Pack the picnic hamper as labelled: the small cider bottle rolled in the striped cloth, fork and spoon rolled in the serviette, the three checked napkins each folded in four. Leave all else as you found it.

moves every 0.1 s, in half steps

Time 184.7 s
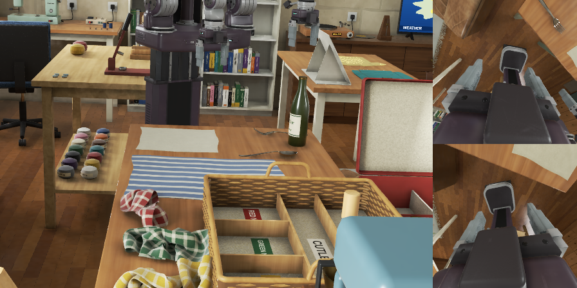C517 R503609839499600501417500445094e477491861 L586589858500600500417500445094e554490903

R499498502 L499498502
E492500
E470501
E439502
E407503
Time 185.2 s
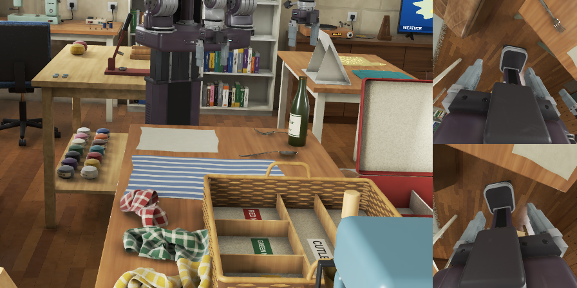C517 R503609839499600501417500445094e478491861 L586589858499600500417500445094e554490903

E380504
E361505
E353506
E357506
E372505
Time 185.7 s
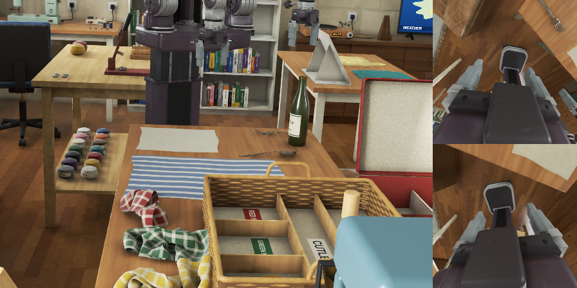C517 R503609839499600501417500445094e478491861 L586589858499600500417500445094e554490903

E396504
E429502
hold
hold
hold
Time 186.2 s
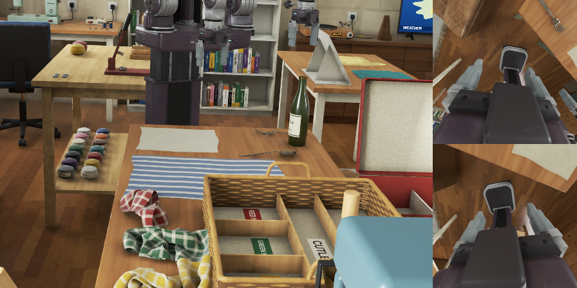C517 R503609839499600501417500445094e478491861 L586589858499600500417500445094e554490903

hold
hold
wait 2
B499499501
B497494504
B493486508
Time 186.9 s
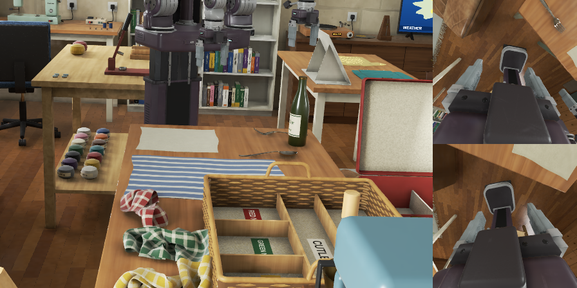C517 R502609839499600501417499444094e477491860 L586589859499600500417499444094e553490903

B489479513
B485472517
B482465521
B479459525
R497500500 B477453529
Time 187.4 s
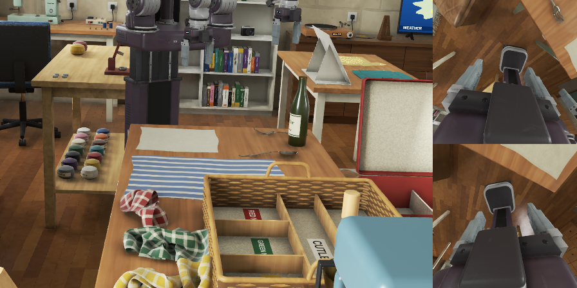C517 R487609838499600500422500438094e462491858 L569589865499600500422499438094e535490906

B475449532
B473445534
B471442536
B470440537
B470439537
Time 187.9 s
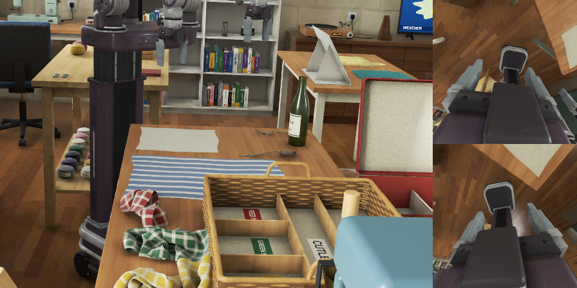C517 R464609834499600500431500428094e437491850 L540589872499600500431499428094e503490908

B470439537
B470440537
B471441536
B472444535
B474448532
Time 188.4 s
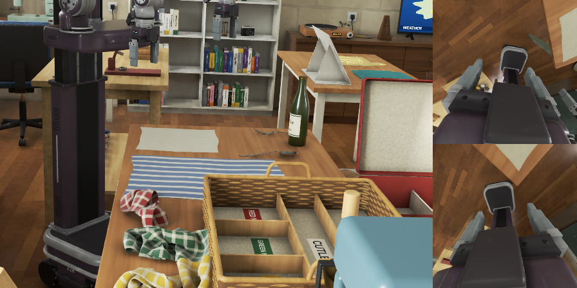C517 R440609826499600500442500419094e411491839 L511589874500600500442500419094e468490905

B476452529
B479458526
B481464523
B484470519
B488477514
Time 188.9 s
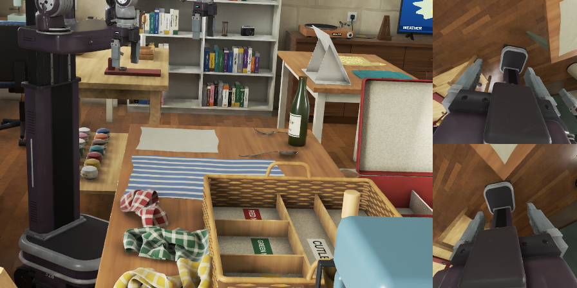C517 R426609820499600500449500414094e395491829 L492589874500600500449500414094e445490901

B492484509
B496492505
B499496503
B501493505
B501485510
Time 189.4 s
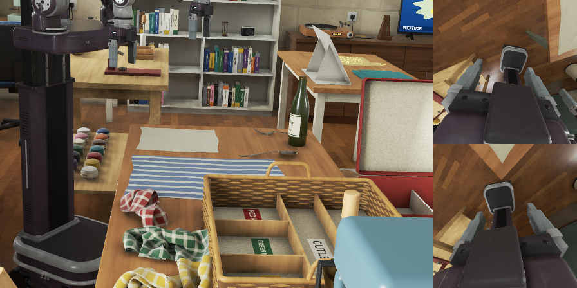C517 R424609818499600500451499413094e391491826 L489589874499600499451499413094e440490899

B501476516
B502467521
B503460526
B503454530
L500500500 B503448534
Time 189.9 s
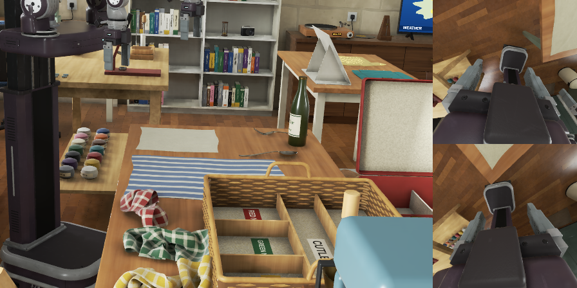C517 R421609804499600500460500408094e388491811 L480589866499600500460500408094e430490887

B504443538
B505439541
B505436543
B505433544
B506431544
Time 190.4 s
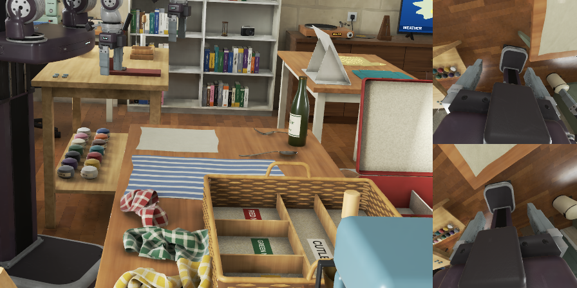C517 R419609781499600500476500403094e386491783 L468589852500600500476499403094e415490866

B506431545
B506432545
B505434544
B505438541
B505441539
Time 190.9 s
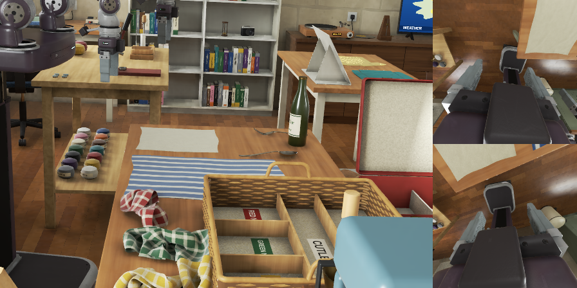C517 R422609757499600500492500400094e389491753 L458589834500600500492500400094e404490840

B504445536
B503451532
B503458528
B502465524
B501472519
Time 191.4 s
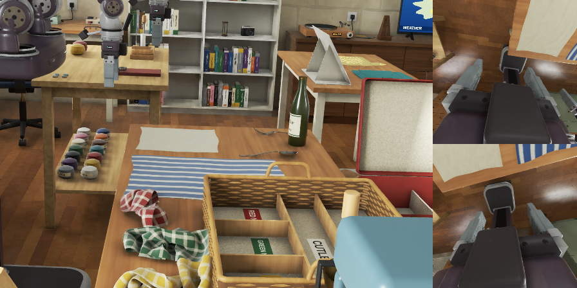C517 R426609741499600500503500400094e393491733 L453589823500600500503500400094e398490821

B501480513
B501488507
hold
hold
hold
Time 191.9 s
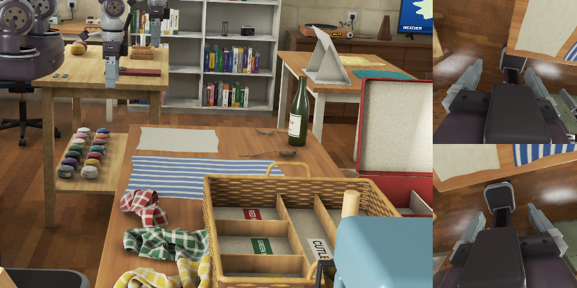C517 R427609739499600500505500400094e395491729 L452589821500600500505500400094e397490816

hold
hold
hold
hold
hold
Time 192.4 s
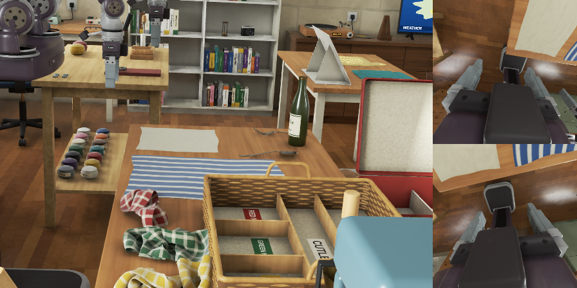C517 R427609739499600500505500400094e395491729 L452589821500600500505500400094e397490816

hold
E510501
E534504
E567507
E599510
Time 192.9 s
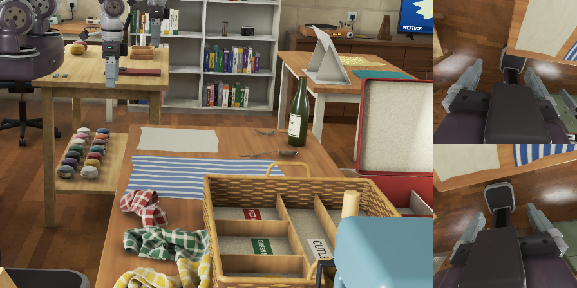C517 R426609739499600500505500400094e395491729 L452589821500600500505500400094e397490816

E624512
E636513
E636513
E623512
E597509
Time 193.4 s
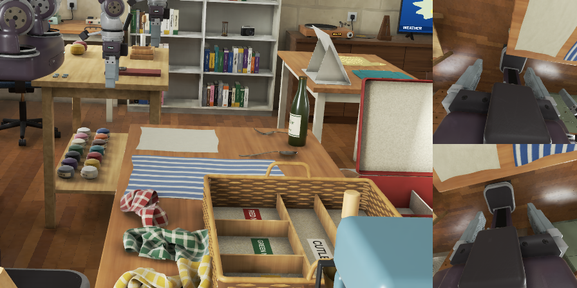C517 R426609739499600500505500400094e395491729 L452589821500600500505500400094e397490816

E563506
hold
hold
hold
hold
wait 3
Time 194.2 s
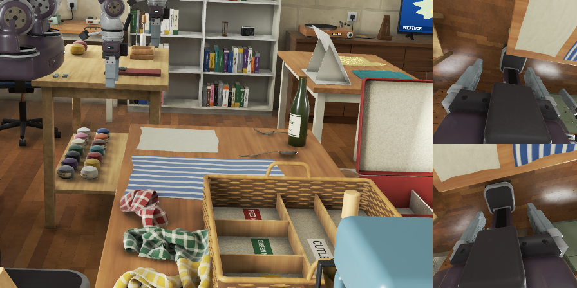C517 R426609739499600500505500400094e395491729 L452589821500600500505500400094e397490816

B502497500
B505490500
B509481500
B514472500
B518464500
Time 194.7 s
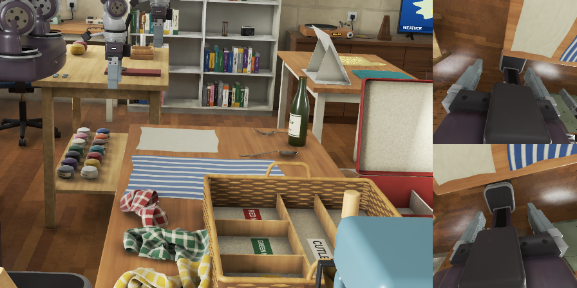C517 R430609732499600499505499400094e399491721 L456589814500600499505499400094e402490808

B522457500
B525451500
B527446500
B528443500
B529441500
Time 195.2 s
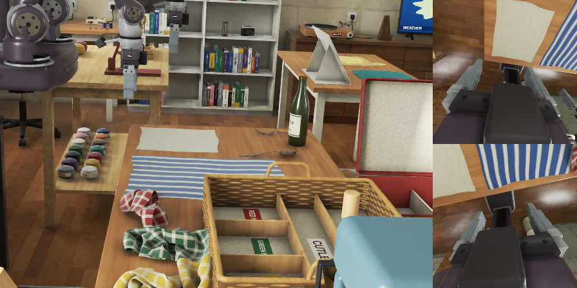C517 R446609705499600500505500400094e414491694 L472589786500600499505499400094e417490781

B529441500
B529442500
B528445500
B526449500
B523454500
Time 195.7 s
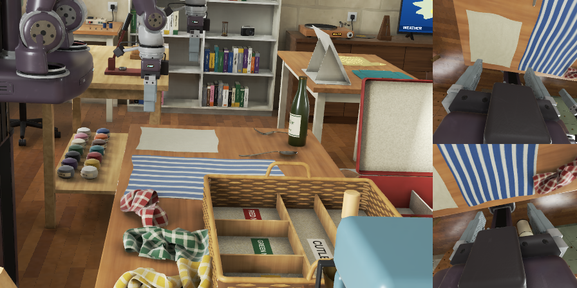C517 R463609673499600500505500400094e431491663 L489589755500600500505500400094e434490751

B519460500
B515468500
B512477500
B508486500
B503494500
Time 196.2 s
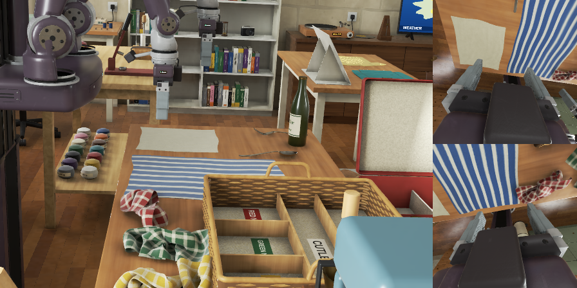C517 R472609658499600500505500400094e440491648 L497589739500600500505500400094e442490735

hold
hold
hold
hold
hold
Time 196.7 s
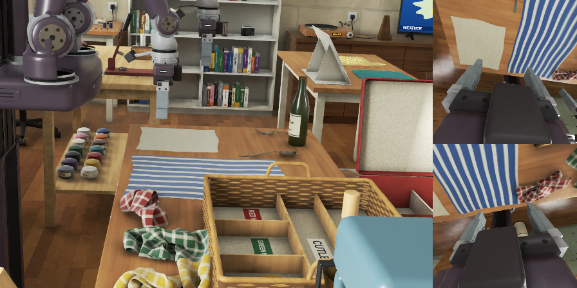C517 R472609658499600500505500400094e440491647 L497589740500600500505500400094e442490735

E508501
E529505
E554509
E566511
E556509
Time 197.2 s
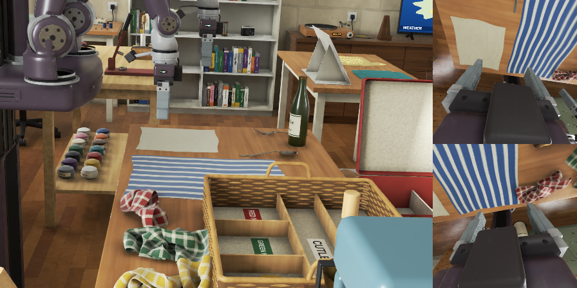C517 R472609658499600500505500400094e440491647 L497589740500600500505500400094e442490735

hold
hold
hold
hold
hold
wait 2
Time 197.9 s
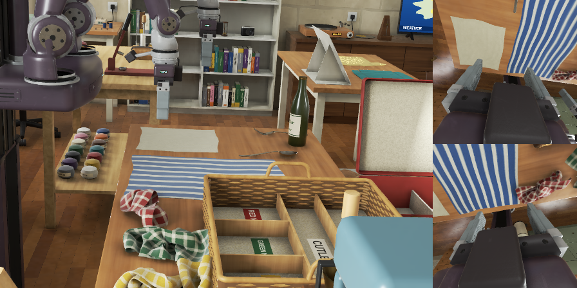C517 R472609658499600500505500400094e440491647 L497589740500600500505500400094e442490735

L504502503501500496500
L511508508501500492500
L522518515500500486500
L531526521501500478500
L540530526502500472500
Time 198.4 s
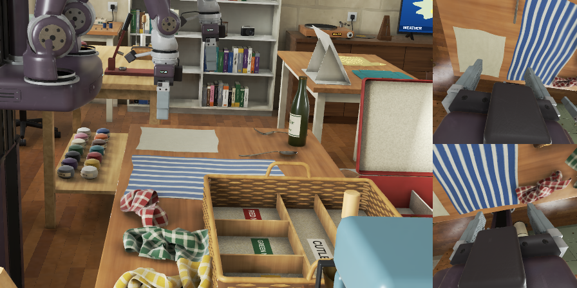C517 R472609658499600500505500400094e440491647 L502593743510599500505500400094e444492736

L546534529501500468500
L548536532501500468500
L548536530503500466500
L548534530503500466500
L548530532503500468500
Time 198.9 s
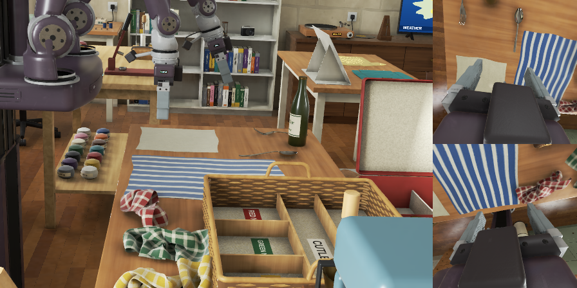C517 R472609658499600500505500400094e440491647 L516604751539592501505499400094e450498741

L544528533503500470500
L538526530503500470500
L538528528503500470500
Re504500501 L542530529503500468500e461610502
L544530527503500468500
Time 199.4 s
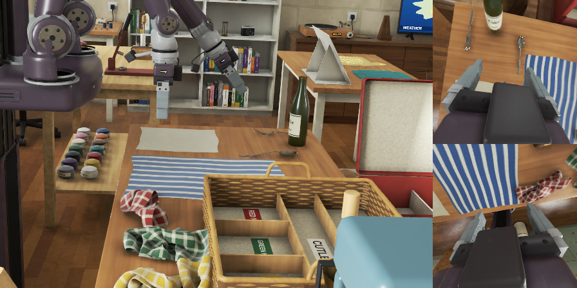C517 R472609658499600500505500400094e440490647 L529613760562578503505500400094e444521744

Re504500501 L544528527503500470500e479600505
Re506498501 L543526525501500470500e498582510
Re506498501 L550532528501500468500e514582514
Re506498501 L560536531503500466500e524594518
Re506498501 L566540532503500464500e531598521
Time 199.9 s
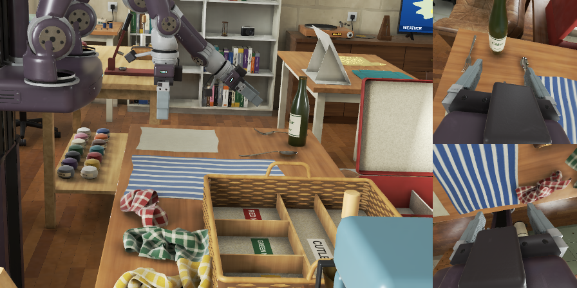C517 R472609658499600500505500400094e441490648 L544623768581559503504499400094e446546747

Re506500501 L566540532503498466500e541596522
Re504500501 L558536529503498470500e541584522
Re504500501 L547528523502498474500e535572520
Re506500501 L532518515503498480500e526554514
Re506500501 L519510509502500486500e517536509
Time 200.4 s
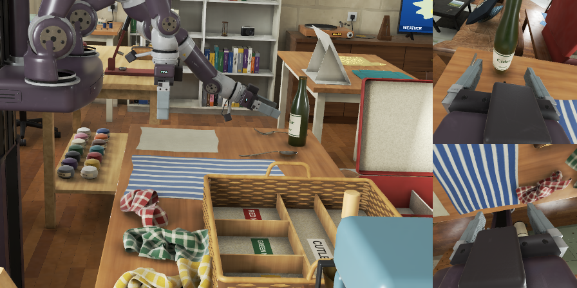C517 R472609658499600500505500400094e442489648 L559633775593537504505500400094e457566753

L508502503
L500498500
hold
hold
hold
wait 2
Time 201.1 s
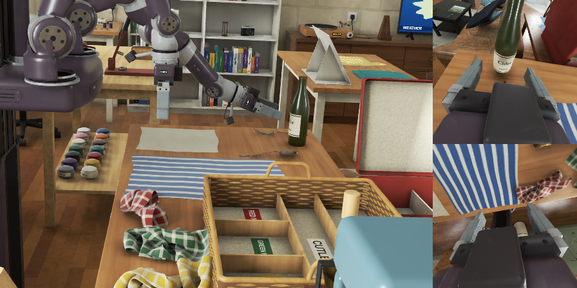C517 R472609658499600500505500400094e442489648 L561634775594534504505500400094e457568753

L496496497
hold
hold
hold
L504498499
L510500500e512504502
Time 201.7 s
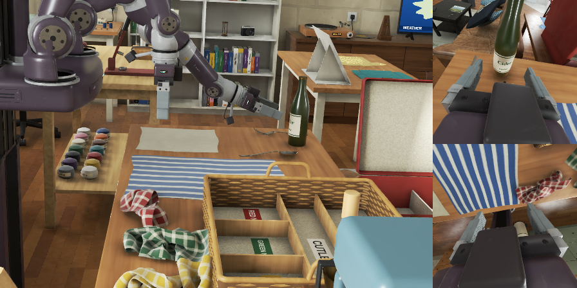C517 R472609658499600500505500400094e442489648 L561633775594534504505500400094e458569753

Re502502500 L518506501e522508503
Re502498500 L526510502e524520504
Re504500501 L536510501e524530502
Re502498500 L542512502e528534502
Re502498500 L542514502e530534503
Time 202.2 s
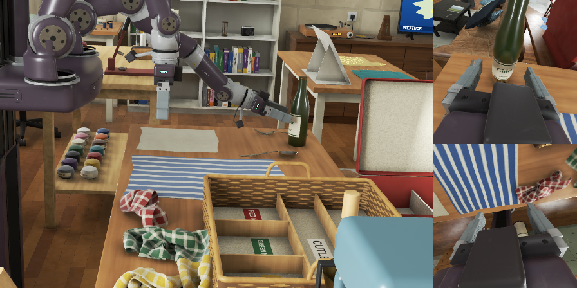C517 R472609658499600500505500400094e443489648 L570637776594534504504500400094e464575755

Re502498500 L540514504500498500500e526538502
L534510503
L528508502
L520504501
L512502500
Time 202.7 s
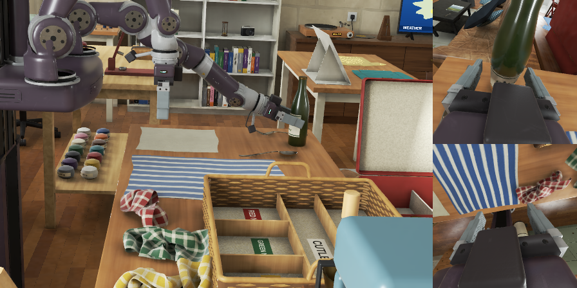C517 R472609658499600500505500400094e443489648 L580640777594535505505500400094e470584755

hold
hold
hold
L498496498
L498496498500500498460
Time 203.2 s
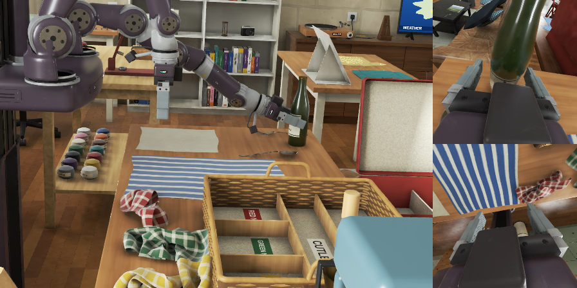C517 R472609658499600500505500400094e443489648 L581641777594534505505500400093e470585755

L498496498500500498460
L496496499500500500460
L496496499500500500490
L496496499500500500490
L498496500500500500490
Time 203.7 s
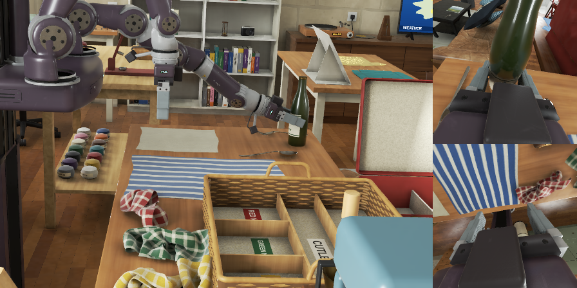C517 R472609658499600500505500400094e443489648 L581641777594534505505500400062e470586755

hold
hold
hold
hold
hold
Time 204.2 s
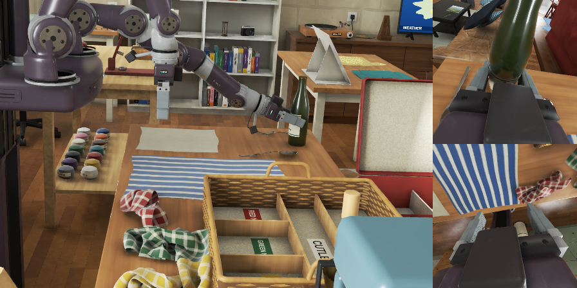C517 R472609658499600500505500400094e443489648 L581641777594534505505500400062e470586755

R496500497500496500500 L494488499
R494502497500492500497 L488478496
R491504495500486498500 L483460495
R487506490500480498497 L475446492502500500500
R485508490500474498500 L467436489502502502500
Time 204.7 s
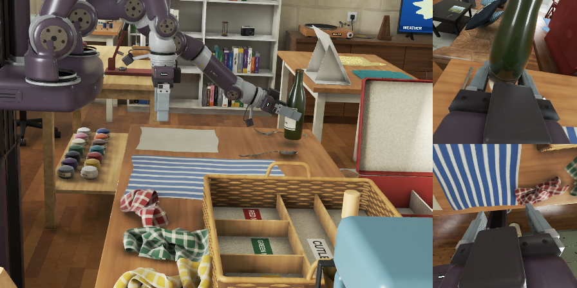C517 R470611657500600500518500402088e443489648 L576634777593535505505500400062e468576754

R485508490500472498497 L464438486501502506500
R485508490500472500500 L464448486500502514500
R487510490500472500500 L462458484499504520500
R487510490500472500500 L460466484500506524500
R486508488500472500495 L458472482500506528500
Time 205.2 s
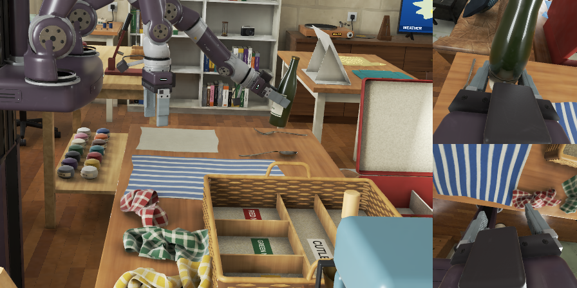C517 R467614655500600500545500411080e444490648 L565624773585552502502501400062e464552753

R486508488500472498500 L458472482499506530500
R485508490500474498497 L456472483499506530500
R487508492500474500500 L454472481500504528500
R487508490500474500500 L455476479500502528500
R485510490500474500500 L453480477499500530500
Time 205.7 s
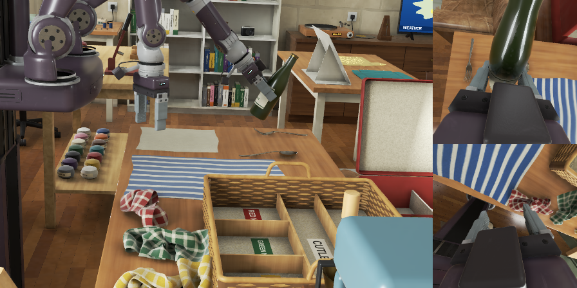C517 R464617652500600500567500425077e446491647 L552618768566575499498500400062e466529753

R487508490500474500495 L452486472499498530500
R489508490500476500500 L454490469500496526500
R489508492500478500500e485510494 L454494467498494524500
R487506492500478500500 L453496465498492526500
R485506492500476498495 L447496464500492528500
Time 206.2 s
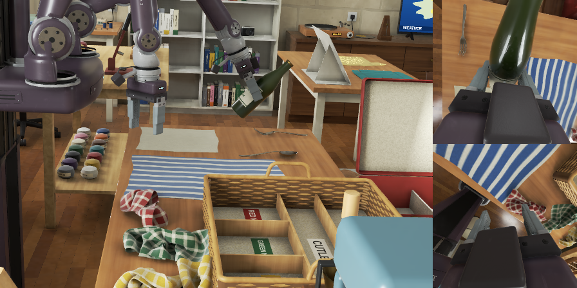C517 R461619651500600500582500443067e445494646 L539618759543590500504499400062e467516748

R487508490500476500500e498508498 L449496464500490528500e500490486
R489508490500476500500e497510495 L449498464500490528500e502488476
R489506492500476500500e498506498 L449498462500490528500
R489506492498478500496e502504498 L451496460498488526500
R487506492500480500500e496508497 L457498461497484522500e502498486
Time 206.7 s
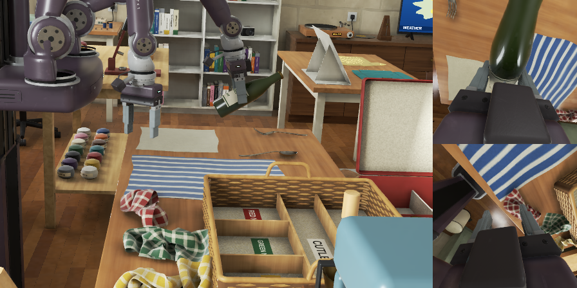C517 R459622648500600500593500463063e444496645 L525619749518598502515499401062e467513741

R489506492500482500500e497506495 L462500460495482517500
R491504495500484498500e500504498 L466502456494478515500
R493504495500486498500e496506497 L472504457494474513500
R493504495500488500500e496506497 L476506458492472511500e502506490
R493504495500488500496 L476506456492472511500e509504483
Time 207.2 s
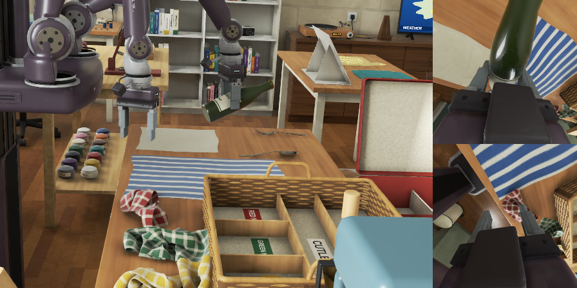C517 R457623647500600500597500477063e443497644 L518622738504600498539497408062e468514736

R493502495500488500500e504502499 L474504456492474511500
R493504495500486500497e494506497 L474506456492474511500e503502492
R492504497500486500500e492504497 L474506458492472511500
R492502497500488500500e496502497 L474504458493472509500
R493504495500488500500e494506497 L474506456493474509500e501502492
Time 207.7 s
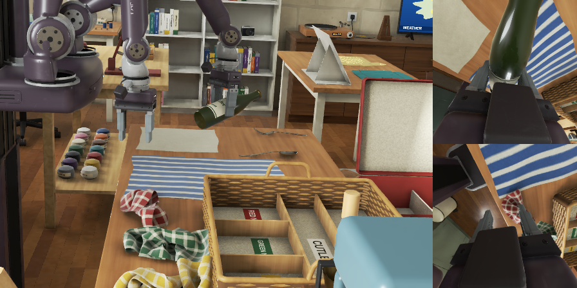C517 R455625646500600500599500489058e443498643 L511625726495599491562496422062e469515731

R493504495500488500497e494504497 L476506456492474511500
R490502497500488500500e498504498 L476506456492472511500
R492502497500488500500e492504497 L476506458492472511500e503504494
R494502497500488500500 L476506456492472511500
R492504497500490500500 L477508454493472509500
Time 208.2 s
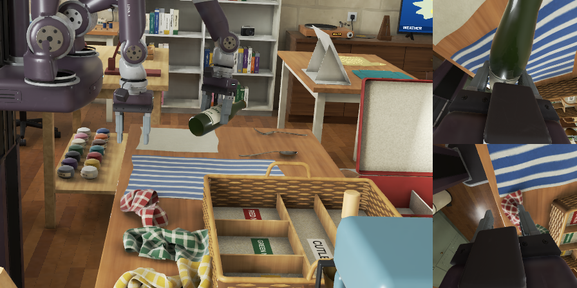C517 R454626645500600500600500501055e441500643 L505628713488597481581499442062e470517727

R494502497500492500500 L479512452493472507500
R496500497500494500500 L481514451493472505500
L483516449493470503500
L484518447496470501500
L484520447496470499500
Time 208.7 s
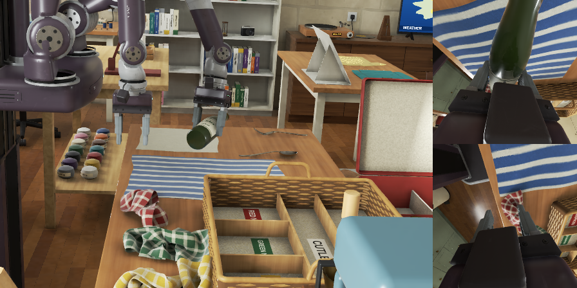C517 R454626645500600500600500505055e441500642 L501634699491596473595500468062e471519721

L484520447494470499500
L485518449494470501500
L485520449496472501500
L487524452496472499500
L487530455496474499500
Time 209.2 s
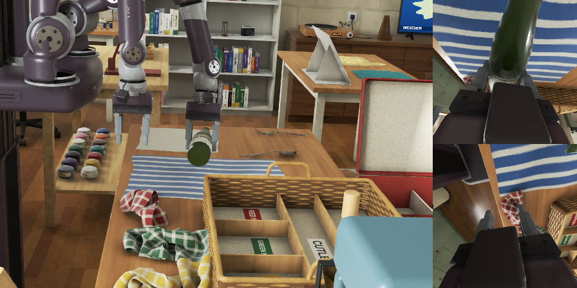C517 R454626645500600500600500505055e441500642 L497642684499595468600500496062e471524712

L489534466496480499500
L491536476496486499500
L494532489
L496524497
L498512502500500498500
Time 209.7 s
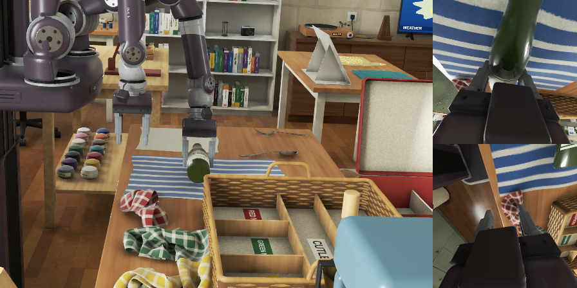C517 R454626645500600500600500505055e441500642 L496652680501594466600500505062e473532707

L496502501
hold
L498494502500500500500
hold
hold
hold
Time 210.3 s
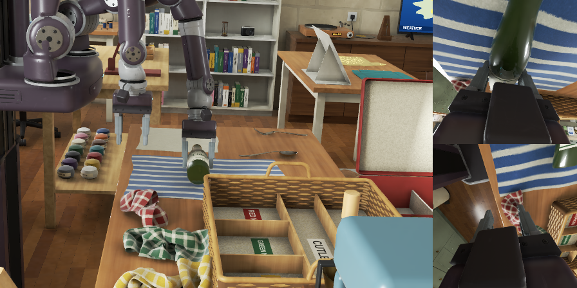C517 R454626645500600500600500505055e441500642 L496652680502594466600500505062e473533707

hold
R496498501
R494498501 L497494504
hold
hold
L496498501
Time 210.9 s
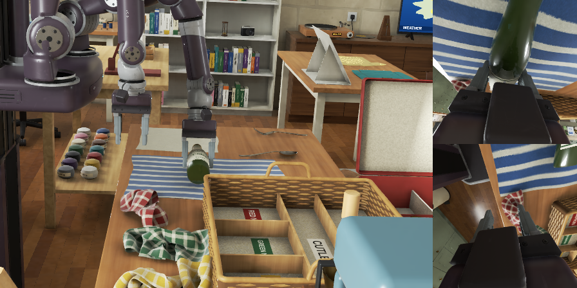C517 R453626645500600500600500505055e441500642 L496652680502594466600500505062e473533707

L496502501
L498504502
L498506502
L498510502
L498510502
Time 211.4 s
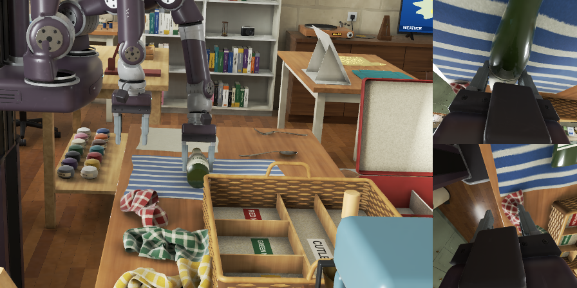C517 R453626645500600500600500505055e441500642 L496655680502594467600500505062e474536707

L498504502
R498498502 L496506501
hold
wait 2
L496504501
L496502501
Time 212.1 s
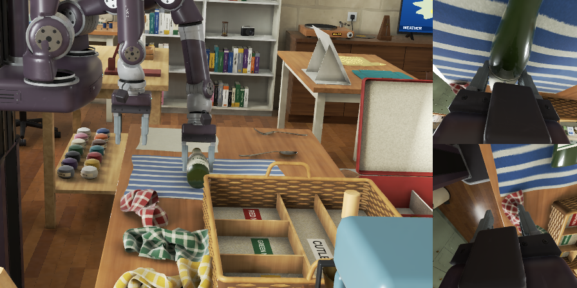C517 R453626645500600500600500505055e441500642 L496655680502594467600499505062e474536707

L496504501500500500510
L496504501500500500509
L498500500498500500507
hold
hold
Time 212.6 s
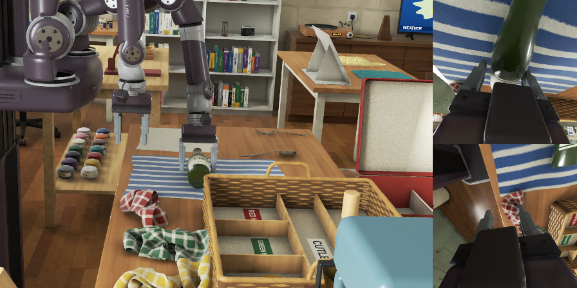C517 R453626645500600500600500505055e441500642 L496656680502594466600500505077e474536707

hold
L498498502500500500505
hold
hold
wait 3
R500502502 L498490502500500500503
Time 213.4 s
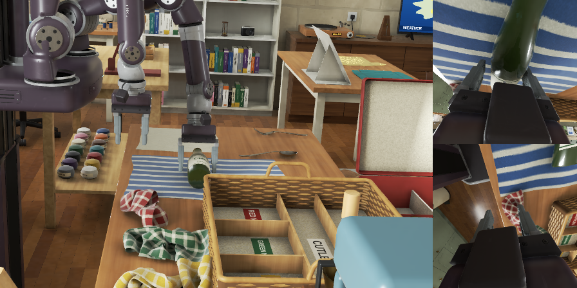C517 R453626645500600500600500505055e441500642 L496656680502594466600500505082e474536707

R499504506500500500497e499508504 L497480506500500500503
R500510510e499512506 L497466510
R500514512500498498497e505516509 L494452513
R500518516e510518514 L491444517
R501520518e514522516 L487442520502500502494
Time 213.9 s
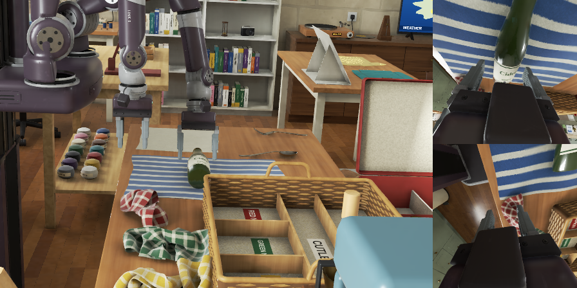C517 R454630647500600500600500505051e443503645 L495645683503594466600499505085e471527710

R501522518e512522516 L476452527506500503500
R501522518e504524515 L463468531508502501494e489476506
R501522520e498526514 L448486535510502502500e491482505
R501522520500500500497e498524516 L437496539514500502493e486478500
R501522520e498526514 L435502543516500500500e490490497
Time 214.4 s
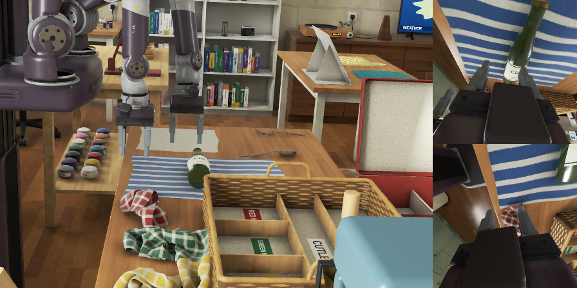C517 R455637653500600500600500505048e445510649 L485638692501596474600500505066e466516712

R501522520 L433506540516500500494
R503522521e496526514 L431508540514500500500e492496497
R501524518 L431510540514500502494
R501526518 L434518536516500502500
R502528516 L439528531516500500496
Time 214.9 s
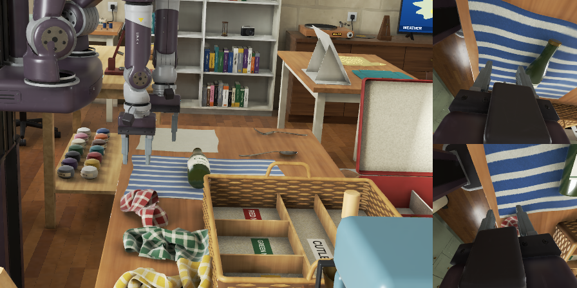C517 R455645658500600500600500505048e447518654 L467641702501599487600500505054e460515712

R500530514 L444538524514500500500
R500532512 L447544516512500502497
R501532508 L454546511510500502500
R501526506 L462540508510500502500
R501518506 L473528506
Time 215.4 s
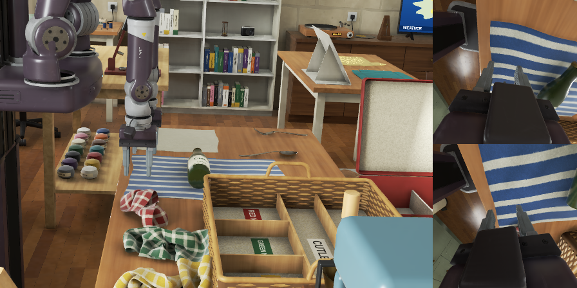C517 R456654661500600500600500505048e449527657 L455653707500600498600500505047e448527711

R499512504 L483518506504500501500
L489508504
hold
Re477504490
hold
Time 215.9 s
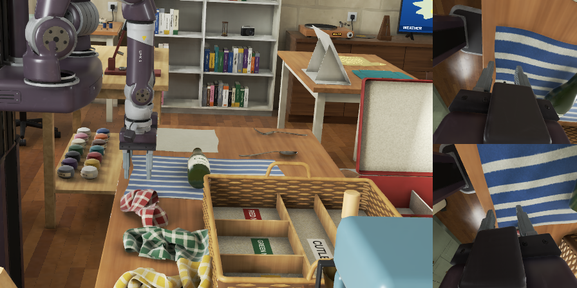C517 R456655661500600500600500505048e448529657 L453655707499600500600501505047e445529711

hold
hold
hold
R500498500 L500500498
hold
R500500500
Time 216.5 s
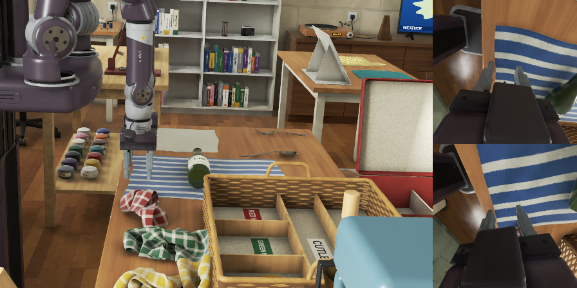C517 R456655661500600500600500505048e448529657 L453656707499600500600501505047e446529710

hold
Re488500496
hold
L500500500
R498502502 L502502500
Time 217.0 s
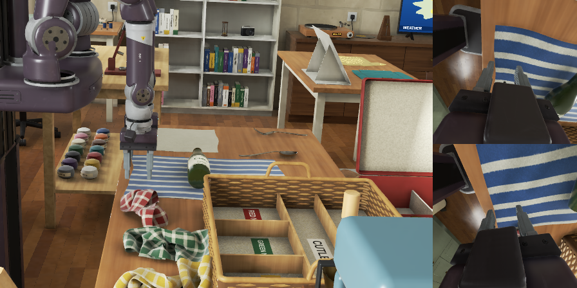C517 R456656661500600500600500505048e447529657 L453656707499600500600501505047e446530710

R500504502 L504504501
R504506501 L506506501500500498500
R504510499 L504508501
R502510500 L502508502
R500508500 L502508502498500500500
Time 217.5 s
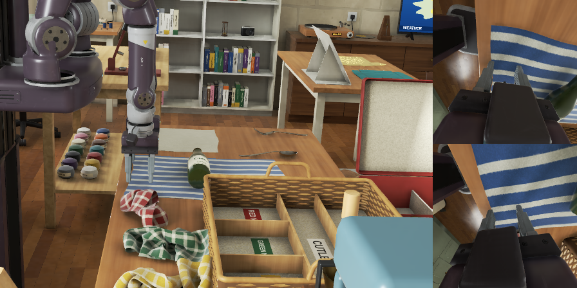C517 R457658661500600500600500505048e449531657 L455658708500600500600500505047e446532711

R498506500 L502506500
R498504500 L500504500
Re487506492 Le500502500
R498500500 L496500499
hold
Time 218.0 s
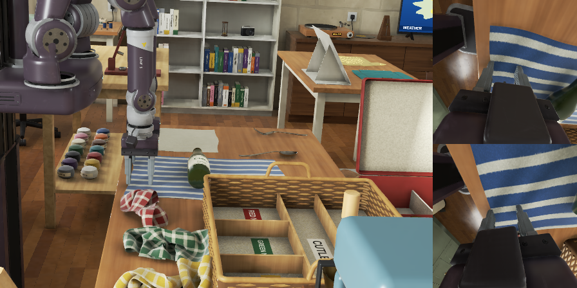C517 R457659661500600500600500505048e448533656 L455659707500600499600500505047e446533711

hold
hold
L500500500
R500500500 L500500500
L500500500
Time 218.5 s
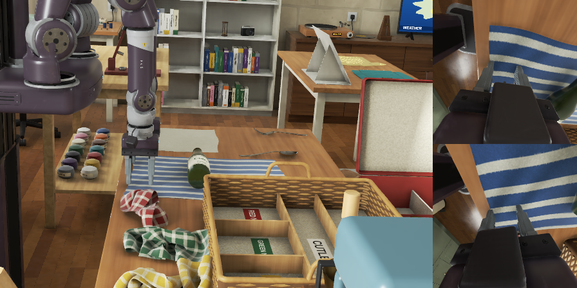C517 R457659661500600500600500505048e448533656 L455659707500600499600500505047e447533711

R498502500 L500502500
R498502500 L500502500
R500502500 L500502500
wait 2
R498500500
hold
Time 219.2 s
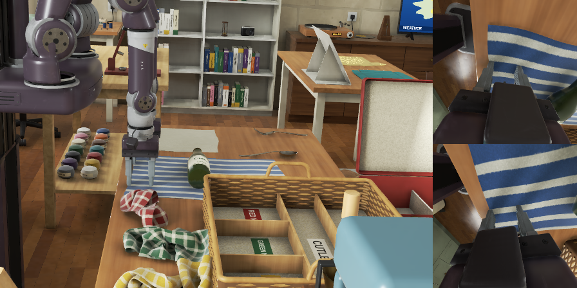C517 R457660661500600500600500505048e448534657 L455660707500600499600500505047e447534711

hold
hold
Re509498505 L498500500
R498500500
R500502500 L500502502
R498504500 L498504502
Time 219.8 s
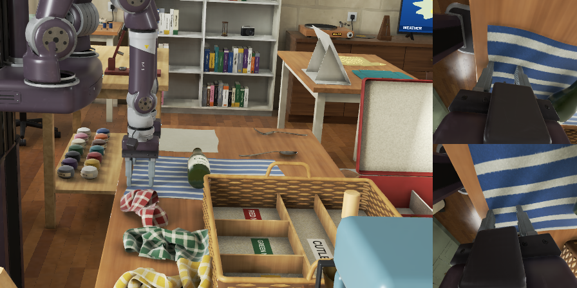C517 R457661661500600500600500505048e450534657 L455660707500600499600500505047e447534711

R498502500 L498504500
R498502500 L498506500500500500497
hold
R498502500
L500506500500500498500
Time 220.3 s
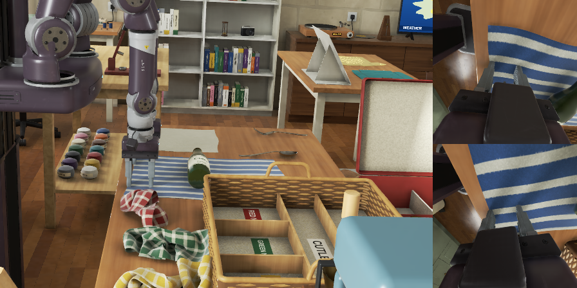C517 R457661661500600500600500505048e450534657 L455660707500600500600500505044e448534711

hold
hold
hold
R500502500500500500495 L500504500500500498497
hold
R502502500500500498493 L504502501500500498493
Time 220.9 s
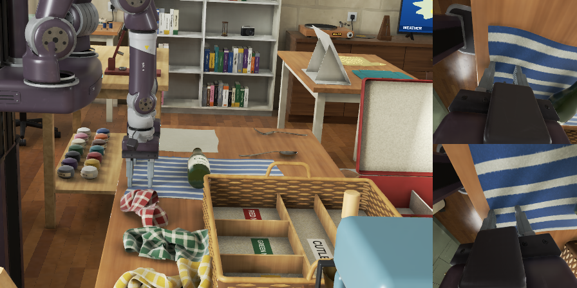C517 R457661661500600500600500505043e450534657 L455660707500600500600500505041e447534711

R504502501e509502505 L506502501
R506502501500500500494 L508502499498500500495
R508502501 L508502499
R506502499500500498494 L508502501500500498494
R506502499 L506502501
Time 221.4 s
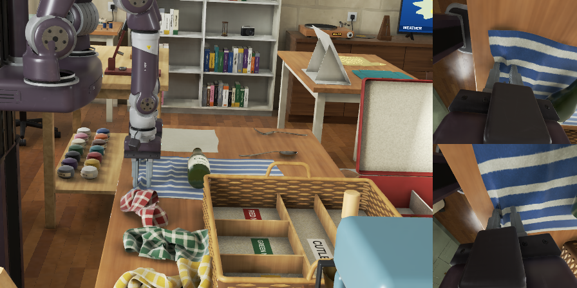C517 R459661661500600500600500505024e452534657 L457660708500600500600500505024e449534711

R506502501500500500495 L506502501500500500494
R506504501 L508502499
R506502501500500498493 L508502499500500498494
R506502501 L508502501
R506504501500500500496 L506502501500500500496
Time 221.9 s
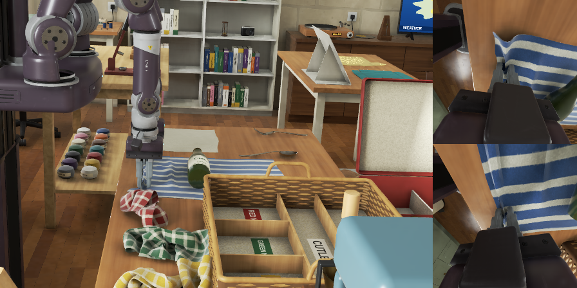C517 R460661661500600500600500505013e453534657 L458660708500600500600500505013e450534711

R506504501 L506502501
R506502499500500500497 L506504501500500500497
R506502499 L506504501
R506502501 L506504501
R506502501 L506504501
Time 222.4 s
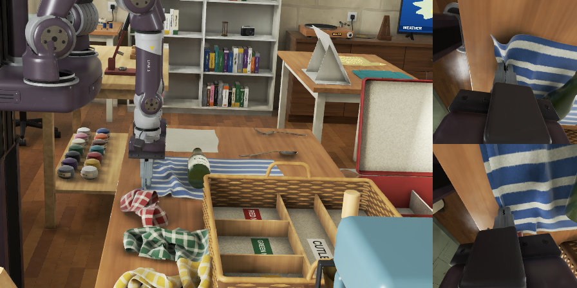C517 R462661661500600500600500505002e454535657 L459660708500600500600500505006e452534711

L504504501
hold
Re515502506 L502504500e496504499
hold
hold
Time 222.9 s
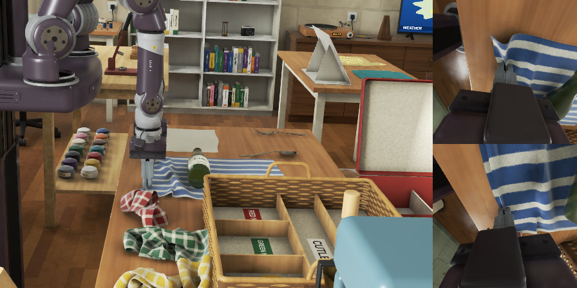C517 R462661662500600500600500505002e455534658 L460660708500600500600500505006e452534711

hold
hold
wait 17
R502496500 L502498500
R502490500 L502490500
R502478500 L502480500500500500490
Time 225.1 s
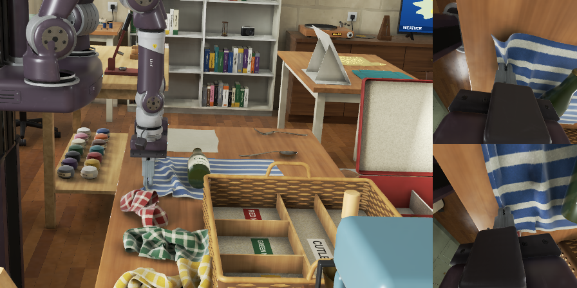C517 R463660662500600500600500505002e455533658 L460659708500600500600500505003e452533711

R502468500 L502470500
R504462499 L506460501
R510456500 L510456502
R514456500 L516456502
R518458501 L520458501
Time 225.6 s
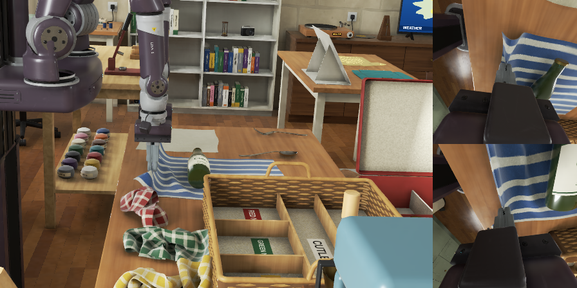C517 R466648662500600500600500505002e452524656 L464647708500600499600500505002e455523711

R522458501 L522460501
R524460502 L522460501
R524464502 L526464502
R528468502 L528470502
R530474503 L528476502
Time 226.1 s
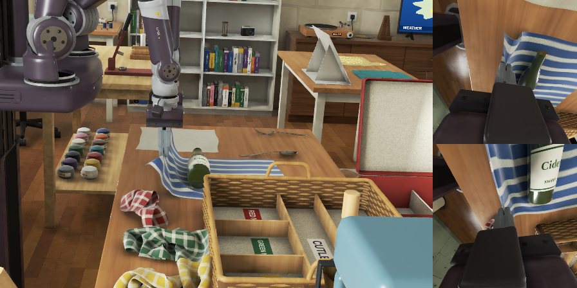C517 R474638662500600500600500505002e450516653 L471638708500600500600500505002e462512711

R524482502 L526482502e492490511
R522486501 L528482502e480492515
R526482500 L528480502500500502500
R536476501e611450531 L534476501e485492520
R542482502 L544482503
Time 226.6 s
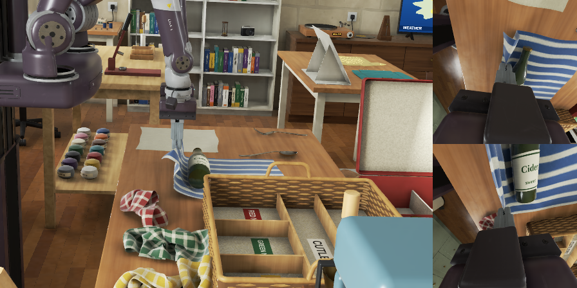C517 R482633663500600500600500505002e457511654 L480633709502600502600498505002e462508712

R544490501e571478515 L546488505e490508523
R548504501 L548492503
R542506500e515518496 L542498500e490526523
R540504500 L542502500
R540510500e514526498 L542508502e500538526
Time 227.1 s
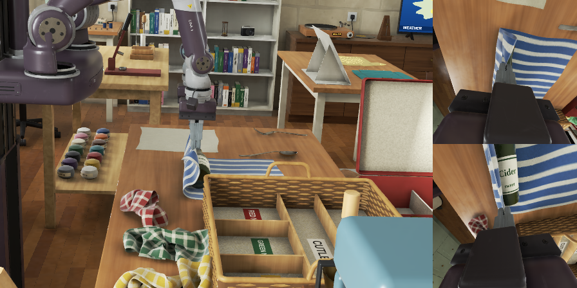C517 R495633663499600500600501505002e468511655 L492632709503600504600496505002e466510713

R544512503e514528498 L544512503e500542526
R540520502498500498500 L556524504e504556529
R536522501 L572532505e514570530
R532528501 L586548507e524588530
R528528500 L596560508e534602531
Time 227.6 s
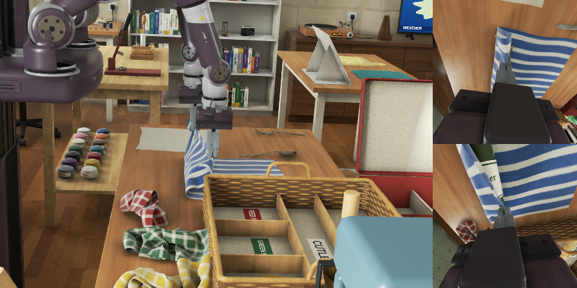C517 R506640664499600500600501506002e473520655 L492633709504600504600495505002e467510713

R525526498 L606572510e540616532
R519520497 L612578511e544622531
R513514496 L616582511e546628531
Le548628532
Le548630532
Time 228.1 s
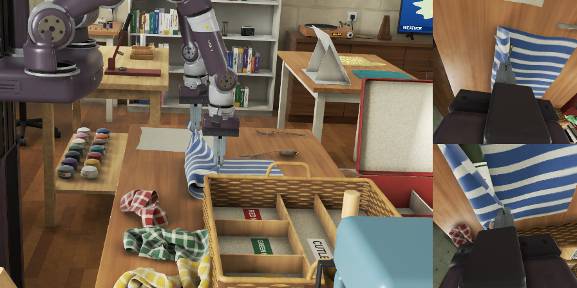C517 R509644665500600500600500506002e476525655 L493633709504600503600495505002e467510713

L616582511e548630534
Le548628534
R498498500500500500500 L498498500500500500500
hold
hold
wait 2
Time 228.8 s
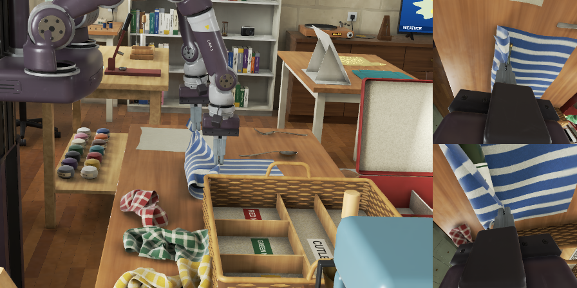C517 R509644665499600501600501506002e476525655 L493633708505600503600495505002e467510713

L497500504504500503500
L504502503508500503500
L508502501512500504500
R501500496498502498500 L514504502516500504500
L520508501517500505500
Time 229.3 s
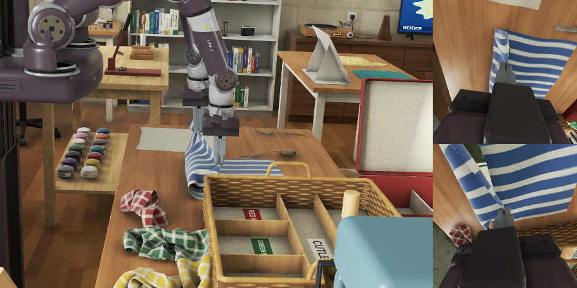C517 R510644665500600500600500505002e476525655 L495634709502599511600498505002e468513710

R498500498498500500500 L522512501517500505500
R500502500498500500500 L522514501514500504500
R500502500 L520516501508502501500
R500500500 L520518501504502499500
R500500500 L520518501502500498500
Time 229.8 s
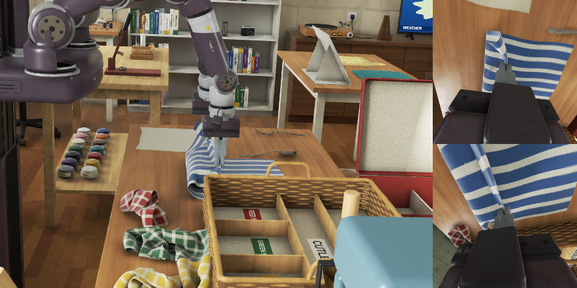C517 R510644664500600499600500505002e476526655 L502639709498598522600501504002e471521707

R502502500 L520518503502500500500
R502502500 L520518501502500500500
R500502500 L518518501502500498500
R500502500 L514514502
L508508501
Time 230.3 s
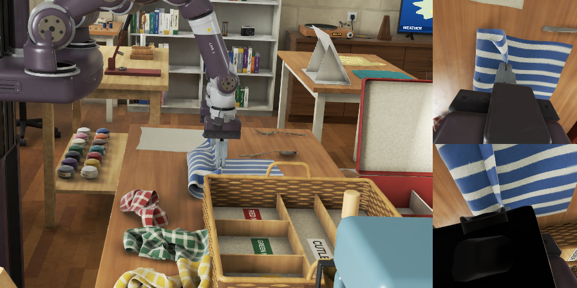C517 R511646664500600499600500505002e477527655 L507644709498597524600501505002e474529707

R498498500 L504506501
L502502500
hold
hold
hold
R500502500 L500500500
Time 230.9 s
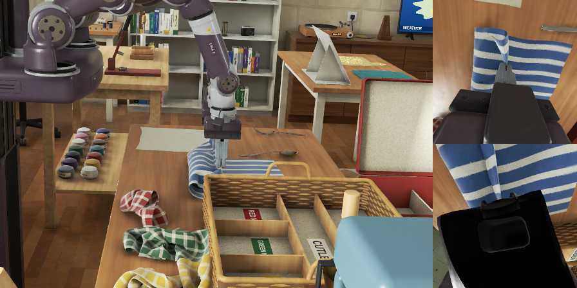C517 R511646664500600499600500505002e477527655 L508645709499597524600500505002e475530707

R502504500 L502504500
R506508501 L506508501
R510512502 L510512502
R510516500 L510518502
R510518500 L510520502
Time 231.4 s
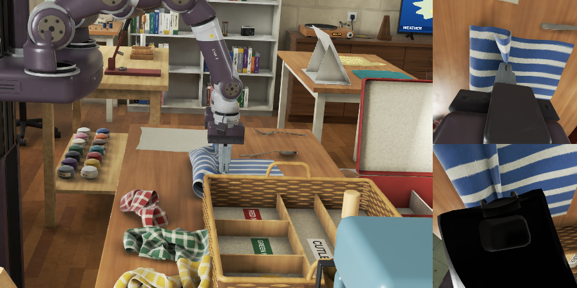C517 R514649664500600499600500505002e478531655 L511649709498597524600501505002e476534707

R510522502 L510520502
R508522501 L508522501
R504520501 L504520501
R504516501 L502516500
R502510500 L502510500
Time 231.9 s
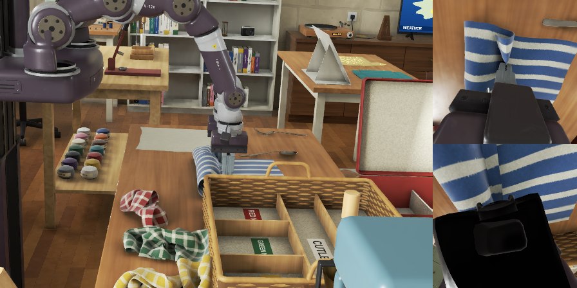C517 R516655664500600499600500505002e480538655 L513654709498597524600500505002e477540707

R500506500 L500508502
hold
hold
hold
hold
hold
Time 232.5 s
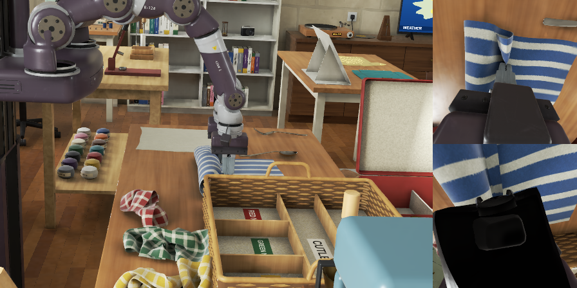C517 R516656664500600499600500505002e480539655 L513655710499597524600500505002e477542707

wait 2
R498498500500500500496
hold
R500500500500500500506 L500498500500500500510
L502500500500500500506
R502500500500500500507 L502500500500500500512
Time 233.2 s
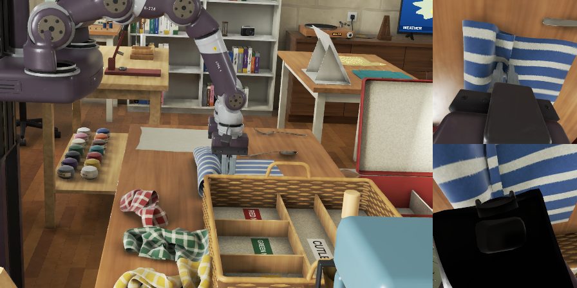C517 R516656664500600499600500505007e481539655 L514656710498597524600501505006e478542707

R504500501 L504500501
R504498501500500500506 L504498501500500500509
R504492501 L504494501
R504484501500500498504 L504486501500500500504
R504474501 L504474501
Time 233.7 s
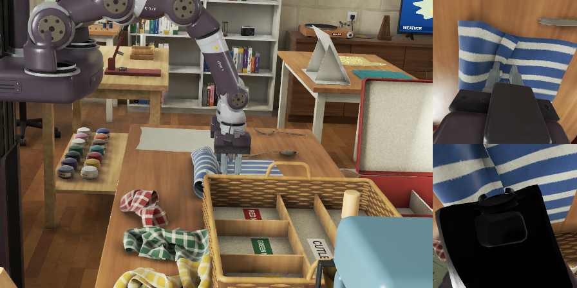C517 R518655664500600500600500505024e481539655 L515654710498597524600501505024e478542707

R504466503500502500503 L504466503
R501458504500506500500 L503460505500502498500
R495460503500512500504 L501456506500506500505
R491464507500518500500 L497456508500508500500
R487468508500522500505 L493460509502510500500
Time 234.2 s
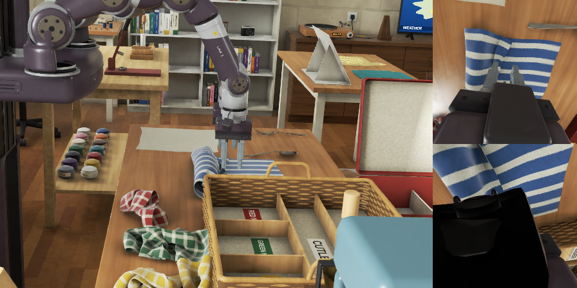C517 R518645665501600500600499496031e479530655 L516644711500597524600500501029e476533709

R483472507500526500500 L490464511502512500500
R478474509500530502505 L490464513500512500505
R478474511500530502500 L490464515500512500500
R480474511500530500504 L490464513500512500503
R480476509500530500500 L488464512500512502500
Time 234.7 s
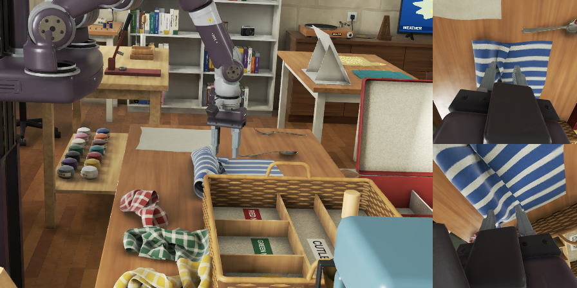C517 R513638668501600499595499468045e475523656 L514634714503597524599500489037e473522711

R478476509502528500504 L488464512502512502500
R481478507502526500500 L490468513502510500500
R485482506500522500500 L490474511500508500500
R489486504500514502500 L493482505500506500500
R493492503500508502500 L495488503500504500503
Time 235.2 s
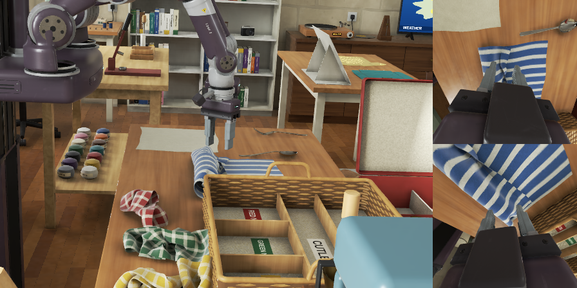C517 R509633670500600500586499448049e472517657 L512626717505597524598500480037e470514713

R498496502500504500500
hold
hold
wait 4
L500498502
L506494513501502496500
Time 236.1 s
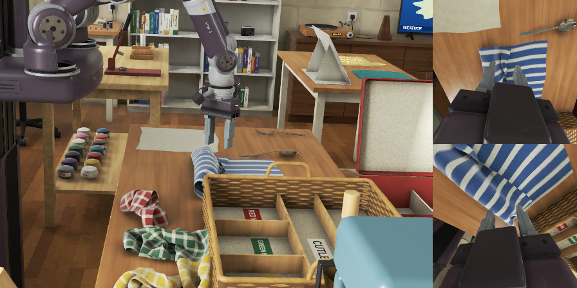C517 R509633670500600499585499447049e472517657 L512626717505597524598500479040e470514713

L516488529501506492500
L523482546502508486500
L529478559501510482500
L530472569499514480500
L527464575497518477500
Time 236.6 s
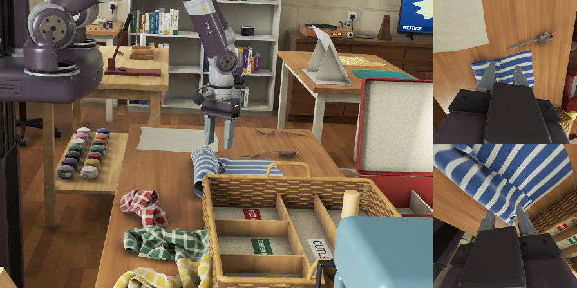C517 R509633670500600500585500447049e472517657 L519621731520595523595487470040e468509722

L517460575495522477500
L502462567491526478500
L493468547489530482500e467474558
L496480516490532488500
L502496486493534495500
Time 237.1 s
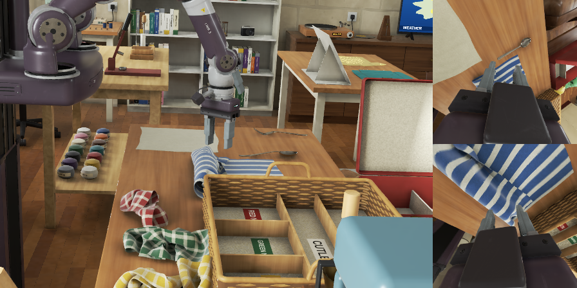C517 R509633670500600499585499447049e471518657 L521613745541591506580468449040e461501738

R498498498 L507506469494536499500
L499512464493536503500
L486516470495534509500
L473518478498532516500
L464520486501532518500
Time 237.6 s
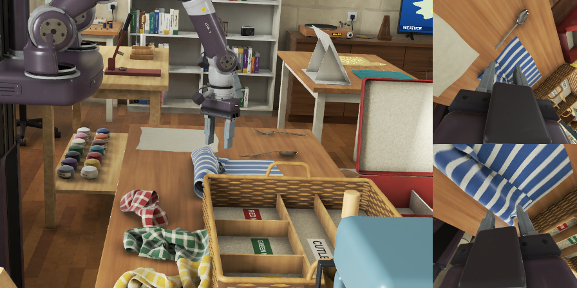C517 R509633670500600499585499447049e471517657 L520616737534593488561468427040e463504739

L458520498503530521500
L454522507507526521500
L455520515511522522500e510510503
L460516522513520522500
L465512529513516518500
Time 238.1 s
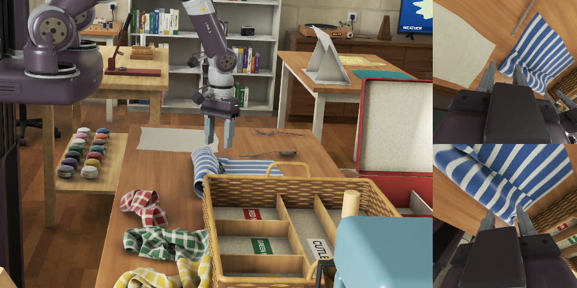C517 R509633670500600499585499447049e471517657 L509622740512599489547485413040e465506741

L469508530514514516500
L474504526514512512500
L483502522511508508500
L488502514507504507500
L493500507505502505500e504504499
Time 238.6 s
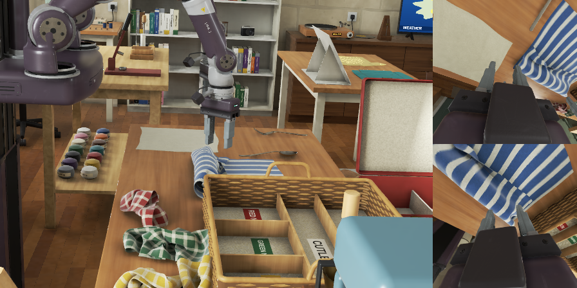C517 R509633670500600499585499447049e471517657 L503624747500600499539499408040e466508742

hold
hold
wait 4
L498498498
hold
hold
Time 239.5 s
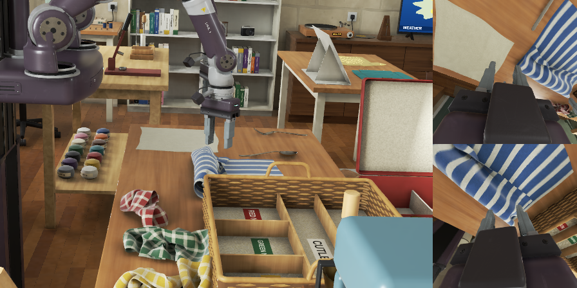C517 R509633670500600499585499447049e471517657 L503624747500600500539500408040e466507741

R496500499500504498500
R494502501503508496503
R488504502503514496500
R483506504503520494500
R481508507505524491500
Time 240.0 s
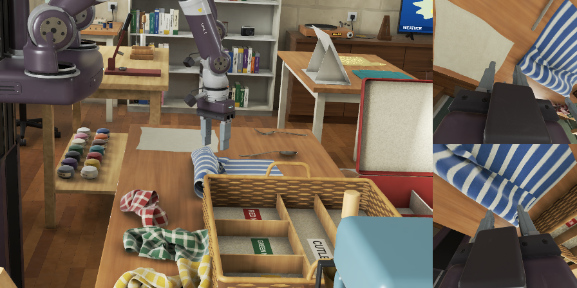C517 R506634671505600501577497436052e470517658 L503624747500600500539500408040e466507741

R481510507508528489504
R479510507507530491500
R479508507505530491500
R479510507505528491500
R479510507505528491504
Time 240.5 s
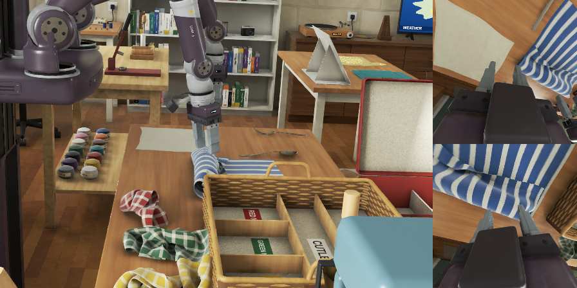C517 R501637673515599504555495417060e468516660 L503624747499600500539500408040e466508741

R479510507506530489500
R478510509508530489500
R475510506507530491500
R473512504505530491504
R473512504505530491500
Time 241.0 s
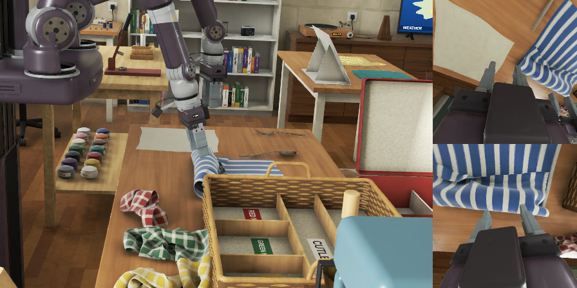C517 R496640676526596504529496404064e453523658 L502624747499600500539500408040e466508741

R473512502505530491500
R477512503505528493500e455528493 Le500500500
R481512503505524493500e474520500 Le500500502
R486512502505518495500e487514504 L498498500
R490512500503512496503e501510508
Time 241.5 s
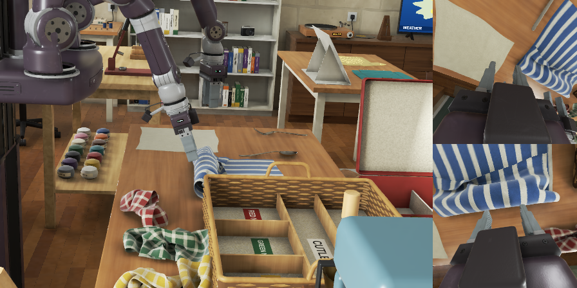C517 R492644677534594501507499400065e441529657 L502624747500600500539500408040e466508741

R496512499502506498500e507508507
R500510500
R500510498500502500500
R502510498
R502510498
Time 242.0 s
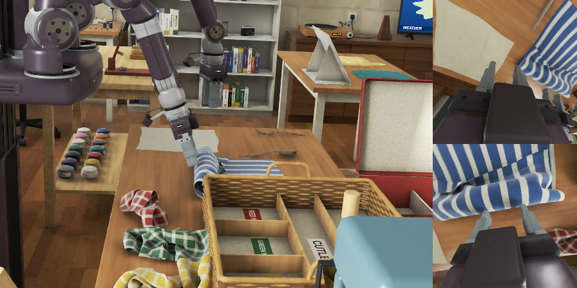C517 R492647677534594501505499400067e443532658 L502624747500600500539500408040e466508741

R500508498e508506503
R500504500e508502503
R500502500e506502503
Re502502500
R498498498500500498497
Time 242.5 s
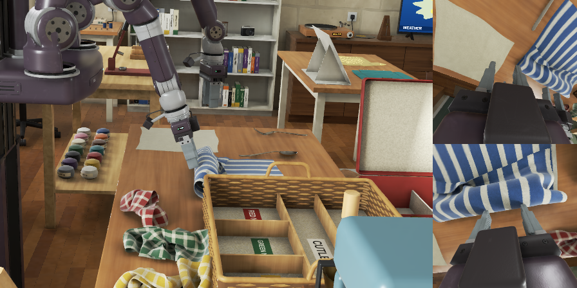C517 R493649677534594501505499400067e444533659 L502624747500600500539500408040e466508741

R498498498500500498509
hold
hold
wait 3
R496498497
hold
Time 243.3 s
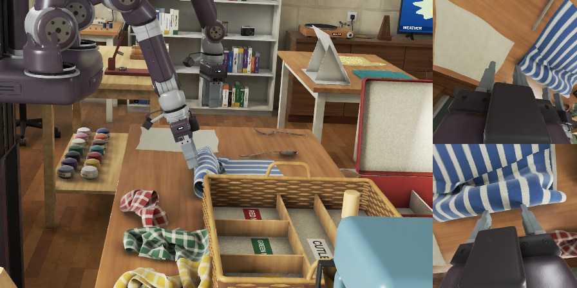C517 R493648677535594501505499400066e443534658 L502624747500600500539500408040e466508741

hold
hold
R500500500
R504500499
R510498498e521494505 Le500500500
R518496499e525494508 L498498498
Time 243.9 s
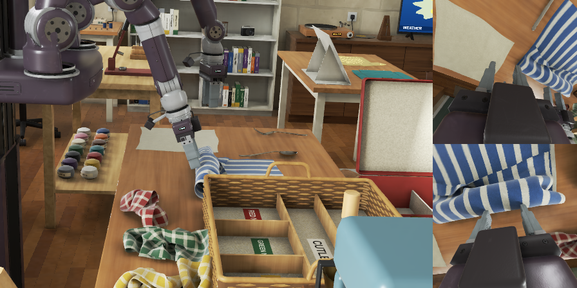C517 R495648676535594501505499400066e445533659 L502624747500600500539500408040e466508741

R524494502
R526494500
R526494500
R526492500
R526492500
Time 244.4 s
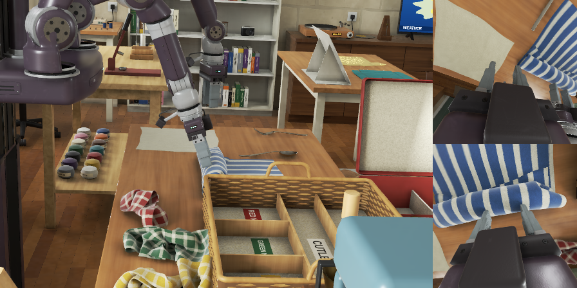C517 R502647677535594501505499400066e452532660 L502624747500600500539500408040e466507741

R526492500
R526494500
R526494500
R526494500
R524496500500500500500
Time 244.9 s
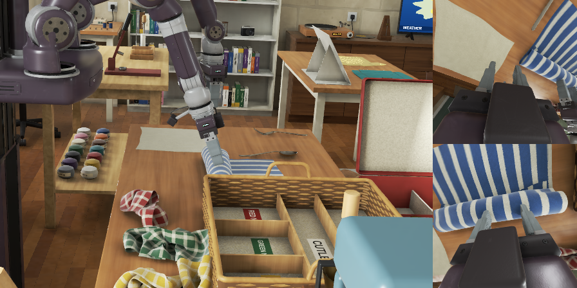C517 R510645677535594501505499400066e459531661 L502624747500600500539500408040e466507741

R520498499
R514498498
R508500499
hold
hold
hold
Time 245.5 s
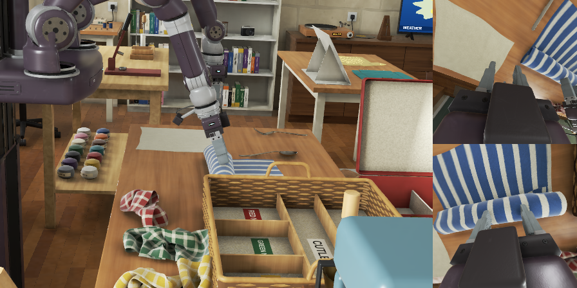C517 R513645678534594501505500400066e462530662 L502624747500600500539500408040e466508741

R504502499
R512502500
R520502499
R524504500
R526508500
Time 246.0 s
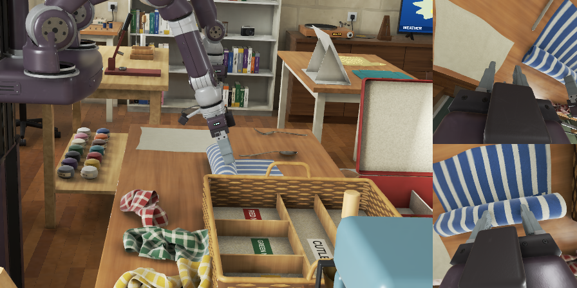C517 R518644678534594501505500400066e466530662 L502624747500600500539500408040e466508741

R529510498
R527512498
R522510499
R514500498
R505486497
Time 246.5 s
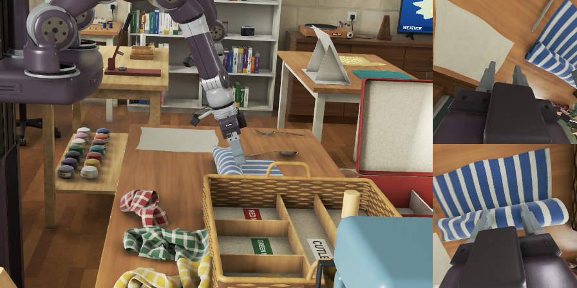C517 R525645678534594501505499400066e471531663 L503624747500600500539500408040e466508741

R488478498
R472478498
R456486497
R448494498
R454498497
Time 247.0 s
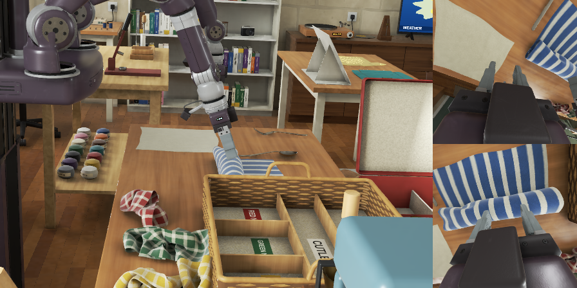C517 R517641678535594501505499400066e464527662 L502624747499600500539500408040e466507741

R466500497
R480502497
hold
hold
hold
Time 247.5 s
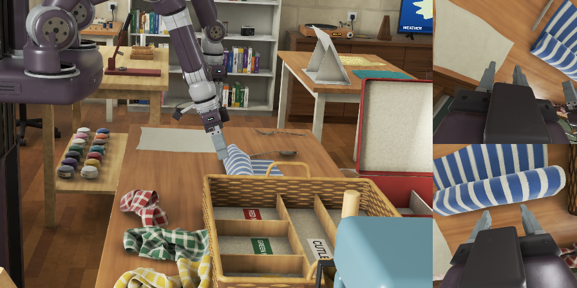C517 R513641677535594501505499400066e461527661 L503624747499600500539500408040e466507741

hold
hold
hold
hold
hold
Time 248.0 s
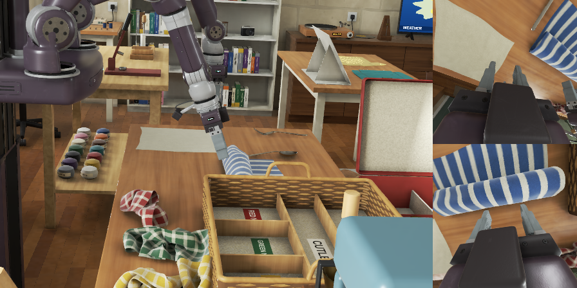C517 R513641677534594501505499400066e461527661 L502624747500600500539500408040e466507741

hold
hold
R498506500 Le492506499
R500516500
R500522498
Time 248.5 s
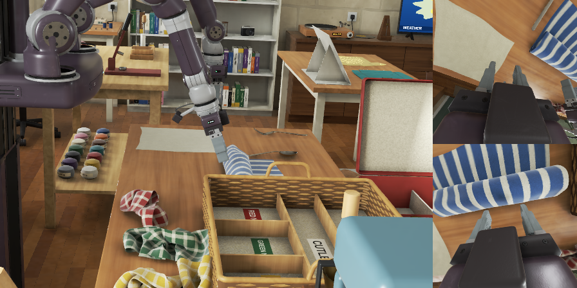C517 R513644678534594501505499400066e461529662 L502624747500600500539500408040e465508741

R504522499
R506520499
R510512500
R518502501
R524494500
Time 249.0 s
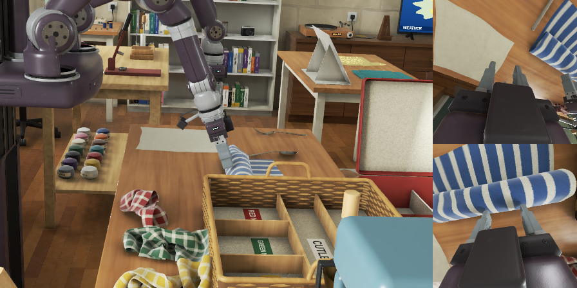C517 R518647678534594501505499400066e465533662 L502624747500600500539500408040e465508741

R527492498
R527492498
R528492500
R528492500
R528494500
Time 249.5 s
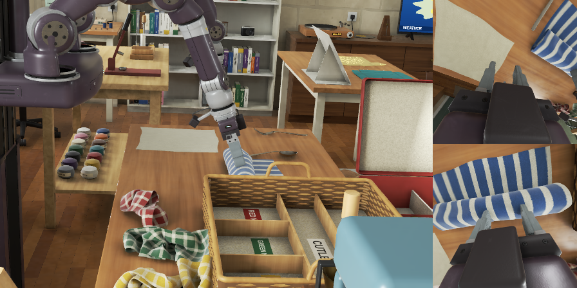C517 R525646678534594501505499400066e471532663 L502624747500600500539500408040e465508741

R528494500
R528492500
R530494501
R528494500
R528494500
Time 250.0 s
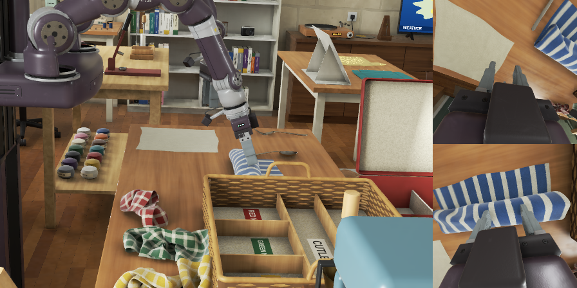C517 R533644679534594501505499400066e476533663 L502624747500600500539500408040e465508741

R530496501
R531496499
R529498498
R528500500
R526502500
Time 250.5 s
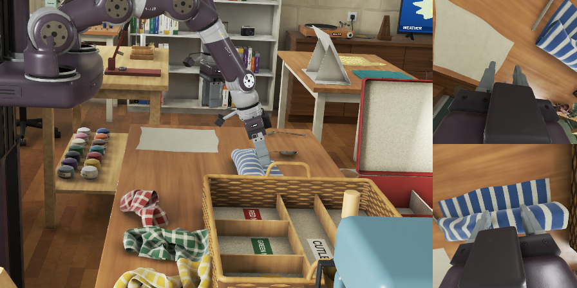C517 R542645679534594501505499400066e479537662 L502624747500600500539500408040e465508741

R526502500
R524496500
R516488498
R502476498
R486472500
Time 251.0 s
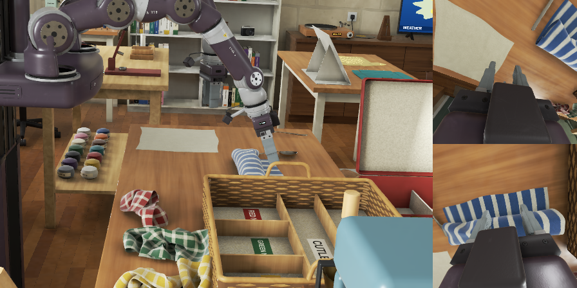C517 R546642679534594501505500400066e480539661 L503624747499600500539500408040e465508741

R466480499
R452490497
R454496497
R466498497
R480500497
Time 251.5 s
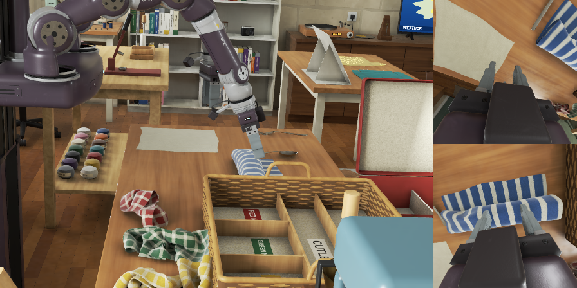C517 R537640679535594501505500400066e476531662 L502624747500600500539500408040e465508741

R492500499
hold
hold
hold
R488502498500500498500 Le492506499
R478506497
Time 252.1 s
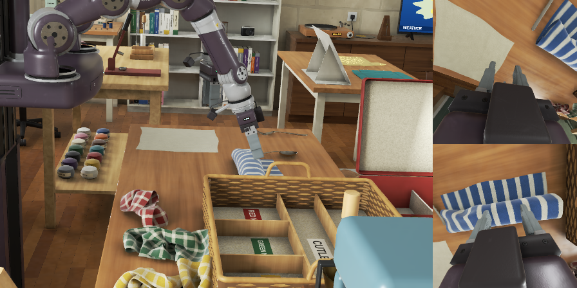C517 R536640679535594501505500400066e475531662 L503624747500600500539500408040e465509741

R468508497501500496500
R462508498499500494500
R458512500499500494500
R458514498501500494500
R464516497
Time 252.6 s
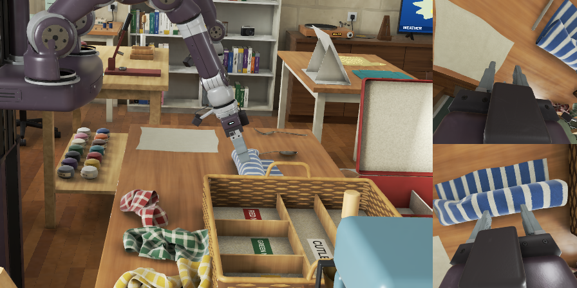C517 R526643678540592501505499400066e467533662 L502624747499600500539500408040e464509741

R474516496500500498500
R488516496
R502514498
R512508500
R520498499
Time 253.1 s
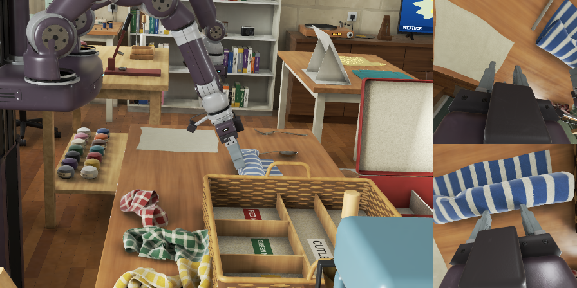C517 R525647678541591501505499400066e466537662 L502624747500600500539500408040e464509741

R524494500
R526492500
R526492500
R528492500
R529492498
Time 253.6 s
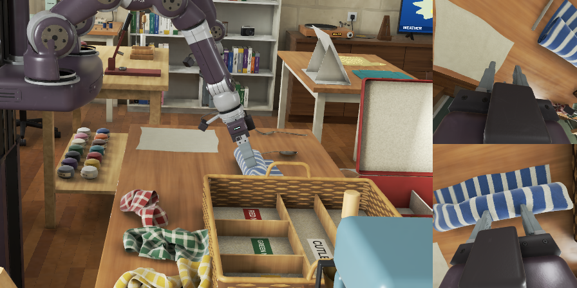C517 R533646679540591501505499400066e472536662 L502624747500600500539500408040e464509741

R527492498
R528492500
R528492500
R528492500
R528492500
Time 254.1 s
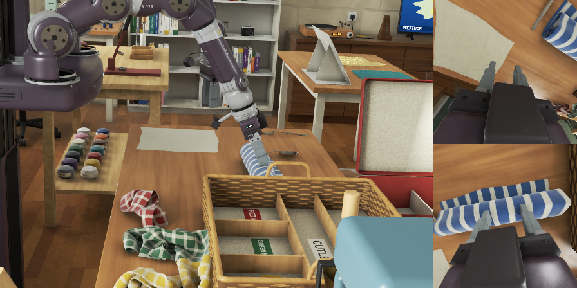C517 R541644679540592501505499400066e477537662 L502624747500600500539500408040e464509741

R528494500
R529496498
R528498500
R528498500500500498500
R528500500
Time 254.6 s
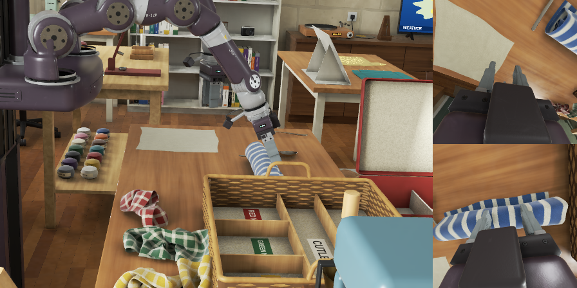C517 R550644679540591501505499400066e480541662 L502624747500600500539500408040e464509741

R528502500
R528504500
R526502500
R520494499
R512484498
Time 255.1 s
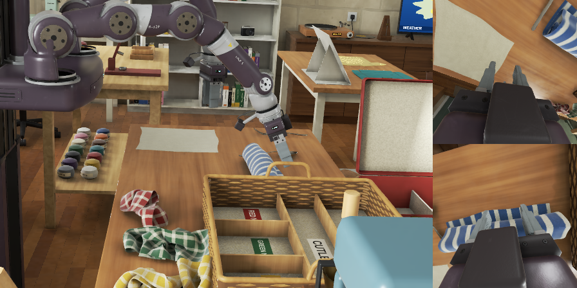C517 R558644680541591501505499400066e482549661 L503624747500600500539500408040e464509741

R496476497
R482474497
R464482499
R450492498
R454498497
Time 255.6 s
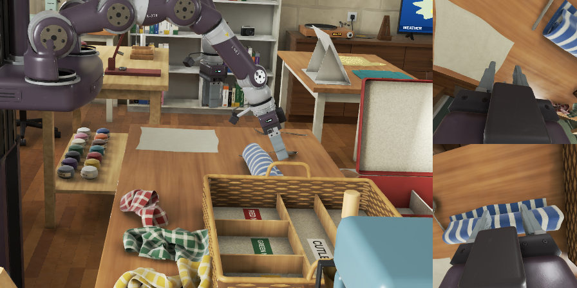C517 R552640679541591502505500400066e480539661 L502624747499600500539500408040e464509741

R466498497
R480498499
hold
R496500499
hold
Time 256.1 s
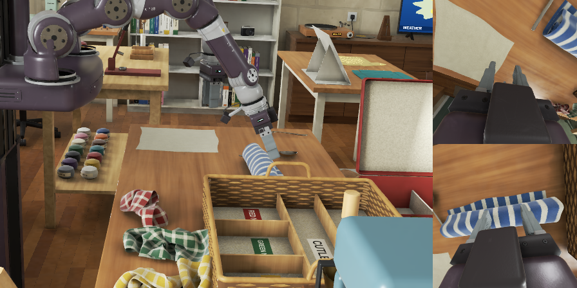C517 R547640679541591501505499400066e478537662 L502624747500600500539500408040e464509741

R494498497
R488500498
R480504499
R468508497
R458510496
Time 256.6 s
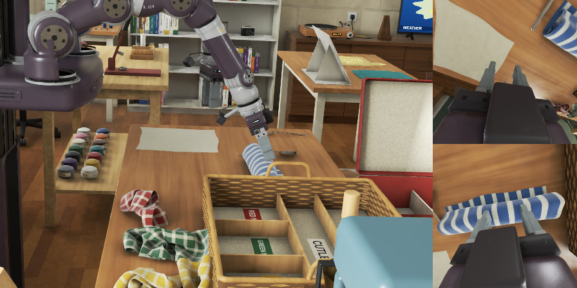C517 R543641679541591501505499400066e477535662 L502624747499600500539500408040e464509741

R454512497
R456512497
R458512498
R464514499
R478516497
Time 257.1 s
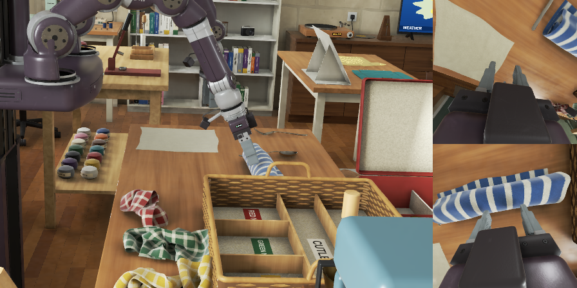C517 R533645679541591501505499400066e471535662 L502624747499600500539500408040e464509741

R494516497
R504512499
R512506500
R518498499
R522492499
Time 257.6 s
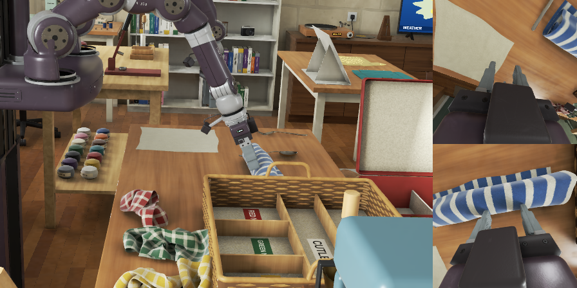C517 R535648679541591501505499400066e474538662 L503624747500600500539500408040e464509741

R524492500
R526492500
R526490500
R526492500
R526492500
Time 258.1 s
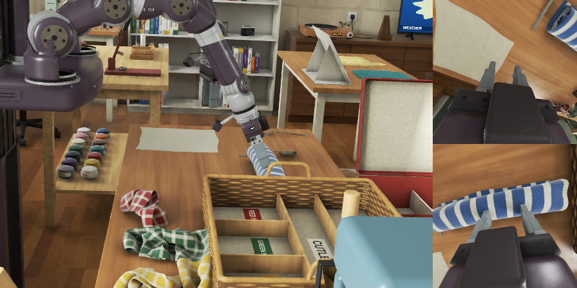C517 R543646679541591501505499400066e478539662 L502624747500600500539500408040e464509741

R526490500
R526490500
R526492500
R526492500
R526494500
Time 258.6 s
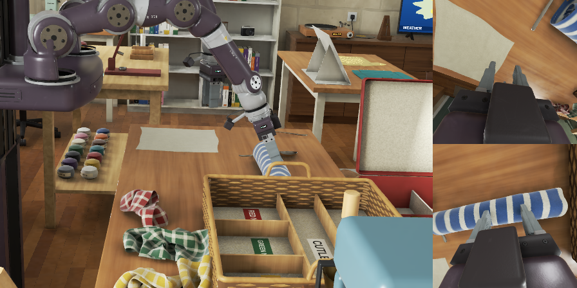C517 R551644679541591501505499400066e480542662 L502624747500600500539500408040e464509741

R526496500
R526494500
R525496498
R525498498
R526498500
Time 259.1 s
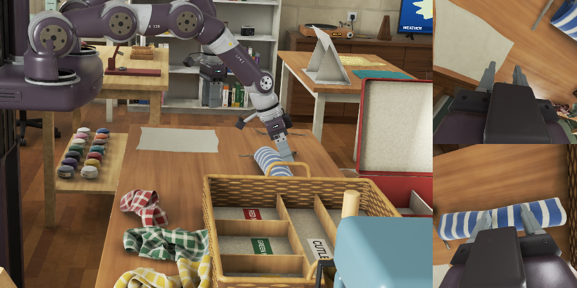C517 R558644680540591501505499400066e482549661 L502624747500600500539500408040e464509741

R526500500
R520498499
R512496500
R508494499
R506492499
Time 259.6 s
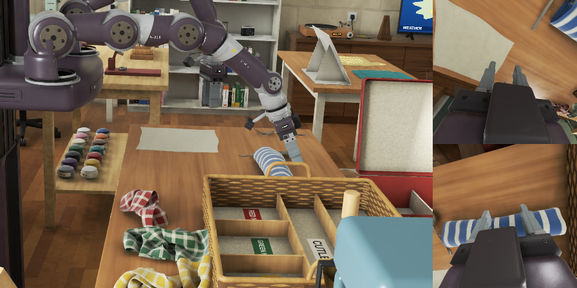C517 R564643680541591501505499400066e483556660 L502624747500600500539500408040e464509741

R504490499
R504488499
R504480499
R502472500
R500472500
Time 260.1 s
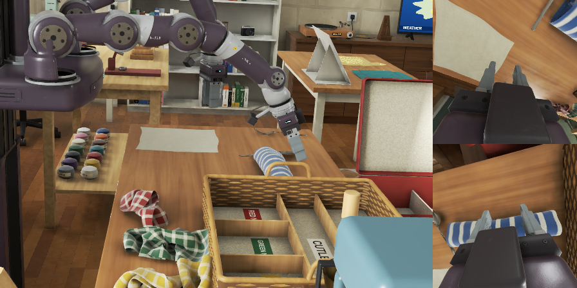C517 R566639680541591502505500400066e483555660 L502624747500600500539500408040e464509741

R496478499
hold
R498494498
hold
hold
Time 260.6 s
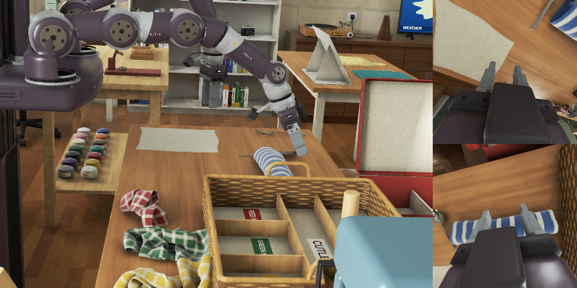C517 R566637680541591501505499400066e483553660 L502624747500600500539500408040e464509741

R488500498
R478500499500500502500
R464500499
R452502497499500504500
R440504495499500506500
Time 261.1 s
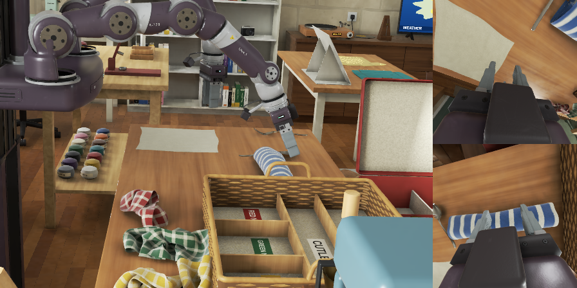C517 R559637680539592501505499400066e481545660 L502624747499600500539500408040e464509741

R434506496501500506500
R438504497501500506500
R446504496499500506500
R462504496
R476502498499500504500
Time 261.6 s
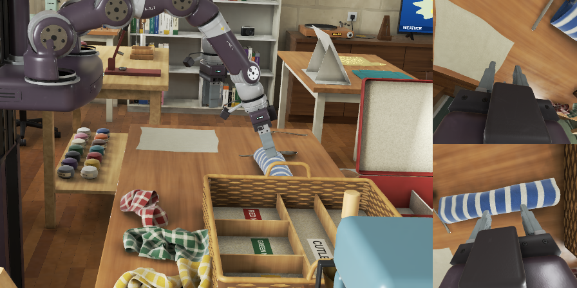C517 R545639679536593501505499400066e478535661 L502624747500600500539500408040e464509741

R486500498
hold
hold
hold
R496498499
R494498499 B501500500
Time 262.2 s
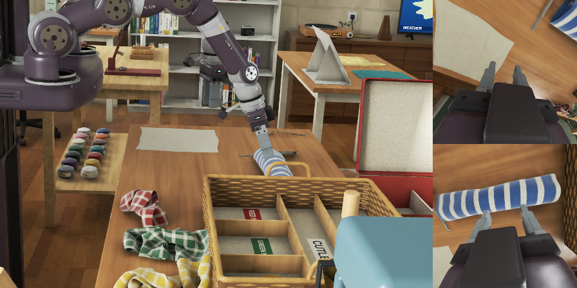C517 R543639679534594501505499400066e478534661 L502624747500600500539500408040e464509741

R492498499 B503500500
R488498498 B505500500
R486500498 B507500500
R482500497 B508500500
R480498499 B509500500
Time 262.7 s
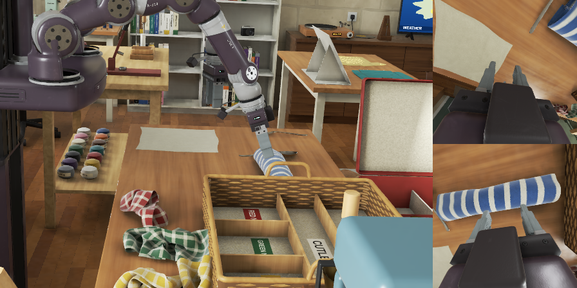C517 R543639679534594501505499400066e480532662 L506624747499600500539500408040e467509741

R476498498 B510500500
R474498496 B511500500
R472498496 B513500500
R470498497 B514500500
R470500499 B514500501
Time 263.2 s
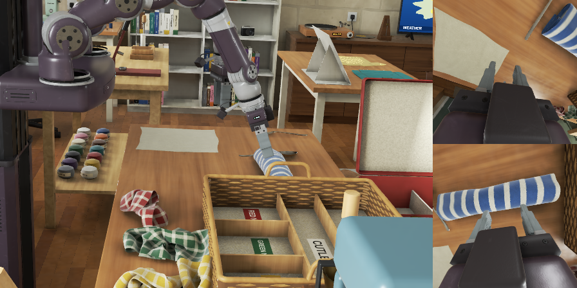C517 R543639679535594501505499400066e484529662 L512624748500600500539500408040e474509741

R466500497 B515500501
R464498497 B516500500
R466498497 B516500500
R466500497 B516500500
R464500497 B516500500
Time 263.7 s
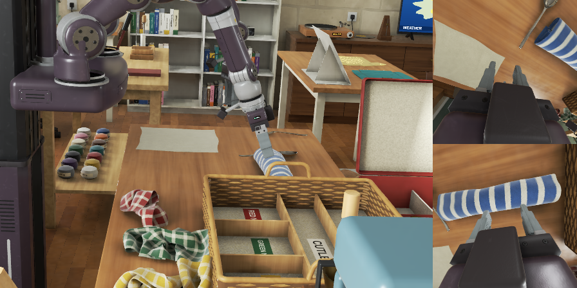C517 R543639679535594501505499400066e488526663 L521624748499600500539500408040e482509742

R464500497 B516500500
R464500497 B516500500
R466498499 B515500500
R466498497 B514500500
R468500495 B514500500
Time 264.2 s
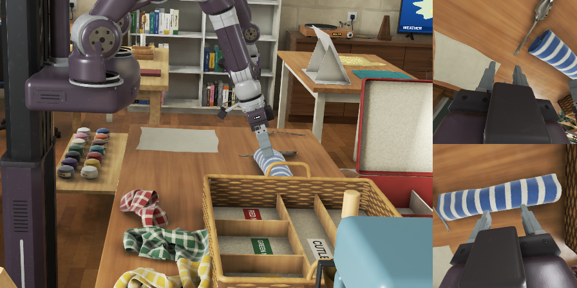C517 R543639679535594501505499400066e490525663 L529624749499600500539500408040e491509742

R470500497 B513500500
R474500498 B512500500
R476500496 B511500500
R478498497 B509500501
R482498499 B508500501
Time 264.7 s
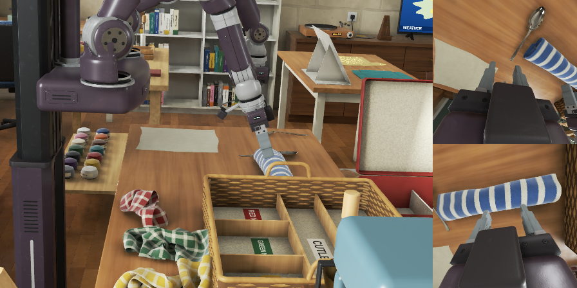C517 R543639679535594501505499400066e491524663 L536624749499600500539500408040e497509743

R484498500500502500500 B507500500
R486500498 B505500500
R490500496 B504500500
R492498497
R496498499
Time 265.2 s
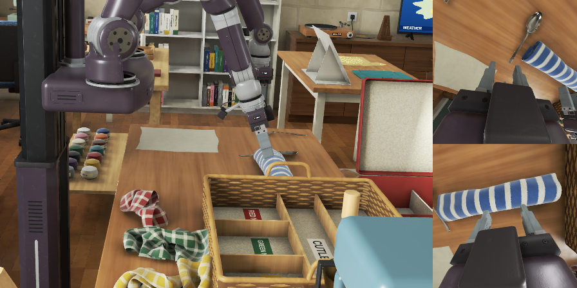C517 R543639679535594501504499400066e492524662 L538624749499600500539500408040e500509743

hold
hold
hold
hold
R494508499
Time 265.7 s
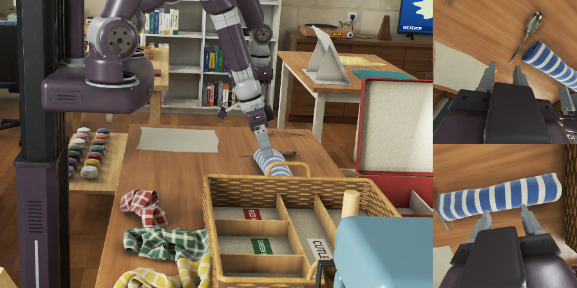C517 R543639679534594501504499400066e492524663 L538624749500600500539500408040e500509743

R488516500
R486522500
R486528500502498500500
R492526499
R500518498
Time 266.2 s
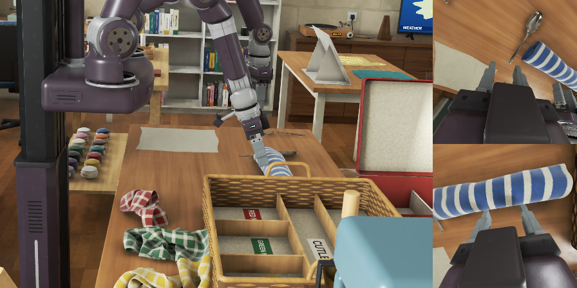C517 R540646679534594502505500400066e491530663 L538624749500600500539500408040e500509743

R508510499
R514504500
R520496499
R524492500
R526492500
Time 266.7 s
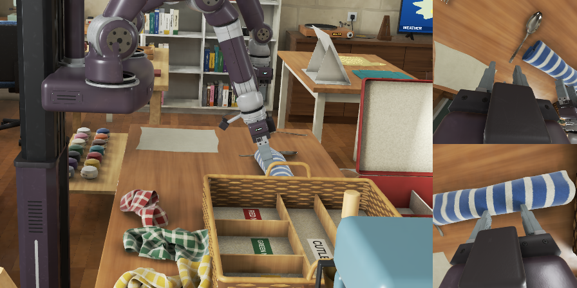C517 R545647679534594502505500400066e495532663 L538624749500600500539500408040e500509743

R526492500
R526492500
R526494500
R526494500
R526492500
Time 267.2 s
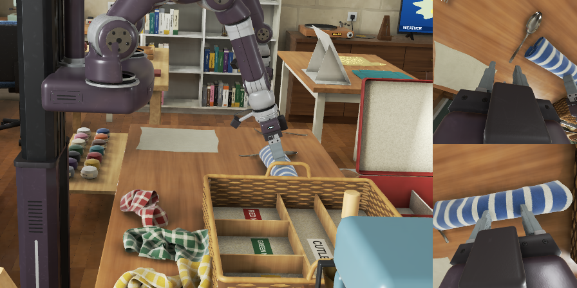C517 R553645680534594502505500400066e502531664 L538624749500600500539500408040e500509743

R526494500
R526494500
R526494500
R526494500
R526494500
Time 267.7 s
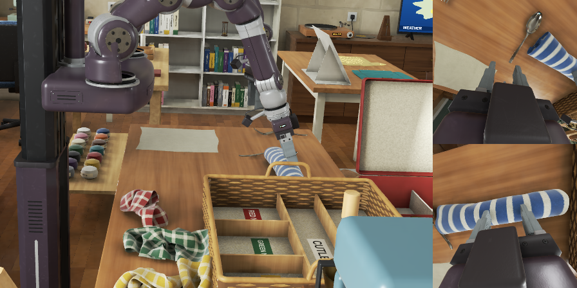C517 R561644680534594502505500400066e508530665 L538624749500600500539500408040e500509743

R529496498
R527498498
R526498500
R526498500
R526500500
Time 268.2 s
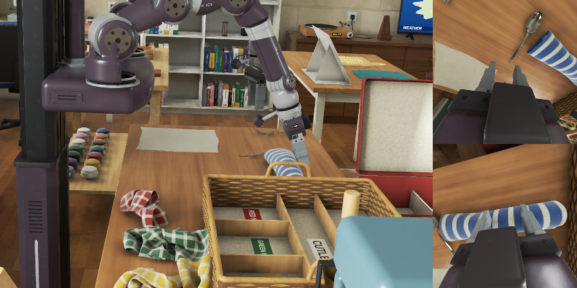C517 R569644680534594502505500400066e512533664 L538624749500600500539500408040e500509743

R522498501
R516496500
R510494498
R506494499
R504492499
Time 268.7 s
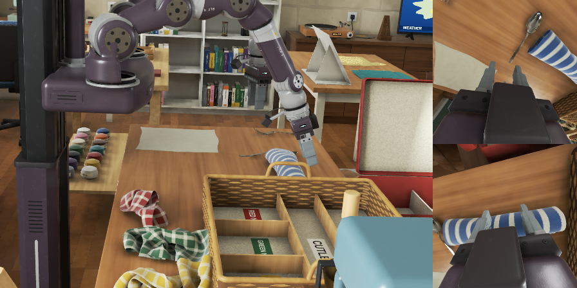C517 R574644681534594502505500400066e513534664 L538624749500600500539500408040e500509743

R504490499
R502482498
R498474498
R494470499498496500500
R492472499498492500503
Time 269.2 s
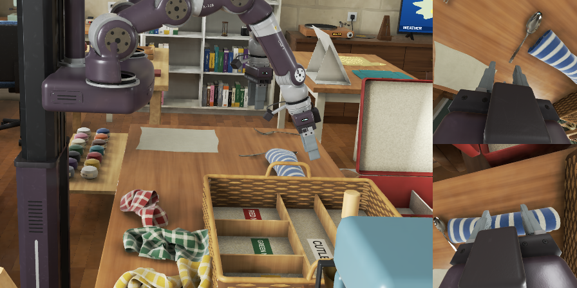C517 R574638681534594502507499400066e512531663 L538624749500600500539500408040e500509743

R490482500496482501500
R490492500492472501500
R488494500490468500500
R486494500490468502505
R488494500490468502500
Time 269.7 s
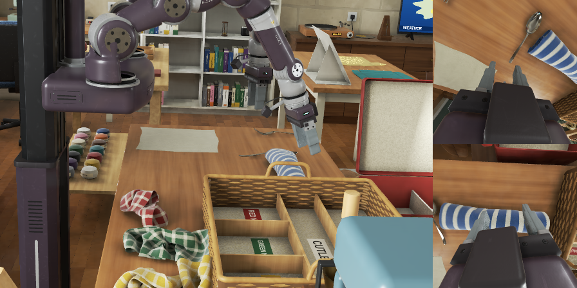C517 R572636681532595503531492405074e511527663 L538624749499600500539500408040e500509743

R488496500490468502500
R486496500491468503500
R486496498491466503504
R486496498490466502500
R486496500490468502503
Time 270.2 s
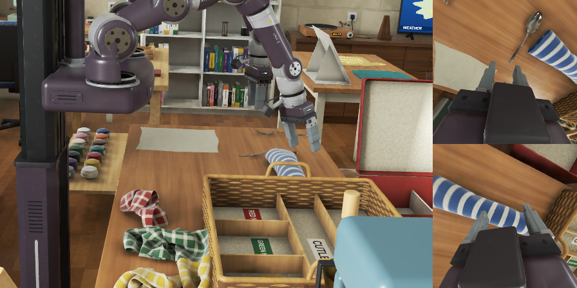C517 R569635681529596504560485421078e511525663 L538624749500600500539500408040e500509743

R486496500492468501500
R488496498492468501500
R488494498490468502500
R486494500490468502505
R486496500490468502500
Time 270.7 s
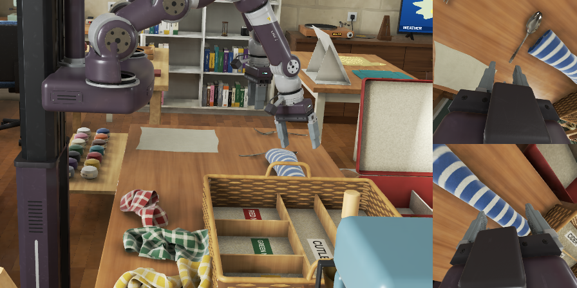C517 R566634681526596504582480446086e510524663 L538624749500600500539500408040e500509743

R486496500490468502500
R488494500491468503500
R488496498491468503504
R486496498490468500500
R486494500490466500503
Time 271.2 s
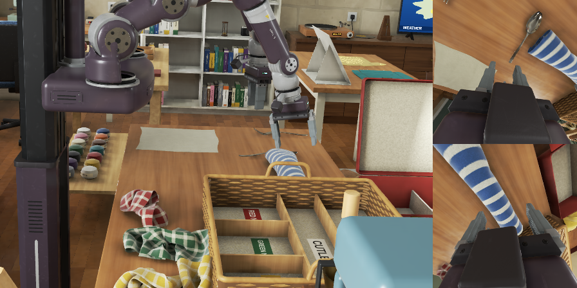C517 R563633681523597503595478476090e509522663 L538624749500600500539500408040e500509743

R486494500491466503500
R488496498491470503500
R490496498492476501500
R492496499494482501500
hold
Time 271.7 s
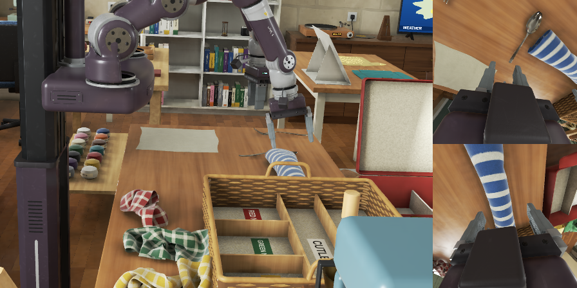C517 R560632681521598501598479504093e508521664 L538624749500600500539500408040e500509743

R498498498500498500500
hold
hold
R496504499
R494510501
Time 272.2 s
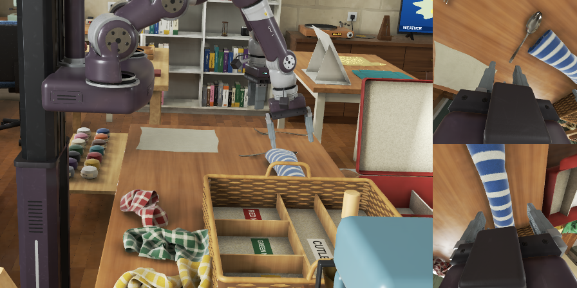C517 R560633681521598501598479505093e508521664 L538624749500600500539500408040e500509743

R491520503
R491528503
R493534503
R493536503
R494536501
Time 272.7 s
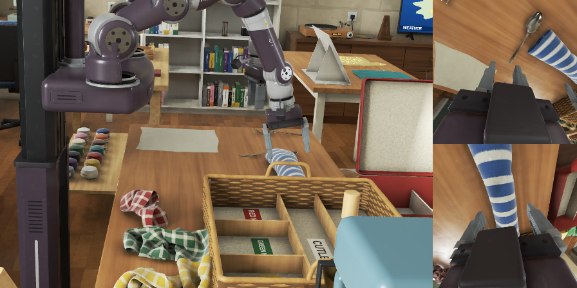C517 R558641682521598501598479505093e510527666 L538624749500600500539500408040e500509743

R498536502
R500534500
R502532500
R504530501
R504530501
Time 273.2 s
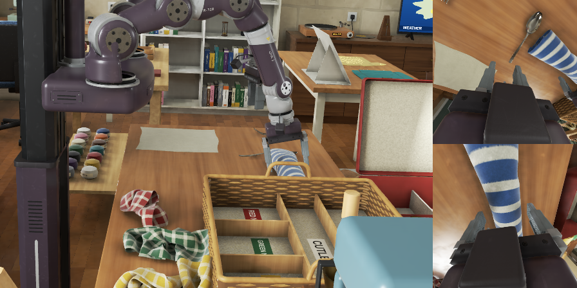C517 R559651683520598501598480505093e513536667 L538624749500600500539500408040e500509743

R502528498
R502522498
R502514500
R500508500
R498502500
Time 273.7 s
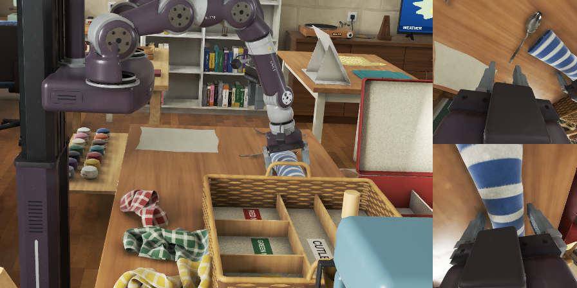C517 R560657683521598501598479505093e514541668 L538624749500600500539500408040e500509743

hold
hold
hold
R498498498500500500460
R498498498500500500460
R498498498500500500460
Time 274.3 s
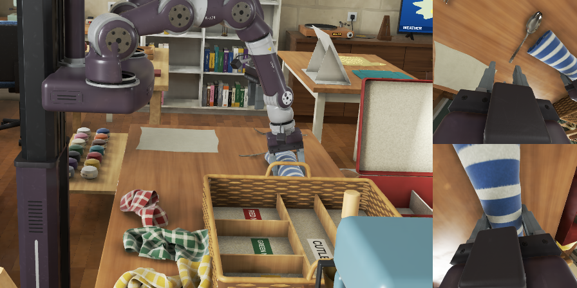C517 R560657683521598501598479505065e514541667 L538624749500600500539500408040e500509743

R496500499500500500490
R496500499500500500490
R496500497500500500490
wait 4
R496496499
R496490499
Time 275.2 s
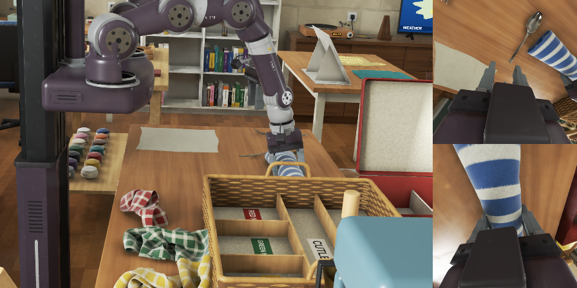C517 R560657683521598501598479505065e514541667 L538624749500600500539500408040e500509743

R498478498
R498466500
R498458500
R500448498
R501442496
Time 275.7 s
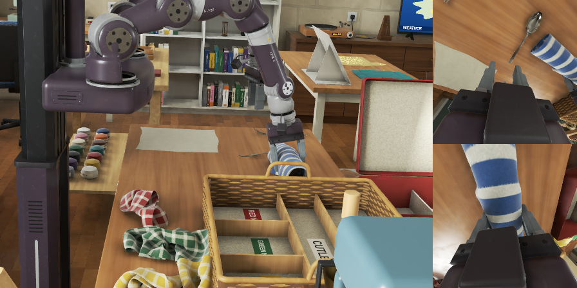C517 R560649683521598501598479505065e512534667 L538624749500600500539500408040e500509743

R505440497
R507436495
R509428493
R509426491
R509426491
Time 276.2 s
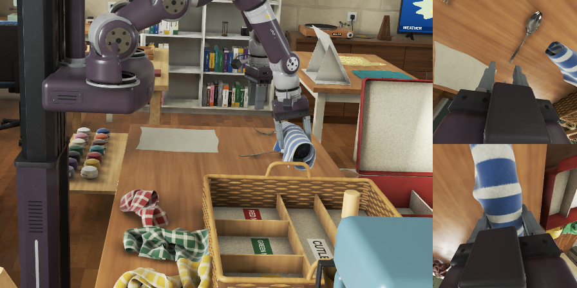C517 R563632682520598501598480505065e508522664 L538624749499600500539500408040e500509743

R512432486
R516440478
R521452467500500498500
R525460457
R526472447500500498500
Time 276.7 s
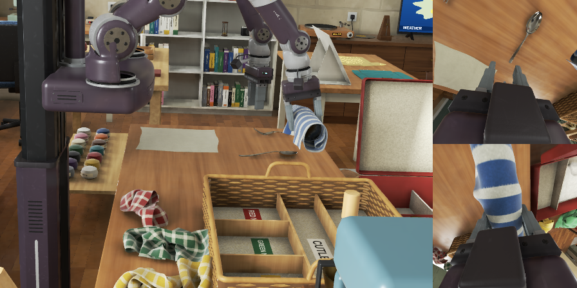C517 R568618674521598501598479505065e506515658 L538624749500600500539500408040e500509743

R531478442501500496500
R532480438
R532480438499500496500
R527482445
R521484455
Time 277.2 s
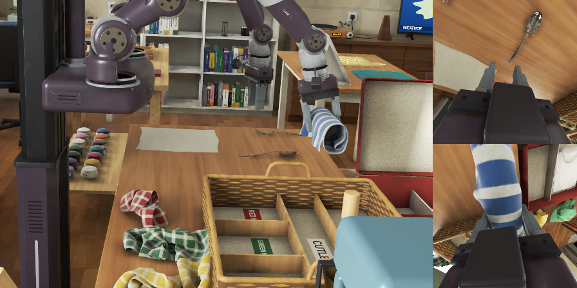C517 R577614658523597501597477505065e509515648 L538624749500600500539500408040e500509743

R515486468500500498500
R509488479
hold
R498494498500502498500
hold
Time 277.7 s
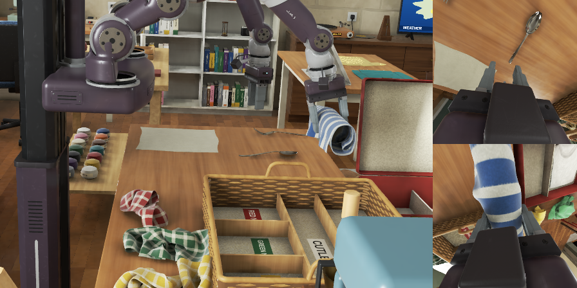C517 R580612653524597501597476505065e510516645 L538624749500600500539500408040e500509743

R496494501
hold
hold
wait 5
B500499500
B500493500
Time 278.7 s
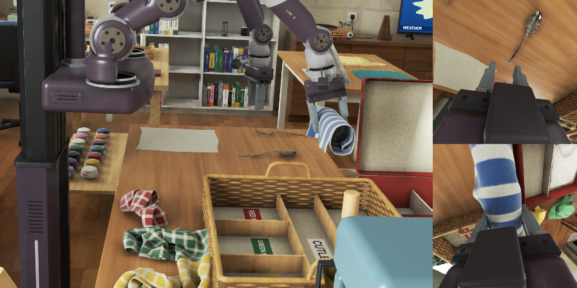C517 R580612653524597501597476504065e510516645 L538624749500600500539500408040e500509743

B500483500
R497494493 B501472500
B501462500
B500454501
B500447501
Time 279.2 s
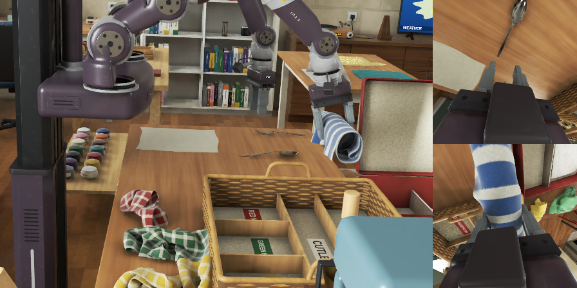C517 R582612636524597501597476504065e511516628 L539624732499600500539500408040e501509725

B501441500
B501438500
B501436501
B501435501
B501436500
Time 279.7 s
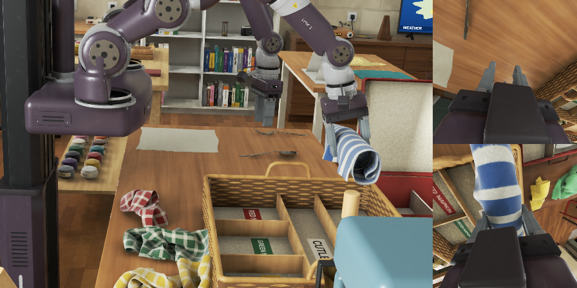C517 R584612602524597501597476505065e513516594 L541624698499600500540500408040e503509691

B501439500
B501444501
B501452501
B500460500
B500469500
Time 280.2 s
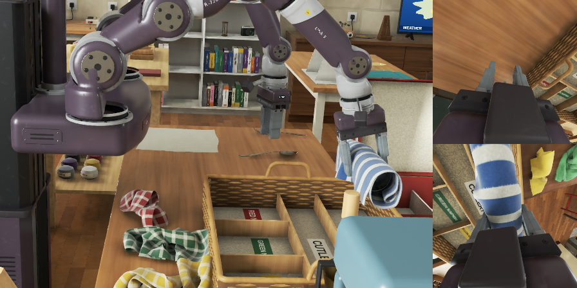C517 R586613571524597501597476505065e515516562 L543624667499600500540501408040e505509659

B500478500
B500489500
hold
hold
hold
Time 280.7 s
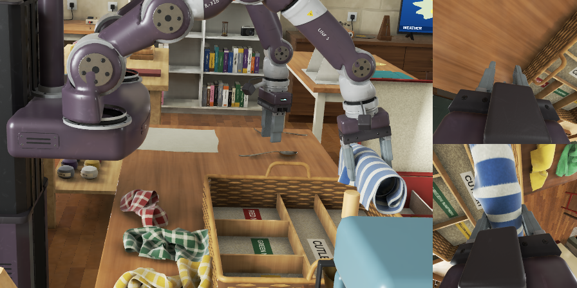C517 R586612568524597501597476505065e515516559 L543624663499600500540500408040e505509657

hold
hold
R499500496
R503508496
R509520495500500502500
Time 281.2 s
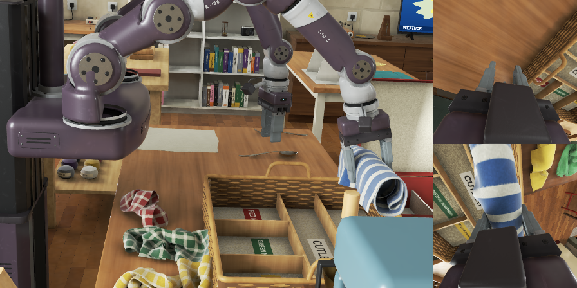C517 R587614567524597501597476505065e516517559 L543624663500600500540500408040e505509657

R513530494499498504500
R514540490501498504500
R514544488501500504500
R512544490
R509542495500498500500
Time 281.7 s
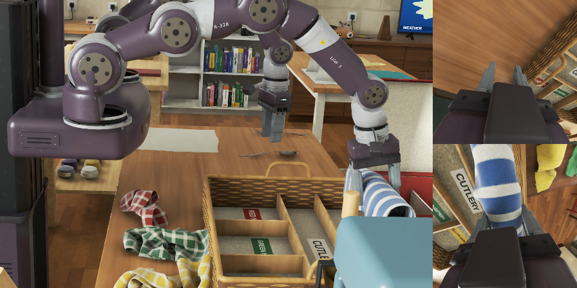C517 R591627565520598501598480505065e522530558 L544624663500600500540500408040e505509657

R502542498
R500540498500500500500
R498540498
R498540500
R498538500
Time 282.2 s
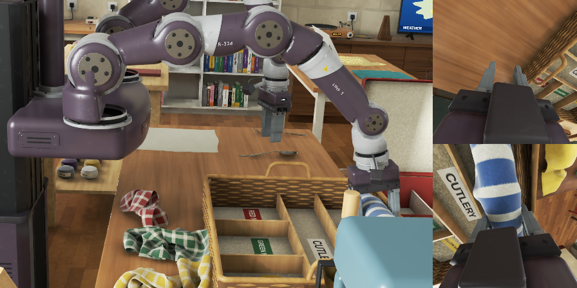C517 R592640564519598501598481506065e526541558 L543624663500600500540500408040e505509657

R498534500
R496528499
R496522499
R498518500
R498516500
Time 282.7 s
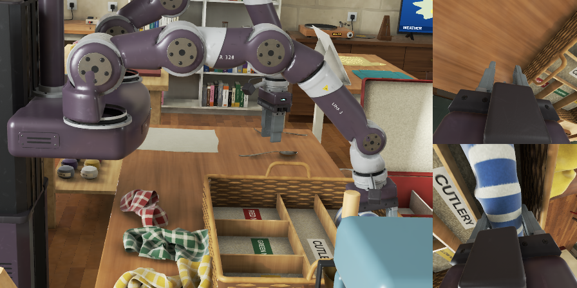C517 R592649564519598501598481506065e527549558 L543624663500600500540500408040e505509657

R496514499
R496514499
R496512499
R498508500
R498504502
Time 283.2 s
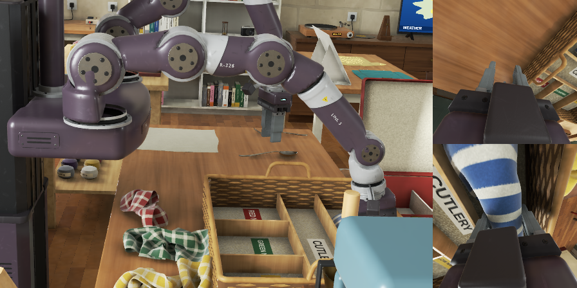C517 R592655564519598501598481506065e527553558 L543624663500600500540500408040e505509657

R496502501
hold
hold
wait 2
R496498499
R496502499500500502510
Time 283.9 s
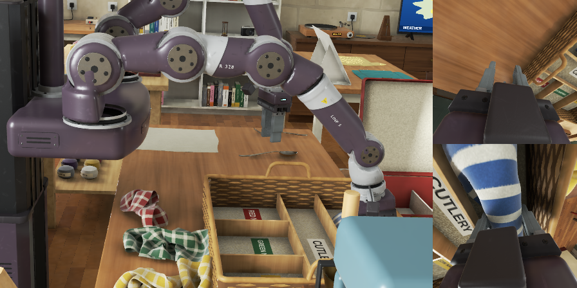C517 R593655564519598502598481506065e527554558 L543624663500600500540500408040e505509657

R496500499500500502503
hold
R498496500500500498506
hold
hold
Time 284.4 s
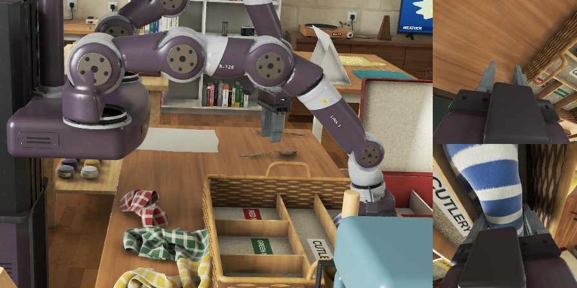C517 R592655564519598502598481506074e527554558 L543624663500600500540500408040e505509657

R498498500500500500505
R498496500
R496492499
R494480499
R494468499
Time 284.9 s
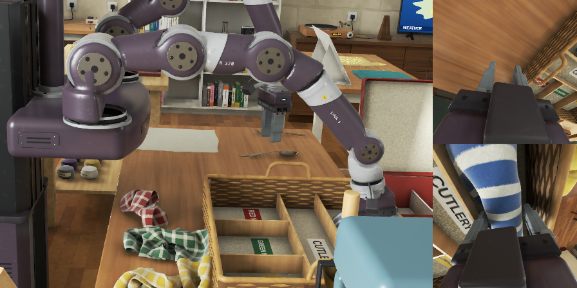C517 R592652564519598502598480506079e527552558 L543624663500600500540500408040e505509657

R492460499
R492458499
R492456499
R490456498
R490456500
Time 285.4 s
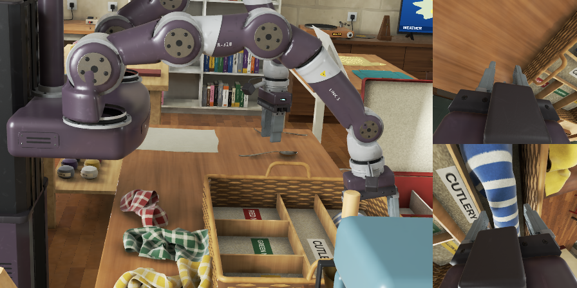C517 R590641564520598502598480506079e526541558 L543624663499600500540500408040e505509657

R490456500500502502500
R484462497500508502500
R477468494500516502497
R469472493502526502500
R465476492501532504500
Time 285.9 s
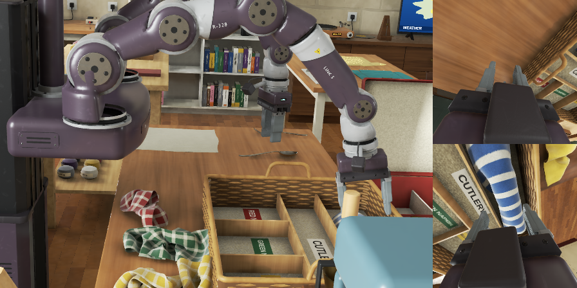C517 R584632563518598499598482490076e522530558 L543624663499600500540500408040e505509657

R463478490501532504500
R463478490501532504495
R463478490501534504500
R463480492501534504500
R463478492503534505500
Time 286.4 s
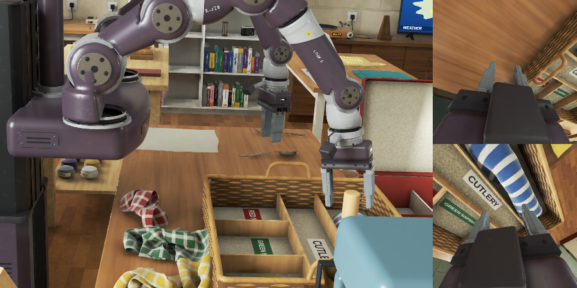C517 R575626560514599496590485459071e518521558 L543624663499600500540500408040e505509657

R463478492503534505495
R463478492501532504500
R463478492501532504497
R463478492501534504500
R463478490501534504500
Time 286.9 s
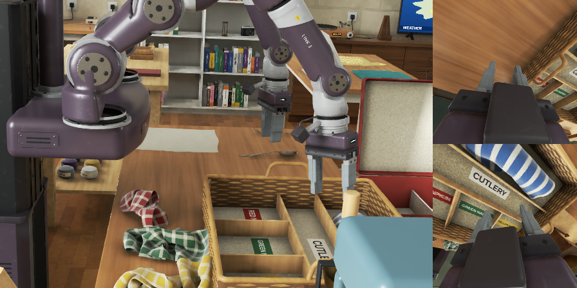C517 R565621558509599493572489432063e512513557 L543624663499600500540500408040e505509657

R461478490501532504500
R463480492501532504496
R471484493501526504500
R479488495502518502500
R488492498
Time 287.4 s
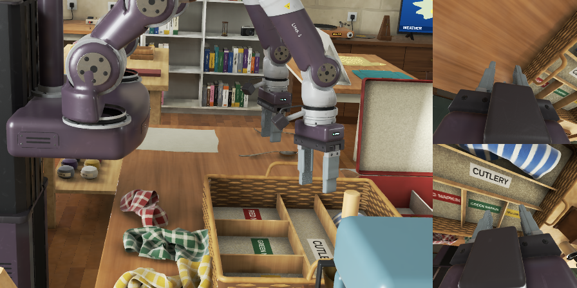C517 R557616556505600493554491417059e508507556 L543624663500600500540500408040e505509657

hold
hold
hold
R498498500500502500500 B500502500
B500507500
B499515500
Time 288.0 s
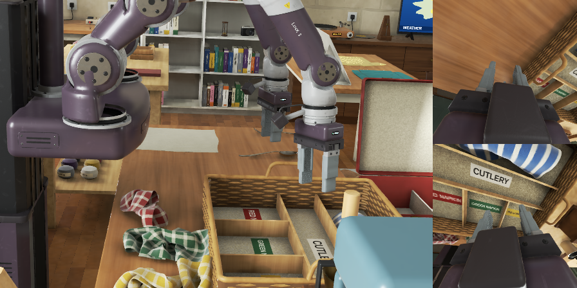C517 R557616557505600493554492416059e508507557 L543624664500600500540500408040e505509658

R497498504 B498523500
B498530500
B498537500
B498544499
B497550499
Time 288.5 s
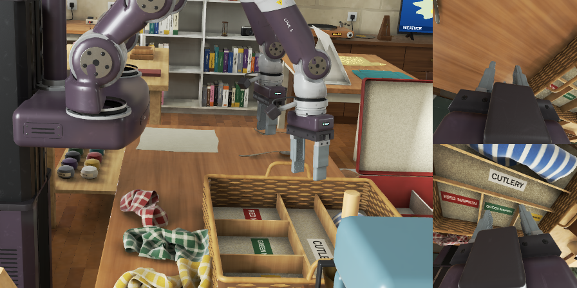C517 R555616575505600493554491416059e506507575 L541624682500600500540500408040e503509676

B496555500
B496560500
B497564499
B496566499
B496568500
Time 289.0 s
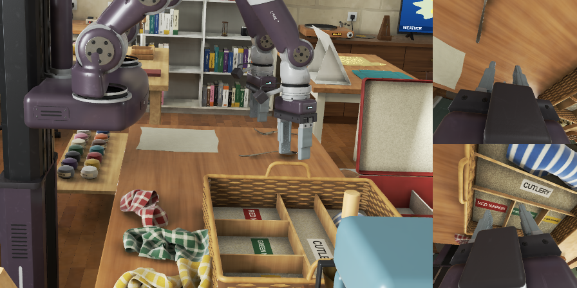C517 R551616609505600493553491416059e502507609 L538624716500600500539500408040e499509709

B496569500
B496569499
B496568499
B496567500
B496564500
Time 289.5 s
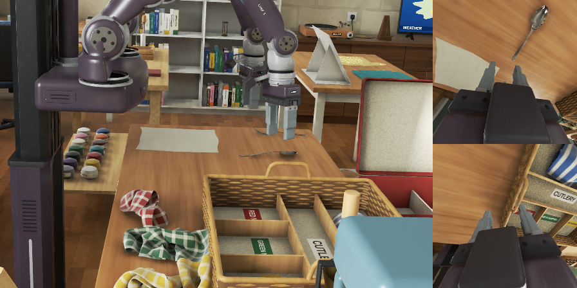C517 R547616647505600493553491416059e497507647 L533624754500600500539500408040e495509747

B496560500
B497556500
B497551499
B497545499
B498539500
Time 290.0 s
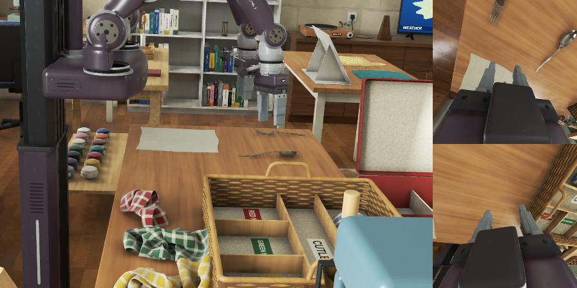C517 R543616677505600493553491416059e494507677 L530624784500600500539500408040e492509777

B498532500
B498525500
B499518500
B500510500
hold
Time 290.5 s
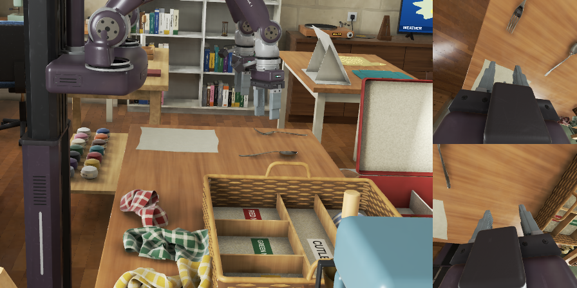C517 R542616690505600493553491416059e493507689 L529624797500600500539500408040e491509790

hold
hold
hold
hold
hold
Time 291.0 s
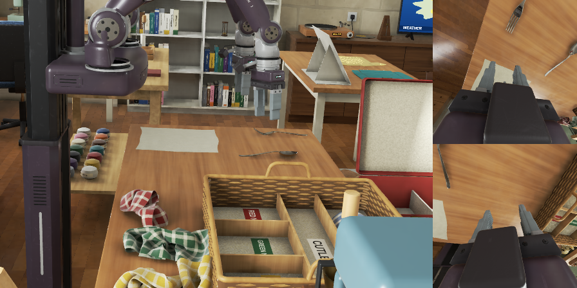C517 R542616689505600493553491416059e493507689 L529624796500600500539500408040e491509790

hold
hold
R499504508500502500500 L504502501500502500500
R501508520502506500496 L510506502500504498500
R505516535502512500500 L519512505500508498500
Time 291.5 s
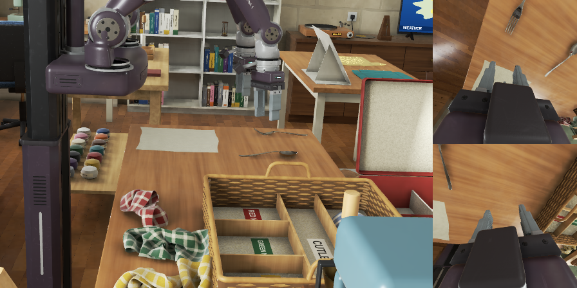C517 R542617691504600493551492415055e493508690 L530625796500600500538500407040e492510790

R509524550502516500496 L529518507500512498500
R511532562504520501500 L539522508501514496500
R513536573506524501496 L543526509501516496500
R513536575506524501500 L543526509501516496500
R511536575504524501496 L545526509501516494497
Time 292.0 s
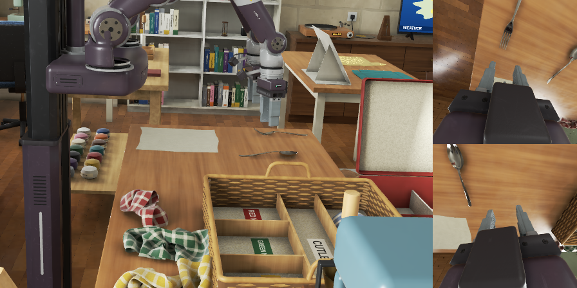C517 R546627709502600495533495406047e499517700 L542631798502600500525500403040e498519791

R511538575506524501500 L545526509501516494497
R511538575506524501497 L543526509503516496500
R511538573506522499500 L543526507503516496500
R512538567506520499500 L543528507501514496500
R510538556504516501500 L538530506500512498500
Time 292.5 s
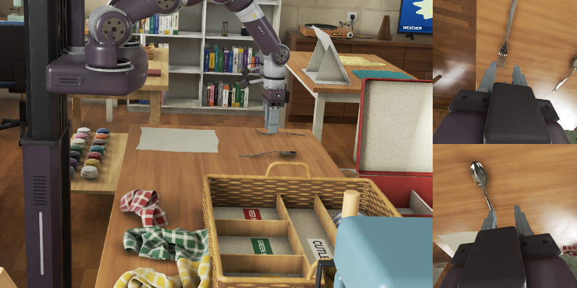C517 R550638729500600499512499401040e503531711 L555639801505600500509500400037e503533792

R505540543504510501500 L532532505500508500500
R503542531 L526534504500504502500
R503542521502498498497 L522536501500502502500
R500536512500494498500 L518534501502500502500
R499530508 L514528500501500504500
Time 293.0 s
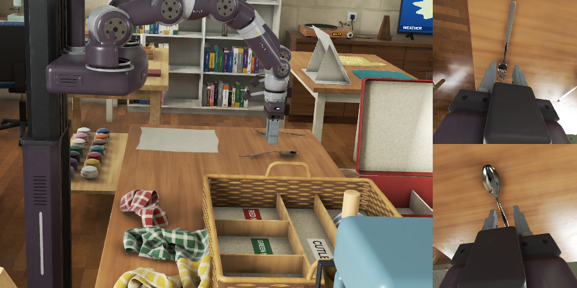C517 R551649737500600499509499400037e505544716 L562650802502600500505500400037e507549793

R499522506502496498500 L508518499
R500514502 L504512499500500500500
L500504498500500500500
R498498498500500500500
hold
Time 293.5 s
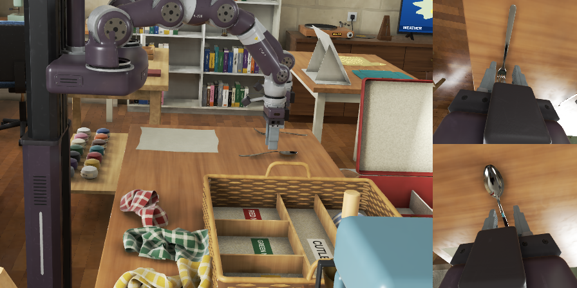C517 R551653738500600500511500401037e505547717 L564653802500600500505500400037e508556793

hold
R498502502 L498500500
R498504502500500500496 L500502500500500500496
R499506504 L502506500
R499510506500498500497 L502510500500500500495
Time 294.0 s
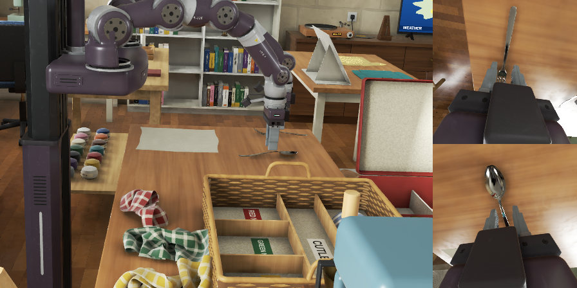C517 R552654739500600500511500401030e505549717 L565655803500600500505500400031e508558793

R499514506 L500512500
R499514506 L500512500
R497514504 L500512500
R498512502 L498512500
R498512500 L496510497
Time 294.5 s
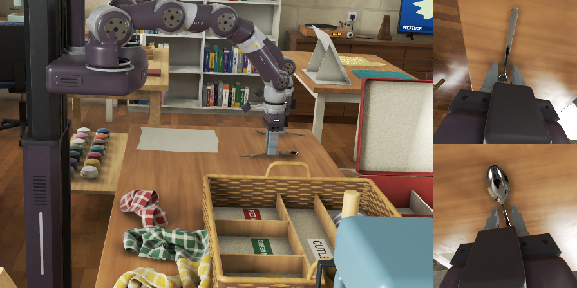C517 R552659741499600500512500401030e505554718 L565658803500600500505500400031e507564793

R498510498 L496508497
R498506498 L496504497
R498502498 L498500498
hold
L496498499
hold
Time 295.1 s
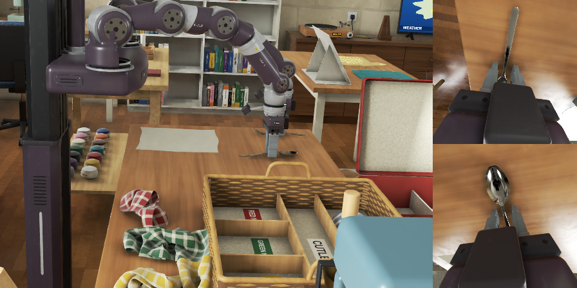C517 R552660741500600500512500401030e505556718 L565660803500600500505500400031e507566793

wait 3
L496496497
hold
hold
R496498497500498500494 L496496497500500498494
R498500498 L496498497
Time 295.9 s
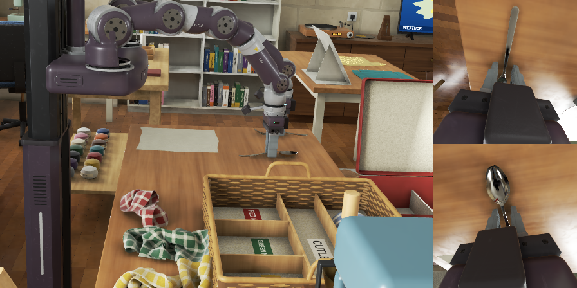C517 R552660741500600500513500401024e505556718 L565660803500600500505500400024e507565793

R498500500500500498496 L496498499500500500495
hold
L496498497
hold
R498498498500500500494 L496498497500500500494
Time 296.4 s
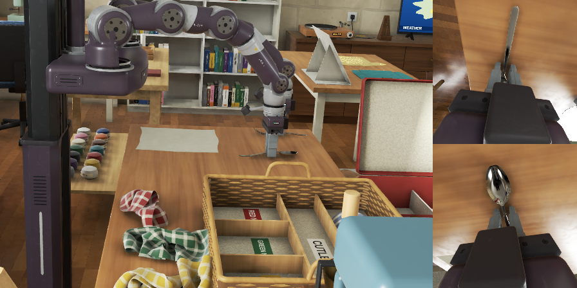C517 R552661741500600500513500401020e505556718 L565660803500600500505500400019e507566793

hold
R498500498500500500496 L496498499500500500496
hold
R496498497502500500497 L496498497502500500497
hold
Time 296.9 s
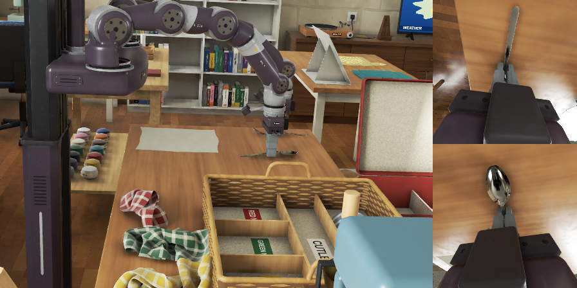C517 R552661741500600500513500401007e505556718 L565660803500600500505500400008e507566793

R498498498500500500497 L496498497500500500497
hold
R498498500
R498498500500500500504
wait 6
R496494497 L496494499
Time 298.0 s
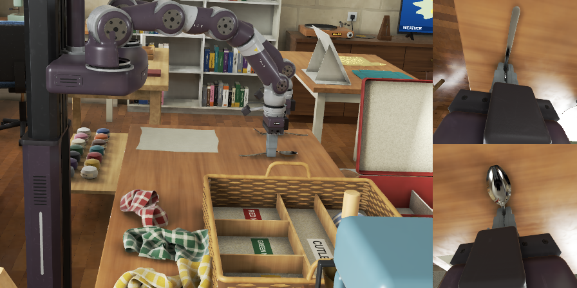C517 R552661741500600500513500401006e505556718 L565660803500600500505500400008e507566793

R496490497 L496490499
R498482498 L496482499
R496476497 L492476497
R494470499500498500500 L490470497500502498500
R490468498500496500500 L488468498500504500500
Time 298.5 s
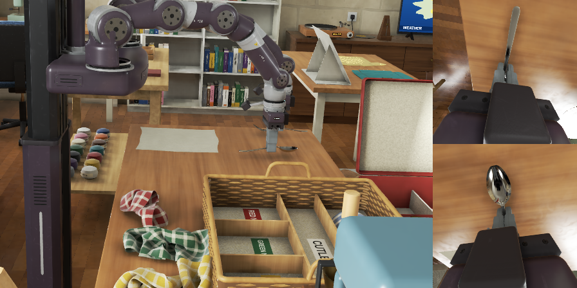C517 R551656741500600500513500401006e505551718 L564656803500600500504500400008e508559793

R486468496500490500500 L482468497500510500500
R484470498500484500500 L474470496500516500500
R478472497500478500500 L468472495500522502500
R475476494500474500500 L464476495500526502500
R475478494500472500500 L462476494500528500500
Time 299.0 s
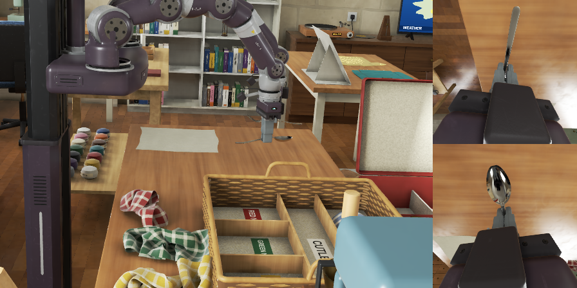C517 R547649740500600500530500405006e503541718 L558649802500600500487500401008e506545793

R474476496500472502500 L462476494500528500500
R472476496500472502500 L460476494500528502500
R472478496500472500500 L462476494502526502500
R476480496500474500500 L466478495502524500500
R481482495498478500500 L470482495500522500500
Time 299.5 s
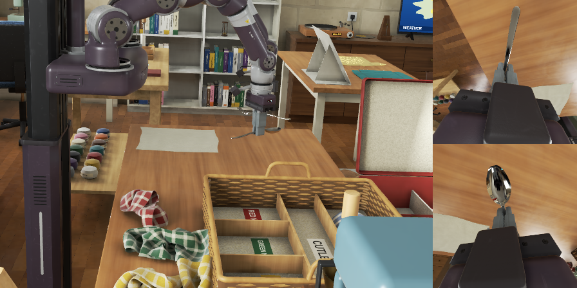C517 R540643739500600500555500416006e500532718 L548643801501600501462501408008e503532793

R486486496500486500500 L478486497500516502500
R490492498500490500500 L486490498500508502500
R494494499
hold
hold
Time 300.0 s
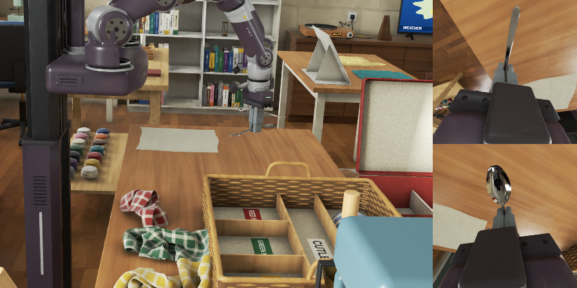C517 R538641739500600500562500421006e498530718 L545641801500600500455500411008e502529793

hold
L498498498500502500500
B499500500
B491500500
L496496497 B476501500
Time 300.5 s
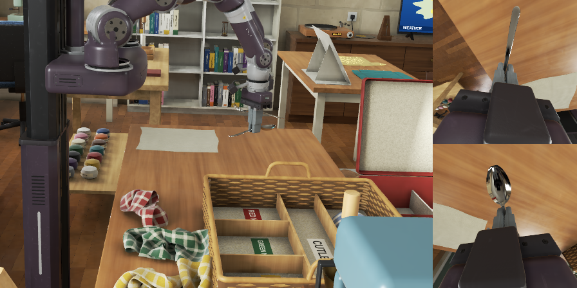C517 R536642739500600500561500421006e497530718 L543642801499600500454500411008e501529793

B462502500
B453502500
R490494498 B451502500
B455502500
B466502500
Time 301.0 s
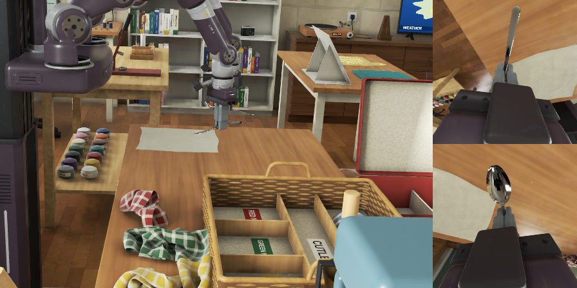C517 R509641739501600500561499421006e473529718 L516640801500600500454500411008e476529793

B482501500
B495505500
B498517500
B496532500
B495542500
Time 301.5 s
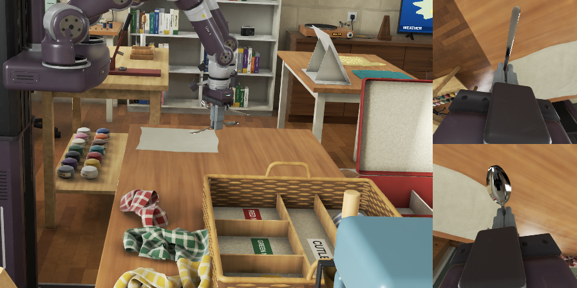C517 R507642747500600501561501421006e467530725 L514641809499600501454500411008e471530800

B494543500
B494536500
B497522500
hold
hold
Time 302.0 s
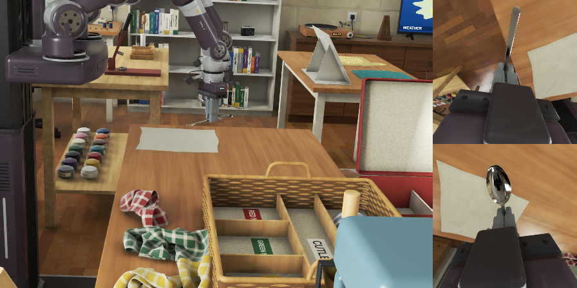C517 R504641762500600500561500421006e464530740 L510641823500600500454500411008e468529815

hold
hold
hold
hold
hold
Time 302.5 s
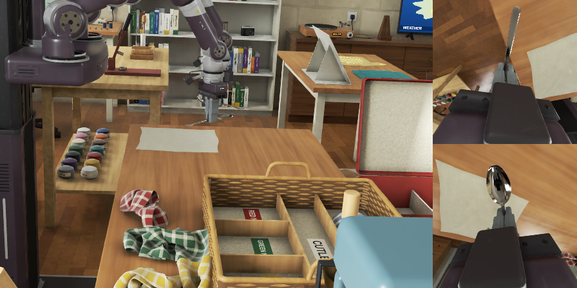C517 R504641762500600500561500421006e464530741 L510641824500600500454500411008e468529815

hold
hold
hold
R494498501500496500500 L496498499500504500500
R491500505500492500500 L494498499500506500500
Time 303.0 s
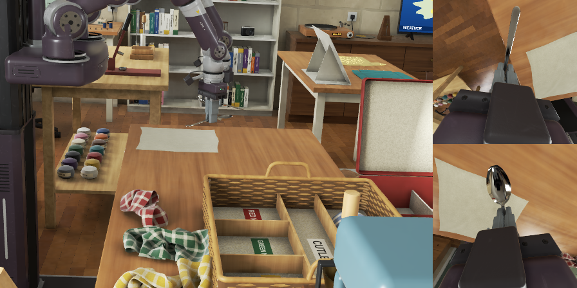C517 R503641762500600500563500422006e464530741 L510641823500600500452500412008e468529815

R489502506500486500500 L490498498500512500500
R485504508500480500500 L486496498500518500500
R480504509500476500500 L484496498500522500500
R478506513500474500500 L484498498500524500500
R478506515500472500500 L482498497500524500500
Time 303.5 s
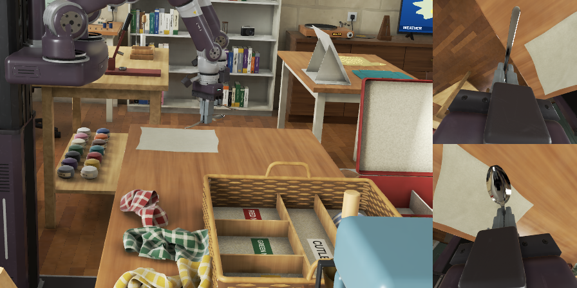C517 R499643765500600500578500438006e463530743 L507641823500600500436500423008e467528815

R478504513500472500500 L482498497500526500500
R478504513502472498500 L483498495500526500500
R476506512502470500500 L484498496500524500500
R476506512500470500500 L482498497502524500500
R478506515500472500500 L482498497502526500500
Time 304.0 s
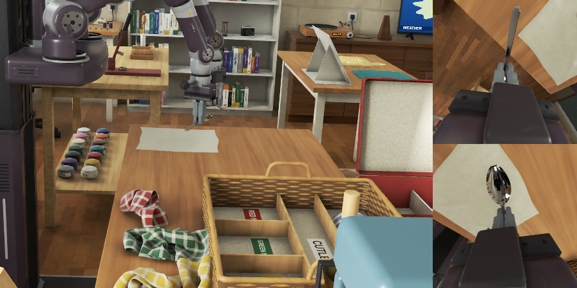C517 R493645769500600500593500462006e460530747 L503641823500600500419500441008e466525815

R478506513500472500500 L484498498500526500500
R478506513500472500500 L484498498500526500500
R480508511500474500500 L484498498500526500500
R482510509500476500500 L482498497500526500500
R485512508502478500500 L482498497500526500500
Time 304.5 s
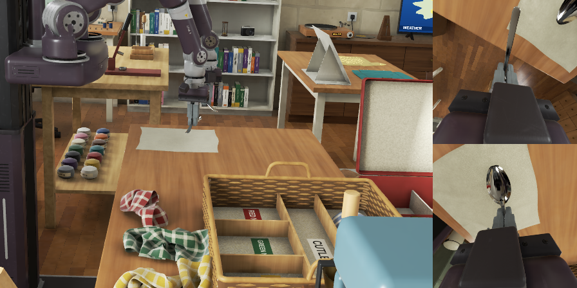C517 R487649773500600500599500489006e458532751 L498641822500600500406500466008e465523816

R487514506502480500500 L484500498500528500500
R491518505500484498500 L484500496500528500500
R493518503500486498500 L484500498500528500500
R493516503500488500500 L484502498500526500500
R493514503500490500500 L486502498500520500500
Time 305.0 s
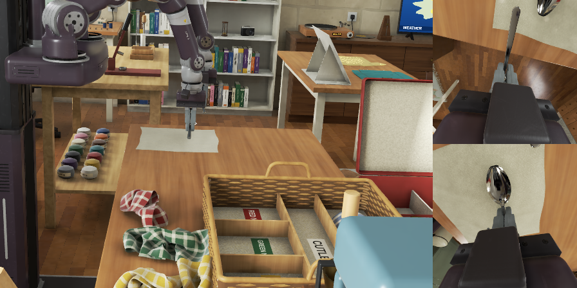C517 R486653774500600500600500501006e458535752 L494642822500600500401500489008e464523816

R496510501500492500500 L490498497502514500500
R496504499500494500500 L494498497502510500500
R498500498 L496498497
hold
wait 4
L500498500
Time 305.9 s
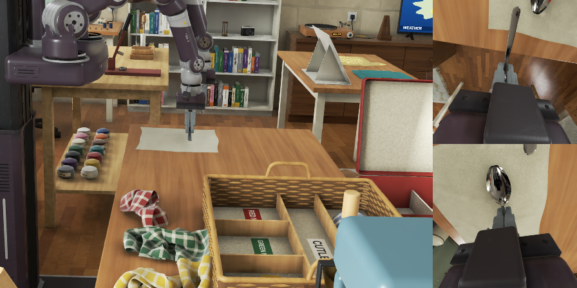C517 R486655775500600500600500505006e458537753 L494642822500600500400500495008e464522816

hold
L498498498
hold
hold
R498502498
R498508498
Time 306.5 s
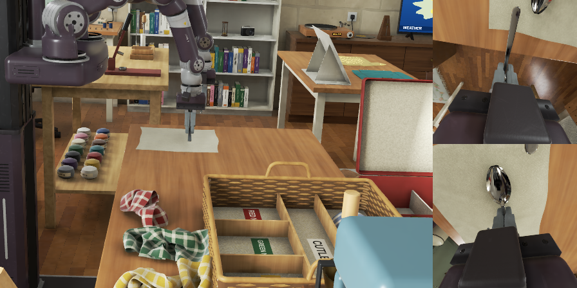C517 R486655775500600500600500505006e458537753 L494643822500600500400500495008e464523816

R498514498
R498516500502500498505
R498514500
R498512498500500500510
R496508497500500500504
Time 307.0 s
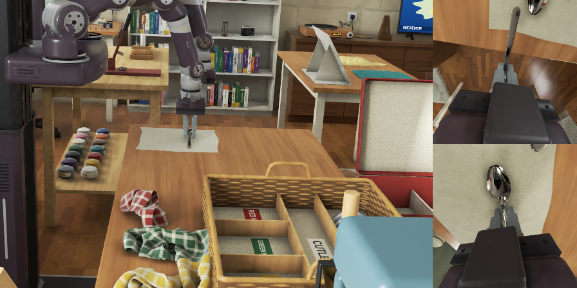C517 R486660775500600500600500505015e459541753 L494643822500600500400500495008e464523816

hold
R498498498
R498498498500500500506
hold
hold
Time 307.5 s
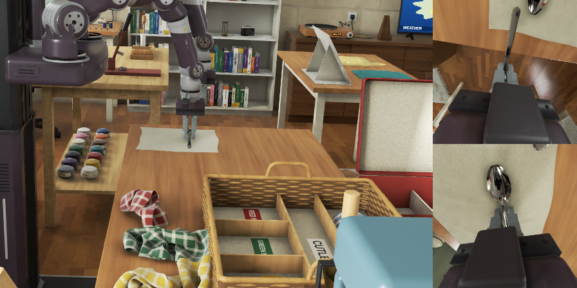C517 R486660775500600500600500505016e459541753 L494643822500600500400500495008e464523816

hold
R498498498500500500507
hold
R498498498500500500503
hold
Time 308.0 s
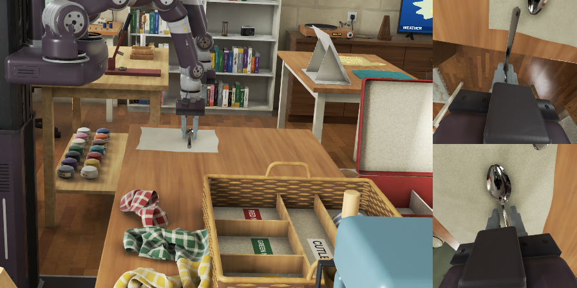C517 R486660775500600500600500505026e459541753 L494643822500600500400500495008e464523816

hold
hold
R498492498
R498486498
R498478498
R499470496500500500503
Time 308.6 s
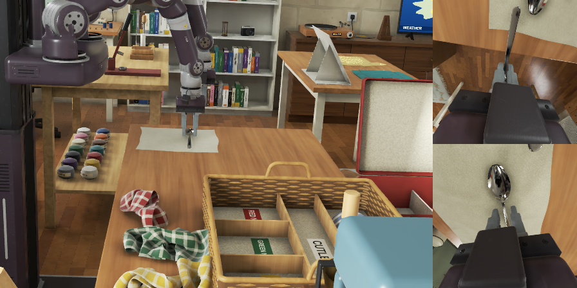C517 R486656774500600500600500505026e459539753 L494643822500600500400500495008e464523816

R502464490 L495498491
R507464481500500500504 L494498485
R515468470 L492498472
R521472457500500500506 L488500462
R527478445 L483502451
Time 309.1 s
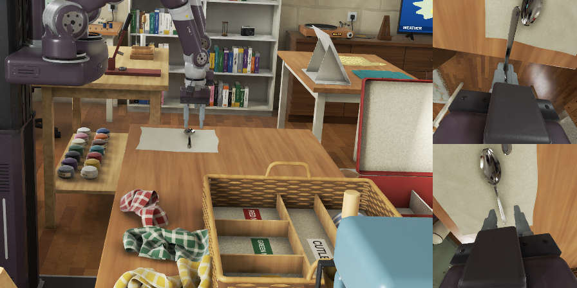C517 R490648767500600501600500505039e460531747 L492643815500600501400500495008e465522812

R532482438500500500504 L482502443
R532486438 L483502439
R529490440498500500500 L481504436498502500500
R527492441 L482506434
R525496443 L484506433
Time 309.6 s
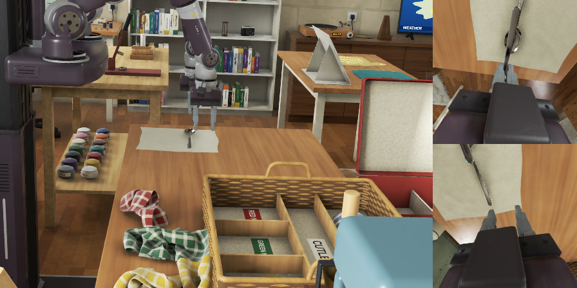C517 R499645750500600500600500505043e465528736 L487645798500600500400500495008e465522800

R521500444 L485508429
R518502446 L485510427
R515502454 L486510431
R512500461 L487512439
R508500473 L489516450
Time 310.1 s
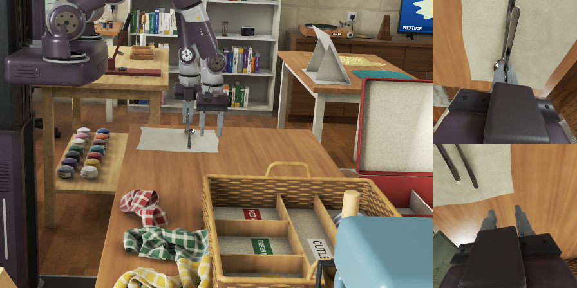C517 R504646738500600500600500505043e468529727 L484648780500600501400500495008e464524786

R505500483 L494518461
R501498492 L496516471
R500498498 L497514479
L498512488
L497506493
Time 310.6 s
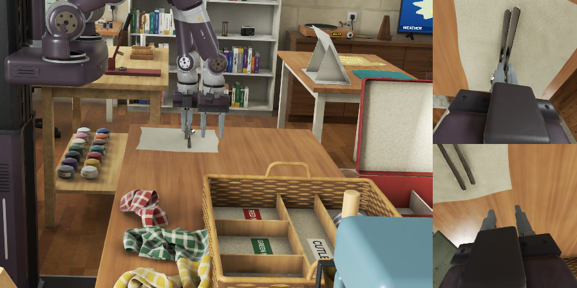C517 R505646736500600500600500505043e469529726 L484653774500600500400500495008e464529780

L497502495
hold
hold
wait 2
L498498502
R498498502 L499498504
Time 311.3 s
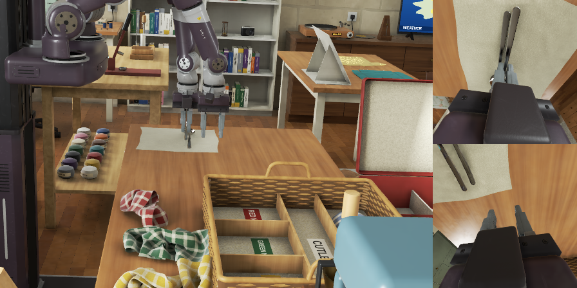C517 R505646736500600500600500505043e469529726 L483653773500600500400500495008e464529779

hold
hold
hold
L498502500
L498506498
L499508496
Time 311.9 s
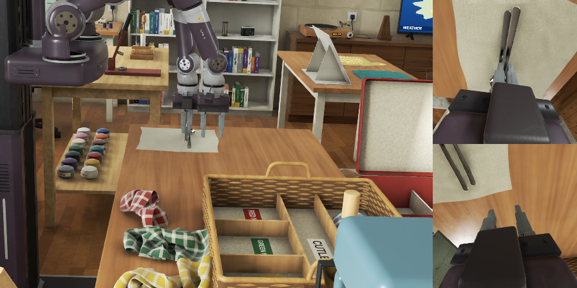C517 R504646736500600500600500505043e468529726 L484654773500600500400500495008e465530779

L499510496
L501512496
L501510496
L498506498
L498502500500500500505
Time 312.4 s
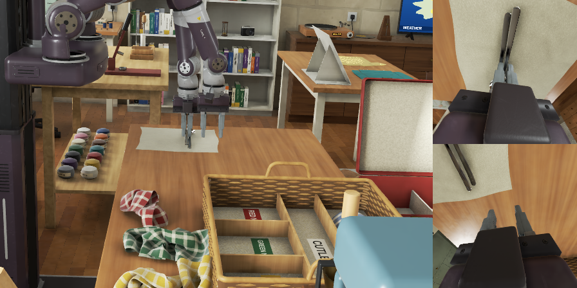C517 R504646736500600500600500505043e468529726 L484657772500600500400500495008e465533778

hold
hold
hold
L498502502500500500504
hold
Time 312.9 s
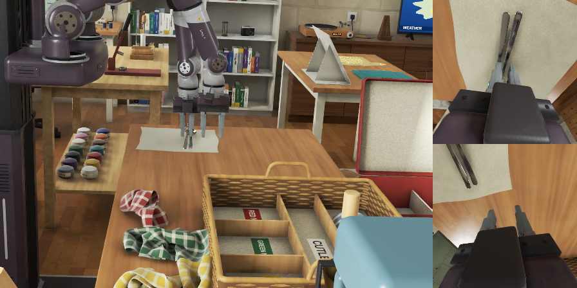C517 R504646736500600500600500505043e469530726 L484657772500600500400500495017e465533778

L496502501500500500505
hold
hold
hold
hold
hold
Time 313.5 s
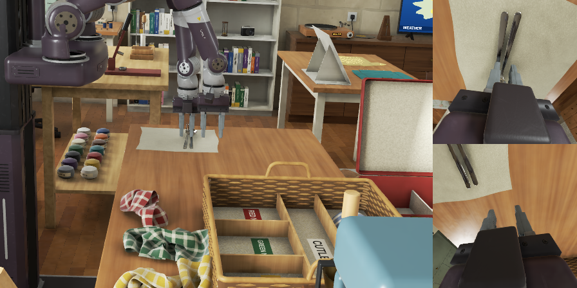C517 R504646736500600500600500505043e469529726 L484657772500600500400500496022e465533778

L498498502500498500503
R498498502 L498492502500498500505
L500482502
R497498504 L501474506500502500504
R496500512 L508474513
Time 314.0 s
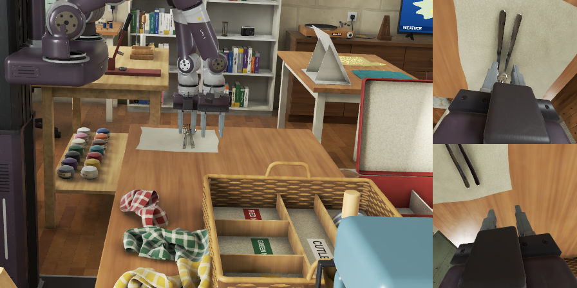C517 R504646737500600500600500505043e468529726 L484653773501600500400501495031e464530779

R497502522 L515478522500500500504
R495506532 L525484534
R494508538 L532492541500500500505
R496508542 L533496546
R495508544 L533498546500500500503
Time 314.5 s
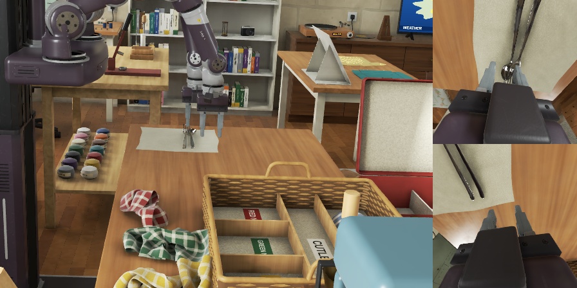C517 R504648745500600500600500505043e468532732 L492650782500600500400500495040e466528787

R494510542 L530502541
R494514538 L527506535
R495516532 L523510524
R494518525 L516514517
R495518519 L510516512
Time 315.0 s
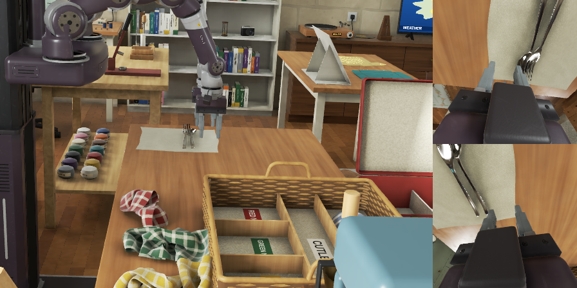C517 R503653756500600500600500505043e467538739 L500653791500600500400500495043e470534794

R496516516 L507514507
R496510512 L504510503
R497506506 L502506500
R498502502
L498498500
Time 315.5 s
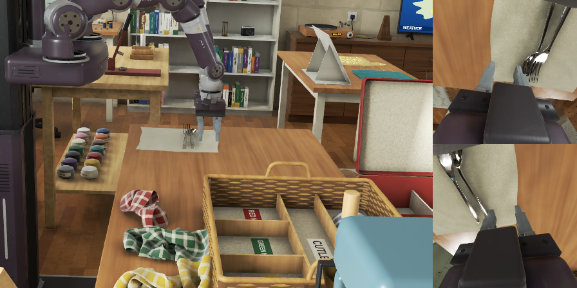C517 R502656758500600500600500505043e467540740 L501656792500600500400500495043e470536795

hold
hold
R498502500 L500502498
R498506498 L500506498
R498510498 L500510498500498500500
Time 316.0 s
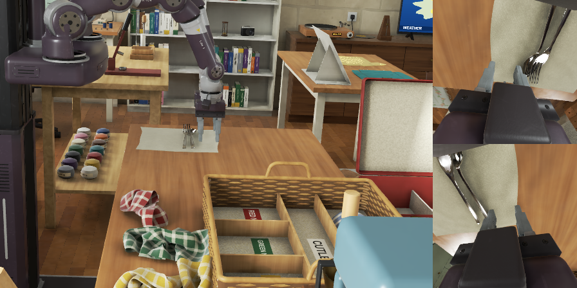C517 R502657758500600500600500505043e467541740 L501656792500600500400500495043e470537795

R498514498 L498512498
R498514500 L498512498
R498510500 L500510500
R498508500 L498508500
R498508498 L498506500
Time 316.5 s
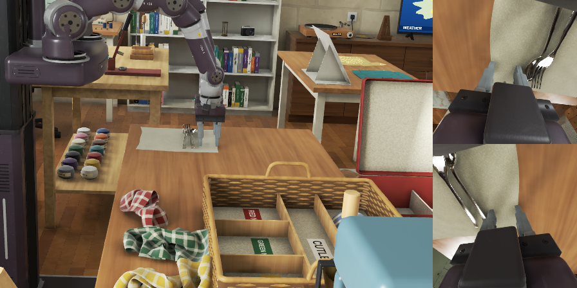C517 R502660758500600500600500505043e468544741 L501660792500600500400500495043e471540795

R498506498 L498504500
R498502500 L498502500
R498500500
L498502500
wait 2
R498500500500500500497 L498502500500500500497
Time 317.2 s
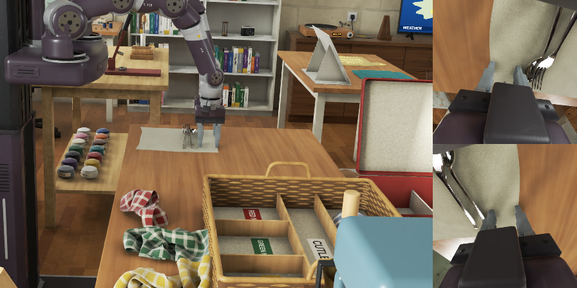C517 R502661758500600500600500505043e468545741 L501660792500600500400500495043e471541795

hold
hold
hold
R498500500500500500493 L496502499500500500494
R496500499
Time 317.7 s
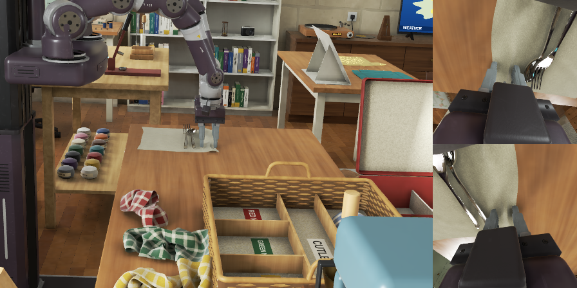C517 R502661758500600500600500505033e468545741 L501660792500600500400500495034e471540795

hold
hold
R496500499500500500495 L494502499500500500494
hold
R496500499500500500495 L494502499500500500495
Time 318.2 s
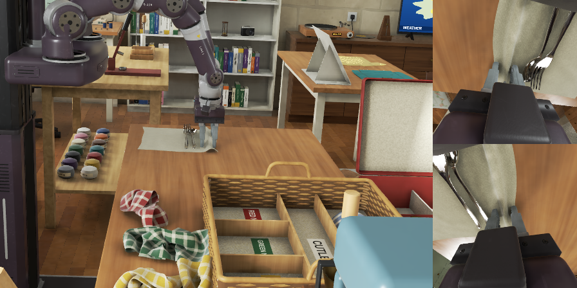C517 R502661758500600500600500505028e468545741 L501660792500600500400500495028e471540795

R494500499
R494500499502500500494 L494502499500500500494
R494500499 L492502499
R496500499500500500495 L492502499500500500495
R494500499
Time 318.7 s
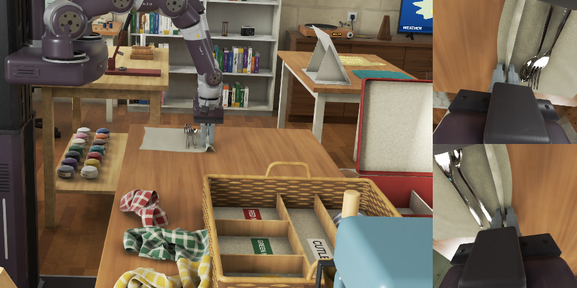C517 R501661758500600500600500505012e468544741 L500660792501600500400501495012e471540794

R494500499500500500496 L494502499500500502496
L492502499
R496500499500500500497 L494502499500500500497
R494500499 L494504499
R494502499500500500504 L494502499500500500504
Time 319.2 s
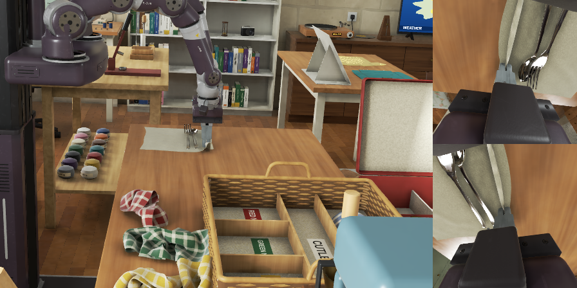C517 R500661758500600500600500505002e468544741 L500660792501600500400501495002e471540794

hold
hold
R498500498500500500495 L496502499502500502495
hold
R496500499 L494502499500500500500
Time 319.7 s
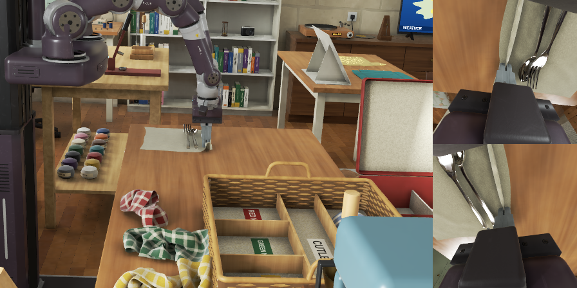C517 R500661758500600501600500505002e468544741 L499660792500600500400500495002e471540794

hold
hold
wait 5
R498498498 L496500499
R498494498 L494496499
R496490499 L494490501
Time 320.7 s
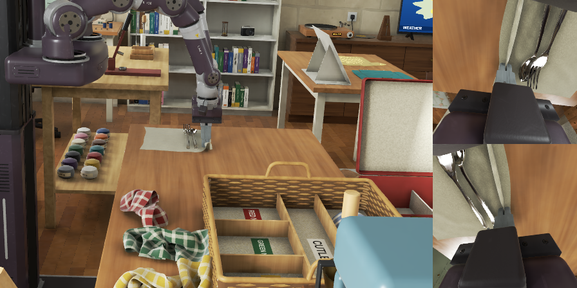C517 R500661758500600501600500505002e467543741 L499660792500600500400500494002e471539794

R496484499 L496484499
R494480499 L494480499
R490480498 L490478498
R488480498 L488478498
R486480500 L486480500
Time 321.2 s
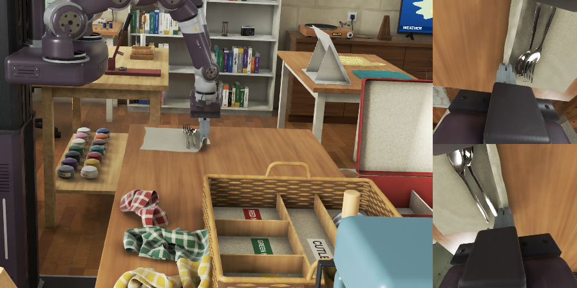C517 R498656758500600501600500505002e466538741 L497655791500600500400500495002e469534794

R484484500 L484484500
R482486499 L482486499
R478490499 L480488497
R478492497 L478492499
R476496496 L476496498
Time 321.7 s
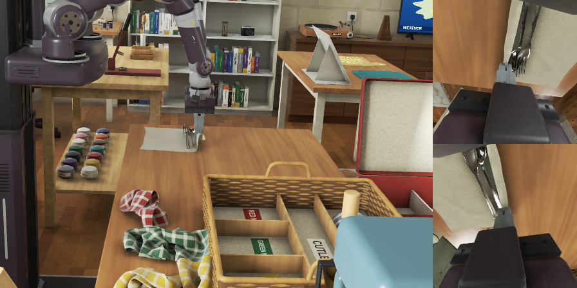C517 R493653757500600500600500505002e464534741 L492652791500600500400500495002e468530794

R476498498 L474500498
R476500498 L476500498
R476500498 L478500499
R478502499 L478502497
R482504499 L480504497
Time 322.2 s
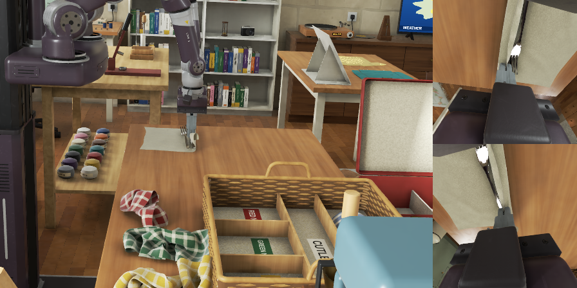C517 R487653757500600500600500505002e462532742 L486653791500600500400500495002e467529793

R488502500 L486502498
R490500498 L492500499
hold
hold
hold
R496500499 L494498499
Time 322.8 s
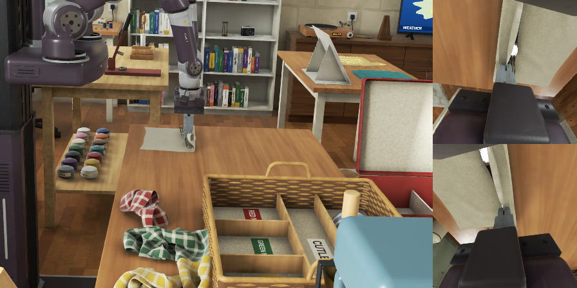C517 R485654757500600500600500505002e462532743 L485653791500600500400500495002e467529793

R494500499 L492500499
R490500498 L490500498
R486502500 L486500500
R484504500 L482500499
R482504499 L480500497
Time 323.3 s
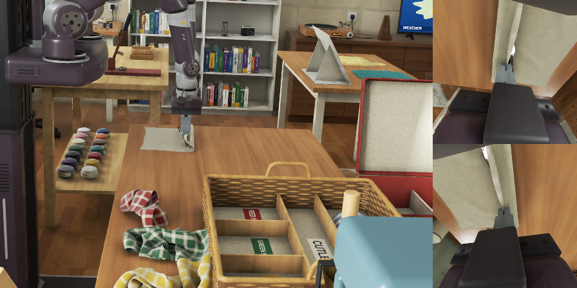C517 R483655757500600500600500505002e461532743 L482654791500600500400500494002e466528792

R482504497 L482500497
R484504498 L486500500
R488502498 L488500500
R492500499 L490500498
hold
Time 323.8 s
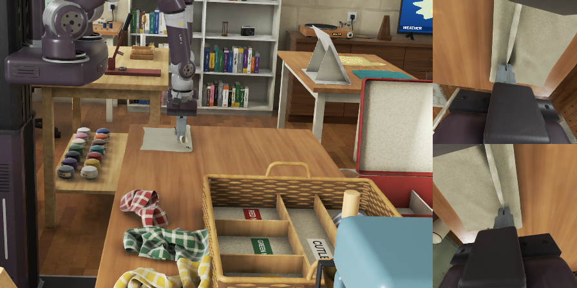C517 R479656757500600500600500505002e460532744 L478654791500600500400500494002e466528792

hold
hold
R498498500500500500510 L498498500500500500510
R496498499500500500504 L498498500500500500504
L496498499500500500497
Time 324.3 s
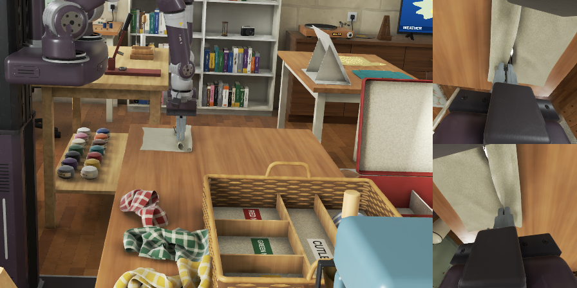C517 R479656757500600500600500505002e460532744 L478654791500600500400500495004e466528792

R496498499500500500507
R494498499500500500514 L494498499500500500508
R492498499 L494498499
R492498499500500500507 L492498499500500500506
R490498498 L488498498
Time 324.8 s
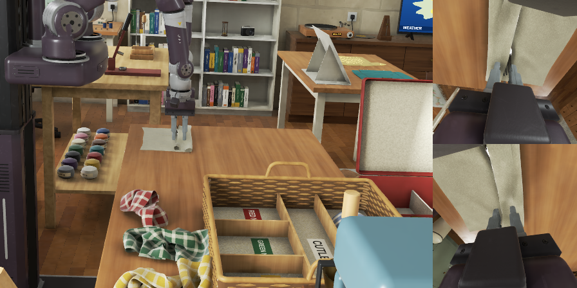C517 R478656757500600500600500505023e460532744 L477654790500600500400500495022e466528792

R486496500500500500505 L486496498500500500506
R482492499 L482494499
R478488499500500500506 L478490499500500500505
R476484498 L476486498
R476478498500500500505 L474482498500500500506
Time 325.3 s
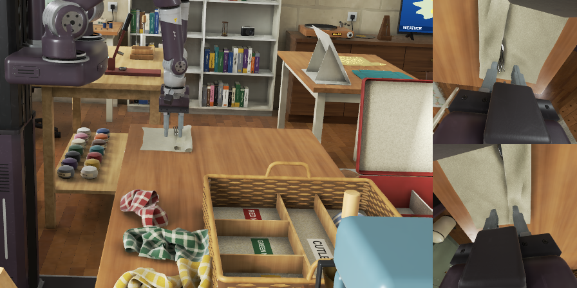C517 R473653756500600500600500505039e457529745 L471651790500600500400500495039e465526791

R474474498 L470478497
R472476498500500500504 L470480497500500500504
R470484497 L470486497
R470494497 L468496497
R470506497 L468508497
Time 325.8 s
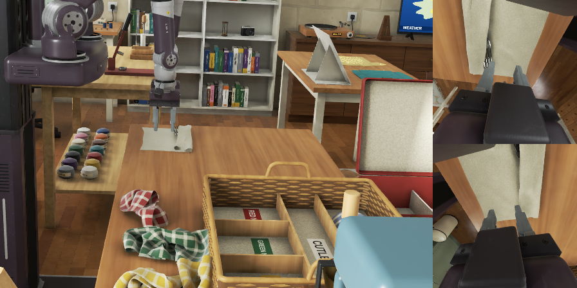C517 R465649756500600500600500505043e453523746 L463648790500600500400500495043e462521790

R470514499 L468516497
R468520499 L466522499
R470522497 L468522497
R472520498 L470518497
R478514499 L478514499
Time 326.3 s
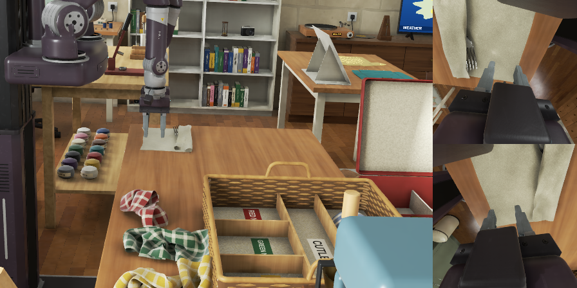C517 R457655755500600500600500505043e452527750 L455654789500600500400500495043e463528787

R486510500 L486510500
R492506499 L490504498
R496500499
hold
hold
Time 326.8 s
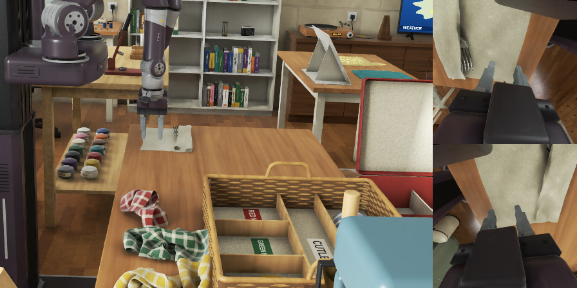C517 R456656756500600500600500505043e451529751 L454655789500600500400500495043e464529787

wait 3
L498500498
hold
L500500498
hold
hold
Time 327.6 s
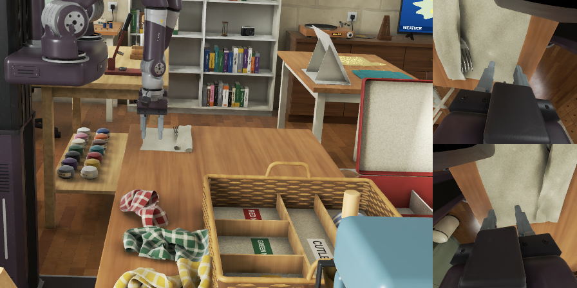C517 R456656756500600500600500505043e451529751 L454656789500600500400500495043e464530787

R496502499500500500497 L494502499500500498497
R492506499500500500492 L490506500
R490510498 L488508500500500500495
R490514498 L488512500500500500493
R492514499 L488512500
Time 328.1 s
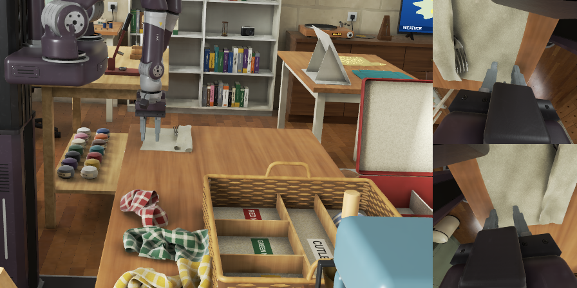C517 R454658755500600500600500505035e451531752 L452658789500600500400500495033e465533786

R494512499 L492510501
R496510499 L496510499
R496508499500498500497 L496508499
R498506500500498500497 L496506499
R498504500 L498504500
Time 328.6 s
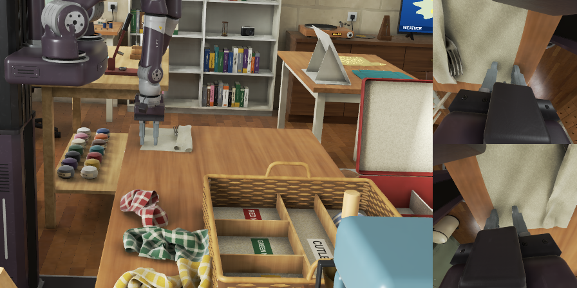C517 R454661755500600500600500506032e452534752 L451660789500600500400500495033e465535786

hold
hold
R498504498500500500497 L498504500500500500497
hold
R500504500
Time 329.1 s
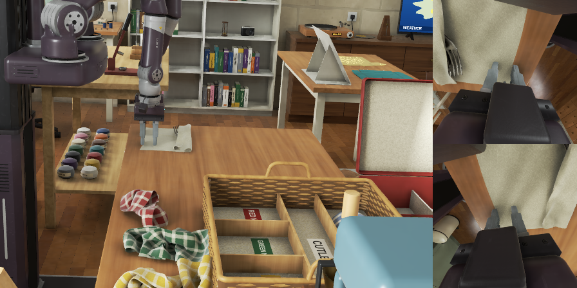C517 R454661755500600500600500506029e452534752 L451660789500600500400500495030e465536786

hold
R500504500500502498497 L500504498500500500495
hold
L502504500
hold
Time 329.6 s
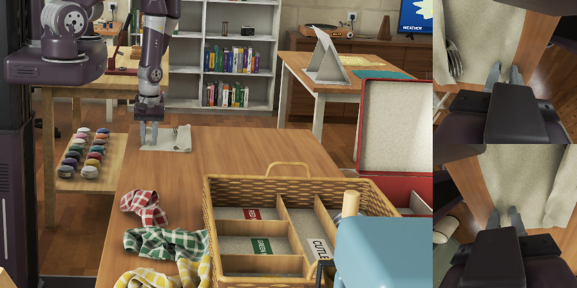C517 R454661755500600500600500505026e451534752 L451660789500600500400500495025e465535786

hold
R502504500500500500495 L502504500500500498496
hold
hold
hold
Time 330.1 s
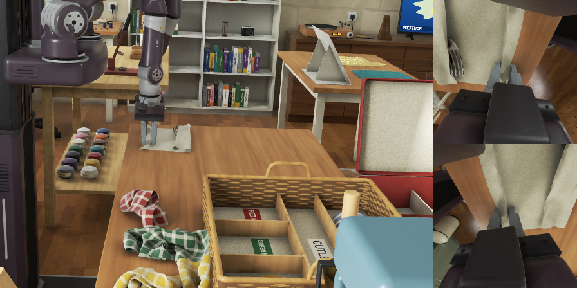C517 R454661755500600500600500505021e452534752 L451660789500600500400500495021e465536786

R502504498500500498495 L502504500500500500494
hold
R502504500500500500495 L502504498500500500496
R502504500 L504504499
R504504501500500500497 L504504501500500498496
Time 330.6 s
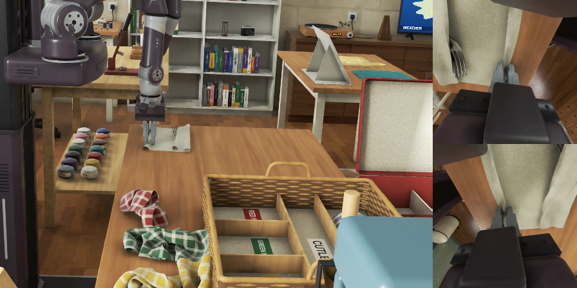C517 R454661755500600500600500505008e452534752 L452660789500600500400500495006e465535786

hold
R504504499502500498497 L502504500500500500497
hold
R502504498500500500500 L502504500500500500504
L502504500
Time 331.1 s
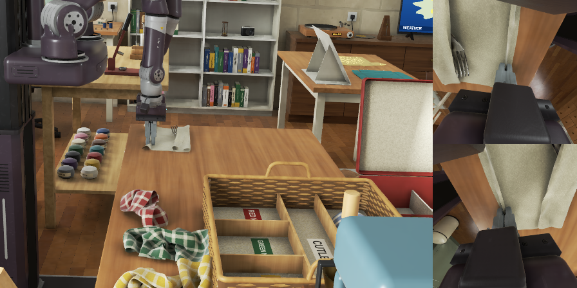C517 R455661755500600500600500505006e452534752 L452660789500600500400500495003e466535786

L502504500500502500495
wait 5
L500504500
hold
R500504500
hold
hold
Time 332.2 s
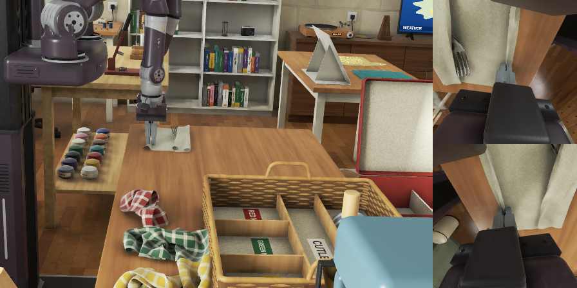C517 R455661755500600500600500505006e452534752 L453660789500600500400500495002e466535786

hold
hold
hold
hold
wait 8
R500500500 L500500500
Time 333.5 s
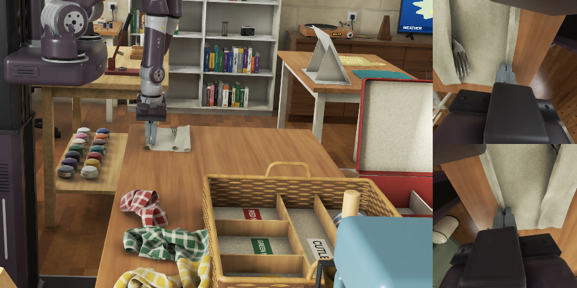C517 R455661755500600500600500505006e452534752 L453660789500600500400500495002e466535786

R502496498 L502496500
R504488499 L504488501
R502480500 L504480501
R504474501 L506474499
R508472499 L510470500
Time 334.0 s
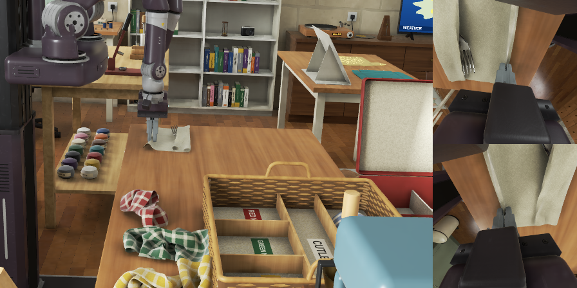C517 R457657756500600500600500505006e452530751 L454657789500600500400500495002e464531787

R512474498 L512472500
R516474500e493480483 L516474500e495486505
R516474500e493482483 L518474501e493474505
R518476501 L518476501
R520480499 L520480501
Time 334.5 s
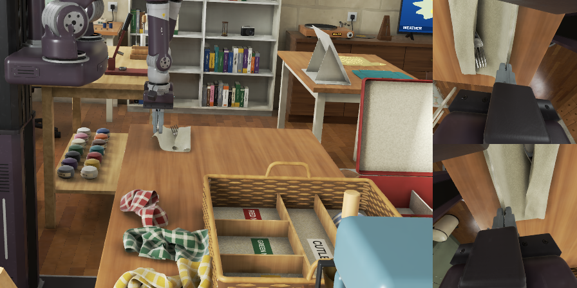C517 R461650756500600500600500505006e451524747 L459649790500600500400500495002e462523789

R522482499 L522482501
R526486500 L524486502
R526490500 L526490500
R526492500 L528492500
R528492500 L528492500
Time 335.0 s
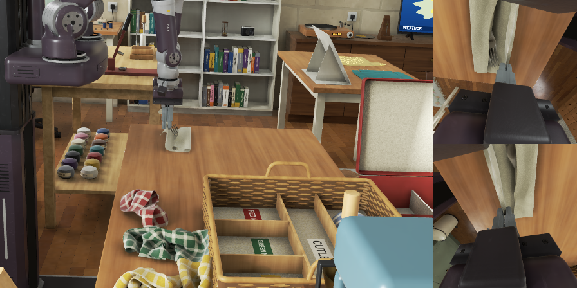C517 R469647756500600501600500505006e453523744 L466646790500600500400500495002e461519791

R528496500 L526494500
R528498500 L528498502
R526502500 L526502502
R526508500 L526504500
R526512500 L526508502
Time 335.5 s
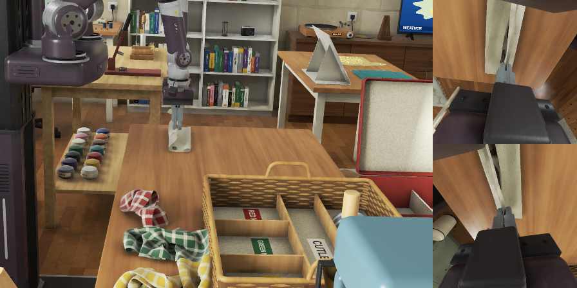C517 R477648757500600500600500505006e456525743 L474646790500600500400500496002e462520792

R524512500 L526512502
R524512500 L526510502
R526514500 L524510502
R526512500 L524510502
R524512500 L526512502502500498500
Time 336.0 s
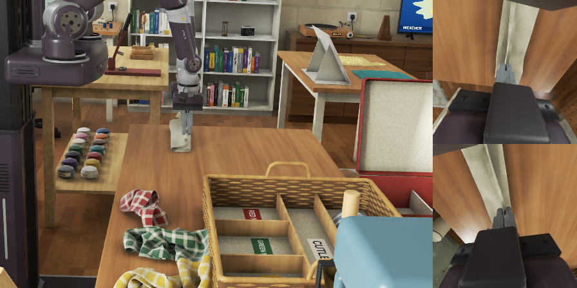C517 R485652757499600500600501505006e460530742 L482650791500600500400500495002e465525793

R520510499 L522510501
R518508499 L518508501
R514506498 L512504500
R508502499 L506502501
L504500501
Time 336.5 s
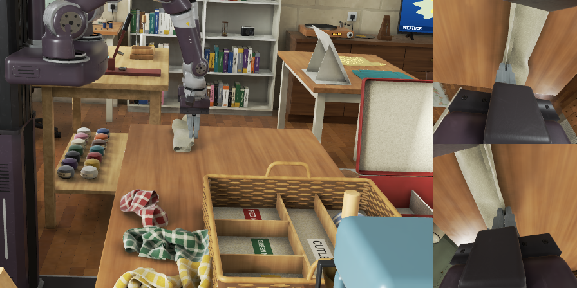C517 R490654757500600501600500505006e462534741 L487652791500600500400500495002e467528793

hold
hold
R500500498 L500498500
R502500498 L502500500
R506500499 L504500501
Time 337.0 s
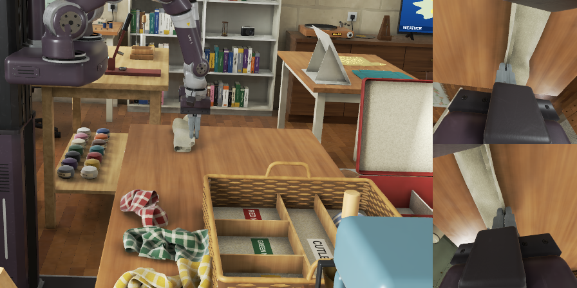C517 R490654757500600501600500505006e462534741 L488652791500600500400500495002e467529793

R508500499 L506500501
R510502500 L510502502
R512502498 L512504502
R512502498 L510504500
R512502498 L510502500
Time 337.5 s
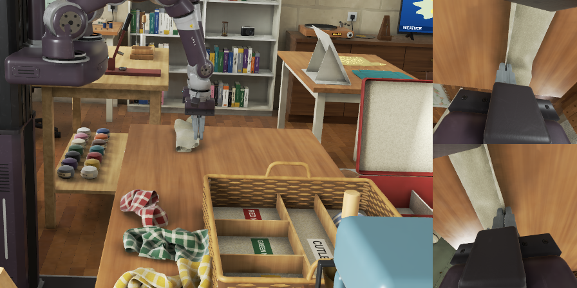C517 R494655757500600501600500505006e464536741 L491653791500600500400500495002e468530793

R512504500 L510504502
R510506500 L510506502
R508508499 L510508502
R508510499 L508508501
R508508499 L506508501
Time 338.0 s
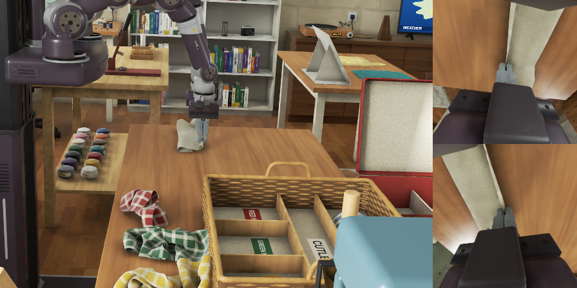C517 R497658758500600501600500505006e465540741 L494656791500600500400500495002e469533794

R506506499 L506506501
R502504498 L504504501
R500502498 L502502500
R500500498
hold
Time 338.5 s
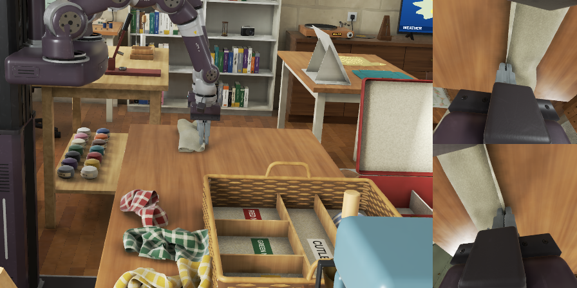C517 R498659758500600501600500505006e466542740 L495657791500600500400500495002e469535794

hold
R498498498498500500500
hold
R496498499
hold
hold
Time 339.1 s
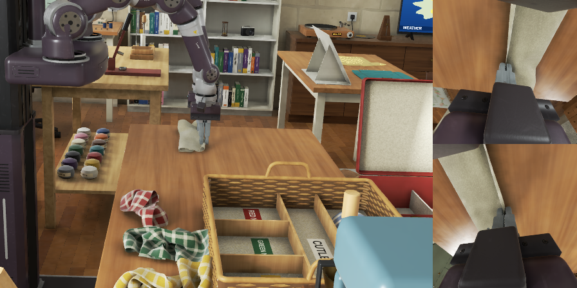C517 R498659758500600500600500505006e466542741 L495657791500600500400500495002e469535794

hold
hold
hold
hold
hold
hold
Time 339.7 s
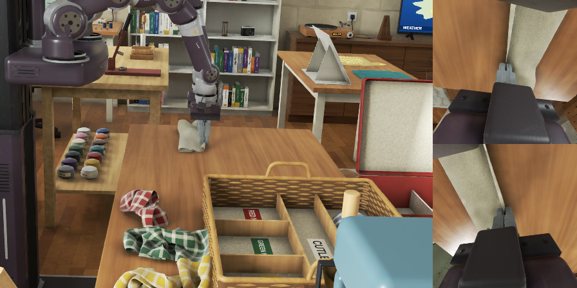C517 R498659758500600500600500505006e466542741 L495657791500600500400500495002e469535794

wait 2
R498500498 L498500500500500500510
R500500498500500500505 L500500500500500500506
R502498498500500500507
R502498500 L502498500500500500505
R504500501500500500505 L504498501500500500511
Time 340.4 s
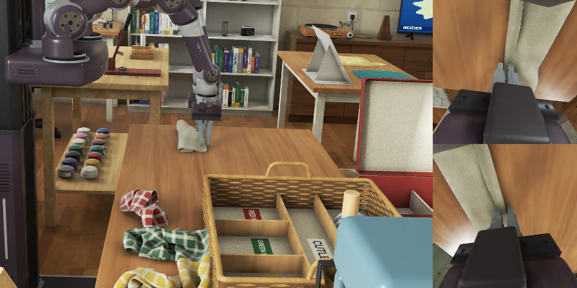C517 R499659758500600500600500505013e466542741 L496657792500600500400500495012e470535794

R506500501 L508498499
R508500499500500498503 L510496500
R512498500 L510496500
R512496500500500500506 L510496500500500500505
R510490500 L512490502
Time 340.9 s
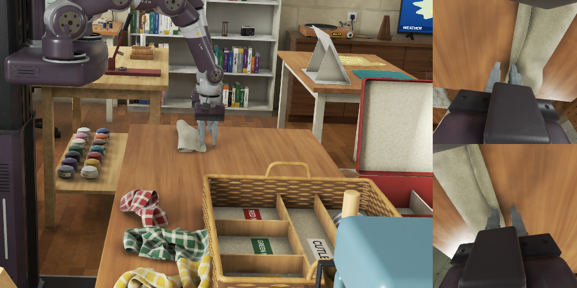C517 R502659758500600500600500506027e467544740 L499657792500600500400500495021e470536794

R508480499500500500507 L510482502
R502470500 L506474503
R496464499500500500507 L503466505500498498505
R491464503 L502462512500496500500
R487470506500500500507 L501464522500492500504
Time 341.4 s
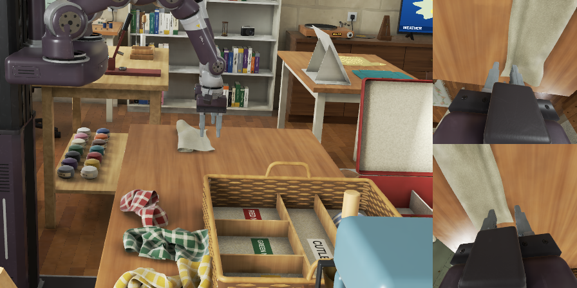C517 R503652758500600500600500506041e466538740 L501649793500600500400500494026e468531796

R480478509 L499470532500486500500
R474486514500500500505 L500472542500480500505
R467490517 L498474552502476500500
R465492519500500500505 L497474556502474500503
R466496521 L498476552500474500500
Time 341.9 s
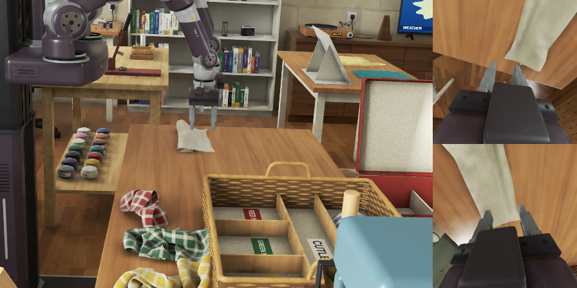C517 R496648762500600500600500506058e462532743 L501642806500600500403501474038e466525804

R467500519 L499476548500474500500
R471502520 L497476544500472500500
R473506518 L499474536502472500500
R475508518 L497476530502472500500
R477512519 L496476524500470500500
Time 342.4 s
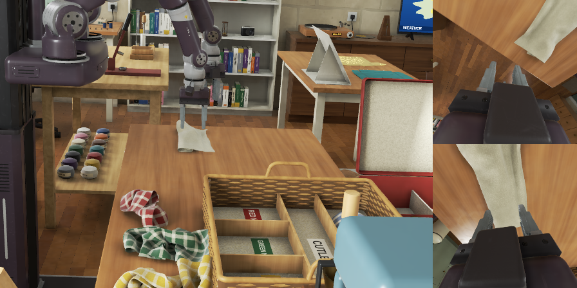C517 R488649768500600500600500505058e458532747 L501636818501600500414501449038e463520812

R479512517 L497476520500472500500
R481510515 L498480516500476500500
R486508512 L498484512500482500500
R491504507 L499488508502488500500
R493502503 L498494502502494500500
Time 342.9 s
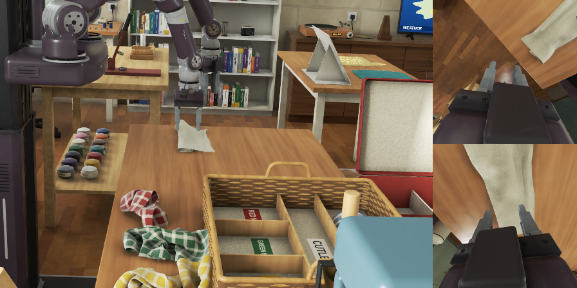C517 R484652772500600500600500505058e457534751 L501631822501600500426501433038e461517815

R496500499 L498496500500498500500
hold
L498498498
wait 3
R499498496 L496496497
hold
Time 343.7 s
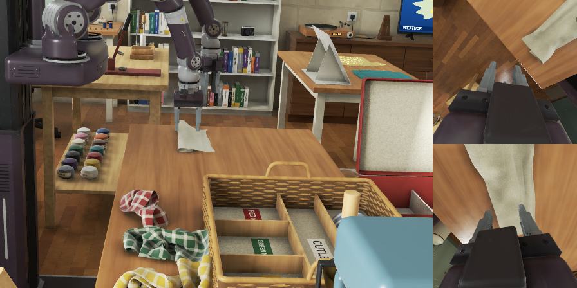C517 R484652772500600500600500506058e456534751 L501631822500600500427500432038e461517815

hold
R498498498500500500503
R498502498
R496508499502502500504
R496514499
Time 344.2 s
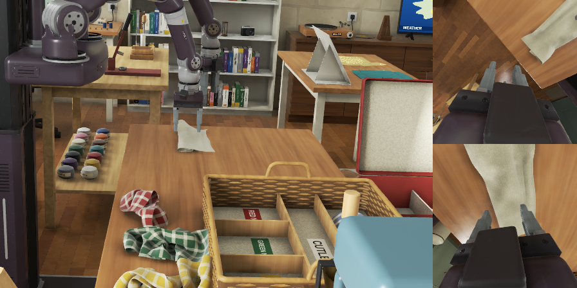C517 R483653772500600500600500505065e457535751 L501631822500600500427500432038e461517815

R496518497
R496516497
R498514500
R498514500
R498512498
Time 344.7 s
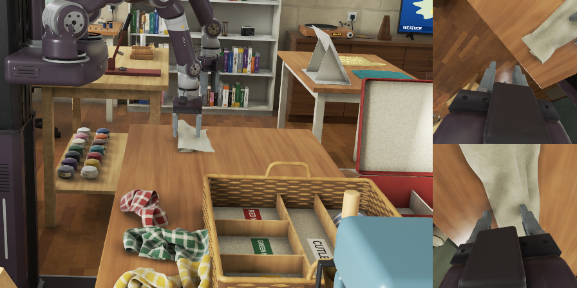C517 R483658772500600500600500505065e458539752 L501631822500600500427500432038e461517815

R498510498
R498506498
R498502500
hold
R498498498
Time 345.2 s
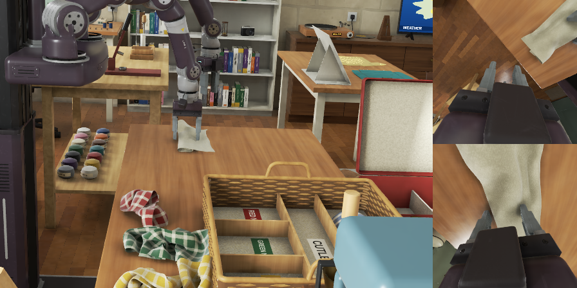C517 R483660772500600500600500505065e458541752 L501631822500600500427500432038e461517815

hold
hold
hold
R498498498500500500493
hold
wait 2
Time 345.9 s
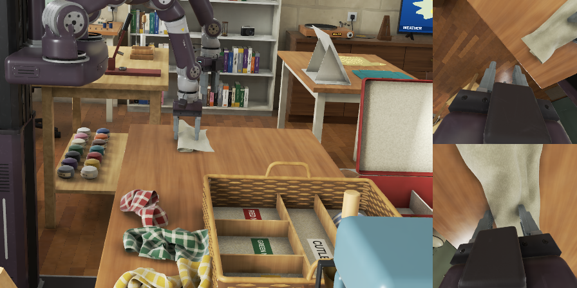C517 R483660772500600500600500505058e458541752 L501631822500600500427500432038e461517815

R498498500500500500493
hold
R498498498500500498495
hold
hold
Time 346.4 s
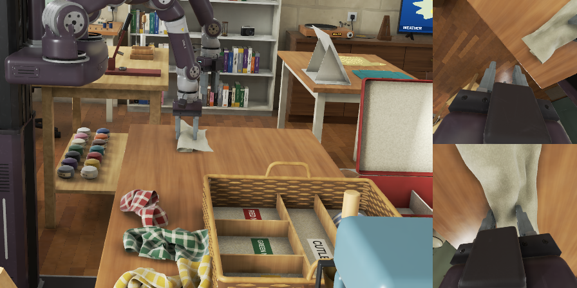C517 R483660772500600500600500505046e458540752 L501631822500600500427500432038e461517815

hold
R498498498500500500493
hold
R498498500500500500497
hold
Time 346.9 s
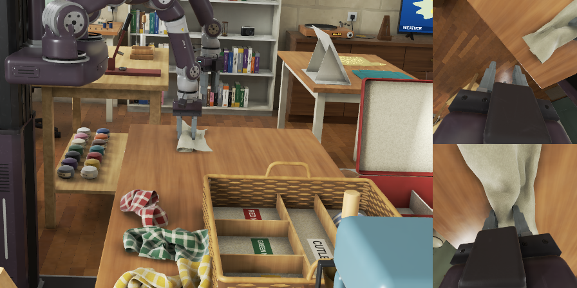C517 R483660772500600500600500505036e458541752 L501631822500600500427500432038e461517815

hold
R498500498502500500493
hold
R498498498500500500497
hold
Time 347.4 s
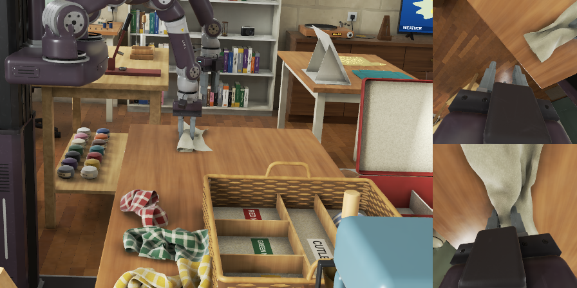C517 R483660772500600501600500505027e458541752 L501631822500600500427500432038e461517815

hold
R498498498500500500493
hold
R498498498500500500497
hold
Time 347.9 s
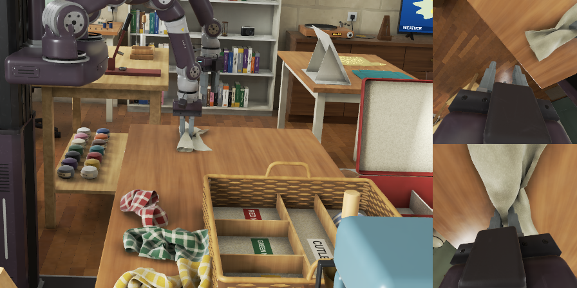C517 R483660772500600500600500505017e458541752 L501631822500600500427500432038e461517815

R498498498500500500493
hold
R498498500500500500497
hold
R498500498
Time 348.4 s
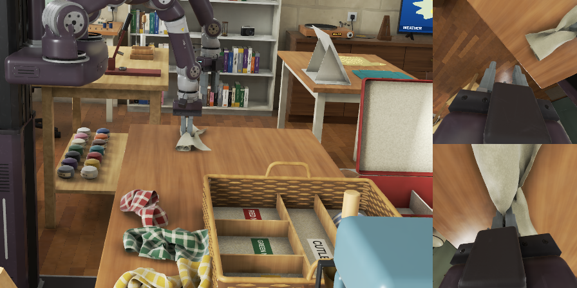C517 R483660772500600500600500505009e458541752 L501631822500600500427500432038e461517815

R498500498500500500497
hold
hold
hold
R498500498500500498497
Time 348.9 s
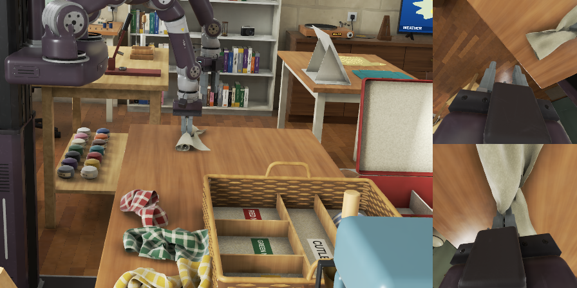C517 R483660772500600500600500505007e458541752 L501631822500600500427500432038e461517815

R498500498500500498504
hold
hold
hold
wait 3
R498498498
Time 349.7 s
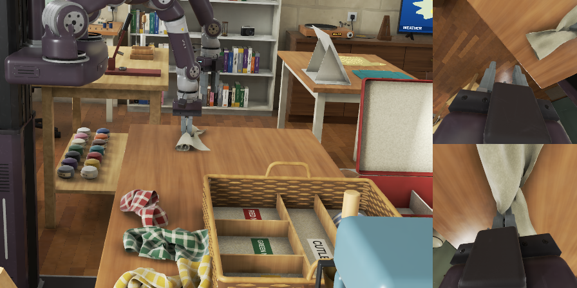C517 R483660772500600500600500505007e458540752 L501631822500600500427500432038e461517815

R498494498
R498490498
R498488498
R498484498
R498482498
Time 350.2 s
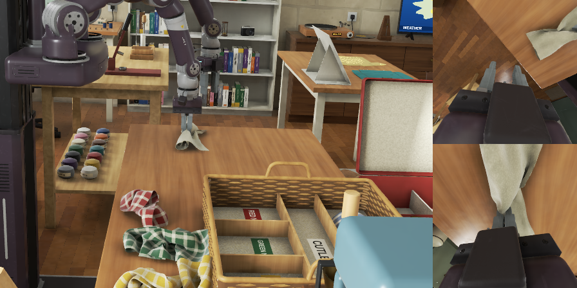C517 R483657772500600500600500505007e457538752 L501631822500600500427500432038e461517815

R498482500
R498482500
R498480498
R498480498
R498484498
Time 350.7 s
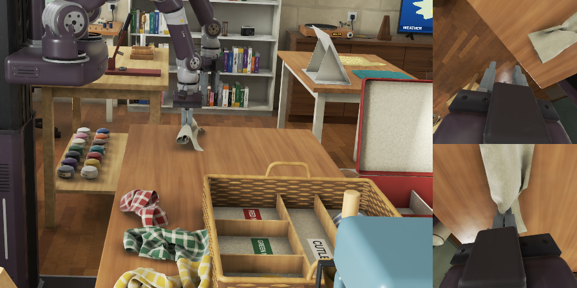C517 R483653772500600500600500505007e456534751 L501631822500600500427500432038e461517815

R498486498
R498490498
R498492500
hold
R498498498
hold
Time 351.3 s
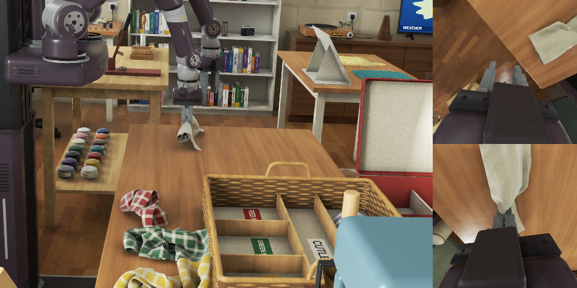C517 R483651772500600500600500505007e456533751 L501631822500600500427500432038e461517815

hold
hold
hold
hold
hold
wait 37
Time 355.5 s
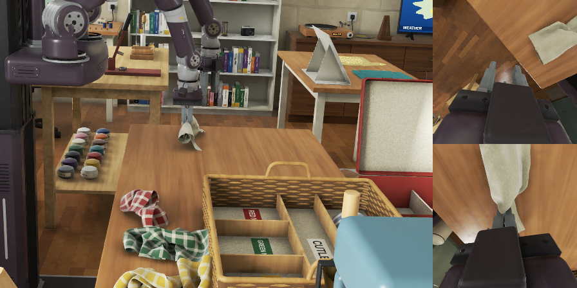C517 R483651772500600500600500505007e456533751 L501631822500600500427500432038e461517815

R498492498
R501486496
R501478492
R502468488
R504462486
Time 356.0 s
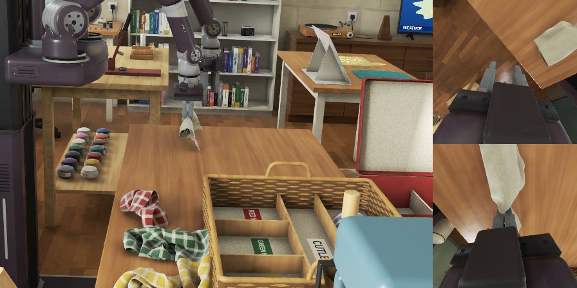C517 R484646771501600500600499505007e455529749 L501631822500600500427500432038e461517815

R507458483
R510458475
R513458468
R519458456
R524458449
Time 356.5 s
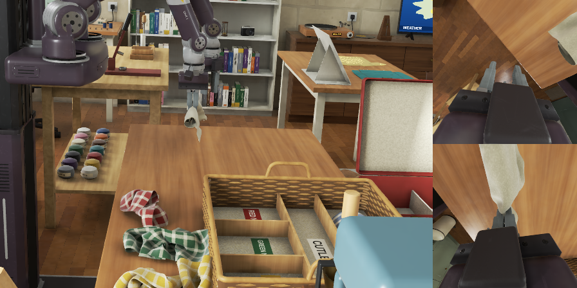C517 R488634762500600501600500505007e455520742 L501631822500600500427500432038e461517815

R527460443
R527462439
R527462439
R527460439
R527460439
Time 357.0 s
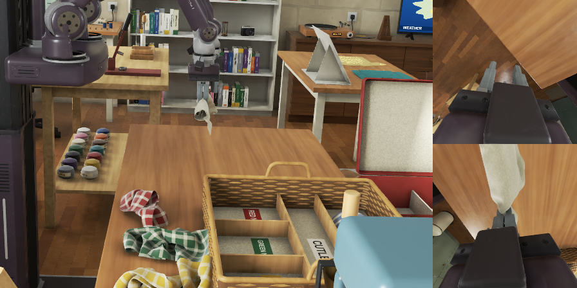C517 R497624746500600501600500505007e456513730 L501631822500600500427500432038e461517815

R527460439
R527462439
R529460440
R529460440
R527462441
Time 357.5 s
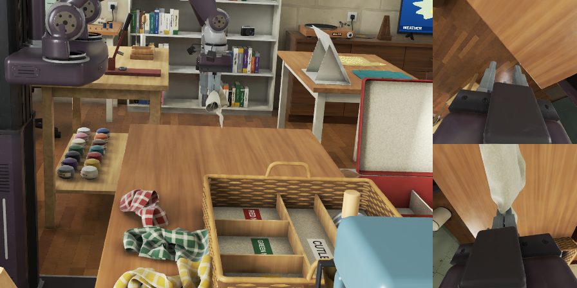C517 R505613730500600501600500505007e456508720 L501631822500600500427500432038e461517815

R522466449
R519470456
R513478468
R509486479
R503492490
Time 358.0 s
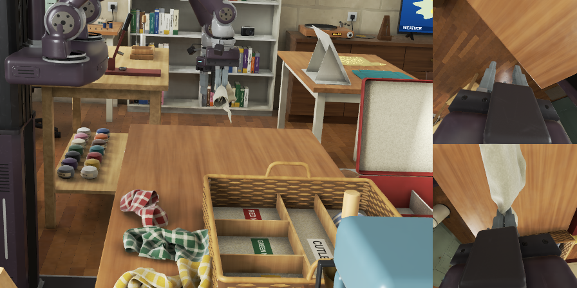C517 R510608721500600501600500505007e456506714 L501631822500600500427500432038e461517815

hold
hold
hold
hold
R498498502
hold
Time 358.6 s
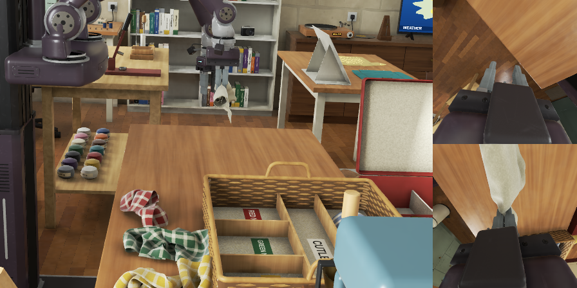C517 R510608721500600500600500505007e456506714 L501631822500600500427500432038e461517815

hold
hold
hold
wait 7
B500499500
B501497500
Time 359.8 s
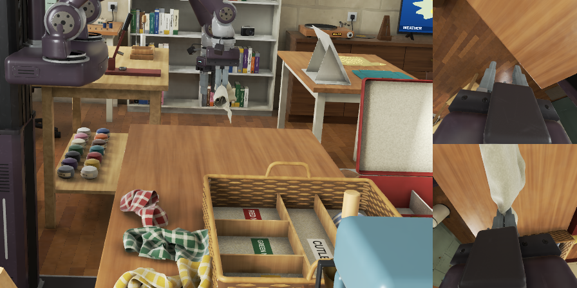C517 R510608721500600500600500505007e456506714 L501631822500600500427500432038e461517814

B501496500
B501495500
B502493500
B502492500
B502492500
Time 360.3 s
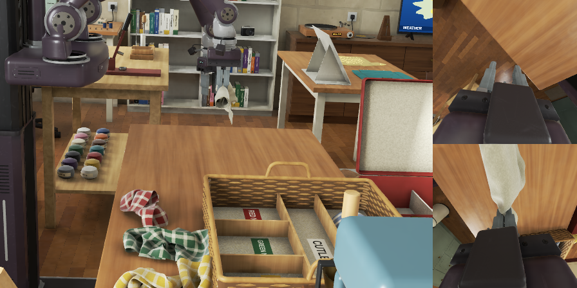C517 R511608717500600500600500505007e457506709 L502631818500600500427500432038e462517810

B502492500
B502491500
L498498500 B502491500
B503490500
B503490500
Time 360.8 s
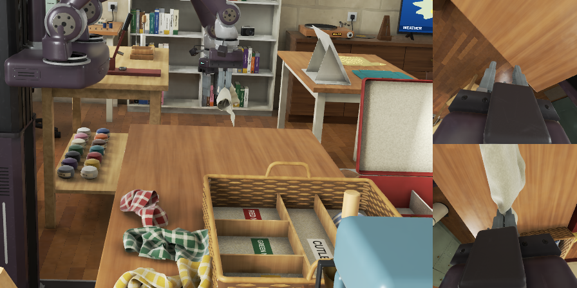C517 R512608713500600500600500505007e458506705 L503631814500600500427500432038e464517806

B502490500
B502490500
B502491500
B502491500
B502491500
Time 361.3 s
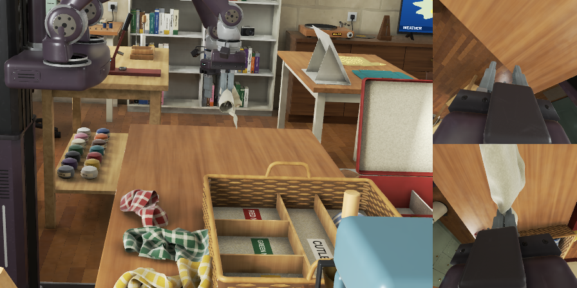C517 R514608707500600501600500505007e460506700 L505631809500600500427500432038e465517801

B502492500
B502494500
B502495500
B501495500
B501496500
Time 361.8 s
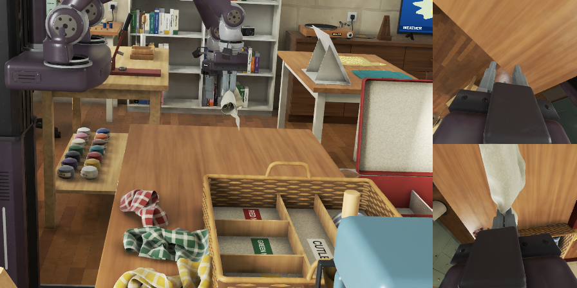C517 R515608704500600500600500505007e461506697 L506631805500600500427500432038e466517797

hold
B500499500
hold
B500499500
B501497500
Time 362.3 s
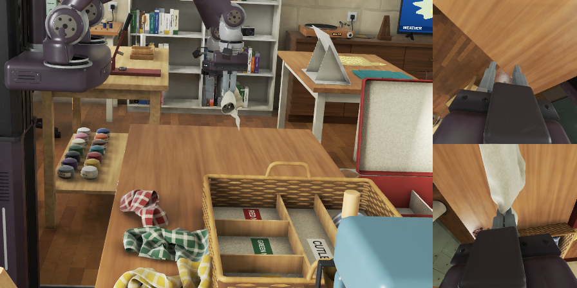C517 R515608703500600500600500505007e461506696 L506631804500600500427500432038e466517797

B501496500
B501495500
B502494500
B502493500
B502492500
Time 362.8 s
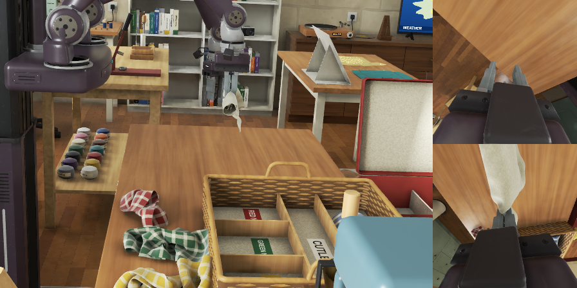C517 R516608700500600500600500505007e462506693 L507631801500600500427500432038e467517794

B502491500
B502491500
B502491500
B503490500
B503490500
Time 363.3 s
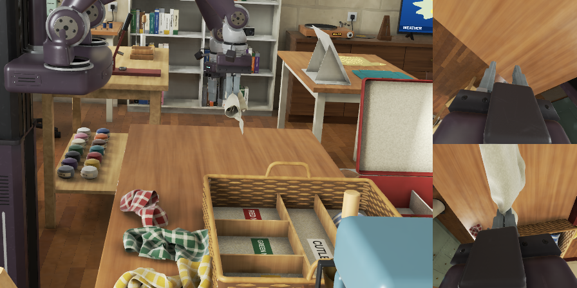C517 R517608695500600500600500505007e464506688 L509631796500600500427500432038e469517789

B502490500
B502490500
B502491500
B502492500
B502492500
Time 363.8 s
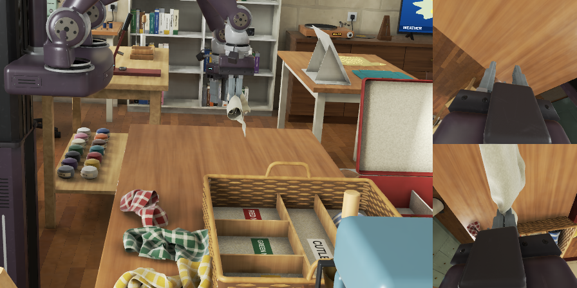C517 R519608690500600501600500505007e465506683 L510631791500600500427501432038e470517784

B502493500
B502494500
B501495500
B501496500
B501497500
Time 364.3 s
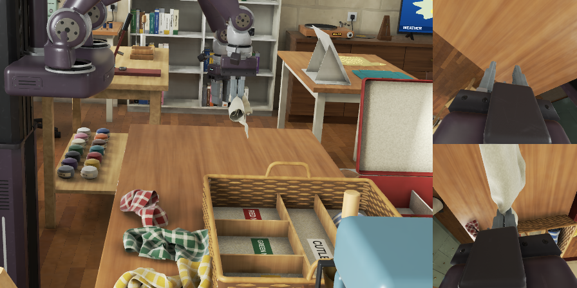C517 R520608686500600501600500505007e466506680 L511631788500600500427500432038e471517780

hold
hold
B500499500
B500497500
B501496500
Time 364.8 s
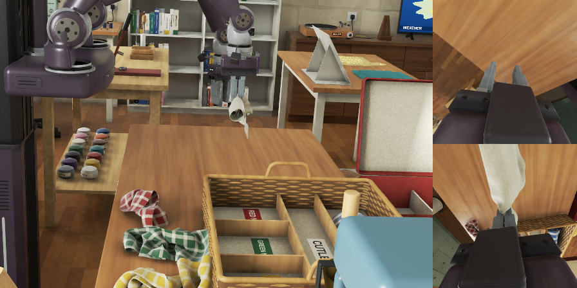C517 R520608686500600500600500505007e466506679 L511631787500600500427500432038e471517779

B501495500
B501494500
B502493500
B502493500
B502492500
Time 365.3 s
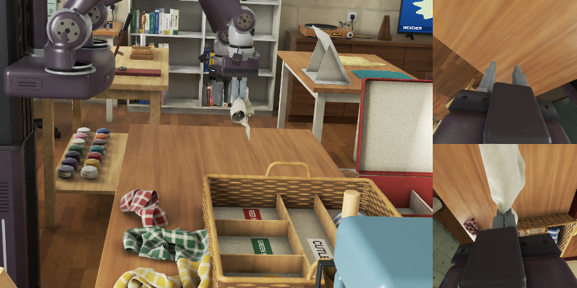C517 R521608682500600501600500505007e467506674 L513631783500600500427500432038e473517775

B503491500
B503490500
B502490500
B502490500
B502490500
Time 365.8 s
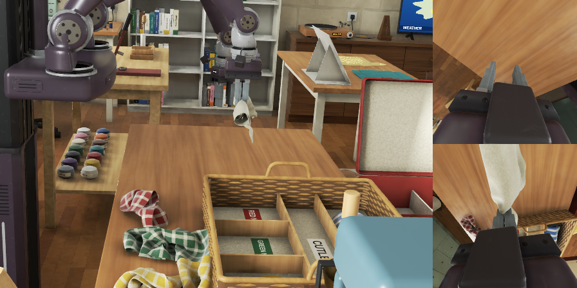C517 R523608677500600501600500505007e469506670 L514631778500600500427500432038e474517771

B502491500
B503491500
B503491500
B502492500
B501493500
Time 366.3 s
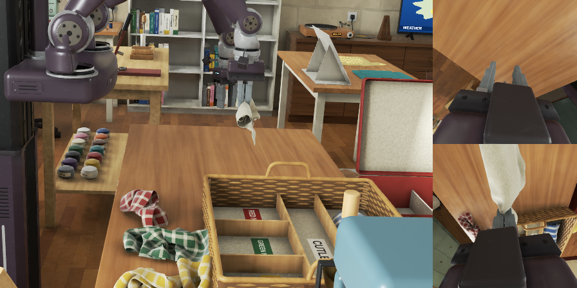C517 R525608672500600501600500505007e470506665 L516631773500600500427500432038e476517766

B501494500
B501495500
B501496500
B501497500
hold
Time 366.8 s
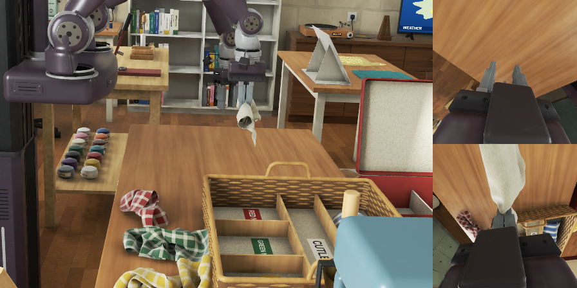C517 R525608669500600501600500505007e471506662 L516631771500600500427500432038e476517763

B500499500
B500499500
B501498500
B501496500
B501495501
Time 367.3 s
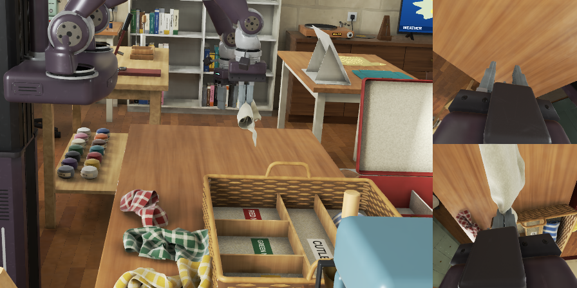C517 R525608669500600500600500505007e471506661 L517631770500600500427500432038e477517762

B502494500
B502492500
B502492500
B502491500
B502491500
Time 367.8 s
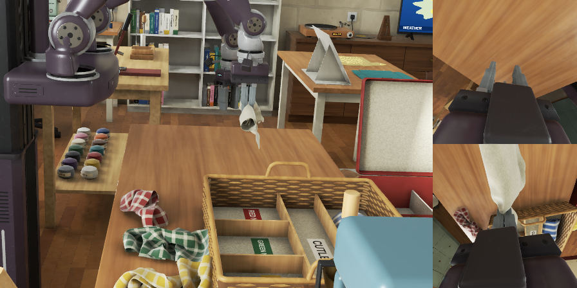C517 R527608664500600500600500505007e473506657 L518631766500600500427500432038e478517758

B502490500
B503490500
B503490500
B502491500
B502491500
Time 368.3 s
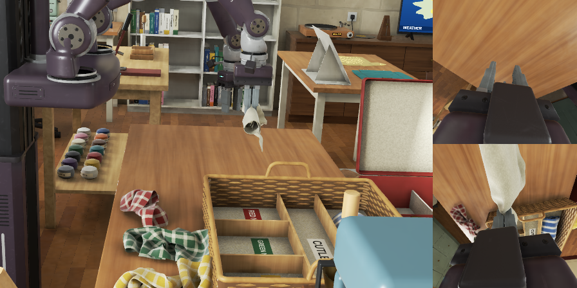C517 R528608659500600501600500505007e474506652 L520631760500600500427500432038e479517753

B502492500
B502492500
B502493500
B501495500
B501496500
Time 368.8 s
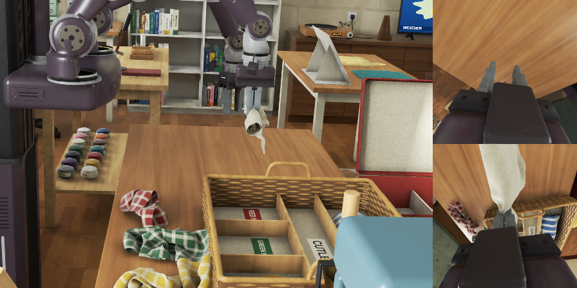C517 R530608655500600501600500505007e475506648 L521631756500600500427500432038e481517749

B501497500
hold
hold
B500499500
B500497500
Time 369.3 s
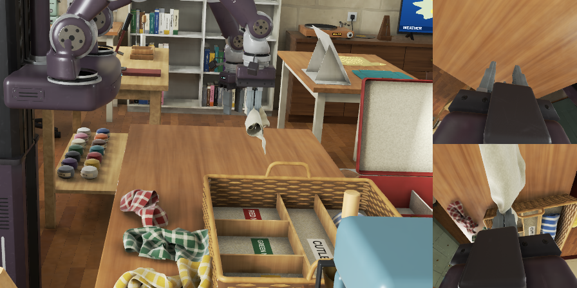C517 R530608654500600500600500505007e476506647 L521631756500600500427500432038e481517748

B501496500
B502495500
B502494500
B501493500
B502492500
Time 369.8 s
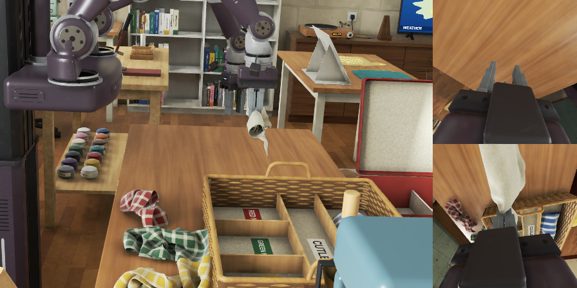C517 R531608651500600500600500505007e477506644 L522631753500600500427500432038e482517745

B502492500
B502491500
B502491500
B503490500
B503490500
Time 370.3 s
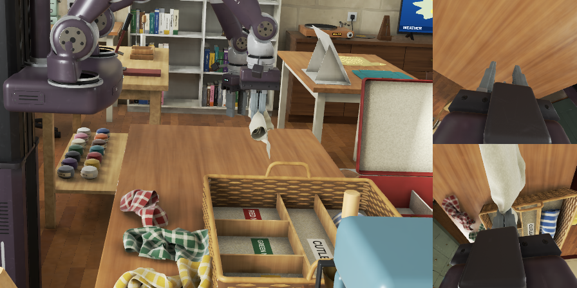C517 R532608646500600500600500505007e478506639 L523631748500600500427500432038e483517740

B502490500
B502490500
B502491500
B502491500
B502492500
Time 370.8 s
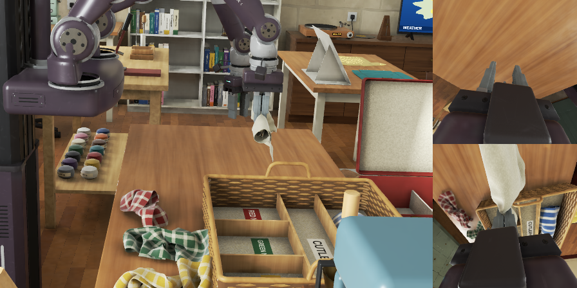C517 R533608641500600501600500505007e479506634 L525631742500600500427500432038e485517735

B502493500
B502493500
B502494500
B501496500
B500497500
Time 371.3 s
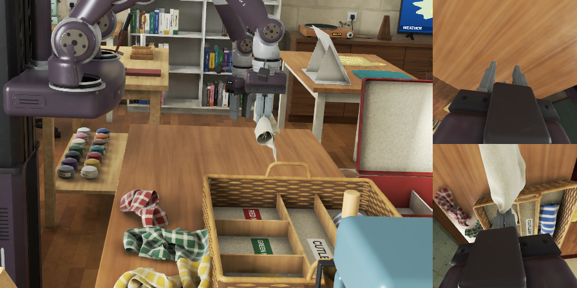C517 R535608637500600501600500505007e481506631 L526631739500600500427500432038e486517731

hold
hold
B501499500
B501498500
B501497500
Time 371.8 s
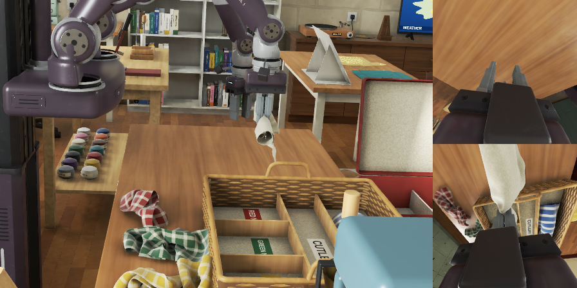C517 R535608637500600500600500505007e481506630 L526631738500600500427500432038e486517731

B501496500
B501495500
B501494500
B502493500
B502492500
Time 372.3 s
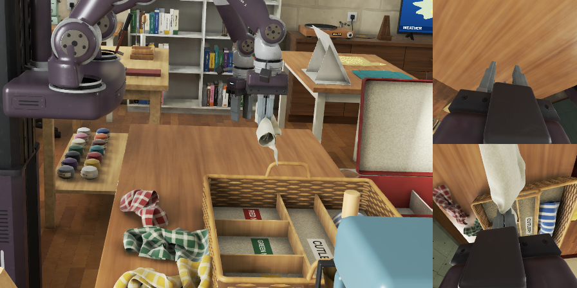C517 R536608634500600500600500505007e482506627 L527631735500600500427500432038e487517728

B502491500
B502490500
B503490500
B503490500
B502490500
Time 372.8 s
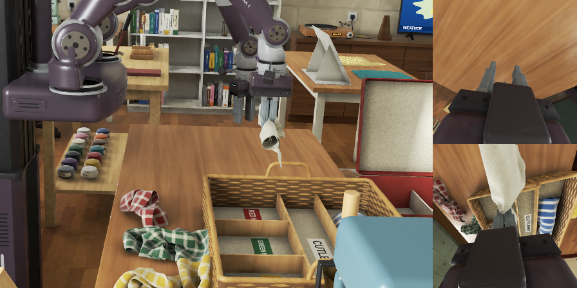C517 R537608628500600501600500505007e483506621 L529631730500600500427500432038e489517722

B502491500
B503491500
B502490500
B502491500
B502492500
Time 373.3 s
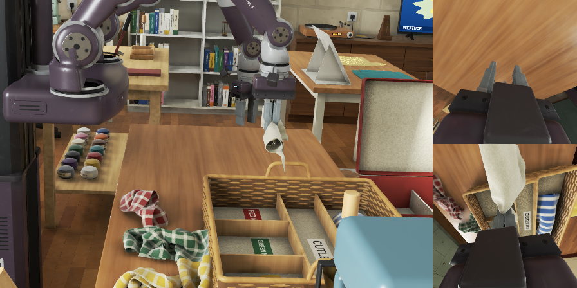C517 R539608623500600501600500505007e485506616 L530631725500600500427500432038e490517717

B502493500
B502494500
B501494500
B501495500
B501497500
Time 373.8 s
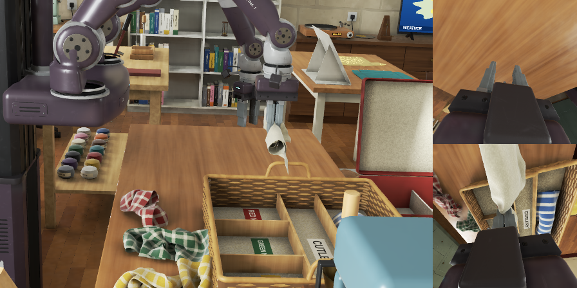C517 R540608620500600501600500505007e486506613 L531631721500600500427500432038e491517714

B501498500
hold
hold
B500499500
B500497500
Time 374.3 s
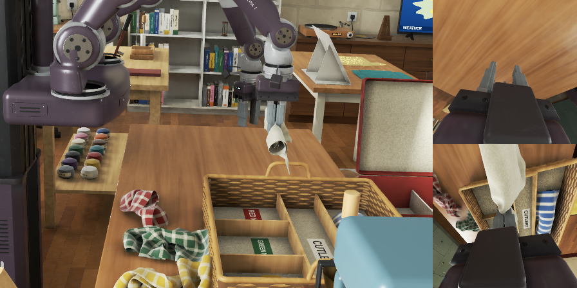C517 R540608620500600500600500505007e486506612 L531631721500600500427500432038e491517713

B501495500
B502494500
B502494500
B502493500
B502492500
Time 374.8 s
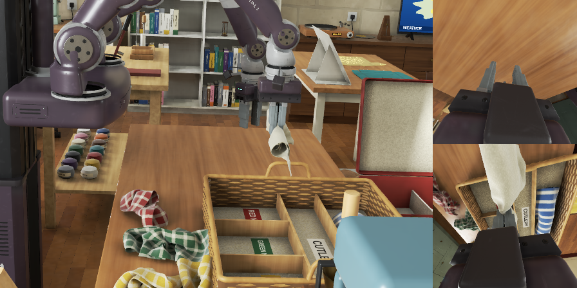C517 R541608616500600501600500505007e487506609 L533631717500600500427500432038e492517710

B502491500
B502491500
B502490500
B502490500
B503490500
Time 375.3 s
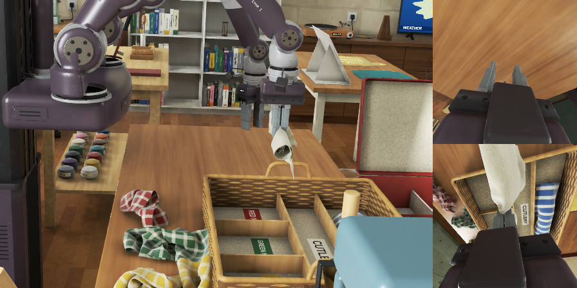C517 R543608611500600501600500505007e489506604 L534631712500600500427500432038e494517705

B503490500
B502491500
B502491500
B502491500
B502492501
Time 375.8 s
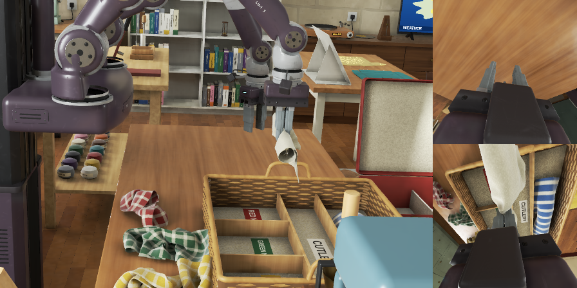C517 R544608606500600500600500505007e490506599 L535631707500600500427500432038e495517699

B502494500
B501495500
B501496500
B501497500
B500498500
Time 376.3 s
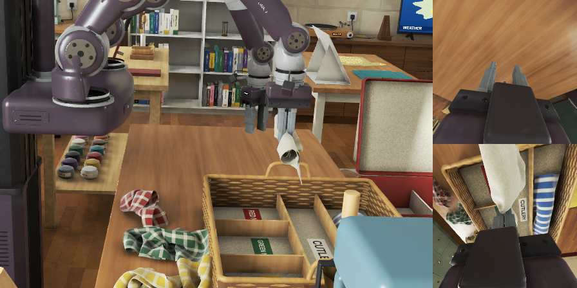C517 R545608603500600501600500505007e491506596 L536631705500600500427500432038e496517697

hold
B500499500
B501498500
B501497500
B501496500
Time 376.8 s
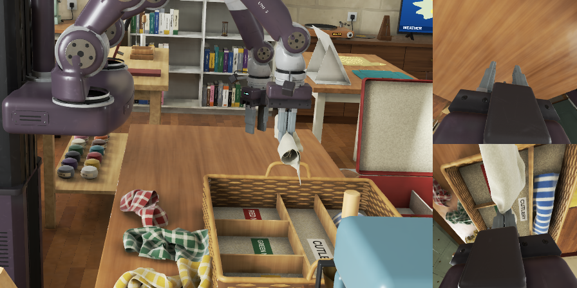C517 R545608602500600500600500505007e491506595 L536631704500600500427500432038e496517696

B501494500
B502493500
B502493500
B502492500
B502491500
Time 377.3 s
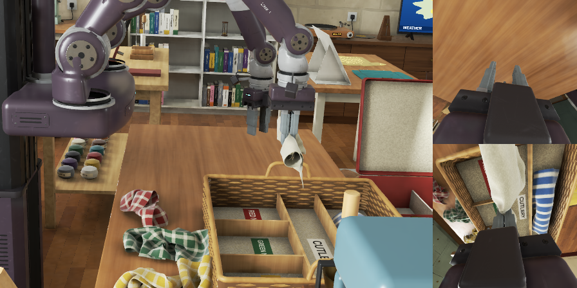C517 R546608599500600500600500505007e492506591 L538631700500600500427500432038e498517692

B502491500
B502490500
B503490500
B503490500
B502490500
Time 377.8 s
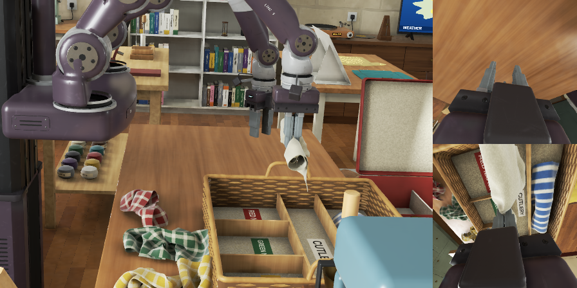C517 R548608593500600501600500505007e494506586 L539631694500600500427500432038e499517687

B502491500
B502491500
B502491500
B502492500
B502494500
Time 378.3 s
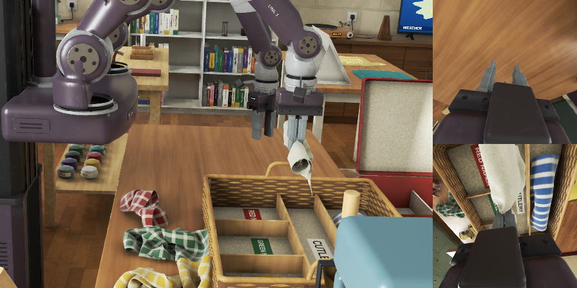C517 R549608588500600501600500505007e495506581 L540631690500600500427500432038e500517682

B502495500
B501495500
B501496500
hold
B500499500
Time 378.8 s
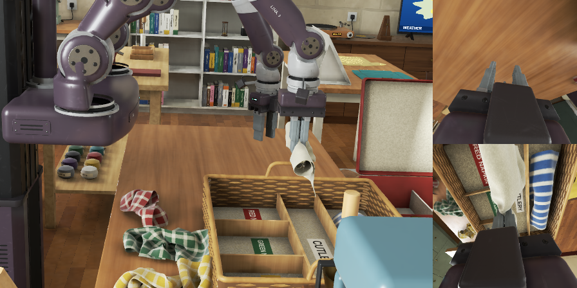C517 R550608586500600501600500505007e496506579 L541631687500600500427501432038e501517680

B500498500
B501497500
B501495500
B502493500
B502491500
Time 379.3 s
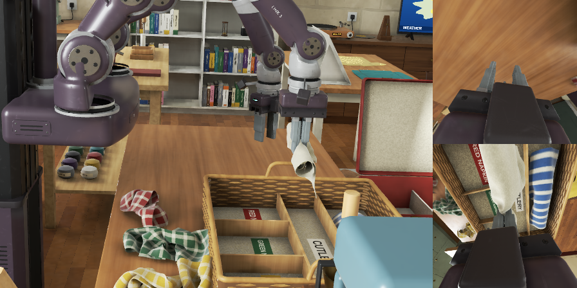C517 R551608584500600500600500505007e497506577 L542631685500600500427500432038e502517678

B503489500
B503487500
B503486500
B504485500
B504484500
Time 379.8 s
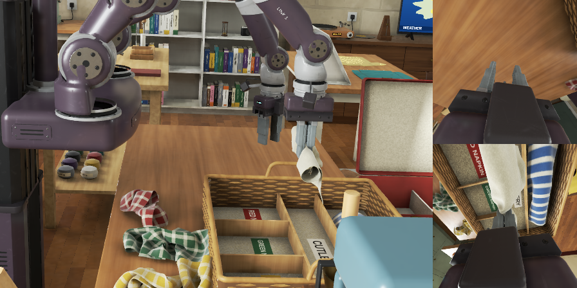C517 R553608577500600500600500505007e499506569 L544631678500600500427500432038e504517670

B504484500
B504485500
B504486500
B503487500
B503488500
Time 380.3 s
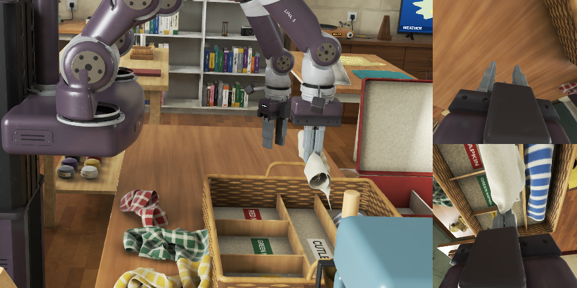C517 R556608569500600501600500505007e501506561 L547631670500600500427500432038e506517662

B502489500
B502491500
B502494500
B501496500
hold
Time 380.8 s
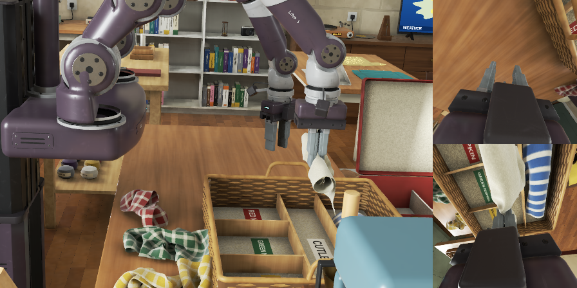C517 R557608564500600501600500505007e503506557 L548631665500600500427500432038e508517658

hold
hold
hold
hold
hold
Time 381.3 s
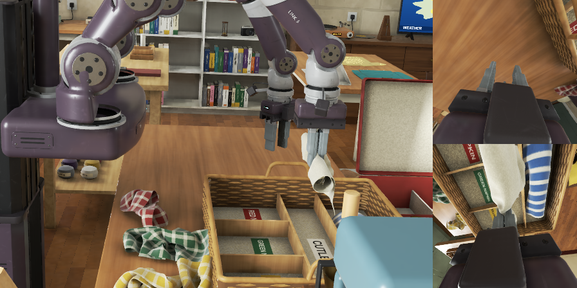C517 R557608564500600500600500505007e503506557 L548631666500600500427500432038e508517658

hold
hold
R498504500
R500514500
R502526500
R502538500
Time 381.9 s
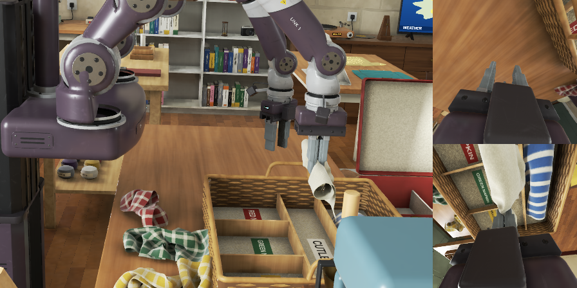C517 R557612564500600500600500505007e504508557 L548631666500600500427500432038e508517658

R504548503
R506554503500498498500
R504556501
R504554501
R504550501
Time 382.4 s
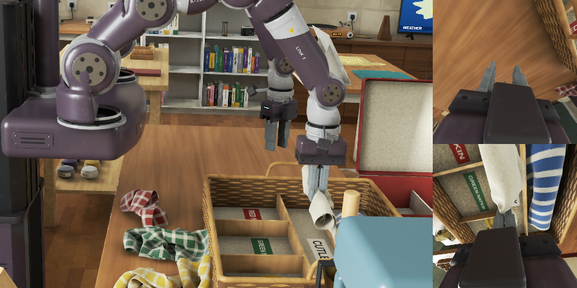C517 R559628565500600500600500506007e511518558 L548631666500600500427500432038e508517658

R502548500
R498544500
R498538500
R498536500
R498536500
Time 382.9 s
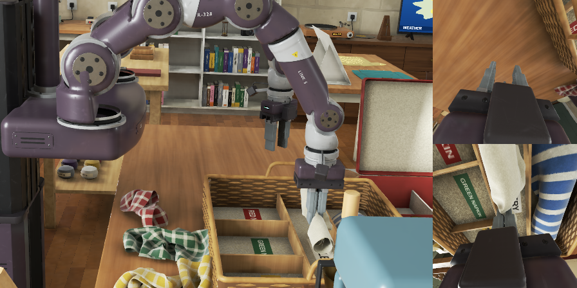C517 R559640565500600500600500506007e515527559 L548631666500600500427500432038e508517658

R500534500
R500532500
R500528500
R502524500
R504520501
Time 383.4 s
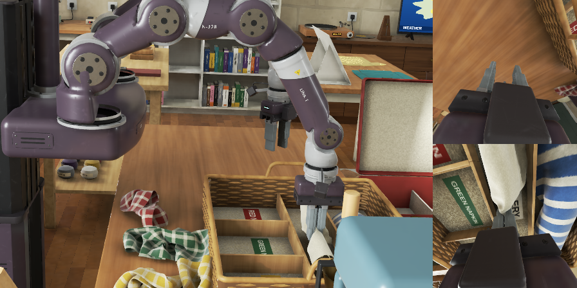C517 R560649565500600500600500506007e518535559 L548631666500600500427500432038e508517658

R506516499
R506514499
R506514499
R506512501
R506512501
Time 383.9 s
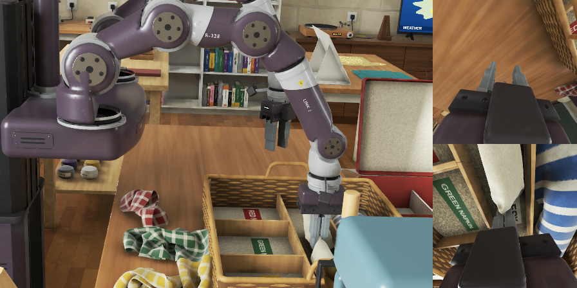C517 R563654565500600500600500506007e520540559 L548631666500600500427500432038e508517658

R506510499
R506510499
R506508501
R504506501
R504504499
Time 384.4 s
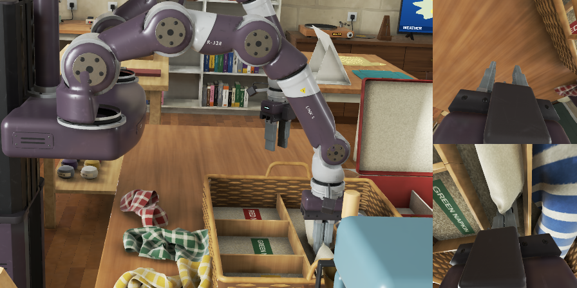C517 R565657565500600500600500506007e521544559 L548631666500600500427500432038e508517658

hold
hold
R498498500
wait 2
R498500500
R498500500500500500508
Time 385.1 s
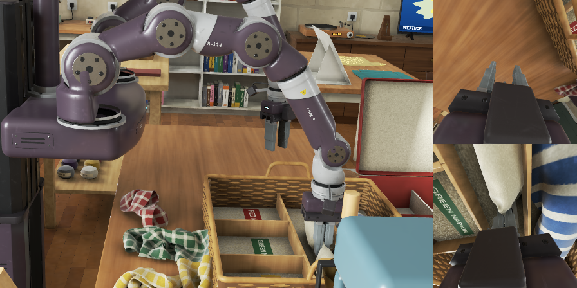C517 R565657565500600500600500506007e521545559 L548631666500600500427500432038e508517658

R496500499
R496502499500500500510
R496500499500500500506
R496498499500500500503
hold
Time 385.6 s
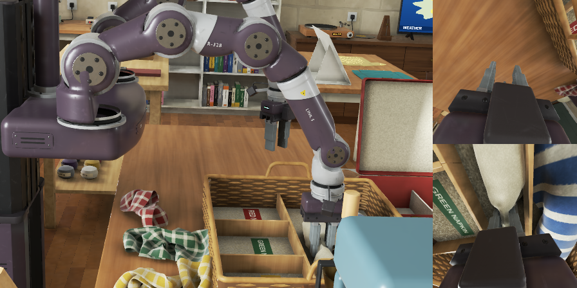C517 R564658565500600500600500506020e521545559 L548631666500600500427500432038e508517658

hold
hold
R498498500500500500507
hold
R498498500500500500507
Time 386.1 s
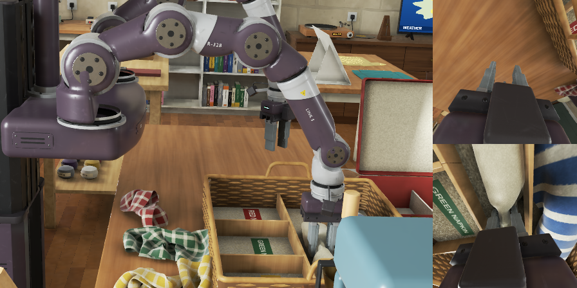C517 R564658565500600500600500506034e521545559 L548631666500600500427500432038e508517658

hold
R498498500500500500506
hold
R496498499500500500504
R496492499
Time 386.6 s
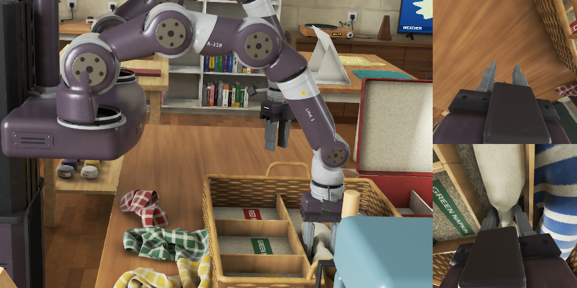C517 R564658565500600500600500506044e521545559 L548631666500600500427500432038e508517658

R498484500
R498474500
R496466499
R498462500
R498462500
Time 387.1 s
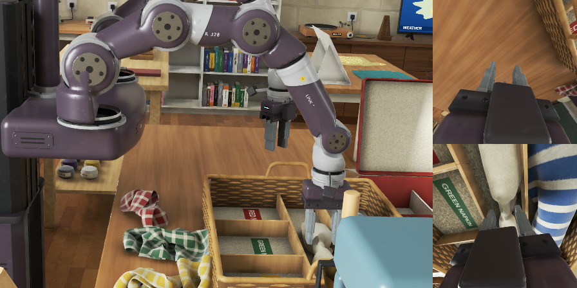C517 R564650565500600500600500506044e520539559 L548631666500600500427500432038e508517658

R498462500
R498464498
R498464498
R496464499
R486466498500508500500
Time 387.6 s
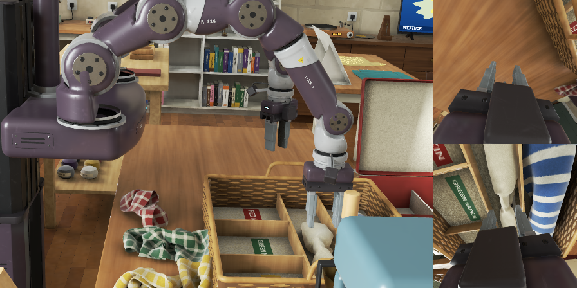C517 R564640565500600500600500505044e517531559 L548631666500600500427500432038e508517658

R479468495500518500503
R471472491500528500500
R467474491500534502500
R465474491500534502500
R463474490500534500500
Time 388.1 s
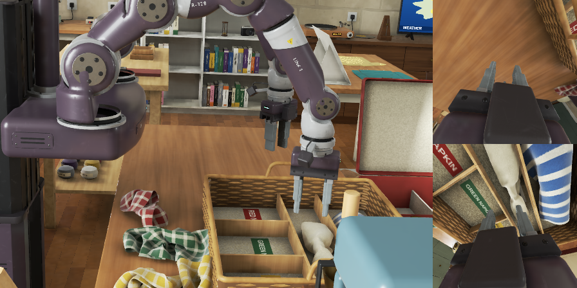C517 R556632563500600500597500476047e512521558 L548631666500600500427500432038e508517658

R463474490500534500500
R465474491500534502500
R463476490502534502500
R463474490502534500500
R465474491500534500500
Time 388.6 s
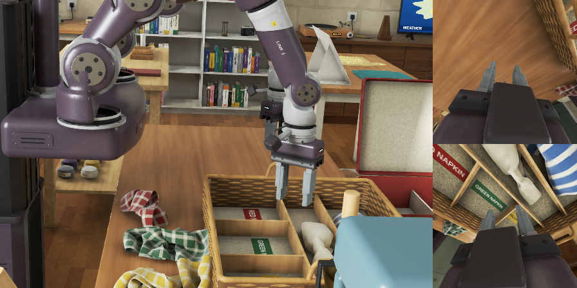C517 R546625561501600500584499446047e505512556 L548631666500600500427500432038e508517658

R465474491500534502500
R465474491500536502500
R465474491500536500503
R463474490500534500500
R463476492500534502500
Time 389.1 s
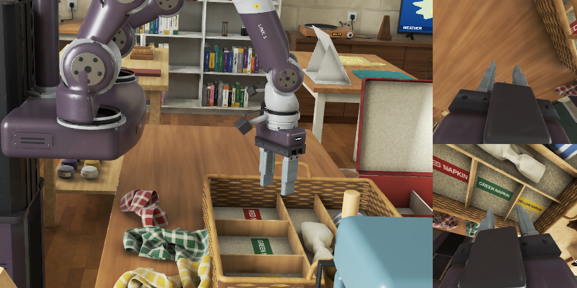C517 R536619558501600500561499420050e498504555 L548631666500600500427500432038e508517658

R463476492500534502500
R465476491502532502500
R473480492502526500500
R481484495500518500500
R488492496500510502500
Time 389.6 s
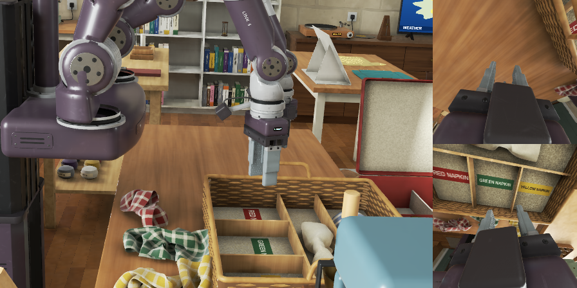C517 R529614556500600500539500408050e491498553 L548631666500600500427500432038e508517658

hold
R498498500
hold
hold
hold
B498502500
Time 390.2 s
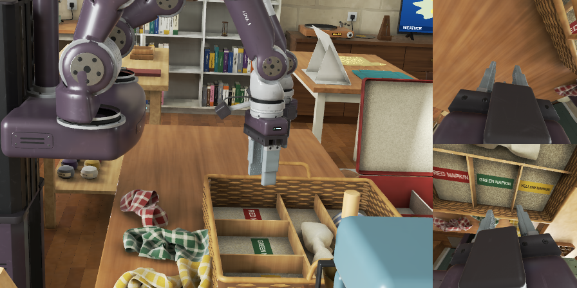C517 R529613556500600500539500408050e490498553 L548631666500600500427500432038e508517658

B494509500
B487519500
B480528501
B474536501
B470543501
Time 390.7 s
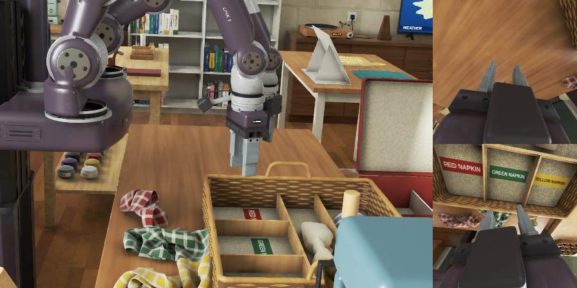C517 R516613573500600500539500408050e477498570 L534631682500600500427501432038e494517675

B467548500
B465551500
B464552501
B465550501
B467547501
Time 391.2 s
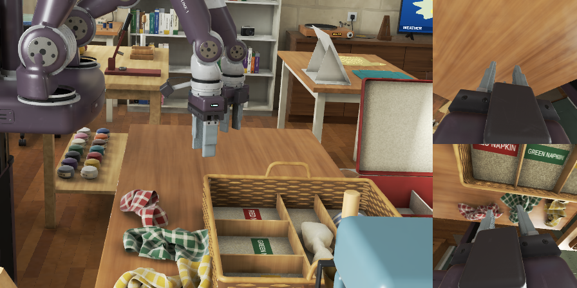C517 R498613598500600500539500408050e461498592 L515631707501600500427500432038e478517697

B470542501
B475535501
B481527500
B487518500
B494508500
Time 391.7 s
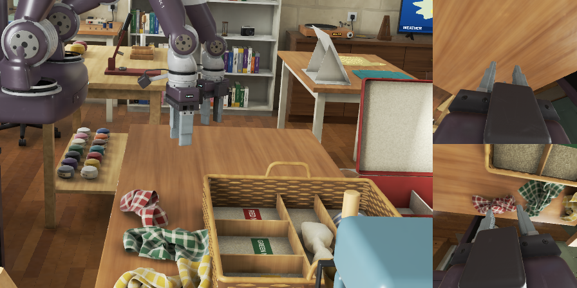C517 R485613613500600500539500408050e447498609 L503631723501600500427500431038e464517714

hold
hold
hold
hold
hold
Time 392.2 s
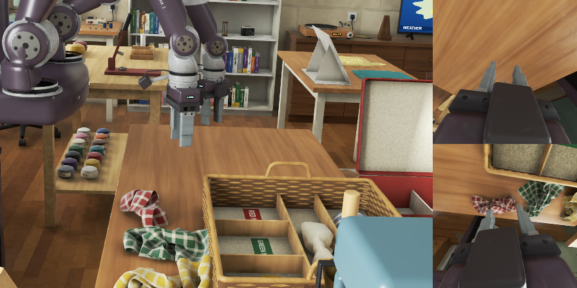C517 R486614612500600500539500408050e447498609 L504631722500600500427500432038e464517714

R496498501
hold
hold
hold
hold
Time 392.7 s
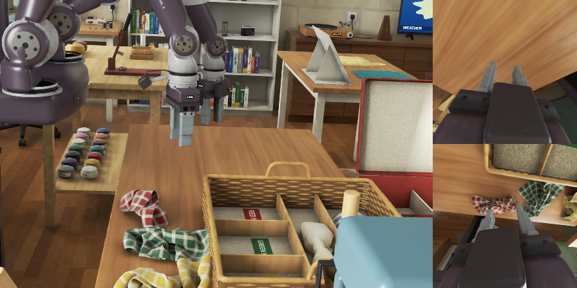C517 R486614612500600500539500408050e447498609 L504631722500600500427500432038e464517714

E488506
E468516
E453524
E457522
hold
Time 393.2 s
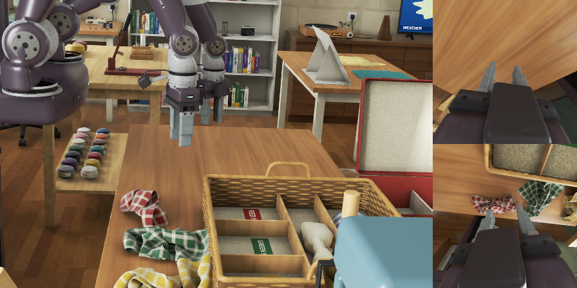C517 R486614612500600500539500408050e447498609 L504631722500600500427500432038e464517714

hold
hold
hold
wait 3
R496500502500496500500
R494502504500490500500
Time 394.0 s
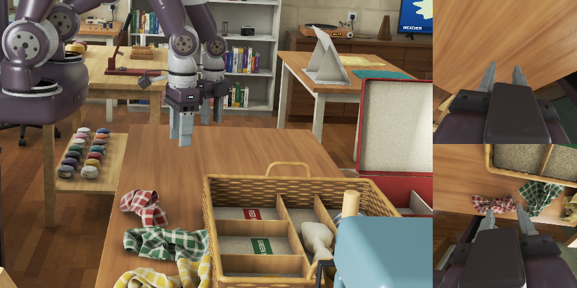C517 R486614613500600500541500409050e447498609 L504631722500600500427500432038e464517714

R492506506500484500500
R490508508500478500497
R488510512500472500500
R489514514500470500500
R487514515500468500500
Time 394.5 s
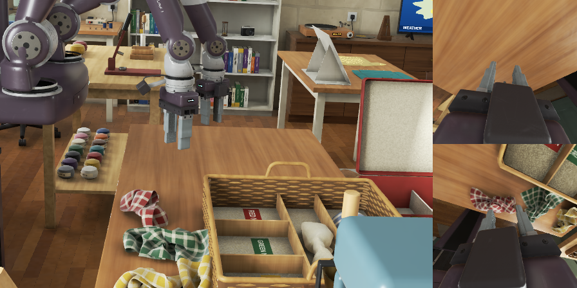C517 R483617616499600500562501422047e448499611 L504631722500600500427500432038e464517714

R487512515500466498500
R487512515500468498500
R487514515500468500497
R487514515500466500497
R487514517500466500500
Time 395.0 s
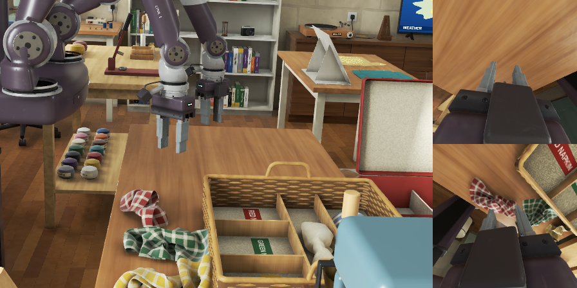C517 R480621620500600500584500446044e449501614 L504631722500600500427500432038e464517714

R487514517500468500500
R487512515502468500500
R487512515502468500500
R487514515500468500497
R489514514500466498497
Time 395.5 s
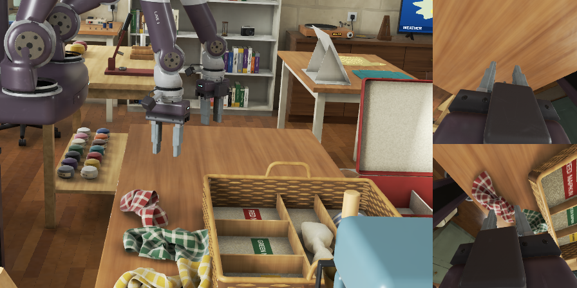C517 R477626625500600500597500476041e450503617 L504631722500600500427500432038e464517714

R489512514500466498500
R487512515500468500500
R487514515500468500500
R487514515500468500500
R487512515500468500497
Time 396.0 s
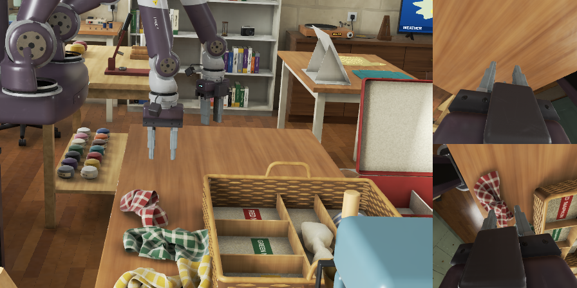C517 R474630629500600499600500508038e451506621 L504631722500600500427500432038e464517714

R487512515500468500500
R487514515502466500500
R487516515502468500500
R487518515500468500500
R489522516500468498500
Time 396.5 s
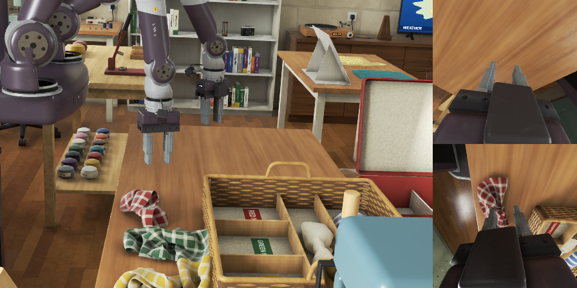C517 R471635633500600500592500539038e453509625 L504631722500600500427500432038e464517714

R489526516500470500500
R489530516500472500500
R491534518502472498500
R491536518502472500500
R489534516500472500500
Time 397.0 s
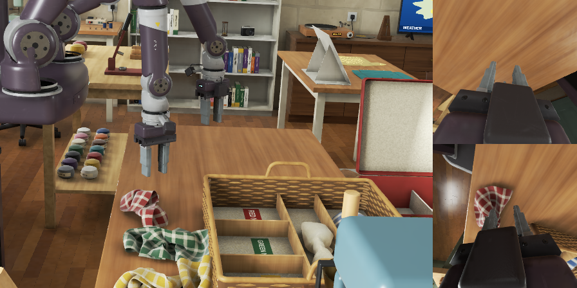C517 R468644638499600500578500563038e456517631 L504631722500600500427500432038e464517714

R491530516500476498500
R493526514500480498500
R492518508500484500500
R494510504500490500500e496512502 Le502502502
Re494506498
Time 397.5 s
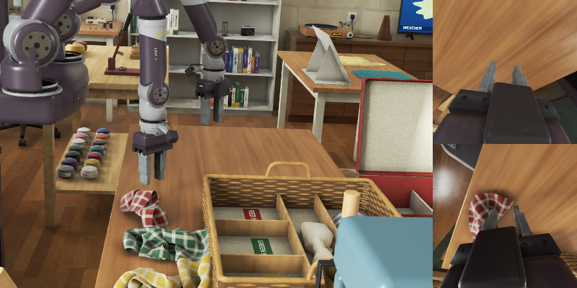C517 R467650641500600500567500574038e457523635 L504631722500600500427500432038e464517714

hold
hold
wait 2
R498500500
R498502498
R498506498
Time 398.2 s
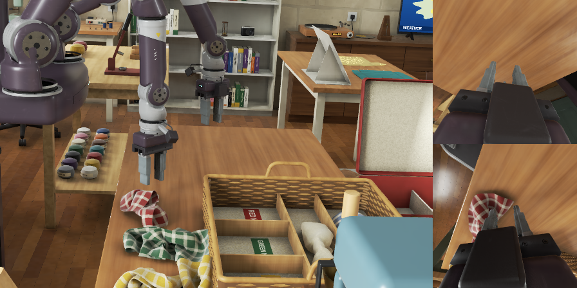C517 R467650641500600500567500574038e456524635 L504631722500600500427500432038e464517714

R500512498e500516498 Le502502502
R500520496e502522498
R498522496e504524498 Le502502500
R498522498e502524498 Le502500502
R500520498e504522500
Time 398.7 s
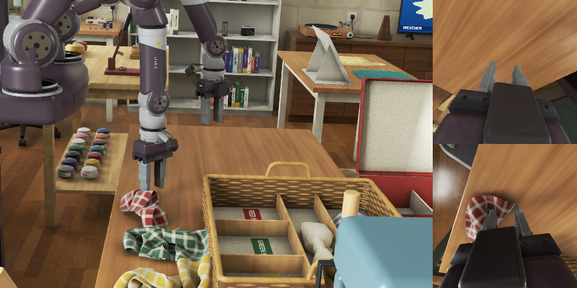C517 R467656641500600500567500574038e457529635 L504631722501600500427500432038e464517714

R500520496e504520498 Le502504500
R500516496e506518500
R498512498502498498500e506512502
R498508500e502510500
R498508500500500500497e498510498 Le502504500
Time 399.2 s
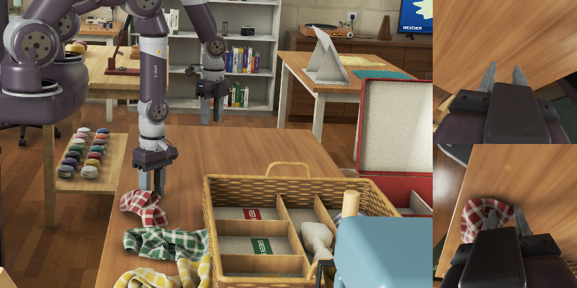C517 R467660641500600500567500574038e458534635 L504631722500600500427500432038e464517714

R498506500e502510498
R498504498e504506500
R498504498e502506500
Re502506500
hold
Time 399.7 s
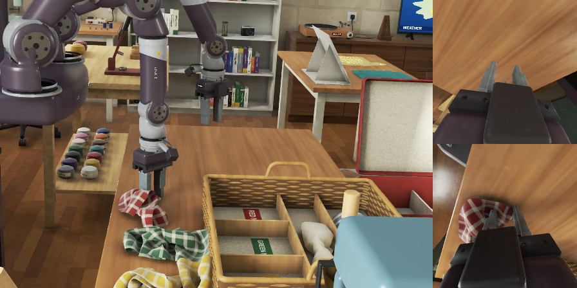C517 R467661641500600500567500574035e458535635 L504631722500600500427500432038e464517714

hold
R498504498502500500503
hold
hold
R498504498500500500497
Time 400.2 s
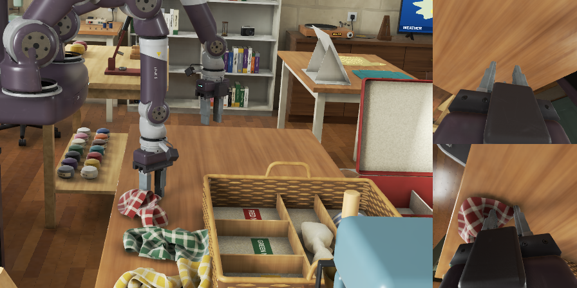C517 R467661641500600500567500574036e458535635 L504631722500600500427500432038e464517714

hold
hold
hold
R498504498502500498497
R498504498502500498508
R498504498500500500494
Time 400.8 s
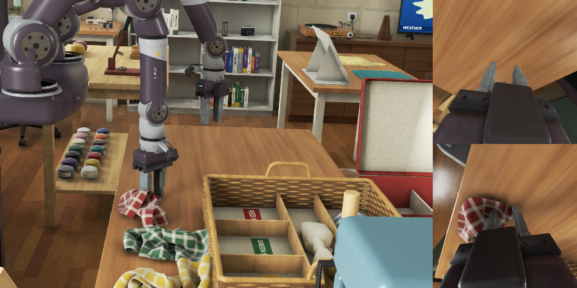C517 R467661641500600500567500574033e458535635 L504631722500600500427500432038e464517714

hold
hold
hold
R498504498502500498494
hold
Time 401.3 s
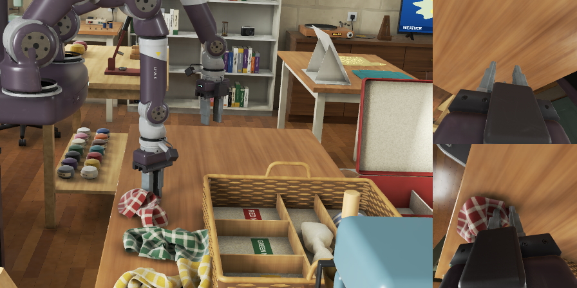C517 R467661640500600500567500574021e458535635 L504631722500600500427500432038e464517714

R498504500500500500500
hold
R498504498500500500493
hold
hold
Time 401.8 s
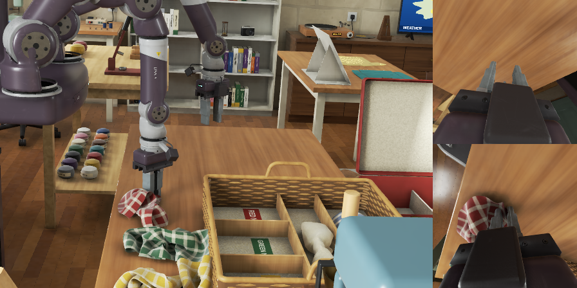C517 R467661641500600500567500574014e458535635 L504631722500600500427500432038e464517714

hold
R498504498502500500495
hold
hold
hold
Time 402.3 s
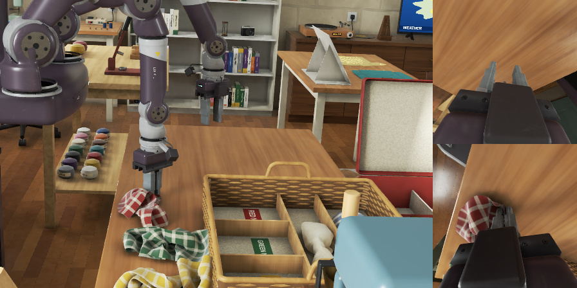C517 R467661640500600500567500574009e458535635 L504631722500600500427500432038e464517714

R498504500500500500497
hold
hold
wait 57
R498498498
R498490498
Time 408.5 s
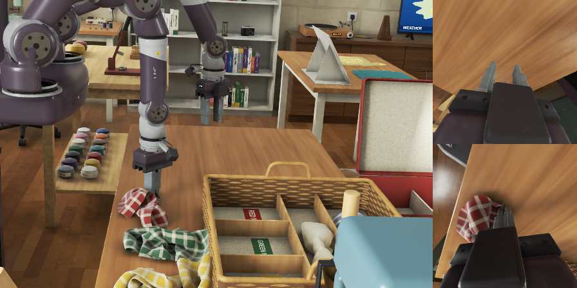C517 R467661640500600500567500574002e458535635 L504631722500600500427500432038e464517714

R500476498500500498495
R498462498
R498454498500500500500
R500450498
R500448498
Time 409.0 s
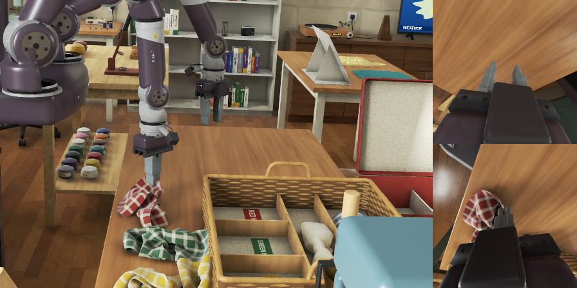C517 R468649640501600500567499574002e454525633 L504631722500600500427500432038e464517714

R500446498 L498498500500500500503
R502444500500504498500 L496496498498504498500
R506442502502508496500 L492494498498508498504
R510436504502512492500 L488490496496514498500
R516432507504516488500 L484486495494518496500
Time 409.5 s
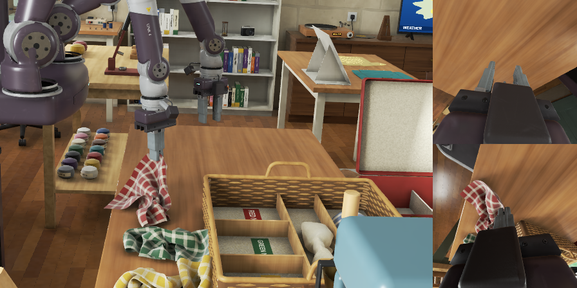C517 R470633641506600502572494569002e446511629 L502629722502600497422500438042e463515715

R518430511503520486500 L482484495492522494500
R522426511503524484500 L480484495492526494505
R522426511505524482500 L478484493492526496500
R522426511505524482500 L478484493490526496500
R524428511505524482500 L478484493490524494500
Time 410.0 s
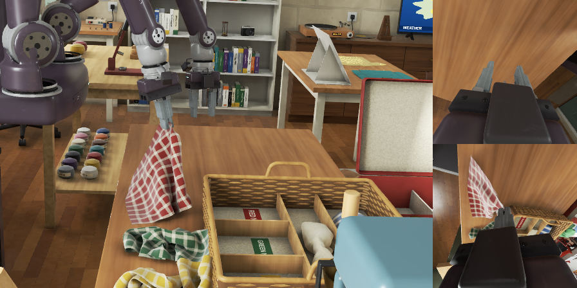C517 R477612644523597503583479551002e431499623 L497625720505599488409499458047e458510717

R527428513505522482500e459472486 L478484491488520494500
R527430517507522482500e468470491 L478486489486514495500
R529432521509520480500e472474491 L480488489484508493503
R531436521509520480500e474480489 L478488489482504493500
R531436521511520480500e478482493 L477486487478500493500
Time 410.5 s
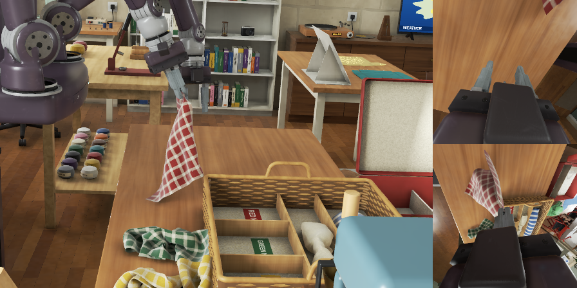C517 R485594650542591504586459531002e422492620 L491622717510596472406500467050e454507721

R531436525511518478500e482482495 L475486485478496491500
R531436525511518478500e486486497 L475488485478494491500
R531438523513518477500e486490497 L477486485478496493500
R531438521511518478500e490490496 L479486487478496493500
R529442519509516480500e494492500 L479488487480496493500
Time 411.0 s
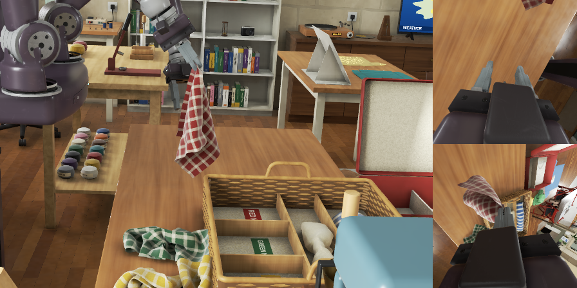C517 R494576657560580504579440511002e417488619 L485619714519587454407500462050e449506727

R525452517509512484500e496494500 L484490489484498495500
R516464511508510488500e496496500 L488492492488498496500
R508478504504506492500e498498500 L492494494492498496500
R502488500502502496500 L494496496
hold
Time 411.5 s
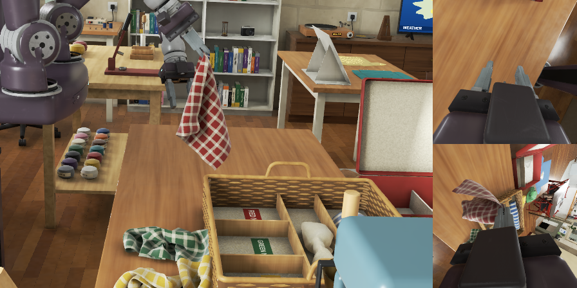C517 R498570659567575504574433504002e417487619 L483617713522582447408500461050e448506731

R498498498
hold
hold
hold
hold
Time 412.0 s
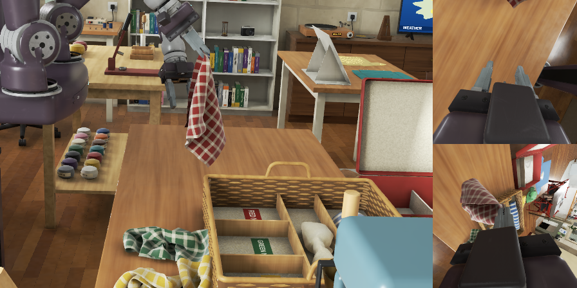C517 R498570659567575504574433504002e417487619 L483617713522582447408500461050e448506731

R496498496
hold
hold
hold
hold
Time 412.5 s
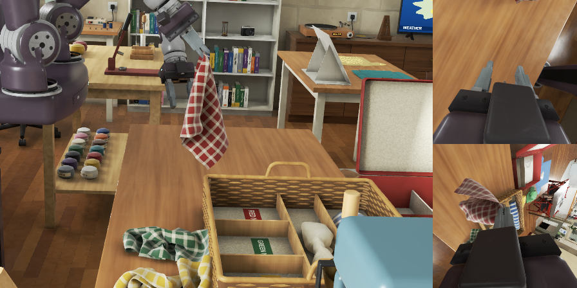C517 R498570659567575504574433504002e416487619 L483617713522582447408500461050e448506731

hold
hold
hold
hold
hold
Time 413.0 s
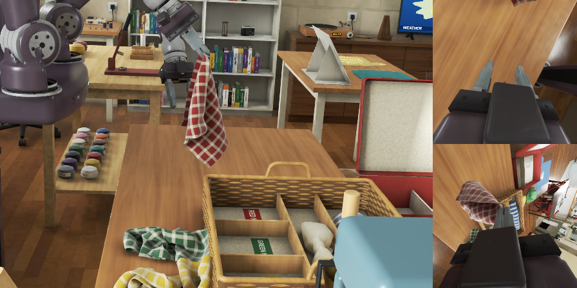C517 R498570659567575504574433504002e416487619 L483617713522582447408500461050e448506731

hold
hold
hold
hold
hold
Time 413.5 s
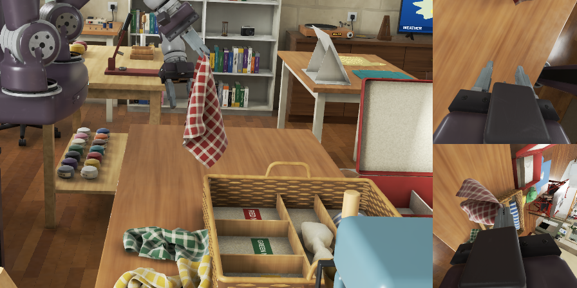C517 R498570659567575504574433504002e416487619 L483617713522582447408500461050e448506731

hold
hold
hold
hold
hold
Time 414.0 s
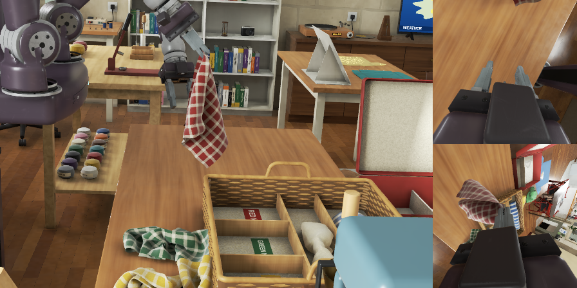C517 R498570659567575504574433504002e416487619 L483617713522582447408500461050e448506731

hold
hold
hold
hold
hold
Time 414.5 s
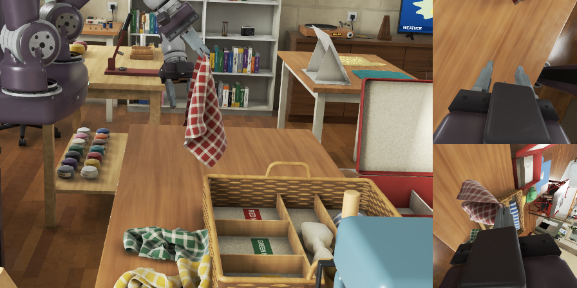C517 R498570659567575504574433504002e416487619 L483617713522582447408500461050e448506731

hold
hold
hold
hold
hold
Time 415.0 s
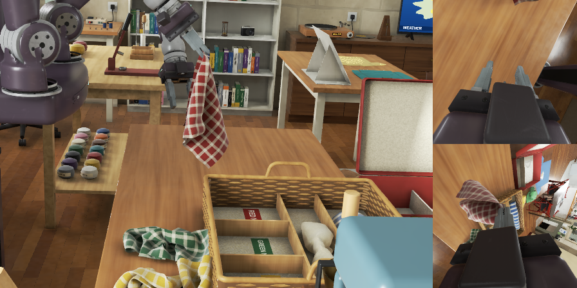C517 R498570659567575504574433504002e416487619 L483617713522582447408500461050e448506731

hold
hold
hold
hold
hold
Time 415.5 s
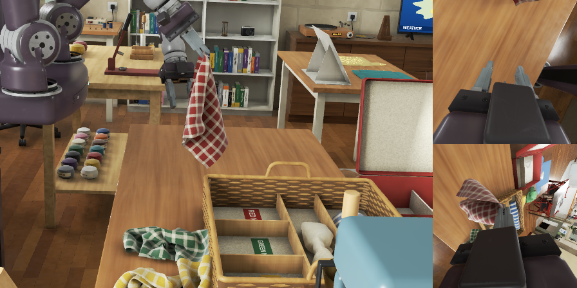C517 R498570659567575504574433504002e416487619 L483617713522582447408500461050e448506731

hold
hold
hold
hold
hold
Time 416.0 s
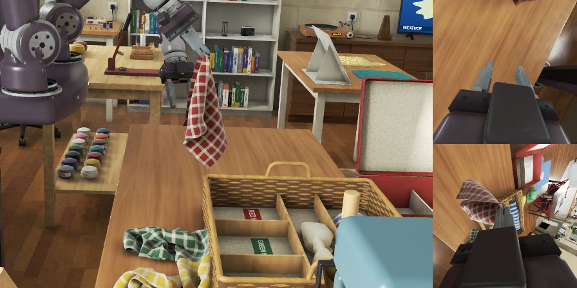C517 R498570659567575504574433504002e416487619 L483617713522582447408500461050e448506731

hold
R502498500
R510498504500502498500
R518498507e519498515 Le498500500
R525498513500502500500
R531498517
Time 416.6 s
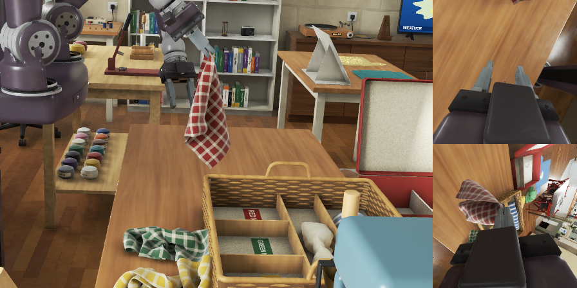C517 R502570661567575503575433503002e420487622 L483617713522582447408500461050e448506730

R537498519502502498500
R539498519502504498500
R539496517
R539496517500502498500
R539496519500504498500
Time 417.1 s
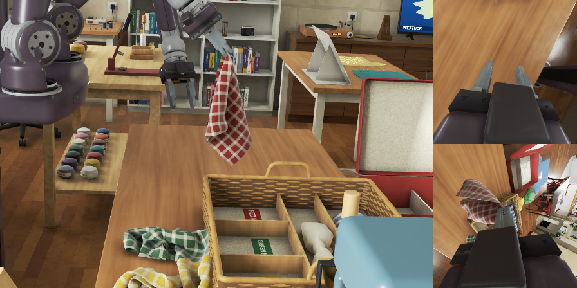C517 R513570667567575501575433501002e429490629 L483617713522582447408500461050e448506730

R539496517500506498500
R541496514502506498500
R541498514502506500500
R541496512500508500500
R536496509500508498500
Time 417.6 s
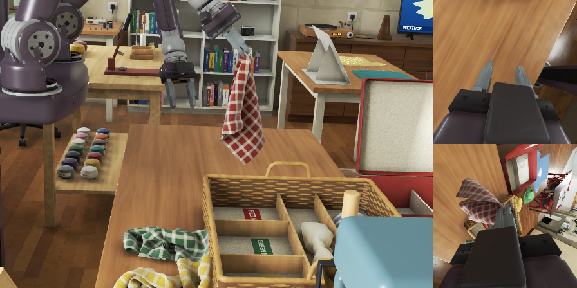C517 R525570672566575497575434496002e438496635 L483617713522582447408500461050e448506730

R530498507502506498500
R522496505502504498500
R512496502500502498500
hold
hold
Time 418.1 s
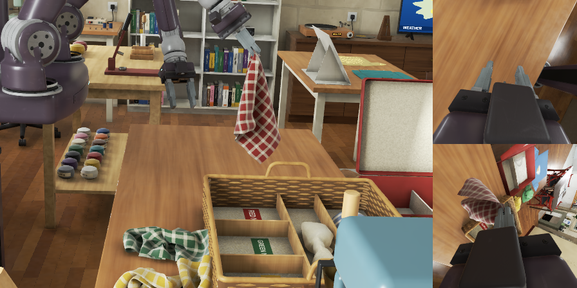C517 R531570674567574495574433493002e442499637 L483617713522582447408500461050e448506730

R498498498
hold
hold
hold
hold
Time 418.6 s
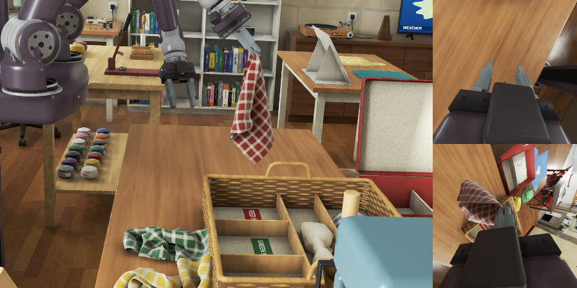C517 R531570674567574495574433494002e442499638 L483617713522582447408500461050e448506730

hold
hold
L498502498502498502500
L496508498506494508500
L492518500513490514500
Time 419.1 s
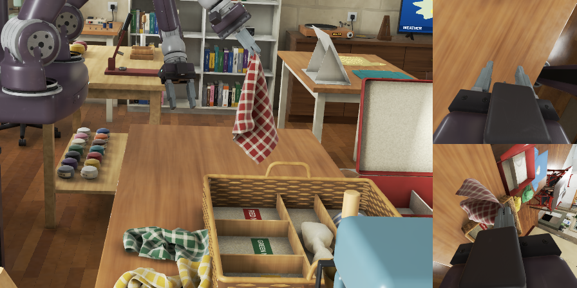C517 R531570674567574495574433494002e442499638 L483618713521584449409498459050e448506730

L490526504519484517500e507504480
Re500504500 L490532510525478519500e507508472
L495534514531472519500
L501534520537466517500
L509530524542460508500
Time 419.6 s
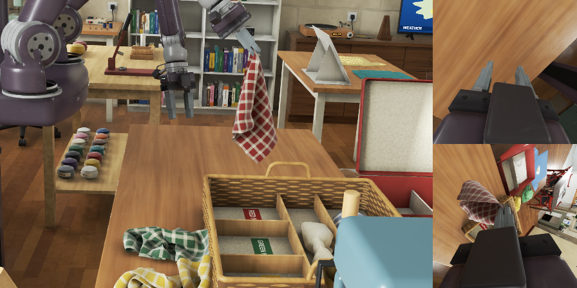C517 R531570674567574495574433494002e442499637 L482628717514596476422496438050e451508722

L519520525546456496500
L529508523543454484500
L537498515541454472500e494518440
L540492500534454461500e516516439
L557486482526456443500e517526431
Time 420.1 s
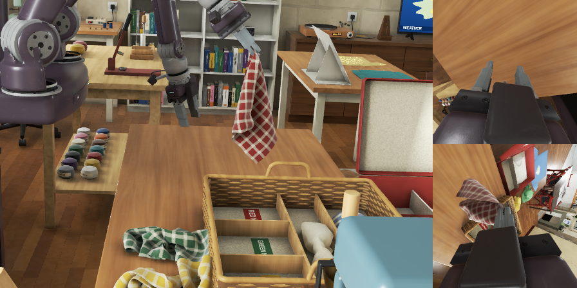C517 R531570674567574495574433493002e442499638 L492630722535590526463538415050e453513703

Re500506498 L549484462514466439500e507534432
Re500500500 L538478448504474436500e501534434
Re502496500 L529470433491484432500e500536436
Re502496500 L521466421479492435500e496534442
Re502496502 L513464413470500439500e492534446
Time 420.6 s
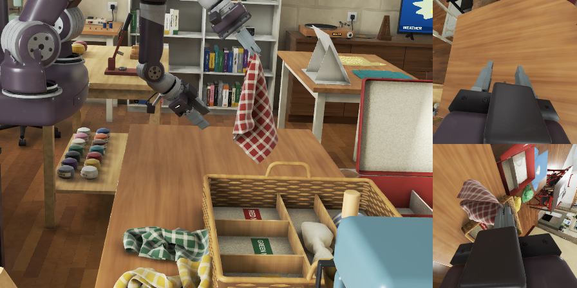C517 R531570674567574495574433493002e442499638 L501624707571562533504543410050e453520689

L507464412464506445500e490532450
L499466416462510453500
L491468426465510463500
L486472439469512471500
L486480453475510479500
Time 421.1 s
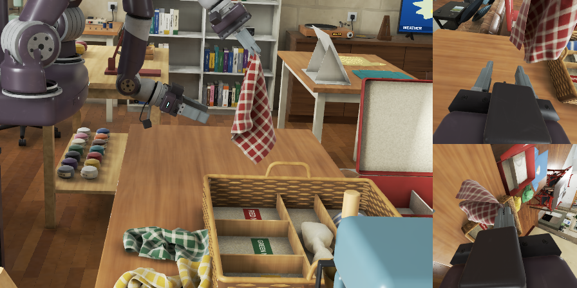C517 R531570674567574495574433493002e442499638 L500615686593536511508508401050e449526679

L491486470483508487500
L495492486492504494500
L498496496498502498500
L498498498
hold
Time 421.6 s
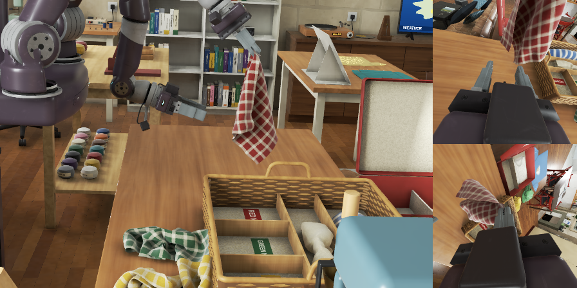C517 R531570674567574495574433493002e442499638 L499613682595531505505500400050e448528677

hold
hold
hold
hold
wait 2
L502498498500498500500
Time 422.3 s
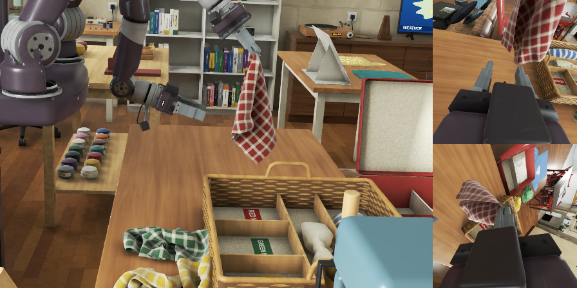C517 R531570674567574495574433493002e442499638 L499614682595531505505500400050e448528677

L508498496500496498500
L514496495500494496500
L520494493502490494503
L526496493502488492500
L530494491502486492500
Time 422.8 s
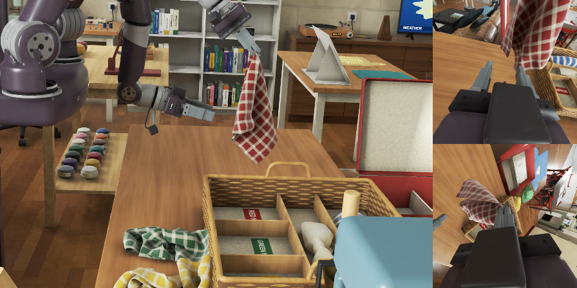C517 R531570674567574495574433493002e442499638 L505613681596526513514500401053e448529674

L530494491502486492500
L528496493500488494500
L526496495500492496500
L524500499500496496500
L522500503500498498500
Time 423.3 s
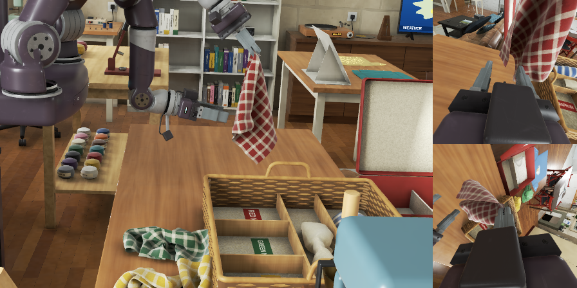C517 R531570674567574495574433493002e442499638 L513613680595521521522500402053e450533671

L520502505
L520502505
L520504503
L520504505
L520502505
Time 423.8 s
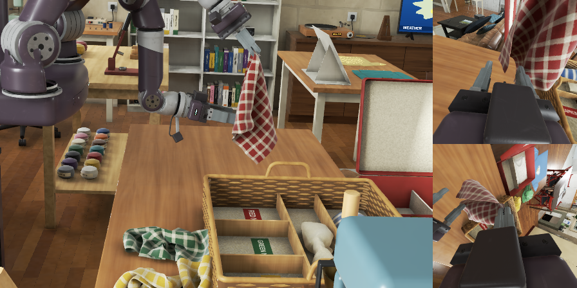C517 R531570674567574495574433493002e442499638 L520614681595521522522500402053e453534673

L516502503
L512502504
L510500502
L506500500
hold
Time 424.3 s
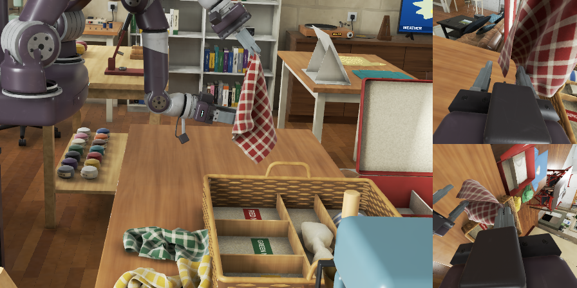C517 R531570674567574495574433493002e442499638 L523615682595521521522500402053e455536675

L498498500
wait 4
L498498500500500498494
hold
hold
hold
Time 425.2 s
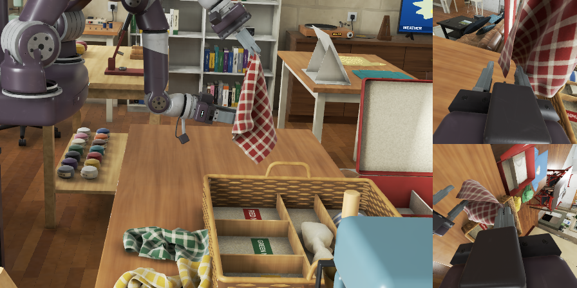C517 R531570674567574495574433493002e442499638 L523615682595521521522500402047e455536675

L498498498500500500486
hold
hold
hold
L498498500500500500487
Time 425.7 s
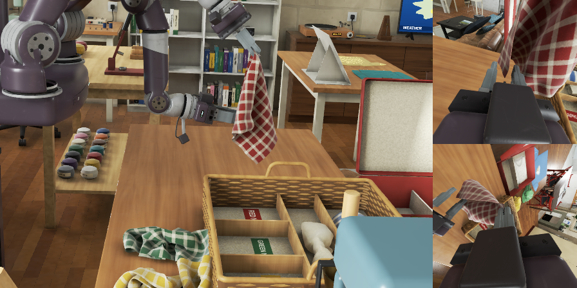C517 R531570674567574495574433493002e442499638 L523615682595521521522500402021e455536675

hold
hold
hold
L498498500500500500488
hold
hold
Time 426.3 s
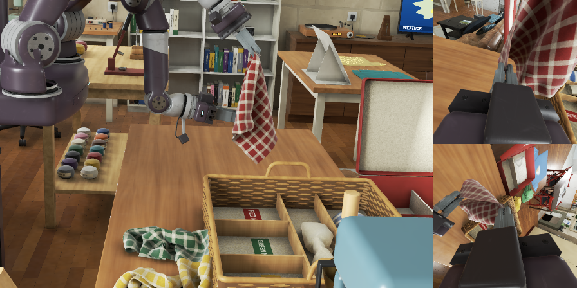C517 R531570674567574495574433493002e442499638 L523615682595521521522500402007e455536675

L498498500502500500497
hold
L498498498500500500507
hold
hold
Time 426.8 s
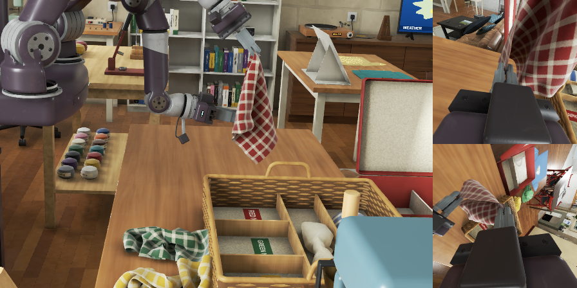C517 R531570674567574495574433493002e442499638 L523615682595521522522500402007e455536675

L498496500500500500495
hold
hold
hold
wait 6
R494498498 L494496504500502502500
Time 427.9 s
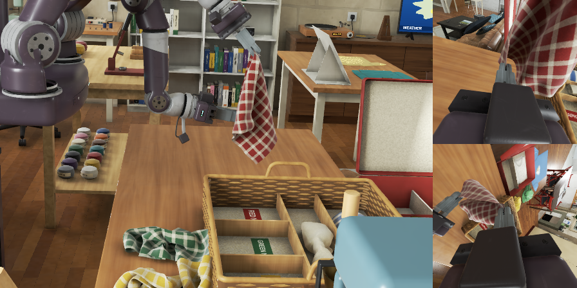C517 R531570674567574495574433493002e442499638 L523615682595521521522500402002e455536675

R490500494502500502500 L492494508502504504500
R482504493504498504500 L489490514504510508500
R476506491506496506500 L483486523505514514500
R472508489506494508500 L479484529507518518500
R467510487506494510500 L477484531509520518500
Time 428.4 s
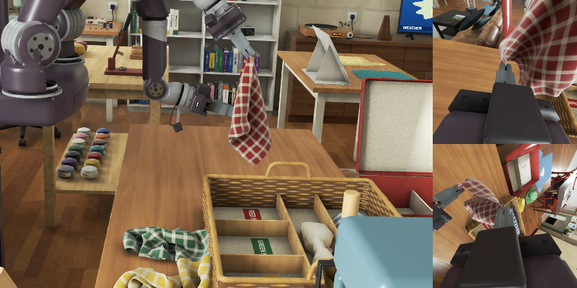C517 R526572672564577500577436493002e439496634 L520612687595530512511506401002e454527683

R467510485506494510500 L477482533509520520500
R467510485506494510500 L477482533509520520500
R467512487506496512500 L477482531513520520500
R469512487506496512500 L479482527515520517500
R473510487504496510500 L479484521517516517500
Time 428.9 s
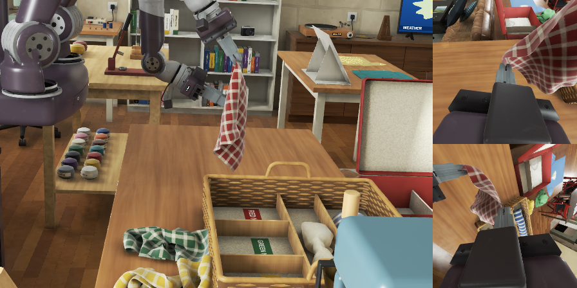C517 R518575668556583508583445493002e436492630 L514608696589546498490517402002e448514697

R476512489504496510500 L479484515519514517500
R478512489504496510500 L478484511521514517500
R478512489504496508500 L480484511521512517500
R478512491502496508500 L480486509521512517500
R478512491502498510500 L480486509521512517500
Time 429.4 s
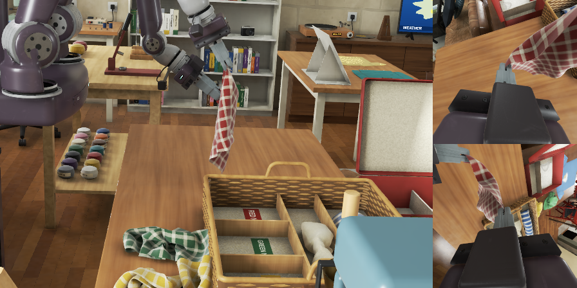C517 R512579666548587513587452495002e435490627 L508604699579561498473532409002e441504701

R478512491502498510500 L480486509521514517500
R478512491502496510500 L480486509521514519500
R478512489502496510500 L480484509519514517500
R478512489502498510500 L478484509519516517500
R478512491500498510500 L480484509519516517500e482476503
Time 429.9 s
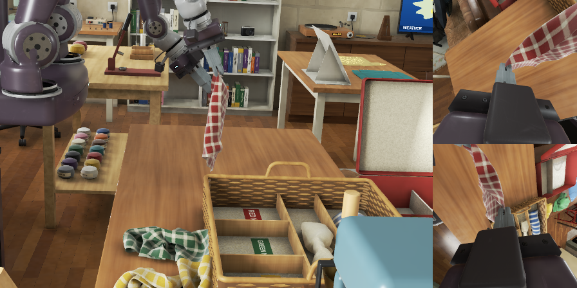C517 R506583663539591516592461496002e435489625 L502600702566575500452542423002e432495702

R478512491500498510500 L480486509517516519500e484480503
R478514491500498510500e504500500 L480486509517518519500e484480503
R478514491498496510500e500506496 L478488509515518517500
R478508491498498508500e498504498 L478488509515518517500
R478508493498498508500e498502498 L480488507515520517500
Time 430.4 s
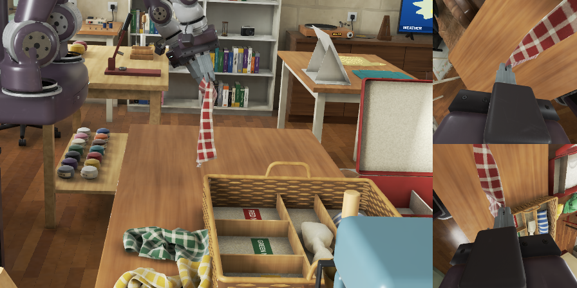C517 R501586661531594516595469499002e435489624 L497597705554584501435543438002e428491702

R478508495498498508500e502504500 L480488503513520520500e500484500
R478506495496498508500 L480490501511520520500e498488500
R478506497496498508500 L480492501511522518500e494496500
R476506497496498508500 L480492503509522518500e492496502
R476504497496498508500 L478492501509522518500e496498502
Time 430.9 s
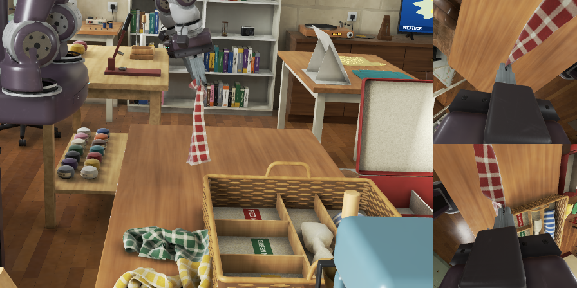C517 R495589660524596514597476501002e434490625 L492595705539592501417536457002e426488702

R476506495496500508500 L478492501509522520500
R478506495496500508500 L480490501507522520500
R478506497496498508500 L480492501505522518500
R478506499496498506500 L480492501505524518500
R478504497496498506500 L480492501505524518500
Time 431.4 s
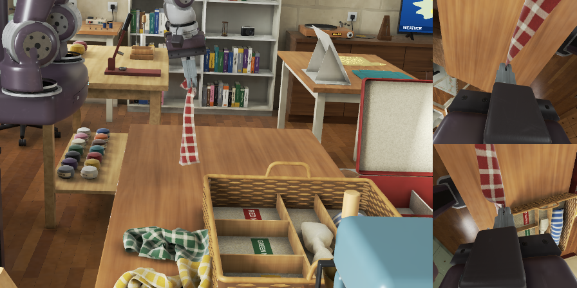C517 R489591659517598511599483503002e434490625 L487593706522598500404522480002e426487703

R480504497496498506500 L480494501505520516500
R482504497496500506500 L484494501505516514500
R486502497 L490494498502512510500
R492502498498500502500 L492496498500508506500
R494500498 L494498500500504502500
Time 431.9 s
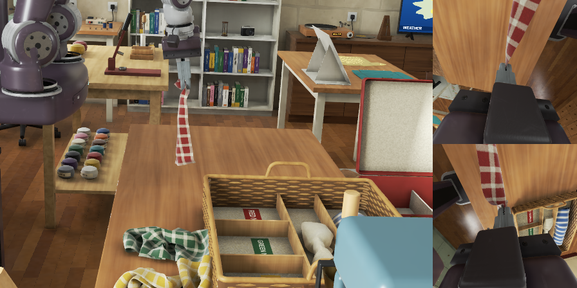C517 R486592659512599508599487504002e433490626 L483592706511599500401511494002e427487703

hold
hold
L498498498
hold
hold
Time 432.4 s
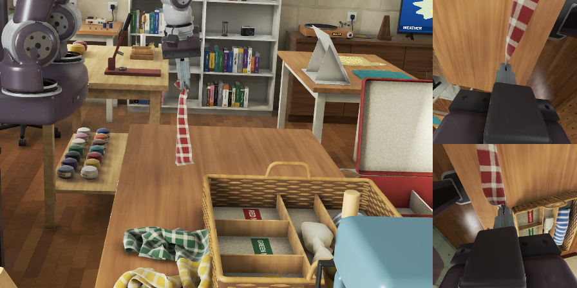C517 R485592659512599507599488504002e433490626 L483592706511599500401511495002e427487703

hold
hold
hold
hold
hold
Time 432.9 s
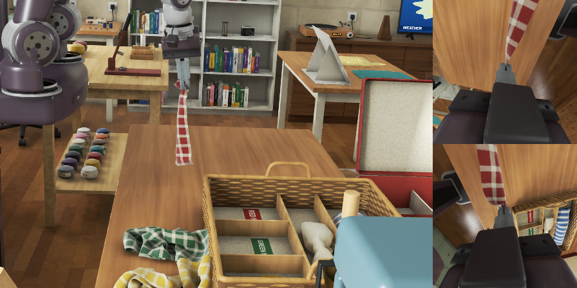C517 R485592659512599507599487504002e433490626 L483592706511599500401511495002e427487703

hold
hold
hold
hold
hold
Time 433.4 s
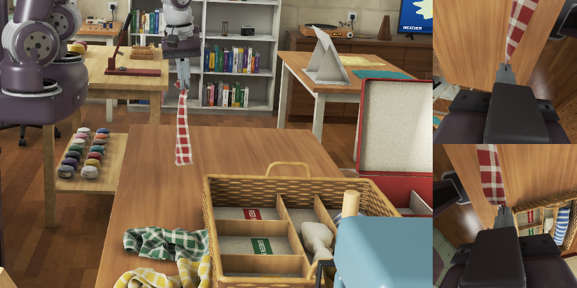C517 R485592659512599507599487504002e433490626 L483592706511599500401511495002e427487703

hold
hold
hold
R498498498504498500500
R498498498508498498500 L498498500
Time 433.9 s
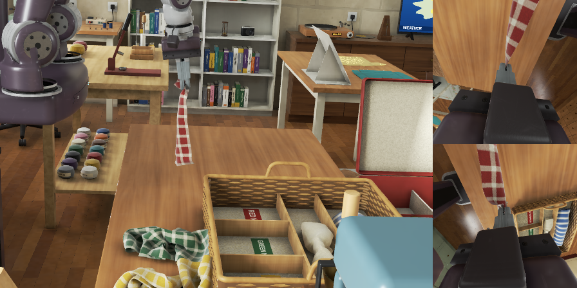C517 R485592659512599510599487505002e433490625 L483592706511599500401511495002e427487703

R498498496512500496500
R498498496516500493500 L498498502
R498498494520498493500 L498500504
R498498492524498495500
R498498492526498499500 L498498502
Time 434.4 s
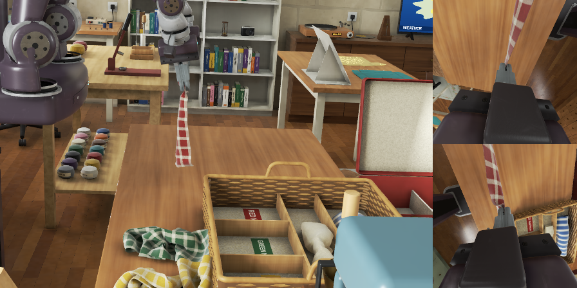C517 R485592657516594530598482502002e431489619 L483592707511599500401511495002e427488703

R498500492524498503500 L496498504
R498498494524498505500 L496500504
R500498496524496507500 L498500504502500502500
R500498494522494511500 L498498504
R498498494521494513500 L498498504
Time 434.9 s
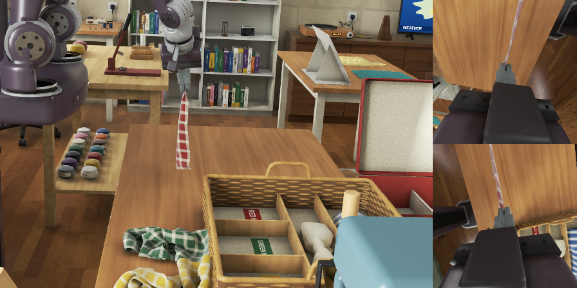C517 R486592656508587549599489502002e434491615 L483592708510600501401510495002e427488703

R498498494519496513500
R498498494516496511500 L496500504
R498498496510496510500
R496500496506498506500
L498498504
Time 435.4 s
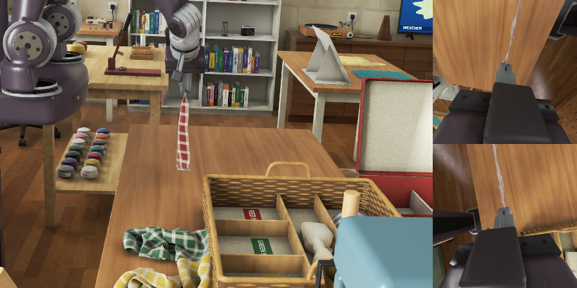C517 R486592656500580560600497504002e439494613 L483592708510600500401510495002e427488704

hold
R498498496
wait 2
R496498496498500502500 L496498502
R496498498 L496498500
R494498504 L496498504
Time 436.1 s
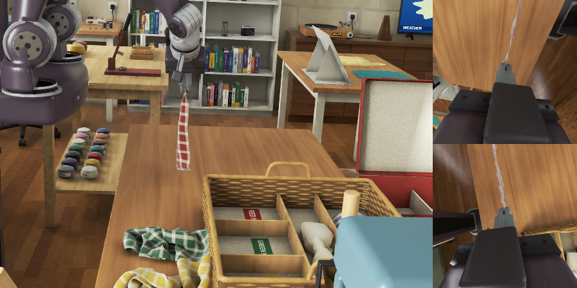C517 R486592656500580560600497504002e439495613 L483592708510599501401510495002e427488704

R494500512498498502500 L494500510
R491500522 L491500520
R489500528498498502500 L489500528
R487498533496498502500 L487500533502500502500
R487498537498498504500 L487500537
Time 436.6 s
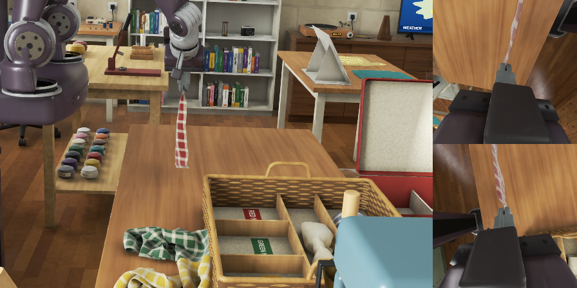C517 R484592663498581559600499505002e439495616 L481593714510600501401510495002e427488706

R487500537498500504500 L487502539504500502500
R487502537 L489502536
R491504530498498502500 L493506530
R495508522 L495510522502500502500
R501516514 L503516514
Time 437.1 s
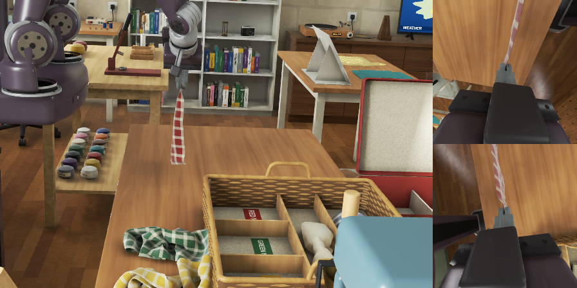C517 R482593672496582558600501506002e440496621 L479595723508600502400508495002e428488709

R506522508498500500500 L508520508500500502500
R512524504496500498500 L514524503500500502500
R518528499 L518526501
R522530499 L522530501500500500500
R526532499498502498500 L526532501500500502500
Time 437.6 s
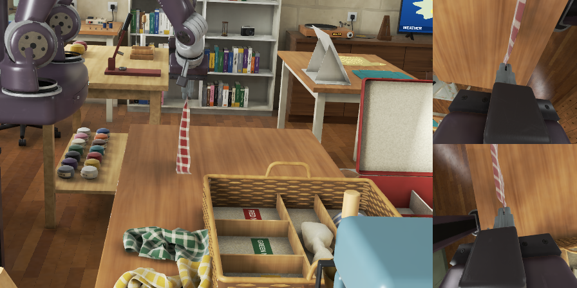C517 R487601673496583556600501506002e446501623 L484602724506600502400506495002e436493711

R528534499 L528532501
R530532499498500498500 L530532501500500500500
R532532499496500498500 L530534501500500500500
R532534499 L530534501
R530534501498502498500 L530532501500500500500
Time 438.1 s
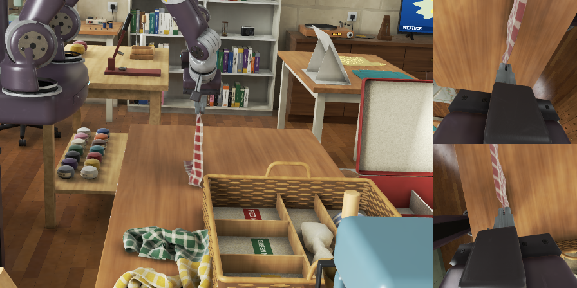C517 R496611674497584554600500505002e455510626 L493612725504600502400504495002e447502713

R530532499 L530532501
R532532499498500498500 L530532501500500500500
R532532501 L530530501500500502500
R532532501496500498500 L532530501
R534530499 L534530501
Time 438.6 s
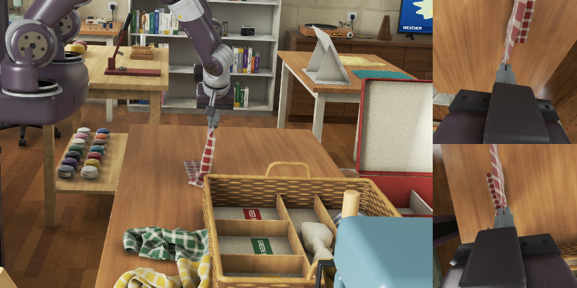C517 R505620675497585553600500505002e463520627 L503621725502600501400502495002e457512714

R534530499 L534530501500500500500
R534530499498502498500 L532530501
R534530499 L534528501500500500500
R532530499498500500500 L534528501500500502500
R534526499496500500500 L532526501
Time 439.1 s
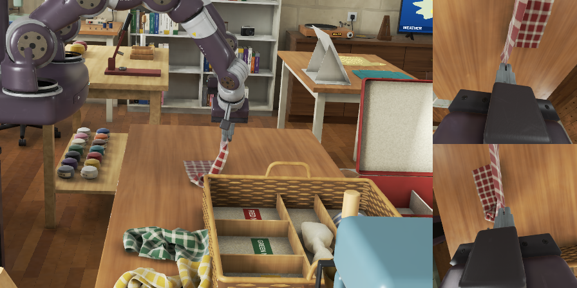C517 R515629675498586552600500505002e470531628 L513630726500600500400500495002e465524715

R532524499 L532524503
R528522501 L528520503
R528518501 L526516501
R528514499 L526512501
R526512497 L526512501
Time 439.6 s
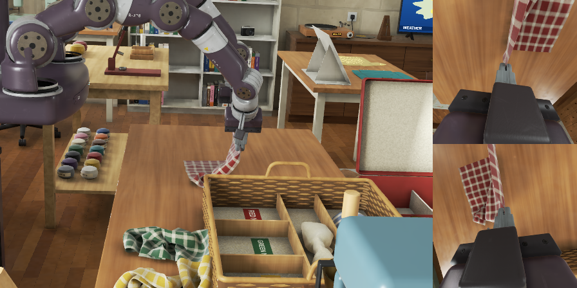C517 R524635676498586551600500505002e474541629 L521636726500600500400500495002e470534716

R522510497 L524510499
R518508497 L518508499
R512504498 L512502502
R506502498 L504500500
R502500498 L502500500
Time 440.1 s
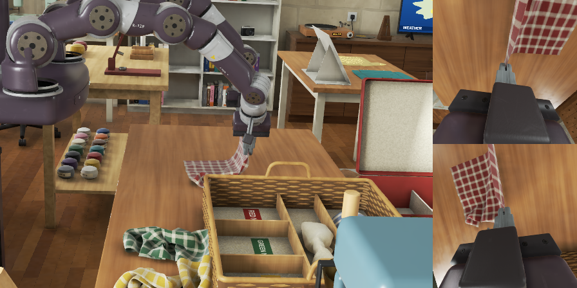C517 R529638676498586551600500505002e476547629 L526639726500600500400500495002e472539716

hold
R498498498
hold
L496496498
R494492496498502502500 L494492498
R490486496498506502500 L492486498
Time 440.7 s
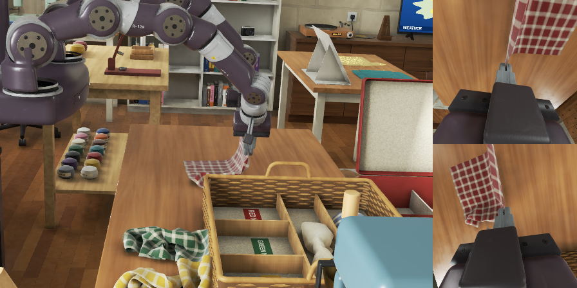C517 R529637676498586550600500504002e476547629 L526638726500600500400500495002e472539715

R486478499498512504500 L486478499
R482470497496516506500 L482470499502500498500
R478464497494520506500 L478464499
R474460497494524508500 L474458499502500498500
R474456497494524508500 L474456499502500496500
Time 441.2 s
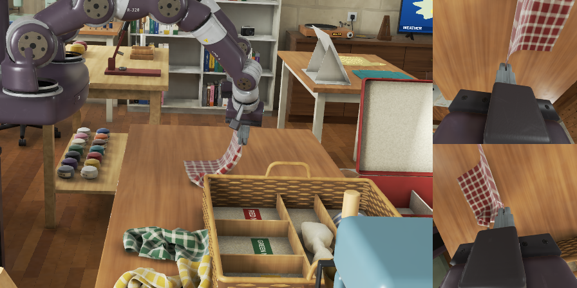C517 R524629676502588547599505486002e472534630 L522630726503600501400503495002e468528715

R474458497494524508500 L476456497
R474458497494526508500 L474458497500500498500
R474458497494526510500 L474458499500500498500
R478462497496524510500 L478460499502500498500
R482466497496524508500 L482466499502500498500
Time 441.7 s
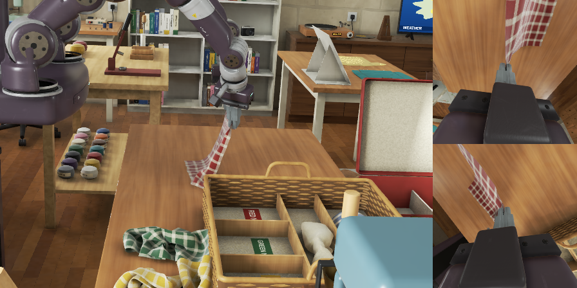C517 R518618675506590542592511462002e465521630 L515619726506600502400506495002e461516714

R486472497496526508500 L486472499500500498500
R490476498496528508500 L490476498500500498500
R496482498496528508500 L496480500502500498500
R498484498496528508500 L498486500502500498500
R498488498496528508500 L498486498
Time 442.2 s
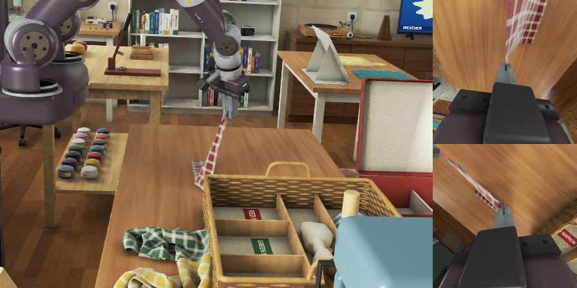C517 R516613675510592537577516439002e461515632 L514614726509600502401509495002e457511714

R500490498496526508500 L500488500500500498500
R502496498496522506500 L504496500
R506506496496518506500 L508506500
R514516497498512504500 L512516502
R518526497498506504500 L518524501
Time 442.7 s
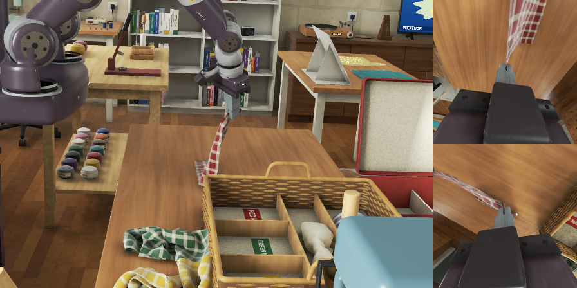C517 R518614676510594532563519425002e464518634 L516615726509600502401509495002e460514714

R520532497496502504500 L522530501
R522534497496500502500 L520534501502500502500
R522534497496500500500 L520536501
R520536497496500502500 L522534501500500500500
R520534497 L522534501500500500500
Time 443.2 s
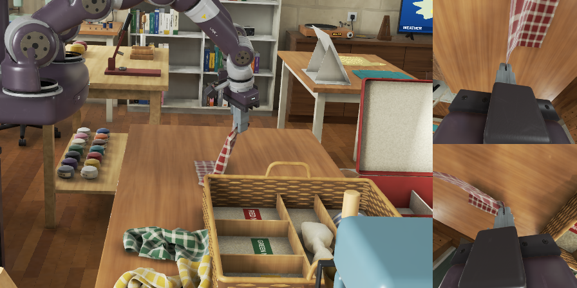C517 R524623676507596529562519424002e469528635 L522624726508600502400508495002e465523714

R522532497498500500500 L520534501
R522530497496498500500 L520530501
R520528497 L522526501
R518526497498498500500 L520524501
R520522497498496498500 L518522501502500498500
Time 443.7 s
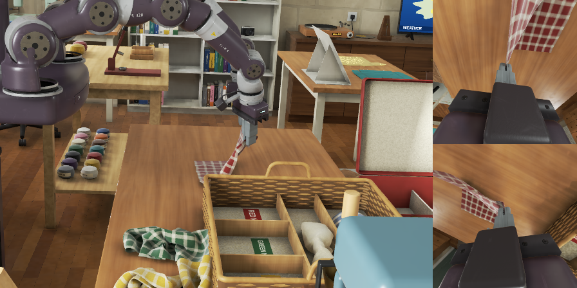C517 R530632676505596527563518424002e473540636 L528632727507600502400507495002e470533715

R520522495496496498500 L520522499502500496500
R518520497496496498500 L520520499502500496500
R516518497 L516518501
R512514498500498498500 L512516502502500496500
R508510496498498498500 L508512500
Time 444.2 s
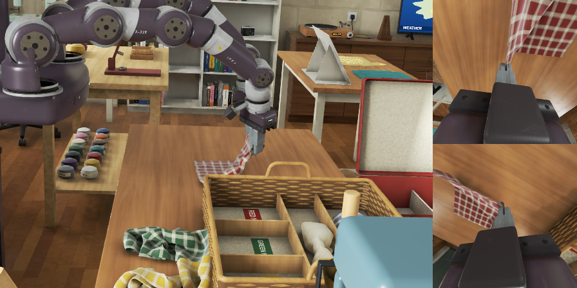C517 R535638676505597525565516426002e475550637 L534638727510600502401510495002e472541715

R506506496498498498500 L506506500
hold
hold
hold
hold
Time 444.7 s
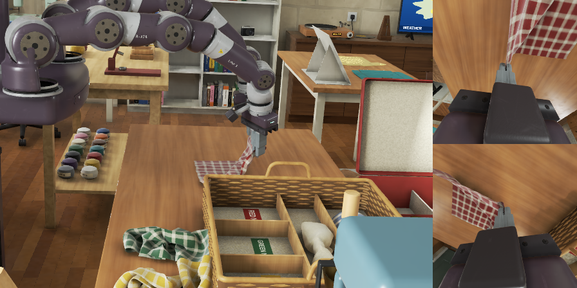C517 R536639676505597524566515426002e476553637 L535639727510599502401510495002e473542715

hold
hold
hold
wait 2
R496494496502496498500 L496494500
R494490496502492496500 L494488500
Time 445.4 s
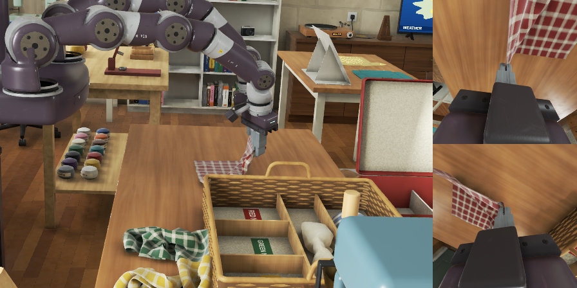C517 R536638676505597525567515427002e476552637 L535639727510599502401510495002e473542715

R492484494502486494500 L492482500500500498500
R490476496504482492500 L490478498502500496500
R488470496506478490500 L486472499
R488466494506474488500 L486468499502500498500
R486466495505472486500 L486466499500500496500
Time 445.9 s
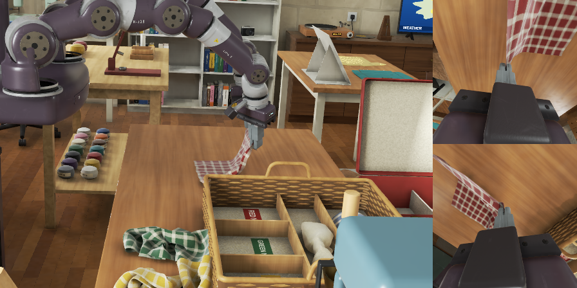C517 R534632676509595530580511440002e474541635 L532633727513599503401513495002e470534715

R486468497505472486500 L486466499500500496500
R486468497504472488500 L486466499502500496500
R488466496503474486500 L488468498502500496500
R488466496503474484500 L488468498502500498500
R486468497503474484500 L486466499502500496500
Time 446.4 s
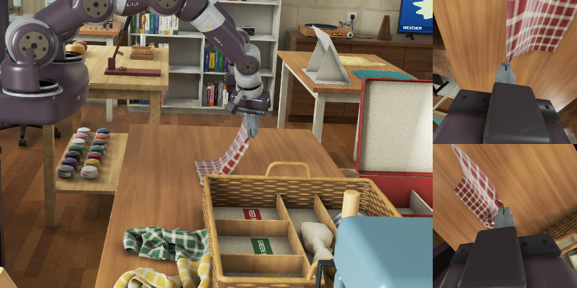C517 R531624676514592537593501463002e470531633 L529624727517599504402517495002e466525714

R488466496503474484500e492466490 L486466499e492484496
R488464496503474484500e496480496 L488466498502500496500e486472499
R490464496503476484500e488470488 L488464498502500494500e496482496
R490462496503476482500 L490460498502500494500e478470499
R492456496503476480500 L492456498502500490500e478466499
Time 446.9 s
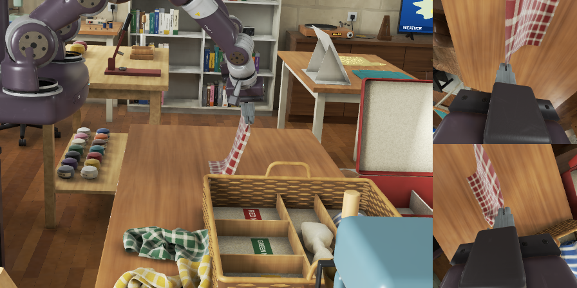C517 R529614676519588544598486486002e466521630 L526615726522597505403522495002e460516713

R494452496503478480500 L492454498502500490500e476466497
R494452496503478480500 L494452500504500490500e476468495
R494452498503478478500 L496450500504500488500e476466495
R496450498503480478500 L496450498504500488500
R496450496501482478500 L496452498504500488500
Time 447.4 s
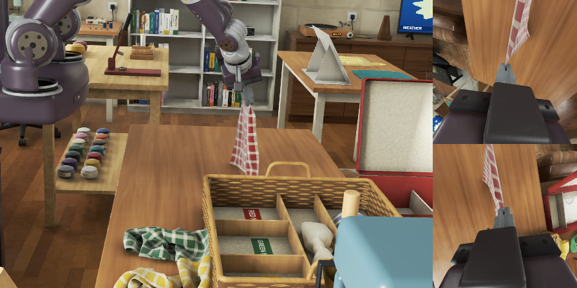C517 R528602676526581552594467505002e460512626 L525602726533594507406533496002e452505712

R496456496501484480500 L498456500502500490500
R496464498501486482500 L498462500502500492500
R498474498502490488500 L498472500502500494500
R498482498500494492500 L498482500502500496500
R498490498500496496500
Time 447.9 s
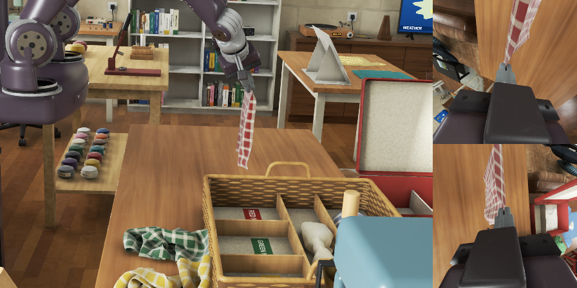C517 R527593676531577556587453515002e456508624 L525594726539592508408540497002e447500711

L498496498
hold
hold
hold
hold
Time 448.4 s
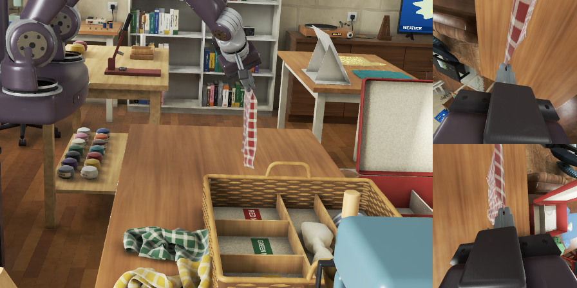C517 R527593676531576557587453516002e456508624 L525593726539592508408540497002e447500711

L498498500
hold
hold
hold
hold
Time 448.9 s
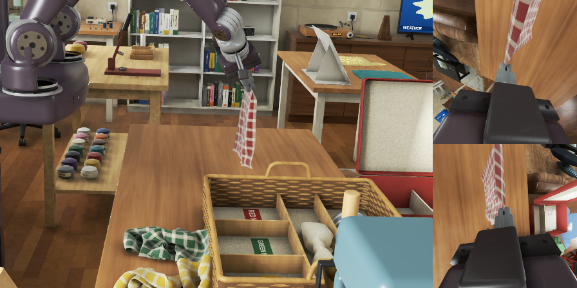C517 R527593676531576557587453516002e456508624 L525593726539592508408540497002e447500711

hold
hold
hold
hold
hold
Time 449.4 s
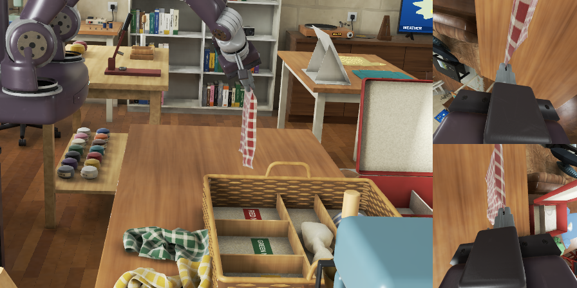C517 R527593676531576557587453516002e456508624 L525593726539592508408540497002e447500711

hold
hold
R496502498 L496500500
R494506496498498500500 L494506500
R492510496496496500500 L492512498500500504500
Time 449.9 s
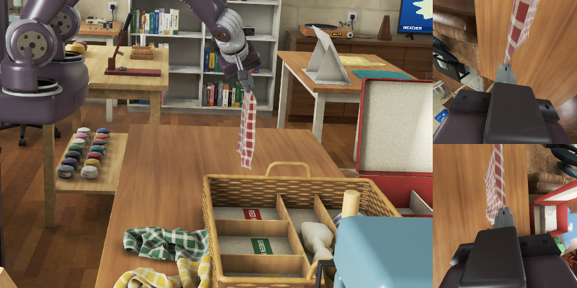C517 R527594676531577557587453516002e456508624 L525594726539592508408540497002e447500711

R490516496496496500500 L490518498498500506500
R486524497496496500500 L486524499498500508500
R482528497496494502500 L480528499500500508500
R476530497496494502500 L476530499500500508500
R470532495498494502500 L472532499498500510500
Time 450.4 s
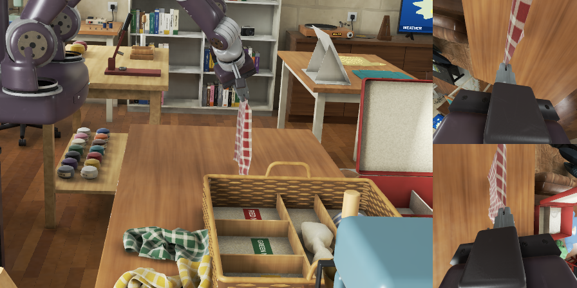C517 R523601675527579555587455522002e457511625 L521602726532594507406533497002e450503711

R468532495498496502500 L468534499498498510500
R468534495496496502500 L466536497498498510500
R466536495496496502500 L466536497498500510500
R464536497498496504500 L466534499498500510500
R466534497498494504500 L464534499498500510500
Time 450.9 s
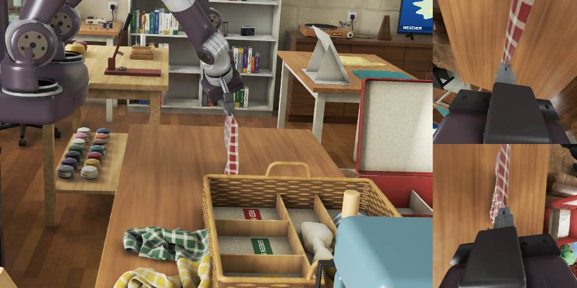C517 R514611675522581555587458527002e456514626 L512612726523597505403523495002e452506713

R466534495498494502500 L464534497500500510500
R464534495498496502500 L466534497500500510500
R464532495496496502500 L464534497498500510500
R464532497496494504500 L462532497498500508500
R462534497498494504500e492522502 L462532497498500508500e506506502
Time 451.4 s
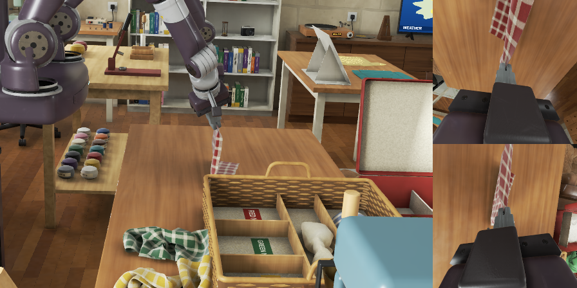C517 R505621674517582554586461532002e455518627 L502622725514599504401514495002e454509714

R462532495498494504500e486524501 L462532497498500508500e510514508
R462530495 L464532497498500508500
R462532497496496502500e486524501 L464530497498500508500e508510504
R464532497496494504500 L462530497498500508500
R466526495498494504500 L466528497500500508500
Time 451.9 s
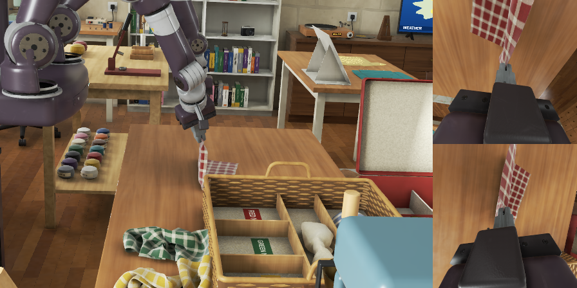C517 R495630674512584553586465537002e451525627 L492631725506600501400506495002e456513716

R466522495498496502500 L466524497500500506500
R468520497496496502500 L466518497500500504500
R468516497496496502500 L468514497500500504500
R468512497498496504500 L470512497500500504500
R472510497498496504500 L472512497
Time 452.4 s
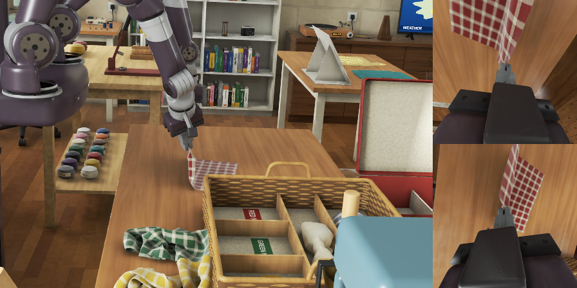C517 R486636673508585551585468541002e449527628 L484637724502600501400502495002e457516717

R474510495 L474510497498500502500
R478508497498498502500 L478508499498500502500
R482506499 L482504499500500502500
R488504498 L488502498
hold
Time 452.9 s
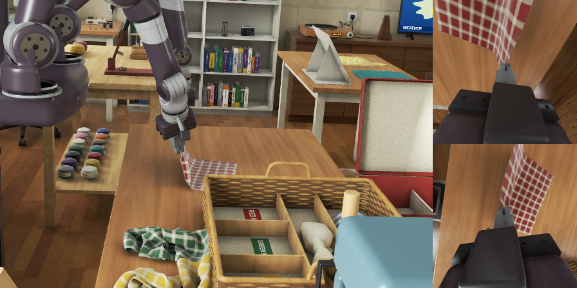C517 R481638673506586550585470543002e448528628 L479639724500600500400500495002e457516717

R496498496500498500500
L498498500
R498500498
hold
hold
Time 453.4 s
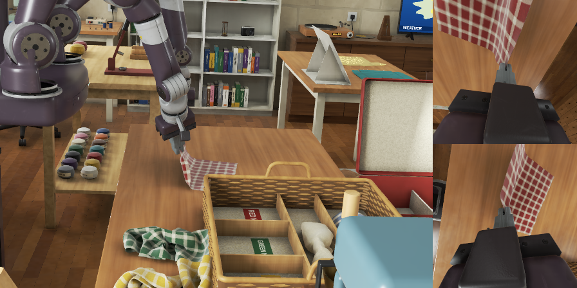C517 R481638673505586550585470543002e448528628 L479639724500600500400500495002e457516718

hold
L498498500
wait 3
R500498498498504502500 L502498500
R502498496496508502500 L506496498
R502498496496512504500e498498502 L510494498500502500500
R504498496494516508500e498498502 L516492497
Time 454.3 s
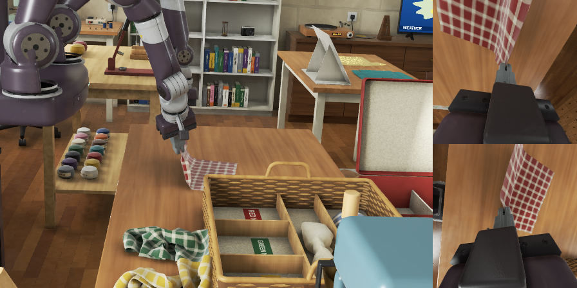C517 R482638673506587548588472539002e448527629 L480639724500600500400500496002e457516717

R506500494492520510500 L522492495500502500500
R508500494492524512500 L524490495500504500500
R508500494492524512500 L526490495500504500500
R508500494490524512500 L526492495500504500500
R510500494492526510500 L526494495500504500500
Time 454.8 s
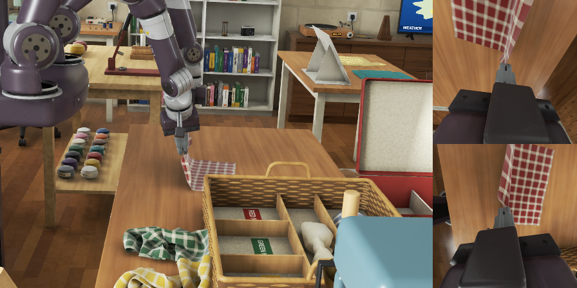C517 R484639672506591541597485520002e451525632 L487637723500600500400500499002e458517716

R512502494492526510500 L526496495502504500500
R516504493490526510500 L526498495
R518506493490526508500 L528502495500504498500
R520506493492526506500 L528506495
R522506493492526508500 L526508495500504500500
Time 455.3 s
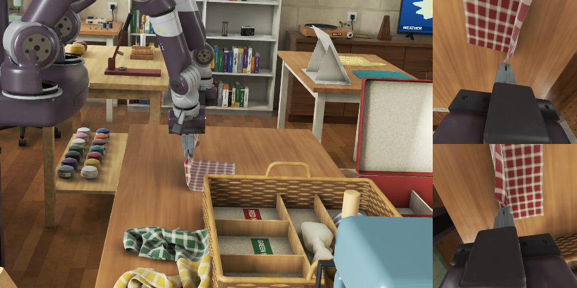C517 R489640671506595532600495496002e457524636 L495638721500600500400500502002e461520714

R522508493490526508500 L526506497
R522508493490528506500 L528506497502502498500
R520508493492528506500 L528506495502504498500
R520508493492526508500 L528506495
R520508493490526508500 L526508495500504500500
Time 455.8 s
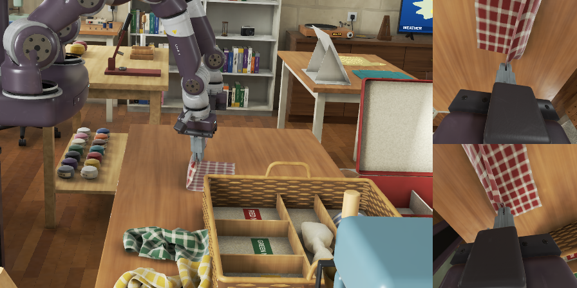C517 R496643670506597523596501470002e463526639 L503640720500600500400500505002e465525713

R520508493490526506500 L526510497
R520512493492524506500 L526512497500502498500
R518514493492524506500 L524516495502502498500
R516516493492524504500 L522518495502504500500
R514518493492524504500 L522520495
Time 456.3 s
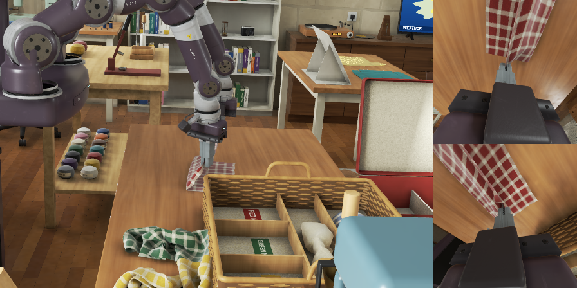C517 R502647668504599513586504449002e467531642 L511645719499600500400499508002e469532712

R516520493492524504500 L522522495500502498500
R516520493494522502500 L522522495
R514518493494520502500 L520520495500502498500
R514518493494518504500 L518520495
R512516496494516504500 L514520497502502498500
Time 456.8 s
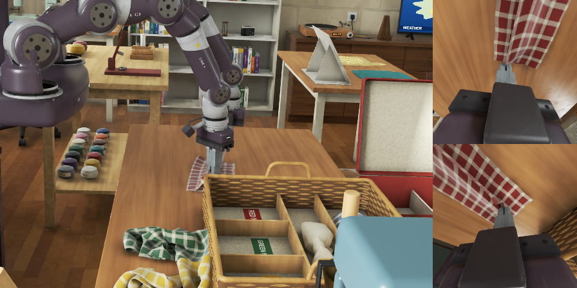C517 R507653667502600507573503432002e470539643 L517651718500600500400500510002e472541711

R508516496494512502500 L512518498
R506516496494510500500 L510516498
R504514496494508500500 L508516498
R504512496496506500500 L508514498
R504510496498504502500 L506512498
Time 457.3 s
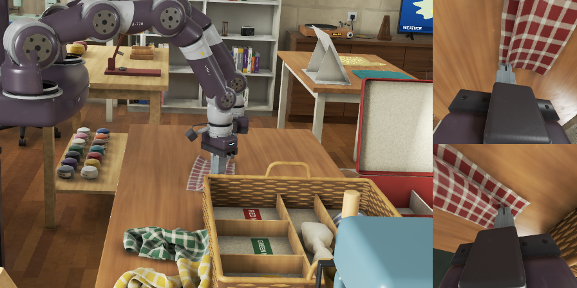C517 R510657667501600501567500425002e471545644 L520656717500600500401500511002e474547711

R502506496498502502500 L504508498
R500502496498502500500 L502504498
R496500498
R496500498 L498498500
hold
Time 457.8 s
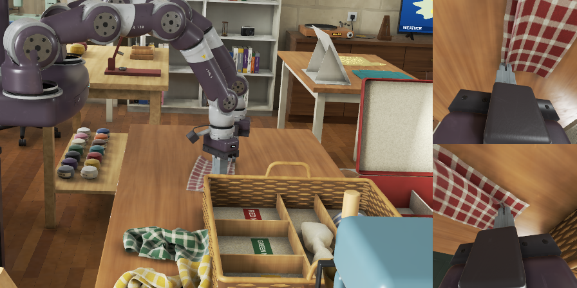C517 R510659667500600500565500424002e471547644 L521658717500600500401500511002e474549711

hold
R498500496
R500502496 L498500500
R502506494 L498502500
R502508492500500500510 L500502500500500500510
R502506492500500500504 L500502500500500500504
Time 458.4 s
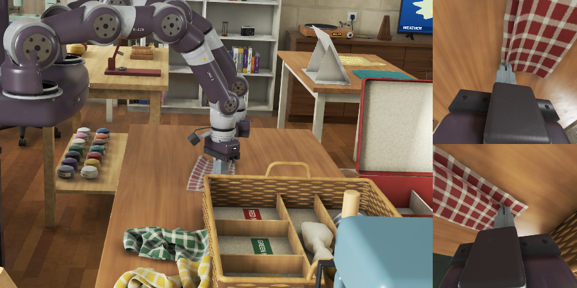C517 R511660666500600500565500424010e472549643 L521659717500600500401500511012e474551711

R504504492500500500505 L498502500500500500506
R504502494 L498502498
R502500496500500500506 L500500498500500500505
R504498494 L502498498
R504498494500500500506 L504498498502500500503
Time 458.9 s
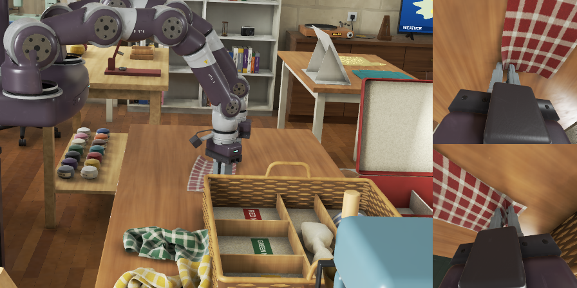C517 R512661665500600500565500424016e473550643 L522659717500600500401500511014e474552711

R504498494 L506498498
R502498494500500500506 L506496498
R502498494 L508496498
R502498494500500498506 L510498498500500500504
R502498494 L512498498
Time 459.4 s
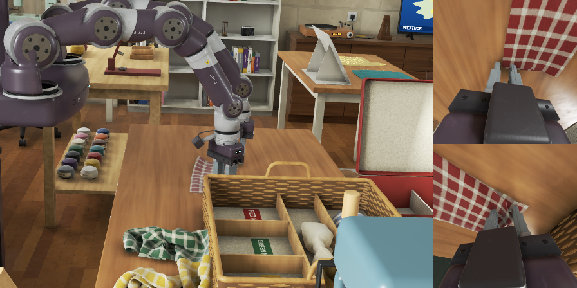C517 R514661663500600500565500424034e473551642 L525659717500600500401500511021e475554710

R502496494500500500505 L510496498
R502492494 L508490498
R502486494 L504484500500500498505
R500474496 L498474500
R498466498500500500504 L494464502
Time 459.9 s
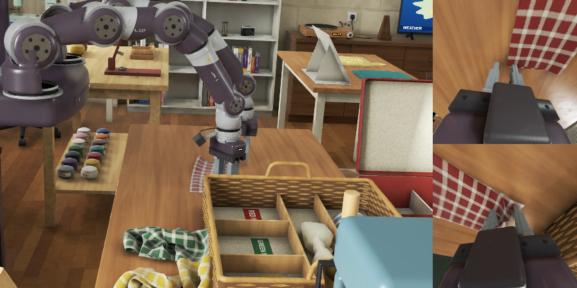C517 R515658662500600500565500424039e473548641 L527656717500600500401500511026e475552710

R498464500 L492460502
R496464498 L490460502500500500506
R492462496500506500500 L486464509
R488462494500514500500 L481466515500500502503
R482464495500520500500 L477466523
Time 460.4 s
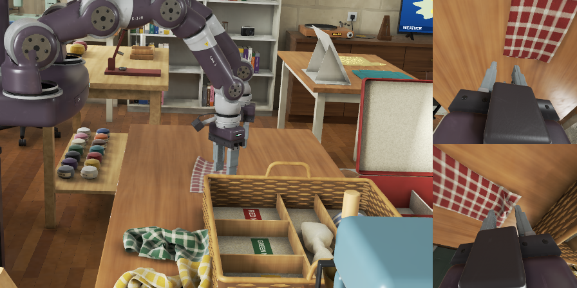C517 R513648662501600500561500421043e471539640 L524646719500600500401500511035e473542712

R478464493500524500500 L473468529500500500503
R478462491500526502500 L471470529
R478462491500526502500 L471470527
R482470493500520500500 L477474523
R488480494500514500500 L483482515
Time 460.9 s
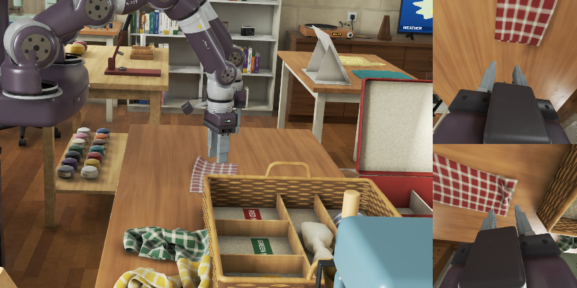C517 R508639660501600500542500409043e467528639 L517639727501600500401501511038e469532716

R494488496 L490490506
R496496498
hold
hold
hold
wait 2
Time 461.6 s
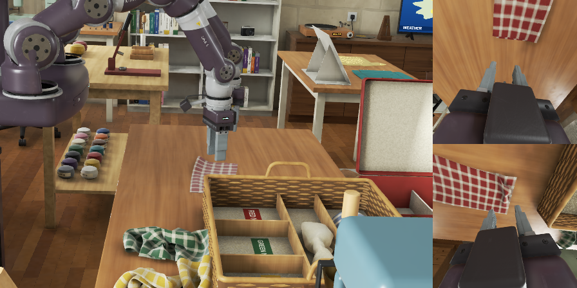C517 R507638660500600500539500408043e467527639 L516638728500600500401500511038e468531717

hold
hold
R498500504500504500500 L496496500
R498504510500506500500 L494496504
R497510520500510500500 L490496510
R495514530500514500500 L489494514
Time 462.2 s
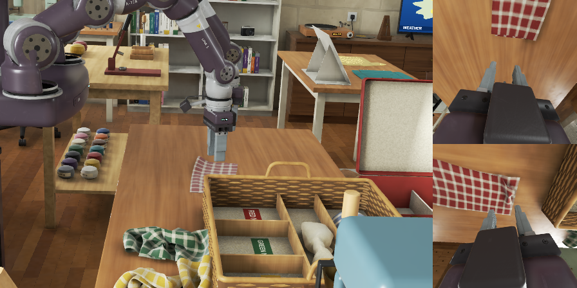C517 R507639664500600500533500406043e467529641 L515637730500600500401500511038e467530718

R497518538502516500500 L489492516
R498522544502520500500 L487490521
R498522546500520500500 L485490521
R496520546500520500500 L485492521
R496522542502520498500 L485492523500496500500
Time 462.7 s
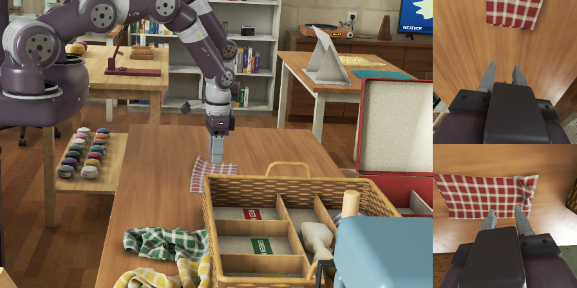C517 R507646676500600499515499401043e467538648 L511635736500600500401500510038e465528721

R497524536502518498500 L483490523500494500500
R497524530502516500500 L483488525500490502500
R497524526502514500500 L483488525500486502500
R499524522502512500500 L485490523500486500500
R497520516502510498500 L485490519500488500500
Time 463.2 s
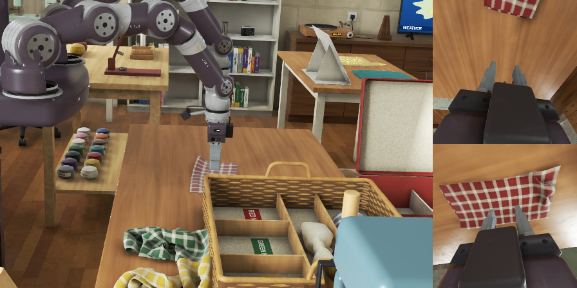C517 R507653684499600500501500400043e466547653 L507633743500600499400500499038e463526726

R496514510500508498500 L488492512502490500500
R498508506500504500500 L492494506502494500500
R500502502502502500500 L496496502
hold
hold
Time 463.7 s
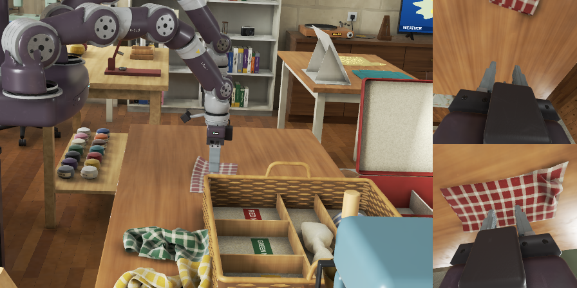C517 R507655686500600500498500400043e466550654 L506632745500600500400500495038e462525727

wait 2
R498504498
R498510498
R498514498
R498516498
R498514498
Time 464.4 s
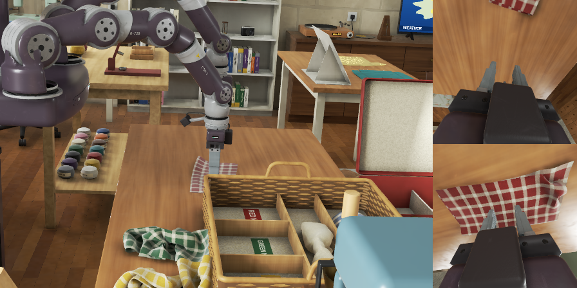C517 R506659686500600500498500400043e466554654 L506632745500600500400500495038e462525727

R498512498
R498510498
R498508498
R498506498
R498504498
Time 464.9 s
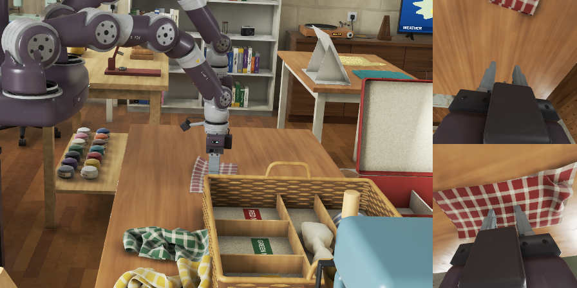C517 R506661686500600500498500400043e466556654 L506632745500600500400500495038e462525727

hold
hold
R498502498500500500497
R498502498500500500508 L498498498
hold
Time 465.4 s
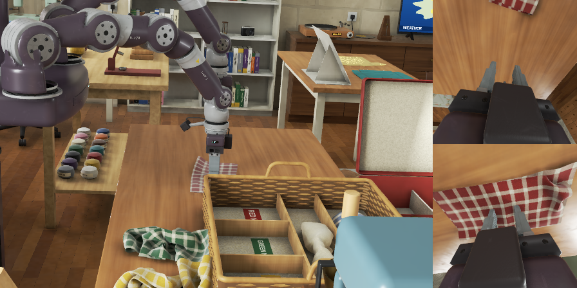C517 R507661686500600500498500400041e466557654 L506632745500600500400500495038e462525727

hold
R498502496500500500494
hold
hold
hold
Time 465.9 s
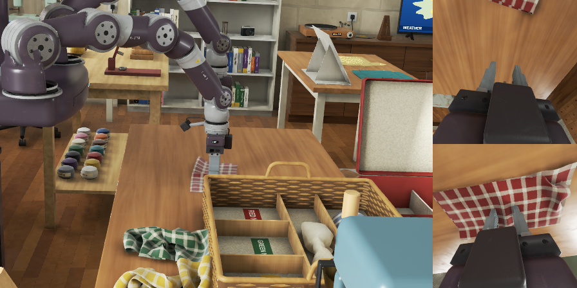C517 R507661686500600500498500400035e466557654 L506632745500600500400500495038e462525727

R498502498500500500494
hold
hold
R496502496502500500494
hold
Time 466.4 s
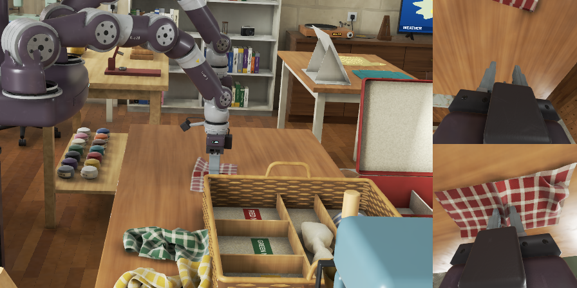C517 R507661686500600500498500400023e466556654 L506632745500600500400500495038e462525727

R498502496500500500500
hold
R496502498500500500495
hold
hold
hold
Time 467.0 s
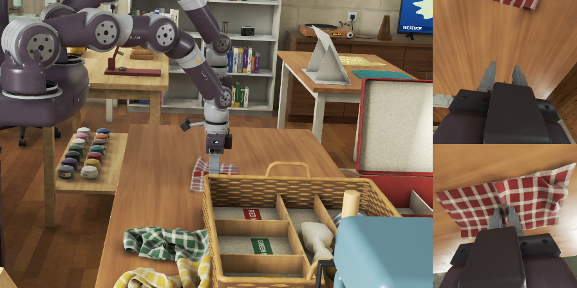C517 R507661686500600500498500400019e466556654 L506632745500600500400500495038e462525727

R498502498500500500494
hold
hold
hold
R498502496500500500496
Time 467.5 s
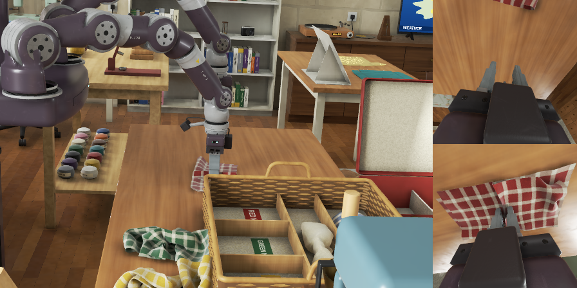C517 R507661686500600500498500400008e466557654 L506632745500600500400500495038e462525727

hold
hold
hold
R496502498500500500497
hold
R498502498500500500504
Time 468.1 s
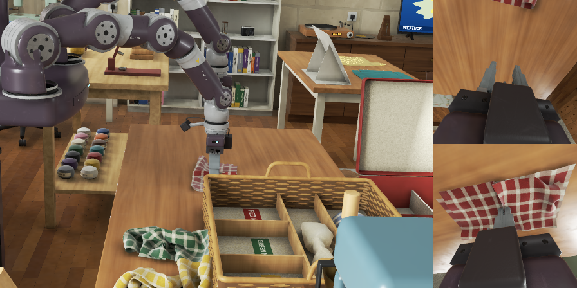C517 R507661686500600500498500400002e466556654 L506632745500600500400500495038e462525727

hold
R496502498500500500495
hold
hold
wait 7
R498502498502500500510
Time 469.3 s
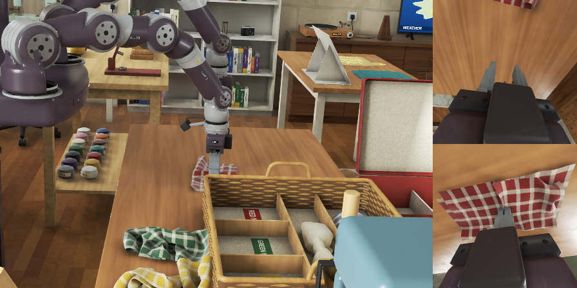C517 R507661686500600500498500400004e466556654 L506632745500600500400500495038e462525727

R498502498502500500505
R498502496500500500500
hold
R496502496500500500506
hold
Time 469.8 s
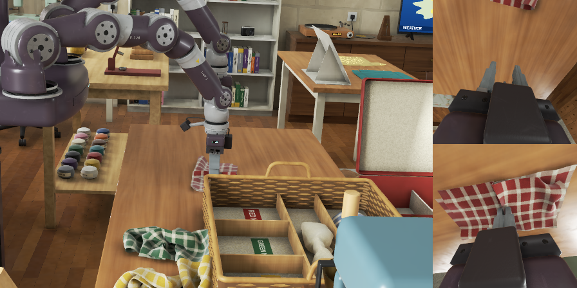C517 R506661686500600500498500400010e466556654 L506632745500600500400500495038e462525727

hold
hold
R498502498500500500506
hold
hold
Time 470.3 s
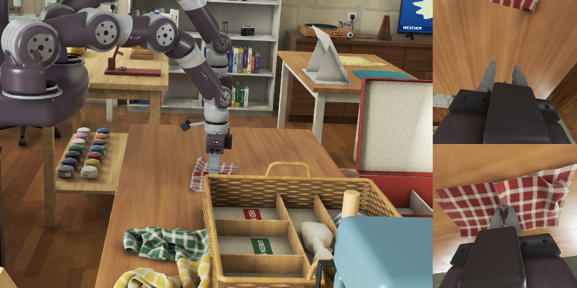C517 R507661686500600500498500400015e466556654 L506632745500600500400500495038e462525727

hold
R498502496500500500506
hold
R498502496500500500505
hold
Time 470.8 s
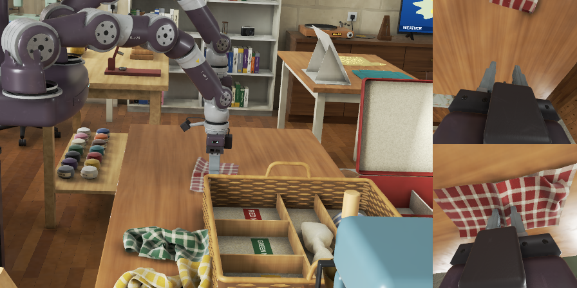C517 R507661686500600500498500400026e466556654 L506632745500600500400500495038e462525727

R496502496500500500506
hold
R498502496500500500505
hold
R496502496500500500506
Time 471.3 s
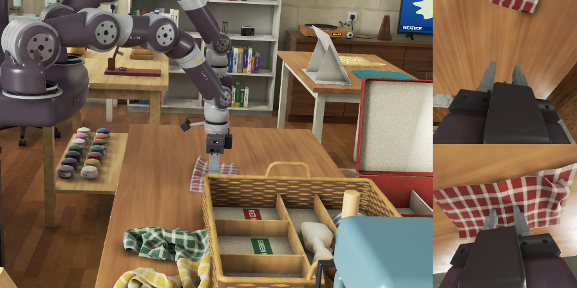C517 R507661686500600500498500400042e466556654 L506632745500600500400500495038e462525727

hold
hold
hold
R498502498500500500504
hold
hold
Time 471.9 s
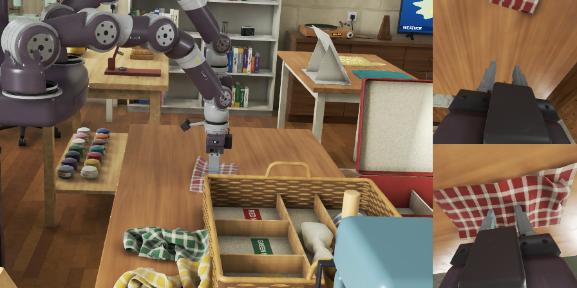C517 R507661686500600500498500400045e466557654 L506632745500600500400500495038e462525727

R498498496
R498488496
R498474498
R496466496
R496464494
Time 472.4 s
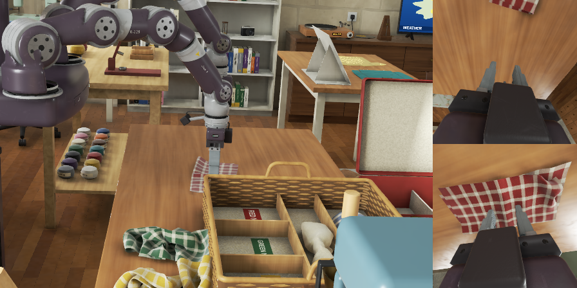C517 R506656686500600500498500400046e466552654 L506632745500600500400500495038e462525727

R497466484500496500500
R497468468500492500500
R494468454500488500500
R494468448500486500500
R492470446500486502500
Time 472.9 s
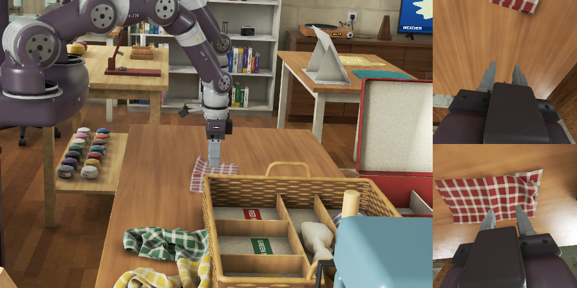C517 R506647676501600501508501400046e466540649 L506632745500600500400500495038e462525727

R492470444498486502500
R494468444498486500500
R494468446498486500500
R494474450498488500500
R494480460500490500500
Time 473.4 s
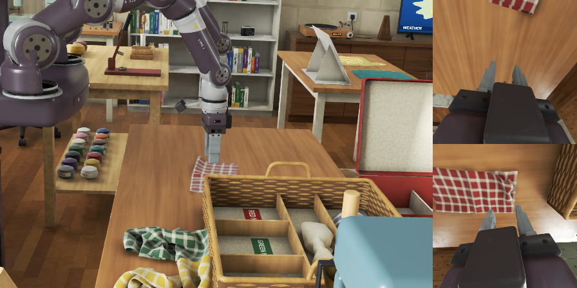C517 R504640662500600500520500402046e466528641 L506632745500600500400500495038e462525727

R497486476
hold
R498498496
hold
hold
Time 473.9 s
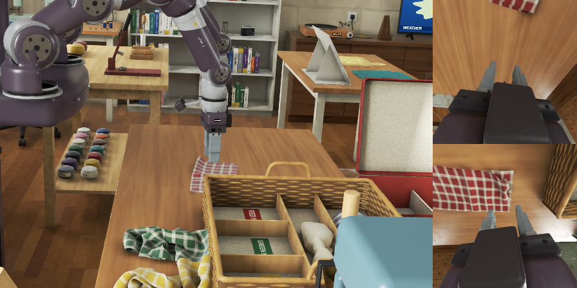C517 R504639660500600500521500402046e466526639 L506632745500600500400500495038e462525727

R498496496500498500500 L498500494500496500500
R496494492500496500500 L498502490500490500500
R495490486500494500500 L499504484500482500500
R495488480500492500500 L499504478500476500500
R493486476500490500500 L499508474500472500500
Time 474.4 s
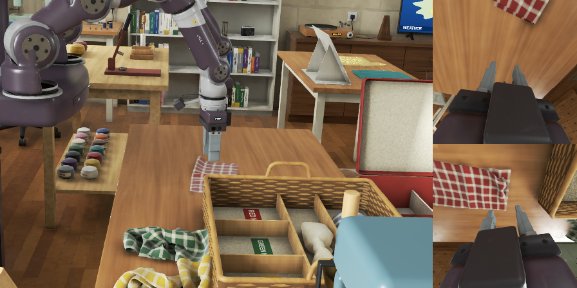C517 R504636656500600500528500404046e465523636 L507634741500600500403500477038e463526725

R493484472500488500500 L501510472500468500500
R493482472500486500500 L501510470500466500500
R493482472500486500500 L499510470500466498500
R493484472498488500500 L499510470500466498500
R493484472498488500500 L499510470500464500500
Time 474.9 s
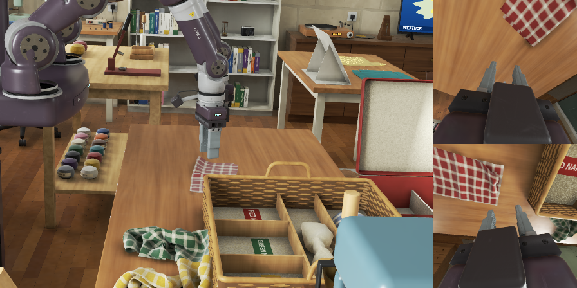C517 R502632649500600500539500408046e464519633 L507638734500600500414500449038e464527721

R493482474500488500500 L501510470500466500500
R493482474500488500500 L501510470500466500500
R493482472500488500500 L499510470500466500500
R493484472500488500500 L499510470500466500500
R491482470498486500500 L499512470500466498500
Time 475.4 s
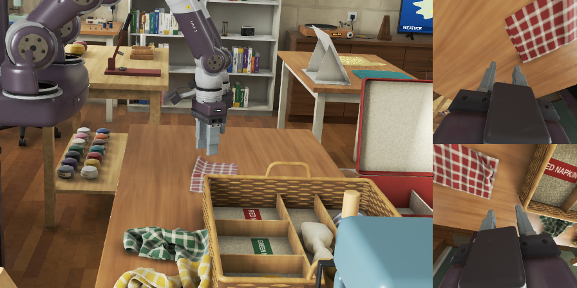C517 R501628642500600501550500413046e462514628 L507641726500600500436500423038e466529717

R489482470498486500500 L501514470500466498500
R489480466500486502500 L499518472498466500500
R487478464500486502500 L499522472498466500500
R484478461500484500500 L501524474500466500500
R484476459498482500500 L501526474500466498500
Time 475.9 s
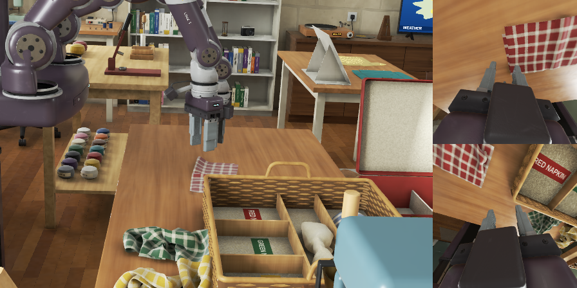C517 R498622632500600501562501422046e459508622 L508648718500600500465500406038e468533712

R482476459498484500500 L499528474500466498500
R482478461500484500500 L499526476500468500500
R485480465500484500500 L497524476500472500500
R487482468498488500500 L499520480500474498500
R489486476498492500500 L499514486500482500500
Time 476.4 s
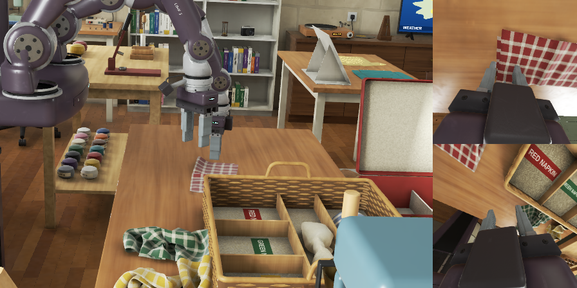C517 R494617623500600500573500431046e455502616 L508655712500600500493500400038e471539708

R493490486500494500500 L498508492500490500500
R496494494 L498504496
hold
hold
hold
L498498500500498500500
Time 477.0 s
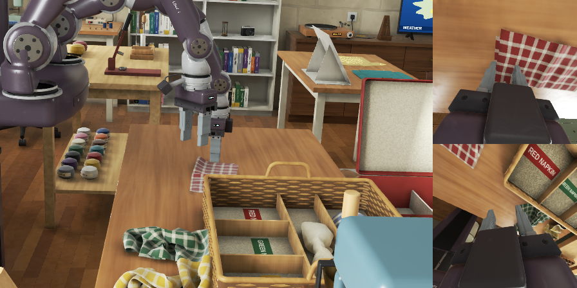C517 R494616622500600501574500433046e454501614 L508656711500600500495500400038e471540708

hold
R500498502
hold
hold
hold
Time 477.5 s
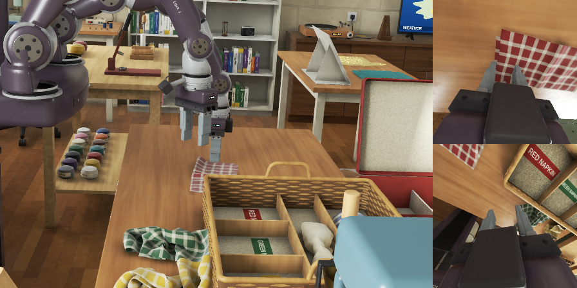C517 R494616622500600500574500433046e454502615 L508656711499600500496500400038e471540708

Re510496502 L502502500
L504506500
L506510500500502498500
L506512500
L502508500
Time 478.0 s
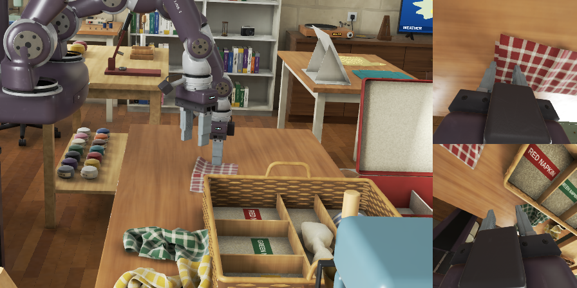C517 R494616622500600501574500433046e455501615 L510659711500600500495500400038e472542708

L498508498
L498508498
L500508500
L500506500
L498504500
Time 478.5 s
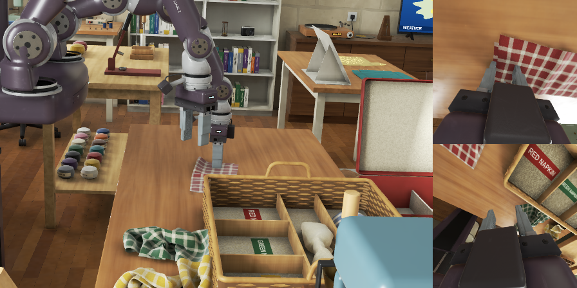C517 R494616622500600501574500433046e455501615 L510660711500600500496500400038e473545708

hold
hold
L498504500500500500497
hold
hold
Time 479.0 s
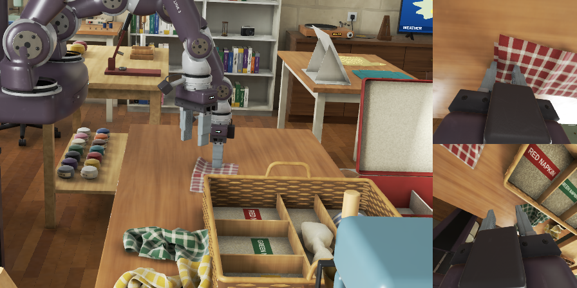C517 R494616622500600501574500433046e455501615 L510660711500600500496500400035e473545708

hold
L496504500498500500494
hold
hold
hold
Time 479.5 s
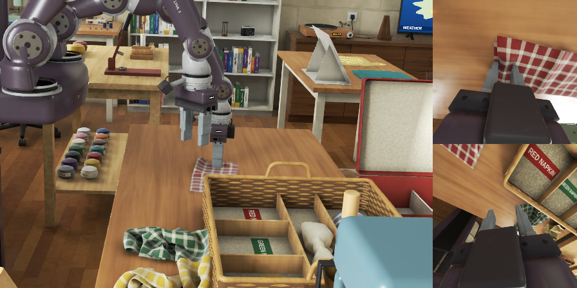C517 R494616622500600501574500433046e455501615 L510660711500600500496500400029e473545708

L496504500500500500496
hold
hold
hold
L496504498500498500494
hold
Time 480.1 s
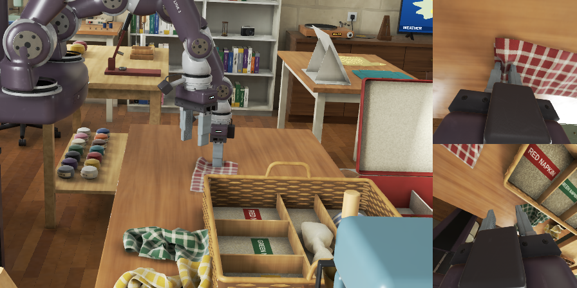C517 R494616622500600501574500433046e455501615 L510660711500600500496500400020e473545708

hold
hold
L496504498500500500496
hold
hold
hold
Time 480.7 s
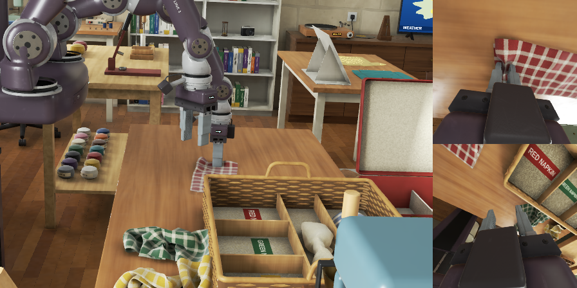C517 R494616622500600501574500433046e455501615 L510660711500600500496500400017e473545708

L496504498498500500494
hold
L496504500
hold
L496504498500500500497
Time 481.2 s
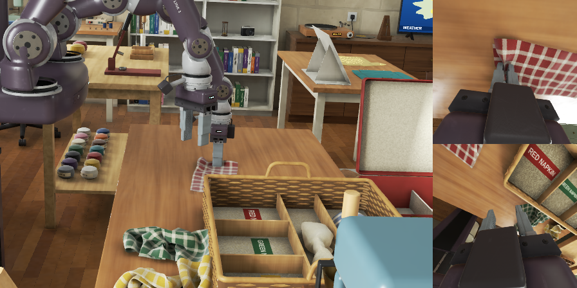C517 R494616622500600501574500433046e455501615 L510660711500600500496500400011e473545708

hold
hold
hold
L496504500500500500497
hold
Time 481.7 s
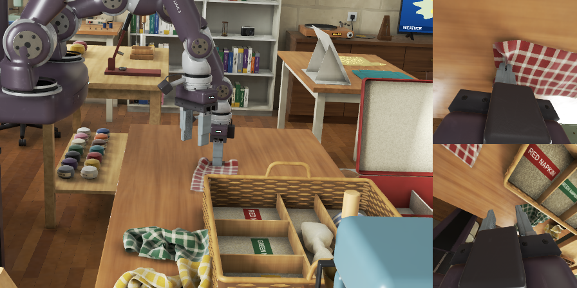C517 R494616622500600501574500433046e455501615 L510660711500600500496500400002e473545708

L496504498500500500504
hold
L496504500500500500495
hold
hold
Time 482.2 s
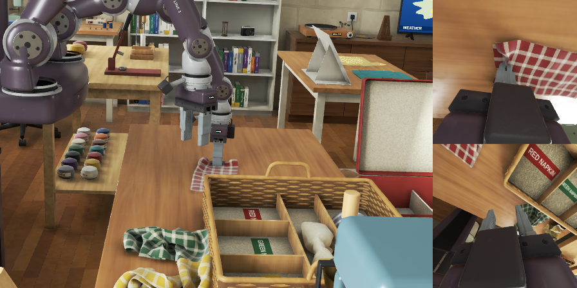C517 R494616622500600501574500433046e455501615 L510660711500600500496500400002e473545708

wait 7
L496502498
L496500498
L496496500
L498490500
L498484498
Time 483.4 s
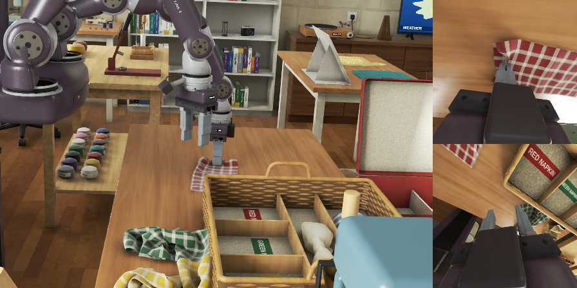C517 R494616622500600500574500433046e455501615 L510659711500600500496500400002e472544708

L498480498
L498480498
L498482498
L498482498
L498482498
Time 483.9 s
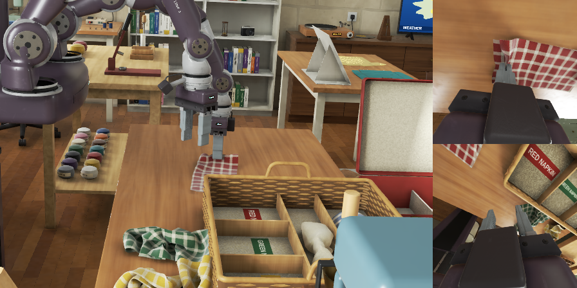C517 R494616622500600501574500433046e455501615 L510654711500600500496500400002e472539707

L498482500
L498486500
L498490498
L498492498
hold
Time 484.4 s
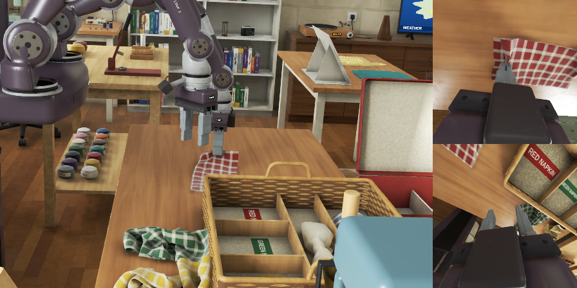C517 R494616622500600501574500433046e455501615 L510652711500600500496500400002e471537707

hold
hold
hold
hold
L498498502
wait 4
L498504500
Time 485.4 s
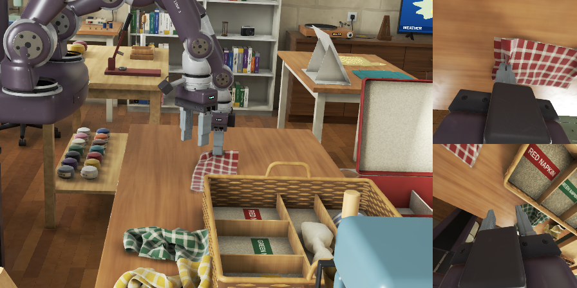C517 R494616622500600501574500433046e455501615 L510652711500600500496500400002e471537707

L498508500
L498512500
L498518500
L498520502
L498518502500500498500
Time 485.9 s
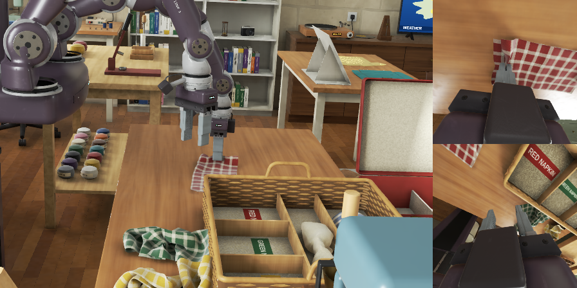C517 R494616622500600501574500433046e455501615 L510657711500600500496500400002e472541708

L498516500
L498512500500500500510
L498508498500500500507
L498504498500500498511
L498500496
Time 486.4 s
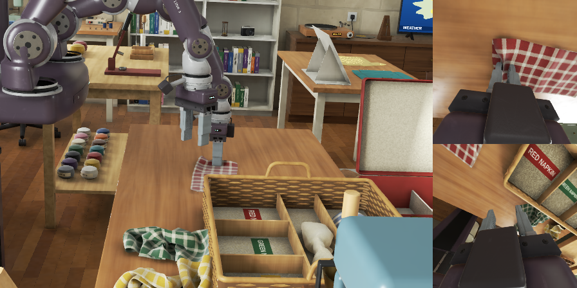C517 R494616622500600501574500433046e455501615 L510660711501600500496500400016e472544708

L498498494500500500509
L498498492
L498498492500500500508
L498498494
L498498494500500500509
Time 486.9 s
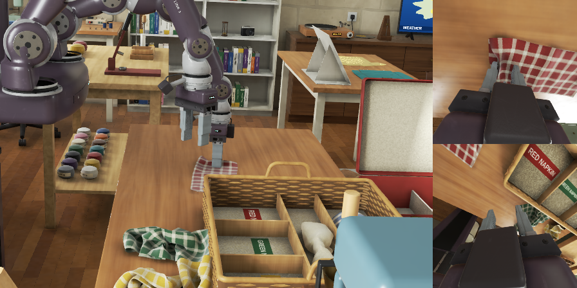C517 R494616622500600501574500433046e455501615 L510660709500600500496500400042e472544707

L498498494
L498498492500500500508
L498498492
L498498494500500500504
L498498494
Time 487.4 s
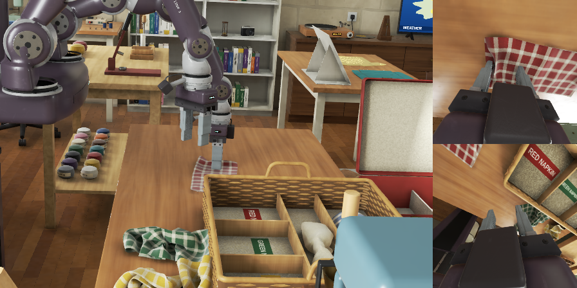C517 R494616622500600501574500433046e455501615 L510660708500600500496500400054e472543705

hold
L498498498
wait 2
L498500500
L498502500
L498504500
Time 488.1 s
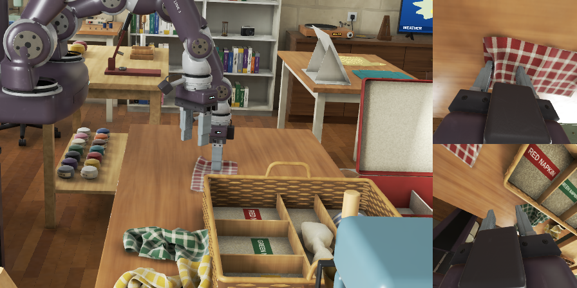C517 R494616622500600501574500433046e455501615 L510660707500600500496500400054e473544705

L498504500
L498504500
L498506500
hold
hold
hold
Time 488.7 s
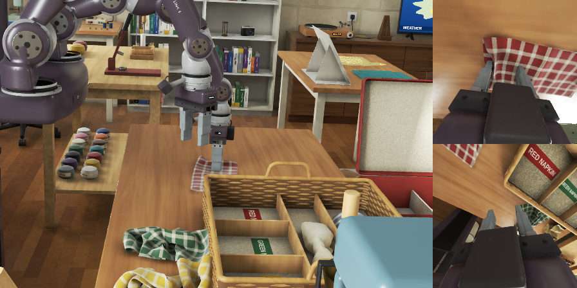C517 R494616622500600501574500433046e455501615 L510660707500600500496500400054e473545705

L498506500500500500497
L498506498500500500497
hold
hold
L496506500500500500493
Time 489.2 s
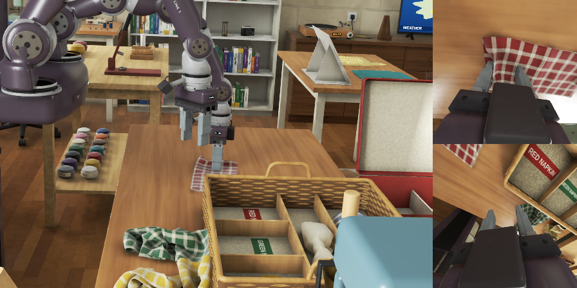C517 R494616622500600501574500433046e455501615 L510660707500600499496499400044e473545705

L496506498
L496506498500500500494
L496506496
L496506496500500500495
L496506494
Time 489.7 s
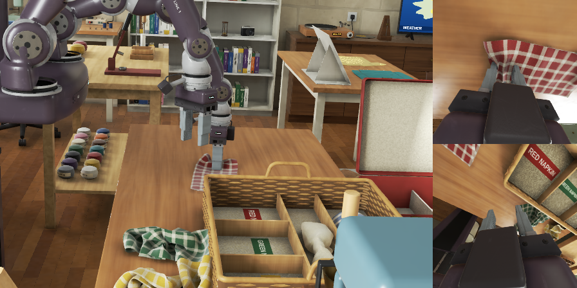C517 R494616622500600501574500433046e455501615 L510660706500600499496499400034e473545705

L496506494500500500496
L496506494
L496506494500500500495
L496506492
L496506492500500500495
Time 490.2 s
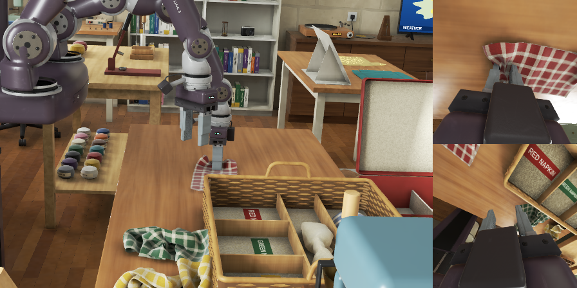C517 R494616622500600501574500433046e455501615 L510660705500600499496500400020e473544704

L496506492
L496506494500500500495
L496506492
L496506492500500500495
L496506492
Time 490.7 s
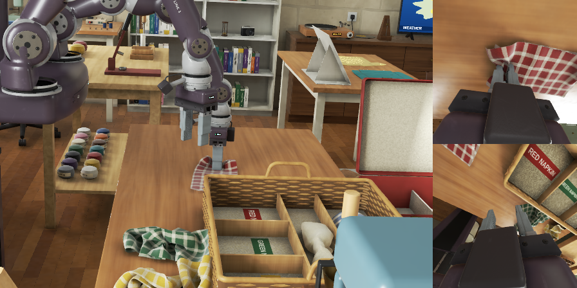C517 R494616622500600501574500433046e455501615 L510660703501600500496500400012e473544703

L494506494500500500496
L494506494
L496506492500500500497
L496506492
L496506492
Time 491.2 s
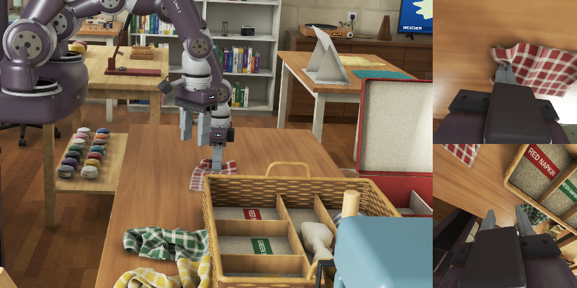C517 R494616622500600501574500433046e455501615 L510660702501600500496500400003e473544702

hold
L496506494
hold
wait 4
L496502498
L496500498
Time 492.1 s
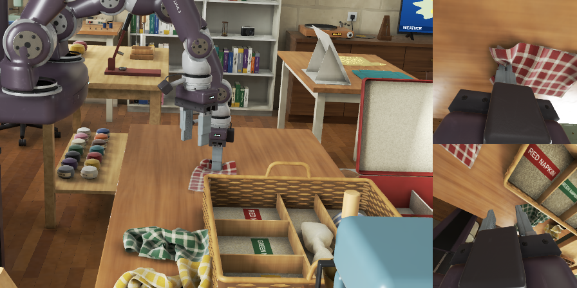C517 R494616622500600501574500433046e455501615 L510660701501600500496500400003e473544701

L498494496
L498488496
L498482496500498500500
L498478496
L498478496
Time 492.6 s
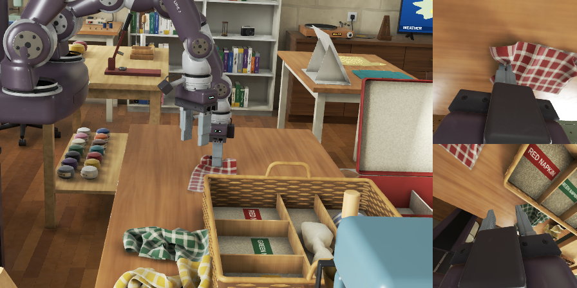C517 R494616622500600501574500433046e455501615 L510656700501600500496500400003e472541701

L498478496500500502500
L498478496
L498478496
L498476494
L498474492
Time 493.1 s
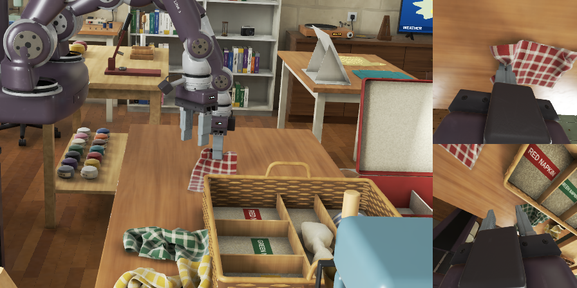C517 R494616622500600501574500433046e455501615 L509650699500600500496500400003e471536700

L498474488
L497472486
L497470486
L499468484
L497470484
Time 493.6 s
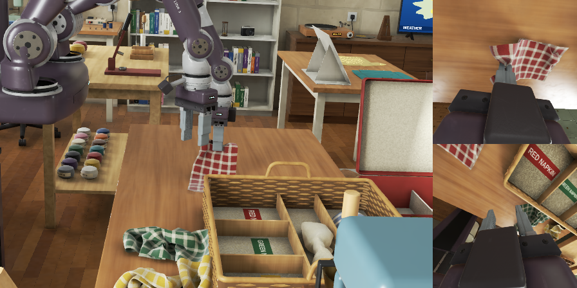C517 R494616622500600501574500433046e455501615 L509643695500600500496500400003e469530697

L497470484
L497470484
L497470484
L497474486
L498476488
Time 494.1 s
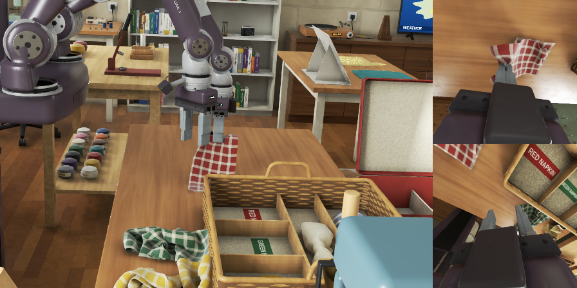C517 R494616622500600501574500433046e455501615 L509635691500600500496500400003e466524695

L498482492
L498488496
L498494498
hold
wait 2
L498494498
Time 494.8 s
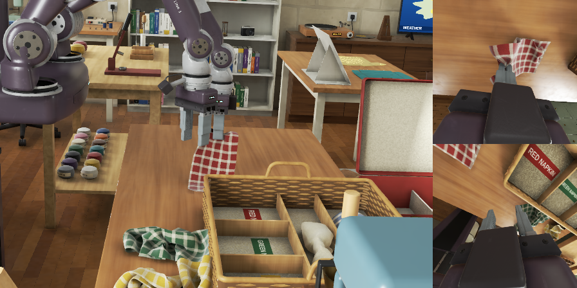C517 R494616622500600501574500433046e455501615 L509633690500600500496500400003e465522694

L498488494
L496482490
L494474488500498500500
L493466486
L495464482500498500500
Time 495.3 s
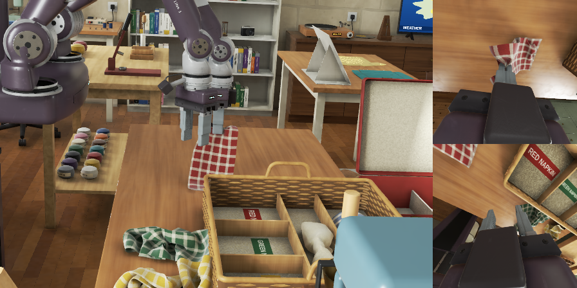C517 R494616622500600501574500433046e455501615 L508628687500600500497500400003e463518693

L495462480
L493462482
L493462482500498500500
L493462480
L493462482500498500500
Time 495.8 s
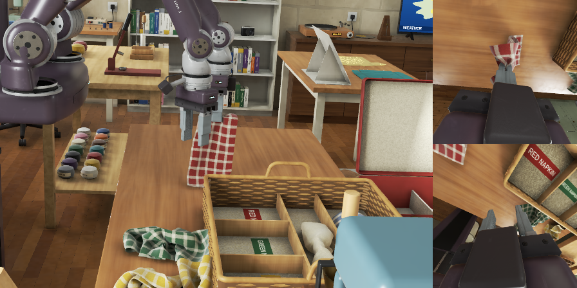C517 R494616622500600501574500433046e455501615 L507617682500600500499500400003e458512690

L493460486500498500500
L490458490500498500500
L486458497500498498500
L484456503500498498500
L482454507500496498500
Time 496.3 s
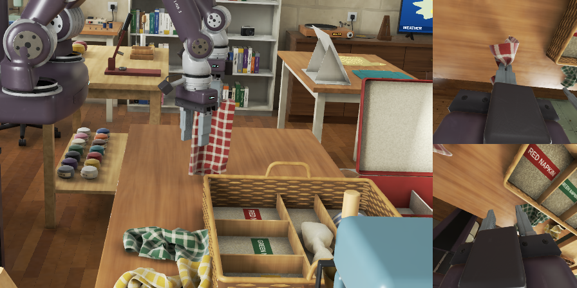C517 R494616622500600501574500433046e455501615 L505606680502600500501500400003e452504690

L480454509500496496500
L482454509500498496500
L482454509500498498500
L480454509500496498500
L482458509
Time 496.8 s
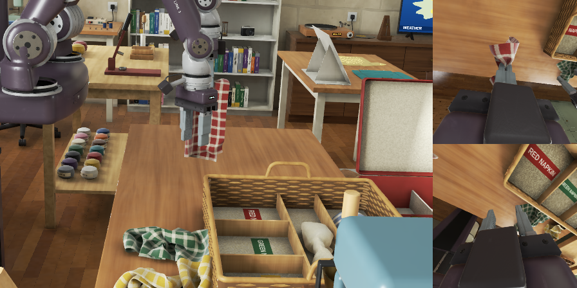C517 R494616622500600501574500433046e455501615 L500593682505600500504500400003e442495692

L486464507500498498500
L488474504
L492484502
L496492502
L498496500502500498500
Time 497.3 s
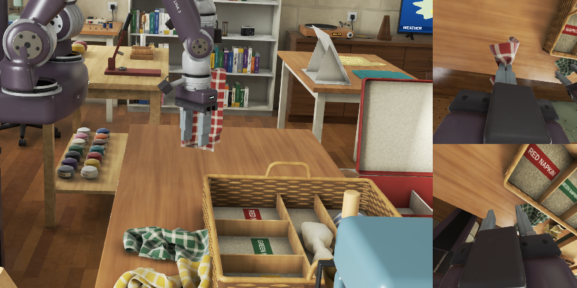C517 R494616622500600501574500433046e455501615 L498588683506600500505500400003e438492694

L498498500
L498498500500500500500
hold
hold
hold
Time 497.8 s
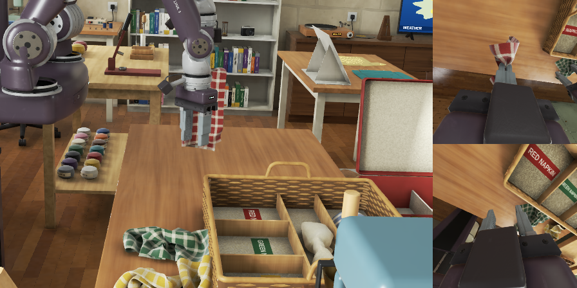C517 R494616622500600501574500433046e455501615 L498587683507600500505500400003e437492693

hold
hold
hold
B495500500
B483500499
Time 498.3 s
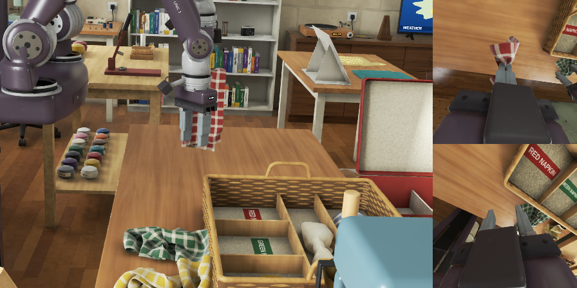C517 R493617622500600501574501433046e454501615 L497588683506600500505500400003e436492693

B469500499
L484494499 B457500498
B448500498
B444500498
B444501498
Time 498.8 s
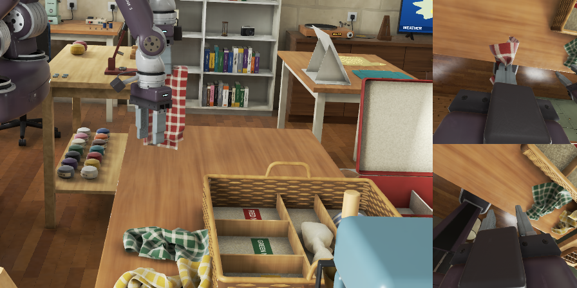C517 R464616619500600501573500432046e429500613 L469587681507600500504500400003e412491692

B449501498
B458500498
B470500498
B485500499
hold
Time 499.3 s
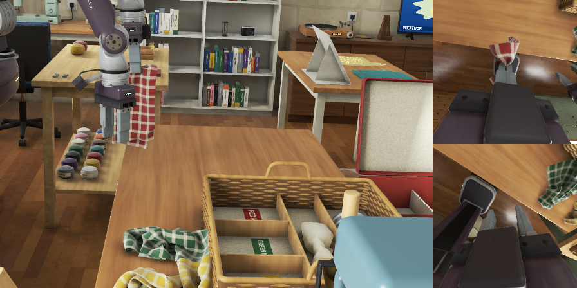C517 R447616618501600501573500432046e410501612 L451587680507600500503500400003e393492691

hold
hold
hold
hold
hold
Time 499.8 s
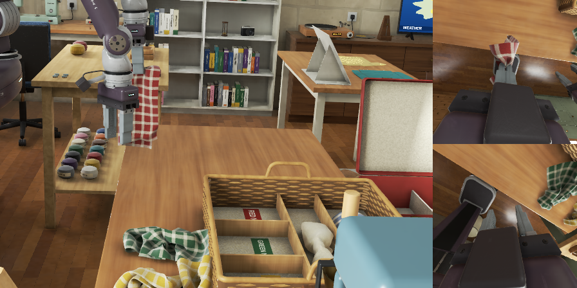C517 R448616618500600501573500432046e410501612 L453587680507600500503500400003e393492691

hold
hold
hold
hold
hold
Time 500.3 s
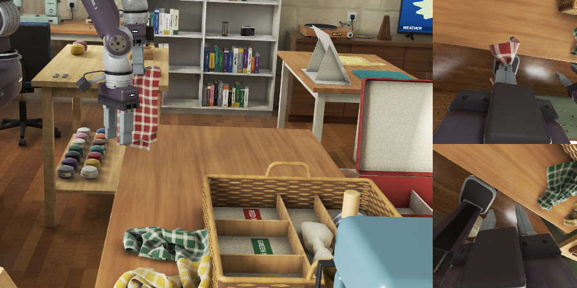C517 R449616618500600501573500432046e410501612 L453588680507600500503500400003e393492691

hold
hold
hold
hold
hold
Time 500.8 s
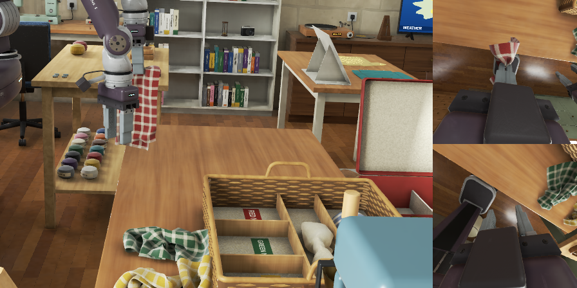C517 R449616618500600501573500432046e410501612 L453588680507600500503500400003e393492691

hold
hold
hold
hold
hold
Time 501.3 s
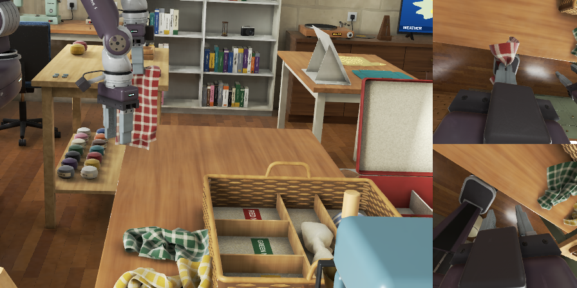C517 R449616618500600501573500432046e410501612 L453588680507600500503500400003e393492691

hold
hold
hold
hold
L496500498500504500500
L492502498500510500500
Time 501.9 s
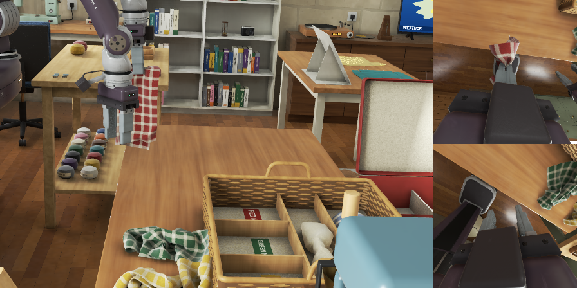C517 R449616618500600501573500432046e410501612 L453588679507600500502500400003e393492691

L488506497500516500500
L486508493500522502500
L484510491502528502500
L482512491502534502500
L480514491500534502500
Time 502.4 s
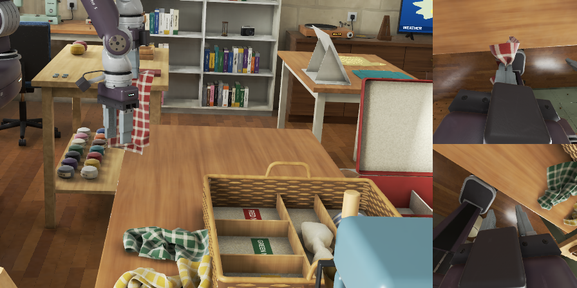C517 R449616618500600501573500432046e410501612 L450591678505600500479501402003e392492690

L480514491500534502500
L480512491502534502500
L480512491502534502500
L480512491500534502500
L480512491500534502500
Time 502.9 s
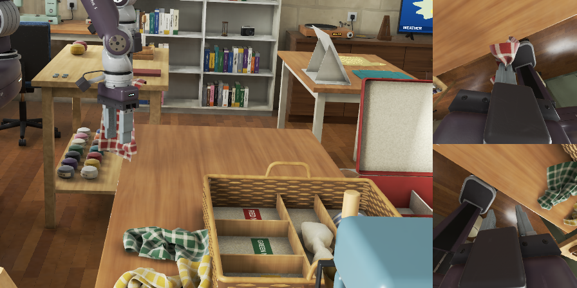C517 R449616618500600501573500432046e410501612 L444595675503600499448501415003e392492689

L480514491500534502500
L480514491500534502500
L480512491502534502500
L480512491502534502500
L479514489500534502500
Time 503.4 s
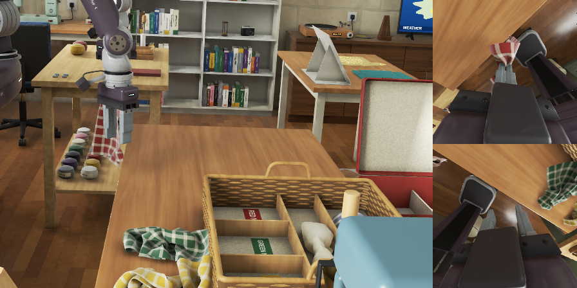C517 R449616618500600501573500432046e410501612 L439599672501600500423501437003e392493687

L480514491500534502500
L482516493500534500500
L484522493500532500500
L486530493500530502500
L490536495500528500500
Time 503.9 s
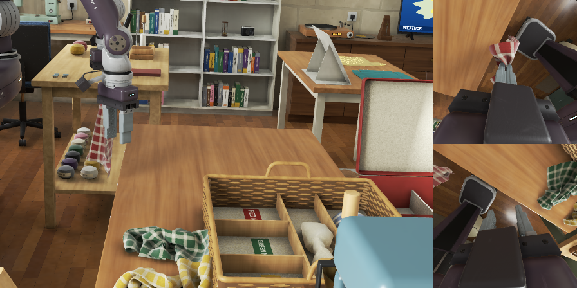C517 R449616618500600501573500432046e410501612 L435605670500600500407500464003e393495685

L494540496500526500500
L494544496500526500500
L494546496500526498500
L496542498500522498500
L504534500500518500500
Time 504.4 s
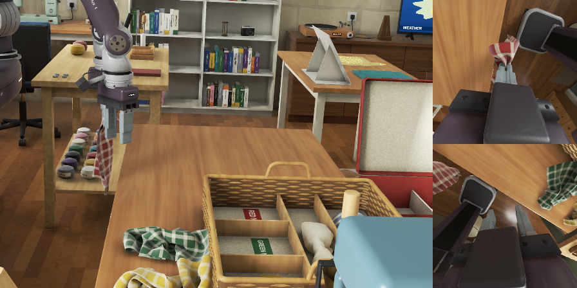C517 R449616618500600501573500432046e410501612 L434618669500600500401500488003e400501681

L512530499500514500500
L520522501
L526516503500502498500
L528512503
L530512502
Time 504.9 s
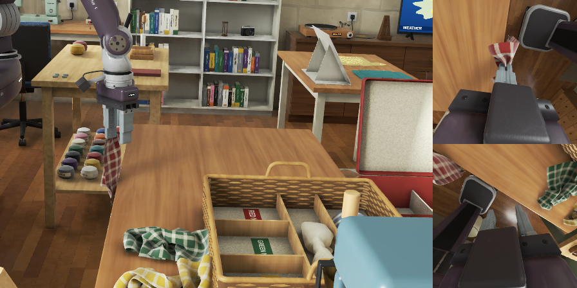C517 R449616618500600501573500432046e410501612 L440624669500600500400500495003e406508681

L534512502
L534512502
L534512502
L534512502
L534512502
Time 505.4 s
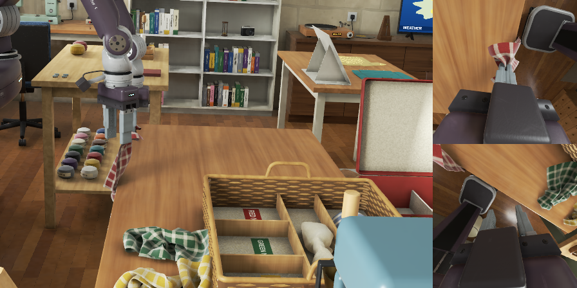C517 R449616618500600501573500432046e410501612 L451628670500600500400500495003e412514681

L534512502
L534514504
L532518504
L530520502
L528522501
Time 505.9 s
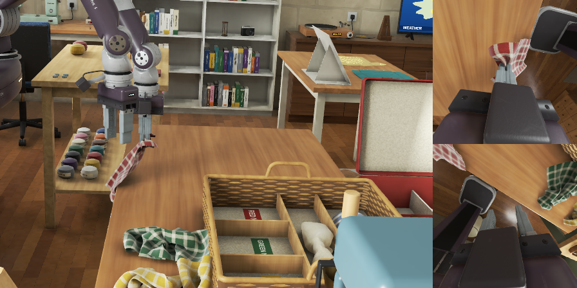C517 R449616618500600501573500432046e410501612 L460633670500600500400500495003e418522681

L528524503
L528524503
L526524503
L526524503
L526524503
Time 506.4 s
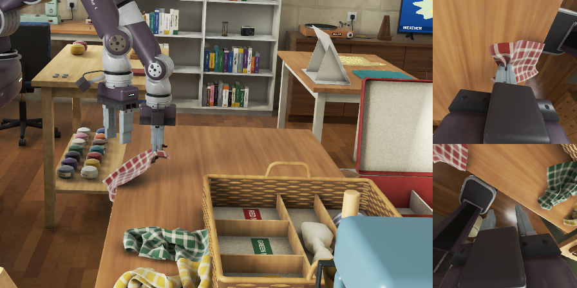C517 R449616618500600501573500432046e410501612 L469640671500600500400500495003e423532681

L522524501
L518522501
L516522501
L516524501
L516524501
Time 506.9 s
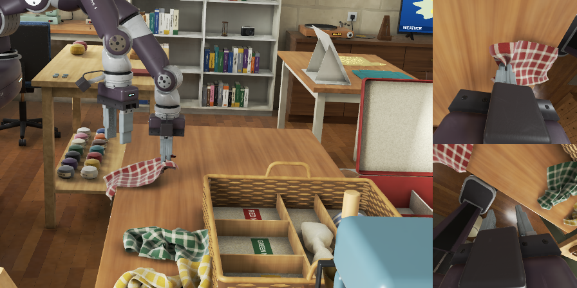C517 R449616618500600501573500432046e410501612 L475648671500600500400500495003e427541682

L514524501
L512522501
L510520501
L508518502
L506516502
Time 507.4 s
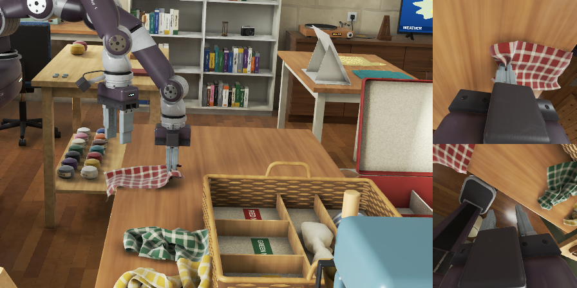C517 R449616618500600501573500432046e410501612 L479654671500600500400500495003e429550682

L506514502
L504514502
L504510500
L502506500
L500504500
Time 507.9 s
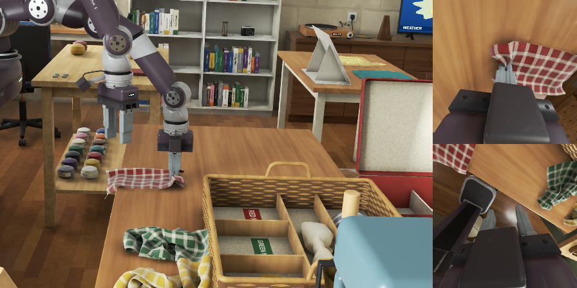C517 R449616618500600501573500432046e410501612 L480658671500600500400500495003e429554682

hold
hold
hold
L502498502
L506498502
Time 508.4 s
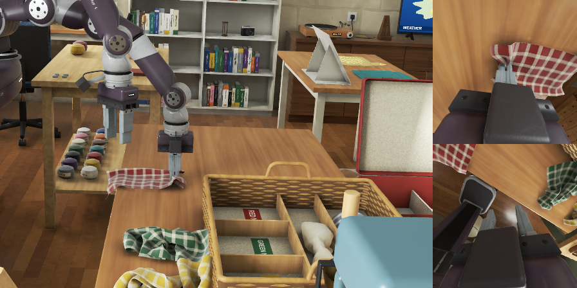C517 R449616618500600501573500432046e410501612 L481658671500600500400500495003e430555682

L510500501
L512500501
L510502501
L508504502
L502506500
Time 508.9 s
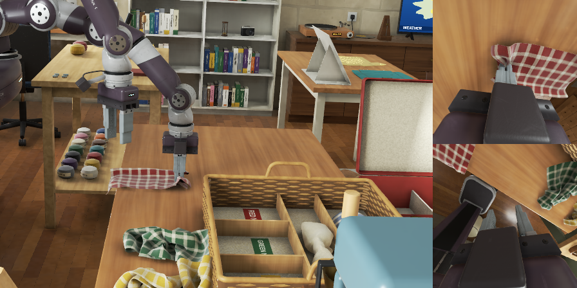C517 R449616618500600501573500432046e410501612 L484659671500600500400500495003e430560682

L494508500500500500504
L494506500
L496504500500500500508
L498502500
L500502502500500500507
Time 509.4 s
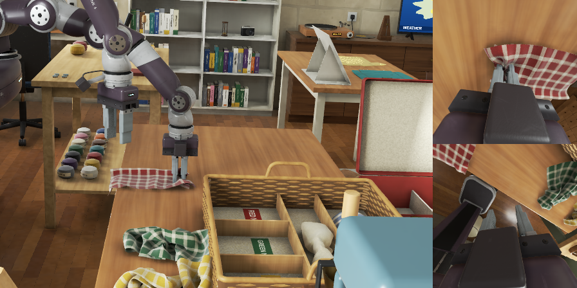C517 R449616618500600501573500432046e410501612 L484660671500600500400500495012e430561682

L504502502
L504502502500500500506
L506502502
L506502502500500498507
L506502502
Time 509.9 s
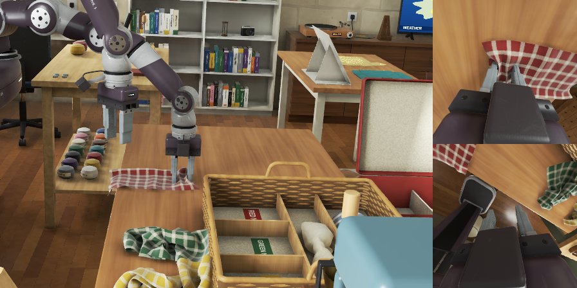C517 R449616618500600501573500432046e410501612 L486660671500600500400500495032e430563683

L504502502500500500506
L506502500
L506502500500500500507
L506502502
L506502502500500498506
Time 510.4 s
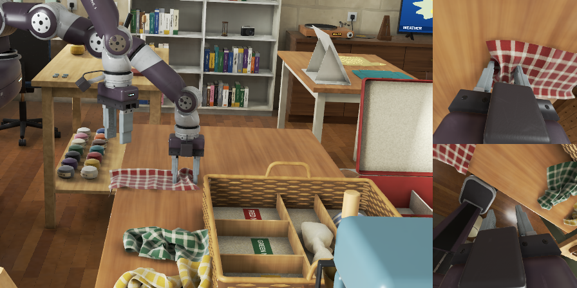C517 R449616618500600501573500432046e410501612 L488660671499600500400499495046e430567683

L504502502
L504502502500500500507
Re504502500 L508502502e502520500
L506502502500500498503e502510500
hold
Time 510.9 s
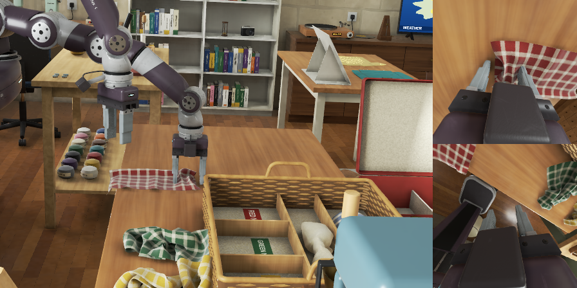C517 R449616618500600501573500432046e410501612 L490661672499600500400499495062e431570683

hold
L496494500
L496486500
L496474500
L492466502
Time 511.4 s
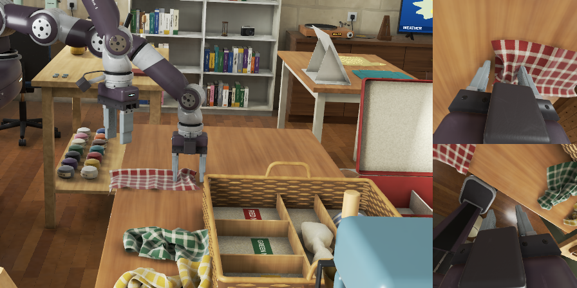C517 R449616618500600501573500432046e410500612 L490658672500600500400500495062e431565683

L490462503
L490460505
L485460515
L477458529500500500496
L470454542
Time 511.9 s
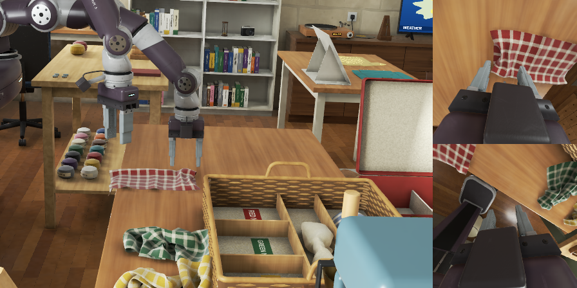C517 R449616618500600501573500432046e410500612 L487647675501600500400501495058e431549685

L464452548
L465452550
L465452550500500502495
L463452550
L465452550
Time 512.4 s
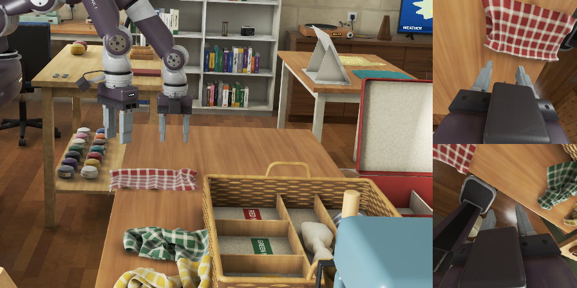C517 R449616618500600501573500432046e410500612 L477635688501600499400501495053e427529693

L465454552
L465454550502500502497
L472462540
L479474527
L489486515
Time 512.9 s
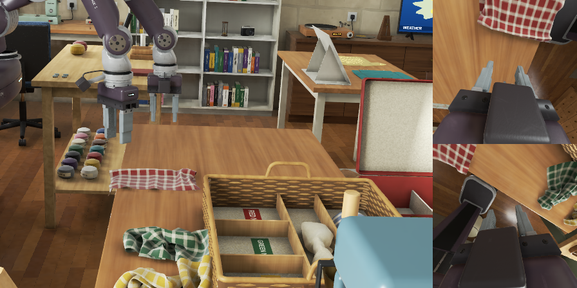C517 R449616618500600501573500432046e410500612 L470624700501600500400501495050e421517699

hold
hold
hold
R496500502500498498500
R494502504500494494500
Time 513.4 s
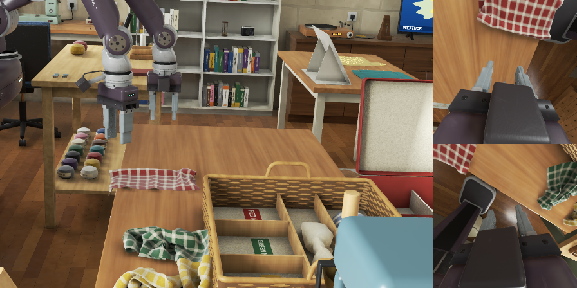C517 R449616619501600500573500432046e410500612 L469624701500600500400500495050e421517700

R492506508501490488500
R491508513501488484503
R489510517501484482500
R489512519503482480500e486504509 Le504502500
R487514519503482478500e488506509
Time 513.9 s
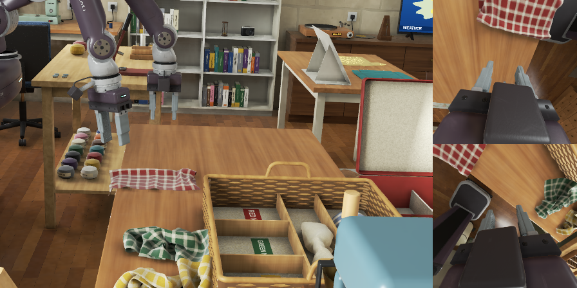C517 R447619622515599503581489442049e407500614 L469624701500600500400500495050e421517700

R487512521503480478503e484510509 Le504502500
R489512523501480478500e493510512
R487514521501482478500
R487514521501482478500
R487514521501482478504
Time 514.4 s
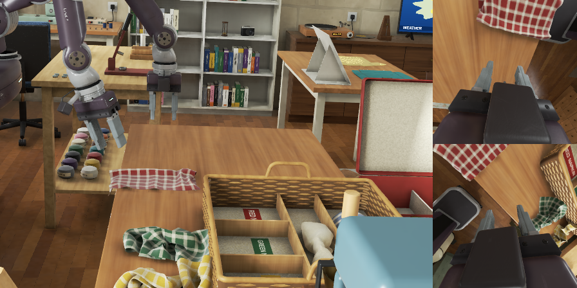C517 R444624628535593509586471458052e406503617 L469624701500600500400500495050e421516700

R487512521503482478500
R487512521503482478500
R487514521501482476500
R487514519501482476504
R487516523501482478500 L498498500
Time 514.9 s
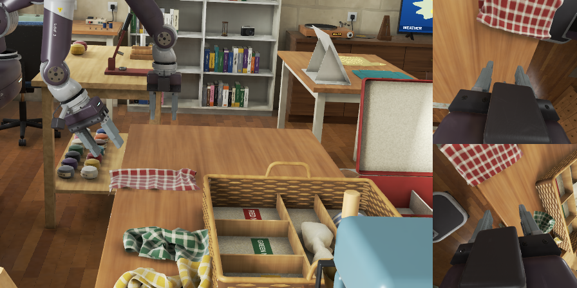C517 R441628634553583517584453472060e408510622 L469624701500600500400500495050e421516700

R487518527501482480500
R486520533501484480500
R486524539501488480503
R484530543501490482500
R482532547499490484500
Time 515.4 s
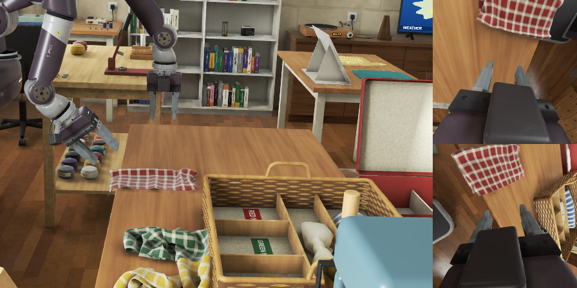C517 R438635643564572526577438483063e410525634 L469624701500600500400500495050e421516700

R483532551499490486500
R483532551499492486503
R484532547499494486500
R486530541499494486500
R491518524e492534540 Le502502502
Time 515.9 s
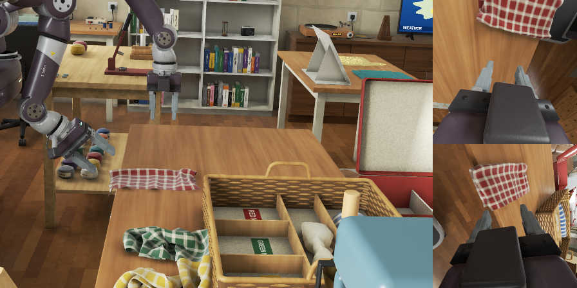C517 R434644657572563530568428490066e404540650 L469624701500600500400500495050e421516700

Re514516529
R498500498500500500500e521508521 Le502502498
Re525510527
Re521510521 Le500502502
Re521510519 Le500502502
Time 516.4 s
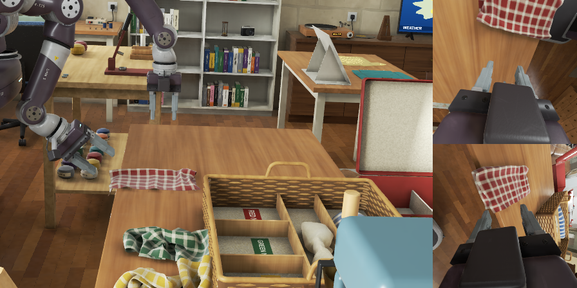C517 R434645658572563529568427490066e408543657 L469624701500600500400500495050e421516700

R496506506498500498500
R493520520496500492500
R493528526491502490500
R495530526489506491500
R495530524490508493500
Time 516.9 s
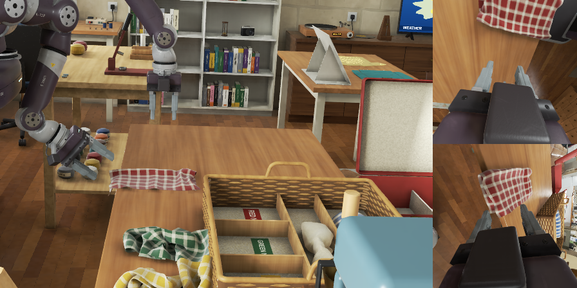C517 R433650663576560525563423493066e401551666 L469624701500600500400500495050e421516700

R495530520488506495500
R495528518488506495500
R495524516490506495500
R495518514492504496500
R497512510494504498500
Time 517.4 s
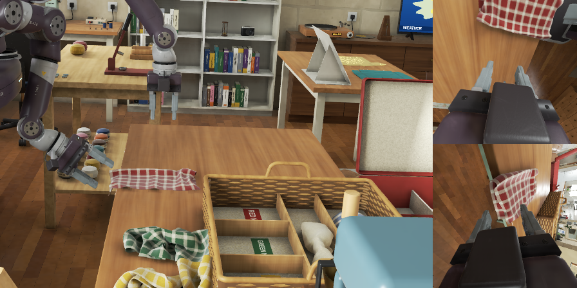C517 R432658668580558514558419498066e392557673 L469624701500600500400500495050e421516700

R498506504
R498500500
hold
hold
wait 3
R498498496500500498500
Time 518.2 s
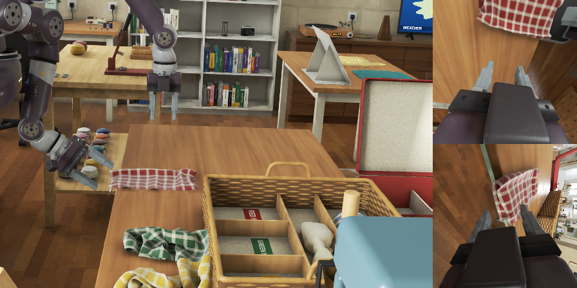C517 R432659669581558512558419499066e391558674 L469624701500600500400500495050e421517700

hold
hold
hold
R502504498500500500503
R506512498500500500509
R510518497
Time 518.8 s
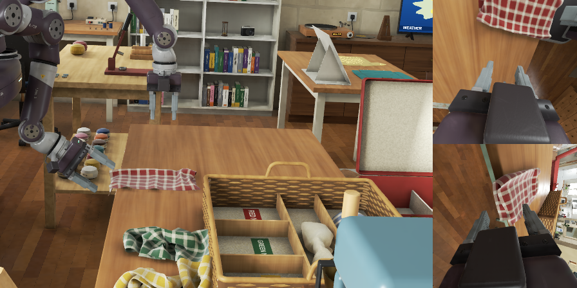C517 R433661669581557512558418499075e392560673 L469624701500600500400500495050e421517700

R514522497500500500504
R518518497
R518512499
R520506499
R524502499
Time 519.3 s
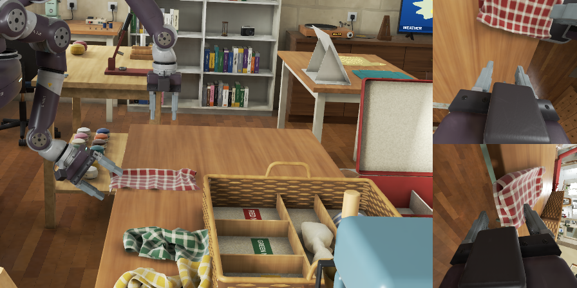C517 R438665669581557512558418499079e397564671 L469624701500600500400500495050e421516700

R526500499
R524498499
R520494499
R514492499
R506488500
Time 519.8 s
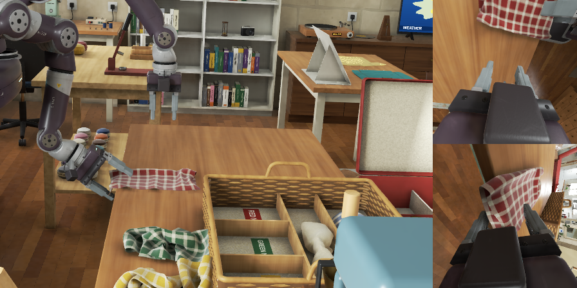C517 R445665669581557512558418499079e402563668 L469624701500600500400500495050e421516700

R498482498
R494482498
R492484498500500500496
R488484499
R488484499500500500494
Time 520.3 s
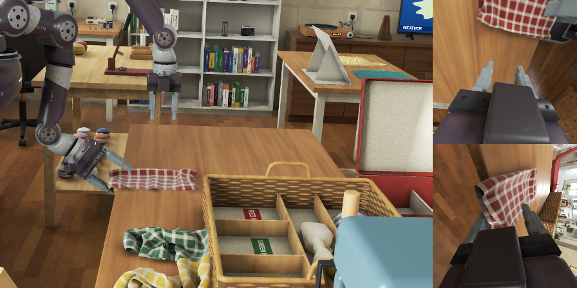C517 R443661669581558512558419499075e401559668 L469624701500600500400500495050e421516700

R488484499
R488484499500500498492
R490484499
R492484498500500500491
R494484498
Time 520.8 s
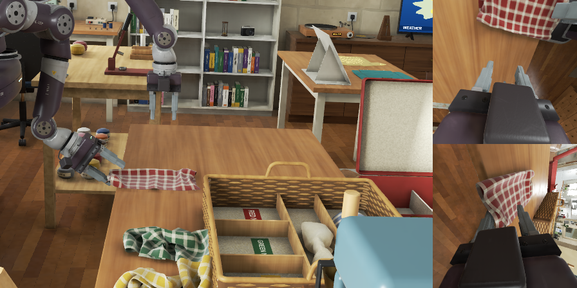C517 R441656669581557512558418499052e399555670 L469624701500600500400500495050e421516700

R500484498500500500494
R506488498
R510494499500500500496
R512498499
R512500499
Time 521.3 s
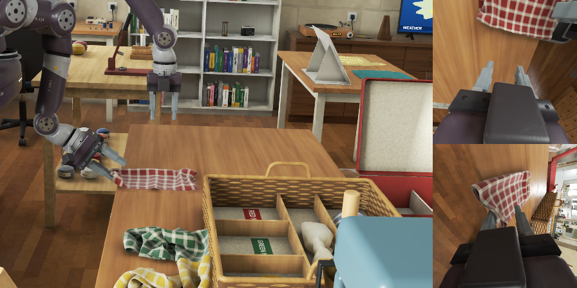C517 R443654669581558512558419499042e400552668 L469624701500600500400500495050e421516700

R510502499
R508500498
hold
R498498498502500500497
hold
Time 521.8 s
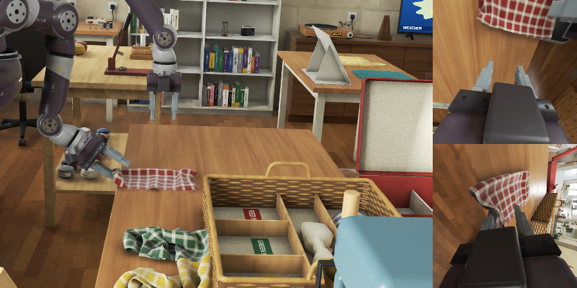C517 R445655669581558513558419499040e402553667 L469624701500600500400500495050e421516700

hold
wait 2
R498500500
R498502500500500500492
R496502498
R494502498500500500495
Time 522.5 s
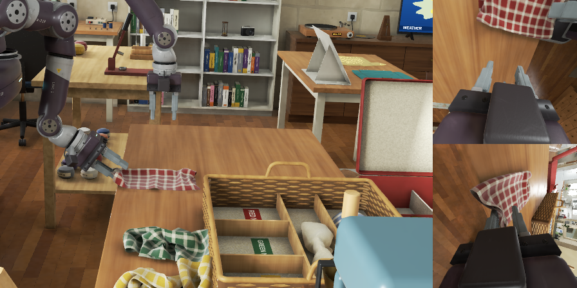C517 R444655669581558513558419499026e402553668 L469624701500600500400500495050e421516700

R494504498
R496504498500500500494
R496502498
R496502498500500498495
R496504498
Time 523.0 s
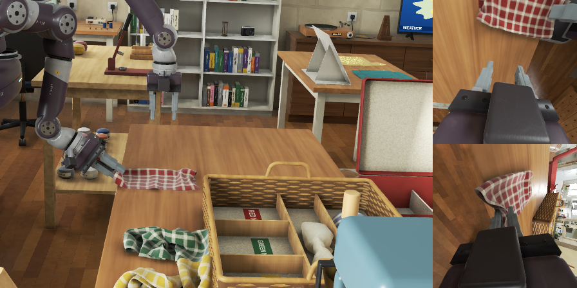C517 R443657669581557512558418499015e401555668 L469624701500600500400500495050e421516700

R496504498500500500494
R496504498
R494504498500500500497
R494502498
R496502498
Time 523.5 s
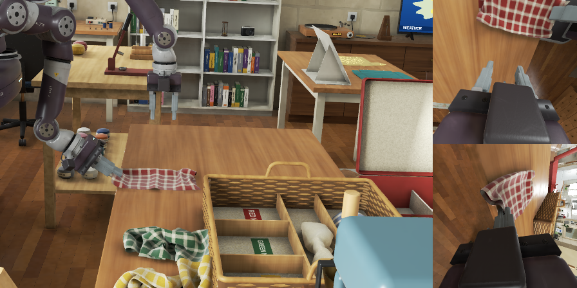C517 R443658669581557512558418499002e400556669 L469624701500600500400500495050e421516700

R496502498
hold
hold
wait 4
R500496498502500500500
R502494498502500502500
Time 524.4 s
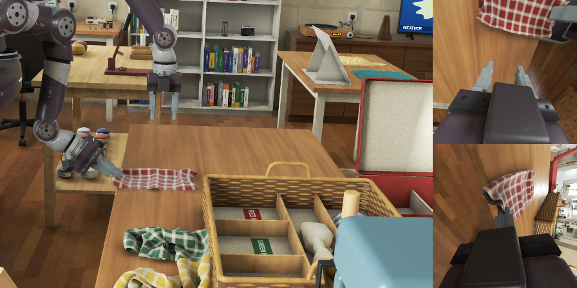C517 R442658669581557513558419498002e400557669 L469624701500600500400500495050e421516700

R504490498500500504500
R504486498500498504500
R506482498502498506500
R508478496502500506500
R508478496502498506500
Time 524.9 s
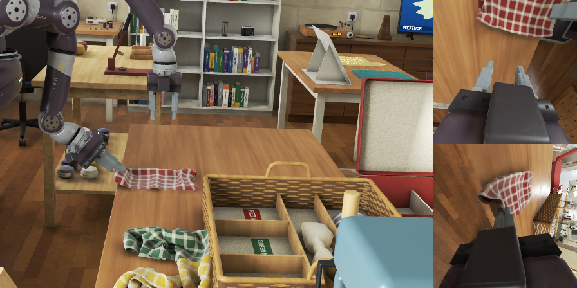C517 R444654669578561514562422498002e403550666 L469624701500600500400500495050e421516700

R508480498502498506500
R508478498502498506500
R508478498502500508500
R506482498502500506500
R506484498500498504500
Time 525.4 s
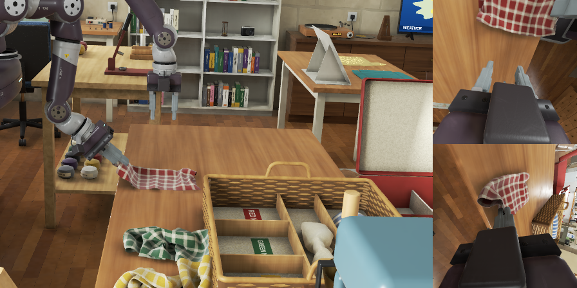C517 R447649669574566517567426498002e406542662 L469624701500600500400500495050e421516700

R504488498500498504500
R502492500
hold
hold
hold
R502494496502500502500
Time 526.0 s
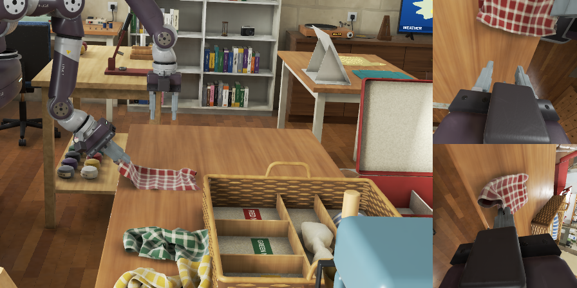C517 R448648669572567517568427498002e407540661 L469624701500600500400500495050e421516700

R504490494
R508486492502498504500
R509482489504498506500
R513476483506498508500
R517472483506496508500
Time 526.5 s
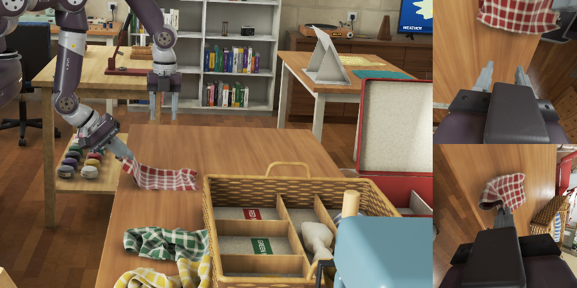C517 R450643667569569520571430496002e411534655 L469624701500600500400500495050e421516700

R517472483507496510500
R517472483507496510500
R517472483507496510500
R519472483504496508500
R519472483504498508500
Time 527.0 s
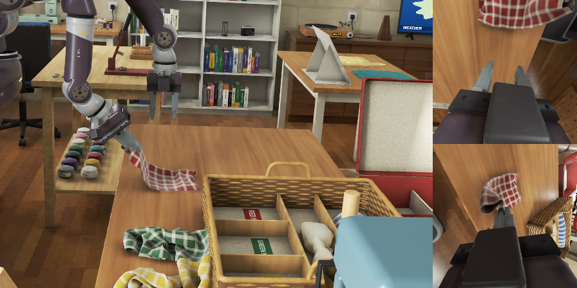C517 R456636663562574527577437496002e415524643 L469624701500600500400500495050e421516700

R517470483505498510500
R517468481501498512500
R517468479497500512500
R517466475493500510500
R517462473491500513500
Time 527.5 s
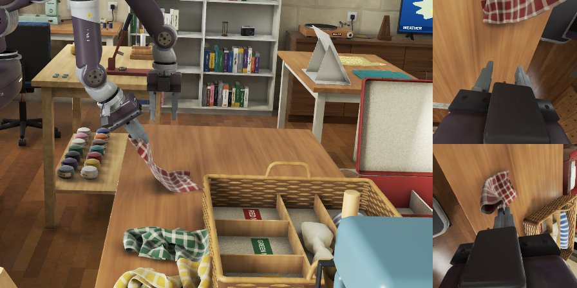C517 R461628657554580527584445497002e415514633 L469624701500600500400500495050e421516700

R515462473491502513500
R517460473491502513500
R517460471489502513500
R517462471489500515500
R517462471491500515500
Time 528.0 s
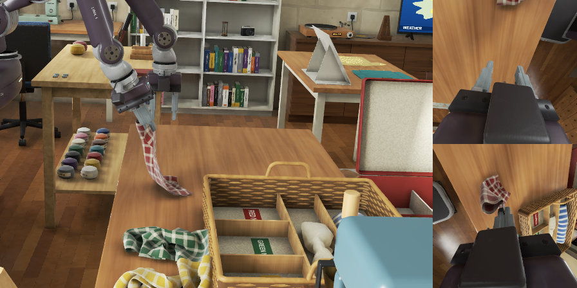C517 R466617650543589518590456501002e411504626 L469624701500600500400500495050e421516700

R516460469491502513500
R512458469491502513500
R509456472493500512500
R503454474495500510500
R499450474496502506500
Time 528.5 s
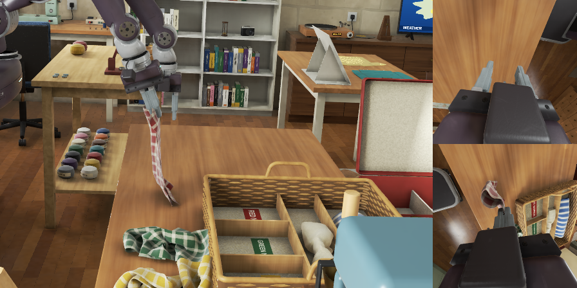C517 R469606642532594511594467503002e407498621 L469624701500600500400500495050e421516700

R493448472496502504500
R491446472496500504500
R491446474496500504500
R491446474496500504500
R491446474496500504500
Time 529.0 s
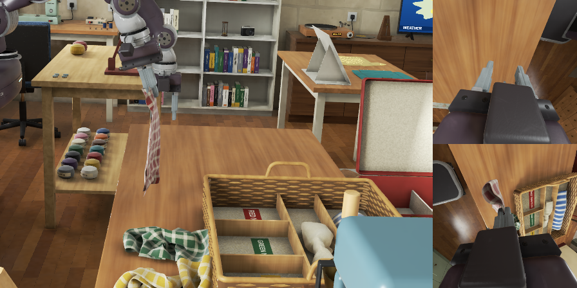C517 R467591634529595508596471504002e399491615 L469624701500600500400500495050e421516700

R491448474496500504500
R491446474498500504500
R489446475498500504500
R491452476496500504500
R493460480
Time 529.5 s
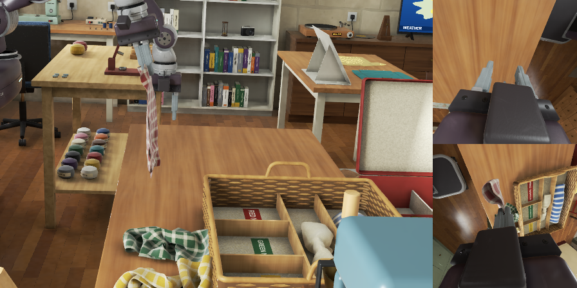C517 R465577627525597505597475505002e392486611 L469624701500600500400500495050e421516700

R495472488498502502500
R496482492
R496490496
hold
hold
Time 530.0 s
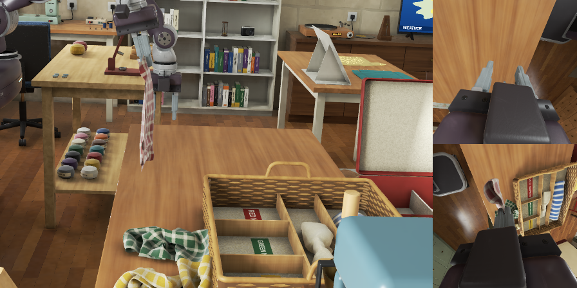C517 R465572625524597504597476504002e389485611 L469624701500600500400500495050e421516700

hold
hold
hold
hold
hold
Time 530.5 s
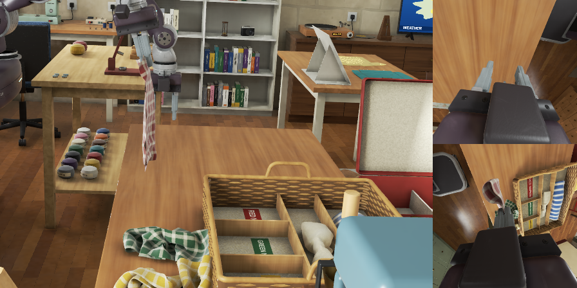C517 R465572625524597504597476504002e390485611 L469624701500600500400500495050e421516700

hold
hold
hold
hold
B503499500
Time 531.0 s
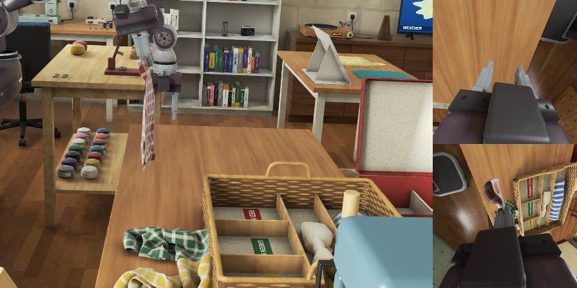C517 R465572625524597504597476504002e390485611 L469624701500600500400500495050e421516700

B511497500
B522494500
B532492501
B540490501
B547487501
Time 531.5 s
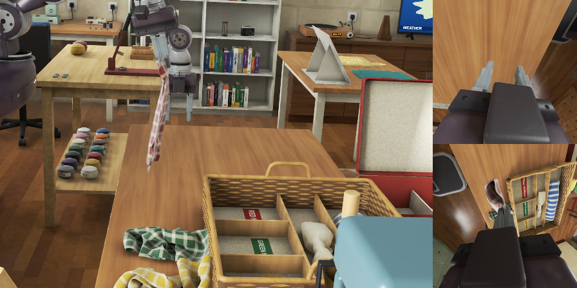C517 R478572623524597504597475504002e404485608 L483624698500600500400500495050e435517697

B552486501
B555485501
B557485501
B557485501
R498498500 B554485501
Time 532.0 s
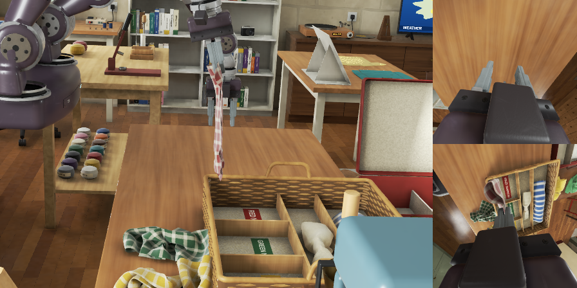C517 R510573616524597504597476505002e435485601 L514624692500600500400500495050e466517690

B550486501
B544488500
B536491500
B527493501
B518495500
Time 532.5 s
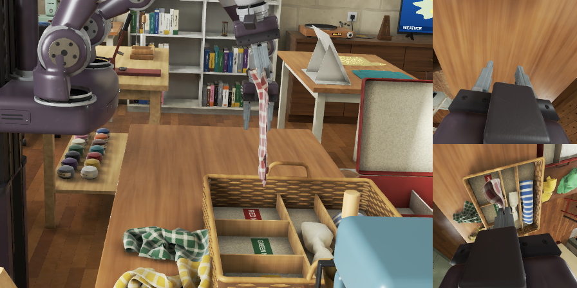C517 R533573611524597504597476505002e457485596 L537624687500600500400500494050e488516686

hold
hold
hold
hold
hold
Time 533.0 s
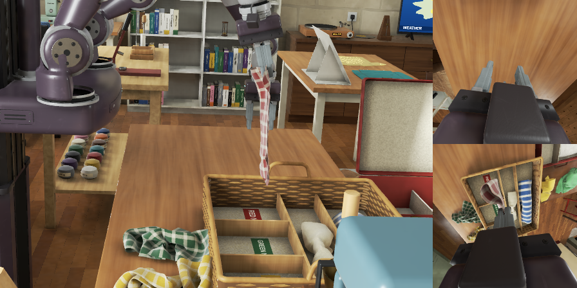C517 R533572611524597504597475505002e459485596 L538623686500600500400500494050e490516685

hold
hold
hold
hold
hold
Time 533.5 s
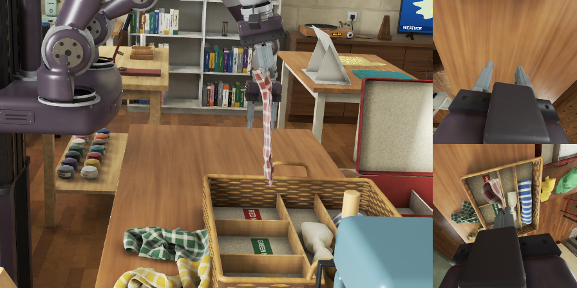C517 R534572611524597504597476505002e459485596 L538624686500600500400500494050e490516685

hold
hold
hold
hold
hold
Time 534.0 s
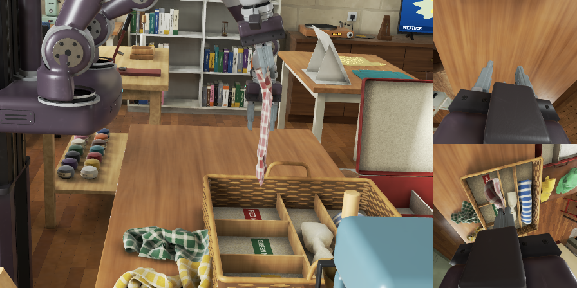C517 R534573611524597504597476505002e459485596 L538624686500600500400500494050e490516685

hold
hold
hold
hold
hold
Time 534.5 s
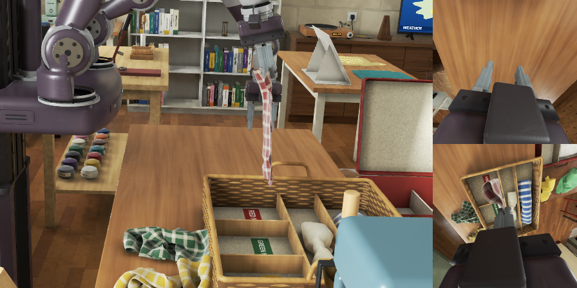C517 R534573611524597504597476505002e459485596 L538624686500600500400500494050e490516685

hold
hold
hold
hold
hold
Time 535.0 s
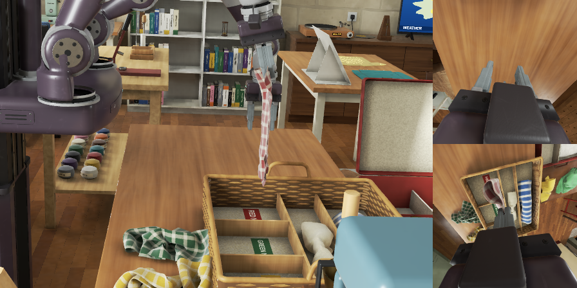C517 R534572611524597504597476505002e459485596 L538624686500600500400500494050e490516685

hold
hold
hold
R498504500
R500512500500500502500
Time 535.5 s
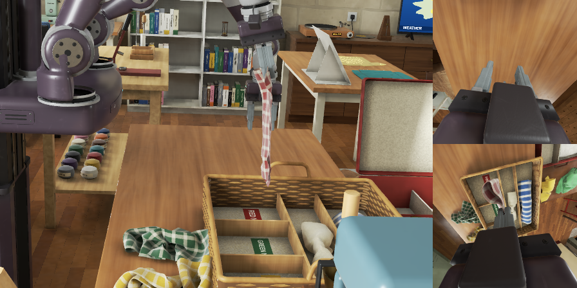C517 R534573611524597504597476505002e459485596 L538624686500600500400500494050e490516685

R502520498500500504500
R504528498500500504500
R504538500498500504500
R504542500498500506500
R504544500498500506500
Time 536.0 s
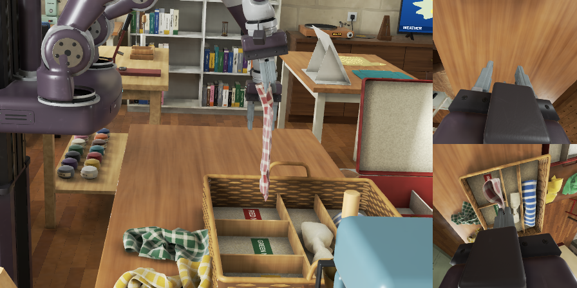C517 R536582611519598504598481505002e466489597 L538624686500600500400500494050e490516685

R504544500500500504500
R504544500500500504500
R502542498498500506500
R500536498498500506500
R498532500
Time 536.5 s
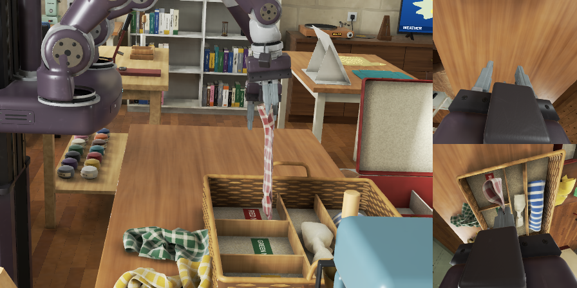C517 R537595611513599502599487505002e476496598 L538624686500600500400500494050e490516685

R496528500500500502500
R494524500500500504500
R490524498500500504500
R486524499
R480524499498500502500
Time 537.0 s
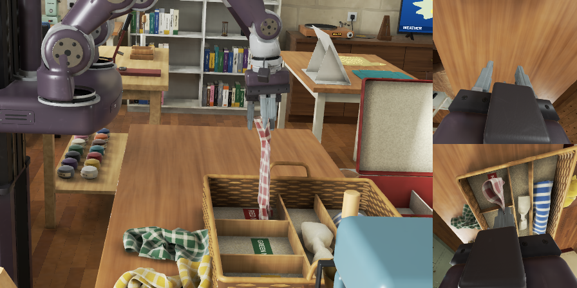C517 R536602611510599502599490505002e479498599 L538624686500600500400500494050e490516685

R476524499498500504500
R474524499
R474524499500500502500
R474522497500500504500
R476522497
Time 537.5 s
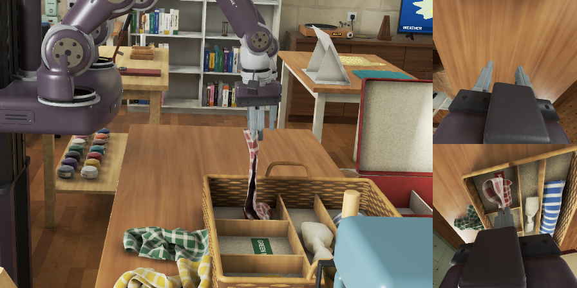C517 R529609610507600502600493505002e480500600 L538624686500600500400500494050e490516685

R474524499500500502500
R476524499498500502500
R476524499498500504500
R474524499
R474524499500500502500
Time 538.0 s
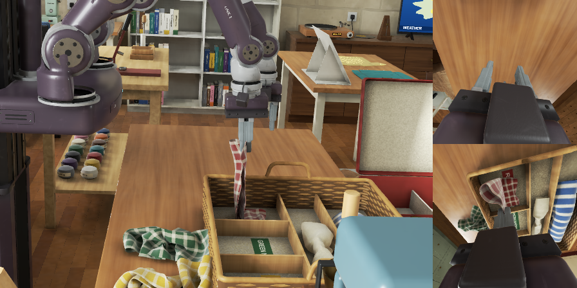C517 R523617610504600501600495505002e481502601 L538624686500600500400500494050e490516685

R472522499500500504500
R474522499
R474524497500500502500
R474524497498500502500
R476522499498500502500
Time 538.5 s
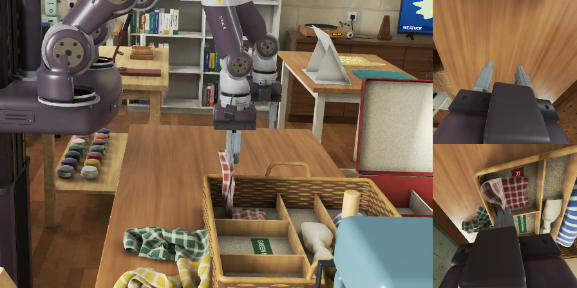C517 R516624609502600500600498505002e483504602 L538624686500600500400500494050e490516685

R476520499500500502500
R476520499
R478520499
R480518499
R482516499500500502500
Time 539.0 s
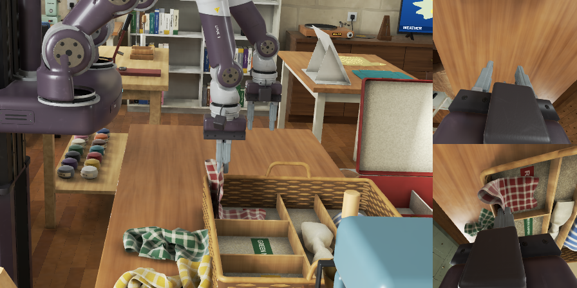C517 R510630609501600500600499505002e485507603 L538624686500600500400500494050e490516685

R484512499
R490508498
R492504498
hold
hold
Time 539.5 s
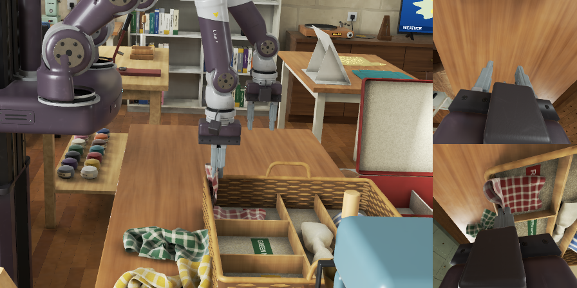C517 R508632609500600500600500505002e486509603 L538624686500600500400500494050e490516685

hold
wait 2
R502500500
R506500500
R512500497
R516502497
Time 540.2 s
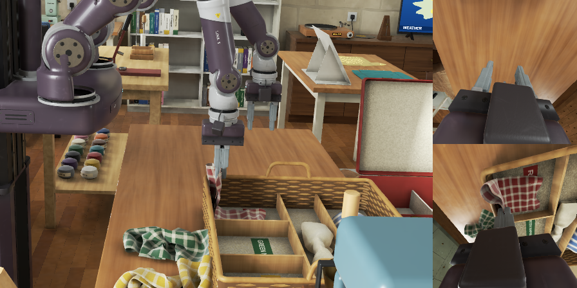C517 R511633609500600500600500505002e487510603 L538624686500600500400500494050e490516685

R522504497
R524504495
R526504495
R526508495
R526510495500500498500
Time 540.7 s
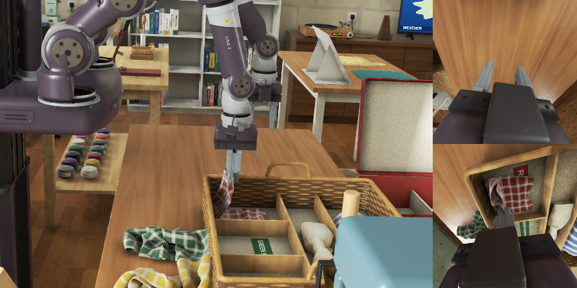C517 R518635608500600500600500505002e490513602 L538624686500600500400500494050e490516685

R524512497
R524514497
R524516495
R524518495
R524518497
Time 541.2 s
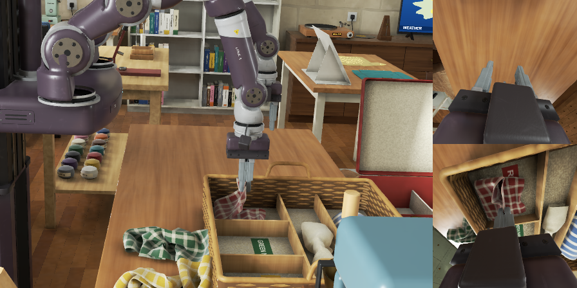C517 R525640607500600500600500505002e494519601 L538624686500600500400500494050e490516685

R522518497
R518518497
R516516497
R514518497
R512518497
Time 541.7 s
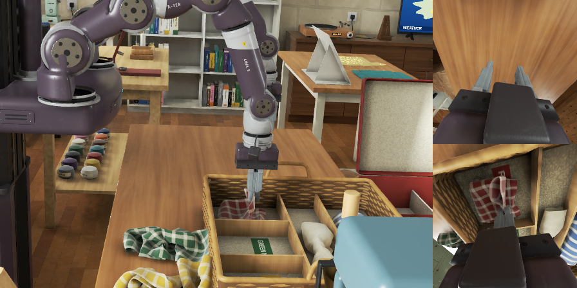C517 R530646606500600500600500505002e498525600 L538624686500600500400500494050e490516685

R512518499
R510518500
R510516498
R510516498
R508516500
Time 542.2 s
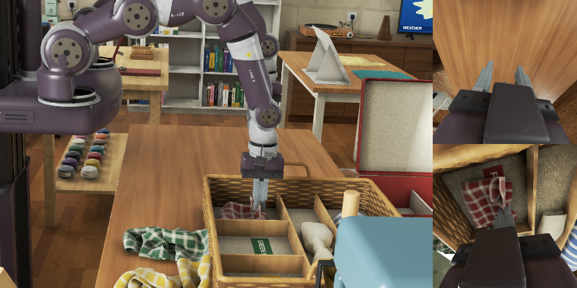C517 R534651606500600500600500505002e500531600 L538624686500600500400500494050e490516685

R506514502
R504514500
R504512500
R504508500
R502506500
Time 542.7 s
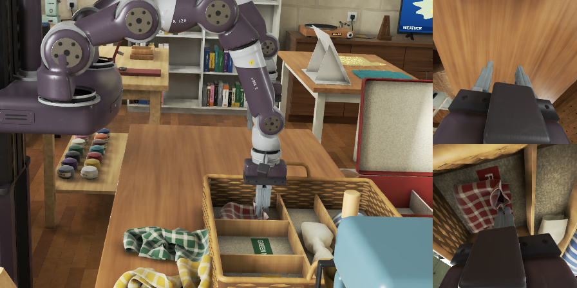C517 R536655606500600500600500505002e502536600 L538624686500600500400500494050e490516685

R500504500
hold
hold
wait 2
R498500500
R498504500500500500504
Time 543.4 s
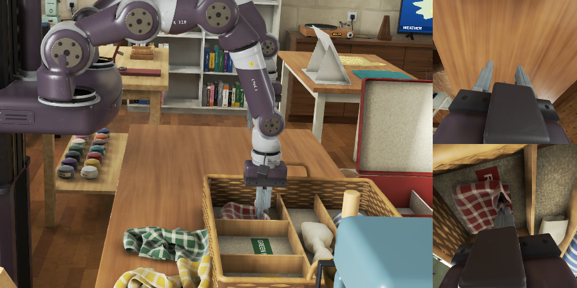C517 R536655606500600500600500505002e502536600 L538624686500600500400500494050e490516685

R498506500
R500504500500500500508
hold
R500500500500500500503
R502498500
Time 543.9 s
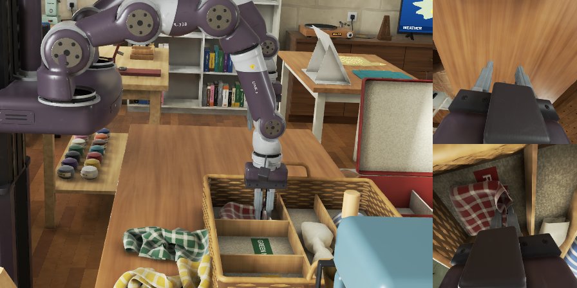C517 R536657606500600500600500505013e502538600 L538624686500600500400500494050e490516685

R504498500
R504498500
R504498500
R508498500
R512498499500500500503
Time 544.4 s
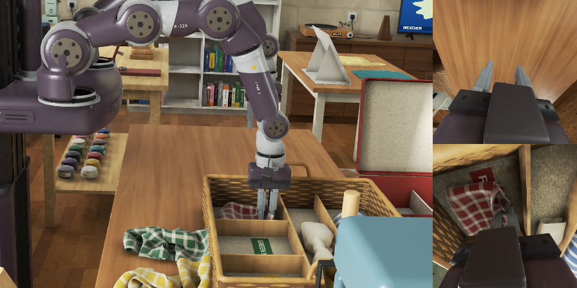C517 R539657606500600500600500505013e503539600 L538624686500600500400500494050e490516685

R512496499
R510492500
R506482500
R500474500500500498503
R498468500
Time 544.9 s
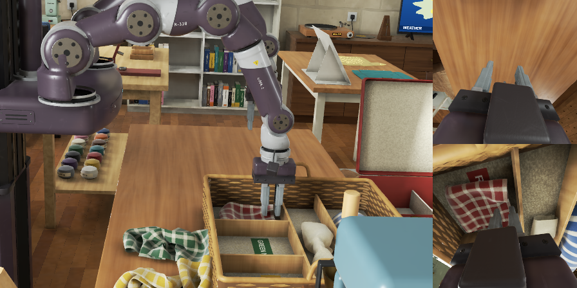C517 R541652606501600500600499505019e502537600 L538624686500600500400500494050e490516685

R498466500
R496466500
R496464500500502502504
R486462495500506502500
R475460489500512500504
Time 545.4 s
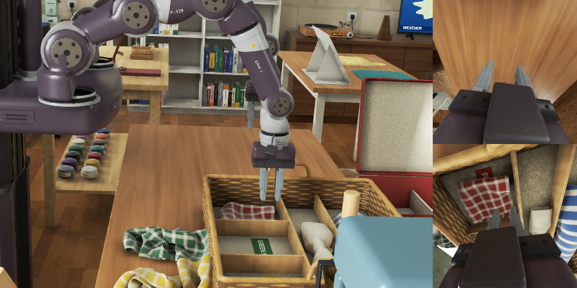C517 R539643606500600500600500502027e500529599 L538624686500600500400500494050e490516685

R465458484500520500500
R455456480500524500503
R451454478500526500500
R451454478500528502504
R453454478500528502500
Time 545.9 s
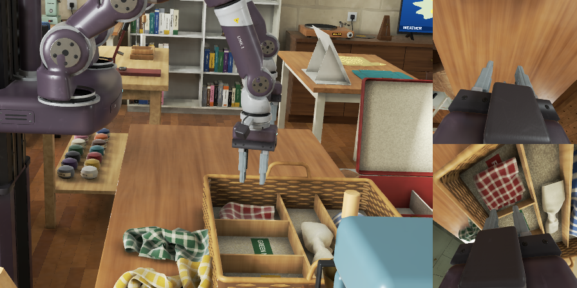C517 R527630600501600500598499478034e492514596 L538624686500600500400500494050e490516685

R453456476500526502504
R451456476500526502500
R453456480500526502500
R461464484500522502500 L498498500
R473474487500516502500
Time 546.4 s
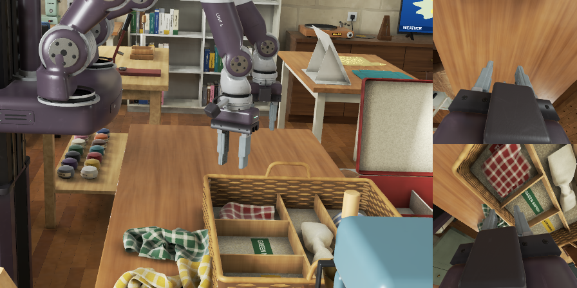C517 R516620595501600500590500456038e482502592 L538624686500600500400500494050e490516685

R486486493
hold
hold
hold
hold
hold
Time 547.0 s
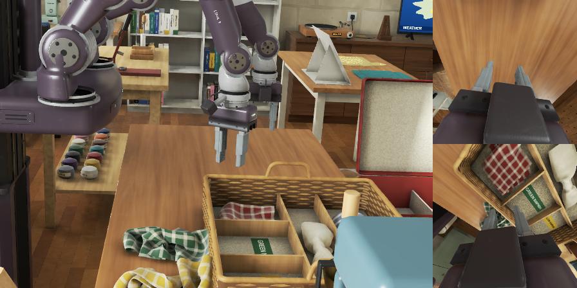C517 R515619594500600500589500455038e480500591 L538624686500600500400500494050e490516685

hold
R498498502
hold
hold
hold
B498497500
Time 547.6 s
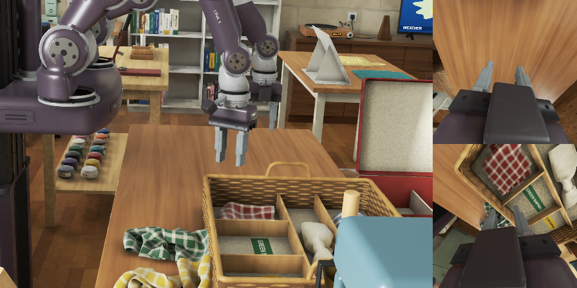C517 R515619594500600500589500455038e480500591 L538624686500600500400500494050e490516685

B491488500
B483477500
B475466501
B470459501
B467456500
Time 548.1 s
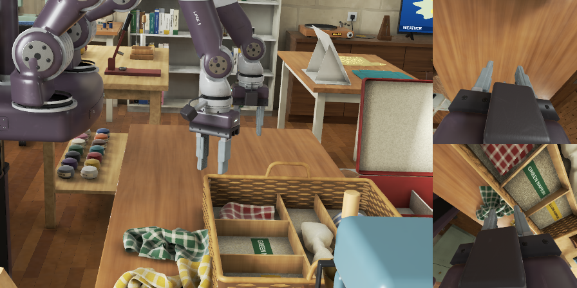C517 R503618577500600500589500455038e470500577 L526623669500600500400500494050e480516670

B468457500
B472462500
B478470500
B486481500
B494492500
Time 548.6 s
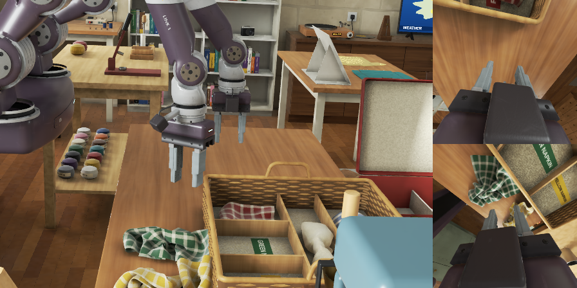C517 R492619559500600501589500455038e458500558 L515623651500600501400501494050e468517651

hold
hold
hold
hold
hold
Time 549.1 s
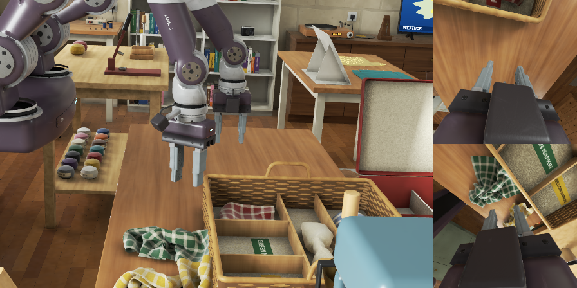C517 R492619560500600500589500455038e457500558 L515624652500600500400500494050e467516651

hold
hold
hold
R498500502500496500500
R496502504500490500500
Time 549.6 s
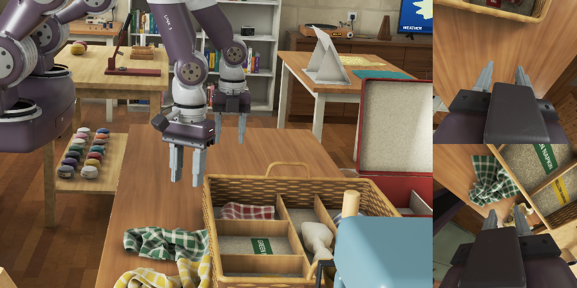C517 R492619560500600500590500457038e457500558 L515624652500600500400500494050e467516651

R494504508500484500500
R495506512500478500500
R495510516500470500500
R495512518500466500500
R495512518500466500500
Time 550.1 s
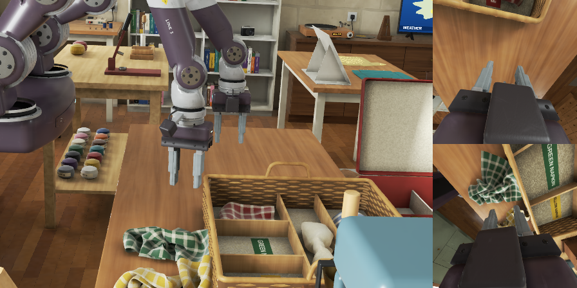C517 R491622564499600500598501482038e459502560 L515624652500600500400500494050e467516651

R495510516500466498500
R495510516500466498500
R495510518500466500500
R495512518500464500500
R495512518500464500500
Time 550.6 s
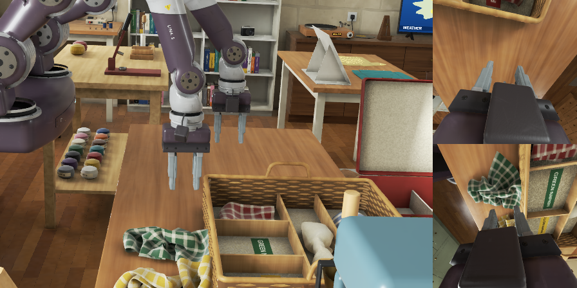C517 R490625569500600500599500516038e460504564 L515624652500600500400500494050e467516651

R495512518500466500500
R495510516500466500497
R495510518500466500500
R495510518500466500500
R495512516500466498500
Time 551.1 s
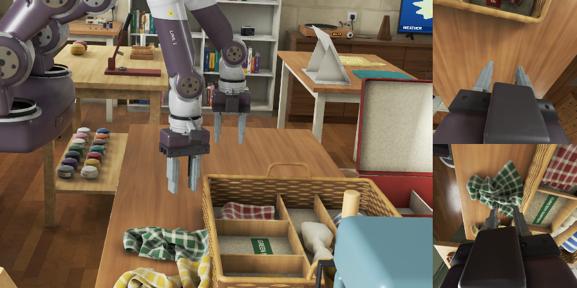C517 R489629574500600499588501548035e462507567 L515624652500600500400500494050e467516651

R495512518502466498500
R495512518502466500500
R495512516500464500500
R495512518500464500500
R497514518500466500500
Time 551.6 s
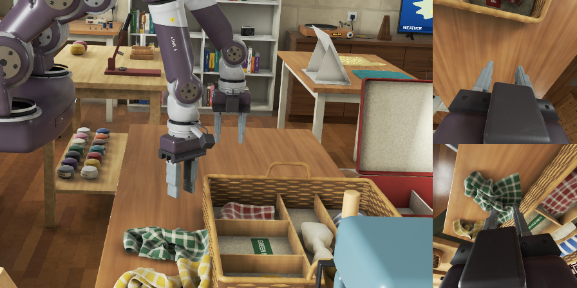C517 R488633579500600500566501575035e463510571 L515624652500600500400500494050e467516651

R497516518500466500500
R495516520500466500500
R495518520500466498500
R495518518502466498500
R495518518502466500500
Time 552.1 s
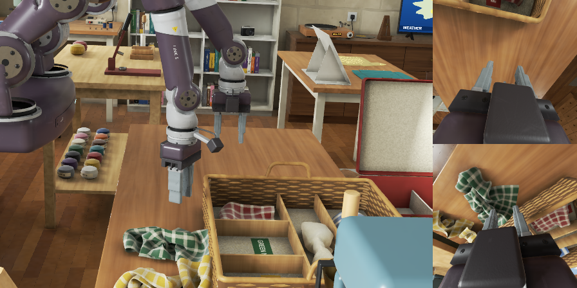C517 R488639585500600500535500594035e465515577 L515624652500600500400500494050e467516651

R495518518500466500500
R497518520500466500500
R495520518500466500500
R495520516500468500500
R497520514500472500500
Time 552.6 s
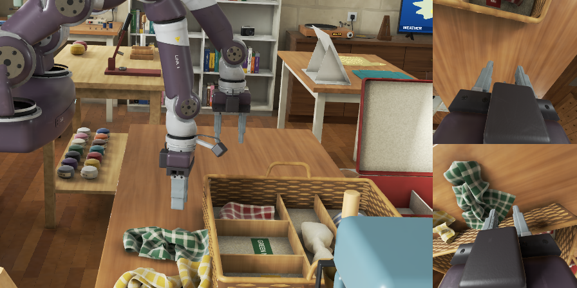C517 R487644590499600499506501600035e467520581 L515624652500600500400500494050e467516651

R496522510502478498500
R498524508502482498500
R498526504500488500500
R498526500500492500500
R498524498500494500500
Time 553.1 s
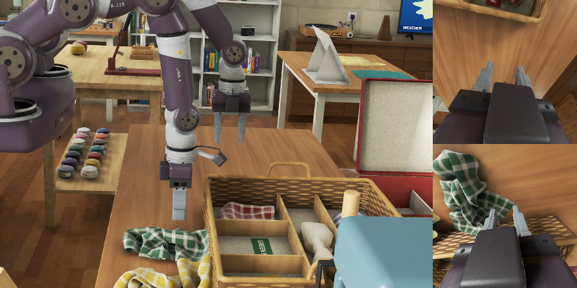C517 R487652592499600500493500600035e469526583 L515624652500600500400500494050e467516651

R498522498500494500500
R498514498
R498508498500498498500
hold
R498500500
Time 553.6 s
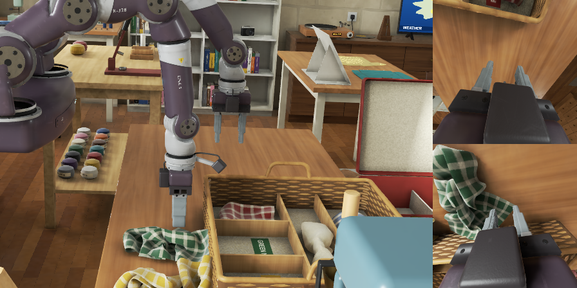C517 R487655591500600499490501599035e470530584 L515624652500600500400500494050e467516651

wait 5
R500498498
hold
hold
hold
R498504500
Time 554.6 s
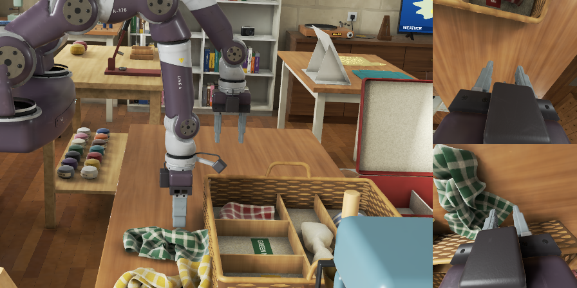C517 R487656591500600499490501599035e470530584 L515624652500600500400500494050e467516651

R500508500
R504514502502500500500
R506518502
R502516500
R500510500
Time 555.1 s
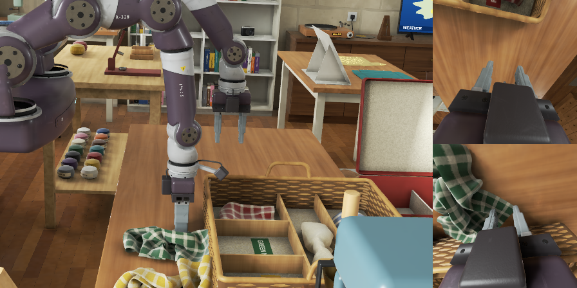C517 R488660592500600500490500600035e472534584 L515624652500600500400500494050e467516651

R498508500
R498508498
R498508498
hold
R498502500
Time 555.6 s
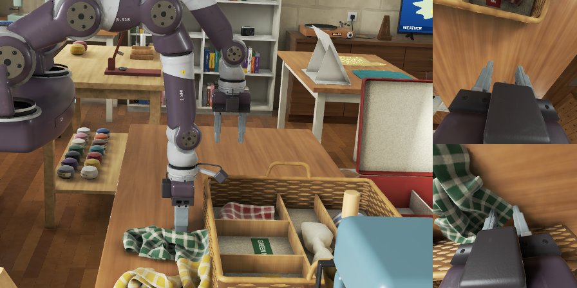C517 R488661592500600500490500600035e472536584 L515624652500600500400500494050e467516651

hold
hold
R498502500500498500496
hold
hold
hold
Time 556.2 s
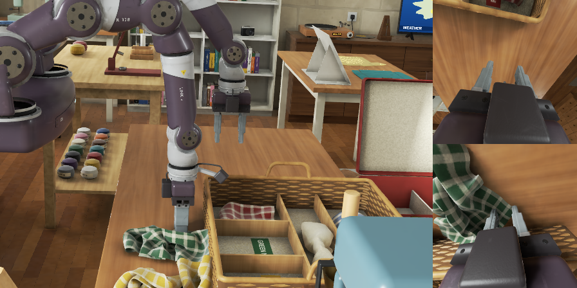C517 R488661592500600500489500599032e472536584 L515624652500600500400500494050e467516651

R498502498500502500493
hold
hold
hold
R498502500500500500495
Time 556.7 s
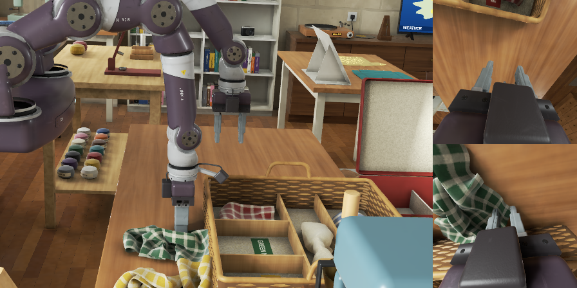C517 R488661592500600500490500599020e472536584 L515624652500600500400500494050e467516651

hold
hold
hold
R498502498502500500494
hold
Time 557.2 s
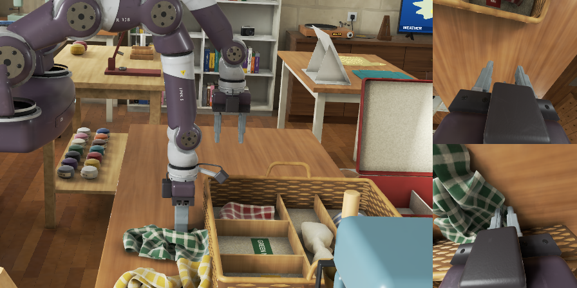C517 R488661592500600501490499599014e472536584 L515624652500600500400500494050e467516651

hold
hold
R498502500500500500495
hold
hold
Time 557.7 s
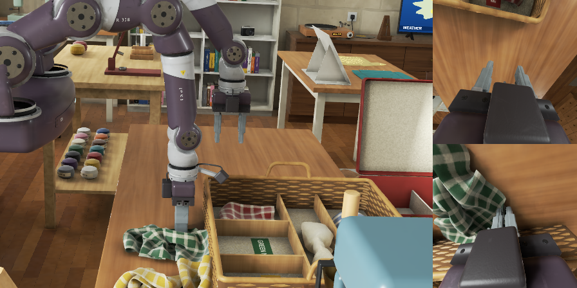C517 R488661592500600501490499599008e473536584 L515624652500600500400500494050e467516651

hold
R498502498500500500497
hold
R498502500500500500504
hold
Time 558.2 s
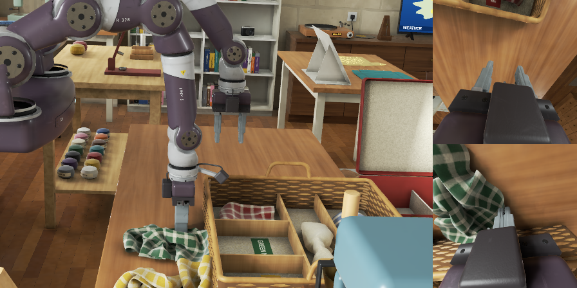C517 R488661592499600500489499599002e473536584 L515624652500600500400500494050e467516651

R498502498500500500495
hold
hold
hold
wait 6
R496496500 L498498498500498498500
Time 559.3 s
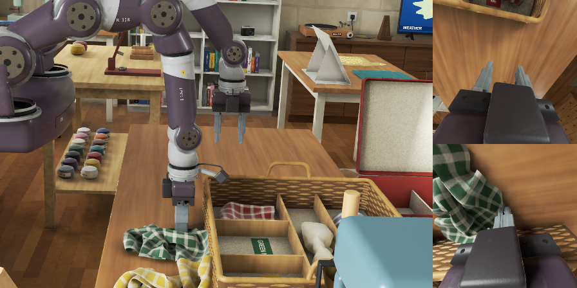C517 R488661592499600501489499599002e473536584 L515624652500600500400500494050e467516651

R496490500500502498500 L496498498500496496500
R496478498 L494496498500494496500
R494466498500504500500 L492494500500490494500
R494458500500506502500 L492496500500486490500
R494454500 L492496498500486490500
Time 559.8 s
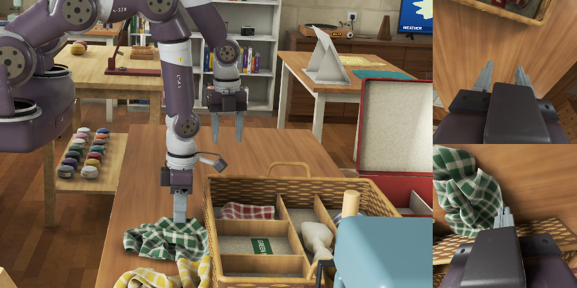C517 R487653592500600501493499600002e470529583 L514623652507600500401507485050e465514651

R496452500500504500500 L492494498500486490500
R494452500500506500500 L492496500500486490500
R494452500500508500500 L490496500497484488500
R494450500500510500500 L490494498497484488500
R492450500502514498500 L488494499495482486500
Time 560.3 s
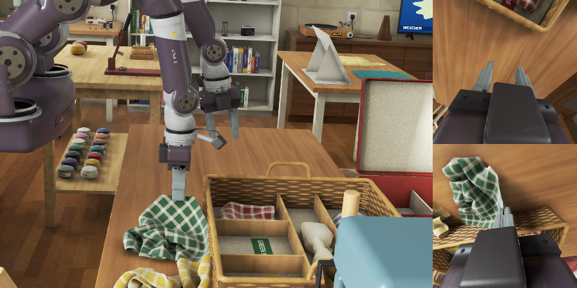C517 R486640592501600501500499600002e465518581 L512622652518598500406517470050e462510651

R490450500504518494500 L486494499495480482500
R490450500506524492500 L482494499495478480500
R490450500506528492500 L480492497493478480500
R490456500506526492500e486478495 L484492499493480482500e470496501
R492464500504522492500e496480498 L486494503495484484500e454512500
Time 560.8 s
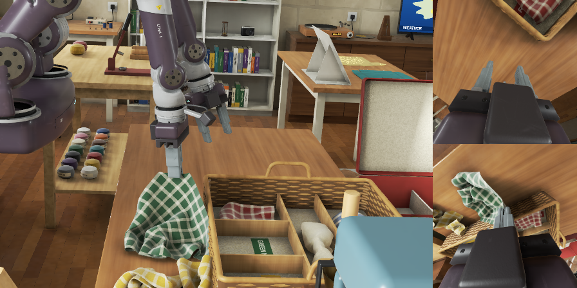C517 R484626592510599505525493597002e456503579 L508621653537593501420532449050e453507651

R492466500504522494500 L486494503495484486503
R490460502506524492500 L480494501493482484500
R490456502508526490500 L476496499491480482500
R490468500506518494500 L478498499493486488500
L488502499496496496500
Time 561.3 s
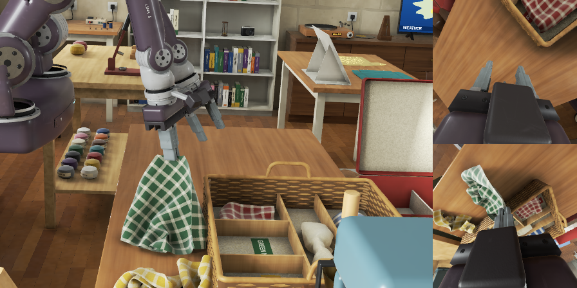C517 R482617593518598507540486590002e449496577 L504620653547588501432538437053e437513651

hold
hold
hold
hold
hold
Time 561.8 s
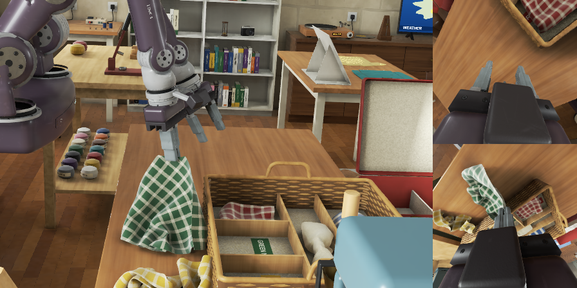C517 R482618593517598507540486590002e449496577 L505620653547588500431537437053e436514651

Re492504496 Le506496500
R498496500502504498500 L498498500500498498500e506494500
R496482500504510496500e494502498 L492496498498494492500e480508499
R494470500504516496500e490488498 L488494499493490488500e454520500
R490466500506520494500 L486494501491488486500
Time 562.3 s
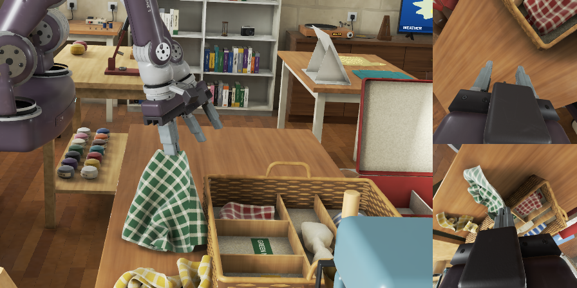C517 R482613593521598508548483586002e446494576 L503620653552585501437539432053e431516651

R490460500508524492500 L492496500494492490500
R488456501508526490500 Le498500500
R494470500506518494500e447494478 L498498500e508492500
Le508492500
R498500500
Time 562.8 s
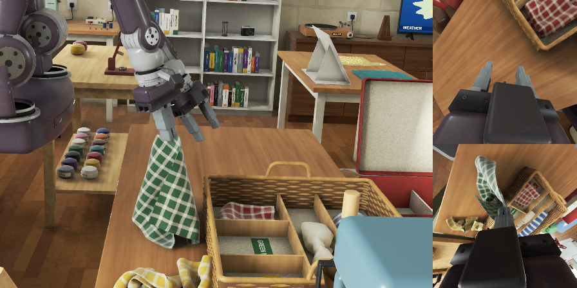C517 R481606593527596510559476577002e435490571 L503619653554584500440539430053e427518651

hold
hold
hold
hold
L498498498
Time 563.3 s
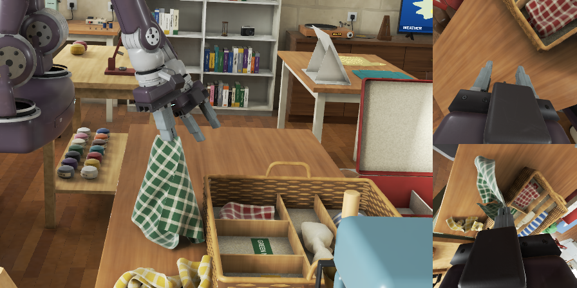C517 R481606593527596510559476577002e435490571 L503620653554584500440539430053e427518651

R498498500 L498498496
hold
hold
hold
hold
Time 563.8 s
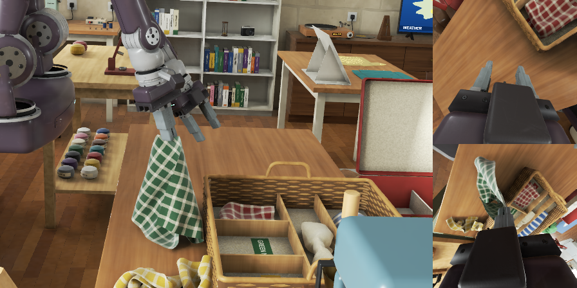C517 R481606593527596510559476577002e435490571 L503620653554584500440539430053e427518651

hold
hold
hold
hold
hold
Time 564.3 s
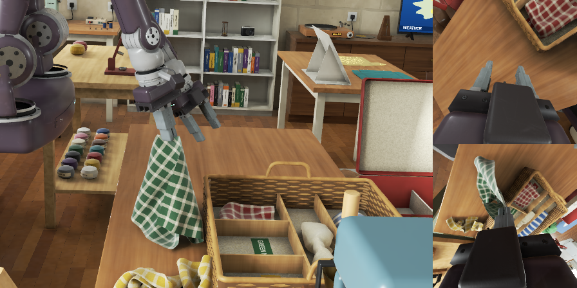C517 R481606593527596510559476577002e435490571 L503620653554584500440539430053e427518651

hold
hold
hold
hold
hold
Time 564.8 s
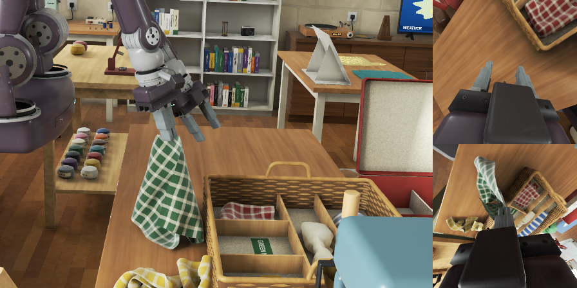C517 R481606593527596510559476577002e435490571 L503620653554584500440539430053e427518651

R496498498500502498500
R498492500502504498500
R498486500502506498500
R498480502504512496500
R498472502508518492500
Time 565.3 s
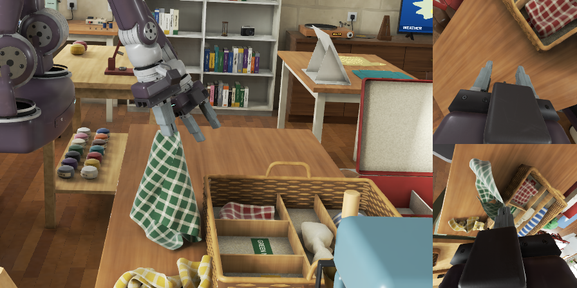C517 R481603594531595510564472571002e431490570 L503620653554584500440539430053e427518651

R498466502510522490500
R498460504510524490500
R498458504510524490500
R500460504512524489500e457496480
R500460504512526489500e465492481
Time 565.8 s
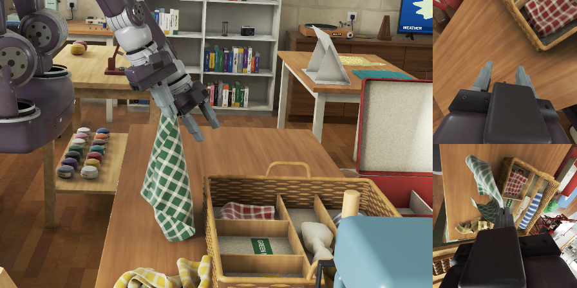C517 R481592595543590511575458552002e418489564 L502620653554584500440539430053e427518651

R500458504511526487500e467490485
R502458504511524487500e471488487
R500458504511524487500e478488489
R500458504513524487500e480486491
R500460504513524487500
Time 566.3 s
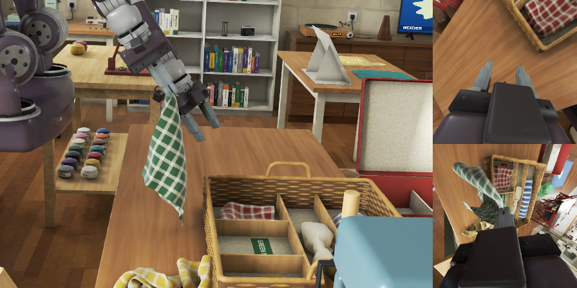C517 R481580596556582509578444528002e410485560 L503619653554584500440539430053e427518651

R502460504513526487500
R502460504513524487500
R500464504512520489500
R500468504510518492500
R500478502508514494500
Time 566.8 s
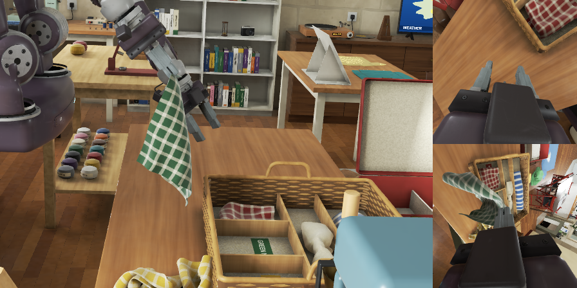C517 R482571597566575505575434506002e406483557 L503619653554584500440539430053e427518651

R500486500504508496500
R498492500502504498500
hold
hold
hold
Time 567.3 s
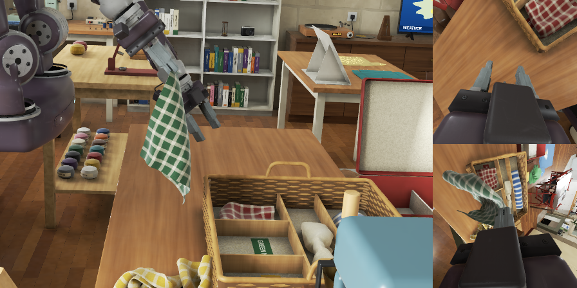C517 R482570597567574504574433503002e405483557 L503619653554584500440539430053e427518651

hold
R500500500
hold
R500500498
hold
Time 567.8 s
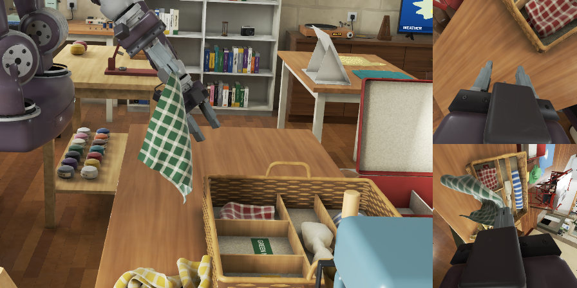C517 R482570597567574504574433503002e406483557 L503619653554584500440539430053e427518651

hold
hold
hold
hold
hold
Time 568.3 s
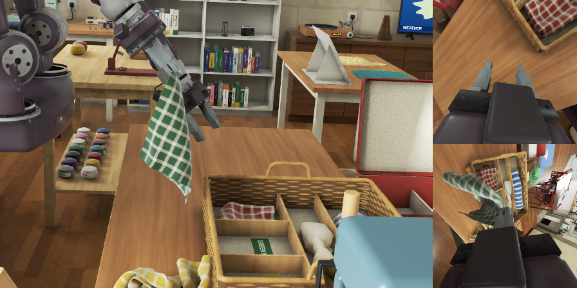C517 R482570597567574504574433503002e406483557 L503619653554584500440539430053e427518651

hold
hold
hold
hold
hold
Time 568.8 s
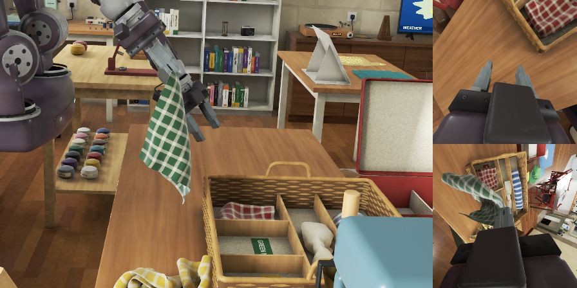C517 R482570597567574504574433503002e406483557 L503619653554584500440539430053e427518651

B499501499
B497505494
B494512488
B491518482
B489524476
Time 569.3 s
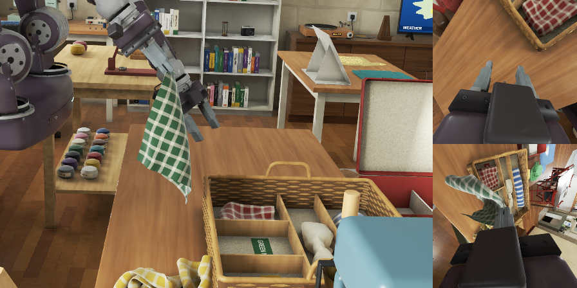C517 R479570598567574502574433499002e401483561 L502619653554584498437539433053e426518654

B486529471
R498498504 B483535465
B481540460
B479544455
B478549451
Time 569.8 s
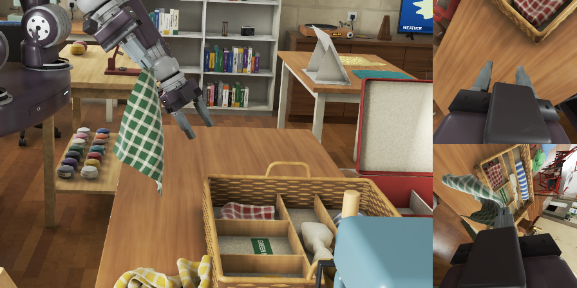C517 R467570606566574491573433488002e385483579 L497619657553584490427539444053e423518668

B476553447
B474556444
B473559441
B473562439
B472563437
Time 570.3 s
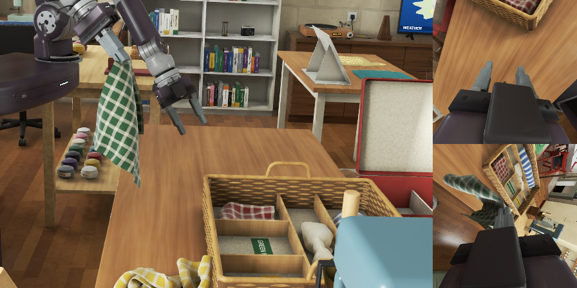C517 R451570621563574477569433472002e367483612 L492619663550584478417539461053e423518690

B472564436
B472564436
B471564436
B471564437
B472563438
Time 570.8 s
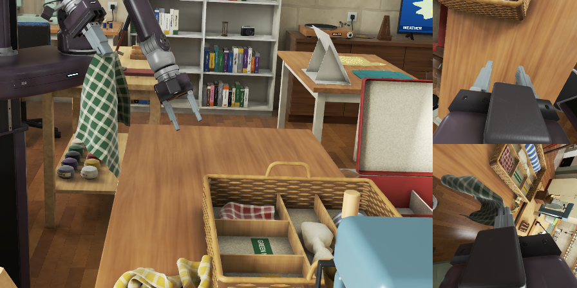C517 R438570641555574462560433456002e354483653 L489619671543584467410539483053e428518714

B473560440
B474557443
B476555446
B477551449
B478546453
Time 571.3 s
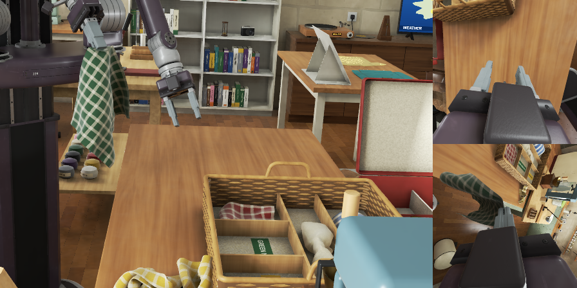C517 R432570660546574451549433444002e352483690 L488619679535584458408539503053e438518734

B480542457
B483537462
B485532468
B487526474
B490521480
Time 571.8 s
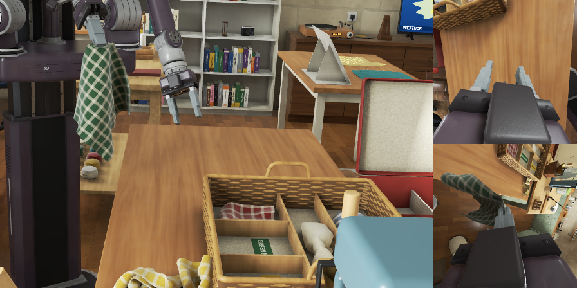C517 R430570671539574445542433439002e355483713 L488619683529584454409539514053e446518745

B493515485
B496508491
hold
hold
hold
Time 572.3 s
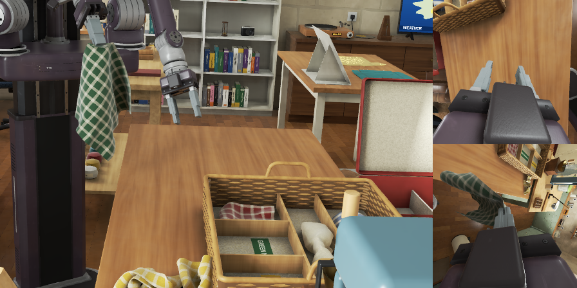C517 R430570673538574445540433437002e356483718 L488619683528584454409539516053e448518748

hold
hold
hold
hold
hold
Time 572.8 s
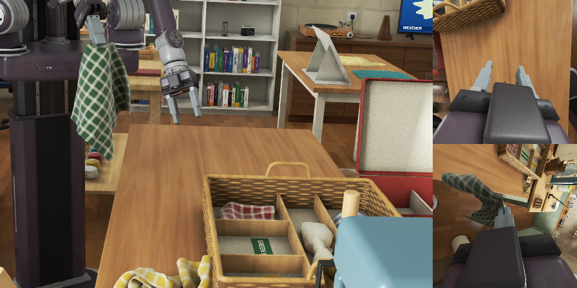C517 R430570673538574445540433438002e356483718 L488619684528584454409539516053e448518748

hold
hold
hold
hold
hold
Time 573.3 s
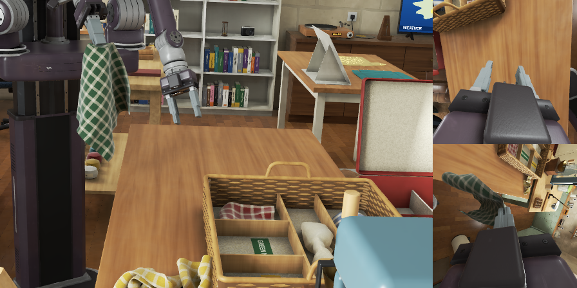C517 R430570673538574445540433438002e356483718 L488619684528584454409539516053e448518748

hold
hold
hold
hold
hold
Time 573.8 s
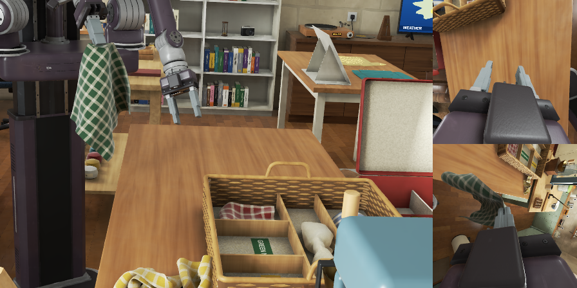C517 R430570673538574445540433438002e356483718 L488619683528584454409539516053e448518748

hold
hold
hold
hold
hold
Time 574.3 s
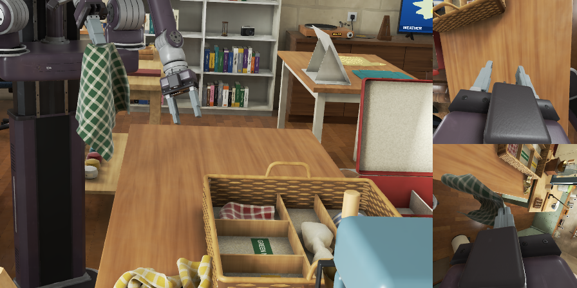C517 R430570673538574445540433438002e356483718 L488619683528584454409539516053e448518748

hold
hold
hold
hold
hold
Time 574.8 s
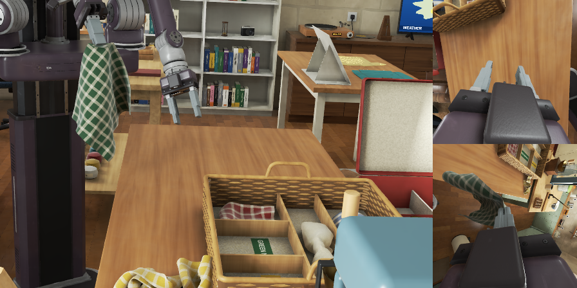C517 R430570673538574445540433438002e356483718 L488619683528584454409539516053e448518748

hold
hold
hold
hold
hold
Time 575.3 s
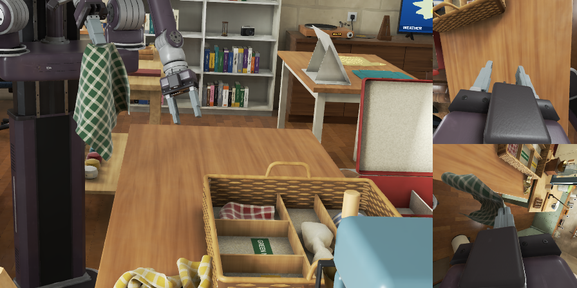C517 R430570673538574445540433438002e356483718 L488619683528584454409539516053e448518748

hold
hold
hold
hold
hold
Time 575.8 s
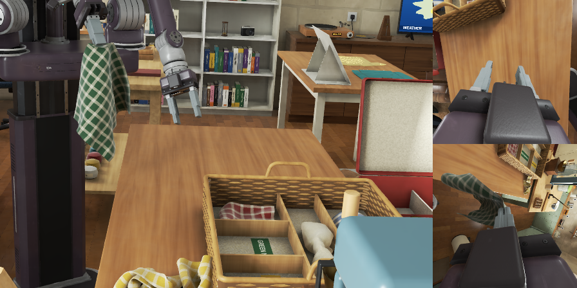C517 R430570673538574445540433438002e356483718 L488619683528584454409539516053e448518748

hold
hold
R506498494
R514498487
R526498477500502500500e534498491
R536498467
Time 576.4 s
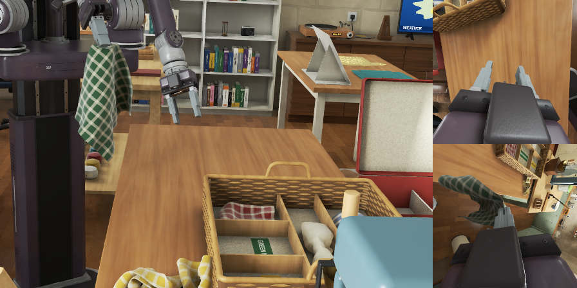C517 R434570669537575445540433437002e361482717 L488619684528584454409539516053e448518748

R545498458498502499500
R551496452498504499500
R551496450
R552496449498502499500
R554494450498504499500
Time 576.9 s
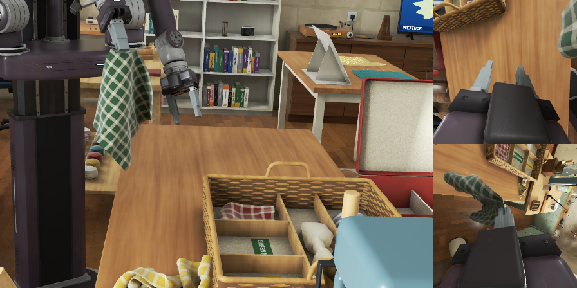C517 R449570655535575444539434436002e376485710 L488619683528584454409539516053e448518748

R555494452498504499500
R557496458498504499500
R558496463498504499500
R563496470498506499500
R565496476498508499500
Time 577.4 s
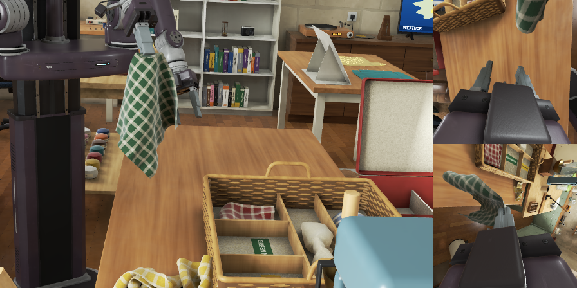C517 R466570645531575442536434434002e391491702 L488620683528584454409539516053e448518748

R560498482498508499500
R550498486497506496500
R536496492497504496500
R521496495
R507498499500502500500
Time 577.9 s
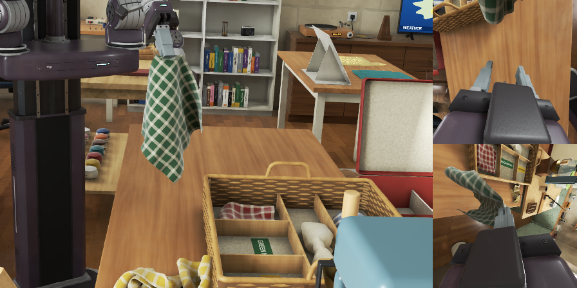C517 R477570641529574440532433433002e401498700 L488620683528584454409539516053e448518748

hold
R499498502
hold
hold
hold
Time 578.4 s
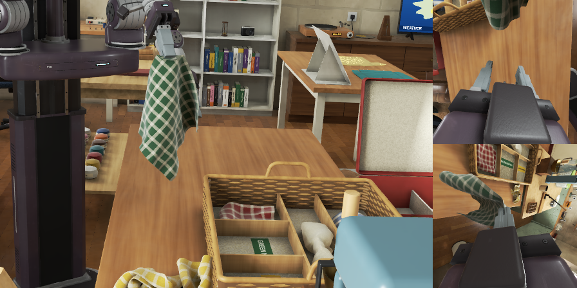C517 R477570641528574440532433433002e402498699 L488620683528584454409539516053e448518748

hold
hold
hold
hold
hold
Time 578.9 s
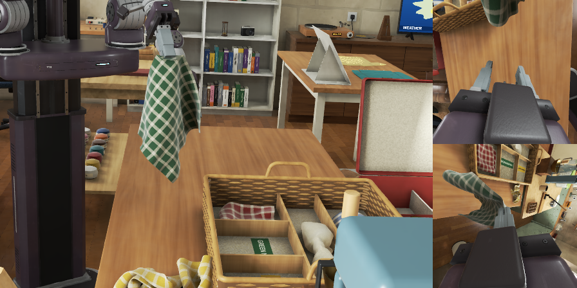C517 R477570641528574440532433433002e402498699 L488620683528584454409539516053e448518748

hold
hold
hold
hold
hold
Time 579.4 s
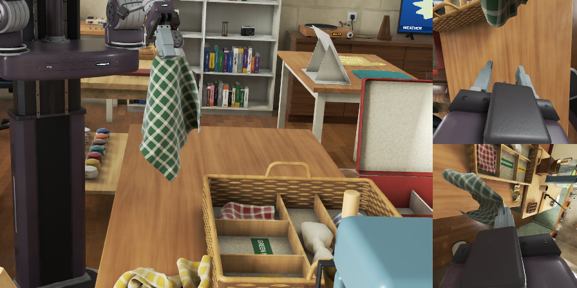C517 R477570641528574440532433433002e402498699 L488620683528584454409539516053e448518748

hold
hold
hold
hold
hold
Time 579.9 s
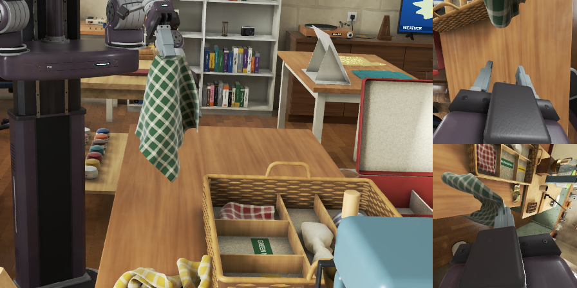C517 R477570641528574440532433433002e402498699 L488620683528584454409539516053e448518748

hold
hold
hold
hold
hold
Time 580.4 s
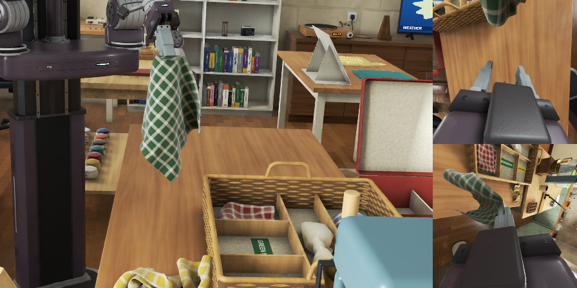C517 R477570641528574440532433433002e402498699 L488620683528584454409539516053e448518748

hold
hold
hold
hold
hold
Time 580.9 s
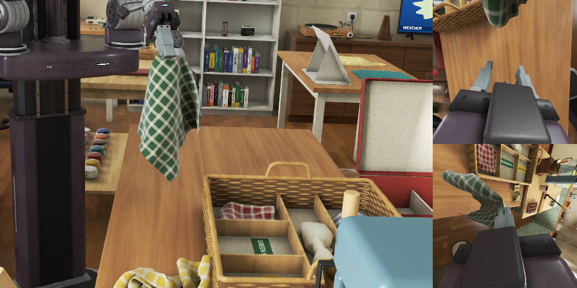C517 R477570641528574440532433433002e402498699 L488620683528584454409539516053e448518748

hold
hold
hold
hold
hold
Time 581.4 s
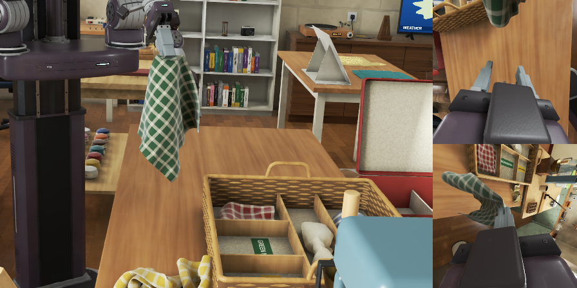C517 R477570641528574440532433433002e402498699 L488620683528584454409539516053e448518748

hold
hold
hold
hold
hold
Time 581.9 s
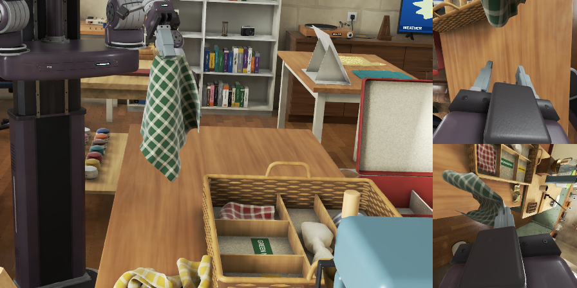C517 R477570641528574440532433433002e402498699 L488620683528584454409539516053e448518748

hold
hold
hold
hold
hold
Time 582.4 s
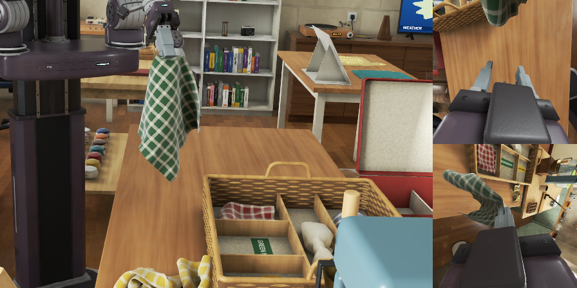C517 R477570641528574440532433433002e402498699 L488620683528584454409539516053e448518748

hold
hold
hold
hold
hold
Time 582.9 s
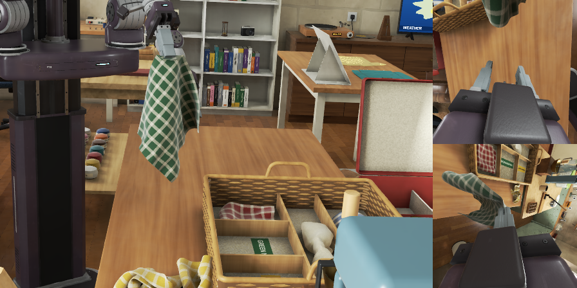C517 R477570641528574440532433433002e402498699 L488620683528584454409539516053e448518748

hold
hold
hold
hold
hold
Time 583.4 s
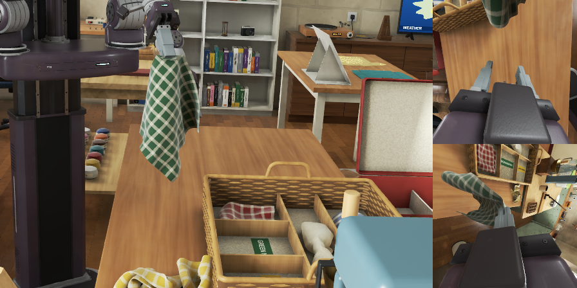C517 R477570641528574440532433433002e402498699 L488620683528584454409539516053e448518748

hold
hold
hold
hold
hold
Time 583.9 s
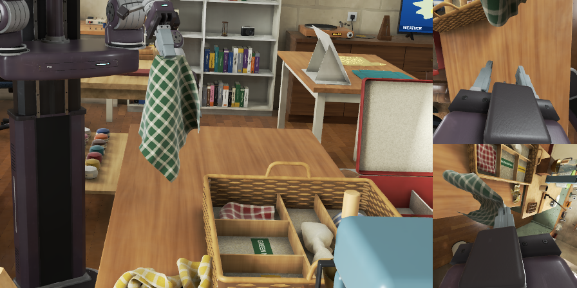C517 R477570641528574440532433433002e402498699 L488620683528584454409539516053e448518748

hold
hold
hold
hold
R496498500498496499500
R495498502498492499500
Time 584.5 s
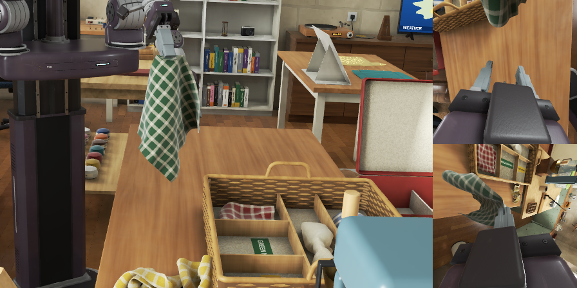C517 R477570641529574440533433434002e401498699 L488620683528584454409539516053e448518748

R491498504496486500500
R491498504493480501500
R488500505493476501500
R486500504496472500500
R486498504496472500500
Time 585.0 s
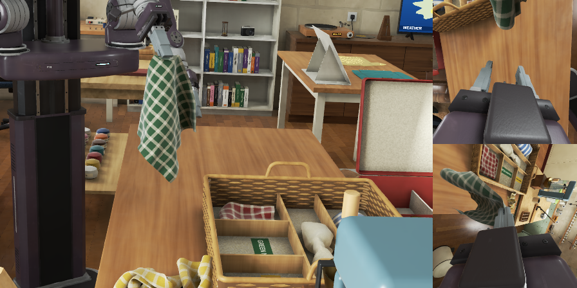C517 R475570642541571443545430445002e396495700 L488620683528584453409539516053e448518748

R487500507496470500500
R487500507496470498500
R487500507496470498500
R487500507498470499500
R486502506500470500500
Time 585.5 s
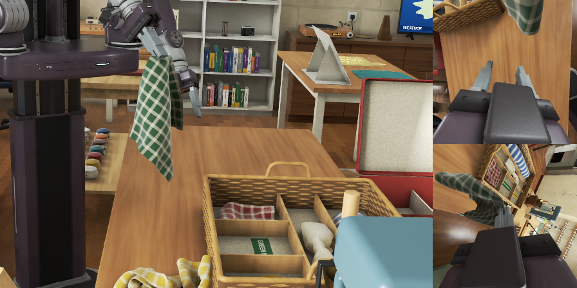C517 R472571644557569455558428462002e389492698 L488620683528584454409539516053e448518748

R487502507501470498500
R488502505501470498500
R487500507500470500500
R486502509502470501500
R485502508503470499500
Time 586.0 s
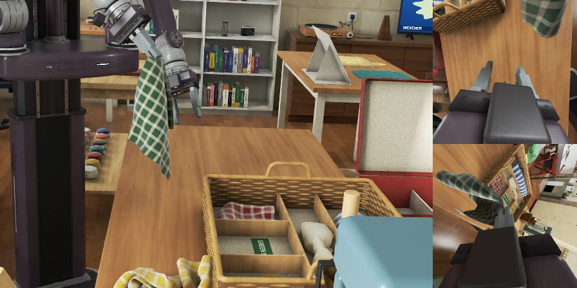C517 R470571645567569473566428480002e386489694 L488620683528584454409539516053e448518748

R486502506504468500500
R488500505504470502500
R488500505501470503500
R488500505501470503500
R488500505503470504500
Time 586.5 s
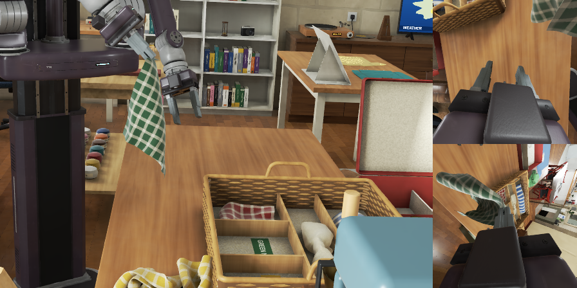C517 R466572646571571496571429499002e385490688 L488620683528584454409539516053e448518748

R488500505503470504500
R489500508502470505500
R490502506502474505500
R491500504500478504500
R492500502501484503500
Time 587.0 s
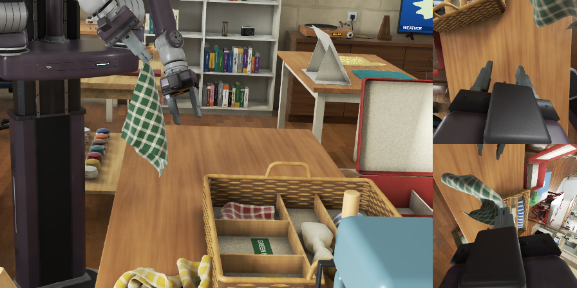C517 R464573648566574515572433516002e386493682 L488620683528584454409539516053e448518748

R495498504499490502500
R498498504
R499498502500498500500
hold
hold
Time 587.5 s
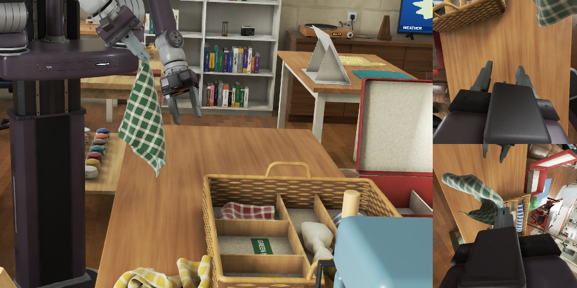C517 R463573648564574518572433520002e386494681 L488620683528584454409539516053e448518748

hold
hold
hold
hold
hold
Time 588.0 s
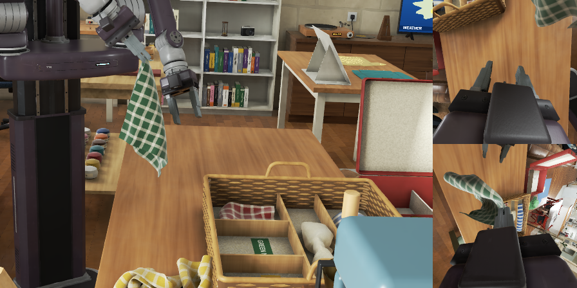C517 R463573648564574518572433520002e386494681 L488620683528584454409539516053e448518748

hold
hold
hold
hold
hold
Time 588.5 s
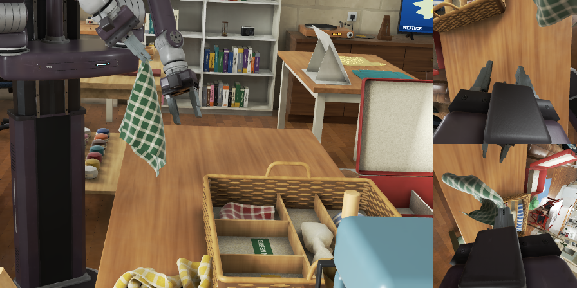C517 R463573648564574518572433520002e386494681 L488620683528584454409539516053e448518748

hold
hold
hold
hold
hold
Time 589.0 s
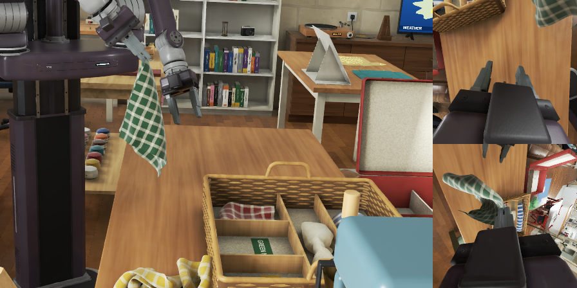C517 R464573648564574518572433520002e386494681 L488620683528584454409539516053e448518748

hold
hold
hold
hold
hold
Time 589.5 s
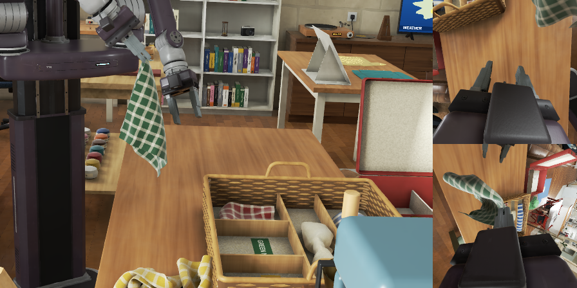C517 R464573648564574518572433520002e386494681 L488620683528584454409539516053e448518748

hold
hold
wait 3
L499498502
L503498504500498500500
L509496505501496498500
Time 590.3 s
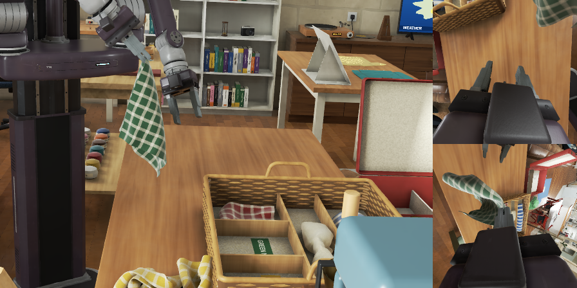C517 R463573648564574518572433520002e386494681 L488619684528584454409539516053e448518748

L515494506502494496500
L520492506502494496500
L526488507503492495500
L532486508501490494500e505494496
Re501504498 L536484505498488490500e508492493
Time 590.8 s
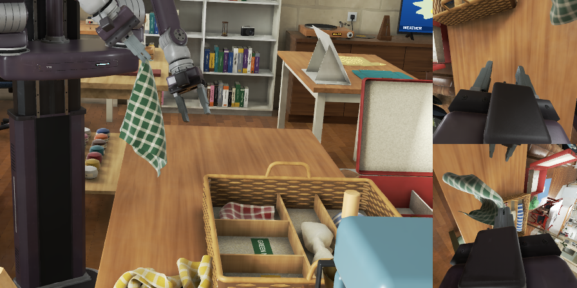C517 R464573648564574518572433520002e386494681 L496617685536583458410543509053e450516746

L542478502497486489500e511492492
Re501502498 L548472499495486488500e512488490
L552466496491486486500e514490491
Re501502498 L551462489487488486500e515488490
L552456483482490486500e516490491
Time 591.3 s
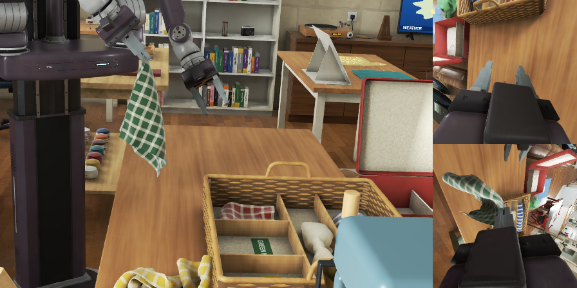C517 R464573648564574518572433520002e386494681 L509610684549576457415552496053e453513744

Re501502498 L550452475478492486500e516490491
Re501504498 L543448466474494489500e517488489
Re498504499 L532448461470500493500e519488490
L525446454468504496500e519492494
Re501502498 L513450450465510502500e521492491
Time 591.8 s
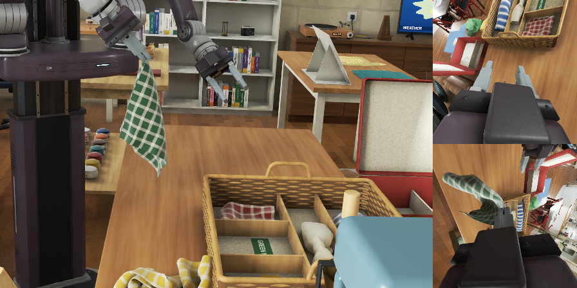C517 R464573648564574518572433520002e386494682 L520596673556559442420556480053e458510742

L501454446467516507500e524494490
Re501502498 L487462443469524511500e526498489
L477468440471532512500
L466480436474540511500
L455492440477550508500
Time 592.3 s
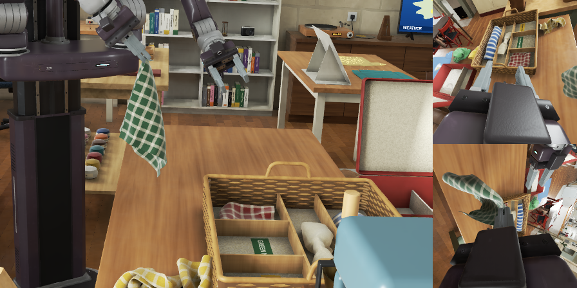C517 R463573648564574518572433520002e386494682 L517587656533543416410543487053e465510738

L440508447482560508500
L428522461485566510500
L418536483489570512500
L416546509492572514500
L416552534498570517500
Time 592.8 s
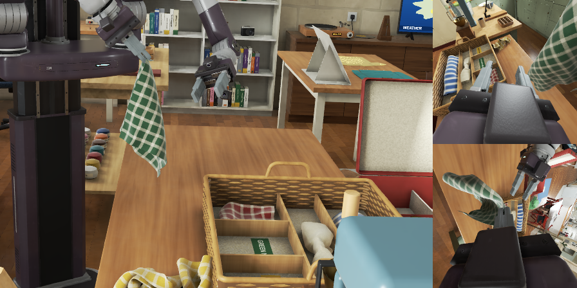C517 R464573648564574518572433520002e386494682 L497594648472533410414533539053e479524731

L423556554503564520500
L433554566509558521500
L443550574512552520500
L455544576513546518500
L464536571514540516500
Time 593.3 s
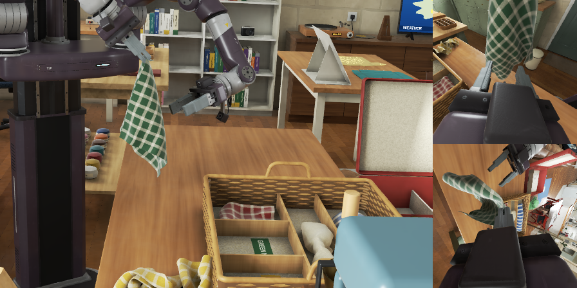C517 R464573648564574518572433520002e386494682 L481608666426529440441514580053e489539728

L472528565513534514500
L481522553510526510500
L485516540509520509500
L490508524506512506500
L494502511
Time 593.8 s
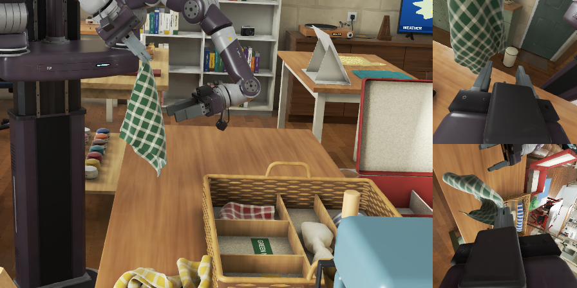C517 R464573648564574518572433520002e386494682 L477614679412526461460500591053e492547728

hold
hold
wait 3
L498498499
hold
hold
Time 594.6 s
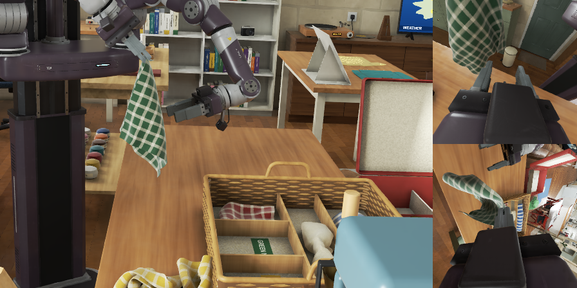C517 R464573648564574518572433520002e386494682 L476614679412526461460500592053e492547728

L497498501500502500503
L492498498
L488500493500502500500
L482500486500504500500
L476498481500508500500
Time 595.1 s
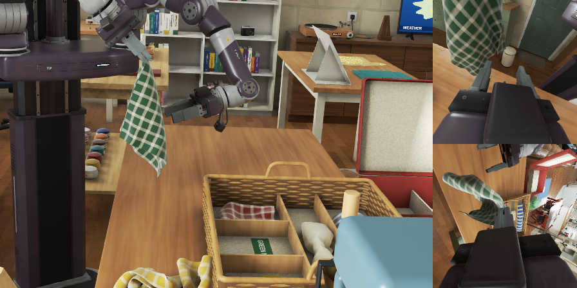C517 R464573648564574518572433520002e386494682 L474615677411526464462499593056e491548726

L469498477498510499500
L464500474498510499500
L462502473500510500500
L464502474500508500500
L468502479500506500500
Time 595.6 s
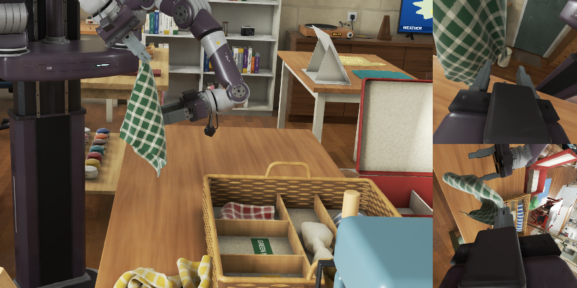C517 R464573648564574518572433520002e386494682 L465615670407526472471500596056e486551719

L470502484500504500500
L470502488
L472504494
L473504495
L474504493
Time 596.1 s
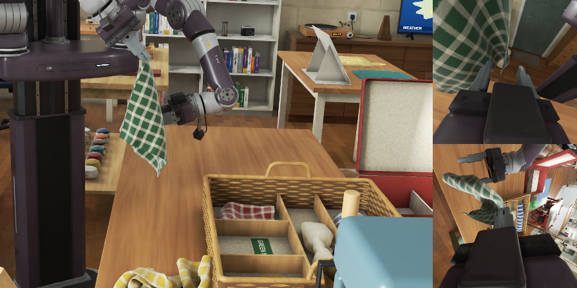C517 R464573648564574518572433520002e386494682 L458617666407526474473500596056e482551716

L475504496
L479504498
L485502499
L491500500
hold
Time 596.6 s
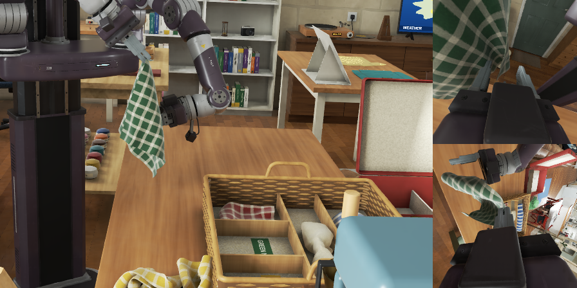C517 R463573648564574518572433520002e386494682 L453618665407526474473500596056e480550714

hold
hold
hold
hold
hold
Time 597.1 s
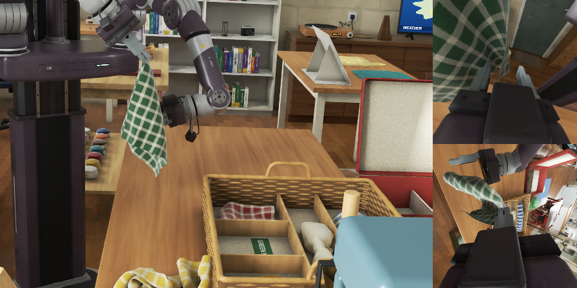C517 R464573648564574518572433520002e386494682 L453618665407526474473500596056e480550714

hold
hold
hold
hold
hold
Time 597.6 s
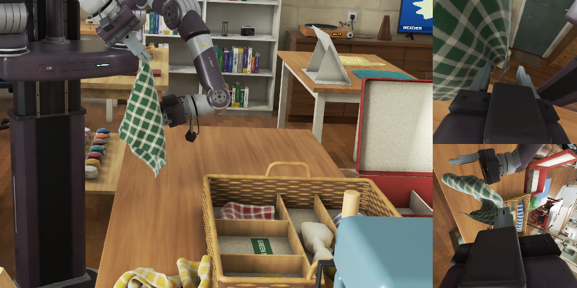C517 R464573648564574518572433520002e386494682 L453618665407526474473500596056e480550714

hold
hold
hold
hold
hold
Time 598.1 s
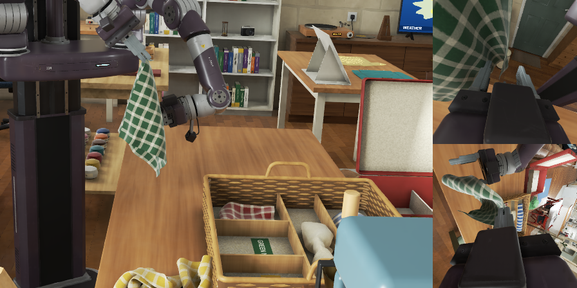C517 R464573648564574518572433520002e386494682 L453618665407526474473500596056e480550714

hold
hold
hold
hold
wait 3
L497498501500500500493
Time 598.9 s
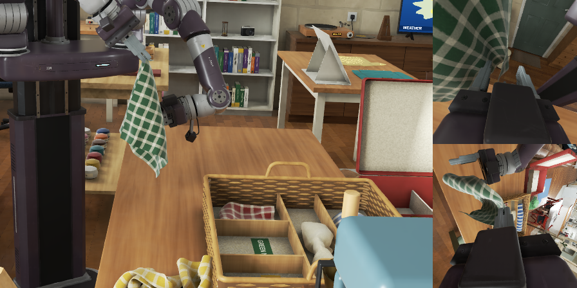C517 R464573648564574518572433520002e386494682 L453618665407526474473500596055e480550714

hold
hold
hold
L499498502498500499489
hold
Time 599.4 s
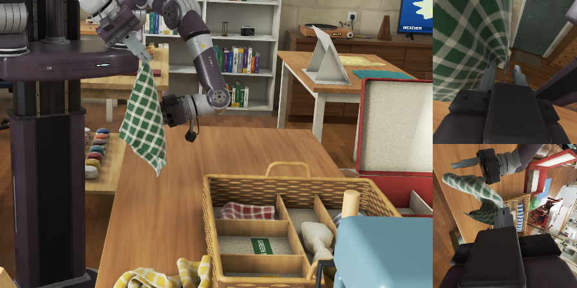C517 R464573648564574518572433520002e386494682 L453618665407526474473500596038e479550714

hold
L497498501500500500489
L498498499
L498498499500500500489
hold
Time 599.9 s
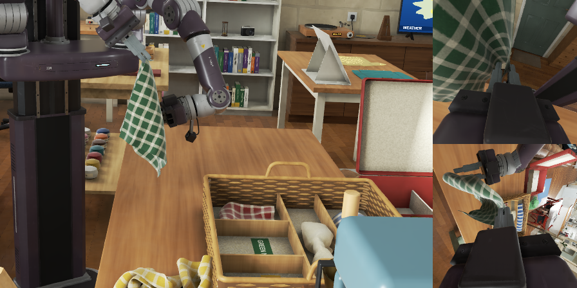C517 R464573648564574518572433520002e386494682 L453618665407526474473500596016e479550714

L499500502500500500492
hold
L499498502500500500497
hold
hold
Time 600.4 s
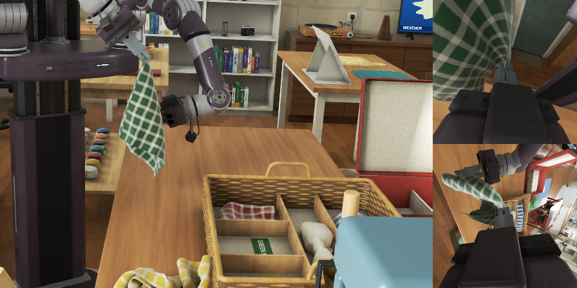C517 R464573648564574518572433520002e386494682 L453618665407526474473500596006e479551714

hold
hold
hold
hold
hold
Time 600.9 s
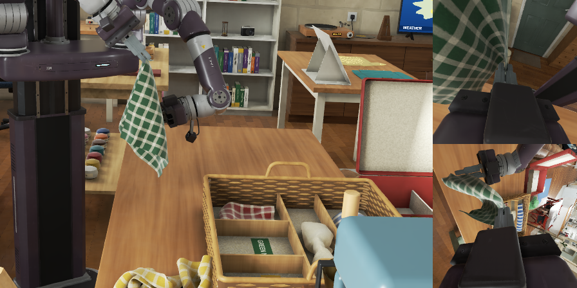C517 R464573648564574518572433520002e386494682 L453618665407525474473500596006e480551714

L497498501
hold
hold
hold
hold
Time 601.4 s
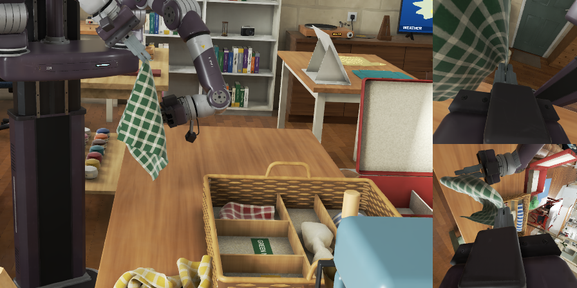C517 R464573648564574518572433520002e386494682 L453618664407526474473500596006e479551714

hold
hold
hold
hold
hold
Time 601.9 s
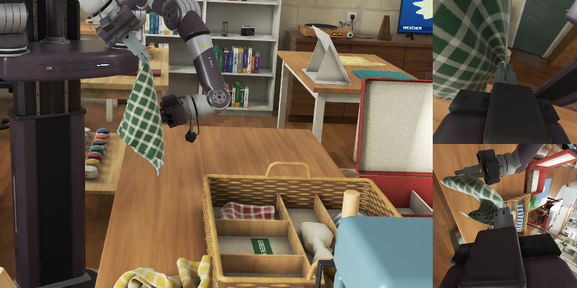C517 R464573648564574518572433520002e386494682 L453618665407526474473500596006e479551714

hold
hold
hold
hold
hold
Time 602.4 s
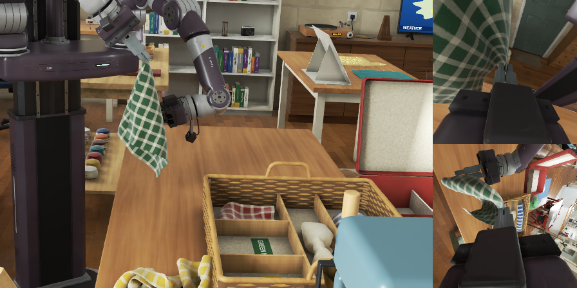C517 R464573648564574518572433520002e386494682 L453618665407525474473500596006e479551714

hold
hold
hold
hold
hold
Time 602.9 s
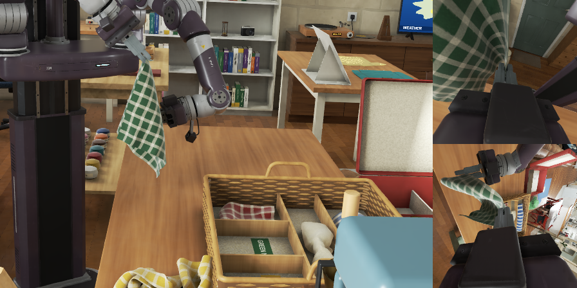C517 R464573648564574518572433520002e386494682 L453618664407525474473500596006e479551714

hold
hold
hold
hold
hold
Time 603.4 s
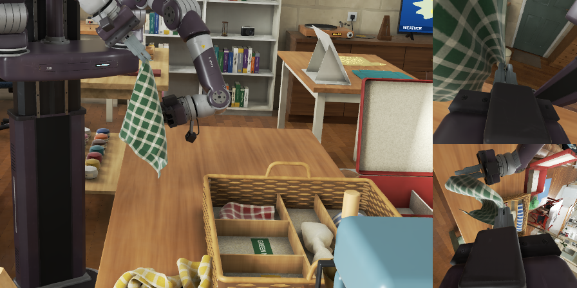C517 R464573648564574518572433520002e386494682 L453618664407526474473500596006e479551714

hold
hold
hold
hold
hold
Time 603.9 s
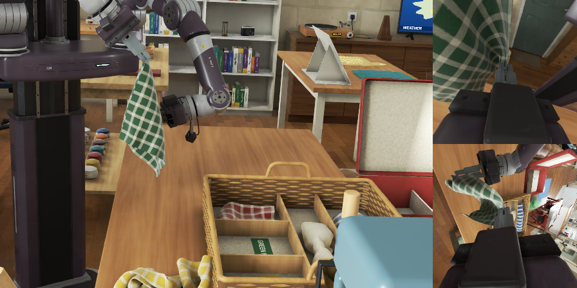C517 R464573648564574518572433520002e386494682 L453618664407526474473500596006e479551714

hold
hold
hold
hold
hold
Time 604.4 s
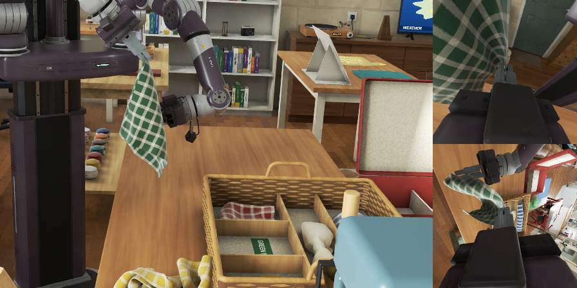C517 R464573648564574518572433520002e386494682 L453618664407526474473500596006e479551714

hold
hold
hold
hold
hold
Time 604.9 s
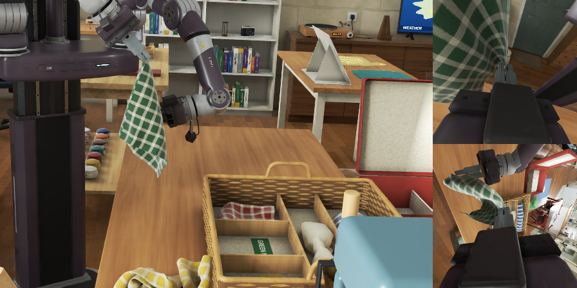C517 R464573648564574518572433520002e386494682 L453618664407526474473500596006e479551714

hold
hold
hold
hold
hold
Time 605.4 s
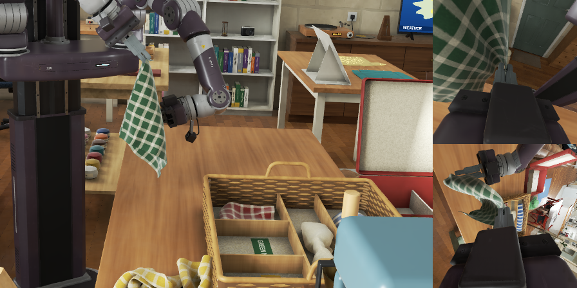C517 R464573648564574518572433520002e386494682 L453618664407526474473500596006e479551714

hold
hold
hold
hold
hold
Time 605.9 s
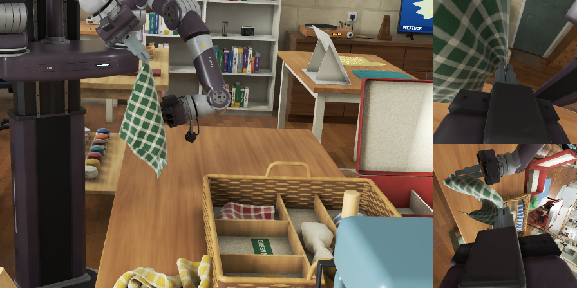C517 R464573648564574518572433520002e386494682 L453618664407526474473500596006e479551714

hold
hold
hold
hold
Re501502498 Le508492489
Re499502497 Le513488484
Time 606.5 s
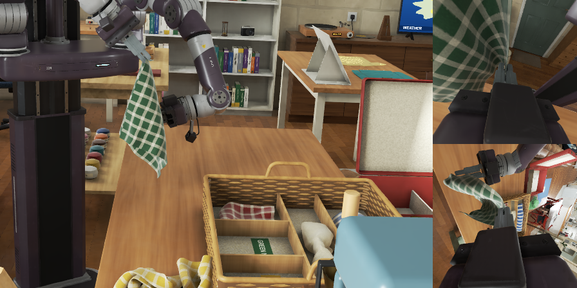C517 R463573648564574518572433520002e386494682 L453618664407526474473500596006e480550713

Re501502498 Le509490487
hold
Re503502499 Le507494490
L499498502
R496498503500502500500 L499498502501498498500
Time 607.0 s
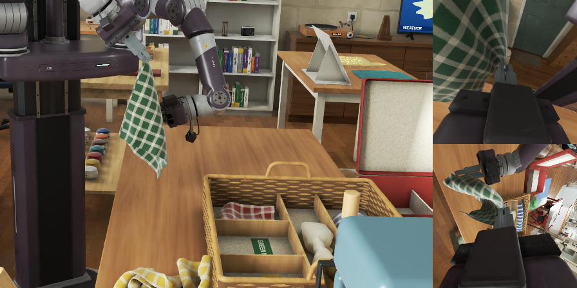C517 R464573648564574518572433520002e386494682 L453618664407526474473500596006e482547710

R495498504502502501500 L502496501499496497500
R494498506504504500500 L504494502496490495500
R494500506506508501500 L507492504494484494500
R494500508506512501500 L509490505493478492500
R492500511508512502500e500498504 L512490504492476489500e509458514
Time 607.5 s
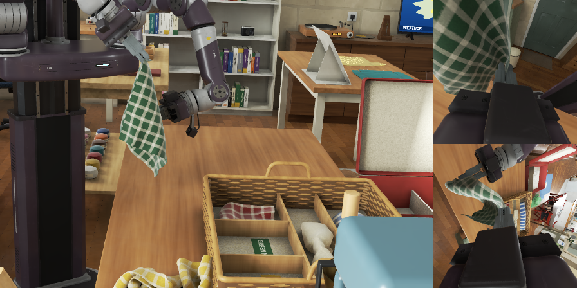C517 R462573649565574517573433511002e385493683 L455616665414529459459507591006e483541713

R490500510508512502500e497496505 L512490504491476486500
R491500509508514502500e497496505 L512490504492476485500
R491502509510514503500e497496505 L512488504493478483500
R491500509510514503500e497496505 L512488504493480478500
R490502510510514503500e497496505 L513488505495482475500
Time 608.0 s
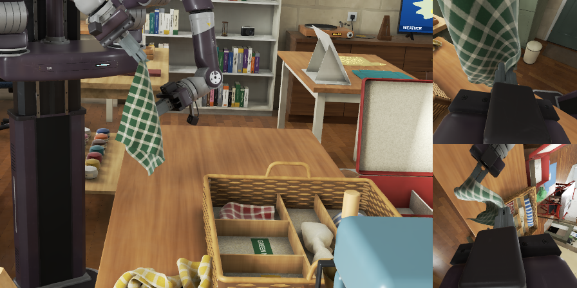C517 R460574651565574515576435495002e383492685 L459614666431539440443522579005e483528718

R490502510510514503500e497496505 L513488505497484476500
R493502510508514502500e497496505 L512488504498486474500
R493502510508514502500e497496505 L512488502499488472500
R491502509511514501500e498498504 L512490504499490472500
R490504510511514501500e497498505 L512490504499492472500
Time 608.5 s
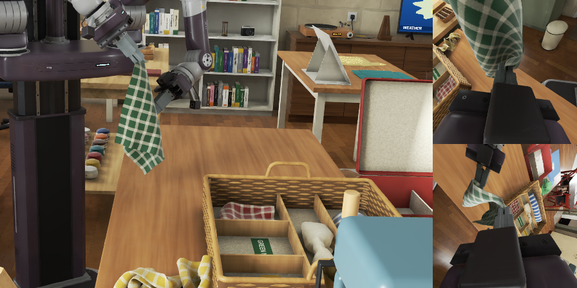C517 R459575654566574513575437478002e382490687 L463611667451553431441538572005e478516722

R491504509510514503500e498498504 L512488504500494470500
R491504509510514503500e497496505 L512488504501494469500
R490504510508512502500e497496505 L513488505503496470500
R490504510508512502500e497496505 L512488504504498471500
R491502509510514503500e497496505 L512488502504498471500
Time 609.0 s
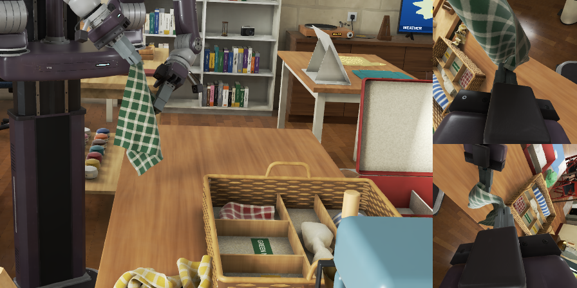C517 R456576656565575511573442463002e381489689 L467609668471566431452552571005e470506725

R493504510510514503500e498498504 L514488503504498471500
R492506511511514501500e498498504 L513488505505500469500
R490504510511516501500e498498504 L512488504505500469500
R490504510510516503500e497496505 L512488504507500470500
R490506510510516503500e499498506 L514488503509502471500
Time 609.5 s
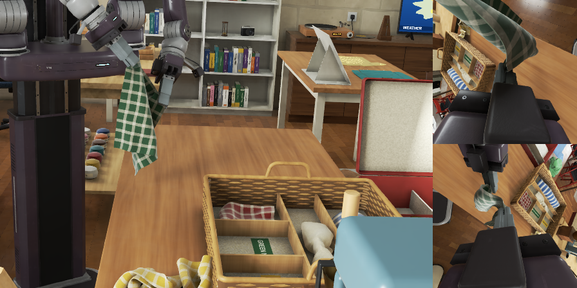C517 R454578658565575508567448448002e380488690 L471606668491576435469560574005e462499728

R490508510510516503500e500498504 L516488504511502472500
R492506511510516503500e500498504 L516486504512502473500
R491508513512516502500e500498504 L518486505515502472500
R489508512512518502500e498498504 L518486505515504472500
R487510511514520503500e500496504 L518484505516504474500
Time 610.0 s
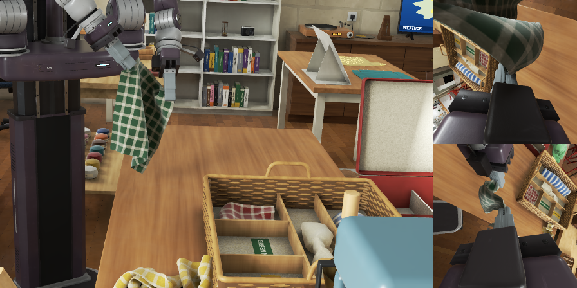C517 R452581661564576506558456431002e380487692 L476603669510583446487555582005e455495731

R488510514514520503500 L520484506518502478500
R487512516514520503500 L520484506520502479500
R487514516516522504500 L521482507523502483500
R487512516516524504500 L525480504523502487500
R488514514516524504500 L525484504524502490500
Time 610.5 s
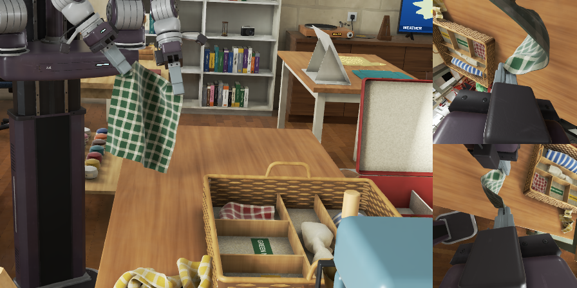C517 R449585665563578503543470415002e379486693 L483599671523590463497539592005e451492731

R488516514516524504500 L526482507522502496500
R484516517516524504500 L526480507522500501500
R486514518516524504500 L525482509521500507500
R486516518518524505500 L525482509520502513500
R487516516516522504500 L523484508516502517500
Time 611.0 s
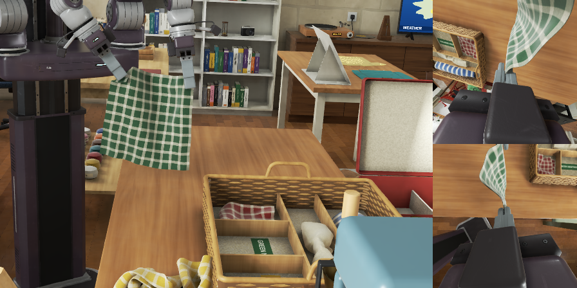C517 R445589669560580502522486404002e380486694 L490594672516597482496519598005e454493729

R489514512514520503500 L520486504511502517500
R490510510510516503500 L514488503509502514500
R494506508506510501500 L509492505506500510500
R494502506504506500500
R495500504502502501500 L499496502
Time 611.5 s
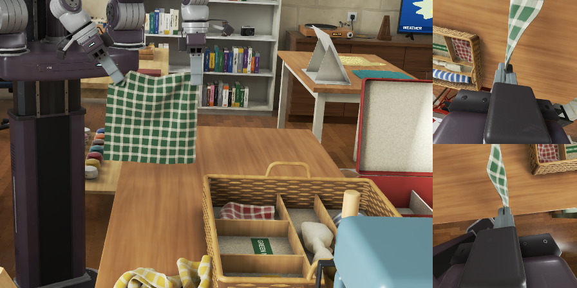C517 R443592670559581501511493401002e380487695 L493592673506599487495513599005e459495728

hold
R499500502 L499498502
hold
hold
hold
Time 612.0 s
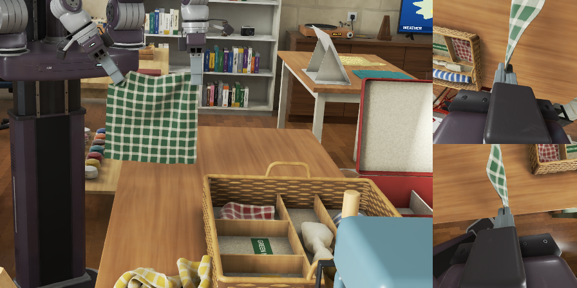C517 R444592670559581501512493401002e381487695 L493592673507599487495513599005e459495728

hold
R497498501 L498498504
hold
hold
L499498502
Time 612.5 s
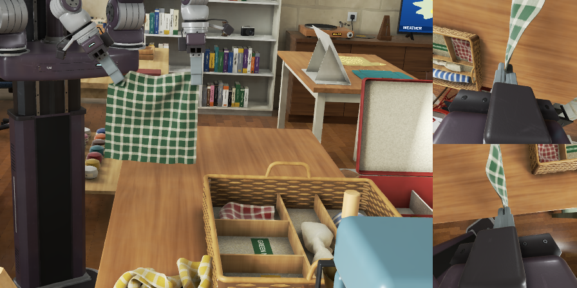C517 R443592670559581501512493401002e380487695 L493592673507599487495513599005e459495728

hold
hold
hold
hold
hold
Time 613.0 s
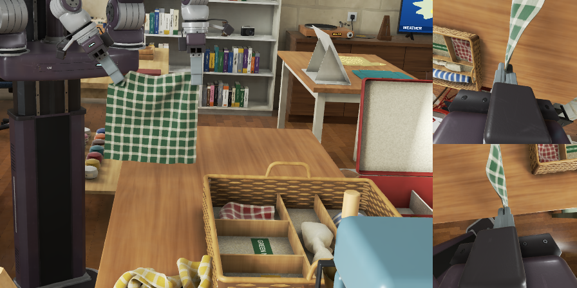C517 R443592670559581501512493401002e380487695 L493592673507599487495513599005e459495728

hold
hold
hold
R499504502 L499504502
R499510502 L501510503502500501500
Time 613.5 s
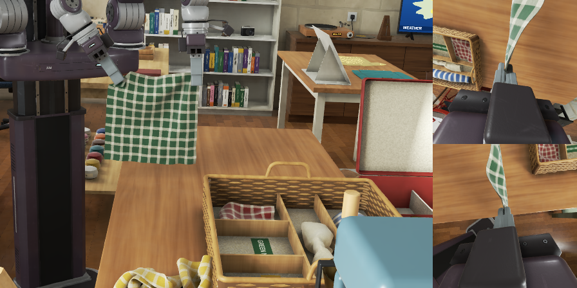C517 R443593670559581501512493401002e381487694 L493593673506599487495513599005e459495728

R501520503 L504520502
R503528504499500502500 L505528503
R501534507499502502500 L504534509502500501500
R499538515501502503500 L503536515
R498536521501502503500 L499536522
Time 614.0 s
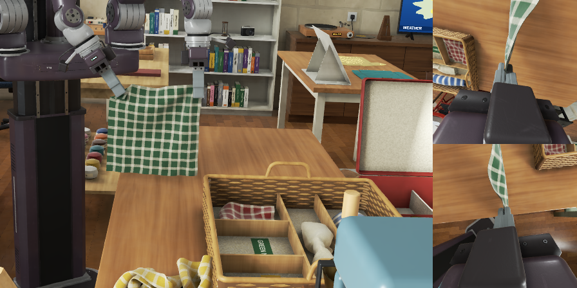C517 R444602672557582501511494401002e386491691 L494602675505599489495511599005e462499725

R497534528501502503500e529516493 L498534529501500498500e505506498
R497532530501502503500 L497532530
R497532530501502503500 L497532530
R496532532501502503500 L496532532502500501500
R496532532504504502500 L495532534
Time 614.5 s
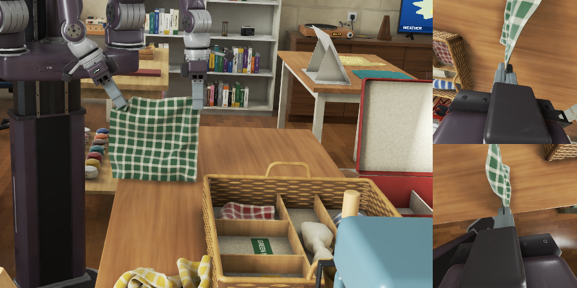C517 R444612681554584501509495401002e394496691 L494612683506599490495510599005e465501725

R496532532504504502500 L496532532503500499500
R495534534501502503500 L496532532
R497532535501502503500 L495532534
R497530535501502503500 L495530534
R497530535503502504500 L497530535
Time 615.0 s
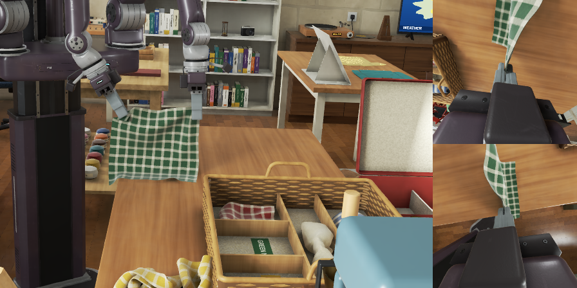C517 R443621690552585500507496400002e401503694 L494621692506599491495509599005e468504725

R495530534503502504500 L497530535501500498500
R495530534501500503500 L495528534
R495530536500500504500 L495528534
R496528537502502505500 L495530536
R497528535503502504500 L496530537503500499500
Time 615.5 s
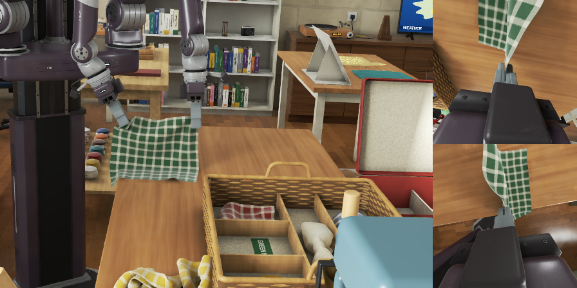C517 R443630699548588501505498400002e409509699 L493630702507599491495509599005e473507725

R496528537503504504500 L496526537
R495524538503504504500 L495524538
R494522540503506504500 L497522539501500498500
R496520541504508505500 L496520541
R495516538504506505500 L495516538
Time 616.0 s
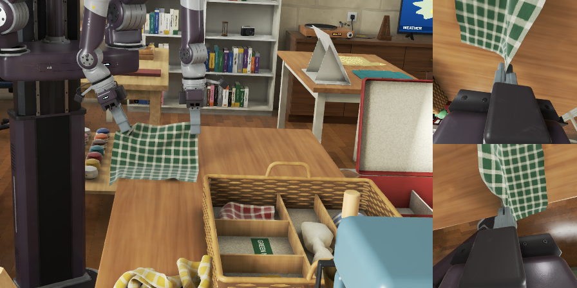C517 R442637710544590500500500400002e415515708 L493637712507599493496508600005e478512726

R496512532504506505500 L496512532
R498508521 L497508523
R497504514502502501500 L497504514
R496502507502502501500 L498502508
hold
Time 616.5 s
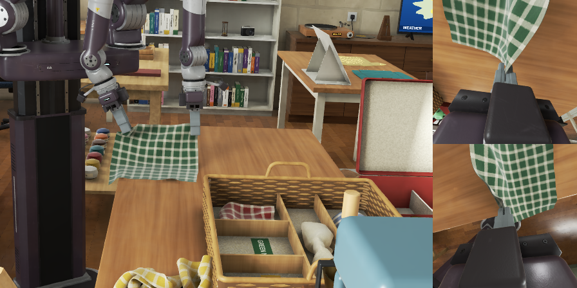C517 R442639714542591501497502400002e417517713 L493639717507599493495508600005e480513728

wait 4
L496496500
hold
hold
hold
R496498498502502501500 L498498495
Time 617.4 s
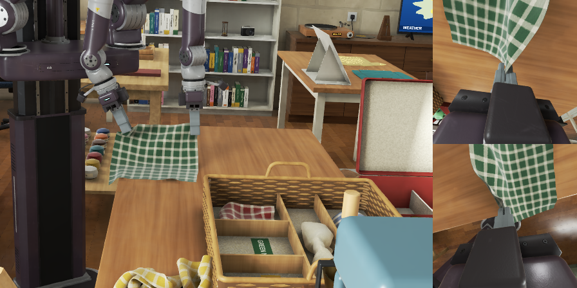C517 R442639714542591501497502400002e417517713 L493639717507599493496508600005e480513728

R495498493503506504500 L497496489
R496496486503510506500 L496492482
R496494482505514507500 L497490476
R494496477505516507500 L496492469
R494498472506518510500 L498494465
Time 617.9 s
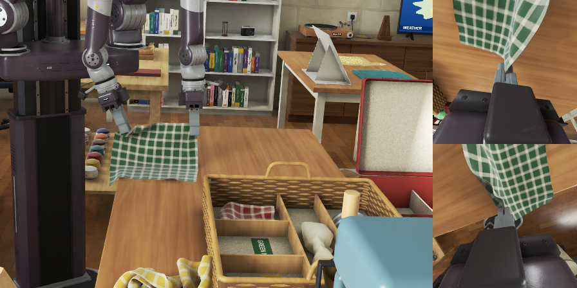C517 R442638710537593500486506401002e416515710 L492637711507599493495508600005e478513725

R495500470506520510500 L497496462
R496504469504520509500 L496500461500502500500
R495508468502520508500 L496506461498502499500
R495510468503520506500 L495510463497502501500
R496510469503520506500 L497510464
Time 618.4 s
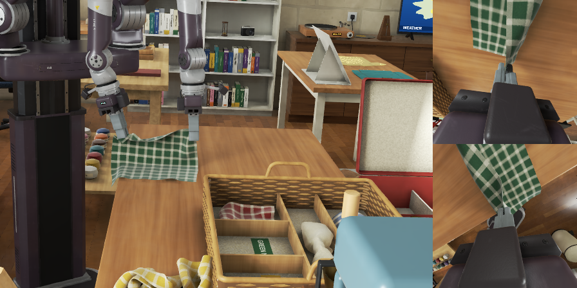C517 R441640701529596499467509406002e416516703 L492639701507599492497508600005e475515720

R495512468502520508500 L497510464
R495514470502520508500 L496512466498502499500
R495516472501518507500 L495516470
R497518476502516505500 L496520473500502500500
R496520478502516505500 L496522478
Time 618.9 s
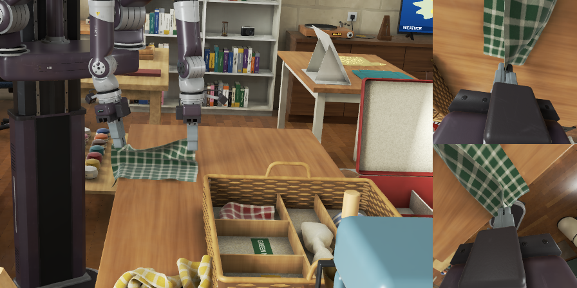C517 R440645693521598497450508414002e417520698 L492644691506599492498508600005e474521715

R496520478502516505500 L496522478498502499500
R495522479502516505500 L497522476498504499500
R495522479502514505500 L496522478
R497520480500514504500 L495520479
R495518484500512504500 L496518482
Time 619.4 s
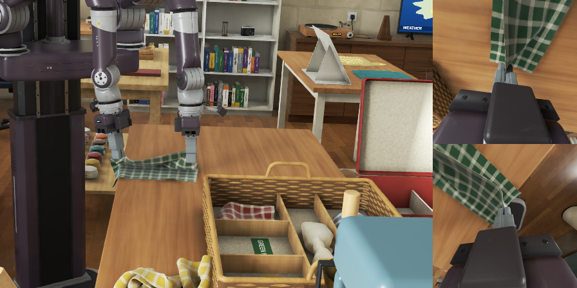C517 R440651687515599496438506422002e419526693 L491651685506599491500509600005e474529710

R496518486500510504500 L497518485499502502500
R498518487500510504500 L497518489
R497516489503508504500 L497516489
R496514491501508503500 L496514491
R498512492501506503500 L497510494
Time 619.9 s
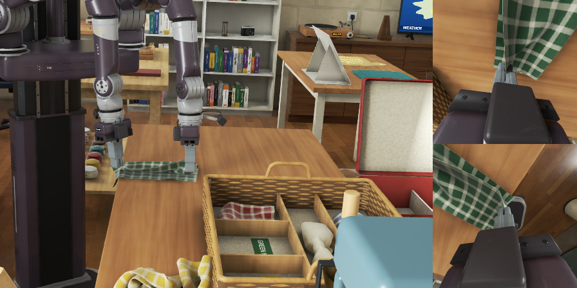C517 R439657683511599496431504428002e420531690 L491656681505599491501509600005e474534708

R498508495499504502500 L497506496
R498504495 L499504497
R496500498499502502500
hold
Re499500497 L497498501e505498491
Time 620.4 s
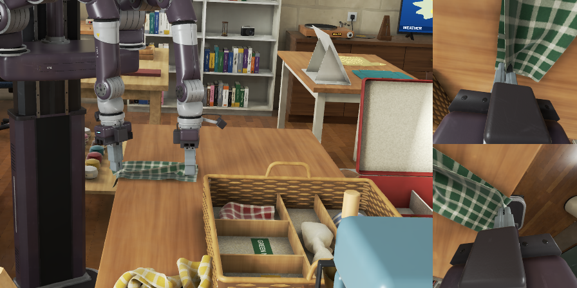C517 R439658682509599496429503429002e421532690 L491657680505599491501509600005e474536707

hold
hold
hold
hold
R499500502
L500500500
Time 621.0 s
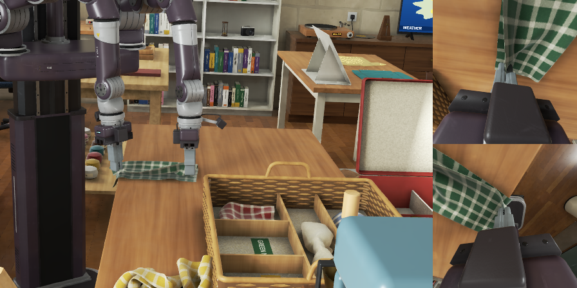C517 R439658682509599495429503429002e421532690 L491657680505599491501509600005e474536707

R497502501 L502502501
R498504499500500500510 L502502501
R496502498500500500505 L500502500
R495500497500500500507 L500500500
R495500497
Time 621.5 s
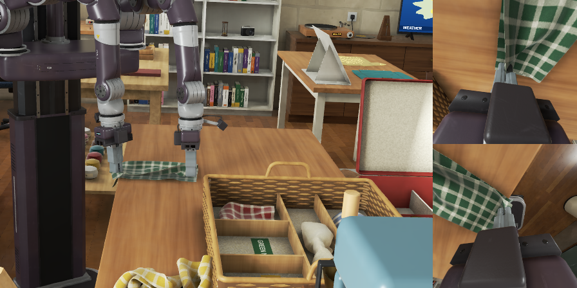C517 R439659682509600495429503429011e421533689 L492658680505599491501509600005e475537707

R493500496498500499509 L499500502
R491500495 L500500500
R491500495501500498508
R491500495
R491500495500500500505 L497500501500500500507
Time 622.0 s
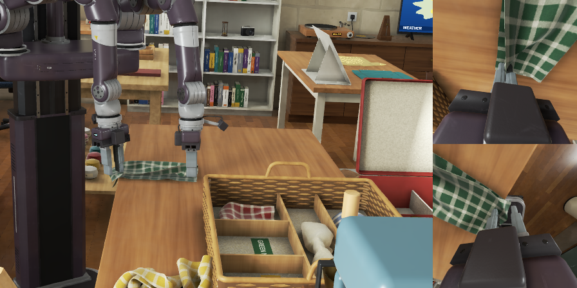C517 R437660680510599495429504429028e420533688 L492658680505599491501509600005e475537707

R493500496 L498500499
R493498496 L499498497498500499510
R493498496 L500498496498500499504
R495498497 L498498495
R495498497 L498498495501500498507
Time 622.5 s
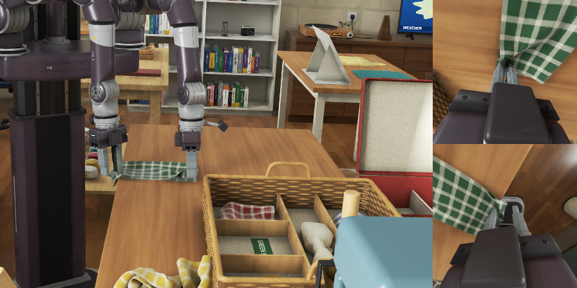C517 R436660679509599495429503429033e420533686 L492659679505599490501510600014e474538706

R495498497500500500503 L498498495501500498511
R495496497 L498498492
R495492497 L498498490
R495490497 L499498488
R494488499 L499498486500500500504
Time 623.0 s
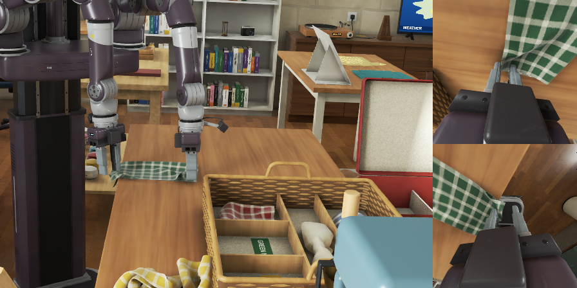C517 R435658678509599495429503429033e419532686 L493659676506599491501509600021e474538706

R494482499 L498490487
R495476497498498499500 L498480490
R496468498498494499500 L498470495
R496464500499494497503 L499464497500500500504
R496462500499494497500 L499460497
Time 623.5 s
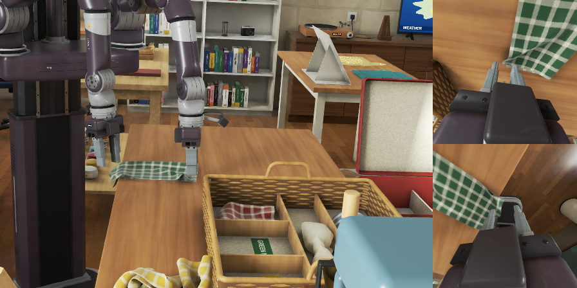C517 R434651677511599495432503427039e416525686 L493653673505599491501509600029e472534706

R496464498498494499500 L499462497
R496470498498496499500 L499468497
R497478501498498499500 L498476499
R499488502498498499500 L497488501
hold
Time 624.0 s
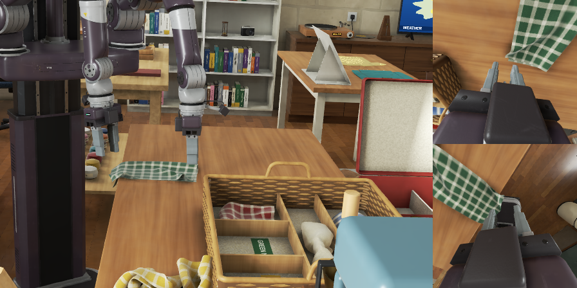C517 R434644677512599494435503424039e413519687 L493646673505599491501509600029e471529707

hold
hold
hold
R495500502501502498500 L499494502
R494500503501506494504 L498490504498498499503
R490500506501510489500 L498484504498496499500
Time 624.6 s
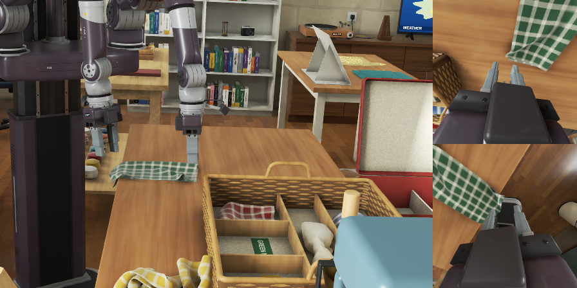C517 R434645677514599494433505426042e413519687 L493645673506599490500510600032e471528708

R484500509502514488503 L497478505497496501500
R481502510504518484500 L496474507497494501500
R480502512503520481503 L496470507496494498504
R480504512501520480500 L497468505496494498500
R481504510501520480503 L498470508496494498500
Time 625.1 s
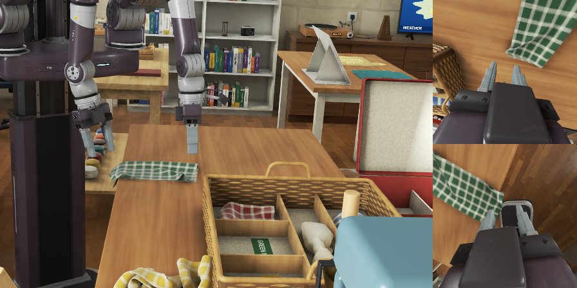C517 R429646680528596492423518438048e411521684 L492638674507599488495513599036e470521711

R482504513504520480500 L498470508498494499500
R482504513504520480500 L499470506497494501503
R485506510506518480500 L499472506496494500500
R491510513509516480505 L496474507
R494514515510514478500 L497474505498496499500
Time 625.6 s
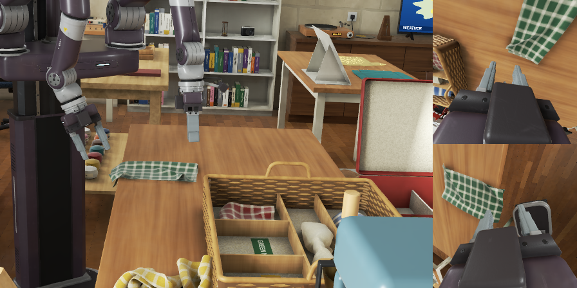C517 R425648683544589491418536455056e410528680 L492631676508599485490516598039e468514714

R497514514510514476500 L497474505498494499503
R497514514512514477500 L499474506498494499500
R500514513512512477505 L499476506498496499500
R500514513512512477500 L497476505496496498500
R499514515512512477500 L497476505496496498503
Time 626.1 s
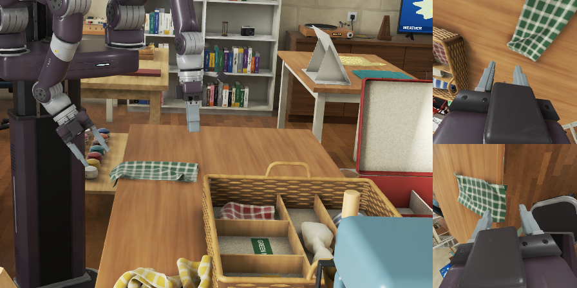C517 R425652687561579493423557471061e409542674 L492624677510598483485519597042e466509718

R499514515512512477500 L499476506497496501500
R500516513512514477504 L499476506497494501500
R501514512512512477500 L499474506498494499500
R499514511512508477500 L499470506498494499504
R498514508511506474500 L498466508496494498500
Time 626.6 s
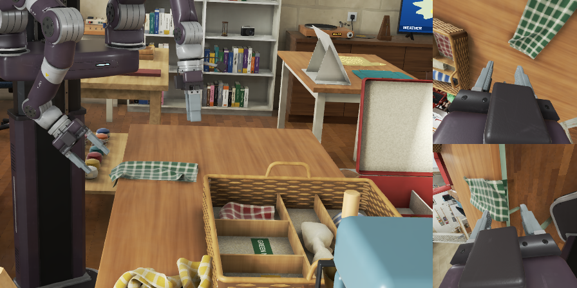C517 R426656690576565494435575487065e405559669 L492617679511597481480521596049e464503722

R500512504510506473503 L497462510496494498500
R501512503511502474500 L497460510496492500500
R499512502511500474500 L497460510496492500504
R499510502509502475500 L498464508496492498500
R499508502507502479500 L499470506498494499500
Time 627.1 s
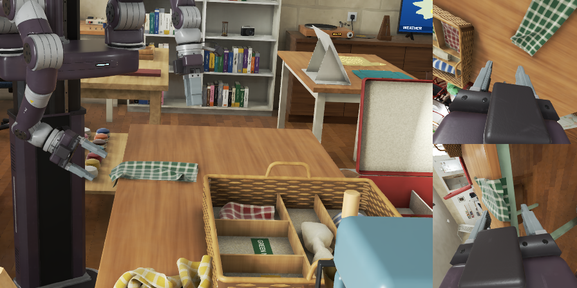C517 R426660690590544497456590498068e394575663 L492607681514596477474526593053e460496729

R499506502505500487500 L499478506497496501500
R499504502504500493500 L499486506
R499500502502500496500 L498492504500498500500
hold
hold
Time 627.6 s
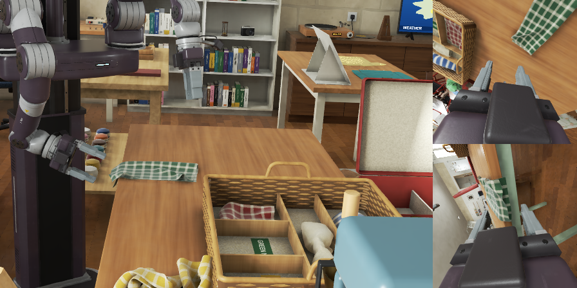C517 R426661690593538498462593501068e390580662 L492604682515596477471527592053e459494731

hold
hold
L499498502
L501498503
hold
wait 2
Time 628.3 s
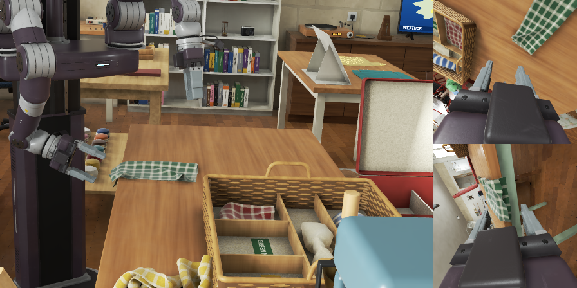C517 R426661691593538498462593501068e390580662 L492604682515596477472527592053e459494731

R505500503
R512502502
R520502501
R526502502
R527504501
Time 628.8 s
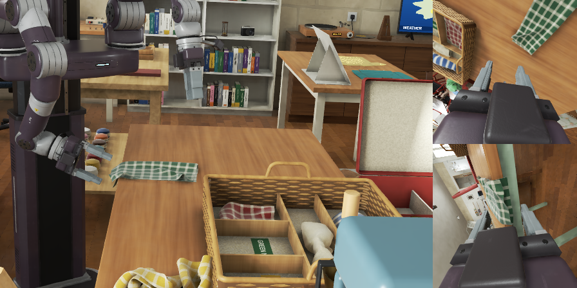C517 R432662691593538498462593501068e397579666 L492604682515596477472526592053e459494731

R527502501
R524500502
R524498502
R524498502
R521498502
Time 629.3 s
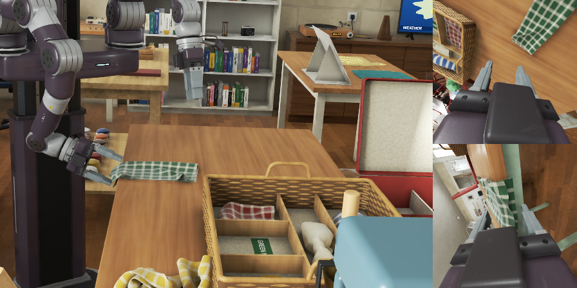C517 R439662691593538498462593501068e404578672 L492604682515596477472526592053e459494731

R515494501
R509488500500500500497
R504484502
R498484504500500500492
R495482502
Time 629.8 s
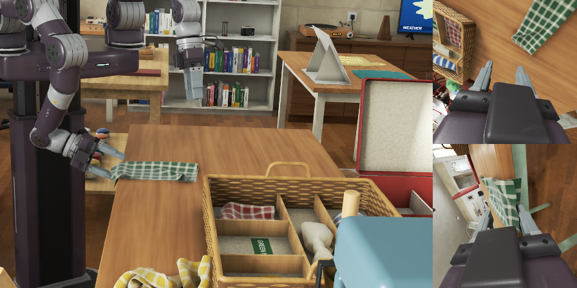C517 R441659691592538498462592501057e407574674 L492604682515596477472527592053e459494731

R495484502501500498495
R496486500
R496490500
hold
hold
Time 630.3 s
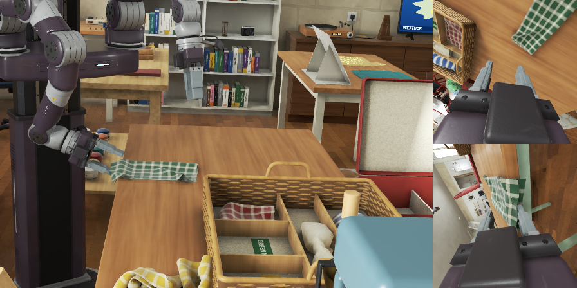C517 R440657691593538498463593501052e406572673 L492604682515596477472526592053e459494731

hold
R499504502498500499503
R500510500498500499511
R502516501500500500500
R502522501500500500506
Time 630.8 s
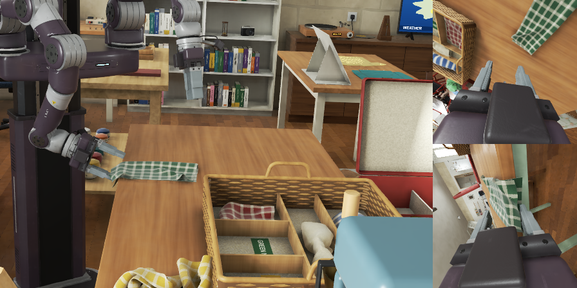C517 R440660691593537498463593501069e406575673 L492604682515596477472527592053e459494731

R502522501
R506518501
R511512501
R512506502
R513502500
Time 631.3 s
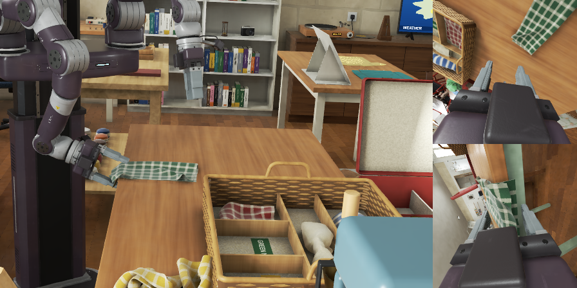C517 R443664691593537498463593501069e408578676 L492604682515596477472527592053e459494731

R513498500
R508492502
R502488501
R499488502
R499490502
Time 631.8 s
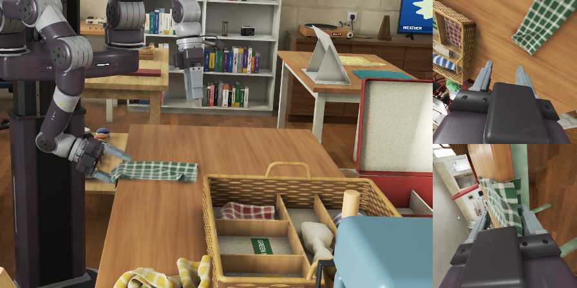C517 R445662691593537498463593501069e410576677 L492604682515596477472527592053e459494731

hold
hold
R498498499
hold
hold
hold
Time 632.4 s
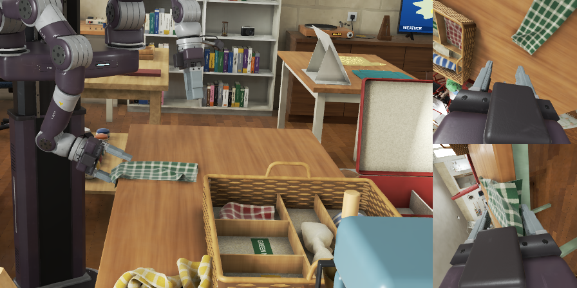C517 R445661691593537498463593501069e410576677 L492604682515596477472527592053e459494731

R499496502
R496494503
R495492502
R493490501
R488490501
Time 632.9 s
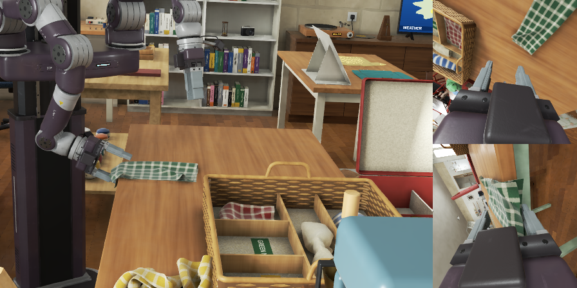C517 R445661691593538498462593500071e410575677 L492604682515596477472526592053e459494731

R484490500
R481490501
R480490503502500501495
R480488503
R489492499500500500490
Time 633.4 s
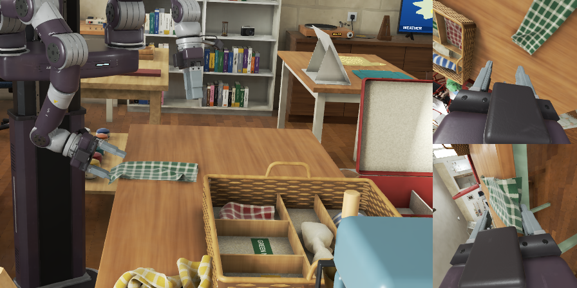C517 R441659691593538498462593501056e407574674 L492603682515596477472527592053e459494731

R494492499
R495488502500500500492
R495488502
R495492502
hold
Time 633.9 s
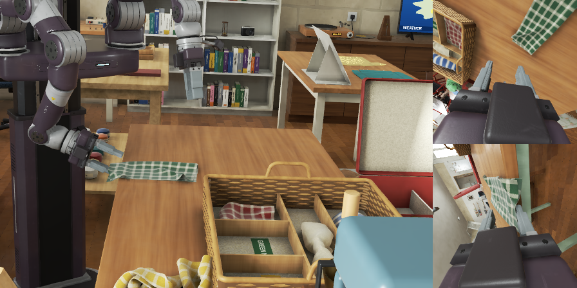C517 R439657691593538498462593501048e406572673 L492604682515596477472527592053e459494731

hold
hold
R497500501500500500497
R497502501
R496504503500500500491
R495504502500500500486
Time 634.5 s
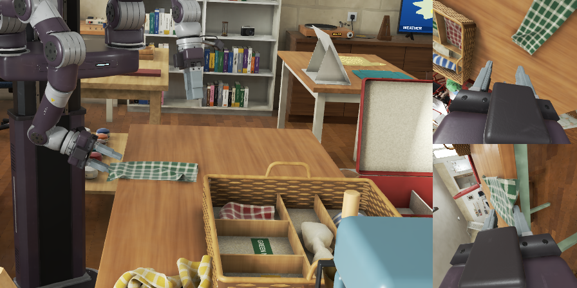C517 R439658691593538498462593501030e406573673 L492604682515596477472527592053e459494731

R496504500
R496506500500500500493
R496506503
R496504503500498500493
R496504503
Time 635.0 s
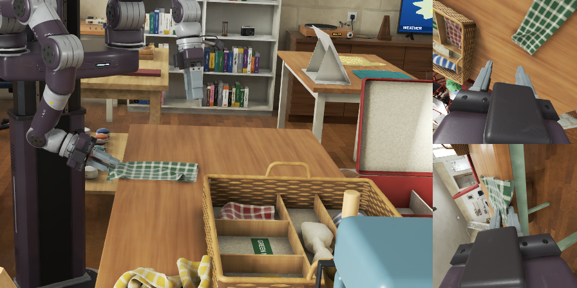C517 R438659691593538499462593501017e405575672 L492604682515596477472527592053e459494731

R496506500500500500494
R496506500
R496504500498500499496
R497504501
R496504503500500500495
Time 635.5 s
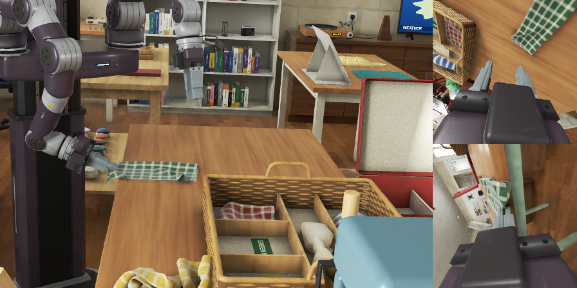C517 R438661691593537498463593500003e404577672 L492604682515596477472527592053e459494731

R496504503
R495508502
hold
hold
hold
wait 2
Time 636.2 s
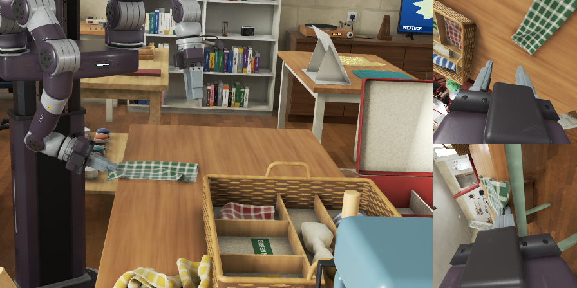C517 R438661691593536499464593500003e403578671 L492604682515596477472527592053e459494731

R497498501500502504500
R500490500499504506500
R505478498496506507500
R513462498494508506500
R515450497493512505500
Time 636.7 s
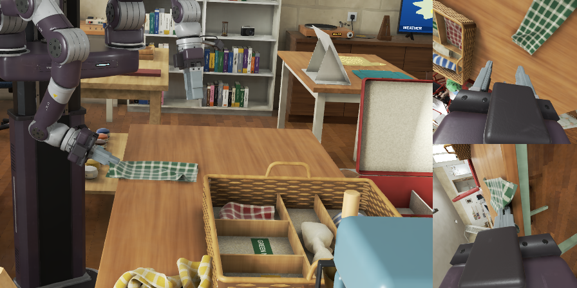C517 R439655690591541492459591500002e408571675 L492604682515596477472526592053e459494731

R517444493493514505500
R515442490494514508500
R512442486495514509500e530426529 Le501502498
R509442482500514509500
R506442480502514510500
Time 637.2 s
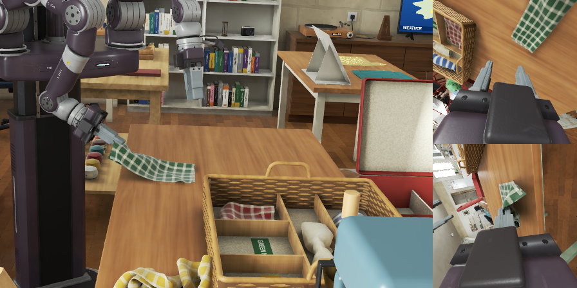C517 R443639686585548480451587502002e416551684 L492604682515596477472526592053e459494731

R504442480502514510500
R502442479502514510500
R502442479503514511500
R503444477503514511500
R502444476503514511500
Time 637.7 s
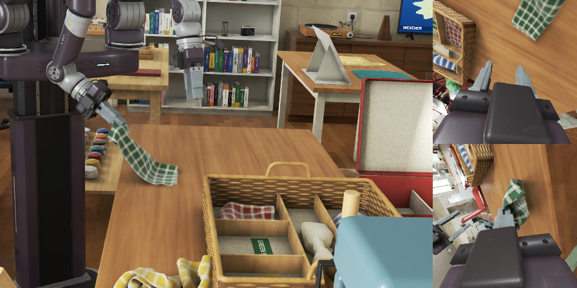C517 R444624680577557470444582511002e414526689 L492604682515596477472526592053e459494731

R500444475505514512500
R496444473507514513500
R491446470507514513500
R488450467510514512500
R485450465511514513500
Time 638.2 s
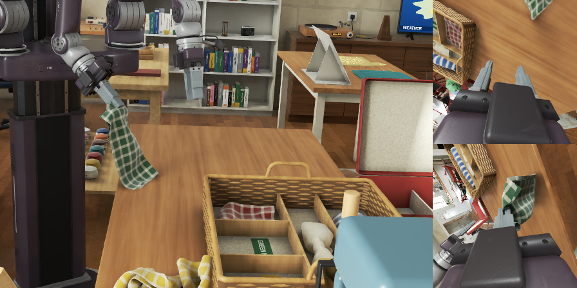C517 R442609672565568466437574525002e401503693 L492604682515596477472527592053e459494731

R482450466511514513500
R483450464510516512500
R483452464510516512500
R484452466511514513500
R482452466511514513500
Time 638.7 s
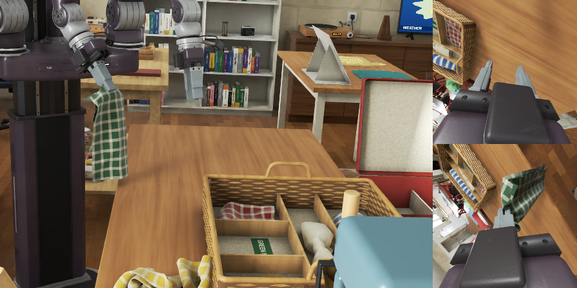C517 R438596662552578465434563541002e385489697 L492604682515596477472527592053e459494731

R481452463511516513500
R477454463511516513500
R472458463511516513500
R467462460513518514500
R461462459515520515500
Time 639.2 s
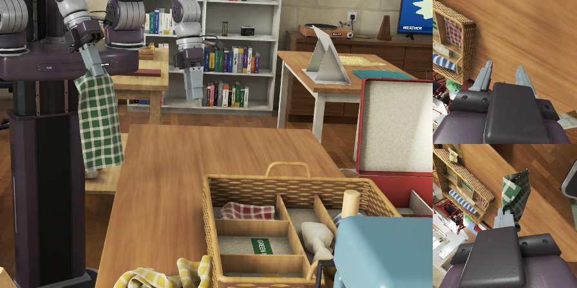C517 R431585652537587468435549559002e375483701 L492604682515596477472527592053e459494731

R458464459516520513500
R458466459516520513500
R457466461515518515500
R459468462513518514500
R464472465512518511500
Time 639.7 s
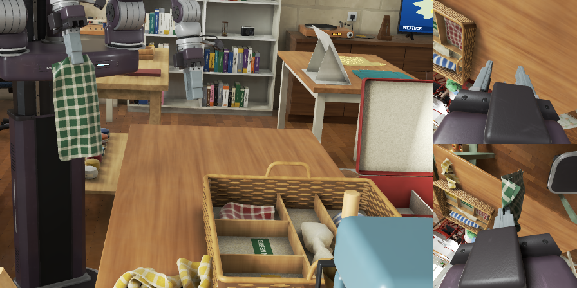C517 R420576642521595477442532575002e371482699 L492604682515596477472527592053e459494731

R470474471510516510500
R477482479509510509500
R484488487506506506500
hold
hold
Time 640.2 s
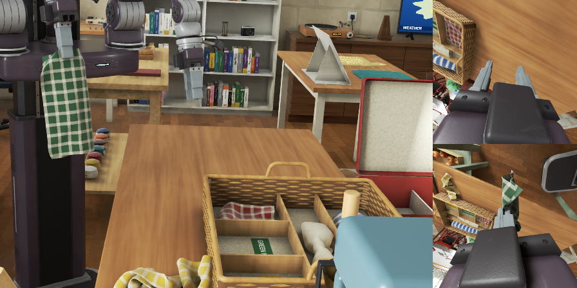C517 R416573638515597481446524581002e370483697 L492604682515596477472526592053e459494731

hold
hold
hold
hold
hold
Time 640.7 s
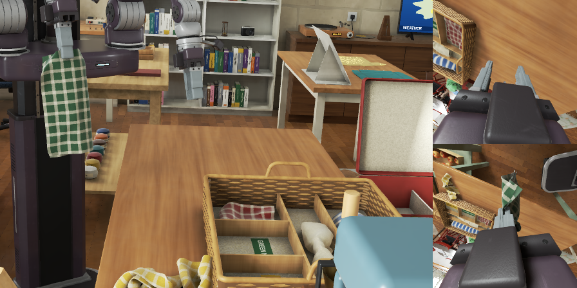C517 R416573638515597481446524581002e371483697 L492604682515596477472526592053e459494731

hold
hold
hold
hold
hold
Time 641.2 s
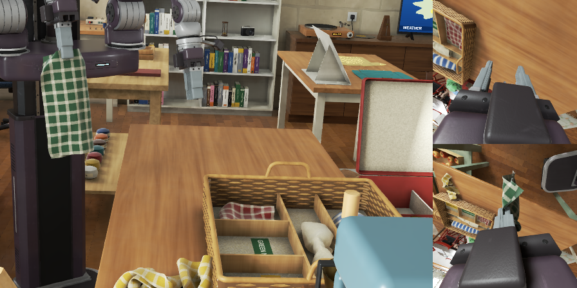C517 R416573638515597481446524581002e371483697 L492604682515596477472527592053e459494731

hold
hold
hold
hold
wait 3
B502497503
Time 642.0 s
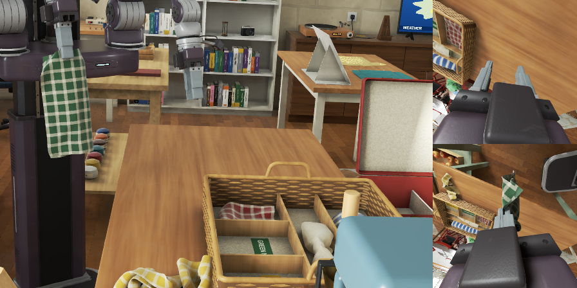C517 R416573638515597481446524581002e371483697 L492604682515596477472526592053e459494731

B506492509
B510487515
B514482520
B518477526
B522472532
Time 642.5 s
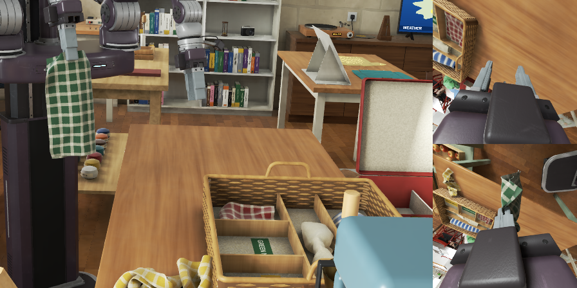C517 R421573630516597482441524577002e371483686 L494604679516596478466527590053e458494726

B525467537
B529463542
B532460546
B535456550
B538453553
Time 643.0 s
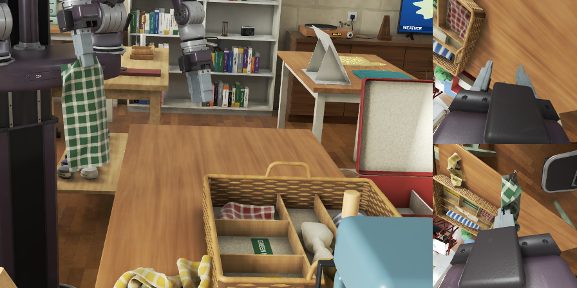C517 R436573610519597485428524565002e378483652 L498603672520596481449527582053e454494709

B540451557
B542449559
B543447561
B544446562
B545446563
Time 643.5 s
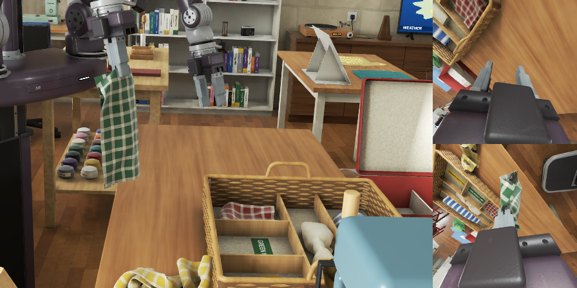C517 R458573591522597490416524548002e391483623 L505603664524596486433527570053e454494694

B545446563
B545446563
B544446562
B543448561
B541450558
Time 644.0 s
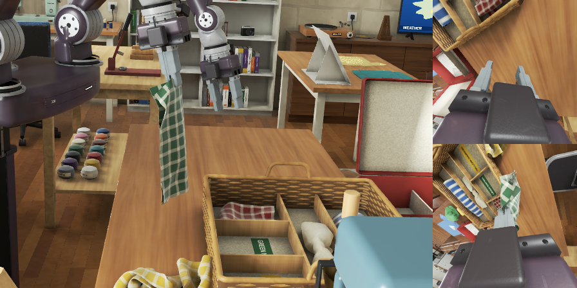C517 R487573575524597496407524527002e414483591 L516604658526596492418526551053e459494675

B539452555
B537455552
B534458549
B530461544
B527465539
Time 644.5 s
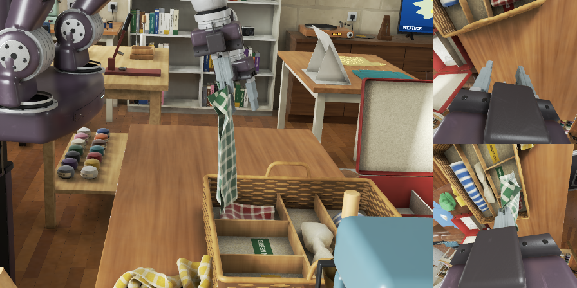C517 R513573568524597500403524508002e438483569 L525604655527596497410526534053e466494660

B524469535
B520474530
B516479524
B513484518
B509489512
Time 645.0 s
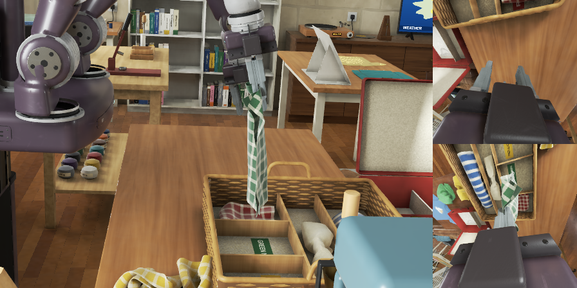C517 R527573567524597503403524497002e453482559 L530604654527596500407526525053e470494653

B504495506
hold
R494496504
hold
hold
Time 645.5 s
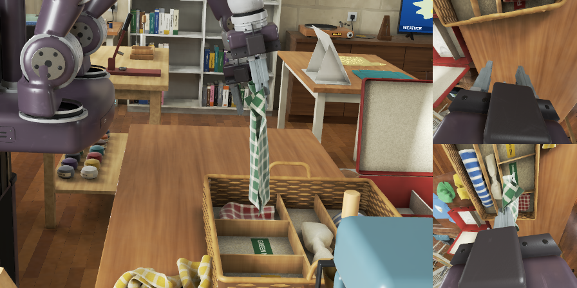C517 R528573568524597503403524496002e454482559 L530603655528596501407527523053e471494652

hold
hold
hold
hold
hold
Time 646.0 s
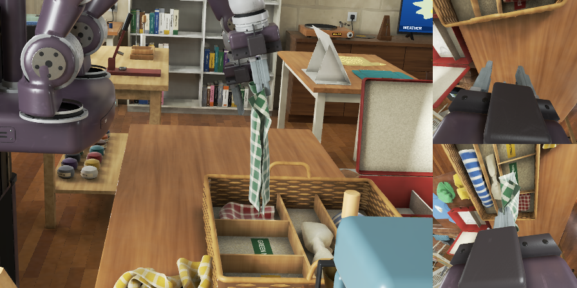C517 R529573567524597503403524496002e454483559 L530604655527596501406527524053e471494652

hold
hold
hold
hold
hold
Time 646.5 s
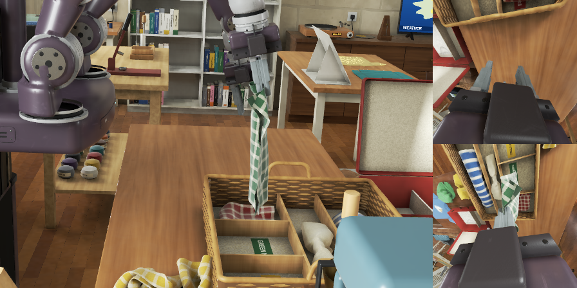C517 R529573567524597503403524496002e454483559 L530604655527596501406526524053e471494652

hold
hold
hold
hold
hold
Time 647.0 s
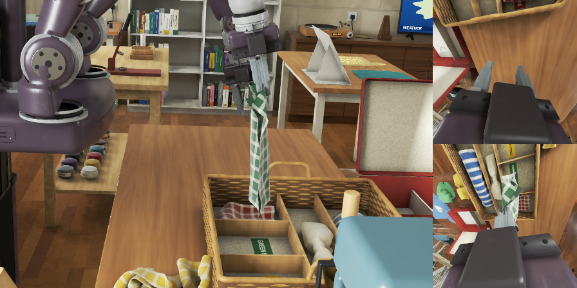C517 R529573567524597503403524496002e454483559 L530604655527596501406526524053e471494652

hold
hold
R502504500
R506512500
R510520497500498500500
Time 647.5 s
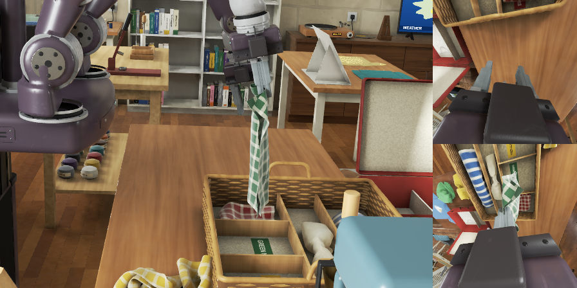C517 R529574567524597503403524496002e456483559 L530604655527596501406527524053e471494652

R516528497
R522538497498498500500
R526542497
R526544499498496500500
R524544497
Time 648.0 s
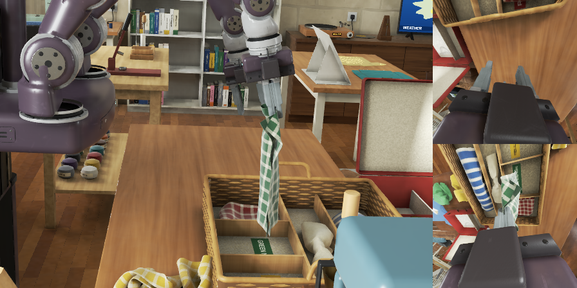C517 R536585567522597502403522493002e467488559 L530604655527596501406527524053e471494652

R522542497
R518538497500498500500
R512534497
R506532500498498500500
R500526500
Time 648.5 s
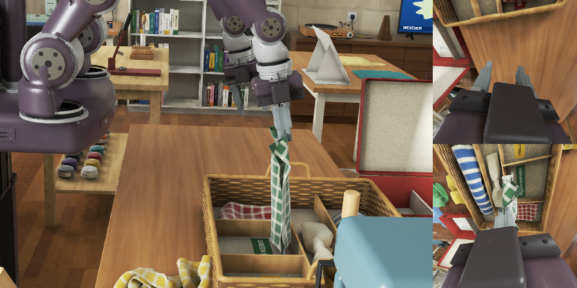C517 R541596566522598502403522492002e475495560 L530604655527596501406527524053e471494652

R494524500500500500500
R488522499500500502500
R484524499
R480526499500500502500
R476526497
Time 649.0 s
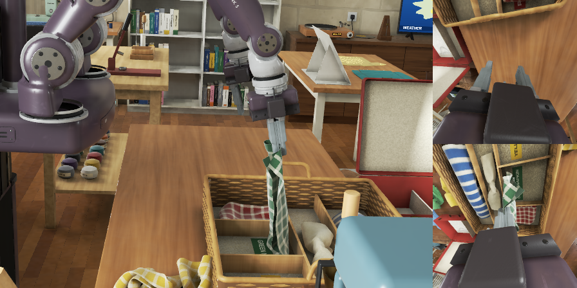C517 R538604566520598502402520492002e478497560 L530604655527596501406527524053e471494652

R474526497500500502500
R472526498
R472526500500500502500
R472526500
R472526498500500502500
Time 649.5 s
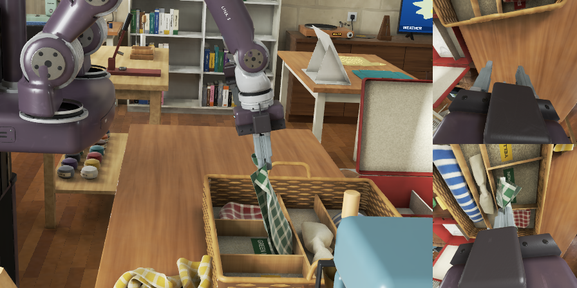C517 R531612566518598502402519492002e479499560 L530604655527596501406527524053e471494652

R472526498500500504500
R472526498
R472526498498500502500
R472526498
R472526498500500502500
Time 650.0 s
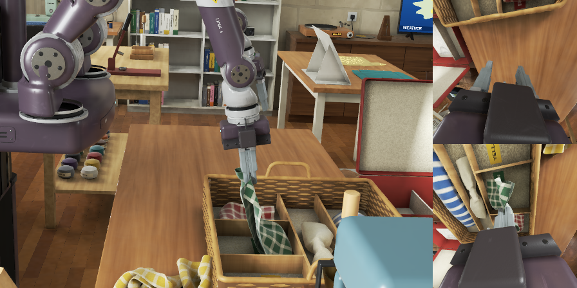C517 R524619565516599501402516492002e481501560 L530604655527596501406526524053e471494652

R472526498
R472526498500500502500
R472524498
R474524497500500502500
R476522497
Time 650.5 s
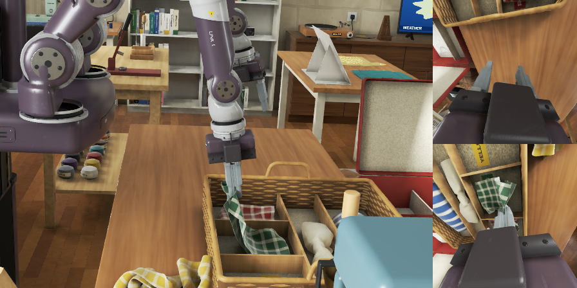C517 R516628564514599501401514492002e484505560 L530604655527596501406527524053e471494652

R476520497
R478518499
R484514499
R488510499
R490506499
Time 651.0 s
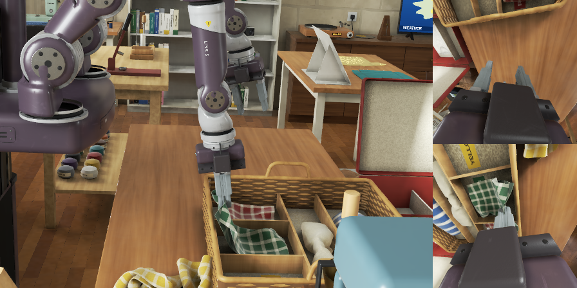C517 R512632564514599501401514492002e486507561 L530604655527596501406527524053e471494652

hold
hold
hold
hold
R496496500e490500499 Le504502500
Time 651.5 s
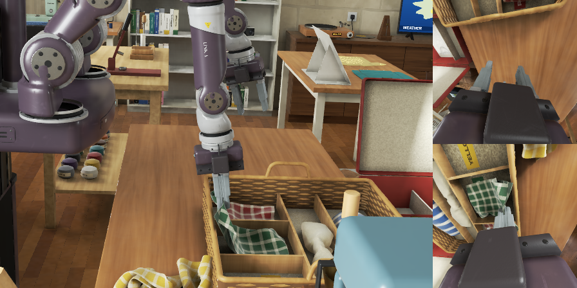C517 R511632564514599501401514492002e486508561 L530604655527596501406526524053e471494652

R494492500e486496499
R492488500e484494499 Le502502500
R488486501
R486482501
R486480501
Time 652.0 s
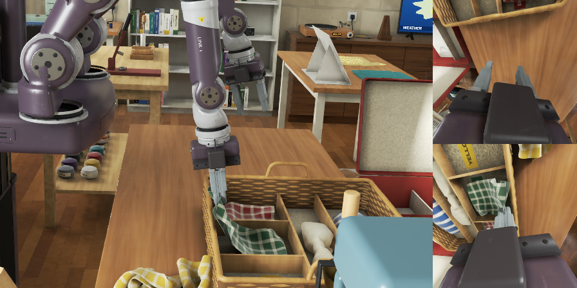C517 R509629564514599501401514492002e482505561 L530604655527596501406526524053e471494652

R488478501
R490478501
R490476501
R490476501
R492478500
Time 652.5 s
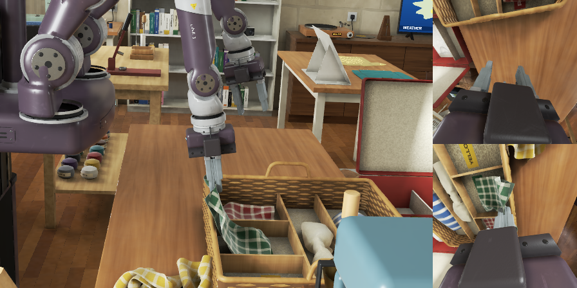C517 R507623564514599501401514492002e476500560 L530604655527596501406526524053e471494652

R494482500
R494488498
R496492498
R498494500
hold
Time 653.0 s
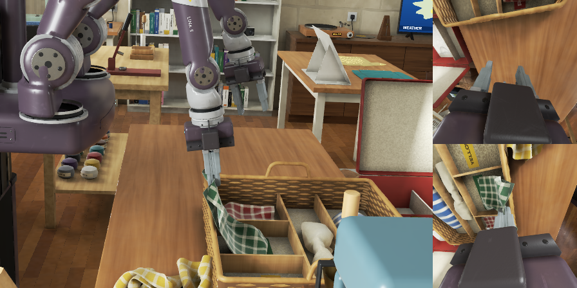C517 R506620564514599501401514492002e474498560 L530604655527596501406526524053e471494652

hold
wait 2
R500494500
R504488500
R510480501
R514472501500500498500
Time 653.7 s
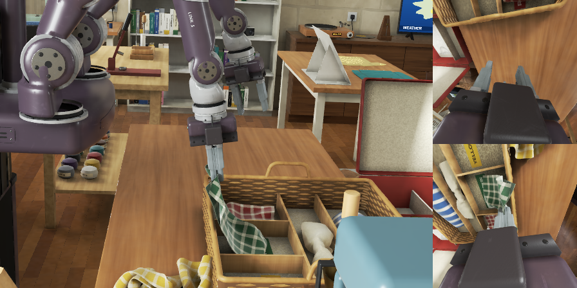C517 R508617564514599501401514492002e473496560 L530604655527596501406526524053e471494652

R518464501
R520458501500498498500
R522458501500498498500
R524460501500500496500
R526462503
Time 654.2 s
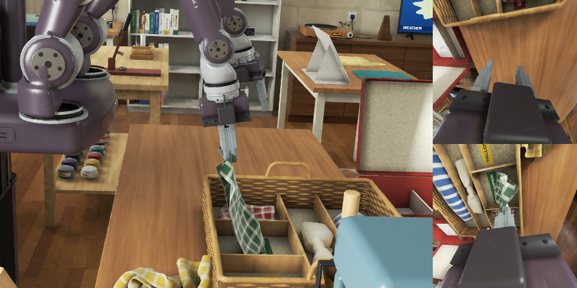C517 R515606564517599501402517491002e467491559 L530604655527596501406526524053e471494652

R530464502500500498500
R532468502500500498500
R534470502
R534470502502500496500
R536470502
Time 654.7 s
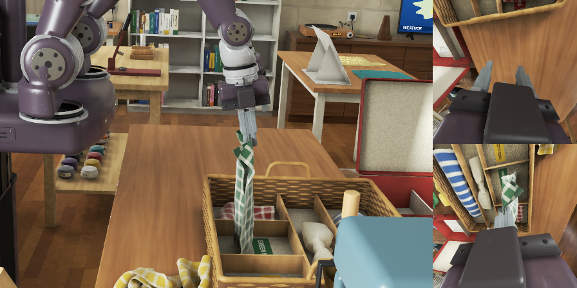C517 R524598565519598502402519492002e466490559 L530604655527596501406526524053e471494652

R536470502500500496500
R536474502
R538482502500500498500
R540488502500500498500
R542494502
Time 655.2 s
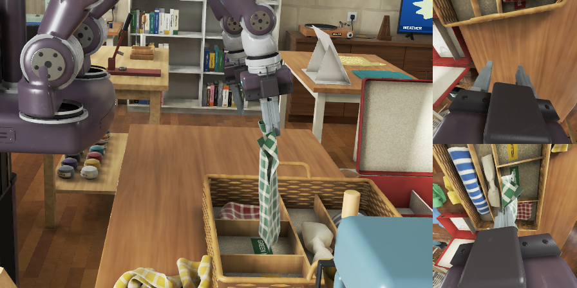C517 R536593566520598502402520492002e470492559 L530604655527596501406527524053e471494652

R542498502500500496500
R538500502
R532498502
R524498503
R514498501
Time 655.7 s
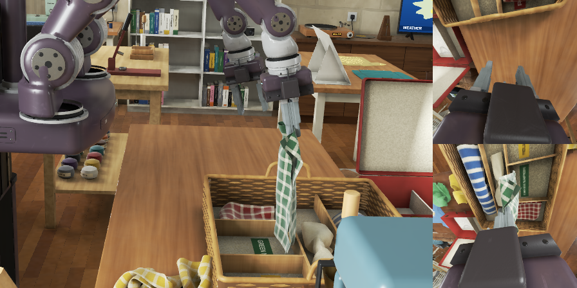C517 R545593567521598502403522492002e476496560 L530604655527596501406527524053e471494652

R504498500
R498500500500500498500
hold
hold
hold
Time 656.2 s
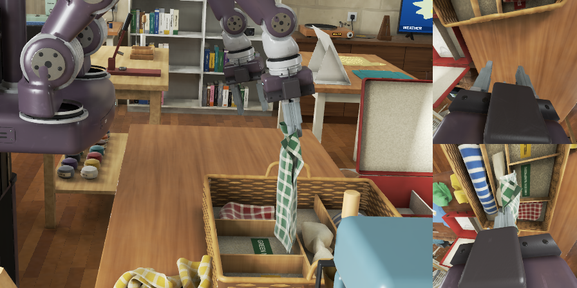C517 R546593567522597502403522492002e476496560 L530604655527596501406527524053e471494652

hold
hold
hold
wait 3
R498500500
R500504500
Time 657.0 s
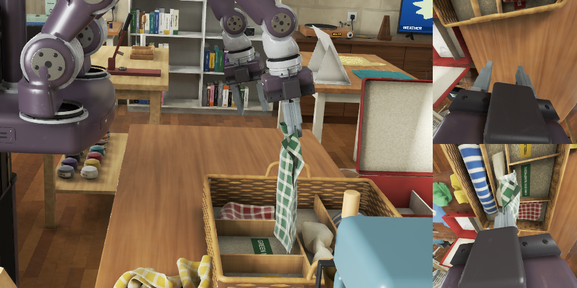C517 R546593567522597502403522492002e476496560 L530604655527596501406527524053e471494652

R500510500
R500514500
R496516500
R488516501
R480514501
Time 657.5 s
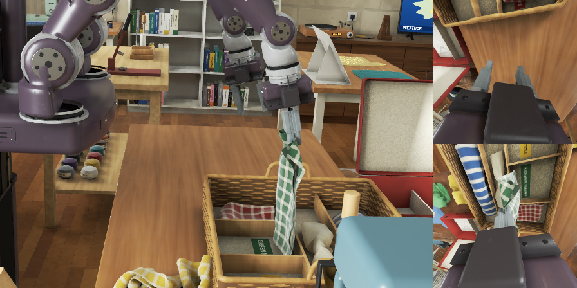C517 R545598567522597502403522492002e478498560 L530604655527596501406526524053e471494652

R472512500
R466510498
R462508498
R460508498
R462510498
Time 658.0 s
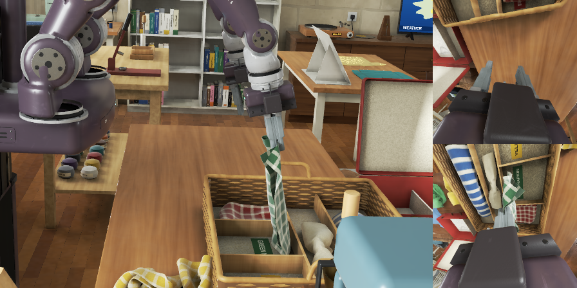C517 R537601567523597502403523492002e474495560 L530604655527596501406526524053e471494652

R462514496
R464514496
R464514498
R464514498
R466516498
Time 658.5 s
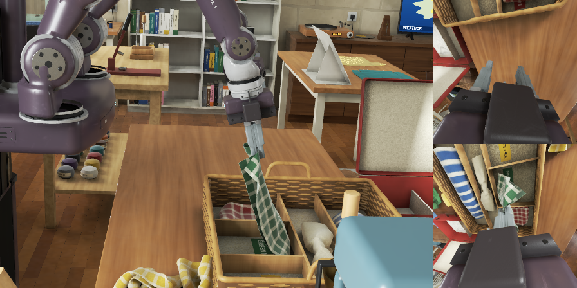C517 R527605566523597502403523492002e471494560 L530604655527596501406526524053e471494652

R468518498
R470520498502500502500
R470520498
R472520498500500502500
R472520498
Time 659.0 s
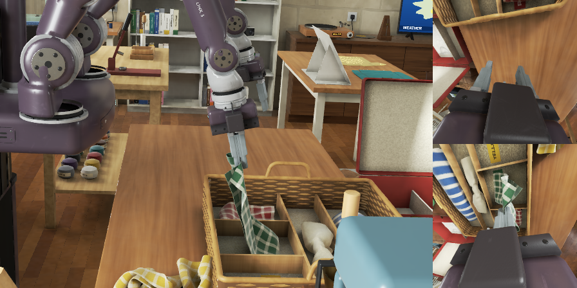C517 R519611565521598502403522492002e471495560 L530604655527596501406526524053e471494652

R474522499
R478522499500498502500
R480524499
R482526497500500502500
R486526499498500504500
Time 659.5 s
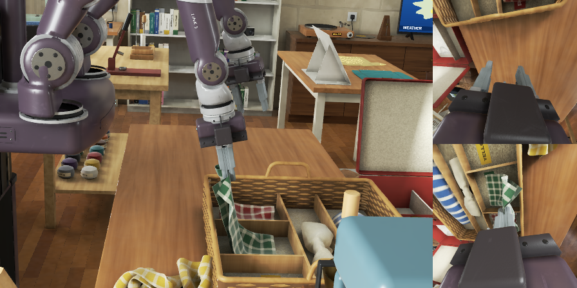C517 R513618565520598502402520491002e474498560 L530604655527596501406527524053e471494652

R486526499
R490526499500500502500
R492526498500500504500
R496526500
R498528500500500502500
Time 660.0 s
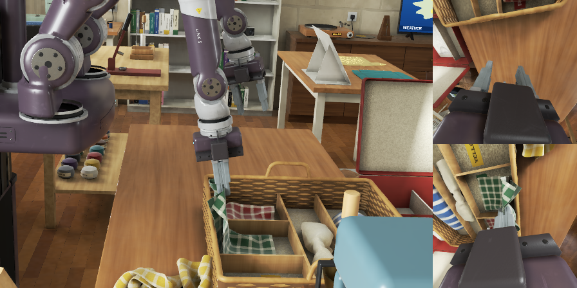C517 R511627564516599502402516491002e481505561 L530604655527596501406527524053e471494652

R498524500500500504500
R498520500
R498514500
R500508500500500500500
hold
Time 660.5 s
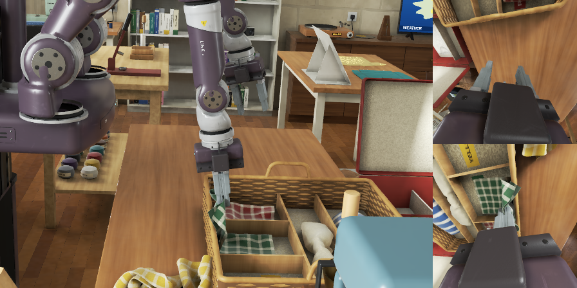C517 R511632565514599502401514491002e483508561 L530604655527596501406527524053e471494652

hold
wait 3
R500500500
R504500500
R512502501500502502500
R516504503500504502500
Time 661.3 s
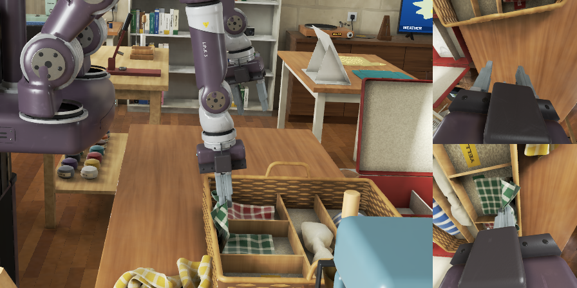C517 R513632565513599502401513492002e484509561 L530604655527596501406527524053e471494652

R520506503
R524508503500502500500
R524510503500504502500
R522512503500504502500
R522514503500502500500
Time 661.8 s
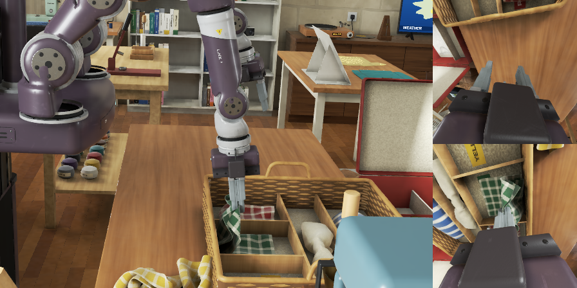C517 R520635566511599501401511495002e488513562 L530604655527596501406527524053e471494652

R520516503500502500500
R520516503500502500500
R520516503500502500500
R518516503500502500500
R518516503500502500500
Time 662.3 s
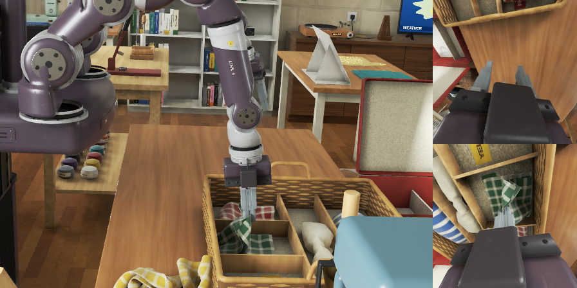C517 R526641566511599501401511497002e492519562 L530604655527596501406527524053e471494652

R516516503500502500500
R514518503502502502500
R512518501
R512518501500502500500
R512518501
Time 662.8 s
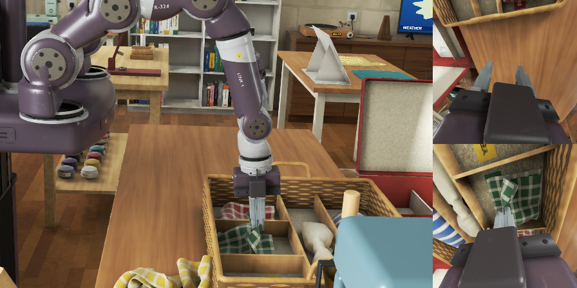C517 R531646567509600501400509499002e496525563 L530604655527596501406527524053e471494652

R512518501500502500500
R510516501
R508514502
R506514502500502500500
R506514502
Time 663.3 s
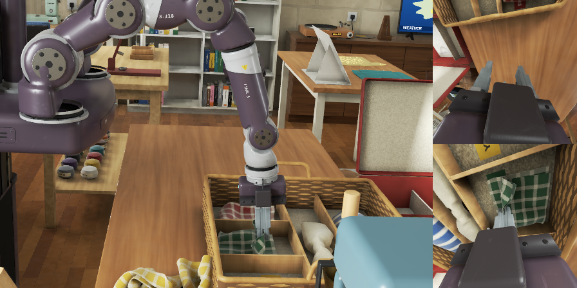C517 R534651568509600501400509501002e498531563 L530604655527596501406527524053e471494652

R504512502
R504508500
R502506500500502500500
R500504500
hold
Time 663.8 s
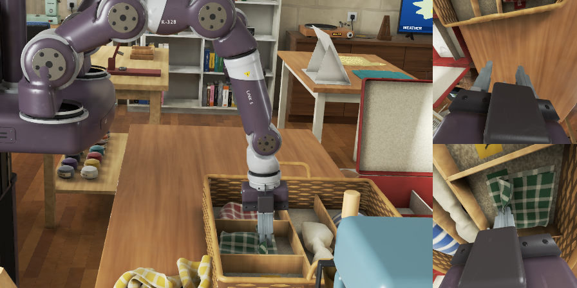C517 R535654568509600501400509502002e500534563 L530604655527596501406527524053e471494652

hold
hold
R498500500500500504500
R498500500499500510500
R498500500499500514500
R500502500499500518500
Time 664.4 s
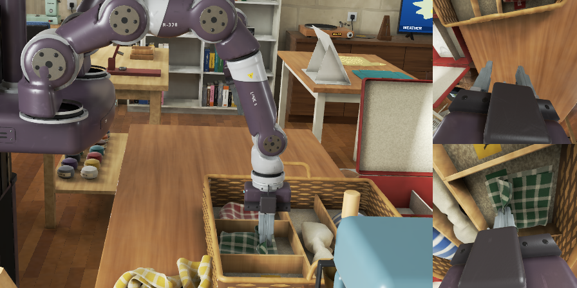C517 R535654568502600500400502502002e500535563 L530604655527596501406527524053e471494652

R498502498497500520500
R500502498497500520500
R500502500499500520500
R498502500499500518510
R500500500499500514504
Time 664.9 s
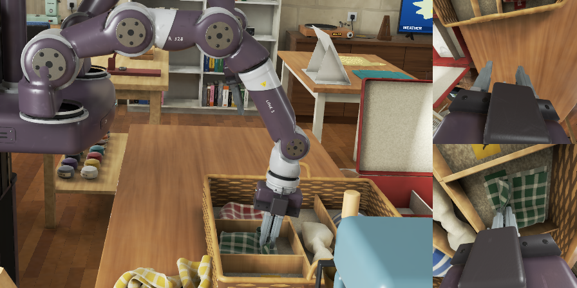C517 R535655568483598498402483502012e503543563 L530604655527596501406527524053e471494652

R500500500499500512497
R502500500
R502500500498500502505
R502498500500500502500
R504498502
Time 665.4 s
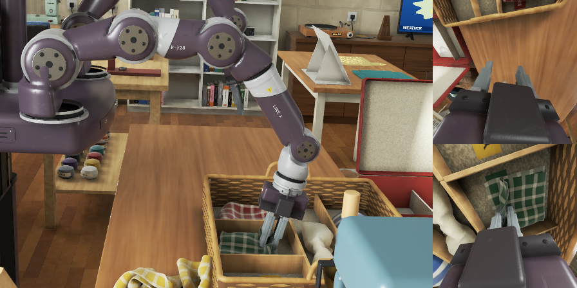C517 R536656568476597498403476502014e504547563 L530604655527596501406527524053e471494652

R504498500500500500500
R504498500500500500503
R508498500
R510498499500500498500
R508498500
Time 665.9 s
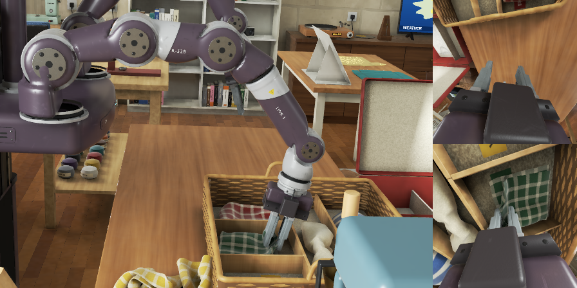C517 R539656568476597498403477502017e505549563 L530604655527596501406527524053e471494652

R508496500500500498500
R508492500500500496500
R508488500500500494504
R508480500502500492500
R506474500501500488503
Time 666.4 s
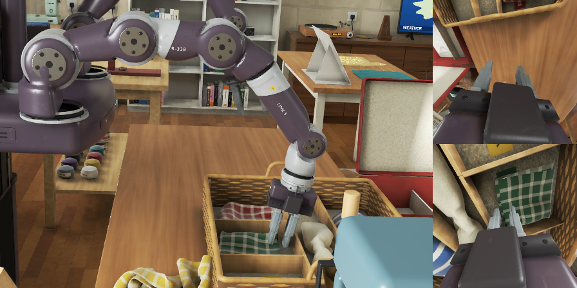C517 R542653568481598498402481502021e505546563 L530604655527596501406526524053e471494652

R502466500501500486500
R500458500501498486505
R498450500501498486500
R494444500503498484504
R494442500503496482500
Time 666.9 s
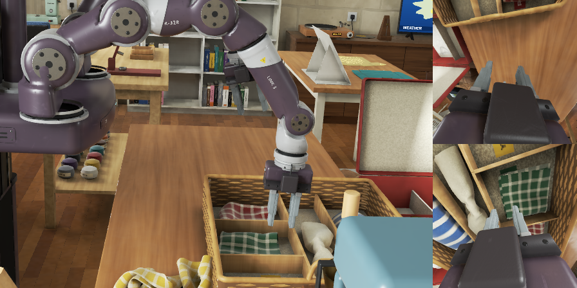C517 R542641568496600500400496501033e500530563 L530604655527596501406526524053e471494652

R494446498501496484500
R494456500501498488500
R494468500502500492500
R498482500500500496500
R498494498500500498503
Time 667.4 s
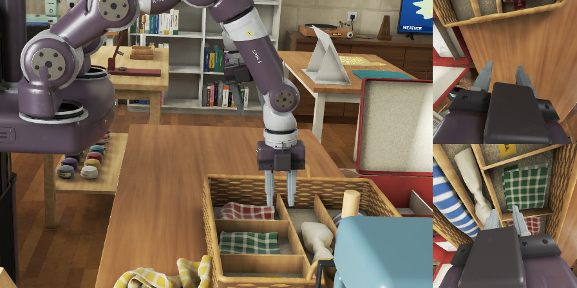C517 R541631568507600501400507499033e494519562 L530604655527596501406526524053e471494652

R498498500500500500500
R498498500
hold
hold
B496498500
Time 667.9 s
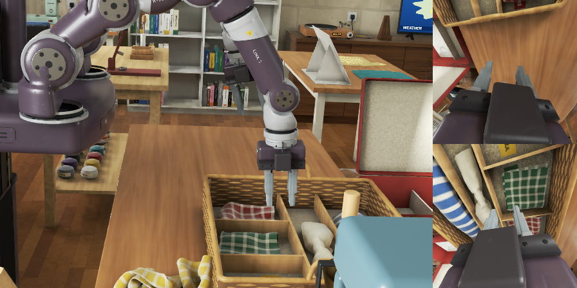C517 R541631568507600501400507499036e494519562 L530604655527596501406527524053e471494652

B486492501
B473485501
B462479501
B456476502
B456476502
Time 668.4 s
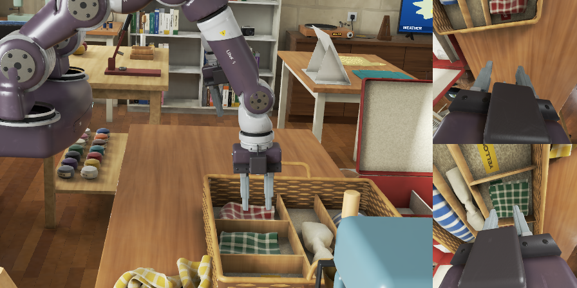C517 R525631559507600501400507498036e478518553 L514603646528596501406527523053e454493643

B463479502
B474485501
B487493500
hold
hold
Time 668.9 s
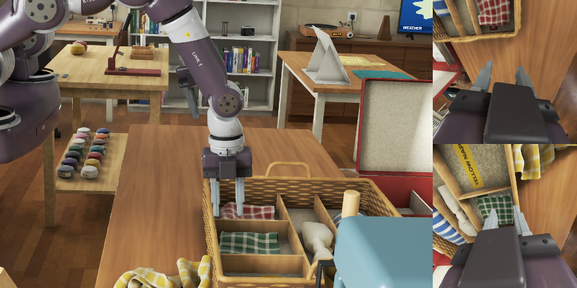C517 R514631552507600501400507498036e467519546 L502603639528596501406527523053e443494636

hold
hold
hold
hold
hold
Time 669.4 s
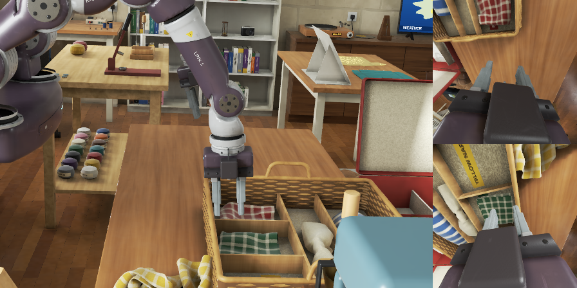C517 R514631552507600501400507498036e467519546 L502603639528596501406527523053e443494636

hold
R496498500500496498500
R490496498500492496500
R484496497500486496500
R478498497498482494500
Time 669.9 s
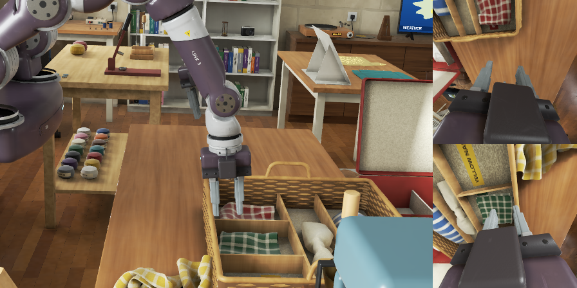C517 R513631552509600501401509492036e466517546 L502604639527596501406527523053e443494636

R476496499498476492500
R474496499498472490500
R472496497498472490500
R472494497496472490500
R472496497496472490500
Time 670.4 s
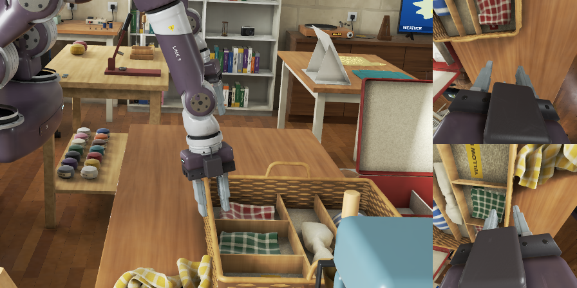C517 R506630552518598502407517466036e461512546 L502604639527596501406526523053e443494636

R472496497496472492500
R472496497494472490500
R472498497494472490503
R476498497494472490500
R478500497491474488500e488498501
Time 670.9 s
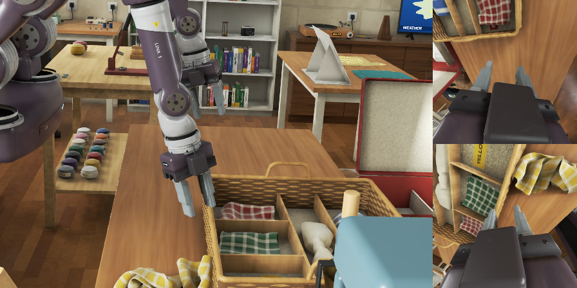C517 R499630551526596503422523441039e457509545 L502604639527596501406526523053e443494636

R480502497491476486500e492498504
R482502495489476486500e496502502
R484504497489474486500e498504502
R484506497489474486500e500506502
R484506497489476484500e502508504
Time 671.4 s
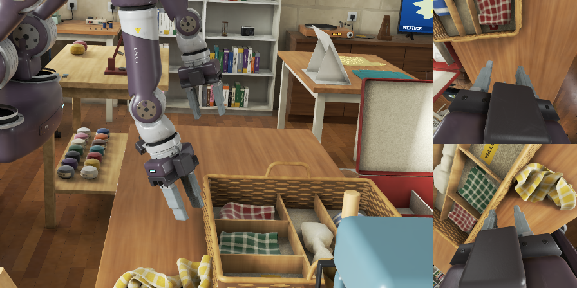C517 R494631550539592502442526422039e456510546 L502604639527596501406526523053e443494636

R484504497487478485500
R486504497487478485500
R484506499487478487500
R484506499485478487500
R486506497483478485500
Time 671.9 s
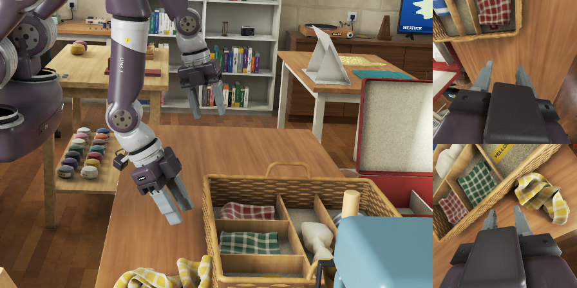C517 R490633549552585500467521408039e457515548 L502604639527596501406526523053e443494636

R486506497483480485500
R484506497483480487500
R486506497481480487500
R488506499479482487500
R488506499477484489500
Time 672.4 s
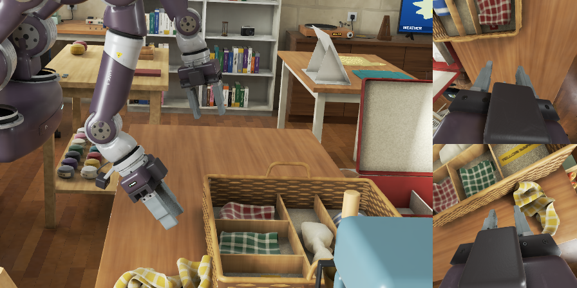C517 R487635548562579497486508401039e458521551 L502604639527596501406526523053e443494636

R490506496478484491500
R492508496476486493500
R494510498474488495500
R496510498472488495500
R496508498472488495500
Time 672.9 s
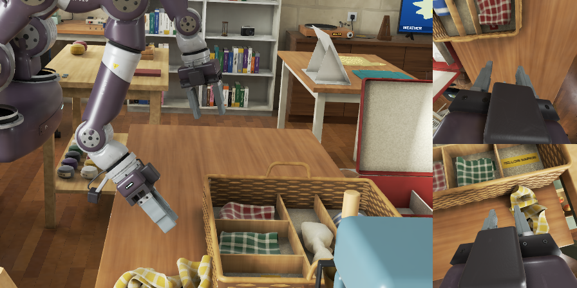C517 R486638548568573488500484401039e459528558 L502604639527596501406526523053e443494636

R496508496472488495500
R496508498472490497500
R496510498472490499500
R496508498472490499500
R496508496472492501500
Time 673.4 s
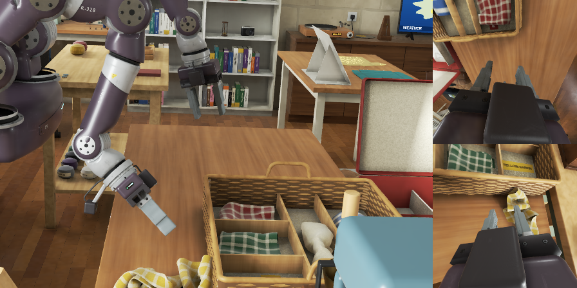C517 R485640547571566476510458410039e459535568 L502604639527596501406526523053e443494636

R496508496472492503500
R496508498470494503500
R494508498470494501500
R496508498472492503500
R496508496472492505500
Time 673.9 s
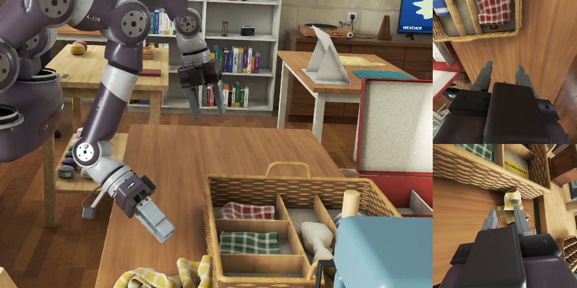C517 R485643547571560464518435426039e457541576 L502604639527596501406527523053e443494636

R496508496470494505500
R496508498470496507500
R496508498472496509500
R496508496473496511500
R496508496472496509500
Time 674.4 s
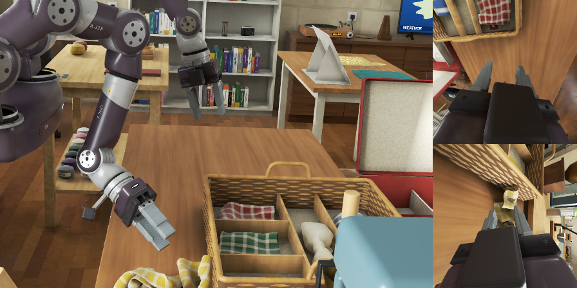C517 R484646546569554452527419448039e456547583 L502604639527596501406527523053e443494636

R496508496472496509500
R496506498476496509500
R496504498480498507500
R498504498484498505500
R498502498490498502500
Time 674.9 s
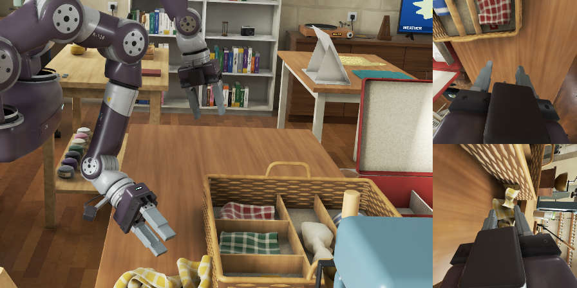C517 R484648545567548443535412467039e455552587 L502604639527596501406527523053e443494636

R498500498
hold
R498498498500500500500
hold
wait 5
R498496496504500502500
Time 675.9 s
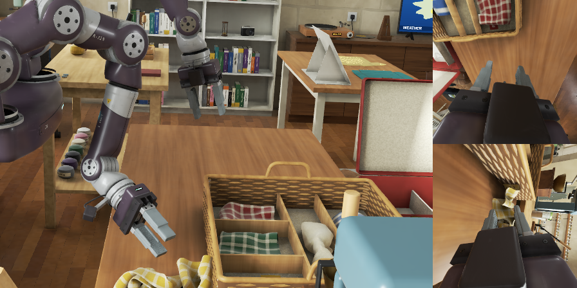C517 R484648545567547442536412469039e455553587 L502604639527596501406527523053e443494636

R494494496508500504500
R490492494512500505500
R488490495518502507500
R488486493524502509500
R486484491527502511500
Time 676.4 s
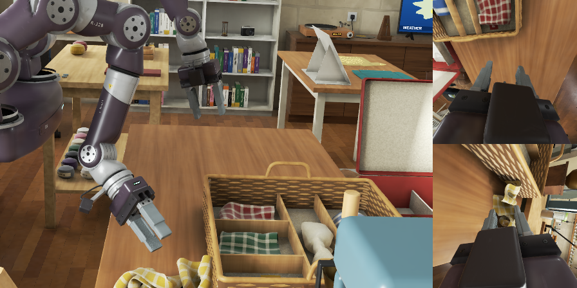C517 R481645544562561451541421454039e456544582 L502604639527596501406527523053e444494636

R484484491527502513500
R482484491527504515500
R481486489527504515500
R483488489527504515500
R483492485527506515500
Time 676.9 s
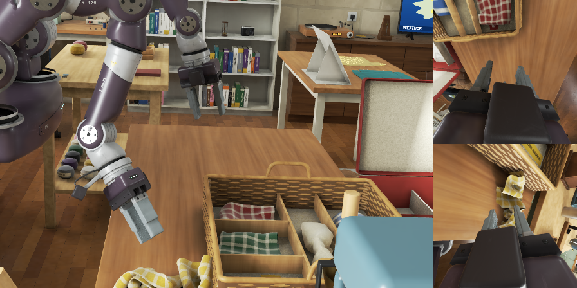C517 R476641541551579467548442435039e459529568 L502604639527596501406527523053e444494636

R481494481525506515497
R481498479525508515497
R481500479525508517500
R481502479523508519500
R479502477521510519500
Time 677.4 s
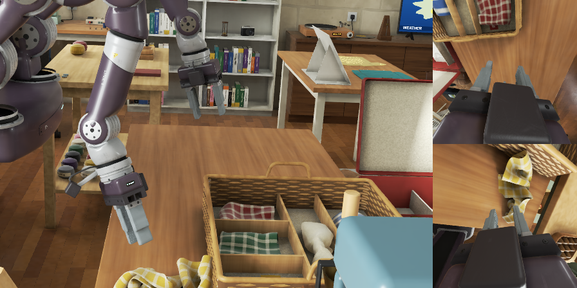C517 R471642536535592484550467420036e460520548 L502604639527596501406527523053e444494636

R479500477519510519500
R481500479519510521500
R481502479515512523500
R481502477513512523500
R479500481511510524500
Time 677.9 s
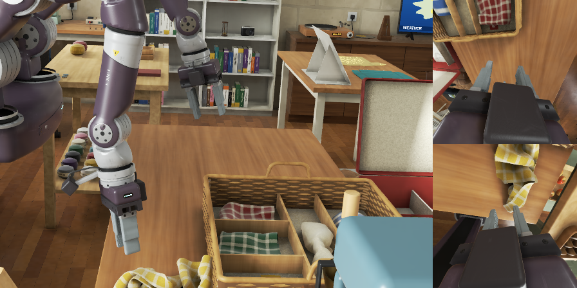C517 R466642530513599496546490412036e459516532 L502604639527596501406527523053e443494636

R483500483507508520500
R489500488505506514500
R492500492504506508500
R494498496502504504500
R498498500500500502500
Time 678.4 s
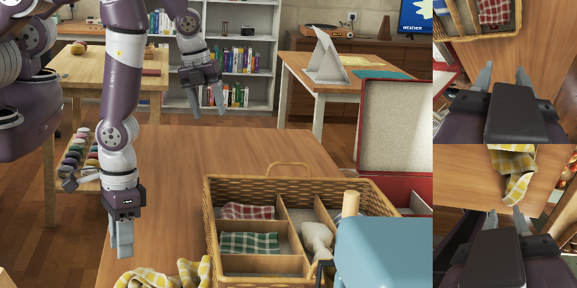C517 R464642527503600500542498409036e459515527 L502604639527596501406526523053e443494636

hold
hold
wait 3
R498500502
hold
R498498502
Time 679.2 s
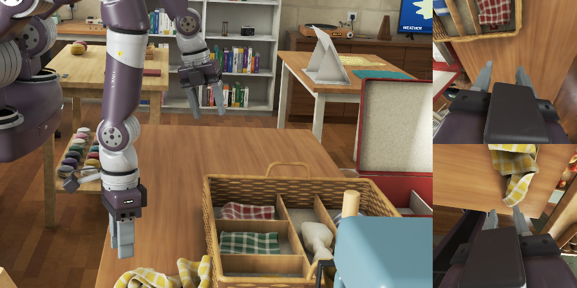C517 R464643528503600499542498409036e459515528 L502604639527596501406526523053e443494636

hold
hold
R496502500500502500500
R496506500500504500497
R494512500500506502500
R494516502500510502497
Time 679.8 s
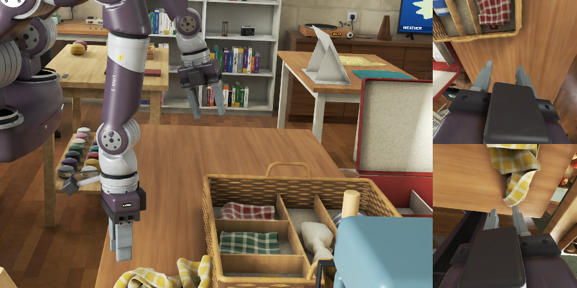C517 R463645528502600499539499408031e460517528 L502604639527596501406527523053e443494636

R494520502500512502500
R492524502502512502500
R492522500502510502500
R496520498500508502500
R500518496
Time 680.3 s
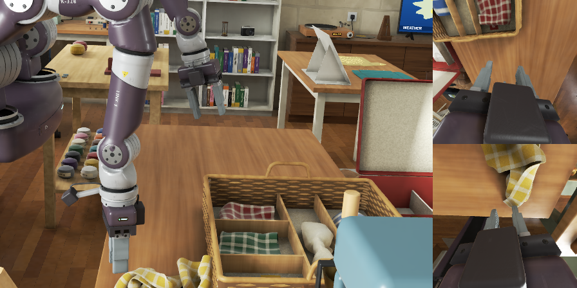C517 R462651528500600500530500404031e463523527 L502604639527596501406527523053e443494636

R502516494500502500500
R502514492
R502514494
R502512494
R500512494
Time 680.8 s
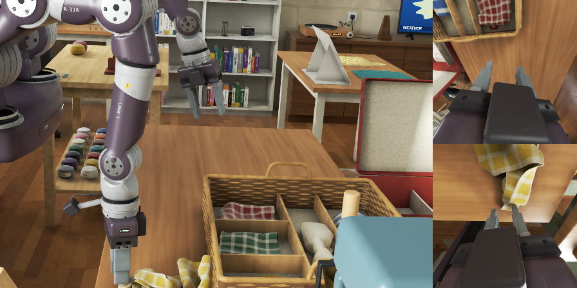C517 R463656526500600500529500404031e465528525 L502604639527596501406527523053e443494636

R502510494
R502510496
R500510496
R500508496
R500504498
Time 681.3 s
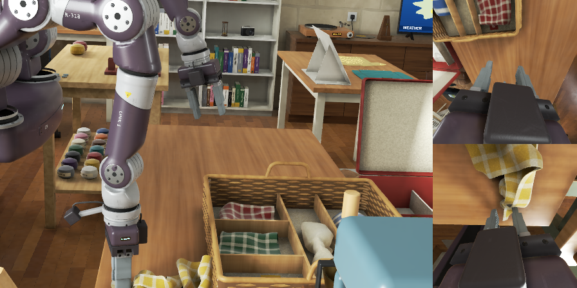C517 R464659524500600500529500404031e466531523 L502604639527596501406526523053e443494636

R500502500
hold
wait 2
R498500500500498500500
R496500500500496500504
R496498502500494500500
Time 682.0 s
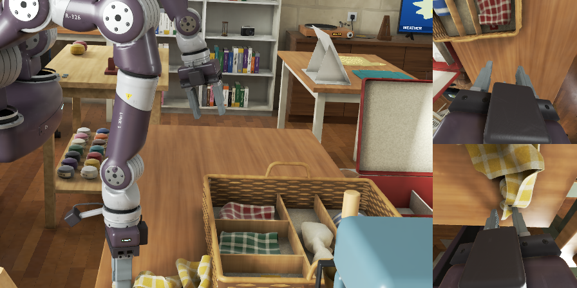C517 R464659524500600500531500405033e466532523 L502604639527596501406526523053e443494636

R496498504500492500505
R494498504500488500500
R494498502500486500500
R494500502500484500500
R494500500500482500500
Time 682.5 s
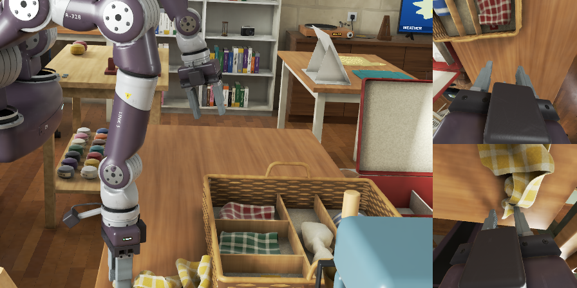C517 R463659525500600500542500409038e466532524 L502604639527596501406526523053e443494636

R496500498500480498500
R496500498500480498500
R494500500500482500500
R496500500500484500500
R496502500500488500500
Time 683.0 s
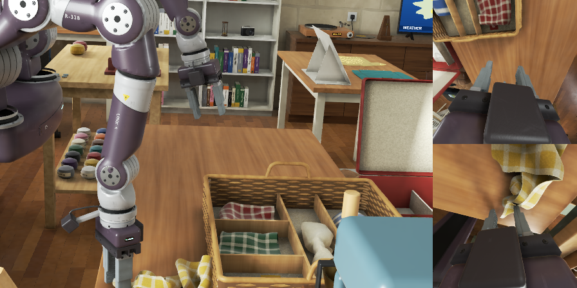C517 R462660525500600500557500418038e466532523 L502604639527596501406526523053e443494636

R496502500500492500500
R498502500
R498502500
hold
R498500500
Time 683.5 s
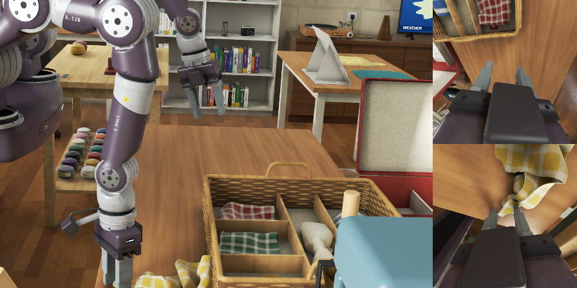C517 R462660525500600500560500420038e466533523 L502604639527596501406526523053e443494636

hold
hold
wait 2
R498500502
R496500504
R494500506
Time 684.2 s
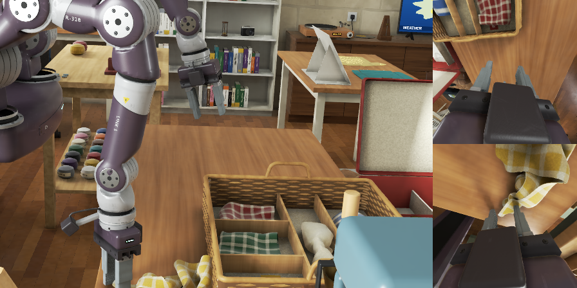C517 R462661525500600500560500420038e466533523 L502604639527596501406526523053e443494636

R492500506
R492500506
R494500506500500500493
R494500506
R494500506500500500492
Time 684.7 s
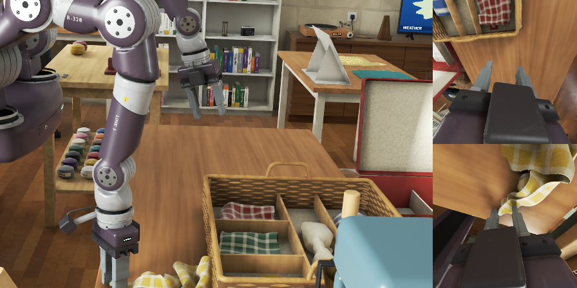C517 R461661527500600500560500420026e466534525 L502604639527596501406526523053e443494636

R494500504
R494500504500500500493
R494502506
R494502506500500500494
R494500504
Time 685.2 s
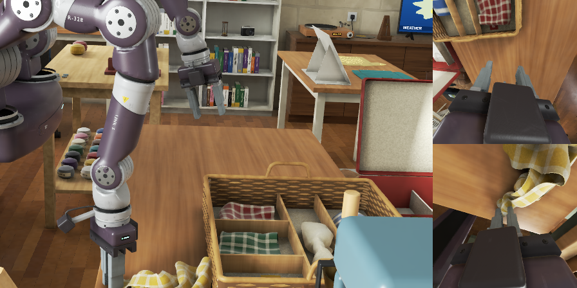C517 R460661528501600500560499420013e466534526 L502604639527596501406527523053e444494636

R494502504500500502496
R494502506
R494502506500500500495
R494502506
R492502506
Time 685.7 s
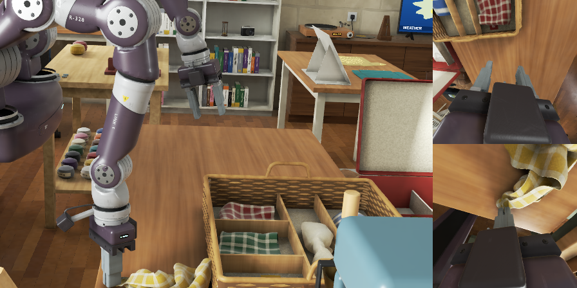C517 R459661530501600499560499420002e467534528 L502604639527596501406526523053e444494636

hold
R494502502
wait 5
R496500502
R498496502
R500488500500498498500
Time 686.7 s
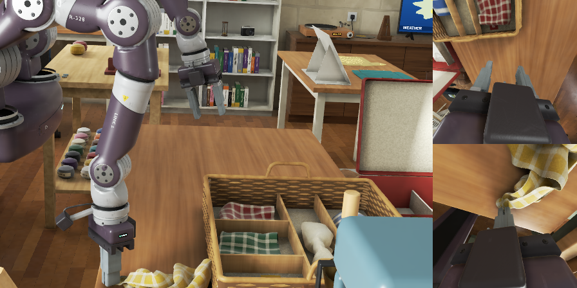C517 R458661530500600500560499420002e466534528 L502604639527596501406526523053e443494636

R504482500500496496500
R506476500500496496500
R506472502500496496500
R510468504500494494500
R512464503500492494500
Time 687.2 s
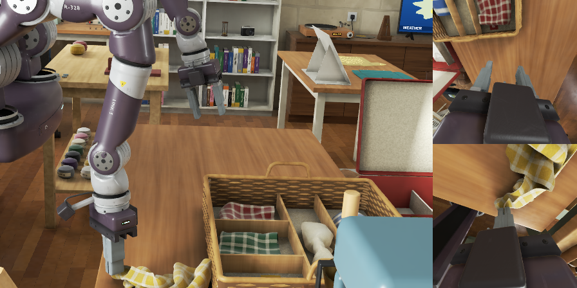C517 R461654530505600499563496423002e464527529 L502604639527596501406526523053e443494636

R516460505498490496500
R518456507498488496500
R520452509500486494500
R520452509500486494500
R520452509498486496500
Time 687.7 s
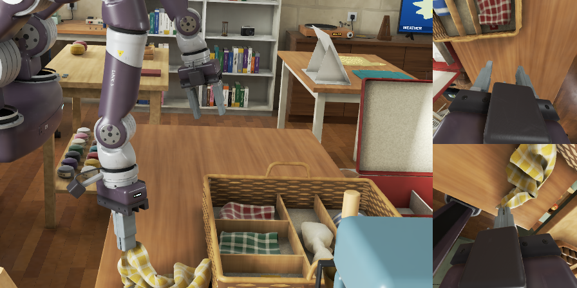C517 R466641532510599499572492431002e458514532 L502604639527596501406526523053e443494636

R520452509498486496500
R518456509500488496500
R516464507500490496500
R512474503500492498500
R506484502
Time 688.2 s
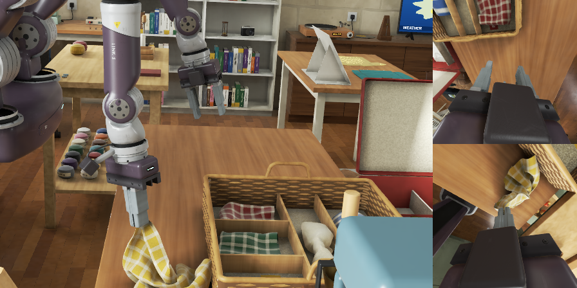C517 R472631534514599499578489439002e452505535 L502604639527596501406526523053e444494636

R502492502500498500500
hold
hold
hold
R498490502498498498500e502492502 Le500500500
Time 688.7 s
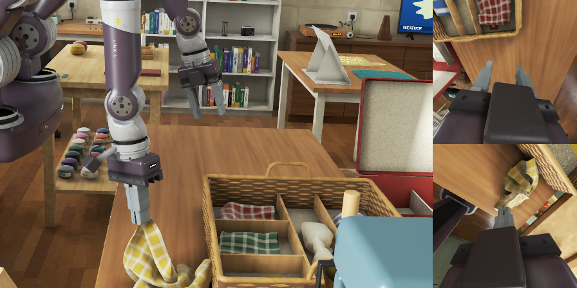C517 R472630535514599499579489440002e451504535 L502604639527596501406526523053e443494636

R500482506498494494500
R502470510498490492500
R505456514498486490500
R507444516497480488500
R507438520497478486500
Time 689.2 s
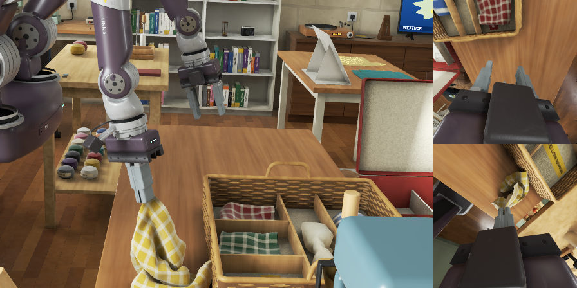C517 R474618538523597499585479452002e443496538 L502604639527596501406526523053e443494636

R507436520497478484500
R507436522495478484500
R509438524495480484500
R509438526495480484500
R509438530495480484500
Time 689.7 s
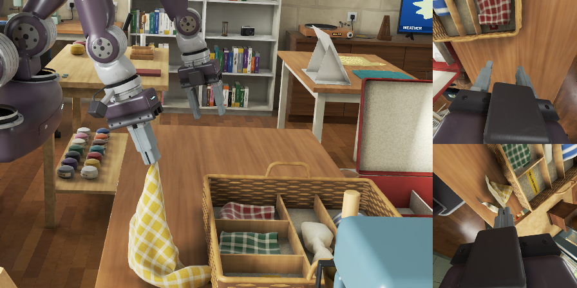C517 R477601544538592501588464471002e426485541 L502604639527596501406526523053e444494636

R508438534495482482500
R508440536495484482500
R510440538493484482500
R510440538493484482500
R508440538493484482500
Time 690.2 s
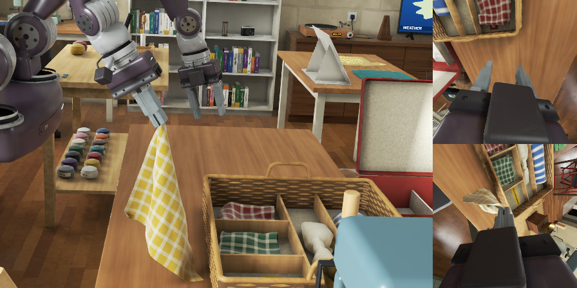C517 R479585554554584503584447487002e411479542 L502604639527596501406526523053e444494636

R506438538491484482500
R506440536491486482500
R506448532493488484500
R505456526495488486500
R505468520496492490500
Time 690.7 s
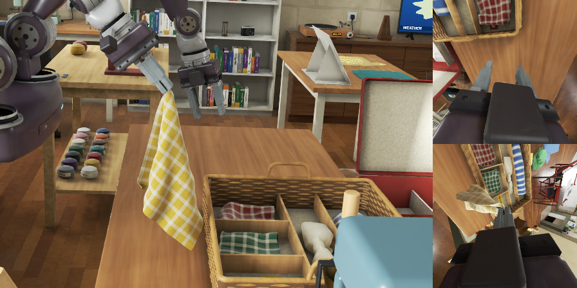C517 R481571563565576505576435501002e399478539 L502604639527596501406526523053e444494636

R503478512498496494500
R500488506498498496500
R498496502500498498500
hold
R496498498
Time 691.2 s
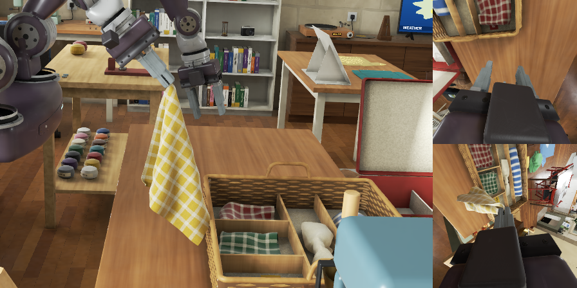C517 R482569564567574505574433503002e398478539 L502604639527596501406526523053e444494636

hold
hold
hold
hold
hold
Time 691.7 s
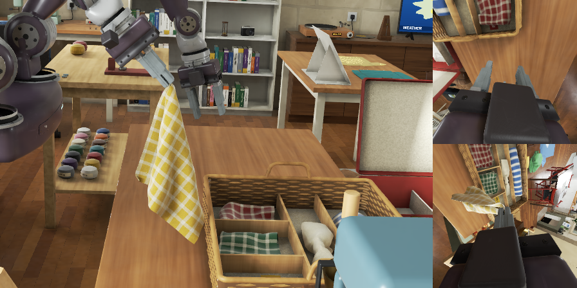C517 R482569564567574505574433503002e398478539 L502604639527596501406526523053e444494636

hold
hold
hold
hold
R498498500
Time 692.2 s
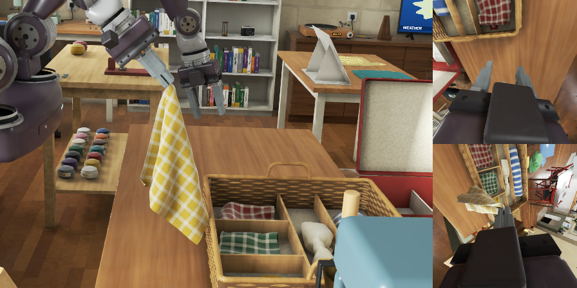C517 R482569564567574505574433503002e398478539 L502604639527596501406526523053e444494636

hold
hold
hold
hold
hold
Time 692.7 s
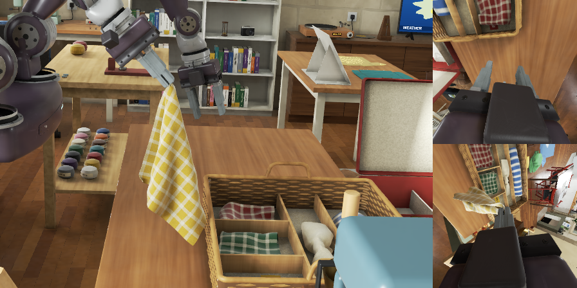C517 R482569564567574505574433503002e398478539 L502604639527596501406526523053e444494636

hold
hold
hold
hold
hold
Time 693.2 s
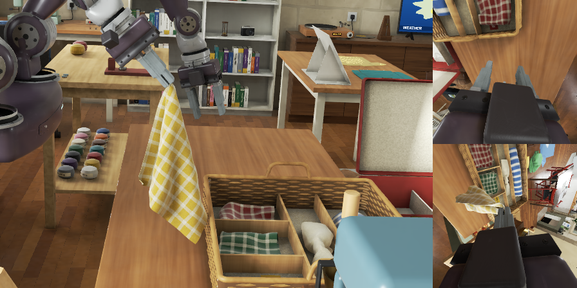C517 R482569564567574505574433503002e398478539 L502604639527596501406526523053e444494636

B498503497
B496508493
B494514488
B491519482
B488525477
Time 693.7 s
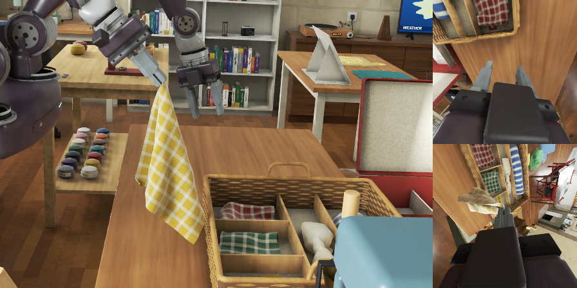C517 R477569566567574502574433499002e393478544 L501604640527596500407526527053e442494640

B486530473
B484535468
B482540464
B480544460
B479548456
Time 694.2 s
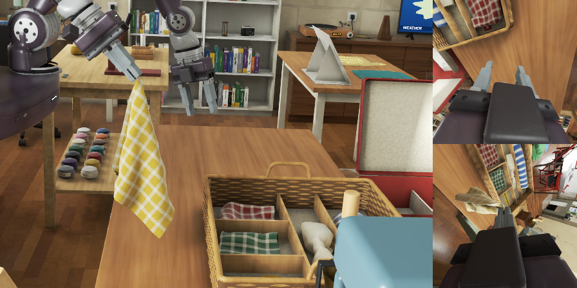C517 R463569575567574493574433489002e378478563 L497604645527596496412526540053e439494652

B477552453
B476556450
B475559447
B474561445
B473563444
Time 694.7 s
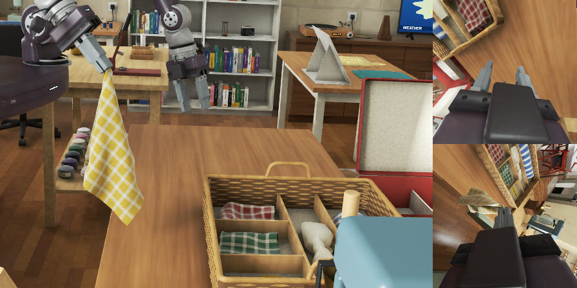C517 R446569591564574480570433475002e360478596 L493603653526596491422526557053e438494671

B473564442
B472565441
B472565441
B472565441
B473565442
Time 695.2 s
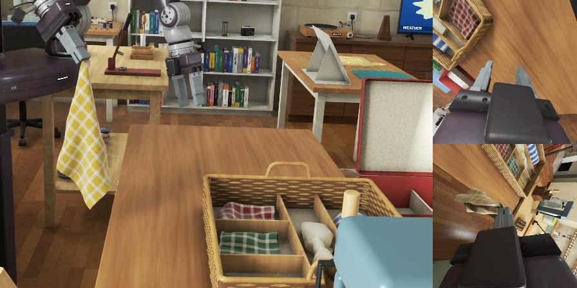C517 R429569616557574465561433458002e347478646 L490603664523596484439527574053e442494697

B473564443
B474562445
B474560446
B475557448
B477554451
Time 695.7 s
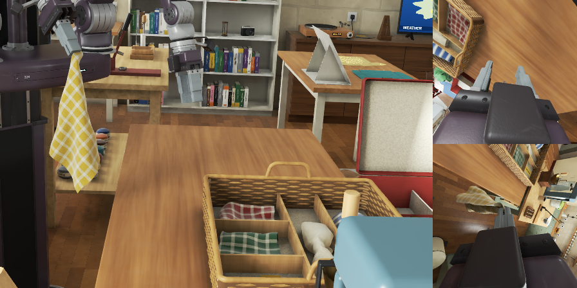C517 R421569637549574454552433447002e345478678 L490603673519596480453527584053e448494712

B478550455
B479546459
B481542462
B484537466
B486532470
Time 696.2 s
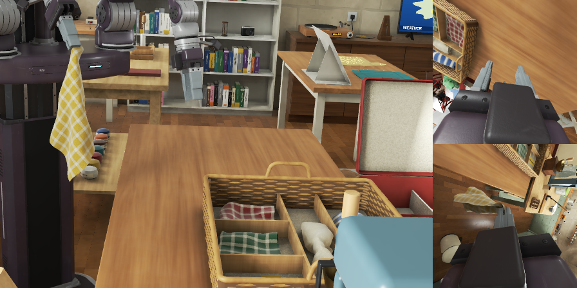C517 R418569655541574447543433440002e350478711 L492603680516596477468527591053e457494726

B487527475
B490522480
B492516485
B495511491
B498505496
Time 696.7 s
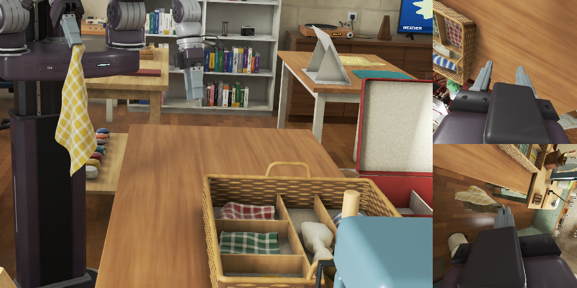C517 R417569661539574445540433438002e352478720 L492603682515596477472527592053e460494730

hold
hold
hold
hold
hold
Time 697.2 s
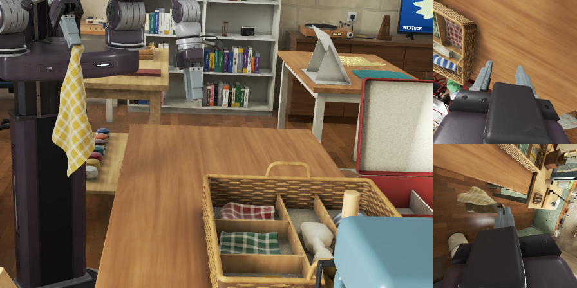C517 R417569661539574445540433437002e352478720 L492604681515596477472526592053e460494730

hold
hold
hold
hold
hold
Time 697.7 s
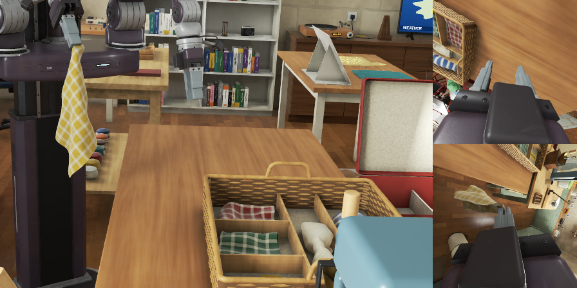C517 R417569661538574445540433437002e352478720 L492604681515596477472526592053e460494730

hold
hold
hold
hold
hold
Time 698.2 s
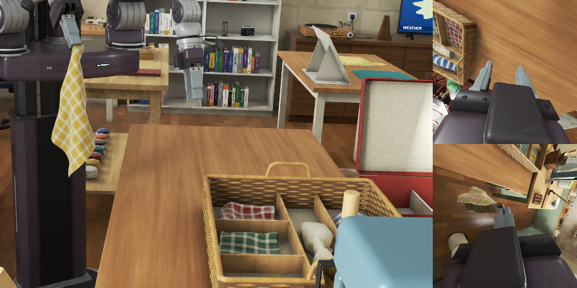C517 R417569661538574445540433437002e352478720 L492604681515596477472526592053e460494730

hold
hold
hold
hold
hold
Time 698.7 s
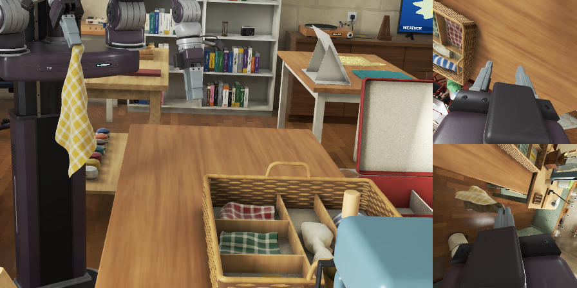C517 R417569661538574445540433437002e352478720 L492604681515596477472526592053e460494730

hold
hold
hold
hold
hold
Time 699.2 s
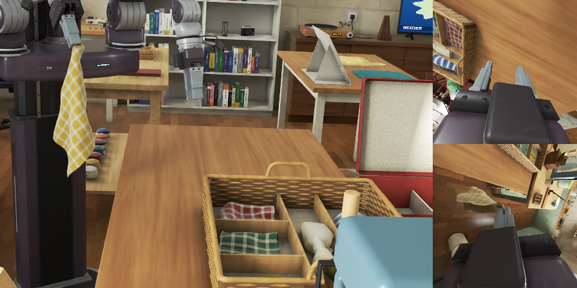C517 R417569661538574445540433437002e352478720 L492604681515596477472526592053e460494730

hold
hold
hold
hold
hold
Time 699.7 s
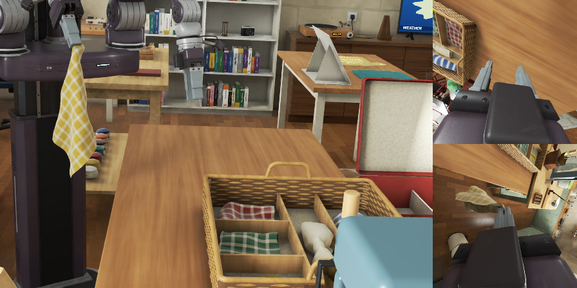C517 R417569661538574445540433437002e352478720 L492604681515596477472526592053e460494730

hold
hold
hold
hold
hold
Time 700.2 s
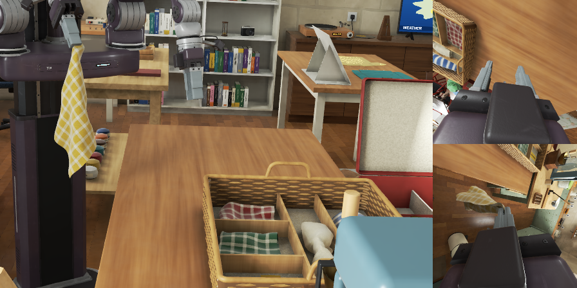C517 R417569661538574445540433437002e352478720 L492604681515596477472526592053e460494730

hold
hold
hold
hold
hold
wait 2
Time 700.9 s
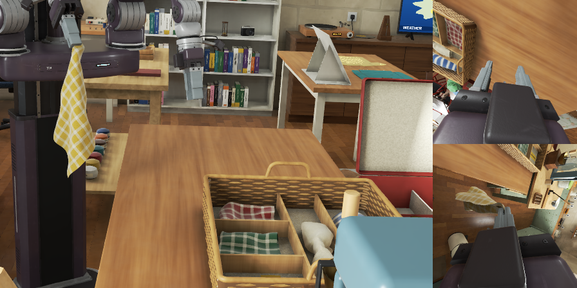C517 R417569661538574445540433437002e352478720 L492604681515596477472526592053e460494730

hold
hold
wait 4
R502498501500502496500
R507498499500502491500
R515496497502502488500
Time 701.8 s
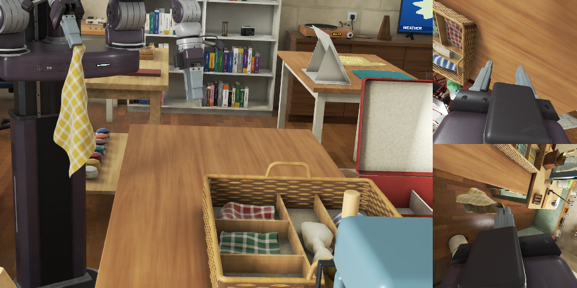C517 R418569660540573445538432437002e353478720 L492604681515596477472526592053e460494730

R523496494503504481500
R530496491506506476500
R534496491510506473500
R539496491511506474500
R541496490514504473500
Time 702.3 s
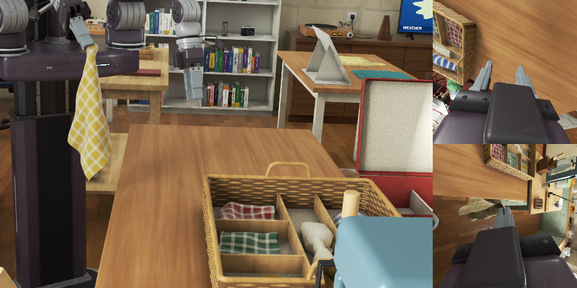C517 R427569658552567448520431430002e356482718 L492603681515596477472527592053e460494730

R542496488518502475500
R541496490519502476500e526502476 Le498500499
R541496490521502477500
R541498490522500480500
R543498491524498481500
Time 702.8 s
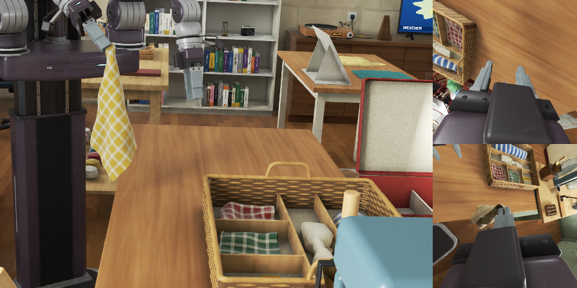C517 R439568654565564459504443418002e364482710 L492603681515596477472527592053e460494730

R544498489525498482500
R545498488527496487500
R545496488528496490500
R547496488526496493500
R545498488526494498500
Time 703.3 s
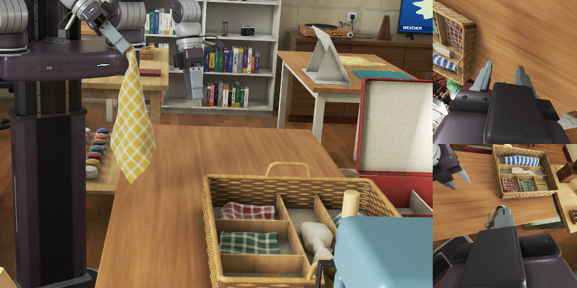C517 R452568650572565477502465406002e374483699 L492604681515596477472527592053e460494730

R542498488522494500500
R537496490519496503500
R526496493514498503500
R515496497508498502500
R507496499
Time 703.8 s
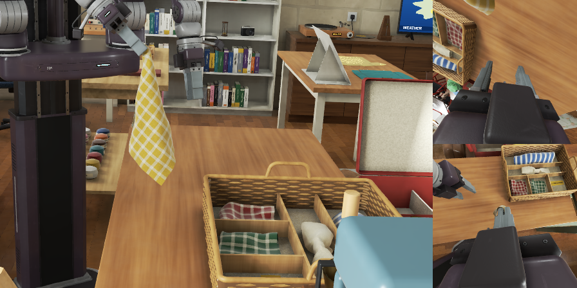C517 R461568647571570491506481402002e380487692 L492604681515596477472527592053e460494731

hold
hold
hold
hold
R497498501
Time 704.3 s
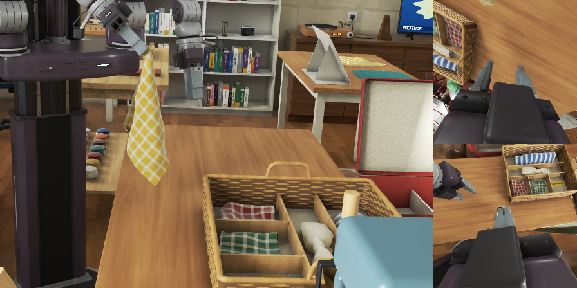C517 R462568647571569491506481402002e380487692 L492604681515596477472527592053e460494731

R495498502
hold
hold
R499498502
hold
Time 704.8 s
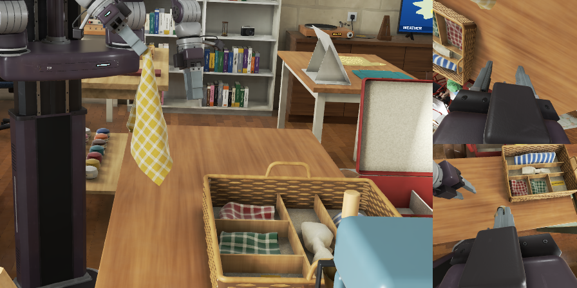C517 R461568647571569491506481402002e380487692 L492604681515596477472527592053e460494731

hold
hold
hold
hold
hold
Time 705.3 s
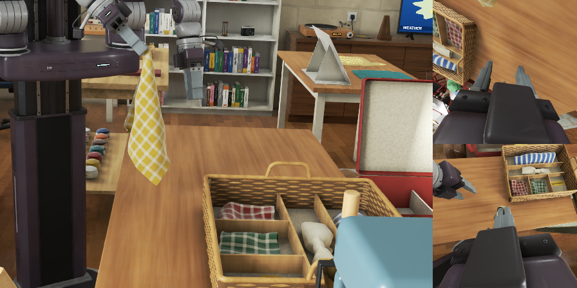C517 R462568647571569491506481402002e380487692 L492604681515596477472527592053e460494731

hold
hold
hold
hold
hold
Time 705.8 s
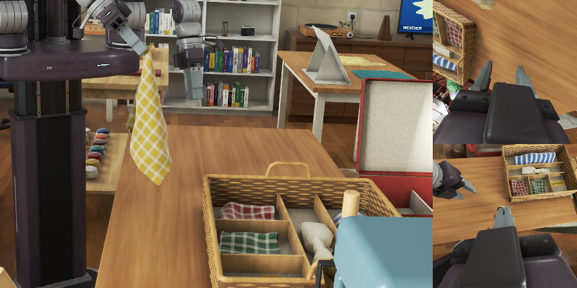C517 R462568647571569491506481402002e380487692 L492604681515596477472527592053e460494731

hold
hold
hold
hold
hold
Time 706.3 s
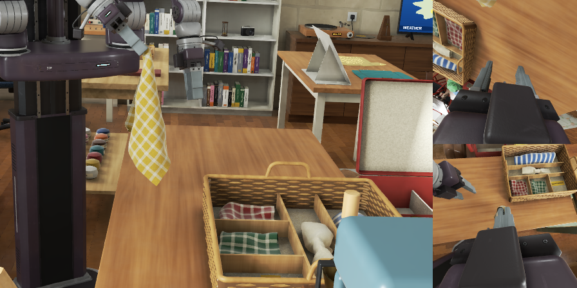C517 R462568647571569491506481402002e380487692 L492604681515596477472527592053e460494731

hold
hold
hold
hold
hold
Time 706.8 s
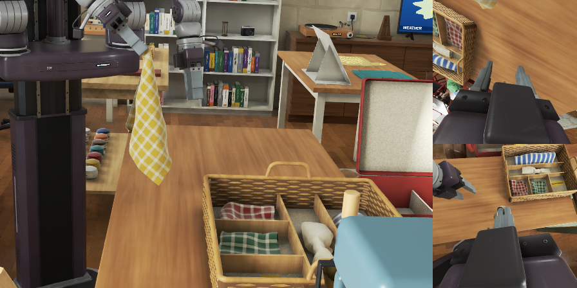C517 R462568647571569491506481402002e380487692 L492604681515596477472527592053e460494731

R497498501497502501500
R497498501493502501500
R499498502487504502500
R500498500481506506500
R498496499476508508500
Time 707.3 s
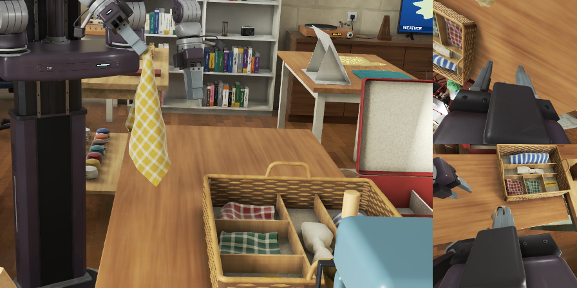C517 R462568647569570482504472404002e380486695 L492604681515596477472526592053e460494731

R498496499473508508500
R497498501474508511500
R498498499475508514500
R499498497475508516500
R499496497475508518500
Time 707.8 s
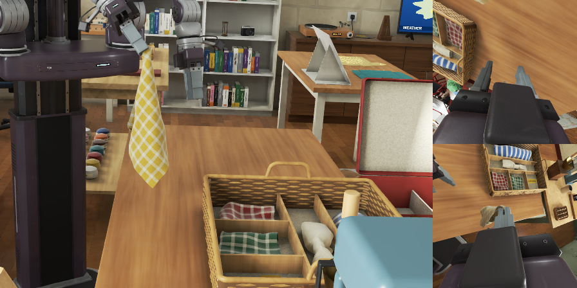C517 R462568646559570460502449414002e381485700 L492604681515596477472526592053e460494730

R498498499478508520500
R500498500482508522500
R500498500483508523500
R499496497483510523500
R497498496487510525500
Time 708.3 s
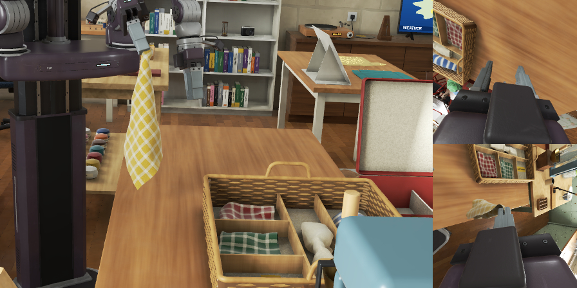C517 R462567645540572443508435424002e387486703 L492604681515596477472526592053e460494730

R498498499489510526500
R498496499492512523500
R498496499494510520500
R498498499497506514500
R497498501498504508500
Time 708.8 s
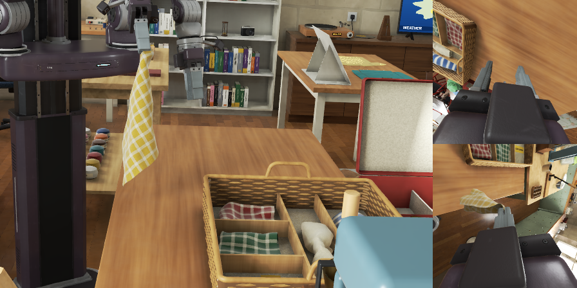C517 R462567644520574436516433427002e394490703 L492604681515596477472527592053e460494731

hold
hold
R497498501500500500500
hold
hold
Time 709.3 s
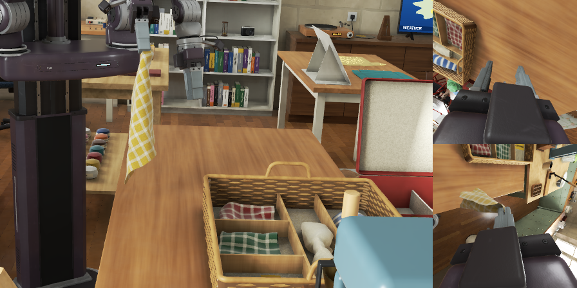C517 R462567644518574435516433427002e395490703 L492604681515596477472527592053e460494731

hold
hold
hold
hold
hold
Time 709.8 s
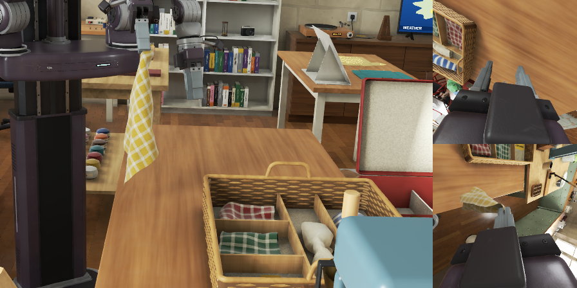C517 R462567644518574435516433427002e395490703 L492604681515596477472527592053e460494731

hold
hold
hold
hold
hold
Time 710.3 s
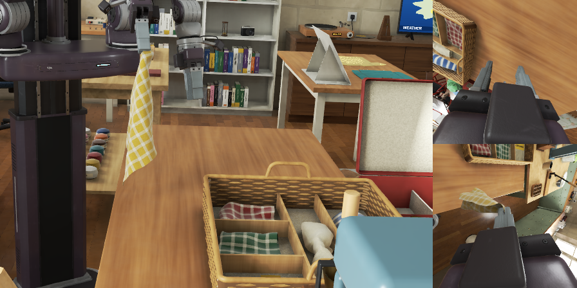C517 R462567644518574435516433427002e395490703 L492604681515596477472527592053e460494731

hold
hold
hold
hold
hold
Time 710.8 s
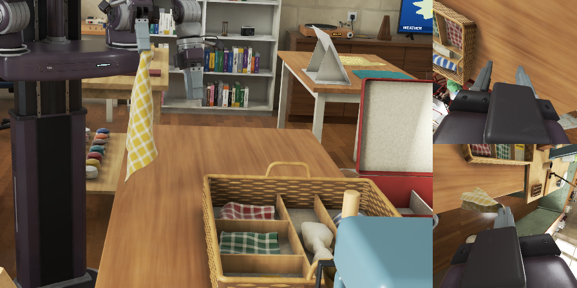C517 R462567644518574435516433427002e395490703 L492604681515596477472527592053e460494731

hold
hold
hold
L496500498498498499500
L497508489494490499500
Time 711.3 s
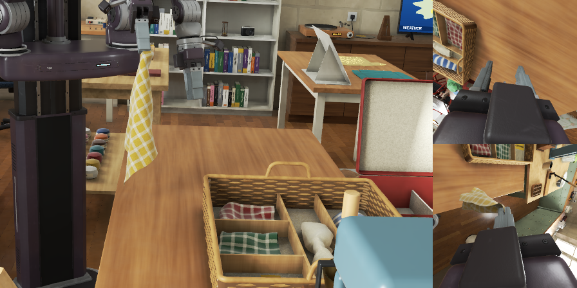C517 R462567644518574435516433427002e395490703 L492604681515596476472527592053e460494730

L495518479485482499500
L492526469478474500500
L487530461470466500500
L479532455460458504500
Re501502498 L471532456452454509500e490540472
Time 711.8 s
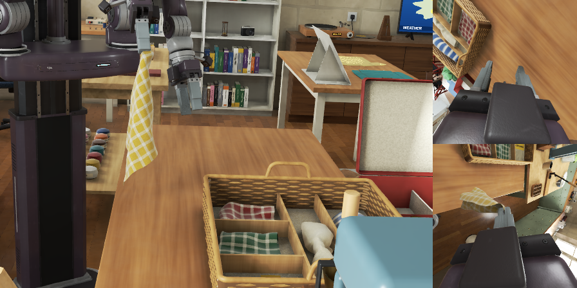C517 R462567644518574435516433427002e395490703 L490612672523589460448546572053e460500724

Re503502499 L461530459447454515500e484548474
Re500500500 L454526467441454521500e484552471
Re499500497 L448518475436456527500e483556473
Re502502496 L442510485435460534500e478558477
Re502502496 L439500500437466539500e477558483
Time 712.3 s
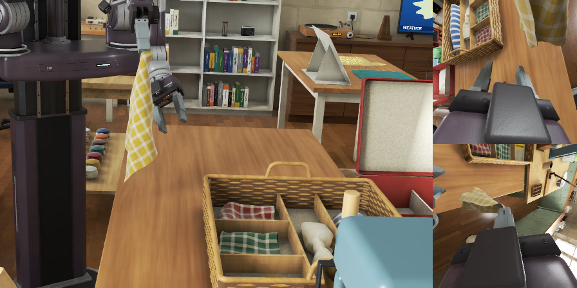C517 R462567644518574435516433427002e395490703 L478618663531563429416554512053e455514716

Re502502496 L438492510439472543500e477556488
Re500500500 L440486520444480543500e479554493
Re500500500 L446482526449486541500e480550499
L454480528455490538500e484544501
Re498504499 L461482527466494530500e487536502
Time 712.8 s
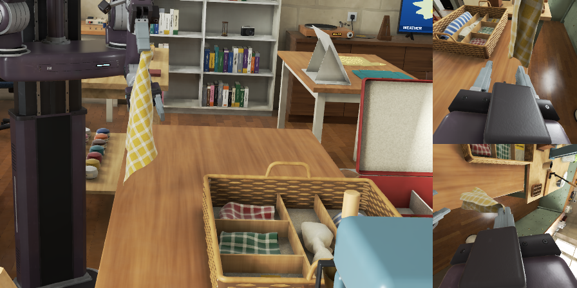C517 R462567644518574435516433427002e395491703 L463615669528534410404514476053e448527715

Re500498500 L471486521475498521500e491524504
L484490514485500512500
L492494507493500505500
hold
hold
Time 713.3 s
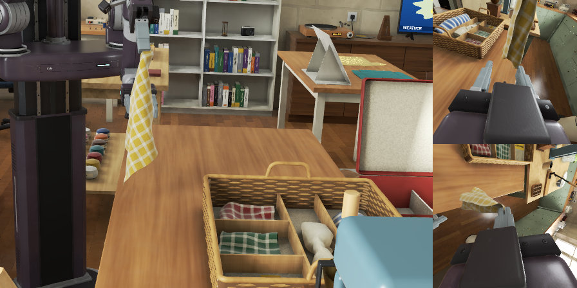C517 R462567644518574435516433427002e395491703 L459613672526526407404500474053e447531716

L499500493500494500497
L500502487500486500500
L500502479500478500494
L500502475500472500489
L500502475500470500500
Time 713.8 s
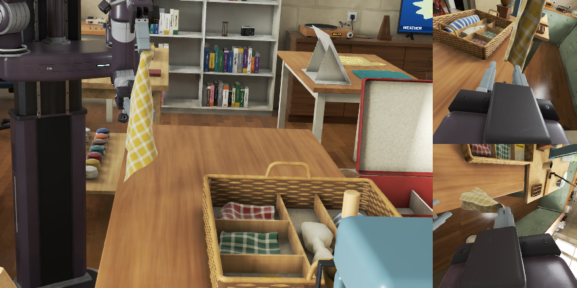C517 R462567644518574435516433427002e395491703 L460614667539526412409500459039e437531713

L500504475500470500497
L500504478500474500500
L503504481502482501500
L507502483
L510502485500498500500
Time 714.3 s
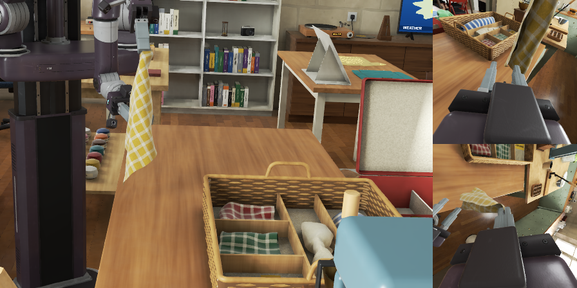C517 R462567644518574435516433427002e395491703 L461615660555526421418500443036e428532710

L511504488
L511502488
L509502487
L509504487
L509504487
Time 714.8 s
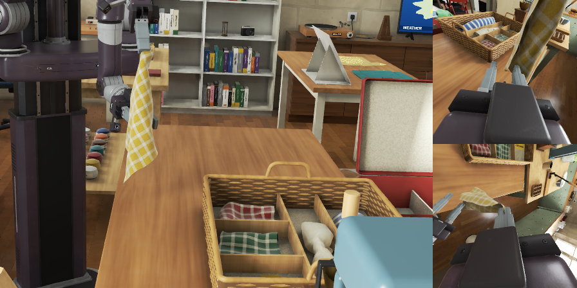C517 R462567644518574435516433427002e395491703 L464617656555526421418500443036e431534709

L509502487
L507502490
L505500494
hold
hold
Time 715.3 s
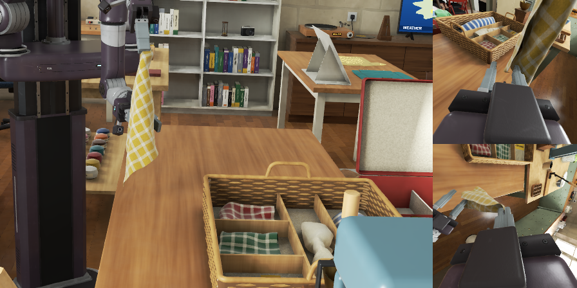C517 R462567644518574435516433427002e395491703 L466618653555526421418500443036e433535708

hold
hold
hold
hold
hold
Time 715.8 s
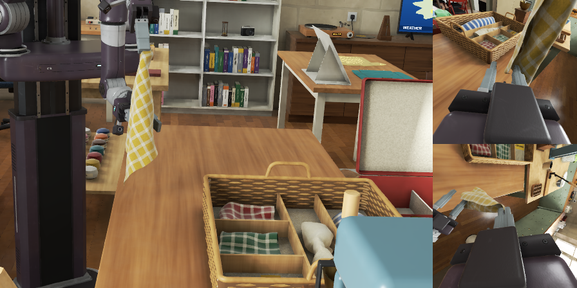C517 R462567644518574435516433427002e395491703 L466618654555526421418500443036e433535708

hold
hold
hold
hold
hold
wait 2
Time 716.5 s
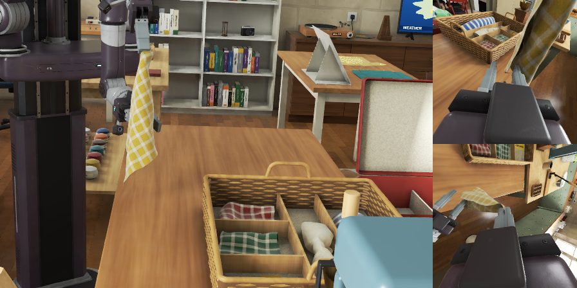C517 R462567644518574435516433427002e395491703 L466618654555526421418500443036e433535708

hold
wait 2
L500500500
hold
L503500499
L505498498500500500497
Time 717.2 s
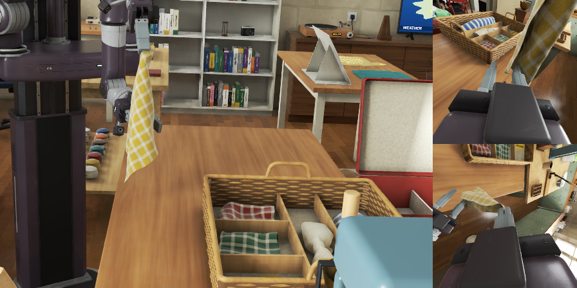C517 R462567644518574435516433427002e395491703 L467618653555526421418500443036e434535708

L507498499
L508500497
L508500497
L508500497
L507500499
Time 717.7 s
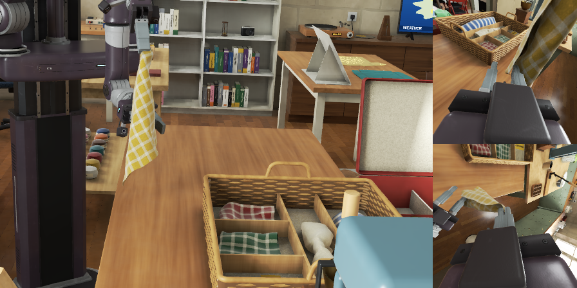C517 R462567644518574435516433427002e395491703 L470618652555526421418500443033e436536707

L505500498
L503498499
L502498501
hold
hold
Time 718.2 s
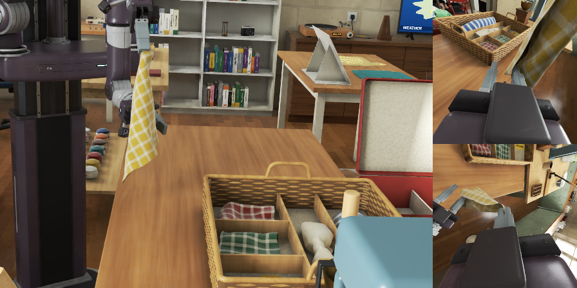C517 R462567644518574435516433427002e395491703 L470619652555526421418500443033e437536707

hold
hold
hold
hold
hold
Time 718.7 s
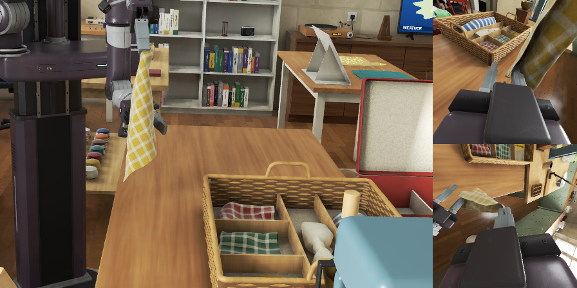C517 R462567644518574435516433427002e395491703 L470619652555526421418500443033e437536707

hold
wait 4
L497498501501500498496
L497498501501500498489
L496498500
L495498497500500500494
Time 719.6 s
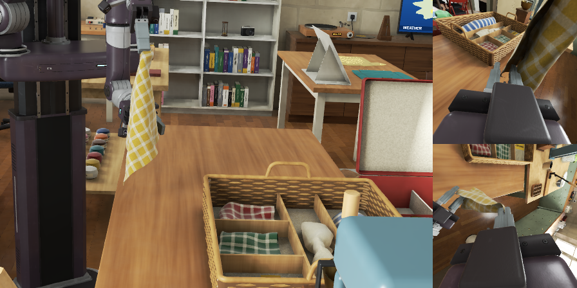C517 R462567644518574435516433427002e395491703 L470619651555526421418500443022e437536707

L495498497
L494498499500500500494
L496498500
L496498498500500500496
L495498497
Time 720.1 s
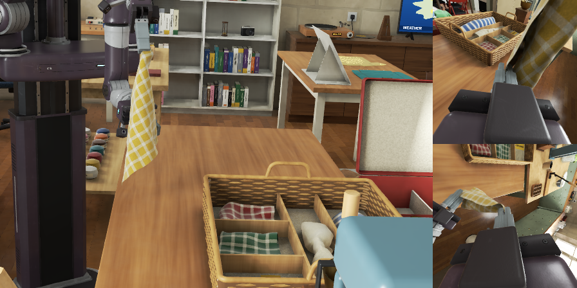C517 R462567644518574435516433427002e395491703 L469619650555526421418500443005e436536707

hold
L496498500
hold
L497498501498500499490
hold
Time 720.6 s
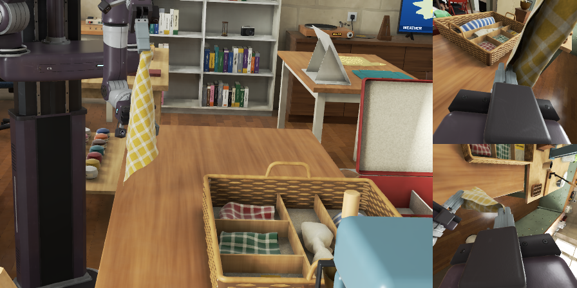C517 R462567644518574435516433427002e395491703 L468619650556526421418500443005e435536707

hold
hold
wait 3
Re502500496 Le502502510
hold
L499498502502500501500e502498513
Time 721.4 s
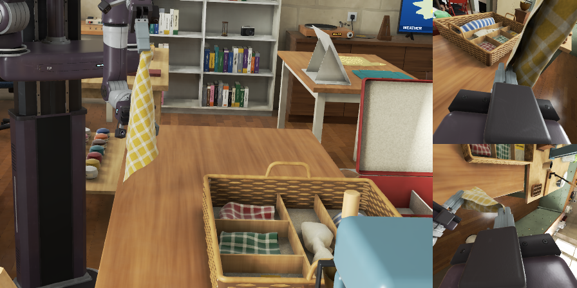C517 R462567644518574435516433427002e395490703 L468619650556526421418500443005e435537708

R498500504 L501496503504502500500e503492506
R495502506501498498500 L502492505510504498500e507482504
R494504508502496496500 L505492507515504497500
R493506510503496495500 L507490508521506495500
R491508513503494495500 L508486511524510492500
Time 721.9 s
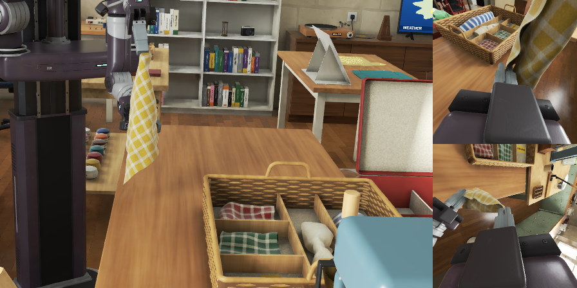C517 R461569646522575437516434427002e393489704 L470617651553535423416511447005e437531710

R488508514503494495500 L510484512527512492500
R488508514505494494500 L510486512529512493500
R490510515505494494500 L511486513528512494500
R490510515505494494500 L511484510526512493500
R488512514508494493500 L510484512526514493500
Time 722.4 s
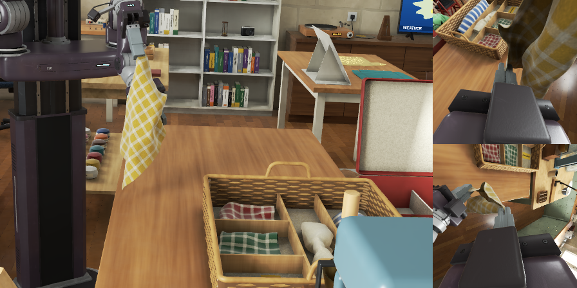C517 R458572650530576442517436425002e389487704 L473613654546551428411529464005e442519715

R488510514508494493500 L510484512526516493500
R490510515507496495500 L511484513524516492500
R490510515507496495500 L511486513524516492500
R488510514508494493500 L510484512524518492500
R488510514508494493500 L511484513523518492500
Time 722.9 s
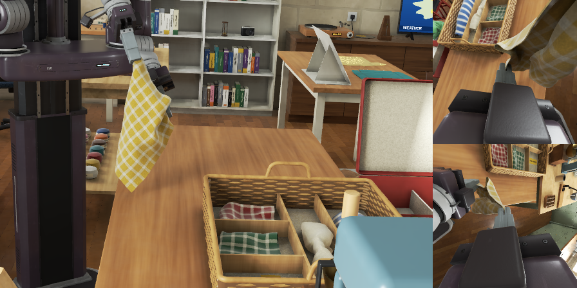C517 R455575653537578450517441421002e385486704 L476609658539565434410541487002e446509721

R488510514508496493500 L511484510522518493500
R488510514508498493500 L510486512522520493500
R490510515510498494500 L511486513522522493500
R490510515510496494500 L510484512520522492500
R490510515510496494500 L510484512520522492500
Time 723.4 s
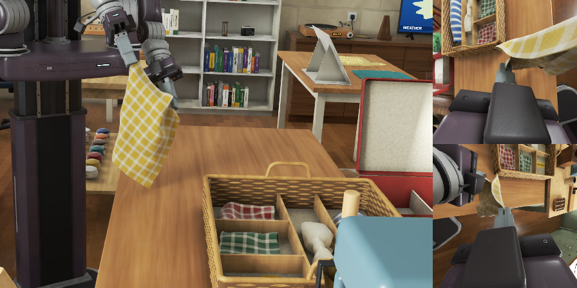C517 R453578657544580458516447416002e383484704 L479606661531575441413547514002e449503726

R488510514510498494500 L510486512520522492500
R488510514510498494500 L510486512520522492500
R488510514512498495500 L510486512519522494500
R488510514511498497500 L510486512519524494500
R491510513509498496500 L508486511517524493500
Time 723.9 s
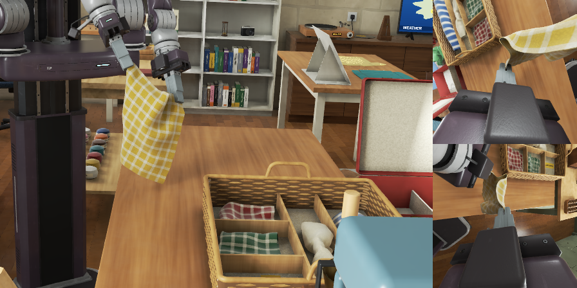C517 R450581660548581467515455412002e381484703 L482602663524583450423547542002e451499730

R491512513512498495500 L510486512517524493500e503500515
R488510514512498495500 L511486513517524493500
R488510514512498495500 L510486512516526495500
R491510513512500495500 L510488512516526495500
R491510513511500497500 L508488511516524495500
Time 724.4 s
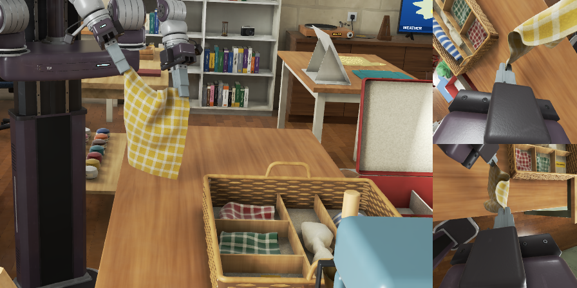C517 R448584663552582476514465407002e380484702 L485599666517589459439543566002e452498733

R491510513511500497500 L508488511516524495500
R489508512512500495500 L510486512516526495500
R489508512512500495500 L510486512518526496500
R489510512513498498500 L508488511515526497500
R489510512513500498500 L508488511515526497500
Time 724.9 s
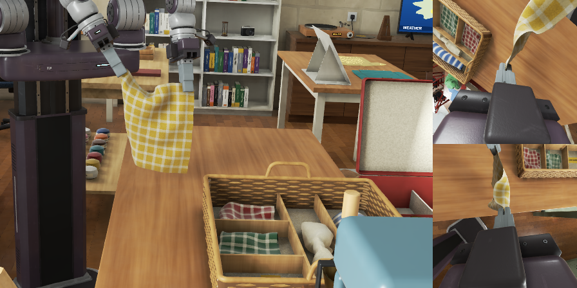C517 R445587666555582486513475404002e379484700 L487596669512594469459533585002e454497733

R491508513514500496500 L509488509515526497500
R491508513514500496500 L508488511515526497500
R491510513513500498500 L508486511515526497500
R489510512513500498500 L508488511517526498500
R490508511513500498500 L506488510514524499500
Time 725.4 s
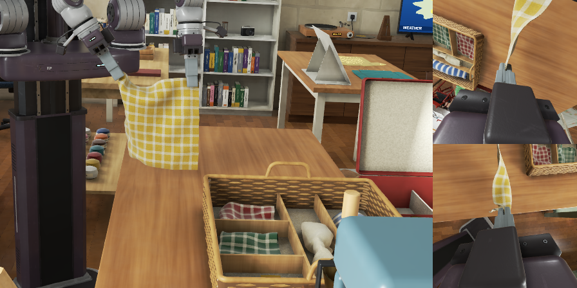C517 R443590669558582496512487402002e379485697 L490593671508598481484520597002e456498732

R493506510511500497500 L504490509513522498500
R493504510508500497500 L505492507510518498500
R495502506505500498500 L503494506507512499500
R497502505503500499500 L501496503504506500500
L499498502
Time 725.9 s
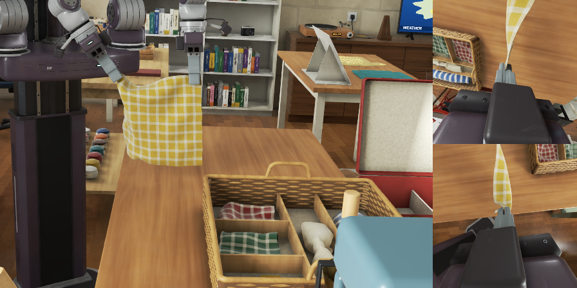C517 R442591671559581501512492401002e380486695 L491591673506599488496513599002e457498730

hold
hold
hold
hold
hold
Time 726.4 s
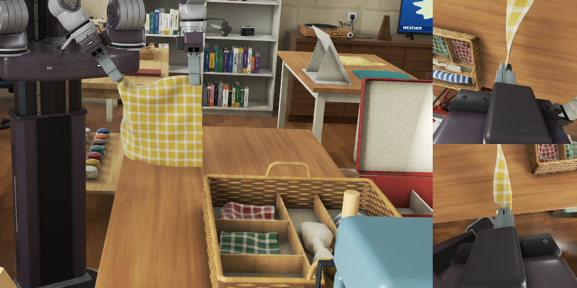C517 R442591671559581501512492401002e380486695 L491591673506599488496513599002e457498730

hold
hold
hold
hold
hold
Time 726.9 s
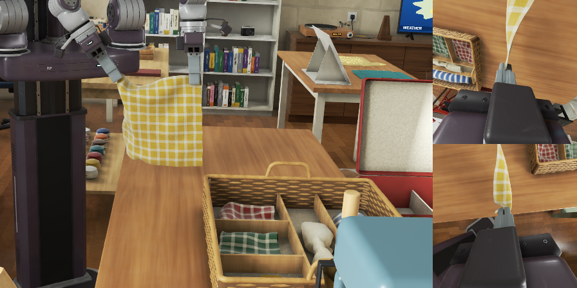C517 R442591671559581501512492401002e380486695 L491591673506599488496513599002e457498730

hold
hold
hold
hold
R497498501499498502500
R497498501496494503500
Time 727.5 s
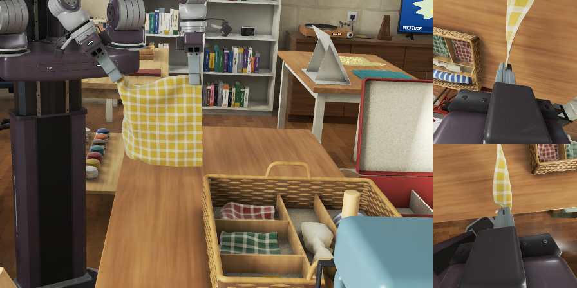C517 R442591671558581501512492401002e380486695 L491591673506599488496513599002e457498730

R496498503494488503500
R495498502493484505500
R493500501492480507500
R492500503489476508500
R492498503487476507500
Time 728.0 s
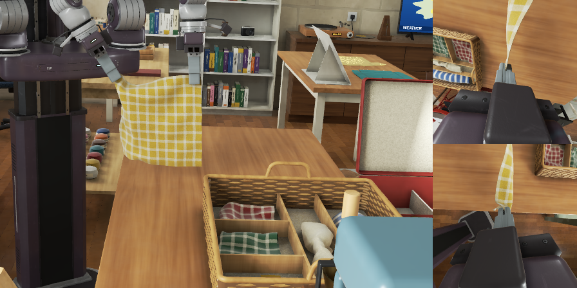C517 R441591671553584504530486406002e380486695 L491591673506599488496513599002e457498730

R492498503487476507500
R492500503488476510500
R493500501488476510500
R493498501489476508500
R493498501489476508500
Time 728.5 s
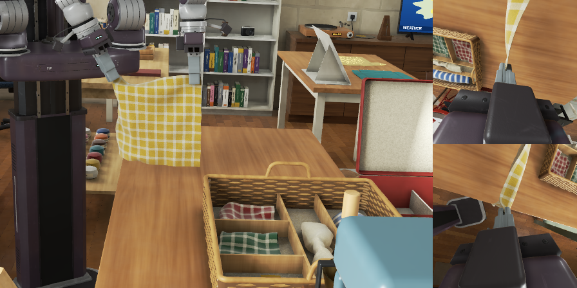C517 R439591671546589506552479417002e380485696 L491591673506599488496513599002e457498730

R493498501489478508500
R495498502490482506500
R495500502494488503500
R495500502496492503500
hold
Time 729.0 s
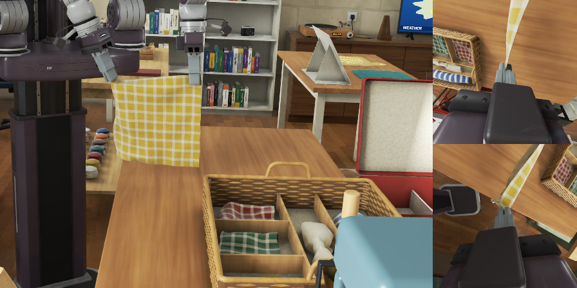C517 R438591670540591505565476428002e380485696 L491591673506599488496513599002e457498730

R499498502
hold
hold
hold
hold
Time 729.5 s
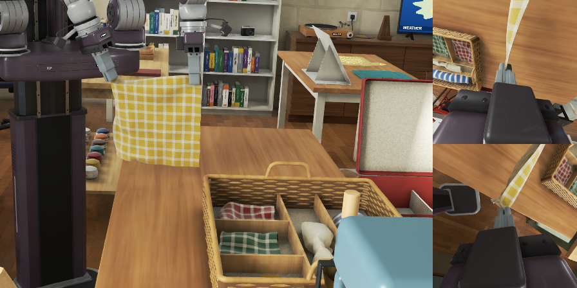C517 R438591670540591506565476428002e380485696 L491591673506599488496513599002e457498730

hold
R497504501 L496502503
R495510502 L496508503
R495518502499500497500 L495518502
R494526503 L492526503502500501500
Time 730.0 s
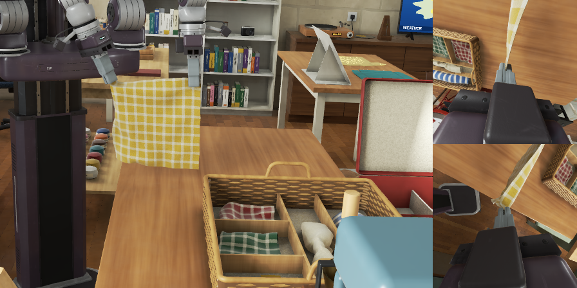C517 R438594670541591505565475428002e381486695 L491594673506599488495513599002e458499729

R493532505501500498500 L493532505
R493536510 L493536510502502501500
R493534517501502498500 L493536517
R495532522 L494532524503500499500
R495530527501502498500 L497530528
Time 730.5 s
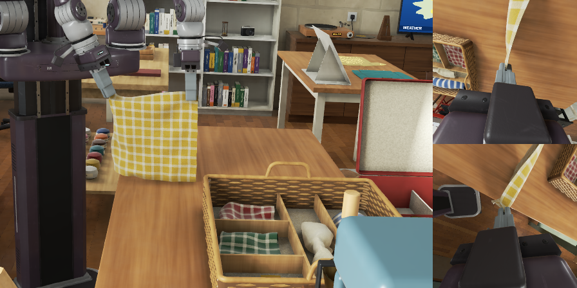C517 R436603674542591506564475427002e386490692 L489604676505599490496510599002e459502727

R498530530501504498500 L496530529
R498530530501504498500 L498530530
R498530530 L498530530
R496530529501502498500 L496530529503500499500
R496530529503504499500 L496530529
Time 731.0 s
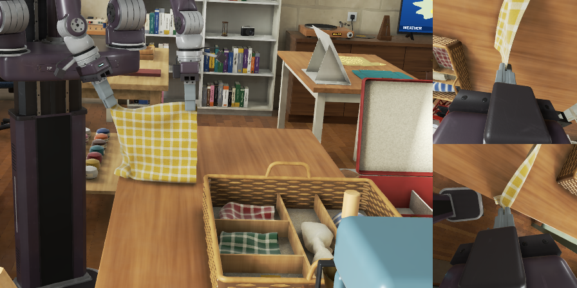C517 R436612682543590506562475425002e391495692 L489613684506599491496509599002e460504728

R496530529502504501500 L497530532
R498530530500504500500 L498528533
R498528533503506499500 L497528532
R498528533504506502500e523520508 L497528532
R498528533504506502500e529520509 L498528533501500498500
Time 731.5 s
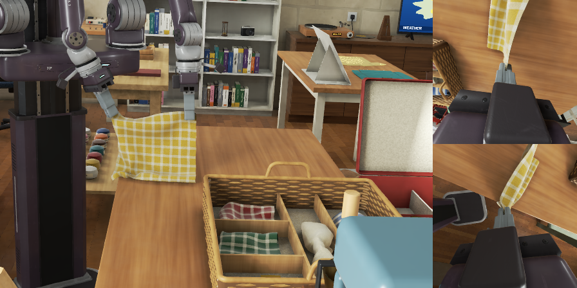C517 R436621690542590506558478422002e397501694 L489621692506599491496509599002e463507729

R498528533504506502500 L498528533
R497528532502508501500 L498526533
R497528535502508501500 L498526533
R497526535504506502500 L498526533
R498526533504506502500 L497528535503500499500
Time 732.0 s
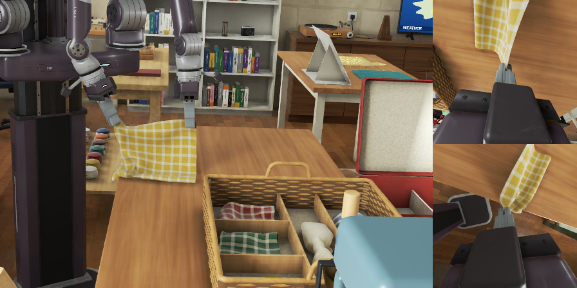C517 R436630699541591505553481417002e404508699 L489630701506599491496509600002e466510730

R497526535505508503500 L497524535
R499522536505510503500 L497522535
R498520538505512503500 L498520538
R497518539505512503500 L497518539501500498500
R497514537505510503500 L497514535
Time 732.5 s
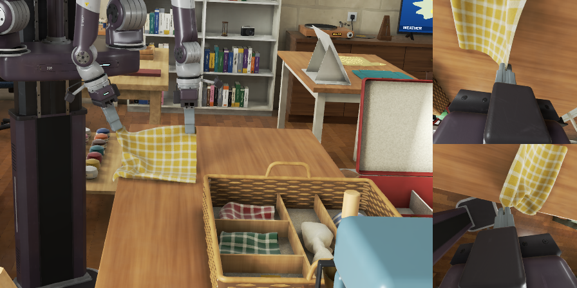C517 R436636709539592505545486412002e410514706 L489636711507599492496508600002e470513731

R498512530504510502500 L498510530
R498508521504506502500 L498508521
R497504514502504501500 L500504513
L498500508
hold
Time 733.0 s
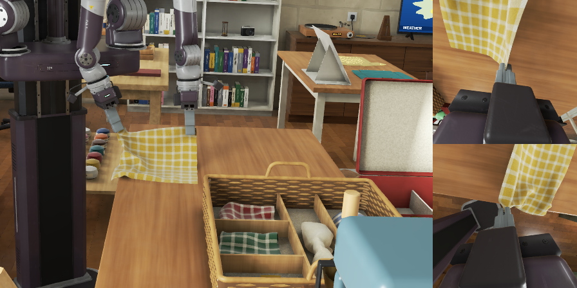C517 R436639714537593504540488409002e412516711 L489639716507599493496508600002e472515733

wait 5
L498498499
hold
L497498501
hold
hold
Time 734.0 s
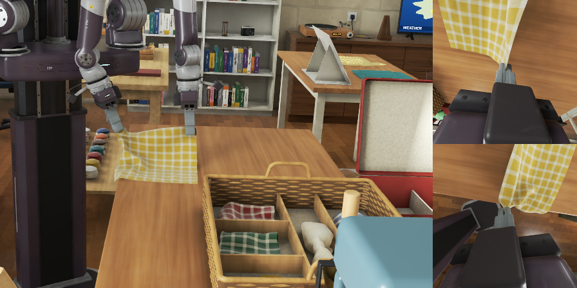C517 R436639714537593505540488409002e412516711 L489639716507599493496508600002e472515733

R498498499502502501500 L497496496
R497498496501502503500 L498496490
R497498492500504504500 L498494483500502500500
R498498487500508504500 L498492474
R499498486502510505500 L499492468
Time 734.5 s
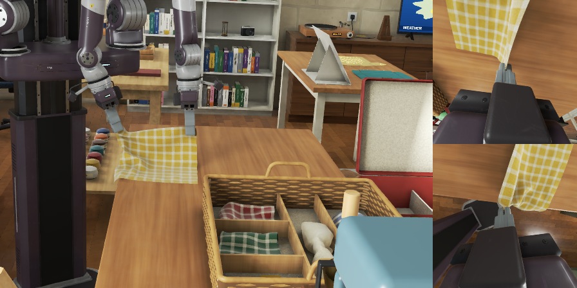C517 R436638712534594504536491407002e412515710 L489638711507599493496507600002e470514731

R499498481502512505500 L498492465500502500500
R499498477502514505500 L499492463
R499500477501514507500 L498496465
R498504474501514507500 L498502465497502501500
R500508470502514505500 L499506463497504501500
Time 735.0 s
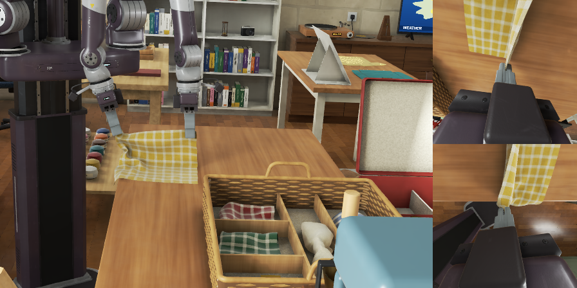C517 R436639705529596501524494403002e412514706 L489637701507599492498508600002e469516727

R501508469502516505500 L499508463500504500500
R500508466501518507500 L501510464
R499510468501516507500 L500510466498502499500
R500510470502516505500 L499512468498504499500
R499512472502516505500 L498514470
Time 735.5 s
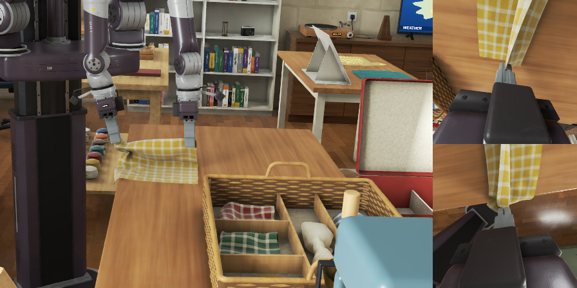C517 R437642696523597499508497400002e413517700 L490641691506599492501508600002e469521721

R501516473500516504500 L499516472500502500500
R500520475500516504500 L500518475500504500500
R500520478500518504500 L499522477
R500520479500518504500 L499522477497502501500
R500520479500516504500 L500522478
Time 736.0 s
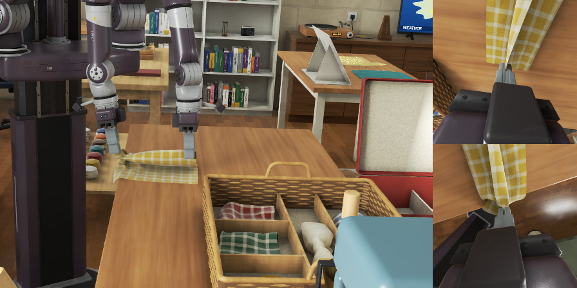C517 R437648689518598497492498400002e415522695 L490648684505599492503508600002e469528716

R500518479501516503500 L500520479500502500500
R499518481503516504500 L499520481
R499518484502516505500 L498518483498502499500
R499516486500514504500 L499516486
R498516487500514504500 L499516488
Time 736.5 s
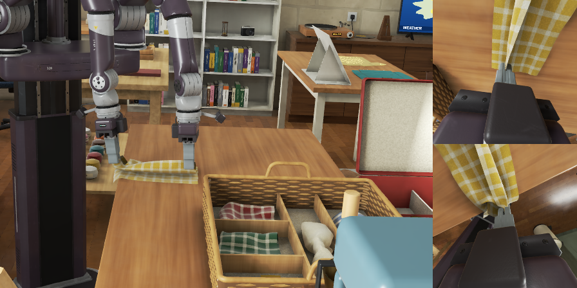C517 R437654684513599496478499402002e417528692 L490653679505599491504508600002e470535712

R499514488500516504500 L499516488
R498512490501514503500 L498512490
R497510492499510502500 L497510492
R498508495499508502500 L498508495
R499504497 L499504497
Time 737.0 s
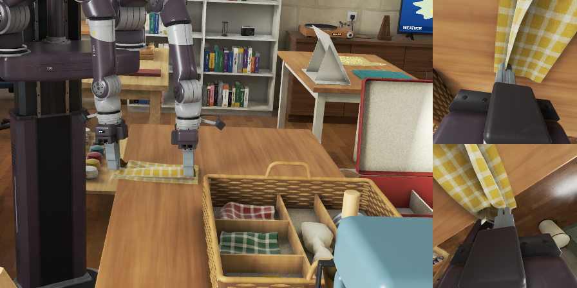C517 R438657682510599496468499405002e418532690 L490657677505599491504509600002e470539710

R498502499499502502500
hold
R497498501
hold
hold
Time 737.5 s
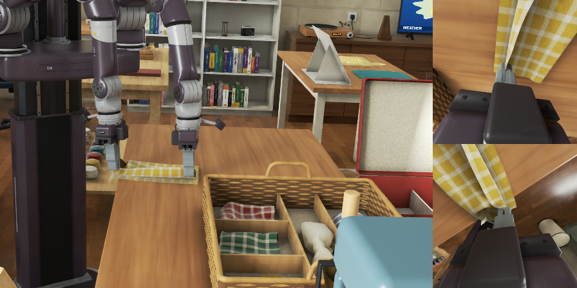C517 R438658682509599495467499406002e419532690 L490657676505599491504509600002e470539710

R499496502498496499500 L498496504
R499492502498492499500 L497492505
R496486503499486497500 L498488508
R496482503497480496500 L497484510
R497478505497476496500 L497478514
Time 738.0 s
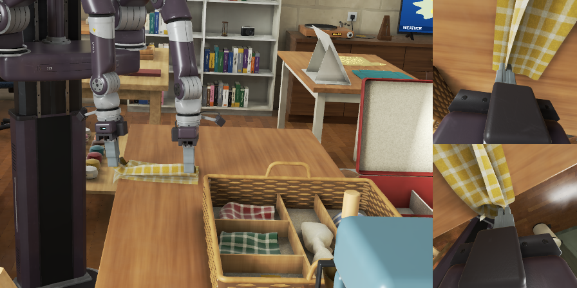C517 R438654682512599495480497402002e418529690 L490654678506599491504509600002e470537711

R498474508497472496500 L498474517
R496472512498470495500 L496474520
R496472516498470495500 L497472523
R495470522497470496500 L498470526503498499500
R495470527497470496500 L496468529503496499500
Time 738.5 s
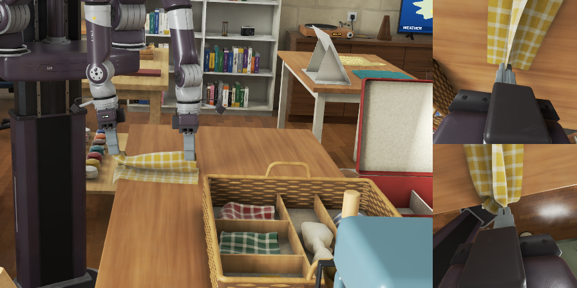C517 R437646686517598497509495401002e415522692 L490647684506599491503508600002e469529715

R496470529497470496500 L497466532
R497470532497470496500 L497468532500498500500
R496474534498472495500 L496472534500496500500
R495476536500474496500 L497476537
R495478540500476496500 L497478539503498499500
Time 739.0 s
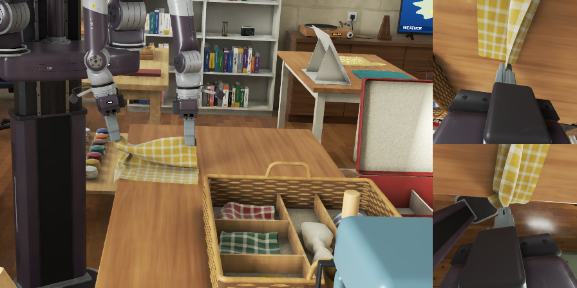C517 R437639696522598500535492407002e413515698 L490639694506599491500509600002e469520722

R496480541500478496500 L496480541503496499500
R496482543500478496500 L497482544
R494484542502478496500 L497484544500498500500
R496486543502478496500 L496486541500498500500
R496488543501480498500 L496488541503498499500
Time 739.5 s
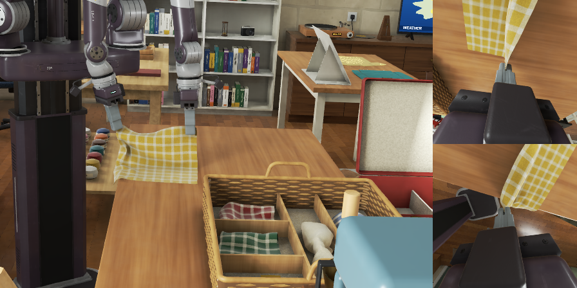C517 R436635707525597505554491416002e411510705 L489635706507599492498508600002e469514728

R497490539503482499500 L497488544503498499500
R497492539504482500500 L498490546
R499496540504482500500 L498494546500498500500
R499500540504484502500 L497496544501498498500
R497500537504488502500 L497498539503498499500
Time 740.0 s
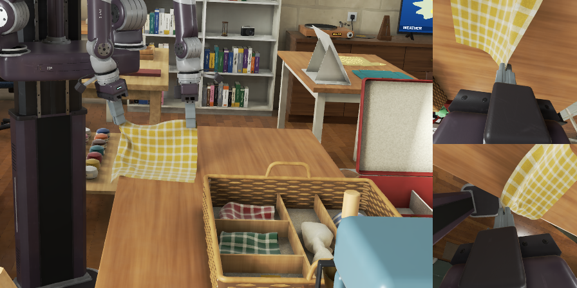C517 R436634718522597512566494425002e412509711 L489633718508599493496508600002e470510735

R498500530504490502500 L500500534
R498502521502492501500 L499498524
R500502513503496499500 L499498515
R499500506 L498498508
hold
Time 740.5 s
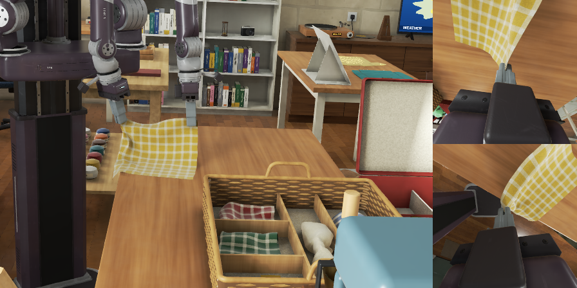C517 R436634722521597515570496429002e414510714 L489634722508599493496507600002e471510738

hold
hold
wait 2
R497498501498496499500
R497500501498492499500 L498500499
R497502501496486498500 L498502499500502500500
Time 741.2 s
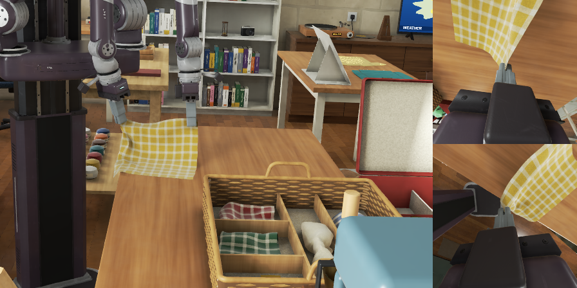C517 R436634722521597515573495432002e414510714 L489634722508599493496507600002e471510738

R499504502496480495500 L499502497500504500500
R499506502496476495500e502504501 L497502496500504500500e497506501
R497506501495474497500 L497504496500504500500
R497506501493472496500 L497504496501504498500
R497506501494472495500 L500502496501504498500
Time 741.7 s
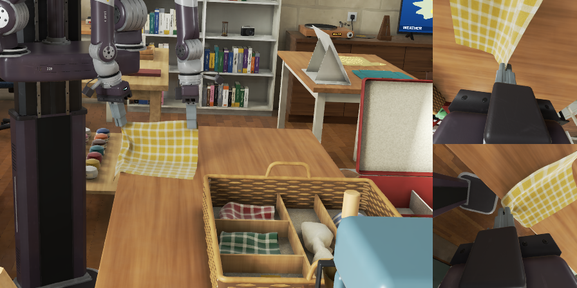C517 R437637722521597515587488452002e414512714 L490636721508600494500506600002e471511737

R499506502496472495500 L499502497500504500500
R499508502496472495500 L497504496498504499500
R500508500494472495500 L498504495498504499500
R498506499493472496500 L497504496500504500500
R497506501493472496500 L499504497500504500500
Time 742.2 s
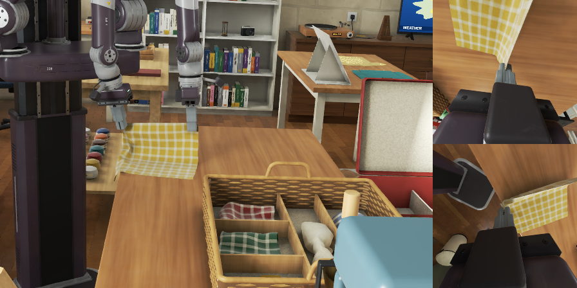C517 R437639722520597516596483479002e415514714 L490637720508599493503507600002e472513735

R496506503494472495500 L500502496500504500500
R499506502496476495500 L498502495
R497504501495480497500 L497502496500504500500
R497502501496484498500
R497500501498490499500 L498498499
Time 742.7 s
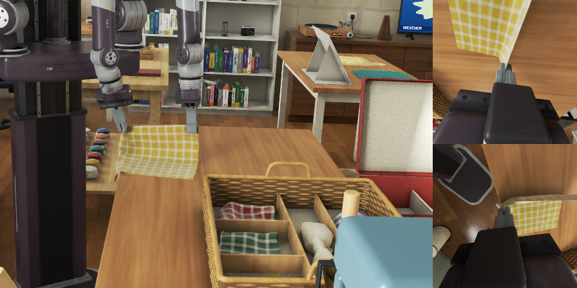C517 R437640723520597516598480499002e415516714 L490638719507600493506506600002e473514734

hold
hold
R496498500 L499496497
R497498496498500499500 L499496493
R499498493 L499494486498502499500
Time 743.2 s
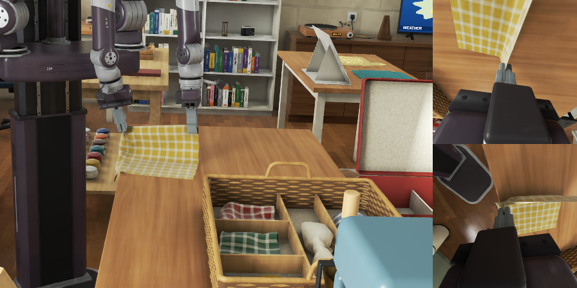C517 R438640722521597515598479500002e414516714 L490638718507599493506507600002e473514733

R498498490497500501500 L498492478
R499498486 L499492472500502500500
R499498481496502500500 L499496468500502500500
R496502478495502502500 L497500467500502500500
R494504477495502502500 L495504466
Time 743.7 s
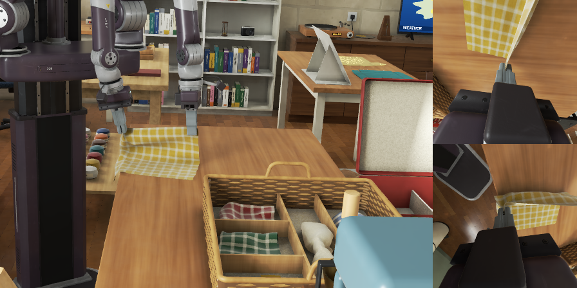C517 R438641717520597512598480499002e414516711 L490637709507600493508506599002e471514730

R495506475496502500500 L495506466498502499500
R496506473496502500500 L497508467
R496506473495502502500 L497508467
R495508475495502502500 L496510469500502500500
R496510478496504503500 L495512470
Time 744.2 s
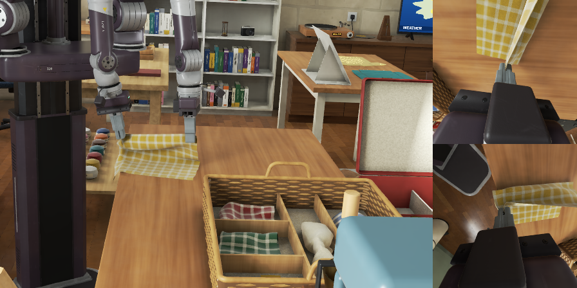C517 R438643710520598507598480497002e413518708 L490641700507600493509507599002e470518724

R496512478496504503500 L496514473
R495514479496504503500 L496516478498502499500
R494516481496504503500 L495518479
R493516483496504503500 L495518479
R496516482496504503500 L497518480
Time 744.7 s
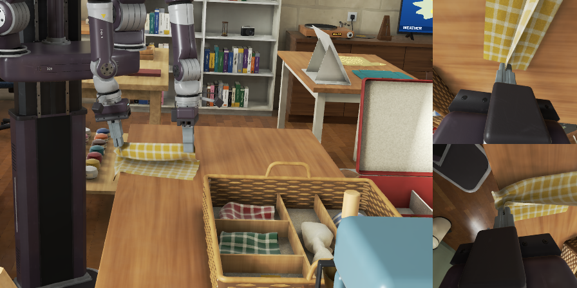C517 R438648704518598504598482494002e413522705 L489646694507599492510507599002e470524719

R496518482496504503500 L497518480497502501500
R495518484496504503500 L497520480
R497516485496504503500 L496520482
R494514486498506504500 L495518484
R493514487498506504500 L496516486500502500500
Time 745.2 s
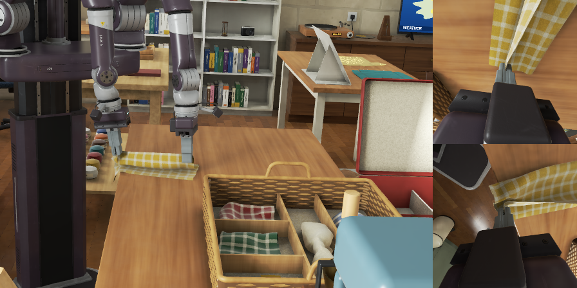C517 R437652699515599501598485490002e414527702 L488652689506599491511508599002e470530715

R497514489499504502500 L498514487
R497514489499504502500 L498514490
R497512489498506504500 L498514490
R495510493498506504500 L497512492498502499500
R497508494 L497508492
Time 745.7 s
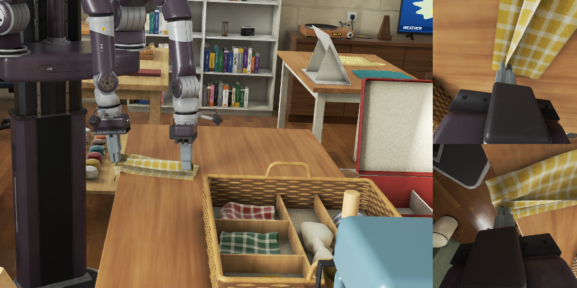C517 R437656697513599499598487485002e415531701 L488656686506599491513508599002e470535713

R497506496497502501500 L497506496
R496504498 L498504499
R498500499500502500500
hold
R497500501
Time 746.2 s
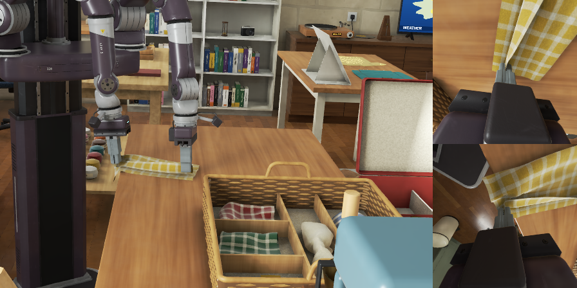C517 R437657696512599498598488484002e414532701 L488657685506599491513508599002e470536712

hold
hold
R496498503
R497498505501502503500 L499500502
R499500506501506503500
R499502506502508501505 L499502502500500500510
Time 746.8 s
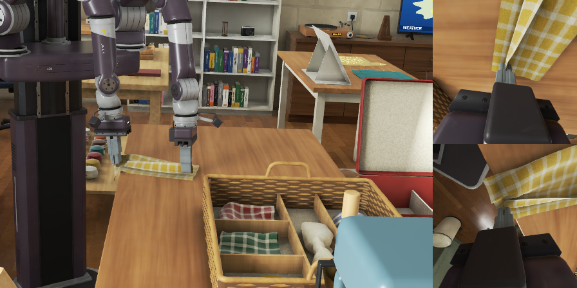C517 R437658697511599498597489481002e415532701 L488658685506599491513508599002e471536712

R497500505502508501500 L497500501500500500504
R495500504500508500506 L497500501500502500504
R495500502500506500500 L496500498
R496498500500504500506 L496498498500500500510
R496498498500504500500 L497498496
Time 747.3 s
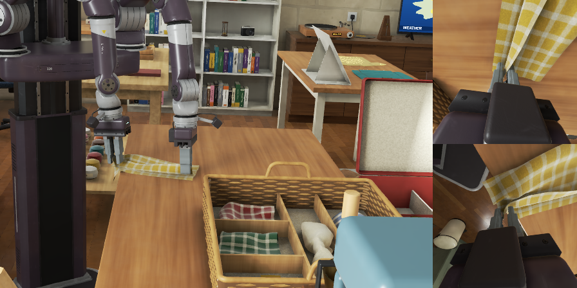C517 R436658697510599498596490475016e416532701 L488658685505599491513508599012e471537712

R498498499500504500507 L497498496501500498505
R496498500502504501500 L497498496
R495498497501506498504 L496498495500500500504
R494498495501506498500 L497498494
R495498493500508500500 L497498494
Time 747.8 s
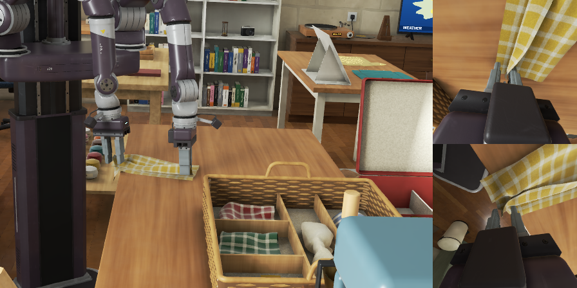C517 R436658696511599499595490470027e416532700 L488658683506599491513508599021e470537711

R495498488500510500500 L497498492
R496496486502510501500 L497496492
R494498486502512501500 L497496492
R495498484500512500504 L497496492500500500503
R495494484501514498500 L497494492
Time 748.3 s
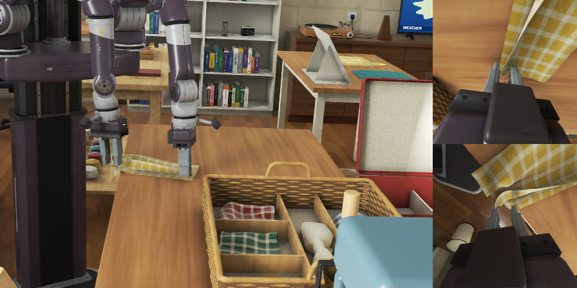C517 R435657692510599499591490459031e416531697 L488658681506599491513508599024e469537710

R494492486501518498504 L497492494
R491490486500520500500 L496490495
R492486485500520500500 L497486496500500500503
R493482487501522498500 L497482496
R493478492501524498504 L497478496
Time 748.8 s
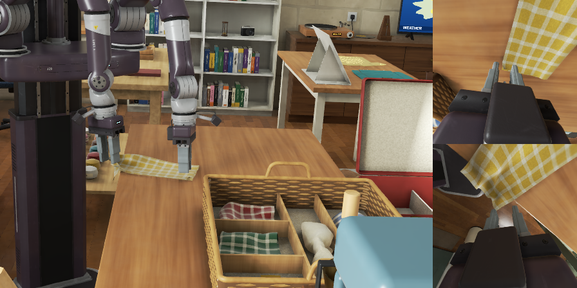C517 R434653688511599497580490441037e414528694 L487654679506599491513508599027e468535710

R491474495501524498500 L497472496
R492470498502524496500 L498468499
R492470498502526496500 L498466499
R494470499502524496503 L498468499500500500503
R494476499501518498500 L498474499
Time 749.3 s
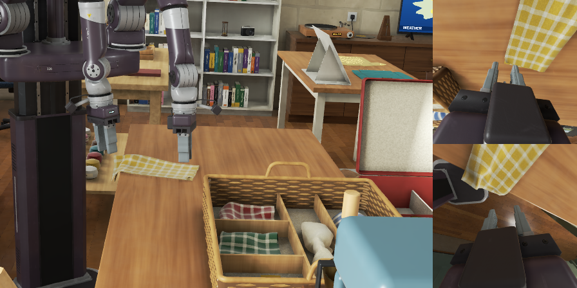C517 R432646687513599496564488424040e410521694 L487646678506599491513508599030e467529712

R496484498501514498500 L498480499
R496492500 L498488499
R497496501500502500500
hold
hold
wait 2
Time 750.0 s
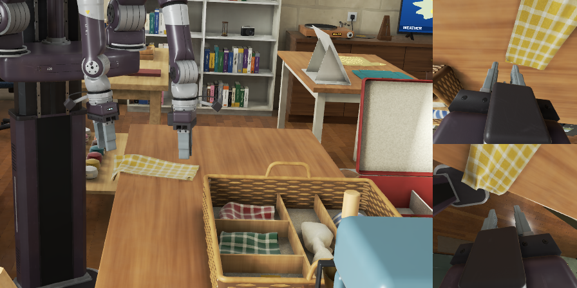C517 R432644686513599496561489421040e410519694 L487644678505599491513508599030e467527713

B495500500
B483500500
B469500500
B461500500
B462500500
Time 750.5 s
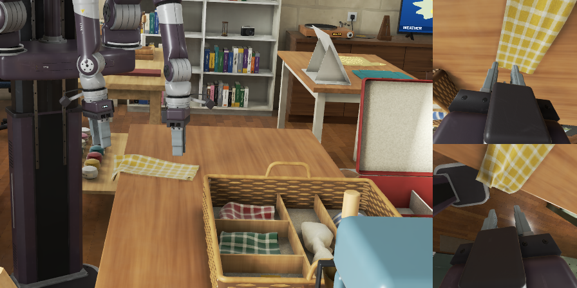C517 R426644696513599496561489421040e402518705 L481644688505599491513508599030e460526723

B473500500
hold
hold
hold
hold
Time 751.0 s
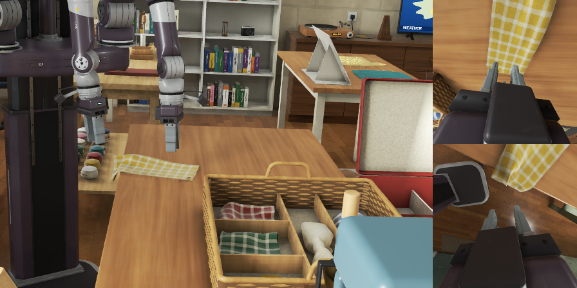C517 R422645701513599496561489421040e400519710 L478645693505600492513508599030e456527728

L493494510
hold
hold
hold
R501500498501504498500 L501498498
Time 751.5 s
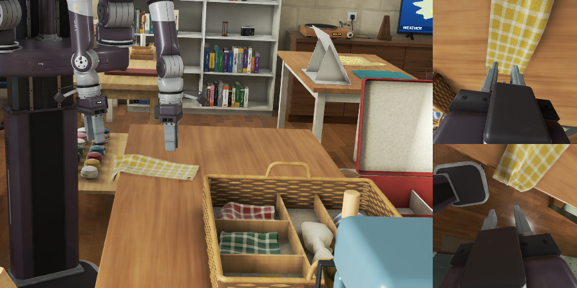C517 R422644702513599496561488421040e399519710 L477644694506599491513508599030e456527728

R497500501502508496500 L499494502
R494500503504512497500 L497490505498498499500
R494500503505518496503 L498488504498496499500
R496502503506524492500 L500488504
R497504501507528490500 L501486503498496499503
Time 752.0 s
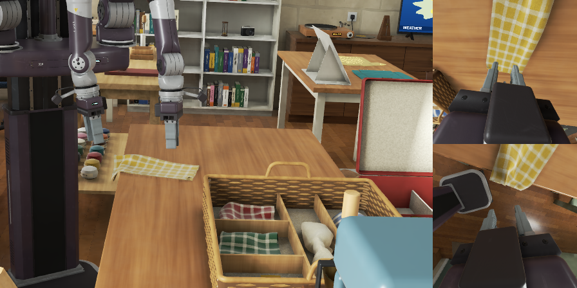C517 R421644702517599497548490413043e400519708 L477642694506599491512509599030e456525729

R498502499507528490500 L501486503
R495502502506528492500 L500486504500496500500
R495502502507528490500 L500484504497496501500
R496502500507528490503 L501484503497496501500
R496502500507528490500 L502486505500496500500
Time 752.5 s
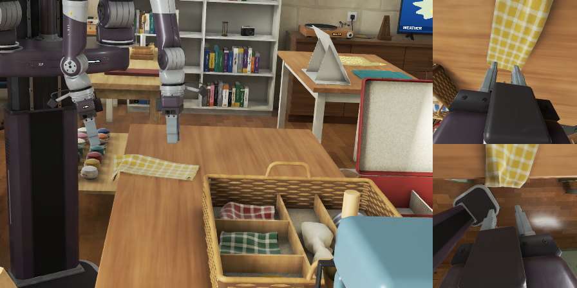C517 R421645702525597498521493403043e400520705 L478638695506599489508511599033e456522731

R496502500506528492505 L502484505498496499500
R497502501506528492500 L501484503498496499500
R496502503507528490500 L501486503498496499503
R496502500507528490500 L500486504
R496502500507528490500 L500484504500496500500
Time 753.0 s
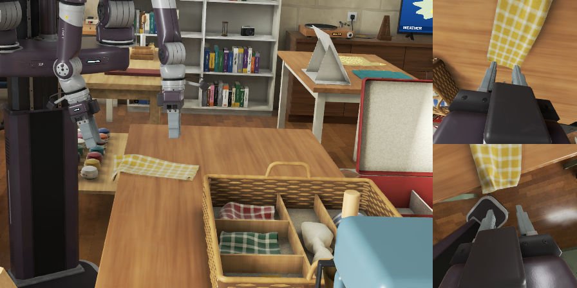C517 R420646702533595497493499400048e400522703 L479635696507599488504512599036e455519733

R495502502507528490500 L501484503498496499500
R495502502506528492503 L501486503498496499500
R497502501506528492500 L500484504498496499500
R497502501507526490500 L500484504498496499503
R497502501510526489500 L500486504
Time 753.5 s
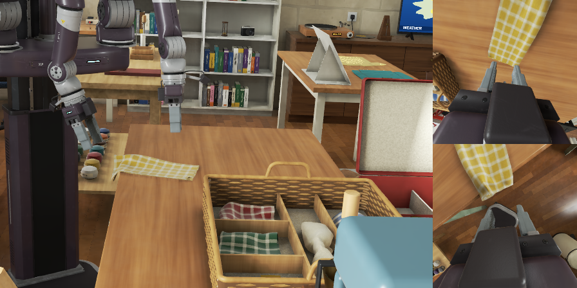C517 R420647702539592494467508406051e400525703 L479631697508599486500514599039e455515735

R499504502510526489503 L501484503499496502500
R501506503511524488500 L501484503497496501500
R501506503512522486500 L502484505498496499500
R501508503515522485500 L502482505498496499500
R503508504516522483504 L501482503498496499503
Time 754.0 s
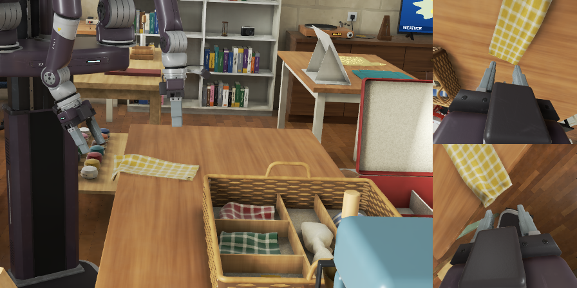C517 R420649702548587494447524418054e400530699 L480627697509598485497515599039e454512738

R502510505516520483500 L500482504498494499500
R503510504515520485500 L502482505
R504508505515522485500 L502482505498496499500
R502508505516522483503 L500482504498494499500
R502508505516520483500 L500482504
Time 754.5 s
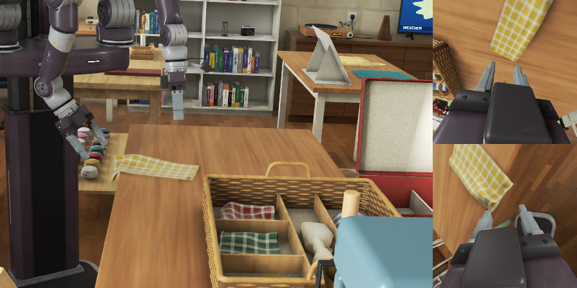C517 R421652703560580495437543436061e400539696 L481622698510598484492517598042e453509741

R503508504514520482500 L500484504497496501503
R503510504516522483500 L503484504497494501500
R504510505515522485503 L503482504
R504508505515520485500 L500482504498496499500
R503508504516520483500 L500482504498494499500
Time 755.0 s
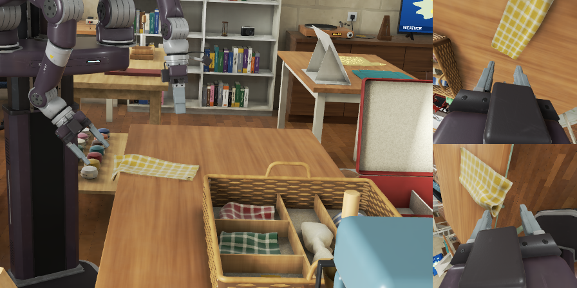C517 R423655704570571493433561457064e400549694 L482618699511598482488519597045e452506743

R501508503516520483500 L502480505498494499500
R502510501514520482503 L502480505498496499503
R502510501515516481500 L502476505498494499500
R503510499517514480500 L503470506496492500500
R504510497518512478500 L503468508496492500500
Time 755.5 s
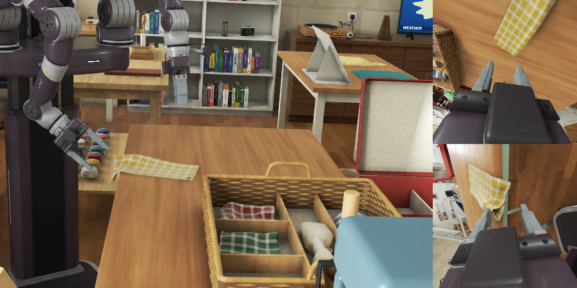C517 R424658704580560490440577479067e399561692 L483612700513597480482522596048e450502747

R502510496517510477500 L504466509498490499504
R502510496517510477500 L505466507496490498500
R503510495517510477503 L503466506496492500500
R503508495516508479500 L503468506497492501500
R502508496514506482500 L503474506498492499500
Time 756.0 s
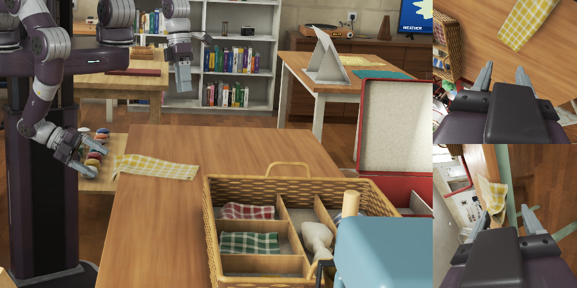C517 R426661702590543491457590498070e393574688 L484603702515596478474525593052e448497753

R501506498508506489500 L502482505
R500502500505504494500 L500488504498498499503
hold
R497500501501500498500
hold
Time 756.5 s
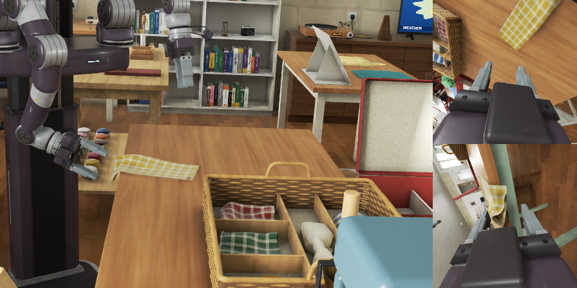C517 R426663702592538490463593504070e391578688 L485600703516596477472526592055e447495754

hold
hold
hold
R506498501
R514500499
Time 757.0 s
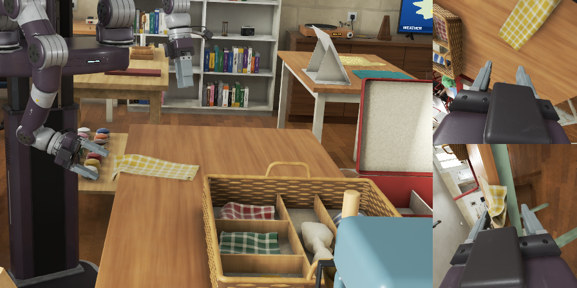C517 R427663702592538490463593504070e391578688 L485600703516596477472526592055e447495754

R520502497
R524502497
R527502496
R527502496
R526500498
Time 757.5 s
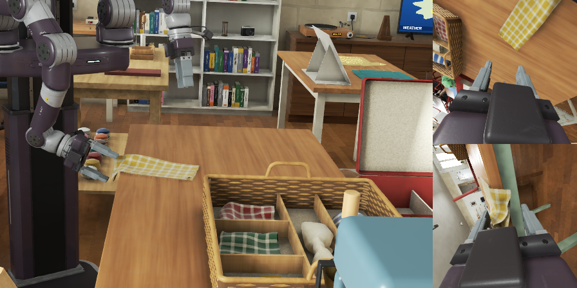C517 R435664700592538490463593504070e396577692 L485600703516596477472526592055e447495754

R523500499
R523500499
R523498499
R523498499
R522498498
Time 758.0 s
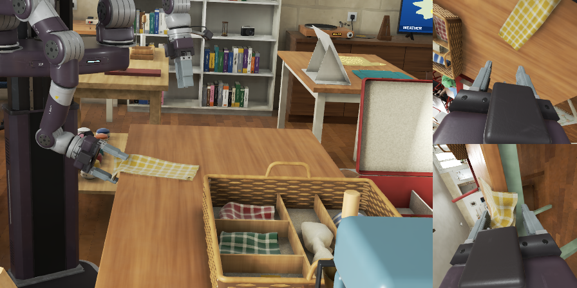C517 R442664700592538490463593504070e400576695 L485600703516596477472526592055e447495754

R519496499
R517494498
R510490498
R502484501
R497484501
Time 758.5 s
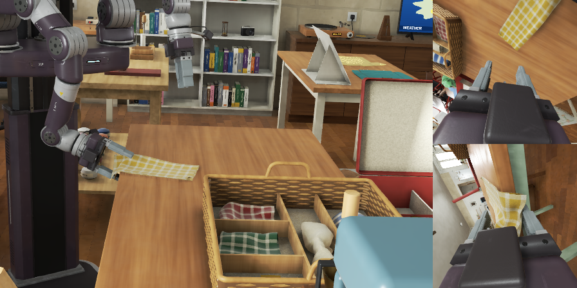C517 R445662699592538490462593504070e402573697 L485600703516596477472526592055e447495754

R497486501
R495488502
R492488503 L497496501
R487488502
R480488503
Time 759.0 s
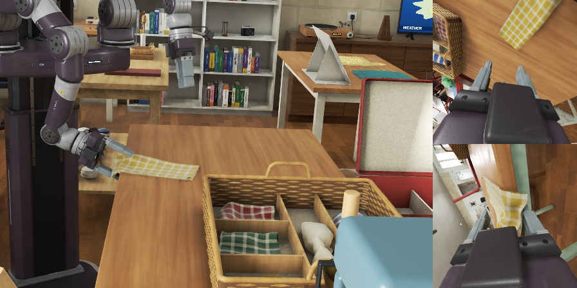C517 R444661699592538490462593504072e402572697 L485600703516596477472526592055e446495755

R478486504
R478488504500500500493
R479486505
R483482502503498499490
R490490502
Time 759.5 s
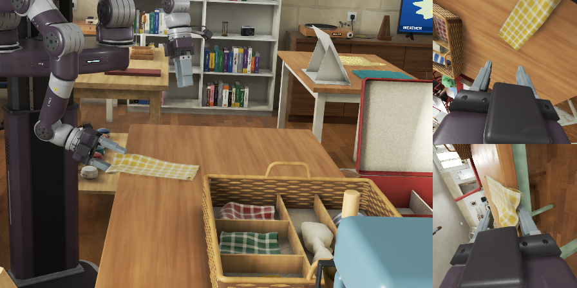C517 R440658700592537490463593504056e401570695 L484600703516596477472527592055e447495754

R493492501502500501492
R496492500
R497494501
R496496503
hold
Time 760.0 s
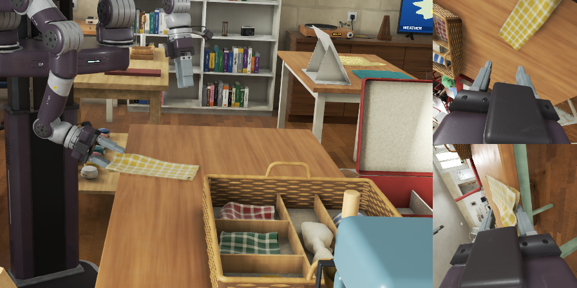C517 R439657700592538490462593504048e400569694 L485600703516596477472526592055e447495754

hold
hold
R497500501498500499497
R497502501
R497502501500500500493
R497504501500500500486
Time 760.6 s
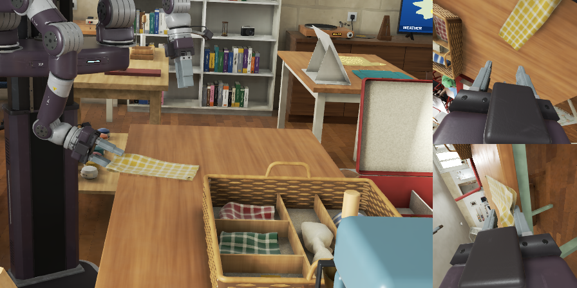C517 R439657700592538490463593504038e400569694 L485600703516596477472526592055e447495754

R495506502
R495504502500500500493
R497504501
R497506501500500500493
R495506502
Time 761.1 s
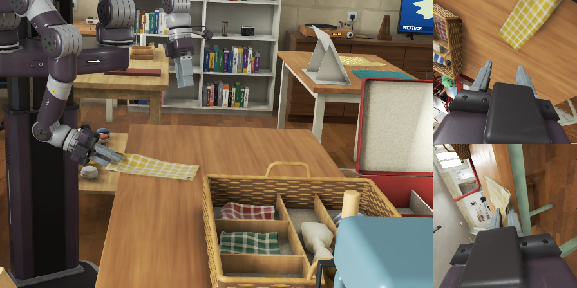C517 R439659700592538490463593504017e400571694 L485600703516596477472526592055e447495754

R495504502500500500493
R496504500
R496504500500500500497
R496504503
R496506503500500500495
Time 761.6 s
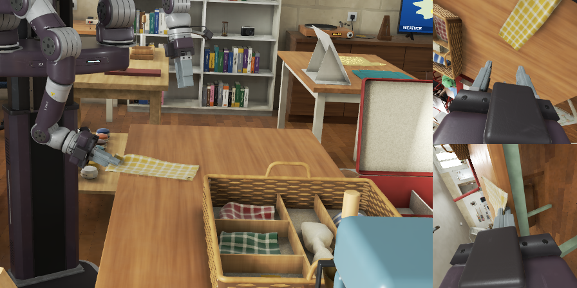C517 R438661700592538490462593504003e399573694 L485600703516596477472526592055e447495754

hold
R495508502
hold
hold
hold
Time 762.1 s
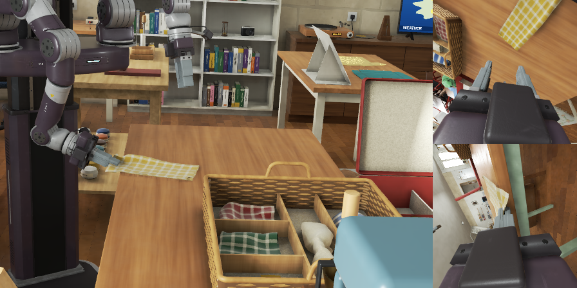C517 R438661700593536490465593504002e398574693 L485600703516596477472526592055e447495754

hold
hold
R497500501499502506500
R500492500498504508500
R507476499496506507500
R512460499494508503500
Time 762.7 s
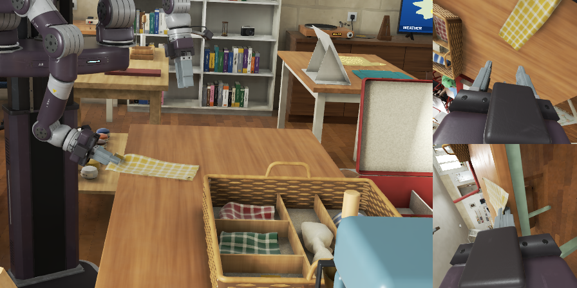C517 R439659700591539487461592504002e401570696 L485600703516596477472526592055e447495754

R515450497493510505500
R517444493494510508500
R515442492495510509500
R513442489497512510500
R511442483500512509500
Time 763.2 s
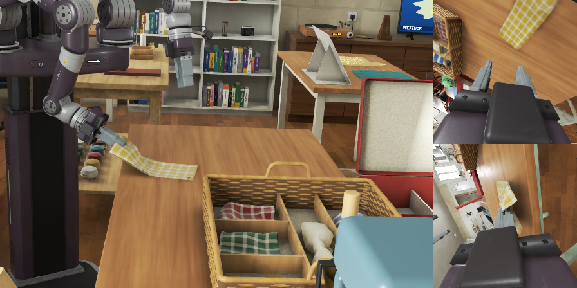C517 R443644698586546477454589503002e406551703 L485600703516596477472526592055e447495754

R508444481502510510500e503422508 Le500502500
R504444480503510511500
R503444477504512509500
R503444477504512509500
R505444478505510512500
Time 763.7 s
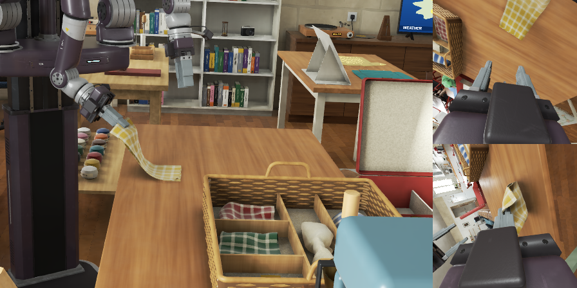C517 R445629692579554470447584511002e404529706 L485600703516596477472526592055e447495754

R503442477508512511500
R501444476508512511500
R499444477508512511500
R497446476510512512500
R495446475513512514500
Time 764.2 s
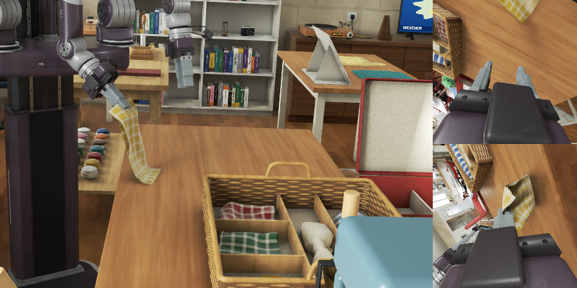C517 R445613685569565466440576524002e394508709 L485600703516596477472526592055e447495754

R493446474515512515500
R492446473513512514500
R492446476513512514500
R492446476515514515500
R492448476515514515500
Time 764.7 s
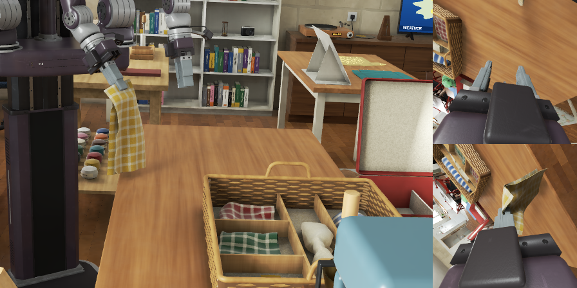C517 R444599678555578469434563542002e381494713 L485600703516596477472526592055e447495754

R492454476511512513500
R493460478510510512500
R496470486507506508500
R496482491504504505500
R496490495
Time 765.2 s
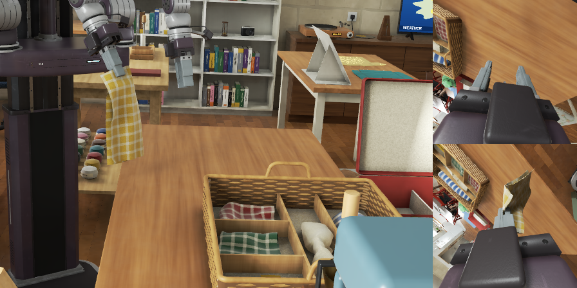C517 R443589673545585472433553552002e376489714 L485600703516596477472526592055e447495754

hold
hold
hold
hold
hold
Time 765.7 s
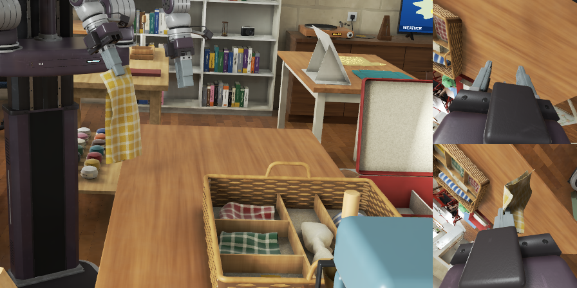C517 R443589672545585472433553552002e376489714 L485600703516596477472526592055e447495754

hold
hold
hold
hold
hold
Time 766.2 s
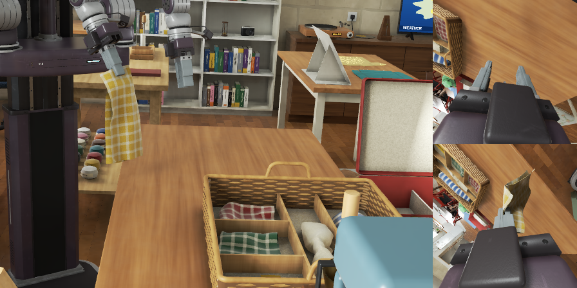C517 R443589672545585472433553552002e376489714 L485600703516596477472526592055e447495754

hold
hold
hold
hold
hold
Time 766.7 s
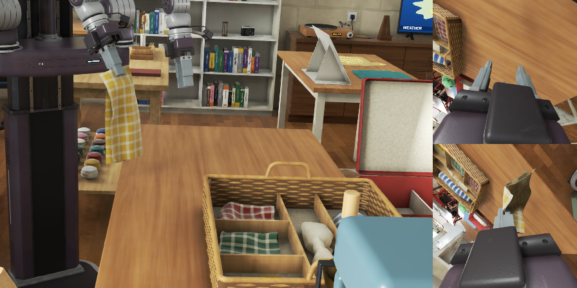C517 R443589672545585472433553552002e376489714 L485600703516596477472526592055e447495754

hold
hold
R492496498502502501500
R485494494501504503500
R473492486502506505500
R461490479505508507500
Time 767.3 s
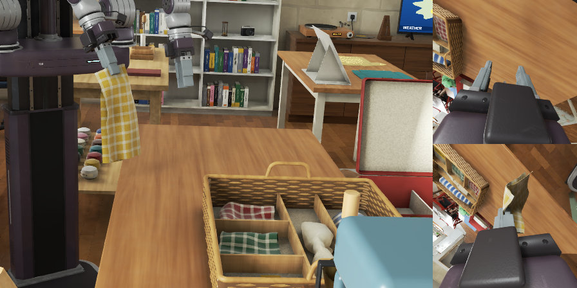C517 R439588670541587472433550555002e374489714 L485600703516596477472526592055e447495754

R453486473504508509500
R448484470505510512500
R446482469505510512500
R444482468505510512500
R444484468505512512500
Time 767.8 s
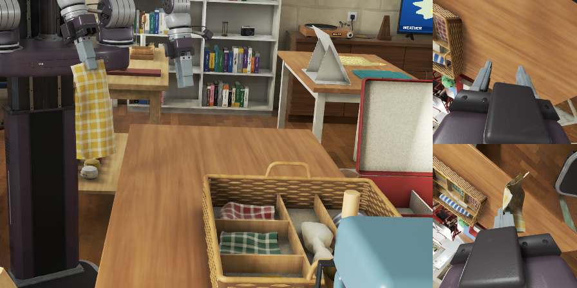C517 R425584662530592473434540564002e368486713 L485600703516596477472526592055e447495754

R443484470508512511500
R443482470508510511500
R446482469506510510500
R446484469508512511500
R446484469508512511500
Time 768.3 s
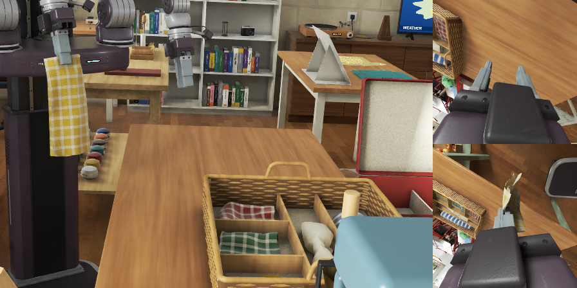C517 R410579653519596478438529573002e363485711 L485600703516596477472526592055e447495754

R446484469508510511500
R446484469508510511500
R445484471509510509500
R447484472507510508500
R452486475507510508500
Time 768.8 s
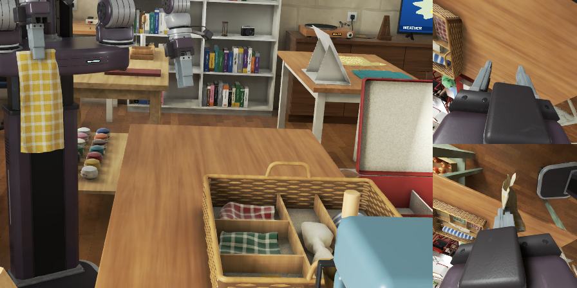C517 R396575645510598485443518580002e360485707 L485600703516596477472526592055e447495754

R459488479507508508500
R470490484504506505500
R482492491503504504500
R490496497
hold
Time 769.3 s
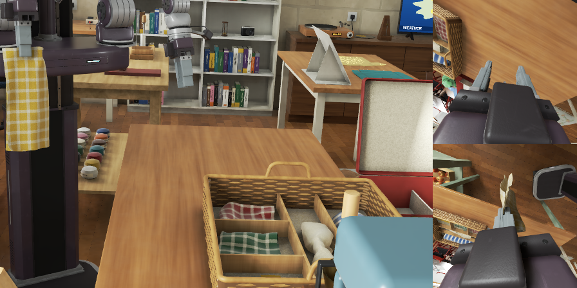C517 R390574641506599488446513583002e359486704 L485600703516596477472526592055e447495754

hold
hold
hold
hold
hold
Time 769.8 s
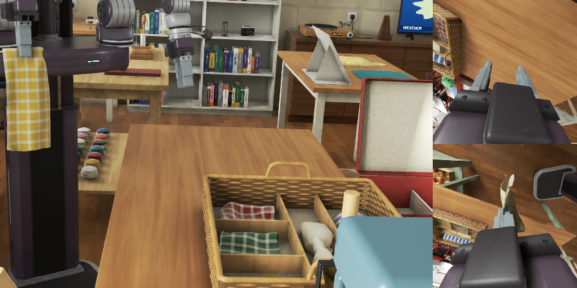C517 R390574641506599488446513583002e359486704 L485600703516596477472526592055e447495754

hold
B501499501
B504495504
B507490509
B510486513
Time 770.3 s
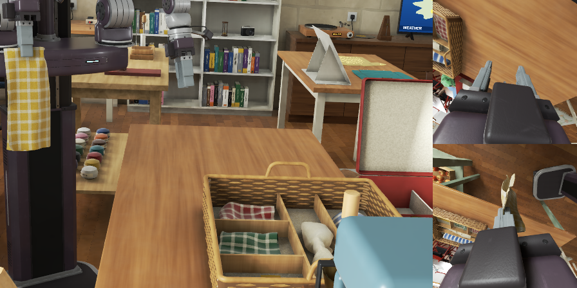C517 R392573639506599488444514582002e359486701 L485600702516596477470527592055e446495753

B514482517
B518478520
B521474524
B524470528
B527467532
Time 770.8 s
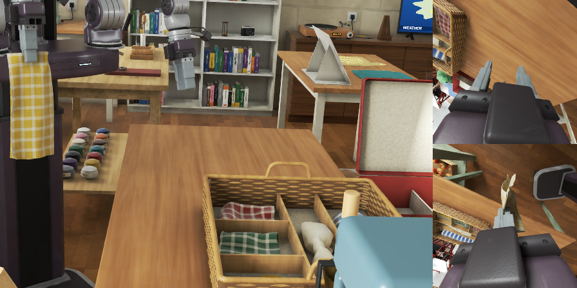C517 R399573623507599488437514576002e360486684 L486600695518596479462527588055e442495743

B530464534
B532460537
B535457540
B538455543
B540453545
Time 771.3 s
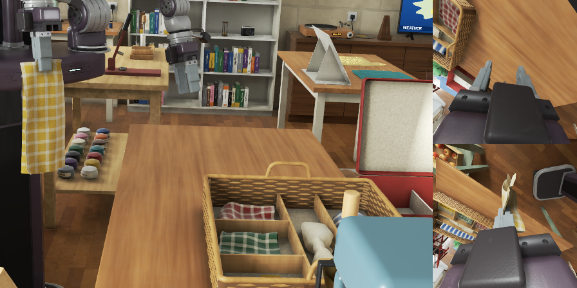C517 R414574599509599490426514566002e366486654 L488600683521596482449527582055e439495725

B541450547
B543449549
B544447550
B545446551
B546446552
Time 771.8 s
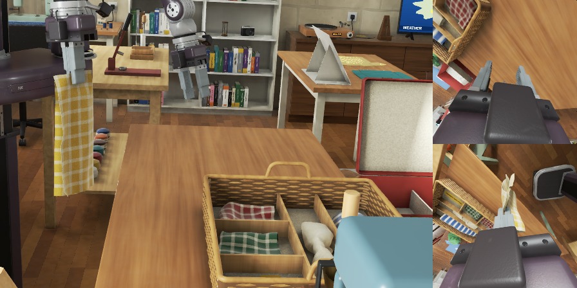C517 R437574572511599492415513550002e380486618 L494600669525596487434527570055e437495701

B546445553
B546445553
B547445552
B546445551
B545446551
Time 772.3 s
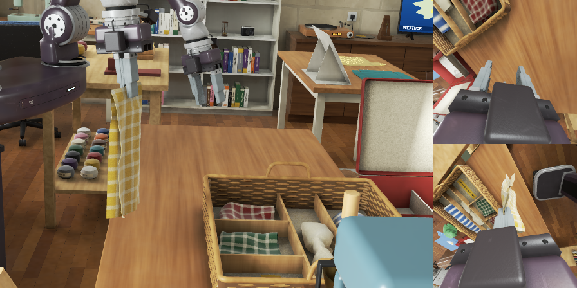C517 R468574550512599494406513532002e402486583 L504600656527596492421526555055e441495676

B544448551
B543449549
B541450547
B539453545
B537455542
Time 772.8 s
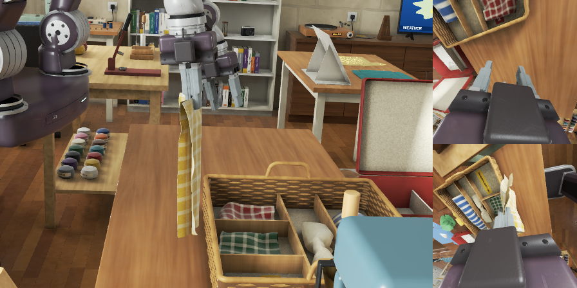C517 R498574536513599496402513514002e427486556 L514600647528596497412526540055e449495655

B535457540
B533461537
B530464534
B527467531
R497496505 B524470528
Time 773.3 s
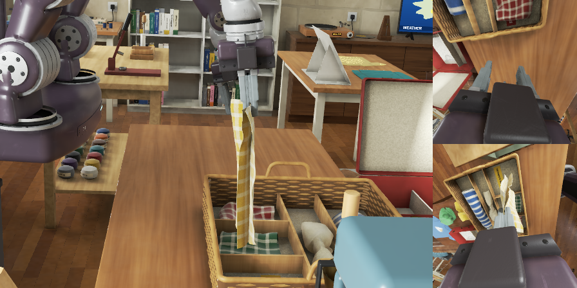C517 R522574529513599498401513501002e450486539 L523600641528596501408526528055e458495640

B520474524
B517478520
B514483517
B511487513
B507491508
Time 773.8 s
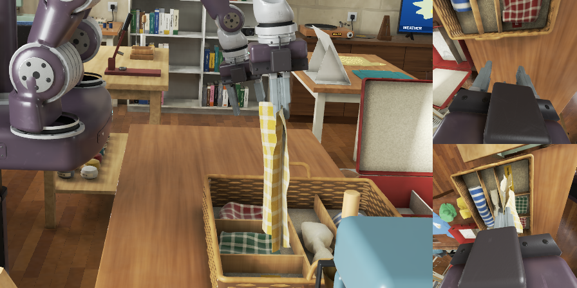C517 R534574527513599499401513494002e463486531 L527600639528596503406526521055e463495632

B504495504
hold
hold
hold
hold
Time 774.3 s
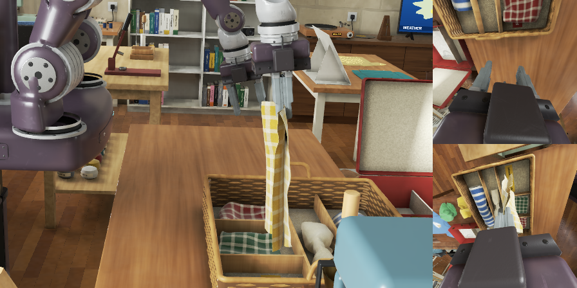C517 R535573527514599499401513494002e464486530 L527600639528596503406526521055e464495632

hold
hold
hold
hold
hold
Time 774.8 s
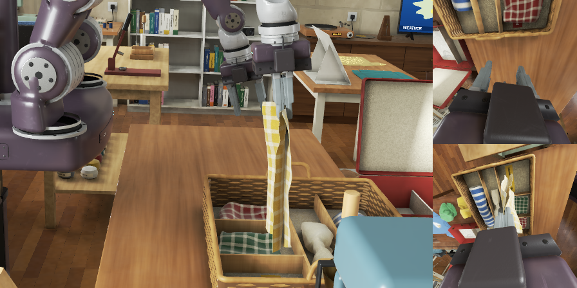C517 R535574527513599499401513494002e464486530 L528600639528596503406526521055e464495632

hold
hold
hold
hold
hold
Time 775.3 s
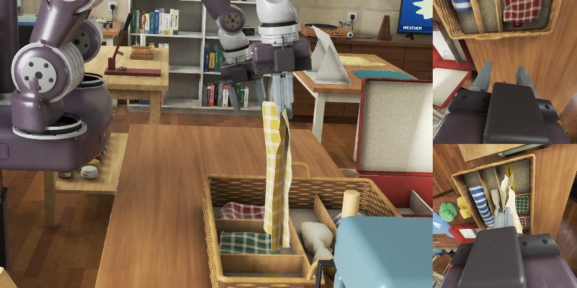C517 R535574527513599499401513494002e464486530 L528600639528596503406526521055e464495632

hold
hold
hold
hold
hold
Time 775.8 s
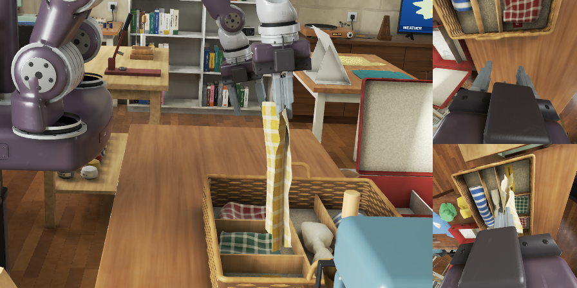C517 R535574527513599499401513494002e464486530 L528600639528596503406526521055e464495632

hold
hold
R502502500
R508508500
R514516500500498498500
R520522497500498496500
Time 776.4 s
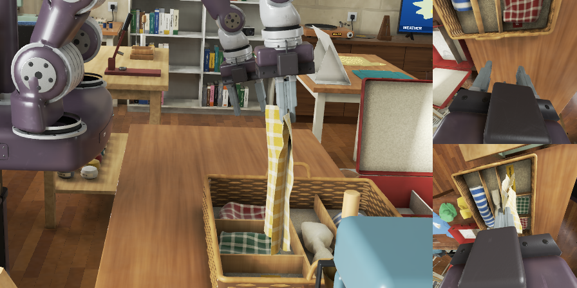C517 R537576527514599499401514493002e467487530 L528600639528596503406526521055e464495632

R526526497500498494500
R530530499
R530532499500500496500
R530532497500498494500
R526530497500498494500
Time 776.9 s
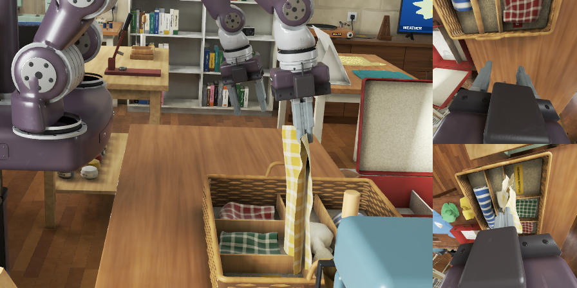C517 R546585526517598499402517492002e475493530 L528600639528596503406526521055e464495632

R520528499
R512526500500500496500
R506524500500500494500
R504524500
R502524500
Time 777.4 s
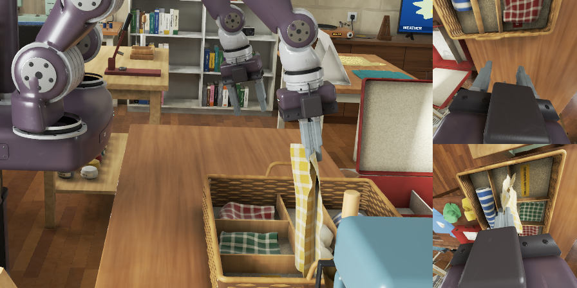C517 R550593526520598499402520492002e480497529 L527600639528596503406526521055e464495632

R502522500500500498500
R498520500500500496500
R488518500
R480514501
R472512499
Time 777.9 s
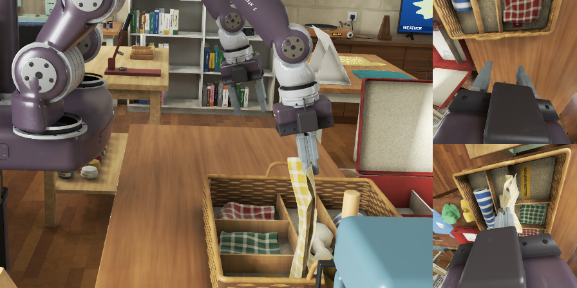C517 R548599526522597499403522492002e481498529 L528600639528596503406526521055e464495632

R464510497
R460510497498500500500
R462508497
R462512497
R462514497
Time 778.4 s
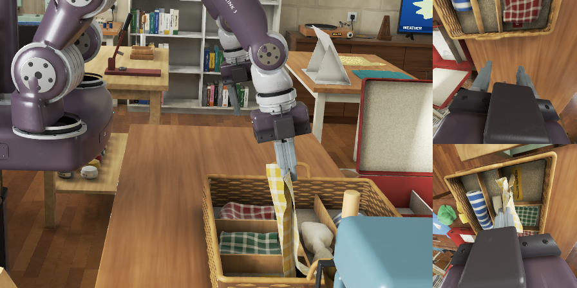C517 R538602525523597498403522492002e477495529 L528600639528596503406526521055e464495632

R462514499
R462516499
R464516497
R464518497
R466518497
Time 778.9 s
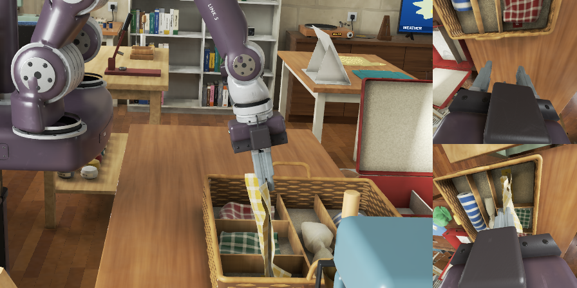C517 R528607525523597498403522492002e475494528 L528600639528596503406526521055e464495632

R468520499500500502500
R472520499
R472522499
R474522499498500502500
R476522497
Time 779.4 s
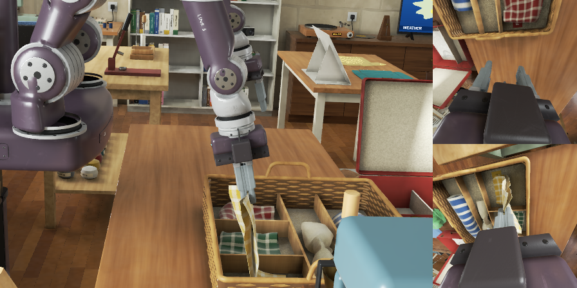C517 R521614524521598498403521492002e476496528 L528600639528596503406526521055e464495632

R478524499500500502500
R480526499500500502500
R484526498500500504500
R486526498
R490528498500498502500
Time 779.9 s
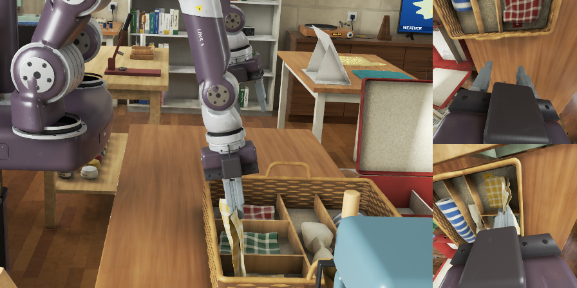C517 R516621524518598498402518492002e480500527 L528600639528596503406526521055e464495632

R492528498500498504500
R494528498500500504500
R496526500
R498524500500500502500
R500520500
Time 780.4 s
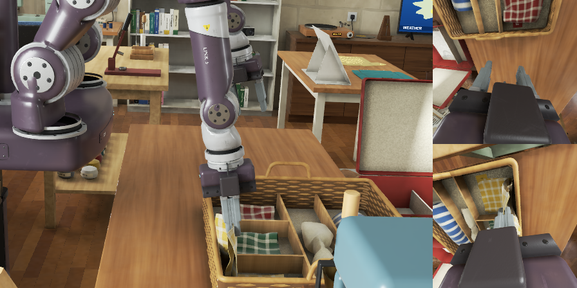C517 R516629523515599498401515491002e485506526 L528600639528596503406526521055e464495632

R498514500500500502500
R498508500
hold
hold
hold
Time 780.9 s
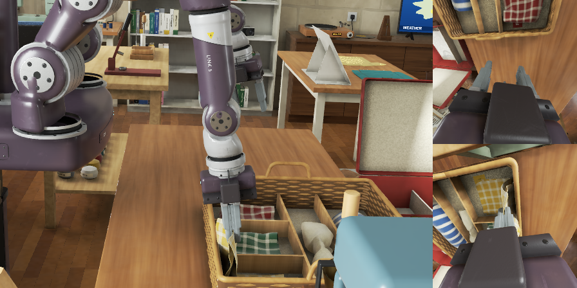C517 R516632523514599498401514491002e487508526 L528600639528596503406526521055e464495632

hold
hold
R502500500
R506502502500502500500
R512504502502502502500
R518504501502502502500
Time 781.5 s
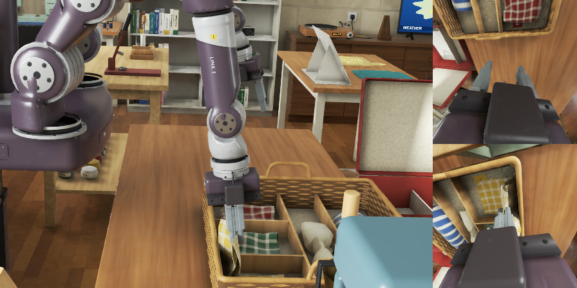C517 R518633524513599499401513493002e488509526 L528600639528596503406526521055e464495632

R524506501502504500500
R524510501500504500500
R524512499500504502500
R524514499
R522516499500502500500
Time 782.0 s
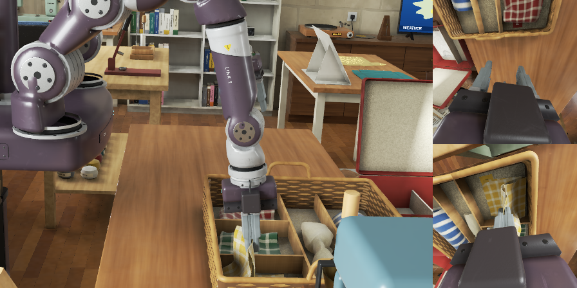C517 R525637524511599499401511496002e493514526 L528600639528596503406526521055e464495632

R520518501500502500500
R522518501500502500500
R522516499500502500500
R518516499502502500500
R516518500502502500500
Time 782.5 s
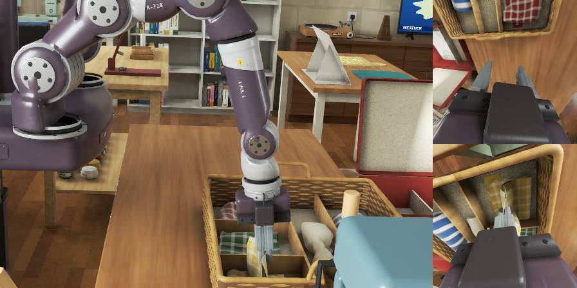C517 R531642524510599499401510498002e497520526 L528600639528596503406526521055e464495632

R514520500500502500500
R512520500
R512520502500502500500
R514518502
R512518500500500500500
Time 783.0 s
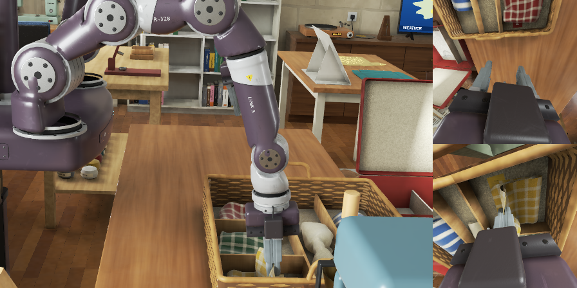C517 R536648524509600499400509500002e501527526 L528600639528596503406526521055e464495632

R510518500
R508516500500500500500
R506514500
R504512500
R502510500
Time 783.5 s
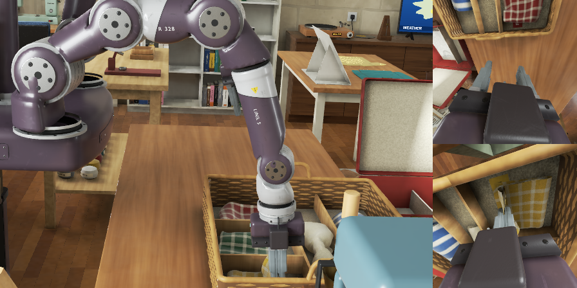C517 R538653524509600499400509500002e503532526 L528600639528596503406526521055e464495632

R500506500
R500504500
hold
hold
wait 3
R498498500500502506500
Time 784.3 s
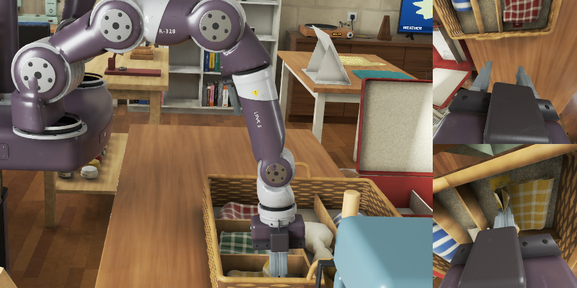C517 R538654524509600499400509500002e503533526 L528600639528596503406526521055e464495632

R498500500500502510500
R496502500500500514500
R496502500503500518500
R496502500503500520500
R496502500503500520500
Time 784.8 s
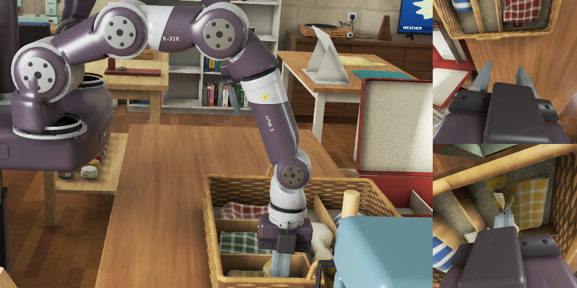C517 R538654524494600501400494501002e505537525 L528600639528596503406526521055e464495632

R494502500501500520500
R496502498501500520510
R498502500502500516504
R498500500502500510507
R500498500500500506500
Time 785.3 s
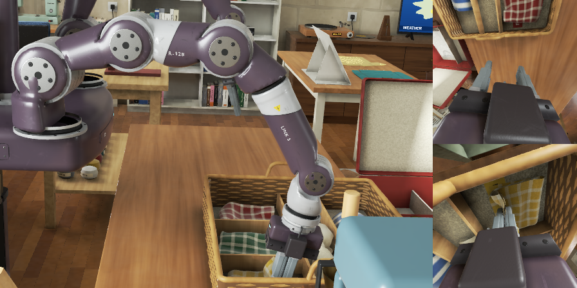C517 R537655524478598502402478500007e507544525 L528600639528596503406526521055e464495632

R502500500500500504506
R502500502
R504498500500500500503
R504496500
R506498500
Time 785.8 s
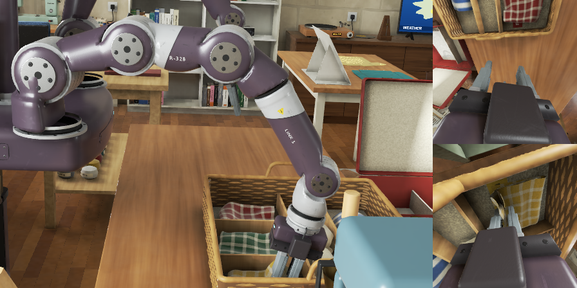C517 R539655524476597502403476500016e508546525 L528600639528596503406526521055e464495632

R508498502
R508498502
R508498502500500498500
R510496500500500496503
R508492500500500496500
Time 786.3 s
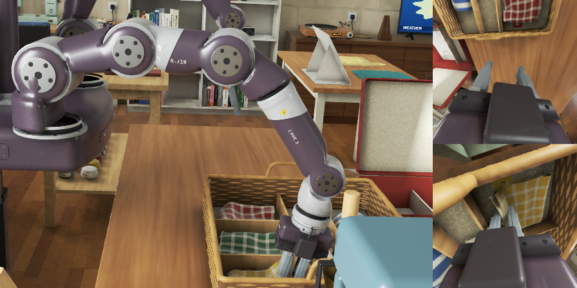C517 R542655524477597502403477500020e508547525 L528600639528596503406526521055e464495632

R508486500498500494500
R508478502498500492500
R506474502500500490504
R502466502500500486500
R500458500500498486500
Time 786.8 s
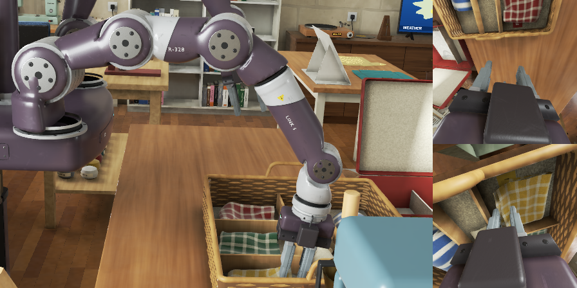C517 R544649524486599501401486500023e507539526 L528600639528596503406526521055e464495632

R498452502500498484500
R494446502497500482505
R492444502497498482500
R494446502500498484500
R494456502500500488500
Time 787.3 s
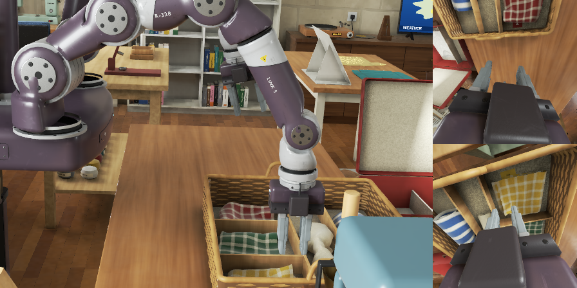C517 R543635525503600500400503499028e499522527 L527600639528596503406526521055e464495632

R496468500500500492500
R498484500
R498494500
R498498500500500500500
hold
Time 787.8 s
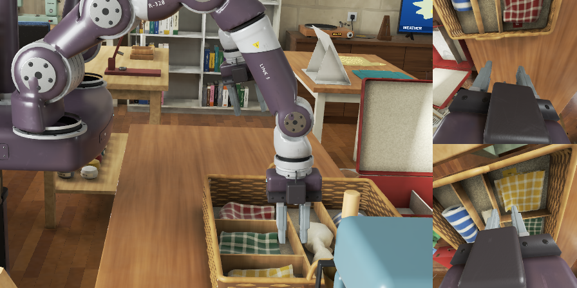C517 R543631525507600500400507499028e497518527 L528600639528596503406526521055e464495632

R498500500500500500497
R498506504
R496516510500500500490
R494530514
R495538518500500500492
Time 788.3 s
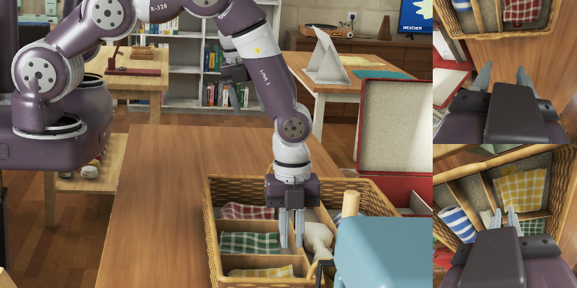C517 R542635526506600500400506499015e498521528 L528600639528596503406526521055e464495632

R495540520
R495540520500500498495
R495536518
R494532514
R496526508
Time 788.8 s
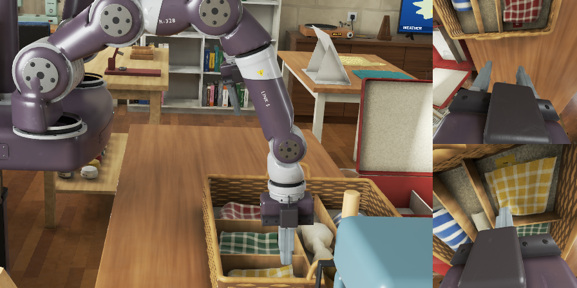C517 R542646531507600499400507499000e502529531 L528600639528596503406526521055e464495632

R498520506
R498518506
R498516506
R496514508
R496512510
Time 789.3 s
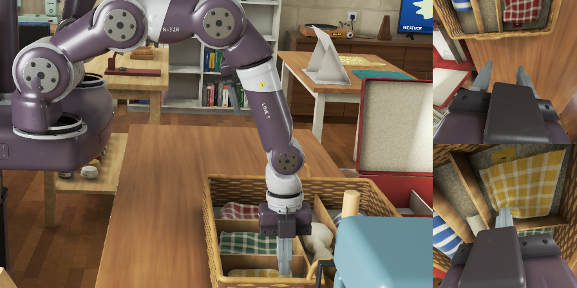C517 R541652533507600499400507499000e504533532 L528600639528596503406526521055e464495632

R496510510502500500500
R496510510
R496510510
R496510510
R496508510
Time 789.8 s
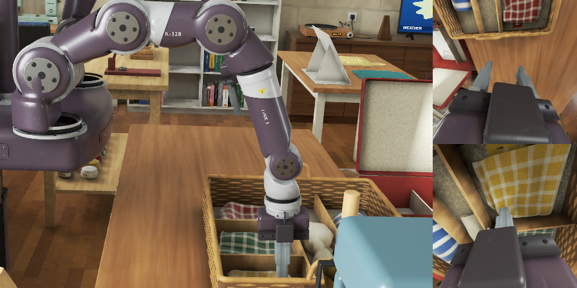C517 R541655536507600500400507499000e504536534 L528600639528596503406526521055e464495632

R496506512
R494504512
R494502510
R496494506
R498486504
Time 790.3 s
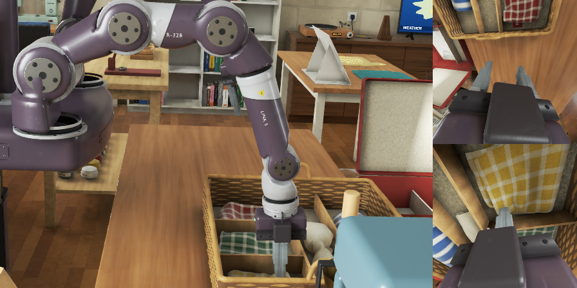C517 R540656539507600500400507499000e504536536 L528600639528596503406526521055e464495632

R498478500
R498472498
R498470496
R498468494
R498462488
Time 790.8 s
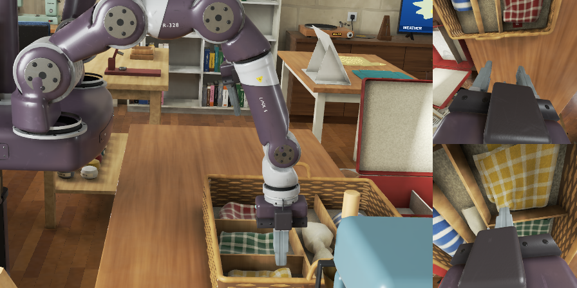C517 R540649538507600500400507499000e502530536 L528600639528596503406526521055e464495632

R498454484
R498450484
R497450482
R497452482
R497454482
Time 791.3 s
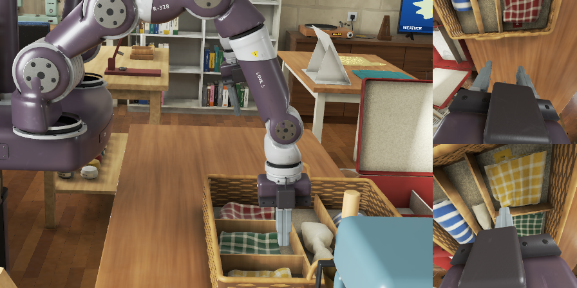C517 R540636534507600501400507499000e498520532 L528600639528596503406526521055e464495632

R498462486
R500472490
R498484494
hold
hold
hold
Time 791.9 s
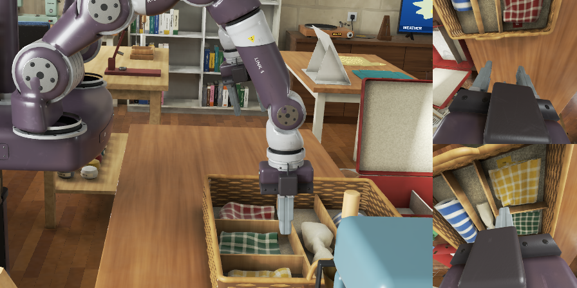C517 R540630531507600500400507499000e495515531 L528600639528596503406526521055e464495632

hold
R494494498498500500510 L496498500
R490486496498498498513 L494498502500500500505
R482476493 L490496504
R476470487500500498514 L486496506500500500505
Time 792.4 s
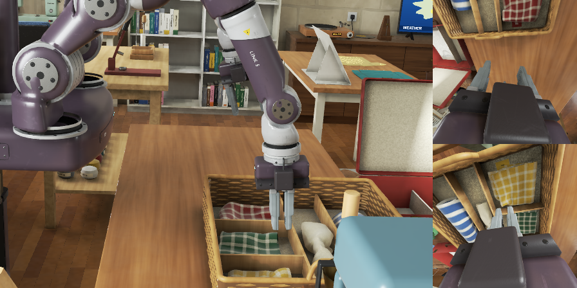C517 R537626530508600500400508498026e493513531 L526600640527596503406526521065e463495632

R469462483500500496500 L482496507
R465458481500498496513 L482494509502500500506
R465456481 L482494509
R465456481498500498514 L482496509502500500506
R465456481498500496500 L482496511
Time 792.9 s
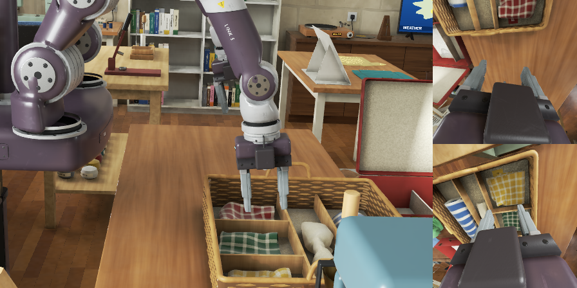C517 R529615525512599499401512497054e483501528 L522599642528596504406526521077e460493632

R463456481498498498513 L480496511500500500505
R463456481498498498500 L480494509
R463456481498500496514 L482494509502500500506
R463456481 L482496509
R465456481498498498509 L482496509500500500504
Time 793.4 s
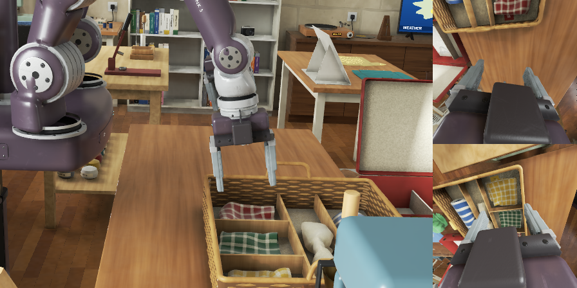C517 R519603519516599498401515496090e469491527 L517598645528596505406526521092e456492633

R469462483498498498500 L484496508
R474468485498500498504 L486496506502498502500
R480476489 L490496504
R488484494 L492498502500500500500
R494492496
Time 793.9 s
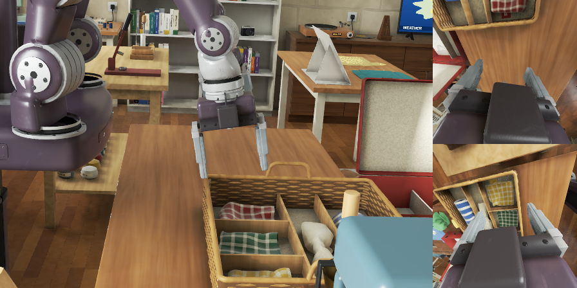C517 R514596516517598497402517495094e460487527 L515598646527596505406526521092e454491633

hold
R498498500
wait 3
L496498502
hold
hold
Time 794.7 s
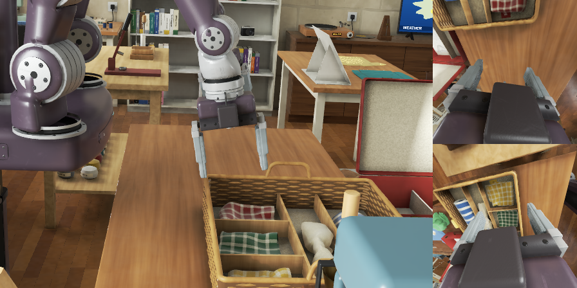C517 R514596516517599497402517495094e459486526 L515598646527596505406525521092e454491633

hold
B497500500
B486500500
B472500500
B460500500
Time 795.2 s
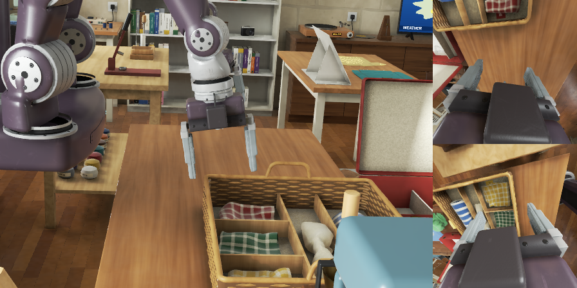C517 R507597516516599497401516495094e453486526 L507598646526596505405525521092e447491633

B450500500
B444500500
B442500500
B444500500
B450500500
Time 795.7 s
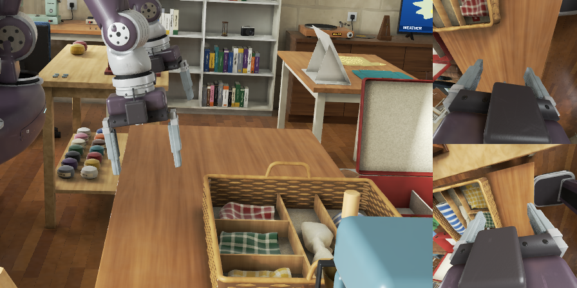C517 R474596514517598497402517495094e423486524 L475597644527596505406526521092e418491631

B460500500
B472500500
B486500500
hold
hold
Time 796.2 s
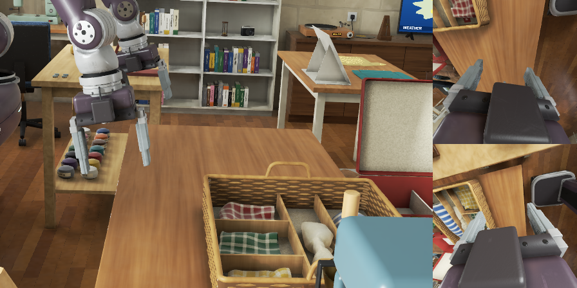C517 R464596513517598497402517495094e410487523 L465598643527596505406526521092e405491630

hold
hold
hold
hold
hold
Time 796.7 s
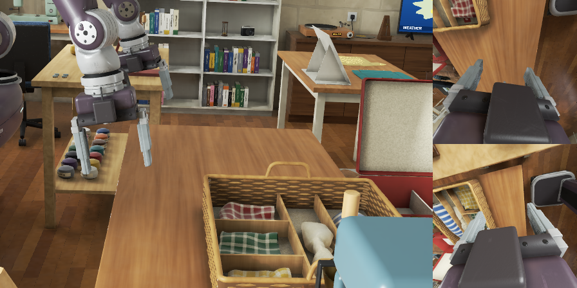C517 R464596513517598497402517495094e410486523 L465597643527596505406526521092e405491630

hold
hold
hold
hold
hold
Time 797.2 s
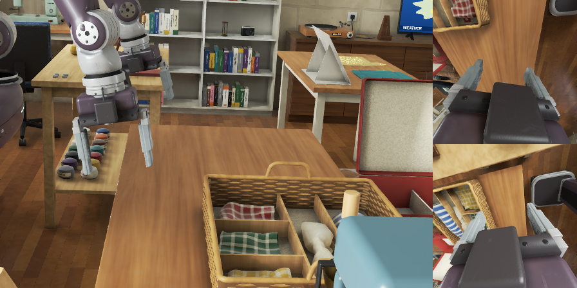C517 R465596513517599497402517495094e410486523 L465598643527596505406525521092e405491630

hold
hold
hold
hold
hold
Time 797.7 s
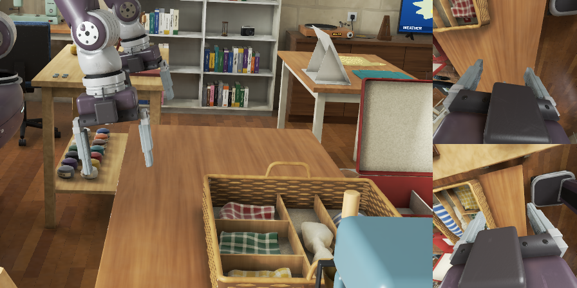C517 R465596513517599497402517495094e410486523 L466598643527596505406525521092e405491630

hold
hold
hold
hold
hold
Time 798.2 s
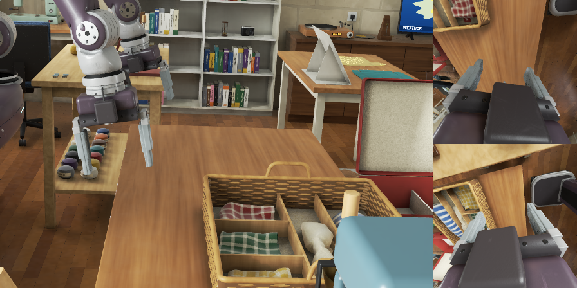C517 R465596513517599497402517495094e410486523 L465598643527596505406525521092e405491630

done
